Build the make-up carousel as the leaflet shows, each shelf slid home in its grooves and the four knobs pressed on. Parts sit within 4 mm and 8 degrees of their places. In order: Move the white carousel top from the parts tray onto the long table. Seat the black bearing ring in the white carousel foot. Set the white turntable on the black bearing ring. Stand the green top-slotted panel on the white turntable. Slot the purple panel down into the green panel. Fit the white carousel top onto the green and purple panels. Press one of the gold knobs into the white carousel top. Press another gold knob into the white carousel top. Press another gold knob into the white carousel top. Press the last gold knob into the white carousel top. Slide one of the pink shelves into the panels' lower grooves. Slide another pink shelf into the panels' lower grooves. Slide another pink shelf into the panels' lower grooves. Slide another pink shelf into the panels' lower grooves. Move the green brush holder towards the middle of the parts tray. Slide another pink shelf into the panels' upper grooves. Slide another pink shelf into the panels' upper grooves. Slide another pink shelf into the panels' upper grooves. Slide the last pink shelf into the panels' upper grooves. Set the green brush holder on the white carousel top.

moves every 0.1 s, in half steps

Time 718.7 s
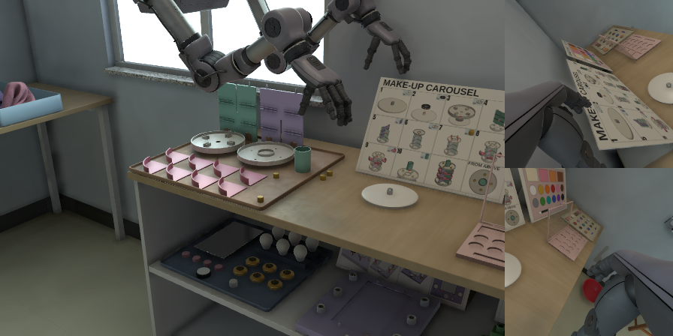C522 R538593543500600500580500440096t515488623i526605624m505606625r484606622l460602603e470580610 L596590651500600500420500560096t515512623i526395624m505394625r484394622l460398603e521588698

hold
R500494500 L500494500
R500480500e500482500 L500480500e500482500
R500464500e500464500 L500464500e500464500
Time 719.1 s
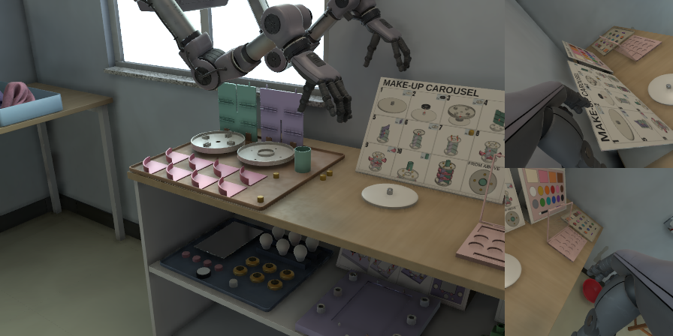C522 R537589543500600500580500440096t515488623i526605624m505606625r484606622l460602603e470578610 L596586651500600500420500560096t515512623i526395624m505394625r484394622l460398603e521587698

R502454499e500456500 L502456499e500456500
R500454500e502456499 L500456500e502456499
R500460500e498458501 L500462500e498458501
R500476500e496470502 L500476500e496470502
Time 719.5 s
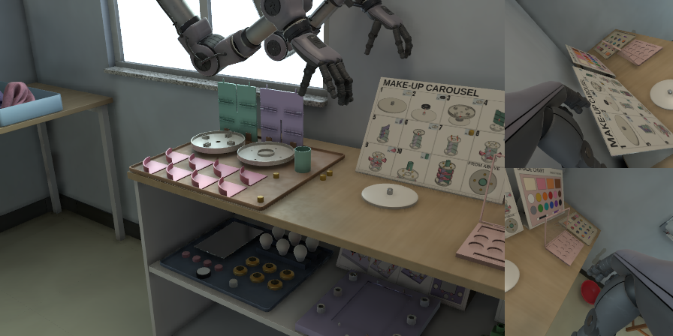C522 R538580543500600500580500440096t515488623i526605624m505606625r484606622l460602603e470569610 L597578651500600500420500560096t515512623i526395624m505394625r484394622l460398603e521577698

hold
hold
hold
hold
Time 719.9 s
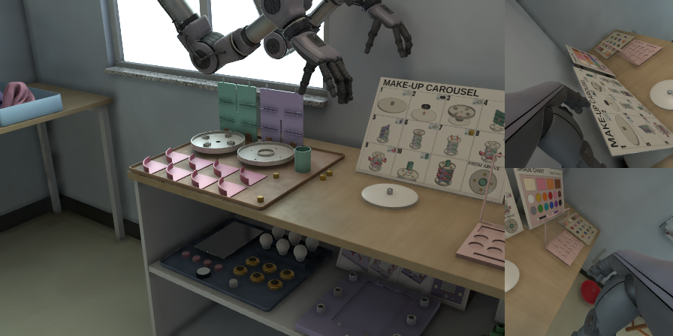C522 R538580543500600500580500440096t515488623i526605624m505606625r484606622l460602603e470567610 L597577651500600500420500560096t515512623i526395624m505394625r484394622l460398603e521576698

hold
B500499500
B502495501
B505488502
B508480504
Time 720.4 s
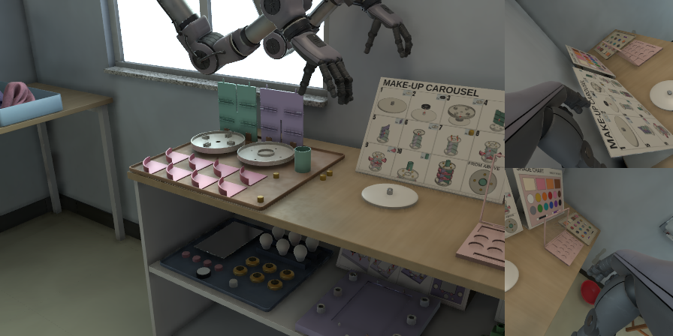C522 R537580541500600500580500440096t515488623i526605624m505606625r484606622l460602603e469567607 L596577650500600500420500560096t515512623i526395624m505394625r484394622l460398603e520576696

B511473505
B513467506
B515463507
B518457509
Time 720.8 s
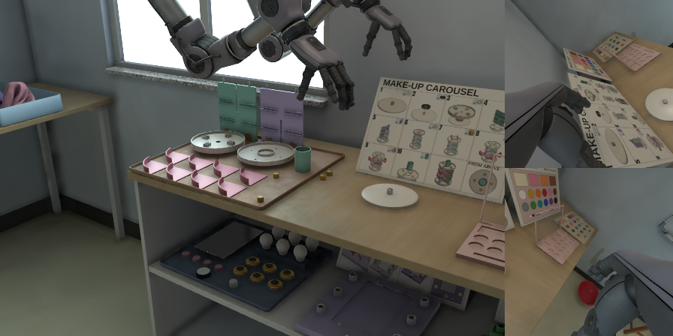C522 R536580528500600500581500442096t515488623i526605624m505606625r484606622l460602603e467567594 L592577638500600500419500559096t515512623i526395624m505394625r484394622l460398603e516576683

B520451510
B521447510
B523443511
B525439512
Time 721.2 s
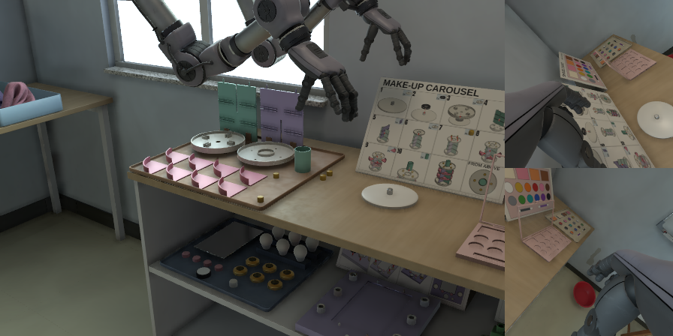C522 R534580508500600500583500444096t515488623i526605624m505606625r484606622l460602603e463567570 L587577619500600500417500556096t515512623i526395624m505394625r484394622l460398603e509576661

B526438512
R500500500 B526436513
B527434513
B528433513
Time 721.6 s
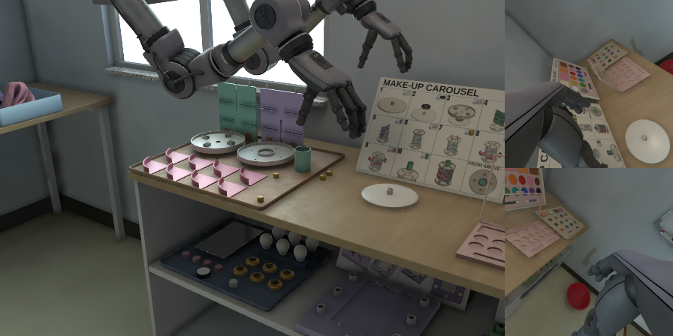C522 R533580482500600500585500447096t515488623i526605624m505606625r484606622l460602603e459567542 L582577595500600500415500553096t515512623i526395624m505394625r484394622l460398603e502576634

B528433513
B526436512
B525437512
B525439512
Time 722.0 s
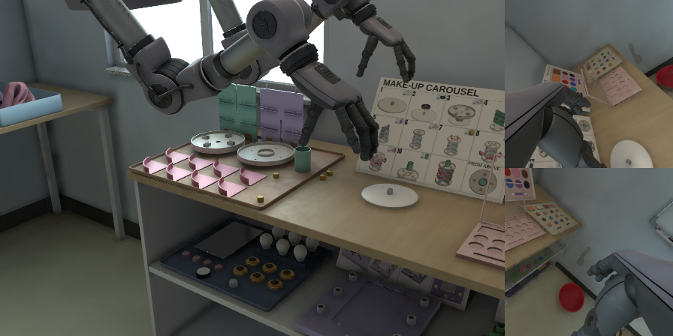C522 R532580455500600500587500451096t515488623i526605624m505606625r484606622l460602603e456567512 L577577570500600500413500549096t515512623i526395624m505394625r484394622l460398603e495576606

B524441512
B523445511
B521449510
B518454509
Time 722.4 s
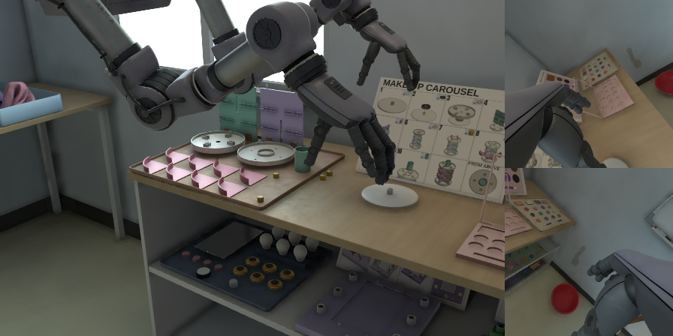C522 R533580432500600500589500454096t515488623i526605624m505606625r484606622l460602603e455567487 L573577548500600500411500547096t515512623i526395624m505394625r484394622l460398603e491576582

B516459508
B514465507
B512471506
B509478504
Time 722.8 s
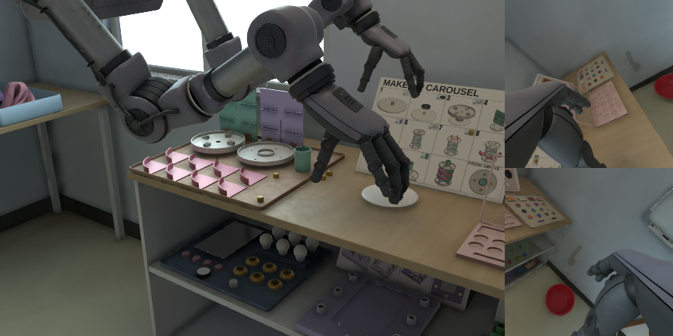C522 R534580417500600500590500456096t515488623i526605624m505606625r484606622l460602603e455567470 L571577534500600500410500545096t515512623i526395624m505394625r484394622l460398603e488576566

B506484503
B504490502
hold
hold
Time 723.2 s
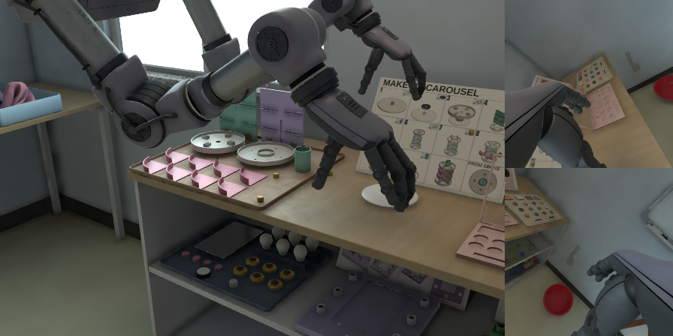C522 R534580412500600500590500456096t515488623i526605624m505606625r484606622l460602603e455567465 L571577530500600500410500544096t515512623i526395624m505394625r484394622l460398603e488576562

hold
hold
hold
hold
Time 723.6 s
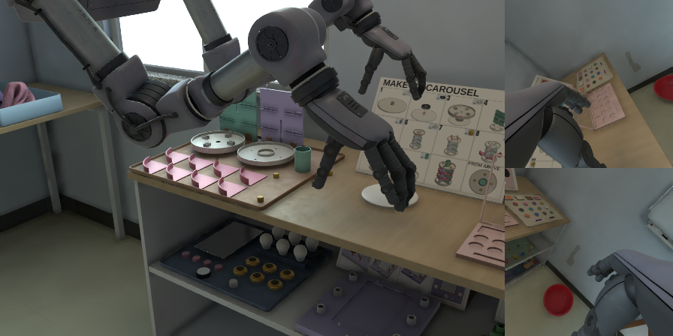C522 R534580413500600500590500456096t515488623i526605624m505606625r484606622l460602603e455567466 L571577531500600500410500544096t515512623i526395624m505394625r484394622l460398603e488576562

hold
Lm500503500
Lm500520498r501513501l501503502
Lm500547483r503539494l505524506
Li500501500m500556459r505561468l512555493
Lm500541454r504552451l512561465
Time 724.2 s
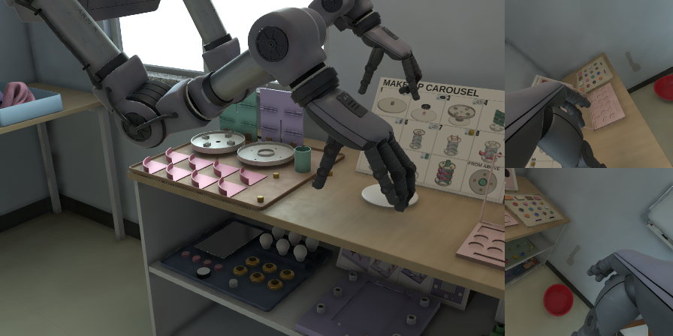C522 R534580413500600500590500456096t515488623i526605624m505606625r484606622l460602603e455567466 L571577531500600500410500544080t515512623i526395625m505440609r487434615l466424609e488576562

Lm500517466r501527452l507539452
Ll502512465
Lr500499490
Lt500499500i500502501r500500497l500499495
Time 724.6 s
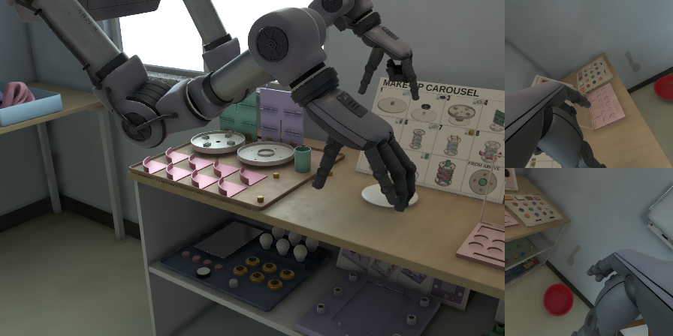C522 R534580413500600500590500456096t515488623i526605624m505606625r484606622l460602603e455567466 L571577531500600500410500544071t515512623i526396624m505457575r489460567l473464563e488576562

L492508515500490500500t500496501i499508501r500500499
L479520538500478500500t500493501i499512501
L463536564502462499500t500491501i499513500
L452548586502448499500t500489501i499509497
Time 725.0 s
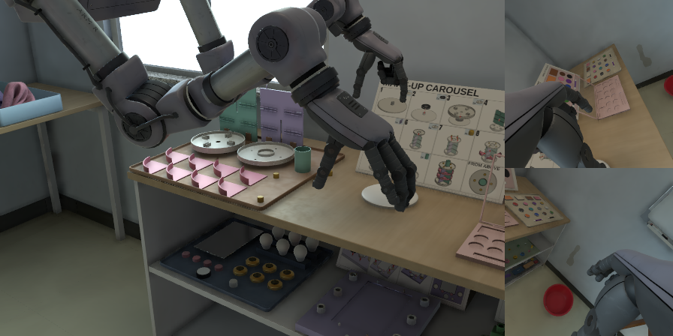C522 R534580413500600500590500456096t515488623i526605624m505606625r484606622l460602603e455567465 L567582539501600501404500528058t515505624i525408626m505457575r489460566l473463560e481578567

L445552594502442499500t500489498i500504499
L444552596502438499500t500495500i500502498
L446552596502438499500t500496498
L448552599504438498500t500497500i500504499m500500499
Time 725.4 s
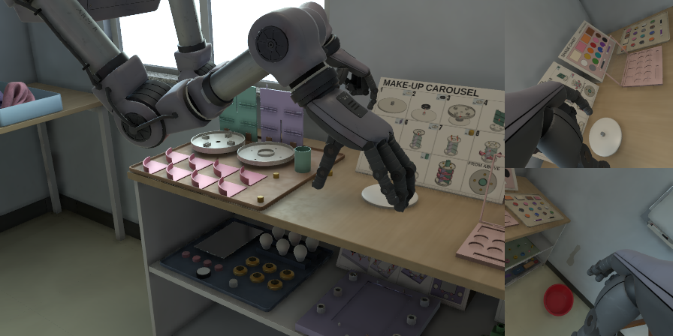C522 R534580413500600500590500456096t515488623i526605624m505606625r484606622l460602603e455567465 L555593559501600501401501483047t515496624i524413623m505457575r489460566l473463560e462580583

L449554598504440498500t500499499i500499500
L450556596502440499500t500500498i500499499
L449556596503438501500
L447554597503436501500
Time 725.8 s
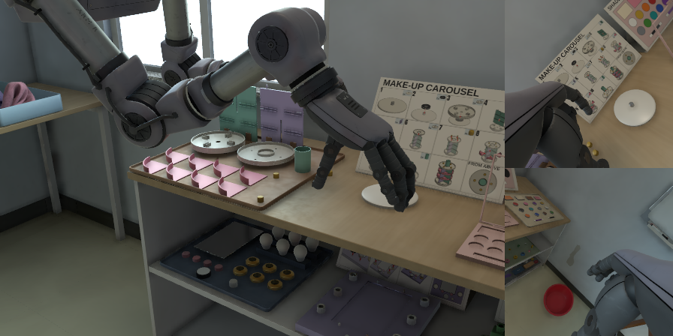C522 R534580413500600500590500456096t515488623i526605624m505606625r484606622l460602603e455567465 L544605580501600503419502441045t515494622i524413622m505457574r489460566l473463560e451576599

L446554600502436499500
L444556601502438499500
L445554598503440501500
L446554596504438500500
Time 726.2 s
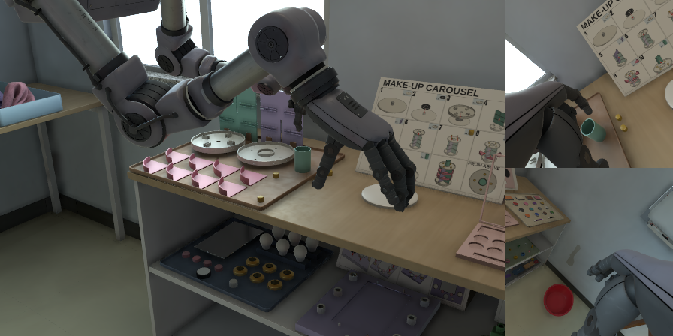C522 R534580413500600500590500456096t515488623i526605624m505606625r484606622l460602603e455567465 L531617602499600504455503411045t515494621i524412622m505457574r489460566l473463560e446567614

L448552595504438498500
L448550592502438499500
L450552596502438499500
L451554602502438499500
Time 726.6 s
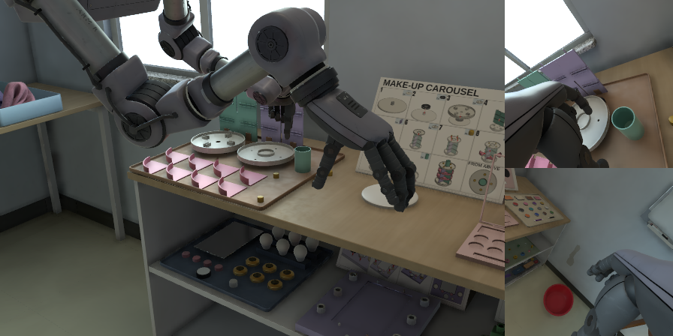C522 R534580413500600500590500456096t515488623i526605624m505606625r484606622l460602603e455567465 L520629623498600505500505400045t515494621i524412622m505457574r489460566l473463560e448558625

L450554600502440499500
L451554597502440499500
L455548586502444499500
L459540577500452500500
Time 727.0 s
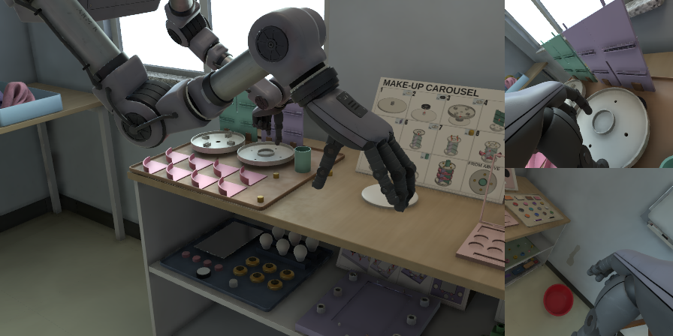C522 R534580413500600500590500456096t515488623i526605624m505606625r484606622l460602603e455567466 L509640644497600505544506410045t515494621i524412622m505457574r489460566l473463560e452551632

L469530559501464502500
L478522541501474502500
L489512517500486500500
L495504507
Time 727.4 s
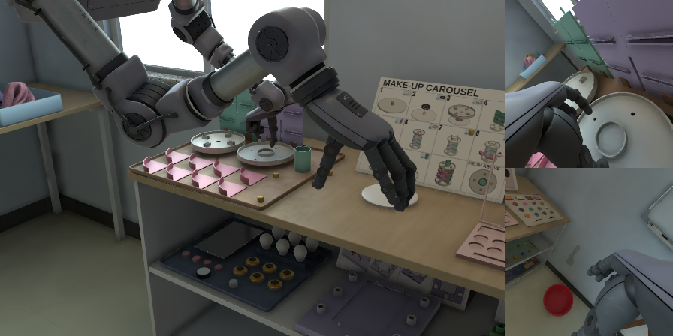C522 R534580413500600500590500456096t515488623i526605624m505606625r484606622l460602603e455567466 L504646653496600504562506421045t515494621i524412622m505457574r489460566l473463560e455550633

hold
hold
L505516504
L509534509
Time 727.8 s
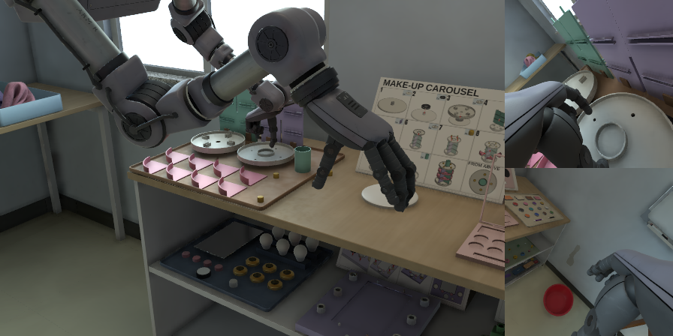C522 R534580413500600500590500456096t515488623i526605624m505606625r484606622l460602603e455567466 L504647654496600505561506421045t515494621i524412622m505457574r489460566l473463560e455552632

L511542508
L508538507
L503534505
L499528503t500498498i500502498
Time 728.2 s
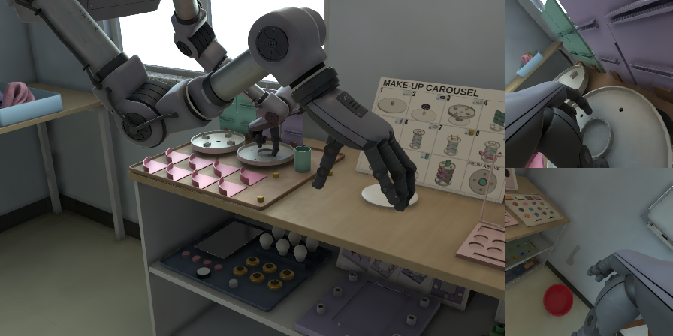C522 R534580413500600500590500456096t515488623i526605624m505606625r484606622l460602603e455567466 L506655656496600504561506421045t514494621i524412622m505457574r489460566l473463560e458560625

L497522499t501495493i500506493
L494524497t503495493
Lt503495493i500505493
L492514502t501494494i500499501
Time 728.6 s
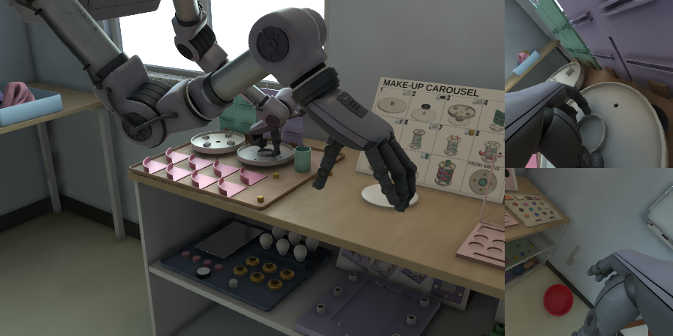C522 R534580413500600500590500456096t515488623i526605624m505606625r484606622l460602603e455567466 L506657656497600503561504421037t515489613i524418615m505457574r489460566l473463560e458561623

Lt500494496
L496506497t500494498
Lt501497500i500505498r500500499
Lt500495500i499510497m500500497r500500497l500500498
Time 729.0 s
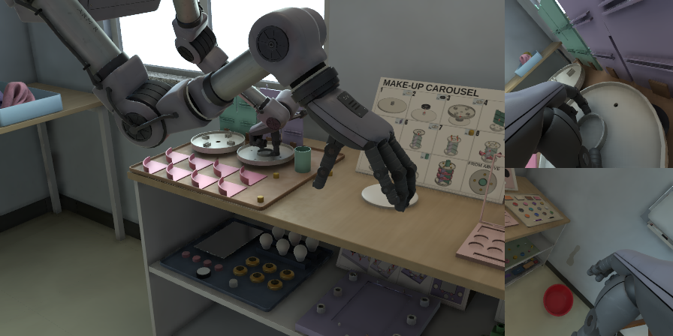C522 R534580413500600500590500456096t515488623i526605624m505606625r484606622l460602603e455567466 L506658656496600505561507421032t515484610i524418616m505457574r489460566l473463560e459562622

L495508498t501492500i499515496
Lt500491499i499513497m500500497r500500497l500500497
L496500497m500500497r500500497
L495494496t500490499i499511497m500500497l500500498
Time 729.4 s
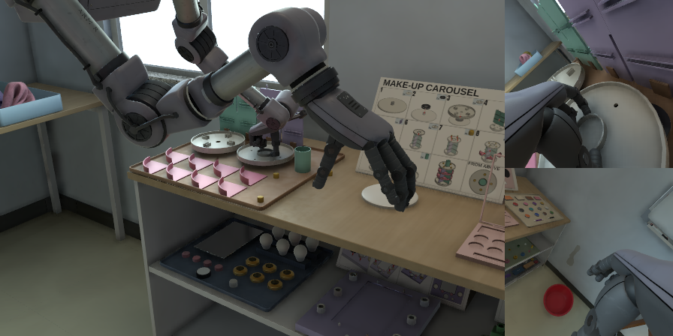C522 R534580413500600500590500456096t515488623i526605624m505606625r484606622l460602603e455567466 L506658656496600505561506421032t515485610i524420614m505456570r489460562l473463557e458562622

L498486496m500500497r500500497l500500498
L502478499
L502470499m500500497r500499497l500500498
L500462500
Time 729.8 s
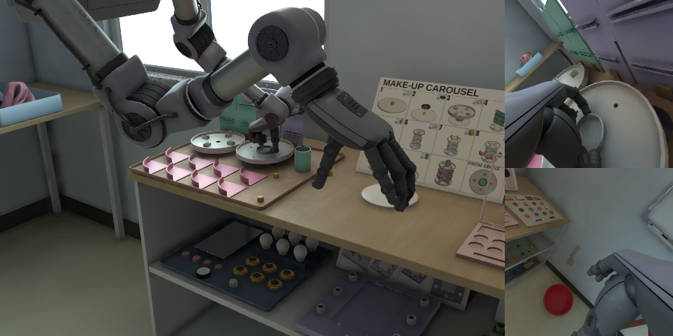C522 R534580413500600500590500456096t515488623i526605624m505606625r484606622l460602603e455567466 L506654655496600505561506421031t514485610i524421614m505456567r489460559l473463555e457559626

L500456500t502490498m500500497r500499498l500499498
L503452501
L503460501m500499498r500499498l500499498
L500472500
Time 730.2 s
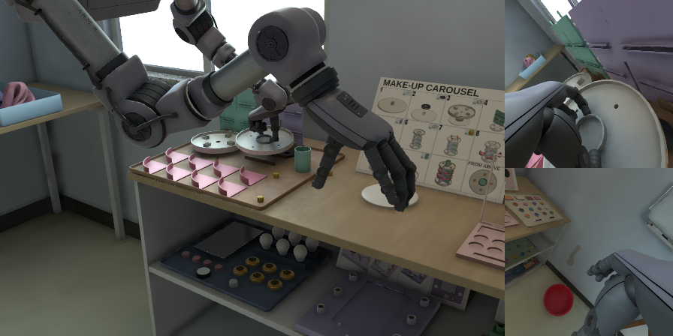C522 R534580413500600500590500456096t515488623i526605624m505606625r484606622l460602603e455567465 L506645655496600505561506421031t514485610i524421613m505456564r488459557l473462553e457550634

hold
L498496501m500499499r500499499l500499499
hold
hold
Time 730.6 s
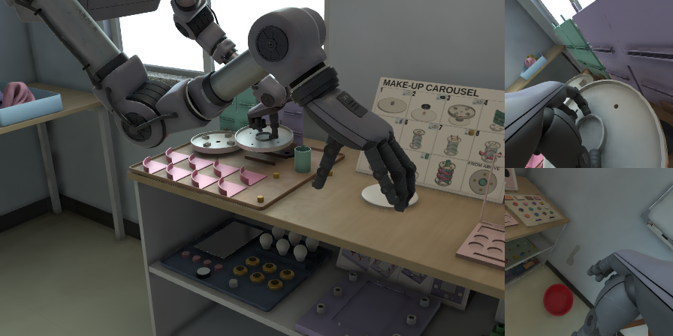C522 R534580413500600500590500456096t515488623i526605624m505606625r484606622l460602603e455567465 L505643655496600505561506421032t514485610i524421613m505455563r488457555l472461551e457548636

hold
hold
L496486475500506500500
L492474446499512498500
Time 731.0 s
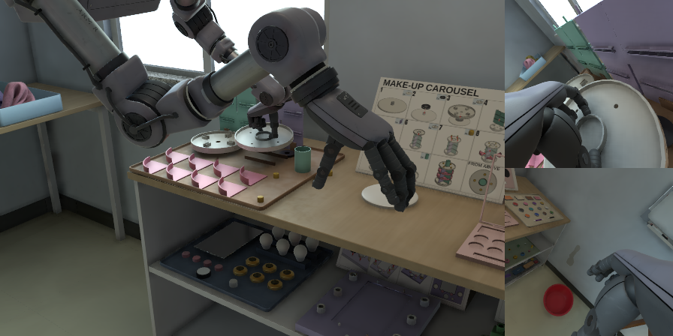C522 R534580413500600500590500456096t515488623i526605624m505606625r484606622l460602603e455567466 L505641651496600505559506419032t514485610i524421613m505455563r488457555l472461551e456547636

L493470420496514497500
L497470403494516497500
L509472396494516497500
L516480397495512496500
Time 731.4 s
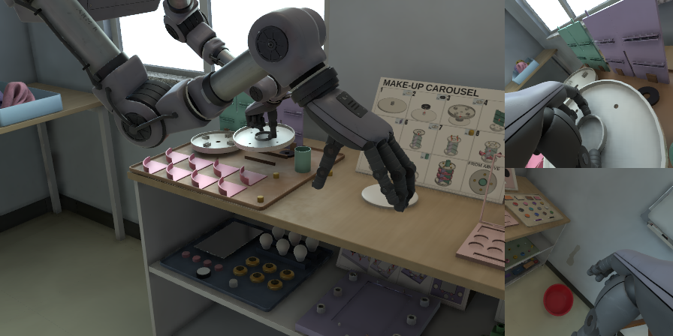C522 R534580413500600500590500456096t515488623i526605624m505606625r484606622l460602603e455567466 L506635630500600501549501413032t514485610i524421613m505455563r488457555l472461551e450549634

L529494395495510494500
L534508397495508496500
L539516401496506497500
L540522407495504498500
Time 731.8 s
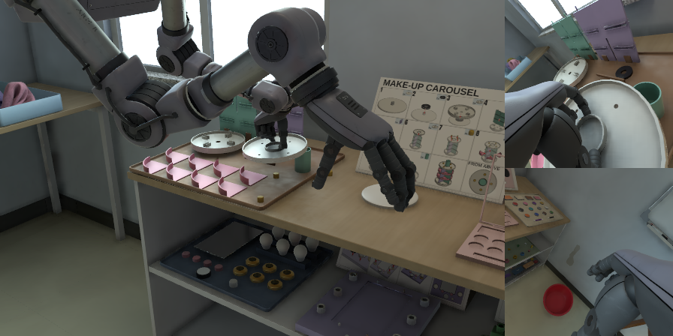C522 R534580413500600500590500456096t515488623i526605624m505606625r484606622l460602603e455567466 L514637608502600498545497411032t514485610i524421613m505455563r488457555l472461551e447568613

L542526411
L548528410498502501500
L552530408497504504500
L554532409497504504500
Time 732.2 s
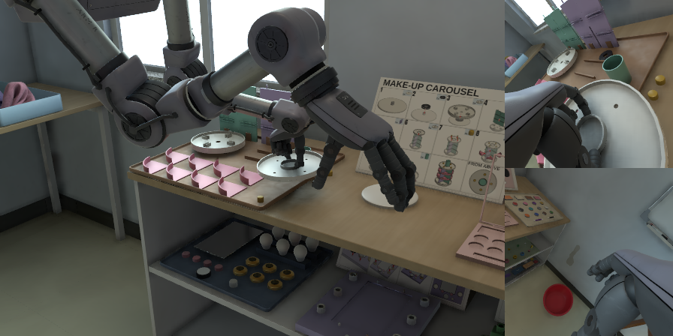C522 R534580413500600500590500456096t515488623i526605624m505606625r484606622l460602603e455567466 L524643588500600495543496410032t514485610i524421613m505455563r488457555l472461551e455579588

L553534407499504503500
L552534405498504505500
L544530412498504505500
L537524424500504504500
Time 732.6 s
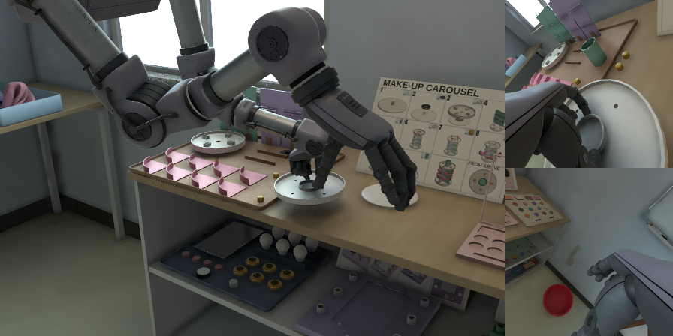C522 R534580413500600500590500456096t515488623i526605624m505606625r484606622l460602603e455567466 L535650569496600495540497408032t514485610i524421613m505455563r488457555l472461551e468581566

L528518441500504504500
L522510459
L512504480t503490497i499510498l500499500
hold
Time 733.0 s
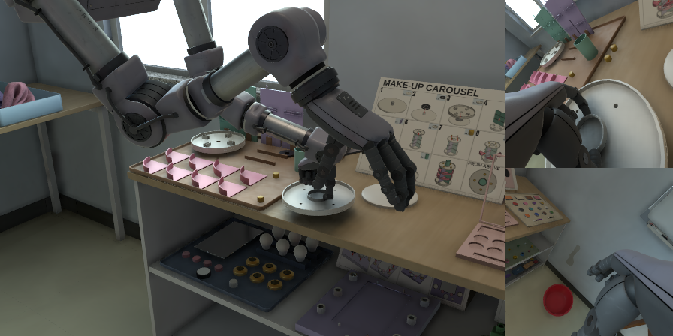C522 R534580413500600500590500456096t515488623i526605624m505606625r484606622l460602603e455567466 L538652561494600495539498408032t515485610i524421613m505455563r488457555l472460551e475579557

hold
hold
hold
L500514500497500504500
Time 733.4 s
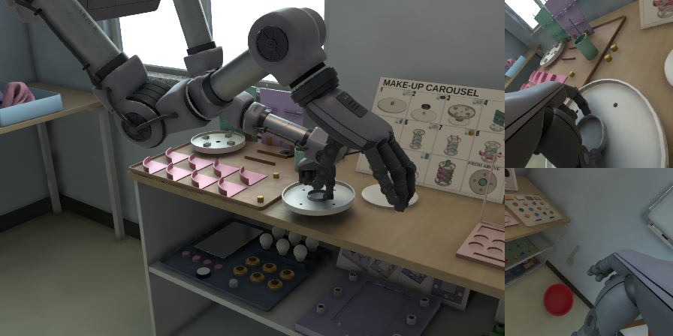C522 R534580413500600500590500456096t515488623i526605624m505606625r484606622l460602603e455567466 L538653561494600495539497408032t515485610i524421614m505455563r488457555l472460551e475579558

L498530501497500508500
L500530500
L500522500499500503500
L498518501
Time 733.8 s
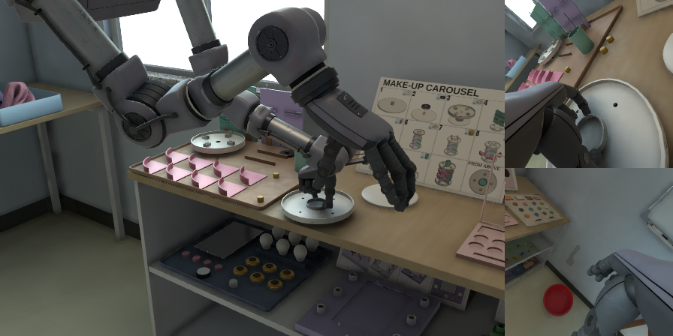C522 R534580413500600500590500456096t515488623i526605624m505606625r484606622l460602603e455567466 L538659561490599493539498408032t515485610i524421614m505455563r488457555l472460551e479578556

L499516503
hold
L500502500
hold
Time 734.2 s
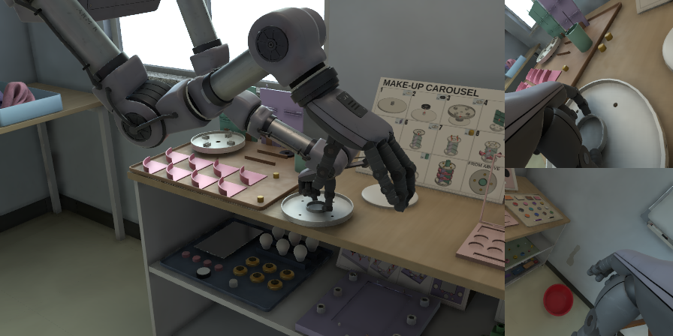C522 R534580413500600500590500456096t515488623i526605624m505606625r484606622l460602603e455567466 L538661561490599493539498408032t515485610i524421614m505455563r488457555l472460551e480578556

hold
L500498500t501492499i499507499
L501496502t500497500i500503500
Lt500500501i500500501
Lt500501501i500499501
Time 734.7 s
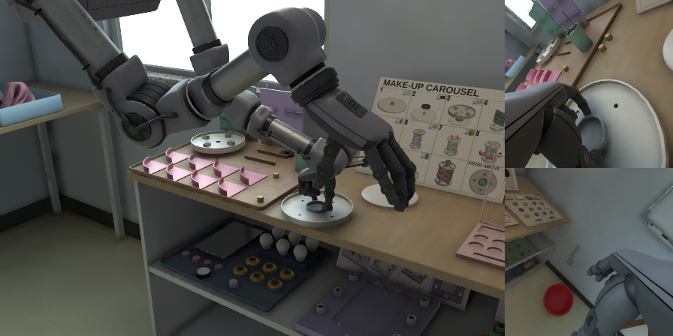C522 R534580413500600500590500456096t515488623i526605624m505606625r484606622l460602603e455567466 L538661562490599493539498408033t515485611i524420614m505455563r488457555l472460551e479578556

Lt500501502i500499502
L502496499t500502502i500499502
L502484499t500503504i500497505
L500468500t500506508i500495507m500501503r500501503l500501502
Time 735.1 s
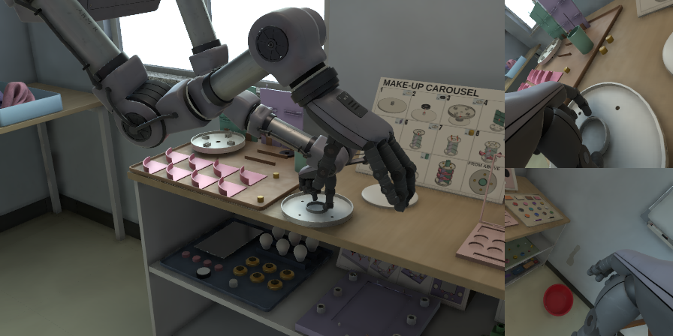C522 R534580413500600500590500456096t515488623i526605624m505606625r484606622l460602603e455567466 L538658561490599493539498408037t515488614i524417619m505455563r488457555l472460551e479578557

L500456500t500506507i500496505m500502507r500501505l501502505
L500452500i500498502m500502507r500501505l501503506
L502454499m500501507r500501505l500501505
L500466500501500502500m500500505r500501505l500500504
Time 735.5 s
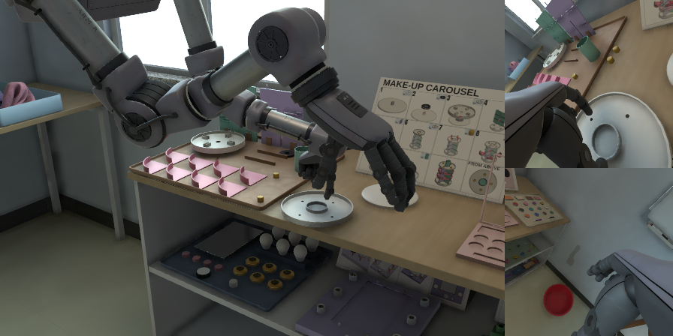C522 R534580413500600500590500456096t515488623i526605624m505606625r484606622l460602603e455567466 L538648561491599493539497408043t515493620i524414622m505457571r489459562l473462557e475579558

L499482498r500501505
L500494500
Lm500500501
L500500500
L499500503
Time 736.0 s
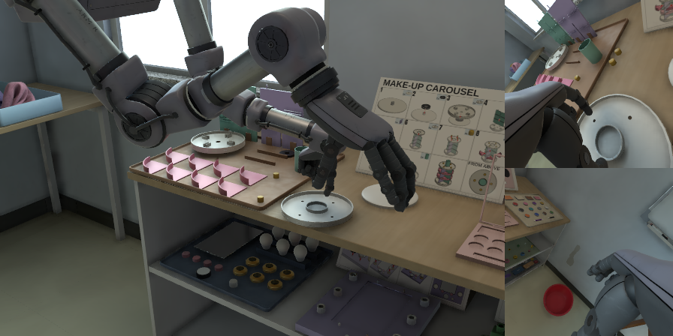C522 R534580413500600500590500456096t515488623i526605624m505606625r484606622l460602603e455567466 L538647561490599494539498408043t515493620i524414622m505457574r489460566l473462559e475579559

L500496522501500497500
L501492549501502493500
L503486580502502490500
L505484601503500492500
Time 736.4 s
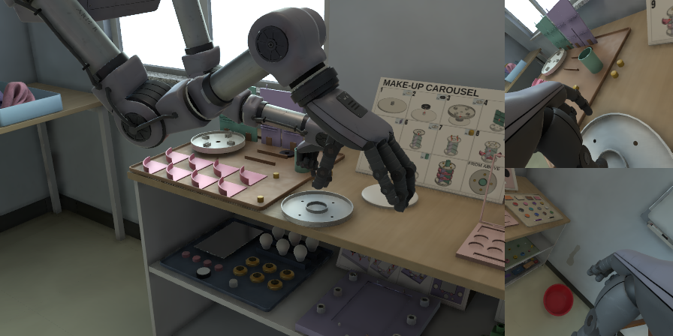C522 R534580413500600500590500456096t515488623i526605624m505606625r484606622l460602603e455567465 L538644574495600495538497408043t515493620i524414622m505457574r489460566l473462559e472580567

L510480614504498491500
L510478619505496493500
L503476615507492496500
L500476613508490498500
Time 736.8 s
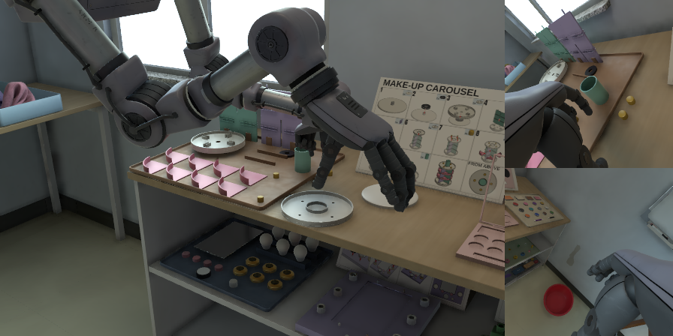C522 R534580413500600500590500456096t515488623i526605624m505606625r484606622l460602603e455567465 L540640600499600499542499409043t515493620i524414622m505457574r489460566l473462559e471578588

L501482614506490499500
L501488619507490501500
L499492620508488503500
L493498616505486502500
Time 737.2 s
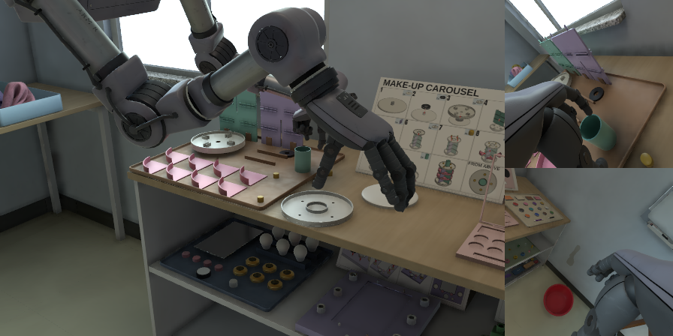C522 R534580413500600500590500456096t515488623i526605624m505606625r484606622l460602603e455567465 L540637626499600504550504413043t515493620i524414622m505457574r489460566l473462559e473570607

L483508615505486502500
L474518610504486503500
L462530605501488502500
L455538600500490500500
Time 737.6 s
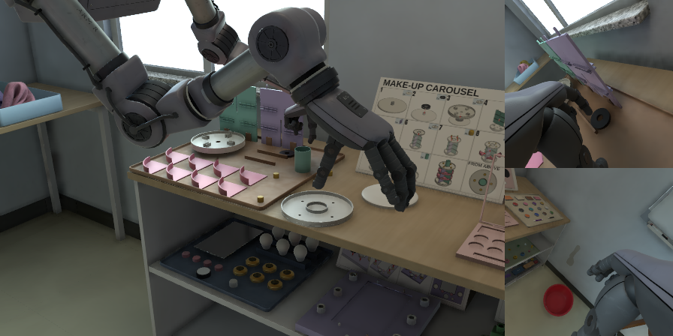C522 R534580413500600500590500456096t515488623i526605624m505606625r484606622l460602603e455567465 L533642650497600505558506419043t515493620i524414622m505457574r489460566l473462559e474562618

L451540584499492498500
L456538563496494497500
L468530543496496497500
L479520524497498499500
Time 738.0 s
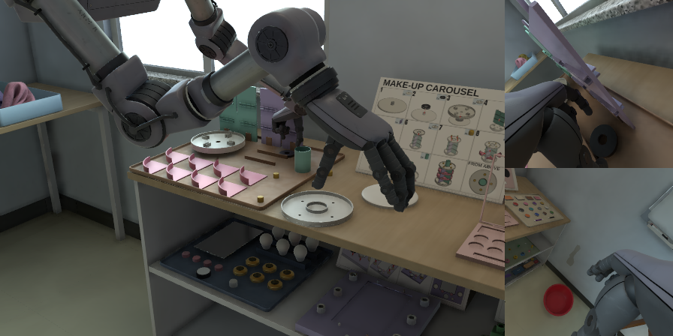C522 R534580413500600500590500456096t515488623i526605624m505606625r484606622l460602603e455567465 L525650662498600503561503421043t515493620i524414622m505457574r489460566l473462559e473560622

L489510510
hold
L500500500
hold
L500502500
L500516500
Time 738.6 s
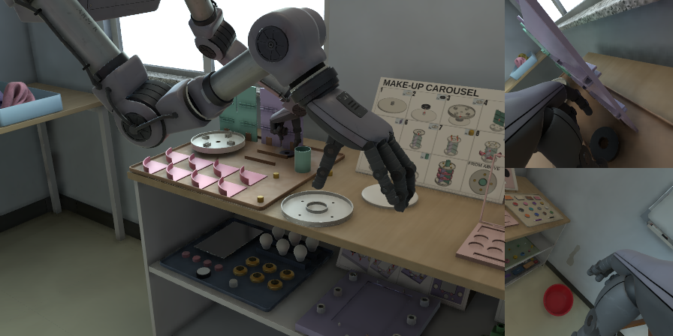C522 R534580413500600500590500456096t515488623i526605624m505606625r484606622l460602603e455567466 L524651663498600502561503421043t515493620i524414622m505457574r489460566l473462559e472560622

L500530500
L497534499
L498532501
L500526504
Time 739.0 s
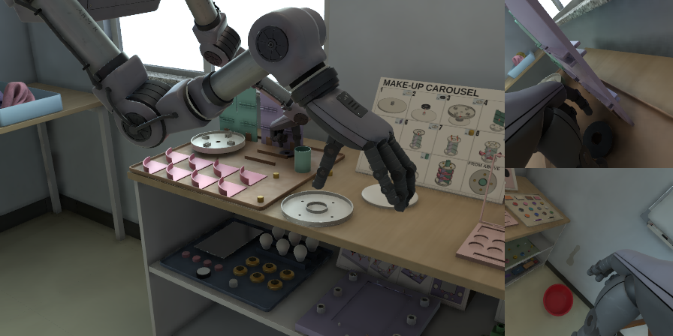C522 R534580413500600500590500456096t515488623i526605624m505606625r484606622l460602603e455567466 L523657663498600502561503421043t515493620i524414622m505457574r489460566l473462559e477564615

L501522502t500498498i500501498
L501516502t500495493i500504493
L500512500i500504493
L497510499t501496493i500504493
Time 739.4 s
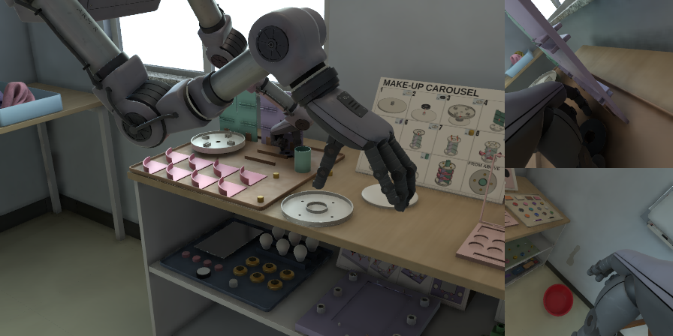C522 R534580413500600500590500456096t515488623i526605624m505606625r484606622l460602603e455567466 L524661664498600502561503421037t515489615i524418616m505457574r489460566l473462559e481566611

L499504498t501495494i500505494
Lt501495495i500505495
Lt500495497i500505497
L500502500t500496499i500504499
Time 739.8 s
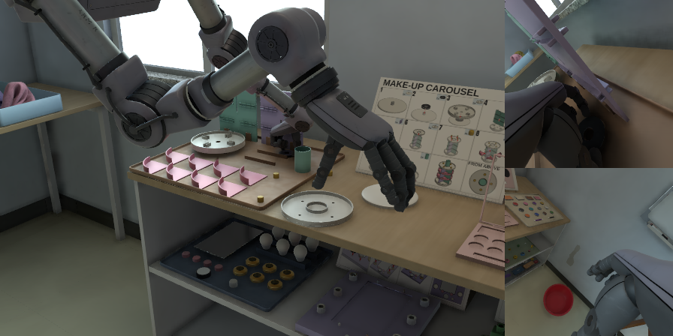C522 R534580413500600500590500456096t515488623i526605624m505606625r484606622l460602603e455567466 L524662663498600502561503421029t516484609i524424610m505457574r489460566l473462559e481566610

Lt500495500i500505500
L500502500t500496500i500502500
Lt500493499i500505498m500500498r500500499l500500499
L499498498t500491498i499507497m500500497r500500497l500500497
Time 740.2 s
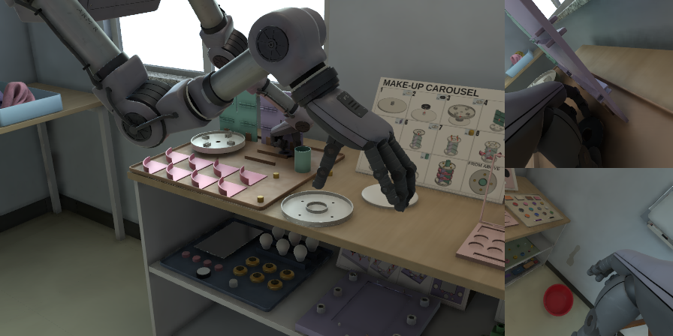C522 R534580413500600500590500456096t515488623i526605624m505606625r484606622l460602603e455567466 L524662664498600502561503421028t515483609i524424610m505457574r489460566l473462559e482566609

L499492498m500500497
L499486498m500500497r500500497
L500478500m500500497r500500497l500500498
L500464500m500500497l500500498
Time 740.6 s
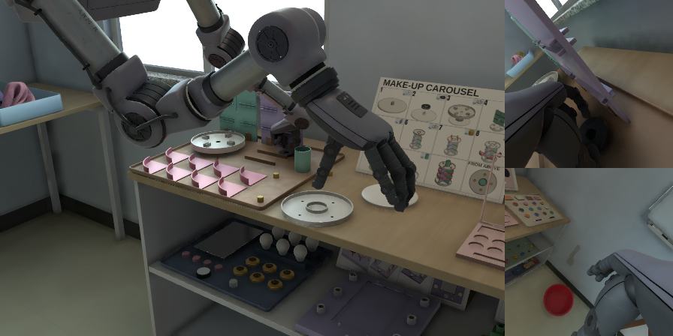C522 R534580413500600500590500456096t515488623i526605624m505606625r484606622l460602603e455567466 L524659663498600503561503421019t515477608i523429608m505457570r489460562l473462556e478565613

L499448503t501495499i500504499m500500497r500500497l500500498
L499446503i500503500m500500497r500499497l500499498
L501454502t500503501i500500502m500500507r500500506l500500505
L502474499t500501502i500502503
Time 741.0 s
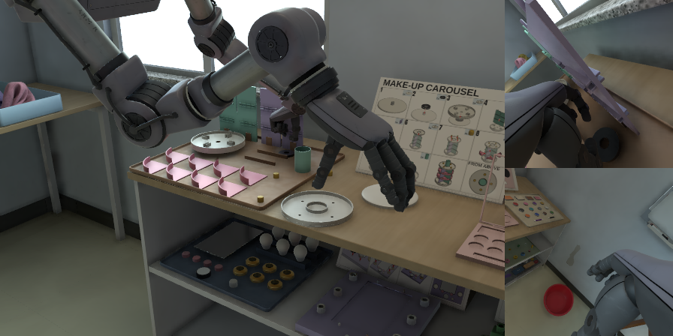C522 R534580413500600500590500456096t515488623i526605624m505606625r484606622l460602603e455567465 L523648664498600503561503421013t516473607i523433608m505457567r488459560l473462554e471558624

Lt500499502i500503502
Lt500497501i500504501m500499502r500500502
Lt500496500i500505500
Lt499496500i499505500
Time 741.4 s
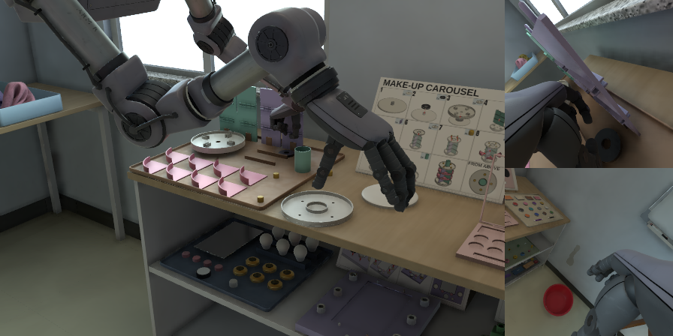C522 R534580413500600500590500456096t515488623i526605624m505606625r484606622l460602603e455567466 L524647663498600502561503421011t516472609i522436610m505456574r489460566l473462559e471557625

Li499506500
Li500506500
Lt500497500i499506500
Li499506499
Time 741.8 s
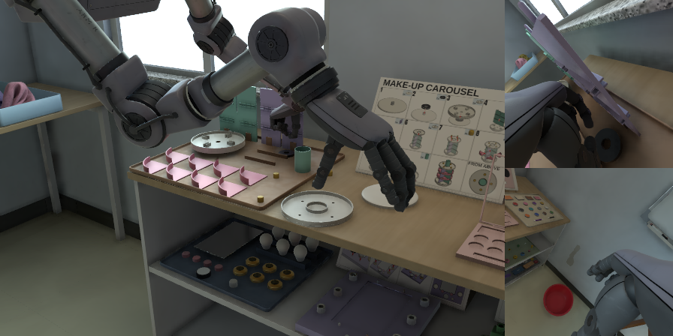C522 R534580413500600500590500456096t515488623i526605624m505606625r484606622l460602603e455567466 L524647663498600502561503421004t515468609i522444610m505456574r489460566l473462559e471557625

Lt500496499i499506499
Lt500496499
L500502500t500498499i500496500
L498512501t500503500i501490500
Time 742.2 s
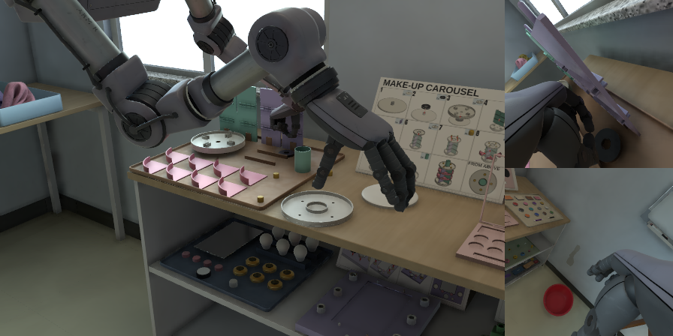C522 R534580413500600500590500456096t515488623i526605624m505606625r484606622l460602603e455567466 L524647664498600502561503421000t515464608i521449609m505456574r489460566l473462559e471558625

L499526503t500507500i501487500
L500528500t500510501i501487501
L501520497t500512501i501488500
L500516500t500512500i501489500
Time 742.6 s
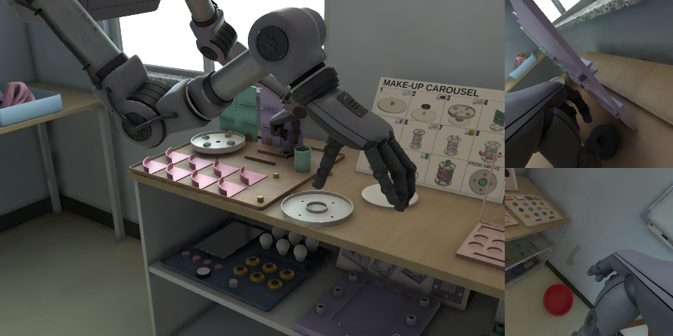C522 R534580413500600500590500456096t515488623i526605624m505606625r484606622l460602603e455567466 L523653663498600502561503421015t515474609i523433610m505456574r489460566l473462559e473561620

L501516502t500511502i501489501
L500516500t500511505i501489506
L502516499t500511510i501489510
L502522499t500508509i500491510
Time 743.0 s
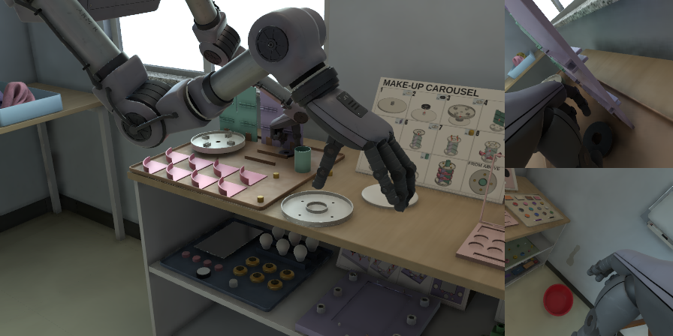C522 R534580413500600500590500456096t515488623i526605624m505606625r484606622l460602603e455567466 L524656664498600502561503421036t515488614i524418616m505456574r489460566l473462559e476563616

L502526499
L498526501
L497520504t500502502i500500501
L496516500t501500501
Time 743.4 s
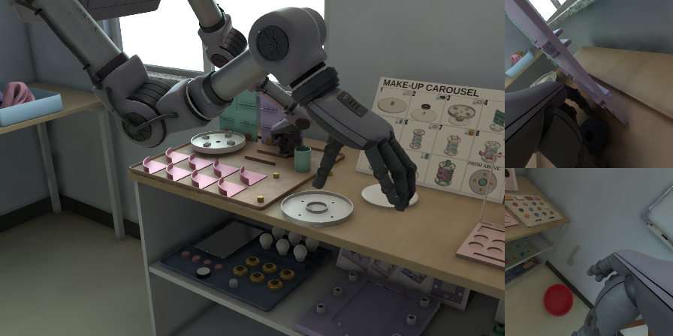C522 R534580413500600500590500456096t515488623i526605624m505606625r484606622l460602603e455567466 L524660664498600502561503421044t512494619i524413622m505456574r489460566l473462560e480565611

Lt504500502
Lt506501502
Lt507502502
Lt507502502
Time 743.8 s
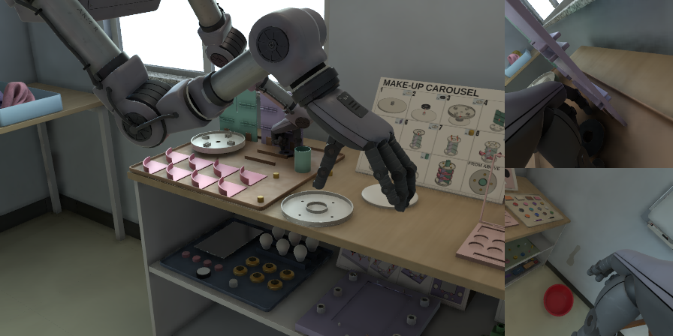C522 R534580413500600500590500456096t515488623i526605624m505606625r484606622l460602603e454567466 L525660665499600501561501421043t511492620i524413622m505456574r489460566l473462560e480565612

L490508494t508503502i500501500
L489500492t507501501i500502499
Lt503499499i500502500
L496502497t500495500i500505500m500500499r500500499l500500499
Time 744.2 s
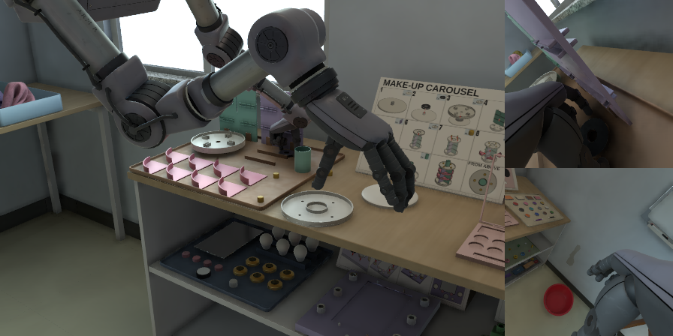C522 R534580413500600500590500456096t515488623i526605624m505606625r484606622l460602603e455567466 L523660664499600501561502421043t516493621i524415621m505456574r489460566l473462560e478565613

L497504499t499491500i499509500m500500497r500500497l500500497
L496506502t499490500i499509499
L496508500m500500497r500500497
L493510499t501492499m500500497r500500497l500500498
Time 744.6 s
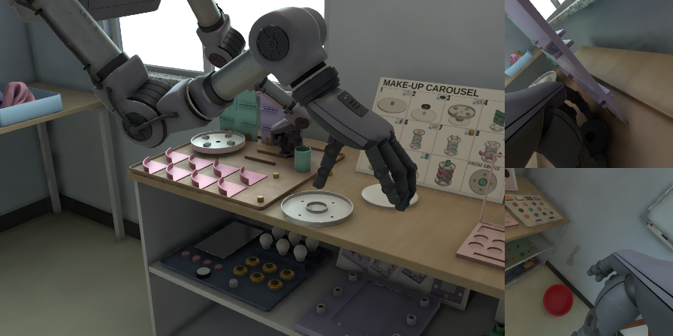C522 R534580413500600500590500456096t515488623i526605624m505606625r484606622l460602603e455567466 L524660664499600502561502421034t514489620i523424621m505456571r489460563l473462557e479565612

L491510500m500500497l500500498
Lm500500497r500500497l500500498
Lt501497500m500500497r500499497l500500498
Lt501499500i500502500m500500497l500499498
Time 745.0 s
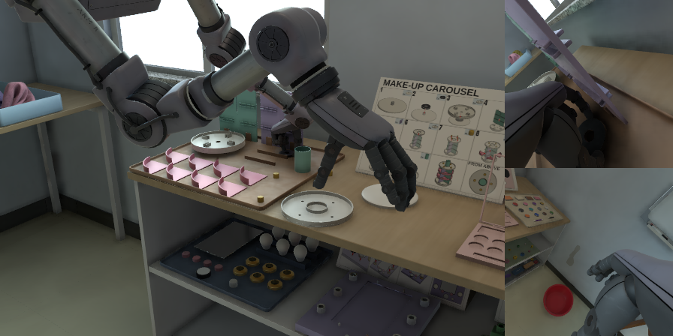C522 R534580413500600500590500456096t515488623i526605624m505606625r484606622l460602603e455567466 L524660664499600501561502421029t514484620i523423621m505456568r489459559l473462554e479565612

Lr500500498
L488502499i500501500m500500501r500501500l500500501
L488496499t500500501i500500501r500501501
L493494499r500500502
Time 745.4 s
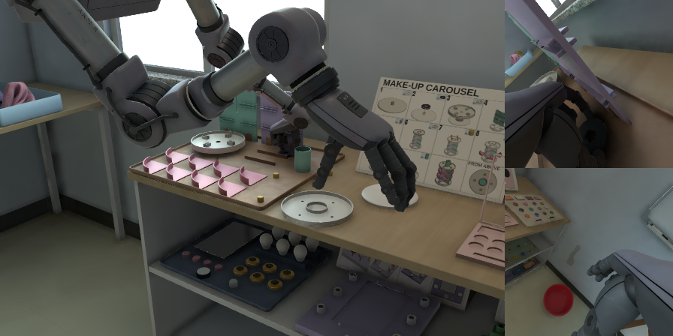C522 R534580413500600500590500456096t515488623i526605624m505606625r484606622l460602603e455567466 L523660664498600502561502421030t515484620i523422621m505456567r489460558l473462554e478565613

L497494499t499500501i500500501
L499496498
hold
L499502498t500504500i500495501m500500503r500501503l500501502
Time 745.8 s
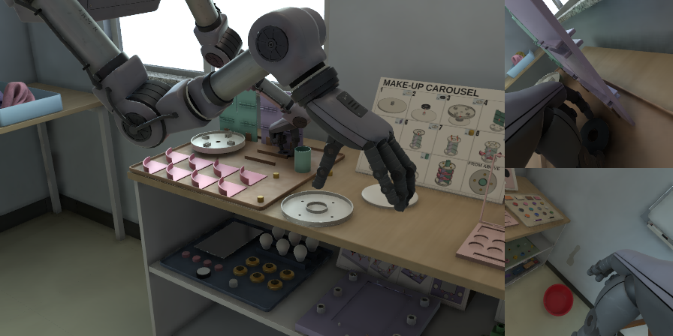C522 R534580413500600500590500456096t515488623i526605624m505606625r484606622l460602603e455567466 L522659664498600502561503421030t514484621i523422622m505456568r489459560l473462555e477565614

L499506498t501507500i501493501m500500505r500501504l500501503
L499508498t501508501i501493501m500500505r500500505l500500504
L500508500t501507500i501496498m500500504r500500504l500500503
L498510496t501502495i500501493
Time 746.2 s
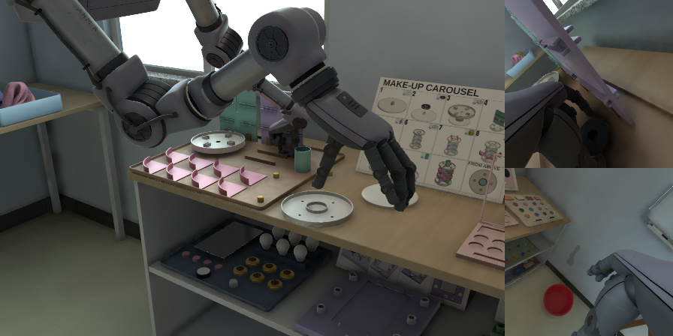C522 R534580413500600500590500456096t515488623i526605624m505606625r484606622l460602603e455567466 L522660664498600502561503421039t513489621i524415623m505456573r489460565l473462558e478565613

L497512495t502500494i500503493l500500501
L497510495t502499493i500504493
L498506496t501496493i500504493
L497502499t500495494i500505494
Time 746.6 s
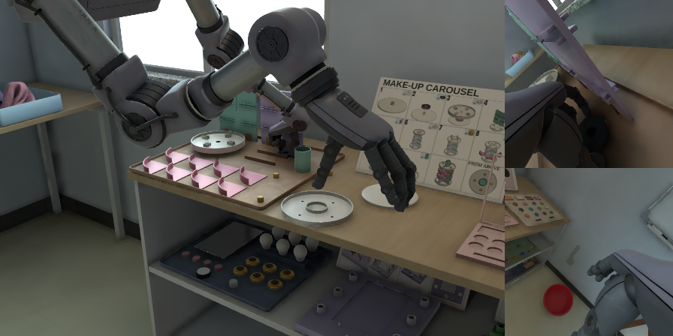C522 R534580413500600500590500456096t515488623i526605624m505606625r484606622l460602603e455567466 L522661663498600502561503421035t516488613i524420614m505456574r489460566l473462559e478566612

Lt500495495i500505496
Lt500495498i500505499
L500500500t500496499
Lt500495500i500505500
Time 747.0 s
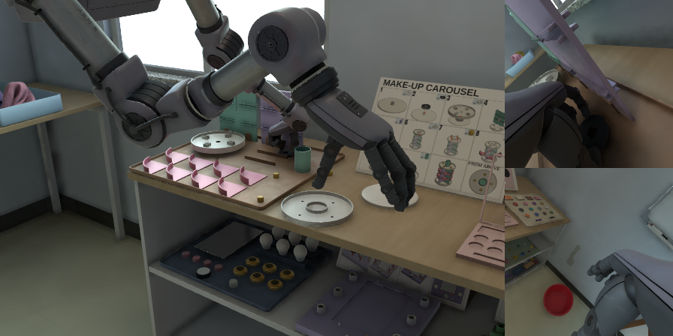C522 R534580413500600500590500456096t515488623i526605624m505606625r484606622l460602603e455567466 L522661663498600502561503421026t516482608i523426610m505456574r489460566l473462559e478566612

L500502500t500494500i500505500
Li500505500
Lt500499500i500505500
L497502499t500503500i500505500
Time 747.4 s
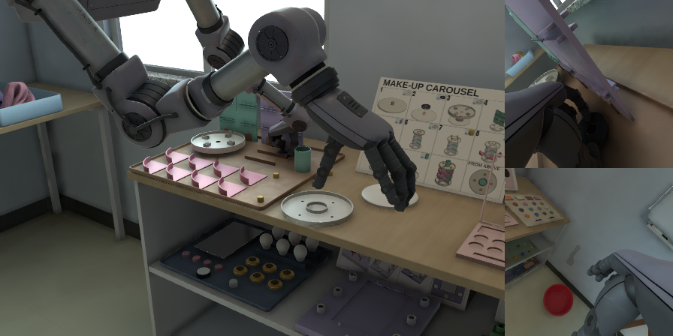C522 R534580413500600500590500456096t515488623i526605624m505606625r484606622l460602603e455567466 L522661663498600502561503421018t516477609i523432610m505456574r489460566l473462559e478566612

Li500505500
Li500505500
Li500504501
Li500504501
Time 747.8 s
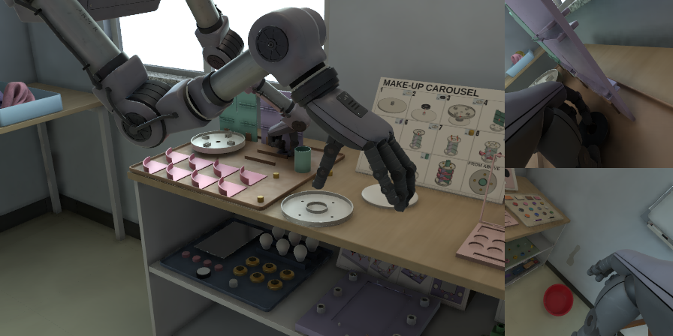C522 R534580413500600500590500456096t515488623i526605624m505606625r484606622l460602603e455567466 L522661663498600502561503421018t516481609i522438609m505456574r489460566l473462559e478566612

Li500504501
Li500505500
Li500505500
L500498500t500494500i501489500
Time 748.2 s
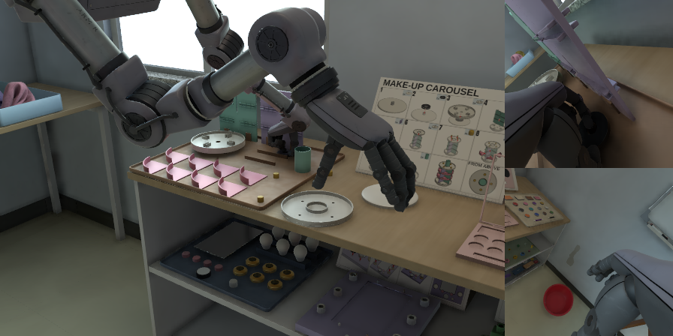C522 R534580413500600500590500456096t515488623i526605624m505606625r484606622l460602603e455567466 L522662663498600502561503421016t515481609i522444610m505456574r489460566l473462559e478566612

L500490500499500498500t500498500i502484500
L498484501t500502500i502482500
L497488504t500508501i501487501
L500496504498500501500t500510505i501489505
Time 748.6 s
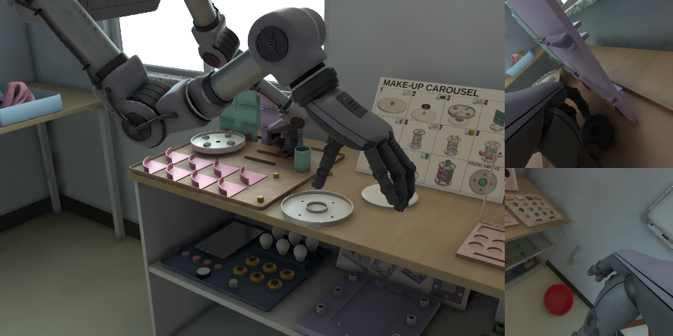C522 R534580413500600500590500456096t515488623i526605624m505606625r484606622l460602603e455567466 L521659663498600502561503421025t515481609i523426610m505456574r489460566l473462559e475565615

L502498504t500511510i501490509
L500498504t500509511i501493510
L498498505t500506507i500496507
L498496505i500497504
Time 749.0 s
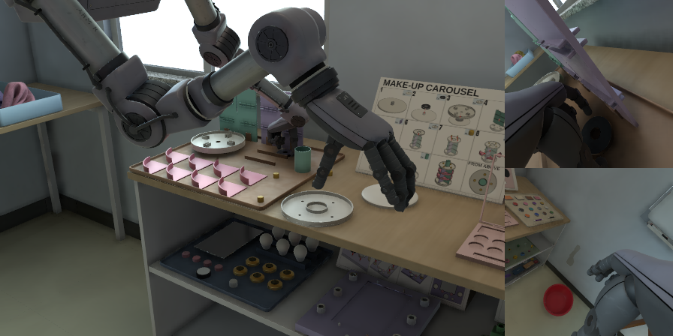C522 R534580413500600500590500456096t515488623i526605624m505606625r484606622l460602603e455567466 L521659664498600501561502421043t515493620i524415621m505456574r489460566l473462559e476564615

L500496504i500498501
L500498504i500499500
L500506500
L502510499
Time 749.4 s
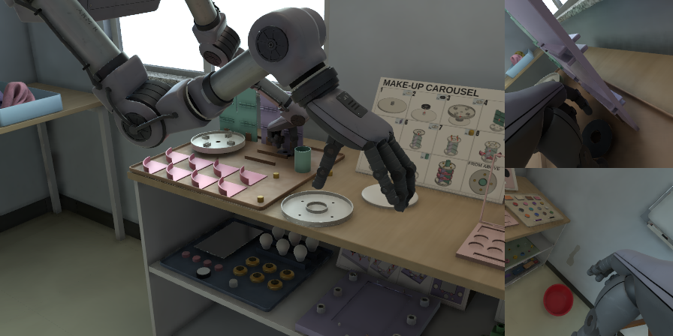C522 R534580413500600500590500456096t515488623i526605624m505606625r484606622l460602603e455567466 L521659665498600501561502421044t515494621i524413622m505456574r489460566l473462559e476564616

L499510498
L498506501
L497506499
L496508497
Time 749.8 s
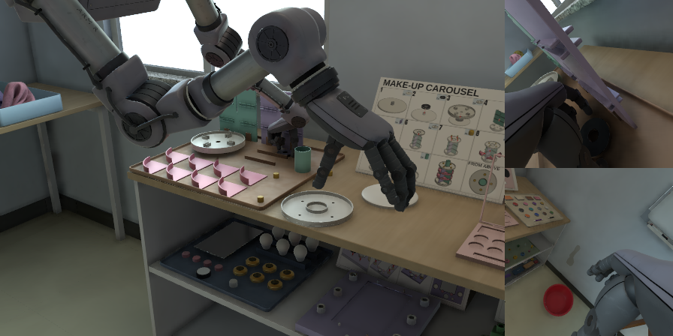C522 R534580413500600500590500456096t515488623i526605624m505606625r484606622l460602603e455567466 L522660665499600501561502421044t515494621i524413622m505456574r489460566l473462559e477564614

L495510498
hold
L492510497
hold
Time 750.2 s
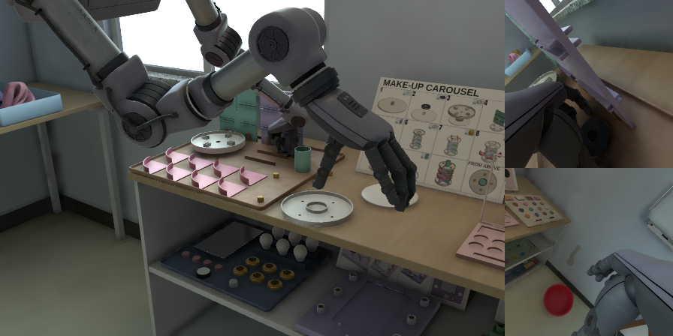C522 R534580413500600500590500456096t515488623i526605624m505606625r484606622l460602603e455567466 L522660665499600500561501421044t514494620i524413622m505456574r489460566l473462559e476564615

hold
L492514497t502498497i500503497
L492518497t502495493i500505493
L491518496t502494493i500505493
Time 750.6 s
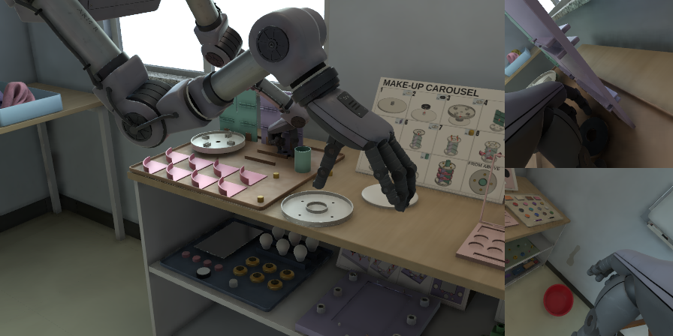C522 R534580413500600500590500456096t515488623i526605624m505606625r484606622l460602603e455567466 L522661665500600500561500421042t514493617i524416619m505456574r489460566l473462559e477565614

L490514498t502493493i500505493
Lt500494494i500505494
L497506499t500495496i500505496
Lt500495498i500505498
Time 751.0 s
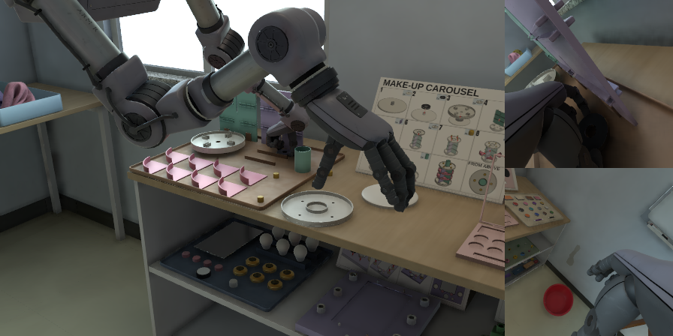C522 R534580413500600500590500456096t515488623i526605624m505606625r484606622l460602603e455567466 L521663665498600501561502421030t516485609i524422610m505456574r489460566l473462559e479566612

Lt500500501i500501500
L497502499t500498500i500503499m500500499r500500499l500500499
Lt500495500i499505499m500500497r500500497l500500497
Lt500492499i499506499
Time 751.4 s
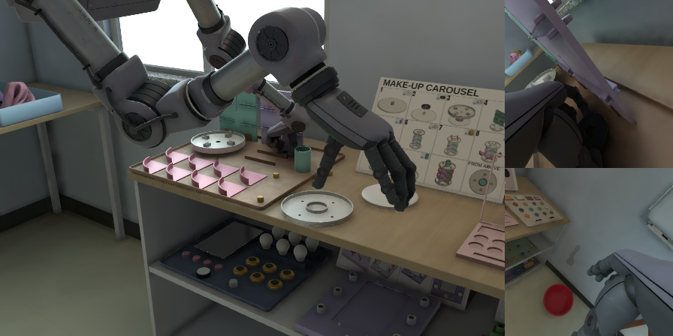C522 R534580413500600500590500456096t515488623i526605624m505606625r484606622l460602603e455567466 L521663665498600501561502421030t516484609i524424610m505456573r489460565l473462558e479566611

Lm500500497r500500497
Lt501493498i500507498m500500497r500500497l500500498
Lm500500497l500500498
Lm500500497r500500497l500500498
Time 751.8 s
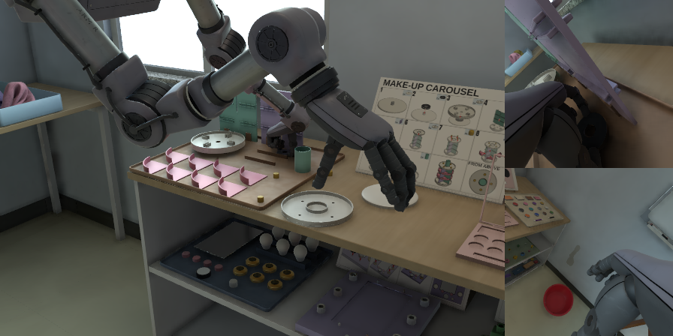C522 R534580413500600500590500456096t515488623i526605624m505606625r484606622l460602603e455567466 L521663665498600501561502421028t515483609i524424610m505456569r489460561l473462555e479566611

L502498499m500500497r500500497l500500498
L501492497
L500488500m500500497r500499498l500499498
L498486501
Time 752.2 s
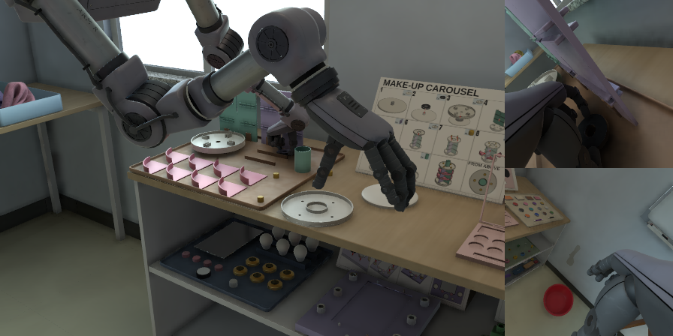C522 R534580413500600500590500456096t515488623i526605624m505606625r484606622l460602603e455567466 L521661665498600501561502421028t515483608i524425610m505456566r489460558l473462553e478565613

L501480502t501492499i499508498m500500497r500499498l500499498
L501476502
L501464502
L500454500m500499499r500498499l500499499
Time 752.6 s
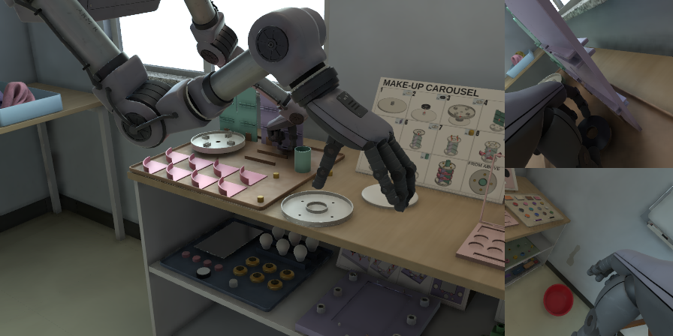C522 R534580413500600500590500456096t515488623i526605624m505606625r484606622l460602603e455567465 L521656665498600502561502421027t515483609i523425610m505456563r488459556l473461551e473562619

L500454500
L500462500
L500478500
hold
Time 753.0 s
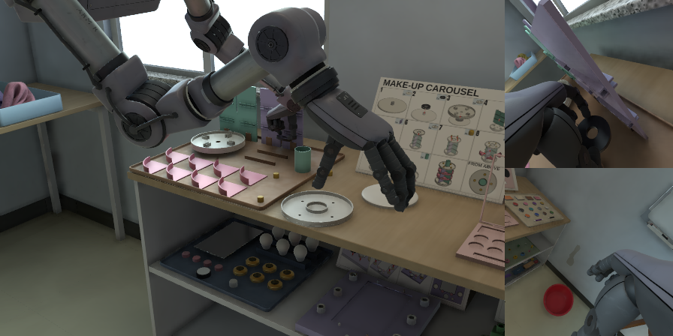C522 R534580413500600500590500456096t515488623i526605624m505606625r484606622l460602603e455567465 L521648665498600502561502421028t515483609i523425610m505455562r488457556l472460551e469556627

hold
hold
L516490483499508498500
L533482460499518498500
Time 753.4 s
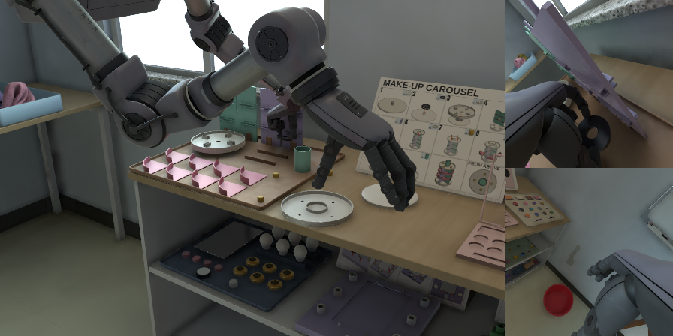C522 R534580413500600500590500456096t515488623i526605624m505606625r484606622l460602603e455567466 L522647663499600501560502420028t515483609i523425610m505455562r488457556l472460551e469556627

L550474436498530496500
L563472418495538496500
L571472407497544495500
L572476404498546492500
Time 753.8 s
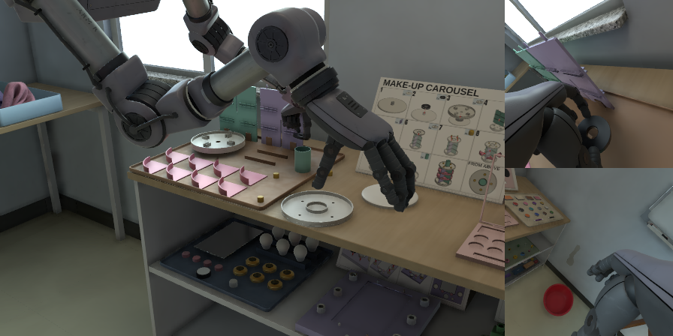C522 R534580413500600500590500456096t515488623i526605624m505606625r484606622l460602603e455567466 L535641647502600500536499407028t515483609i523425610m505455562r488457556l472460551e468558625

L575482405497550490500
L575488410496552488500
L576498411498552488500
L576510411500554487500
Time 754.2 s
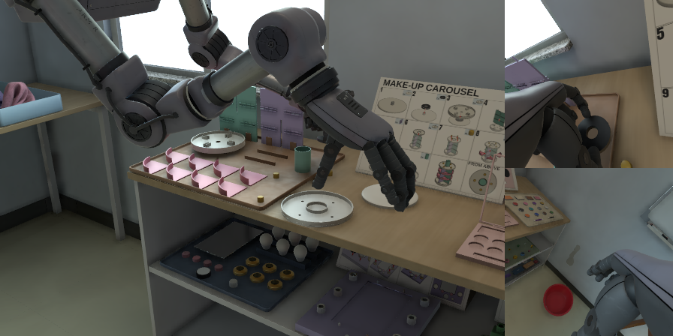C522 R534580413500600500590500456096t515488623i526605624m505606625r484606622l460602603e455567466 L552638626508600496498496400028t515483609i523425610m505455562r488457556l472460551e468566615

L572520409499556485500
L569526408499556485500
L568530409500552487500
L568536404501550488500
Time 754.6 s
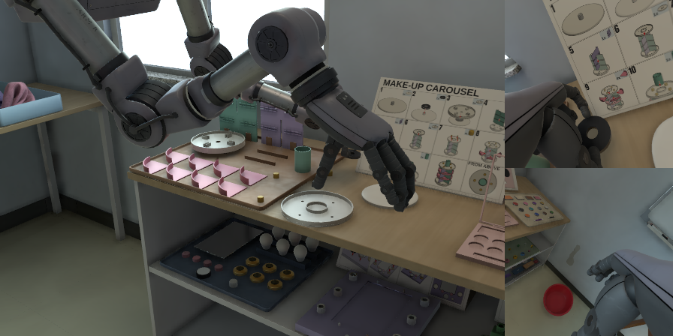C522 R534580413500600500590500456096t515488623i526605624m505606625r484606622l460602603e455567466 L568643606515598491457498410028t515483609i523425610m505455562r488457556l472460551e471574600

L565538408498548492500
L563538413496546493500
L554528422497538495500
L545520430498532496500
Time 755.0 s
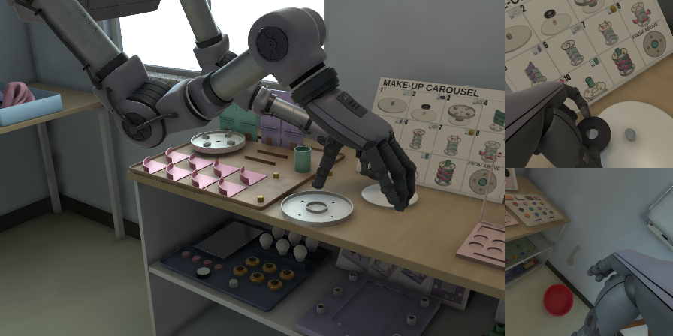C522 R534580413500600500590500456096t515488623i526605624m505606625r484606622l460602603e455567466 L582650587515598485430500429028t515483609i523425610m505455562r488457556l472460551e480576585

L532512449496524497500
L523508466496516497500t500495499i500504499l500499500
L511504486t499504501i500499502m500501512r500503510l501502509
Lt499501501i500502502
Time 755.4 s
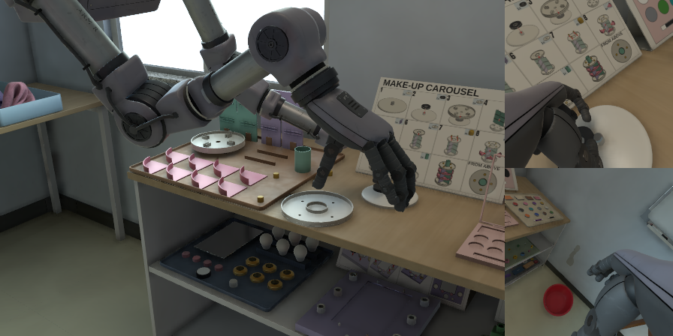C522 R534580413500600500590500456096t515488623i526605624m505606625r484606622l460602603e455567466 L587652579515597482421500438014t516474607i523433608m505456564r488458557l472461552e484576580

L500502500500500500500t500500501i500503502
Lt500497500i500505500r500500503
Lt500495500i500505500
Lt500496500i500505500
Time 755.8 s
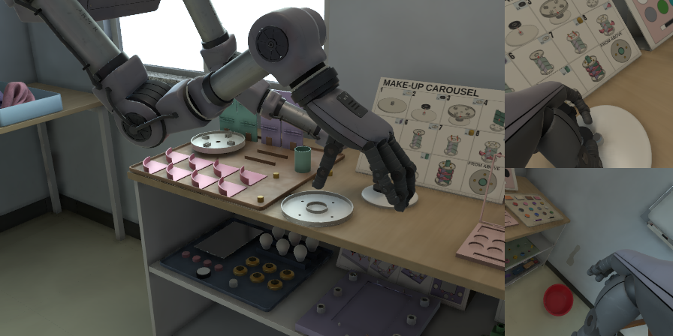C522 R534580413500600500590500456096t515488623i526605624m505606625r484606622l460602603e455567466 L587652578515597482421500438012t516474608i522437610m505456574r489460566l473462560e485576580

Li500505500
Lt500497500i500505500
Lt500497500i500505500
L499500503501502502500t500501500i501494500
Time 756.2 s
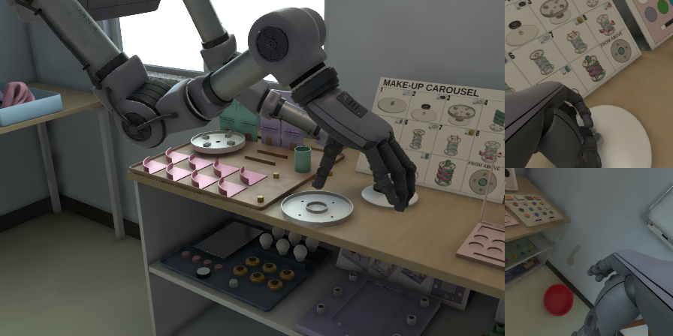C522 R534580413500600500590500456096t515488623i526605624m505606625r484606622l460602603e455567466 L587652578515597482421500438005t516469608i522443610m505456574r489460566l473462560e485576580

L498498510509514504500t500505500i501489500
L496498518517526507500t499510502i501486500
L492496524521532510500t500511500i501488500
L492496524521532510500t500511501i501489501
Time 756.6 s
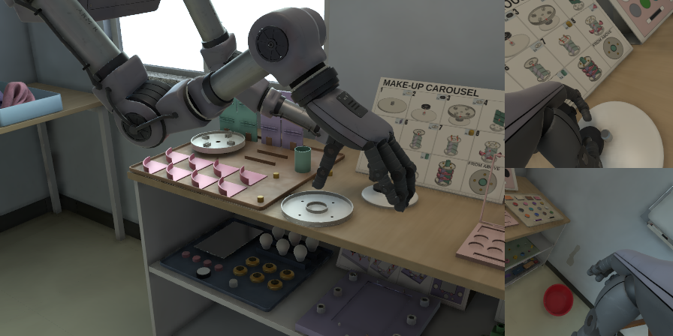C522 R534580413500600500590500456096t515488623i526605624m505606625r484606622l460602603e455567466 L586652582507599490412502452020t515478610i523430610m505456574r489460566l473462560e484576582

L496496522520528508500t500511504i501489505
L496498518515524508500t500511509i501490509
L498498510509514504500t500509510i501493509
L500498504503504501500i500495507
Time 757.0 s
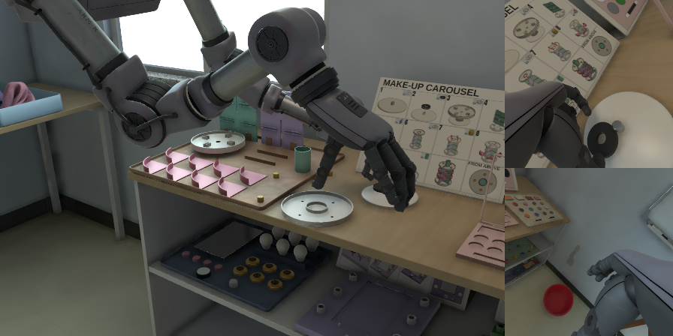C522 R534580413500600500590500456096t515488623i526605624m505606625r484606622l460602603e455567466 L585651587502600501405502468040t515491617i524417618m505456574r489460566l473462560e484575585

Li500497504
Lt500501502
Lt500501501
hold
hold
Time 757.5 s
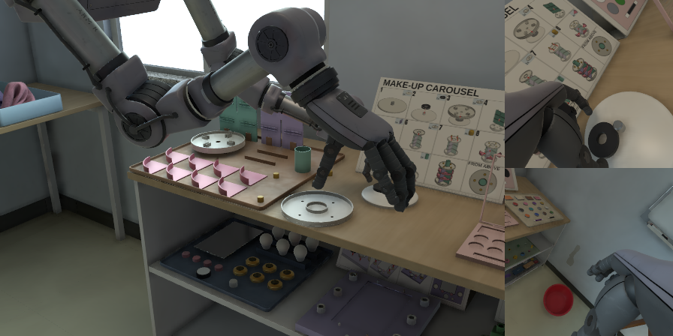C522 R534580413500600500590500456096t515488623i526605624m505606625r484606622l460602603e455567466 L585651587502600501405502468044t515494621i524414622m505456574r489460566l473462560e484575585

L502518499
L503534501
L503532501
L503522501
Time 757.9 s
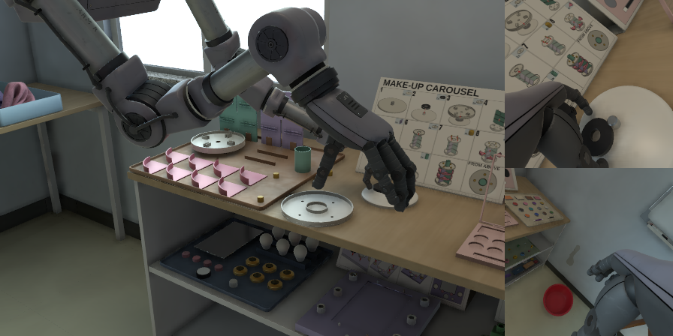C522 R534580413500600500590500456096t515488623i526605624m505606625r484606622l460602603e455567466 L585657587501600501405502468044t515494621i524414622m505456574r489460566l473462560e487574582

L501514502
L498508501
L496510502
L494512501t500497498i500501498
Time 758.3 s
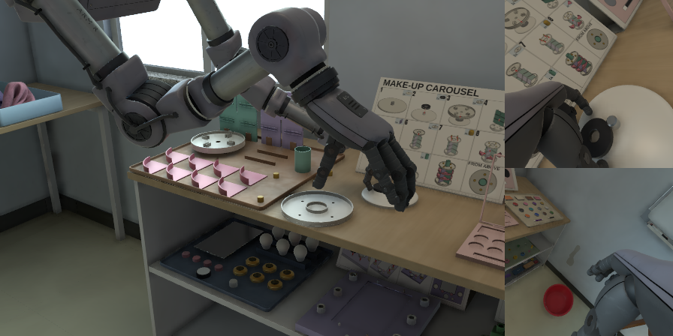C522 R534580413500600500590500456096t515488623i526605624m505606625r484606622l460602603e455567466 L586658587501600500405501468045t515495621i524414622m505456574r489460566l473462560e489574581

L494516501t501494493i500505493
L494518501
L496516502t501493493i500504493
L498510501t500494493i500504493
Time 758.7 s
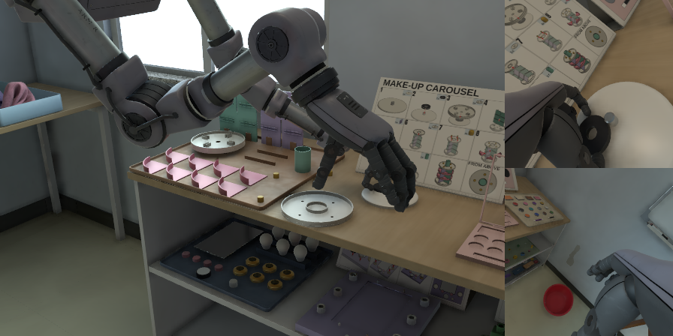C522 R534580413500600500590500456096t515488623i526605624m505606625r484606622l460602603e455567466 L585660587501600500405501468036t516488613i524419614m505456574r489460566l473462560e490574580

L496508502t500494495i500505495
L498506501t500495497i500505497
L500504500t500498499i500502499
Lt500499500i500502499
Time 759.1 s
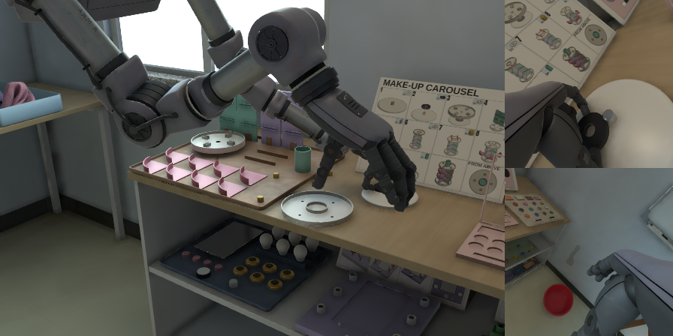C522 R534580413500600500590500456096t515488623i526605624m505606625r484606622l460602603e455567466 L585661587502600501405502468030t516484609i524423610m505456574r489460566l473462560e490574580

L500504500t500496500i500505499m500500497r500500498l500500498
Lt500494500i499507499r500500497
Lm500500497l500500497
Lt501492499i500507498m500500497r500500497
Lm500500497r500500497l500500498
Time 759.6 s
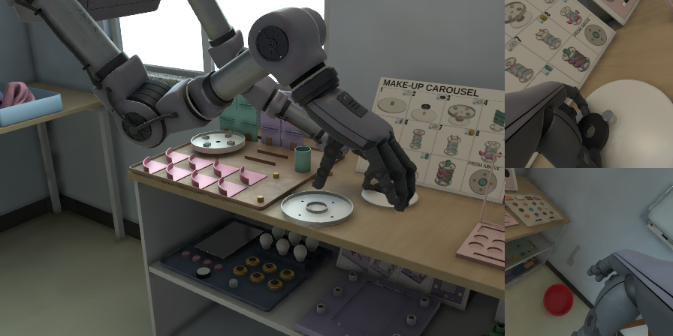C522 R534580413500600500590500456096t515488623i526605624m505606625r484606622l460602603e455567466 L585661587502600501405502468029t515484608i524424610m505456570r489460562l473462557e490574579

Lm500500497l500500498
Lt501493499m500500497r500500497l500500498
L498500501i500505498m500500497l500500498
L496496502t501494500i500505499m500500497r500499497l500499498
L497490504m500500497l500499498
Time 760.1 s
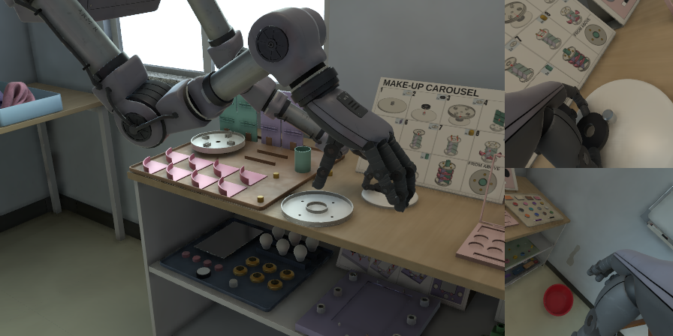C522 R534580413500600500590500456096t515488623i526605624m505606625r484606622l460602603e455567466 L585661587502600501405502468029t515484608i524424609m505456566r489460558l473462554e490574580

L501484502t501495500i500504499m500499498l500499498
L502480499r500498499l500499499
L501480497
L502480499r500499500
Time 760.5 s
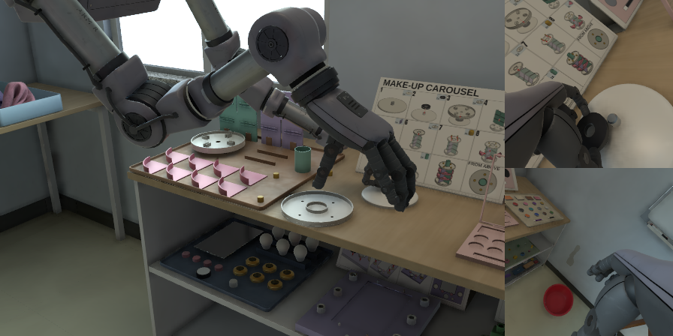C522 R534580413500600500590500456096t515488623i526605624m505606625r484606622l460602603e455567466 L585657587502600501405502468029t516484609i524424610m505455564r488458557l472461552e487575582

L504480498
L505486488
L508496480
L509500473
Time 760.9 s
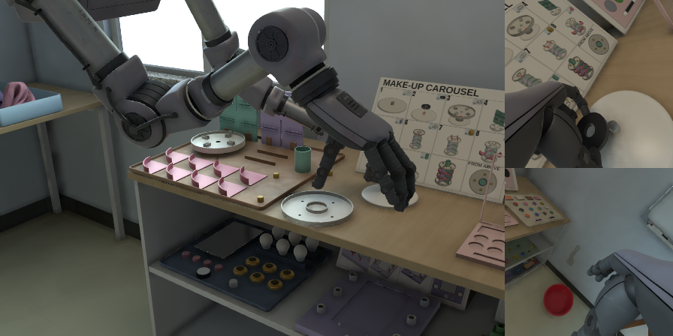C522 R534580413500600500590500456096t515488623i526605624m505606625r484606622l460602603e455567466 L586654585502600501405502468029t516484609i524424610m505455564r488458557l472461552e487575582

L509500473
L509500475
L509500478
L506500486
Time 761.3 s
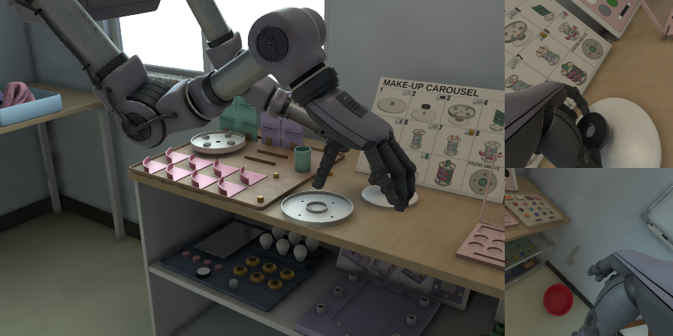C522 R534580413500600500590500456096t515488623i526605624m505606625r484606622l460602603e455567466 L588654579502600501405502468029t516484609i524424610m505455564r488458557l472461552e489574577

hold
hold
hold
L497506499498500501500
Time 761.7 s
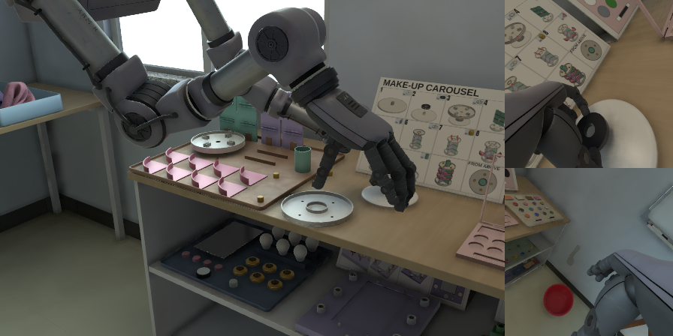C522 R534580413500600500590500456096t515488623i526605624m505606625r484606622l460602603e455567466 L588654579502600501405502468029t516484609i524424610m505455564r488458557l472461552e490574577

L497512499496500502500
L497516499
L500514500
L500514500
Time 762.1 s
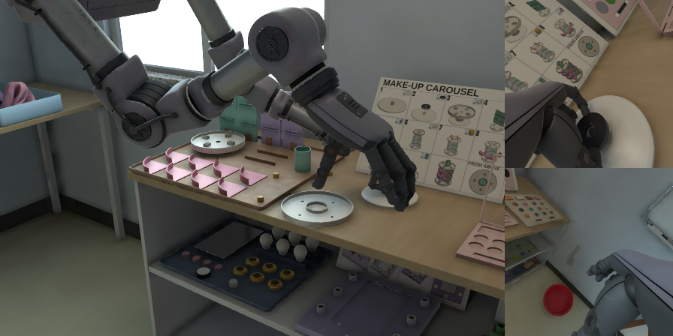C522 R534580413500600500590500456096t515488623i526605624m505606625r484606622l460602603e455567466 L587657579501600499405500468029t516484609i524424610m505455564r488458557l472461552e491574576

L500514500
L500518500
L498520501
L500512500
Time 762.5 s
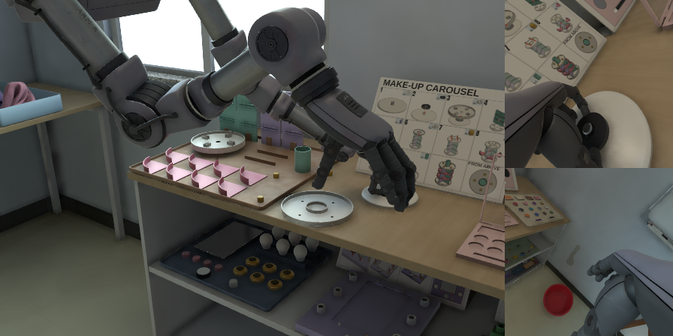C522 R534580413500600500590500456096t515488623i526605624m505606625r484606622l460602603e455567466 L587661579501600499405501468029t516484609i524424610m505455564r488458557l472461552e493573574

hold
hold
L496500502t501496500i500503500
L496498502t500499500i500501500
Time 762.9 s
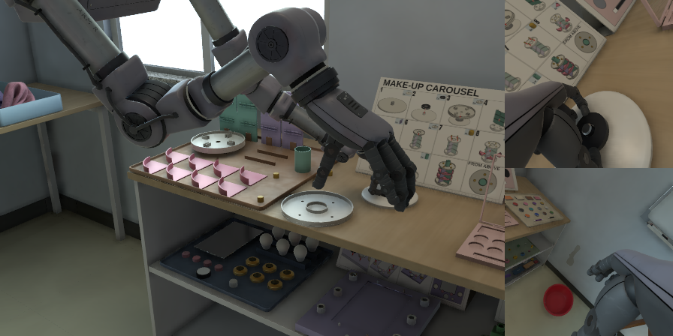C522 R534580413500600500590500456096t515488623i526605624m505606625r484606622l460602603e455567466 L587661579501600499405501468029t516484609i524424610m505455564r488458557l472461552e493573574

L498498501t500501500i500500499
Li500500499
Lt500501500i500500501
L500496500t500502500i500499502
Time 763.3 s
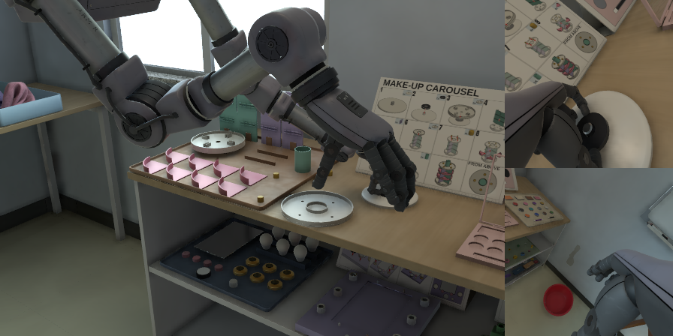C522 R534580413500600500590500456096t515488623i526605624m505606625r484606622l460602603e455567466 L587661579501600499405500468032t515485609i524422610m505455564r488458557l472461552e493573574

L499484503t500504502i500497505
L500468504t500507508i501493510m500501503r500501503l500501502
L500450504t500508511i501492511m500501506r500501505l500501504
L498436501t500505509i500495507m500500506r500501505l500501505
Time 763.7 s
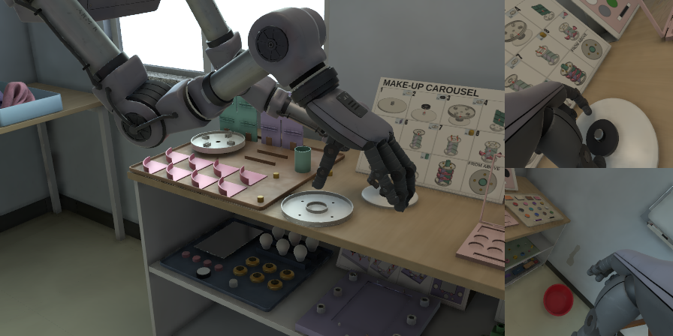C522 R534580413500600500590500456096t515488623i526605624m505606625r484606622l460602603e455567465 L587652579501600499405501468043t515493618i524414621m505456568r488459560l473462555e489575578

L498434501i500499502m500500506r500501505l500501505
L500438500m500500505r500501504
L501452497r500501503
L501466497l500500501
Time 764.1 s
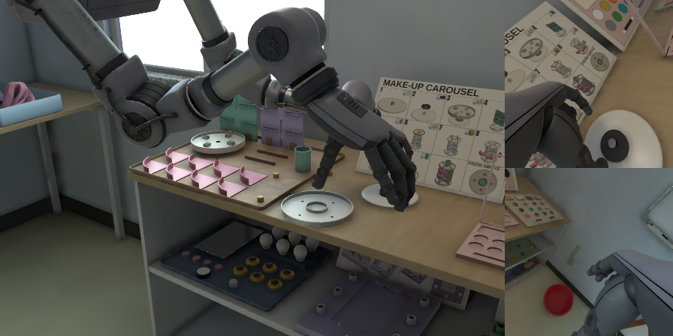C522 R534580413500600500590500456096t515488623i526605624m505606625r484606622l460602603e455567465 L587640579501600499405501468044t515493620i524414622m505456574r489460565l473462559e484575584

L499484498r500500501
L500494500
hold
hold
L487484489495504498500
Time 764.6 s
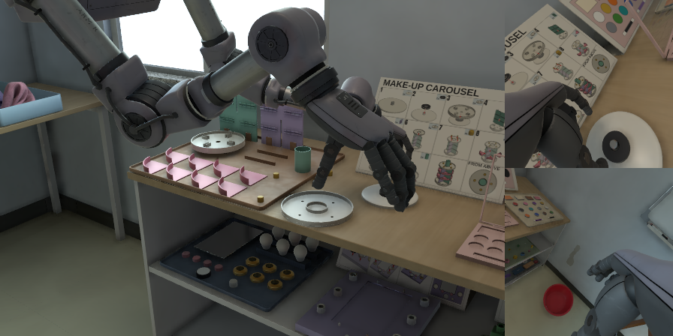C522 R534580413500600500590500456096t515488623i526605624m505606625r484606622l460602603e455567466 L587639579501600499405501468044t515493620i524414622m505456574r489460566l473462559e484575585

L471464474490508494500
L452444464483512489500
L441430456477516487500
L436422450475518486500
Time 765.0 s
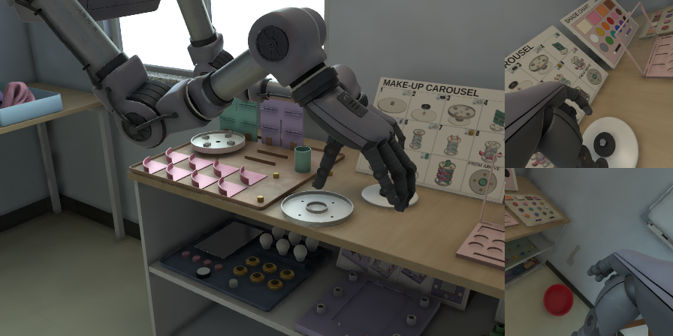C522 R534580413500600500590500456096t515488623i526605624m505606625r484606622l460602603e455567465 L578627571508599487403505476044t515494620i524414622m505456574r489460566l473462559e472576594

L437424447474518484500
L432424447474518484500
L428422447474518484500
L431424450475518486500
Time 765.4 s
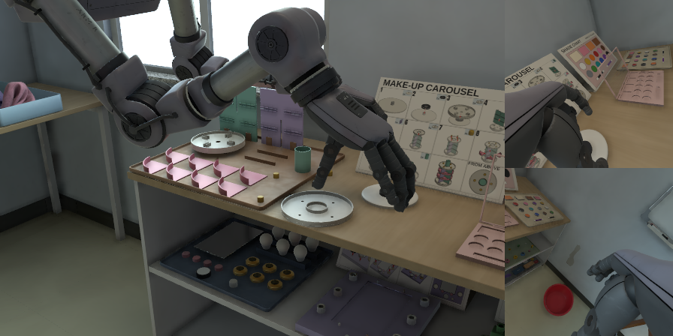C522 R534580413500600500590500456096t515488623i526605624m505606625r484606622l460602603e455567465 L564610559517593469402513487044t515494620i524414622m505456574r489460566l473462559e457573605

L435426448475518486500
L446434452477516487500
L459448460481514490500
L474460471485512492500
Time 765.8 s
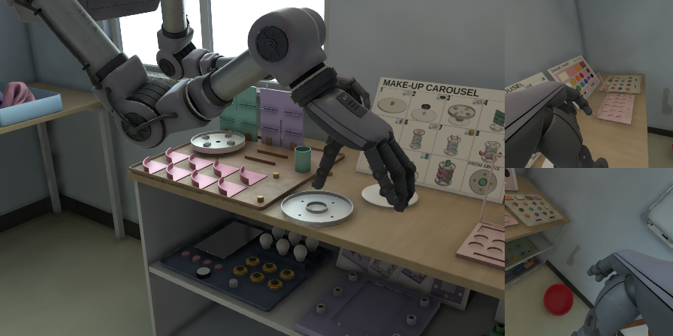C522 R534580413500600500590500456096t515488623i526605624m505606625r484606622l460602603e455567465 L552596548521585453403522496044t515494620i524414622m505456574r489460566l473462559e447570610

L482472482490508494500
L491486491
hold
hold
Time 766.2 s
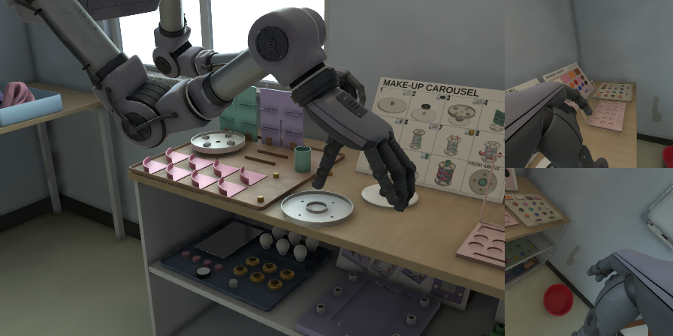C522 R534580413500600500590500456096t515488623i526605624m505606625r484606622l460602603e455567466 L549592546522583448403524498044t515494620i524414622m505456574r489460566l473462559e445569611

hold
hold
B498504505
B495511513
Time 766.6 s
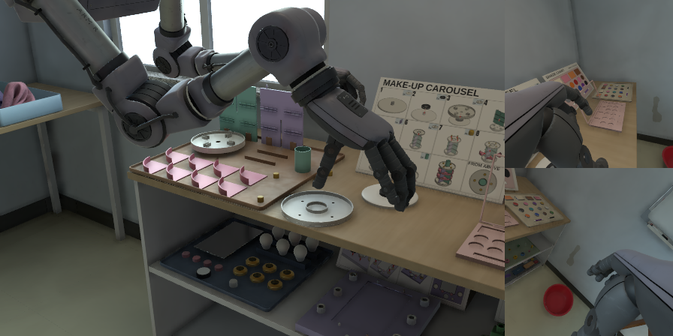C522 R534580413500600500590500457096t515488623i526605624m505606625r484606622l460602603e455567466 L549592546522583448403524498044t515494620i524414622m505456574r489460566l473462559e444569611

B491519522
B488527532
B484534541
B481539547
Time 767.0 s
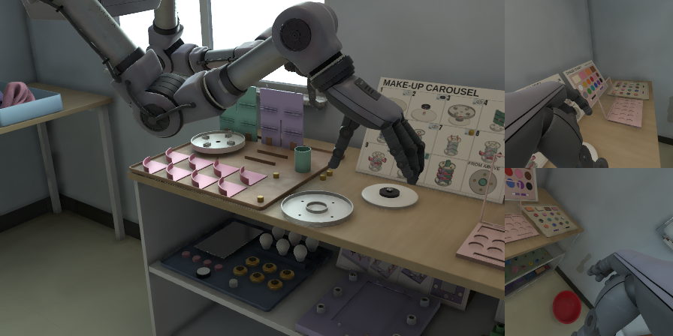C522 R544580436500600500594500465096t515488623i526605624m505606625r484606622l460602603e460567481 L547592570527583451404524489044t515494620i524414622m505456574r489460566l473462559e436569625

B477545555
B475550562
B472554567
B471556570
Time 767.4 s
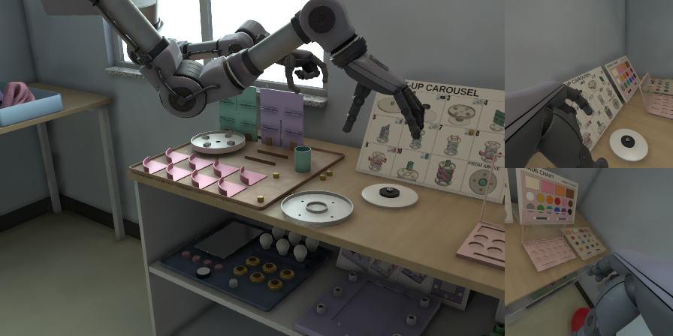C522 R556580484500600500599500483096t515488623i526605624m505606625r484606622l460602603e465567513 L535592616535583456407524471044t515494620i524414622m505456574r489460566l473462559e416569650

B469559573
B468561575
B468561576
B467562578
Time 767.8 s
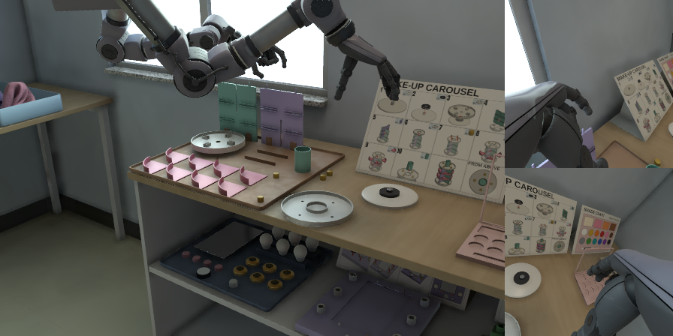C522 R559580545500600500600500506096t515488623i526605624m505606625r484606622l460602603e464567553 L508592669544583465416524451044t515494620i524414622m505456574r489460566l473462559e385569675

L498500501500500500500 B468561576
B468560574
B471555568
B473552564
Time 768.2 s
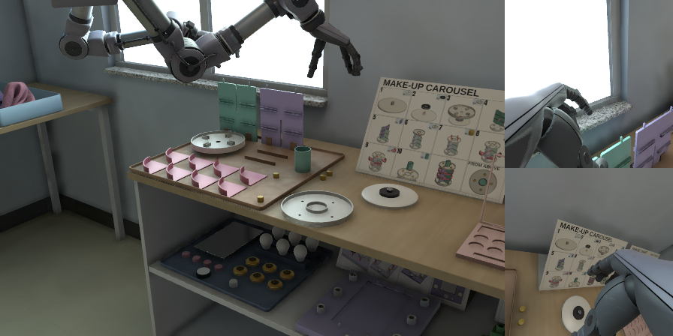C522 R547580605500600500596500528096t515488623i526605624m505606625r484606622l460602603e454567591 L470592714551583476429524434044t515494620i524414622m505456574r489460566l473462559e349569692

B476547559
B479543554
B482537546
B485531537
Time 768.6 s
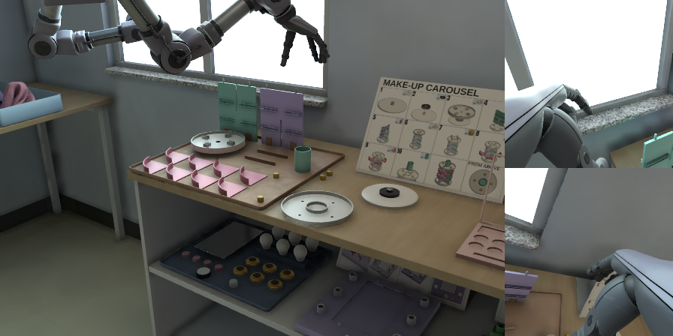C522 R531580646500600500590500543096t515488623i526605624m505606625r484606622l460602603e441567616 L437592741554583484441524423044t515494620i524414622m505456574r489460566l473462559e321569699

B489523528
B493516520
B496509511
hold
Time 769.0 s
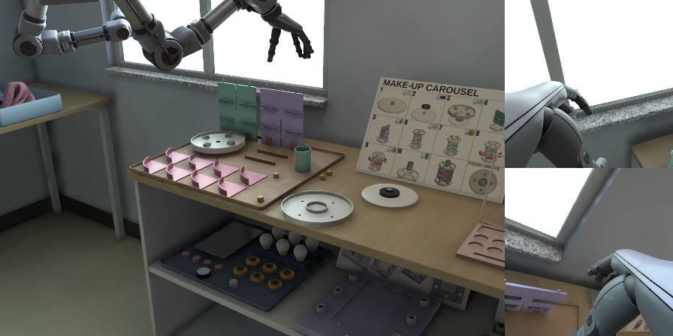C522 R523580661500600500587500549096t515488623i526605624m505606625r484606622l460602603e435567626 L423592749555583488446524419044t515494620i524414622m505456574r489460566l473462559e310569701

hold
hold
hold
hold
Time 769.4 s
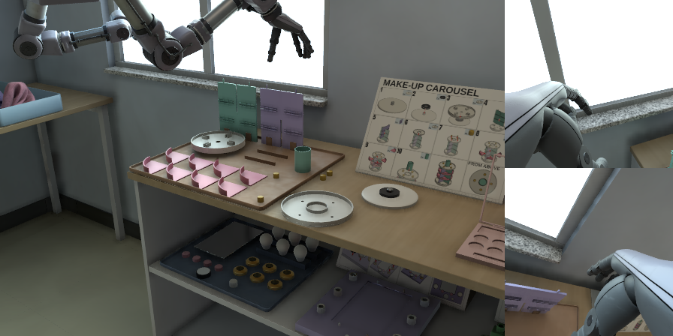C522 R523580660500600500587500549096t515488623i526605624m505606625r484606622l460602603e435567625 L423592749555583488446524419044t515494620i524414622m505456574r489460566l473462559e310569701

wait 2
Li500499500m500500501
Lt500504503i500494503m500500512r500501505l500500501
Lt500509504i501487504m500489533r500500524l501503514
Lt500515503i501484502m500459547r499473550l499490539
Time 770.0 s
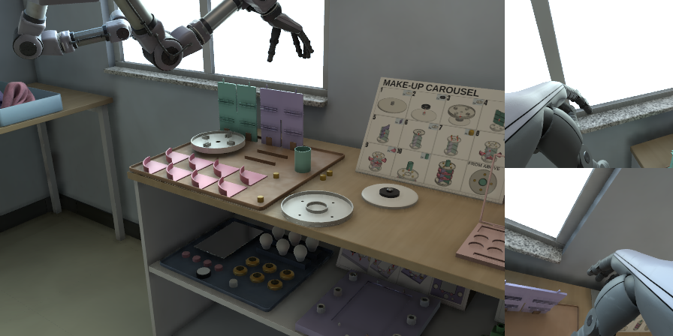C522 R523580660500600500587500549096t515488623i526605624m505606625r484606622l460602603e435567625 L423592749555583488446524419051t515498623i525407625m505456587r489462573l473464562e310569701

Lt500514500i501491501m500445539r496446551l492457547
Li501495499m500454518r495436530l487436529
Lt500504499i500497499m500475502r497463509l489449507
Lm500487499r498483498l495474495
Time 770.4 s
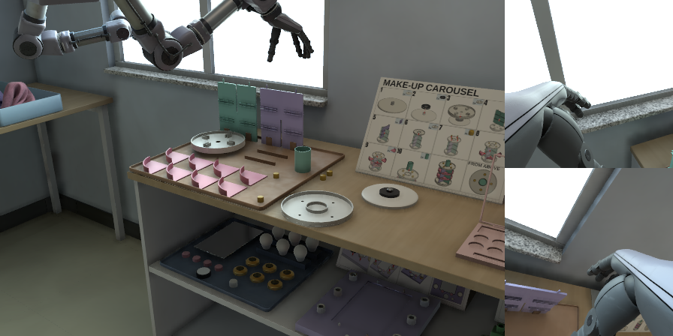C522 R523580660500600500587500549096t515488623i526605624m505606625r484606622l460602603e435567625 L423592749555583488446524419096t515511623i526396625m505401625r485401623l462408607e310569701

Lt500501500m500492500r499492499l498492497
hold
hold
Ll500499500
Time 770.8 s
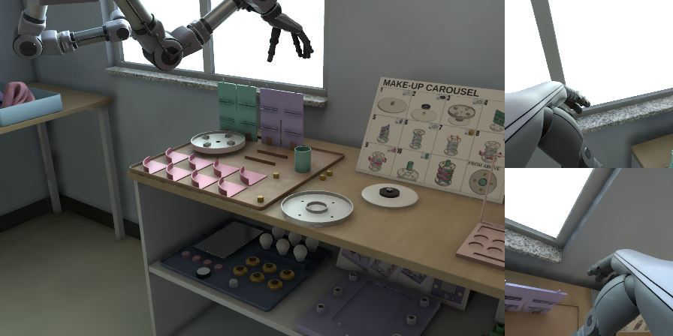C522 R523580660500600500587500549096t515488623i526605624m505606625r484606622l460602603e435567625 L423592749555583488446524419096t515512623i526394624m505394625r484394622l461400604e310569701

R497510499502492499500t500503501i500497501m500497500r500497500l501498501 L504508491502508499500t500497501i499508501m500504500r500504500
R490528498501480497500t500506501i499493501m500493500r501493500l501495503 L510524477508522498500t500494501i499511501m500507500r501507500l501503502
R482546496503468496500t500510501i499490501m500490500r501490500l502493504 L516536465511530499500t500490501i499513501m500510500r501510499l501506503
R473558496506460495500t500511500i499490500m500489500r501489500l501494503 L516536462511532499500t500489500i499511500m500511500r501510499l502508504
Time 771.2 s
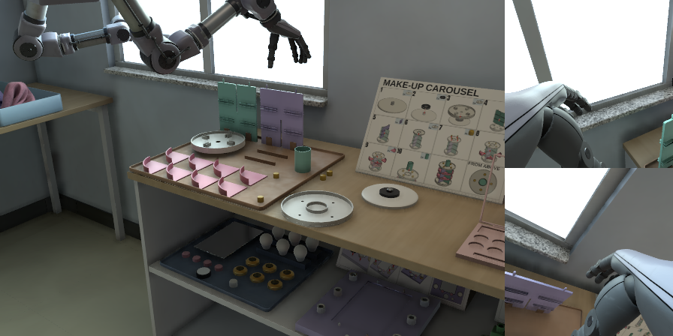C522 R521586660502600501579498561090t515494624i525598626m505600625r484600622l461598605e433570621 L425596745554583485436528429089t515506624i525405625m505400625r485401622l461402605e311570698

R464566496508454494500t500511500i499490500m500489500r501489500l501493503 L517534464512532496500t500489500i499511500m500511500r501510500l502509504
R457570500508452494500t500511500i499490500m500489500r501489500l502493503 L515532463512532496500t500489500i499511500m500511500r501510500l502510503
R451572501510452493500t500511500i499489500m500489500r501489500l502491502 L515532463510532497500t500489500i499511500m500511500r501511500l502510502
R445570502512450492500t500511500i499489500m500489500r501489500l502490501 L516532462510532497500t500489500i499511500m500511500r501511500l502510500
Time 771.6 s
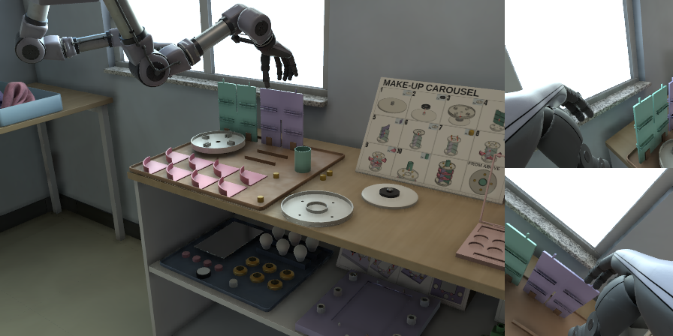C522 R513600660505600508553491584063t515508624i524585626m505586625r486586622l463588609e426576610 L429604736551583479422535449061t515493624i524419625m505414625r486414622l464415610e313572696

R439568500514452493500t500511500i499489500m500489500r501489500l502490500 L516532465512532496500t500489500i499511500m500512500r501511500l502509500
R437568501515456494500t500510500i499490500m500488500r501489500l502490500 L515534468512532496500t500489500i499511500m500512500r501511500l502510500
R435570504516458496500t500510500i499489500m500488500r501489500l502490500 L518544461514540497500t500490500i499511500m500512500r501511500l502510500
R433568505516458496500t500509500i499489500m500489500r501489500l502490500 L526558450520552494500t500490500i500505500m500511500r501511500l502510500
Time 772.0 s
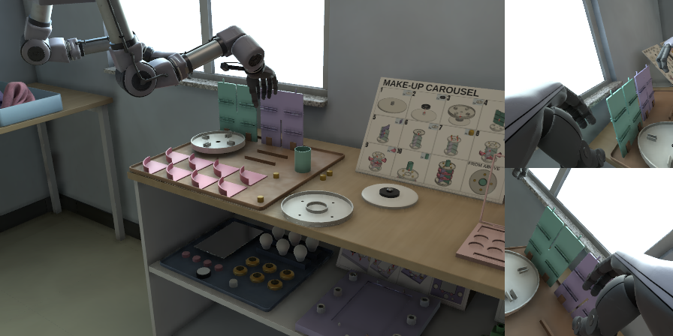C522 R499615661506598520521479596037t515520624i523572626m505572625r487572622l466575610e419580599 L432612728547584475413541474034t515480624i522432625m505429625r487427622l466427610e318574697

R435566504516458496500t500509500i499494500m500495500r500495500l502490500 L533566442522562491500t500490500i500505500m500505500r501510500l502509500
R435570504517458498500t500508500i499494500m500495500r500495500l501495500 L538570442524566490500t500492500m500505500r500505500l501505500
R441566508520460499500t500504500m500496500r500496500l501495500 L539568448524564490500t500497500m500503500r500503500l501504500
R448564509520460499500i500498500m500499500 L542568447523564488500m500501500
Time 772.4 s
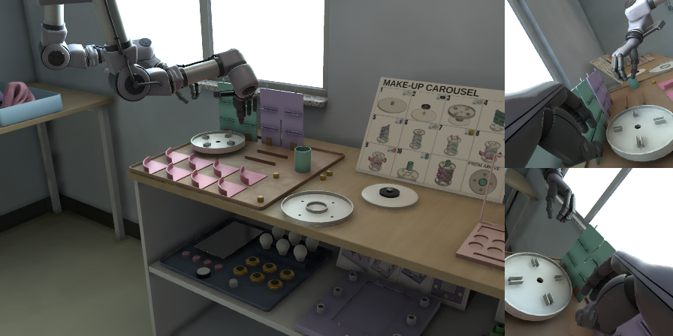C522 R485630663500594533491467594019t515529625i522564626m505564625r488564622l468566610e417581593 L440627716541586470416548524019t515470624i522437625m505436625r488436622l468435610e334579698

R461556507516464501500t500505498i500496498m500498499 L544562450523562488500t500495498i500504499m500502499r500501500
R468548503514466502500t500501500i500499500m500499500 L544556459524558490500t500501500i500501500m500501500
R476538501512472501500t500502500i500498500m500499500 L539548471520550492500t500496499i500502499
R485528501510480502500t500505499i500497500m500498500 L528538481513536495500t500496499i500502499m500501499
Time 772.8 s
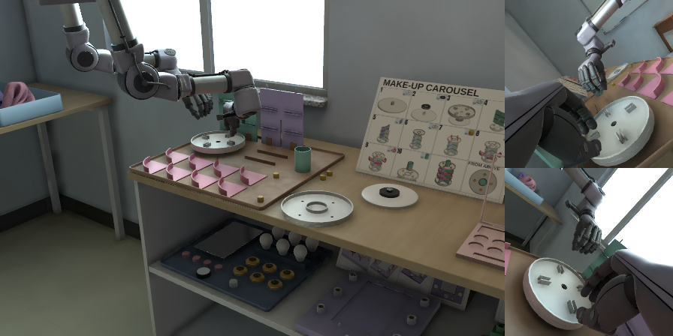C522 R477640664491590542468458585016t515531624i522562626m505563625r488562622l468564610e423580593 L449640707536588469438547563016t515469624i522439625m505438625r488437622l469437610e357581697

R489520501507486501500t500500501i500501500m500499500 L517526489507522496500t500494499m500502500
Rt500499500m500500501 Lt500503501i500497501m500500501
Rm500501500 Lt500501500i500499500m500501500
L497500499501500502500t500504501i500497501m500499500
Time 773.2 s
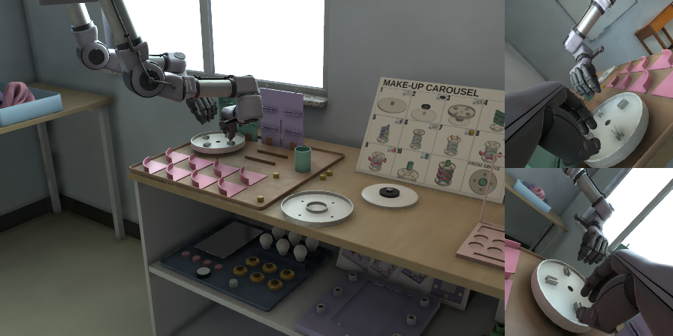C522 R476643664489589544463455581015t515532624i522562625m505562626r488562622l468564610e426579594 L451643706534588468446546570014t515467624i522439625m505438626r488437622l469437610e363580698

L500500500
R500500500
R498510501 L498510501
R495528503 L496528502
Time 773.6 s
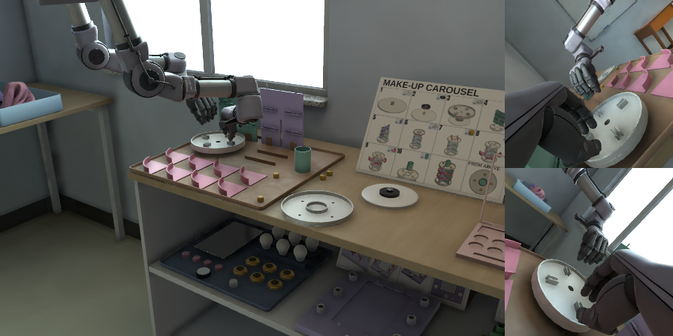C522 R476643664489589544463455582016t515532624i522563626m505563625r488562622l468564610e426579594 L451644705534589469445546570016t515468624i522438625m505438625r488437622l469437610e364580698

R496540505 L497538504
R500540504 L498538505
R502536504500500500500 L499534503
R500532500 L501528502
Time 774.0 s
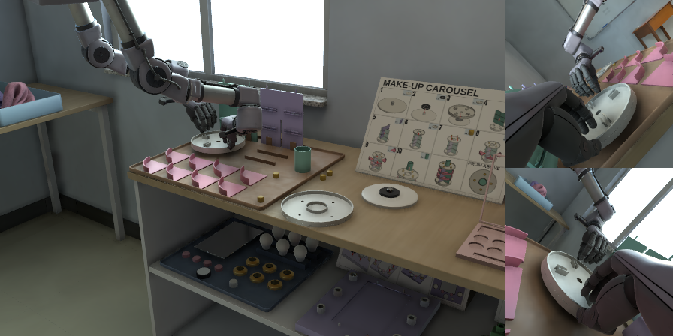C522 R475652665488589544464455581016t515532624i522563626m505563625r488562622l468564610e431578597 L451652706534589468445546570016t515469624i522438625m505438625r488437622l469437610e368579701

R500522500t500502500i500496500m500497500r500496500l501496500 L500520500t500497500i500503500m500503500r500504500l501505500
R502512499t500504500i499494500m500495500r500495500l501494500 L498512501t500496500i500504500m500505500r500505500l501506500
Rr500494500l501494500 Li500504500r500505500l501506500
R499502498t500503500i499494499m500495500r500500499l501494500 L498502501t500496500i500505500m500505500r500501500l501506500
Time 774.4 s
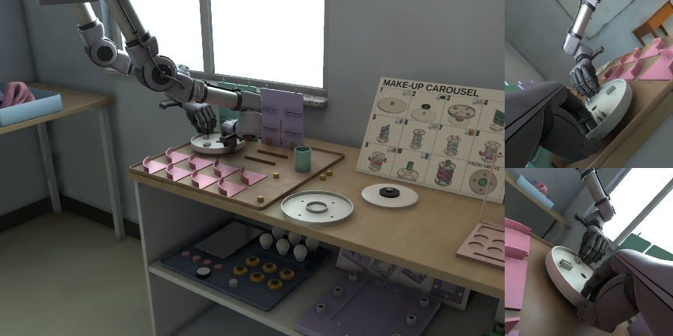C522 R475655665488589544464455581008t515535624i521558626m505558625r488560623l470559610e433577599 L451655706534589468445546570009t515465624i522441625m505441626r488440622l470442610e370578702

Rt500503500i499494499m500495500r500500499l501494500 Lt500497500i500505500m500500499l501506500
R500504500t500503500i499494500m500495500l501495500 L498504501t500497500i500505500m500500499
Rt500503501m500495500 Lt500497500i500505500m500499499
R499506498t500503500m500499499 L501502502t500497500i500500499
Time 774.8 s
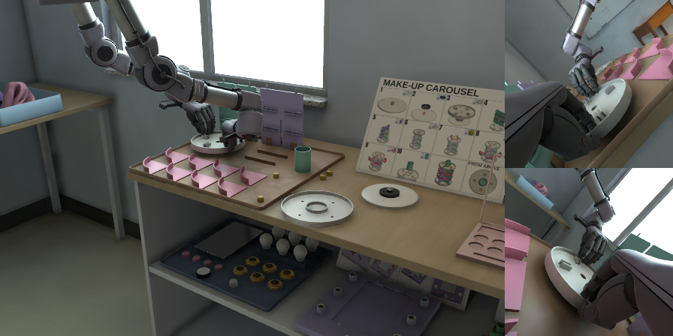C522 R475655665488589545463454581002t515538624i521554626m505556626r488560622l471553610e434577599 L451655706534589468446546570004t515462624i521445626m505441625r488440622l471448610e370578702

Rt500504500 Lt500496500i500500499
R499508498t500506498i499494498m500497499l501497500
R498504501t501515494i499487495m500493497r500498499l501496500 L498500501t500499500i500502500l500499500
R497498499t503524489i498481492m500490496r500497499 L496492502t501495498i500505499m500501500r500502499
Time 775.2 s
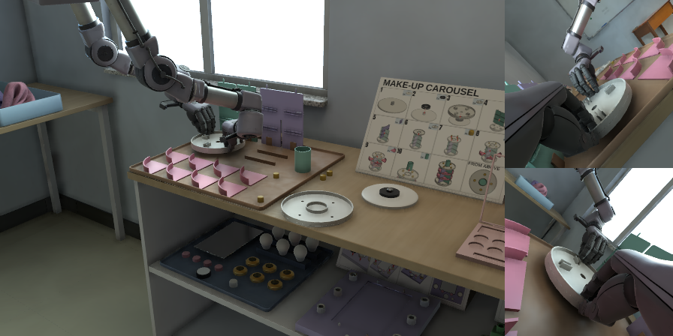C522 R476655665488589545464454581000t515540624i521554626m505555626r488560621l471550610e433577599 L451655706534589469446546570002t515459624i521444625m505440625r488439622l471448610e370578702

R497482499t504525487i498481491m500490495r500497499 L496476502t501494497m500502499
R499458498t504524488m500490495 L498456501t501493497i499507498m500503499l500501500
R500436500m500490495 L499438498
R500422500 L500422496t500495498i500505498
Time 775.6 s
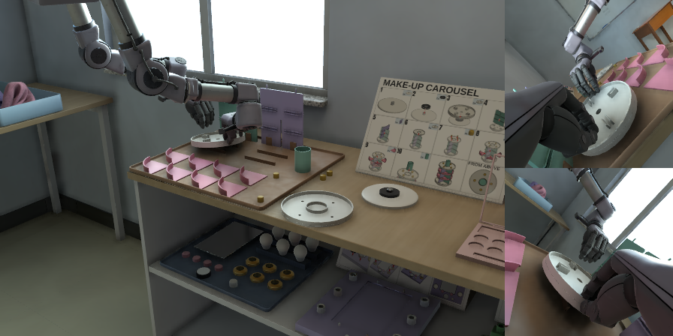C522 R475647665488589544463455582000t514542623i521552626m505555626r488558621l472548610e427579595 L450646707534589469445545570000t515455622i521447625m505443624r488441621l471448610e364580699

R498414496t505523489i498482492 L498416492t500506502i500501500m500499501
R498410488 L498412488t500502502i500503500m500502501r500504500
R492428472501502502500i498479491m500488493 L495428473499504498500m500503501
R484444452503504501500 L492444454499506498500m500504501r500504500
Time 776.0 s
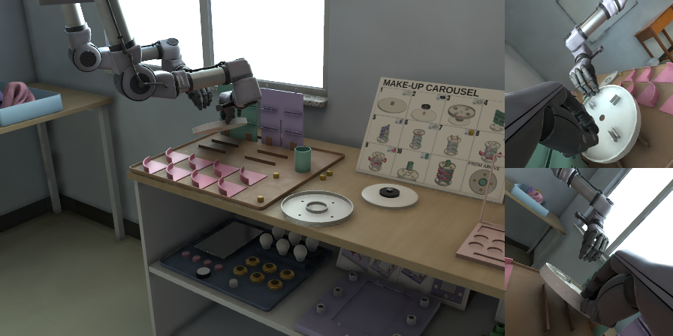C522 R474629662489590543464456582000t514542623i521555627m505556627r488558621l472548610e420581589 L449628704534589469446545571000t515458624i521447626m505444625r488444621l471448610e357581695

R478460435504506503500 L488460441498506501500m500505500r500504500
R476468431504506503500 L487468432498506501500t501491497i499507498m500502499r500504500
R480472443503506501500t505522490m500488494r500499500 L491474439500506500500t503480492i499512495m500504497
R484476456503504501500 L493482456500506500500t504472486i499517492m500506496
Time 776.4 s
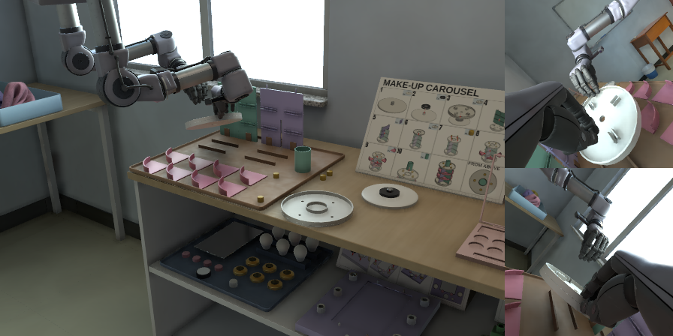C522 R470621648491589544468456584000t514542623i521555627m505555626r488557621l472548610e413581572 L447621690532589467449545573000t514456624i521448626m505447625r489448621l471448610e355582682

R488484472 L497490477t504473487
R494492489 L501496493
Lt505476488
hold
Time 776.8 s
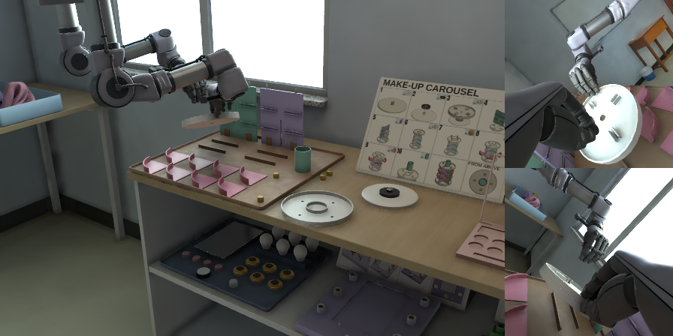C522 R468619645491589544469455584000t515542623i521554627m505555627r488557621l472548610e412580567 L446619687532589467450545574000t513453623i521448626m505447625r489449621l471448610e355582679

L500500500
hold
hold
R504500498
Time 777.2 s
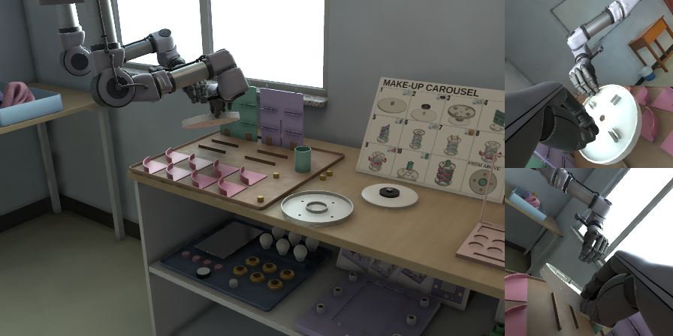C522 R468619645491589544469455584000t515542623i521554627m505555627r488557621l472548610e412580567 L446619687532589467450545574000t513453623i521448626m505447625r489449621l471448610e355582679

hold
Rt506522490i498478490m500488493r500499500
hold
hold
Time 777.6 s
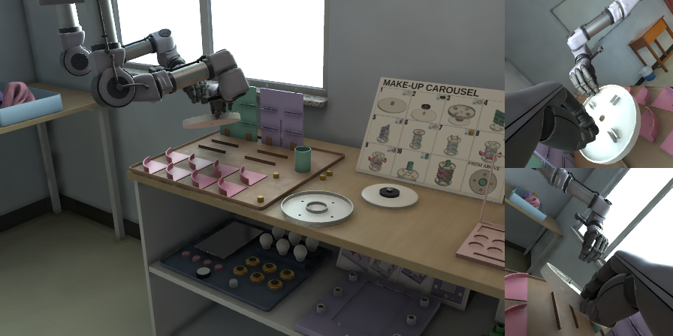C522 R468620644491589544469455584000t515542623i521554627m505555627r488556621l472548610e413579566 L446619687532589467450545574000t513453623i521448626m505447625r489449621l471448610e355582679

R502498512 L500498500t505480490i499514493m500505497r500499501l500498500
R506496524503500501500 L501496502t503494496i500505497m500499499r500495501l499495500
R506496529 L501496502t502510501i501491501m500493500r499492500l498492500
R505498527 L500496500t501516502i501490500m500491501
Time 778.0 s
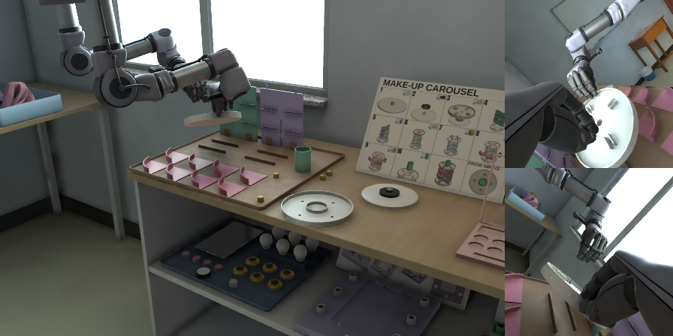C522 R469619649491589545469455583000t515542623i521554627m505555626r488556621l472548610e413580571 L446619688532589467450545574000t514454622i521446626m505445624r489445622l470444610e355582679

R504498525 L500496500m500493501r499493500l499495499
R504498525 L500496500t500509501i500496499l499495500
R504498525 L501496502l499496500
R503498528 L499496498
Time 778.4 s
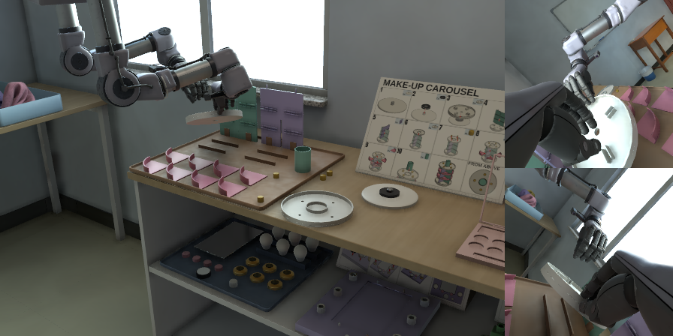C522 R470620654491589545469455584000t516542623i521554627m505555626r488556621l472548610e413581578 L446618687532589467450545574016t515468624i522438625m505438625r488438622l469437609e355582679

R503498528 L500496500
R503500528t505521491m500488493r500499500 L500496500
R505498527 L500496500
R505498527 L500496500
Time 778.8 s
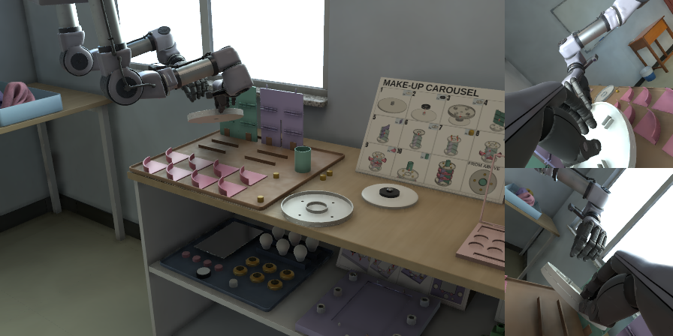C522 R471620660491589545469455583000t516541623i521554627m505554626r489555621l472548610e414582585 L446617687532589467450545574016t515468624i522438625m505438625r488438622l468436609e355582679

R502506521 L500496500
R499518516500500500500t502521490i499486493m500498499r500499500l499504500 L500496500
R498522510 L500496500
R500522504r500499500
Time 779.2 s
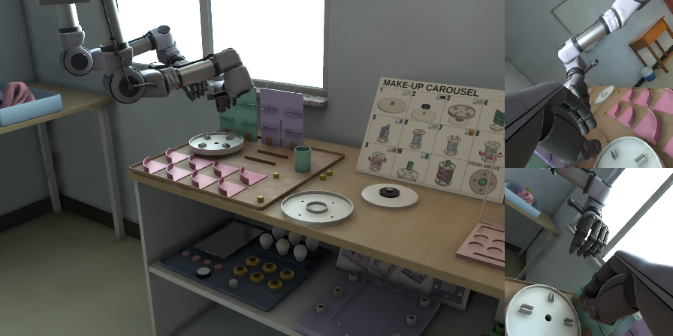C522 R471622664490589545469454583000t515547622i521552626m505549623r489554621l471551610e414582589 L446616687532589467450545574016t515468624i522438625m505438625r488438622l468436609e355582679

R502524499r500499500 L501496502
R502524499
R501524502r500499500 L500498500
R501522502r500499500 L502496499
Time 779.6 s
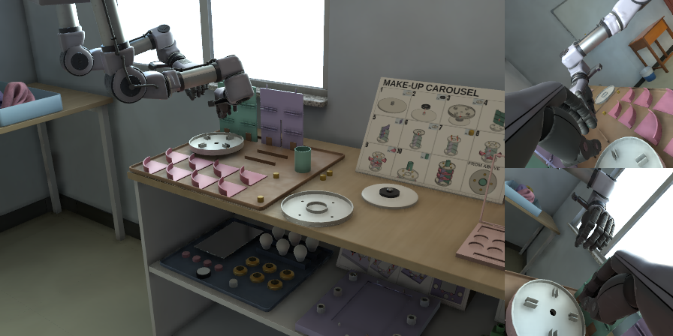C522 R471628664490589545469454583000t515547622i521553626m505549623r489553621l471552610e415582590 L446615688532589467450545574016t515468624i522438625m505438625r488438622l468436609e355582679

R500522500 L500496500
R501522497r500499500 L500496500
R500522500r500499500
R498520501 L500496500
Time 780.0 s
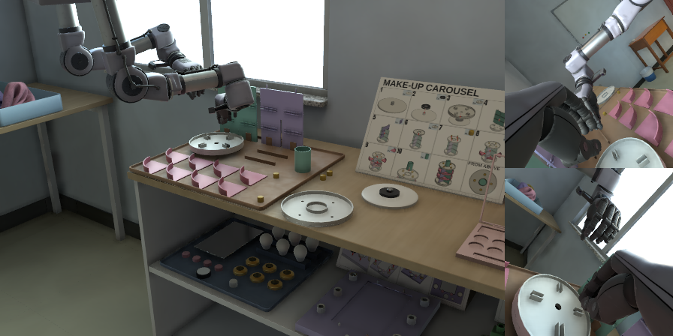C522 R471633664491589545469454583000t515547622i521553626m505549623r489552621l471552610e416581590 L446615687532589467450545574016t515468624i522438625m505438625r488438622l468436609e355582679

R501520502r500499500
R502520499 L500496500
R502522499r500499500
R500522500r500499500 L500496500
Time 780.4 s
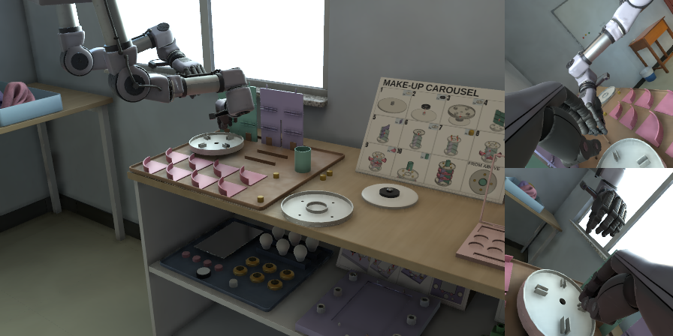C522 R471637664491589545469454583000t515547622i521553626m505549623r489551621l471552610e417581591 L446614687532589467450545574016t515468624i522438625m505438625r488438622l468436609e355582679

R500522500 L501496502
R500520500r500499500 L501496502
R500520500
R500522500r500499500 L500498500
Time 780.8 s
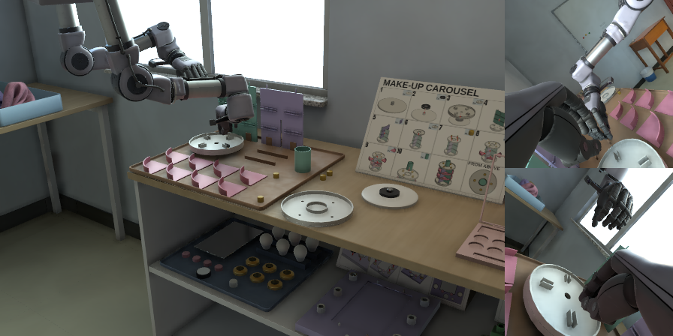C522 R471642664491589545469454583000t515547622i521553626m505549623r489550621l471552610e419581592 L446613688532589467450545574016t515468624i522438625m505438625r488438622l468436609e356582679

R500524500r500499500
R499524498 L500498500
R497522499r500499500 L498496501
R496520502r500499500
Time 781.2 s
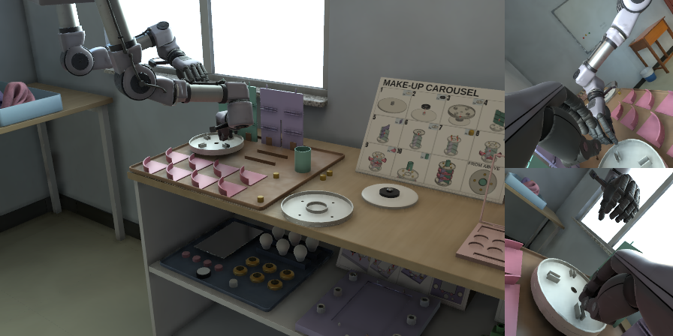C522 R471647664491589545469454583000t515547622i521553626m505549623r489549621l471552610e421581593 L446613688532589467450545574016t515468624i522438625m505438625r488438622l468436609e355582679

R498520501 L499498498
R502520499r500499499 L501498497
R503522496 L501496497
R501522497
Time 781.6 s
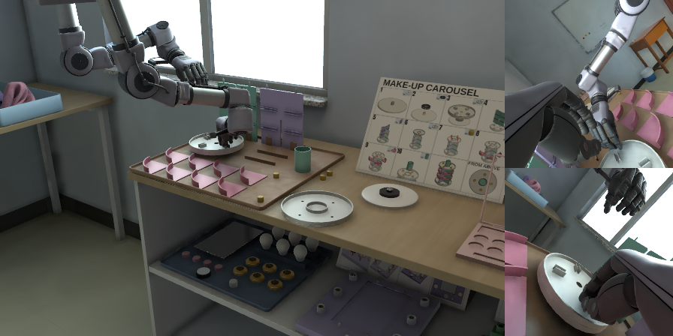C522 R471652664491589545469454583000t515547622i521553626m505549623r489548620l471552610e423580594 L446612687532589467450545574016t515468624i522438625m505438625r488438622l468436609e356582679

R499514498
hold
hold
R501498502t503518491r500501501
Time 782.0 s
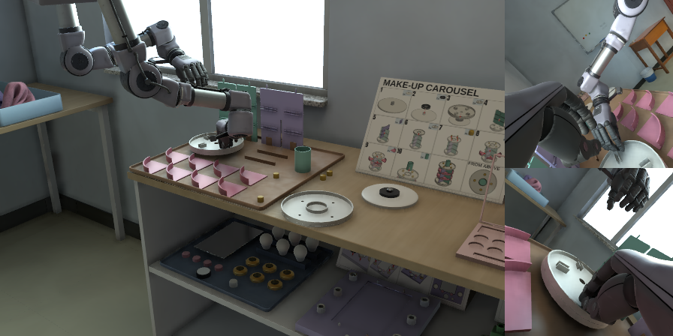C522 R471653664491589545469454583000t515547622i521553626m505549623r489548620l471552610e424580594 L446612687532589467450545574016t515468624i522438625m505438625r488438622l468436609e356582679

Rt502511495i499489495m500501500r500504501l499503500
Rt501495500i500504500m500508501r499509501l499505500
Rt500485502i501511500m500509501r499510501l498509500
Rt500484503i501511501m500509502r499509501l499506500
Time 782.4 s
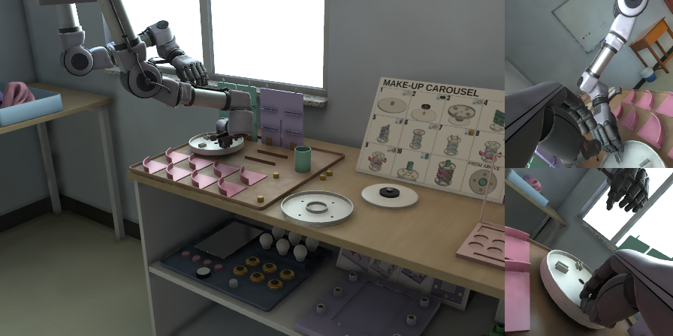C522 R471653664491589545469454583000t516543621i521559626m505554623r488557621l469559610e424580594 L446612687532589467450545574016t515468624i522438625m505438625r488438622l468436609e356582679

R500498500t499484504i501507500m500511503r499508501l499505500
R498486496t499485503i500502499m500512503l499505500
R498472496t499486503m500513504
R499462498t499491501m500503501
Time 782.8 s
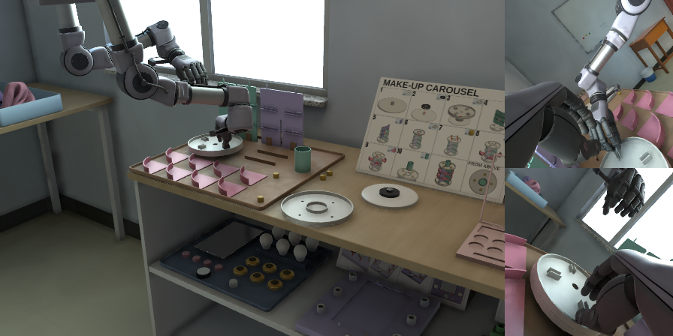C522 R471648664491589545469454583023t515527625i522563625m505567626r488563622l468564610e422580593 L446612687532589467450545574016t515468624i522438625m505438625r488438622l468436609e356582679

R500458500t500497500m500498500
R498464501t500503499
R498470501t500505499
R500482500
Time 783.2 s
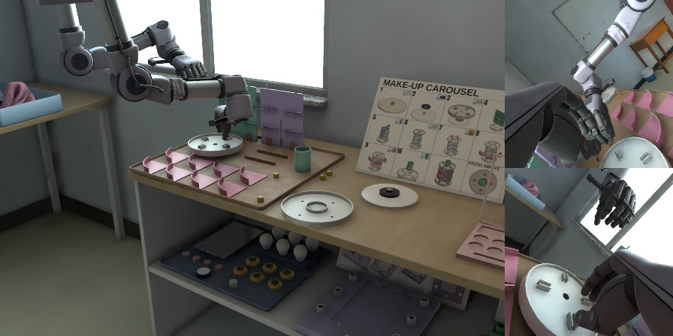C522 R471641664491589545469455583020t515529624i522563625m505564626r488563622l468565610e418581591 L446612688532589467450545574016t515468624i522438625m505438625r488438622l468436609e356582679

hold
hold
hold
R503504494m500499499r500499500l500499500 L503528510
R507510487500496500500t501505499i500498500m500498499 L505558522500498500500
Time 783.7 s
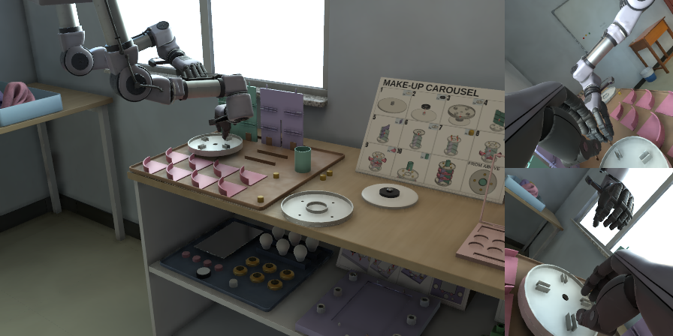C522 R471641663491589545469454583019t515530624i522563625m505564625r488563622l468565610e418581591 L446614688531589467450545574016t515468624i522438625m505438625r488438622l468436609e356582680

R509512486500494500500t500501500i500499500m500499500 L506584533500494500500
R508510489500496500500t501503500m500499500 L507600539500492500500
R505510488499496498500t501507498i500497499m500498499 L506604537500494500500
R505510488500496500500t500499500i500500501m500500501 L507588535499494498500
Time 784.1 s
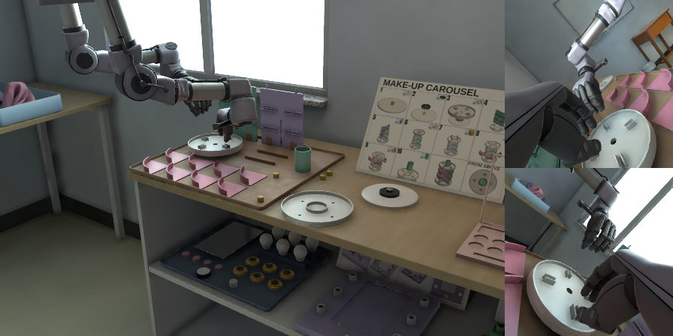C522 R473644661489589544466455582013t515534624i522562625m505562625r488562622l468564610e422581590 L448635696532589467447546571016t515468624i522438625m505438625r488438622l468436609e357582689

R506508490500496500500i500501500m500501500 L505566527
R504508491 L503544519502496499500
R502506495500498500500 L500522509
L499508503
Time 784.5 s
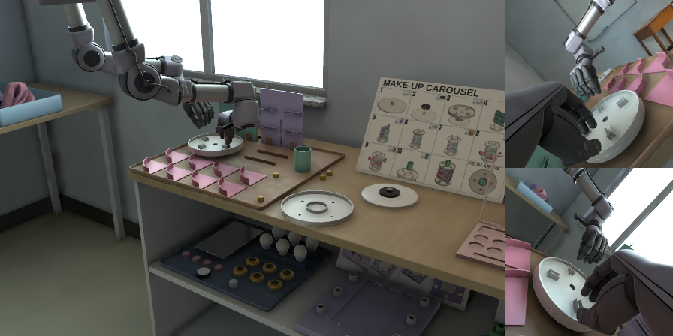C522 R474645659488589544464455581016t515531624i522563625m505563625r488562622l468564610e424580590 L449645700534588468446546570016t515468624i522438625m505438625r488438622l468436609e361581694

hold
hold
R501516502 L499514498
R501532502 L499530498
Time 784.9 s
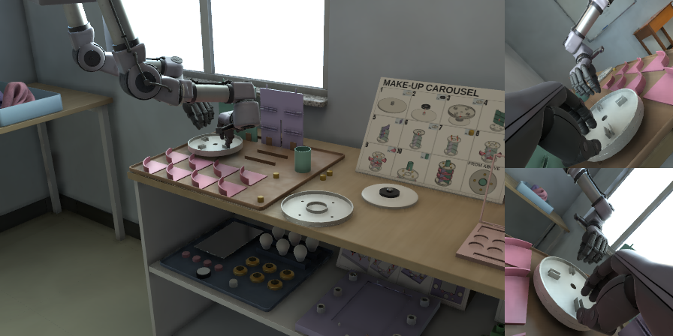C522 R474647659488589544464455581016t515531624i522563625m505563625r488562622l468564610e425580590 L448647700534589468445546570016t515468624i522438625m505438625r488438622l468436609e361581694

R501534502 L502532499
R501530502 L500528500
R500526500 L499526498
R499520498 L500524500
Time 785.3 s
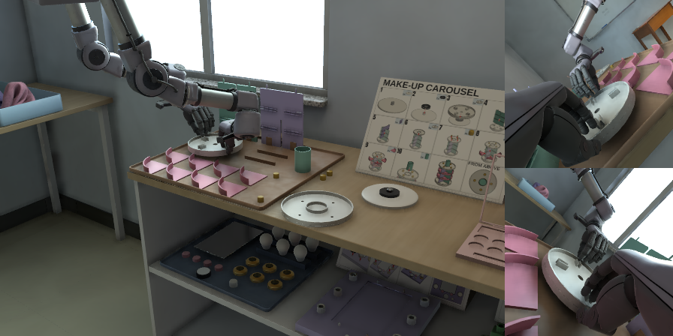C522 R474654659488589544464455581016t515531624i522563625m505563625r488562622l468564610e429579593 L449653700534588468446546570016t515468624i522438625m505438625r488438622l468436609e365580696

R500512500 L500516500
R500508500m500499500r500498500l501497500 L500508500t500499500m500502500r500502500l500502500
R498506501t500504500i500496500m500496500r500495500l501494500 L498506501t500495500i500504500m500505500r500501500l501505500
R500504500r500499500l501494500 Lm500505500l501505500
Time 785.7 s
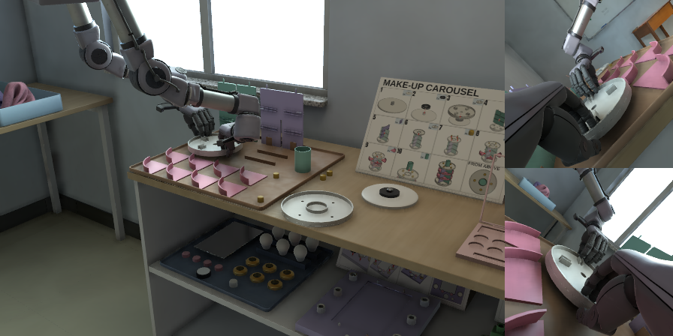C522 R474656659488589544464454581015t515532624i522562625m505561625r488562622l469561610e431578594 L449656700534588468446546570014t515467624i522438625m505439625r488437622l469438609e366580697

R500504500498500501500m500496500l501494500 Lm500505500l501505500
R501504497t500503500i500495500m500496500l501494500 L498504501501500502500t500496500i500504500m500506499l501505500
Rt500503500m500495500l501494500 Li500504500m500507499l501505500
R498506496i499494500 Lt500496500i500504500m500507499l501505500
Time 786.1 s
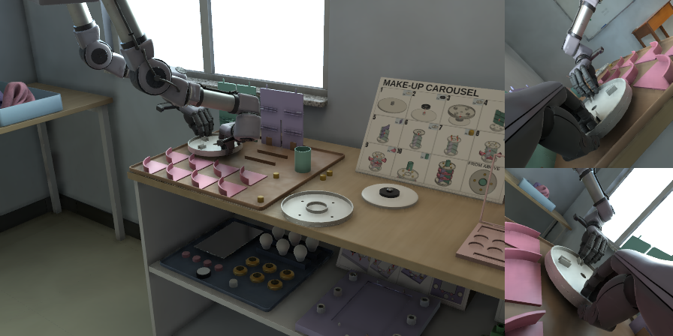C522 R474655659488589544464454581008t515536624i522560626m505560626r488562622l470554610e431578594 L449655700534588468446546570005t515462624i521443625m505441626r488437622l470445610e366580697

Rt500503500i499493499m500494499 Lt500496500i500505500m500507499
Rt500499500i499492499m500494499 L496508502t500501500i500505500m500508499
Ri499492499m500493499 Lt500496499i500503499m500504498r500502499l500502500
Lt501492497i500504498m500505497
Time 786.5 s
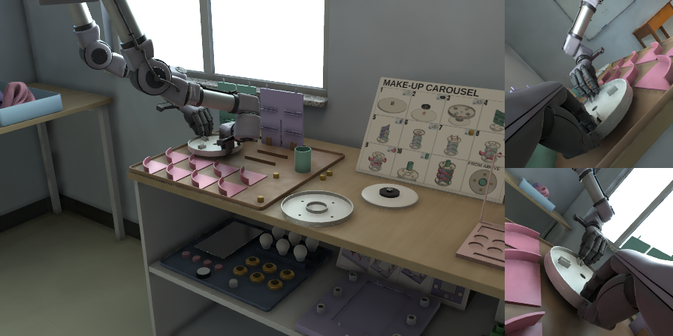C522 R474655660488589545464454581007t515536624i521557627m505558626r488562622l471552610e431578594 L449655700535588468446547570003t515462624i521445626m505442627r488438622l471448610e366580697

Rm500493499 Lt501489497i500505498m500506497l500502500
Rt500504499i499492497m500496498r500499500 L496508500t501492498
Rt501508498i499491497m500496498l501497500 Lt501494498
hold
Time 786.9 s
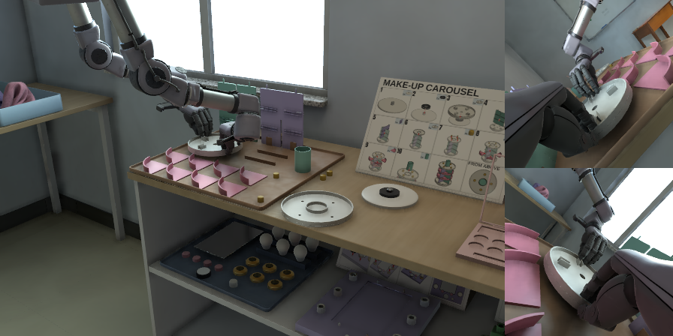C522 R474655660488589545464454581004t515536624i521555627m505557626r488561622l471551610e430578594 L449655700534588468446547570000t515459624i521444626m505443626r488439621l471450610e366580697

R498508496r500498499
R496504500 L497504499
R494500501 L496500497
R494498501 L496496497
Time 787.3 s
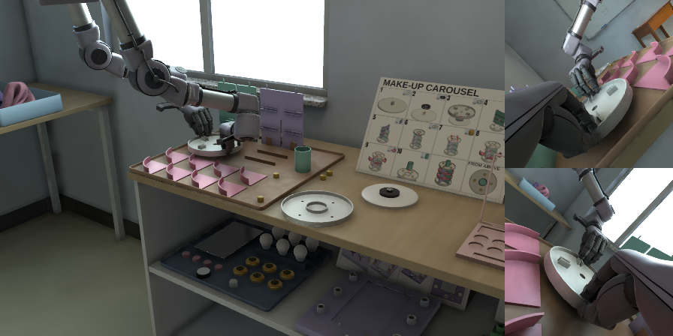C522 R474655660488589544464455581001t515537624i521552626m505554625r488560621l472549610e430579593 L449655700534589468446546570000t515460624i521445626m505444626r488439621l471450610e366580696

R494494501t501506498m500498499 L497492499t501491497
R498488501t501508498 L500486500t501489497i500505498
R503484501t501509497i499494498 L502484499t501488496i500506498
R501482502t501511497 L502482499t501487495m500504498
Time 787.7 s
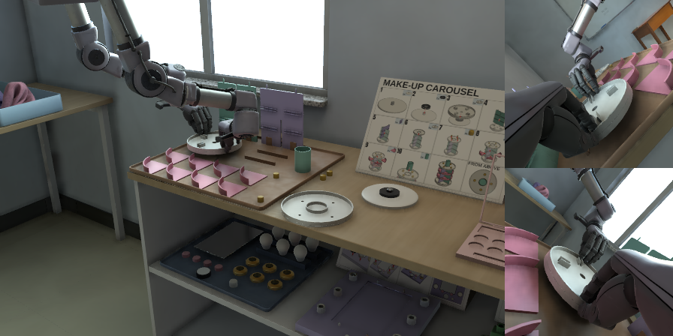C522 R473653660488589544464455582000t515537624i521551626m505553625r488559621l472549610e428579593 L448653700534589469445546570000t515459624i521446626m505445626r488439621l471450610e364581695

R498478501t501512496i499493497m500498499 L502478499
R496480502 L502478499t502485495i499508497m500505498r500501500
R499482503t502514495i499492497m500497499 L502482499t502484494
Rt502515495i499491497
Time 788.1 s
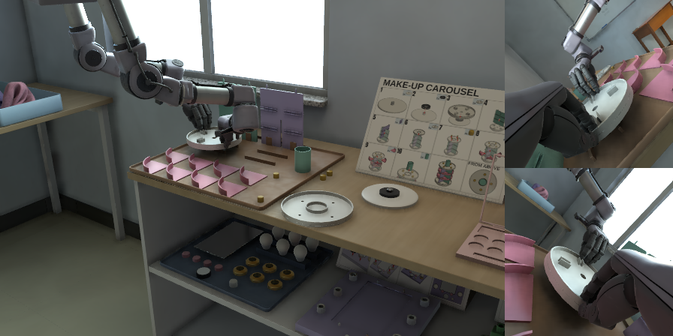C522 R473648660488589544464455582000t515538624i521550625m505553624r488559621l472549610e425580591 L448648700534589469445545570000t515459624i521447626m505445626r488440621l471450610e362581694

R499496503t503516494 Lt503482492i499509496m500506497r500502500
Rt503517494i499490496m500497499r500499500
Rt503519493 L504498498t503480492i499510496
R498496501 L504496498t503479491i499510495m500507497r500502499
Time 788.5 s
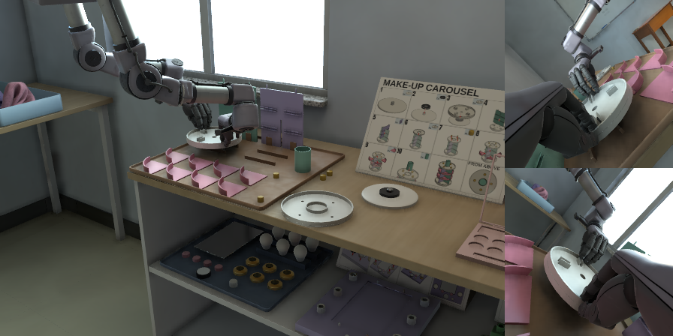C522 R473648660488589543464455582000t515538624i521550626m505552625r488559621l472549610e425580591 L448648700534589469445545570000t515459624i521447625m505445626r488441622l471450610e362581694

R500478500t503521491i499489495m500496498r500499500 L504480498
R502460499 L502460499t504477490i499511495r500502499
R501448502t503522491i499487495r500499500 L499448498t504476489i499512495m500507496
R499444503t503523490i499486494m500495497r500499500 L499444498t504475488m500508496
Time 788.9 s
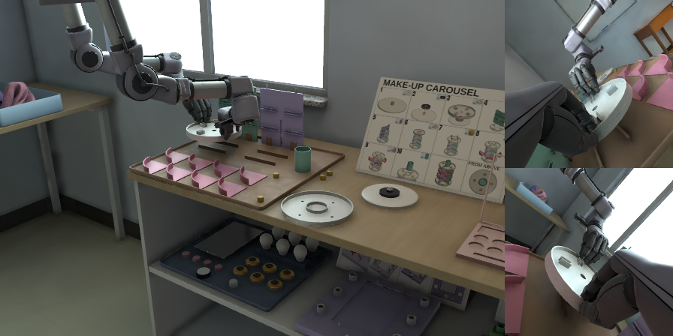C522 R473641659488589543464455582000t515539624i521551626m505553625r488558621l472549610e422581589 L449641700534589469445545570000t515459624i521447625m505445626r488442621l471450610e359581692

R497442499 L497442495
R497442495t504525489i499485493m500494497r500498499 L497442490t504474487i499514494
R492448484 L494448480498502501500
R486452473502502499500t505526488i499484493 L490454472
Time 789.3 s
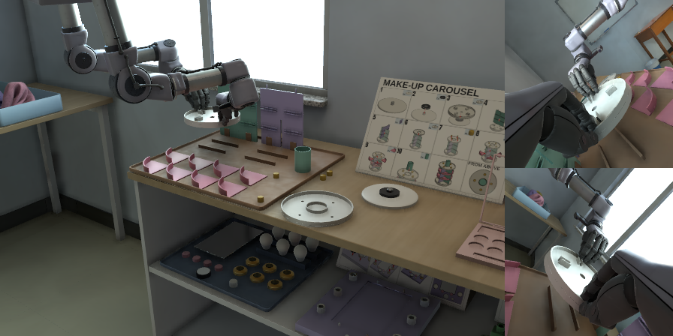C522 R472628658488589543464455582000t514539624i521550625m505552625r488557620l472549610e418581585 L447629698533589469445545571000t515458624i521447625m505445626r488442621l471450610e355582689

R481460463502504499500 L491460464500504500500
R478466462501504502500 L490466463500504500500
R483472468501504502500 L492470468499504498500
R488480477 L494478476
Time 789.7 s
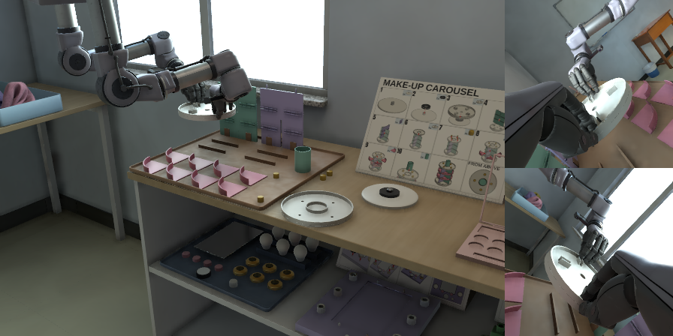C522 R468621650490589544466456583000t515539624i521550626m505552625r488556620l472549610e413581574 L445621691533589468447545572000t515458623i521447625m505445626r488442621l471450610e352582682

R494490488 L498488488498502501500
Rr500500501
R501498502
hold
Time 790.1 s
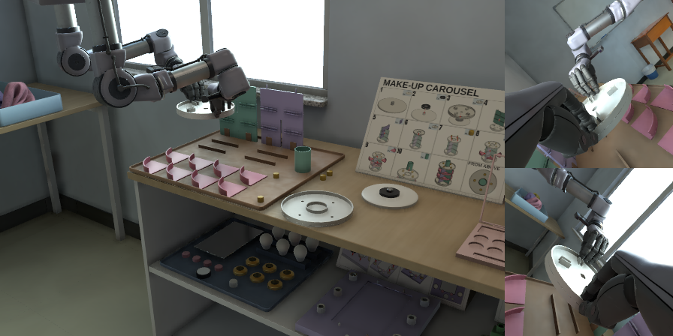C522 R468620648490589544467455583000t515539624i521550626m505552625r488556621l472549610e412580571 L444619689532589467448545572000t515458623i521447625m505445626r488442621l471450610e352582681

B500499500
Rr500499500 B502496499
L502500499 B506490496
Lm500509495 B511483494
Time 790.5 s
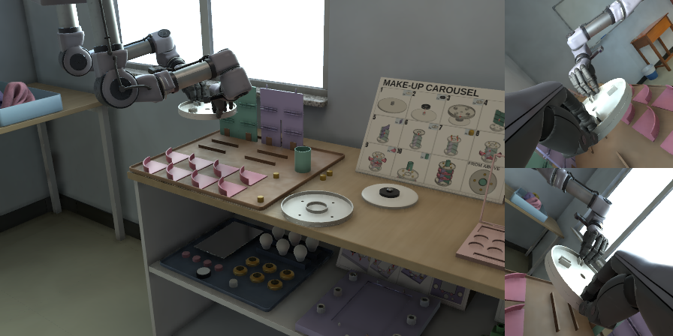C522 R470620646490589544467455583000t515539624i521550626m505552625r488556621l472549610e414580570 L447620687532589467448545573000t515458623i521447625m505445626r488442621l471450610e355582680

B516476492
B520469489
B523463487
B526458485
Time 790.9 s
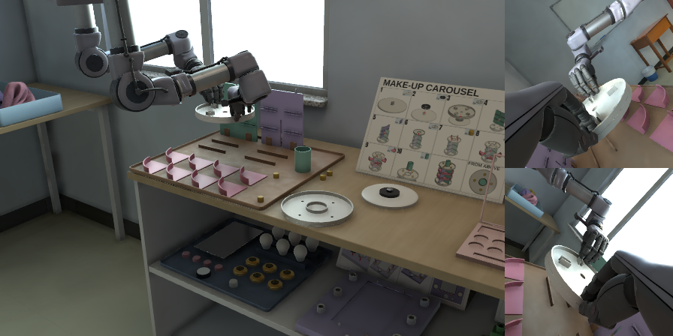C522 R486620634492589545470455584000t515539624i521550626m505552625r488556621l472549610e425580561 L464620676531589466451545574000t515458623i521447625m505445626r488442621l471450610e369582673

B529453484
B531449482
B533445481
B534443480
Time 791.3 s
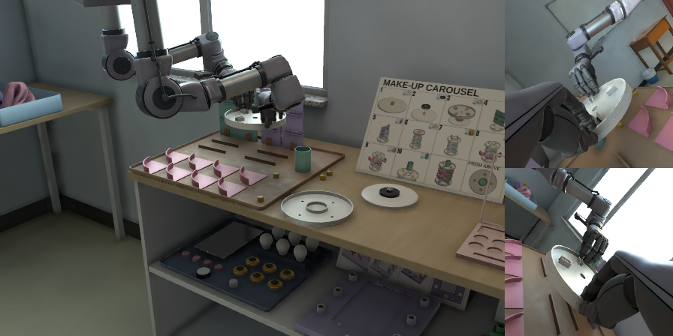C522 R509620614494589545475455586000t515539624i521550626m505552625r488556621l472549610e444580545 L490619657529589464455545577000t515458623i521447625m505445626r488442621l471450610e394582660

B536441480
Rt505526488m500493496r500498500 B537439479
B536441479
B536441479
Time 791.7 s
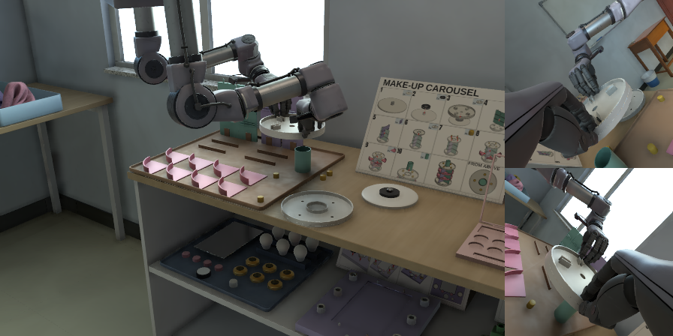C522 R534620590497589545480455587000t515539624i521550626m505552625r488555621l472549610e465580526 L518620634526589463460545580000t515458623i521447625m505445626r488442621l471450610e422582643

B535443480
B533445481
B531450483
B528455484
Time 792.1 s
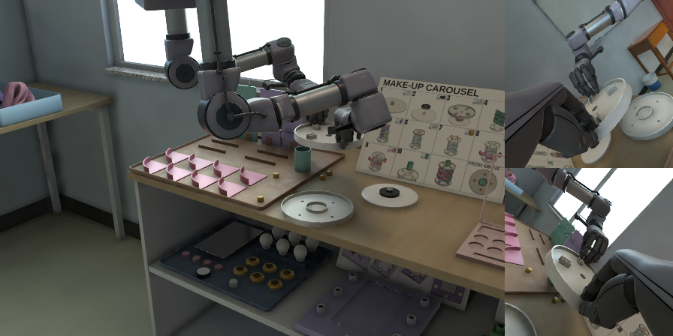C522 R555620567500589545485455588000t515539624i521550626m505552625r489555621l472549610e483580506 L541620612524589461464545582000t515458623i521447625m505445626r488442621l471450610e447582626

B526459486
B522464487
B518471490
B514477492
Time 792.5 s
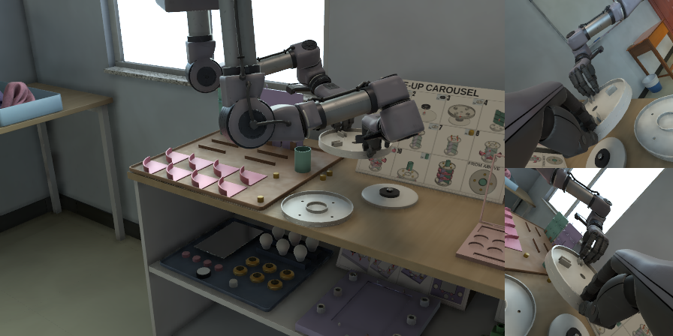C522 R568620552501589545488455589000t515539624i521550626m505552625r489555621l472549610e494580493 L556620597523589460467545583000t515458623i521447625m505445626r488442621l471450610e463582613

B510484495
B505492497
hold
hold
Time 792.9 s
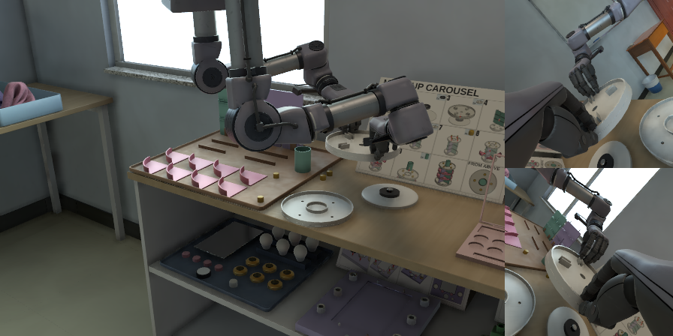C522 R570620549502589545489455589000t515539624i521550626m505552625r489555621l472549610e497580489 L559620594522589460468545583000t515458623i521447625m505445626r488442621l471450610e468582610

Ri499485493r500498499
hold
Lt505475488m500510495
hold
hold
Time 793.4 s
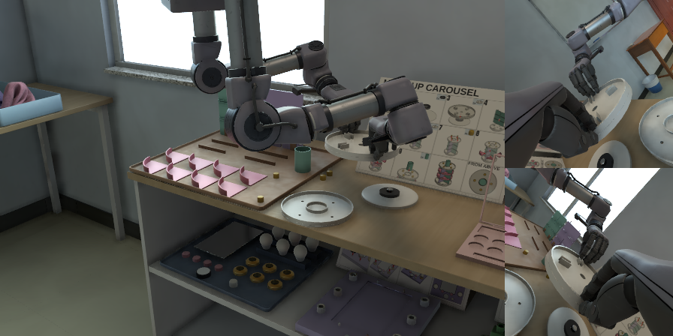C522 R570620549502589545489455589000t515539624i521550625m505552625r489555621l472549610e497580489 L559620594522589460468545583000t515458623i521447625m505445626r488442621l471450610e468582610

R515518503 L516518505
R531538507499500498500 L531536509
R542550512 L544548511501500497500
R545554513501500497500 L546556510500500496500
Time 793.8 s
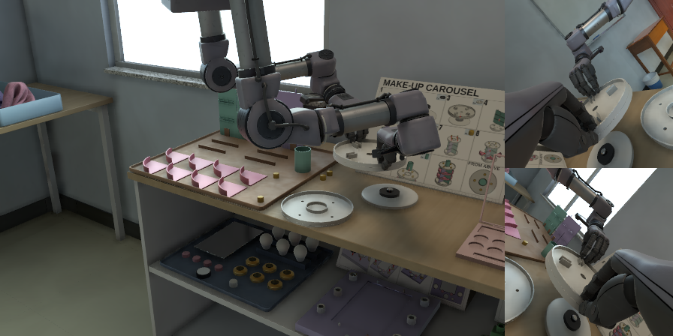C522 R577628550502589545489455589000t515539624i521550626m505552625r489555621l472549610e503581493 L566628596523589460469546583000t515458623i521447625m505445626r488442621l471450610e474582612

R546554515500500496500 L546558510
R548556518 L548560511
R549554515 L548556511500498496500
R548552514499500498500 L547556507
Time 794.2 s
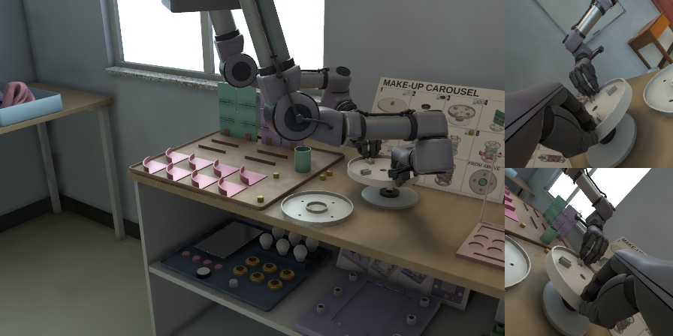C522 R587641553504589545488455589000t515539624i521550625m505552624r489555621l472549610e516579499 L576641599525588460469547583000t515458624i521447625m505445626r488442621l471450610e487580617

R538542512 L537546506501500497500
R523528510501502497500t505526488i499486494 L526530507
R510516506 L513516503
R502504504499500498500 L504504498
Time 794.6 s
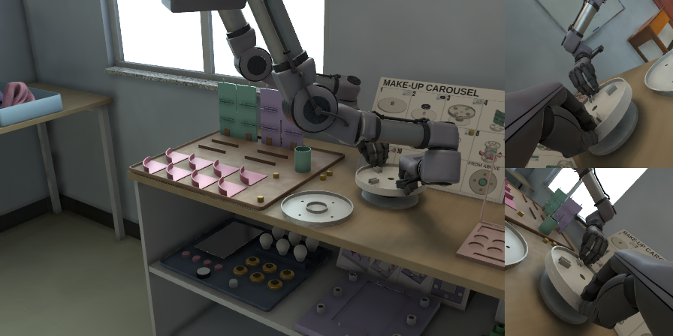C522 R592646555505589545487456589000t515539624i521550626m505552624r489555621l472549610e525577503 L581647600525588460470547583000t515458624i521447625m505445626r488442621l471450610e498577620

hold
L501500497499500498500
hold
hold
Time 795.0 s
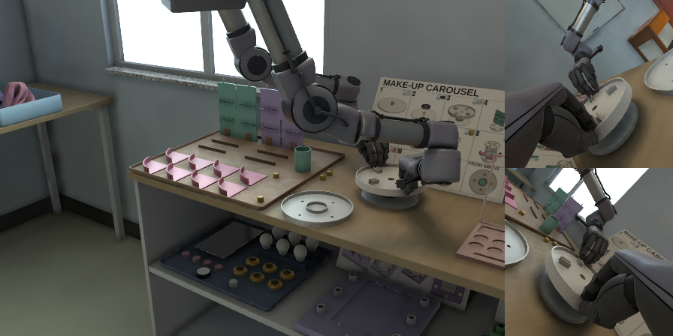C522 R592646555506589545487456589000t515539624i521550626m505552624r489555621l472549610e525577503 L581647600526588460470547583000t515458624i521447625m505445626r488442621l471450610e498577620

R500510500503500501500 L499506498502500499500
R500522500 L498514496
R500522500503500501500 L501516497
R500514500 L502514499
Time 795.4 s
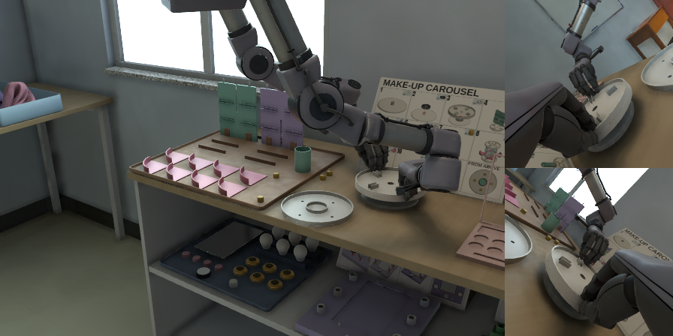C522 R592650555505589546487455588000t515539624i521550626m505552624r489555621l472549610e529575504 L581650600526588461470546583000t515458624i521447625m505445626r488442621l471450610e499576620

R500512500 L503512501
R500514500 L500512500
R500512500 L501512502
R500508500 L501510502
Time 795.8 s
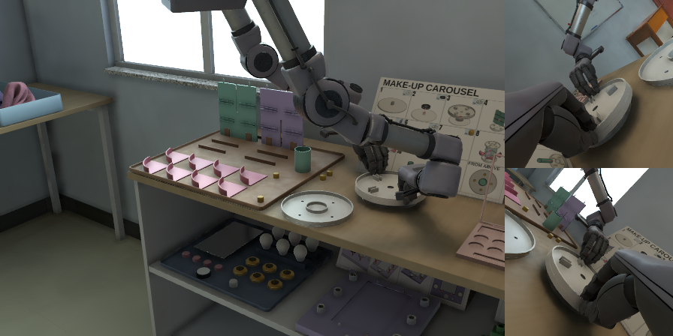C522 R592653555505589546487455588000t515540623i521551626m505552625r489555621l472549610e531574505 L581653601526588460470546583000t515458623i521447625m505445626r488442621l471450610e502575621

R500506500 L500506500
L500502500
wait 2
Rt504520492i499489496m500494497 Lt503481492i499510496m500508496
Rt501507498i500496499m500498499r500499500 L499500498t501493498i500504499m500503499
Rt500499500i500500499m500501500r500501500 Lt500501500i500499500m500499500r500499500
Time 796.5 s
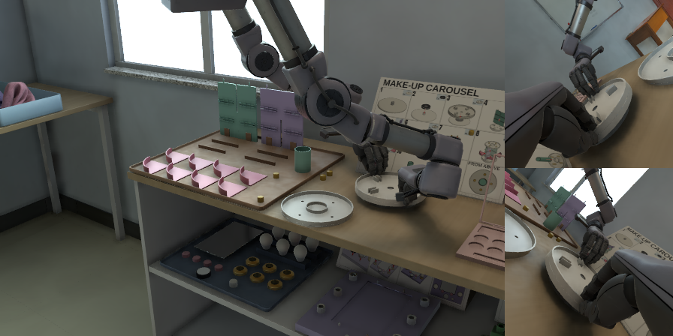C522 R592653555505589546487455588000t515539624i521552626m505553625r488555621l472549610e532574505 L581654601526588460470546583000t515458624i521446625m505445626r488442621l471450610e502574622

Ri500500499l500501500 L500500500l500499500
Rt500500499i500503501m500501500r500502500l500502500 L500500500t500501500i500499500m500499500r500498500l500498500
R500498500t500500499i500501500m500501500r500502500 L500496500r500498500
R500482500t500498500i500504500m500503500r500503500l499504500 L498480501501500502500t500503500i500497500m500497500r500496500l499496500
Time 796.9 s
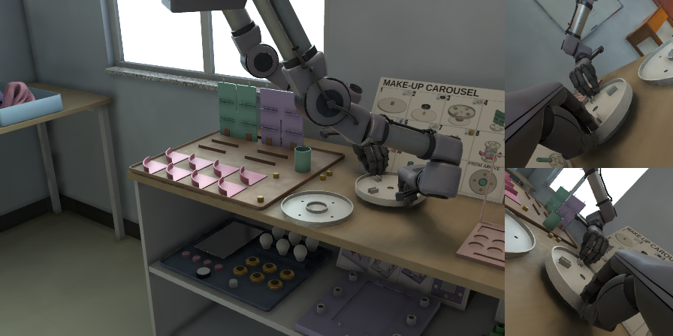C522 R592653555505589546487455588002t515537623i521553626m505554625r488557621l471550610e532574505 L581653601526588461470546584002t515461624i521444626m505443627r488440621l471448610e502575622

R500462500t500493500i501508499m500507500r499507500l499507500 L499462503t500507500i501494499m500493499r499493500l498491500
R498442501t500488500i501515500m500510500r499510501l497514500 L496444502t500512500i501491500m500491499r499490501l498488500
R498428501t500491501i501511500l497513500 L496430502t500509500r499493501l498492500
R498424501t500497501r500504500l499507500 L496426500l499494500
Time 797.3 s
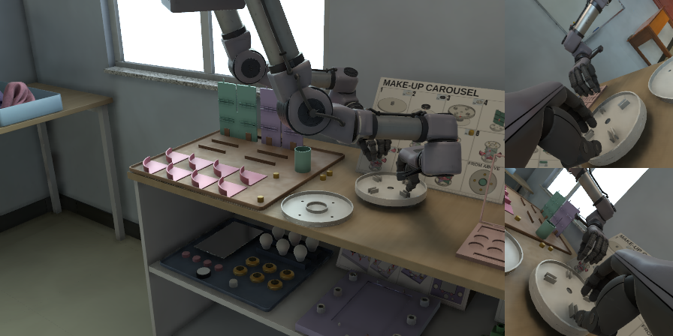C522 R592639555505589546487455588023t515526624i522566626m505564625r487567622l468564610e523577502 L580640601526589461470545584021t515471624i522436626m505435626r487430622l469437609e493578619

R498430501r500499500l499504500 L497430499m500499500r500501500l499496500
R500446500m500501500 L499442498
R502464499r500499500 L499460498r500503500
R502480499 L499480498
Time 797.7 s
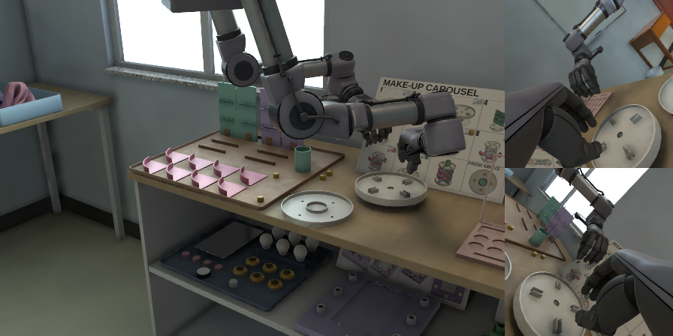C522 R592629555505589546487455588022t515528625i522566626m505565625r488566622l468566610e519579500 L579628601526588461470546584022t515471624i522435626m505434626r487432622l468434610e489579617

Lr500503500
hold
Lr500501500
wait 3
R499500503
hold
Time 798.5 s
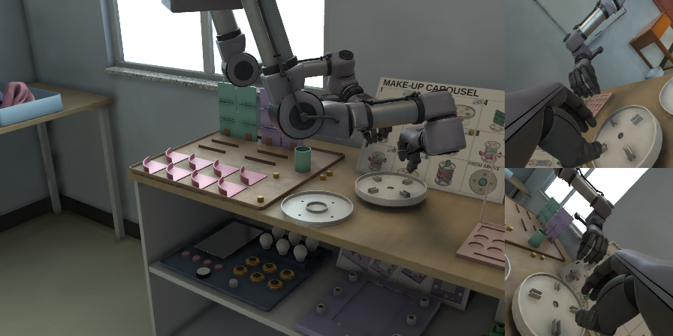C522 R592628555505589546487455588022t515528625i522566626m505565625r488566621l468566610e519579500 L580628601526588461470546584022t515471624i522435626m505434626r488434622l468434610e489579617

hold
hold
B499501500
B496503497
B490506491
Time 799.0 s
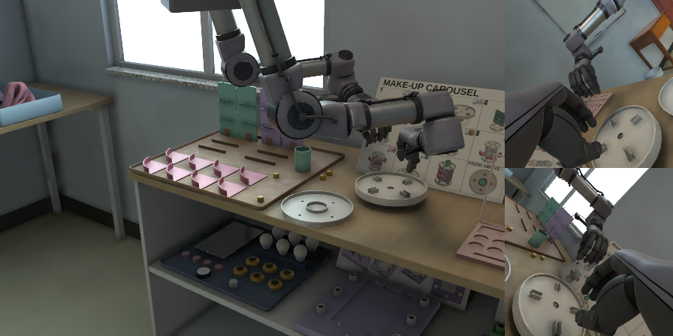C522 R591628555505588546488455588022t515528625i522566626m505565625r488566621l468566610e517579500 L579628601525588461470546584022t515471624i522435626m505434626r488434622l468434610e488579618

L498500501 B482511485
B474516480
B466521474
B461525469
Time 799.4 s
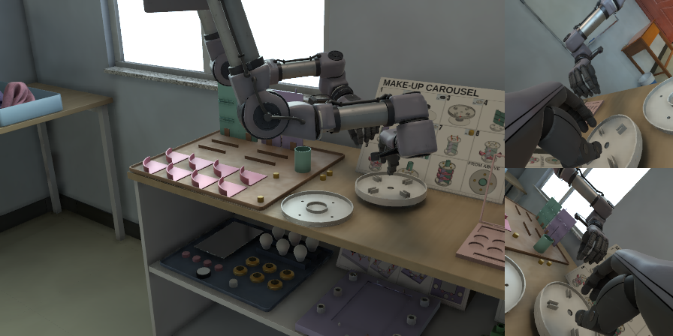C522 R577628551508588546494455589022t515528625i522566626m505565625r488566621l468566610e502579501 L568628598523588459476546586022t515471624i522435626m505434626r488434622l468434610e480579620

B456529464
B452532461
R500500500 B447535457
B445536455
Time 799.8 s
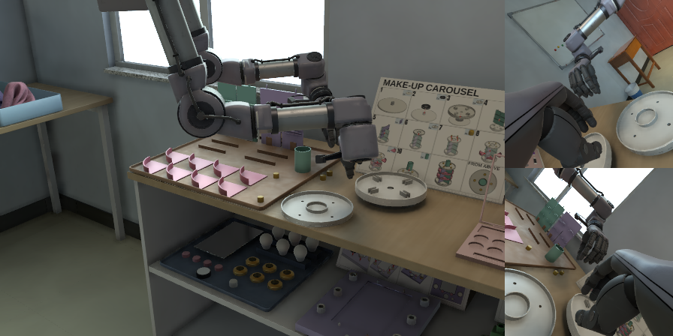C522 R550628548514588544505455589022t515528625i522566626m505565625r488566621l468566610e472579507 L548628595517588457487546588022t515471624i522435626m505434626r488434622l468434610e464579628

B443537454
B442538453
B443538453
B443538453
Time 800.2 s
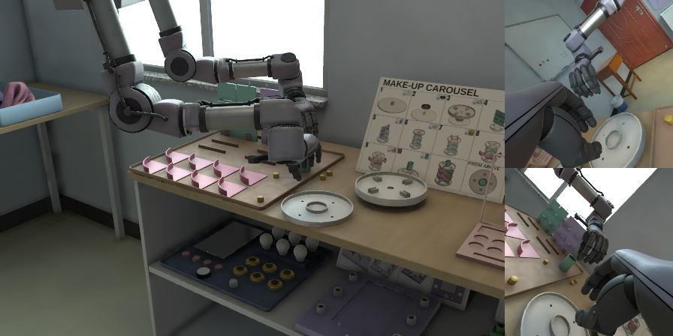C522 R520628547520588542517455587022t515528625i522566626m505565625r488566621l468566610e437579518 L524628594511588455500546589022t515471624i522435626m505434626r488434622l468434610e446579639

B446536456
B449534459
B453531462
B458527466
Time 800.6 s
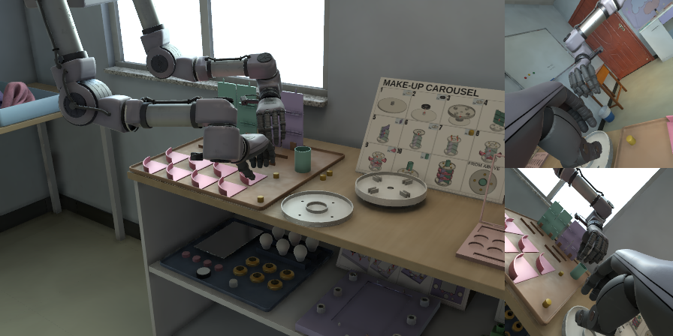C522 R494629551525588539528455584022t515528625i522566626m505565625r488566621l468566610e407579532 L504628598505588454511546588022t515471624i522435626m505434626r488434622l468434610e431579651

B463523470
B469519475
B476515481
B484511487
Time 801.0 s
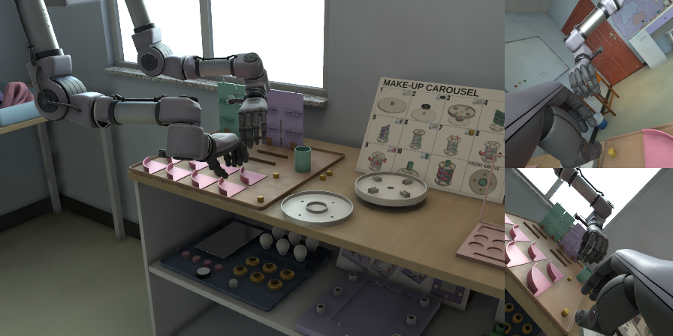C522 R479629554528588537534455582022t515528625i522566626m505565625r488566621l468566610e389579543 L492628600502588453517546587022t515471624i522435626m505434626r488434622l468434610e423579660

B491506492
hold
hold
hold
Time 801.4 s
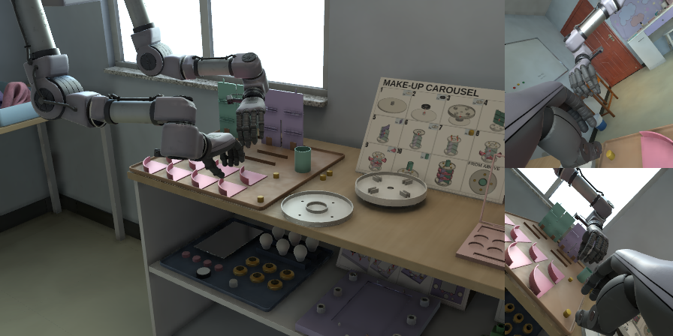C522 R478628554528589537535455582022t515528625i522566626m505565625r488566621l468566610e387579545 L492628600502588453518546587022t515471624i522435626m505434626r488434622l468434610e422579661

hold
hold
hold
Li500499500
Lt500504501i500494501m500499500
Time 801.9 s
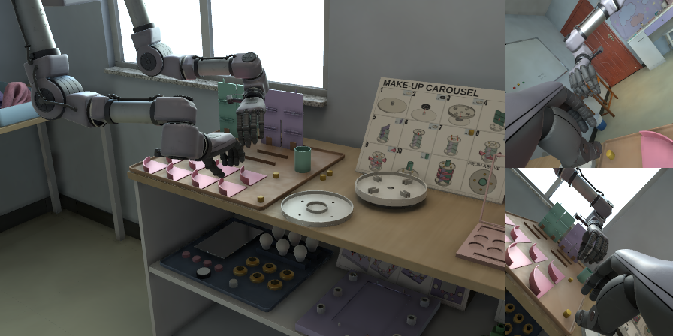C522 R478628554528589537535455582022t515528625i522566626m505565625r488566621l468566610e387579545 L491628600502588453518546587022t515471624i522435626m505434626r488434622l468434610e422579661

Lt500515503i502482503m500489502r501509495l501504499
Lt500529502i503473501m500475502r501521478l504520489
Lt501532499i503467497m500470501r501526458l506529471
Lt501527496i502476496m500470498r500515456l504524456
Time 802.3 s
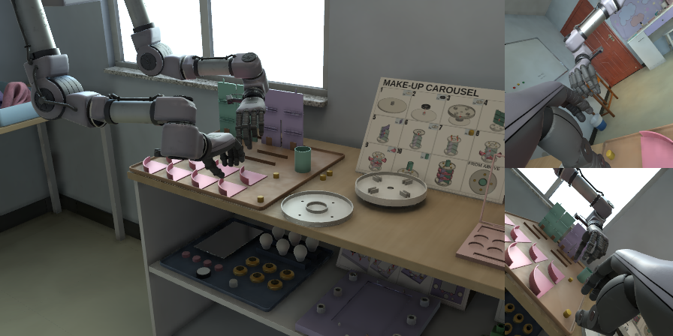C522 R478628554528589537535455582022t515528625i522566626m505565625r488566621l468566610e387579545 L491628600502588453518546587081t515501626i525403626m505408628r489460590l473459590e422579661

Li501487497r500505471l501510464
Li500496499r500499485l500500482
Lr500500493l500500494
Li500499500l500499496
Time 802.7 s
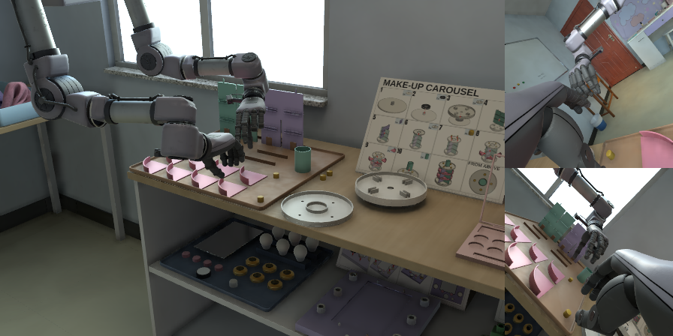C522 R478628554528589537535455582022t515528625i522566626m505565625r488566621l468566610e387579545 L491628600502588453518546587096t515512623i526394624m505394626r489460567l473464562e422579661

hold
hold
hold
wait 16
L497496524502482508500t500493502i500501501m500501500
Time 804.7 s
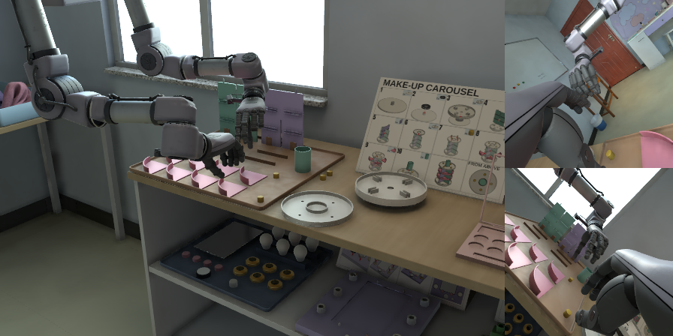C522 R478628554528589537535455582022t515528625i522566626m505565625r488566621l468566610e387579545 L492628600502588453516546587096t515512623i526394624m505394625r489460566l473463559e422579661

L495492552503460514500t500490502i500505501m500505500
L493486578506446520500t500487501i499508501m500508500
L496476592507438521500t500488500i499509501m500510500
L496466606510432520500t499490500i499510500m500511500
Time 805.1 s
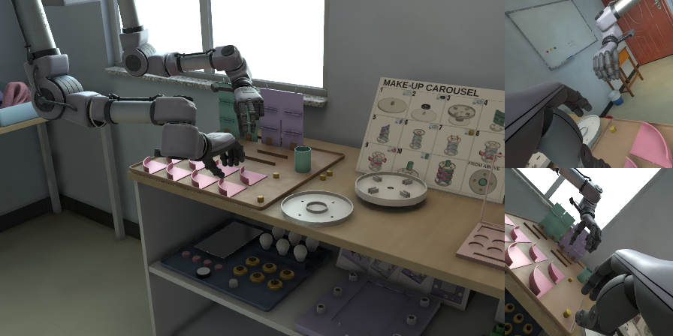C522 R478628554528588537535455582022t515528625i522566626m505565625r488566621l468566610e387579545 L491624619507591460471540587079t516497624i525404626m505403625r489460566l473463559e407582675

L495460608511434517500t499490500i499510500m500511500
L497458612512432514500t500490500i499510500m500511500
L502458612513432511500t500489500i499510500m500511500
L500458608514432509500t500489500i499511500m500511500
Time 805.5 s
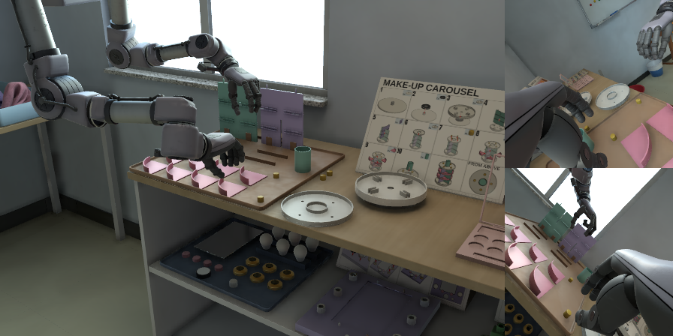C522 R478628554528588537535455582022t515528625i522566626m505565625r488566621l468566610e387579545 L490615643514595473428528564054t515485625i524417626m505417625r489460566l473463559e391578691

L500458608514432509500t500490500i499511500m500512500
L499458611514432509500t500492500i499511500m500512500
L500460613514430506500t500498500i500505500m500505500
L497462612514428506500t500498500i500505500m500505500
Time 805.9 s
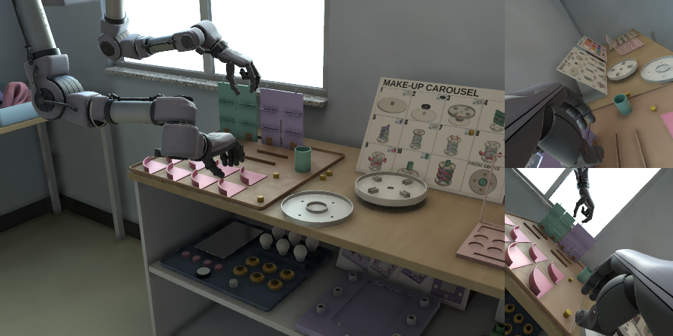C522 R478628554528588537535455582022t515528625i522566626m505565625r488566621l468566610e387579545 L490606668517598490404519521034t515477625i523428626m505428626r489460566l473463559e382572703

L495466608513430504500t500495499i500504499m500503499r500500499
L492474603513430503500t500499500i500502500m500502500r500499500
L488484603511428503500i500501500
L486492599506428503500
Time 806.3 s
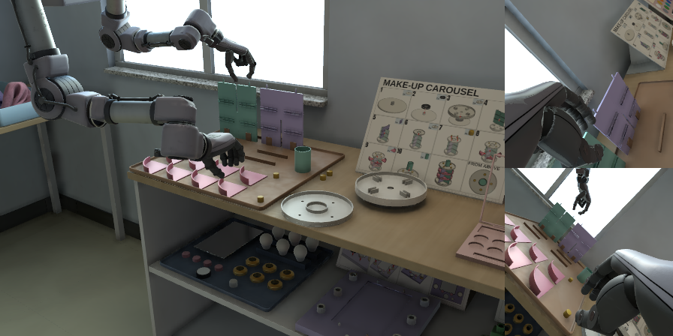C522 R478628554528589537535455582022t515528625i522566626m505565625r488566621l468566610e387579545 L487600690515599504405516472030t515476625i522430626m505430625r489459566l473463559e382567712

L486500599505428504500
L484512591502430504500r500501500
L483524576500438504500
L482528557498450505500
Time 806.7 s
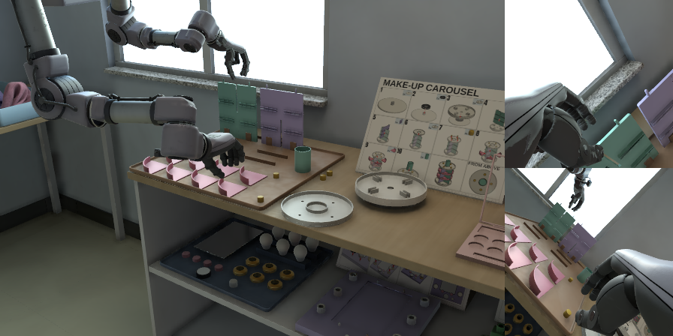C522 R478628554528589537535455582022t515528625i522566626m505565625r488566621l468566610e387579545 L484604708509599509429513431031t515476625i522431626m505430626r489460566l473463559e386563720

L488524538499466503500
L492514520501482502500
L497506506501494502500
hold
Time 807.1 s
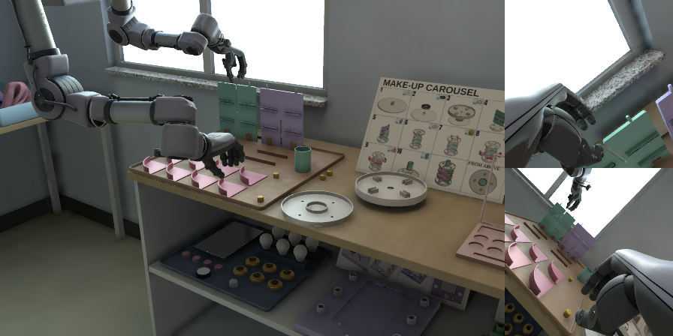C522 R478628554528589537535455582022t515528625i522566626m505565625r488566621l468566610e387579545 L482606711507599509437512423031t515476625i522431626m505430626r489460566l473463559e387563720

hold
L499518498
L500536496
L500544496
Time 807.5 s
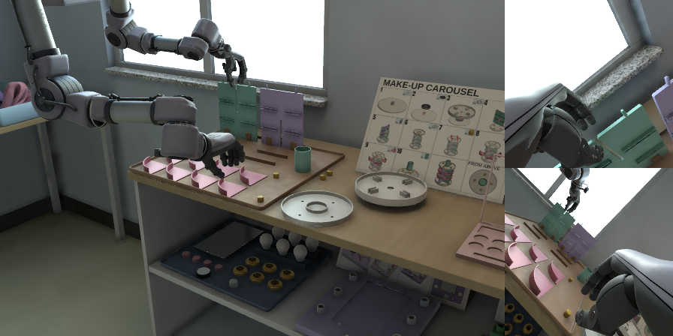C522 R478628554528589537535455582022t515528625i522566626m505565625r488566621l468566610e387579545 L482611710507599509437512423031t515476625i522431626m505430626r489460566l473463559e386565716

L499538498
L497532499
L496526500t500497500i500502500m500502500
L497516499t500494500i499506500m500505500
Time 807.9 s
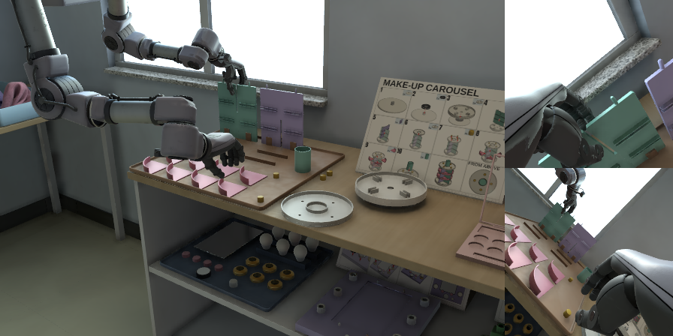C522 R478628554528589537535455582022t515528625i522566626m505565625r488566621l468566610e387579545 L482618710507599509437512423029t515475625i522432626m505431626r489460566l473463559e384568711

L498508501m500506500
Lt500495500i499506500m500506500
Lt500495500i499506500m500506500
L500500500t500495500i499506500m500506500
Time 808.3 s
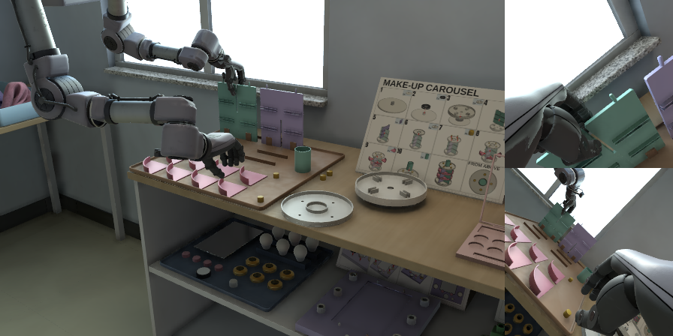C522 R478628554528589537535455582022t515528625i522566626m505565625r488566621l468566610e387579545 L482618710507599509437512423014t515468625i522439626m505439626r489460566l473463559e384568711

L500502500t500495500i499506500m500506500
Lt500495500i499506500m500506500
Lt500495500i499506500m500506500
L501500502t500495500i499506500m500506500
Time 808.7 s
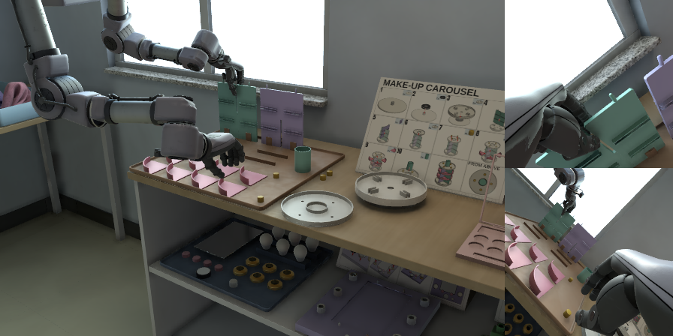C522 R478628554528589537535455582022t515528625i522566626m505565625r488566621l468566610e387579545 L482618710507599509437512423003t515463625i521445626m505446626r489460566l473463559e384568711

L499500503t500498499i500503499m500501499
Lt502485494i499508496m500506496r500499498l500500499
Lt503472487i499514493m500512492r500500497l500500497
L499496498t505464481i498519491m500516491
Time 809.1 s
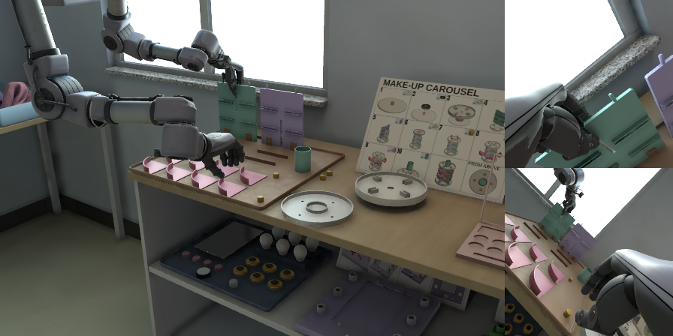C522 R478628554528589537535455582022t515528625i522566626m505565625r488566621l468566610e387579545 L481619711507599509437512423000t515461624i521447625m505447625r489460564l473463558e383568711

L499486498m500516491r500500497
L500470500t505467482r500500497l500500498
L499456498i498519491l500500498
L495442491r500500497l500500498
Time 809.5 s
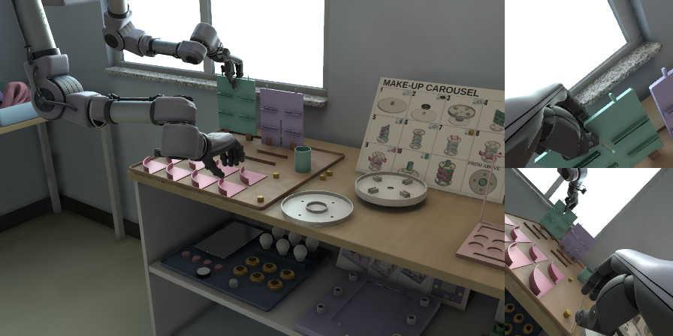C522 R478628554528588537535455582022t515528625i522566626m505565625r488566621l468566610e387579545 L481611710507599509437512423000t515460624i521447626m505447625r489460561l473463555e384566714

L491436482l500500498
L481450472
L473468465r500499497l500499498
L473484465
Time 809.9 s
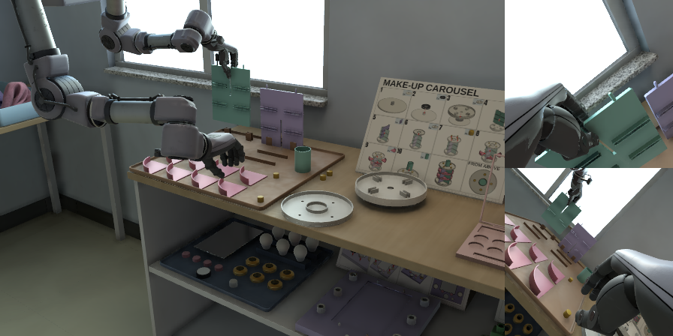C522 R478628554528589537535455582022t515528625i522566626m505565625r488566621l468566610e387579545 L476602704507599509437512423000t515460624i521447626m505447625r488459558l473462553e382568711

L481492472
L493496486t504468483r500499499l500499499
L498498496
hold
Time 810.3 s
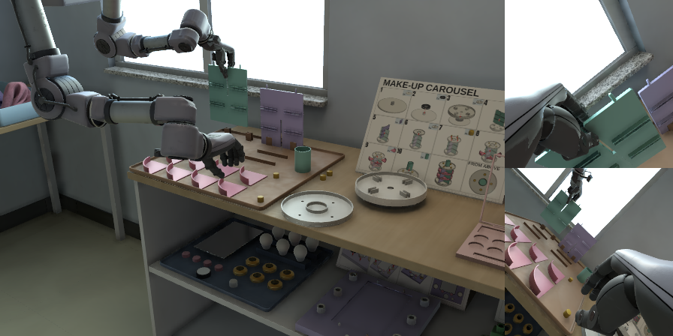C522 R478628554528589537535455582022t515528625i522566626m505565625r488566621l468566610e387579545 L475601701507599509437512423000t515460624i521447626m505447625r488458556l473461552e379571704

hold
R512494505516516505500 Li498520490r500499499l500499499
R523486513533532512500
R528484519541540515500
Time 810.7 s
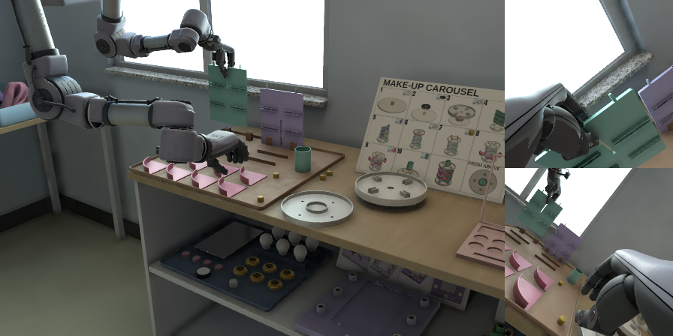C522 R481626557530584546549445568022t515528625i522566626m505565625r488566621l468566610e386579545 L475601701507599509437512423000t515460624i521447625m505447625r488457555l472460551e379571704

R531484520544544515500
R530482523544546515500
R528480524541544515500
R524482521538538512500
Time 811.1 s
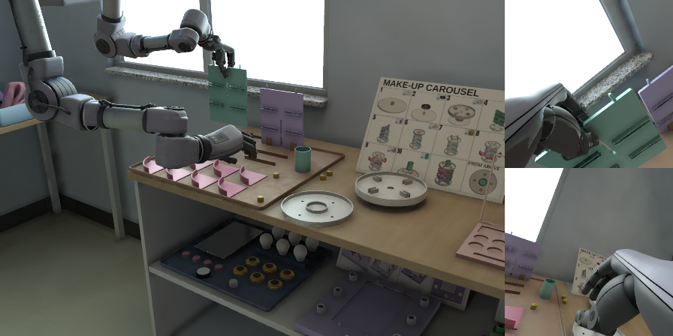C522 R488622562538570560573437528022t515528625i522566626m505565625r488566621l468566610e381580549 L474601701507599509437512423000t515460624i521447625m505447625r488457555l472460551e379571704

R519488515530528509500
R511492508516518505500
hold
R501500502
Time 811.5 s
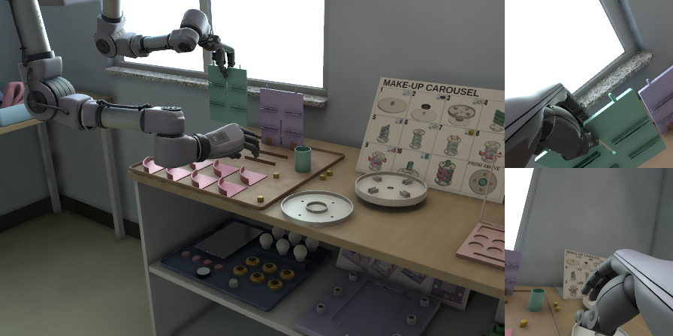C522 R490620563542566563577438513022t515528625i522566626m505565625r488566621l468566610e379581552 L475601701507599509437512423000t515460624i521447625m505447625r488457555l472460551e379571704

hold
hold
hold
R500494500 L500494500
R500480500e499482498 L500480500e501484497
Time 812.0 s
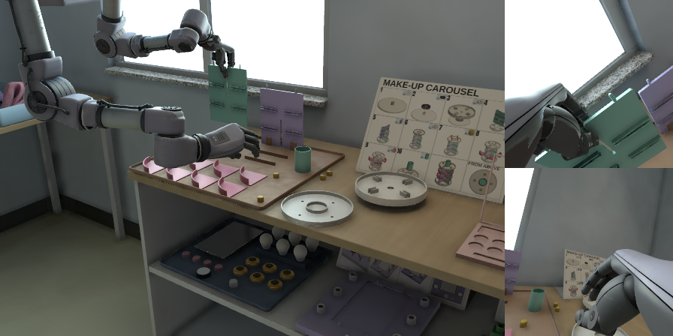C522 R490620564542566563577437514022t515528625i522566626m505565625r488566621l468566610e379581553 L474601701507599509437512423000t515460624i521447625m505447625r488457555l472460551e379570704

R500468500e501464497 L502466499e501466497
R500462500e502456499 L502460499e499458498
R500468500e502464499 L500466500e499464498
R498478501e502478499 L498478501e499478498
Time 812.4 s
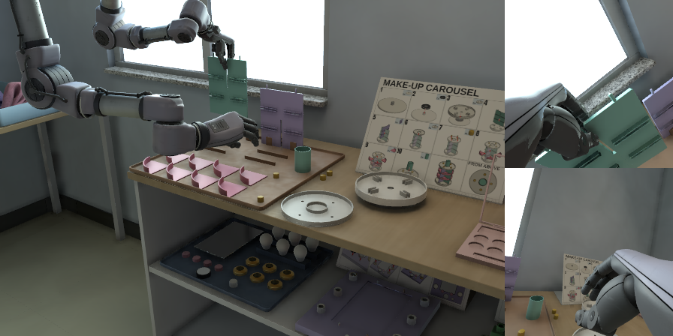C522 R490612564542566563577437514022t515528625i522566626m505565625r488566621l468566610e379573553 L475593701507599509437512423000t515460624i521447625m505447625r488457555l472460551e379563704

R500494500
hold
hold
hold
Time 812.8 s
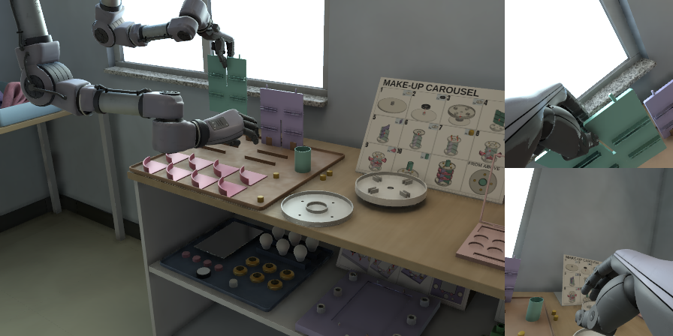C522 R490612564542566563577437514022t515528625i522566626m505565625r488566621l468566610e379572553 L475593701507599509437512423000t515460624i521447625m505447625r488457555l472460551e379562704

hold
B504499495
B512498482
B522497465
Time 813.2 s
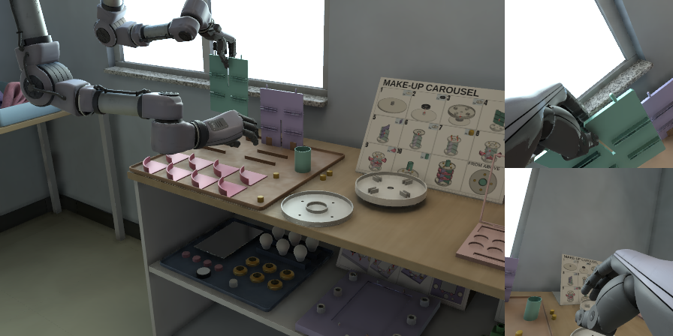C522 R490612561543566562577438512022t515528625i522566626m505565625r488566621l468566610e379572552 L478593698507599509435512425000t515460624i521447625m505447625r488457555l472460551e382562703

B531495449
B537494440
B540493435
B540493436
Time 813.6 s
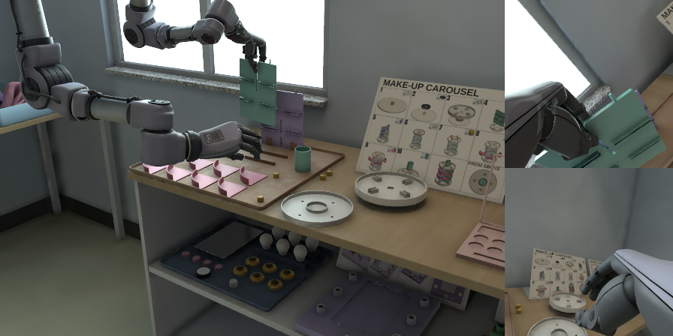C522 R492612534554566553578438498022t515528625i522566626m505565625r488566621l468566610e382572545 L504593672509599508423512437000t515460624i521447625m505447625r488457555l472460551e411562693

B535493444
B528495456
B518497470
L499498503
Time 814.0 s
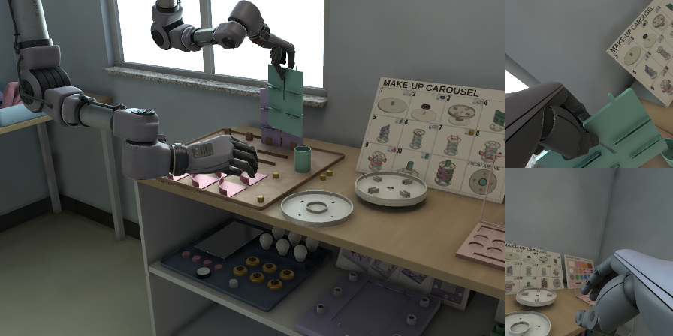C522 R491611512561566545577437488022t515528625i522566626m505565625r488566621l468566610e383572538 L522592647510599507415512448000t515460624i521447625m505447625r488457555l472460551e432562681

hold
hold
hold
hold
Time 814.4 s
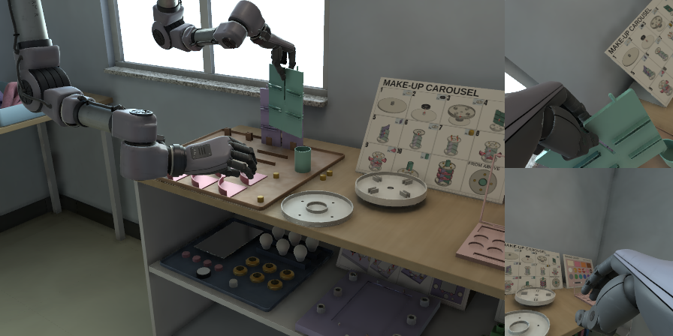C522 R491612513561566545577437488022t515528625i522566626m505565625r488566621l468566610e382572539 L522592647510599506415512448000t515460624i521447625m505447625r488457555l472460551e432562681

hold
hold
L518500482500514500500
L536500461500530500500
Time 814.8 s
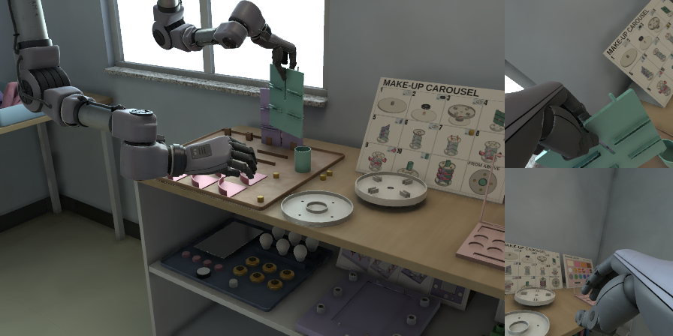C522 R491612513560566545577438488022t515528625i522566626m505565625r488566621l468566610e382572539 L523593646510599506413512452000t515460624i521447625m505447625r488457555l472460551e433562681

L555502438500544500500
L567506420499554498500
L576508411499558498500
L579510409500560500500
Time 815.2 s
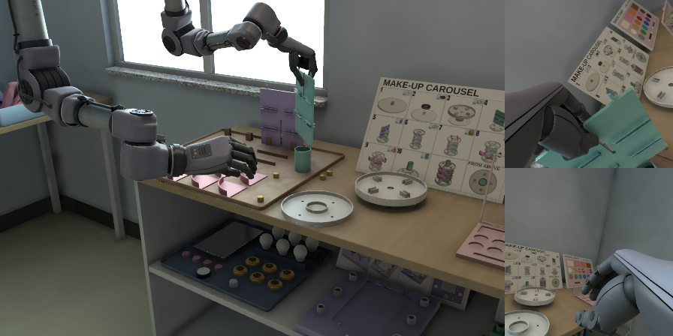C522 R491612512561566545577437487022t515528625i522566626m505565625r488566621l468566610e382572539 L537594630511599502402512487000t515460624i521447625m505447625r488457555l472460551e443566673

L586508410500560500500
L587508416499558498500
L588510418497558499500
L591510419498560501500
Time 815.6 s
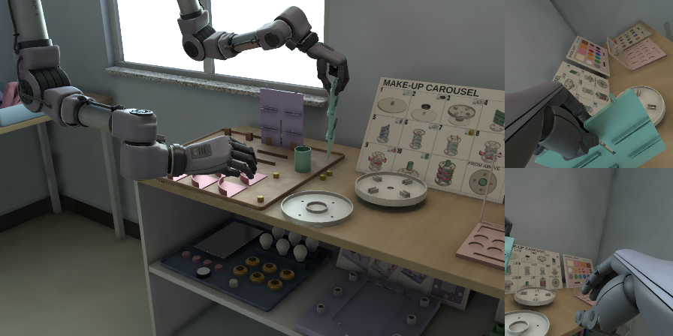C522 R491612512561566545577437487022t515528625i522566626m505565625r488566621l468566610e382572539 L556597611511599498406511531000t515460624i521447625m505447625r488457555l472460551e461568663

L587510419497560499500
L582512419497558499500
L579514421497558499500
L580512420497560499500
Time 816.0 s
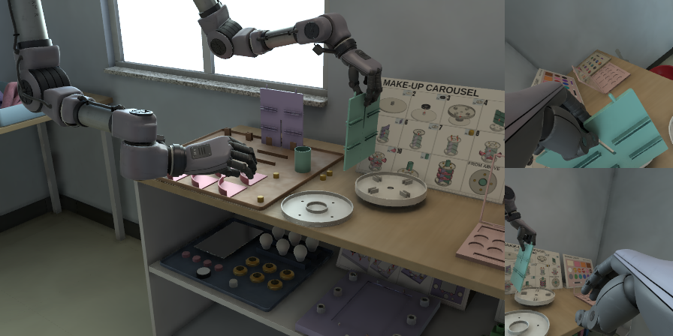C522 R491612512561566545577438487022t515528625i522566626m505565625r488566621l468566610e382572539 L574601594508599493428511569000t515460624i521447625m505447625r488457555l472460551e481564649

L571512427496554497500
L559512436495546498500
L540510452497532499500
L527504466497522499500
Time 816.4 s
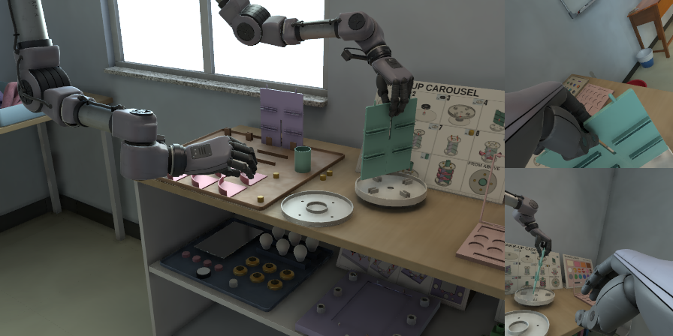C522 R491612512561566545577437487022t515528625i522566626m505565625r488566621l468566610e382572539 L587603580506599488455513588000t515460624i521447625m505447625r488457555l472460551e499552633

L511502483499512498500
hold
Lt505469484i498521489
hold
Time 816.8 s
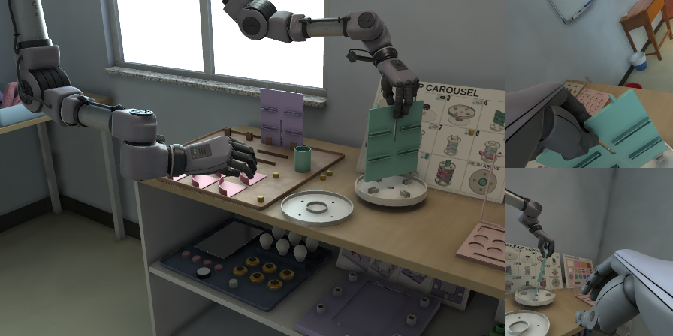C522 R491612512561566545577438487022t515528625i522566626m505565625r488566621l468566610e382572539 L588604578506599487460514591000t515460624i521447625m505447625r488457555l472460551e502549630

L502500499
L500512500497500499500
L500522500496498500500
L500524500
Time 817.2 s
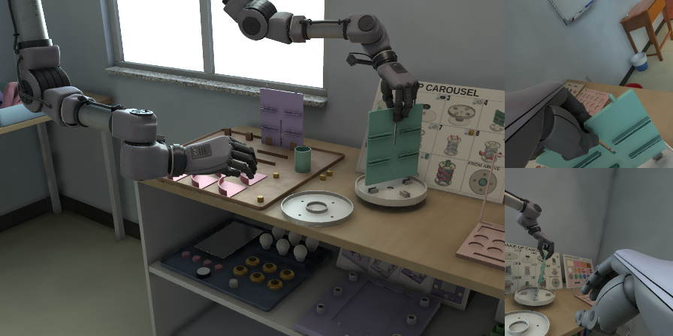C522 R491612512561566545577437488022t515528625i522566626m505565625r488566621l468566610e382572539 L588607578506599486460515590000t515460624i521447625m505447625r488457555l472460551e502549630

L500518500
L500516500
L500516500
L498518501500500500500
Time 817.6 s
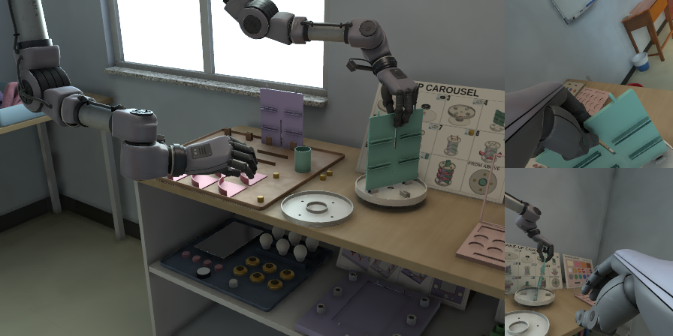C522 R491612512561566545577437488022t515528625i522566626m505565625r488566621l468566610e382572539 L589609577506599485459516590000t515460624i521447625m505447625r488457555l472460551e503548629

L496524505
L492526506
Lt505468483i498519491m500516490
hold
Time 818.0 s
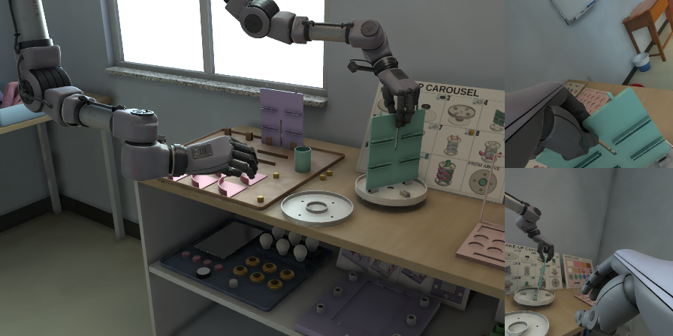C522 R491612512561565545577437488022t515528625i522566626m505565625r488566621l468566610e382572539 L590609577507599484460517590000t515459623i521447625m505447625r488457555l472460551e503547628

hold
L490504507
L489486506504502503500
L494470501
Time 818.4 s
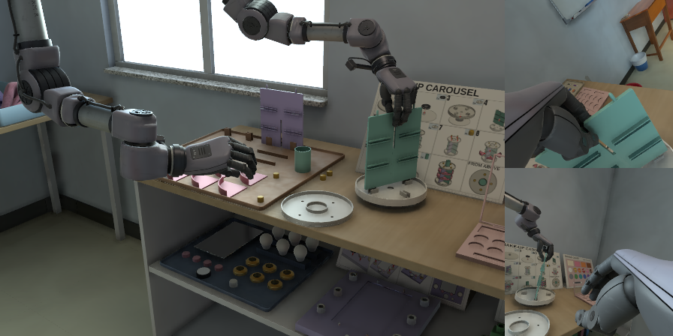C522 R490612513560566545577438488022t515528625i522566626m505565625r488566621l468566610e383572539 L588608578506599486460515590000t515460623i521447626m505447625r488457555l472460551e502549629

L501462497503500501500
L502476499
hold
hold
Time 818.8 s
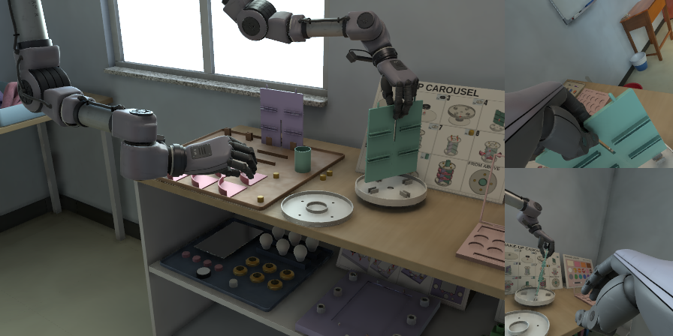C522 R491612512561566545577437488022t515528625i522566626m505565625r488566621l468566610e382572539 L588604578506599487460514591000t515460623i521447626m505447625r488457555l472460551e502549630

hold
L501506502
L500516504
L499518503499500498500
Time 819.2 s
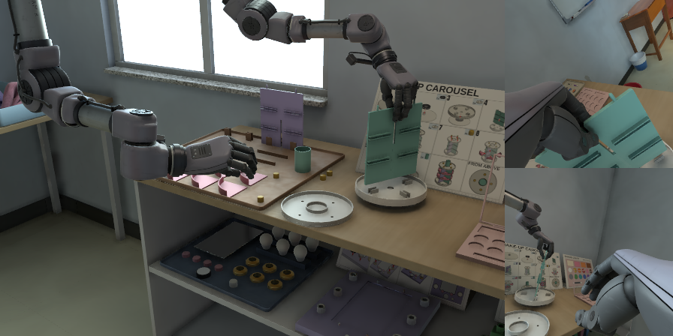C522 R491612512561566545577437488022t515528625i522566626m505565625r488566621l468566610e382572539 L588606578506599487460514591000t515460623i521447626m505447625r488457555l472460551e502549630

L499514503
L498510501
hold
hold
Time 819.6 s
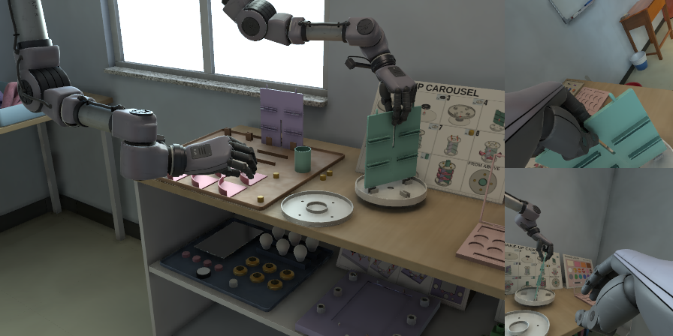C522 R491612512561566545577437488022t515528625i522566626m505565625r488566621l468566610e382572539 L588608578506599487460515590000t515460623i521447626m505447625r488457555l472460551e502549630

hold
L502498499
L503498496
L504498495
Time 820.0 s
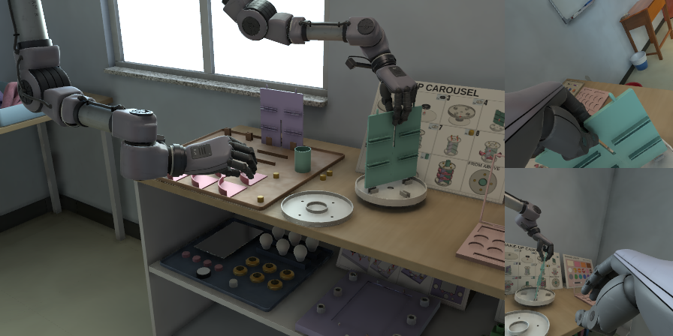C522 R491612512561566545577437487022t515528625i522566626m505565625r488566621l468566610e382572539 L588608578506599487460515590000t515460623i521447626m505447625r488457555l472460551e502549630

hold
L502502499
L502504499
L500506500
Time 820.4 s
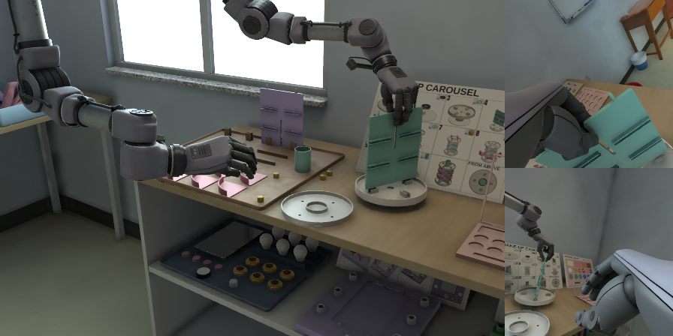C522 R491612512561566545577437487022t515528625i522566626m505565625r488566621l468566610e382572539 L588609577506599487460515590000t515460623i521447626m505447625r488457555l472460551e503548629

L500506500
L498510501
L500512500
L502512499
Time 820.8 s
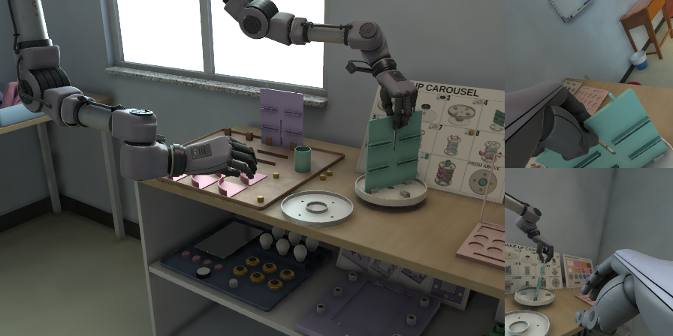C522 R491612512561566545577437488022t515528625i522566626m505565625r488566621l468566610e382572539 L588611578506599487460515591000t515460623i521447626m505447625r488457555l472460551e503548628

L502510499
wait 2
L501500502
hold
Lt503475488i499515493m500512493
Lt501491497i500505498m500504498
L500498500t500501500i500499500m500499500
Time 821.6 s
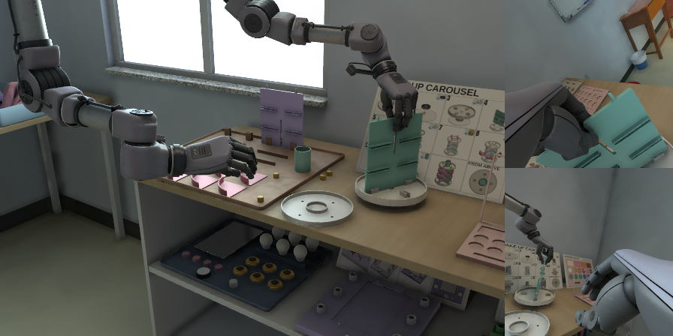C522 R491612512561566545577437488022t515528625i522566626m505565625r488566621l468566610e382572539 L588612578506599487460515590000t515460623i521446626m505446625r488457555l472460551e503547627

hold
Lt500501500
L500498500498500501500i500499500m500500499
Lt500502500i500497500m500497500
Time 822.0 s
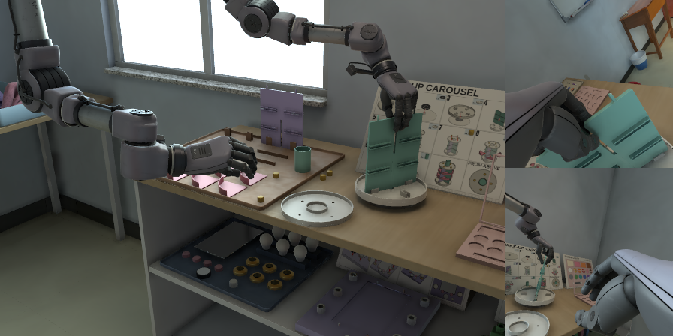C522 R491612512561566545577437488022t515528625i522566626m505565625r488566621l468566610e382572539 L588612577506599486460515590003t515463624i521444626m505445625r488457555l472460551e503547628

L500500500t500506500i501491500m500493500r500501503l500501502
L500496500t500511500i501490499m500489500r500501505l501502505
L499478498t500512500i501489499m500489500r500501505l501502507
L498454501t500509500i501492499m500491500r500501505
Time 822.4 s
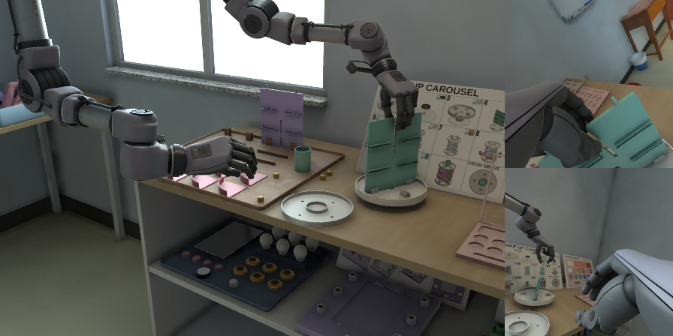C522 R491612512561566545577437488022t515528625i522566626m505565625r488566621l468566610e382572539 L588610577506599486460515590022t515472624i522435625m505435625r488458560l473462555e503548628

L498436501i500495500r500501505l500500504
L500432500r500501505l500500502
L502442499
L501458502
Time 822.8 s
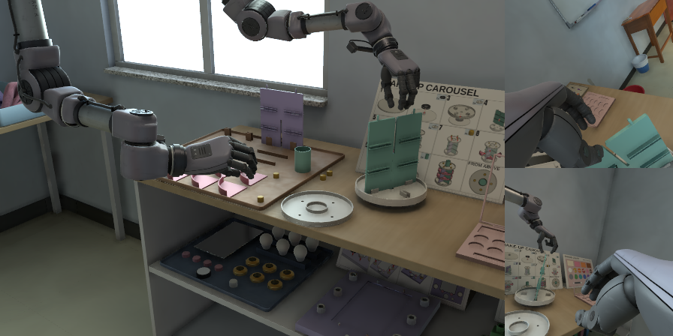C522 R491612512561566545577437488022t515528625i522566626m505565625r488566621l468566610e382572539 L588596577506599486460515590032t515476624i523430625m505430625r489460565l473462559e502549632

L498478501
L500494500
hold
hold
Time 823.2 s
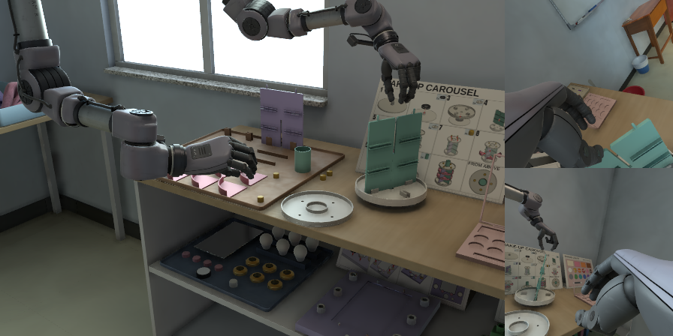C522 R491612512561566545577437488022t515528625i522566626m505565625r488566621l468566610e382572539 L588593578506599486460515590032t515476624i523430625m505430625r489460566l473462559e502549632

L483500524501488502500t500499500i500501500m500501500
L465500550500474504500t500497500
L446504578501458506500t501493499i500503500m500503499r500500498l500500499
L437502596501446506500t500501500i500499500m500500501r500501500l500500501
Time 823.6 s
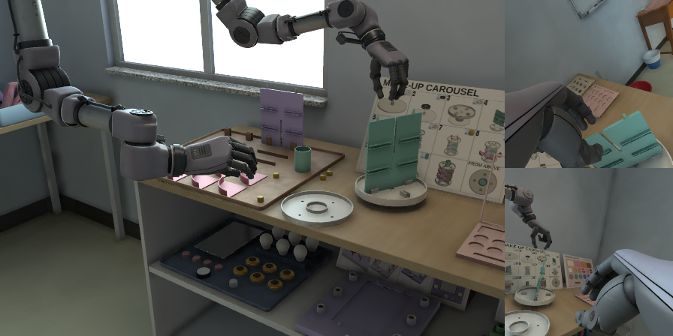C522 R491612512560566545577437488022t515528625i522566626m505565625r488566621l468566610e382572539 L582593587506599488444513581028t515474624i522431625m505431625r489460565l473462559e493557644

L432500603503442505500t500502500i500500501r500500501
L432498603505442504500t500504501i500499500m500499501l500500501
L435498606506440503500
L437500614507438501500
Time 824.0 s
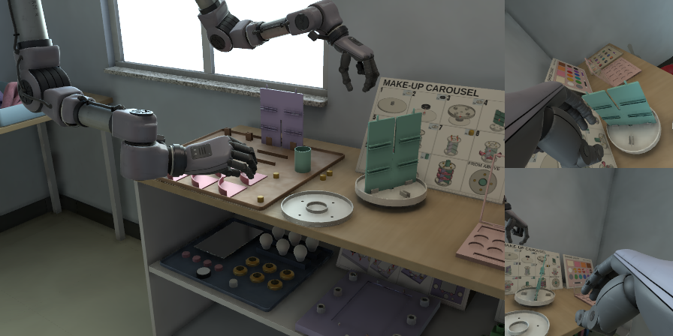C522 R491612512560565545577437488022t515528625i522566626m505565625r488566621l468566610e383572538 L567593610507600494414509549031t515476624i522431625m505430626r489460566l473462560e475562668

L436500612508440498500
L434500611508440498500
L434502611508442498500
L434502615507442496500
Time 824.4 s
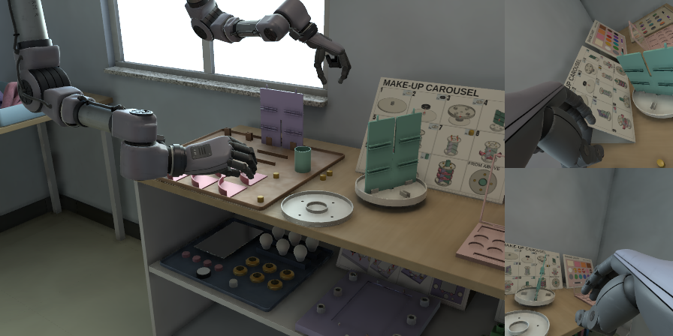C522 R491612512560566545577437488022t515528625i522566626m505565625r488566621l468566610e382572538 L553593634510600502401509508031t515476624i523430625m505430626r489460566l473462560e462555689

L434506613505442497500
L432512607504442495500
L430516604503444496500
L428522605501444497500
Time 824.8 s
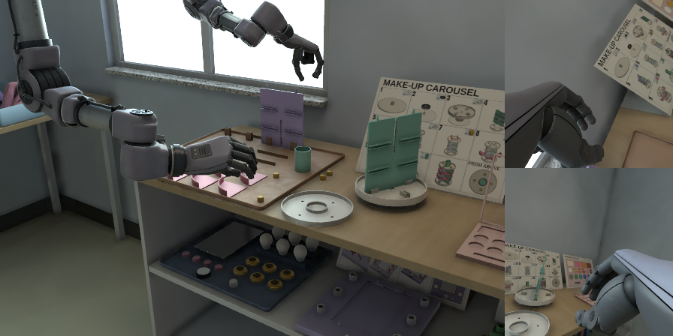C522 R491612512560566545577438488022t515528625i522566626m505565625r488566621l468566610e383572538 L538595658510599509407513466031t515476624i523430625m505430626r489460566l473462560e455540707

L431530606500446496500
L434538599498448496500
L436542585497454499500
L445534564496464500500
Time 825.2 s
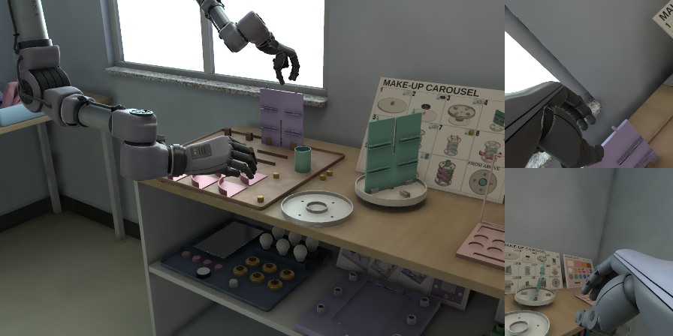C522 R491612513560566545577437488022t515528625i522566626m505565625r488566621l468566610e382572539 L523602678510599510426514434031t515476624i523430625m505430626r489460566l473462560e451527716

L455526548496472502500
L471516535498482501500
L486506516498490501500
L496502505
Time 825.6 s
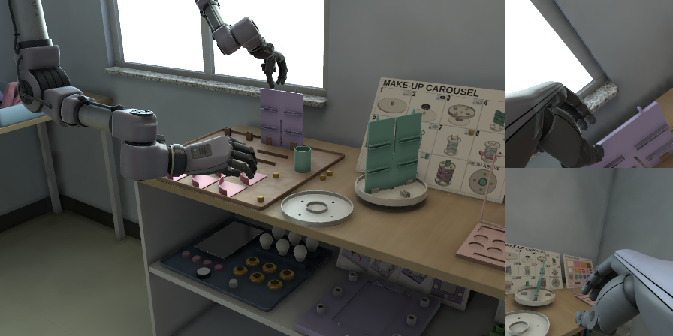C522 R491612512561566545577437488022t515528625i522566626m505565625r488566621l468566610e382572539 L516606686508599509438512423031t515476624i523430625m505430626r489460566l473462560e450522718

hold
L500500500
hold
L500502500
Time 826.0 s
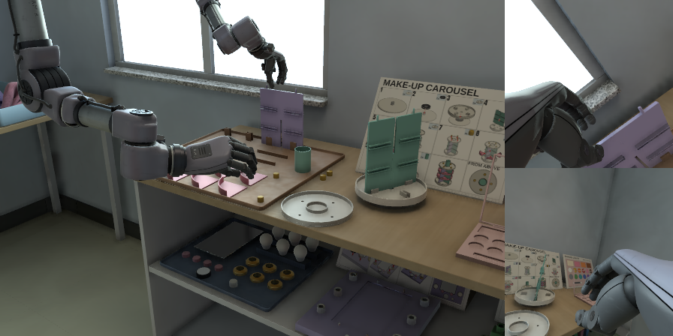C522 R491612512561566545577437488022t515528625i522566626m505565625r488566621l468566610e382572539 L516606686508599509438512423031t515476624i523430625m505430626r489460566l473462560e451522718

L499516498
L500532496
L498540496
L496536497
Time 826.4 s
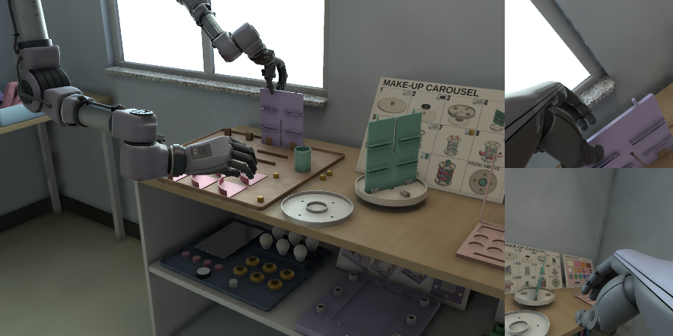C522 R491612512561566545577438488022t515528625i522566626m505565625r488566621l468566610e382572539 L516612685507599509438512423031t515476624i523430625m505430626r489460566l473462560e442532713

L498530501
L500524500t500498500i500501500m500503499
L500516500t500495500i500504500m500506499
L500508500t500495500
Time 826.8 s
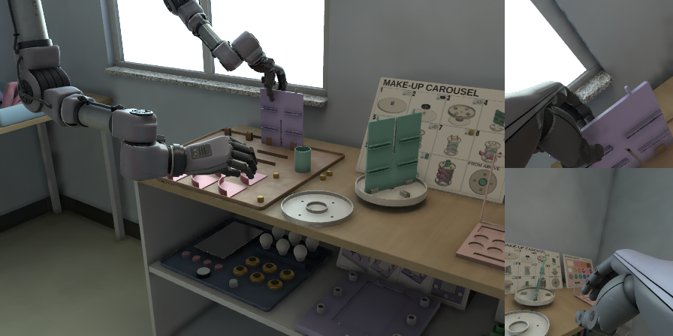C522 R491612512561566545577437488022t515528625i522566626m505565625r488566621l468566610e382572539 L516618685507599509438512423027t515474624i522432625m505433625r489460566l473462560e438539709

L500504500t500495500i500504500m500505500
L500502500t500496500i500504500m500504500
Lt500496500i500504500m500504500
Lt500496500i500504500m500504500
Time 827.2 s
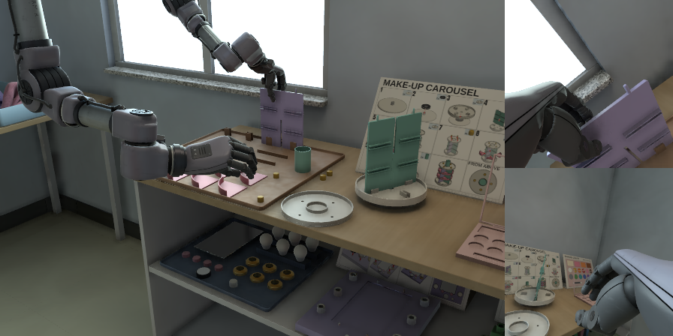C522 R491612512561566545577437487022t515528625i522566626m505565625r488566621l468566610e382572539 L516618685508599509438512423016t515469624i522437625m505439625r489460566l473462560e437539708

L502502499t500496500i500504500m500504500
Lt499496500i500504500m500504500
Lt499496500i500504500m500504500
Lt500495500i500504500m500504500
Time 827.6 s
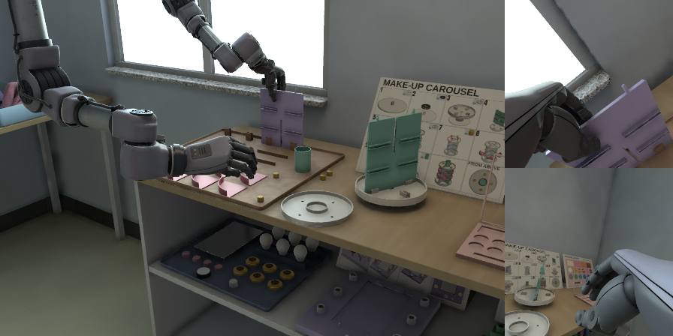C522 R491612512561566545577437488022t515528625i522566626m505565625r488566621l468566610e382572539 L516618685508599509438512423007t515464624i521441625m505444625r489460566l473462560e437540708

Lt500495500i500505500m500504500
Lt500497500i500505500m500502500
L499496498t500500499i500505500m500499500
L499488498t501491497i500503499m500504498r500500499l500500499
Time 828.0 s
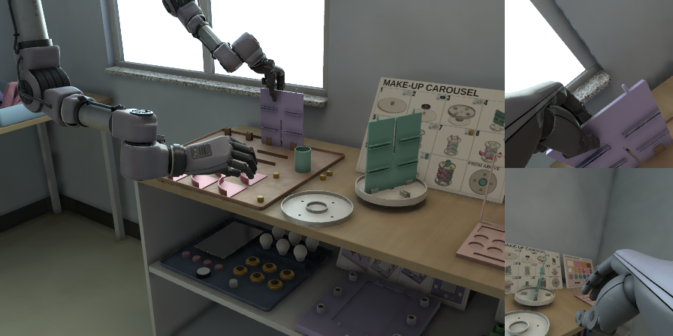C522 R491612512561566545577437488022t515528625i522566626m505565625r488566621l468566610e382572539 L516618685508599509438512423003t515463625i521445626m505445626r489460566l473462560e437540708

L499474498t503476491i499509496m500511495r500500497l500500497
L502462499t505465483i499515492m500516491
L503450501t505464481i499518491m500517490r500500497
L503444501m500518490r500500497l500500498
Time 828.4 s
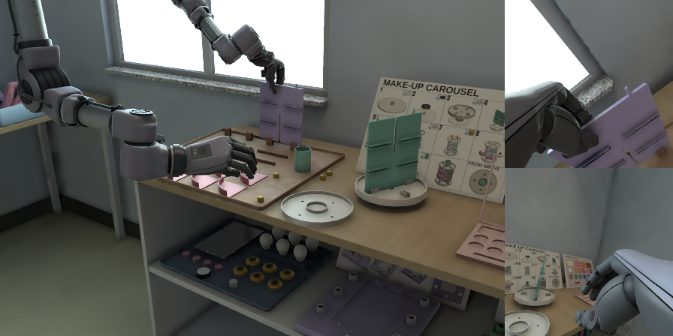C522 R491612512560566545577437488022t515528625i522566626m505565625r488566621l468566610e382572539 L516611685508599509438512423000t514459624i521445625m505446625r489459563l473462557e443531714

L503450501l500500498
L502466499r500500497l500500498
L499482498t506466482i498519491r500500497l500500498
hold
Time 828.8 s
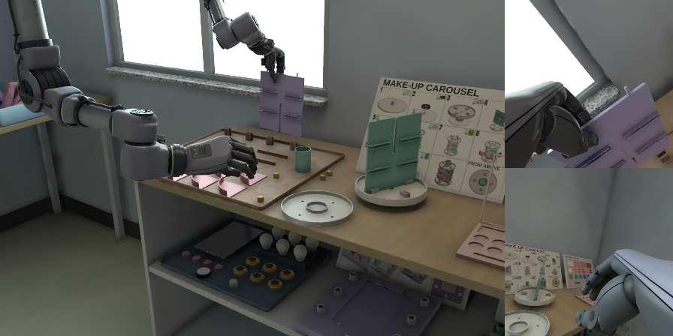C522 R491612512561565545577437488022t515528625i522566626m505565625r488566621l468566610e383572539 L516603685508599509438512423000t514459624i521445625m505446625r489459560l473462555e457516720

Lr500499497l500499498
hold
L504498495
L517488480500502500500r500499499l500499498
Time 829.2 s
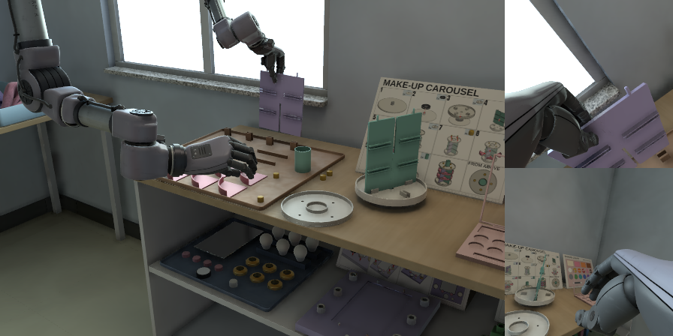C522 R491612512561566545577437488022t515528625i522566626m505565625r488566621l468566610e382572539 L516603685507599509438512423000t514459624i521445625m505446625r488458557l473461553e457517720

L532476461500504500500
L552464444502506499500
L566456432502506499500
L572446422500506500500
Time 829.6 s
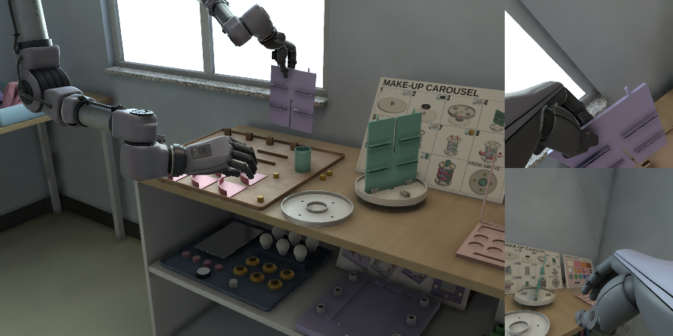C522 R491612512561566545577438487022t515528625i522566626m505565625r488566621l468566610e382572539 L526596673508599510435512425000t515459624i521445625m505446625r488458556l472461551e456531713

L578438419500508500500
L572438422499510498500
L563440422498510496500
L561440419498508496500
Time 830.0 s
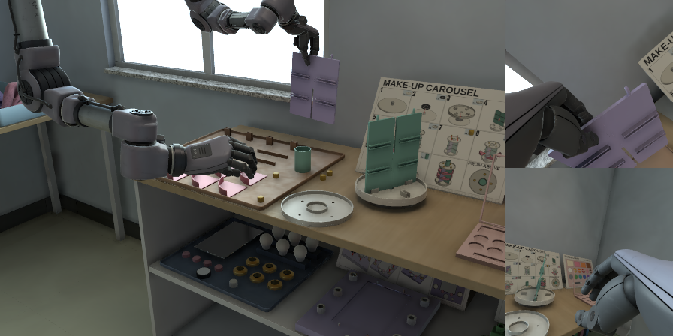C522 R491612512561566545577437487022t515528625i522566626m505565625r488566621l468566610e382572539 L542582656508599508430512430000t515459624i521445625m505446625r488458556l472461551e463553691

L561442414498508496500
L563440413498510496500
L566438414497512495500
L565440412499512494500
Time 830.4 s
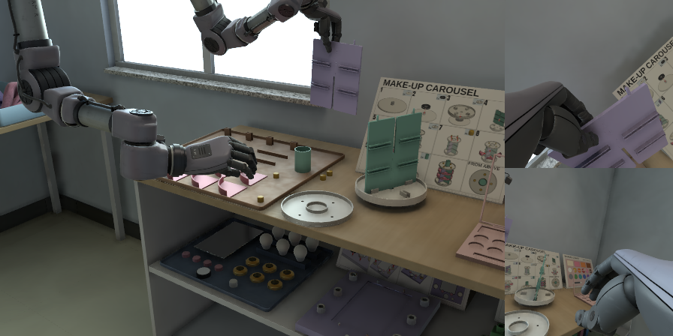C522 R491612512561566545577437487022t515528625i522566626m505565625r488566621l468566610e382572539 L556570637510599506425512435000t515459624i521445625m505446625r488458556l472461551e474564661

L563442409499512494500
L560446403497512495500
L559448402496512493500
L559452400496514493500
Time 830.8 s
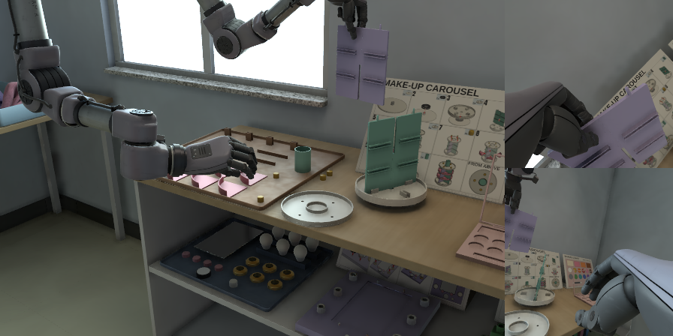C522 R491612512561566545577437487022t515528625i522566626m505565625r488566621l468566610e382572539 L570558616514599503420513441000t515459624i521445625m505446625r488458556l472461551e485562632

L555456397497516495500
L552468396497518495500
L550482396498520496500
L538504408500520500500
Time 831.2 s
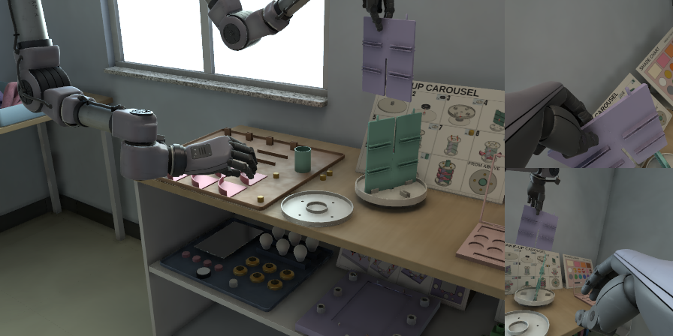C522 R491612512561566545577437487022t515528625i522566626m505565625r488566621l468566610e382572539 L581551594517599500413515452000t515459624i521445625m505446625r488458556l472461551e491552611

L528522424501518502500
L517534451502514504500
L510534472502508504500
L504522491501504502500
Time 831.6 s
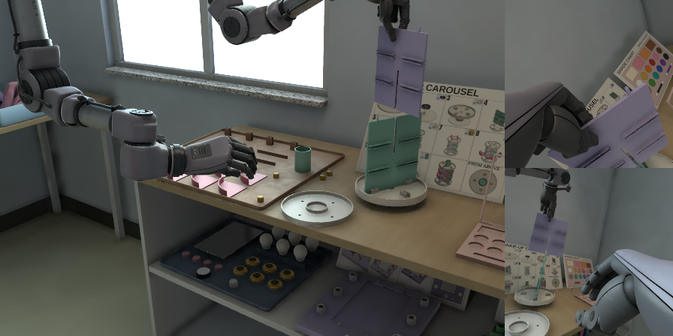C522 R491612512561566545577437487022t515528625i522566626m505565625r488566621l468566610e382572539 L586557581514599500408513462000t515459624i521445625m505446625r488458556l472461551e492549605

hold
hold
hold
hold
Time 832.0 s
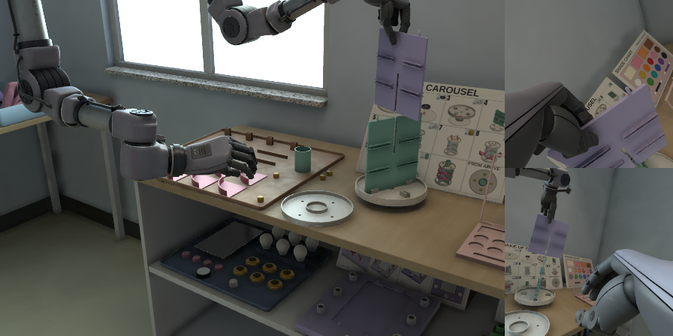C522 R491612512561566545577437488022t515528625i522566626m505565625r488566621l468566610e382572539 L586558581514599500408513462000t515459624i521445625m505446625r488458556l472461551e491549605

hold
hold
Lm500518489r500499499l500499500
hold
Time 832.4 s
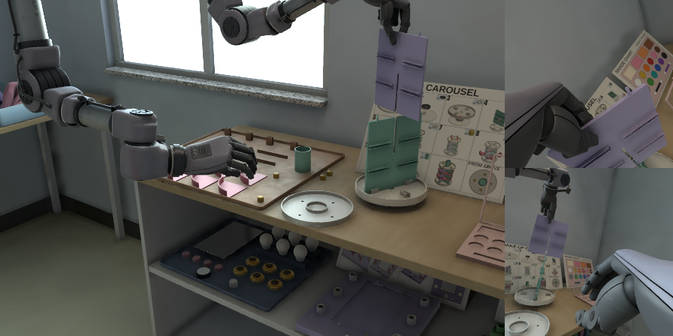C522 R491612512561566545577437488022t515528625i522566626m505565625r488566621l468566610e382572539 L586558581514599500408513462000t515459624i521445625m505446625r488457556l472461551e491549605

hold
L499506503497502499500
L497514506
L496518505497502499500
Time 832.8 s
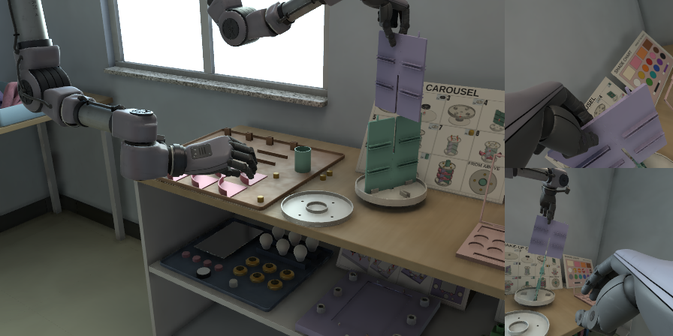C522 R491612512561566545577437488022t515528625i522566626m505565625r488566621l468566610e382572539 L585559582514599499408513463000t515459624i521445625m505446625r488457555l472460551e491551606

L500516500
L502516499
L503520501
L501536502
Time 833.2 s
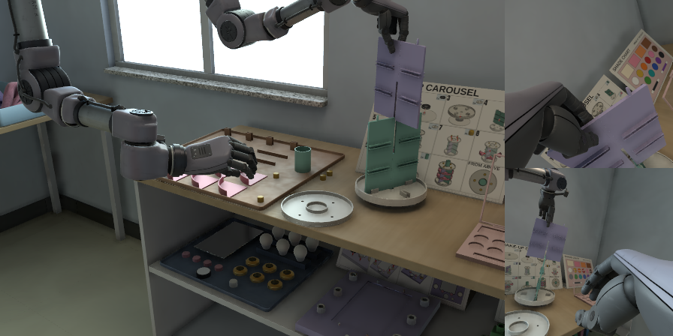C522 R491612512561566545577437488022t515528625i522566626m505565625r488566621l468566610e382572539 L586563582514599498408513464000t515459624i521445625m505447625r488457555l472460551e489552608

L500554504t506467483
L499564503
L501566502
L502558499
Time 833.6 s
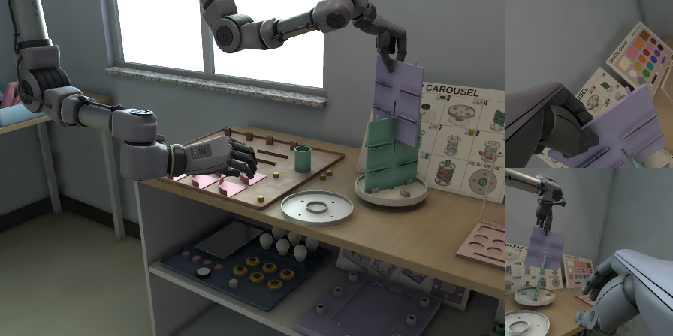C522 R491612512560566545577438488022t515528625i522566626m505565625r488566621l468566610e382572539 L586577583514599499408513464000t515460624i521445625m505447625r488457555l472460551e486555610

L499548498
L499532498
L499522498
L500516500
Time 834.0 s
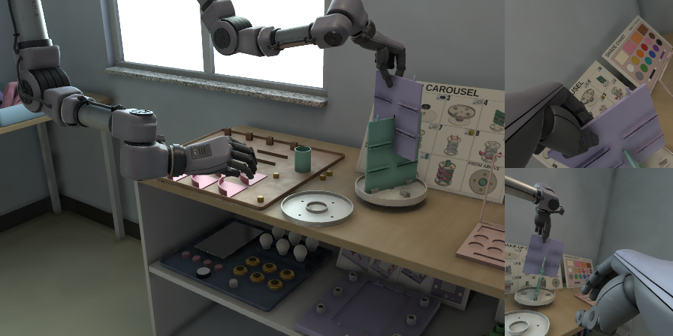C522 R491612512561566545577437488022t515528625i522566626m505565625r488566621l468566610e382572539 L585585582514599498408513463000t515460624i521445625m505447625r488457555l472460551e485557611

L500518500
L500528500
L497544499
L497550499
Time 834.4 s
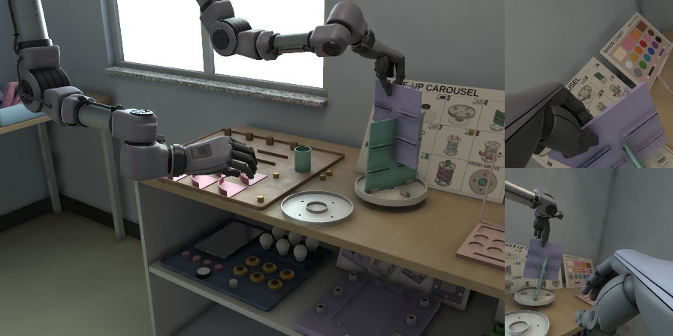C522 R491612512561566545577437487022t515528625i522566626m505565625r488566621l468566610e382572539 L585591582514599498408513464000t515460624i521445625m505447625r488457555l472460551e484557612

L497554499
L501556497
L504556498
L503542501
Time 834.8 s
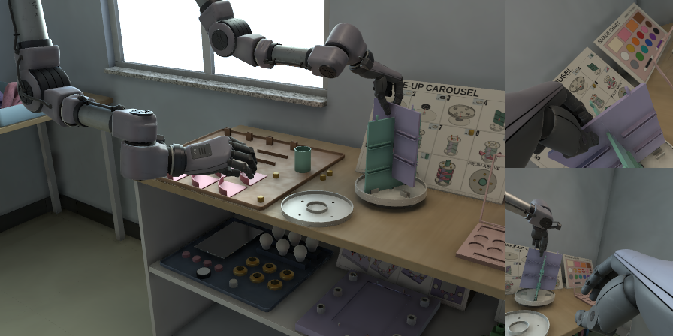C522 R491612512561566545577437488022t515528625i522566626m505565625r488566621l468566610e382572539 L585604582514599499408513463000t515460624i521445625m505447625r488457555l472460551e483558612

L501528502
L501518502
L499516503
L501514502
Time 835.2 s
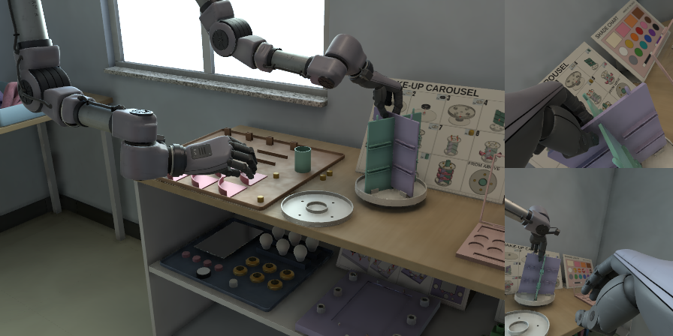C522 R491612512561566545577437488022t515528625i522566626m505565625r488566621l468566610e382572539 L585609582514599498408513464000t515460624i521445625m505447625r488457555l472460551e484558612

L500512500
L502506499
hold
hold
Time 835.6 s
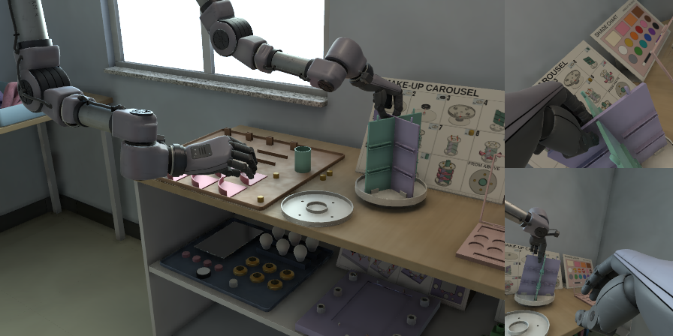C522 R491612512561566545577437487022t515528625i522566626m505565625r488566621l468566610e382572539 L586611582514599498408513464000t515460624i521445625m505447625r488457555l472460551e484557612

hold
Lt503482493i499510496m500509495
L500500500t500501500i500501500m500501500
Li500499500m500499500
hold
Lt500500499i500499500m500499500
Li500499500m500499500
Lt500504500i500495500m500495500
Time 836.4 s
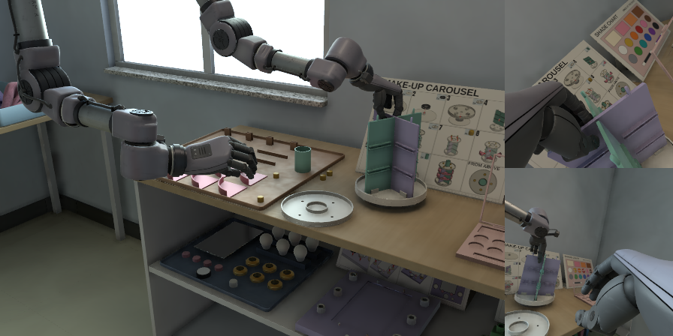C522 R491612512561566545577437488022t515528625i522566626m505565625r488566621l468566610e382572539 L586611582514599498408513463004t515463624i521443626m505444626r488457555l472460551e484558612

L500496500t500509500i501492499m500491499r500502505l500502504
L501474502t500512501i501490500m500489500r500501505l500501504
L499452503t500511500i501490500m500489500r500501505l500501504
L500436504r500501505l500501504
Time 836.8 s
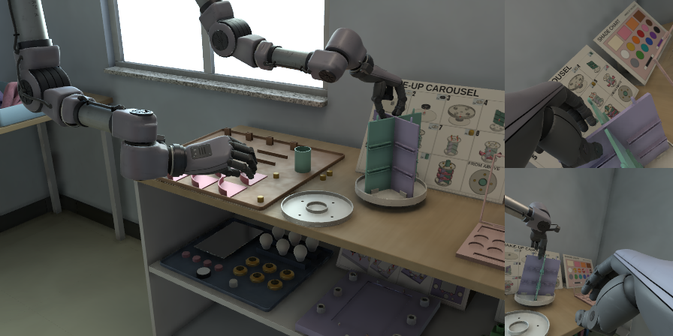C522 R491612512561566545577437488022t515528625i522566626m505565625r488566621l468566610e382572539 L586604583515599498408513463028t515475624i522432625m505432625r488458561l473461555e483558613

L499434503r500501505l500501504
L499440503r500501504
L500456500r500501503
L500476500
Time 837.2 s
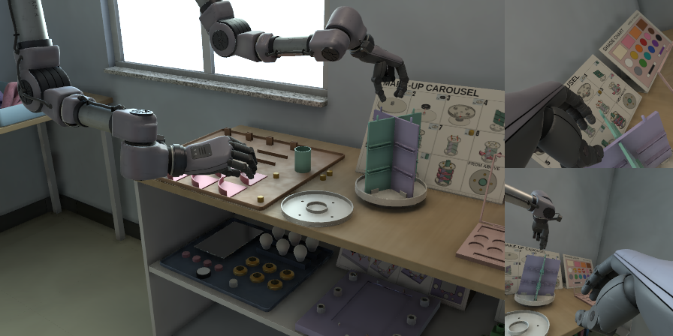C522 R491612512561566545577437488022t515528625i522566626m505565625r488566621l468566610e382572539 L585592583515599498408513464032t515476624i523430625m505430625r489460566l473462559e484558613

hold
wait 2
Lt500501500i500498500m500501500
Lt500509502i501490502m500508496
Lt500521502i502479502m500519479
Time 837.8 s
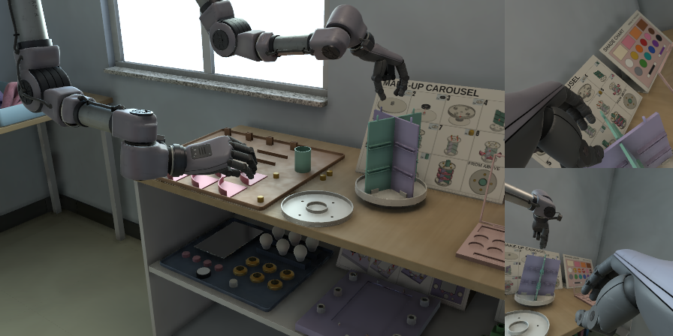C522 R491612512561566545577437488022t515528625i522566626m505565625r488566621l468566610e382572539 L585592583514599498408513463034t515478625i523427626m505432624r489460566l473462559e484558613

Lt500530500i503471500m500525460
Lt500527497i502477498m500517458
Li501486497m500506474
Lm500502490
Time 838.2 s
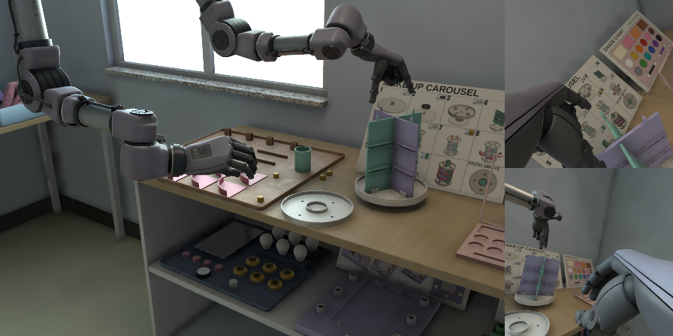C522 R491612512561566545577437488022t515528625i522566626m505565625r488566621l468566610e382572539 L585592583514599498408513463068t515510624i526397625m505456580r489460566l473462559e484558613

Lm500501495
hold
L486500503500508500500t501493501i500503501m500500497
L461502507503524501500t500489501i499507501
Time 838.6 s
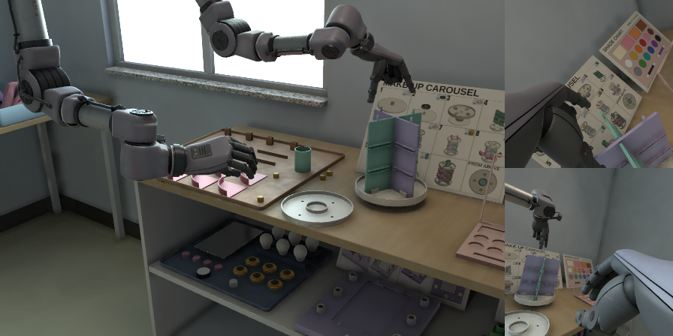C522 R491611512561566545577437488022t515528625i522566626m505565625r488566621l468566610e382572539 L585592583515599498407513465070t515511623i526396625m505457575r489460566l473462559e483559613

L429514512503542501500t500487501i499510501
L405528516502558499500t500489497i499511500
L393546510501566497500t500495500i499510497
L394560501500566496500t500496498i500504500
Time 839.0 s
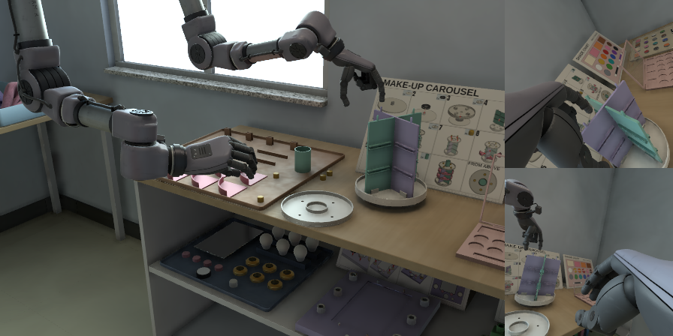C522 R491612513560565545577438488022t515528625i522566626m505565625r488566621l468566610e383572539 L565598586514599495401514505048t515496623i524410625m505457575r489460566l473462559e464569627

L404574484499562494500i500503497
L412586473499560494500t500494499i500504501m500500499r500500499
L425598464500560496500t500500499i500502498r500500499
L441608456502558499500r500499500
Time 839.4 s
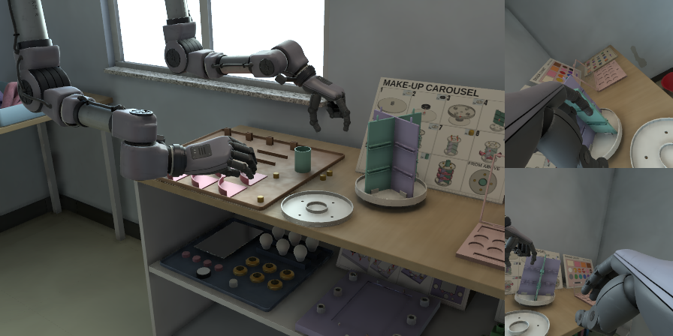C522 R491612512560566545577438488022t515528625i522566626m505565625r488566621l468566610e382572539 L546616580515598489415518549042t515492622i524414624m505457574r489460566l473462559e448573635

L460608449505556502500r500500501
L475608443508556503500m500500501
L484602443509554504500
L489588449510548506500
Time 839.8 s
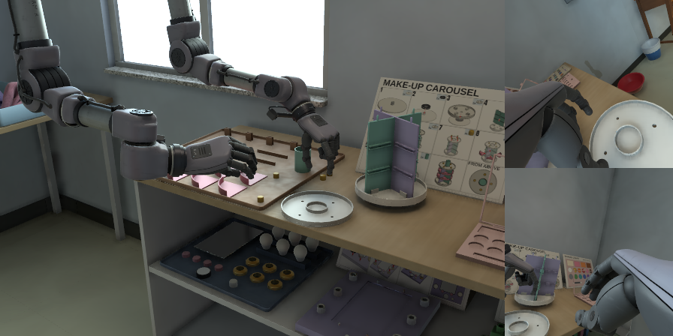C522 R491612512561566545577437487022t515528625i522566626m505565625r488566621l468566610e382572539 L539639569508599490442513580045t515494622i524413623m505457574r489460567l473462559e454572629

L494566458508540507500
L497548468507530505500
L500526482504516503500
L499512494501506502500
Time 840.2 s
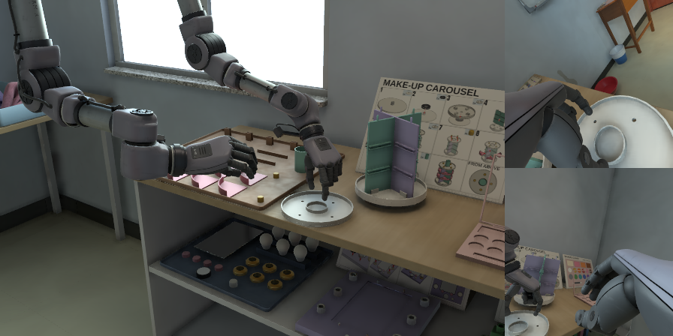C522 R491612512561566545577437488022t515528625i522566626m505565625r488566621l468566610e382572539 L538650562503600494461507592045t515494622i524413623m505457575r489460567l473462559e465568621

hold
hold
hold
L500516500
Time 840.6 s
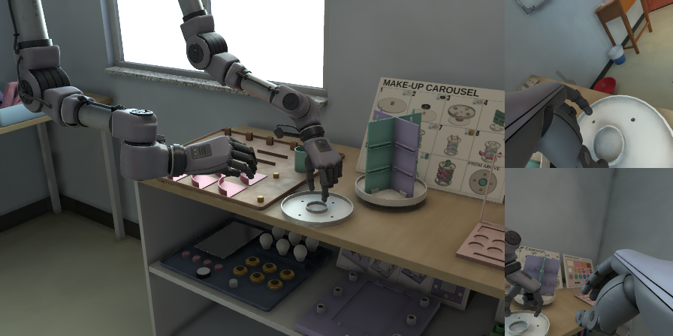C522 R491612512561566545577437488022t515528625i522566626m505565625r488566621l468566610e382572539 L538651562503600494461507592045t515494622i524413623m505457575r489460567l473462559e466568621

L498532501
L498538501
L498538501
L498530501
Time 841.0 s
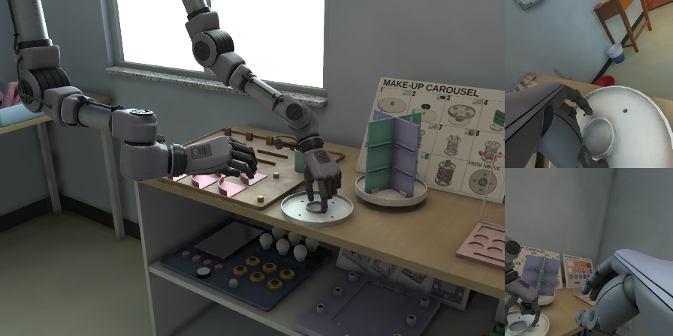C522 R491612512561566545577437487022t515528625i522566626m505565625r488566621l468566610e382572539 L538659562503600494461507592045t515495622i524413623m505457575r489460567l473462559e471566618

L501522502t500499498i500501498
L496524502t500494493i500505493
L493526504t498493493
L489524501t497493493i500504493
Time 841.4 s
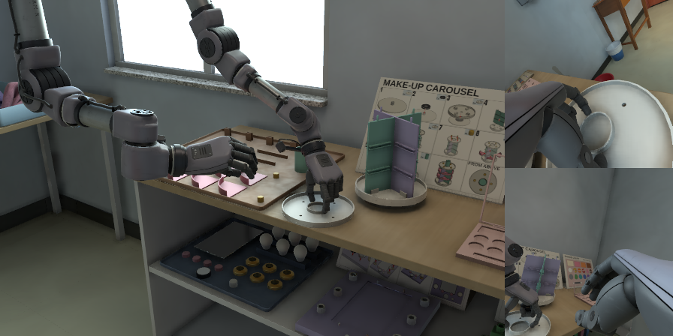C522 R491612513561565545577437487022t515528625i522566626m505565625r488566621l468566610e383572539 L539661562502600496461505592038t517490614i524417616m505457575r489460567l473462559e474563616

L488516499t498494493i500499501
L488512502t499494495
Lt500494497
L490510503t500498501i500504499m500500499r500500499
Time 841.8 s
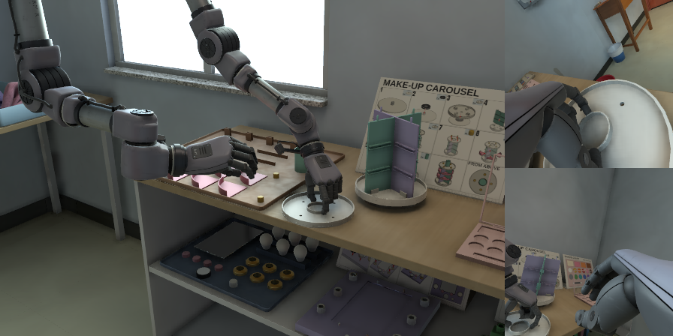C522 R491612513561565545577437488022t515528625i522566626m505565625r488566621l468566610e382572539 L539662562503600493461507592033t515484609i524416617m505457575r489460567l473462559e474564616

Lt500496501i499509498m500500497r500500497l500500499
Lt501493500i499514496l500500497
Lt501491499i499514497m500500497r500500497
L492502502m500500497r500500497
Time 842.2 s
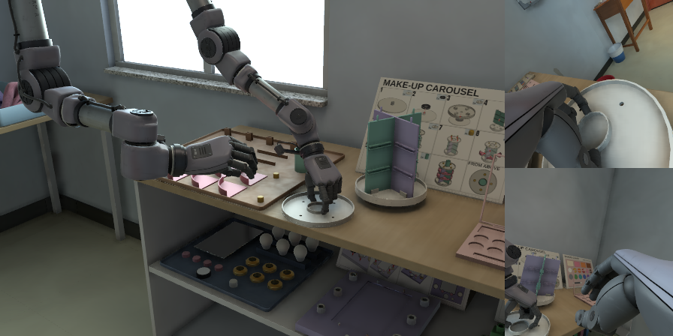C522 R491612512561566545577437488022t515528625i522566626m505565625r488566621l468566610e382572539 L539662562503600493461507592032t515484610i524418615m505457571r489460563l473462556e475563616

L492496502m500500497r500500497l500500498
L494490501m500500497r500500497l500500498
L499480498m500500497r500500497l500500498
L503470496t502490498m500500497l500499498
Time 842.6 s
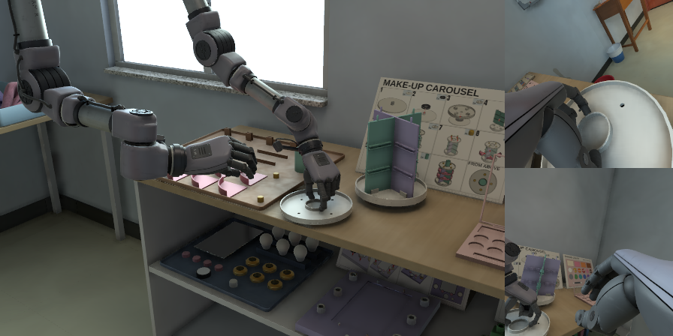C522 R491612512561566545577437488022t515528625i522566626m505565625r488566621l468566610e382572539 L537659562503600494461507592032t515485610i524420615m505457567r489460559l473462554e472565618

L502464499t502489498m500500497r500499497l500499498
L500456500
L497454504m500500497l500499498
L499462503m500499498r500499499
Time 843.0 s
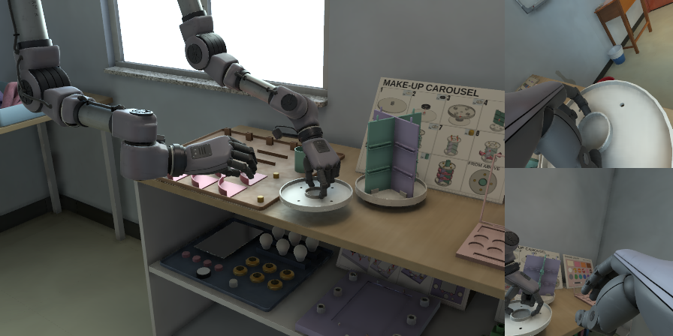C522 R491612512560566545577437488022t515528625i522566626m505565625r488566621l468566610e382572539 L537650563503600494461507592032t515485610i524419615m505456564r488459557l472461552e465568622

L501474502
L502486499
Lm500499499r500499499
hold
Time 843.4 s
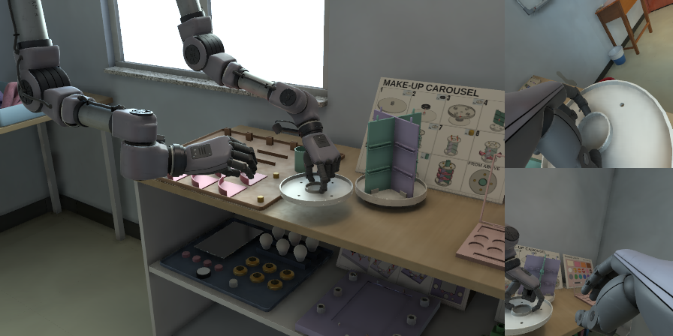C522 R491612512561566545577437488022t515528625i522566626m505565625r488566621l468566610e382572539 L537648563503600494461507592033t515485610i524419615m505455563r488458556l472460551e464569623

hold
hold
hold
L500470500500496500500
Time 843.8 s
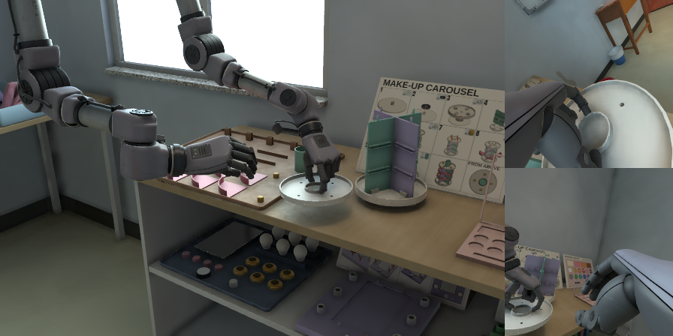C522 R491612512561566545577437488022t515528625i522566626m505565625r488566621l468566610e382572539 L537647563503600494461507592033t515485610i524420615m505455562r488457556l472460551e464569623

L500438500498490501500
L501414502496484502500
L505400502496480502500
L509392504496478502500
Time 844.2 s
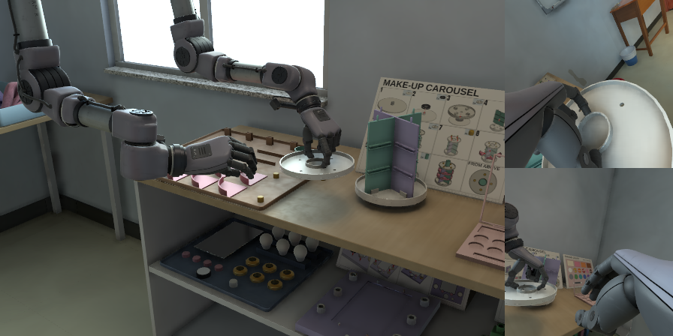C522 R491612512560566545577437488022t515528625i522566626m505565625r488566621l468566610e382572539 L538628563503600492449508586033t515485610i524420615m505455562r488457556l472460551e457571625

L514388509498476501500
L520392512498474501500
L526398511498470501500
L540398511498466501500
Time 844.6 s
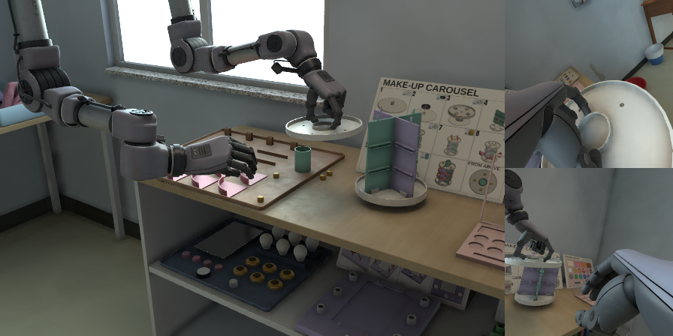C522 R491612512561566545577437488022t515528625i522566626m505565625r488566621l468566610e382572539 L542604566504600491432510573033t515485610i524420615m505455562r488457556l472460551e454571625

L549406513499462503500
L568420519501454502500
L583440525503450501500
L596464529503446501500
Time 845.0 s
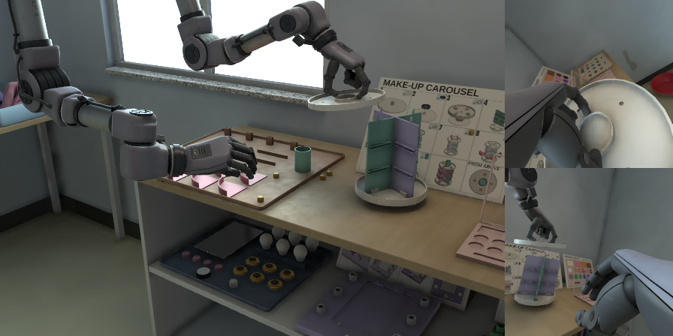C522 R491612512561566545577437487022t515528625i522566626m505565625r488566621l468566610e382572539 L558589570506600493411508545032t515485610i524421615m505455562r488457556l472460551e464568620

L602484533504442500500
L600502532504440500500
L593512528503438501500
L587514525502436504500
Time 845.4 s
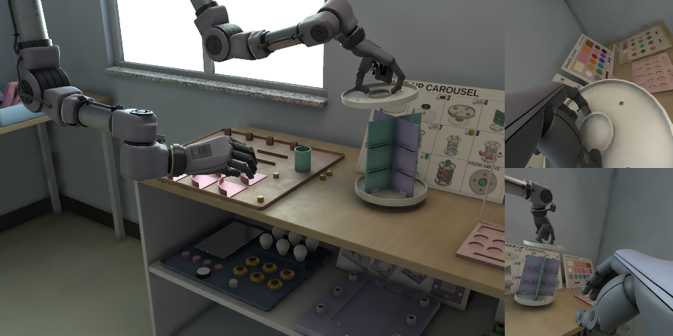C522 R491612512561566545577437487022t515528625i522566626m505565625r488566621l468566610e382572539 L579590577505600498400505501032t515485610i524421615m505455562r488457556l472460551e479561616

L578516520502438504500
L546524510501462502500
L515532503500486500500
L501526502
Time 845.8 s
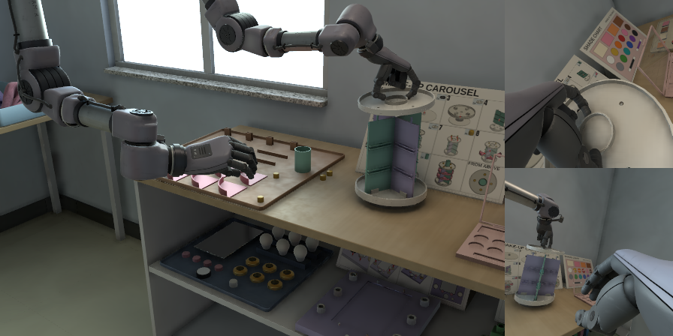C522 R491612512561566545577438487022t515528625i522566626m505565625r488566621l468566610e383572539 L587596579504600499403503477032t515485610i524421615m505455562r488457556l472460551e488554611

hold
hold
hold
L502512504497508511500
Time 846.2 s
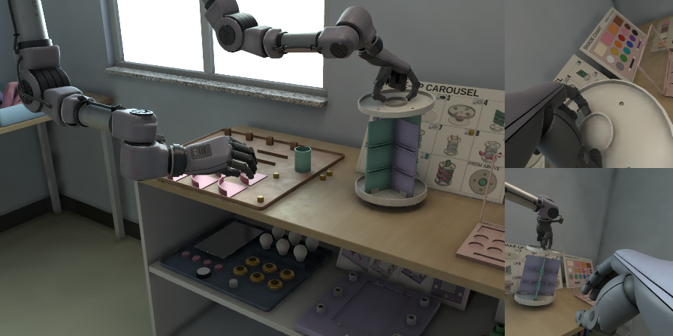C522 R491612512561566545577438488022t515528625i522566626m505565625r488566621l468566610e382572539 L587596579503600499403503478032t515485610i524421615m505455562r488457556l472460551e488554611

L507522505492516520500
L508516507492512515500
L502510504
hold
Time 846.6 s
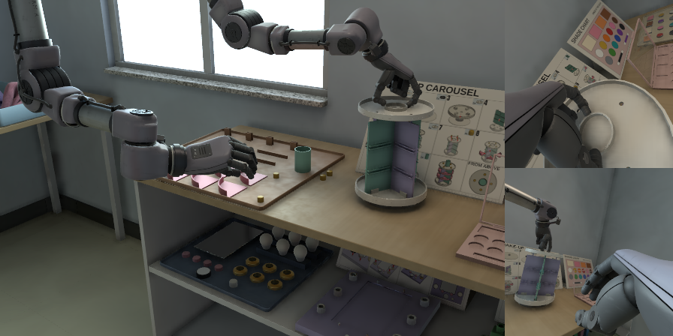C522 R491612512561566545577437488022t515528625i522566626m505565625r488566621l468566610e382572539 L587600580494600495401493485032t515485610i524421615m505455562r488457556l472460551e492553613

L498504496
hold
L502500495
L503502496
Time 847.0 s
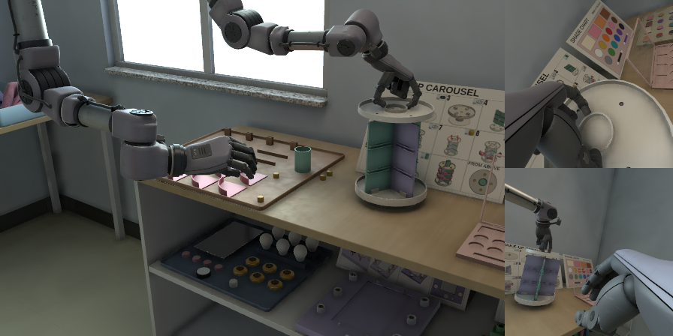C522 R491612512561566545577437488022t515528625i522566626m505565625r488566621l468566610e382572539 L588600579494600495401494485032t515485610i524421615m505455562r488457556l472460551e492552613

L504500498
L503500501
L504500503
L502502504
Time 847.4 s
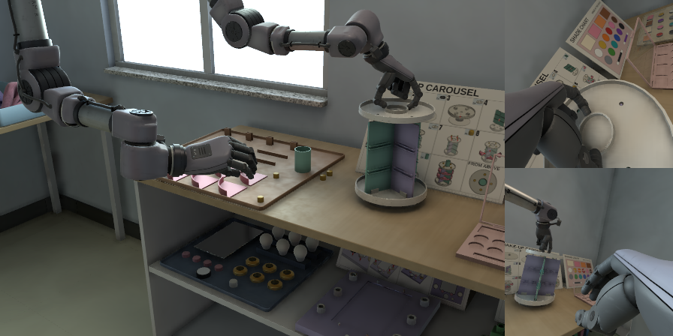C522 R491612512561566545577437487022t515528625i522566626m505565625r488566621l468566610e382572539 L588601580494600495401493485032t515485610i524421615m505455562r488457556l472460551e492552612

L499500503
L496500502
L497502499
L499506498
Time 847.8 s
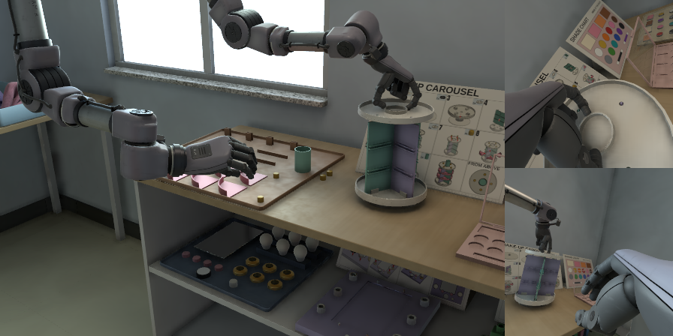C522 R491612512561566545577437488022t515528625i522566626m505565625r488566621l468566610e382572539 L588601580494600495401494485032t515485610i524421615m505455562r488457556l472460551e492553613

L503508496
L504512498
L502512499
L500508500
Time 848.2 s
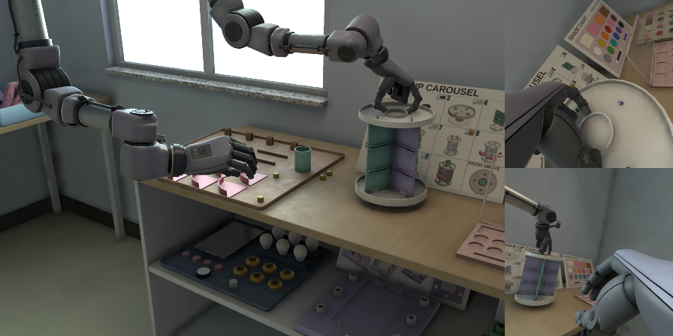C522 R491612512561566545577437488022t515528625i522566626m505565625r488566621l468566610e382572539 L588604579494600495401494485032t515485610i524421615m505455562r488457556l472460551e492552612

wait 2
L498502501t502492499i499507499
L498498501t501497500i500503500
Lt500500501i500500501
Lt500501501i500499501
Lt499501502i500499502
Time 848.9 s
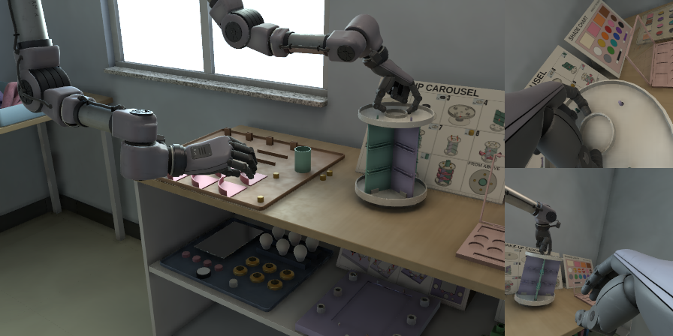C522 R491612512561566545577437488022t515528625i522566626m505565625r488566621l468566610e382572539 L588603579494600495401494485033t515486611i524420616m505455562r488457556l472460551e492552612

L498496501t500501502i500499503
L498480501t500503504i500497506
L499460503t500506508i500495507m500501503r500501503l500501502
L501442502t500506507i500495504m500502507r500502506l500501504
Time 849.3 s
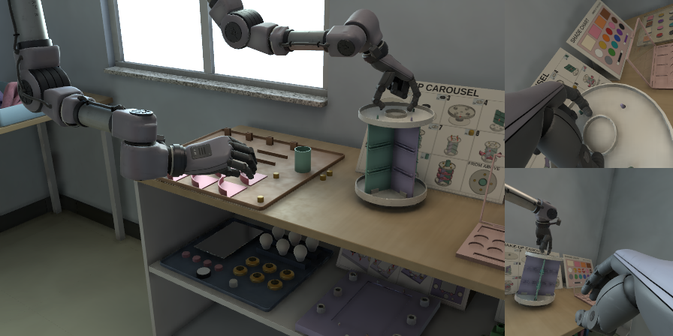C522 R491612512561566545577437488022t515528625i522566626m505565625r488566621l468566610e382572539 L588599580495600494401494485039t515489616i524416622m505455563r488458556l472460551e492553613

L500434500i500498500m500501508r500502508l500501504
L500442500t500502501m500501507l500501505
L501460502m500500505r500501504l500501504
L501480502r500500503l500501504
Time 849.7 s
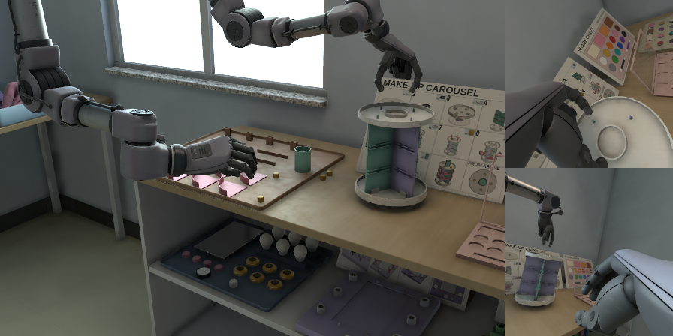C522 R491612512561566545577437488022t515528625i522566626m505565625r488566621l468566610e382572539 L588587580495600494401494485043t515493620i524414622m505457572r489460564l473462557e493552613

Lm500500502
Lr500500501
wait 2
Lt500502501i500497501m500500504
Lt500506503i501491504m500498521
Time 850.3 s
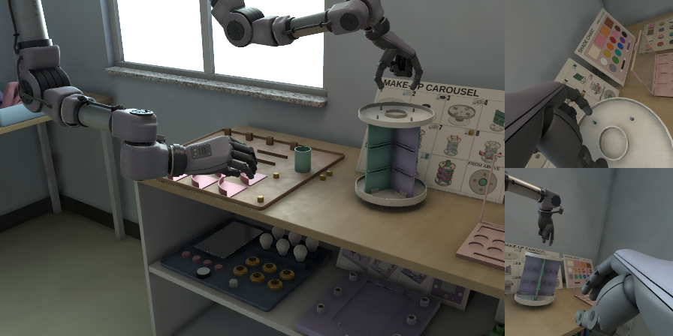C522 R491612512561566545577437488022t515528625i522566626m505565625r488566621l468566610e382572539 L588586580494600495401494485044t515494620i524413622m505457575r489460566l473462560e493551613

Lt500512504i501488504m500477543
Lt500515502i501485501m500445545
Lt500513500m500446530
Li501494499m500462511
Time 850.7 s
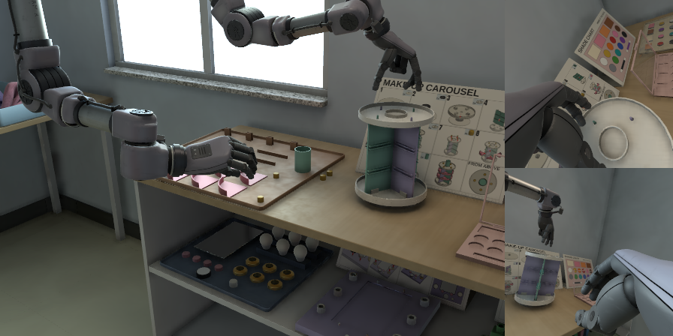C522 R491612512561566545577437488022t515528625i522566626m505565625r488566621l468566610e382572539 L588586580494600495401494485090t515510624i526396625m505413625r489460566l473462560e493551613

Lm500481500
hold
L499500503t500499500i500504501m500500498
L496500522501498497500t500495501i499508501m500507499
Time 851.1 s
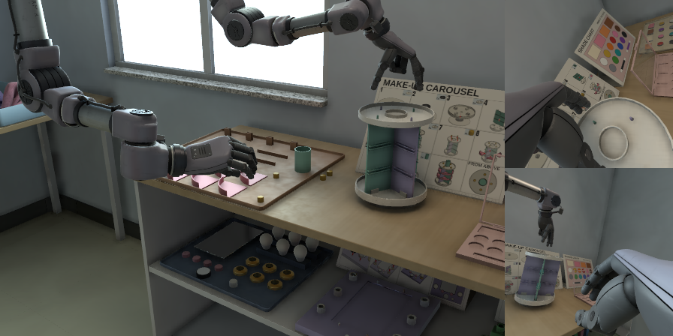C522 R491612512561566545577437488022t515528625i522566626m505565625r488566621l468566610e382572539 L588586580494600494401494485096t515512623i526395625m505395625r489460566l473462560e493551613

L493504547503496496500t500492502i499510501m500510500
L487514574504494495500t500490501i499510500m500511501
L480526592505492493500t500489501i499510500m500511501
L470544594505492493500t500489500i499511500m500511500
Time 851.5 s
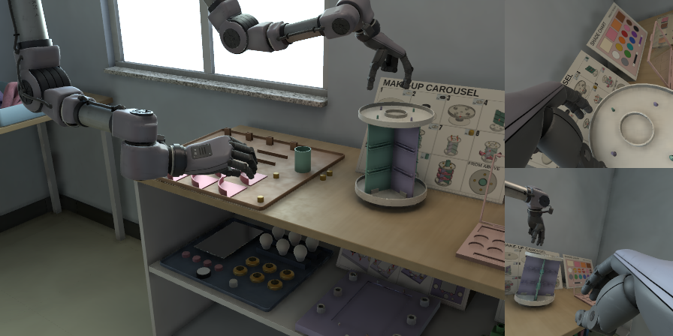C522 R491611512561566545577437488022t515528625i522566626m505565625r488566621l468566610e383572539 L585589595499600497402498480078t515501625i525409626m505408626r489460566l473462560e489558624

L464560584506496495500t500489500i499511500m500511500
L461578559504500495500t500489500i499511500m500511500
L455596539504502495500t500489500i499511500m500511500
L447602516502504499500t500490500i499511500m500512500
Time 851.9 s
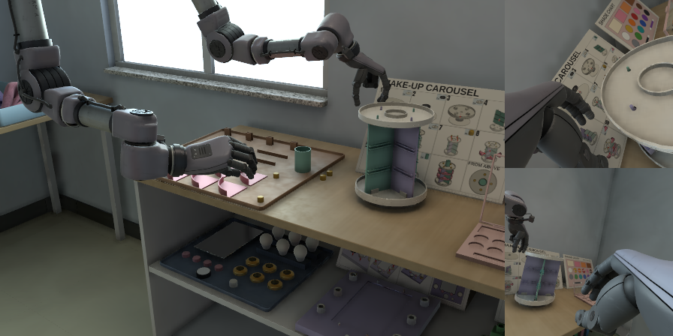C522 R491612513560566545577438488022t515528625i522566626m505565625r488566621l468566610e382572539 L577605609503600501402503479051t515488625i523422626m505422626r489460566l473462560e477566638

L438608507501506502500t500490500i499506500m500505500
L435602504500506500500t500490500i499505500m500505500
L432598504500506500500t500499499i500503499m500502499
L432590504499504503500t501494499i499507499m500507499r500500498l500500498
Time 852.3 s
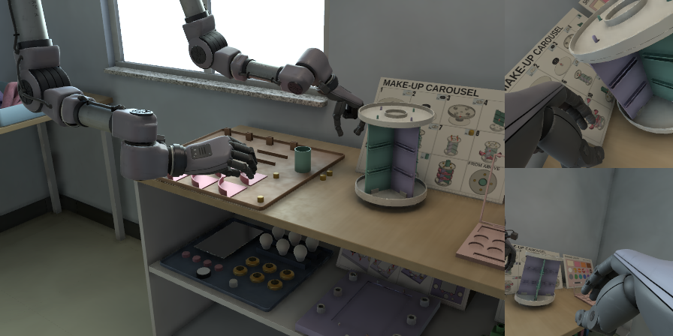C522 R491612512560566545577438488022t515528625i522566626m505565625r488566621l468566610e383572539 L562628610502600501401502484033t515478625i523430625m505430625r489460566l473462560e464571640

L435582504499504503500t500499500i500501500m500502500r500500501l500499500
L440572506t500499500m500500501r500500501l500500501
L448558509498502501500t500493499i500502499m500502499r500500499l500500499
L463544508t500498500i500499500m500499500r500499500l500501500
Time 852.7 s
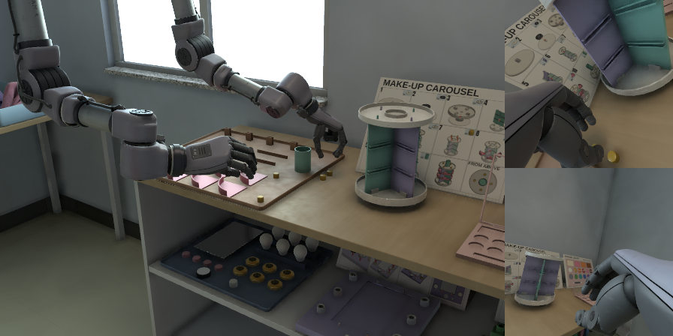C522 R491612512560566545577438488022t515528625i522566626m505565625r488566621l468566610e382572539 L549644611501600501401501486029t515476624i522432625m505432625r489460566l473462559e455572642

L476534506r500499500
L488518502i500498501r500500501l500500501
hold
hold
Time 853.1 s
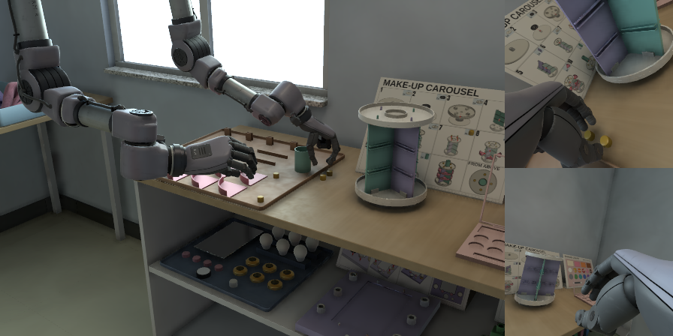C522 R491612512561566545577437488022t515528625i522566626m505565625r488566621l468566610e382572539 L546648612500600501401501486028t515474624i522432626m505432625r489460566l473463559e452573642

hold
L504516500
L507534501
L507538501
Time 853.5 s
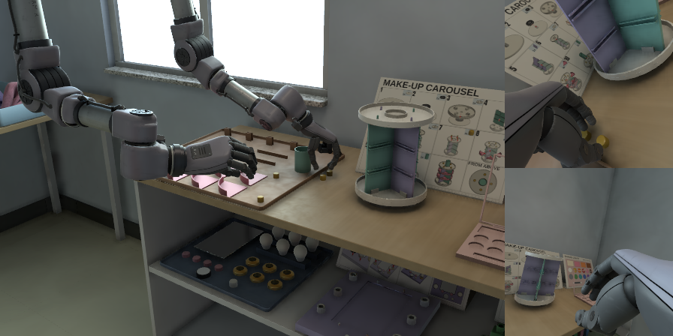C522 R491612512561566545577437488022t515528625i522566626m505565625r488566621l468566610e382572539 L547653612500600501401500486028t515474624i522432626m505431625r489460566l473462559e454572641

L504534500
L502530499
L500524500t500498500i500503500m500502500
L500514500t500495500i499506500m500505500
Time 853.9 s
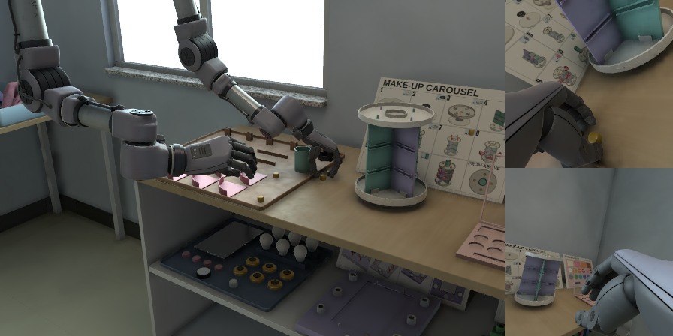C522 R491612512561566545577437487022t515528625i522566626m505565625r488566621l468566610e382572539 L547659612500600501401500486026t515473624i522433626m505432625r489460566l473462559e458572638

L500508500
Lt500496500i499506500m500505500
Lt500496500i499506500m500505500
Li499506500m500505500
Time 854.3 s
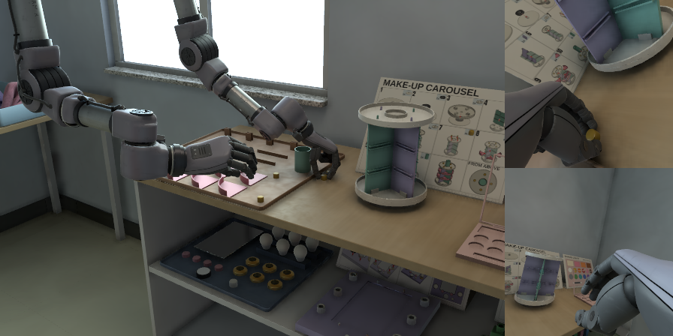C522 R491612512561566545577437487022t515528625i522566626m505565625r488566621l468566610e382572539 L548660612500600500401501486014t515469624i522440626m505439625r489460566l473462559e459572638

Lt500496500i499507499m500505500
Lt500501500i500501499m500505500
L497502499t500498500i500503499m500501500
Lt501492498i500505499m500502499r500500499l500500499
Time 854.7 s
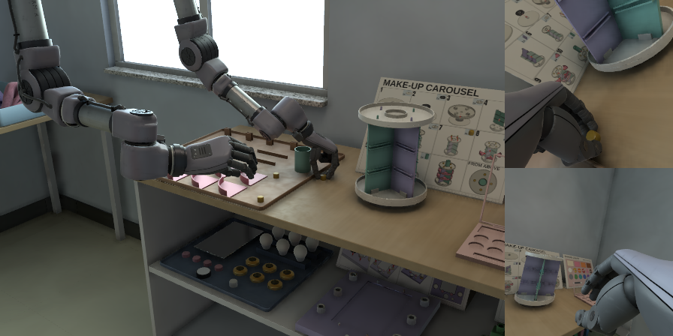C522 R491612512561566545577437488022t515528625i522566626m505565625r488566621l468566610e382572539 L547660612501600500401501486013t515470625i521442626m505442626r489460566l473462559e458572638

L500500500t501486496i499508498m500503498r500500497l500500497
L502494499i499507498
L502486499i499508498m500505498r500500497
L500466500t502488497r500500497l500500498
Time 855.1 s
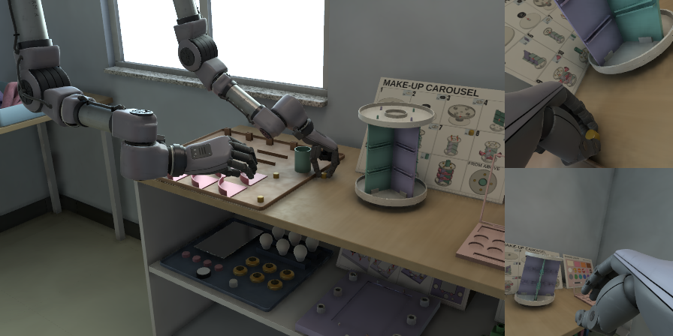C522 R491612512561566545577437488022t515528625i522566626m505565625r488566621l468566610e382572539 L547657612500600500401501486011t514467624i521442626m505442625r489460563l473462557e458572638

L499450503i499509497l500500498
L497448504r500500497l500500498
L496458502t502486496m500506497r500499497l500500498
L497478499t502484495i499509497l500499498
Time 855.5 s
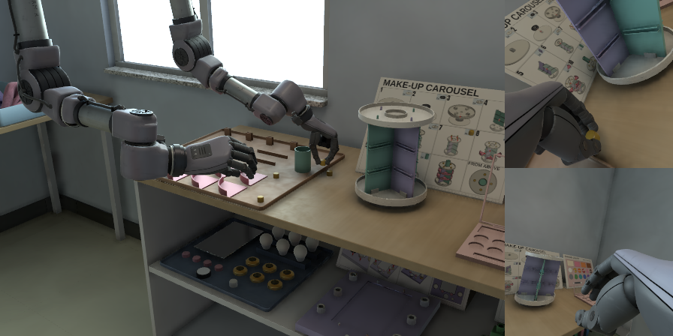C522 R491612512560566545577437488022t515528625i522566626m505565625r488566621l468566610e382572539 L547647612501600500401501486011t514468625i521443626m505442625r488459559l473462554e453573642

Lt503483495m500506497r500499497l500499498
Ll500499498
Lr500499498
L504496498t502484495i499510496l500499499
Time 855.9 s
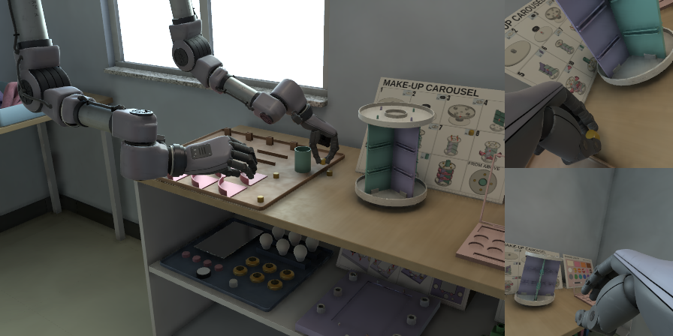C522 R491612512561566545577437488022t515528625i522566626m505565625r488566621l468566610e382572539 L547647612500600500401500486010t515467625i521443626m505442625r488458556l473461552e453573642

L513476491
L525450483
L541418479499500498500
L552394482499500498500
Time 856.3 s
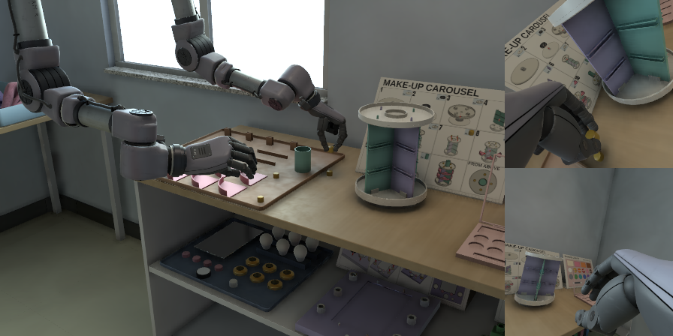C522 R491612512561566545577437487022t515528625i522566626m505565625r488566621l468566610e382572539 L553633609501600500401501486010t515467625i521443626m505442625r488458556l472461551e455572641

L554382490499500498500
L548382498
L547388500
L555390497502500499500
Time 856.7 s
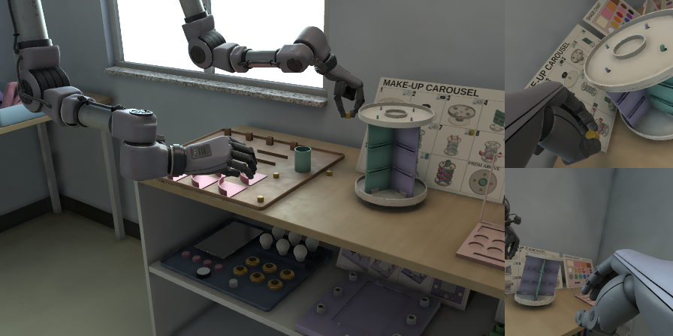C522 R491612512561566545577437487022t515528625i522566626m505565625r488566621l468566610e382572539 L564608608502600500401502486010t515467625i521443626m505442625r488458556l472461551e465570642

L565402478
L569416455
L561452439498500501500
L549484434
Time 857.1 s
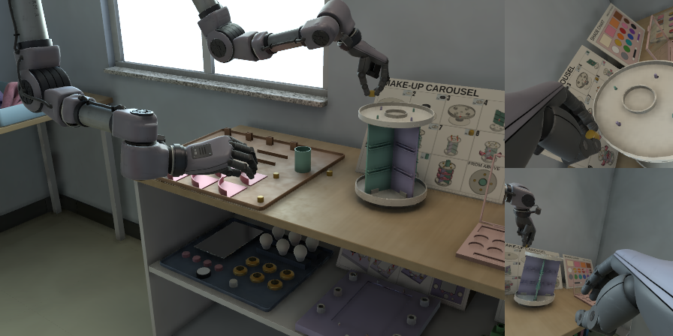C522 R491612512561566545577437487022t515528625i522566626m505565625r488566621l468566610e382572539 L578594598502600499401502486010t515467625i521443626m505442625r488458556l472461551e480564631

L531504443498502501500
L518508457
L509508478499500498500
hold
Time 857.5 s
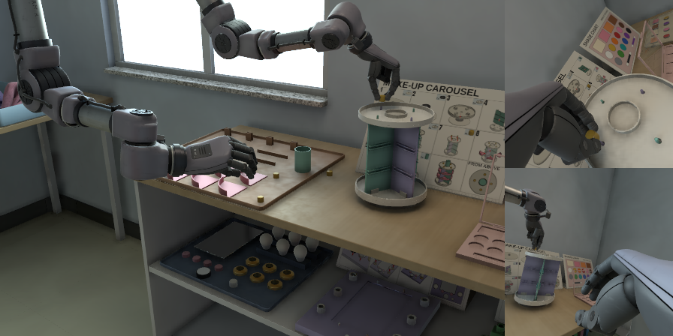C522 R491612512561566545577437488022t515528625i522566626m505565625r488566621l468566610e382572539 L582595590502600498401502486010t515467625i521443626m505442625r488458556l472461551e484561622

hold
hold
L500510500
L498518501499500498500
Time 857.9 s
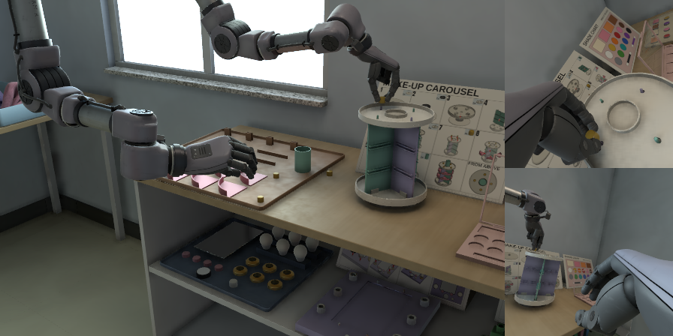C522 R491612512561566545577437488022t515528625i522566626m505565625r488566621l468566610e382572539 L582597590502600498401502486010t515467625i521443626m505442625r488458556l472461551e484561622

L497518499
L499512498
L501508497
L500510500
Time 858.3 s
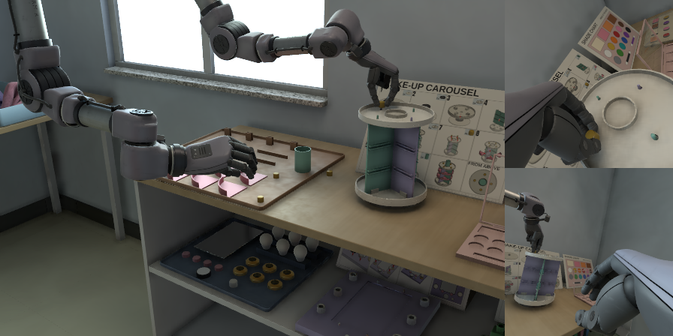C522 R491612512561566545577437488022t515528625i522566626m505565625r488566621l468566610e382572539 L582599590503600498401503486010t515467625i521443626m505442625r488458556l472461551e483561622

L500512500
L499512498
L501506497
hold
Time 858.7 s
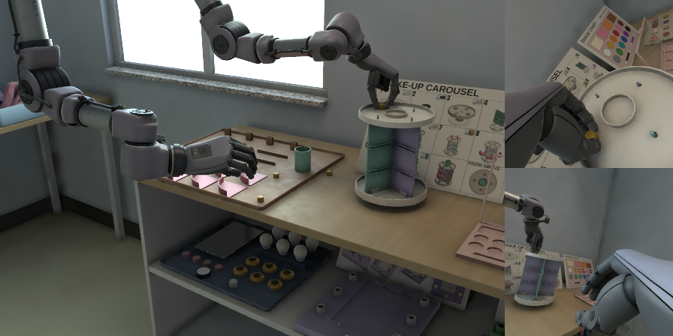C522 R491612512561566545577437488022t515528625i522566626m505565625r488566621l468566610e382572539 L582601590503600498401503486010t514467625i521443626m505442625r488458556l472461551e483561622

hold
L498502501t502488497i499506498m500505498r500499500l500499499
L501500502t501496499i500502499m500502499r500499500l500499500
Lt500501500i500499500m500499500r500501500l500501500
L500498500r500501500l500501501
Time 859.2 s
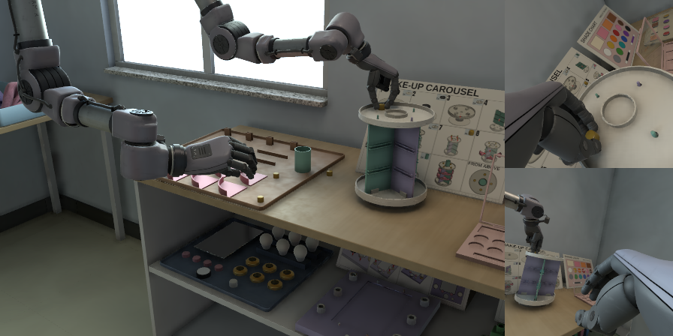C522 R491612512561566545577437487022t515528625i522566626m505565625r488566621l468566610e382572539 L582601590503600498401503486012t514469625i521442626m505441625r488457556l472460551e483561622

L500492500i500499500m500499500
L498484501t500501500m500499500
L500478500t500503500i500497500m500497500
L500480500t501496500i500502500m500502500r500502510l500502508
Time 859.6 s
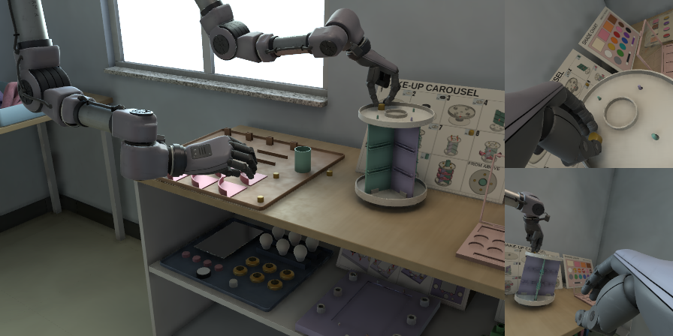C522 R491612512561566545577437488022t515528625i522566626m505565625r488566621l468566610e382572539 L582598590503600498401503486015t514470625i521441626m505439625r488458556l472461552e483561623

L506486503t501493500m500505500
L514492506m500505500
L512498505t500496499i500503499m500501499
Lt500497500i500501500m500501500
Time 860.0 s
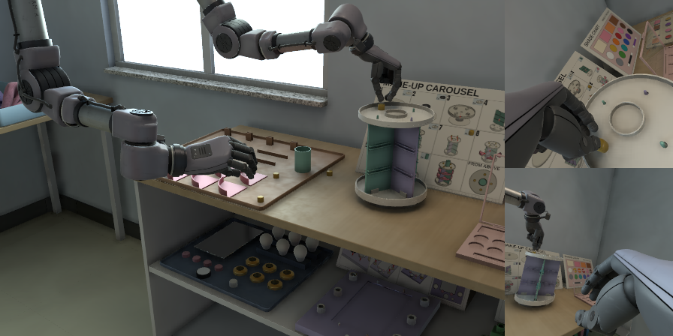C522 R491612512561565545577437487022t515528625i522566626m505565625r488566621l468566610e382572539 L584596591503600498401503486005t515464625i521443626m505444625r489460566l473463560e485560623

hold
Lt500499500
L500506500
L498512501
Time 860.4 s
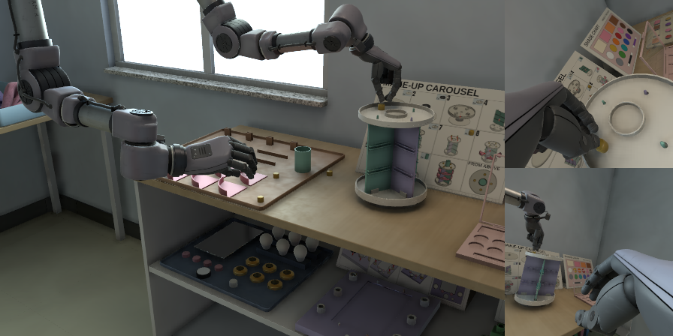C522 R491612512561566545577437488022t515528625i522566626m505565625r488566621l468566610e382572539 L584596591503600498401503486003t515462625i521444626m505444625r489460566l473463560e485560623

L498514501i500500499
L498512501
hold
L498506501t500502500i500498500m500498500
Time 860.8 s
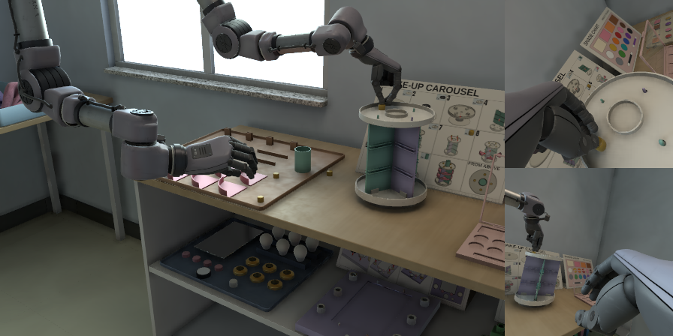C522 R491612512561565545577437487022t515528625i522566626m505565625r488566621l468566610e382572539 L584598591503600498401503486002t515461624i521444625m505444625r489460566l473463560e484561623

L498486501t501507500i500495500m500495500
L500464500t501512500i501492500m500491500
L504452498t500512500i501489500m500490500
L504456498m500492500
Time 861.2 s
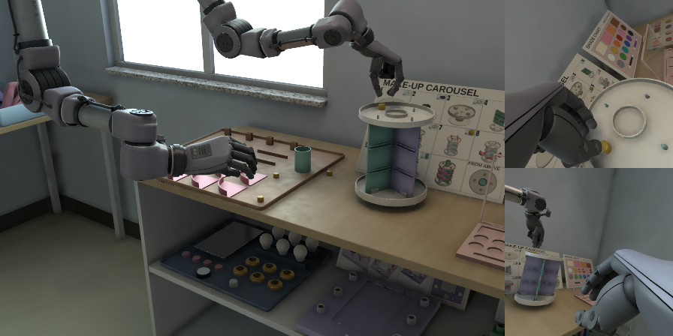C522 R491612512561566545577437488022t515528625i522566626m505565625r488566621l468566610e382572539 L584591591503600498401503486020t515471624i522436625m505436625r489460566l473463560e486560623

L500474500
Lt500501500
hold
hold
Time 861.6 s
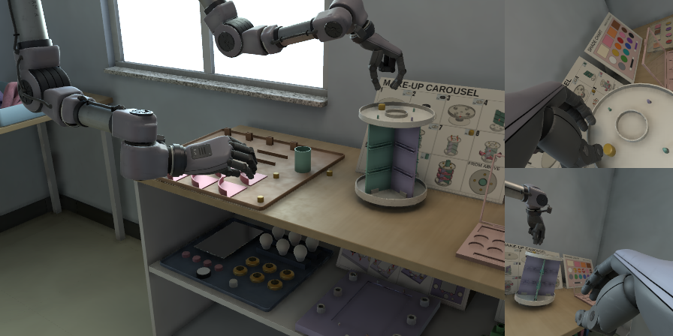C522 R491612512561566545577437488022t515528625i522566626m505565625r488566621l468566610e382572539 L584588591503600498401503486029t515475624i522432625m505432625r489460566l473463560e486559622

L498504522501496497500
L493512547503492496500
L480528571503488496500
L469544584501484497500
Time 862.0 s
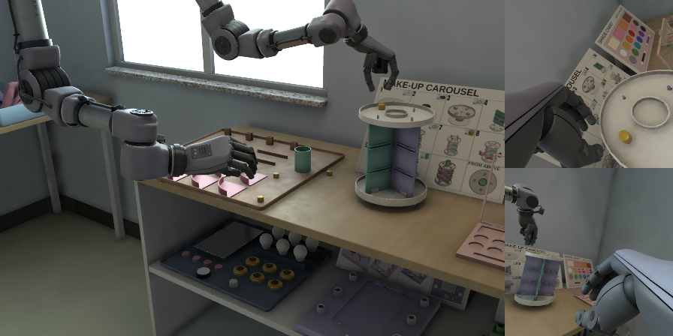C522 R491611512561566545577437488022t515528625i522566626m505565625r488566621l468566610e382572539 L581592603506600500402505479029t515475624i522431625m505432625r489460566l473463560e483562630

L460568579502484499500
L458584562500486500500
L455594539499488503500
L452600525500490504500
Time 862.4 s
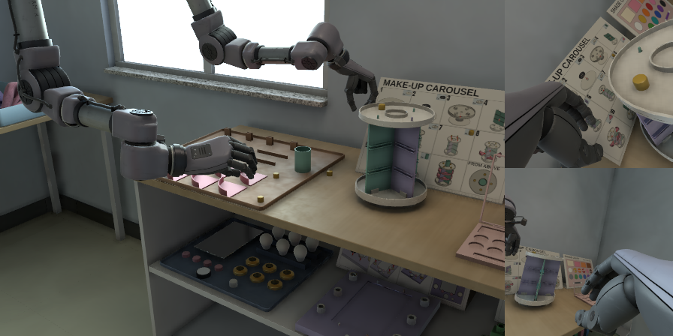C522 R491612512560566545577437488022t515528625i522566626m505565625r488566621l468566610e382572539 L571611615504600500405504469029t515475624i522431625m505432625r489460566l473463560e473568642

L451604514500492504500
L452604511500492504500
L451604510500494504500
L451598510500494504500
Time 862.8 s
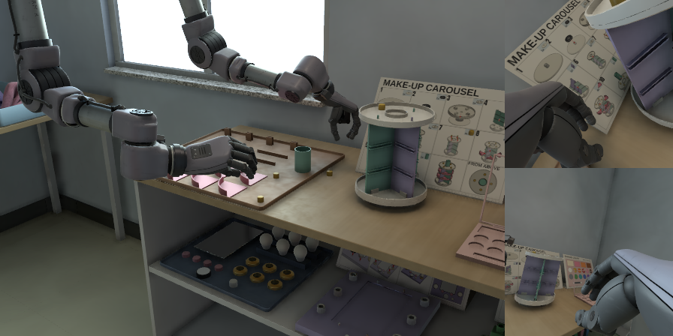C522 R491612512560566545577437488022t515528625i522566626m505565625r488566621l468566610e382572539 L561634617501600500406501465029t515475624i522431625m505432625r489460566l473463560e465570642

L457584509
L463570508500496500500
L472550508500496500500
L481530507
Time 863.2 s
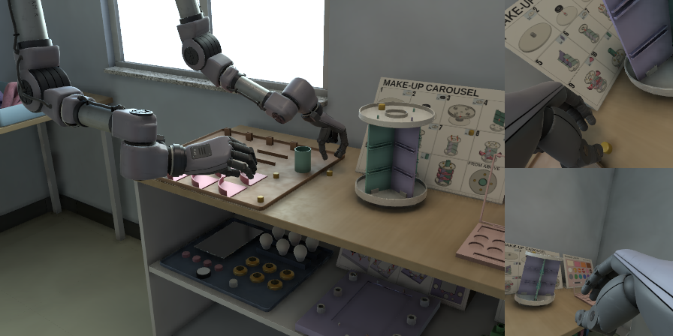C522 R491612512561566545577437488022t515528625i522566626m505565625r488566621l468566610e382572539 L553647619500600501408500462029t515475624i522431625m505432625r489460566l473463560e461571640

L491514505
L496504502
hold
hold
L501516502
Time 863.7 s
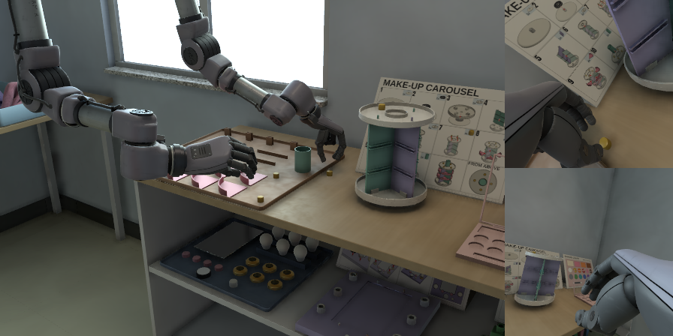C522 R491612512561566545577437487022t515528625i522566626m505565625r488566621l468566610e382572539 L553648619500600501408500462029t515475624i522431625m505432625r489460566l473463560e460571641

L504534503
L503538501
L502532499
L500526500
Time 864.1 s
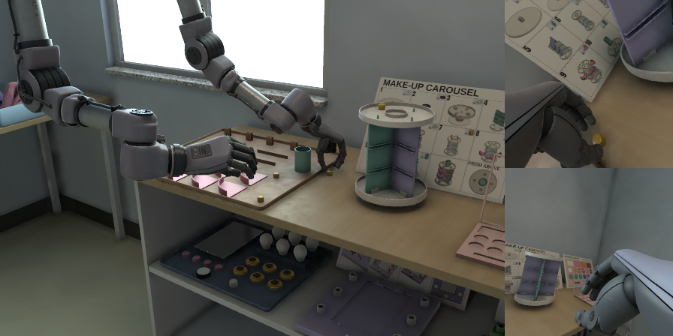C522 R491612512561566545577437488022t515528625i522566626m505565625r488566621l468566610e382572539 L553656619500600501408500462029t515475624i522431625m505432625r489460566l473463560e463571638

L500522500t500499500m500502500
L500514500t500495500i500504500m500505500
L500508500m500505500
L498506501m500505500
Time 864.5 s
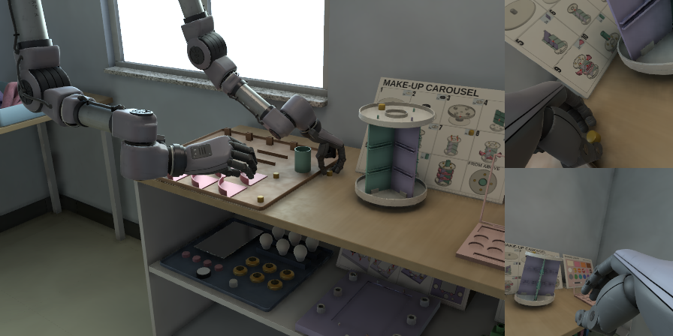C522 R491612512561566545577437487022t515528625i522566626m505565625r488566621l468566610e382572539 L553659619500600501408500462022t515472624i522434625m505436625r489460566l473463560e465570636

Lt500496500i500504500m500505500
Li500504500m500505500
Lt500497500m500505500
L501500502t500499500i500504500m500506499
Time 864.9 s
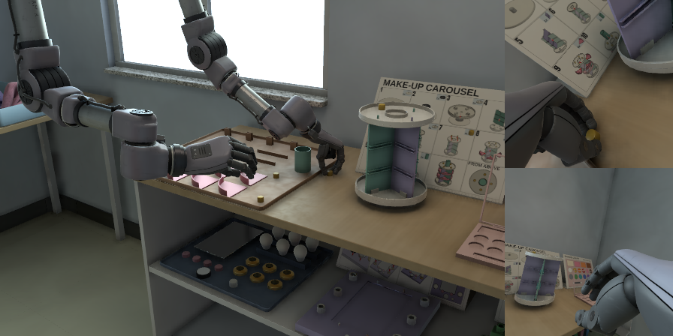C522 R491612512561566545577437488022t515528625i522566626m505565625r488566621l468566610e382572539 L553659619500600501408500462014t515469624i522438625m505440626r489460566l473463560e465570636

Lt500501500i500504500m500500499
Li500504500
Li500504500
L502496499t500496499i500501500m500502500
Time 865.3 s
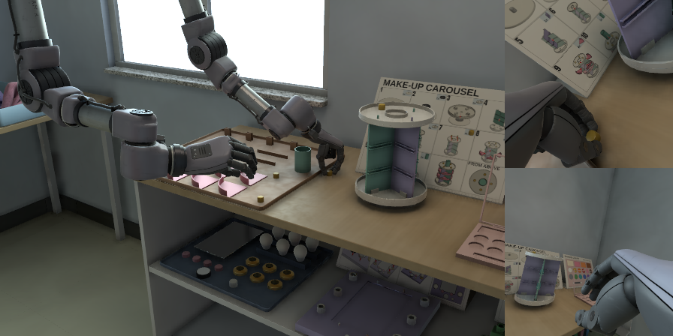C522 R491612512561566545577437488022t515528625i522566626m505565625r488566621l468566610e382572539 L553659620500600501408500462014t515470624i521442625m505441625r489460566l473463560e465570636

L503486501t501491498i500502499m500505499r500500498l500499498
L501466502i500501499m500504499r500500497l500500497
L500450500500498500500i500503499
L499450498t501492498m500504498r500500497l500500498
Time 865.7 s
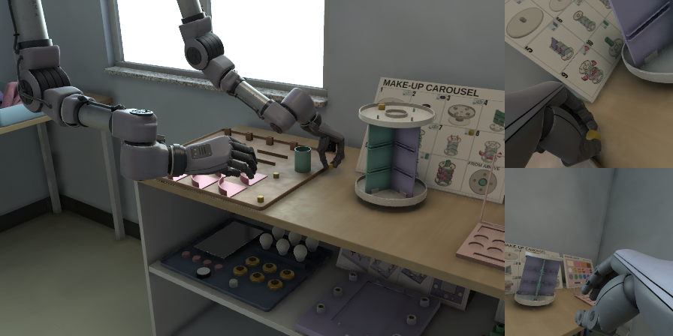C522 R491612512560566545577437488022t515528625i522566626m505565625r488566621l468566610e382572539 L553653620500600500408500461012t515468624i521441625m505442625r489460563l473462557e462571639

L499460498500500500500t501491498i500505499m500505498r500500497l500500498
L500476500t501489497i500505498m500506498l500500498
Lt500491498m500505498r500500497l500500498
Ll500500498
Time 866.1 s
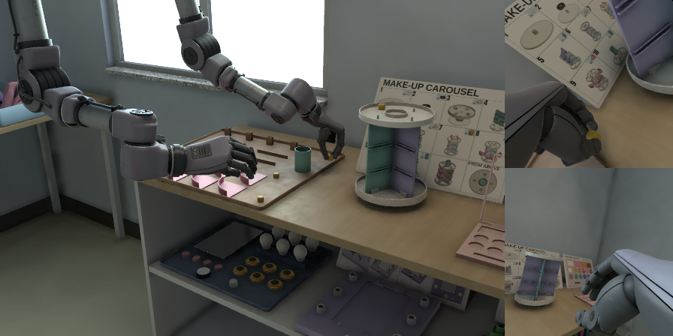C522 R491612512561566545577437488022t515528625i522566626m505565625r488566621l468566610e382572539 L553647620500600500408500461011t515468624i521442625m505442625r489460560l473462555e460571641

Lr500499497l500499498
L501496497t501491497l500499498
L508476489
L513450477i500503499r500499499l500499498
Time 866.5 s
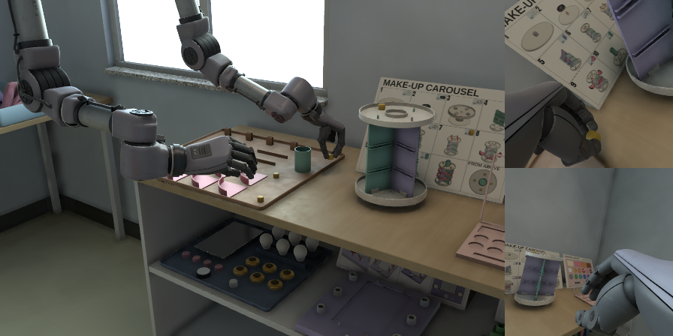C522 R491612512561566545577437488022t515528625i522566626m505565625r488566621l468566610e382572539 L554645619500600500408500461011t515468624i521442625m505442625r488459557l473461553e460571641

L516424462
L517404451500498500500
L517396446t501490497i500505498m500506497r500499499l500499499
L517392446502498499500t501488497
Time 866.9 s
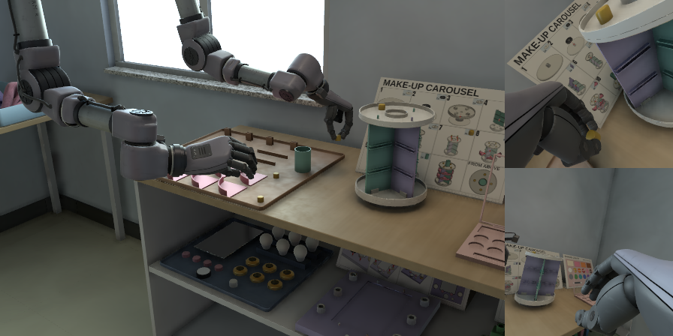C522 R491612512561566545577437487022t515528625i522566626m505565625r488566621l468566610e382572539 L557625609501600500408501460011t515468624i521442625m505442625r488458557l472461551e461571636

L515388450501498497500t501487496i500506498m500507497r500499499
L515388454501498497500
L514392448502498499500
L518400434500498500500
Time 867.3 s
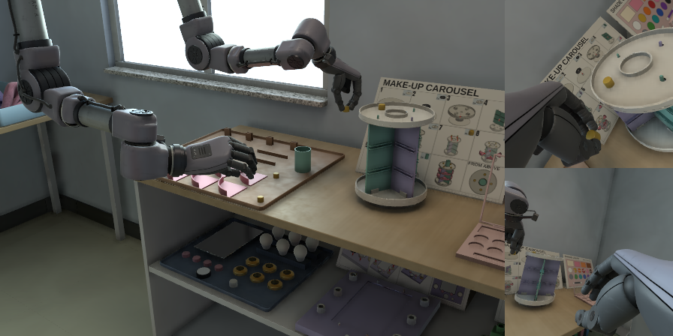C522 R491612513561566545577437487022t515528625i522566626m505565625r488566621l468566610e382572539 L561601598503600501409503459010t515468624i521442625m505442625r488457556l472460550e466569625

L536434416
L553472407498502501500t501489497i500505498m500506497
L555496411498504501500t501491498i500504499m500505498
L546510424496504502500t501489497i500505498m500506497
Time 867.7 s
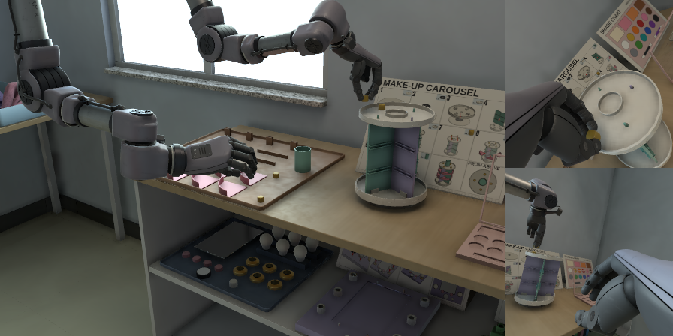C522 R491612512561566545577437487022t515528625i522566626m505565625r488566621l468566610e382572539 L570592579502600500409502460011t515468624i521442625m505442625r488457556l472460550e477560608

L533516447t501488496
L523516466498502501500t501487496i500506498m500507497
L513510482
Lt501489497i500505499m500506497
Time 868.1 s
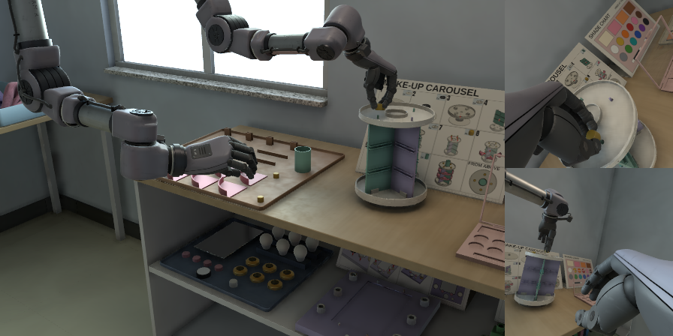C522 R491612512561566545577437487022t515528625i522566626m505565625r488566621l468566610e382572539 L576595571500600499408500461010t515467624i521442625m505442625r488457556l472460550e482554603

Lt501492498i500504499m500505498
hold
L500502500499500498500
L500510500
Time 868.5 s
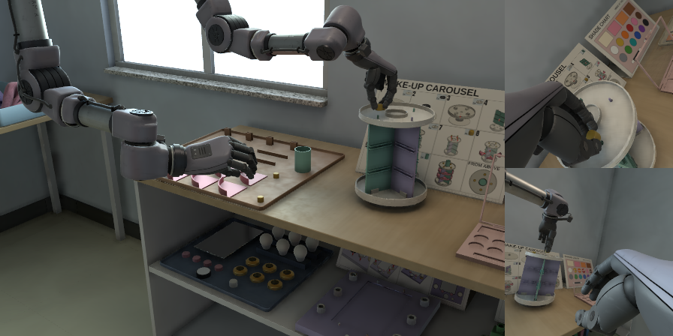C522 R491612512561566545577437488022t515528625i522566626m505565625r488566621l468566610e382572539 L576595571501600498408500461011t515468624i521442625m505442625r488457556l472460550e482554603

L498516501501500497500
L499516503503500496500
L499514503
L501512502
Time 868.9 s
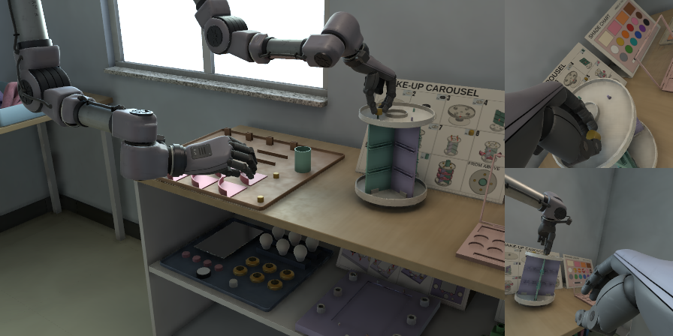C522 R491612512561566545577437488022t515528625i522566626m505565625r488566621l468566610e382572539 L576598571503600500408502461011t515468624i521442625m505442625r488457556l472460550e481555603

L500510500
L500510500
L498512501
L499508503
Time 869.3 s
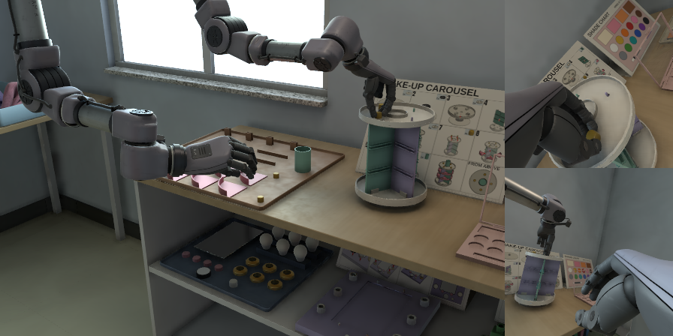C522 R491612512561566545577437488022t515528625i522566626m505565625r488566621l468566610e382572539 L576601571503600499408502461011t515468624i521442625m505443625r488457556l472460550e481555603

hold
Lt500490497m500506497
Lt500488496i500505498
L500502500t500490498i500504499m500505498
L500500500t500497500i500501500m500501500
L500498500t500501500i500499500m500499500
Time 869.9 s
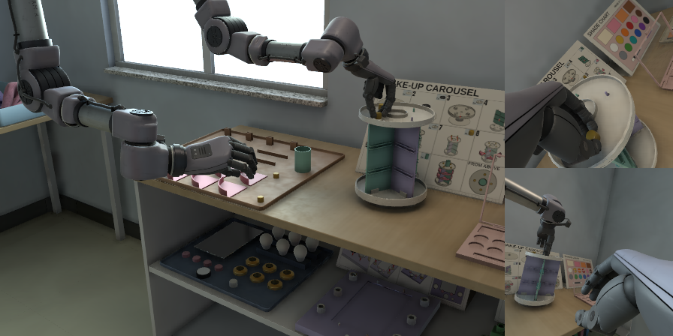C522 R491612512561566545577437488022t515528625i522566626m505565625r488566621l468566610e382572539 L576601571503600500408502461011t515469625i521442625m505443625r488457556l472460550e481555604

Li500499500m500499500
L500498500t500501500i500499500m500499500
L500492500t500501500i500499500m500499500
L499486498t500503500i500497500m500497500
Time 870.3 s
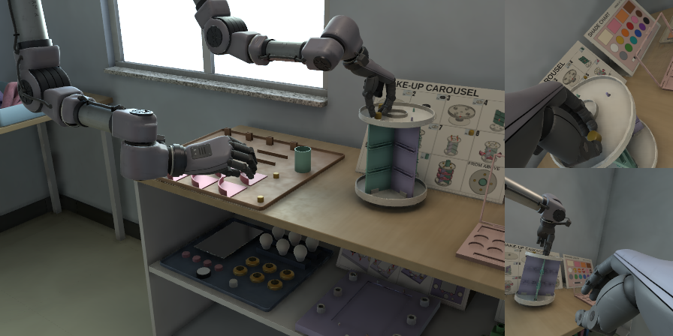C522 R491612512561566545577437488022t515528625i522566626m505565625r488566621l468566610e382572539 L576600571503600500408502461015t515471625i522440625m505441625r488457556l472460550e481555604

L499480498t500504500i501494500m500493500r500501503l500501503
L500478500t500496500i500501500m500501500r500503510l501502509
L505484504t500493500i500504500m500504500
L511494508i500504500m500505500
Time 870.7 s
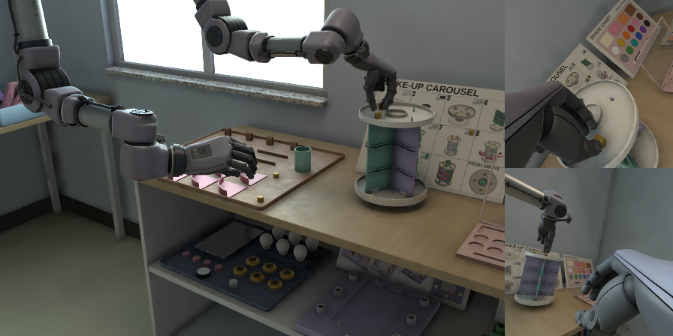C522 R491612512561566545577437488022t515528625i522566626m505565625r488566621l468566610e382572539 L576596572503600499408502461012t515468625i522440625m505441625r489460565l473462559e481555603

L510500506t500494500i500505500m500504500
Lt500497499i500501500m500501500
Lt501493498i500504499m500503499r500500499l500500499
Lt500498500i500501500m500501500r500500501l500501500
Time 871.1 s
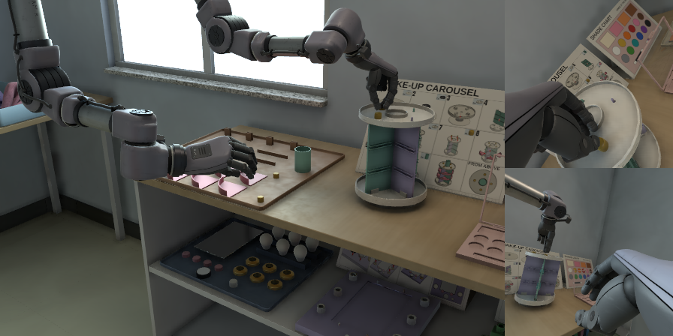C522 R491612512561566545577437488022t515528625i522566626m505565625r488566621l468566610e382572539 L577596572503600499408502461003t516462623i521444625m505444625r489460565l473462559e482555604

L500506500t500496499i500502499m500502499r500499500
L499512498t500493498i500504499m500503499r500499498l500500498
L499514498t500501500i500499500m500499500r500500501l500500501
L500512500t500498500i500501500m500501500r500501500l500499500
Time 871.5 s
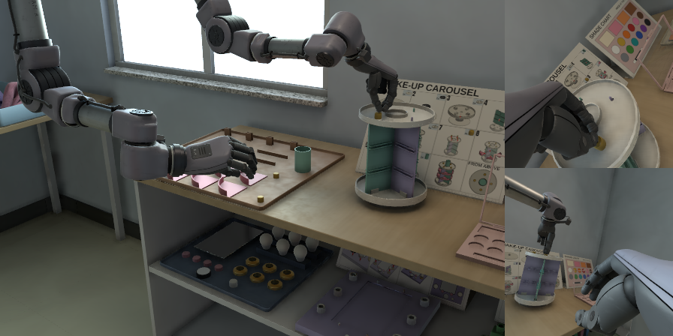C522 R491612512561566545577437488022t515528625i522566626m505565625r488566621l468566610e382572539 L577598572503600499408503461000t515458623i521445625m505445624r489460565l473463559e482555604

L500510500t501495498i500503499m500502499r500500498l500499498
L498506501t501493498m500504499l500500497
L496486502500500500500t500499499i500499500m500499500r500500498l500500499
L499462503t500510501i501491501m500490501r500500502l500501502
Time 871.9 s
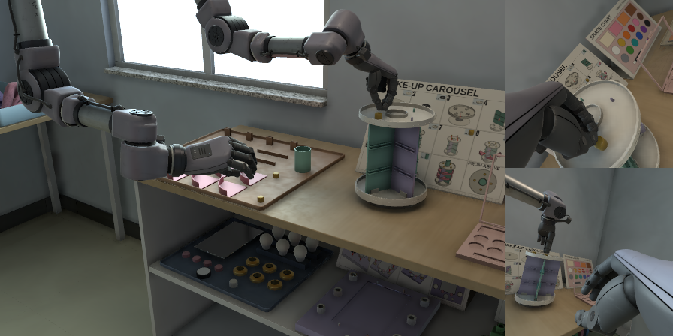C522 R491612512561566545577437487022t515528625i522566626m505565625r488566621l468566610e382572539 L577596572503600499408503461000t515457622i521445624m505446624r489460563l473462557e482555604

L501448502t500517502i501487501m500485502r500501503l500500503
L500450500t500517502i501488501m500487501
L499472498
L500492500
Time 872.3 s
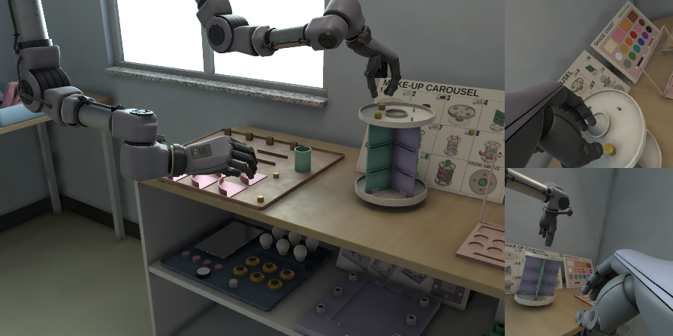C522 R491612512561566545577437488022t515528625i522566626m505565625r488566621l468566610e382572539 L577588572503600499408503461027t515474624i522432626m505432625r489460566l473462559e482554603

hold
hold
L477500503499522503500
L451500505499546507500
L432510508499560507500
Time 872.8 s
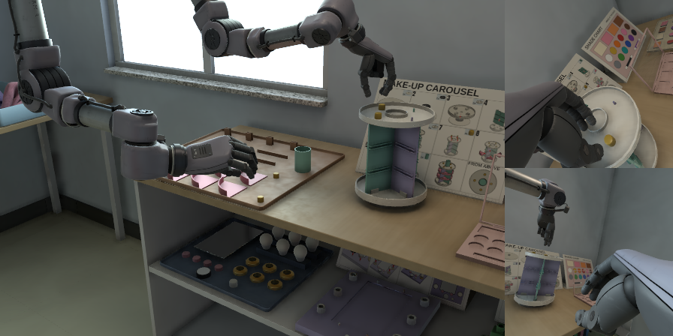C522 R491612512561566545577437488022t515528625i522566626m505565625r488566621l468566610e383572539 L572588573501600499403500477028t515475624i522432626m505431625r489460566l473462559e478558606

L426518509498568505500
L421530509499570503500
L418540507501572502500
L418548502500570500500
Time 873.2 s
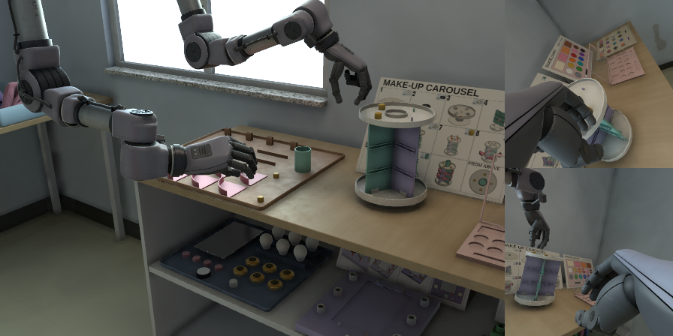C522 R491612512560566545577438488022t515528625i522566626m505565625r488566621l468566610e383572539 L555594574498600500404498529028t515475624i522432626m505431625r489460566l473462559e464567617

L418556502500570500500
L419566504501570497500
L420574506501572497500
L417580505502572499500
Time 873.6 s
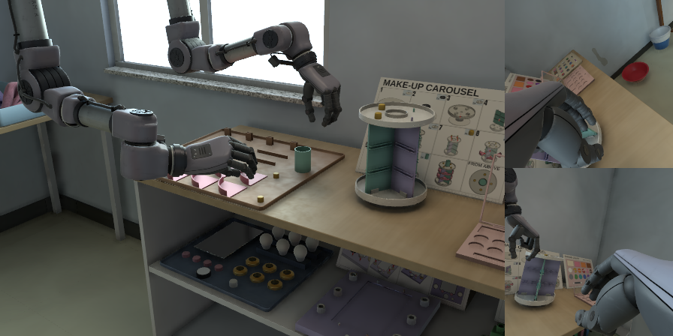C522 R491612512560566545577437488022t515528625i522566626m505565625r488566621l468566610e383572539 L537607575501600502433499574028t515475624i522432626m505431625r489460566l473462559e451572628

L420582503502570499500
L420588503500570500500
L420592506501572502500
L421592505499570503500
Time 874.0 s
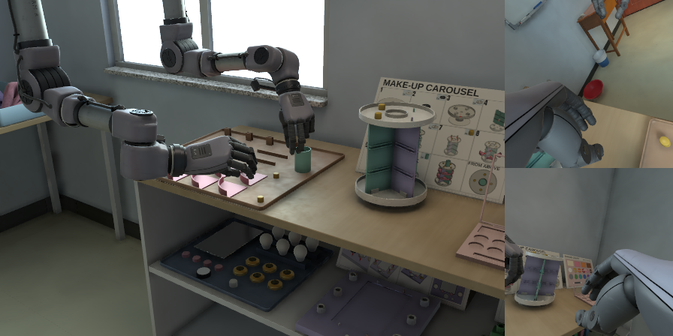C522 R491612512560566545577438488022t515528625i522566626m505565625r488566621l468566610e382572539 L519626576503600503480498598028t515475624i522432626m505431625r489460566l473462559e445573636

L425586503499568503500
L432576504497562504500
L440564502498554505500
L454546502498540505500
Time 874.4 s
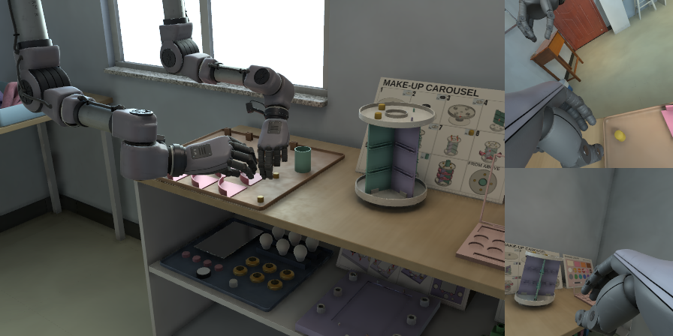C522 R491612512561566545577437487022t515528625i522566626m505565625r488566621l468566610e382572539 L505642577502600501526499597028t515475624i522432626m505431625r489460566l473462559e445573635

L468532499497526504500
L484518499499512503500
hold
L500500500
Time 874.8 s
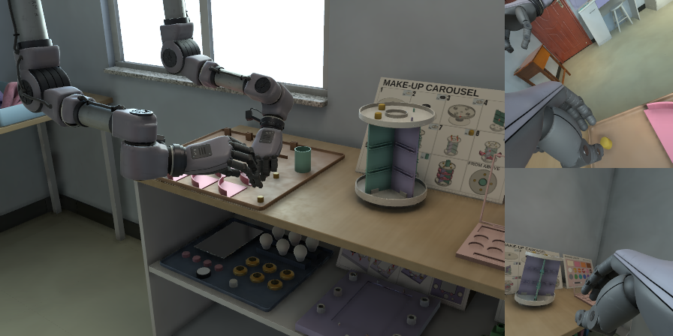C522 R491612512561566545577437487022t515528625i522566626m505565625r488566621l468566610e382572539 L500647576500600499537500593028t515475624i522432626m505431625r489460566l473462559e446573634

L500500500500500500500
L498502501
L500516500
L500532500
L499536498
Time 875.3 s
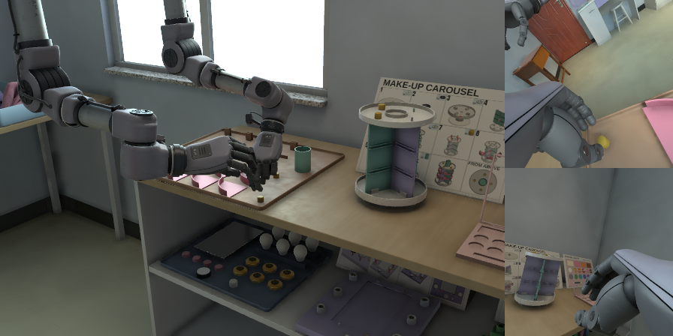C522 R491612512561566545577437488022t515528625i522566626m505565625r488566621l468566610e382572539 L500650576500600500538500593028t515475624i522432626m505431625r489460566l473462559e447573633

L499534498
L499530498
L500524500t500498500i500503500m500501500
L500514500t500494500i499506500m500505500
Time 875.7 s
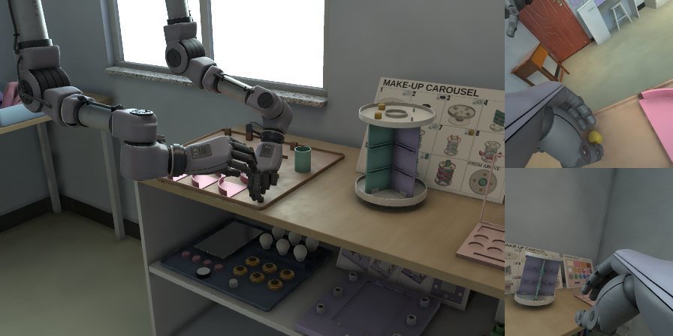C522 R491612512561566545577437488022t515528625i522566626m505565625r488566621l468566610e382572539 L500657576500600500538501593028t515475624i522432626m505432625r489460566l473462559e450573631

L500506500
L500504500t500495500i499506500m500505500
L500504500t500496500i499506500m500505500
Lt500497500i499506500m500505500
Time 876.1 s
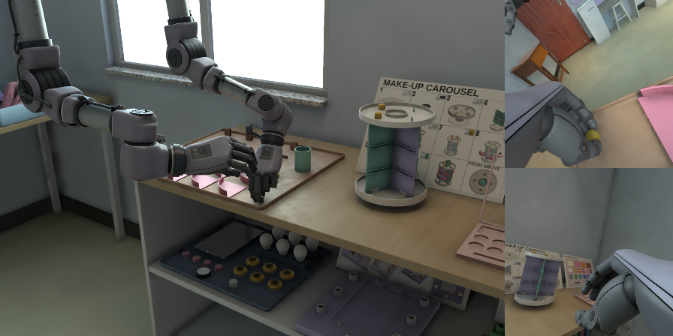C522 R491612512561566545577437487022t515528625i522566626m505565625r488566621l468566610e382572539 L500658576500600499537501593015t515469624i522440626m505438625r489460566l473462559e450572631

Lt500496500i499507499m500505500
L501500497t500501500i500501499m500502500
L499502498t500494498i500504498m500501499
L499502498t501488496i500505498m500503498r500499498l500500497
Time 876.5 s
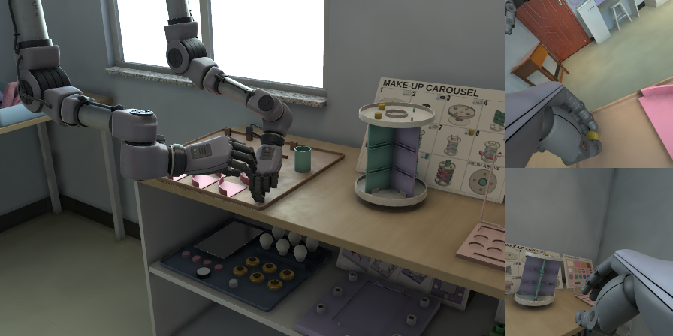C522 R491612512561566545577437488022t515528625i522566626m505565625r488566621l468566610e382572539 L500658576500600499537500593013t515469625i521442625m505441625r489460566l473462559e450572631

L500500500t501483495i499508498m500505497r500500497
L502494499t502485496
L501486497t502487496m500506497r500500497l500500498
L499468498r500500497l500500498
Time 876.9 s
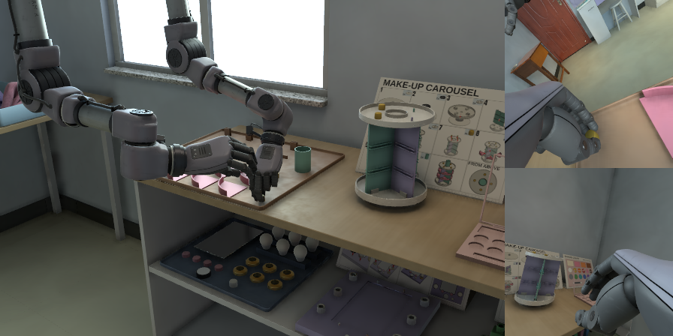C522 R491612512561566545577437488022t515528625i522566626m505565625r488566621l468566610e382572539 L500657575500600499537500593010t515466624i521443626m505440625r489460563l473462556e450572631

L498452501i499508497l500500498
L501450502t501487496r500500497l500500498
L501460502
L500476500m500506498r500499497l500499498
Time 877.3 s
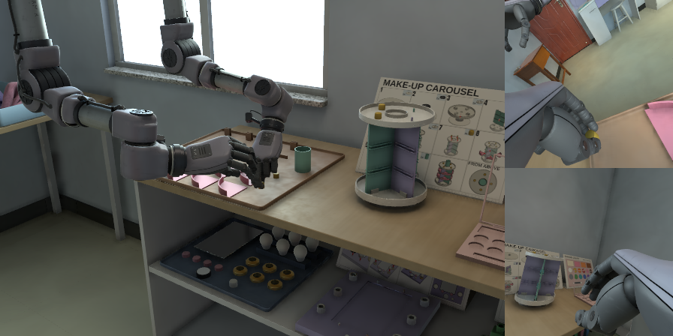C522 R491612512561566545577437488022t515528625i522566626m505565625r488566621l468566610e382572539 L500647576500600499537500593010t515466624i521443626m505440625r489460559l473462554e446573633

L500492500
hold
Lr500499499l500499498
L504496500
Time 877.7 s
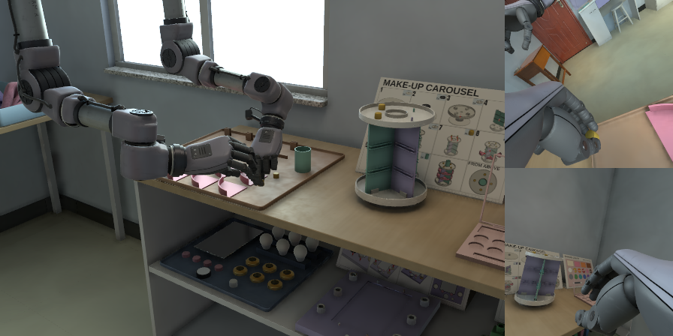C522 R491612512561566545577437488022t515528625i522566626m505565625r488566621l468566610e382572539 L500646576500600499537500593010t515466624i521443626m505440625r488459557l473461552e446573633

L516480496500498500500
L534458491498494501500r500499499l500499499
L557434488497488504500
L577418487497484504500
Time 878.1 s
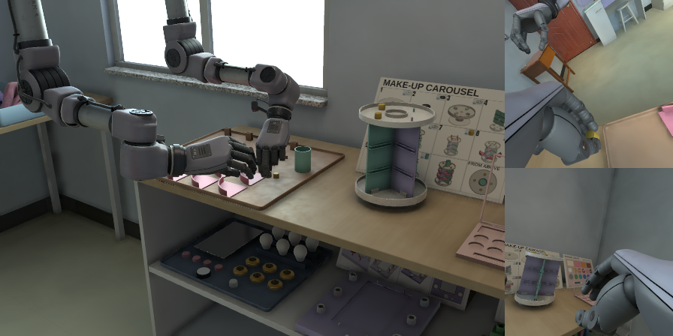C522 R491612512561566545577437487022t515528625i522566626m505565625r488566621l468566610e382572539 L507637574499600498533502594010t515466624i521443626m505440625r488458556l472460550e450573634

L585412485499482503500
L584412488499480503500
L581414492499480503500
L580418499499478503500
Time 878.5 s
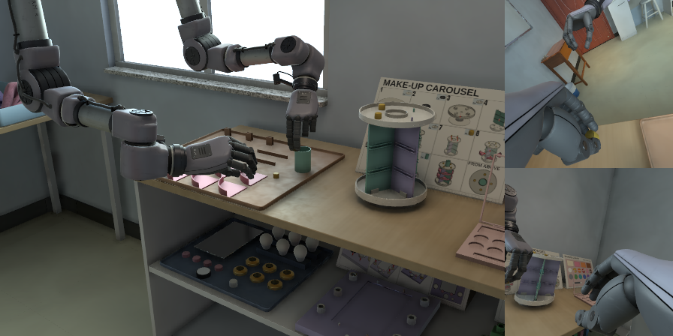C522 R491612512561566545577437487022t515528625i522566626m505565625r488566621l468566610e382572539 L525618572497600497519503598010t515466624i521443626m505440625r488457556l472460550e464570634

L586422501501476502500
L593424501503474501500
L597426504503472501500
L600428507503468501500
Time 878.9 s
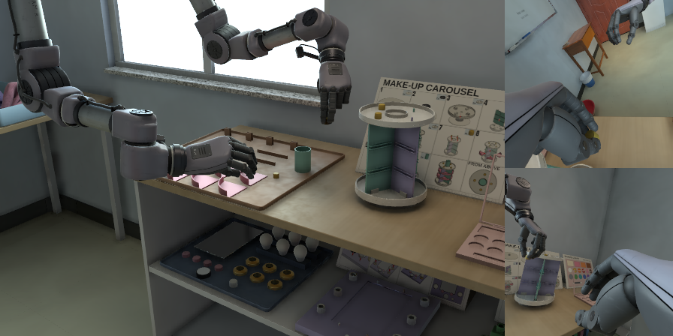C522 R491612512561566545577437487022t515528625i522566626m505565625r488566621l468566610e382572539 L545601572496600498499502600010t515466624i521443626m505440625r488457556l472460550e479565634

L599442509504464500500
L605452511505460497500
L609470515504456495500
L617484521503450496500
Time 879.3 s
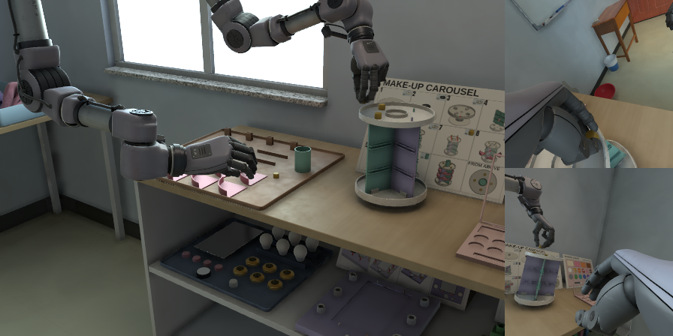C522 R491612512561566545577437487022t515528625i522566626m505565625r488566621l468566610e382572539 L568591575497600500470499595010t515466624i521443626m505440625r488457556l472460550e493557631

L617500525502446495500
L611512528501444493500
L595522527499446494500
L575524524497452495500
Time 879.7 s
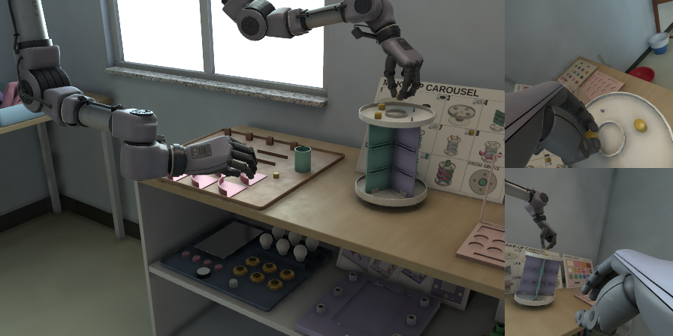C522 R491612512561566545577437487022t515528625i522566626m505565625r488566621l468566610e382572539 L592592581499600499434500575009t515466624i521444625m505440625r488457556l472460550e502548626

L552524518496464497500
L535520511498474496500
L518512504500486496500
L504506500
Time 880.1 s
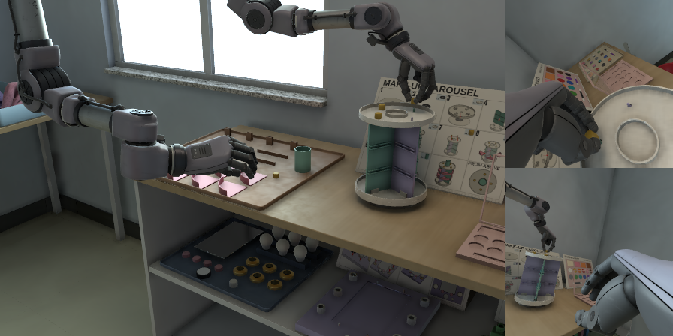C522 R491612512561566545577437487022t515528625i522566626m505565625r488566621l468566610e382572539 L601595584500600497420502560009t515466624i521444625m505440625r488457556l472460550e505544624

hold
hold
L499510498
L501518497502500499500
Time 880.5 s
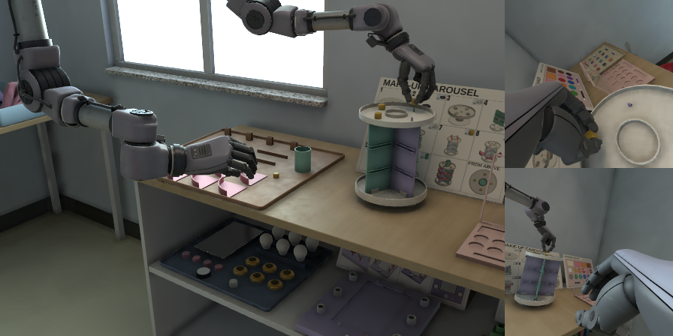C522 R491612512561566545577437488022t515528625i522566626m505565625r488566621l468566610e382572539 L601596584501600497420503560009t515466624i521444625m505440625r488457556l472460550e505545623

L501516497
L501512497
L500508500
L500508500
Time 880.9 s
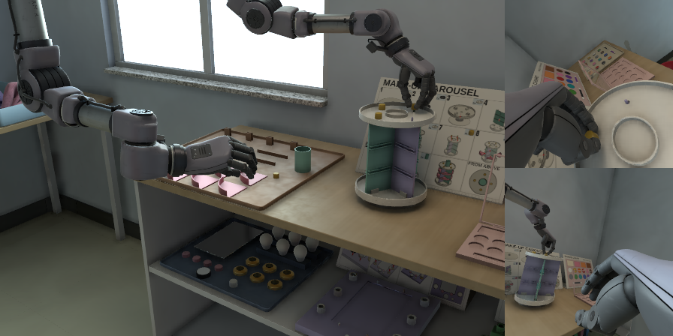C522 R491612512561566545577437488022t515528625i522566626m505565625r488566621l468566610e382572539 L601599583502600498420502560009t515466624i521444625m505440625r488457556l472460550e505544622

L501512502t502487496i500505498m500507497
L503512501
L500508500
hold
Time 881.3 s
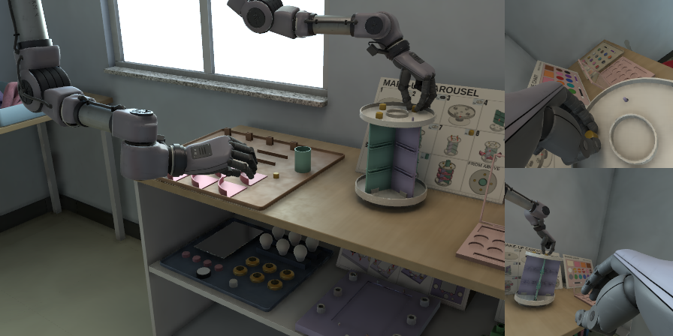C522 R491612512561566545577437488022t515528625i522566626m505565625r488566621l468566610e382572539 L601601583502600498420503560009t515466624i521444625m505440625r488457556l472460550e505543622

hold
L498504501
Lt501490497i500504499m500505498
L498502501t500497499i500501499m500502499
L498500501t500501500i500499500m500499500
L498500501
Li500499500m500499500
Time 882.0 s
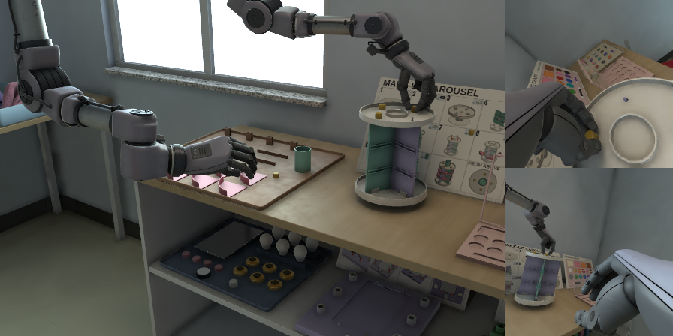C522 R491612512561566545577437488022t515528625i522566626m505565625r488566621l468566610e382572539 L601601583502600498420503560012t515468624i521443625m505439625r488457556l472460550e505544622

L500492500t500501500i500499500m500499500
L501484502t500503500i500497500m500497500
L501478502t500506500i501492500m500495500r500501503l500501503
L503476501t500498500i500501500m500502500r500502510l501503509
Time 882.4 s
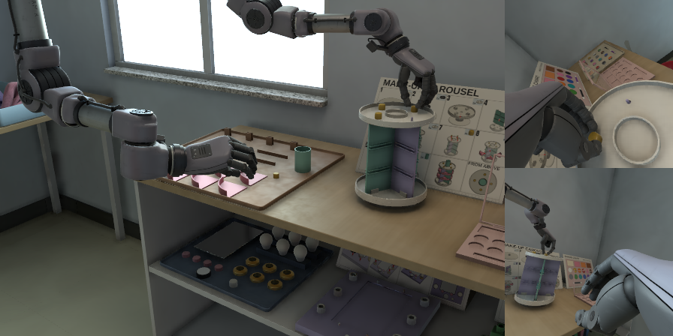C522 R491612512561566545577437488022t515528625i522566626m505565625r488566621l468566610e382572539 L601598583502600498420503560018t515471624i522440625m505436625r488458556l472460551e505544623

L508484498t500495500i500504500m500505500
L516492496i500504500m500505500r500501507
L512498496t500495500i500503500m500505500
Lt500496500m500504500
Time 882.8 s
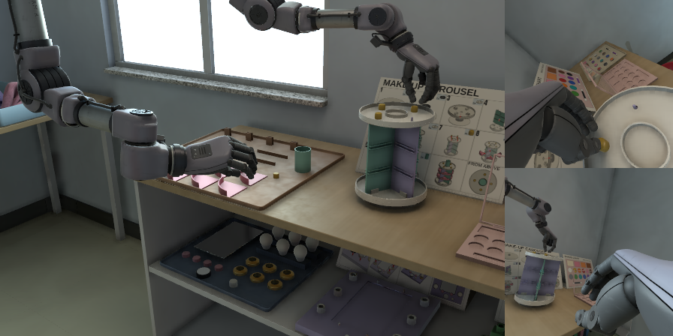C522 R491612512561566545577437487022t515528625i522566626m505565625r488566621l468566610e382572539 L603596583502600498420503560009t515466624i521442625m505441625r489460566l473463559e507541621

L497504499t500498499m500501499
L497504499t501493498i500505499m500503499r500500498l500499499
L500508500t500499500i500501500m500501500r500500501l500500501
L500512500t500497500i500502500m500502500r500500499l500499500
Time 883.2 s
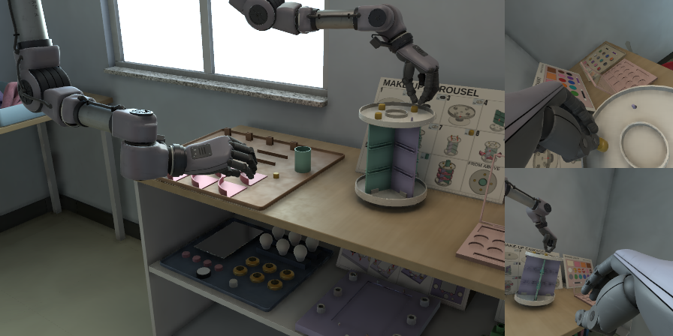C522 R491612512561566545577437488022t515528625i522566626m505565625r488566621l468566610e382572539 L603597583501600498420502560000t516461623i521446625m505444625r489460565l473462559e507541621

L499512498t500494498i500503499m500504499r500500498l500500498
L499510498t500502500i500499500m500499500r500500501l500501500
L498508501t500503501m500499500r500500501l500501501
L498502501t500508502i500495500m500496501
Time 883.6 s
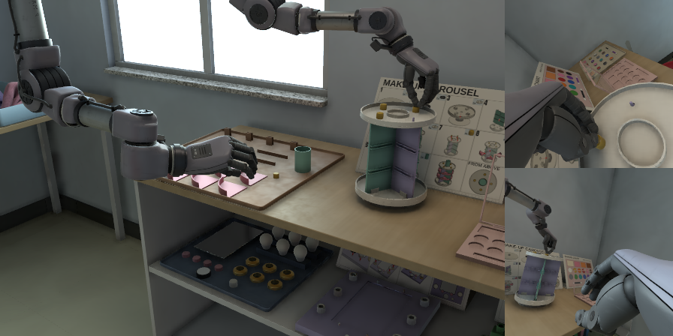C522 R491612512561566545577437488022t515528625i522566626m505565625r488566621l468566610e382572539 L603598583502600498420503560000t515460623i521445625m505445625r489460566l473463559e507541621

L496484502t500511502i501493500m500494500
L496464502t500515502i501490501m500491501
L501452502t500512500i501489500m500489500
L501458502t500506499i501493500
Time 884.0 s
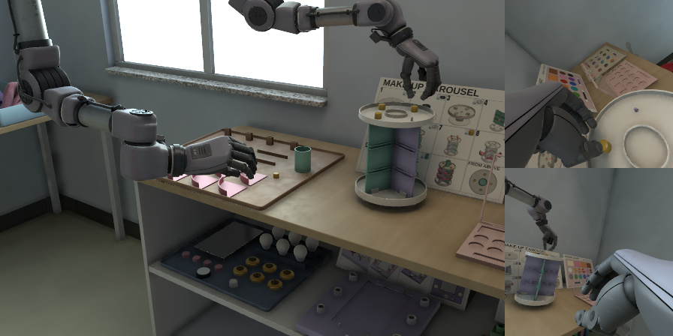C522 R491612512561566545577437488022t515528625i522566626m505565625r488566621l468566610e382572539 L603592583502600498420503560023t515474625i522435625m505436625r489460566l473463560e507542622

L500474500t500501499m500496500
hold
hold
hold
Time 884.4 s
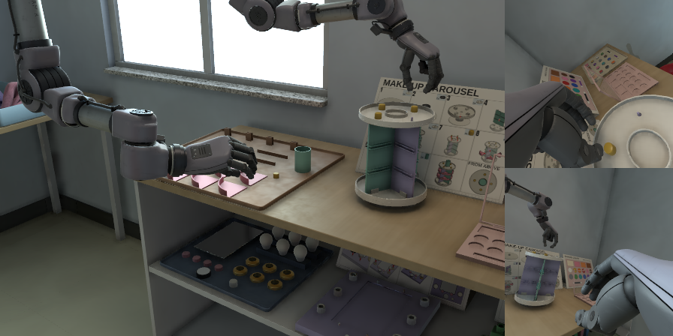C522 R491612512561566545577437488022t515528625i522566626m505565625r488566621l468566610e382572539 L603588583502600498420502560028t515475624i522432625m505432625r489460566l473463560e507542623

L478500514499506503500
L453500531499514503500
L424504553500522504500
L403506566499530507500
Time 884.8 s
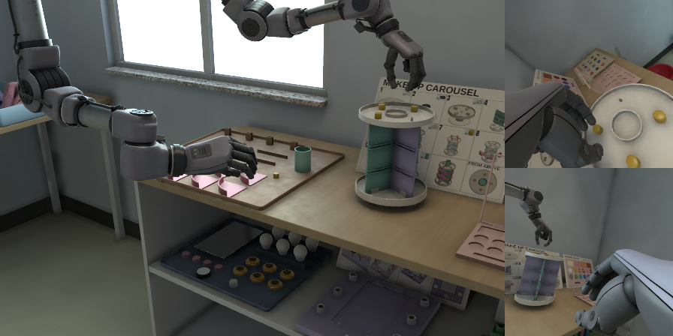C522 R491612512560566545577437488022t515528625i522566626m505565625r488566621l468566610e382572539 L591588591499600498428501569028t515475624i522432625m505432625r489460566l473463560e501550633

L392514569499536507500
L391522563501542506500
L388538553503544505500
L389554542504542503500
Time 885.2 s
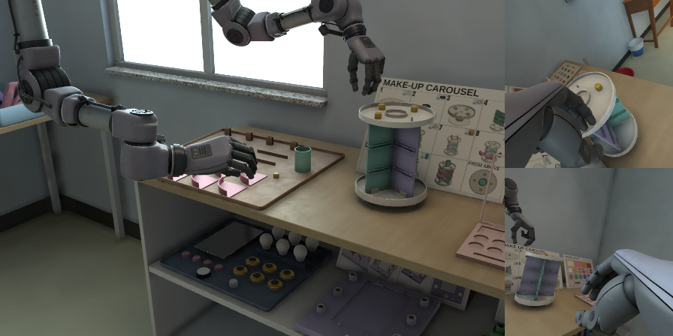C522 R491612512560565545577437488022t515528625i522566626m505565625r488566621l468566610e382572539 L567595604497600500452498588028t515475624i522432625m505432625r489460566l473463560e489557659

L393570533503536501500
L399580527500530500500
L403586521500526500500
L405590517499522498500
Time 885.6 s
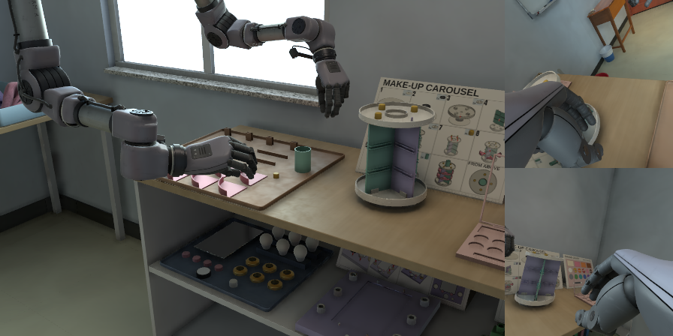C522 R491612512560566545577438488022t515528625i522566626m505565625r488566621l468566610e383572539 L545612609498600502472497596028t515475624i522432625m505432625r489460566l473463560e474561672

L408592514499518498500
L409594516499514498500
L409598516499512498500
L409598516497510499500
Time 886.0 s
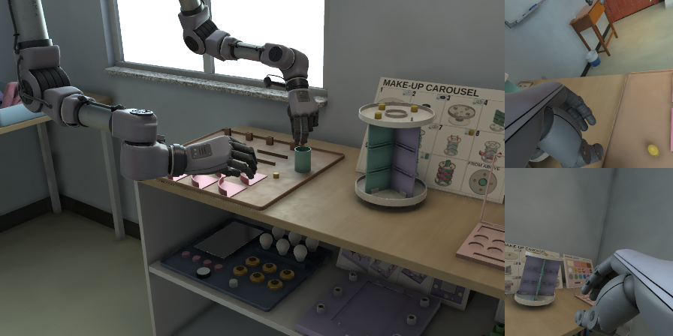C522 R491612512560566545577438488022t515528625i522566626m505565625r488566621l468566610e383572539 L525633612500600501482499598028t515475624i522432625m505432625r489460566l473463560e458565674

L421584516497508499500
L438566519
L456548516498504501500
L472532510
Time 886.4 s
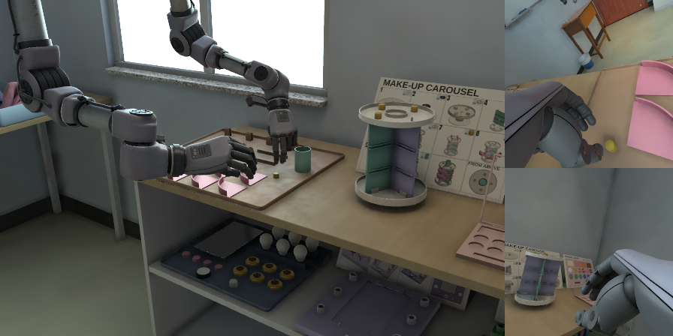C522 R491612512560566545577438488022t515528625i522566626m505565625r488566621l468566610e382572539 L513646615500600500486500599028t515475624i522432625m505432625r489460566l473463560e447566674

L487516505
L494506501500500500500
hold
hold
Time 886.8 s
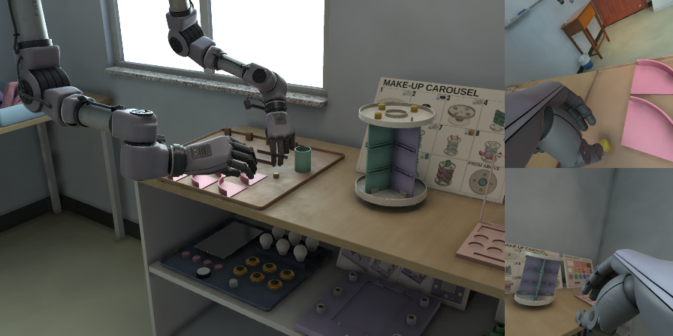C522 R491612512561566545577437488022t515528625i522566626m505565625r488566621l468566610e382572539 L512648616500600500486500599028t515475624i522432625m505432625r489460566l473463560e446566674

L502516499
L502530499
L502534499
L503534501
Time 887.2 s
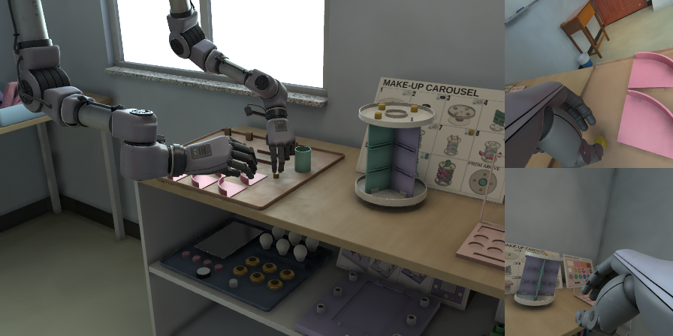C522 R491612512561566545577437487022t515528625i522566626m505565625r488566621l468566610e382572539 L512654616500600500486500599028t515475624i522432625m505432625r489460566l473463560e447567671

L501530502
L500524500t500499500m500502500
L500516500t500496500i500504500m500505500
L500506500
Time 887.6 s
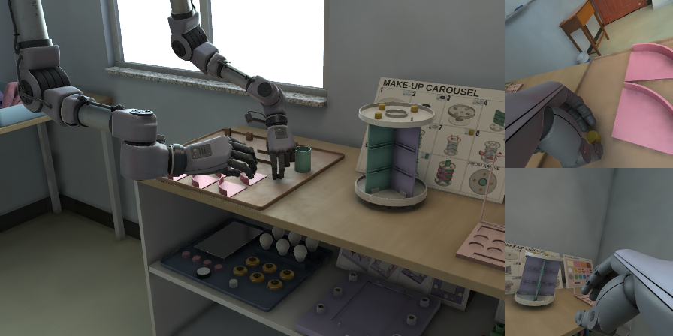C522 R491612512561566545577437488022t515528625i522566626m505565625r488566621l468566610e382572539 L512658616500600500486500599024t515473624i522434625m505435625r489460566l473463560e448568668

L501502502t500496500m500505500
Lt500497500i500504500m500505500
Lt500497500i500504500m500505500
L502500499t500497500i500504500m500505500
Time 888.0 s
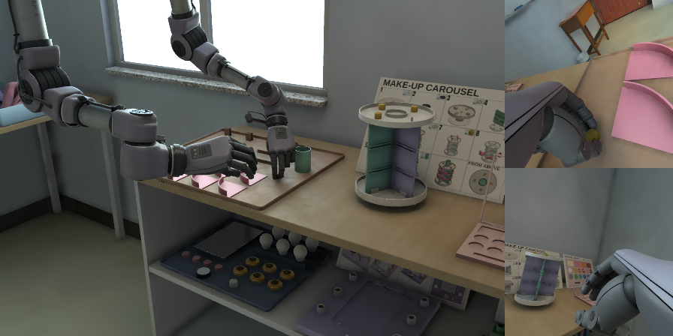C522 R491612512561566545577437487022t515528625i522566626m505565625r488566621l468566610e382572539 L512659616500600500486500599015t515469624i522439625m505440625r489460566l473463560e449568668

L503500501t500497500i500504500m500505500
Lt500501500i500504500m500500499
Li500504500
L498498501t500495499i500501500m500503499
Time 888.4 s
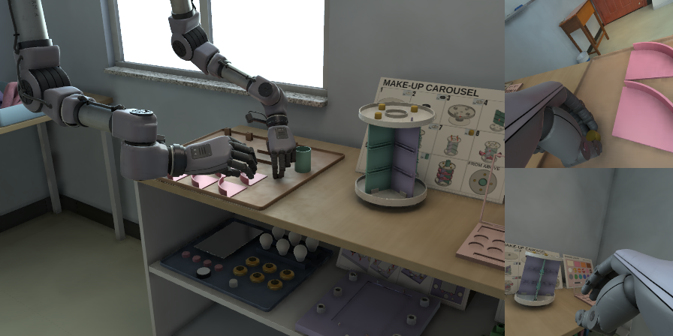C522 R491612512561566545577437488022t515528625i522566626m505565625r488566621l468566610e382572539 L513659616500600500486500599014t515470624i521442626m505441625r489460566l473463560e449568668

L498492501t501489498i500502499m500506499r500500498l500500498
L498484501i500501499r500500497l500500497
L497466499t501490497i500503498
L497450495i500504498m500506497r500500497l500500497
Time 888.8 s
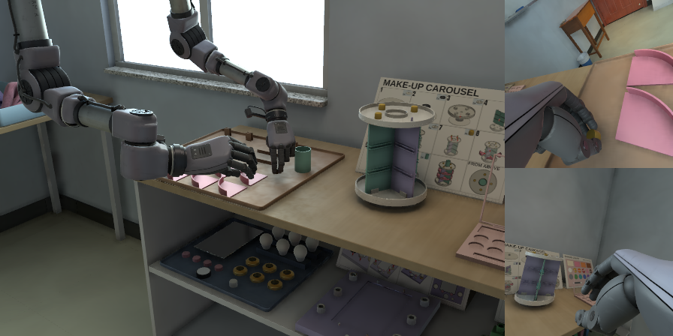C522 R491612512561566545577437488022t515528625i522566626m505565625r488566621l468566610e382572539 L512653616500600500486500599011t516467624i522441625m505442626r489460563l473463557e447568670

L499450498t500491497r500500497
L501462502t500490497i500505499m500508496l500500498
L504478503t500488497r500500497l500500498
Ll500499498
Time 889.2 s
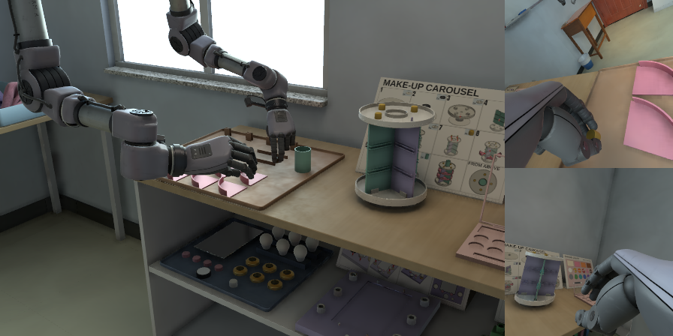C522 R491612512561566545577437488022t515528625i522566626m505565625r488566621l468566610e382572539 L512646616500600500486500599011t516467624i521441625m505443625r489460560l473463554e446566675

Lt500488496i500505498r500499497l500499498
Lt501487496l500499498
L502496499m500508496r500499498
L514480488500498500500r500499499l500499499
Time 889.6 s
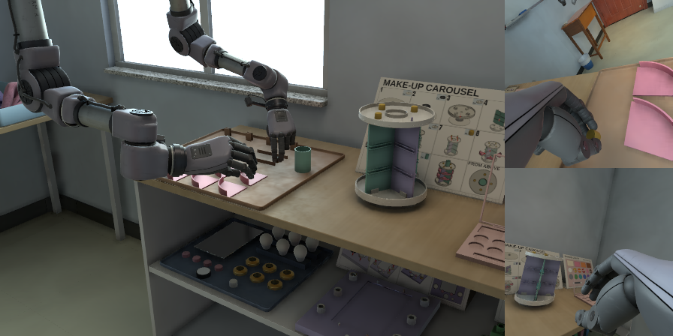C522 R491612512561566545577437488022t515528625i522566626m505565625r488566621l468566610e382572539 L513645616500600500486500599010t516467624i521441625m505443625r488459557l473462552e446566675

L532460475502494499500r500499499l500499499
L550436463502490499500r500499499
L561416453501488497500
L568406449501486497500
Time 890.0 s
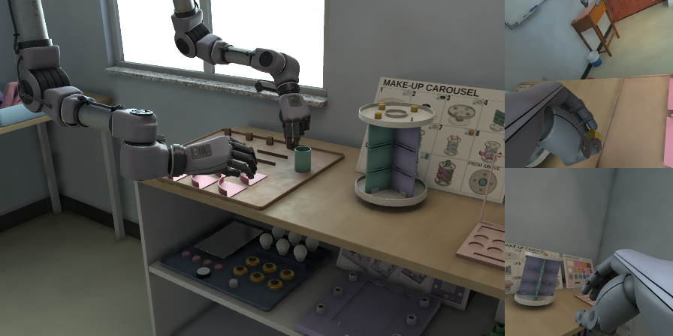C522 R491612512561566545577437487022t515528625i522566626m505565625r488566621l468566610e382572539 L524630607502600501479500598010t516467624i521442625m505443625r488458556l472461551e451567671

L570404444502486499500
L570404444500484500500
L568406449500480500500
L573410453500478500500
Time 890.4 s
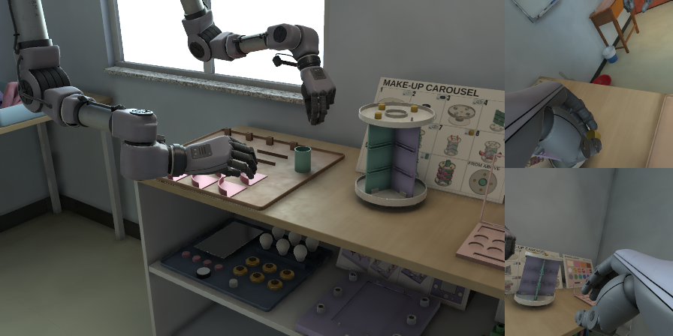C522 R491612512561566545577437487022t515528625i522566626m505565625r488566621l468566610e382572539 L539609596501600501465499594010t516467624i521442625m505443625r488458556l472461551e462568661

L578412451499476498500
L587418446499472498500
L590430442499468498500
L598454441499466498500
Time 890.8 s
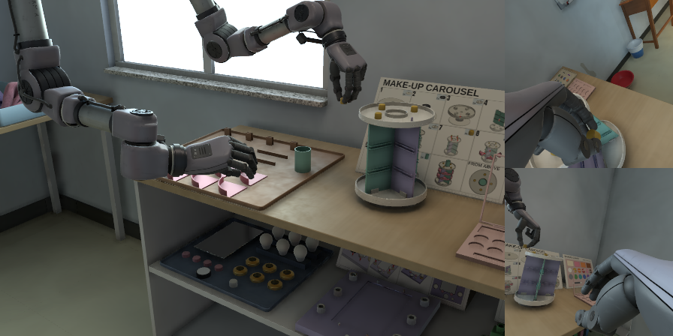C522 R491612512561566545577437487022t515528625i522566626m505565625r488566621l468566610e382572539 L558593584502600500445501584010t516467624i521442625m505443625r488458556l472461551e476566644

L610472439501464497500
L615492438501466497500
L612506442502470495500
L598514449502474495500
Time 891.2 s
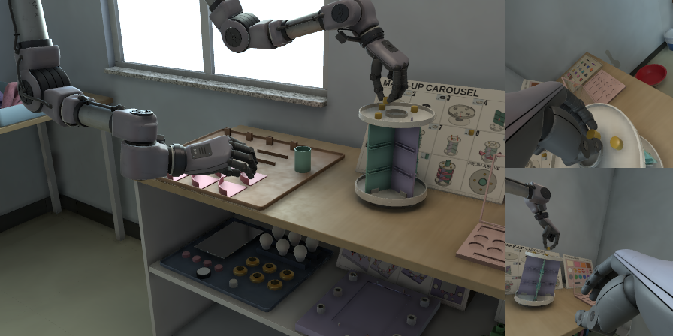C522 R491612512561566545577437487022t515528625i522566626m505565625r488566621l468566610e382572539 L583591571502600501427501568010t516467624i521442625m505443625r488458556l472461551e491556622

L582514458502478495500
L560516471502486495500
L537514481502492495500t499487496m500509496l500499499
L518512491
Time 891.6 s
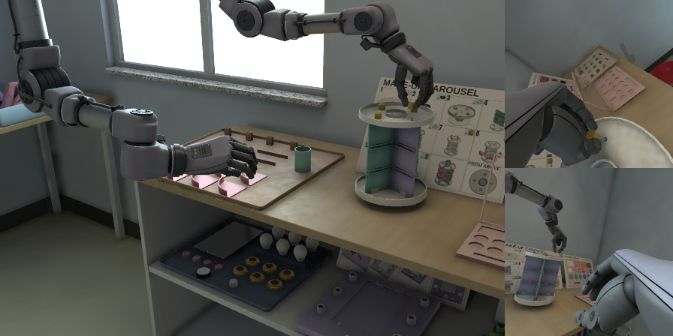C522 R491612512561566545577437487022t515528625i522566626m505565625r488566621l468566610e382572539 L595594565504600503421502561010t515467624i521442625m505443625r488458556l472460551e500545611

L505508497501498497500
hold
L498502501499500498500
hold
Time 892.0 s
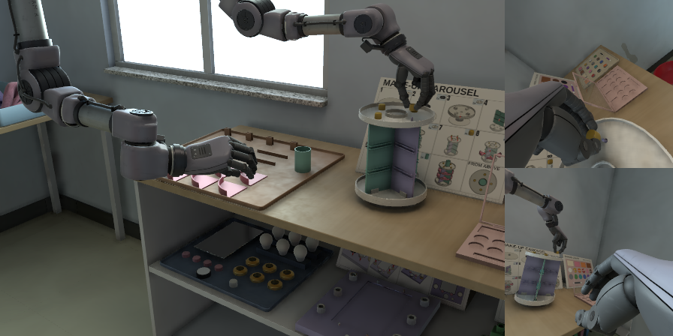C522 R491612512561566545577437487022t515528625i522566626m505565625r488566621l468566610e382572539 L595594565505600502420503560010t515467624i521442625m505443625r488458556l472460550e500545610

hold
L501512497
L500522496
L498520496
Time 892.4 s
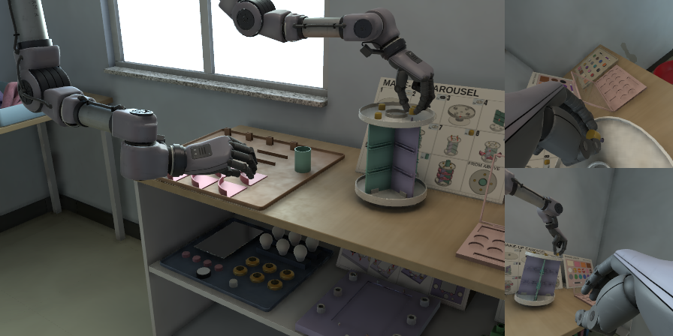C522 R491612512561566545577437488022t515528625i522566626m505565625r488566621l468566610e382572539 L595597565505600502420503560010t515467624i521442625m505443625r488458556l472460550e500544610

L499512498501500497500
L502510499
L499512498500500500500
L499512498
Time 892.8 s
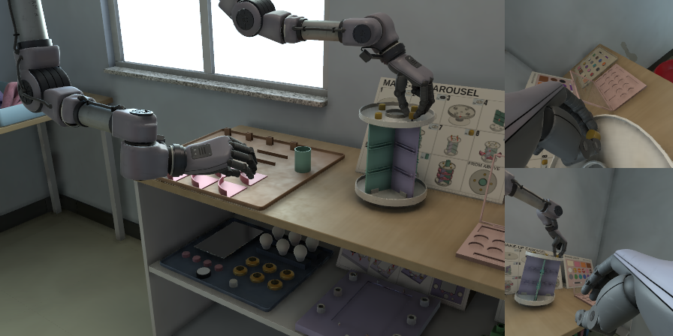C522 R491612512561566545577437488022t515528625i522566626m505565625r488566621l468566610e382572539 L595600564506600503420503560010t515467624i521442625m505443625r488458556l472460550e500544609

L500512500
L500508500
Lt501487496i500503499m500510495
hold
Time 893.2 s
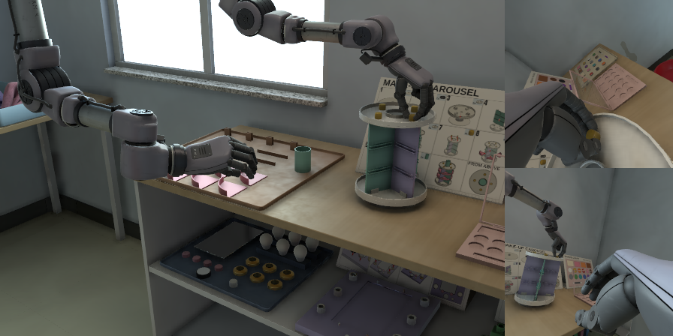C522 R491612512561566545577437488022t515528625i522566626m505565625r488566621l468566610e382572539 L595601564506600503420503560010t515467624i521442625m505443625r488458556l472460550e500544609

hold
L498500501t500493498i500502500m500505498
Lt499500500i500501500m500500501
L500500500t500501500i500499500m500499500
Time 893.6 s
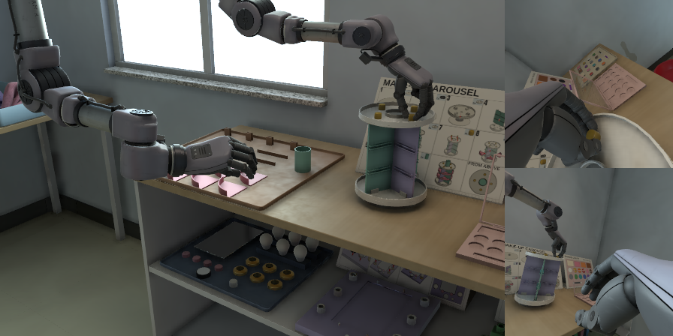C522 R491612512561566545577437488022t515528625i522566626m505565625r488566621l468566610e382572539 L595601564506600503420503560012t515468624i521441625m505442626r488458556l472460550e500544609

hold
L499494498t500501500i500498500m500499500
L499486498m500499500
L499478498t500504500i500495500m500494500
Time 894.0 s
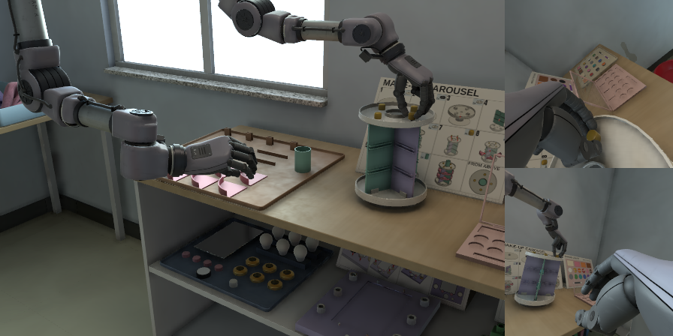C522 R491612512561566545577437488022t515528625i522566626m505565625r488566621l468566610e382572539 L594599564506600503420503561015t515470624i522439625m505441626r488458556l472460550e499544609

L501476497t500497500i500500501m500502500r500502510l501503509
L507484496t500494500i500503501m500504500
L512492494t500494500i500504500
L509498495t500494500i499506500r500500503
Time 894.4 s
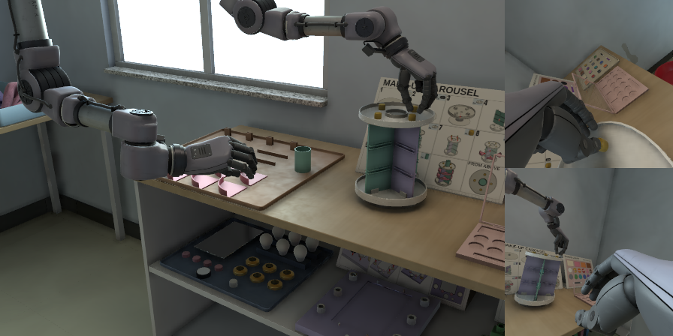C522 R491612512561566545577437487022t515528625i522566626m505565625r488566621l468566610e382572539 L596596563506600503420503560009t515466625i521441625m505443626r489460565l473463559e501543608

L502502499t500496499i500503499m500503499
Lt501492497i500506498m500505497r500500498l500499499
L500504500t500499500i500501500m500500499r500501500l500499500
L503508501m500498501r500500501
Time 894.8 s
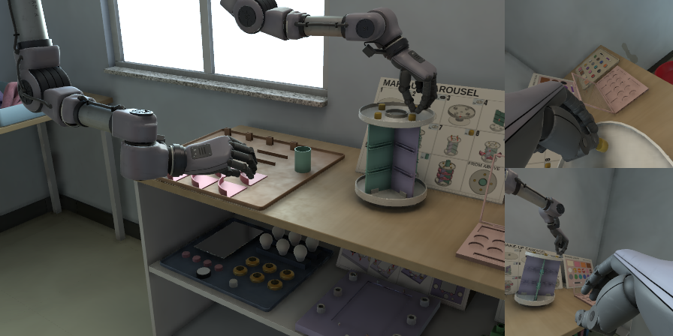C522 R491612512561566545577437488022t515528625i522566626m505565625r488566621l468566610e382572539 L596596563506600503420503560000t515461623i521445625m505446624r489460565l473462559e501542608

L501512502l500500501
L500512500m500499501
L498512501
L498510501
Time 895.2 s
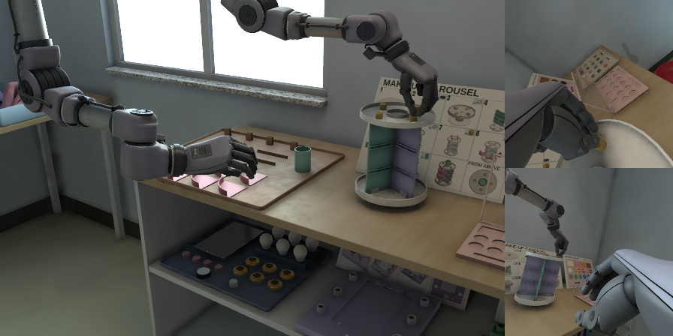C522 R491612512561566545577437488022t515528625i522566626m505565625r488566621l468566610e382572539 L597598563506600502420504560002t515461624i521444626m505444625r489460566l473462559e501542608

L496506502t500503501i500498500m500499500
L496484502t499508501i500495500m500495500
L496460500t499513501i501492500m500492500
L500450500t500512500i501490500m500489500
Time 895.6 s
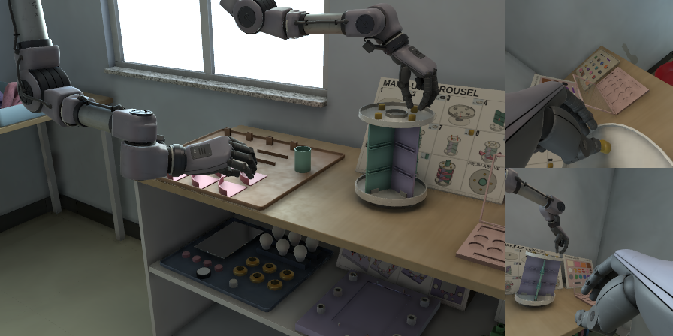C522 R491612512561566545577437488022t515528625i522566626m505565625r488566621l468566610e382572539 L596592563506600503420503560016t515470625i522438626m505438625r489460566l473462559e501543608

L502456499i501492500
L502474499
Lt500501500
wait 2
B500499500
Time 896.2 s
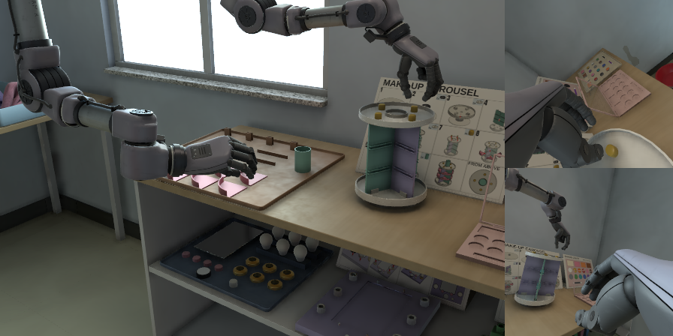C522 R491612512561566545577437488022t515528625i522566626m505565625r488566621l468566610e382572539 L596588563506600503420503560028t515475625i522432626m505432625r489460566l473462559e501542608

B503493500
B509482500
L498500496 B516470499
B522460498
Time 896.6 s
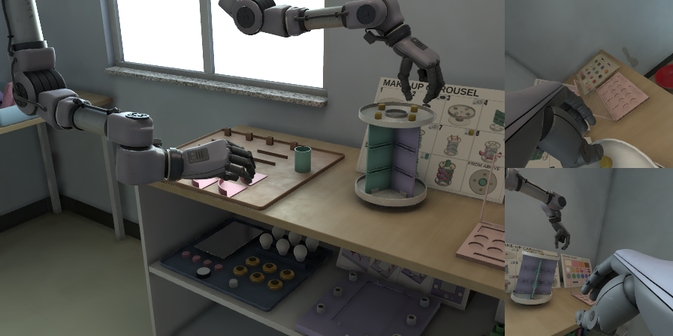C522 R489612505561565545577437487022t515528625i522566626m505565625r488566621l468566610e381572531 L595588555506600503421503561028t515475625i522432626m505432625r489460566l473462559e500542600

B526453498
B528448498
B528447498
B526451498
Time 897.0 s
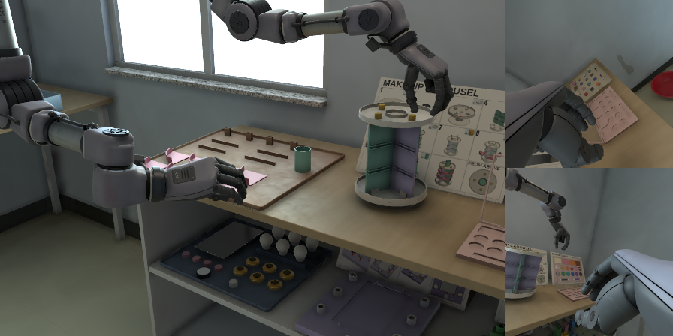C522 R485611479561566545577437487022t515528625i522566626m505565625r488566621l468566610e377572506 L591588529506600502421503561028t515475625i522432626m505432625r489460566l473462559e496542575

B523458499
B517469499
B511480499
B505491499
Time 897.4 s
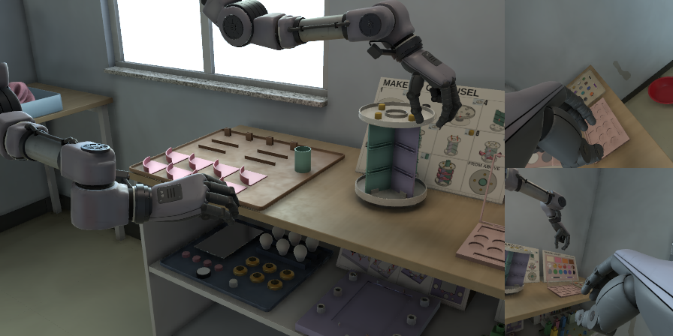C522 R482611462561566544577437487022t515528625i522566626m505565625r488566621l468566610e375572490 L588588511506600502421503561028t515475625i522432626m505432625r489460566l473462559e494542558

hold
hold
hold
hold
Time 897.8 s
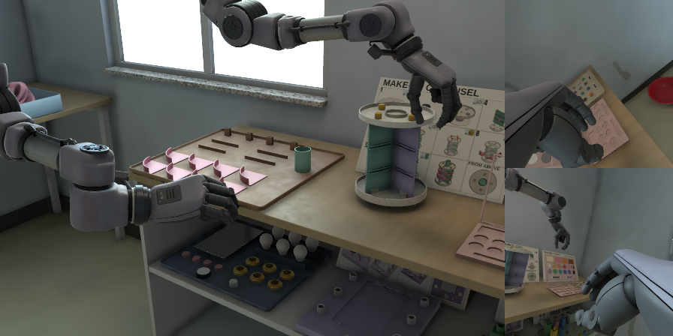C522 R482612462561566545577437487022t515528625i522566626m505565625r488566621l468566610e374572490 L588588512506600503421503561028t515475625i522432626m505432625r489460566l473462559e494542558

hold
hold
L480508517500496500500t500495500i500504500m500504500
L458518537499492498500t500494500i499506500m500505500
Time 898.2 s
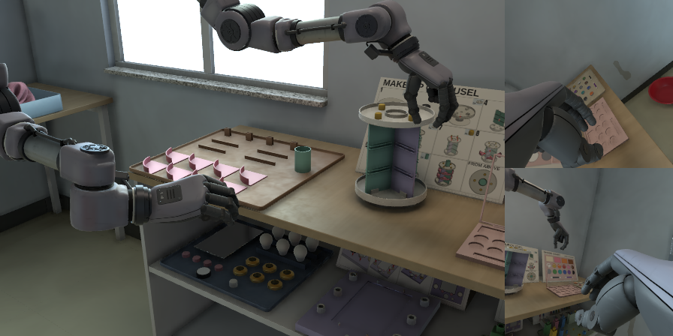C522 R483611462561565544577437487022t515528625i522566626m505565625r488566621l468566610e374572489 L586588514506600502420504560025t515473625i522434626m505433626r489460566l473462559e492545559

L435532561499486498500m500505500
L421536574499482498500t500495499i500503499m500502499r500500499
L416542582499482498500t500499500i500501500m500501500
L417544583498482501500m500501500
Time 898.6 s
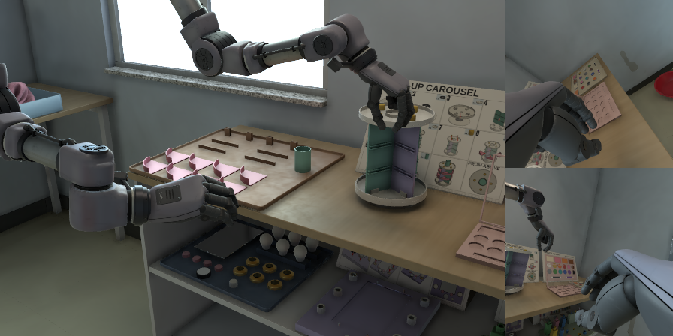C522 R482612462561566545577437487022t515528625i522566626m505565625r488566621l468566610e374572489 L569596530508600502413506549016t515468624i522438625m505437625r489460566l473462559e476562574

L418542581498482501500
L422540576499482498500
L419542574499480498500
L416544573500480500500
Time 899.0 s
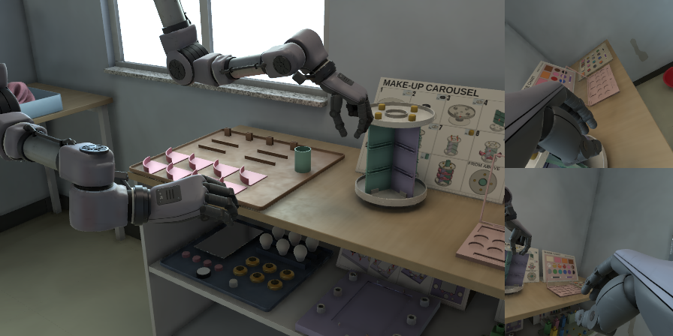C522 R482612462561565545577437487022t515528625i522566626m505565625r488566621l468566610e374572489 L551605546509600502407508536016t515469625i522438626m505438625r489460566l473462559e457571591

L413544576500480500500
L417538579497482499500
L415538580497482499500
L414538578499480498500
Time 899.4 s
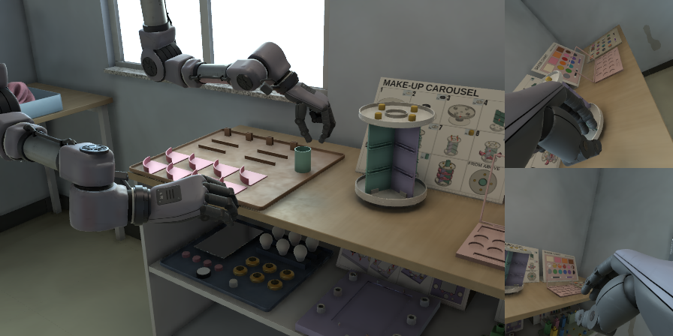C522 R482612462561565545577437487022t515528625i522566626m505565625r488566621l468566610e374572489 L533614563510599502403509522016t515469625i522438626m505438625r489460566l473462559e437571607

L413536576499480498500
L416536577499482498500
L420540575499482498500
L418544576499480498500
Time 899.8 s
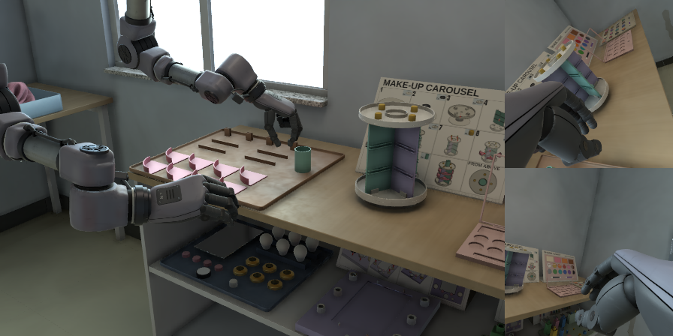C522 R482612462561565545577437487022t515528625i522566626m505565625r488566621l468566610e374572489 L514622580511599503401511507016t515469625i522438626m505438625r489460566l473462559e418565622

L419542578499480498500
L423536578499482498500
L421536579497482499500
L417540579497480499500
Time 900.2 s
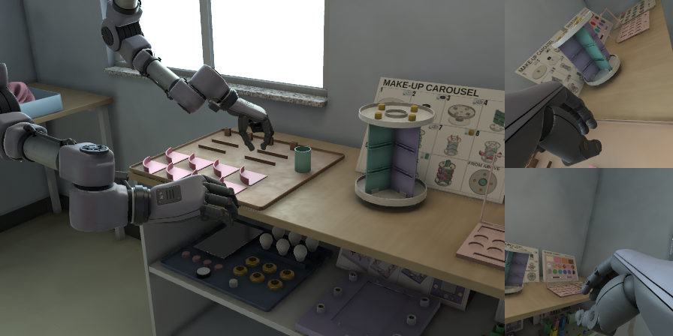C522 R482612462561565545577437487022t515528625i522566626m505565625r488566621l468566610e374572489 L497630597512599503401512493016t515469625i522438626m505438625r489460566l473462559e405555634

L415542584499480498500
L418540585499480498500
L421540586497480499500
L424540580497482499500
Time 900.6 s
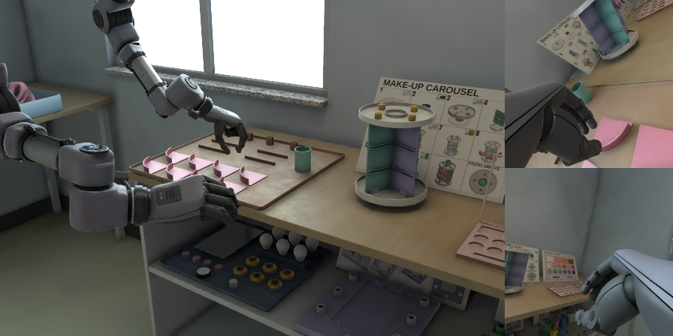C522 R482612462561566545577437487022t515528625i522566626m505565625r488566621l468566610e374572489 L479639615513599504403513479016t515469625i522438626m505438625r489460566l473462559e398544643

L430536570499484498500
L441528555499486498500
L455520539497488499500
L471514526
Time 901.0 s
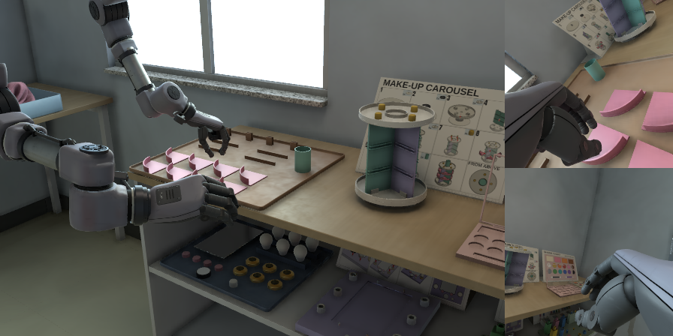C522 R482612462561566544577438487022t515528625i522566626m505565625r488566621l468566610e374572489 L467644626514599504406514470016t515469625i522438626m505438625r489460566l473462559e395539646

L484508513500496500500
hold
hold
hold
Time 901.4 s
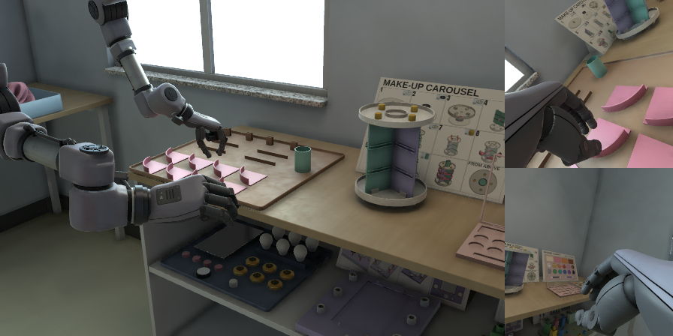C522 R482612462561566544577437487022t515528625i522566626m505565625r488566621l468566610e374572489 L466645627514599505406514468016t515469625i522438626m505438625r489460566l473462559e395538646

L501518502
L502536499
L501542497
L499540498
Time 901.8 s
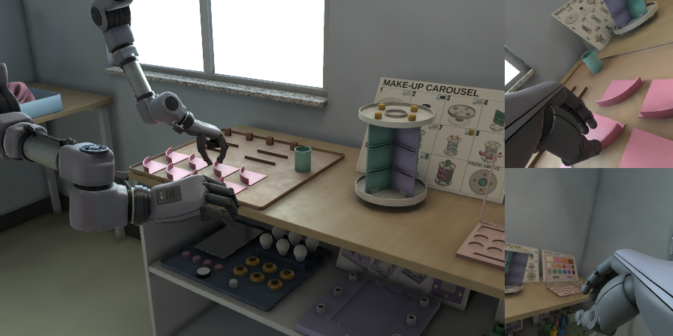C522 R482612462561566544577437487022t515528625i522566626m505565625r488566621l468566610e374572489 L466652627514599505406515468016t515469625i522438626m505438625r489460566l473462559e397542643

L498534501
L498524501t500497500i500503500m500502500
L500516500t500494500i499506500m500505500
L500510500i499506500m500505500
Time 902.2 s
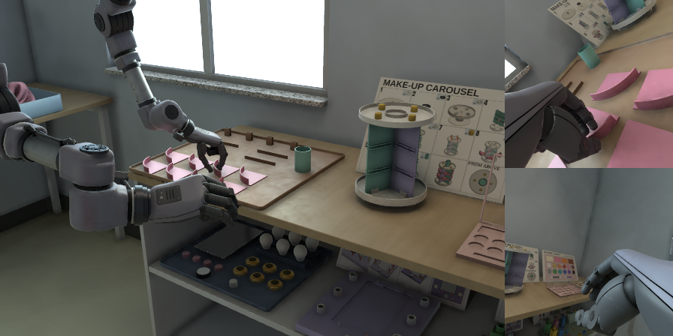C522 R482612462561566544577437487022t515528625i522566626m505565625r488566621l468566610e374572489 L466657627514599505406515468010t515466625i521441626m505441625r489460566l473462559e399546641

Lt500494500i499507500m500505500
Lt500494500i499507500m500505500
L500502500t500495500m500505500
L501504502t500499500i500503499m500505500
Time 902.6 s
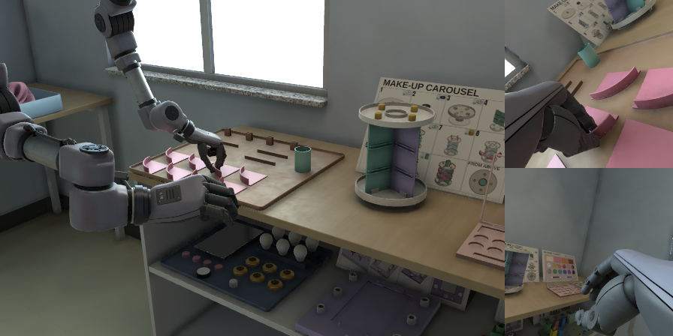C522 R482612462561566544577437487022t515528625i522566626m505565625r488566621l468566610e374572489 L466658627514599505406514468001t515462625i521446627m505446626r489460566l473462559e400546641

Lt502485495i499510496m500506497r500500499l500500499
L498502501t504471487i499515493m500511493r500500497l500500497
L497502499t506460478i498519491m500514490
Li499517491r500500497
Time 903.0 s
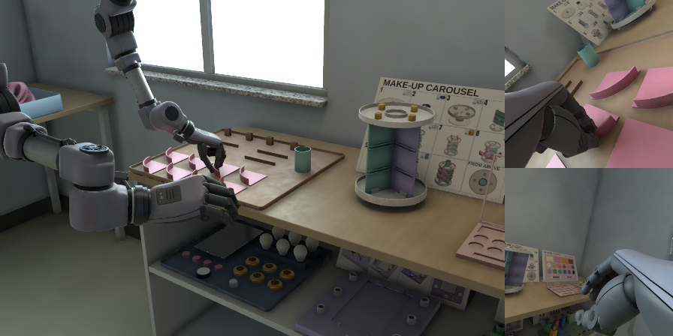C522 R482612462561566544577437487022t515528625i522566626m505565625r488566621l468566610e374572489 L466658627513599505406514468000t514461625i521449626m505447625r489460563l473462557e400547641

L500496500t507462479r500500497l500500498
L500486500t507464480i498520490m500515491l500500498
L500466500t506465481m500516491r500500497l500500498
L502450499r500499497l500500498
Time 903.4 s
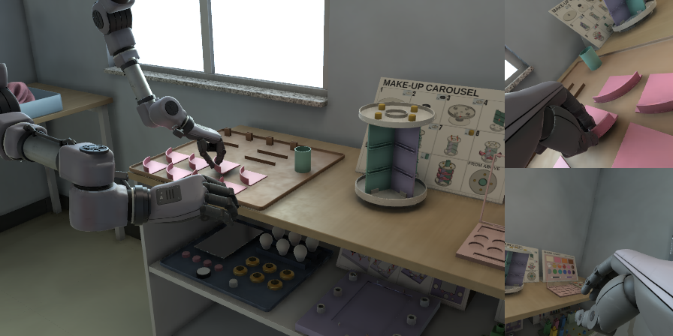C522 R482612462561566544577437487022t515528625i522566626m505565625r488566621l468566610e374572489 L466653627513599505406514469000t514459624i521447626m505446625r489460560l473462555e398544642

L500448500
L500460500500502500500r500499498l500499498
L500478500
Lt507465481r500499498l500499498
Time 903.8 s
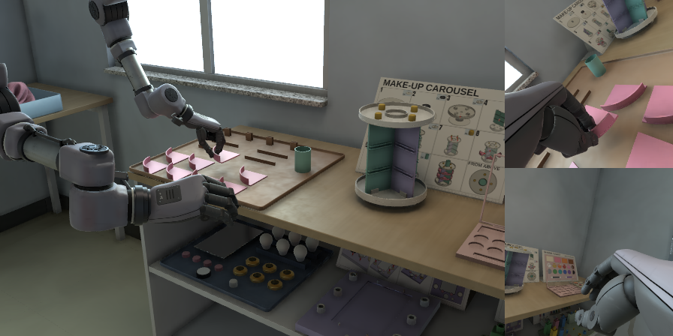C522 R482612462561566545577437487022t515528625i522566626m505565625r488566621l468566610e374572489 L466646627513599505406514469000t514459624i521447626m505446625r488458557l473461553e395539646

hold
L500500500
L504498498i498522490r500499500l500499499
L526492489500504500500
L553486477500510500500
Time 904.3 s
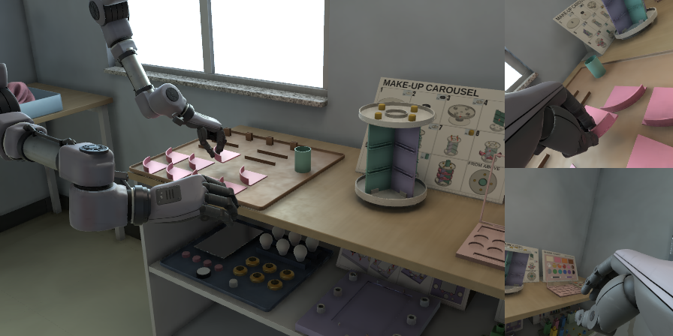C522 R482612462561566544577438487022t515528625i522566626m505565625r488566621l468566610e374572489 L468645626513599504406514470000t514459624i521447626m505446625r488457556l472460551e396539646

L584478463501518502500
L604470453499524503500
L615472452499528503500
L617478455501528502500
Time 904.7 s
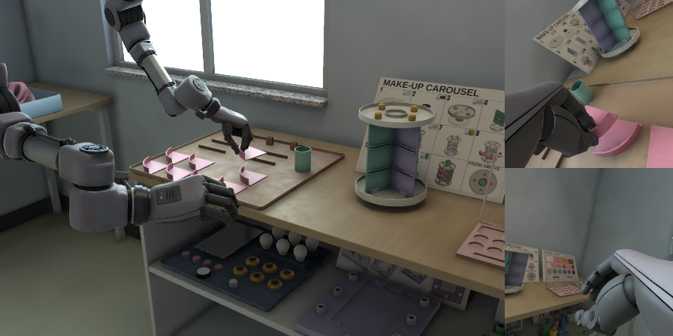C522 R482612462561566544577437487022t515528625i522566626m505565625r488566621l468566610e374572489 L489640617512599502402512486000t514459624i521447626m505446625r488457556l472460551e407544648

L617482455500528500500
L621484455500530500500
L618486459500528500500
L620486458500528500500
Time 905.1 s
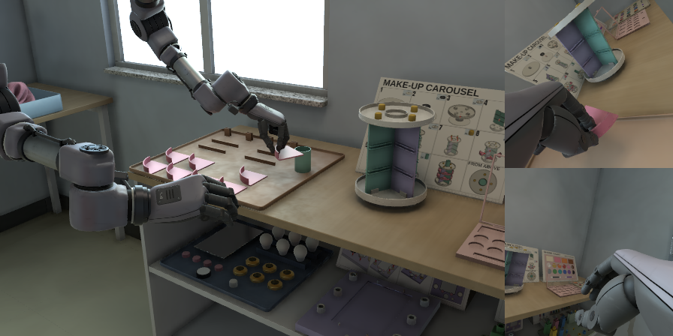C522 R482612462561566544577437487022t515528625i522566626m505565625r488566621l468566610e374572489 L515637608511599499401511508000t514459624i521447626m505446625r488457556l472460551e425551647

L622488462499526498500
L622492466498524496500
L609496471498520496500
L593502475498516496500
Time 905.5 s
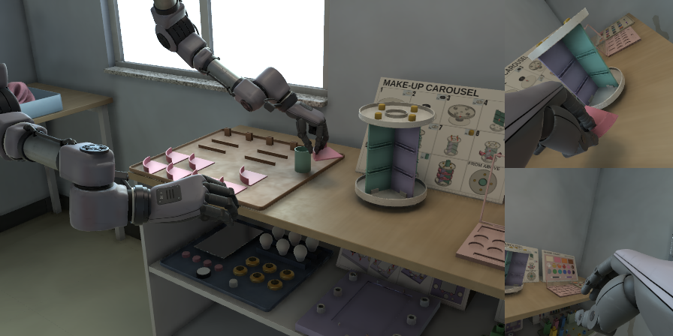C522 R482612462561566544577437487022t515528625i522566626m505565625r488566621l468566610e374572489 L541635600512599495404513526000t514459624i521447626m505446625r488457556l472460551e444557639

L576504477
L563500479502504499500
L548500484
L536502491
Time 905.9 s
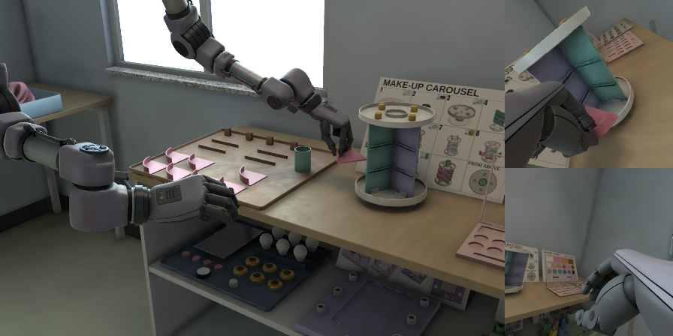C522 R482612462561566544577437487022t515528625i522566626m505565625r488566621l468566610e374572489 L555635595512599494406514530000t514459624i521447626m505446625r488457556l472460551e455561630

L520502494
L505500497
hold
hold
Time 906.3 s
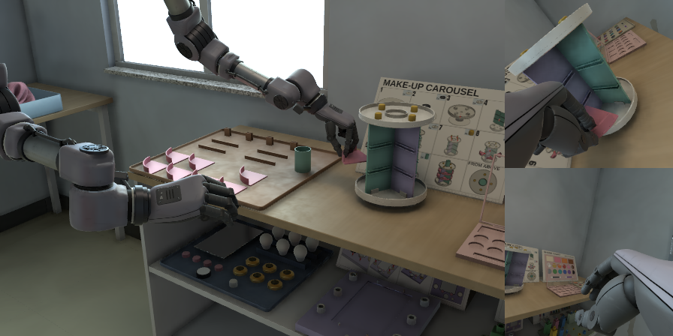C522 R482612462561566544577437487022t515528625i522566626m505565625r488566621l468566610e374572489 L558636595512599495406514530000t514459624i521447626m505446625r488457556l472460551e457561628

L504498495499500498500
L508496489496500497500
L510496488
L511498490
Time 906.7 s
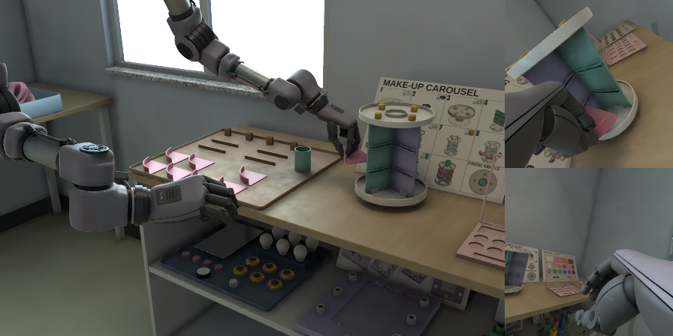C522 R482612462561566544577437487022t515528625i522566626m505565625r488566621l468566610e374572489 L559635593514599493406515530000t514459624i521447626m505446625r488457556l472460551e458562627

L510500493t508466481i498522489
L506500495
L504502495
L505502493
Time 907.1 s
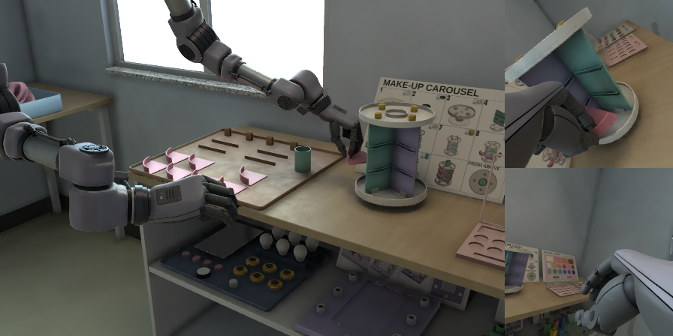C522 R482612462561566544577437487022t515528625i522566626m505565625r488566621l468566610e374572489 L561635592514599493406515530000t515459624i521447626m505447625r488457556l472460551e459562625

L504502491
L505502493
L505502493
L505502493
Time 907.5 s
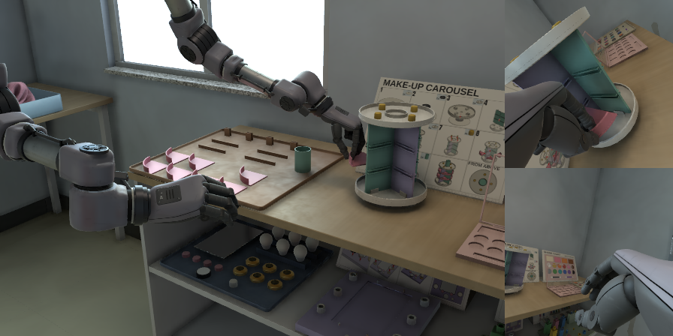C522 R482612462561566544577437487022t515528625i522566626m505565625r488566621l468566610e374572489 L562636590514599493406515530000t515459624i521447626m505447625r488457556l472460551e460563623

L506500490500498500500
L510498488
L510498488500498500500
L510496488500498500500
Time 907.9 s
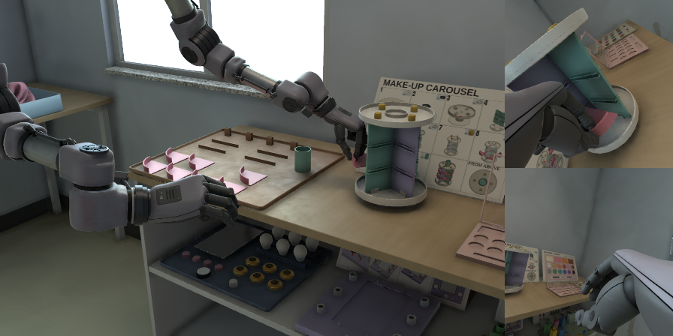C522 R482612462561566544577437487022t515528625i522566626m505565625r488566621l468566610e374572489 L564636588514599493405515529000t515459624i521447626m505447625r488457556l472460551e462564620

L508496485500498500500
L508498485500498500500
L507500487500498500500
L505500493
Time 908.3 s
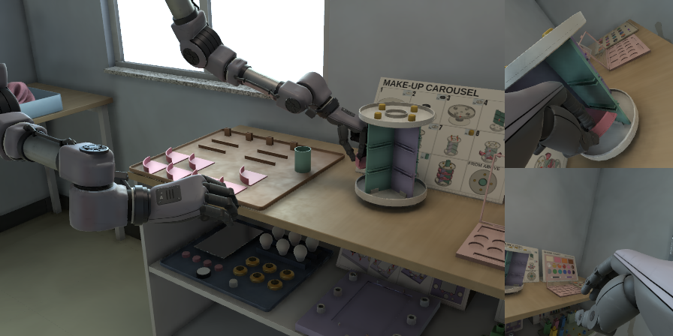C522 R482612462561566544577437487022t515528625i522566626m505565625r488566621l468566610e374572489 L565635584514599493405515527000t516459624i521446626m505447625r488457556l472460551e463564617

L502500495500498500500
L501500493
L503500492500496500500
L505500493500492500500
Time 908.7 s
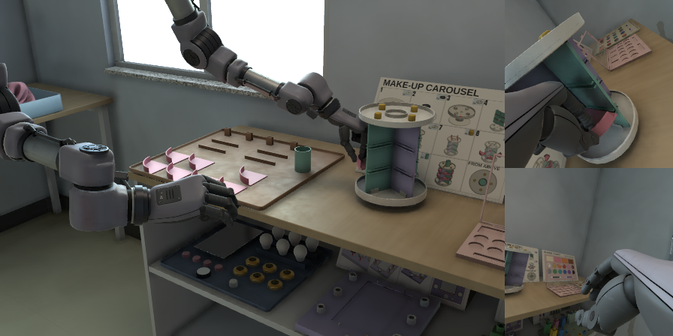C522 R482612462561566544577437487022t515528625i522566626m505565625r488566621l468566610e374572489 L566635583514599494404515526000t516459624i521446626m505447625r488457556l472460551e463565615

L506502495500492500500t506466482i498523489m500514492
L506502495500492500500
hold
hold
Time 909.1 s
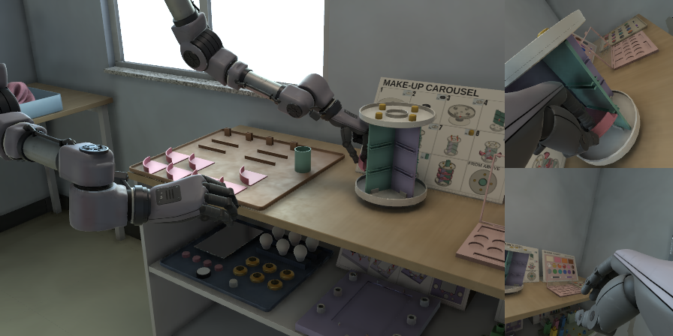C522 R482612462561566544577437487022t515528625i522566626m505565625r488566621l468566610e374572489 L567636582514599494403515520000t515459624i521447626m505447625r488457556l472460551e464565613

hold
hold
hold
L502500504500506500500
L505498509502510499500
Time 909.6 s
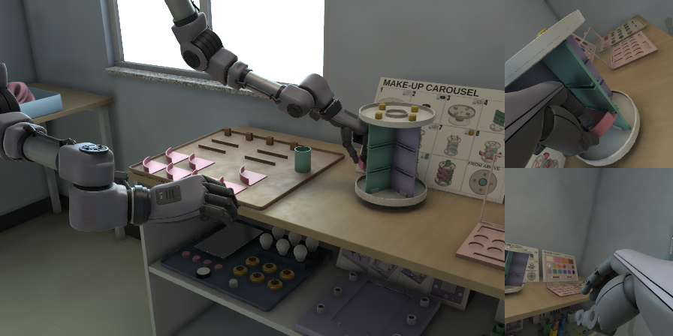C522 R482612462561566544577437487022t515528625i522566626m505565625r488566621l468566610e374572489 L567636582514599494404515522000t515459624i521447626m505447625r488457556l472460551e464565613

L506498512502516499500
L508498516500522500500
L508498520498526501500
L512498523500530500500
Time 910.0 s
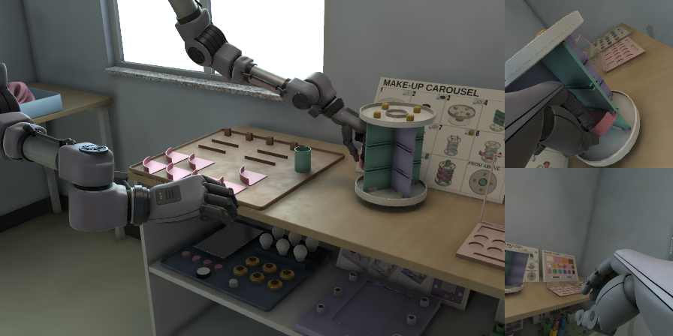C522 R482612462561566544577437487022t515528625i522566626m505565625r488566621l468566610e374572489 L568636586513599492408515537000t515459624i521447626m505447625r488457556l472460551e467563618

L512498523500532500500
L513496520500532500500
L515498519500530500500
L515498517500532500500
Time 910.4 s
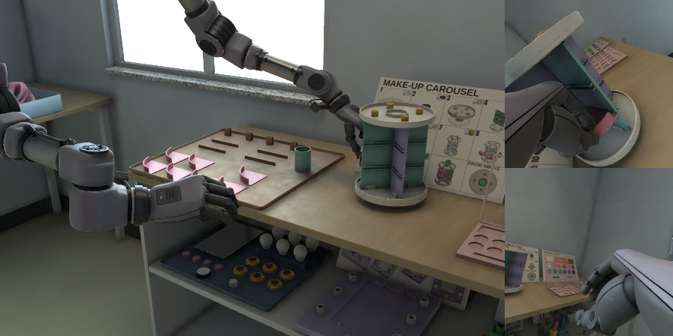C522 R482612462561566544577437487022t515528625i522566626m505565625r488566621l468566610e374572489 L570636590511599490419515557000t515459624i521447626m505447625r488457556l472460551e474557622

L518498518500532500500
L519498519498530501500
L518498518498530501500
L518498513500526500500t505466482
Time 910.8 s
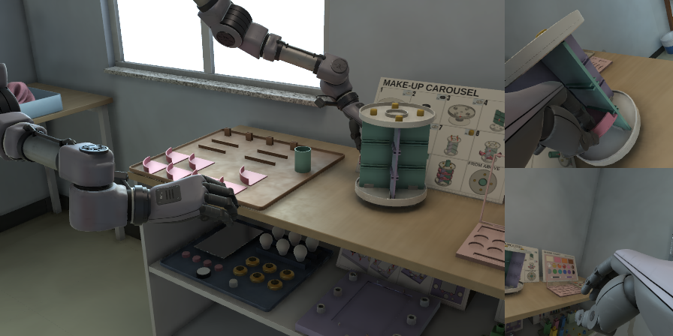C522 R482612462561566544577437487022t515528625i522566626m505565625r488566621l468566610e374572489 L574636594508599487434515574000t515459624i521447626m505447625r488457556l472460551e486551619

L514498509500520500500
L507498505500514500500
hold
L500498500499502503500
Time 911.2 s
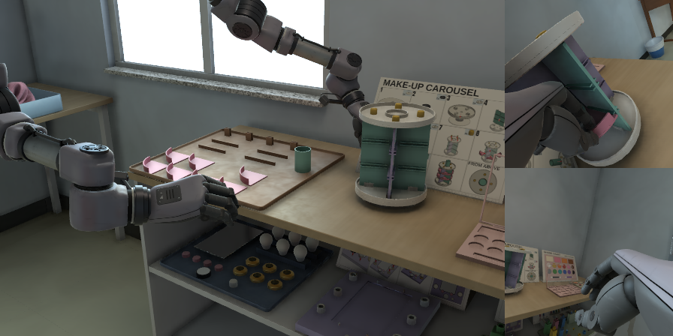C522 R482612462561566544577437487022t515528625i522566626m505565625r488566621l468566610e374572489 L575636595507599487443515580000t515459624i521447626m505447625r488457556l472460551e495546613

hold
hold
hold
hold
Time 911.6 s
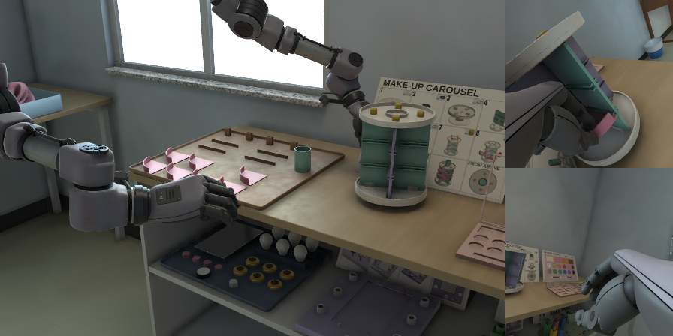C522 R482612462561566544577437487022t515528625i522566626m505565625r488566621l468566610e374572489 L575636595506599486443515581000t515459624i521447626m505447625r488457556l472460551e496545612

hold
L502500499499500498500
L501500497498498496500t504472487i498520491m500511494
L501498497t503477490i499517492m500509495
L501500497499498498500t502484494i499512495m500506497
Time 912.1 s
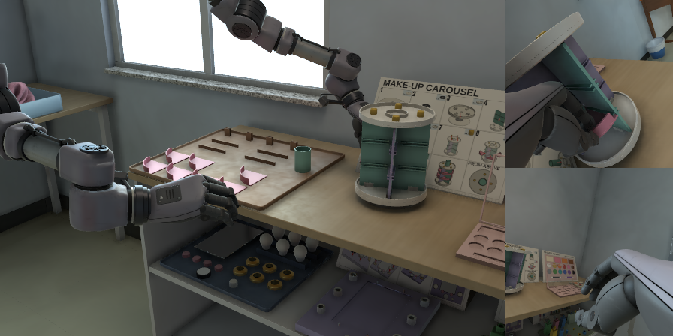C522 R482612462561566544577438487022t515528625i522566626m505565625r488566621l468566610e374572489 L575636595508599486442516580000t515460624i521447626m505446625r488457556l472460551e494546614

L502500499499498498500t501494498i500504499m500502499
L498500501t500499500i500499500m500500499
Lt500500499m500499500
Li500499500
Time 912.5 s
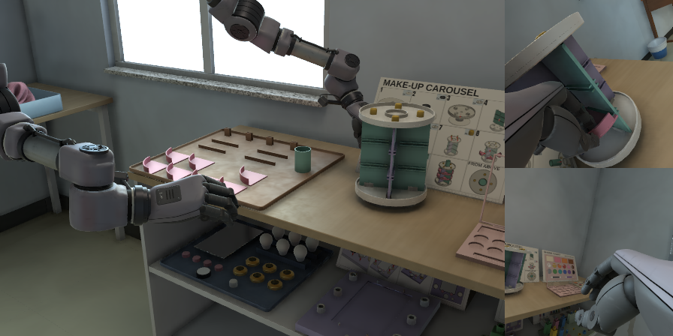C522 R482612462561566544577437487022t515528625i522566626m505565625r488566621l468566610e374572489 L575636595509599486442517579002t515461625i521445626m505445625r488457556l472460551e493547614

Lt500500499
L499496503497500499500t500502500i500497500m500498500
L498482505487500489500t500506500i501493499m500493500r500501503l500501502
L493470513477500482500t500510500i501491499m500489500r500501505l500501504
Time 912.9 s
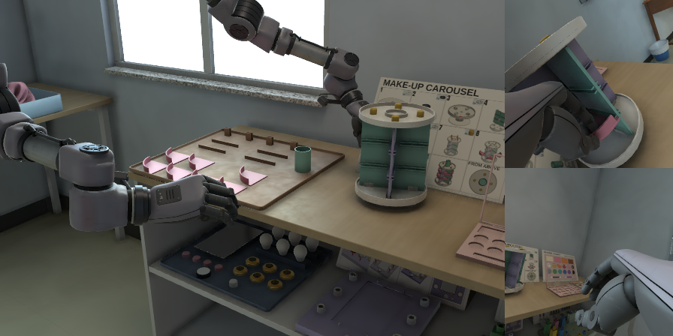C522 R482611462561566544577437487022t515528625i522566626m505565625r488566621l468566610e374572489 L575634595512598482442522579007t515464624i521442626m505442625r488457557l472460551e492547618

L474472536482500487500i501492499m500490500r500501505l500501504
L461482552m500495500r500501505l500501505
L462490549496500497500m500499500r500501504l500501504
L471494535497500499500m500501500r500502504l500501504
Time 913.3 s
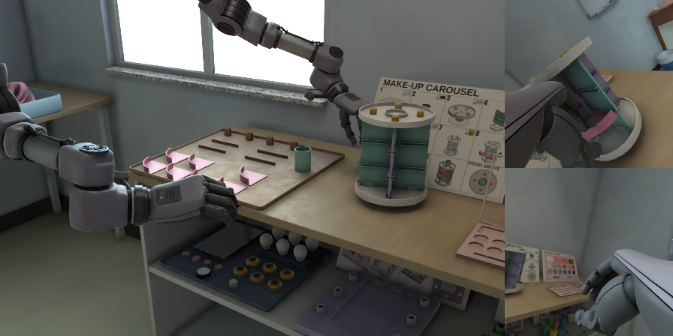C522 R482612462561566545577438487022t515528625i522566626m505565625r488566621l468566610e374572489 L569629604518595474444532576023t515472624i522435625m505433625r489459563l473462557e483545633

L485496519
Lm500501500r500501502
hold
hold
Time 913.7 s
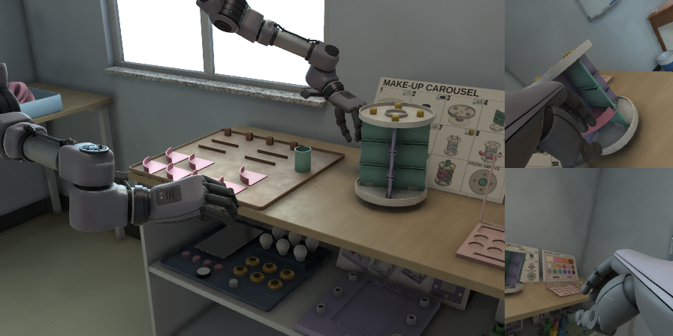C522 R482612462561566544577437487022t515528625i522566626m505565625r488566621l468566610e374572489 L567629606518595474444532576023t515472624i522434625m505434625r489460566l473462559e482544636

L479508502504492507500t500497500i500503500m500503500
L456518502509486513500t501498500i500501500m500501500
L443522503511482517500t501493499i500503499m500503499r500500498l500500499
L449516502509480513500t500499500i500502500m500501500r500499500l500500501
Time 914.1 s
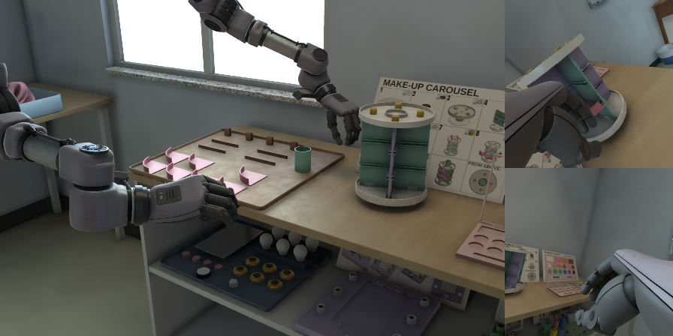C522 R482612462561566545577438487022t515528625i522566626m505565625r488566621l468566610e374572489 L559632607512597480435523572018t515470624i522436625m505436625r489460566l473462559e474544642

L450514503508480512500t500499500i500501500m500501500r500499500l500500501
L445514503508480512500t500496499i500502500m500502500r500500499l500500499
L445516502508480512500t500501500i500499500m500499500r500501500l500500499
L444516500509478509500t500497500i500502500m500502500
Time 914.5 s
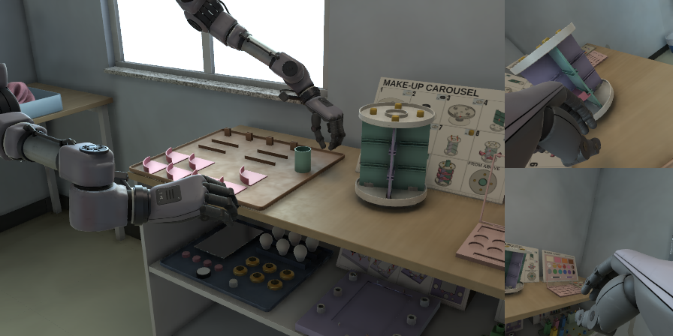C522 R482612462561566545577437487022t515528625i522566626m505565625r488566621l468566610e374572489 L547635608506599488423512563013t515466623i522438625m505438625r489460565l473462559e462545648

L441514499509476509500t500503501i500499500m500500501r500500501l500500501
L441512499508476507500
L443512503507476505500m500499500
L443510503506476503500t500501500
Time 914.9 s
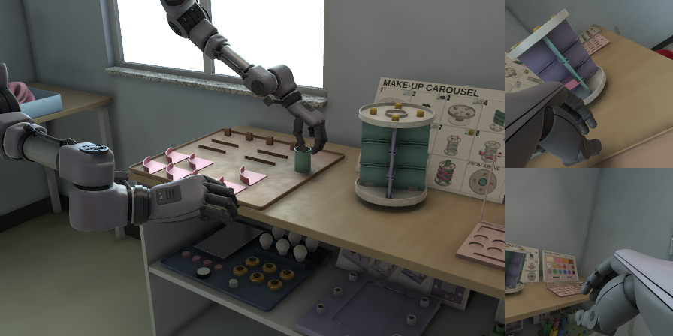C522 R482612462561566545577437487022t515528625i522566626m505565625r488566621l468566610e374572489 L534638608501600495413504549016t515469624i522437625m505438626r489460566l473462559e448549649

L442510501505474502500
L437512501505472502500
L422514502506462499500
L405514504507452496500
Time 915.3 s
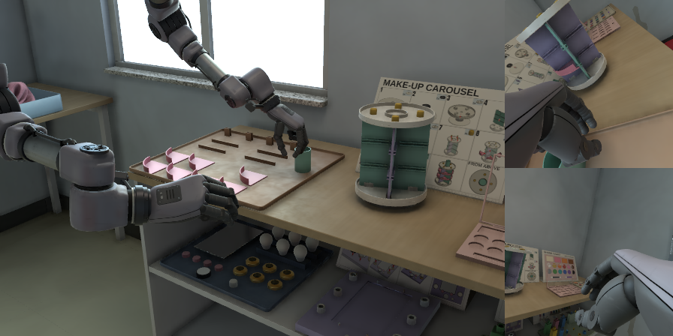C522 R483612462561565545577437487022t515528625i522566626m505565625r488566621l468566610e374572489 L520640608501600500404501527017t515469624i522437625m505437625r489460566l473462559e433551647

L393516506505448493500
L387516511501444488500
L395514511500448487500
L414514508500456487500
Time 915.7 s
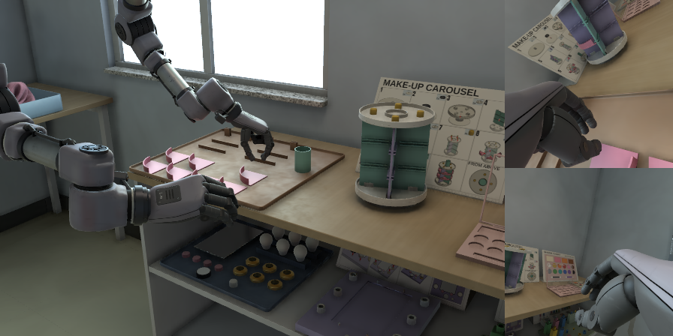C522 R482612462561566545577438487022t515528625i522566626m505565625r488566621l468566610e374572489 L497643610508600503401508488017t515469624i522437625m505437625r489460566l473462559e411552641

L437512508499466489500
L456510507498476492500
L476506506
L492504502500496500500
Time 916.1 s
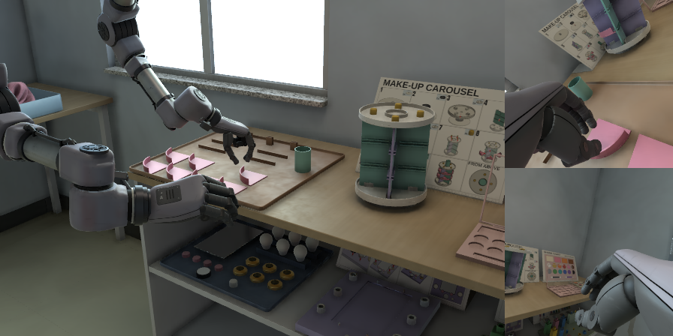C522 R482612462561566544577437487022t515528625i522566626m505565625r488566621l468566610e374572489 L486645611514599505406514470017t515469624i522437625m505437625r489460566l473462559e402552636

L500500500
hold
L498502501
L498516501
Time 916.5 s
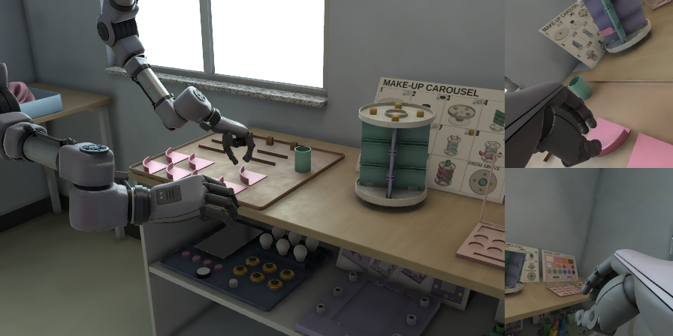C522 R482612462561566544577437487022t515528625i522566626m505565625r488566621l468566610e374572489 L486645611513599505406514469017t515469624i522437625m505437625r489460566l473462559e402552636

L499530498
L501538497
L501538497
L500534500500498500500
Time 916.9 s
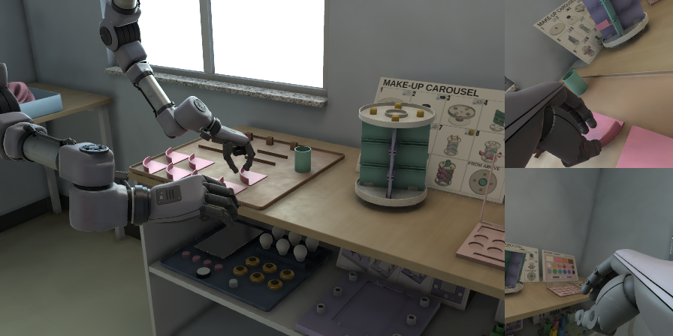C522 R482612462561566544577437487022t515528625i522566626m505565625r488566621l468566610e374572489 L486653611513599505406514469017t515469624i522437625m505437625r489460566l473462559e405555633

L501528502m500501500
L501520502t500496500i500503500m500504500
L500510500m500505500
L499504498t500496500i500504500m500505500
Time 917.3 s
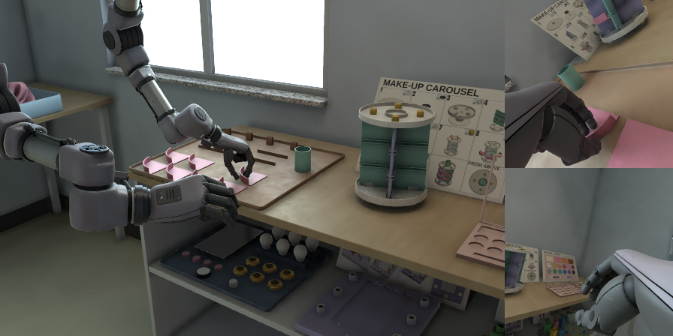C522 R482612462561566544577437487022t515528625i522566626m505565625r488566621l468566610e374572489 L486657611513599505406514468012t515466624i522439625m505441625r489460566l473462559e407557631

L502502499t500496500i500504500m500505500
L503502501t500496500i500504500m500505500
L501502502i500504500m500505500
L498502501t500496500i500504500m500505500
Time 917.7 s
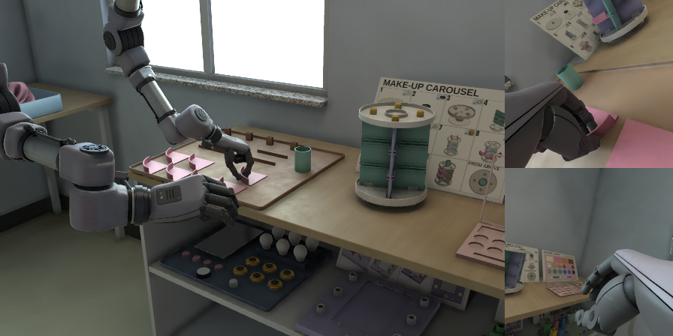C522 R482612462561566544577437487022t515528625i522566626m505565625r488566621l468566610e374572489 L487658611513599505406514468003t515463624i521444625m505446626r489460566l473462559e407557630

Lt500501500i500504500m500500499
L499502498i500504500
Lt501489496i500504498m500506497l500500499
L502498499t503475490i499509495m500513494r500500497l500500498
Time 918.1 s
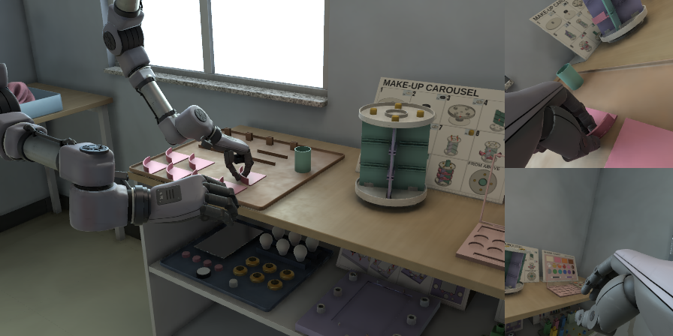C522 R482612462561566544577437487022t515528625i522566626m505565625r488566621l468566610e374572489 L486658611513599505406514468002t515463624i521447625m505447625r489460566l473462559e407558630

L503490501t505464482i499515492m500518491l500500497
L503470501i499517492r500500497
L501450502m500517490r500500497l500500498
L500444500l500500498
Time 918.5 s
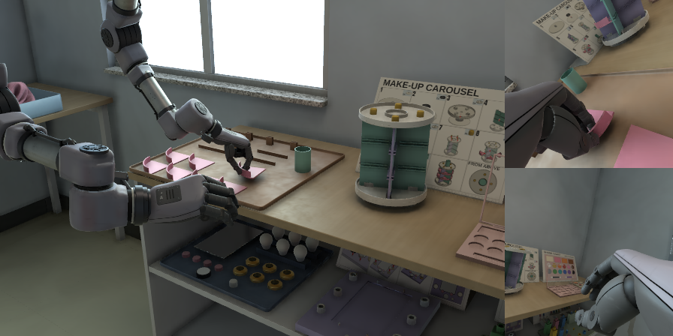C522 R482612462561566544577437487022t515528625i522566626m505565625r488566621l468566610e374572489 L487652611513599505406514468000t516460624i521446625m505448625r489460562l473462556e405555633

L500452500r500500497l500500498
L500472500r500500497l500500498
L500490500
Lt504468483r500499497l500499498
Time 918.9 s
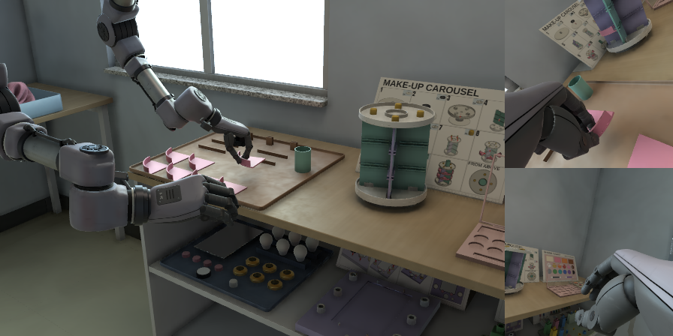C522 R482612462561566544577437487022t515528625i522566626m505565625r488566621l468566610e374572489 L487645611513599505406514468000t516460624i521446625m505448625r489460559l473462554e402552635

hold
L502500499
L519498484r500499499l500499498
L541494465
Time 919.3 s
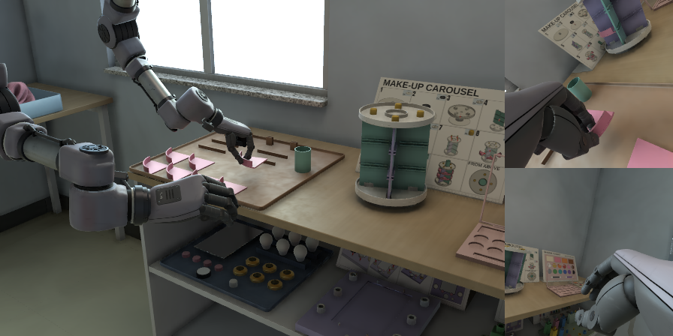C522 R482612462561566544577438487022t515528625i522566626m505565625r488566621l468566610e374572489 L489645609513599505406514468000t515460624i521446625m505448625r488458556l473461552e403553634

L564490442
L583486426502500499500
L595486417
L597486418503500501500
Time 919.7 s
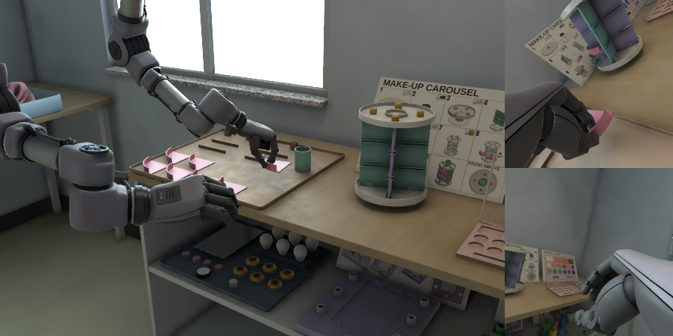C522 R482612462561566544577437487022t515528625i522566626m505565625r488566621l468566610e374572489 L508642593513599506406514468000t515460624i521446625m505448625r488458556l472461551e412563622

L600480419
L600476419
L600476419
L596478421503500501500
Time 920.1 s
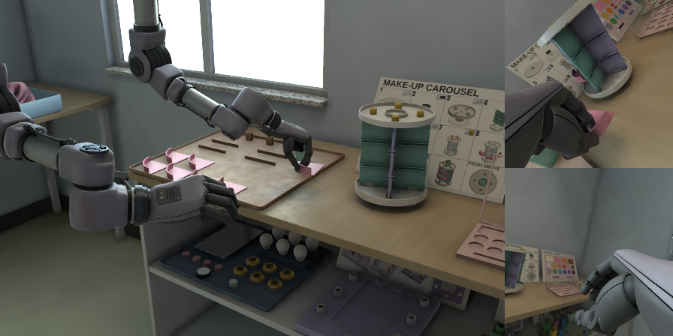C522 R482612462561566544577437487022t515528625i522566626m505565625r488566621l468566610e374572489 L529638576513599506406514469000t515460624i521446625m505448625r488458556l472461551e429571606

L590480426m500518489r500499500l500499500
L588482434
L579490461
L571498488
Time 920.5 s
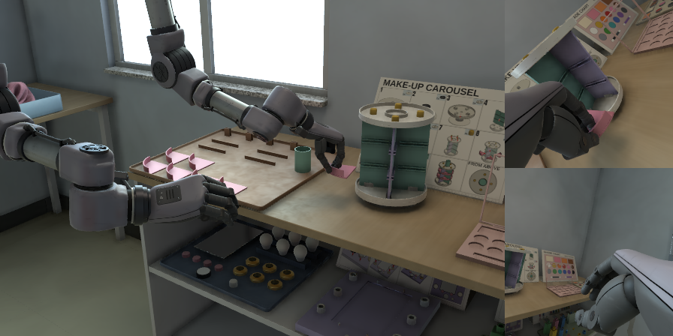C522 R482611462561566544577437487022t515528625i522566626m505565625r488566621l468566610e374572489 L548635564512599507406514469000t515460624i521446625m505448625r488457556l472460551e447573591

L554502508
L539500514
L523500510
L507500505
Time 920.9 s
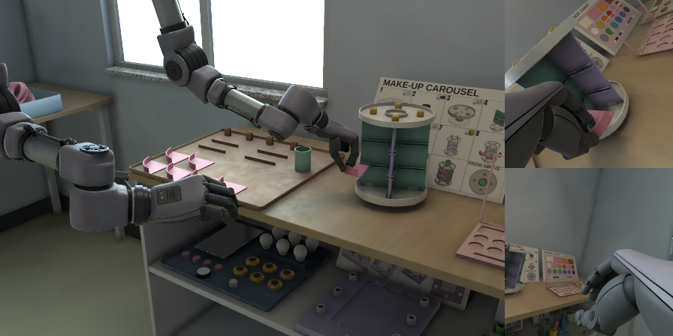C522 R482612462561566544577437487022t515528625i522566626m505565625r488566621l468566610e374572489 L555635567512599507406514469000t515460624i521446625m505448625r488457556l472460551e455571591

hold
hold
L510498502502500499500
L517498502503500501500
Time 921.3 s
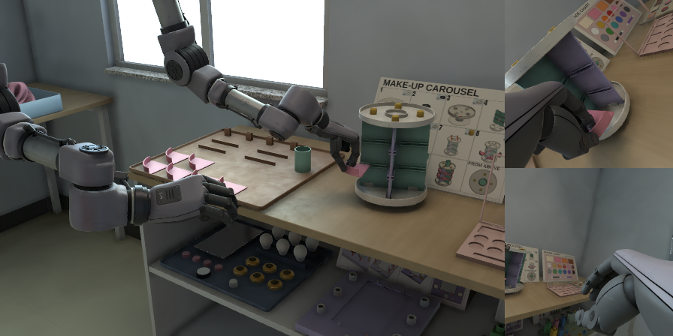C522 R482612462561566544577437487022t515528625i522566626m505565625r488566621l468566610e374572489 L556635567512599508406514469000t515460624i521446625m505448625r488457556l472460551e455571591

L519498502
L514502502
L510504502
L509502500
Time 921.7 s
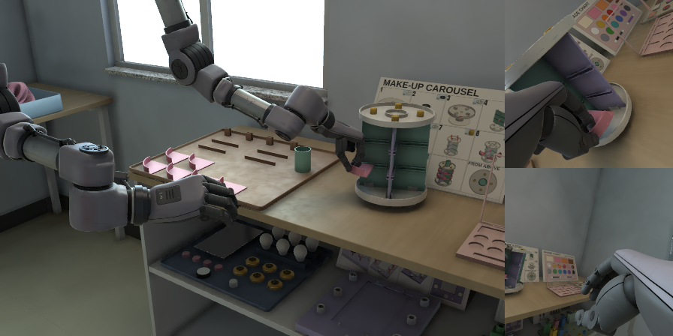C522 R482612462561566544577437487022t515528625i522566626m505565625r488566621l468566610e374572489 L559635567512599508406514469000t515460624i521446625m505449625r488457556l472460551e459570589

L508502498
L508502498
L508502498
L508502498
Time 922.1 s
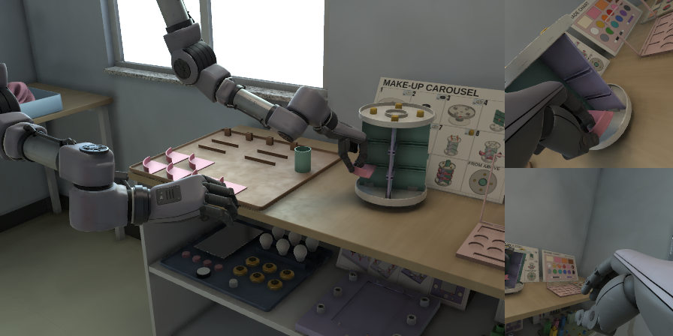C522 R482612462561566544577437487022t515528625i522566626m505565625r488566621l468566610e374572489 L561636567512599509406514469000t515460624i521446625m505449625r488457556l472460551e460570588

L508502498t503469484m500518488
L508502498
L511500499
L514496497
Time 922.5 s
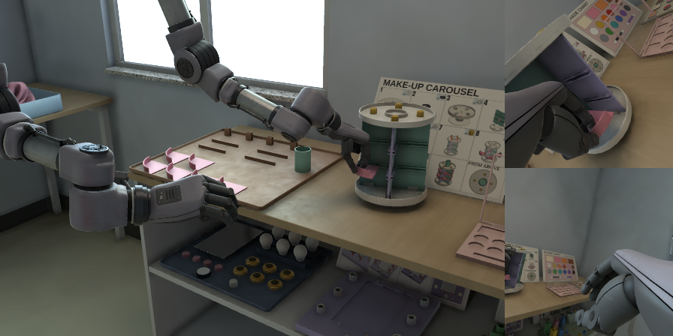C522 R482612462561566544577437487022t515528625i522566626m505565625r488566621l468566610e374572489 L563636567512599509406514469000t515460624i521446625m505449625r488457556l472460551e462569587

L516496496500498500500
L517496498500496500500
L517496498
L516496496500498500500
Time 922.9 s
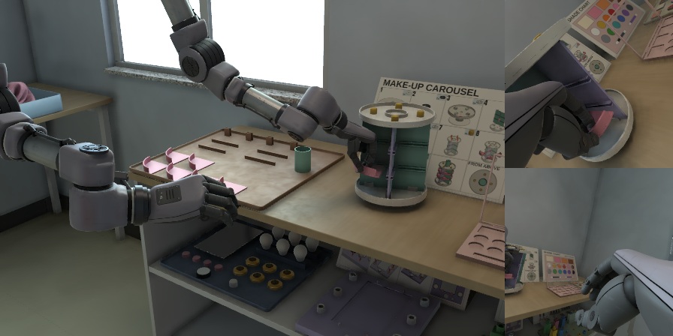C522 R482612462561566544577437487022t515528625i522566626m505565625r488566621l468566610e374572489 L567635566512599509407514467000t515460624i521446625m505449625r488457556l472460551e466568585

L513498495
L510500497
L508500498
L506500499500498500500
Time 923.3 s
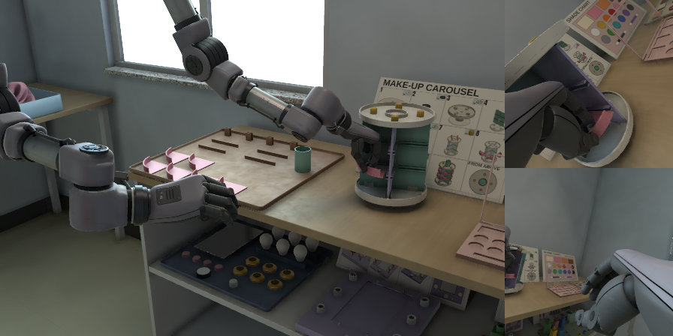C522 R482612462561566544577437487022t515528625i522566626m505565625r488566621l468566610e374572489 L569636565512599509407514466000t515460624i521446625m505449625r488457556l472460551e468567584

L508500498500494500500
L509500500502494499500
L507500501502494499500
L507502501500492500500
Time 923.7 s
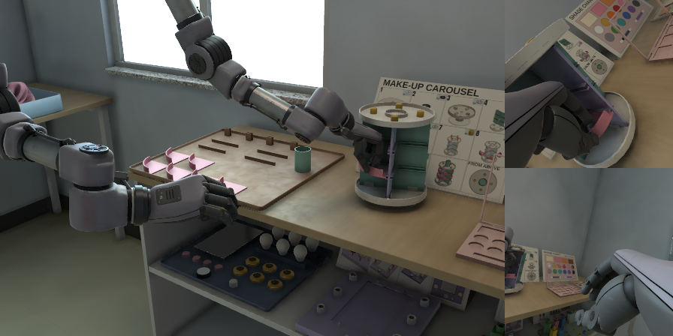C522 R482612462561566544577437487022t515528625i522566626m505565625r488566621l468566610e374572489 L570636565511599510409514462000t515460624i521446625m505449625r488457556l472460551e471565582

hold
hold
hold
hold
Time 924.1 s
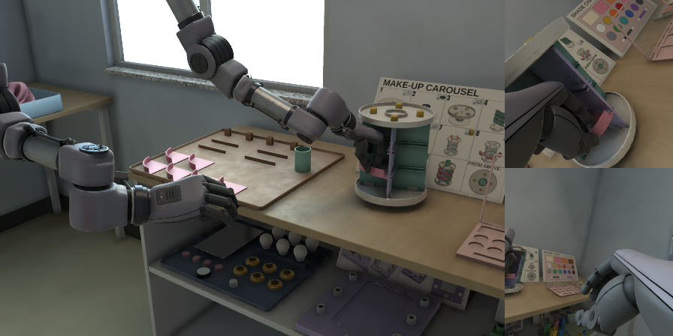C522 R482612462561566544577437487022t515528625i522566626m505565625r488566621l468566610e374572489 L571636565511599510409514460000t515460624i521446625m505449625r488457556l472460551e472565581

L497500504500506500500
L495500507500512500500
L491500514500518500500
L490498516500524500500
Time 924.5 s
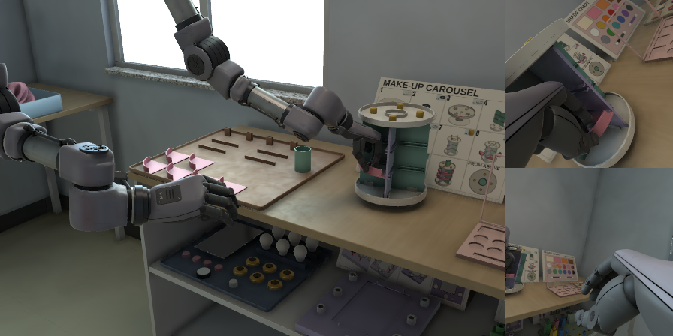C522 R482612462561566544577437487022t515528625i522566626m505565625r488566621l468566610e374572489 L569636567512599508406514470000t515460624i521446625m505449625r488457556l472460551e469566584

L489498522500530500500
L490498523500532500500
L492500524500534500500
L495502525500536500500
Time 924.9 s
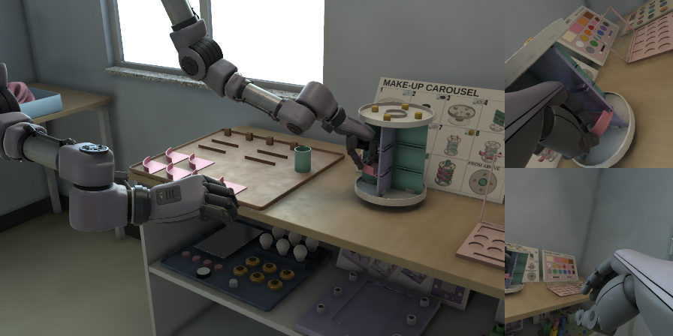C522 R482612462561566545577437487022t515528625i522566626m505565625r488566621l468566610e374572489 L567636572513599505401514494000t515460624i521446625m505449625r488457556l472460551e464568595

L496500527500534500500
L496500527500534500500
L496500527500534500500
L500500530500534500500
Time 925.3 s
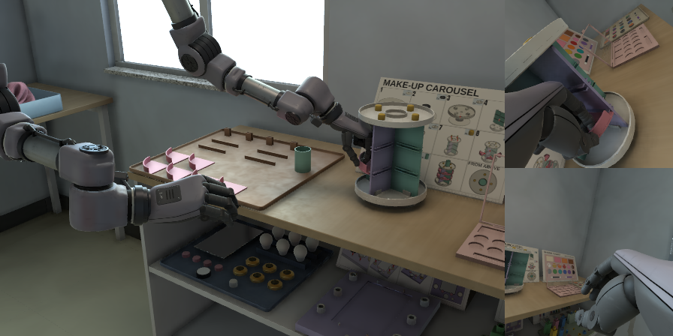C522 R482612462561566545577437487022t515528625i522566626m505565625r488566621l468566610e374572489 L566636578514599502403514520000t515460624i521446625m505449625r488457556l472460551e463567606

L503500528498534501500
L505500527498534501500
L505500527500534500500
L507500526500534500500
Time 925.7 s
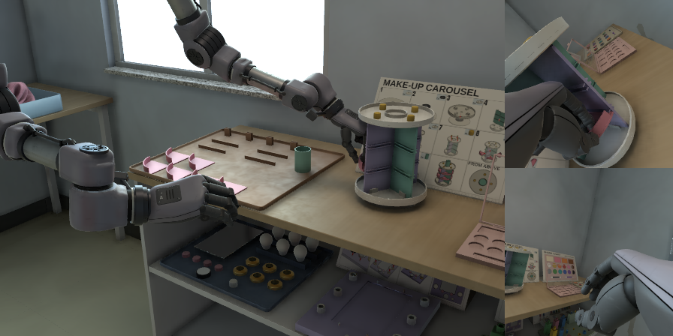C522 R482612462561566544577437487022t515528625i522566626m505565625r488566621l468566610e374572489 L567636583515599498411514544000t515460624i521446625m505449625r488457556l472460551e465564615

L508500525500536500500
L510498524500536500500
L512500523501534502500
L511500521499534503500m500519488
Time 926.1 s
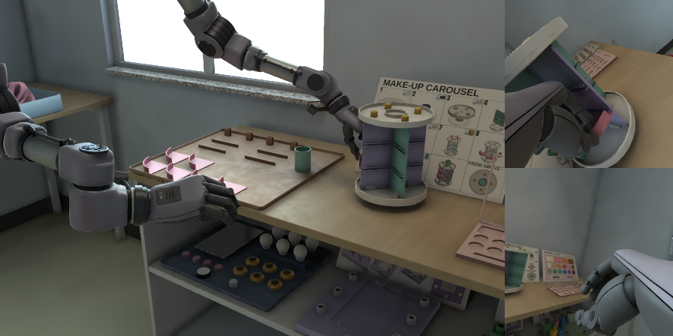C522 R482612462561566544577437487022t515528625i522566626m505565625r488566621l468566610e374572489 L569636588514599495426514566000t515460624i521446625m505449625r488457556l472460551e473559621

L513500520499534503500
L515500521500534500500
L516498519500532500500
L515498517500528500500
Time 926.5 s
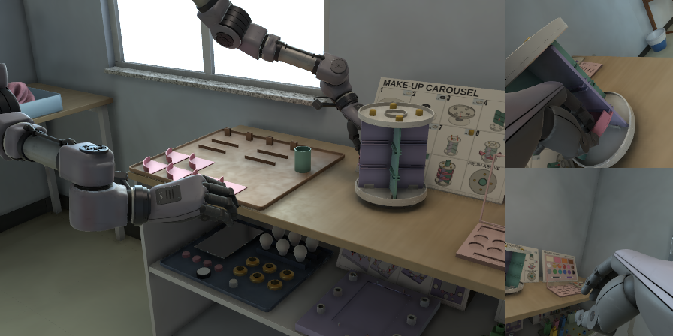C522 R482612462561566544577437487022t515528625i522566626m505565625r488566621l468566610e374572489 L572636592512599491444514582000t515460624i521446625m505449625r488457556l472460551e484552620

L513500511499520503500
L508498507499516503500
L504498503
hold
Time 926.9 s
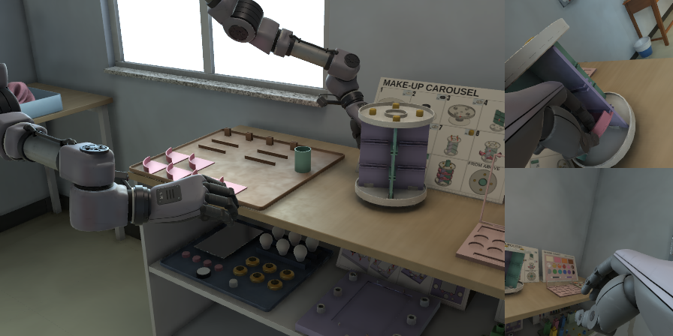C522 R482612462561566544577437487022t515528625i522566626m505565625r488566621l468566610e374572489 L574636594511599490452514586000t515460624i521446625m505449625r488457556l472460551e492547615

hold
hold
Lt502472487i499516493m500517489
L501500497501502502500t501478491i499513495m500515491
L501500497502504504500t500482493i499511496m500513492
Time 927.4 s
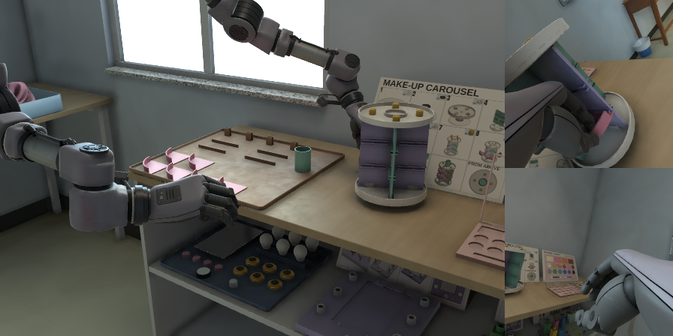C522 R482612462561566544577437487022t515528625i522566626m505565625r488566621l468566610e374572489 L574636594510599490452513587000t515460624i521446625m505449625r488457556l472460551e493547614

Lt500487496i499507497m500509495
Lt500495498i500502499m500503498
L498500501501500502500t500499500i500499500m500499500
Lt500500499
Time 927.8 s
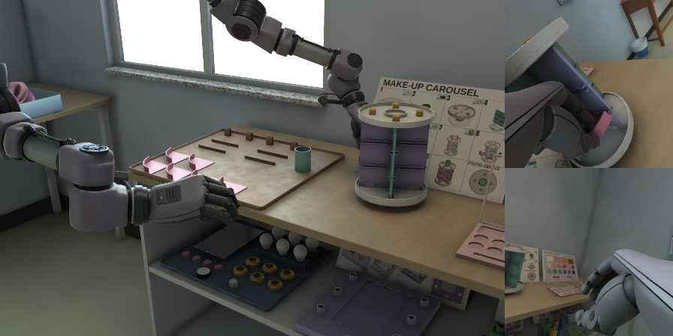C522 R482612462561566544577437487022t515528625i522566626m505565625r488566621l468566610e374572489 L573636594508599491453512587000t515462624i521445625m505448625r488457556l472460551e494546613

Li500499500m500499500
Lt500500499
L498498501499500498500t500502500i500497500m500497500
L497482506489500488500t500506500i501493500m500490500r500501503l500501502
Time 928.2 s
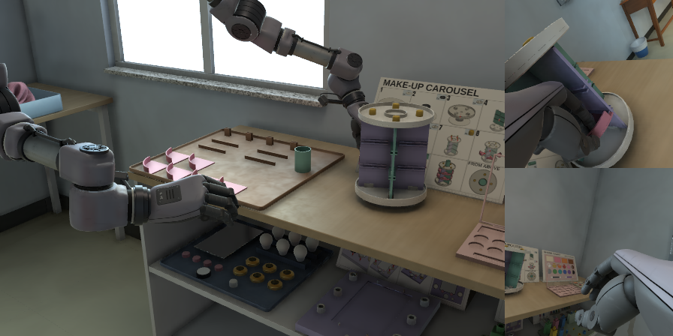C522 R482612462561566544577437487022t515528625i522566626m505565625r488566621l468566610e374572489 L574636593508599490453512587003t515463624i521443625m505447625r488457556l472460551e493547613

L489468514478500480500t500511500i501490500m500488500r500502506l500501504
L473470534483500484500t500507500i501493500r500503507l500501504
L459480546492500493500r500502506l500501505
L456488545r500501504l500501504
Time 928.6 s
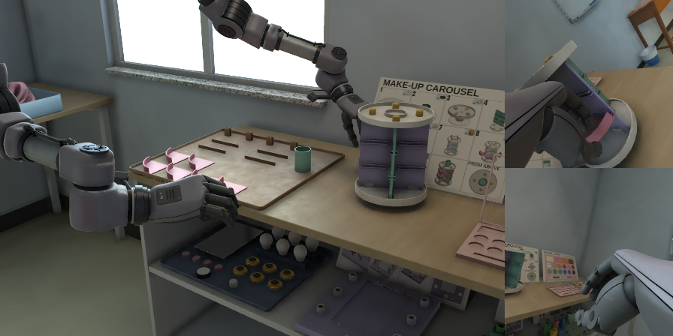C522 R482612462561565545577437487022t515528625i522566626m505565625r488566621l468566610e374572489 L569630599519596481455526585022t515472624i522435625m505435625r489460563l473461555e483546631

L466494534l500501504
L483496515
L495500503r500500501
hold
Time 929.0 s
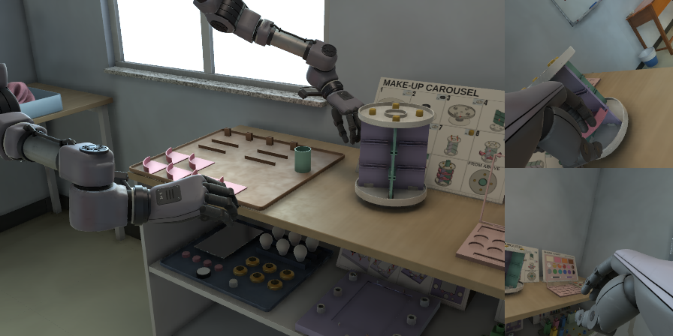C522 R482612462561566544577437487022t515528625i522566626m505565625r488566621l468566610e374572489 L564629604519596480455527585022t515472624i522434625m505435625r489460565l473462559e480544637

hold
L479506495503494505500t500499500i500502500m500501500
L458514488505488509500t499500500i500501500m500500501
L445520486506486511500t500496499i500502499m500502499r500500499l500500499
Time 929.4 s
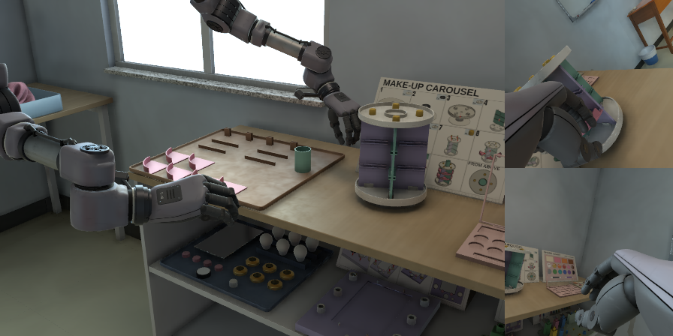C522 R482612462561565544577437487022t515528625i522566626m505565625r488566621l468566610e374572489 L560631603516597482450523584021t515471624i522436625m505435625r489460566l473462559e475545640

L445520486505486509500t500500501i500501500m500501500r500499500l500501500
L448516482506486508500t500501500
L447514480506484508500t500498500i500502500m500502500
L447514480505482509500t500499500i500501500m500501500
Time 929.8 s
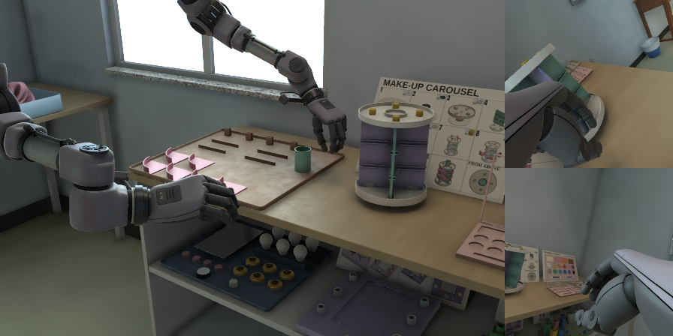C522 R482612462561566545577437487022t515528625i522566626m505565625r488566621l468566610e374572489 L548634599511599488440516578019t515471624i522437625m505436625r489459566l473463559e464547645

L446514483505480509500t500498500
L446512487504480507500t501494499i500503499m500502499r500500499l500499499
L444514488504480507500t501500500i500499500m500499500r500501500l500499500
L444512493504478507500t500497499i500502499m500502499r500501499
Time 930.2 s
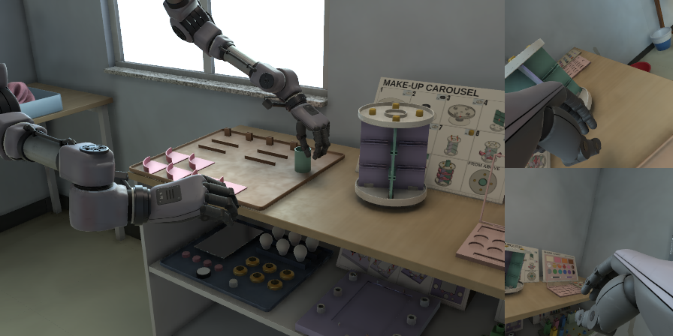C522 R482612462561566545577437487022t515528625i522566626m505565625r488566621l468566610e374572489 L535637596506600493428509569013t516466624i522439625m505438624r489460565l473462559e451552645

L446510496505476504500t499502501i500499501m500499501r500500501l500500501
L443508498505474504500m500500501
L436510497503472505500i500499501
L419508499502462504500t500501500
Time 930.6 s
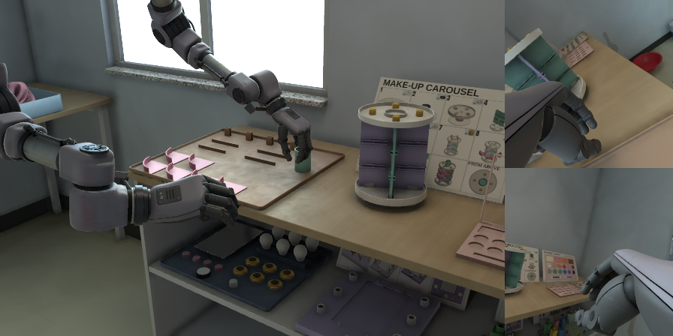C522 R482612462561566545577437487022t515528625i522566626m505565625r488566621l468566610e374572489 L522639595503600496416504554016t515468625i522438626m505437625r489460566l473462560e437555643

L401506500503450501500
L387510500502442499500
L386512498500440496500
L383514500500442491500
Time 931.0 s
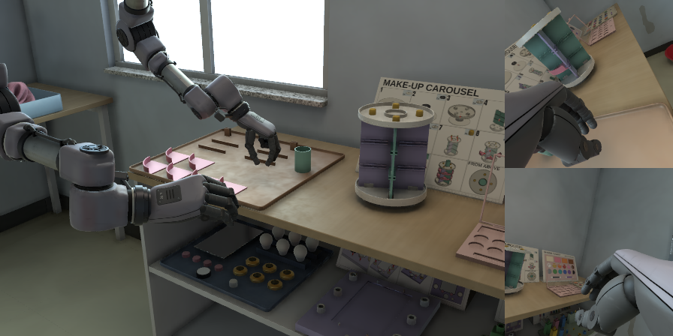C522 R482612462561565545577437487022t515528625i522566626m505565625r488566621l468566610e374572489 L499641595504600499401505515016t515469624i522438626m505438626r489460566l473462560e411556636

L385512499502450490500
L398514494500460491500
L416518490500468491500
L440518493501478493500
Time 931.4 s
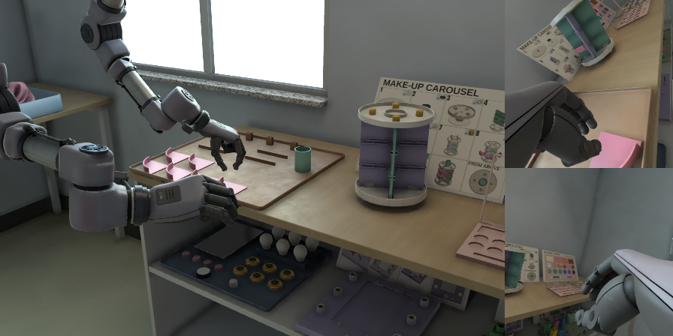C522 R482612462561566544577438487022t515528625i522566626m505565625r488566621l468566610e374572489 L477644594512599502402512483016t515469624i522438626m505438626r489460566l473462560e392552625

L461512493500488496500
L480506497501494497500
L495502498500498500500
hold
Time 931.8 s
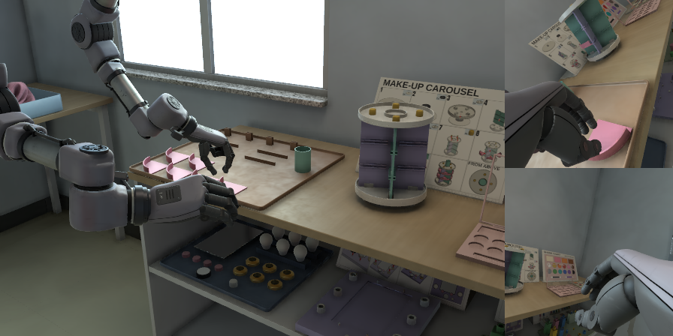C522 R482612462561566544577437487022t515528625i522566626m505565625r488566621l468566610e374572489 L472645593514599503404515477016t515469624i522438626m505438626r489460566l473462560e389552622

L501500502
hold
hold
L496520502
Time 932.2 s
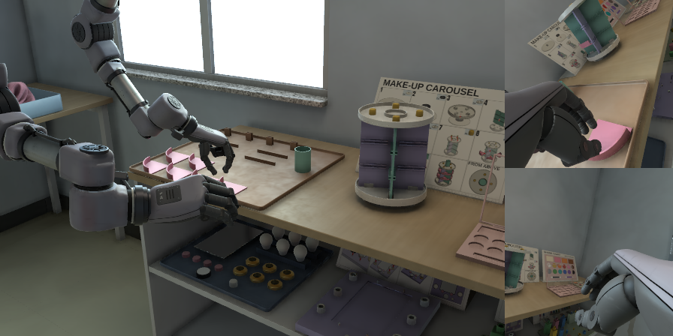C522 R482612462561566544577437487022t515528625i522566626m505565625r488566621l468566610e374572489 L472646593514599503404514477016t515469624i522438626m505438626r489460566l473462560e389552622

L493538504
L494540501
L495538498500498500500
L496532500
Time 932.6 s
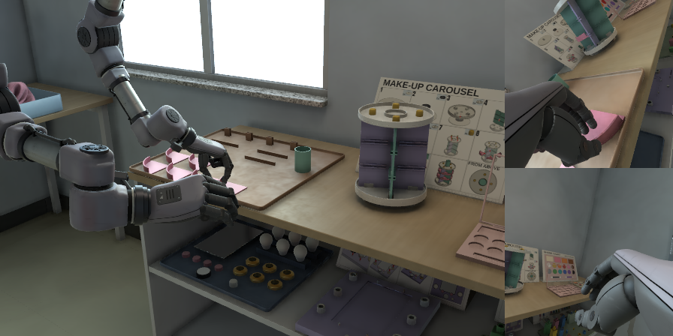C522 R482612462561566544577437487022t515528625i522566626m505565625r488566621l468566610e374572489 L471654593514599504404515477016t515469624i522438626m505438626r489460566l473462560e392555621

L497526499t500498500i500503500m500502500
L500518500t500495500i499506500m500506500
L500512500
Lt500495500i499506500m500506500
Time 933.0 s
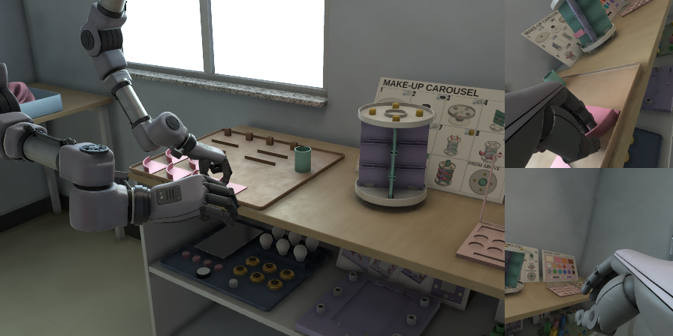C522 R482612462561566544577437487022t515528625i522566626m505565625r488566621l468566610e374572489 L470658593514599503404515477007t515465624i521443626m505443626r489460566l473462560e395556620

Lt500496500i499506500m500506500
L500500500t500496500i499506500m500506500
L502502499t500499500i500503499m500503499
Lt502487495i499508496m500506496r500500498l500500499
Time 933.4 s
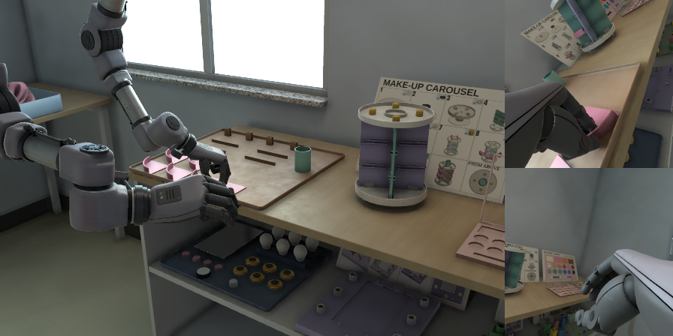C522 R482612462561566544577437487022t515528625i522566626m505565625r488566621l468566610e374572489 L471658593514599503404515477001t515464625i521448626m505447626r489460566l473462560e395557620

Lt504473488i499514493m500511493r500500497l500500497
L497502499t505464480i499517490m500515490
Lt505466482i499518491r500500497
L500496500i498520490m500515491r500500497l500500498
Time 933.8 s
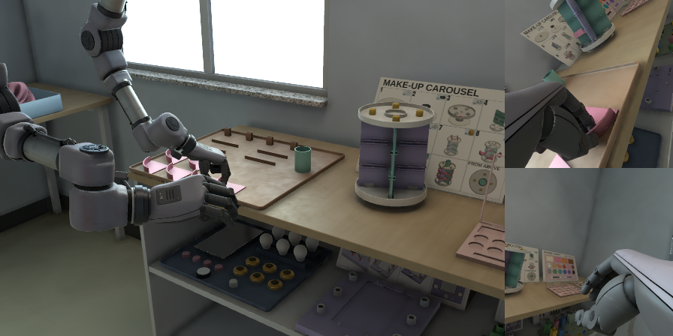C522 R482612462561566544577437487022t515528625i522566626m505565625r488566621l468566610e374572489 L470658593514599503404514477000t515460623i521447625m505448625r489459563l473462557e395557620

L500486500l500500498
L500464500r500500497l500500498
L501446502l500500498
L500448500
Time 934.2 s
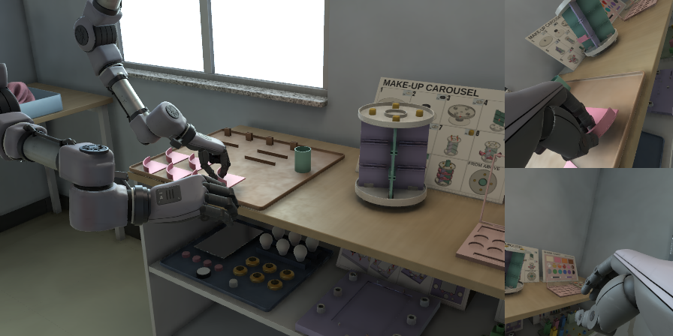C522 R482612462561566545577437487022t515528625i522566626m505565625r488566621l468566610e374572489 L471649593514599503404514477000t515460623i521447625m505448625r489459559l473462554e391554621

L499458498r500499497l500499498
L499476498
hold
Lr500499499l500499498
hold
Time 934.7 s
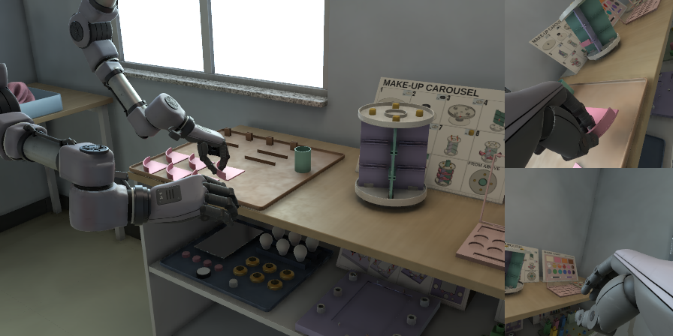C522 R482612462561566544577437487022t515528625i522566626m505565625r488566621l468566610e374572489 L470645593514599503404514477000t515460623i521447625m505448625r488458557l473461552e387551621

L504500498
L524498490
L550494479500498500500
L574492469500494500500
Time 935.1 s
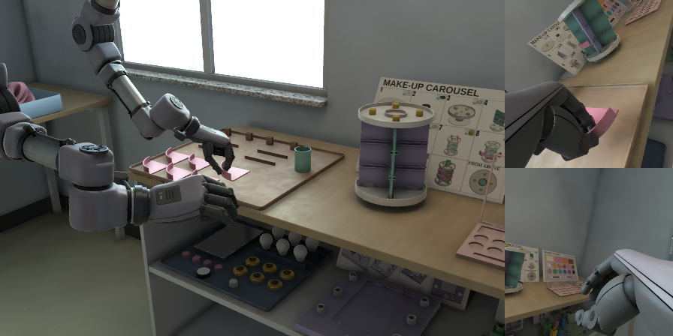C522 R482612462561566544577437487022t515528625i522566626m505565625r488566621l468566610e374572489 L476645591514599503404514476000t515460623i521447625m505448625r488458556l472461551e390554619

L589490459502492499500
L606484452502492499500
L614480450502492499500
L617480453502492499500
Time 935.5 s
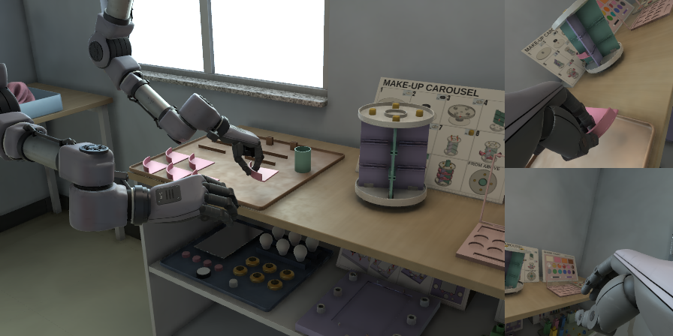C522 R482612462561566544577437487022t515528625i522566626m505565625r488566621l468566610e374572489 L497642581514599505406515471000t515460623i521447625m505448625r488458556l472461551e404564610

L613482453502492499500
L607484454502492499500
L605484455502492499500
L607484454500492500500
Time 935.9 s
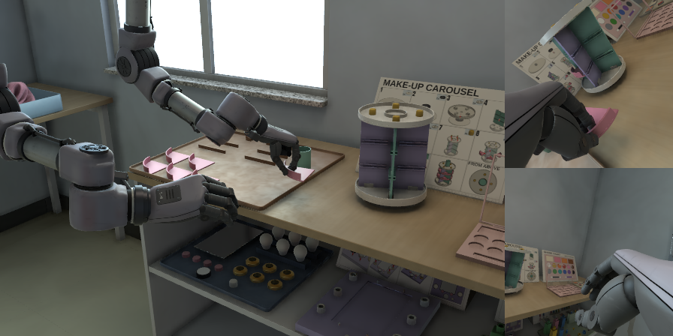C522 R482612462561566544577437487022t515528625i522566626m505565625r488566621l468566610e374572490 L522639571514599506408516465000t515460623i521447625m505448625r488458556l472461551e424572599

L602486454499492498500
L595488462501494497500
L586490471502496499500
L576494490
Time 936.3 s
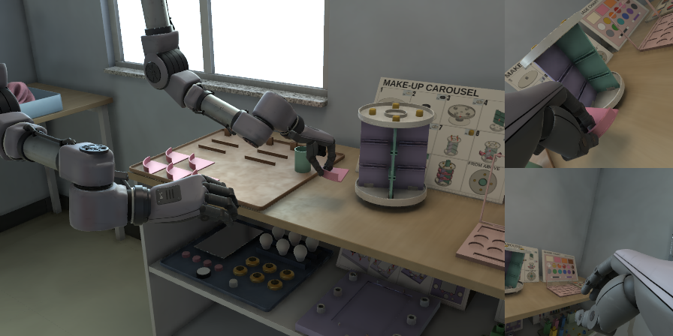C522 R482612462561566544577437487022t515528625i522566626m505565625r488566621l468566610e374572489 L543636563514599507409516461000t515460623i521447625m505448625r488458556l472461551e444573589

L561496509500498500500
L548498518
L538498516
L521500510
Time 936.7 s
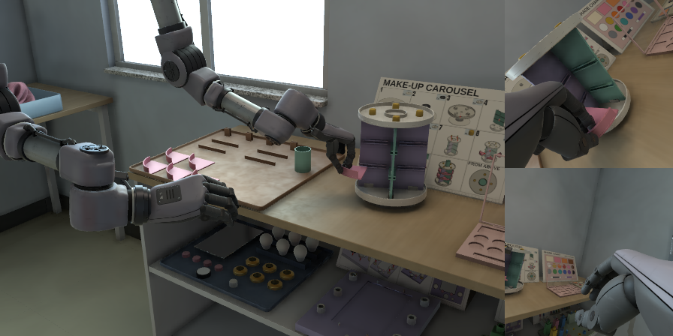C522 R482612462561566544577437487022t515528625i522566626m505565625r488566621l468566610e374572489 L554636566514599507410516460000t515460623i521447625m505448625r488458556l472461551e454571588

hold
hold
hold
L508500503
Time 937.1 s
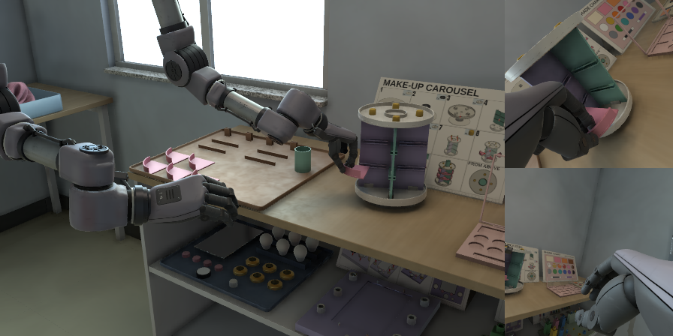C522 R482612462561566544577437487022t515528625i522566626m505565625r488566621l468566610e374572489 L555636566514599507410516460000t515460623i521447625m505448625r488458556l472461551e455571588

L513500504
L516500505
L513500503
L512500501
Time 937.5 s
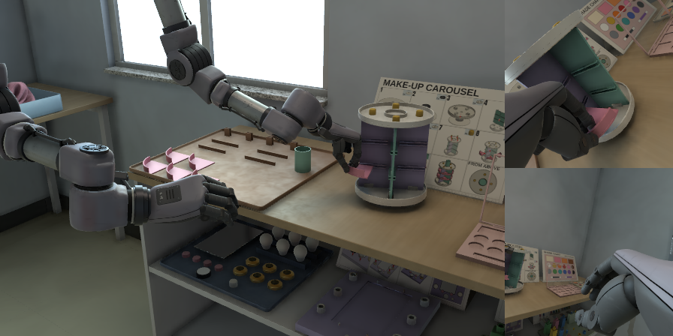C522 R482612462561566544577437487022t515528625i522566626m505565625r488566621l468566610e374572489 L558636567514599507410516460000t515460623i521447625m505448625r488458556l472461551e458570588

L509502500
L509504500
L509502500
L509502500
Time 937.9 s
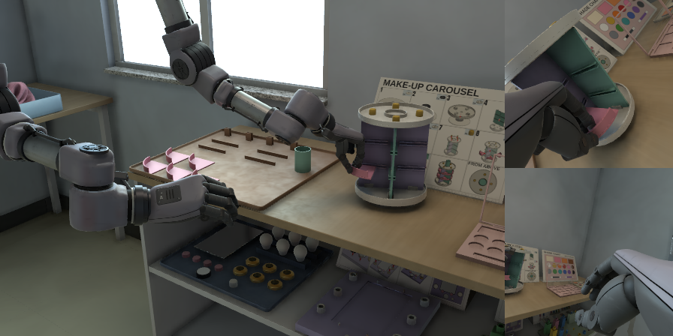C522 R482612462561566544577437487022t515528625i522566626m505565625r488566621l468566610e374572489 L560636567514599507410516460000t515460623i521447625m505448625r488458556l472461551e460570587

L508502498i498522490m500514492r500499499l500499500
L508502498
L509502500
L510500502
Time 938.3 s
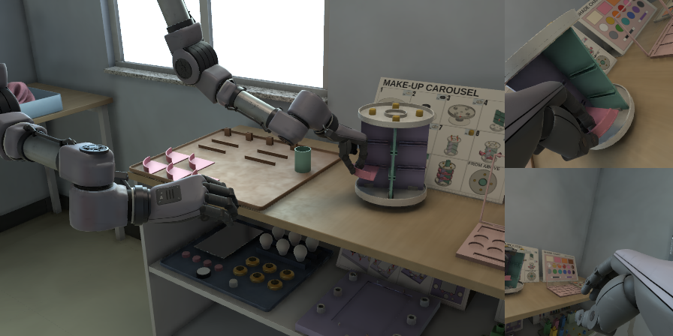C522 R482612462561566544577437487022t515528625i522566626m505565625r488566621l468566610e374572489 L562637567514599507410516460000t515460623i521447626m505448625r488457555l472460551e462569586

L512496501500498500500
L515496499
L517498498500498500500
L516496496
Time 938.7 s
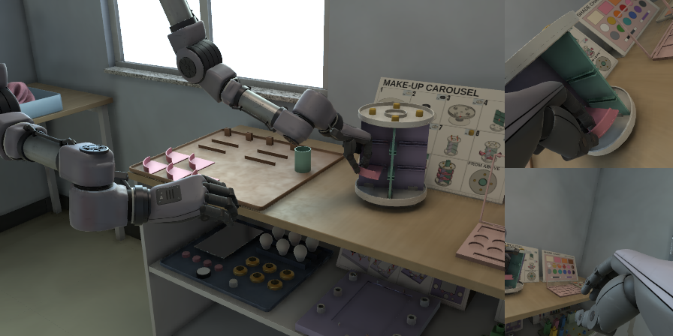C522 R482612462561566544577437487022t515528625i522566626m505565625r488566621l468566610e374572489 L565636567514599507410516459000t515460623i521447626m505448625r488457555l472460551e465568585

L518496495500498500500
L514498497
L510498497502498499500
L505500497
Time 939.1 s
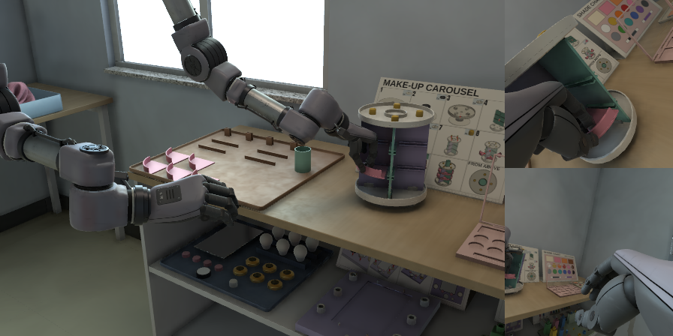C522 R482612462561566544577437487022t515528625i522566626m505565625r488566621l468566610e374572489 L568636566514599508411516457000t515460623i521447626m505448625r488457555l472460551e468567583

L507500496500498500500
L508500498500496500500
L509500500500494500500
L507502501500492500500
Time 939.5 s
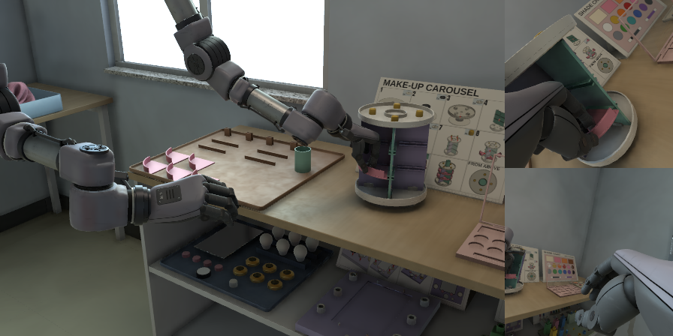C522 R482612462561566544577437487022t515528625i522566626m505565625r488566621l468566610e374572489 L569636566514599509412516455000t515460623i521447626m505448625r488457555l472460551e470566581

L507502501500492500500
hold
hold
hold
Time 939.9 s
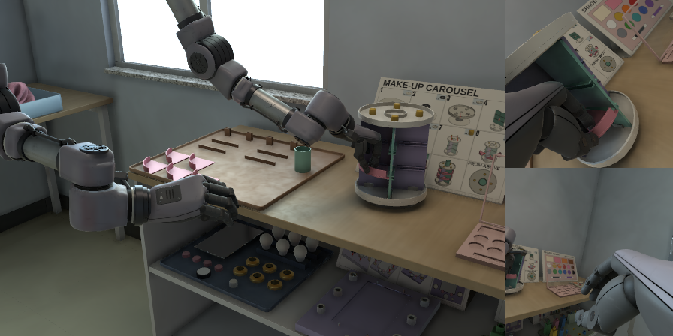C522 R482612462561566544577437487022t515528625i522566626m505565625r488566621l468566610e374572489 L570636566514599509414516452000t515460623i521447626m505448625r488457555l472460551e472565579

hold
L499500503500506500500
L497500508500512500500
L494500514500518500500t506468483i498523488m500513493
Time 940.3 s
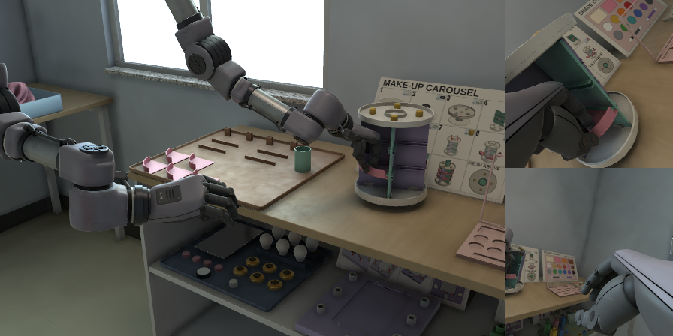C522 R482612462561566544577437487022t515528625i522566626m505565625r488566621l468566610e374572489 L570636567514599508411516457000t515460623i521447626m505448625r488457555l472460551e470566581

L492500520500524500500
L490502523500530500500
L491500525500534500500
L491500527500534500500
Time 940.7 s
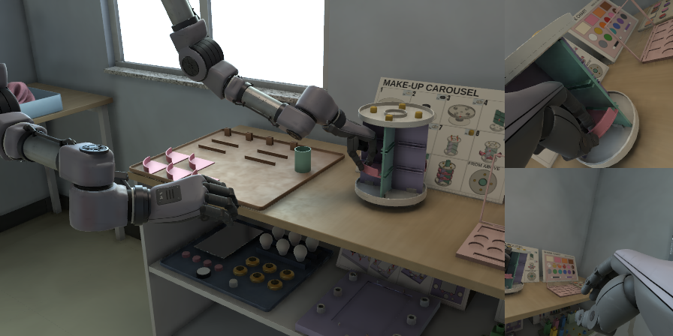C522 R482612462561566545577437487022t515528625i522566626m505565625r488566621l468566610e374572489 L568636571516599505404516478000t515460623i521447626m505448625r488457555l472460551e465568591

L494502528500534500500
L496502527500536500500
L497502529500534500500
L499502528498534501500
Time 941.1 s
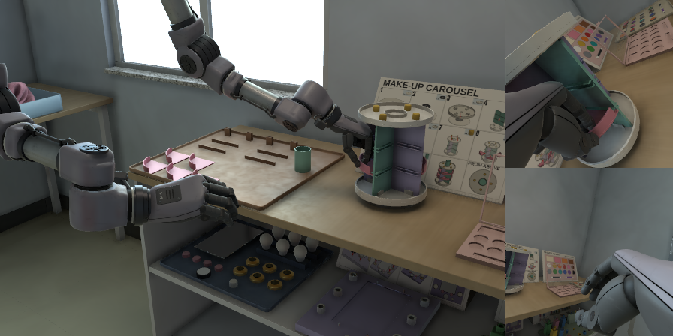C522 R482612462561566545577437487022t515528625i522566626m505565625r488566621l468566610e374572489 L567636577516599501401516504000t515460623i521447626m505448625r488457555l472460551e462568602

L501500529498534501500
L503500528500534500500
L502500526500534500500
L504500525500534500500
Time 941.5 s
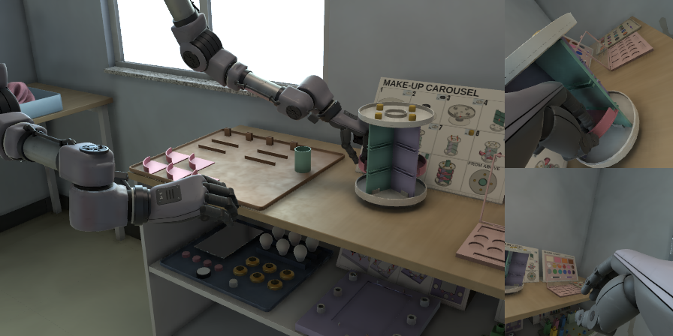C522 R482612462561566544577437487022t515528625i522566626m505565625r488566621l468566610e374572489 L567636582516599496406517529000t515460623i521447626m505448625r488457555l472460551e463566612

L508502528500534500500
L509500527501534502500
L508500525501534502500
L510500524499536503500
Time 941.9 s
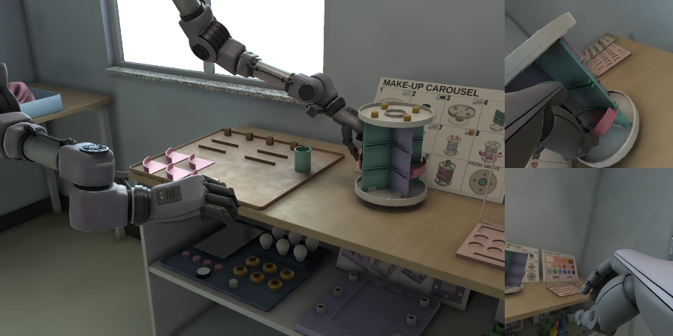C522 R482612462561566544577437487022t515528625i522566626m505565625r488566621l468566610e374572489 L569636588515599493416516552000t515460623i521447626m505448625r488457555l472460551e469561620

L513500525499534503500
L516500523500534500500
L515500521500534500500
L515500517499532503500
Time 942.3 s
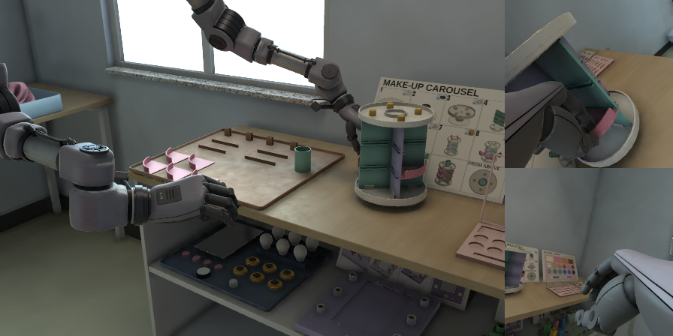C522 R482612462561566544577437487022t515528625i522566626m505565625r488566621l468566610e374572489 L572636593513599490432516572000t515460623i521447626m505448625r488457555l472460551e479554622

L514500513499528503500
L510498511500522500500
L506498508500514500500
L505500504499508503500
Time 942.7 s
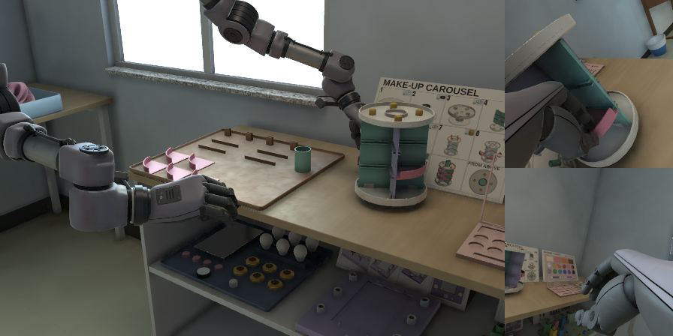C522 R482612462561566544577437487022t515528625i522566626m505565625r488566621l468566610e374572489 L574636595511599487443517581000t515460623i521447626m505448625r488457555l472460551e489549618

hold
L502498499500500500500
hold
hold
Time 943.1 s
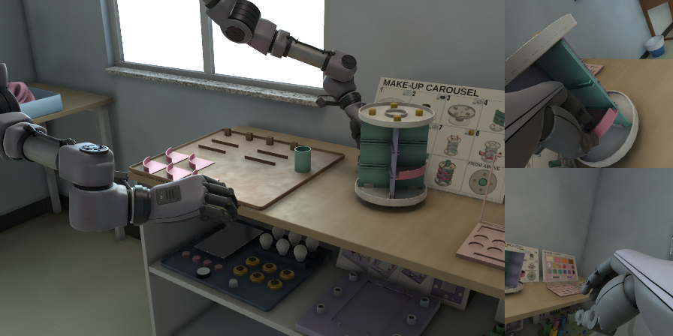C522 R482612462561566544577437487022t515528625i522566626m505565625r488566621l468566610e374572489 L574636595510599487444516581000t515460623i521447626m505448625r488457555l472460551e490548616

L502500499500498500500t504471486i498521490m500511495
L501502497500496500500t504476489i499518491m500508496
L499502498500496500500t503480492i499516493m500506498
L499502498502496499500t502486495i499512495m500504498
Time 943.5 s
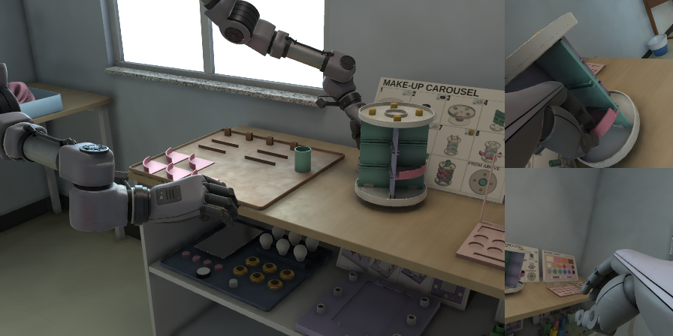C522 R482612462561566544577437487022t515528625i522566626m505565625r488566621l468566610e374572489 L574636594511599488442516579000t515461624i521447626m505448625r488457555l472460551e490549617

L498500501t501495499i500504499m500502500
L498500501t500499500i500499500m500500499
L499500503t500500499m500499500
Lt500500499
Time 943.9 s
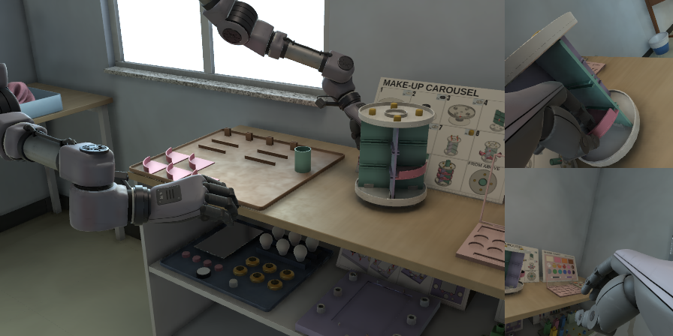C522 R482612462561566544577437487022t515528625i522566626m505565625r488566621l468566610e374572489 L574636595511599488441516579002t515463624i521445626m505446626r488457555l472460551e488550618

Li500499500m500499500
L500498500497500499500t500502500i500497500m500497500
L497482504486500491500t500506500i501491499m500492499r500501503l500501502
L493468513477500482500t500510500i501489499m500490499r500503506l500501504
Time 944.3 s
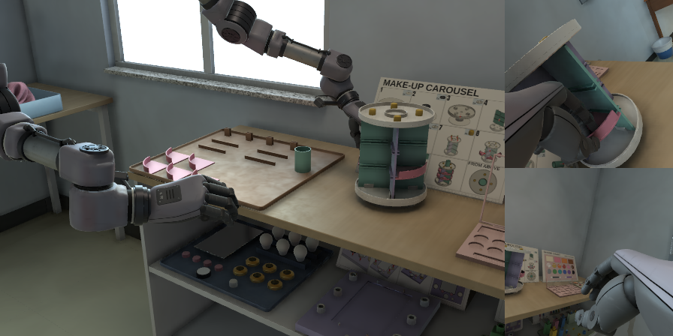C522 R482611462561566544577437487022t515528625i522566626m505565625r488566621l468566610e374572489 L574634595516597482442524578010t515466624i522440625m505441625r488457557l472460552e487549620

L475474533483500484500i501492500m500491500r500502507l500501504
L460486548t500504500r500502506l500501505
L458492544r500501505l500501504
L469494532t500499501l500501504
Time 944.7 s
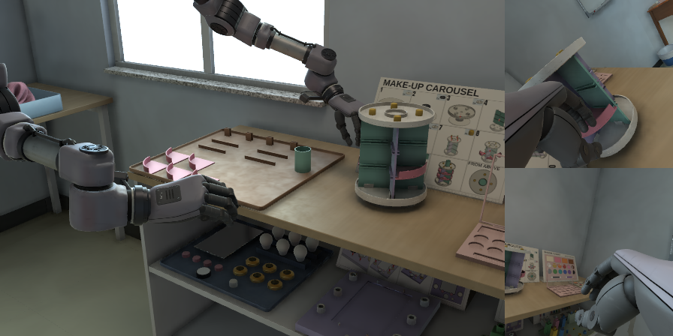C522 R482612462561566545577438487022t515528625i522566626m505565625r488566621l468566610e374572489 L566630604521595478443530576023t515472624i522434626m505434625r489460565l473462558e479546635

L484496517r500500502l500501502
hold
hold
hold
L477500494502504504500
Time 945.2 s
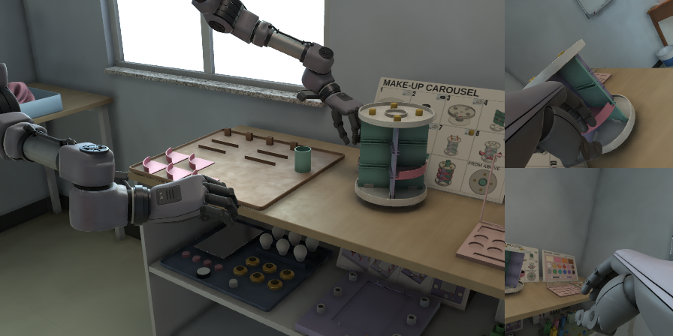C522 R482612462561566544577437487022t515528625i522566626m505565625r488566621l468566610e374572489 L565630605521595477443531576022t515471625i522434626m505434625r489460566l473462559e478544638

L451500487506510508500
L428498470510516511500
L417490448511518512500
L427472429510518511500
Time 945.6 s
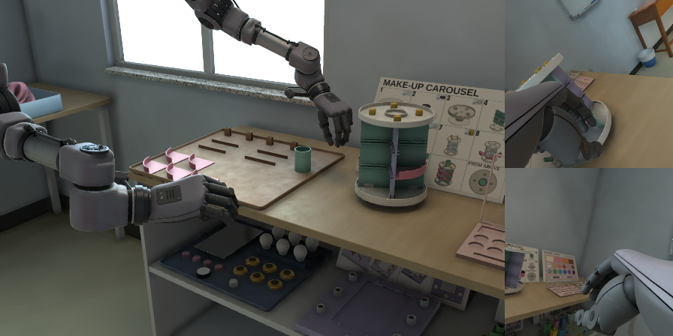C522 R482612462561565545577437487022t515528625i522566626m505565625r488566621l468566610e374572489 L550629598511598482450521584022t515471625i522434626m505434625r489460566l473462559e470543646

L451458419505514506500
L472446406502510504500
L484444400500508500500
L496442396497506499500
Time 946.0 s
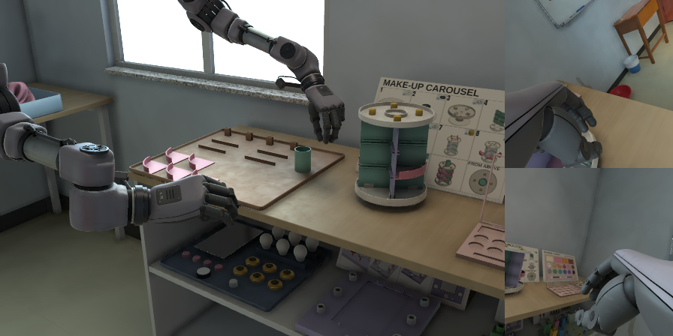C522 R482612462561566544577437487022t515528625i522566626m505565625r488566621l468566610e374572489 L543618579507598484457517588022t515471625i522434626m505434625r489460566l473462559e465546646

L503442402496502497500
L509440405
L511440409498498496500
L514444418
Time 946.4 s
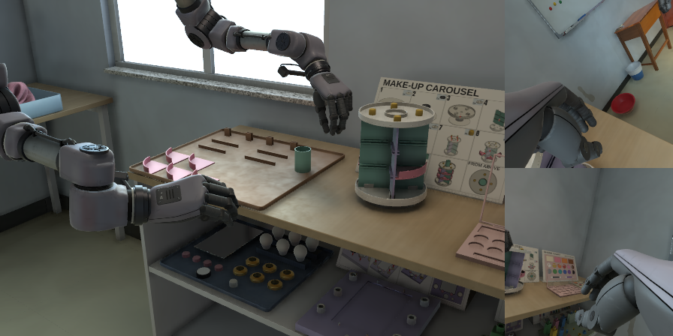C522 R482612462561566544577437487022t515528625i522566626m505565625r488566621l468566610e374572489 L545605558509598482457520588022t515471625i522434626m505434625r489460566l473462559e465556633

L512456435501498497500
L510468450504496498500
L506484463
L502492478
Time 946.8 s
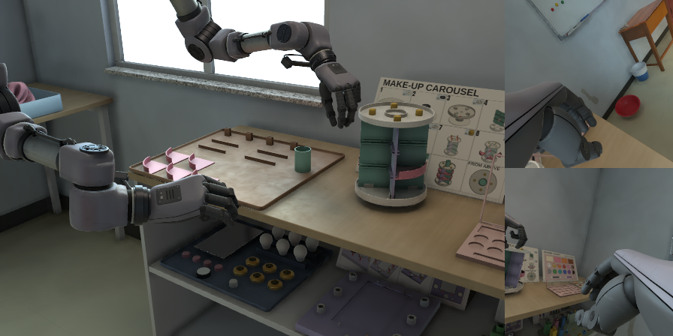C522 R482612462561566544577437487022t515528625i522566626m505565625r488566621l468566610e374572489 L547598546510598484456519588022t515471625i522434626m505434625r489460566l473462559e466562620

hold
hold
hold
B500502499
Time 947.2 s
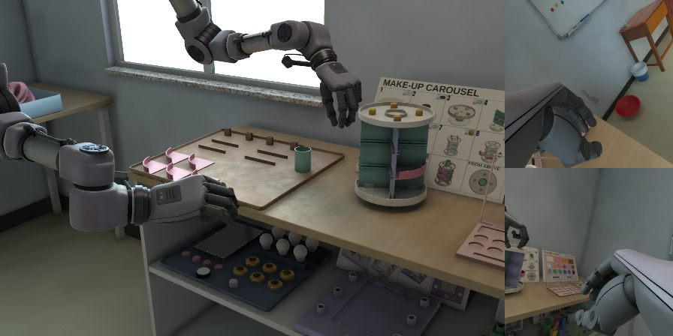C522 R482612462561566544577437487022t515528625i522566626m505565625r488566621l468566610e374572489 L547598546511598484456519588022t515471625i522434626m505434625r489460566l473462559e466562619

B502509496
B505519490
B506525487
B504519490
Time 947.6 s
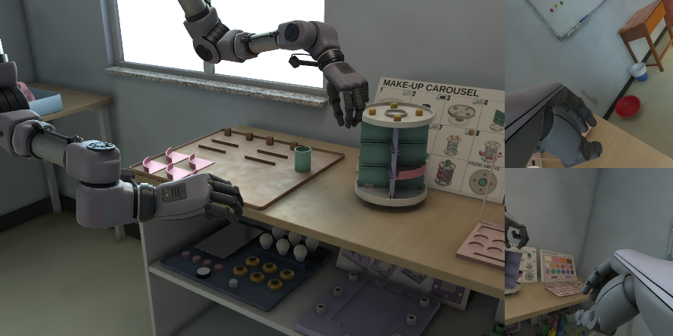C522 R486611464562565543576437485022t515528625i522566626m505565625r488566621l468566610e378572494 L552598546510598484458519589022t515471625i522434626m505434625r489460566l473462559e473562622

hold
hold
hold
hold
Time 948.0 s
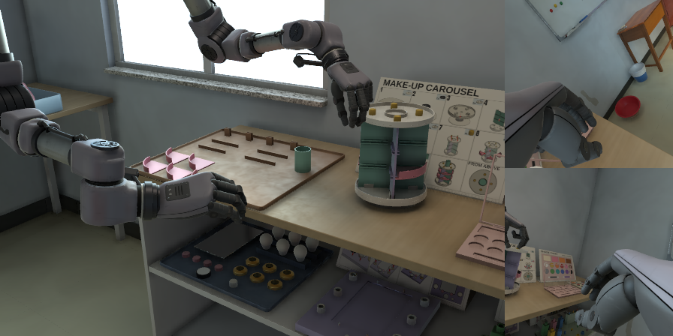C522 R486612465562566542576438484022t515528625i522566626m505565625r488566621l468566610e379572496 L553598546510598484459519589022t515471625i522434626m505434625r489460566l473462559e475562623

hold
hold
L478510514500492500500t500498500i500503500m500502500
L454520528500482500500t500497499i500503499m500501499
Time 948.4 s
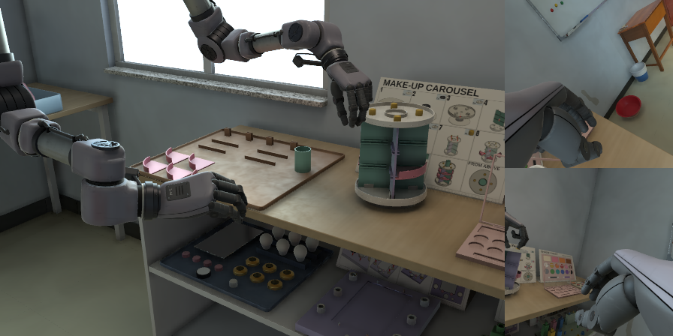C522 R487611465563565542576437484022t515528625i522566626m505565625r488566621l468566610e379572496 L552598547511598484457519588022t515471625i522435626m505434625r489460566l473462559e473562624

L426534545501474502500t501493498i500505499m500503499r500500499l500500499
L414540551501468502500t500499500i500501500m500502500r500500501l500500501
L406544558499462503500t500498500i500502500m500501500r500500499l500500501
L404546559499460503500t500495499i500503499m500502499r500500498l500500499
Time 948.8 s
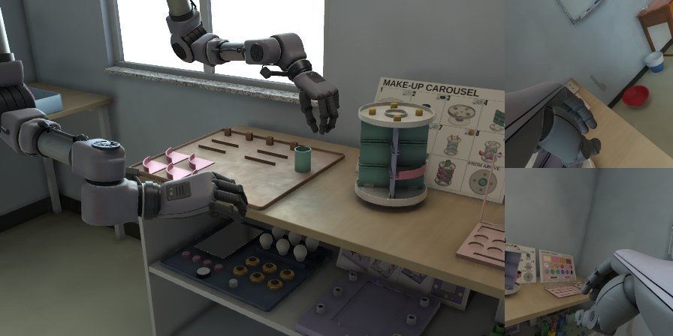C522 R486612465562565543576437484022t515528625i522566626m505565625r488566621l468566610e379572496 L534606558512598487437518575015t515468624i522438625m505437625r489460566l473462560e450563634

L402546558500462500500t500501500i500499500m500501500r500500501l500501500
L396546556501462502500m500500501r500500501l500501500
L396546560501462502500l500500501
L402548564501462502500i500499500
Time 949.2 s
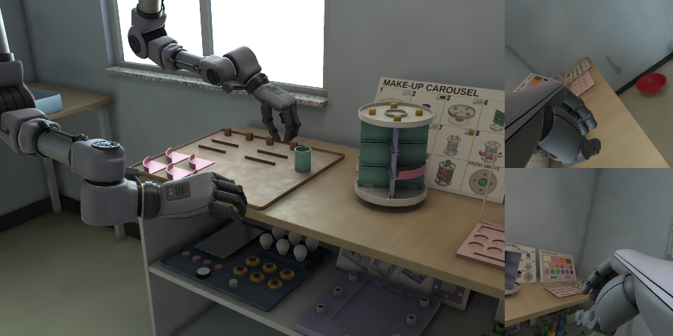C522 R486612465562566543576438484022t515528625i522566626m505565625r488566621l468566610e379572496 L512616571515598491418518554015t515468624i522438625m505437625r489460566l473463559e420559634

L402554564501462502500
L402554559501464502500
L416544546501470502500
L434530534500478500500
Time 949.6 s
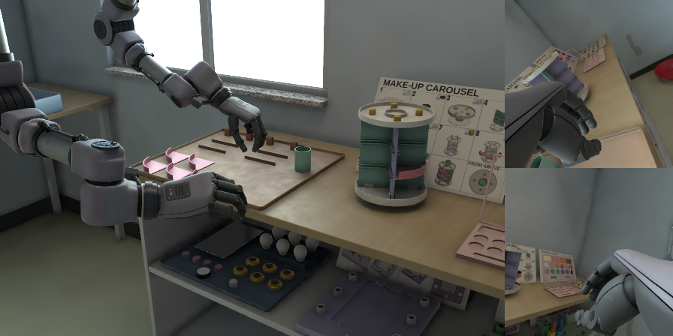C522 R486612465562566543577438484022t515528625i522566626m505565625r488566621l468566610e379572496 L492626584515599495406516531016t515468624i522437625m505437625r489460566l473463560e400550633

L449522528500482500500
L449524533500480500500
L432534547499472503500
L410544558499466503500
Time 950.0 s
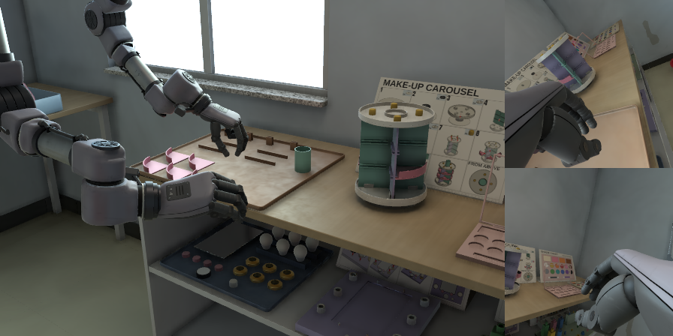C522 R486612465562566543576437484022t515528625i522566626m505565625r488566621l468566610e379572496 L479632591515599498402516514016t515468624i522437625m505437625r489460566l473463560e394544636

L402546559498464501500
L403546557498462501500
L414540551498466501500
L429534541499472503500
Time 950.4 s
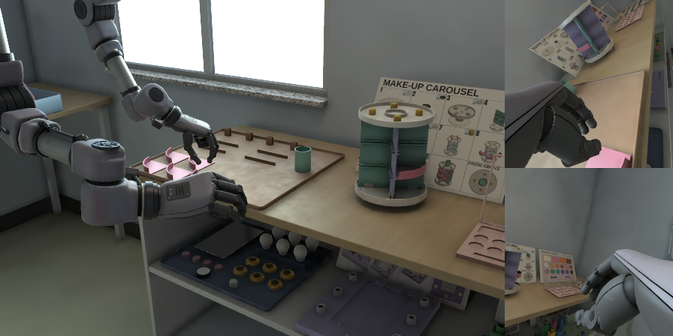C522 R486612465562566543576438484022t515528625i522566626m505565625r488566621l468566610e379572496 L458642604515599502402515488016t515468624i522437625m505437625r489460566l473463560e387538635

L450524530499480503500
L467514519501486502500
L483508511
L495502503
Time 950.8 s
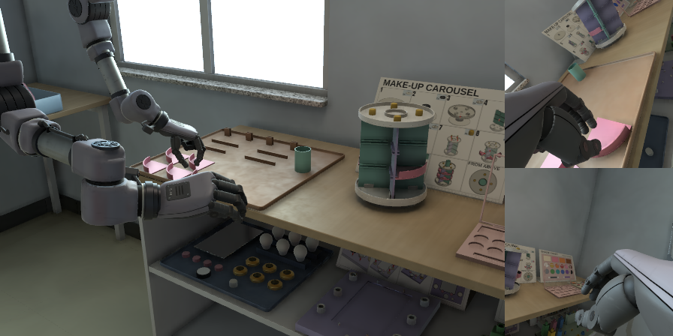C522 R486612465562566542576437484022t515528625i522566626m505565625r488566621l468566610e379572496 L450646609514599504404514477016t515468624i522437625m505437625r489460566l473463560e385537633

L500500500
hold
hold
hold
L502500499
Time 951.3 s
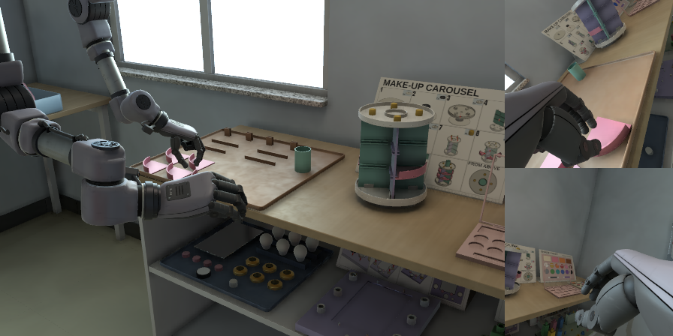C522 R486612465562566543576437484022t515528625i522566626m505565625r488566621l468566610e379572496 L450646609514599504404514477016t515468624i522437625m505437625r489460566l473463560e385537633

L501500497
hold
hold
hold
L499518503
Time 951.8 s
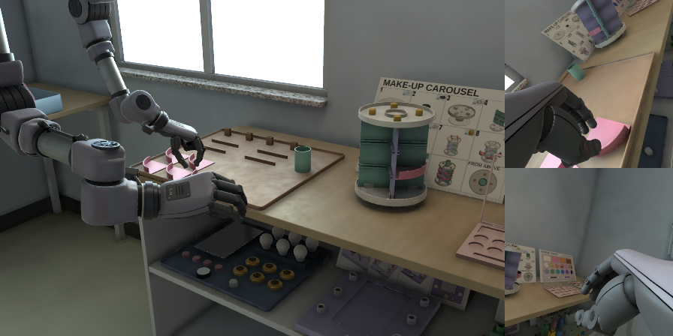C522 R486612465562566543576437484022t515528625i522566626m505565625r488566621l468566610e379572496 L450646608514599504404514477016t515468624i522437625m505437625r489460566l473463560e385537633

L497536504
L498542501
L498538501
L500532500
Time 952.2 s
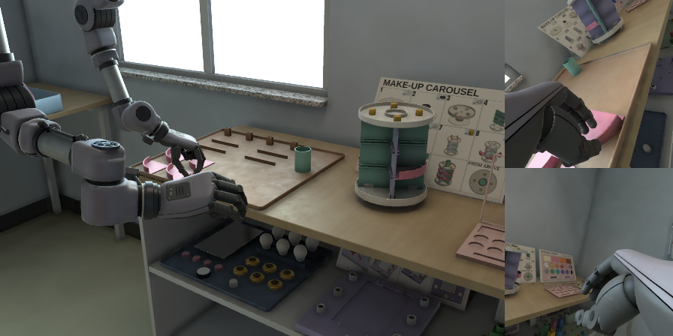C522 R486612465562566542576437484022t515528625i522566626m505565625r488566621l468566610e379572496 L450654609514599504404514477016t515468624i522437625m505437625r489460566l473463560e390542632

L502524499t500499500i500501500m500502500
L502516499t500496500i500504500m500505500
L500508500
Li500504500m500506499
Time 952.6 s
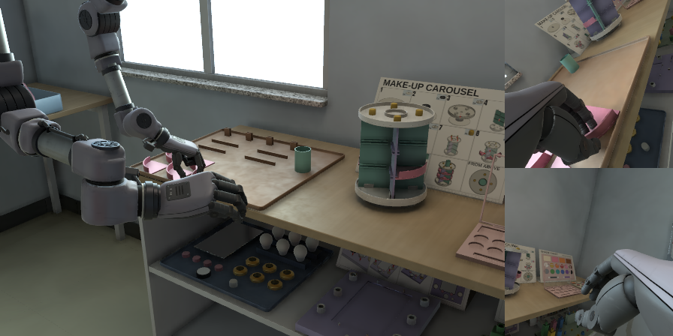C522 R486612465562566542576437484022t515528625i522566626m505565625r488566621l468566610e379572496 L450658609514599504404514477010t515466624i522440625m505441626r489460566l473463560e392545631

Lt500497500i500505500m500506499
Lt500497500m500505500
L500502500t500497500i500505500m500504500
Lt500501500i500505500m500499500
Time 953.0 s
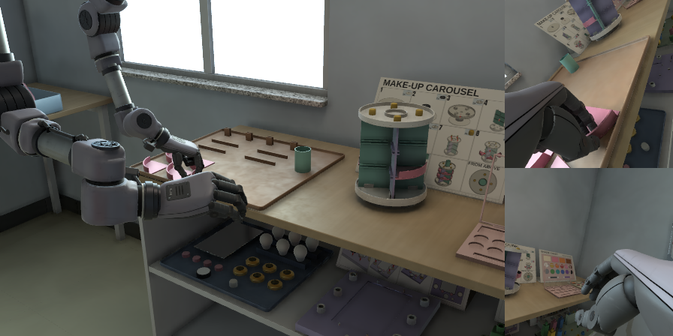C522 R486612465562566543576437484022t515528625i522566626m505565625r488566621l468566610e379572496 L450658608514599504404514477003t515463624i521445625m505446626r489460566l473463560e392545631

L499502498t500495499i500502499m500503499
Lt502482493i499508496m500509495r500500498l500500498
L499500498t504469485i499513493m500515492r500500497
L500494500t505467482i499517492m500516490l500500497
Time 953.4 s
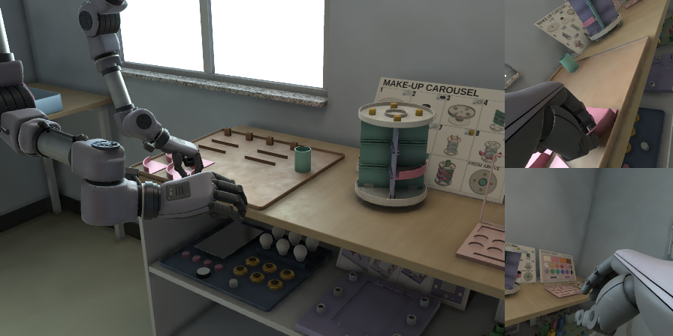C522 R486612465562566543576437484022t515528625i522566626m505565625r488566621l468566610e379572496 L450658608514599504404514477000t515461623i521446625m505448625r489460564l473463558e392545631

L500486500r500500497
L502466499t505469484m500516491r500500497l500500498
L503446501i499518491l500500498
L503444501r500500497l500500498
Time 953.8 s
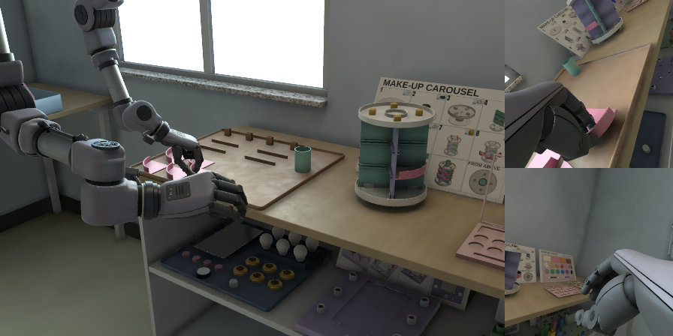C522 R486612465562566543576437484022t515528625i522566626m505565625r488566621l468566610e379572496 L450651608513599504404514477000t515460623i521446625m505448625r489460561l473463556e388540632

L503458501
L502476499499500498500r500499497l500499498
hold
hold
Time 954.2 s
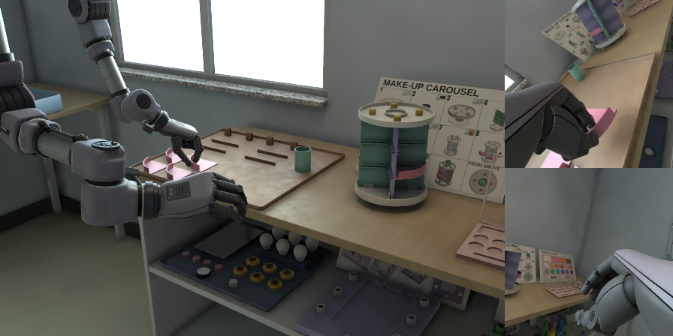C522 R486612465562566543576437484022t515528625i522566626m505565625r488566621l468566610e379572496 L450645608514599504404514477000t515460623i521446625m505448625r488459558l473462553e385536633

Lr500499498l500499498
L504502498
L522506491499498498500
L548510480500498496500
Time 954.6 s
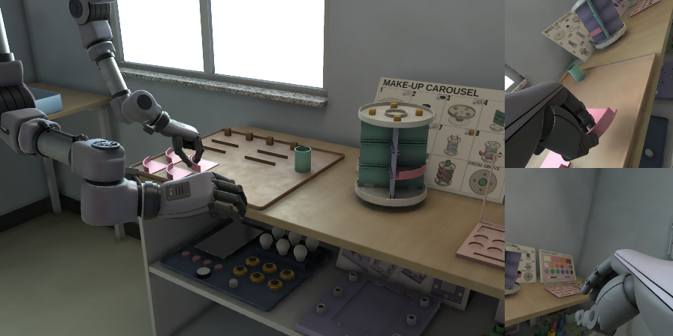C522 R486612465562566543576438484022t515528625i522566626m505565625r488566621l468566610e379572496 L452646608514599503404515476000t515460623i521446625m505448625r488458556l472461552e386538633

L576512465502496495500t505470484m500516490r500499500l500499499
L594514451501494493500
L606512443499492494500
L611508440499492494500
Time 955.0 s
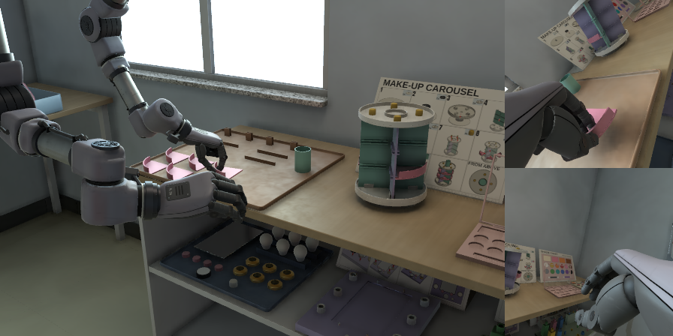C522 R486612465562566542576437484022t515528625i522566626m505565625r488566621l468566610e379572496 L472649598519598504406519473000t515460623i521446625m505448625r488457556l472460551e395550626

L607500440500492496500
L606492436501492497500
L604490440499490498500
L602490445499490498500
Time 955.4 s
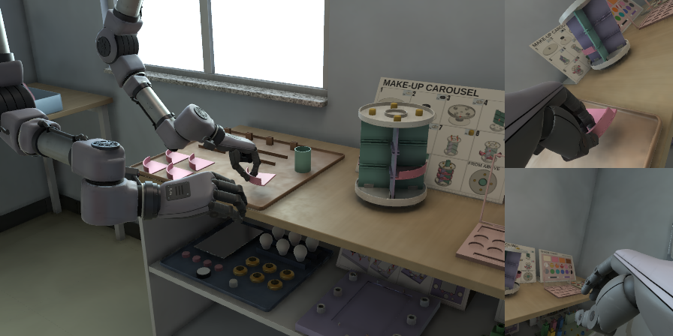C522 R486612465562566542576437484022t515528625i522566626m505565625r488566621l468566610e379572496 L496648585521598504408521466000t515460623i521446625m505448625r488457556l472460551e408563615

L602488445500492500500
L606482439501492502500
L607476438501492502500
L603472442502494504500
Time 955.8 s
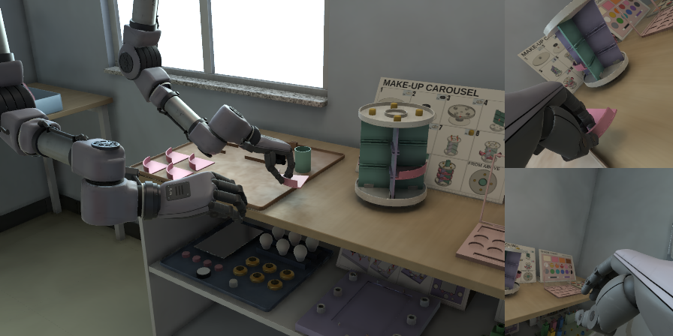C522 R486612465562566542576437484022t515528625i522566626m505565625r488566621l468566610e379572496 L519644572520598505410520461000t515460623i521446625m505448625r488457556l472460551e425571602

L599470449502496504500
L599470449502496504500
L595470453505498504500
L585472465
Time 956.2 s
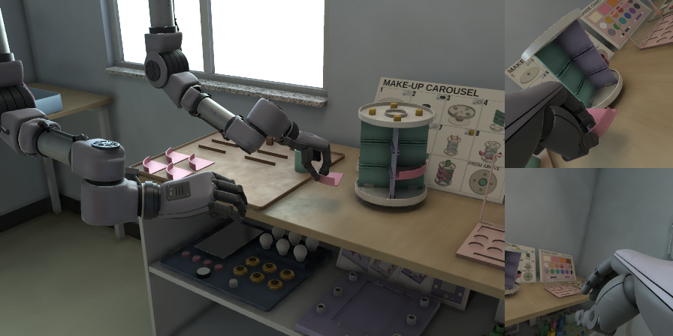C522 R486612465563566542576437484022t515528625i522566626m505565625r488566621l468566610e379572496 L540638561516598508411518459000t515460623i521446625m505448625r488457556l472460551e444573590

L568482492503500501500
L555492514
L542496525
L532496522
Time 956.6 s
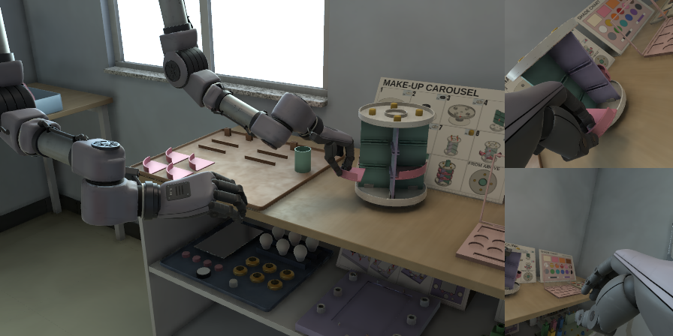C522 R486612465562566542576437484022t515528625i522566626m505565625r488566621l468566610e379572496 L553636562516598509411518459000t515460623i521446625m505448625r488457556l472460551e456572589

L515498512
L505500504500500500500
hold
hold
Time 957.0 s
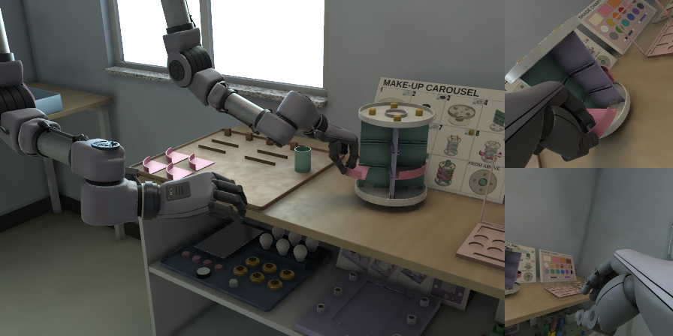C522 R486612465562566543576437484022t515528625i522566626m505565625r488566621l468566610e379572496 L555636564515598509411518459000t515460623i521446625m505448625r488457556l472460551e457572590

L511500503498502501500
L518500509
L520498508
L513500504
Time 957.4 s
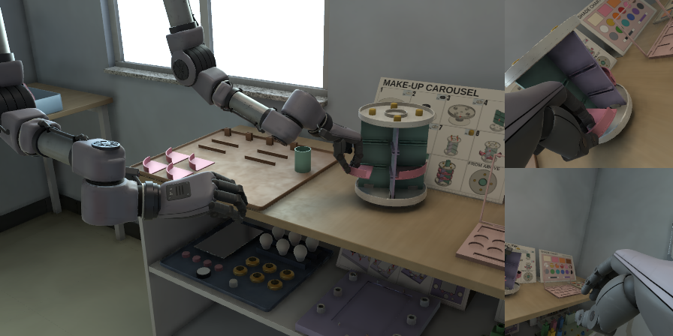C522 R486612465562566542576437484022t515528625i522566626m505565625r488566621l468566610e379572496 L558636565515599508410517460000t515460623i521446625m505448625r488457556l472460551e460572591

L510500502
L509500500
L509502500
L509502500
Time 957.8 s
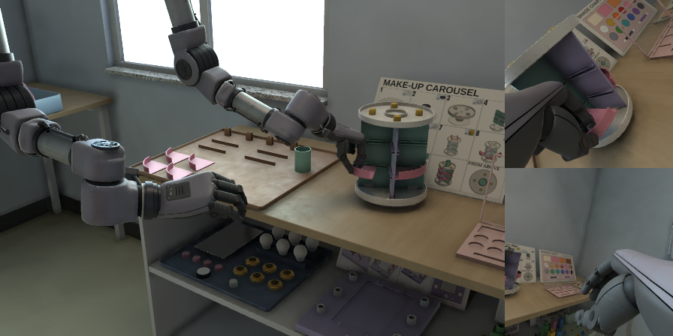C522 R486612465562566542576437484022t515528625i522566626m505565625r488566621l468566610e379572496 L560636565515599508410517459000t515460623i521446625m505448625r488457556l472460551e462571590

L509502500
L508504498
L508504498
L509502500
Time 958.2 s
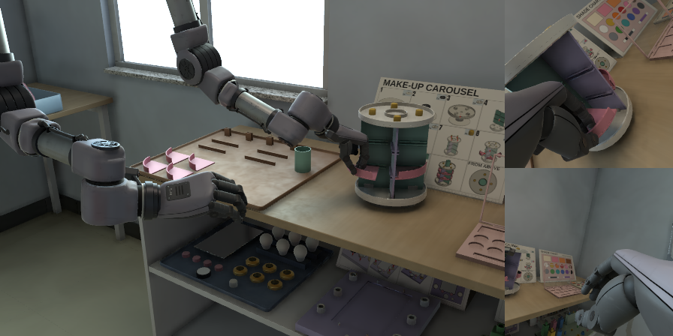C522 R486612465562566542576437484022t515528625i522566626m505565625r488566621l468566610e379572496 L562637565515599508410517459000t515460623i521446625m505448624r488457556l472460551e464571589

L512500501
L514498502500498500500
L516496501
L516494501500498500500
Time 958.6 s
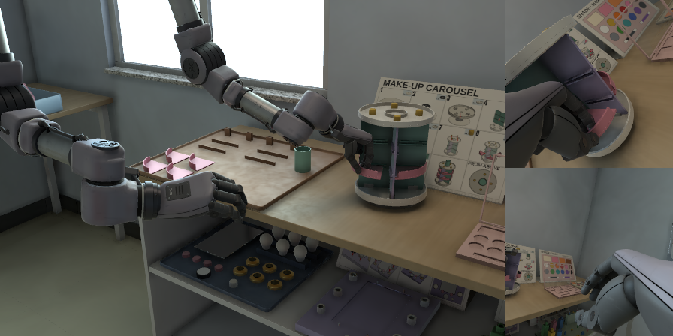C522 R486612465562566542576437484022t515528625i522566626m505565625r488566621l468566610e379572496 L565636565515599508411517459000t515460623i521446625m505449624r488457556l472460551e466570588

L518496500500498500500
L519498497500498500500
L514500497500498500500
L510500497
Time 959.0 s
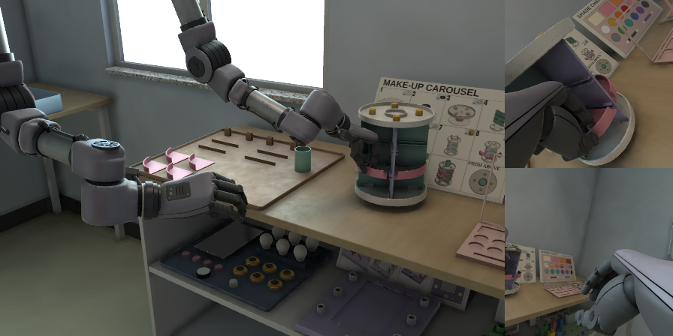C522 R486612465562566542576437484022t515528625i522566626m505565625r488566621l468566610e379572496 L568636565515599508411517457000t515460623i521446625m505449624r488457556l472460551e470569587

L505500497
L508500498500498500500
L509500500500496500500
L507500501500494500500
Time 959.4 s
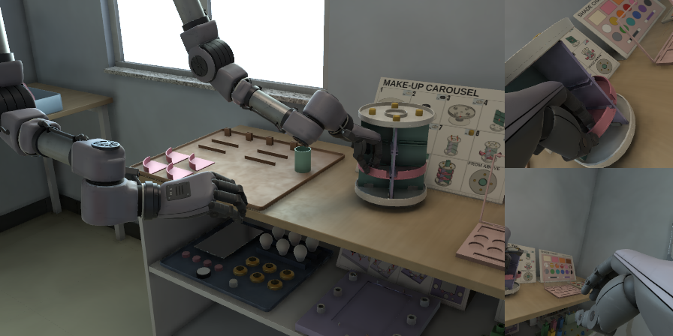C522 R486612465562566542576437484022t515528625i522566626m505565625r488566621l468566610e379572496 L570636565514599508412517455000t515460623i521446625m505449624r488457556l472460551e472568585

L505500502500492500500
L507500501500492500500
Lt504470485i498519491
L502500499
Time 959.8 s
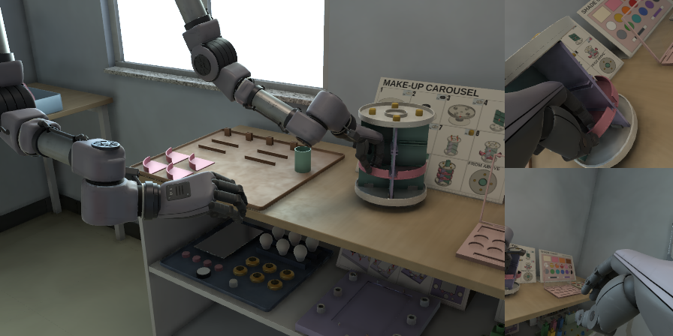C522 R486612465562566542576437484022t515528625i522566626m505565625r488566621l468566610e379572496 L571636565514599509414517451000t515460623i521446625m505449624r488457556l472460551e474567584

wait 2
Lt503473487i499516492m500514491
Lt502479491i499513494m500511493
L500500500501498502500t502483493i499511495m500510494
L500500500499498503500t501488496i499508497m500507497
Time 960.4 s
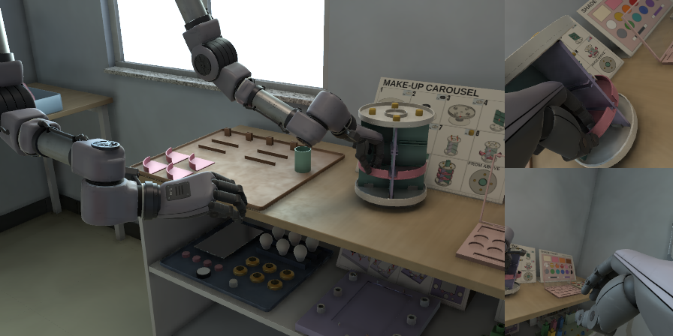C522 R486612465562566542576437484022t515528625i522566626m505565625r488566621l468566610e379572496 L571636565513599509414516451000t515461623i521446625m505449624r488457556l472460551e474567583

L497500499t500496499i500503499m500502499
L496498500t500499500i500499500m500499500
Lt500500499
Lt500500499
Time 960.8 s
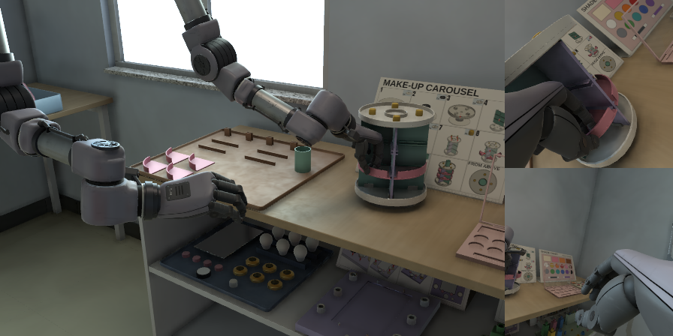C522 R486612465562566543576437484022t515528625i522566626m505565625r488566621l468566610e379572496 L571636564513599509414515451002t515462624i521444625m505447625r488457556l472460551e474567583

Lt500500499i500499499m500500499
L500498500502500499500t500502500i500497500m500497500
L496484497511500487500t500507500i501492500m500490500r500501503l500501502
L490472489518500477500t500510501i501491501m500488501r500502506l500501504
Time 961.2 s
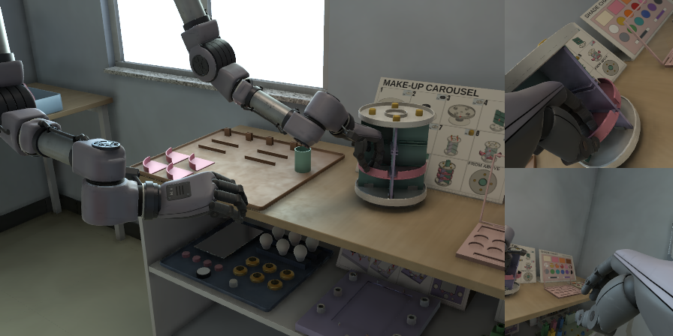C522 R486612465562566543576437484022t515528625i522566626m505565625r488566621l468566610e379572496 L570633564519597514416524452011t515466623i522439625m505441625r488458557l472460552e473567583

L466476473513500482500t500507501r500503507l500501505
L448486460m500496500r500501506l500501505
L450492460503500496500r500500504l500501504
L462496470r500500503l500501504
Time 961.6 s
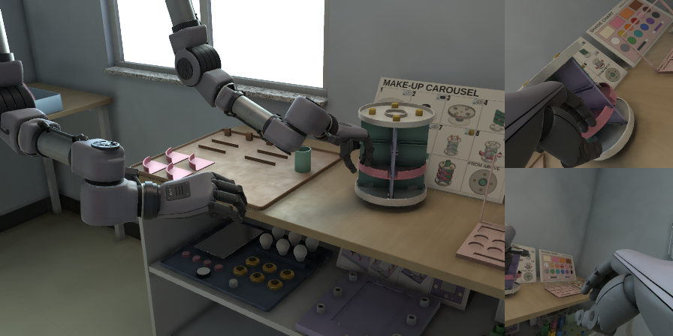C522 R486612465562566543576438484022t515528625i522566626m505565625r488566621l468566610e379572496 L561630557525595519417531453022t515472624i522434625m505435625r489460565l473462557e464570580

L481498485500500500500
L493500495
hold
L500500500
L497500504t500502500i500498500m500498500
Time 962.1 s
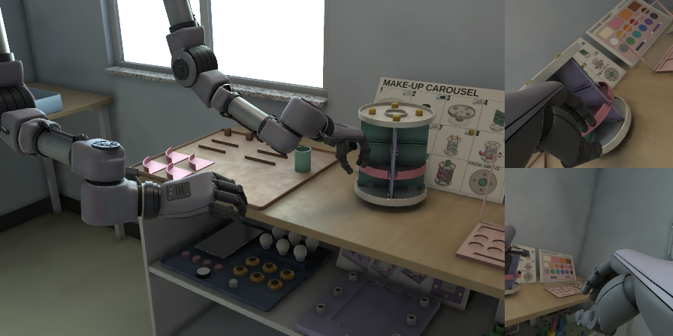C522 R486612465562566543576437484022t515528625i522566626m505565625r488566621l468566610e379572496 L559630555525595518417531453022t515472624i522434625m505435625r489460566l473462560e462570579

L482504518503500505500t500505500i500495500m500495500
L463508537506498511500t500509500i501492500m500491500
L446508566508498516500t500511500i501490500m500489500
L442508593512498519500t500511500i501489500m500489500
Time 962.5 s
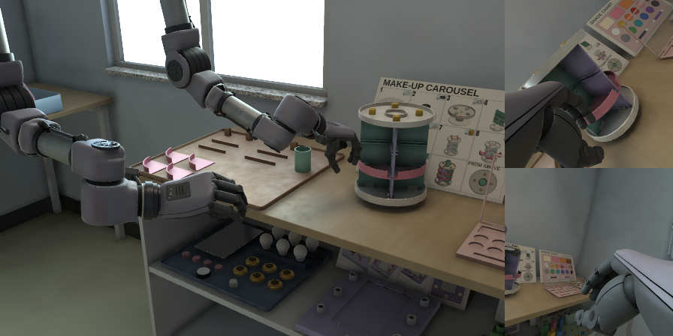C522 R486612465562566543576437484022t515528625i522566626m505565625r488566621l468566610e379572496 L552631564518596522416526453038t515480624i523427626m505426625r489460566l473462560e456572585

L451508609514500522500t500511500i501489500m500489500
L461504617514502522500t500512500i501489500m500489500
L472500620514502522500i501492500
L478500622513504520500
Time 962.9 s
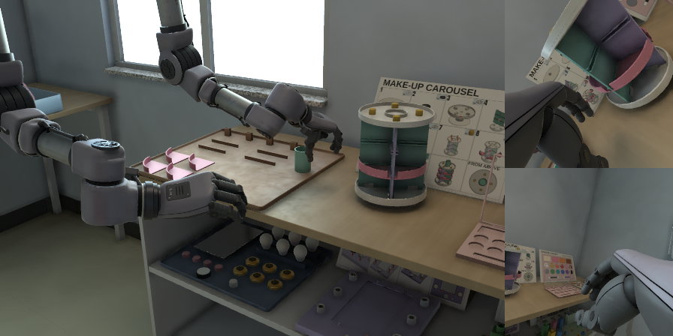C522 R486612465562566543576437484022t515528625i522566626m505565625r488566621l468566610e379572496 L542632589502595531412517456065t515493625i524413626m505413625r489460566l473462560e450572603

L479500626511504521500
L476504623510504520500
L476504609508504516500
L477504591506502515500
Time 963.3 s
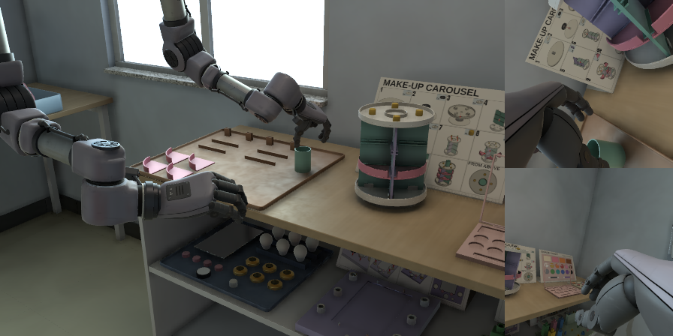C522 R486612465562566543576437484022t515528625i522566626m505565625r488566621l468566610e379572496 L536633616490592538408507460068t515495624i524412626m505412625r489460566l473462560e449567626

L483504567504500512500
L488502547504500507500
L492502520
hold
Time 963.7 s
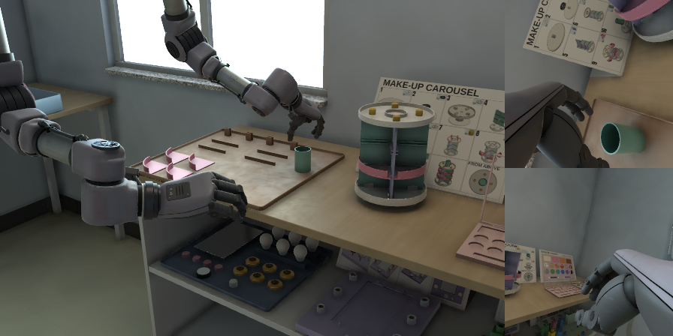C522 R486612465562566543576437484022t515528625i522566626m505565625r488566621l468566610e379572496 L533633626485591540408502461068t515495624i524412626m505412625r489460566l473462560e449563635

L500500500
hold
hold
hold
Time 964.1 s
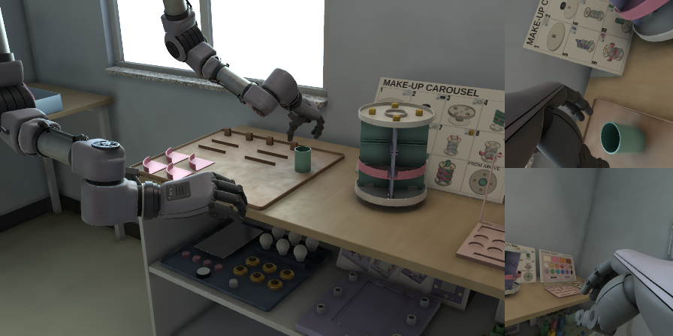C522 R486612465562566542576437484022t515528625i522566626m505565625r488566621l468566610e379572496 L533633627485590540408502461068t515495624i524412626m505412625r489460566l473462560e449563635

L499520503
L500540504
L501546502
L503542501
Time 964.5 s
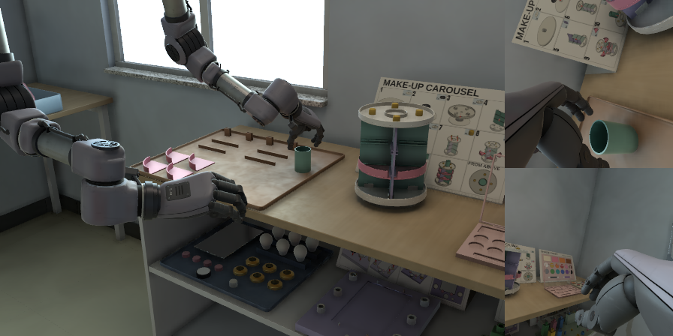C522 R486612465562566542576437484022t515528625i522566626m505565625r488566621l468566610e379572496 L533641627485590540408502461068t515495624i524412626m505412625r489460566l473462560e450565631

L503536501
L502528499t500498500i500501500m500502500
L500518500t500495500i500504500m500505500
L501512502
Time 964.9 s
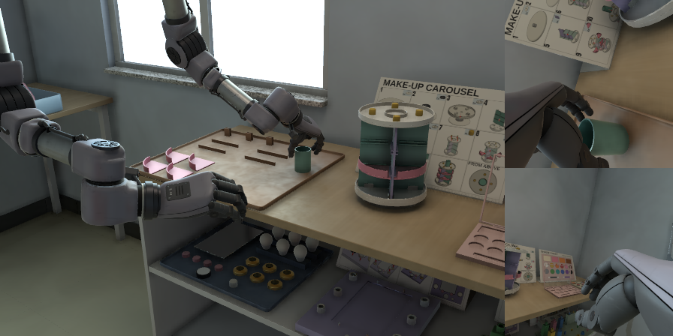C522 R486612465562566542576437484022t515528625i522566626m505565625r488566621l468566610e379572496 L534647627485590540408502461063t515492624i524414626m505415625r489460566l473462560e451566627

L501506502t500495500i500504500m500505500
L501504502t500496500i500504500m500505500
L499504503t500496500i500504500m500505500
Lt500496500i500505500m500505500
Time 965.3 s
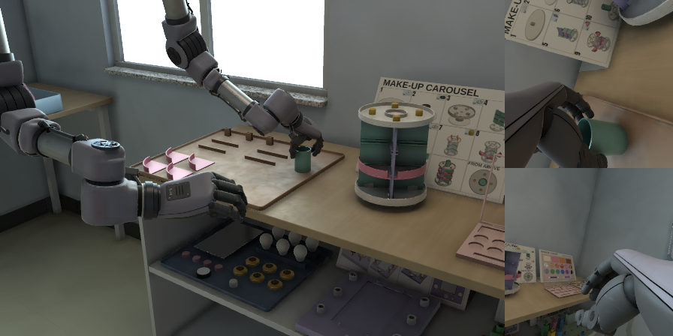C522 R486612465562566543576437484022t515528625i522566626m505565625r488566621l468566610e379572496 L534648628485590540408502461053t515487624i524419626m505421625r489460566l473462560e451566627

Lt500496500i500505500m500505500
L498502501t500496500i500505500m500505500
Lt500496500i500505500m500504500
Lt500501500i499505500m500499500
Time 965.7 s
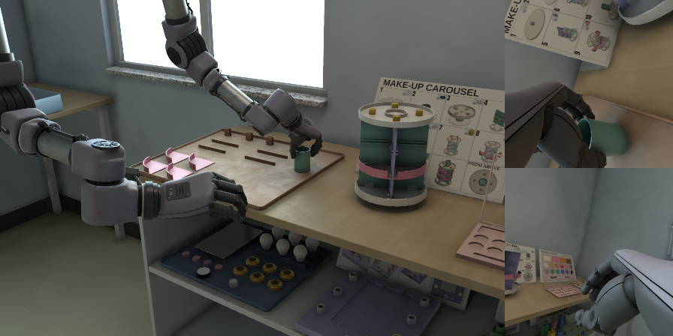C522 R486612465562566543576437484022t515528625i522566626m505565625r488566621l468566610e379572496 L534648628485590540408502461046t515485625i523425626m505424625r489460566l473462560e451566627

L500496500i499506500
L500488500t501496500i500502500m500502500
L500468500t501486498i500504499m500506499r500500498l500500498
L500450500t502478496i500506498m500510498r500500497
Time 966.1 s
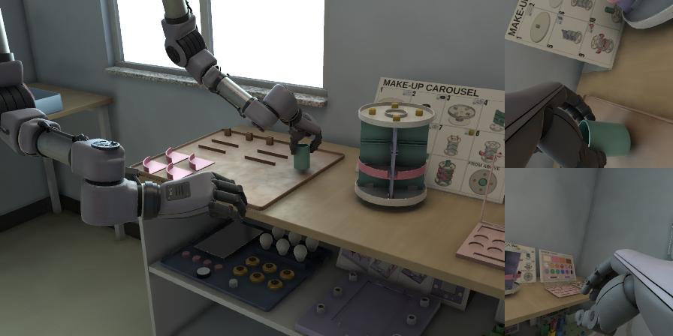C522 R486612465562566543576437484022t515528625i522566626m505565625r488566621l468566610e379572496 L533643628485591540408502461043t515484624i523427626m505424625r489460565l473462559e450566629

L500448500t501479496i499508498m500510497l500500497
L500456500t501479496i499511498m500512497r500500497
L500474500r500500497l500500498
Ll500500498
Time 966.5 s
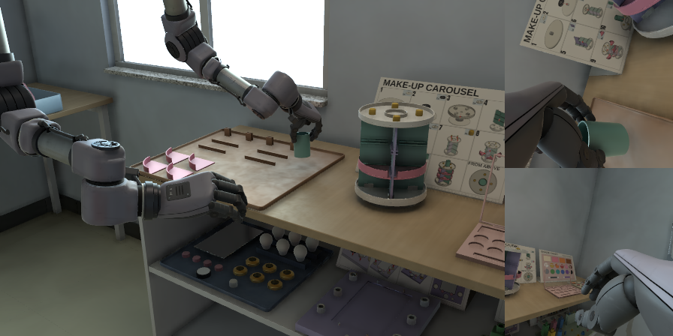C522 R486612465562566543576437484022t515528625i522566626m505565625r488566621l468566610e379572496 L533635628485591540408502461041t515482624i523428625m505425625r489460561l473462556e450563634

Li499509498r500500497l500500498
hold
L498500501r500499497l500499498
L477502503501500502500
L449506506504500503500
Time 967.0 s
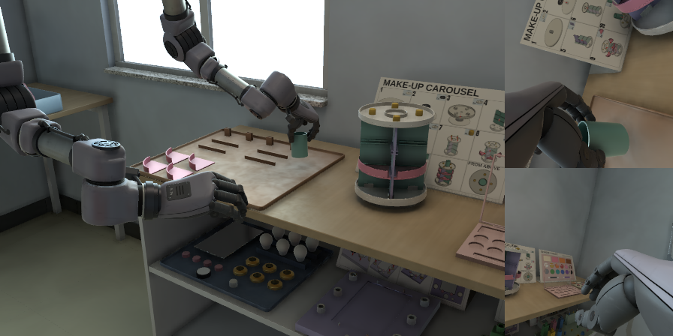C522 R486612465562565543576437484022t515528625i522566626m505565625r488566621l468566610e379572496 L530636628485590540408502461041t515482624i523428625m505425625r488459557l473461553e448563635

L423512508505500502500r500499499l500499498
L405514508505500502500
L397514510505500502500
L403510512505500502500r500499499l500499499
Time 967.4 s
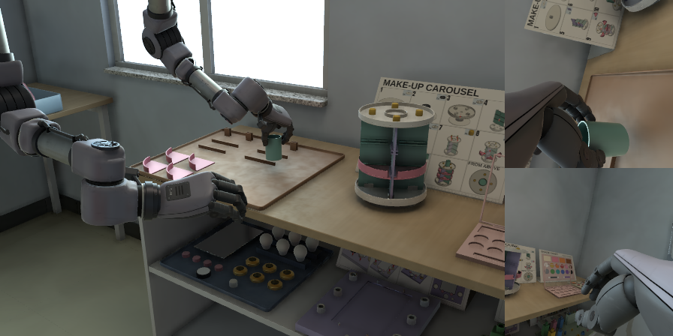C522 R486612465562566543576438484022t515528625i522566626m505565625r488566621l468566610e379572496 L509638630484588544408502461041t515482624i523428625m505425625r488458557l472460551e433561637

L414510513506500503500
L423510513506500503500
L442508510
L463506506503500501500
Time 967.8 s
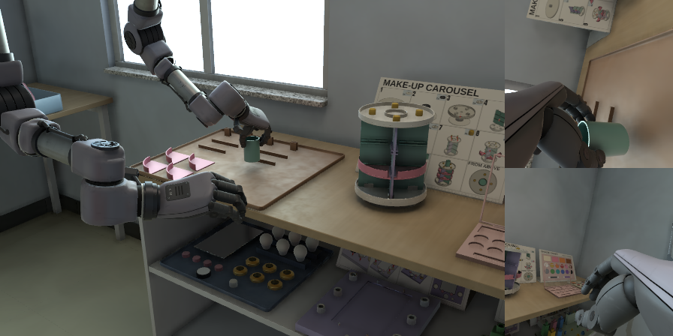C522 R486612465562566543576438484022t515528625i522566626m505565625r488566621l468566610e379572496 L495640633482586547408503461041t515482624i523428625m505425625r488457556l472460551e420558637

L481504503
hold
hold
hold
L502514499
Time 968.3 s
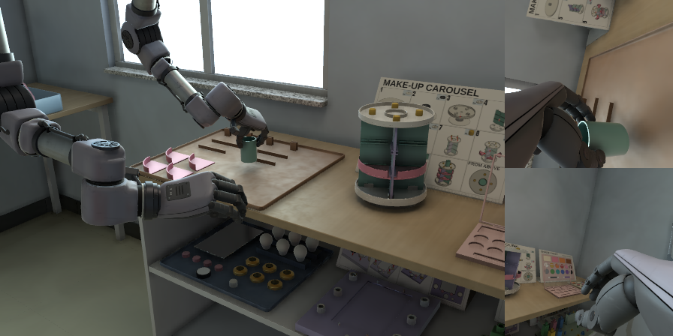C522 R486612465562566542576437484022t515528625i522566626m505565625r488566621l468566610e379572496 L493641633482586548408503461041t515482624i523428625m505425625r488457556l472460551e418558637

L503528501
L503528501
L502522499
L502518499
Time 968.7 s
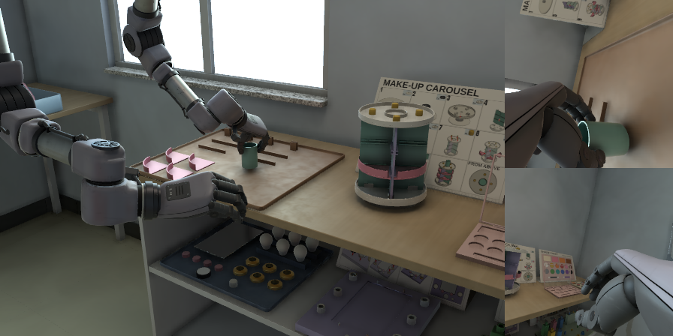C522 R486612465562566542576437484022t515528625i522566626m505565625r488566621l468566610e379572496 L494646633482586548408503461041t515482624i523428625m505425625r488457556l472460551e420560634

L502516499
L500510500
hold
hold
L499502503t501484497i500506499m500509498
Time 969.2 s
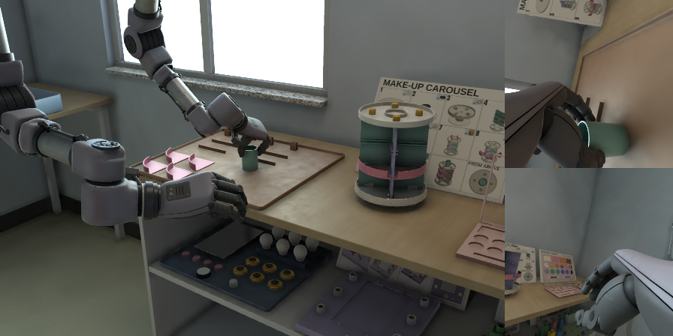C522 R486612465562566543576437484022t515528625i522566626m505565625r488566621l468566610e379572496 L494648633482586548408503461041t514483624i523429625m505425625r488457556l472460551e421560633

L499500503t500495500i500502500m500503500
Lt500501500i500499500m500499500
hold
Li500499500m500499500
Lt501500500i500499500m500499500
Lt500502500i500497500m500497500
L500496500t501506500i501491500m500493500r500501503l500501502
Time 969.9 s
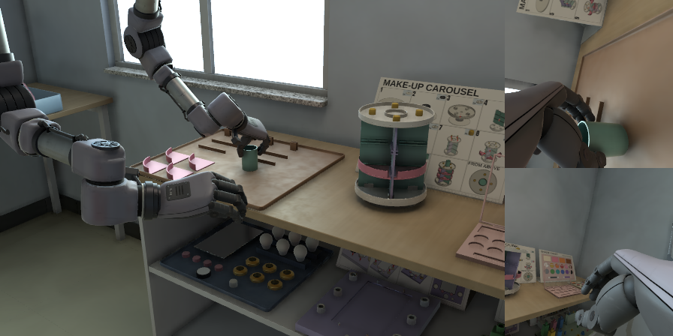C522 R486612465562566542576437484022t515528625i522566626m505565625r488566621l468566610e379572496 L494648633482586548408503461046t514485624i523426625m505423625r488457556l472460551e421560633

L501482502t500509500i501488500m500491500r500502506l500501504
L501464502t501510500i501487500m500490500r500503507l500501504
L501454502i501491500m500492500r500501506l500501505
L503452501r500500504l500501504
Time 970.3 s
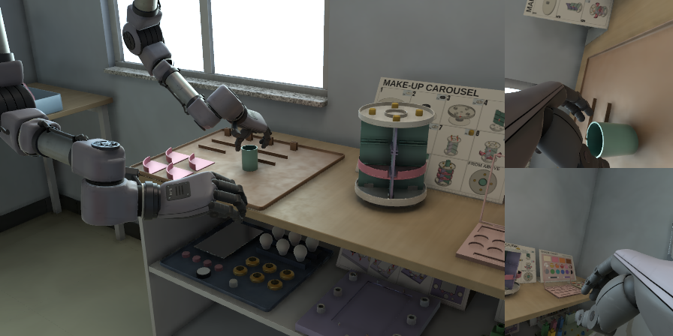C522 R486612465562566543576437484022t515528625i522566626m505565625r488566621l468566610e379572496 L494641633482586548408503461069t515495624i524412625m505412625r489460563l473461555e419558637

L502458499m500498500r500500503l500501504
L502468499i500499500
L500484500
L500496500
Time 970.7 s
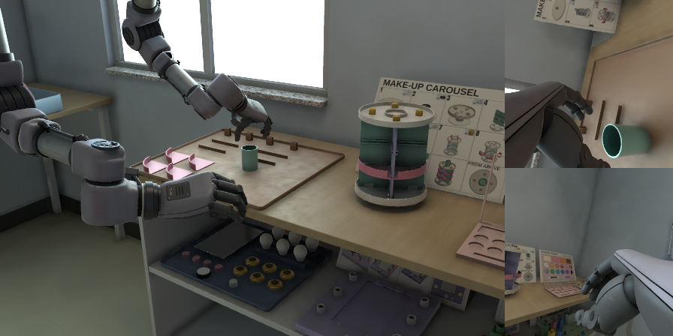C522 R486612465562566543576437484022t515528625i522566626m505565625r488566621l468566610e379572496 L494634633482586548408503461072t515497624i524410625m505410625r489460566l473462559e419556640

hold
hold
R500482500 L500476500
R501460502 L500448500
R501440502 L500416500
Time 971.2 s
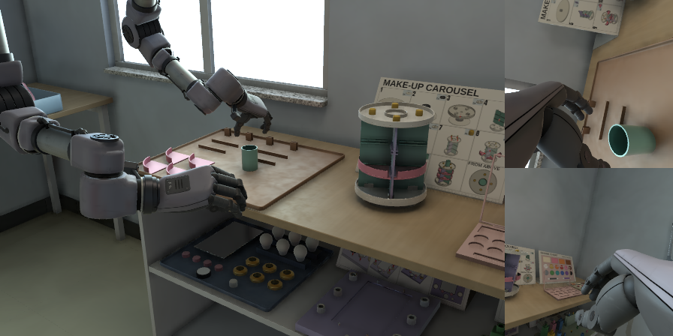C522 R486607465562566542576437484022t515528625i522566626m505565625r488566621l468566610e378572497 L494629633482586548408503461072t515497624i524410625m505410625r489460566l473462559e418554642

R501428502 L499396498
R503422501 L499384498
R504426503 L498384501
R501436502 L499398503
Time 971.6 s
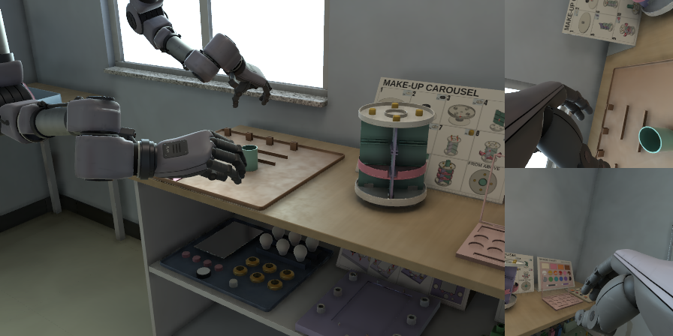C522 R487591465562566542577438484022t515528625i522566626m505565625r488566621l468566610e378573500 L494605633483586548408503461072t515497624i524410625m505410625r489460566l473462559e421544654

R497446499 L499416503
R499458498 L501438502
R502470499 L504458500
R502484499 L504478500
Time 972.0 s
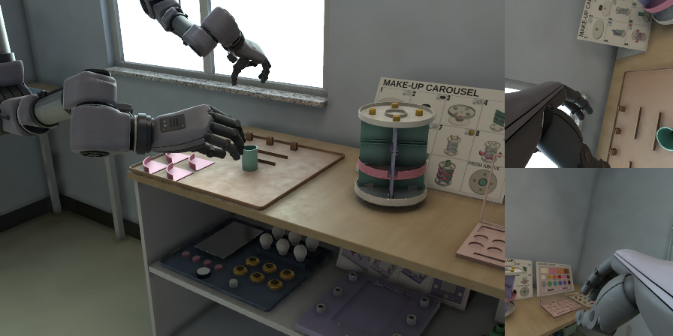C522 R487582465562566542577438484022t515528625i522566626m505565625r488566621l468566610e378573500 L494590633482586548408503461072t515497624i524410625m505410625r489460566l473462559e429536664

hold
L498500501
hold
hold
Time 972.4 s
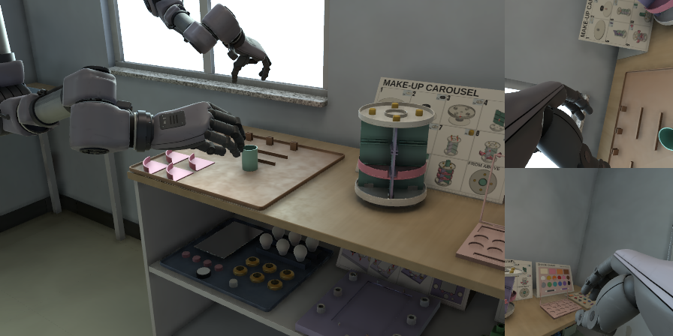C522 R487581465562566542576437484022t515528625i522566626m505565625r488566621l468566610e378573500 L494589633482586548408503461072t515497624i524410625m505410625r489460566l473462559e430535665

B500499503
B499498509
B499497516
L500500500 B499496523
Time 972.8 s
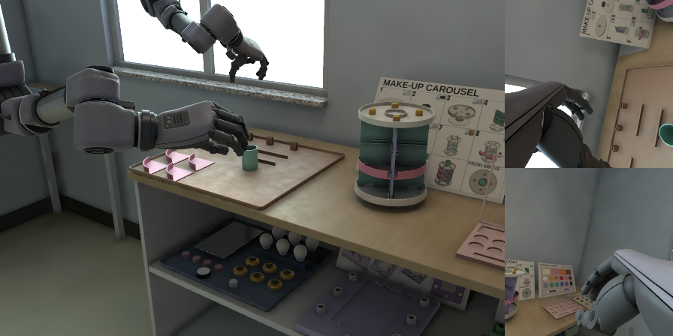C522 R488581467561566544577437486022t515528625i522566626m505565625r488566621l468566610e379573499 L491590635481586547409503459072t515497624i524410625m505410625r489460566l473462559e427535665

B498494529
B498493535
B497492540
B497491546
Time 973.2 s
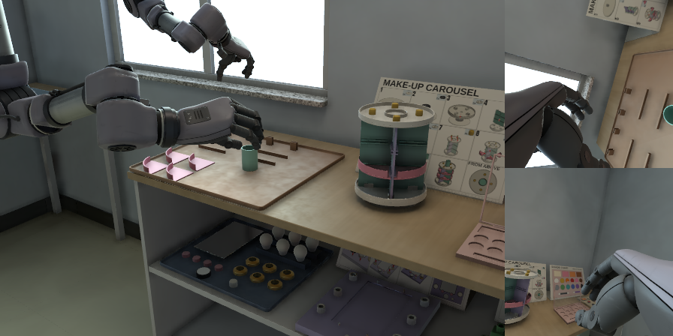C522 R495581474556566550578437494022t515528625i522566626m505565625r488566621l468566610e382573495 L481589642476586545414503450072t515497624i524410625m505410625r489460566l473462559e413535665

B497490552
B497489557
B497487561
B496487565
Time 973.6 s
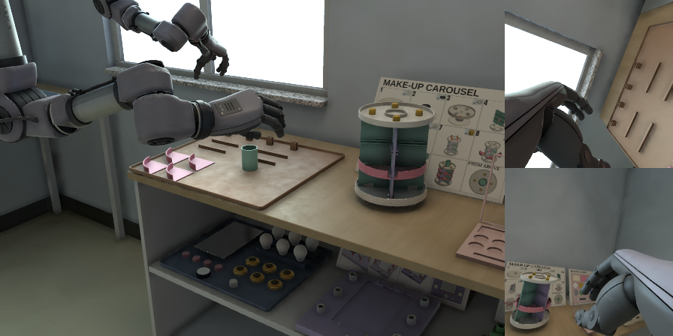C522 R503581489547566559578437508022t515528625i522566626m505565625r488566621l468566610e389573490 L461589652469586540424503436072t515497624i524410625m505410625r489460566l473462559e391535663

B496486569
B496485574
B496485576
B496485578
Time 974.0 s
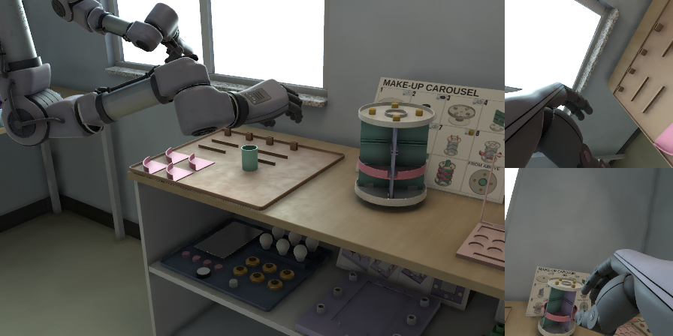C522 R511581509533566568574438525022t515528625i522566626m505565625r488566621l468566610e399573485 L433590658461586532440502420072t515497624i524410625m505410625r489460566l473462559e362535654

B495484581
B495483582
B496483583
B496483584
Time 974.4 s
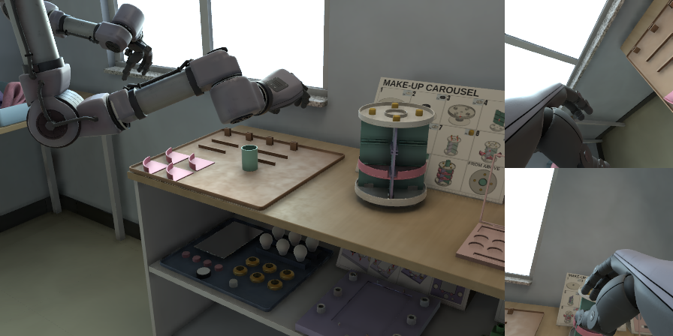C522 R513581533515566574566438542022t515528625i522566626m505565625r488566621l468566610e411573482 L401590658454586522461502408072t515497624i524410625m505410625r489460566l473462559e333535636

B496483584
B495483584
R499500498 B495484582
B496484581
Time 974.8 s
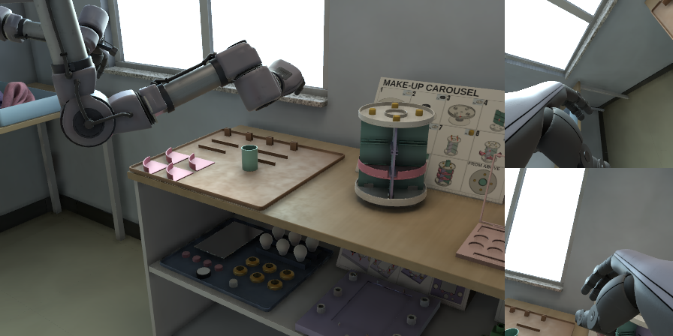C522 R510581557495566575553438558022t515528625i522566626m505565625r488566621l468566610e424573482 L369590650450586509486502401072t515497624i524410625m505410625r489460566l473462559e309535612

B496484579
B496485576
B496485574
B496486569
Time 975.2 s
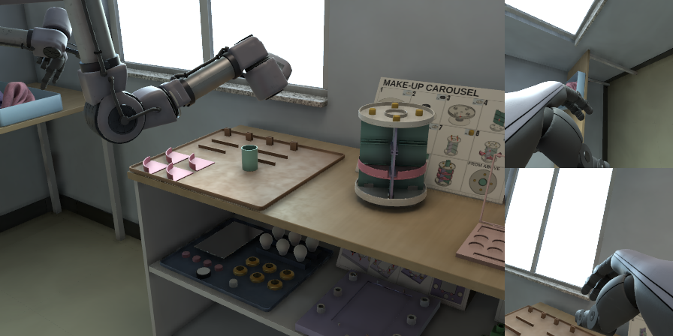C522 R501581578478566572538438568022t515528625i522566626m505565625r488566621l468566610e436573485 L343589636449586497510502400072t515497624i524410625m505410625r489460566l473462559e294535585

B496487567
B496488564
B497488558
B497489554
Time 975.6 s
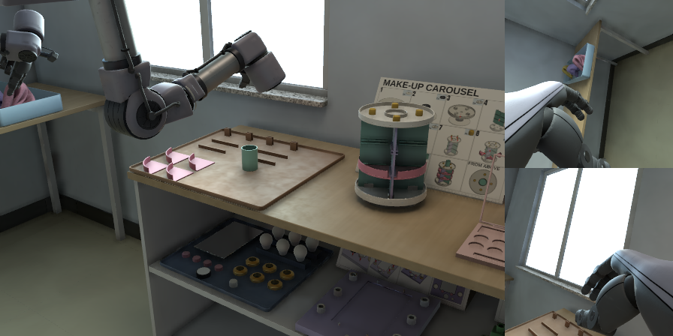C522 R490581594464566567524437574022t515528625i522566626m505565625r488566621l468566610e444573490 L324589620451586488529503404072t515497624i524410625m505410625r489460566l473462559e286535560

B497490548
B498492541
B498493536
B498494530
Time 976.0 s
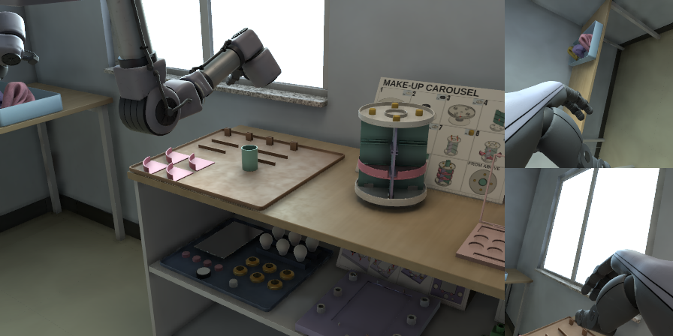C522 R482581603456566561514438577022t515528625i522566626m505565625r488566621l468566610e450573494 L314590607453586481541503409072t515497624i524410625m505410625r489460566l473462559e284535542

B498495523
B499497517
B499498511
hold
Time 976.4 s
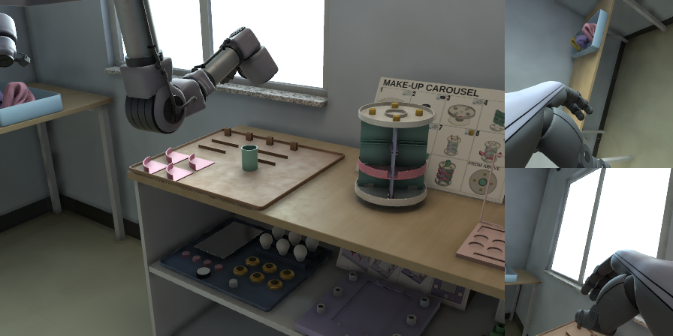C522 R478581607453566559510437577022t515528625i522566626m505565625r488566621l468566610e452573496 L309589601454586479546503411072t515497624i524410625m505410625r489460566l473462559e283535535

hold
hold
hold
hold
hold
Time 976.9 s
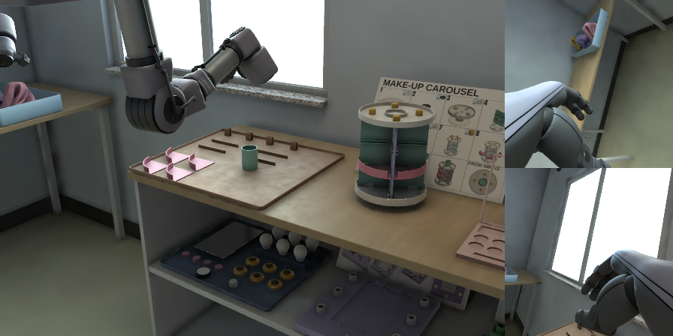C522 R478581606453566559510437577022t515528625i522566626m505565625r488566621l468566610e452573495 L309589601454586478546503411072t515497624i524410625m505410625r489460566l473462559e283535535

R500504500 L500504500
R500514500e500514500 L500514500e500514500
R500524500e500526500 L500524500e497524504
R500532500e500536500 L500532500e497532504
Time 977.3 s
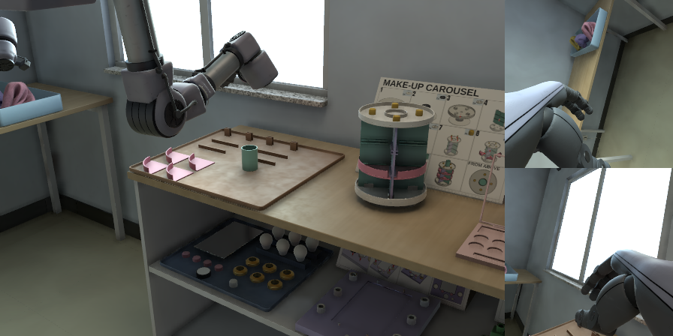C522 R478584606453566559510438577022t515528625i522566626m505565625r488566621l468566610e452576495 L309593601454586478546503411072t515497624i524410625m505410625r489460566l473462559e283538535

R500540500e500540500 L500540500e502540499
R500548500e500542500 L500548500e506548495
R500552500e500540500 L500550500e509550491
R500546500e500540500 L500546500e506546495
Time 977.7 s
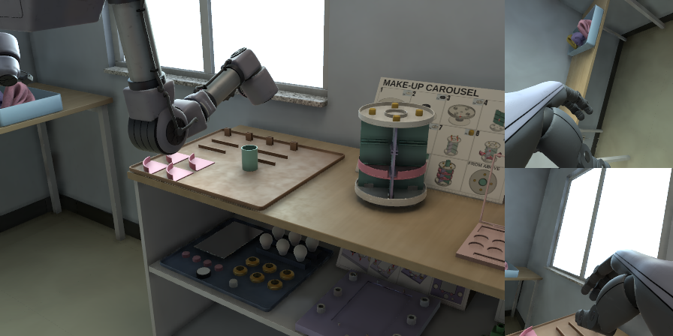C522 R478595606453566559510437577022t515528625i522566626m505565625r488566621l468566610e452584495 L309603601454586478546503411072t515497624i524410625m505410625r489460566l473462559e285548533

R500540500e500540500 L500540500e502542499
R500540500e500540500 L500540500e500540500
R500538500e500540500 L500538500e498538501
R500540500e500540500 L500540500e500540500
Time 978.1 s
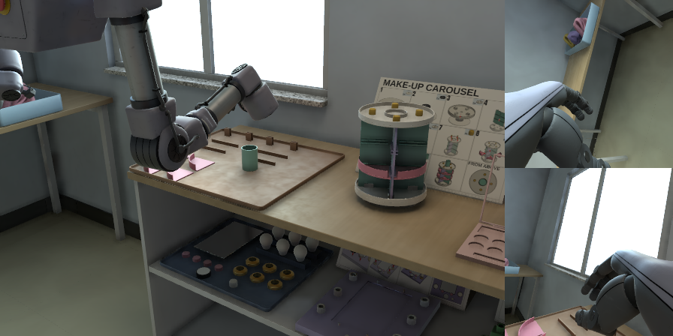C522 R478604606453566559510437577022t515528625i522566626m505565625r488566621l468566610e452593495 L309612601454586478546503411072t515497624i524410625m505410625r489460566l473462559e285557533

R500538500e500540500 L500538500e500538500
R500540500e500540500 L500540500e500540500
R500540500e500542500 L500540500e498540501
R500542500e500542500 L500542500e500542500
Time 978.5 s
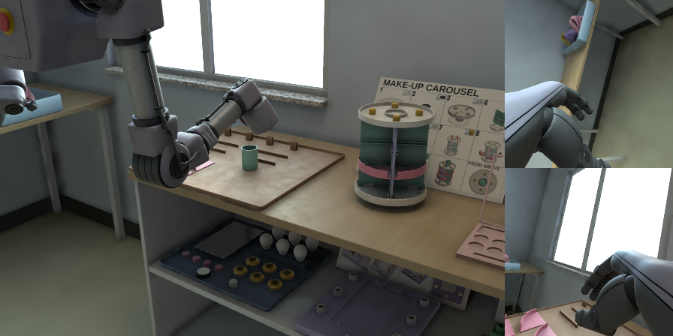C522 R478612606453566559510437577022t515528625i522566626m505565625r488566621l468566610e452602495 L309621601454586478546503411072t515497624i524410625m505410625r489460566l473462559e285566533

R500538500e500540500 L500540500e500540500
R500540500e500540500 L500540500e501540497
R500538500e500540500 L500538500e498538501
R500540500e500540500 L500540500e498540501
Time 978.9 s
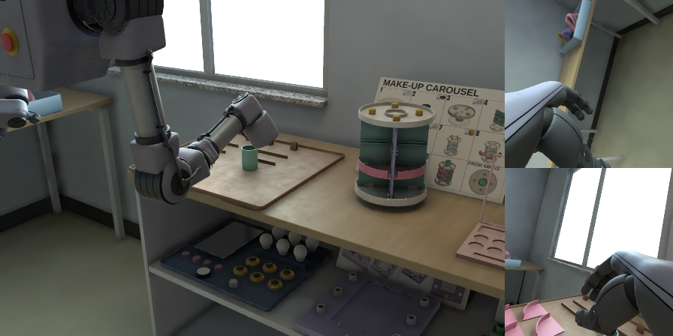C522 R478621606453566559510437577022t515528625i522566626m505565625r488566621l468566610e452611495 L309629601454586478546503411072t515497624i524410625m505410625r489460566l473462559e285575533

R500540500e500540500 L500540500e500540500
R500538500e500540500 L500538500e500538500
R500538500e500540500 L500540500e500540500
R500540500e500542500 L500540500e498540501
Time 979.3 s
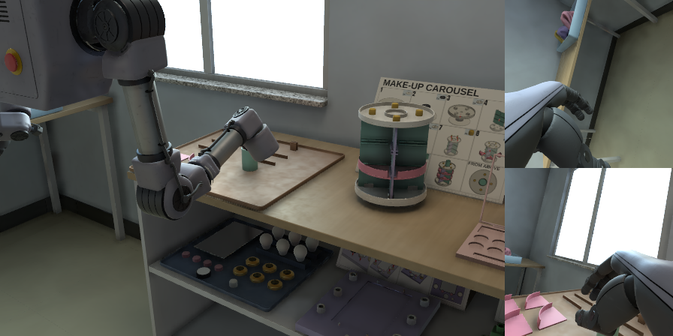C522 R478630606453566559510437577022t515528625i522566626m505565625r488566621l468566610e452620495 L309638601454586478546503411072t515497624i524410625m505410625r489460566l473462559e285583533

R500540500e500542500 L500538500e498540501
R500540500e500540500 L500540500e500540500
R500538500e500540500 L500538500e498538501
R500532500e500540500 L500532500e492532506
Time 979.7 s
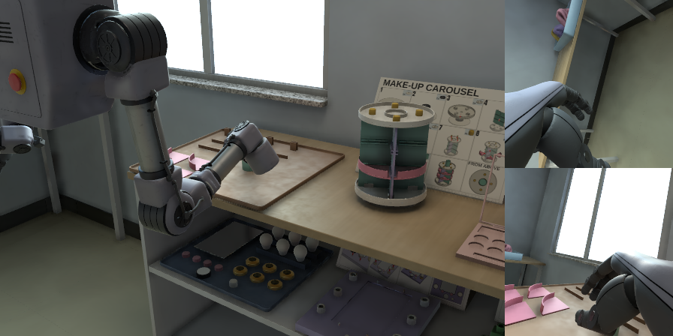C522 R478639606453566559510437577022t515528625i522566626m505565625r488566621l468566610e452629495 L309647601454586478546503411072t515497624i524410625m505410625r489460566l473462559e285592533

R500522500e501534502 L500522500e489524510
R500510500e500518500 L500510500e494512505
hold
hold
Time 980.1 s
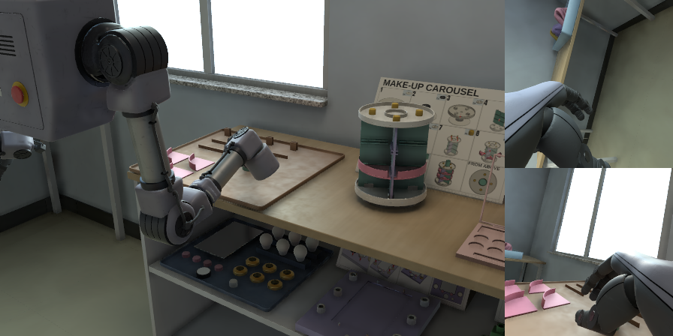C522 R478641606453566559510437577022t515528625i522566626m505565625r488566621l468566610e452633495 L309650601454586479546503411072t515497624i524410625m505410625r489460566l473462559e283595535

R500502500
hold
hold
L522504516499514494500t500497500i500504500m500503500
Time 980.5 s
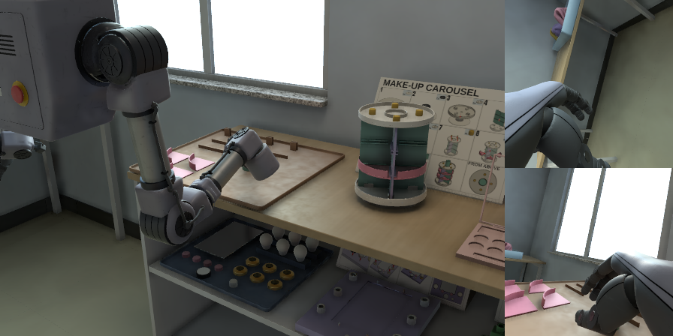C522 R478641606453566559510437577022t515528625i522566626m505565625r488566621l468566610e452633495 L310650601454586479545502411072t515497624i524410625m505410625r489460566l473462559e283595535

L545508535496528488500t500493500i499507500m500507500
L569508555494542485500t500490500i499510500m500510500
L587506568494554480500t500489500i499511500m500511500
L596504572494558480500t500489500i499511500m500511500
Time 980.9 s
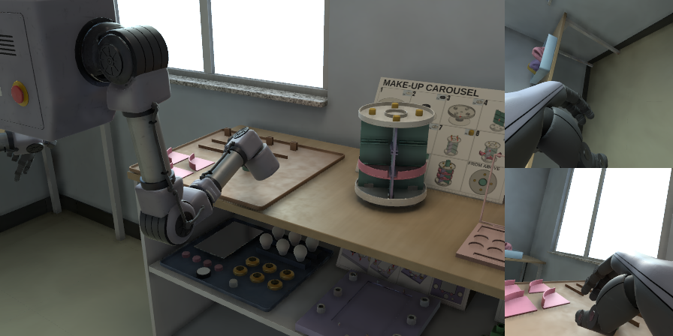C522 R478641606453566559510437577022t515528625i522566626m505565625r488566621l468566610e452633495 L326651614459591490512494401050t515486624i523422625m505421626r489460566l473462559e288602538

L598502571493558481500t500490500i499511500m500511500
L605498567494558483500t500491500i499511500m500511500
L613494566492560484500t500490500i499511500m500511500
L617492561492558484500t500490500i499505500m500506500
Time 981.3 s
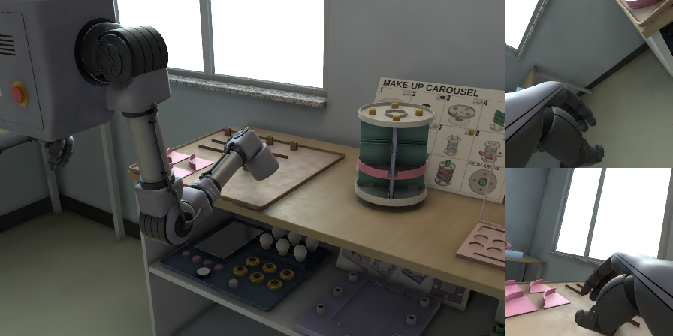C522 R478642606453566559510437577022t515528625i522566626m505565625r488566621l468566610e452633495 L349651629468595500468489406025t515475625i522435626m505434626r489460566l473462559e300615546

L615492557492558484500t500496500i500504500m500505500
L611490558490558485500t500496500
L607486559490558485500t500498499i500503499m500503499
L610486560489558483500t500492498i500505499m500505498r500499498l500500498
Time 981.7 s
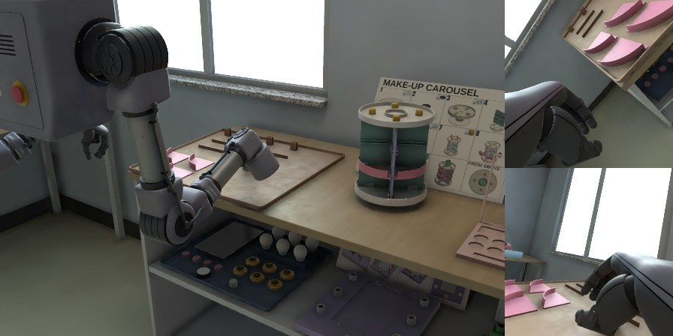C522 R478642606453566559510437577022t515528625i522566626m505565625r488566621l468566610e452633495 L373649642479598505430488429016t515469624i522438625m505438625r489460566l473462559e317626562

L612488559491558482500t499500500i500501500m500500499r500500501l500501500
L614488560490560480500t500501501i500499501m500499501r500500501
L617488561490562480500m500497501
L617492561491562478500l500500501
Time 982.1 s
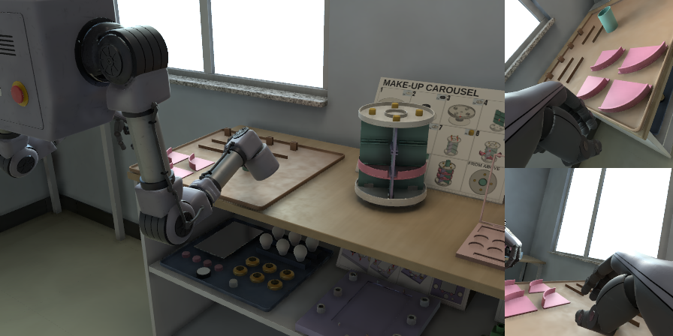C522 R478642606453566559510437577022t515528625i522566626m505565625r488566621l468566610e452633495 L399647655494600503405496468016t515469625i522438626m505438625r489460566l473463559e337627582

L618496558493562477500
L599498552495556478500
L582498545498550479500
L558498533498536483500
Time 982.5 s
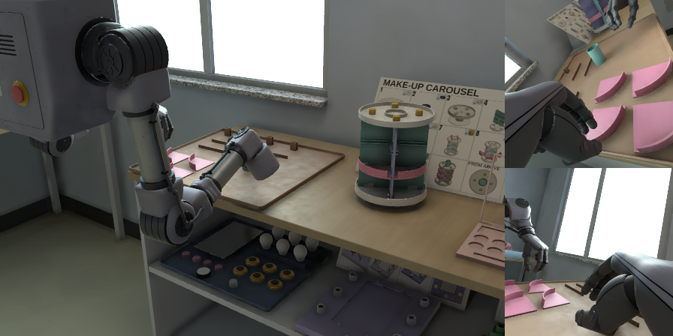C522 R478641607453566559510437577022t515528625i522566626m505565625r488566621l468566610e452633495 L420646666510599499401510507017t515469625i522438626m505437625r489460566l473463560e356620600

L537500519499526489500
L517502507501514493500
hold
hold
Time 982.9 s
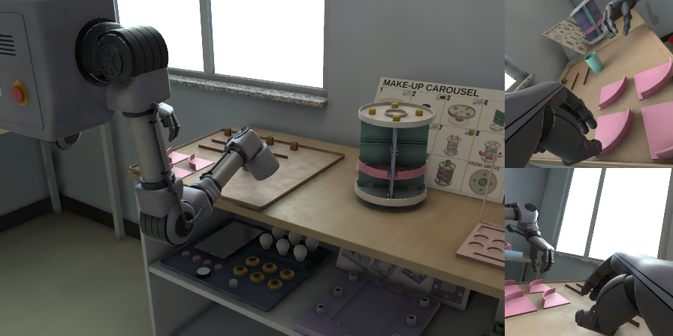C522 R478642606453566559510437577022t515528625i522566626m505565625r488566621l468566610e452633495 L423646668515599498402515516017t515469625i522438626m505437625r489460566l473463560e361617604

hold
L501518502
L500536504
L498540501
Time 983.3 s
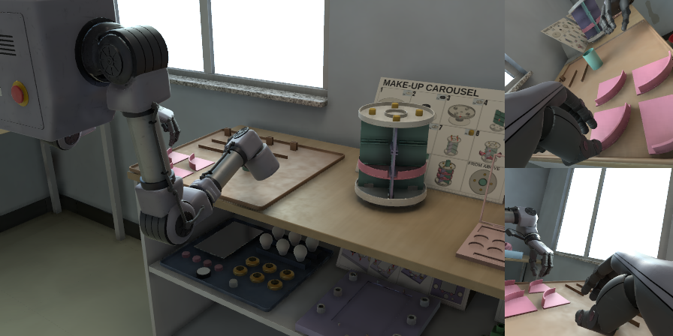C522 R478642606453566559510437577022t515528625i522566626m505565625r488566621l468566610e452633495 L423651668515599498402515516017t515469625i522438626m505437625r489460566l473463560e361617604

L498534501
L497528499
L497522499501502502500t500497500i500503500m500502500
L500514500t500493500i499507500m500505500
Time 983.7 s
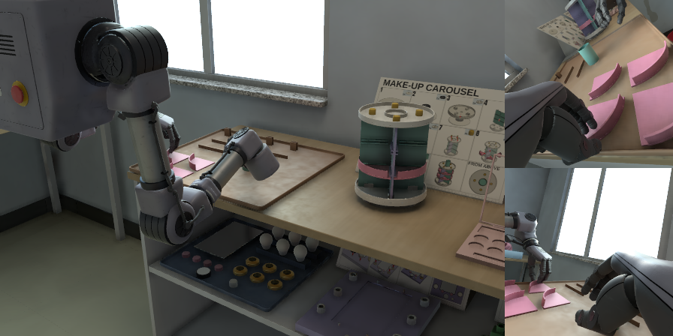C522 R478642606453566559510437577022t515528625i522566626m505565625r488566621l468566610e452633495 L423656668514599498402514517013t516467625i522439626m505438625r489460566l473463560e361617603

L503510501500500500500
Lt499495500i499507499m500505500
Lt500494499i499506499m500505500
L500500500t500494500i500504500m500505500
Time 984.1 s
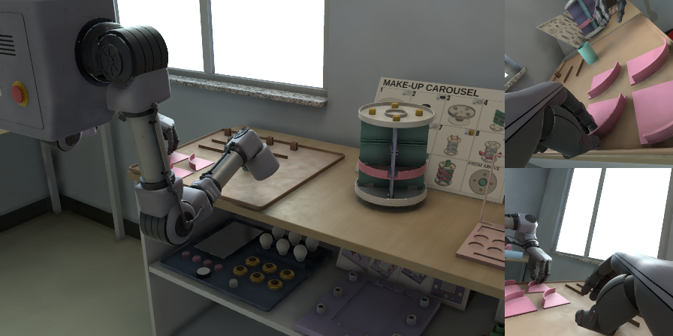C522 R478642606453566559510437577022t515528625i522566626m505565625r488566621l468566610e452633495 L423657668514599498402514517002t515462625i521446626m505444626r489460566l473463560e362617603

Lt500499500i500501500m500505500
L499502498t502486495i499507497m500506497r500500498l500500499
Lt503472487i499514493m500511493r500500497l500500497
Lt505462479i498519490m500515489
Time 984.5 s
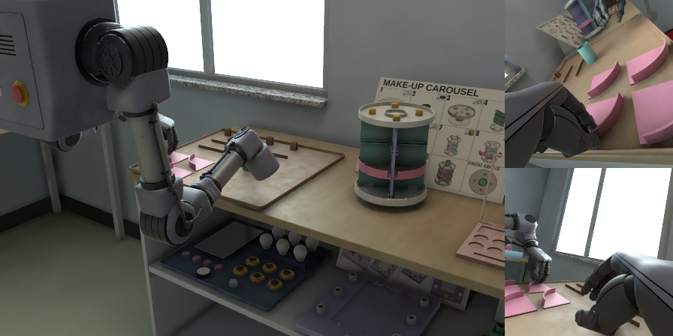C522 R478642606453566559510437577022t515528625i522566626m505565625r488566621l468566610e452633495 L423658668514599498402514517000t515460624i521446626m505446625r489460564l473463558e362618603

Lt505464480m500515490r500500497
L500496500t506465481i498520490m500516490r500500497l500500498
L500486500m500517491l500500498
L501464502i498521490r500500497l500500498
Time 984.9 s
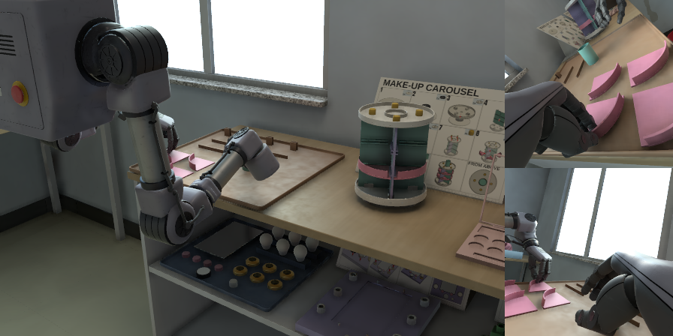C522 R478642606453566559510437577022t515528625i522566626m505565625r488566621l468566610e452633495 L423655668514599498402514516000t514459624i521446625m505445625r489460561l473463555e362618603

L501446502l500500498
L501444502r500499497l500499498
L499458498
L501478497
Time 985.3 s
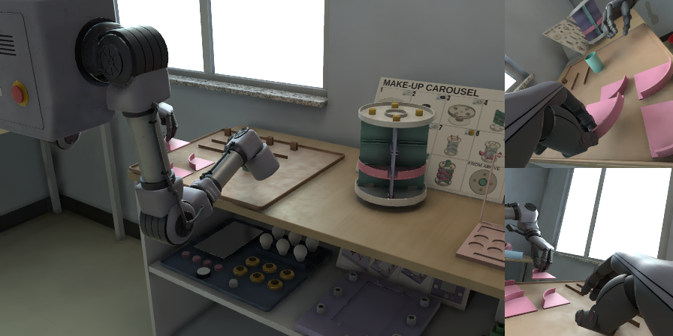C522 R478642606453566559510437577022t515528625i522566626m505565625r488566621l468566610e452633495 L423645668514599498402514516000t514459624i521446626m505445625r488459558l473462553e361616605

Lr500499498l500499498
L500498500
hold
Lr500499499l500499499
Rt500496501i500505501m500503501r500499500
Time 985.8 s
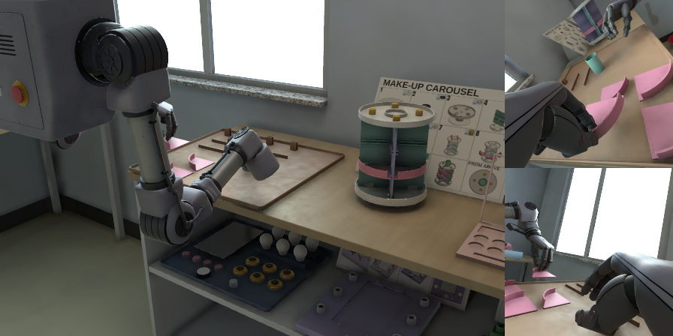C522 R478642606453566559510437577022t515528625i522566626m505565625r488566621l468566610e452633495 L423645668514599498402514517000t514459624i521446626m505445625r488458556l472461551e361616605

Rt500484502i502519502m500513502r501488493l501495498
Rt500470501i503530501m500527503r502477476l504479487
Rt500467498i503530498m500530501r501475456l506471469
Rt500474496i502520497m500529498r500485456l504479458
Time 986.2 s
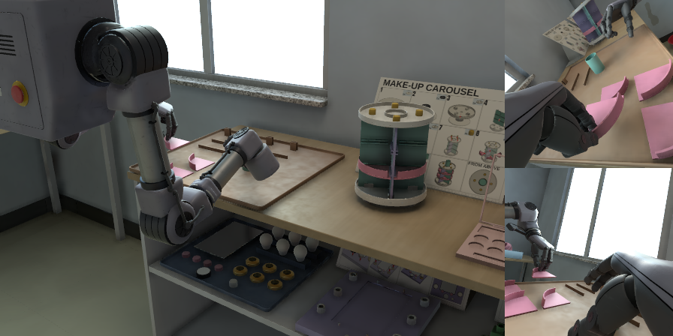C522 R478642606453566559510437577075t515502626i525594627m505589628r489543597l472546596e452633495 L423645668514599498402514517000t514459624i521446626m505445625r488457556l472460551e361616605

Ri501512497m500517497r500496472l501492464
Rr500502487l499501482
Rr500502495l500500493
Rr500501497l500500497
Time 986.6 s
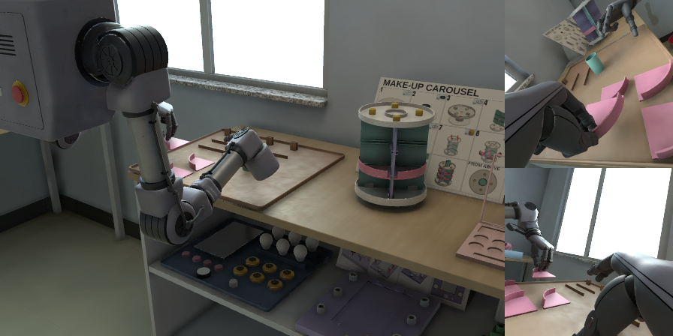C522 R478642606453566559510437577096t515488623i526606624m505606625r489540567l473538562e452633495 L423645668514599498402514517000t514459624i521446626m505445625r488457556l472460551e361616605

R504500503499502498500t500507501i500498500m500498500 L503498501499500498500
R524500508499516494500t500510501i499495501m500494500l500500499 L512490498499500489500
R549500515498530488500t500513501i499492501m500491500 L521480498499498480500
R576504517495544478500t500511500i499491500m500490500 L528474497498496474500
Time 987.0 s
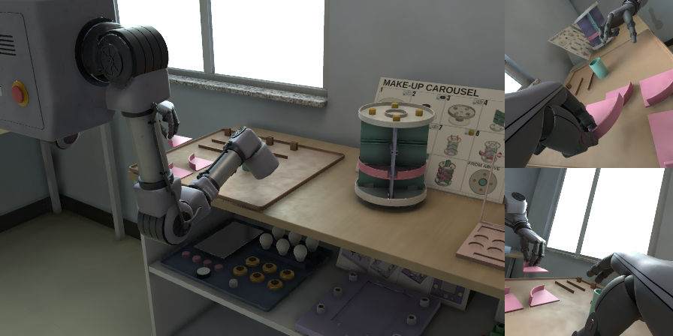C522 R484642608463568563516438577088t515497624i525601625m505601625r489540566l473537559e450633496 L426642668522598497404522516000t514459624i521446626m505445625r488457556l472460551e360616605

R599508517495554469500t500511500i499490500m500489500 L534470496497496468500
R616510507494558463500t500511500i499490500m500489500 L542464499497498463500
R622508496494556458500t500511500i499489500m500489500 L547462500496498462500
R620490492503552453500i499489500m500489500 L554456504497496459500
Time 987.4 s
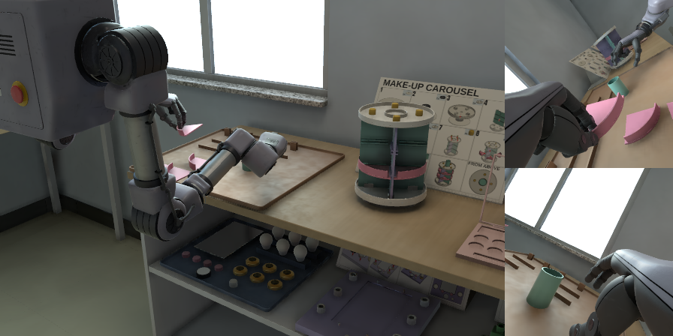C522 R509644610507575566529435570061t515511624i524588625m505587625r489540566l473537559e446633501 L436635667546589496412546513000t514459624i521446626m505445625r488457556l472460551e357617605

R605468495515546451500t500505500i499489500m500489500 L555452506498496461500
R578438494529540456500t500503500i499495500m500495500 L551450507498496465500
R554416492542534463500t500503500i500495500m500495500 L548450509498498465500t507466482
R533420485542526472500t500503500i500496500m500496500 L538458508499498471500
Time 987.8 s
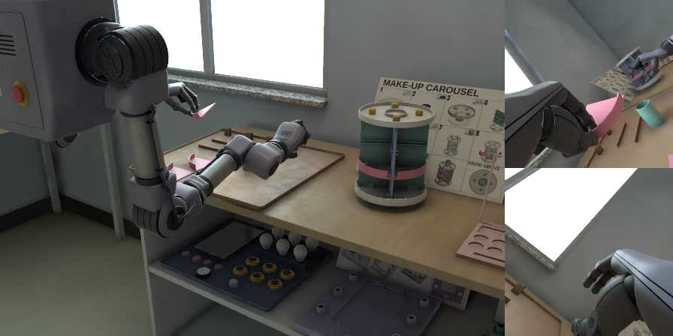C522 R528631609547552571524415547047t515516624i523578625m505578625r489540566l473537559e446633504 L448623669568573496428568510000t514459624i521446626m505446625r488457556l472460551e360615606

R518436479534518478500t500499500i500499500m500499500 L527470504498498479500
R515446477529516483500t500507499i500496499m500497499r500500499l500500499 L523474501498498483500
R514444475529514483500t500500501i500499500m500499500r500500499l500501500 L524472503500498482500
R515426468534518474500t500502500l500501500 L535462507499498476500
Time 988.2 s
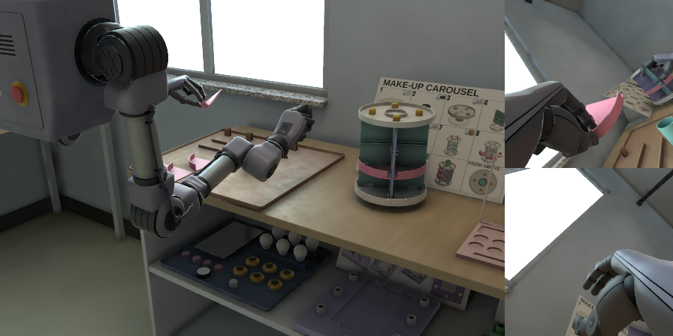C522 R532617604562527574515404523039t515520624i523574625m505574625r489540566l473538559e445633504 L454616670578562496438578509000t515459624i521446626m505446625r488457556l472460551e362614607

R513414464536522461500t501509499i500495500m500495499r500500498l500500499 L544454507499498471500
R502428478524522447500t500501500i500500501m500500501r500500501l500499500 L548450506499498467500
R487450505508520437500t500499500i500501500m500501500r500500501 L547452505499498467500
R472472533495516433500l500500501 L548450502499498467500
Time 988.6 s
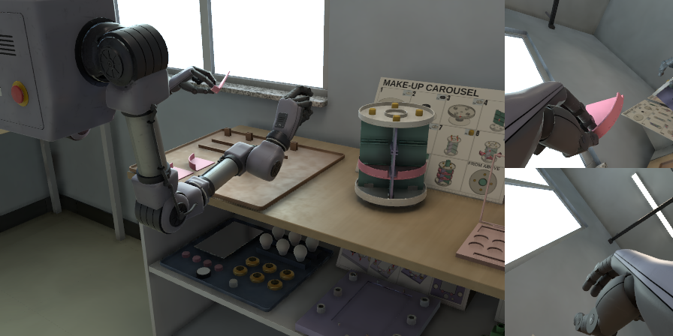C522 R533601599575489565481402506036t515522624i523573626m505573625r489540566l473537559e448632508 L465605671591542497458591507000t515459624i521446626m505446625r488457556l472460551e369611609

R462486553486510429500t500497500m500501500 L549450499498496465500
R448492570483504428500 L550452492499496462500
R435494579483500428500 L547452487498498461500
R424490584486498426500 L546452481498498461500
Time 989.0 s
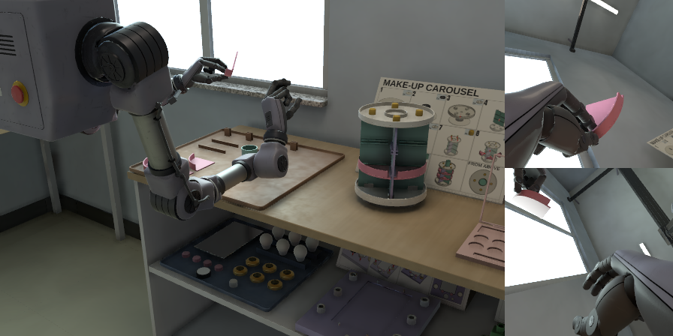C522 R521597613565458564435426518040t515519624i523575625m505574625r489540566l473538560e454629518 L476593670599516498484599505000t515459624i521446626m505446625r488457556l472460551e377608610

R422484585491494426500 L544454477498496461500
R422478583497492429500 L538468469499496462500
R421474582502490434500 L530478462499498467500
R426472570506490443500 L517486464499498471500
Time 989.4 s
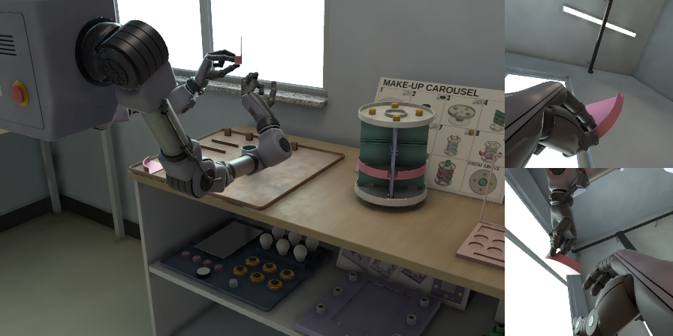C522 R503591630533433566406469516040t515519624i523575625m505574625r489540566l473538560e462621532 L484585663599488501512599504000t515459624i521446626m505446625r488457556l472460551e386605608

R434470555509490452500 L510490468499498476500
R447474537508492464500 L508496471500500482500
R463482519506494477500 L507498474500500487500
R480490510503496487500 L502500483
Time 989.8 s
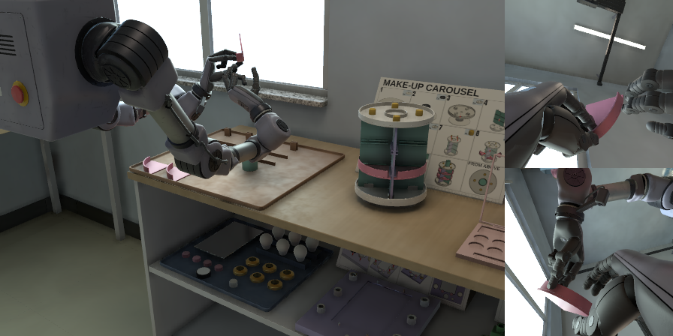C522 R490586639510422562401495509040t515519624i523575625m505574625r489540566l473538560e465615541 L486583657596474503526596504000t515459624i521446626m505446625r488457556l472460551e390605605

R493498504
hold
hold
R499482512499502498500
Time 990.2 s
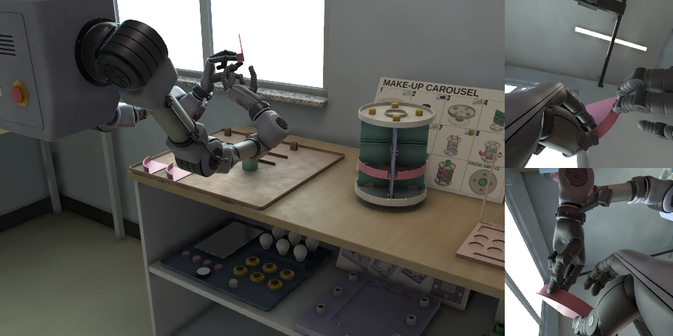C522 R489585639508422562400497509040t515519624i523575625m505574625r489540566l473538560e465614541 L486583656596473503527596504000t515459624i521446626m505446625r488457556l472460551e390606605

R496466522
R492460529 L501500502499500498500
R493466526497500499500
R498472522
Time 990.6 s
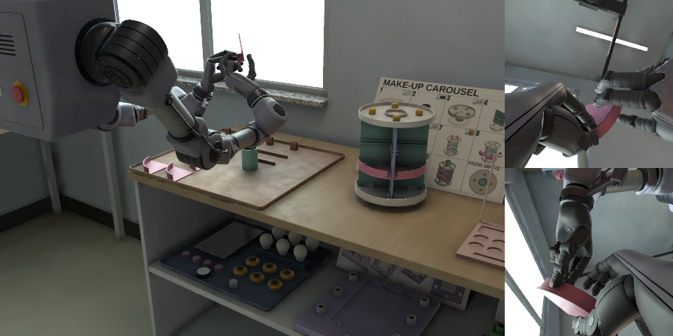C522 R488577645507423563400498509040t515519624i523575625m505574625r489540566l473538560e465611545 L486583657596472503528596503000t515459624i521446626m505446625r488457556l472460551e391605605

R500480518t500502500i500499500m500498500 L499498498
R501488511t500505500i500496500m500495500 Li498522489m500516491
R502494504
R504500500t500504500i500496500m500495500
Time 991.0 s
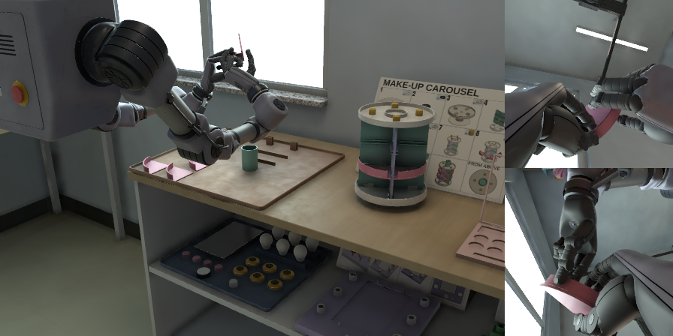C522 R488575647507423563400498509032t515524624i523571625m505570625r489540566l473538560e466609547 L486583656596472503528596503000t515459624i521446625m505446625r488457556l472460551e390606605

R504500500t500503500i500496500m500495500
Rt500503500i500496500m500495500
R503498501t500503500i500496500m500495500
Rt500504500i500496500m500495500
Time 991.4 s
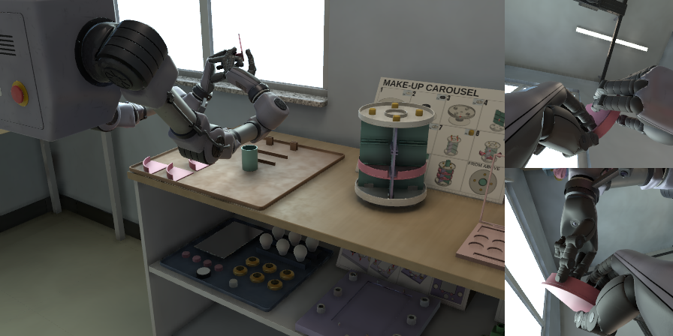C522 R489575647507423563400498509023t515527624i522567625m505564625r489540566l473538560e466609547 L486583656596472503528596503000t515459624i521446625m505446625r488457556l472460551e390606605

R503500501t500504500i500496500m500495500
R503500501t500504500i500496500m500495500
R504500503t500504500i500496500m500495500
Rt500504500i500496500m500495500
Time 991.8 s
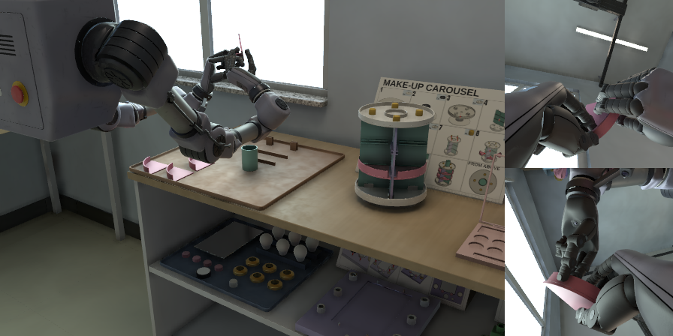C522 R489575647507423563400498509013t515532624i522562625m505558625r489540566l473538560e467608548 L486583656596472503528596503000t515459624i521446625m505446625r488457556l472460551e390606605

Rt500504500i500495500m500495500 Lt505474488i499517493m500512494
Rt500504500i500495500m500495500 Lt502491497i500506498m500504498
Rt500504500i500495500m500495500 L498500501t500501500i500499500m500499500
Rt500504500i500495500
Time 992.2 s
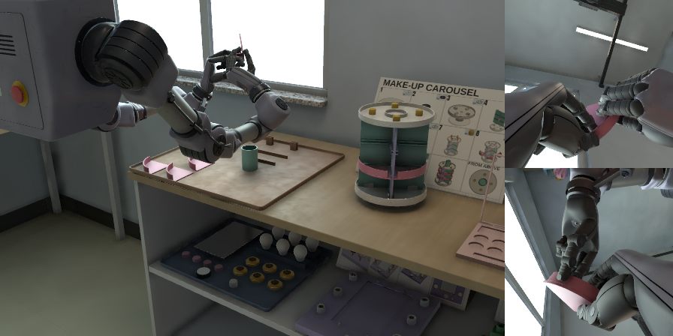C522 R489575647507423563400498509004t515535624i521556625m505553626r489540566l473538560e467608548 L486583656596472503528596503001t515461625i521445626m505444625r488457556l472460551e390606605

Rt499500500i500495500m500499499 Li500499500m500499500
Rt500501500m500498499 Lt500500499
Rt501514495i500495498m500492496r500500499l500500499 L496500500t500502500i500497500m500497500
Rt503528488i499490495m500486493r500500497l500500497 L482502500t500507499i501493499m500493499r500501503l500501502
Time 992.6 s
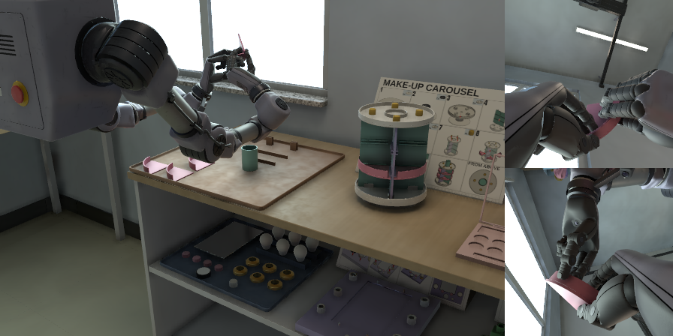C522 R489575647507423563400498509001t515536624i521553625m505551625r489540566l473538559e467608548 L485583657596472503528596503005t515463624i521443626m505442625r488457556l472460551e390606605

Rt505537481i499485492m500483490 L464506500t500511499i501491499m500490499r500502506l500501504
Rt505535482r500500497 L451506501t500508500m500494500r500503507l500501505
Rm500483490r500500497l500500498 L448504500t500504500r500501506l500501505
Rl500500498 L458504497t500500501m500501501r500500504l500501504
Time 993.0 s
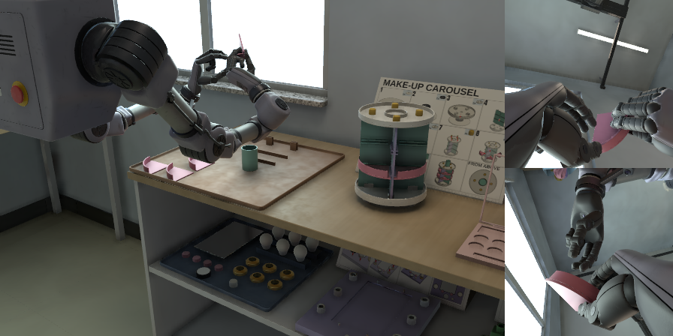C522 R489575647507423563400498509000t515538624i521552624m505551625r489540562l473538556e467608548 L475584656596473503527596503022t515471624i522435625m505435625r489460563l473462557e382612602

Rr500500497l500500498 L471504497m500501500r500500503l500501503
Rr500501497l500500498 L486502498
Ll500500501
Rr500501497l500501498
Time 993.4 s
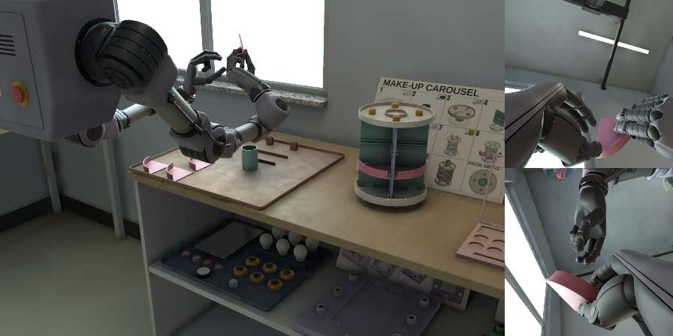C522 R489575647507423563400498509000t515538624i521552624m505551625r488541558l473538554e467608548 L472584656596472503528596503021t515471625i522435625m505436625r489460566l473462559e379615600

hold
R503502496501500502500 L499502498501500502500t500498500m500501500
R516508483500500509500r500501499l500501498 L492510497501502511500i500499500m500501500
R531516464498500517500 L484522499502502521500t501493498i500502499m500502499
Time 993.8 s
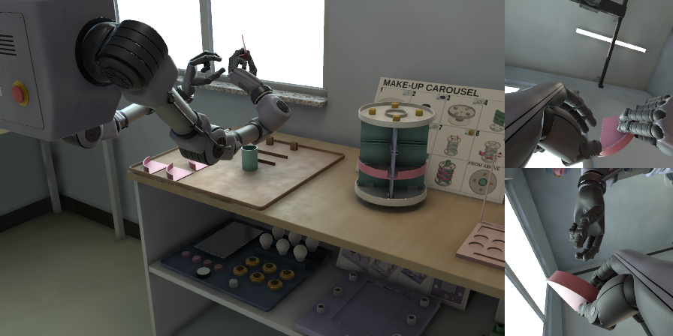C522 R492576645511423563401494509000t515538624i521552624m505551625r488542556l473539552e467609547 L471586656597477502522597504019t515469625i522435625m505437625r489460566l473462559e378616600

R543530439495500525500 L478530498503502528500t500499500i500500501m500501500
R555540420493500535500 L478534498502502530500t500499500i500499500m500499500
R563540413494498537500 L481538498501502533500t500496499i500501500m500502500r500500499
R568542409495494539500 L482544500502504539500t500501500i500503500m500501500r500500501
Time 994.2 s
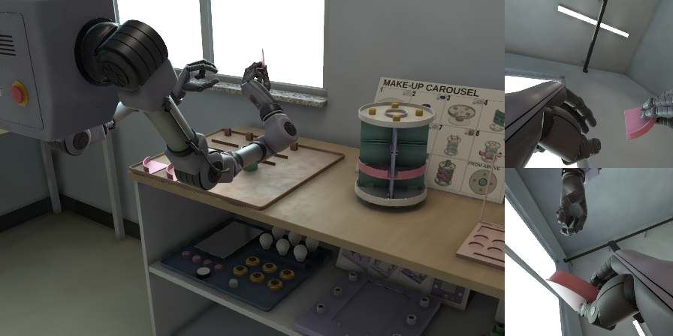C522 R505584628528432568405470509000t515538624i521552624m505551625r488542556l472539551e466619534 L467595655600502500498600505014t515465624i522436625m505438625r489460565l473462559e369619598

R563542404495492539500 L480544501503504541500
R555542402493492539500 L479544502503504541500t500504501r500500501
R554544400493492542500 L479546499503504541500
R556542404492490540500 L481544498503504541500
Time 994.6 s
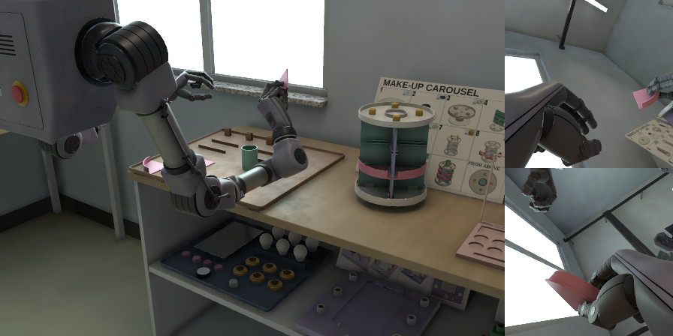C522 R518594607541447574418444505000t515538624i521552624m505551625r488542556l472539551e465627515 L462606655595532497468595508016t515469624i522438625m505438625r489460566l473462559e363621597

R552538401493490539500 L481544498505504540500
R550538396492488540500 L482546500505504540500
R549540394490488541500 L481548498503504541500
R555538397487488540500 L481546498503504541500
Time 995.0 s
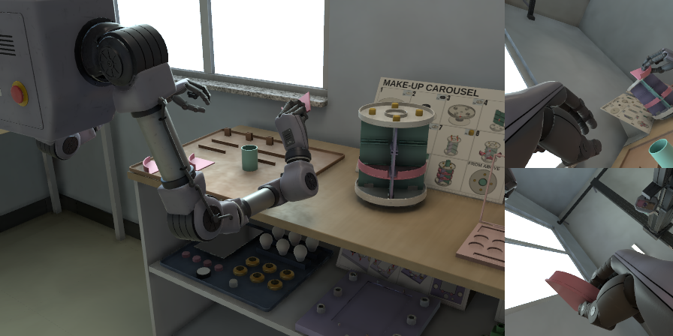C522 R529603585547466582437422504000t515538624i521552624m505551625r488542556l472539551e467631493 L457617655581559495442580512016t515469624i522438625m505438625r489460566l473462559e362622597

R560534403487490540500 L482544500503502541500
R567534402486490543500 L480546501504504543500
R568536404485492544500 L480548497503504541500
R571538407483492545500 L480550497503504541500
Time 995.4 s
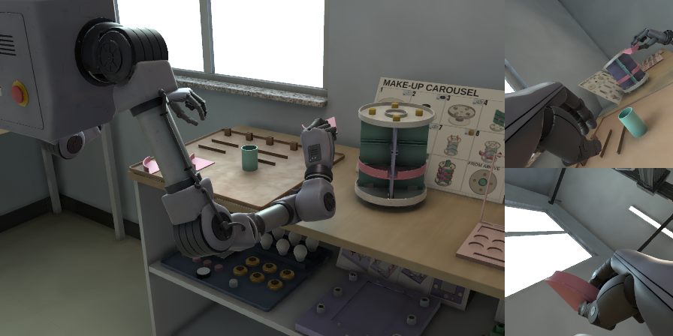C522 R543612565546492588465407510000t515538624i521552624m505550625r488542556l472539551e473626469 L452628655559581495421559515016t515469624i522438625m505438625r489460566l473462559e365621596

R575538414480494544500 L485546497505504540500
R580538420480498544500 L488542499505504540500
R576534434483500540500 L487542497503504537500
R568530449484502535500 L486542498504504534500
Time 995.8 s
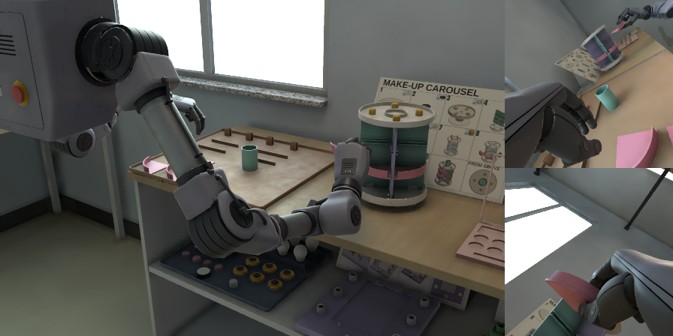C522 R559620549542518589494403523000t515538624i521552624m505550625r488542556l472539551e483614452 L448639654533594496408534519016t515469624i522438625m505438625r489460566l473462559e372620595

R558518481490502521500 L487536500504502529500
R552508514 L490526503502502526500
R543504527499502503500 L491520505502502521500
R533502524 L494514501501502515500
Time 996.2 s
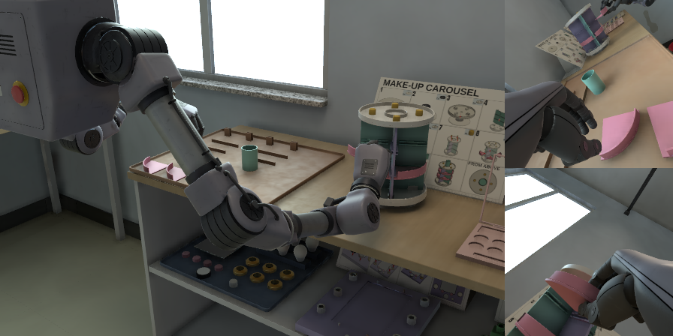C522 R569622551541523588501403525000t515538624i521552624m505550625r488542556l472539551e488614457 L445644655516599497404517521016t515469624i522438625m505438625r489460566l473462559e378618595

R518502509 L495512496500502509500
R505500502
R500500500
hold
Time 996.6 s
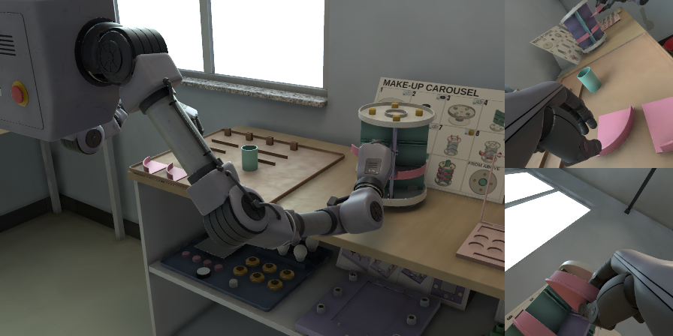C522 R571623552541524588501403525000t515538624i521552624m505550625r488542556l472539551e489614460 L444645654514599497403514522016t515469624i522438625m505438625r489460566l473462559e380618595

hold
R507496505502500499500
R513496511503498501500
R513496516
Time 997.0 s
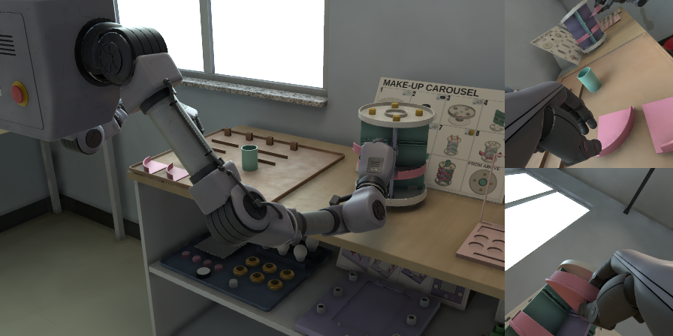C522 R573622553540523589501403524000t515538624i521552624m505550625r488542556l472539551e490615463 L444645654514599497403514522016t515469624i522438625m505438625r489460566l473462559e380618595

R511498512
R506502508
R505502506
R505502509
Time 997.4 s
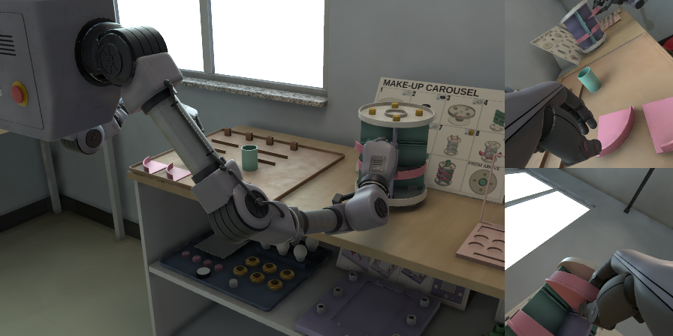C522 R574622555540523589501403524000t515538624i521552624m505550625r488542556l472539551e491616466 L444645654514599497403514522016t515469624i522438625m505438625r489460566l473462559e380618595

R505502509
R506502508
R506502508
R504502507t505535481i499487494r500501500l500501500
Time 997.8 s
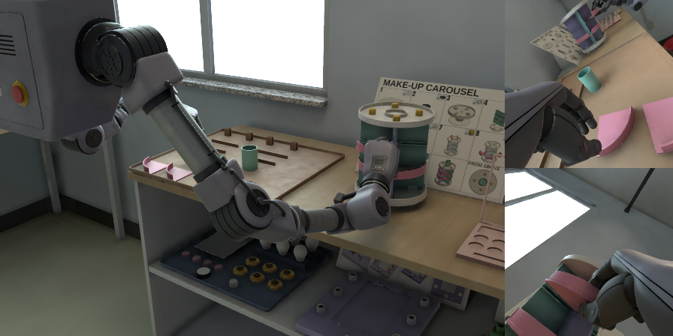C522 R575622557540523589501403524000t515538624i521552624m505551625r488542556l472539551e491616469 L444645654514599497403514522016t515469624i522438625m505438625r489460566l473462559e380618595

R504502507
R503500510500502500500
R505498513501504502500
R505496513501504502500
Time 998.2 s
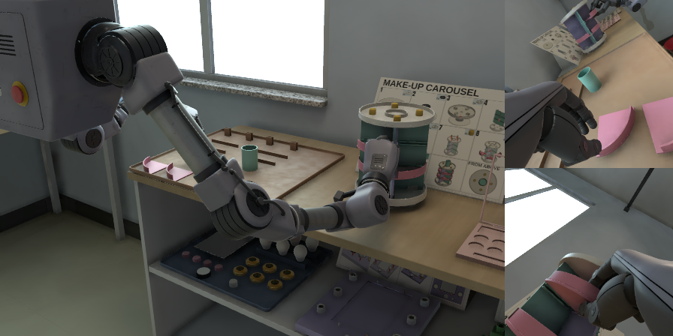C522 R576622559542522588502403524000t515538624i521552624m505551625r488543556l472540551e491617472 L444645654514599497403514522016t515469624i522438625m505438625r489460566l473462559e380618595

R505496513500504500500
R505496518
R502496521500504500500
R502498517
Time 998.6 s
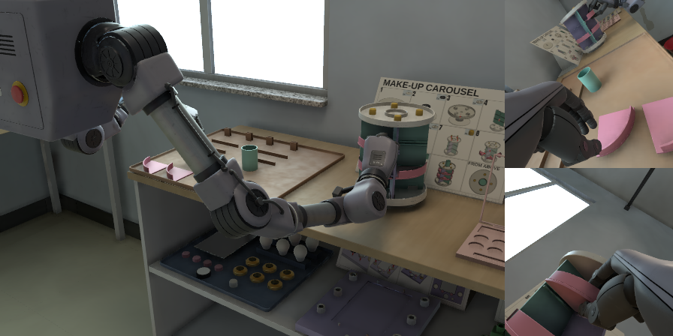C522 R577622563544523587503403524000t515538624i521552624m505550625r488543556l472540551e491618474 L444645654514599497403514522016t515469624i522438625m505438625r489460566l473462559e380618595

R500500509
R503500505
R502502508500502500500
R502502508500506500500
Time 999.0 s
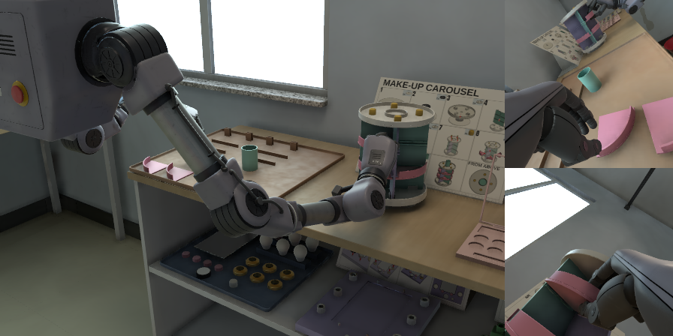C522 R577622565545523586503403524000t515538624i521552624m505551625r488543556l472540551e491619476 L444645654514599497403514522016t515469624i522438625m505438625r489460566l473462559e380618595

R503502505500508500500
R502502504500508500500
R502502504500508500500
hold
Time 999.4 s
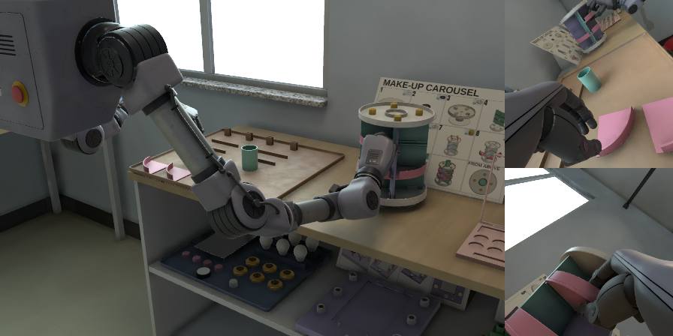C522 R578622566550522583504403523000t515538624i521552624m505551625r488543556l472540551e489620477 L444645654514599497403514522016t515469624i522438625m505438625r489460566l473462559e380618595

R502500499500502500500
R502500499
hold
hold
hold
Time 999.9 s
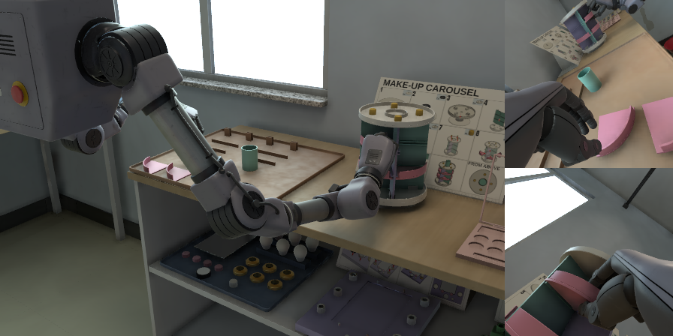C522 R578622565551522583505403523000t515538624i521552624m505551625r488543556l472540551e489620477 L444645654514599497403514522016t515469624i522438625m505438625r489460566l473462559e380618595

R499500503500506500500
R496500505500514500500
R490500507500520500500
R487498514500526500500
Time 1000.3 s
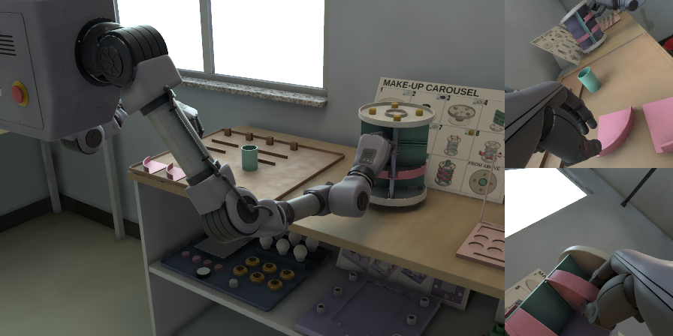C522 R577622566560522577507403523000t515538624i521552624m505551625r488543556l472540551e486621475 L444645654514599497403514522016t515469624i522438625m505438625r489460566l473462559e380618595

R487498518499532498500
R486498521499534498500
R484498522500536500500
R487498523500534500500
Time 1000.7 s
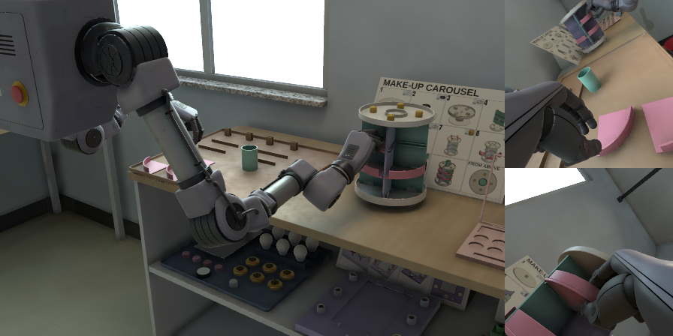C522 R574622570578522559513403520000t515538624i521552624m505550625r488543556l472540551e480624476 L444645654514599497403514522016t515469624i522438625m505438625r489460566l473462559e380618595

R489500522498534501500
R491500522498536501500
R494500523497536499500
R494500523499536498500
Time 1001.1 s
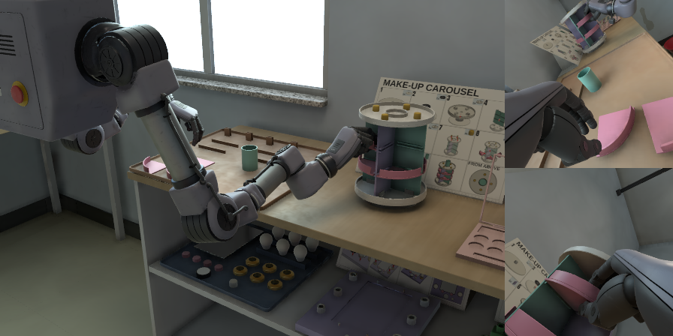C522 R573622574590522537517403516000t515538624i521552624m505551625r488543556l472540551e475628485 L444645654514599497403514522016t515469624i522438625m505438625r489460566l473462559e380618595

R496500522500536500500
R499500523500536500500
R501502524500536500500
R500502527498536501500
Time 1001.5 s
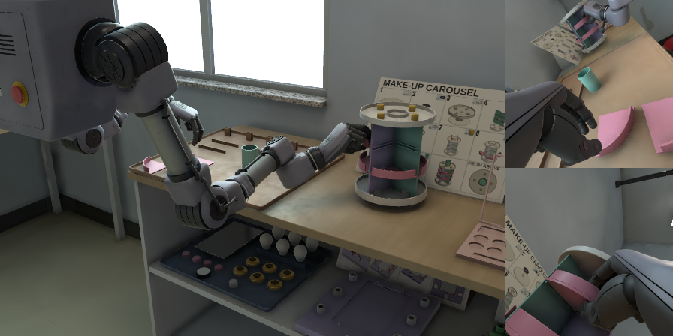C522 R572622578597522511521403511000t515538624i521552624m505551625r488543556l472540551e469629502 L444645654514599497403514522016t515469624i522438625m505438625r489460566l473462559e380618595

R502502526498536501500
R504502525500536500500
R507500526500536500500
R508500525500534500500
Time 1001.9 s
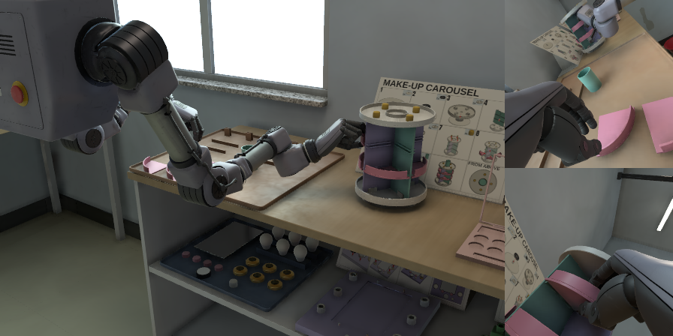C522 R573622582596522485523403505000t515538624i521552624m505551625r488543556l472540551e469624521 L444645654514599497403514522016t515469624i522438625m505438625r489460566l473462559e380618595

R509500522500532500500
R509502518500528500500
R506500512501522502500
R506500508501516502500
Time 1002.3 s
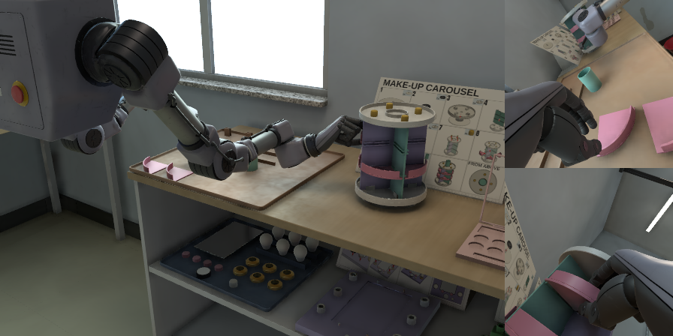C522 R574622585592523467524403500000t515538624i521552624m505551625r488543556l472540551e473615536 L444645654514599497403514522016t515469624i522438625m505438625r489460566l473462559e380618595

R505500502498508501500t506535481i499488495
R503500501
R502500499
hold
hold
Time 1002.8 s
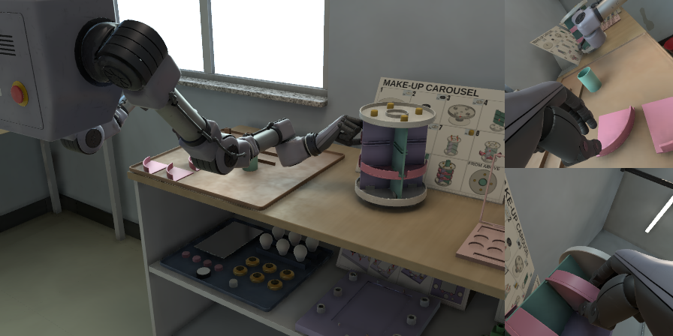C522 R574622586591522465524403501000t515538624i521552624m505551625r488543556l472540551e475612539 L444645654514599497403514522016t515469624i522438625m505438625r489460566l473462559e380618595

hold
Rt505529486i499491496m500486492
R500498500t504525489i500493497m500489494
Rt504522491i500495498m500490495
R500500500t503516495i500497499m500493497
R498500501t501505499i500499500m500497499
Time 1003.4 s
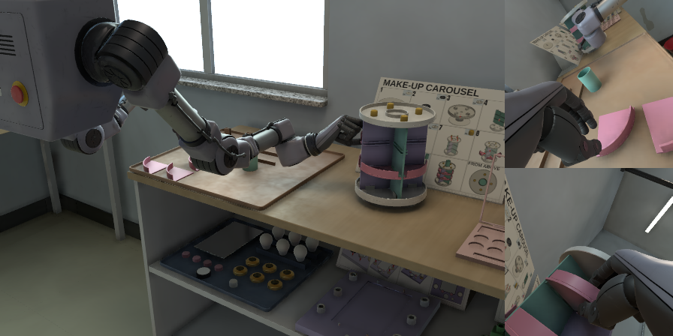C522 R574622586591522465524403501000t516537624i521553624m505551626r488543556l472540551e475613539 L444645654514599497403514522016t515469624i522438625m505438625r489460566l473462559e380618595

R496500502t499500500i500499500m500500499
Ri500500499m500501500
Rt500500499i500501500
Rt500500499m500501500
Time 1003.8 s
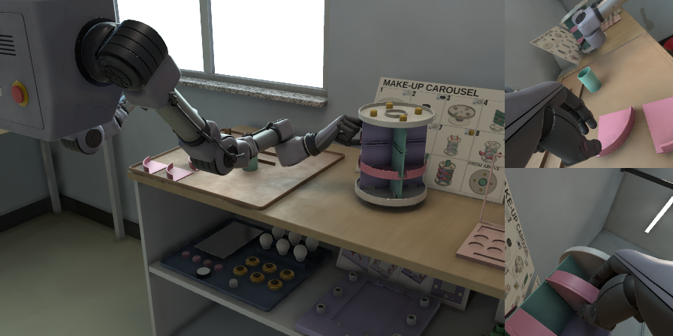C522 R574622586591522465524403501003t515535624i521554624m505552626r488543556l472540551e474613539 L444645654514599497403514522016t515469624i522438625m505438625r489460566l473462559e380618595

Rt500498499i500503500m500503500
R496498502t500494499i501507500m500510499r500499503l500499502
R491496505t500490500i501511501m500514500r500499505l500499504
R484494508t500489501i501513501m500514500r500499505l500499504
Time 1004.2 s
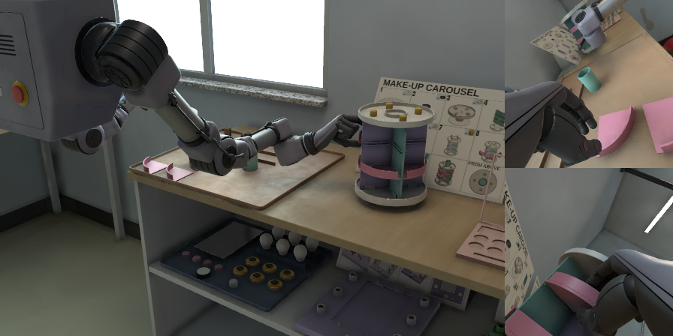C522 R572622586591522465524403501020t515528624i522563625m505563625r488542560l472539554e474613539 L444645654514599497403514522016t515469624i522438625m505438625r489460566l473462559e380618595

R476492510501498502500i501510501m500510501r500499505l500499505
R463492512501486502500t500497500m500505500r500499505l500499504
R452494511500476500500m500504500r500498504l500499504
R450500508499472498500m500501500
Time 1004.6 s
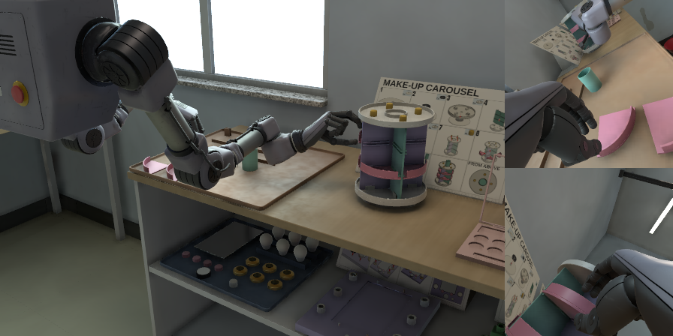C522 R564620590594524477525403503032t515523624i523570626m505571625r489540565l473538559e465619534 L444645654514599497403514522016t515469624i522438625m505438625r489460566l473462559e380618595

R459500508499476498500
R478498505500486500500
hold
hold
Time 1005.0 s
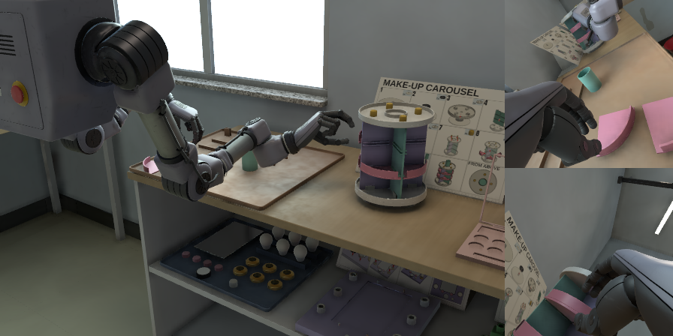C522 R560620591596524485525403506032t515523624i523570626m505571625r489540566l473538559e459624529 L444645654514599497403514522016t515469624i522438625m505438625r489460566l473462559e380618595

hold
L502516499
L502534499
L501540497
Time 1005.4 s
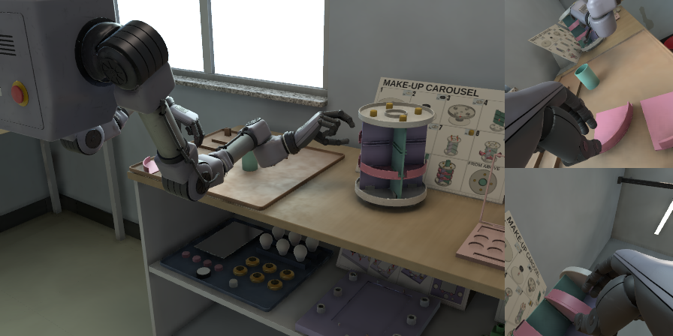C522 R560620591596523485524403506032t515523624i523570626m505571625r489540566l473538559e459624529 L445650654514599497403514522016t515469624i522438625m505438625r489460566l473462559e380618594

L498538496
L496532497
L497526499t500498500i500502500m500501501
L498516501t500495500i500505500m500504501
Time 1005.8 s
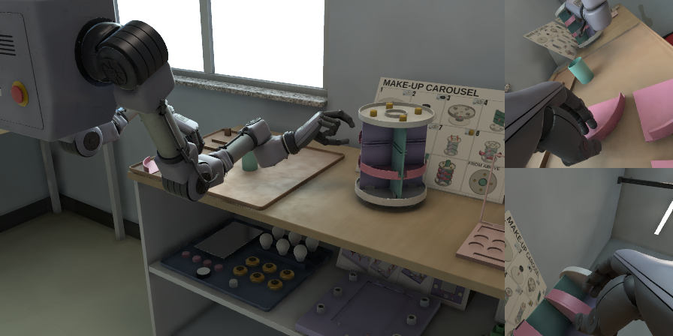C522 R560620591596523485524403506032t515523624i523570626m505571625r489540566l473538559e459624529 L444657654514599497403514522014t515468624i522439625m505438625r489460566l473462559e379619593

L498510501t500495500
Lt500495500i499505500m500506500
L500502500t500495500i499505500m500506500
Lt500495500i499505500m500506500
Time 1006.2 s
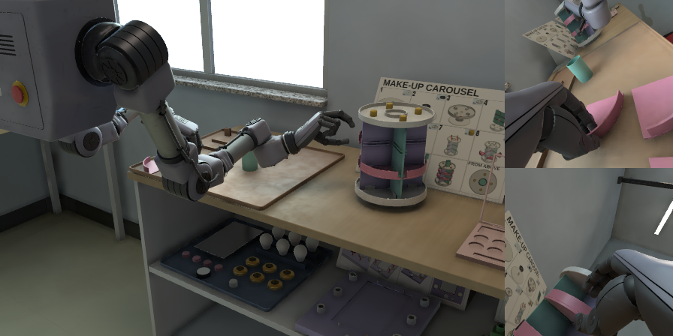C522 R560620591596523485524403506032t515523624i523570626m505571625r489540566l473538559e459624529 L444658654514599497403514522003t515462625i521445626m505445626r489460566l473462559e378620593

Lt500495500i500505500m500503500
L500502500t501487495i500506497m500507496r500500499l500500499
Lt503474488i499512494m500513492r500500497l500500497
Lt505465480i499517491m500518489
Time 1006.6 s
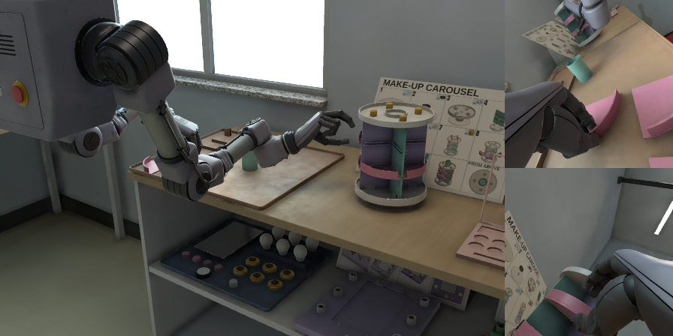C522 R560620591596523485524403506032t515523624i523570626m505571625r489540566l473538559e459624529 L444658654514599497403514522000t515460624i521446625m505447625r489460565l473462557e378620593

L499500498r500500497
L499494498t505467482i498519491r500500497l500500498
L499484498r500500497l500500498
L500464500r500500497l500500498
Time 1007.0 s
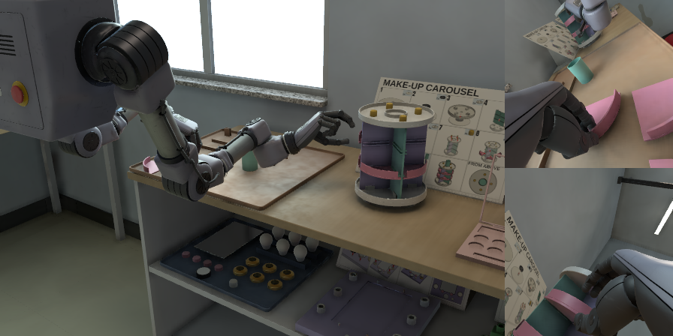C522 R560620591596523485524403506032t515523624i523570626m505571625r489540566l473538559e459624529 L444655654514599497403514522000t515459624i521446625m505447625r489460561l473462555e378620593

L501448502r500500497l500499498
L502446504
L501458502r500499497l500499498
L501476502
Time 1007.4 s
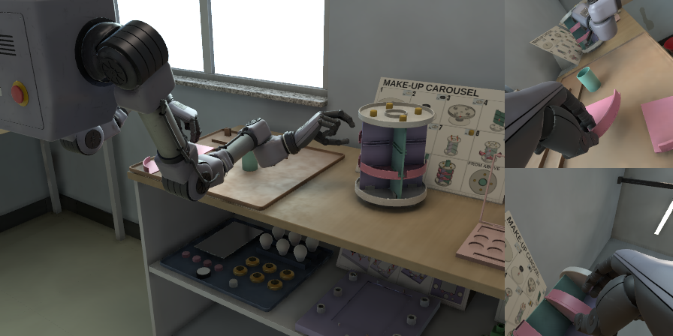C522 R560620591596523485524403506032t515523624i523570626m505571625r489540566l473538559e459624529 L444645654514599497403514522000t515459624i521446625m505447625r488460558l473461553e379619594

L500494500
Lr500499499l500499499
hold
R499498503498498496500t500498501i500502500m500502500 L502496499501502497500
R497482511494498483500t500496501i500504500m500504500 L512480498508506485500r500498499l500499499
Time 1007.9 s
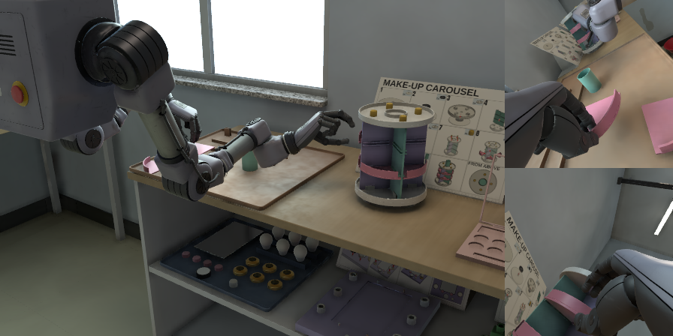C522 R560620591596522485523403506033t515523624i523571626m505571626r489540566l473538559e459624529 L444645654515599497404515522000t515459624i521446625m505447625r488458556l472460551e379618595

R493462522488496468500 L523458497513512469500
R485444528484492452500m500502500 L530430502515516454500
R474436532480490440500 L535404511515520443500
R457436529480490436500 L537392515514520441500
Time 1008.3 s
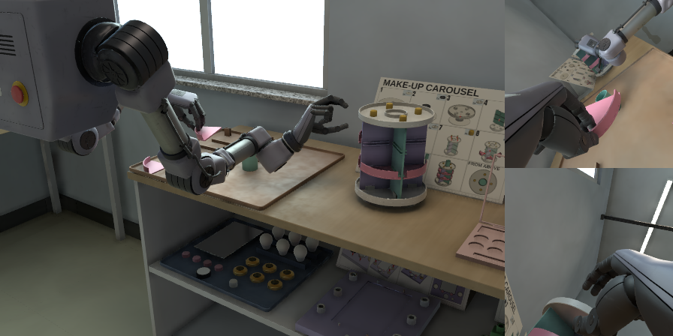C522 R556608596599488489490402518039t515520625i523574626m505575626r489540566l473538559e461621533 L452630655545589504416540536000t515459624i521446625m505447625r488457555l472459551e374619597

R442438523482488435500 L538390516511518443500
R424444519483488432500 L537390515509518444500
R411452519487488432500 L537390515509518444500
R399460518491488435500 L540390516506516443500
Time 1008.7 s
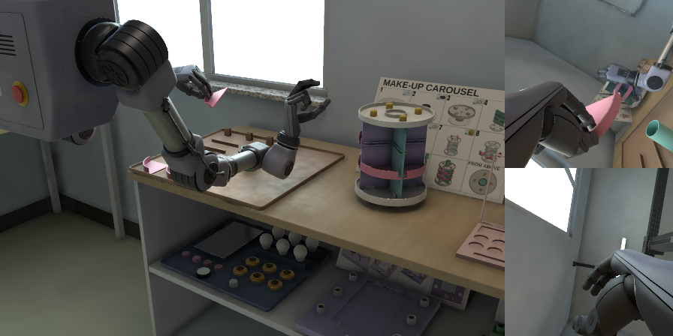C522 R540594601582443501445421526040t515520625i523574626m505575626r489540566l473538559e463620534 L461606658577564502444566550000t515459624i521446625m505447625r488457555l472459551e371613606

R396466518493490438500 L541390515506516443500
R398470517494492440500 L540392508506516443500
R396470520496492439500 L541388501505516439500
R398468528496492439500 L541394492505516436500
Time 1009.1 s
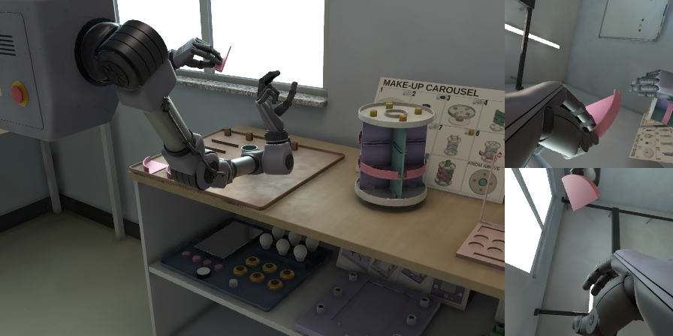C522 R516586606550414509415454524040t515520625i523574626m505575626r489540566l473538559e463619535 L471580659597525494483580558000t515459624i521446625m505447625r488457555l472459551e377603614

R399464536496494439500 L536404483504516433500
R406460540496494439500 L532418466503516431500
R420458541497496441500 L526440450504516433500
R434458538495496446500 L519466436502514438500
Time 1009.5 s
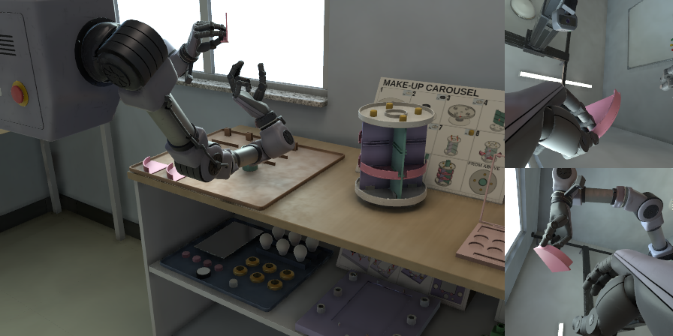C522 R494577615508401513402495521040t515520625i523574626m505575626r489540566l473538559e466616539 L478560652595475482531574560000t515459624i521446625m505447625r488457555l472459551e389593617

R450460535495496455500 L512490431500512448500
R463468528496498466500 L505506441500510462500
R475476522499500476500 L503510458501506475500
R487486514500500487500 L501506479
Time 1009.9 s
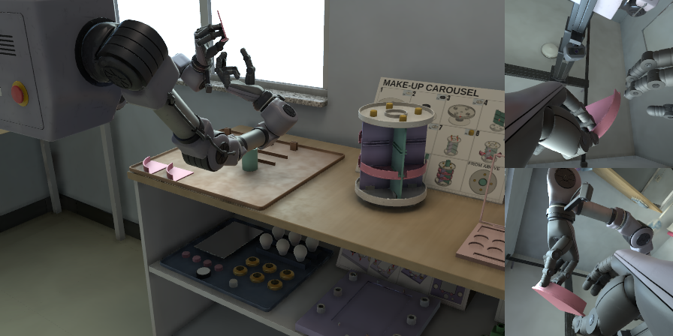C522 R484571622482403516404521520040t515520625i523574626m505575626r489540566l473538559e469611543 L479559639582448476555561557000t515459624i521446625m505447625r488457555l472459551e396593612

L501502493
hold
hold
hold
hold
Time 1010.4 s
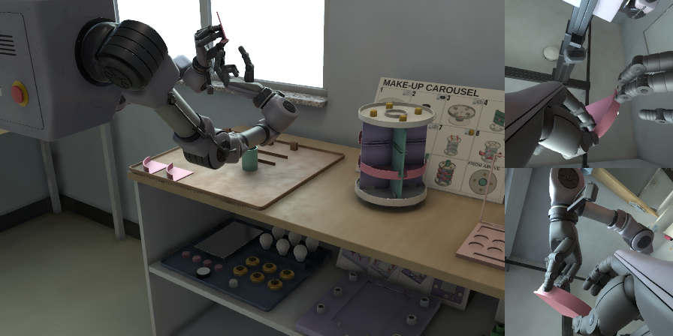C522 R483570622480403516405522520040t515520625i523574626m505575626r489540566l473538559e470611544 L479559639582448476556560557000t515459624i521446625m505447625r488457555l472459551e396593612

R490480507
R481460512
R478452514
R482460509
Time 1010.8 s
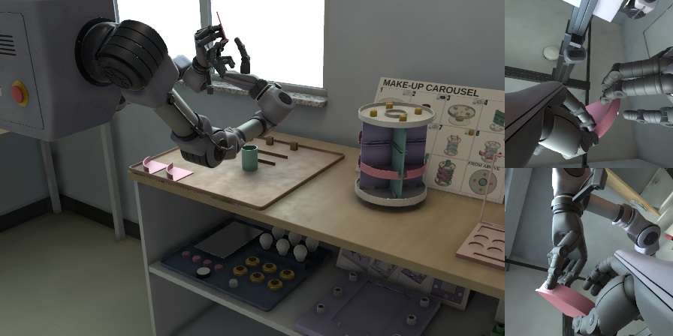C522 R480563624480403516405523520040t515520625i523574626m505575626r489540566l473538559e468610545 L479559639582448476556560557000t515459624i521446625m505447625r488457555l472459551e396593612

R488464506
R493470504t500504500i500497500m500498500
R497482504t500507500i499494500m500495500
R501494502m500495500
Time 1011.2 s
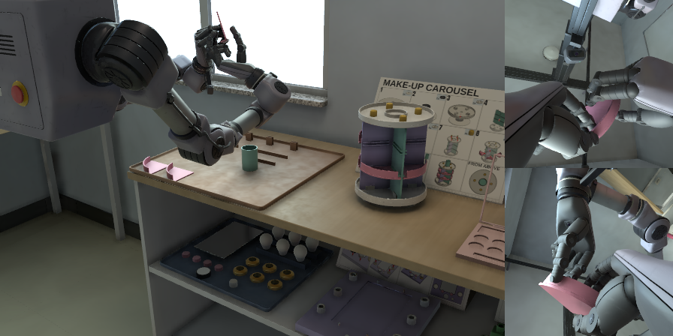C522 R478557625480403516405522520034t515522625i523572626m505573626r489540566l473538559e466609547 L479559639582448476556560557000t515459624i521446625m505447625r488457555l472459551e396593612

R502500499t500506500i499494500m500494500
R504500498t500506500i499494500m500494500
R504500498t500505500i499494500m500494500
R504498498t500505500i499493500m500494500
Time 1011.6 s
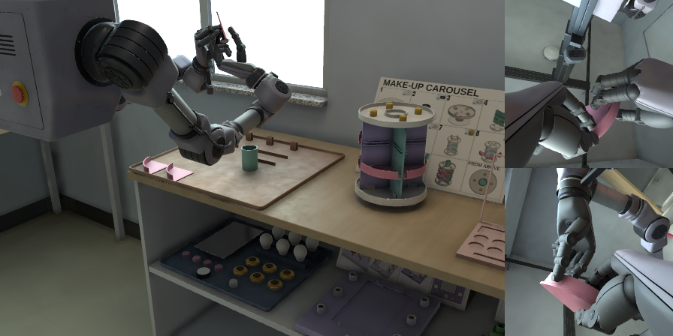C522 R479557625481403516405522520020t515530625i522564626m505565626r489540566l473538559e467609547 L479559639582448476556560557000t515459624i521446625m505447625r488457555l472459551e396593612

R504498500t500505500i499493500m500494500
R504500500t500506500i499493500m500494500
R504498500t500506500i499493500m500494500
R504498498t500506499i499493499m500494499
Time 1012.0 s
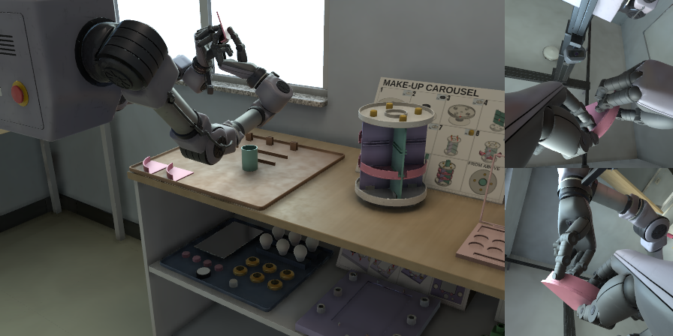C522 R480557625481403516405522519006t515536625i521556626m505558626r489540566l473538559e467609547 L479559639582448476556560557000t515459624i521446625m505447625r488457555l472459551e396593612

R502498499t500506499i500497499m500494499
Rt500501499m500494500 Lt503475488i499515493m500514492
Rt501509497i499493498m500498499 L498502501t501491497i500505498m500505498
Rt502522491i499487495m500492495r500501498l500500498 Lt500501500i500499500m500499500
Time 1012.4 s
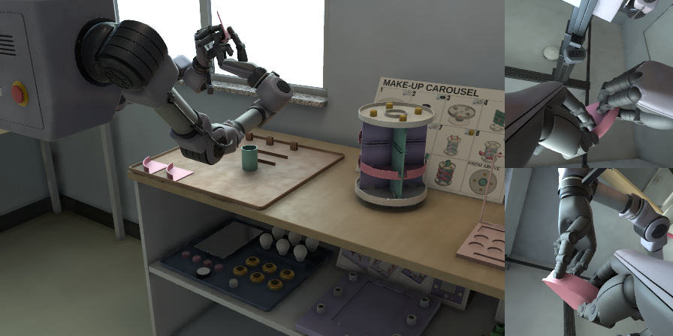C522 R480556625481403516404522520002t515537625i521554626m505553626r489540566l473538559e468609547 L479559639582448476556560557000t515460624i521446625m505446625r488457555l472459551e396593612

Rt504535483i498481492m500487491r500500497
Rt505536481i498480491m500486491l500500497 Li500499500m500499500
Rr500500497 Lt500500499
Rr500500497l500500498 L498502501t500502500i500497500m500497500
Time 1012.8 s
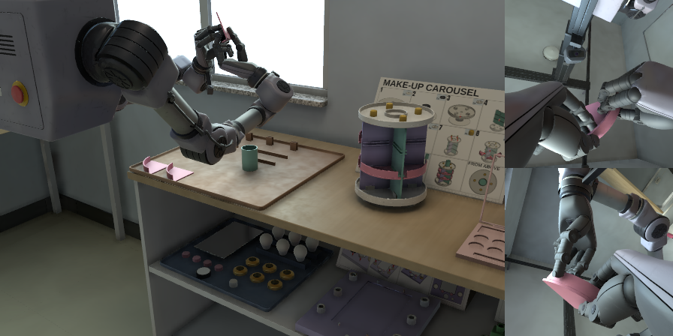C522 R480556625481403516404522519000t515539624i521553626m505552624r489540562l473538556e468609547 L479559639582448476556560557003t515462624i521444626m505444626r488457555l472459551e396593612

Rl500500498 L486508503t500507500i501493499m500492499r500501503l500501502
Rr500500497l500500498 L471516506t500510500i501491499m500490499r500501505l501502505
L458520506t500507500i501494500m500494499r500501505l501503505
Rr500501497l500501498 L454522508m500498500r500501505l501502506
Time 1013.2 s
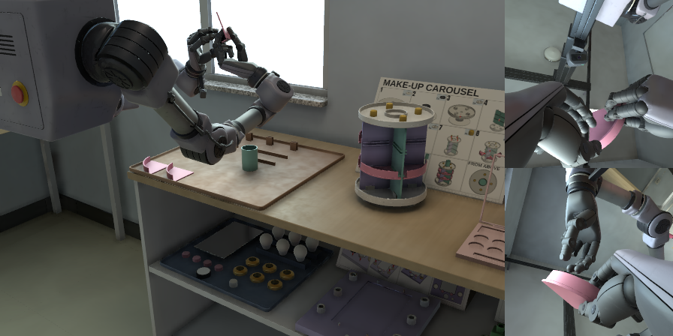C522 R480556625480403516405523519000t515539624i521553626m505552624r489540559l473538554e468609547 L472563640582448476555561557020t515470624i522436625m505435625r488458560l473462555e392598611

L461518507r500501505
L473510505r500501504l500500503
Rr500501499l500501498 L488506502r500501503
Lr500501502
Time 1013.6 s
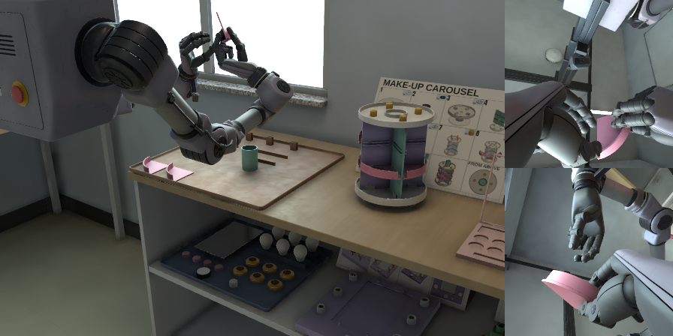C522 R480556625480403516405522520000t515539624i521553626m505552624r488541557l472539552e468609547 L467565641582448476555560557020t515471624i522436625m505436625r489459565l473462559e387601611

L500500500
Rr500501499l500501499
R503502496499498503500 L497502499i500502500m500501500
R517512485492496511500 L492514497498498510500t500499500i500501500
R536526470485492519500 L486530494497494524500t501492498i500504499m500504499r500500499l500500499
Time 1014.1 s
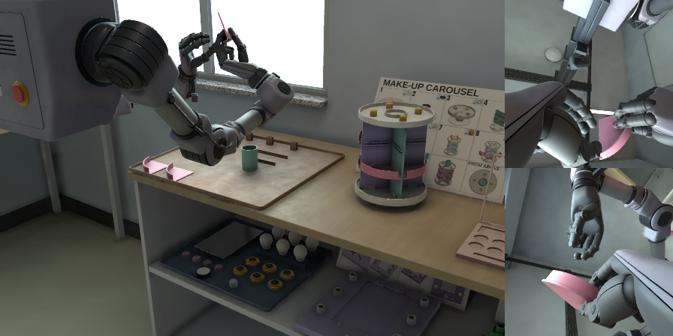C522 R482557624484403518403519518000t515539624i521553626m505552624r488543556l472541551e467610545 L467566641583450476553562557019t515471624i522437625m505436625r489460566l473462559e386603610

R556542446477486530500 L477542490494492532500t500498500i500501500m500501500r500501500l500500501
R570550430471480540500 L470546491493492535500t500496499i500503499m500502499r500500499l500499500
R576554420468478543500 L470552495493492542500t499504502i500499501m500499501r500500501l500500501
R574556417469478545500 L471556497492490545500t500500501i500501500m500501500
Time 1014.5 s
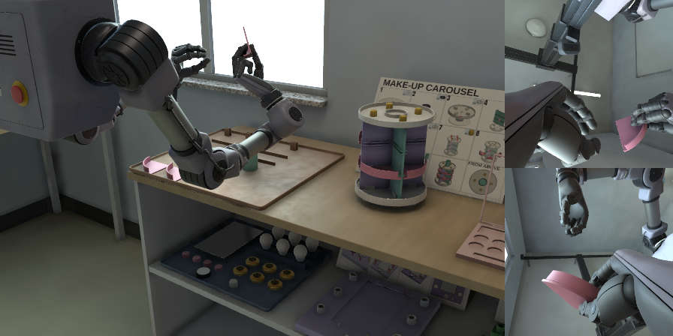C522 R497568610505408538400495503000t515539624i521552626m505552624r488543556l472541551e468620531 L461577639595475483530577556013t515467623i522439625m505439624r489460565l473462559e372615603

R570560414472478546500 L471558497492490545500t501494498i500503499m500503499r500500498l500500498
R569562410473476548500 L469560496493490547500t500501500i500499500m500499500r500500501l500501500
R569558410472474550500 L468560494494488548500t500502500r500500501l500500501
R569554410472474550500 L467560492492488549500r500500501l500500501
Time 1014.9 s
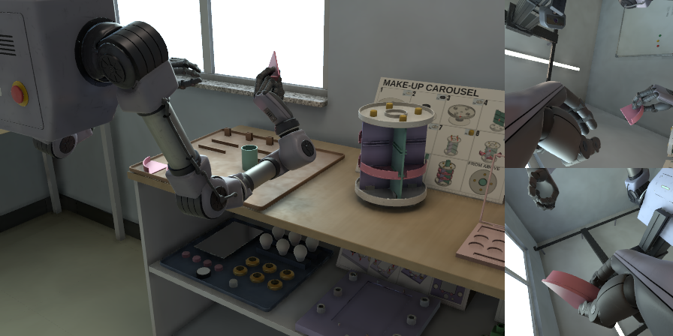C522 R513581592526424560409461490000t515539624i521552626m505552624r488543556l472541551e469628509 L455592639599509492497585553014t515467624i522438625m505438625r489460566l473463559e358622597

R568552409474474550500 L469560491491490548500
R567552407474474550500 L473558491492490545500
R571550407473474548500 L474558493493490547500
R577550409471474549500 L472560494494488548500
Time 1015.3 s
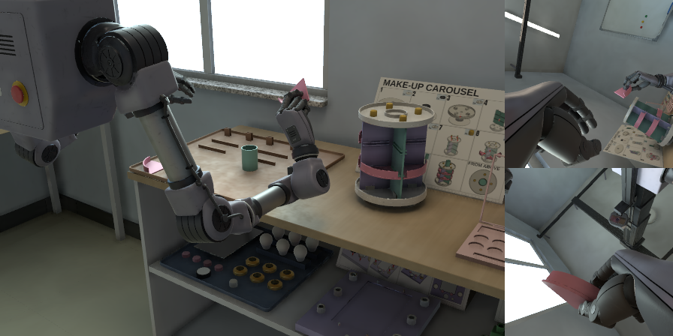C522 R528593573534451580431429485000t514539624i521552626m505552624r488543556l472541551e473628484 L448606637590543497463581546016t515468624i522437625m505437625r489460566l473462559e348625591

R581552413469476550500 L472560494494488548500
R584556418468478548500 L472560494493490547500
R587556424468480548500 L474562493491490548500
R590554431468482546500 L476562492492488549500
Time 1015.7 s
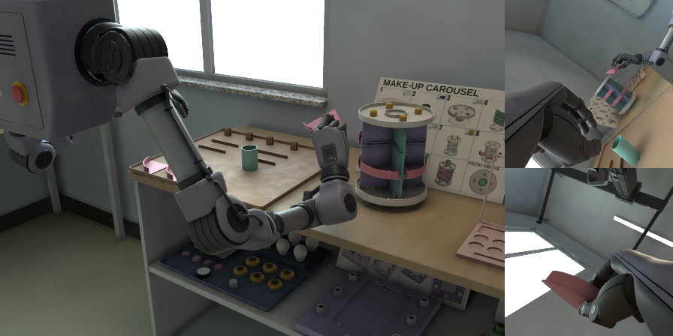C522 R546606556530484594463407496000t514539624i521552626m505552624r488543556l472541551e483619463 L441620636570572500433565537016t515469624i522437625m505437625r489460566l473462559e347627586

R597552434467486544500 L478560496494490548500
R604550435465488545500 L478560500494490548500
R599544447467490542500t507535482 L478556498493490547500
R588536466473494534500 L481552494494492541500
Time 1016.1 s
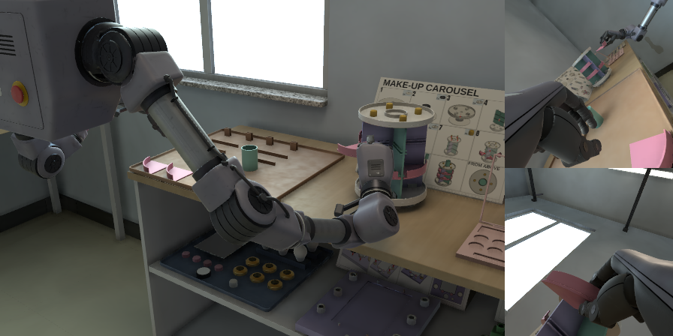C522 R566618543519516597494402518000t515539624i521552625m505552624r488543556l472541551e494611459 L435634635541591500412539527016t515469624i522437625m505437625r489460566l473462559e356629581

R568524496482498523500 L481546494494494537500
R550514523492500511500 L483540498496494531500
R536508535 L489530501497494524500
R526504534 L493524499498496519500
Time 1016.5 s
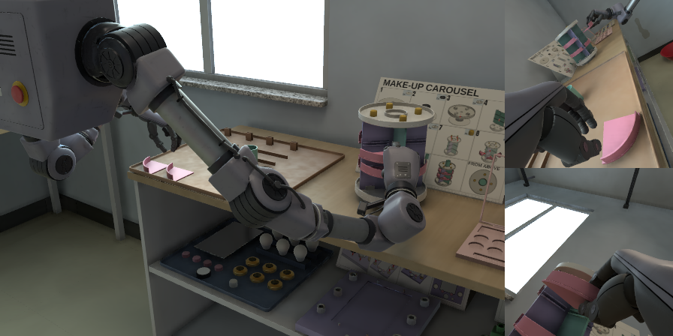C522 R578622545516526595504403525000t515539624i521552625m505552624r488543556l472541551e501610473 L430643634519598498404519522016t515469624i522437625m505437625r489460566l473462559e364629577

R515500519 L496514497499498512500
hold
hold
hold
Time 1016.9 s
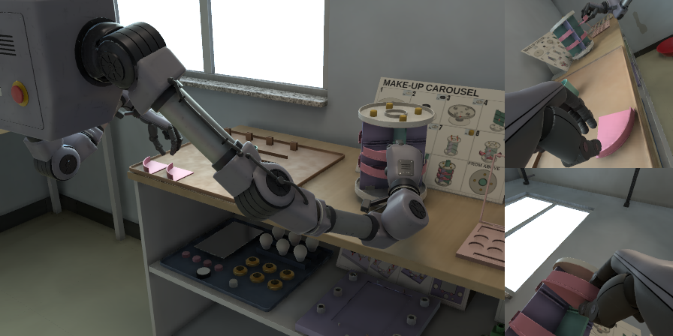C522 R580622548516526595504403526000t515539624i521552625m505552624r488543556l472541551e502610477 L430645634514599497403514521016t515469624i522437625m505437625r489460566l473462559e367629577

R504498507502500499500
R507498514
R506500517
R505500513
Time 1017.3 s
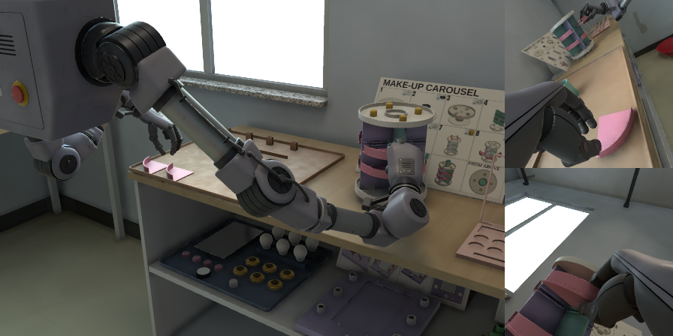C522 R581622550516525595504403525000t515539624i521552625m505552624r488543556l472541551e503610480 L430645634514599498403514521016t515469624i522437625m505437625r489460566l473462559e367629577

R503500510t507536481m500488493
R502500508
R501502511
R501502511
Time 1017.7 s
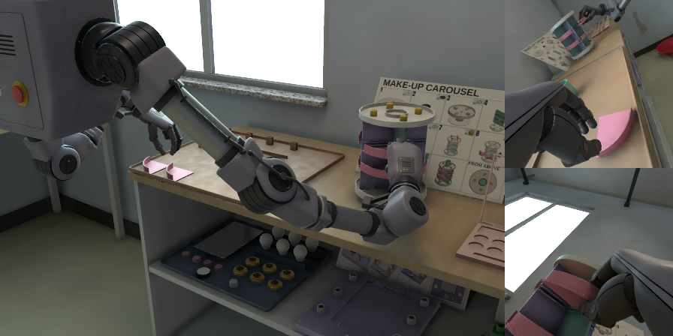C522 R581622552516525595504403525000t515539624i521552626m505552624r488543556l472541551e504610483 L430645634514599497403514521016t515469624i522437625m505437625r489460566l473462559e367629577

R503502510
R503502510
R502502508
R500502509
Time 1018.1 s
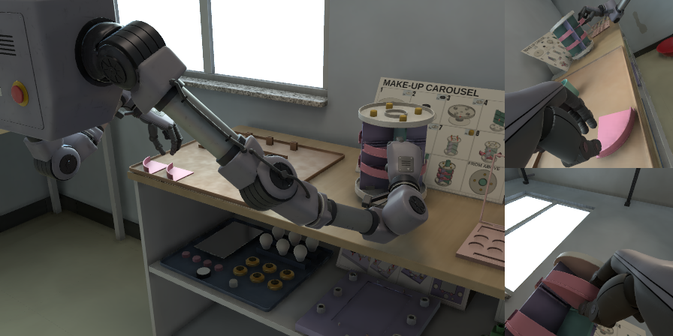C522 R582623554516525595504403525000t515539624i521552626m505552624r488543556l472541551e504609485 L430645634514599497403514521016t515469624i522437625m505437625r489460566l473462559e367629577

R499500512500502500500
R500500513
R501498515500504500500
R502496517
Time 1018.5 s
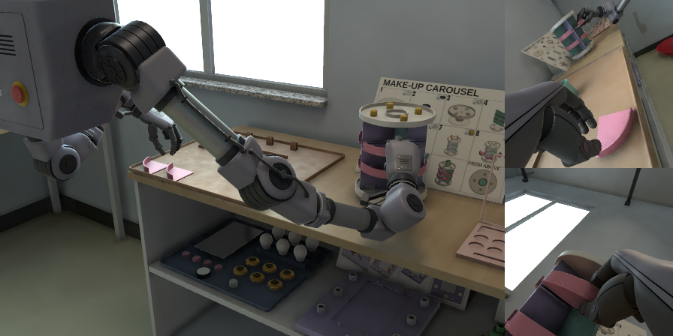C522 R582622557518525595504403525000t515539624i521552626m505552624r488543556l472541551e503610486 L430645634514599497403514521016t515469624i522437625m505437625r489460566l473462559e367629577

R500498518501504502500
R498498519500504500500
R498500514500504500500
R500502509
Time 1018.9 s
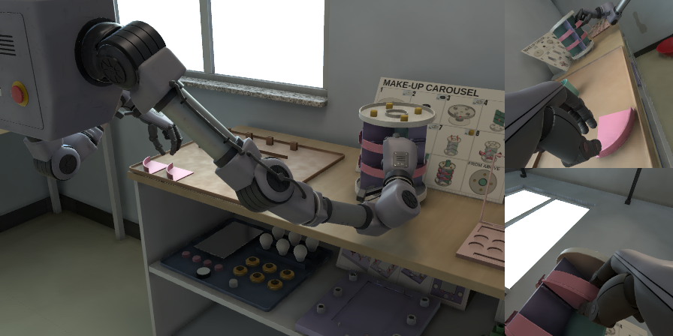C522 R582622561520525595505403525000t515539624i521552626m505552624r488543556l472541551e502611487 L430645634514599497403514521016t515469624i522437625m505437625r489460566l473462559e367629577

R501502506
R500502504
R500502504500504500500
R501500506500508500500
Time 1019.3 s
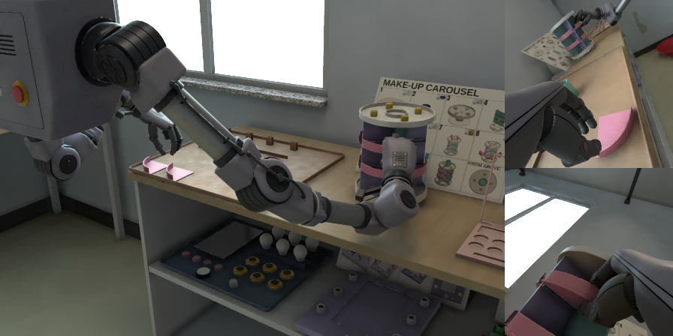C522 R582623562522525594506403524000t515539624i521552626m505552624r488543556l472541551e502612487 L430645634514599497403514521016t515469624i522437625m505437625r489460566l473462559e367629577

R501502506500510500500
R501502506500508500500
R499500503500506500500
hold
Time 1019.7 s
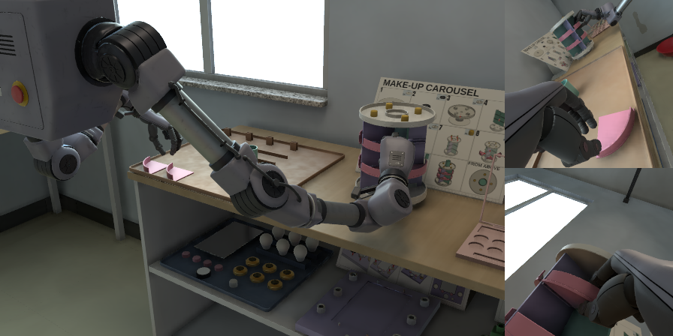C522 R582623563527525593507403524000t515539624i521552626m505552624r488543556l472541551e499614485 L430645634514599497403514521016t515469624i522437625m505437625r489460566l473462559e367629577

hold
hold
R497500504500506500500
R494500505500512500500
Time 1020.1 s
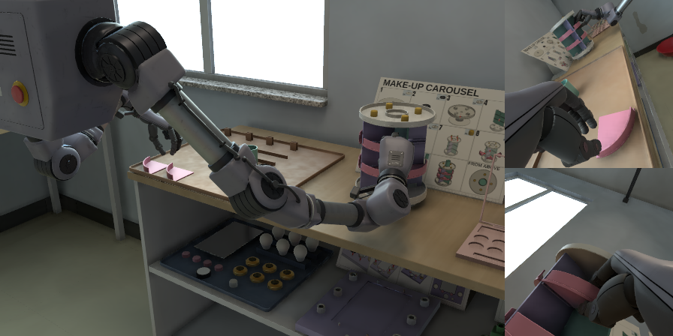C522 R582622563529525592507403524000t515539624i521552626m505552624r488543556l472541551e499614484 L430645634514599497403514521016t515469624i522437625m505437625r489460566l473462559e367629577

R488500506502518499500
R484500508502526499500
R483500511500530500500
R482500514500534500500
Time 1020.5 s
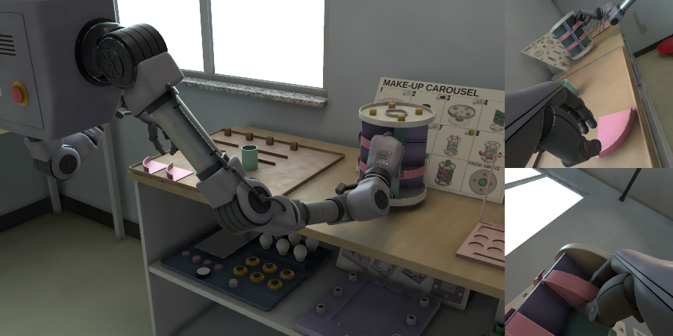C522 R580622564545525586511403522000t515539624i521552626m505552624r488543556l472541551e491619477 L430645634514599497403514521016t515469624i522437625m505437625r489460566l473462559e367629577

R483500515500536500500
R481502516500534500500 L501500502
R484502513500528500500
R489500510500522500500
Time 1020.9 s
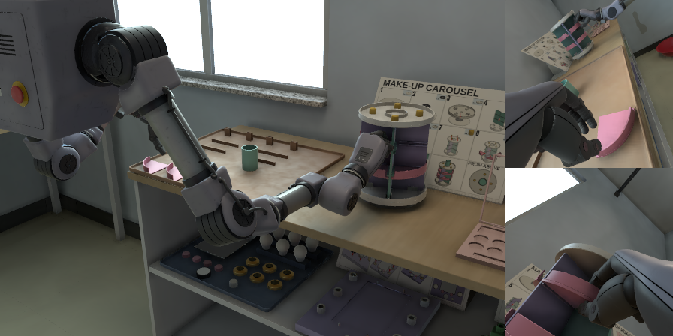C522 R577623567564524573516403518000t515539624i521552626m505552624r488543556l472541551e483622474 L430645634514599497403514521016t515469624i522437625m505437625r489460566l473462559e367629577

R493500508500518500500
R493500508498518501500
R491500514497524499500
R490500519499532498500
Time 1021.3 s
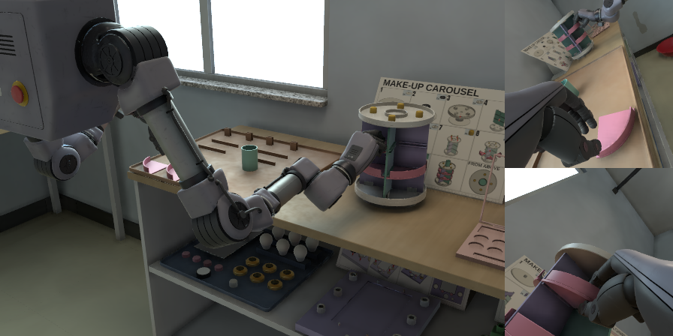C522 R575623569575525562519403516000t515539624i521552626m505552624r488543556l472541551e481624474 L430645634514599497403514521016t515469624i522437625m505437625r489460566l473462559e367629577

R489500522500534500500
R490500523498534501500
R493500522498534501500
R493500522500536500500
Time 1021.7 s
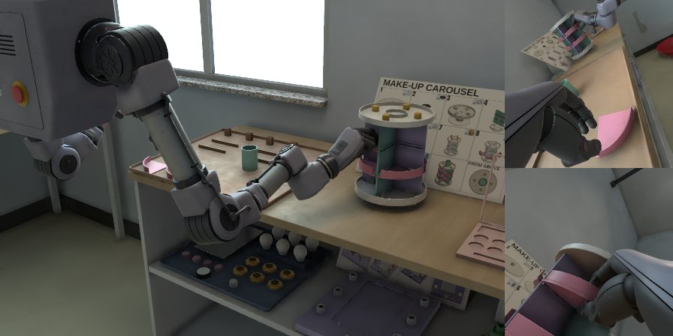C522 R573623573588525541522403510000t515539624i521552626m505552624r488543556l472541551e476627485 L430645634514599497403514521016t515469624i522437625m505437625r489460566l473462559e367629577

R494500523500536500500
R495502525500534500500
R499502523500534500500i498480490m500488494
R499502523498534501500
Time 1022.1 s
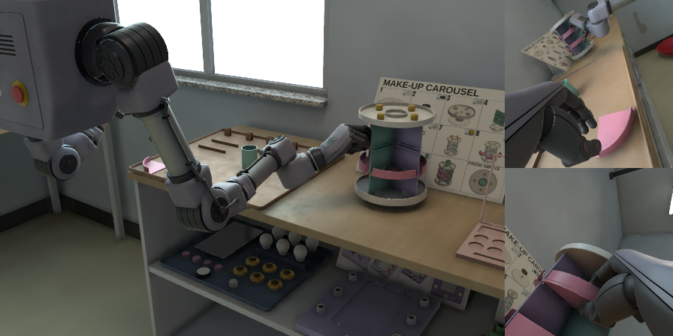C522 R572623577596525516524403504000t515539624i521552626m505552624r488543556l472541551e470629502 L430645634514599498403514521016t515469624i522437625m505437625r489460566l473462559e367629577

R500500522498534501500
R503500523500534500500
R504500525500536500500
R504500525500534500500
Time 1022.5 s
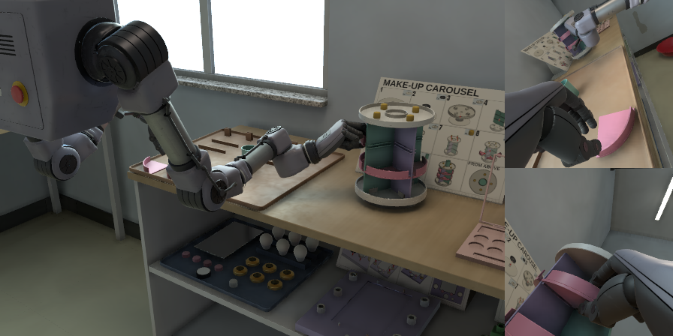C522 R573623581596525491525403498000t515539624i521552625m505552624r488543556l472541551e469625520 L430645634514599498403514521016t515469624i522437625m505437625r489460566l473462559e367629577

R505500522500532500500
R505500518500528500500
R506500512500522500500
R505500509500516500500
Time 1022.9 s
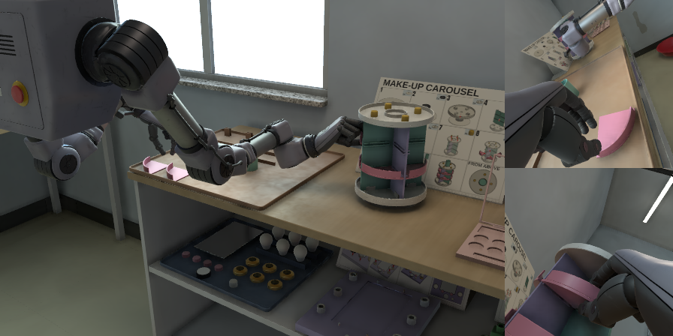C522 R573623584593524472523403493000t515539624i521552625m505552624r488543556l472541551e473616535 L430645634514599498403514521016t515469624i522437625m505437625r489460566l473462559e367629577

hold
hold
R501500497
hold
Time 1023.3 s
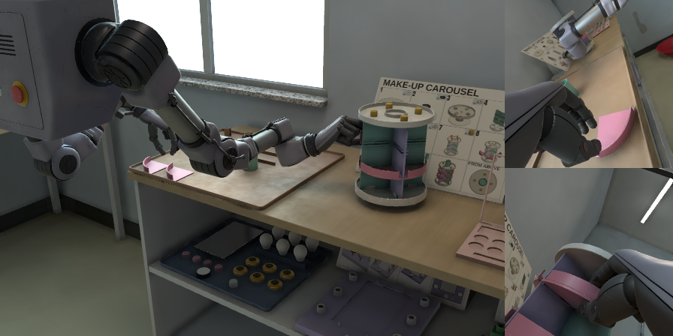C522 R573622584592524469523403492000t515539624i521552625m505552624r488543556l472541551e474614537 L430645634514599497403514521016t515469624i522437625m505437625r489460566l473462559e367629577

hold
Rt507533483i499482492m500490495
R499500498500498500500t506528488i499486494m500493497
R498498496500496500500t505524490i499488495m500495498
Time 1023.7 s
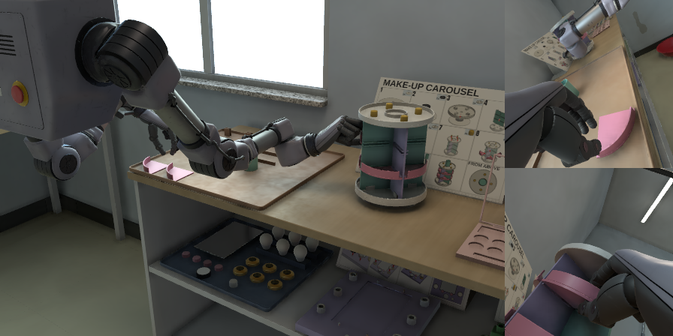C522 R573622584592525470523403492000t516538624i521552625m505552624r488543556l472541551e474614537 L430645634514599497403514521016t515469624i522437625m505437625r489460566l473462559e367629577

Rt503517494i499491497m500497499
Rt501506498i500497499m500499499
R499498503t499500500i500500499m500500499
Rt500500499i500500499
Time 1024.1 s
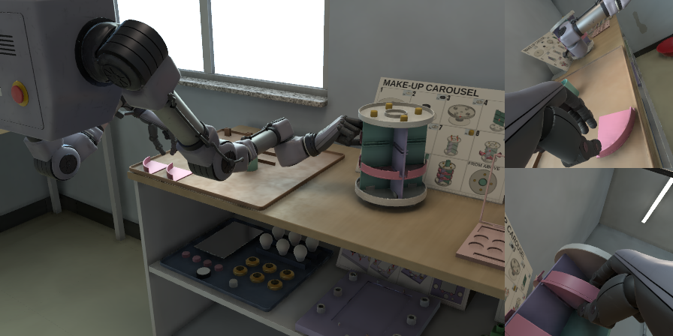C522 R573622584592525470523403492002t515536625i521553625m505553624r488543556l472541551e473615536 L430645634514599497403514521016t515469624i522437625m505437625r489460566l473462559e367629577

R498500501t500500499i500501500m500501500
Ri500501500m500501500
Rt500498500i500503501m500504501
R495500503t500494500i501508500m500508501r500499503l500499502
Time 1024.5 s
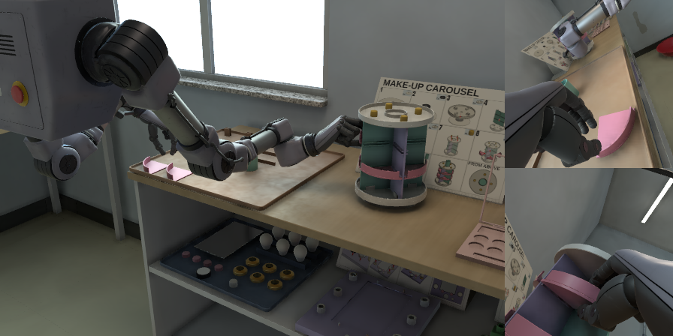C522 R573622584592525470523403492006t515535624i521555626m505556624r488543556l472541551e473615536 L430645634514599497403514521016t515469624i522437625m505437625r489460566l473462559e367629577

R489498506t500490500i501511500m500511501r500498506l501498505
R483494506t500490500i501512500m500512501r500498508l501498506
R475492508500496500500t500492500i501510500m500509500l501498506
R460494509500486500500t500496500r500499504l500499504
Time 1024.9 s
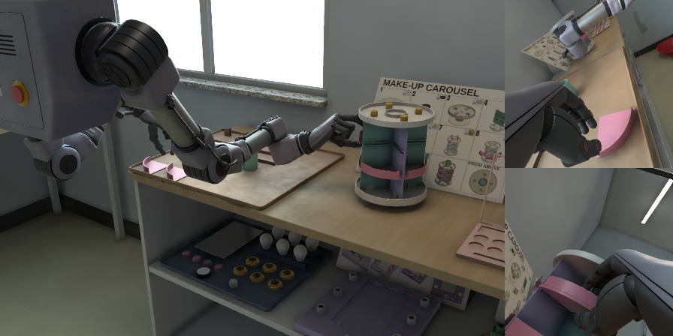C522 R568621586593525472524403493029t515524624i522569626m505568625r489540564l473538557e470617536 L430645634514599497403514521016t515469624i522437625m505437625r489460566l473462559e367629577

R448494509500476500500m500504500r500500503
R448496504500472500500m500501500l500500501
R458496501499476498500r500500501l500500501
R478496500499486498500
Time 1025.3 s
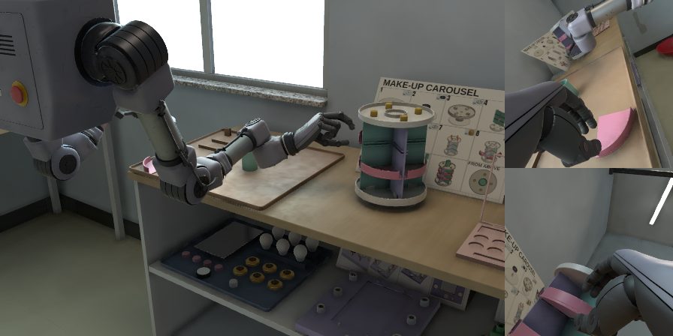C522 R558620588596525489525403497032t515523624i523570625m505570625r489540566l473537559e458625526 L430645634514599497403514521016t515469624i522437625m505437625r489460566l473462559e367629577

R493498499
hold
R500500500502500499500
R500500500
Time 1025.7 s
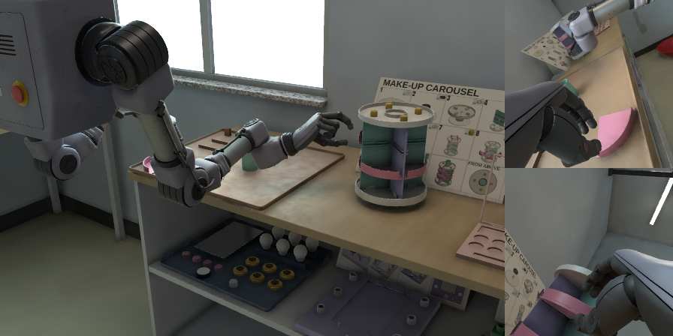C522 R558620588596525490524403497032t515523624i523570625m505570625r489540566l473538559e457625525 L430645634514599497403514521016t515469624i522437625m505437625r489460566l473462559e367629577

hold
R501496502 L500498500
R504480512497498499500 L500492500
R507460523497496499500 L500486500
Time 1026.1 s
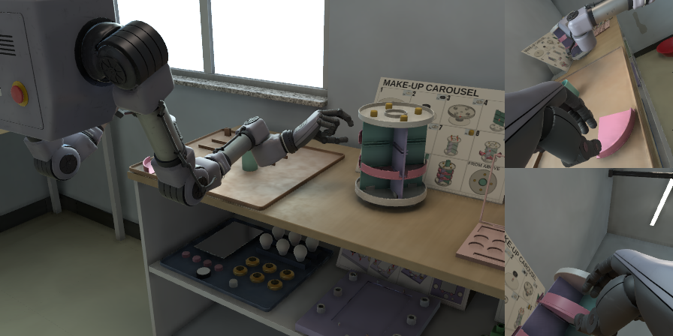C522 R559617589597524491524403498032t515523624i523570625m505570625r489540566l473538559e457625526 L430644634514599497403514521016t515469624i522437625m505437625r489460566l473462559e367629577

R513432534497496499500 L501484502
R513412534496496500500 L501484502
R507398514498498501500 L500484500
R502402490504500503500 L500486500
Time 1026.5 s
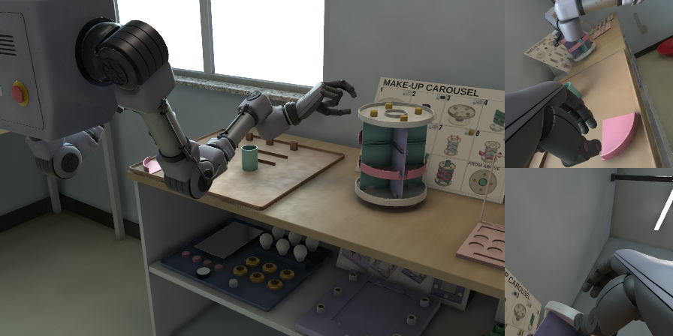C522 R561597594597525492525403500032t515523624i523570625m505570625r489540566l473538559e460623530 L430641634514599498403514521016t515469624i522437625m505437625r489460566l473462559e367629578

R497414472505502502500 L499490498
R494430467504504500500 L500490500
R493452477 L500488500
R492466488499502498500 L500488500
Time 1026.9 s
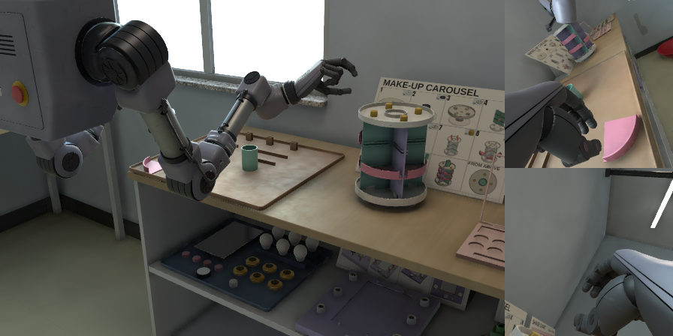C522 R559584588596525491525403497032t515523624i523570625m505570625r489540566l473538559e461623528 L430638634514599498403514521016t515469624i522437625m505437625r489460566l473462559e368628579

R495482496 L500492500
R499494498
hold
hold
L500502500
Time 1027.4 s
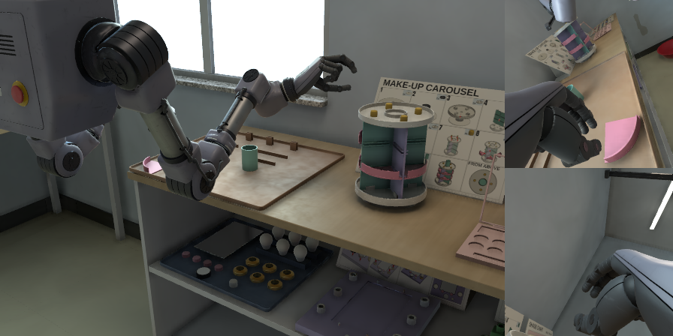C522 R559582588596525490525403497032t515523624i523570625m505570625r489540566l473538559e461623528 L430638634514599497403514521016t515469624i522437625m505437625r489460566l473462559e368628579

R500510500e500510500 L500510500e498510501
R500522500e500522500 L500522500e498522501
R500528500e500530500 L499528498e498530501
R500520500e500522500 L500520500e500522500
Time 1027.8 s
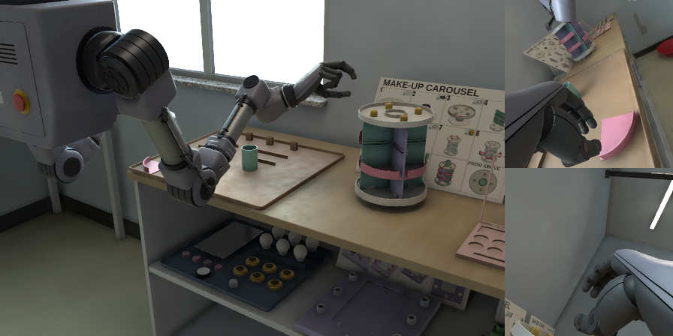C522 R559587588596525490525403497032t515523624i523570625m505570625r489540566l473538559e461627528 L430642634514599497403514521016t515469624i522437625m505437625r489460566l473462559e368632579

hold
hold
hold
hold
hold
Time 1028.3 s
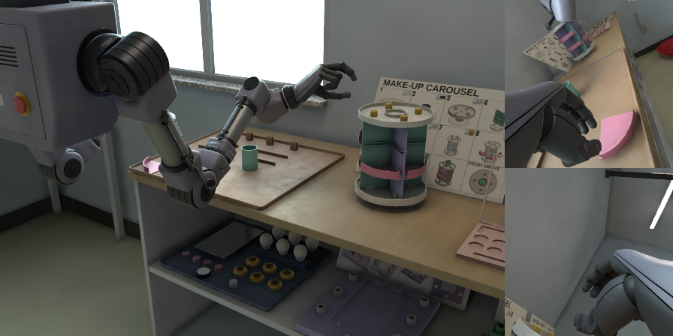C522 R559587588596525490525403497032t515523624i523570625m505570625r489540566l473538559e461628528 L430643634514599497403514521016t515469624i522437625m505437625r489460566l473462559e368633579

L499524498
L499546498500502500500
L498552496
L497548499
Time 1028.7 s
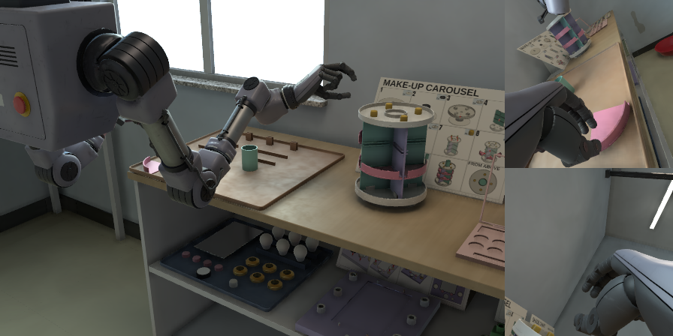C522 R559587588596525490525403497032t515523624i523570625m505570625r489540566l473538559e461628528 L429652633514599497403514522016t515469624i522437625m505437625r489460566l473462559e366634577

L498540501
L499532503t500499500i500502500m500501500
L499520503t500496500i500505500m500504500
L499510503
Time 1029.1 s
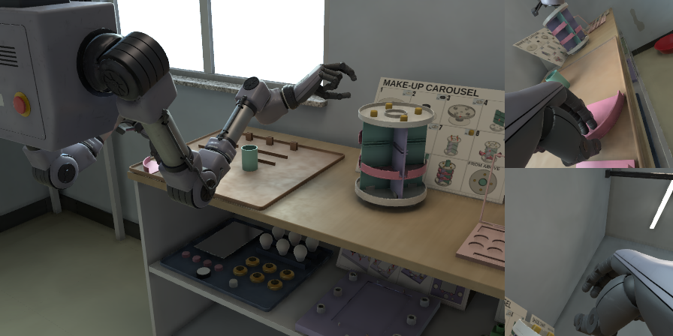C522 R559587588596525490525403497032t515523624i523570625m505570625r489540566l473538559e461628528 L429658634514599497403514522012t515467624i522440625m505439625r489460566l473462559e365635575

Lt500496500i500505500m500505500
L499502498t500497500i500505500m500505500
L499502498t500497500i500505500m500505500
L500502500499502498500t500497500i499506500m500505500
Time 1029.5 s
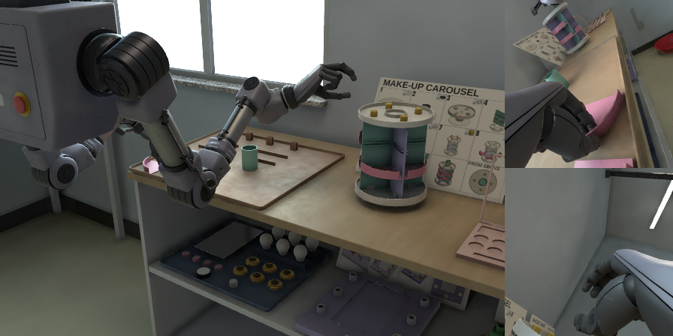C522 R559587588596525490525403497032t515523624i523570625m505570625r489540566l473538559e461628528 L429658634514599497403514522003t515463624i521446626m505445625r489460566l473462559e365635575

Lt500497500m500505500
L500500500500500500500t501494498i500504498m500503498
Lt502480492i499510495m500508495r500500498l500500498
L500500500t504468484i499515492m500513491r500500497
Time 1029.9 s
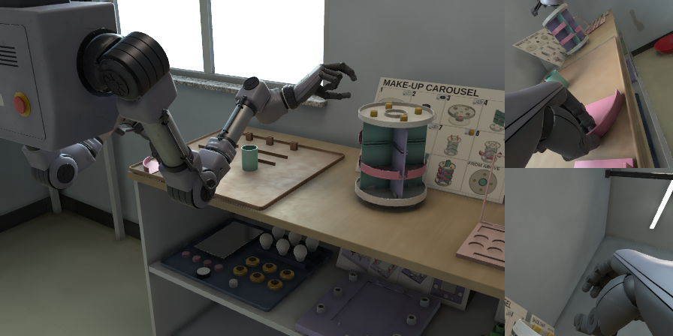C522 R559587588596525490525403497032t515523624i523570625m505570625r489540566l473538559e461628528 L429658634514599497404514522000t515461624i521447625m505447625r489460565l473462558e364635575

L501494502t504467482i499517491m500515491l500500497
L501486502t505467483i499518491m500516491r500500497
L500466500t505468483r500500497l500500498
L498450501l500500498
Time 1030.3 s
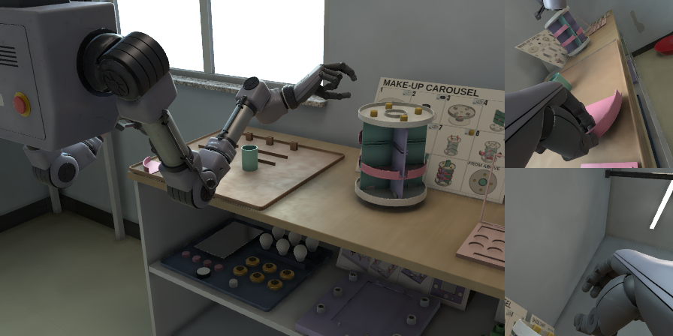C522 R559587588596525490525403497032t515523624i523570625m505570625r489540566l473538559e461628528 L429653634514599497404514522000t515460623i521447625m505447625r489460561l473462556e365635576

L501446502r500500497l500500498
L504456503
L503476501r500499497l500499498
hold
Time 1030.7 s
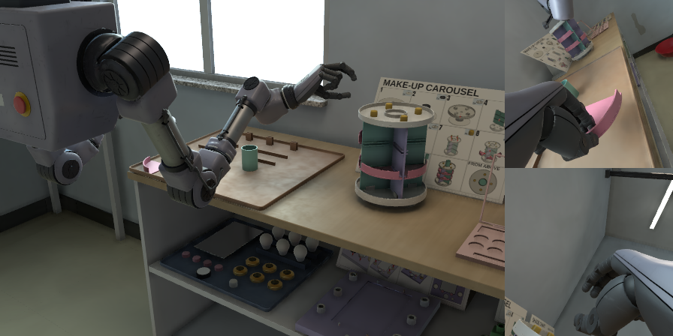C522 R559587588596525490525403497032t515523624i523570625m505570625r489540566l473538559e461628528 L429645634514599497404514522000t515460623i521447625m505447625r488459558l473462553e367633579

hold
L500500500r500499499l500499498
R499498503500500496500t500498500i500502500m500502500 L503496501501500497500
R499484512496498475500t500496500i500504500m500504500 L513480504505502484500
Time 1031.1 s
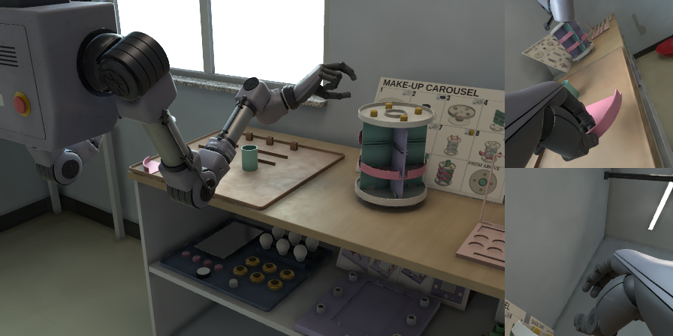C522 R559587588597521490521402498034t515522624i523571625m505571625r489540566l473538559e461628529 L430645634516599498404516522000t515460623i521447625m505447625r488458557l472461551e366633579

R495472521491496457500 L525460509511506469500i498519491r500499499l500499499
R486474525490496455500 L536436517516510453500
R479482524491498460500 L546416524520514442500
R478488523492500463500 L546406528519516441500
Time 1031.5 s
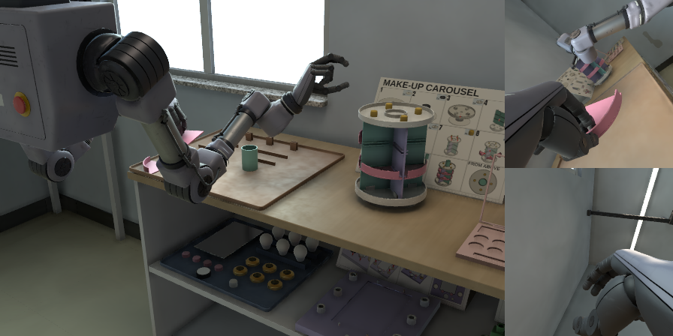C522 R556581593599490492490401505040t515519624i523574625m505574625r489540566l473538559e459627532 L440629639549587507417544534000t515460623i521447625m505447625r488457556l472460551e360633584

R475490522492500463500 L547400530514518441500
R458492528489500449500 L549396533512520440500
R437498535486500438500 L546398532510518445500
R414506538484500430500 L546396532507518444500
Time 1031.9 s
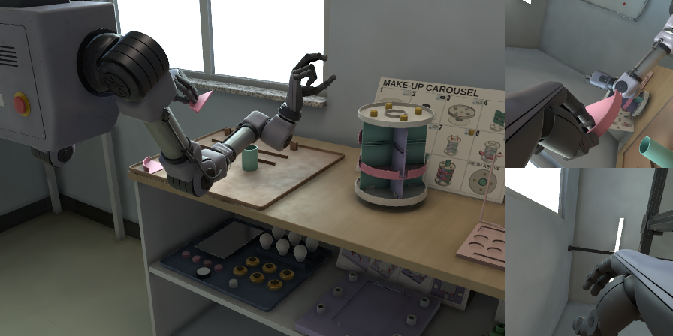C522 R544578600587452495453413513040t515519624i523574625m505574625r489540566l473538560e461624536 L451606645581558504447570549000t515460623i521447625m505447625r488457556l472460551e357627597

R404512536486502429500 L542400530506520445500
R393516537484502430500 L540398529505520444500
R389516537485502431500 L542398528502520443500
R390516535486500433500 L545400517501522441500
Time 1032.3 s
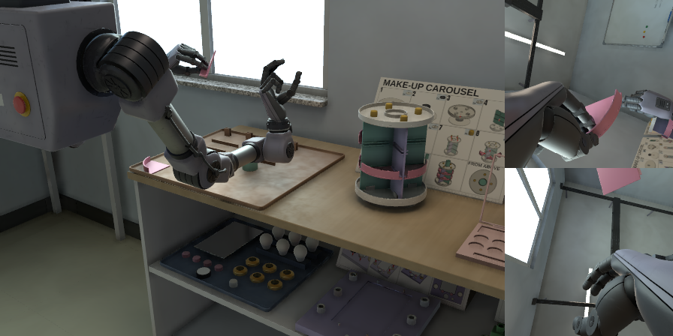C522 R519580609553415502417449522040t515519624i523574625m505574625r489540566l473538560e464621539 L461582651598520491488582556000t515460623i521447625m505447625r488457556l472460551e366617609

R391514534487500435500 L549404508499520437500
R391504534487498435500 L554418492499518433500
R396494534487498435500 L557438475498516431500
R415484531489496440500 L552468457498512436500
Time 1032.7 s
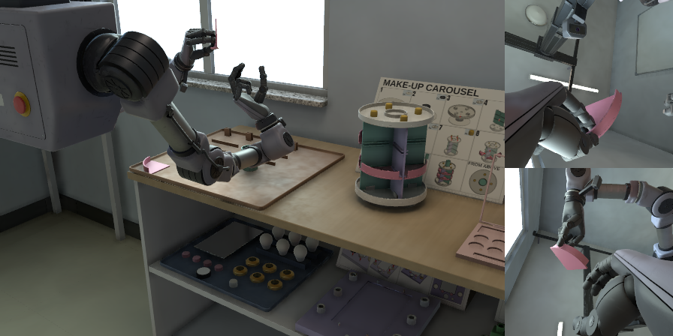C522 R494580617509401512403494523040t515519624i523574625m505574625r489540566l473538560e466619541 L473564647593471478536576554000t515460623i521447625m505447625r488457556l472460551e383606614

R432478530492494446500 L548492446499508442500
R452476525494494458500 L538506451500504457500
R471480517496496471500 L525508465501502472500
R485488510498500483500 L510508481
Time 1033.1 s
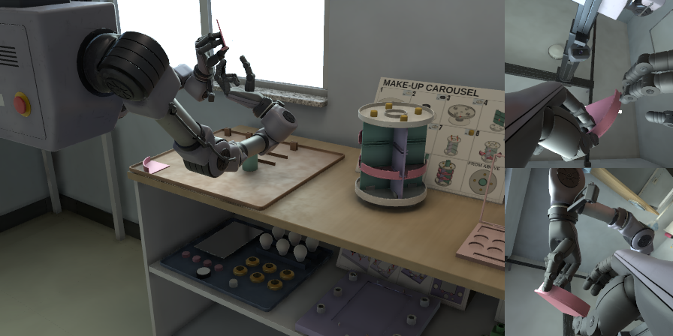C522 R483576622482403516404521519040t515519624i523574625m505574625r489540566l473538560e469616544 L479564638580445476558562553000t515460623i521447625m505447625r488457556l472460551e397599612

L503504494501500497500
R500500500501500497500
hold
hold
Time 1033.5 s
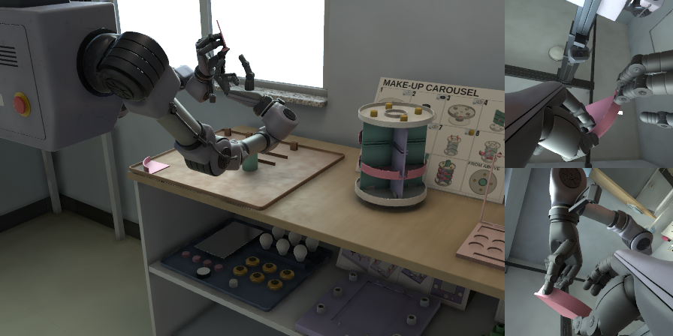C522 R483576622480403516405523519040t515519624i523574625m505574625r489540566l473538560e470615544 L480564638580445476558561553000t515460623i521447625m505447625r488457556l472460551e397598611

hold
hold
R488480502
R478462505
R477456507498502501500
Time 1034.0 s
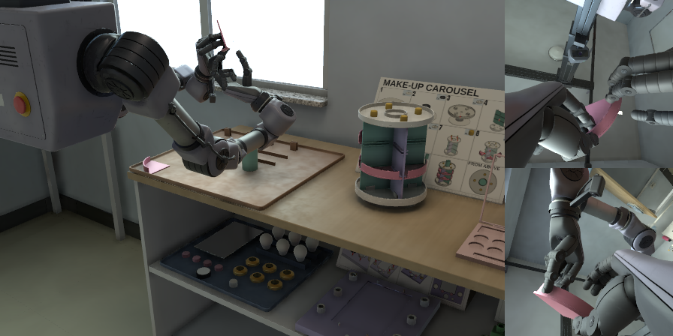C522 R481572623480403516405523519040t515519624i523574625m505574625r489540566l473538560e468616544 L480564638580445476558561553000t515460623i521447625m505447625r488457556l472460551e397598611

R480456506 Lt505469484
R488462506
R492470506t500503500i500498500m500499500
R497482506t500506500i499495500m500495500
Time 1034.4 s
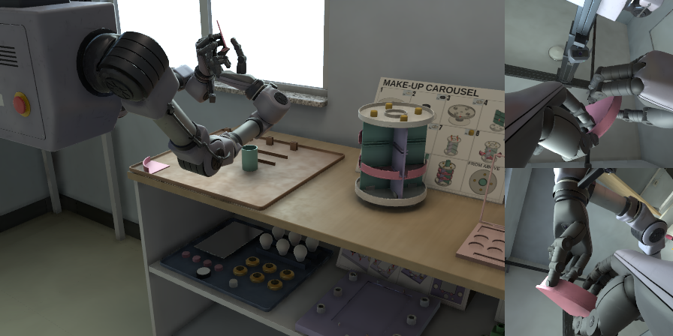C522 R478564624480403517405523520039t515519624i523574625m505574625r489540566l473538560e466616545 L479564638580445476558561553000t515460623i521447625m505447625r488457556l472460551e397598611

R501492502
R504498498t500505500i499495500m500496500
R504498495t500504500i499494500m500495500
R504498498t500503500
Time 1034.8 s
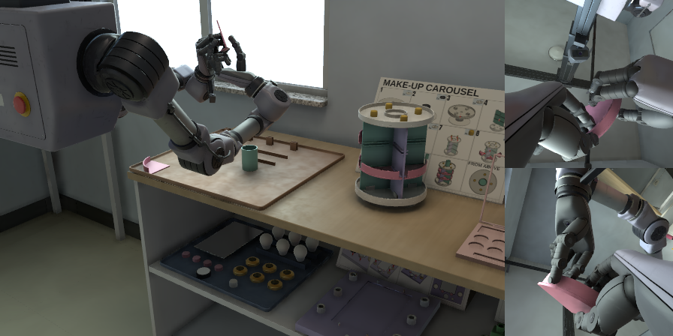C522 R478563624480403517405523520027t515526624i522568626m505569625r489540566l473538560e466615546 L479564638580445476558561553000t515460623i521447625m505447625r488457556l472460551e397598611

R504498500t500504500i499494500m500495500
R504498500t500504500i499494500m500495500
R504498500t500504500i499494500m500495500
R504498500t500504500i499494500m500495500
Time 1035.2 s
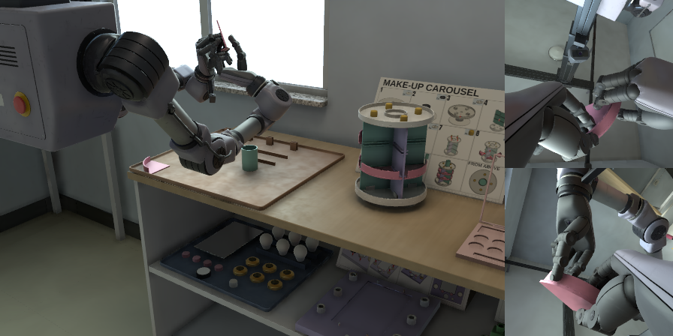C522 R479562624480403517405523520016t515530624i522560626m505562625r489540566l473538560e467615546 L479564638580445476558561553000t515460623i521447625m505447625r488457556l472460551e397598611

R504498500t500504500i499494500m500495500
Rt500504500i499494499m500495500
Rt500504500i499494499m500495500 Lt504476489i499515493m500512493
Rt500504500i500498500m500495500 Lt501492497i500505498m500504498
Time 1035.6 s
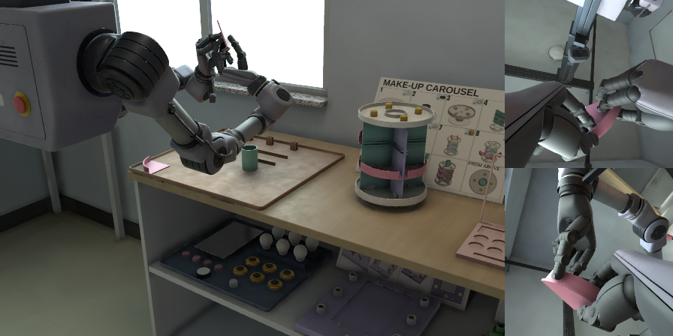C522 R480562624480403517405523519005t515535624i521554625m505556625r489540566l473538560e467615546 L480564638580445476558561553000t515460623i521447625m505447625r488457556l472460551e397598611

Rt500504500m500495500 L498500501t500501500i500499500m500499500
Rt500501500i500498500m500500499
Rt501514495i499491496m500495497r500500499l500500499 Li500499500m500499500
Rt503526488i499484493m500489493r500500497l500500497 L500502500t500500499i500499500
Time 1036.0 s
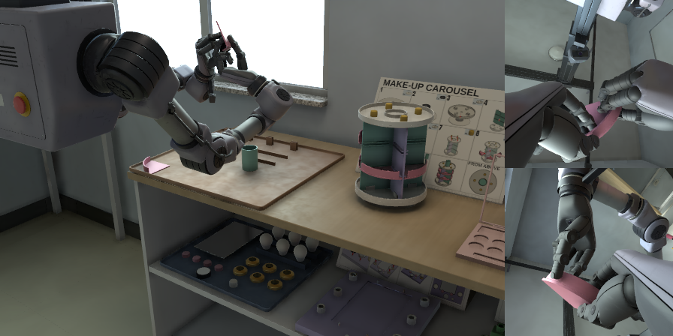C522 R480562624480403517405523520002t515536625i521553626m505553624r489540566l473538559e467615546 L479564638580445476558561553002t515462624i521445626m505445625r488457556l472460551e397598611

Rt505534482i498481490m500485491 L498502501t500502500i500497500m500497500
Rm500486492r500500497 L484508504t500507500i501491500m500493500r500501503l500501502
Rt505533483i498481491m500486492r500500497l500500498 L467514506t500510501i501491500m500490500r500502506l500501504
Rl500500498 L457520509t500507501m500493500r500503507l500501504
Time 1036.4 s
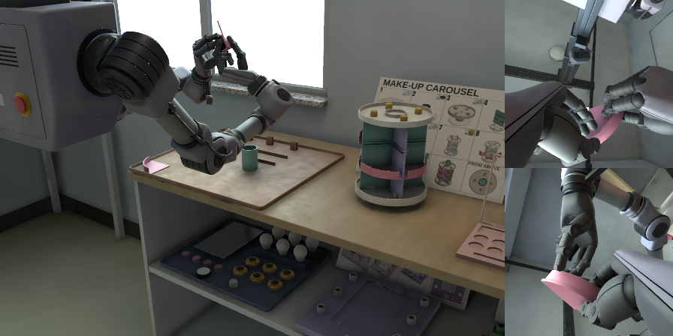C522 R480562624480403517405523519000t515539624i521552625m505552624r489540562l473538556e467615546 L476566639580445476558561553015t515468624i522438625m505439625r488458559l472461552e395601611

Rr500500497l500500498 L457522509t500503501m500497500r500501506l500501505
Rr500501497l500500498 L464518509r500500504l500501504
L474514507r500500503l500501504
Rr500501498l500501498 L487508505
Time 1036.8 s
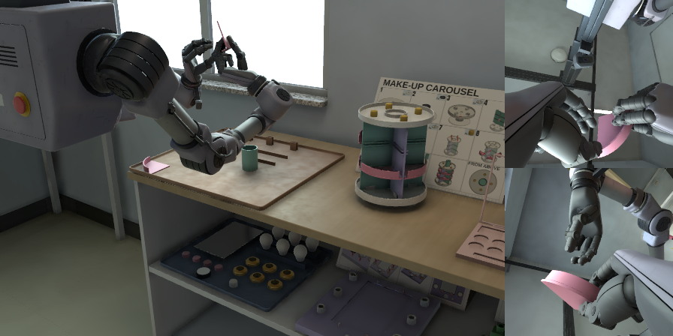C522 R480562624480403517405523519000t514538624i521552625m505552624r488541558l473538554e467615546 L468570640580445476558561553021t515471625i522436626m505436625r489460565l473462558e389606611

L496502502
Rr500501498l500501498
hold
R503502496498498501500 L498502501501500502500t500498500i500502500m500501500
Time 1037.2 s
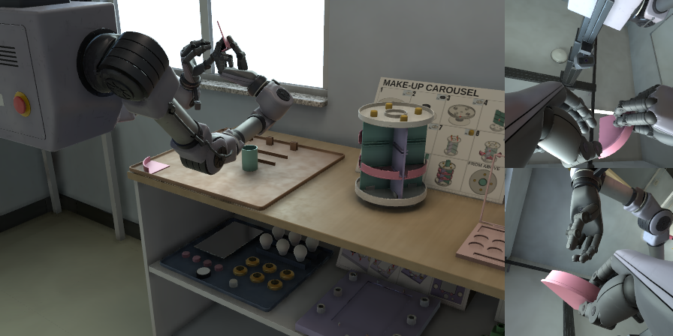C522 R480562624480403517405523520000t514538624i521552625m505552624r488542556l473539552e467615546 L467570641580445476558561553021t515471625i522436626m505436625r489460566l473462559e389606611

R519512484490494507500r500501499l500501499 L489514501499498512500t501496499
R539524466482490518500 L476528501496496522500t501491498i500504499m500503499r500500498l500500499
R557538446474482529500 L463538499493494531500t500499500i500501500m500501500r500500501l500500501
R571546432469478536500 L456544498494492537500r500500501
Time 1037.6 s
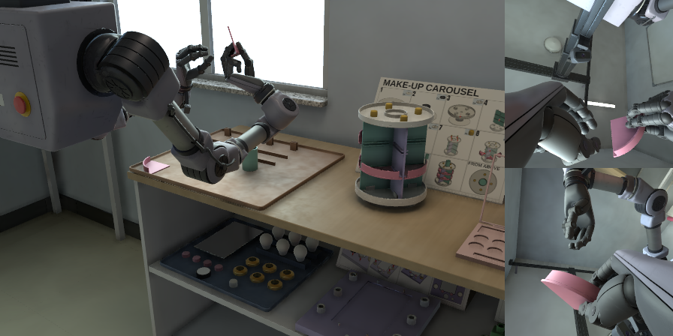C522 R488567618490404528401513509000t514538624i521552625m505552624r488543555l472540551e469620539 L463576641588457479547571553012t516465623i522439625m505438625r489460565l473462559e380614607

R578552424465476541500 L453548500493490542500r500500501
R574556421466474543500 L454550502492490545500
R573556415465474545500 L452556502491488548500
R572550413467474544500 L451558505491488548500
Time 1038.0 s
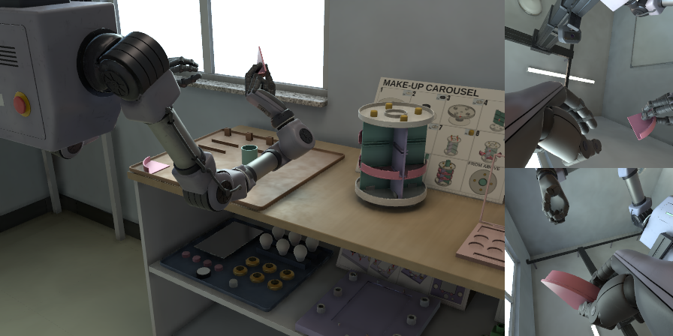C522 R505579601511416553402481491000t514538624i521552625m505552624r488543555l472540551e471629519 L453589642599489488515585551016t515468625i522438626m505437625r489460566l473462560e360624601

R572548409468476543500 L451554505493490547500
R575548405468476546500 L452552507494490548500
R573550401468476548500 L454554506492490549500
R570550401468476548500 L451556505492488549500
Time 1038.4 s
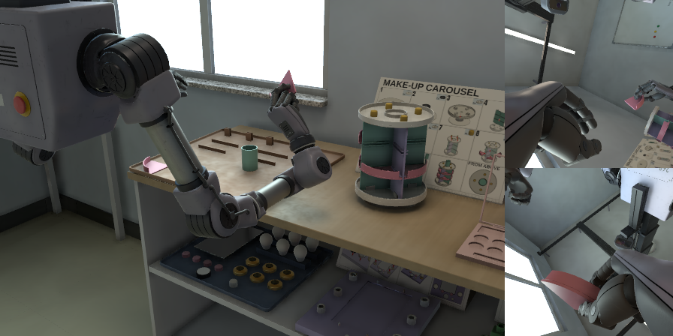C522 R522590582523438575417448483000t514538624i521552625m505552624r488543555l472540551e476633495 L443602643597525495480587546016t515468625i522438626m505437625r489460566l473462560e342625599

R573550406470478547500 L452556507491488548500
R573548415470480547500 L456554507493490547500
R578546419468480548500 L458556506494490548500
R580544425468482548500t506533482m500487493l500501500 L457558504494488548500
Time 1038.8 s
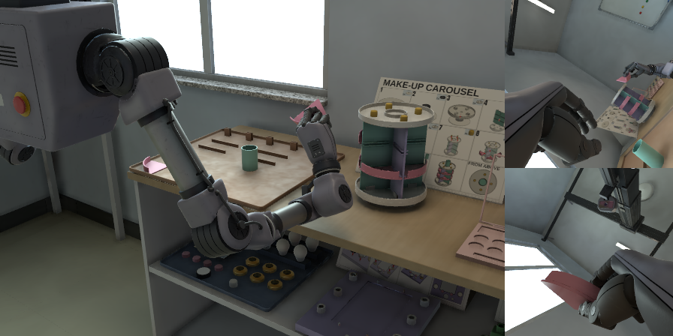C522 R538602563525468591443419487000t514538624i521552625m505552624r488543555l472540551e482627471 L432616645581558500446575537016t515468625i522438626m505437625r489460566l473462560e330624597

R589544429468484548500 L457560504491488548500
R597544434467486549500 L455562505492490549500
R604544440466488547500 L458560506492490549500
R602544445468492546500 L462556509493490547500
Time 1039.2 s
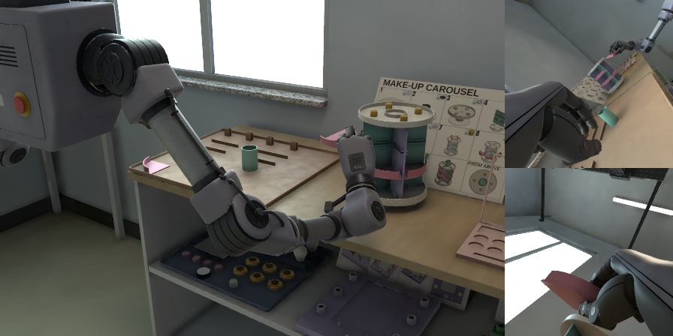C522 R557613549519500598476403505000t514538624i521552625m505552624r488543555l472540551e492618460 L421630646556583501420553527016t515469625i522438626m505437625r489460566l473462560e327624594

R599542451471494544500 L465552507493490547500
R589536463475496538500 L469544505494492541500
R568524496484498522500 L473538505495492534500
R549512524493500508500 L473534505495494530500
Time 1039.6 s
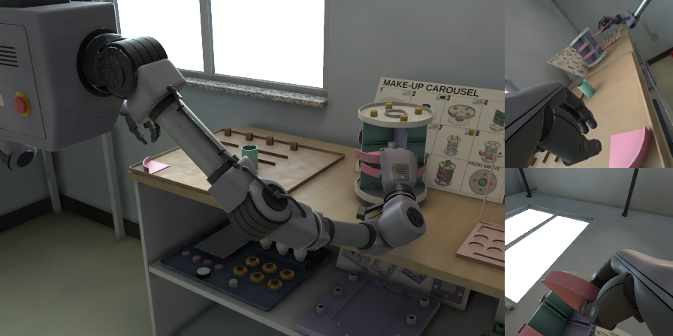C522 R576621542512522597501402522000t514538624i521552625m505552624r488543555l472540551e501613467 L413641647528596499406528519016t515469625i522438626m505437625r489460566l473462560e332626593

R536506535 L477528507497496524500
R528502533 L483522506498496519500
R516500519 L494514501499498512500
R506500503498500501500
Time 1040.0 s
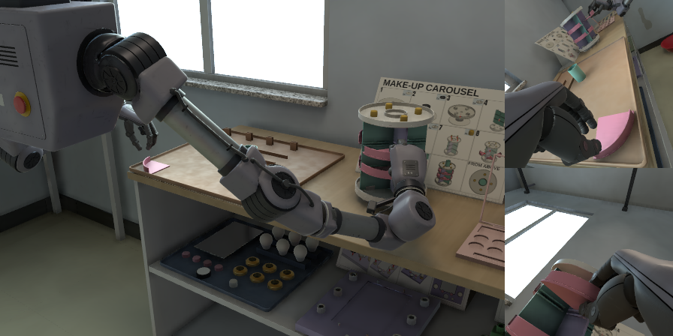C522 R582622549512522597502403522000t514538624i521552625m505552624r488543555l472540551e505613480 L409646648514599498402515516016t515469625i522438626m505437625r489460566l473462560e336628592

R501500497
hold
R501500502t507533483i498480491
R504500507 L500500500
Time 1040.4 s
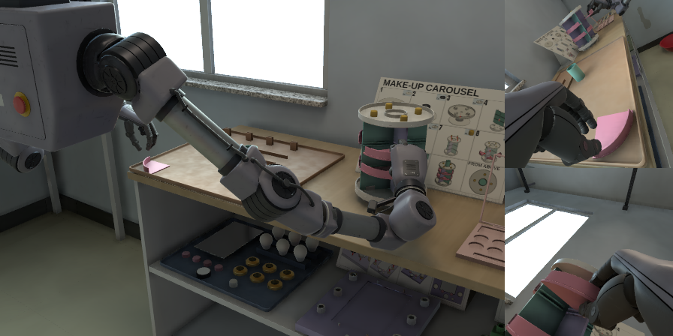C522 R582622548512523597503403523000t514538624i521552625m505552624r488543555l472540551e505613480 L408646648514599498402514516016t515469625i522438626m505437625r489460566l473462560e337628592

R505500513503500501500
R503500514
R502502512
R501502511 L500500500
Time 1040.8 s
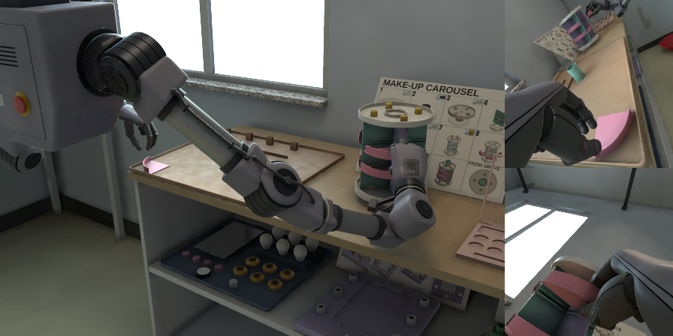C522 R583622551512522597503402522000t515538624i521551625m505551624r488543555l472540551e506612484 L408646648514599498402514516016t515469625i522438626m505437625r489460566l473462560e337628592

R501502511
R500502509
R502502508
R502502508i498481490m500488494
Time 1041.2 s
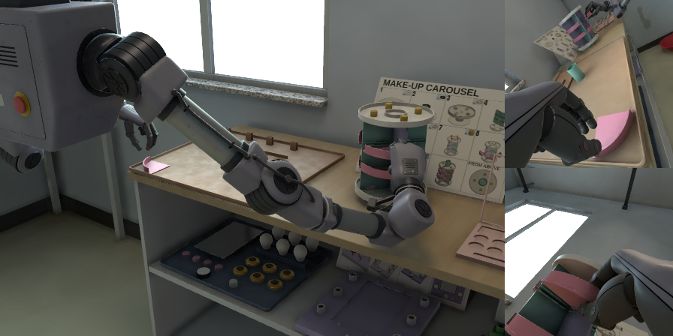C522 R583622553512522597503402522000t515538624i521551625m505551624r488543555l472540551e507612487 L408646648514599498402514516016t515469625i522438626m505437625r489460566l473462560e337628592

R500502509
R500502509
R500502509
R499502512500502500500
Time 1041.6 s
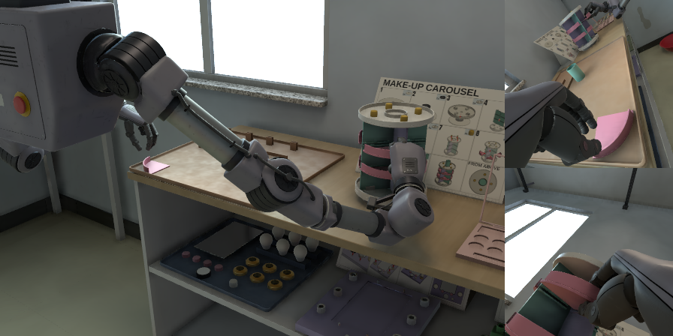C522 R583623555512522597503402522000t515538624i521551625m505552624r488543555l472540551e507612488 L408646648514599498402514516016t515469625i522438626m505437625r489460566l473462560e337628592

R500500513
R500498513500504500500
R503498514
R500498518500504500500
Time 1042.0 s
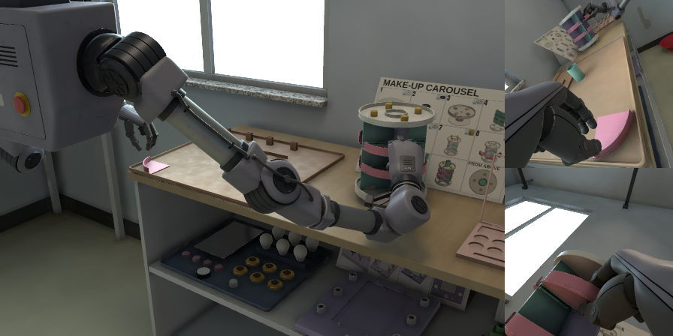C522 R583622558514522597503402522000t515538624i521551625m505551624r488543555l472540551e506613489 L408646648514599498402514516016t515469625i522438626m505437625r489460566l473462560e337628592

R497496520500504500500
R497498515
R499500507500502500500
R501500506
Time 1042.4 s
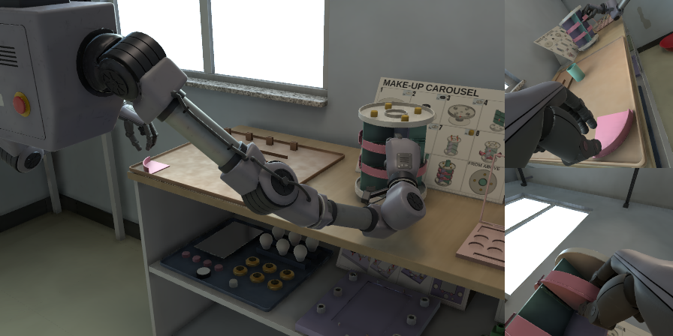C522 R583622561516522596504402522000t515538624i521551625m505551624r488543555l472540551e505614489 L408646648514599498402514516016t515469625i522438626m505437625r489460566l473462560e337628592

R499502507500502500500
R499502507500504500500
R501502506500508500500
R501502506500510500500
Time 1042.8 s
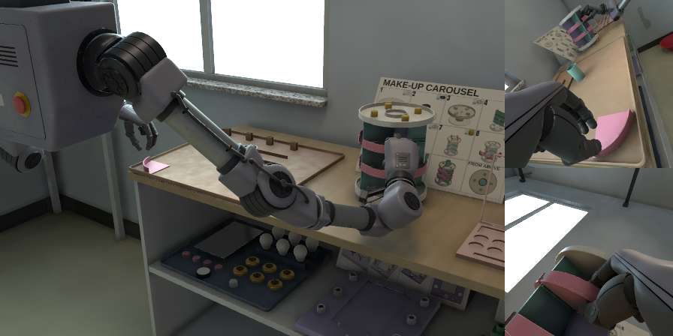C522 R583622562519522596504402522000t515538624i521551625m505551624r488543555l472540551e503615488 L408646648514599498402514516016t515469625i522438626m505437625r489460566l473462560e337628592

R501502506500508500500
R500502504501506502500
hold
R500502500500500500500
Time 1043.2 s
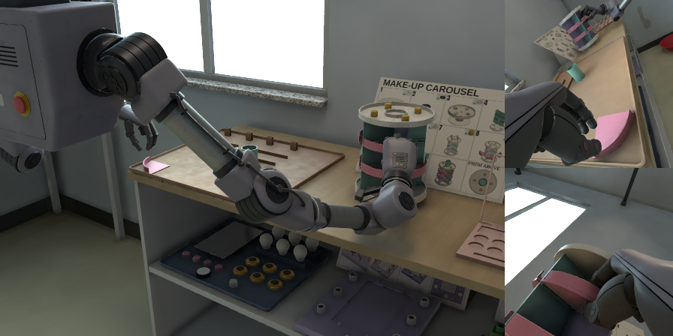C522 R583622563524522595506402521000t515538624i521551625m505551624r488543555l472540551e502617486 L408646648514599498402514516016t515469625i522438626m505437625r489460566l473462560e337628592

hold
hold
hold
R496502502500506500500
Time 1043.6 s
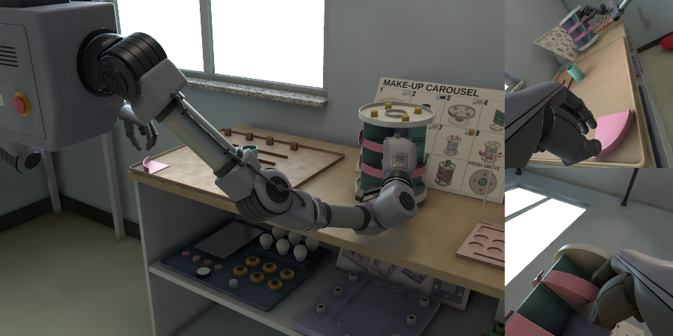C522 R583622563524522595506402521000t515538624i521551625m505551624r488543555l472540551e502617486 L408646648514599498402514516016t515469625i522438626m505437625r489460566l473462560e337628592

R493502504500512500500
R488502506500518500500
R485502510500526500500
R481502512502530499500
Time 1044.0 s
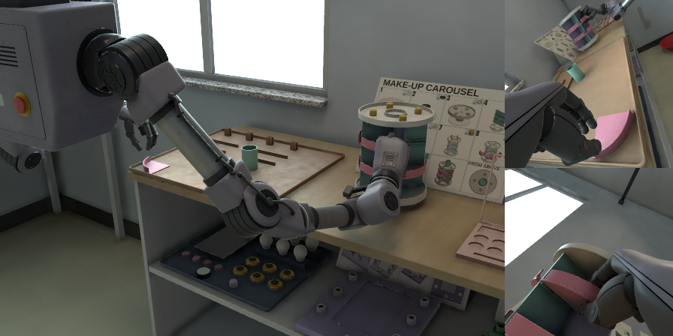C522 R581622564538522590509402520000t515538624i521551625m505551624r488543555l472540551e496621479 L409646648514599498402514516016t515469625i522438626m505437625r489460566l473462560e337628592

R480502510502534499500
R481502512500536500500
R483502515500534500500
R487502514500528500500
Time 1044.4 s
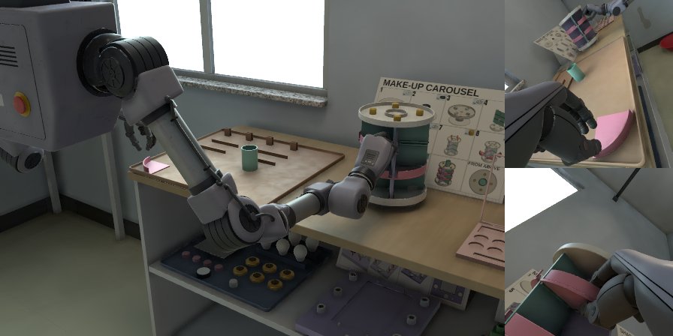C522 R578622566559521578513402516000t515538624i521551625m505552624r488543555l472540551e487625474 L408646648514599498402514516016t515469625i522438626m505437625r489460566l473462560e337628592

R490502512498522501500
R491502509498518501500
R491502509499518498500
R491502514499524498500
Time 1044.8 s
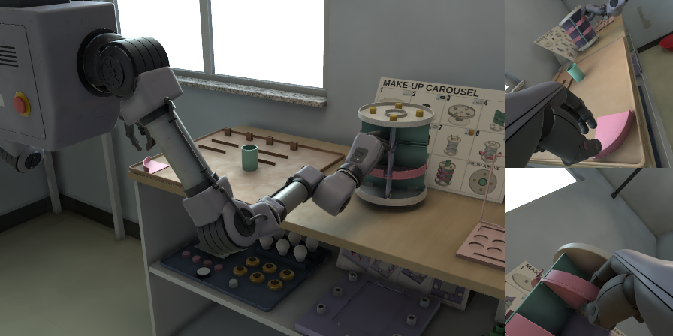C522 R576622568570521568515402515000t515538624i521551625m505552624r488543555l472540551e484627472 L409646648514599498402514516016t515469625i522438626m505437625r489460566l473462560e337628592

R489502517500532500500
R488504520500534500500
R488504524498536501500
R490504523498534501500
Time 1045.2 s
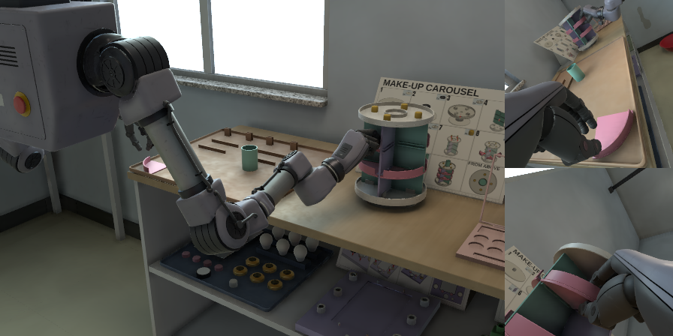C522 R574622572585522548519402511000t515538624i521551625m505552624r488543555l472540551e480630479 L409646648514599498402514516016t515469625i522438626m505437625r489460566l473462560e337628592

R493504522500534500500
R494502523500534500500
R495502525500536500500
R496502522500536500500
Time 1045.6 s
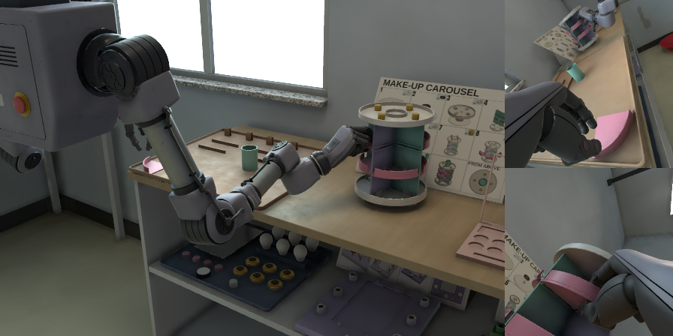C522 R573622576594522525521402505000t515538624i521551625m505552624r488543555l472540551e473634494 L408646648514599498402514516016t515469625i522438626m505437625r489460566l473462560e337628592

R498500522500534500500
R500500522500536500500
R501500524500536500500
R501500524500536500500
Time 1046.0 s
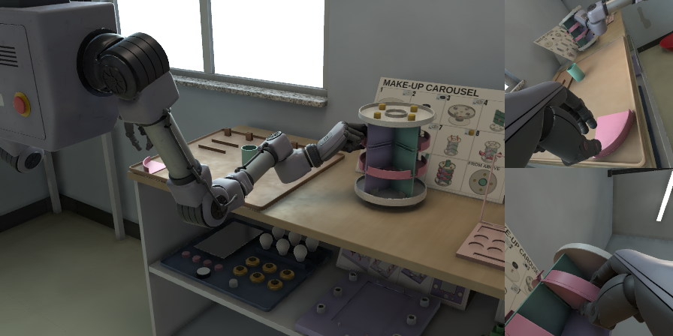C522 R573622579598522499522402500000t515538624i521551625m505552624r488543555l472540551e469632511 L408646648514599498402514516016t515469625i522438626m505437625r489460566l473462560e337628592

R503500523500536500500
R506500524500536500500
R507500523500534500500
R507500523500532500500
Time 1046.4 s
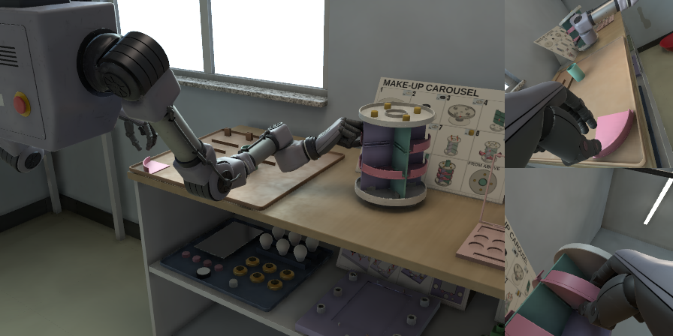C522 R573622583594522475522403494000t515538624i521551625m505552624r488543555l472540551e471625530 L408646648514599498402514516016t515469625i522438626m505437625r489460566l473462560e337628592

R507500519499528498500
R506498515499522498500
R505498509500516500500
hold
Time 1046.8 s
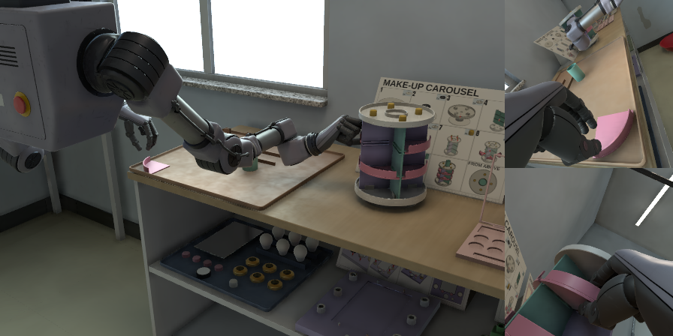C522 R574622586590522461520402492000t515538624i521551625m505551624r488543555l472540551e477614542 L408646648514599498402514516016t515469625i522438626m505437625r489460566l473462560e337628592

hold
hold
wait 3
R502498499
hold
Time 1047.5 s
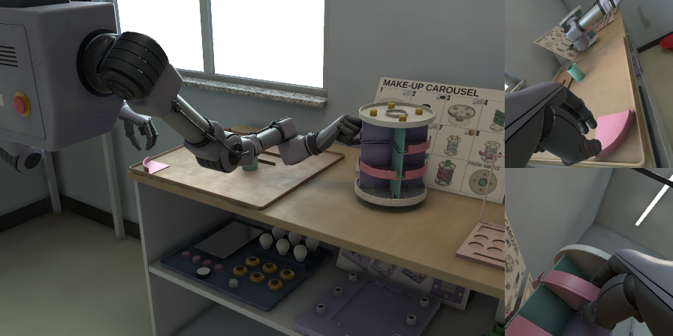C522 R574622586590522461520402492000t515538624i521551625m505551624r488543555l472540551e477613543 L408646648514599498402514516016t515469625i522438626m505437625r489460566l473462560e337628592

hold
hold
R500500496t505528487i499484492m500491495
R499498494502498499500t504523490i499487494m500494497
R499498494503496501500t503520492i499488495m500495498
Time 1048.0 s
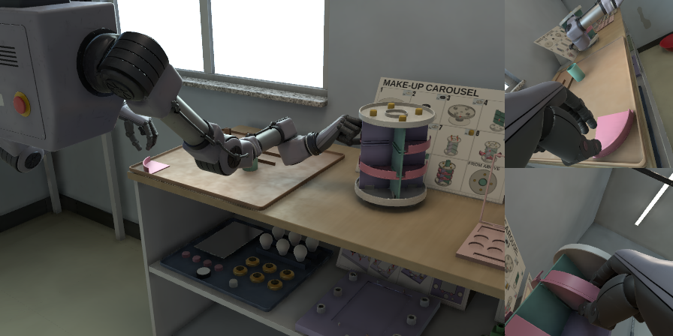C522 R574622585590522462520402491000t515537624i521551625m505552624r488543555l472540551e476614542 L408646648514599498402514516016t515469625i522438626m505437625r489460566l473462560e337628592

R500500496501496502500t502514495i499492497m500497499
Rt501505499i500497499m500499500
R499502498t500501500i500500499m500500499
Rt500500499i500501500m500501500
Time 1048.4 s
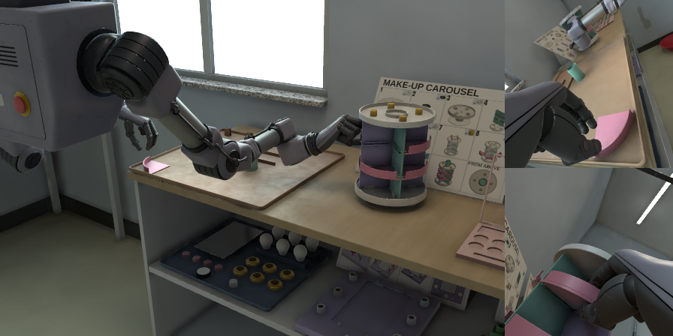C522 R574622585590523464521403491001t515535625i521552625m505552624r488543555l472540551e475616540 L408646648514599498402514516016t515469625i522438626m505437625r489460566l473462560e337628592

Rt500500499
R500500500i500501500m500501500
Rt500498500i500503500m500503500
R495498503t500494500i501511500m500509500r500499503l500499502
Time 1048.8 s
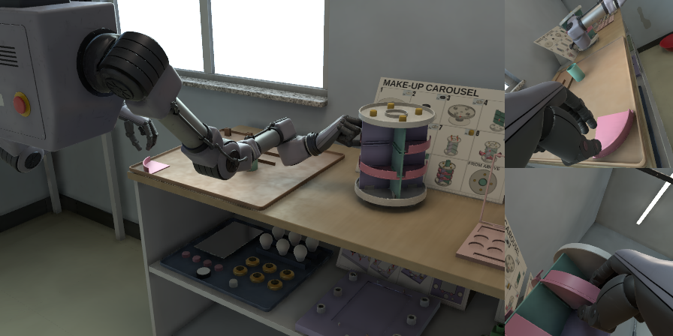C522 R574622585590523464521403491005t515534624i521554625m505555624r488543555l472540551e475616540 L408646648514599498402514516016t515469625i522438626m505437625r489460566l473462560e337628592

R491498505t500490500i501512500m500512500r500499505l501498505
R486494507t500490500i501513500m500513501r500499506l501497505
R476490510500498500500i501509500m500510501r500499505l500498506
R459490512500486500500r500499505
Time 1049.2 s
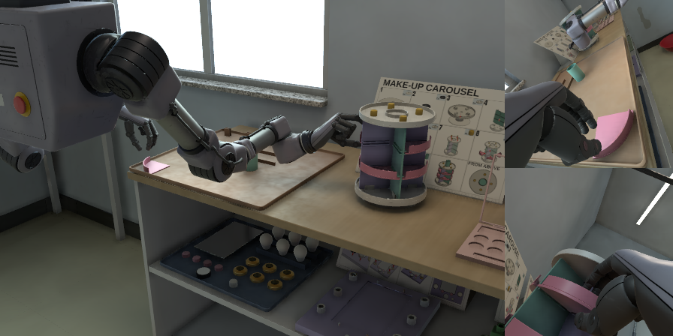C522 R570620587591523465521403491030t515524624i522569625m505568625r489541562l473537557e473618540 L409646648514599498402514516016t515469625i522438626m505437625r489460566l473462560e337628592

R446490512500476500500r500499504l500500503
R446496508500474500500r500499503
R455498505499476498500
R476500501501484497500
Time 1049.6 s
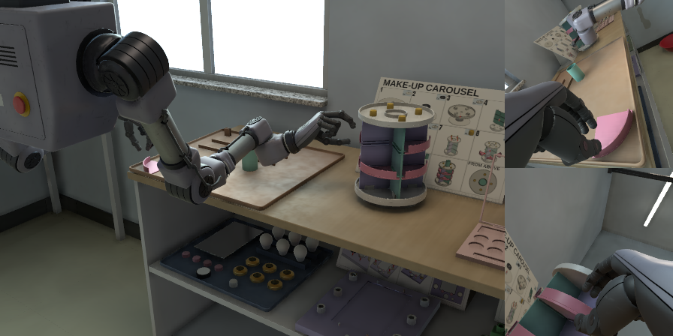C522 R559620589596523482523403495032t515523624i523570625m505570625r489540566l473537559e460627531 L408646648514599498402514516016t515469625i522438626m505437625r489460566l473462560e337628592

hold
hold
hold
R502478512
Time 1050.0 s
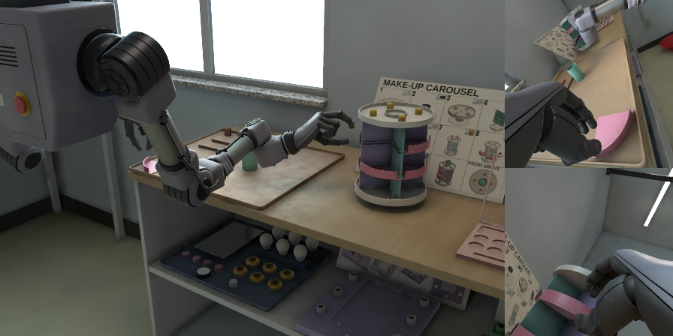C522 R559619589596523483522403495032t515523624i523570625m505570625r489540566l473537559e459628530 L408646648514599498402514516016t515469625i522438626m505437625r489460566l473462560e337628592

R505452522497500499500
R507420523499500498500
R506400515
R500404496
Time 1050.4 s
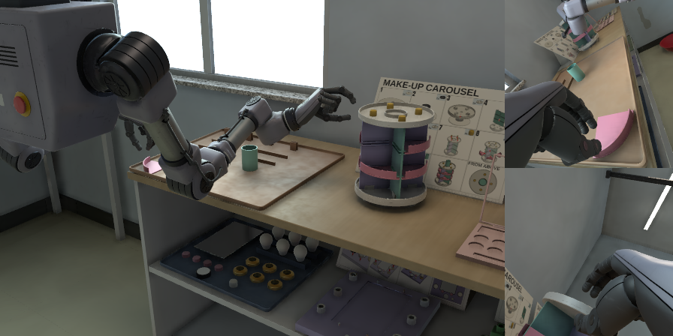C522 R560601593596522483522402496032t515523624i523570625m505571625r489540566l473537559e460625534 L408646648514599498402514516016t515469625i522438626m505437625r489460566l473462560e337628592

R494418480
R494442476500500500500
R496460484
R498480492500500500500
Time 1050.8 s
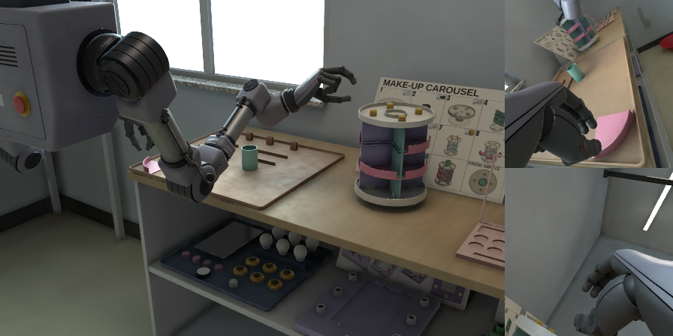C522 R559589589596522483522403495032t515523624i523570625m505571625r489540566l473537559e460626533 L408646648514599498402514516016t515469625i522438626m505437625r489460566l473462560e337628592

R501494497
hold
R500500500
B501500501
B505502511
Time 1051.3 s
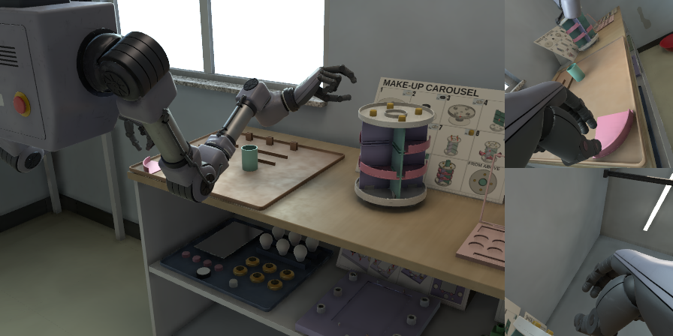C522 R559589589596522483522403496032t515523624i523570625m505571625r489540566l473537559e460626533 L408646648514599498402514516016t515469625i522438626m505437625r489460566l473462560e337628592

B512504526
B518506536
B516506531
B509503516
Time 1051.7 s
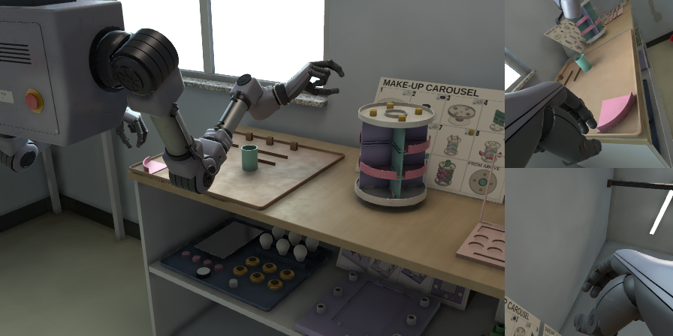C522 R554589611597522492522403497032t515523624i523570625m505571625r489540566l473537559e460626545 L398645656514599500401514508016t515469625i522438626m505437625r489460566l473462560e331628593

hold
hold
hold
hold
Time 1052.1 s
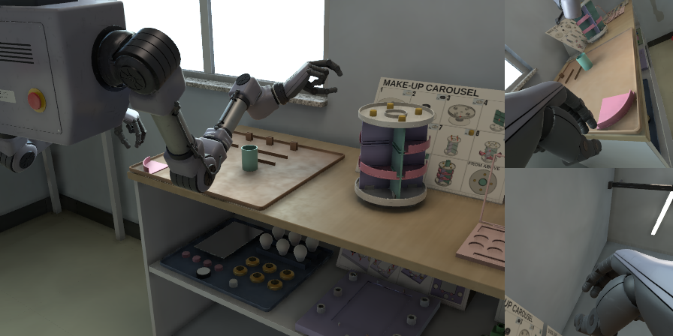C522 R553589611597522492522403498032t515523624i523570625m505571625r489540566l473537559e460626546 L398646655514599499401514507016t515469625i522438626m505437625r489460566l473462560e331628594

hold
hold
L516500487500504500500
L531500477500508500500
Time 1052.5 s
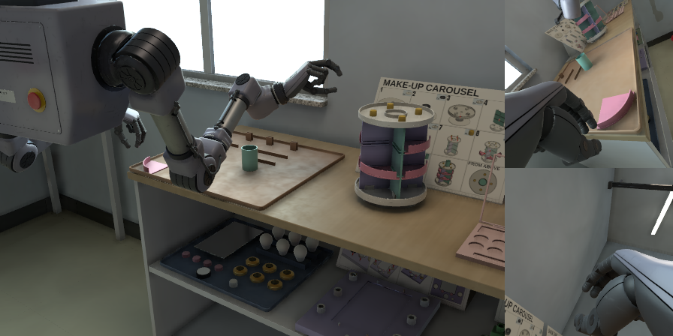C522 R553589611597522492522403498032t515523624i523570625m505571625r489540566l473537559e460626546 L399646654514599499401514508016t515469625i522438626m505437625r489460566l473462560e333628593

L542500472500508500500
L543500469500508500500
L536500474500508500500
L528498484500508500500
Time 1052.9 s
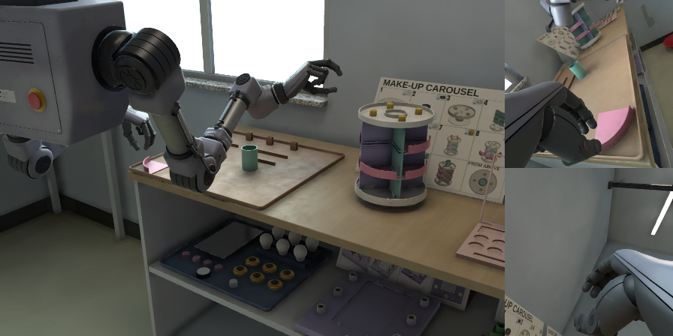C522 R553589611597522492522403498032t515523624i523570625m505571625r489540566l473537559e460626546 L407646648514599499402514514016t515469625i522438626m505437625r489460566l473462560e344632589

L514498493
hold
hold
hold
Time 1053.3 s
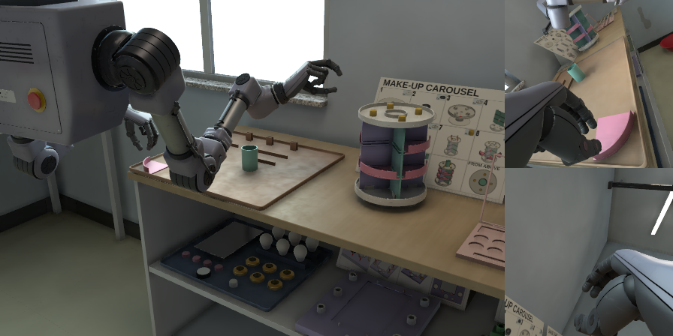C522 R553589611597522492522403498032t515523624i523570625m505571625r489540566l473537559e460626546 L409646647514599498402514516016t515469625i522438626m505437625r489460566l473462560e347632589

hold
L496518502
L494534505
L496538505
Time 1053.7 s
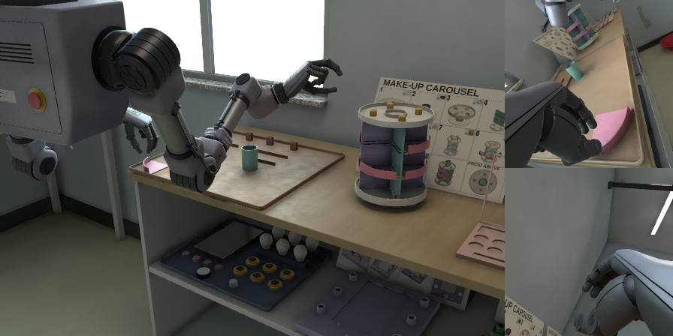C522 R553589611597522492522403498032t515523624i523570625m505571625r489540566l473537559e460626546 L408649648514599498402514516016t515469625i522438626m505437625r489460566l473462560e347633588

L497536504
L496532502
L496526502t500497500i500502500m500501500
L498516501500500500500t500494500i499506500m500505500
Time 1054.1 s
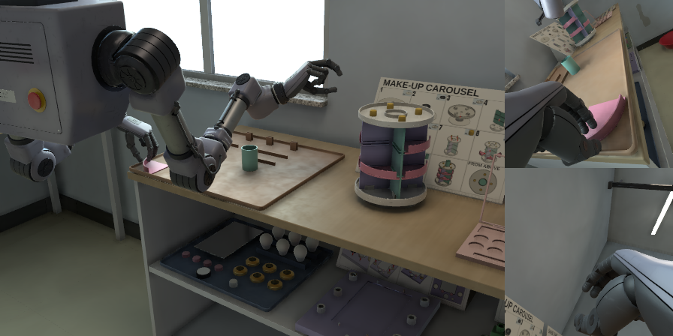C522 R553589611597522492522403498032t515523624i523570625m505571625r489540566l473537559e460626546 L408656649514599498402514516015t515468624i522438626m505437625r489460566l473462560e346633586

L500510500
L500506500t500496500i499506500m500505500
L500502500t500496500i499506500m500505500
Lt500496500i499506500m500505500
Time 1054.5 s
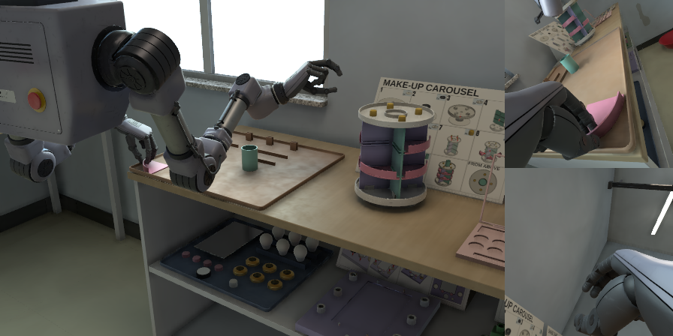C522 R553589611597522492522403498032t515523624i523570625m505571625r489540566l473537559e460626546 L408658649514599498402514516003t515462624i521444626m505443625r489460566l473462560e346633586

L500502500t500501500i500502499m500505500
Lt501487495i499508496m500505497r500500499l500500499
L497504499t503474488i499515493m500510494r500500497l500500497
Lt505463480i498519490m500514490
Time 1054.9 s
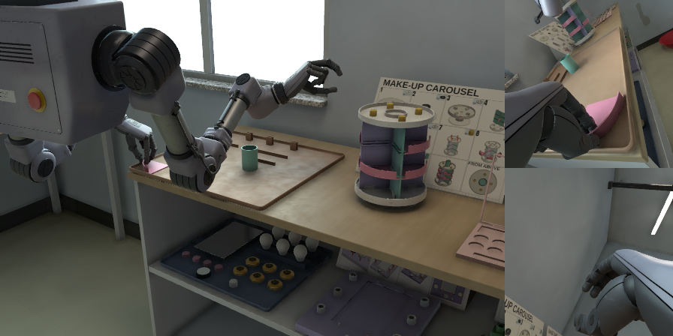C522 R553589611597522492522403498032t515523624i523570625m505571625r489540566l473537559e460626546 L408658649514599498402514516000t515460624i521447626m505446625r489460565l473462559e346633586

L499500498t505466481r500500497
L501494497i498520490m500515491r500500497l500500498
L501486497t506467482l500500498
L502466499r500500497l500500498
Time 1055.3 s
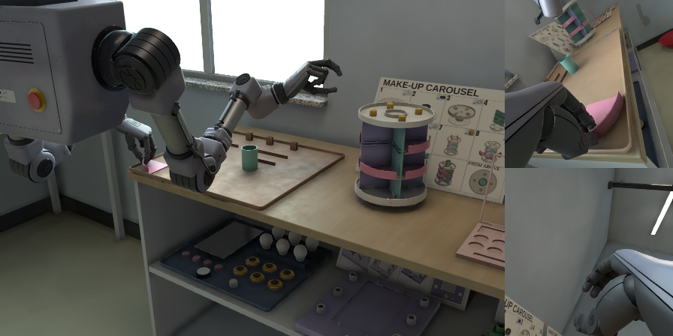C522 R553589611597522492522403498032t515523624i523570625m505571625r489540566l473537559e460626546 L408657648514599498402514516000t515459623i521446626m505445624r489460561l473462556e346633586

L504450500r500499497l500500498
L503448501
L500460500r500499497l500499498
L498476501
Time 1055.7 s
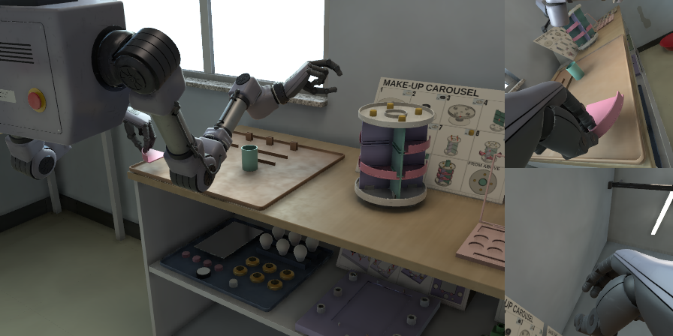C522 R553589611597522492522403498032t515523624i523570625m505571625r489540566l473537559e460626546 L408647648514599498402514516000t515459623i521446626m505445624r488459558l473462554e346632589

hold
Lr500499499l500499498
hold
R499498503498500496500t500498500i500503500m500502500 L504498500501500497500
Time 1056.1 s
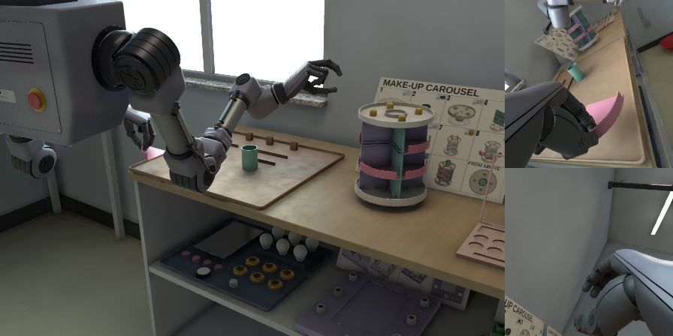C522 R553589611597522492522402498032t515523624i523570625m505571625r489540566l473537559e460626546 L408646648514599498402514516000t515459623i521446626m505445624r488458556l472460551e346632590

R498488519497500481500t500496500i500504500m500504500 L518484500505504484500
R493480535492500463500 L537466501513508469500
R479478538488500446500 L552444505519512454500
R466482531484500434500 L565426507520516442500
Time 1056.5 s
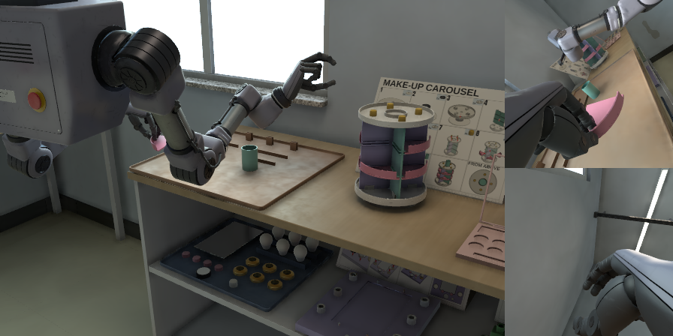C522 R550584618599490492491401505040t515519624i523574625m505574625r489540566l473537559e460624550 L418636649540591506411537526000t515459623i521446626m505445624r488458556l472460551e343632590

R455490521483498428500 L565416512518518439500
R448496513483498428500 L559410519516516440500
R439500509483496428500 L553404524511516443500
R431504506482494426500 L552398527509516444500
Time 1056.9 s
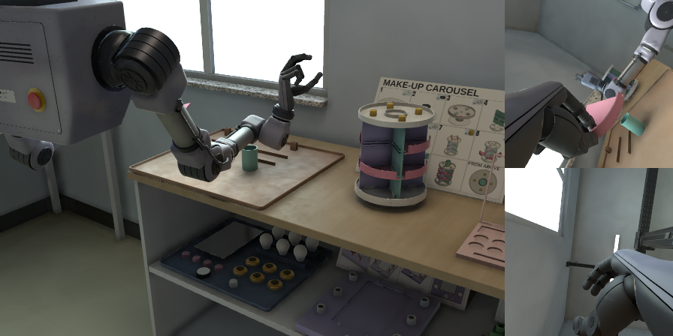C522 R537581621581441499442420516040t515519624i523574625m505575625r489540566l473537559e465622551 L432615653575565508438567541000t515459623i521447626m505445624r488458556l472460551e342628597

R429506505482494426500 L552398527507516444500
R426502505482494426500 L551400521504516446500
R417500505484494425500 L550400519503514445500
R407498508487492428500 L547404521502512447500
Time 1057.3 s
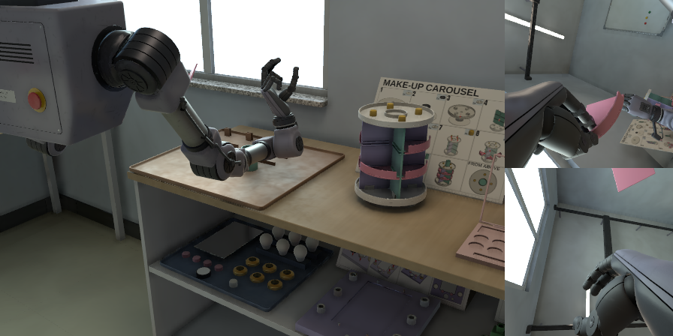C522 R518581623539409511409464520040t515519624i523574625m505575625r489540566l473537559e472621549 L444592658595530500474583549000t515459623i521447626m505445624r488458556l472460551e351622607

R396498513488490429500 L551402521502514443500
R393494519491490435500 L557404515501514441500
R391488529496492444500 L564412505501512436500
R391486538498492454500 L564424494502510434500
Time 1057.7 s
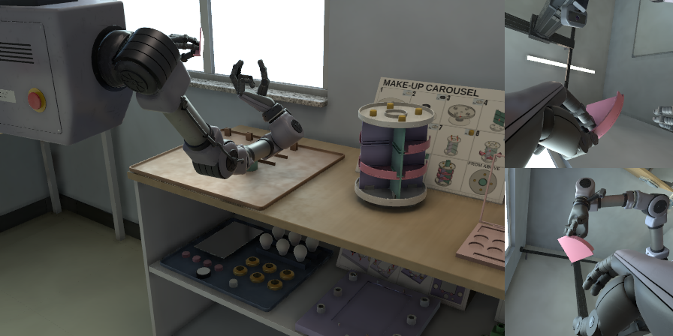C522 R493579629496402518401507514040t515519624i523574625m505575625r489540566l473537559e474620550 L457570660598485490518584551000t515459623i521447626m505445624r488458556l472460551e368614615

R403482543502492465500 L565450478503508436500
R422478540506494477500 L563476465503506440500
R446482530506496486500 L550498465504504455500
R464488521504498491500 L533510472504502473500
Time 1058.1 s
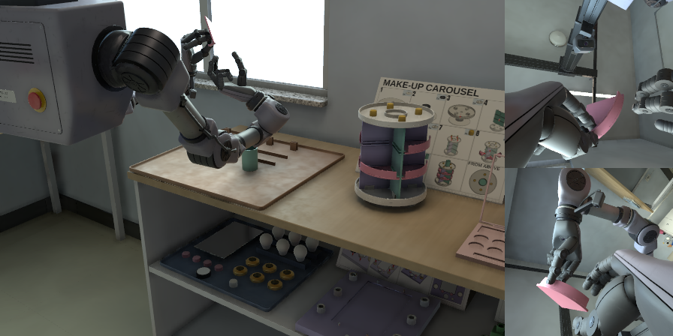C522 R477576637480403515403522510040t515519624i523574625m505575625r489540566l473537559e470616557 L468564653585449485551569551000t515459623i521447626m505445624r488458556l472460551e387604616

R480494510 L515510485503502487500
hold
Lt507468483i498521490r500499500
hold
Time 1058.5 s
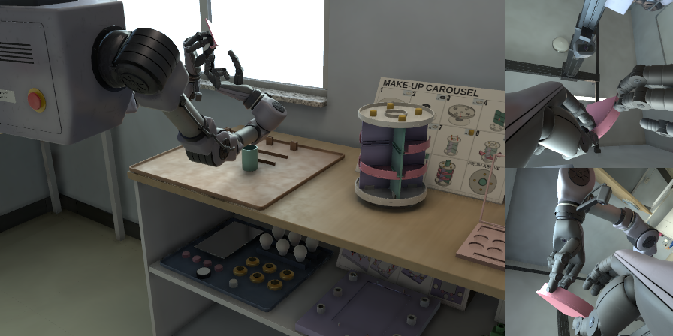C522 R475575637479403514403523511040t515519624i523574625m505575625r489540566l473537559e469615558 L469565652583446484554567551000t515459623i521447626m505445624r488457556l472460551e390601616

R498496501 L500500500501500502500
R490480503
R480464506
R479458507
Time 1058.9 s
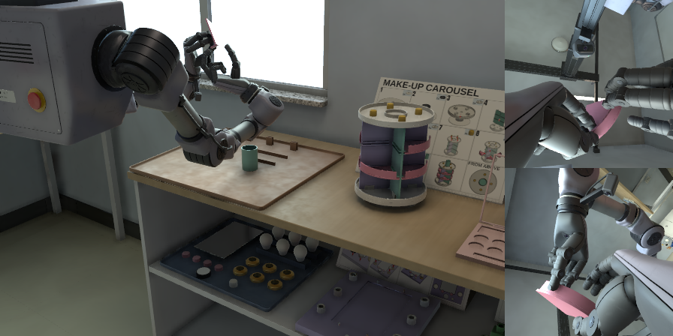C522 R472570638479403514403523511040t515519624i523574625m505575625r489540566l473537559e467615559 L469565652583446484553567552000t515459623i521446626m505446624r488457556l472460551e389602616

R482462509
R486466507
R489470506499500498500t500502500i500499500m500498500
R496484500t500505500i500496500m500495500
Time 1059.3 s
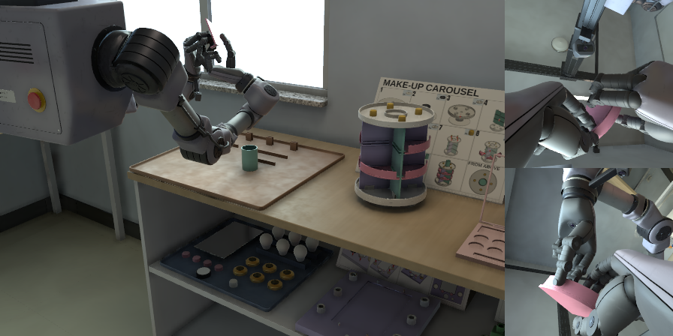C522 R469563640478403514403523511039t515520624i523574625m505574625r489540566l473537559e465614560 L469565652583446484553567552000t515459623i521446626m505446624r488457556l472460551e389602616

Rm500495500
R504500498i500496500m500495500
R506498499t500503500i500496500m500495500
Rt500503500i500496500m500495500
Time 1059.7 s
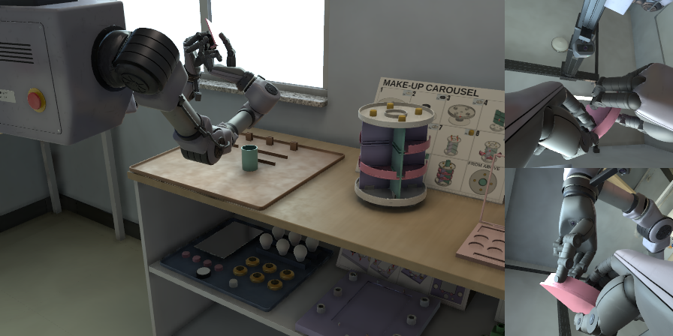C522 R470563639478403514403523510028t515524624i522569625m505567625r489540566l473537559e466614560 L469565652583446484553567552000t515459623i521446626m505446624r488457556l472460551e389602616

R504498498i500496500m500495500
R504498498t500503500i500496500m500495500
Rt500503500i500496500m500495500
R503498501t500503500i500496500m500495500
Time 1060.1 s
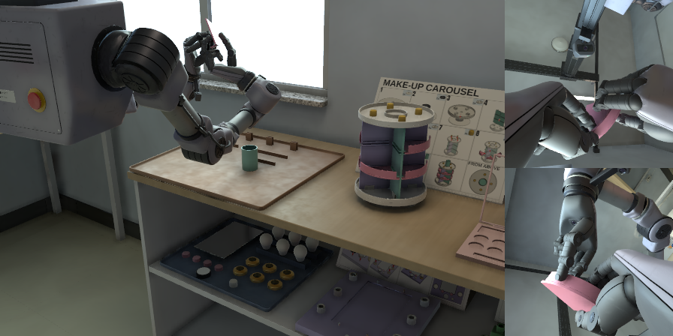C522 R471562639478403514403523510019t515528624i522564625m505561625r489540566l473537559e466614560 L469565652583446484553567552000t515459623i521446626m505446624r488457556l472460551e389602616

R503498501t500504500i500496500m500495500
Rt500504500i500496500m500495500
Rt500504500i500496500m500495500 Lt504475488i499517492m500511494
Rt500504500i500496500m500494500 Lt501491497i500506498m500504498
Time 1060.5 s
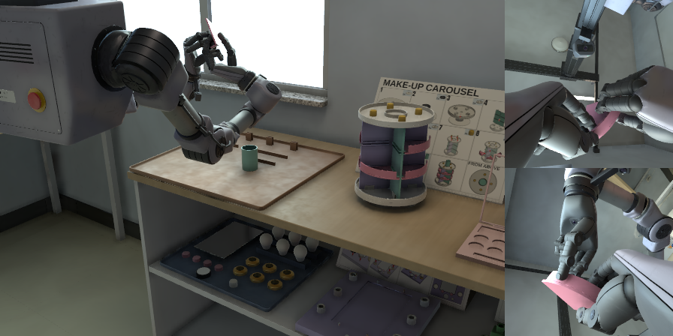C522 R471562639478403514403523510010t515532624i522559625m505555626r489540566l473537559e466614560 L469565652583446484553567552000t515459624i521446626m505445624r488457556l472460551e389602616

Rt500504500i500496500m500495499 L498498501t500501500i500499500m500499500
Rt500504500i500496500m500499499
Rt500504500i500495500 Li500499500
Rt500499500i500495500m500501500 Lt501500500m500500499
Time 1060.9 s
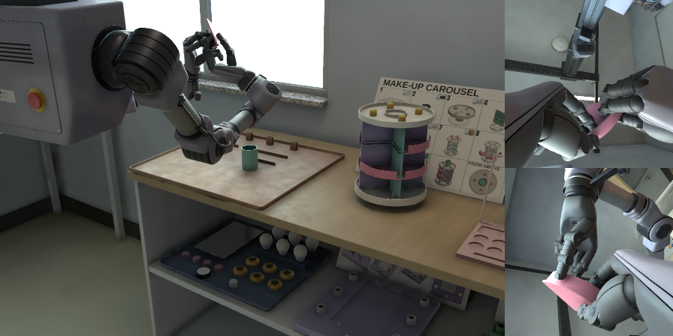C522 R471562639478403514403523511003t515536624i521554625m505554625r489540566l473537559e466614560 L469565652583446484553567552003t515461624i521444626m505443625r488457556l472460551e389602616

Rt500501500i500499500m500499500 L498502501t500502500i500497500m500498500
Rt502514495i500495497m500493497r500500499l500500499 L486508503t500507500i501492499m500493500r500501503l500501502
Rt503528488i499489494m500487493r500500497l500500497 L471516504t500510500i501491499m500489500r500501505l500501504
Rt505535482i499484492m500484490 L458522506t500507500m500493500r500501505l501502505
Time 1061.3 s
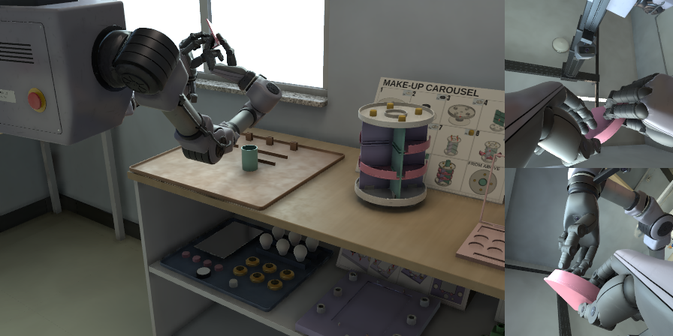C522 R471562639478403514403523510000t515538623i521553624m505552624r489540564l473538557e466614560 L465567653583446484553567552018t515469624i522437625m505435625r488458560l473461554e387604616

Rt504532484r500500497 L454522506m500498500r500501505l500501505
Rr500500497l500500498 L460518505r500501505l500501504
Rl500500498 L472512503r500501504l500500503
Rr500500497l500500498 L488506502r500501503
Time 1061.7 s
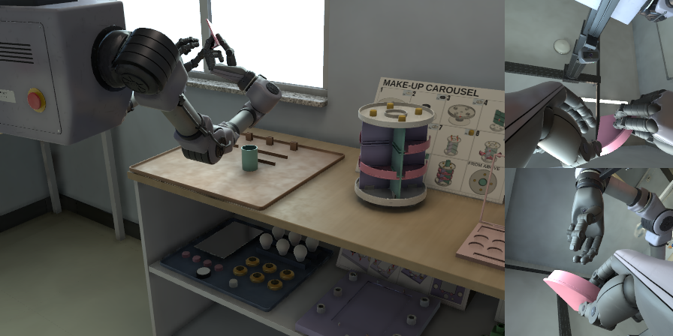C522 R471562639478403514403523510000t515538623i521552624m505551624r489540561l473537555e466614560 L457571653583447484553567552021t515471624i522435625m505435625r489459565l473462559e381608615

Rr500501497l500501498
hold
Rt505532483r500501498l500501498
R503502496 Lt500503500i500497500m500497500
R519508484497498506500r500501498l500501498 L496500500t500507500i501494500m500494500
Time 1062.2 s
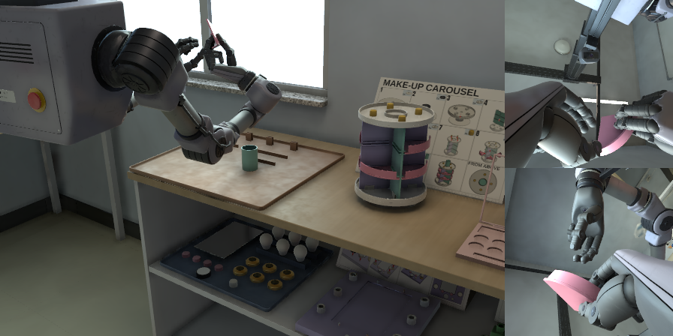C522 R471562639478403514403523511000t515539623i521552624m505552624r488541557l473539552e466614560 L457571654583446484553567552021t515471624i522435625m505435625r489460566l473462559e381609615

R538518465491496514500 L491498500t500510500i501491500m500491500
R556530444484492522500 L490500498t500511500i501490500m500489500
R569536428478488527500 L490500498t500511500i501489500m500489500
R578540419478486532500 L491500500t500512500i501489500m500489500
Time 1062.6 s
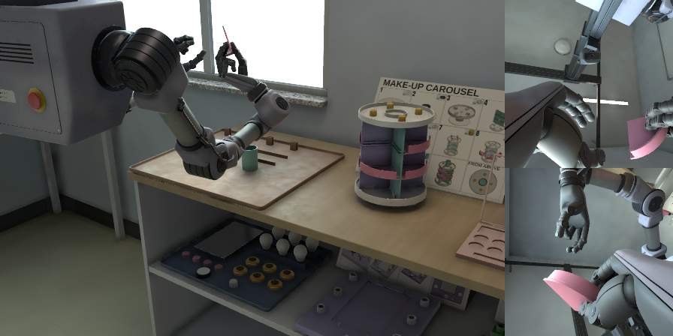C522 R483568628491404525401510503000t515539623i521552624m505552624r488542556l472539551e468622549 L455571654583446484553567552045t515483624i523423625m505423625r489460566l473462559e379610614

R580540416479484533500 L491500500t500512500i501489500m500489500
R582538410478480536500 L489498501t500512500i501489500m500489500
R578536408476478537500 L489498501t500510500i501490500m500490500
R576538407476474540500 L487500500t500507500
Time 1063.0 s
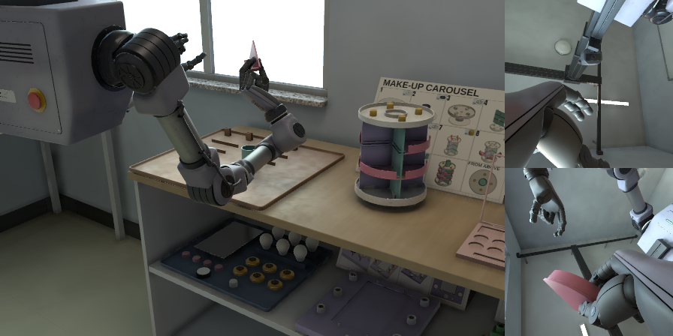C522 R501576610510410542402484490000t515539623i521552624m505552624r488542556l472539551e472631530 L453570654583446484553567552073t515497624i524409625m505409625r489460566l473462559e377611614

R573538406476472540500 L487500500
R568540404474470541500 L487502500
R566544401473466543500 L488500502
R566548396469464545500 L487500500
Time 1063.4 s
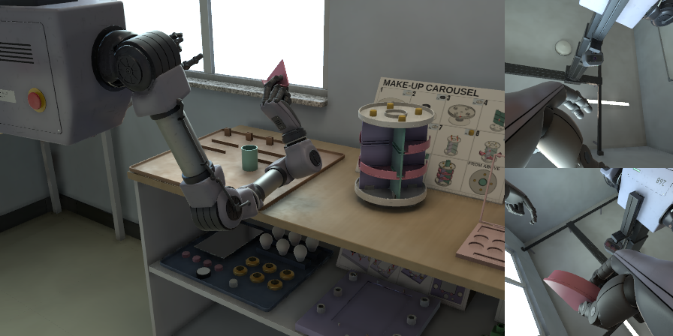C522 R517586590523426564416452475000t515539623i521552624m505551624r488542556l472539551e477634504 L450571654583446484553567552080t515501624i525406625m505406625r489460566l473462559e375612614

R566550396467464544500 L487500500
R566550401466466543500 L487500500
R566552405463470542500 L485498501
R576552411460474541500 L485498501
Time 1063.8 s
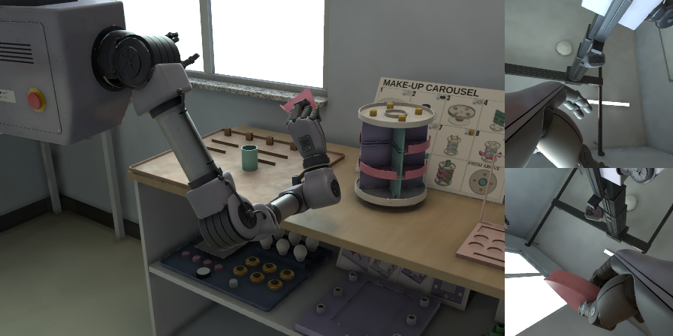C522 R531598569522455587443422474000t515539623i521552624m505551624r488542556l472539551e486624474 L446570654583446484553567552080t515501624i525406625m505406625r489460566l473462559e373613614

R582550419462480540500 L487502497
R591550428461486538500 L488500499
R593550436461492538500 L489500501
R594548442463498537500 L492500502
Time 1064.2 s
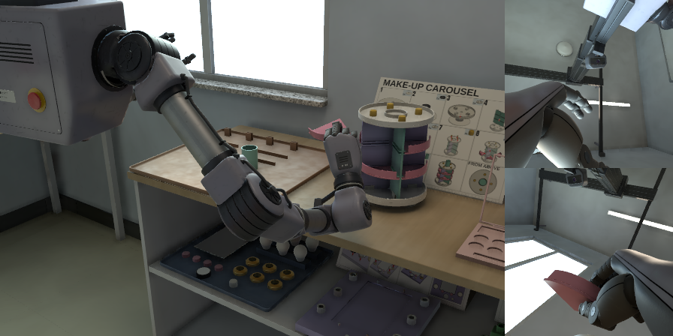C522 R550610553518489598471404494000t515539623i521552624m505551624r488542556l472539551e497608458 L444570654583446484553567552080t515501624i525406625m505406625r489460566l473462559e370614613

R593546445465502536500 L492500502
R589542450467504533500 L492500502
R581538460472506528500 L494500501
R567526490484506517500 L494500501
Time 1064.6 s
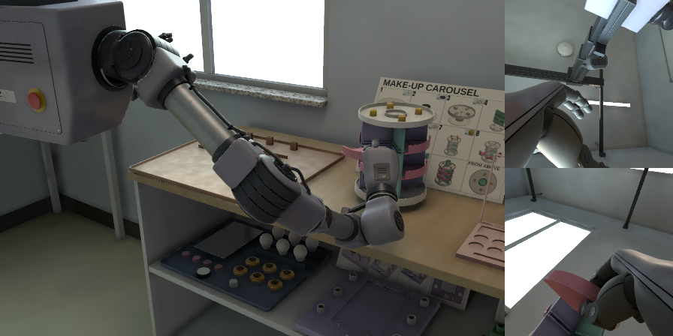C522 R569620543519517597495402518000t515539623i521552624m505551624r488542556l472539551e503599456 L442571654583446484553567552080t515501624i525406625m505406625r489460566l473462559e369615613

R554512522494504505500 L492500502
R542506533 L492498502
R533504528498502501500 L496498500
R518502513
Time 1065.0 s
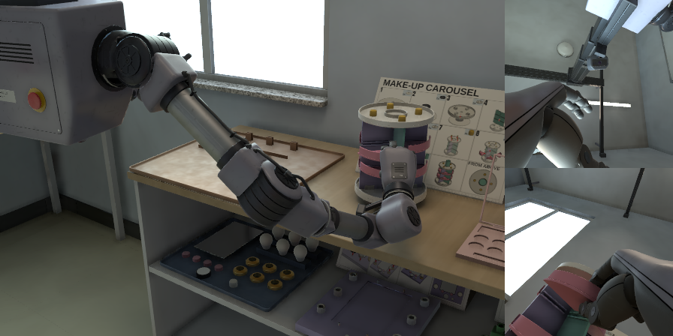C522 R578622548519520596498402521000t515539623i521552624m505551624r488542556l472539551e505607468 L441570654583446484553567552080t515501624i525406625m505406625r489460566l473462559e368615613

R506500503
hold
hold
R504502507502500499500
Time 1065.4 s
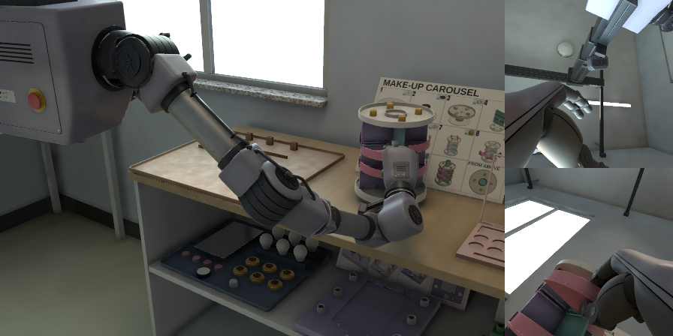C522 R579622549520521596498402521000t515539623i521552624m505551624r488542556l472539551e505608469 L441570654583446484553567552080t515501624i525406625m505406625r489460566l473462559e368615613

R506502515
R506500517
R506498511
R504500507
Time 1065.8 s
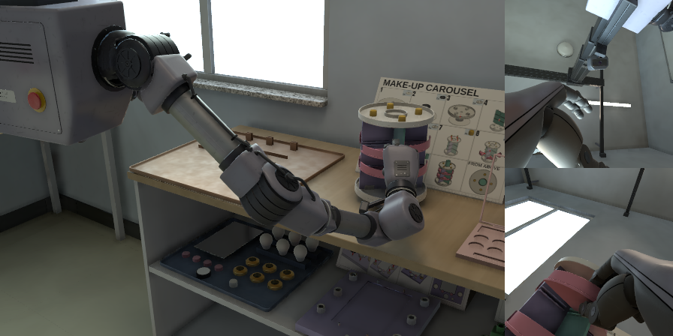C522 R580622552520520596498402521000t515539623i521552624m505551624r488542556l472539551e505610473 L441570654583446484553567552080t515501624i525406625m505406625r489460566l473462559e368615613

R502502508
R500502509 L498500501
R500500509
R500500509
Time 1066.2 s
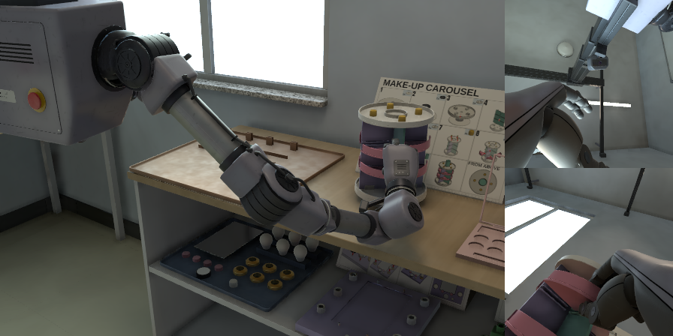C522 R580623553520520596498402521000t515539623i521552624m505551624r488542556l472539551e505611474 L441570654583446484553567552080t515501624i525406625m505406625r489460566l473462559e368615613

R502502508
R502504508
R500504509
R501502511
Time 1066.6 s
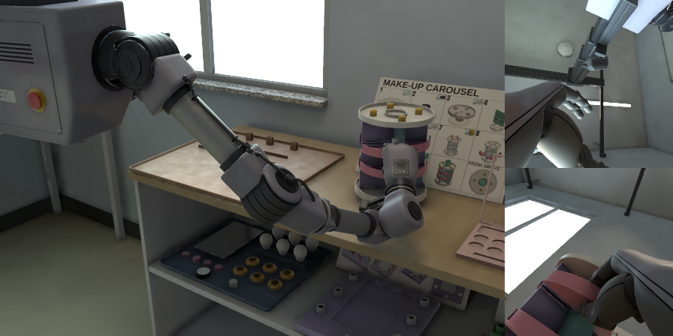C522 R581623555520520596497402520000t515539623i521552624m505552624r488542556l472539551e505612477 L441570654583446484553567552080t515501624i525406625m505406625r489460566l473462559e368615613

R501500515501502502500
R502498517501504502500
R502498517500504500500
R500498518500504500500
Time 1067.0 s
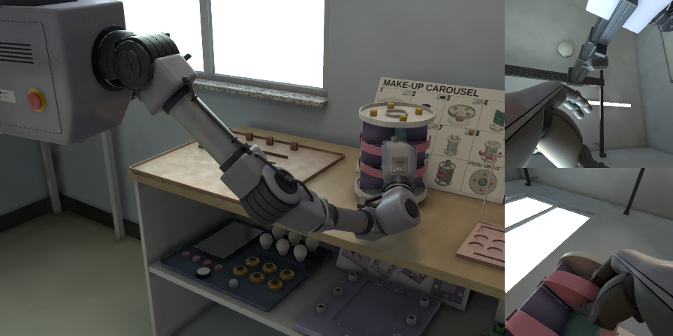C522 R581623558522519596498402520000t515539623i521552624m505552624r488542556l472539551e505612478 L441570654583446484553567552080t515501624i525406625m505406625r489460566l473462559e368615613

R498496519500504500500
R497500513
R497502508500502500500
R499500507
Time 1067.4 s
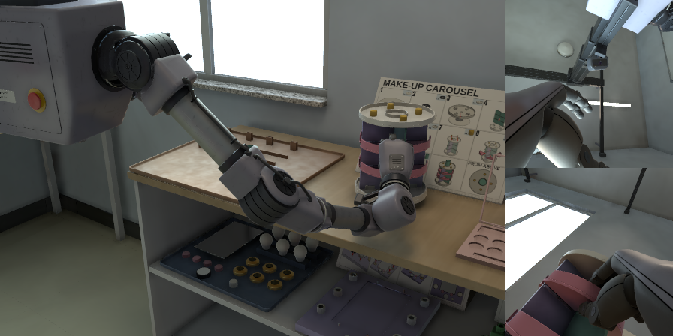C522 R581623561524519595499402520000t515539623i521552624m505552624r488542556l472539551e504613478 L441570654583446484553567552080t515501624i525406625m505406625r489460566l473462559e368615613

R499500507500502500500
R499500507500504500500
R501502506498508501500
R501502506498508501500
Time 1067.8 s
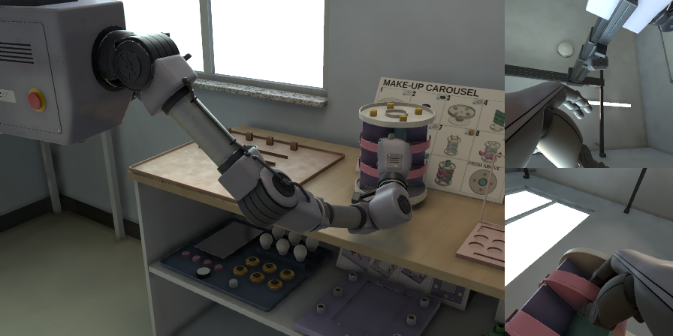C522 R581623563527520594500402521000t515539623i521552624m505552624r488542556l472539551e503614478 L441570654583446484553567552080t515501624i525406625m505406625r489460566l473462559e368615613

R503502505500508500500
R502502504500506500500
hold
hold
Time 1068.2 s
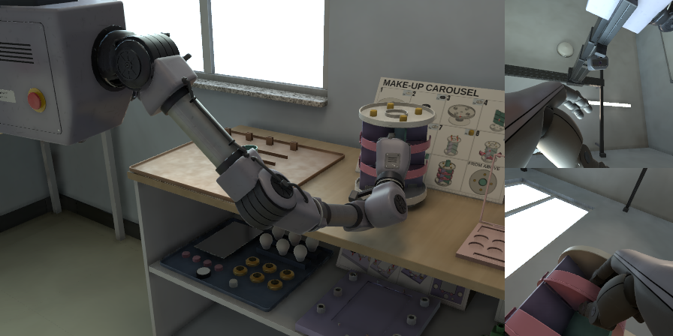C522 R581623563531520593501402521000t515539623i521553624m505552624r488542556l472539551e503614476 L441570654583446484553567552080t515501624i525406625m505406625r489460566l473462559e368615613

hold
R502502499t504529486i499487495m500486493r500501500l500501499
R504502498500498500500t503523490i499490496m500489495
Rt503519492i499492497m500491496
R502500499501498502500t502514495i500494498m500493497
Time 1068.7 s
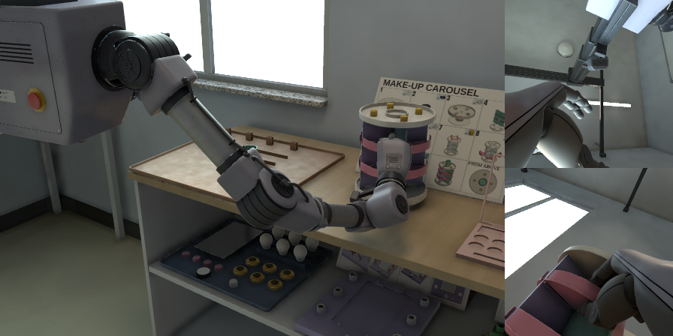C522 R582623563530520593500402521000t515539623i521553625m505552625r488543556l472540550e503614477 L441570654583446484553567552080t515501624i525406625m505406625r489460566l473462559e368615613

R499500498t500505499i500498500m500498499
Rt499500500i500501500m500500499
R499500498t500500499m500501500
Rt500500499i500501499
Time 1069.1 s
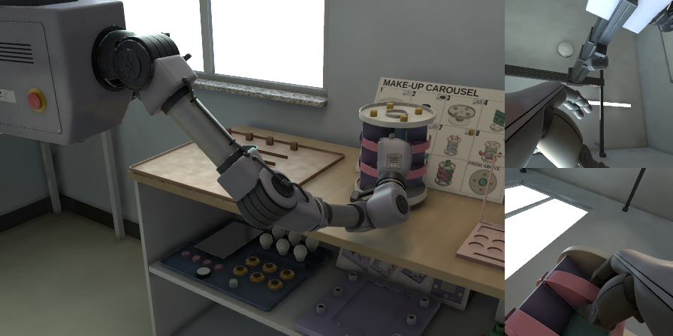C522 R582623563529520594501402520002t515536624i521554625m505553625r488543556l472540550e503614477 L441570654583446484553567552080t515501624i525406625m505406625r489460566l473462559e368615613

Rt500500499m500501500
Rt500498500i500503500m500503500
R497500495t500494501i501507501m500510500r500499503l500499503
R494498489t500489501i501511501m500513500r500499505l500499504
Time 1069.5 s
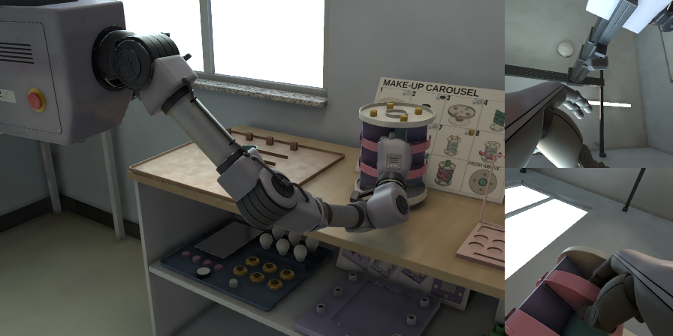C522 R581623562529520594501402520008t515534624i521557625m505557625r488543556l472540551e503613476 L441570654583446484553567552080t515501624i525406625m505406625r489460566l473462559e368615613

R494494483t500488501i501512501m500513501r500499505l500499505
R492490475500496500500t500492500i501509500r500499505l500499505
R491490462500486500500r500499505l500499504
R493492452500476500500r500499504l500499504
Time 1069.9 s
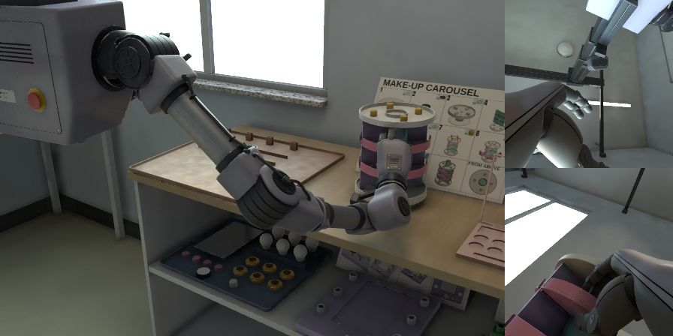C522 R579621557525520595500402520031t515523624i522569625m505569626r489541563l473539557e504610471 L441570654583446484553567552080t515501624i525406625m505406625r489460566l473462559e368615613

R496494453500474500500m500501500r500499503
R498496461500476500500
R498498479500484500500
R499500494
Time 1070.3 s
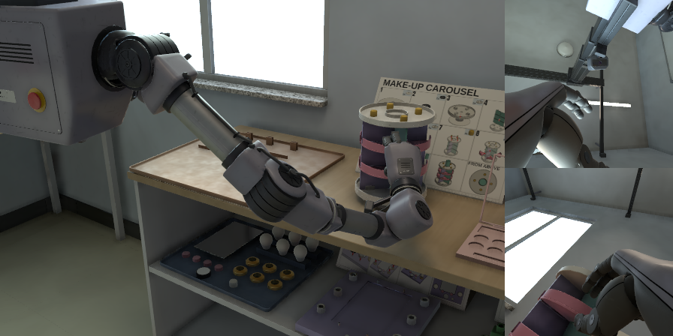C522 R578620549509520597497402521032t514523624i523570625m505570626r489540566l473538559e507608473 L441570654583446484553567552080t515501624i525406625m505406625r489460566l473462559e368615613

hold
hold
R512498480500506500500t501498500i500502500m500502500
R529498456498512501500t501495500i501506500m500505500
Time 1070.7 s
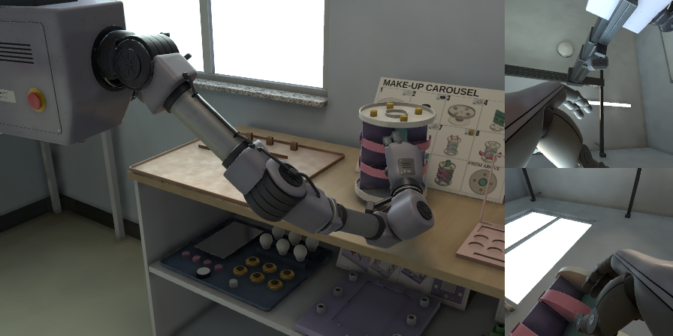C522 R579620547511520597497402520033t515523624i523570625m505571626r489540566l473538559e507607472 L441570654583446484553567552080t515501624i525406625m505406625r489460566l473462559e368615613

R544496428494518501500t500491500i501509500m500509500
R557496410494524501500t500489500i501511500m500511500
R562500403494528501500t500489500i501511500m500511500
R560504408494528501500t500489500i501511500m500511499
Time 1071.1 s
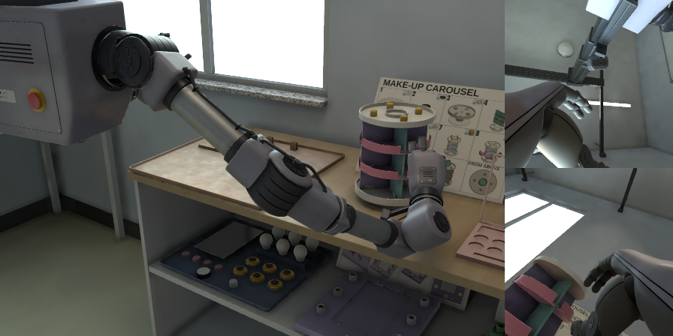C522 R591620529526524593502403525055t515512624i524582625m505582626r489540566l473538559e509601466 L441570654583446484553567552080t515501624i525406625m505406625r489460566l473462559e368615613

R553502419495526503500t500489500i501511500m500511500
R540500434495520503500t500488500i501511500m500511500
R532502449496516500500t500489500i501510500m500510500
R525502469498510501500t500504500i500497500m500497500
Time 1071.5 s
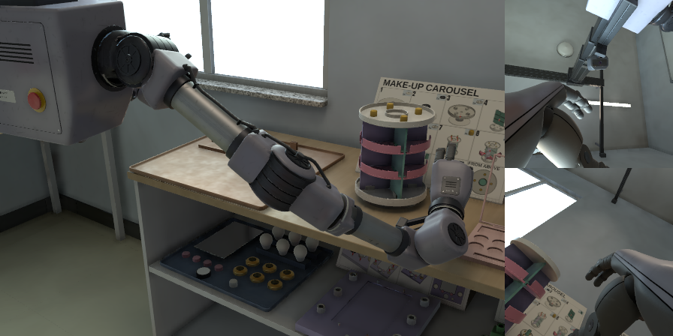C522 R601620513540528587507404528083t515498624i525596625m505596626r489540566l473538559e510598465 L441570654583446484553567552080t515501624i525406625m505406625r489460566l473462559e368615613

R517484502505506497500t500506500i500495500m500495500
R513464534512502494500t500505500i500496500m500495500
R512440562520500490500t500503500i500497500m500496500
R508424581524500490500t500503500i500499500m500499500
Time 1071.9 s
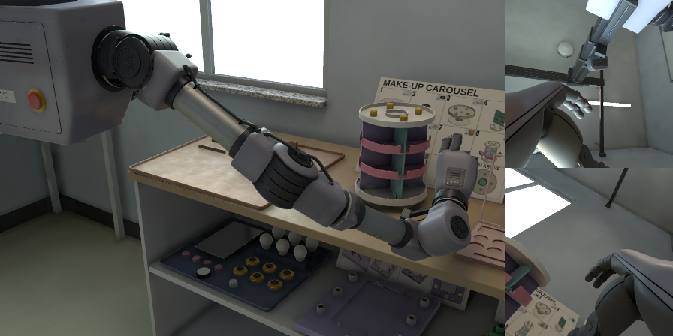C522 R604612519543519588504402520073t515503624i525592626m505591625r489540566l473538559e512598467 L441570654583446484553567552080t515501624i525406625m505406625r489460566l473462559e368615613

R503414593527500491500t500508500i500496500m500497499r500500498l500500498
R497416594526500493500t500501500i500499500m500499500r500500501l500499500
R489422596523498497500i500498500r500500501
R478428597522496500500r500500501l500500501
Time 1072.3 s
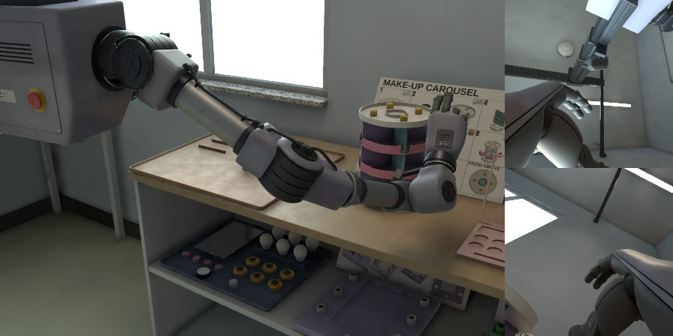C522 R604593540542500591499400501067t515507624i524589626m505589625r489540566l473537559e514596469 L441570654583446484553567552080t515501624i525406625m505406625r489460566l473462559e368615613

R463434598522496502500
R450442596516496505500
R439446599513494507500
R435452597508492507500
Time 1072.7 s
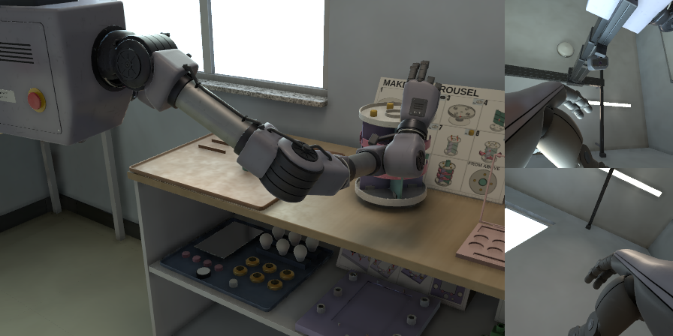C522 R593580562539489591503401487068t515506624i524588626m505589625r489540566l473538559e514597471 L441570654583446484553567552080t515501624i525406625m505406625r489460566l473462559e368615613

R426458592504490507500
R418466585500490504500
R411476584497490504500
R409486581492490502500
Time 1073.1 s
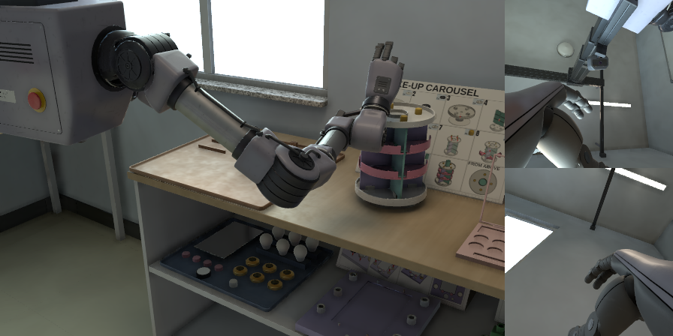C522 R575572581533490594508401486068t515506624i524588626m505589625r489540566l473538559e512602474 L441570654583446484553567552080t515501624i525406625m505406625r489460566l473462559e368615613

R410500578483488502500
R415514575474486502500
R441540560465488502500
R464564548457488504500
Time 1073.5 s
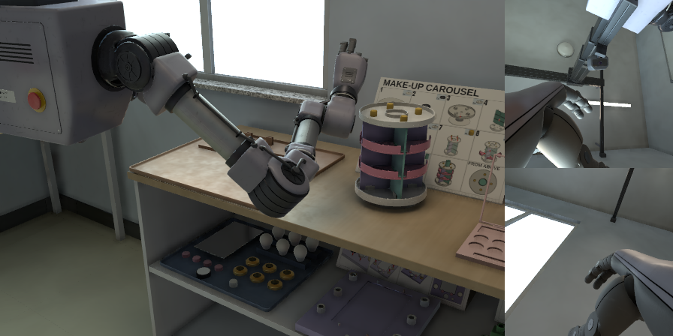C522 R558576598525507597510401505068t515506624i524588626m505589625r489540566l473538559e509609478 L441570654583446484553567552080t515501624i525406625m505406625r489460566l473462559e368615613

R481576537454488506500e504490498
R484586526450488508500e514484488
R485594515448486509500
R478604509444484509500
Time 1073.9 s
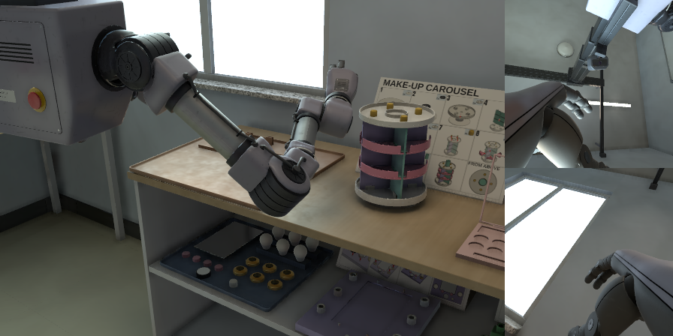C522 R553594604515541590512409539068t515506624i524588626m505589625r489540566l473538559e509608478 L441570654583446484553567552080t515501624i525406625m505406625r489460566l473462559e368615613

R464610509438482507500
R438588512447478498500
R408560518460472489500
R389536528472466481500
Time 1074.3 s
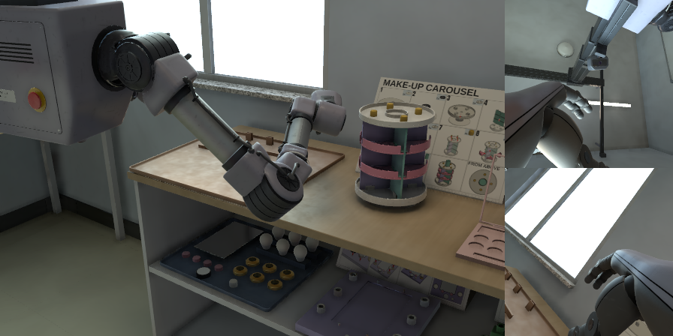C522 R539614606503571570501430571068t515506624i524588626m505589625r489540566l473538559e505614482 L441570654583446484553567552080t515501624i525406625m505406625r489460566l473462559e368615613

R385518539483464475500
R392520552483466471500
R399536561475466470500
R412554573466468477500
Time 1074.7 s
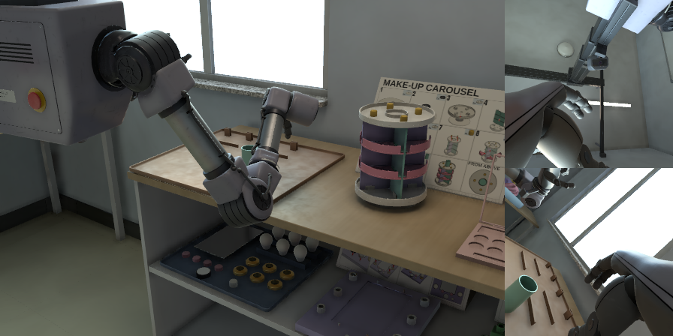C522 R515621616503581559469445577068t515505624i524588626m505589625r489540566l473538559e490628504 L441570654583446484553567552080t515501624i525406625m505406625r489460566l473462559e368615613

R422566581454470485500
R428560578446470492500
R433542566442470496500
R445518546445474497500
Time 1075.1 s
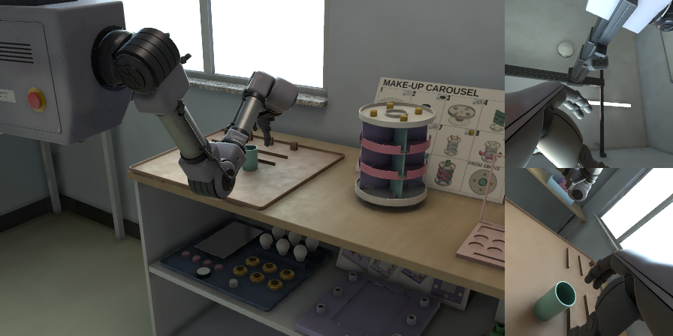C522 R499634631500597526447478582068t515505624i524588626m505589625r489540566l473538559e471626541 L441570654583446484553567552080t515501624i525406625m505406625r489460566l473462559e368615613

R458498533450478499500
R478490518468486499500
R492494506
hold
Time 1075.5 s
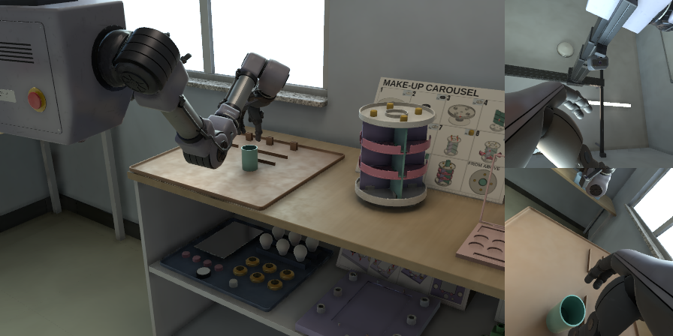C522 R493633635499600502438498578068t515505624i524588626m505589625r489540566l473538559e467616557 L441570655583446484553567552080t515501624i525406625m505406625r489460566l473462559e368615613

hold
R501522502
R502542504
R501548502
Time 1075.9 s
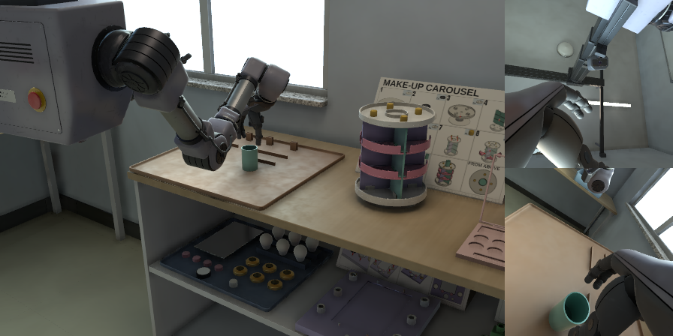C522 R493638635499600502438498579068t515505624i524588626m505589625r489540566l473538559e467617556 L441570654583446484553567552080t515501624i525406625m505406625r489460566l473462559e368615613

R500546500
R498538501500500500500
R498530501t500502500i500499500m500498500
R498518501t500505500i500496500m500495500
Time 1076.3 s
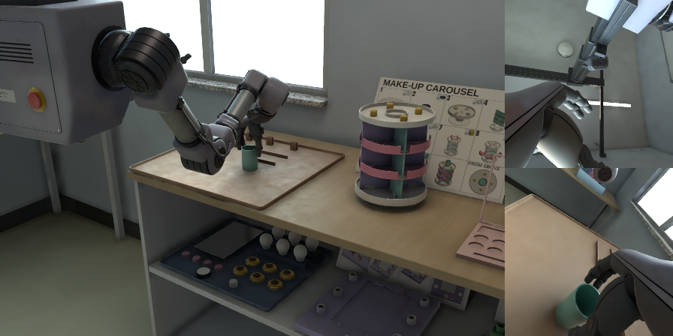C522 R493647635499600501438498579067t515506624i524588626m505588625r489540566l473538559e466619554 L441570654583446484553567552080t515501624i525406625m505406625r489460566l473462559e368615613

R500508500
R500502500t500505500i500496500m500495500
Rt500504500i500495500m500495500
Rt500504500m500495500
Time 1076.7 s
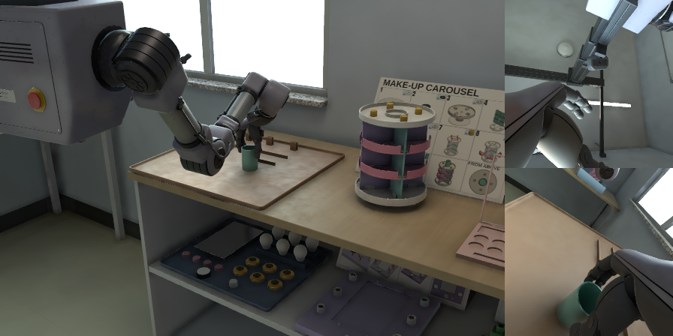C522 R493648635499600501438498579056t515511624i524583626m505582626r489540566l473538559e466619554 L441570654583446484553567552080t515501624i525406625m505406625r489460566l473462559e368615613

R498502501t500504500i500495500m500495500
Rt500504500i500495500m500495500
Rt500504500i500495500m500495500
R500502500t500504500i500495500m500495500
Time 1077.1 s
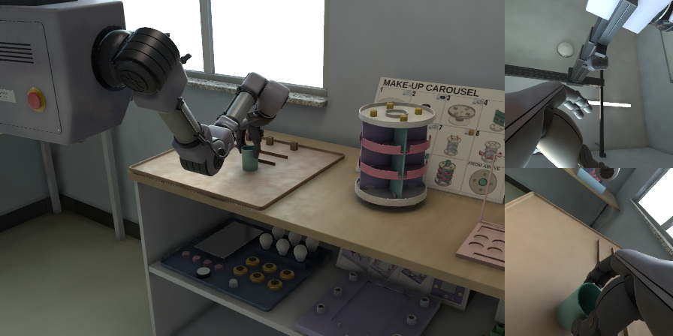C522 R493648635499600502438498579046t515515624i523577626m505576626r489540566l473538559e466619554 L441570654583446484553567552080t515501624i525406625m505406625r489460566l473462559e368615613

R501500502t500499500i500495500m500499500
R501496502t500501500i500499500m500499500
R500486500t500509499i500497499m500496499r500500499l500500499
R500466500t501518497i500494498m500492497r500500497l500500497
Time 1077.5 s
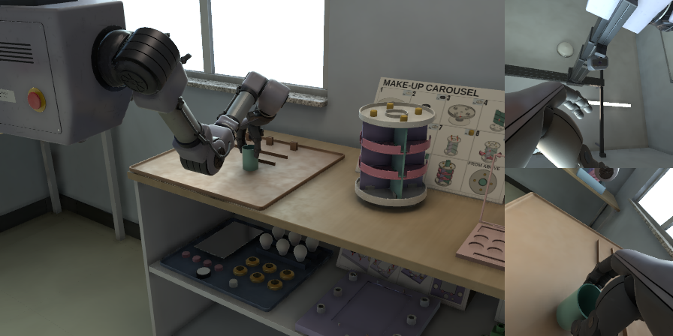C522 R493647635499600501438498579045t515515625i523575626m505575626r489540566l473538559e466619554 L441570654583446484553567552080t515501624i525406625m505406625r489460566l473462559e368615613

R502448499t502522496i499491498m500490497
R502446499m500490497r500500497
R503456501t502520496i499491499m500488497r500500497l500500498
R501476502l500500498
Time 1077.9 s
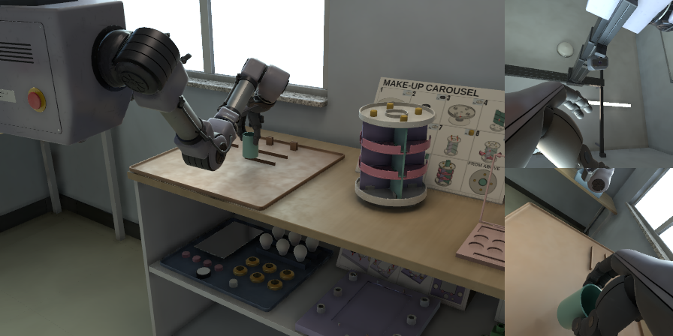C522 R493636635499600502438498579041t515518624i523573625m505575625r489540562l473538556e467617557 L441570654583446484553567552080t515501624i525406625m505406625r489460566l473462559e368615613

R500490500t501520496r500500497l500500498
Rr500500497l500501498
hold
Rr500501497l500501498
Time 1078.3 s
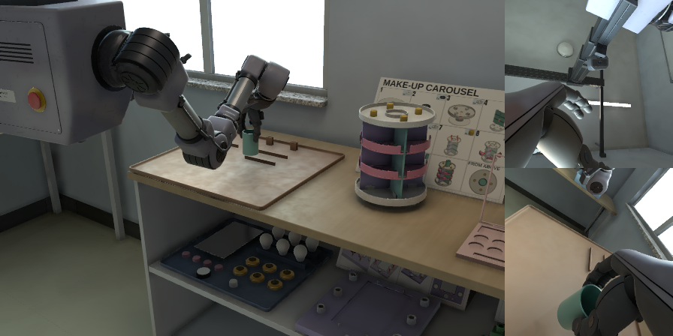C522 R493635635499600502438498579041t515517624i523573625m505575625r489540559l473539553e467616557 L441570654583446484553567552080t515501624i525406625m505406625r489460566l473462559e368615613

hold
R500502500
Rr500501499l500501498
hold
hold
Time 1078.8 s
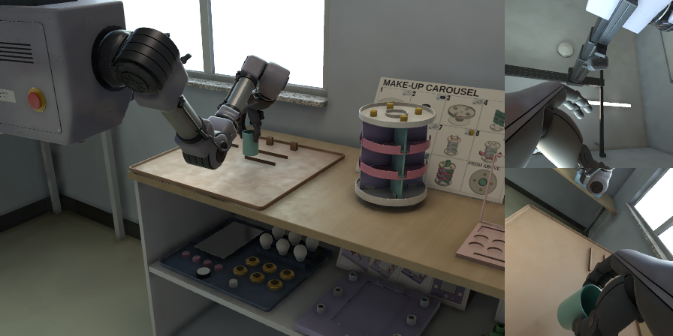C522 R493635635499600502438498579041t515517624i523573625m505575625r488542556l472540551e467616557 L441570654583446484553567552080t515501624i525406625m505406625r489460566l473462559e368615613

R525490496500504500500
R554476488498508501500
R584454479498512501500
R602438474500516500500
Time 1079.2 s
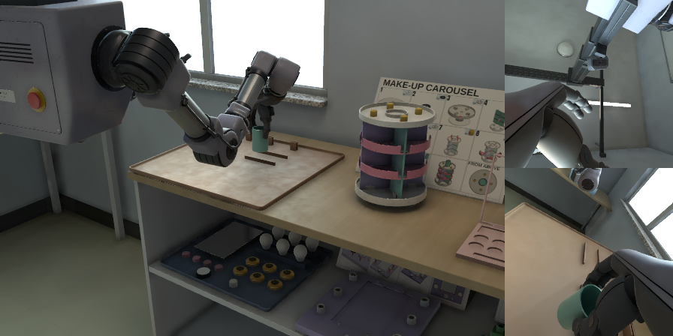C522 R504630633499600501443499582041t515517624i523573625m505575625r488542556l472540551e476614556 L441570654583446484553567552080t515501624i525406625m505406625r489460566l473462559e368615613

R604434471500516500500
R600436466501514502500
R599428465503516501500
R593422466502516499500
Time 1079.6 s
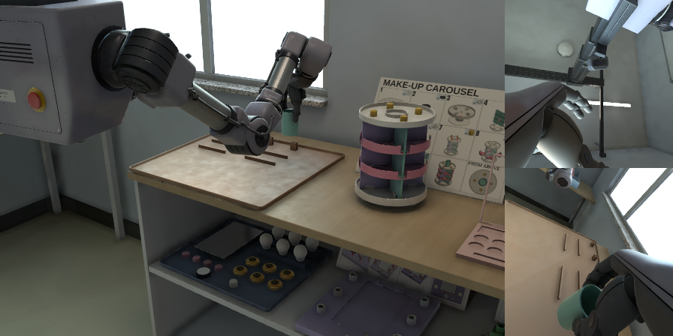C522 R526615626498600502453498588041t515517624i523573625m505575625r488542556l472540551e495606551 L441570654583446484553567552080t515501624i525406625m505406625r489460566l473462559e368615613

R590418465502514499500
R591418462503514501500
R592416452504514498500
R590416444504514498500
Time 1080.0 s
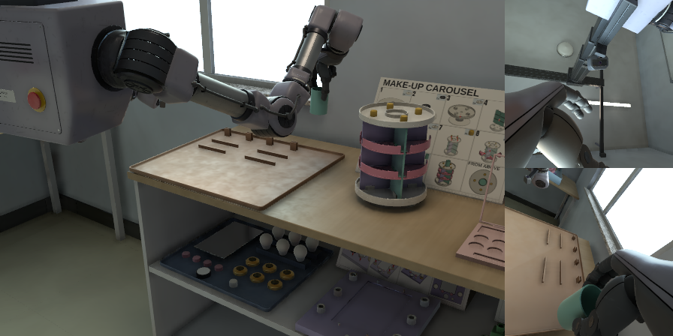C522 R546597617499600504463496593041t515517624i523573625m505575625r488542556l472540551e510593546 L441570654583446484553567552080t515501624i525406625m505406625r489460566l473462559e368615613

R583426439504514498500
R581434431502514499500
R583446421501514497500
R586460413499516498500
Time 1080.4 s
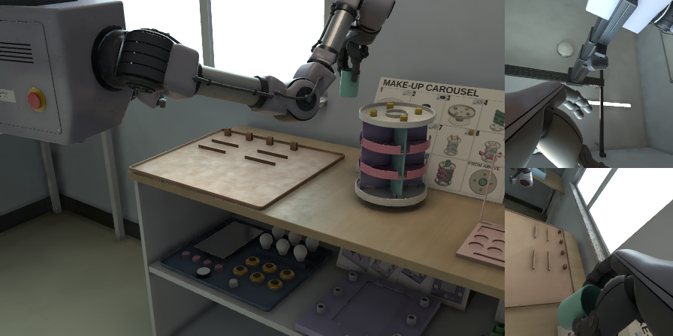C522 R564582602501600506472495596041t515517624i523573625m505575625r488542556l472540551e522582537 L441570654583446484553567552080t515501624i525406625m505406625r489460566l473462559e368615613

R582476410498516496500
R581486409496514497500
R574500417496512497500
R563514429496512497500
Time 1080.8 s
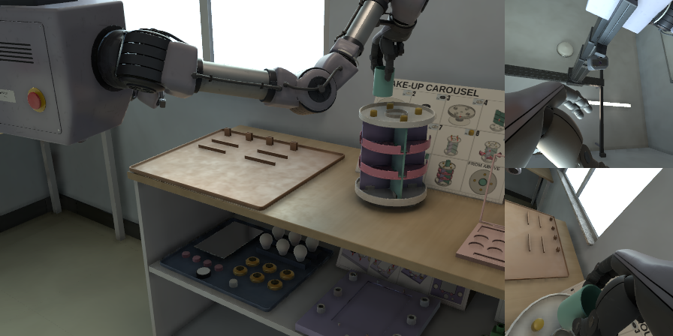C522 R582579583503600504483497598041t515517624i523573625m505575625r488542556l472540551e528575526 L441570654583446484553567552080t515501624i525406625m505406625r489460566l473462559e368615613

R539526457496508497500
R515530485
R504520498t503521496r500501499
hold
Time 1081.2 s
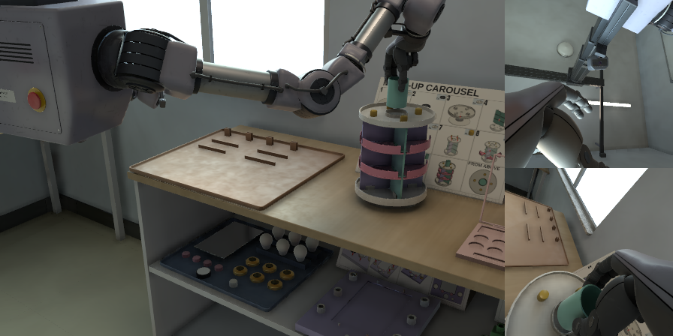C522 R587584577503600502486498599041t515517624i523573625m505575625r488542556l472540551e529575521 L441570654583446484553567552080t515501624i525406625m505406625r489460566l473462559e368615613

hold
R501514502
R502526504497500499500
R503526501
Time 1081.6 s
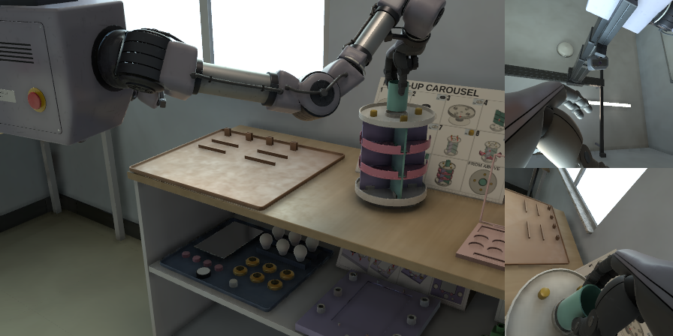C522 R588587577504600501486499599041t516517624i523573625m505574625r488543555l472540551e529577521 L441570654583446484553567552080t515501624i525406625m505406625r489460566l473462559e368615613

R503518501
R500516500
R498516501
R500510500
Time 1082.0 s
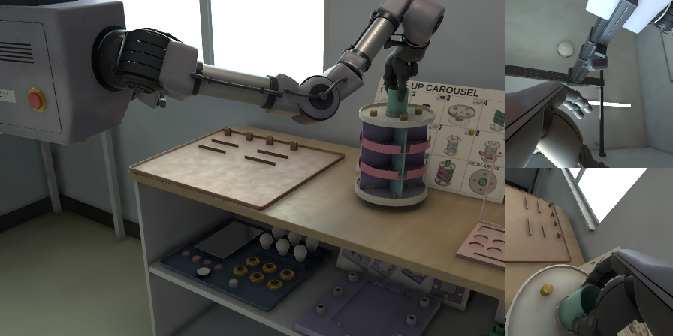C522 R588590578504600501486500599041t516517624i523573625m505574625r488543555l472540551e529579520 L441570654583446484553567552080t515501624i525406625m505406625r489460566l473462559e368615613

R499508498t501521495
hold
hold
R498506501t500515497i500494499m500491498
R498504501t500505500i500498500m500497500
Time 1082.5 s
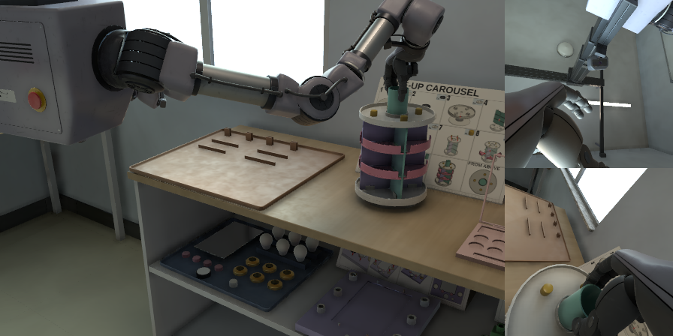C522 R588591578504600501486499599041t516517624i523573625m505574625r488543555l472540551e529579520 L441570654583446484553567552080t515501624i525406625m505406625r489460566l473462559e368615613

Rt500500501i500501500m500501500
R499504498t501500500
Rt501500500i500501500m500501500
Ri500501500m500501500
Rt500498500i500503500m500503500
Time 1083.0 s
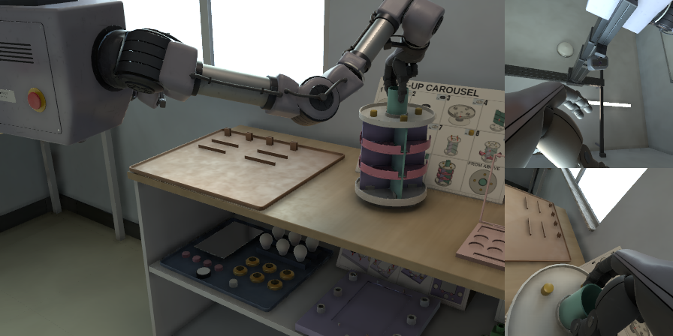C522 R588591577504600501486500599045t516515625i523575625m505577626r488543555l472540551e529579520 L441570654583446484553567552080t515501624i525406625m505406625r489460566l473462559e368615613

R500496500t499494500i501509500m500507500r500499503l500499502
R500478500t499490500i501511500m500510500r500499505l501498505
R498456501t499500500i500502500m500501500r500499505l501498507
R500436500502500499500t500499500i500501500m500501500r500499505
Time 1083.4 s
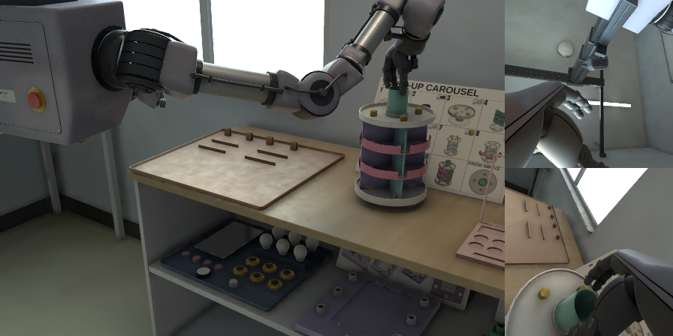C522 R588585577504600501486499599058t515510625i524583625m505583626r488542560l473538556e529576522 L441570654583446484553567552080t515501624i525406625m505406625r489460566l473462559e368615613

R500424500504502500500t500498500i500502500m500502500r500499505l500500504
R498404501512504496500t500493500i501508500m500507500r500499505
R497394504518506491500t500490500i501510500m500510500
R496400502518506491500t500489500i501511500m500511500
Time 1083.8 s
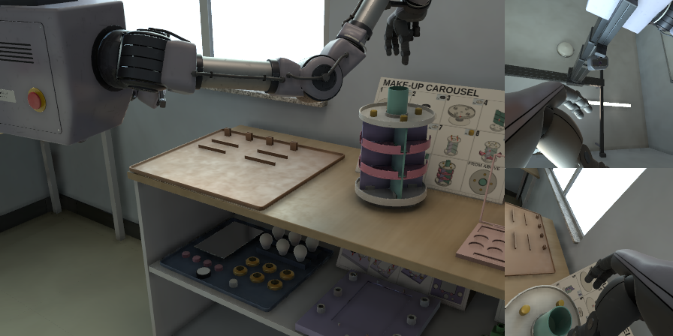C522 R587563578509599511489490599073t515503625i525591626m505591626r489540565l473538559e530568524 L441570654583446484553567552080t515501624i525406625m505406625r489460566l473462559e368615613

R496416502516506492500t500490500i501510500m500510500
R498440501512504494500
R500460500507502496500
R500478500504502498500
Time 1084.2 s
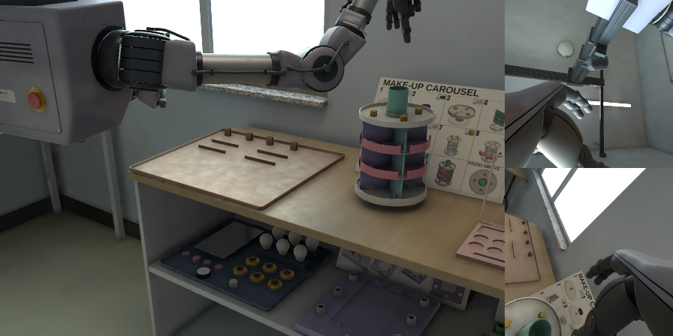C522 R587551579513597518491483598090t515494625i525599625m505599626r489540566l473538559e531563524 L441570654583446484553567552080t515501624i525406625m505406625r489460566l473462559e368615613

hold
hold
hold
hold
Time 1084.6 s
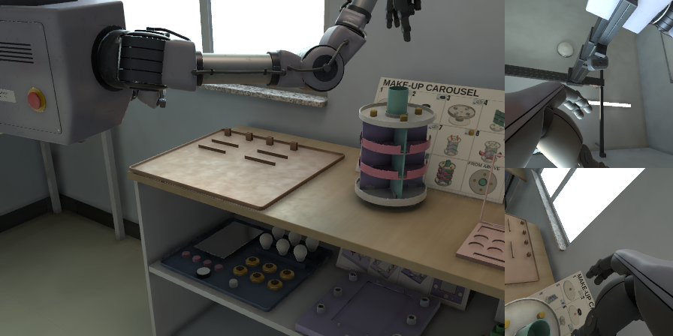C522 R587551579513597518492483598090t515494625i525599626m505599626r489540566l473538559e531563524 L441570654583446484553567552080t515501624i525406625m505406625r489460566l473462559e368615613

hold
hold
hold
hold
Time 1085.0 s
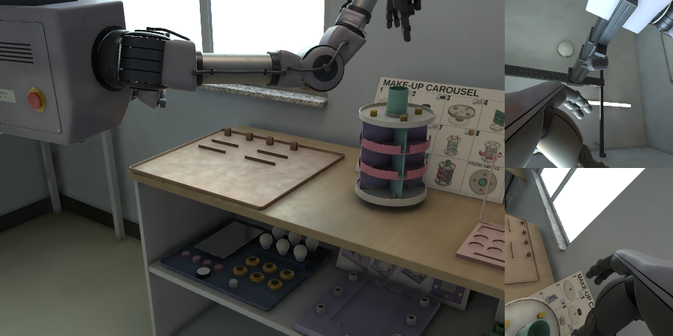C522 R587551579513597518492483598090t515494625i525599626m505599626r489540566l473538559e531563524 L441570654583446484553567552080t515501624i525406625m505406625r489460566l473462559e368615613

done
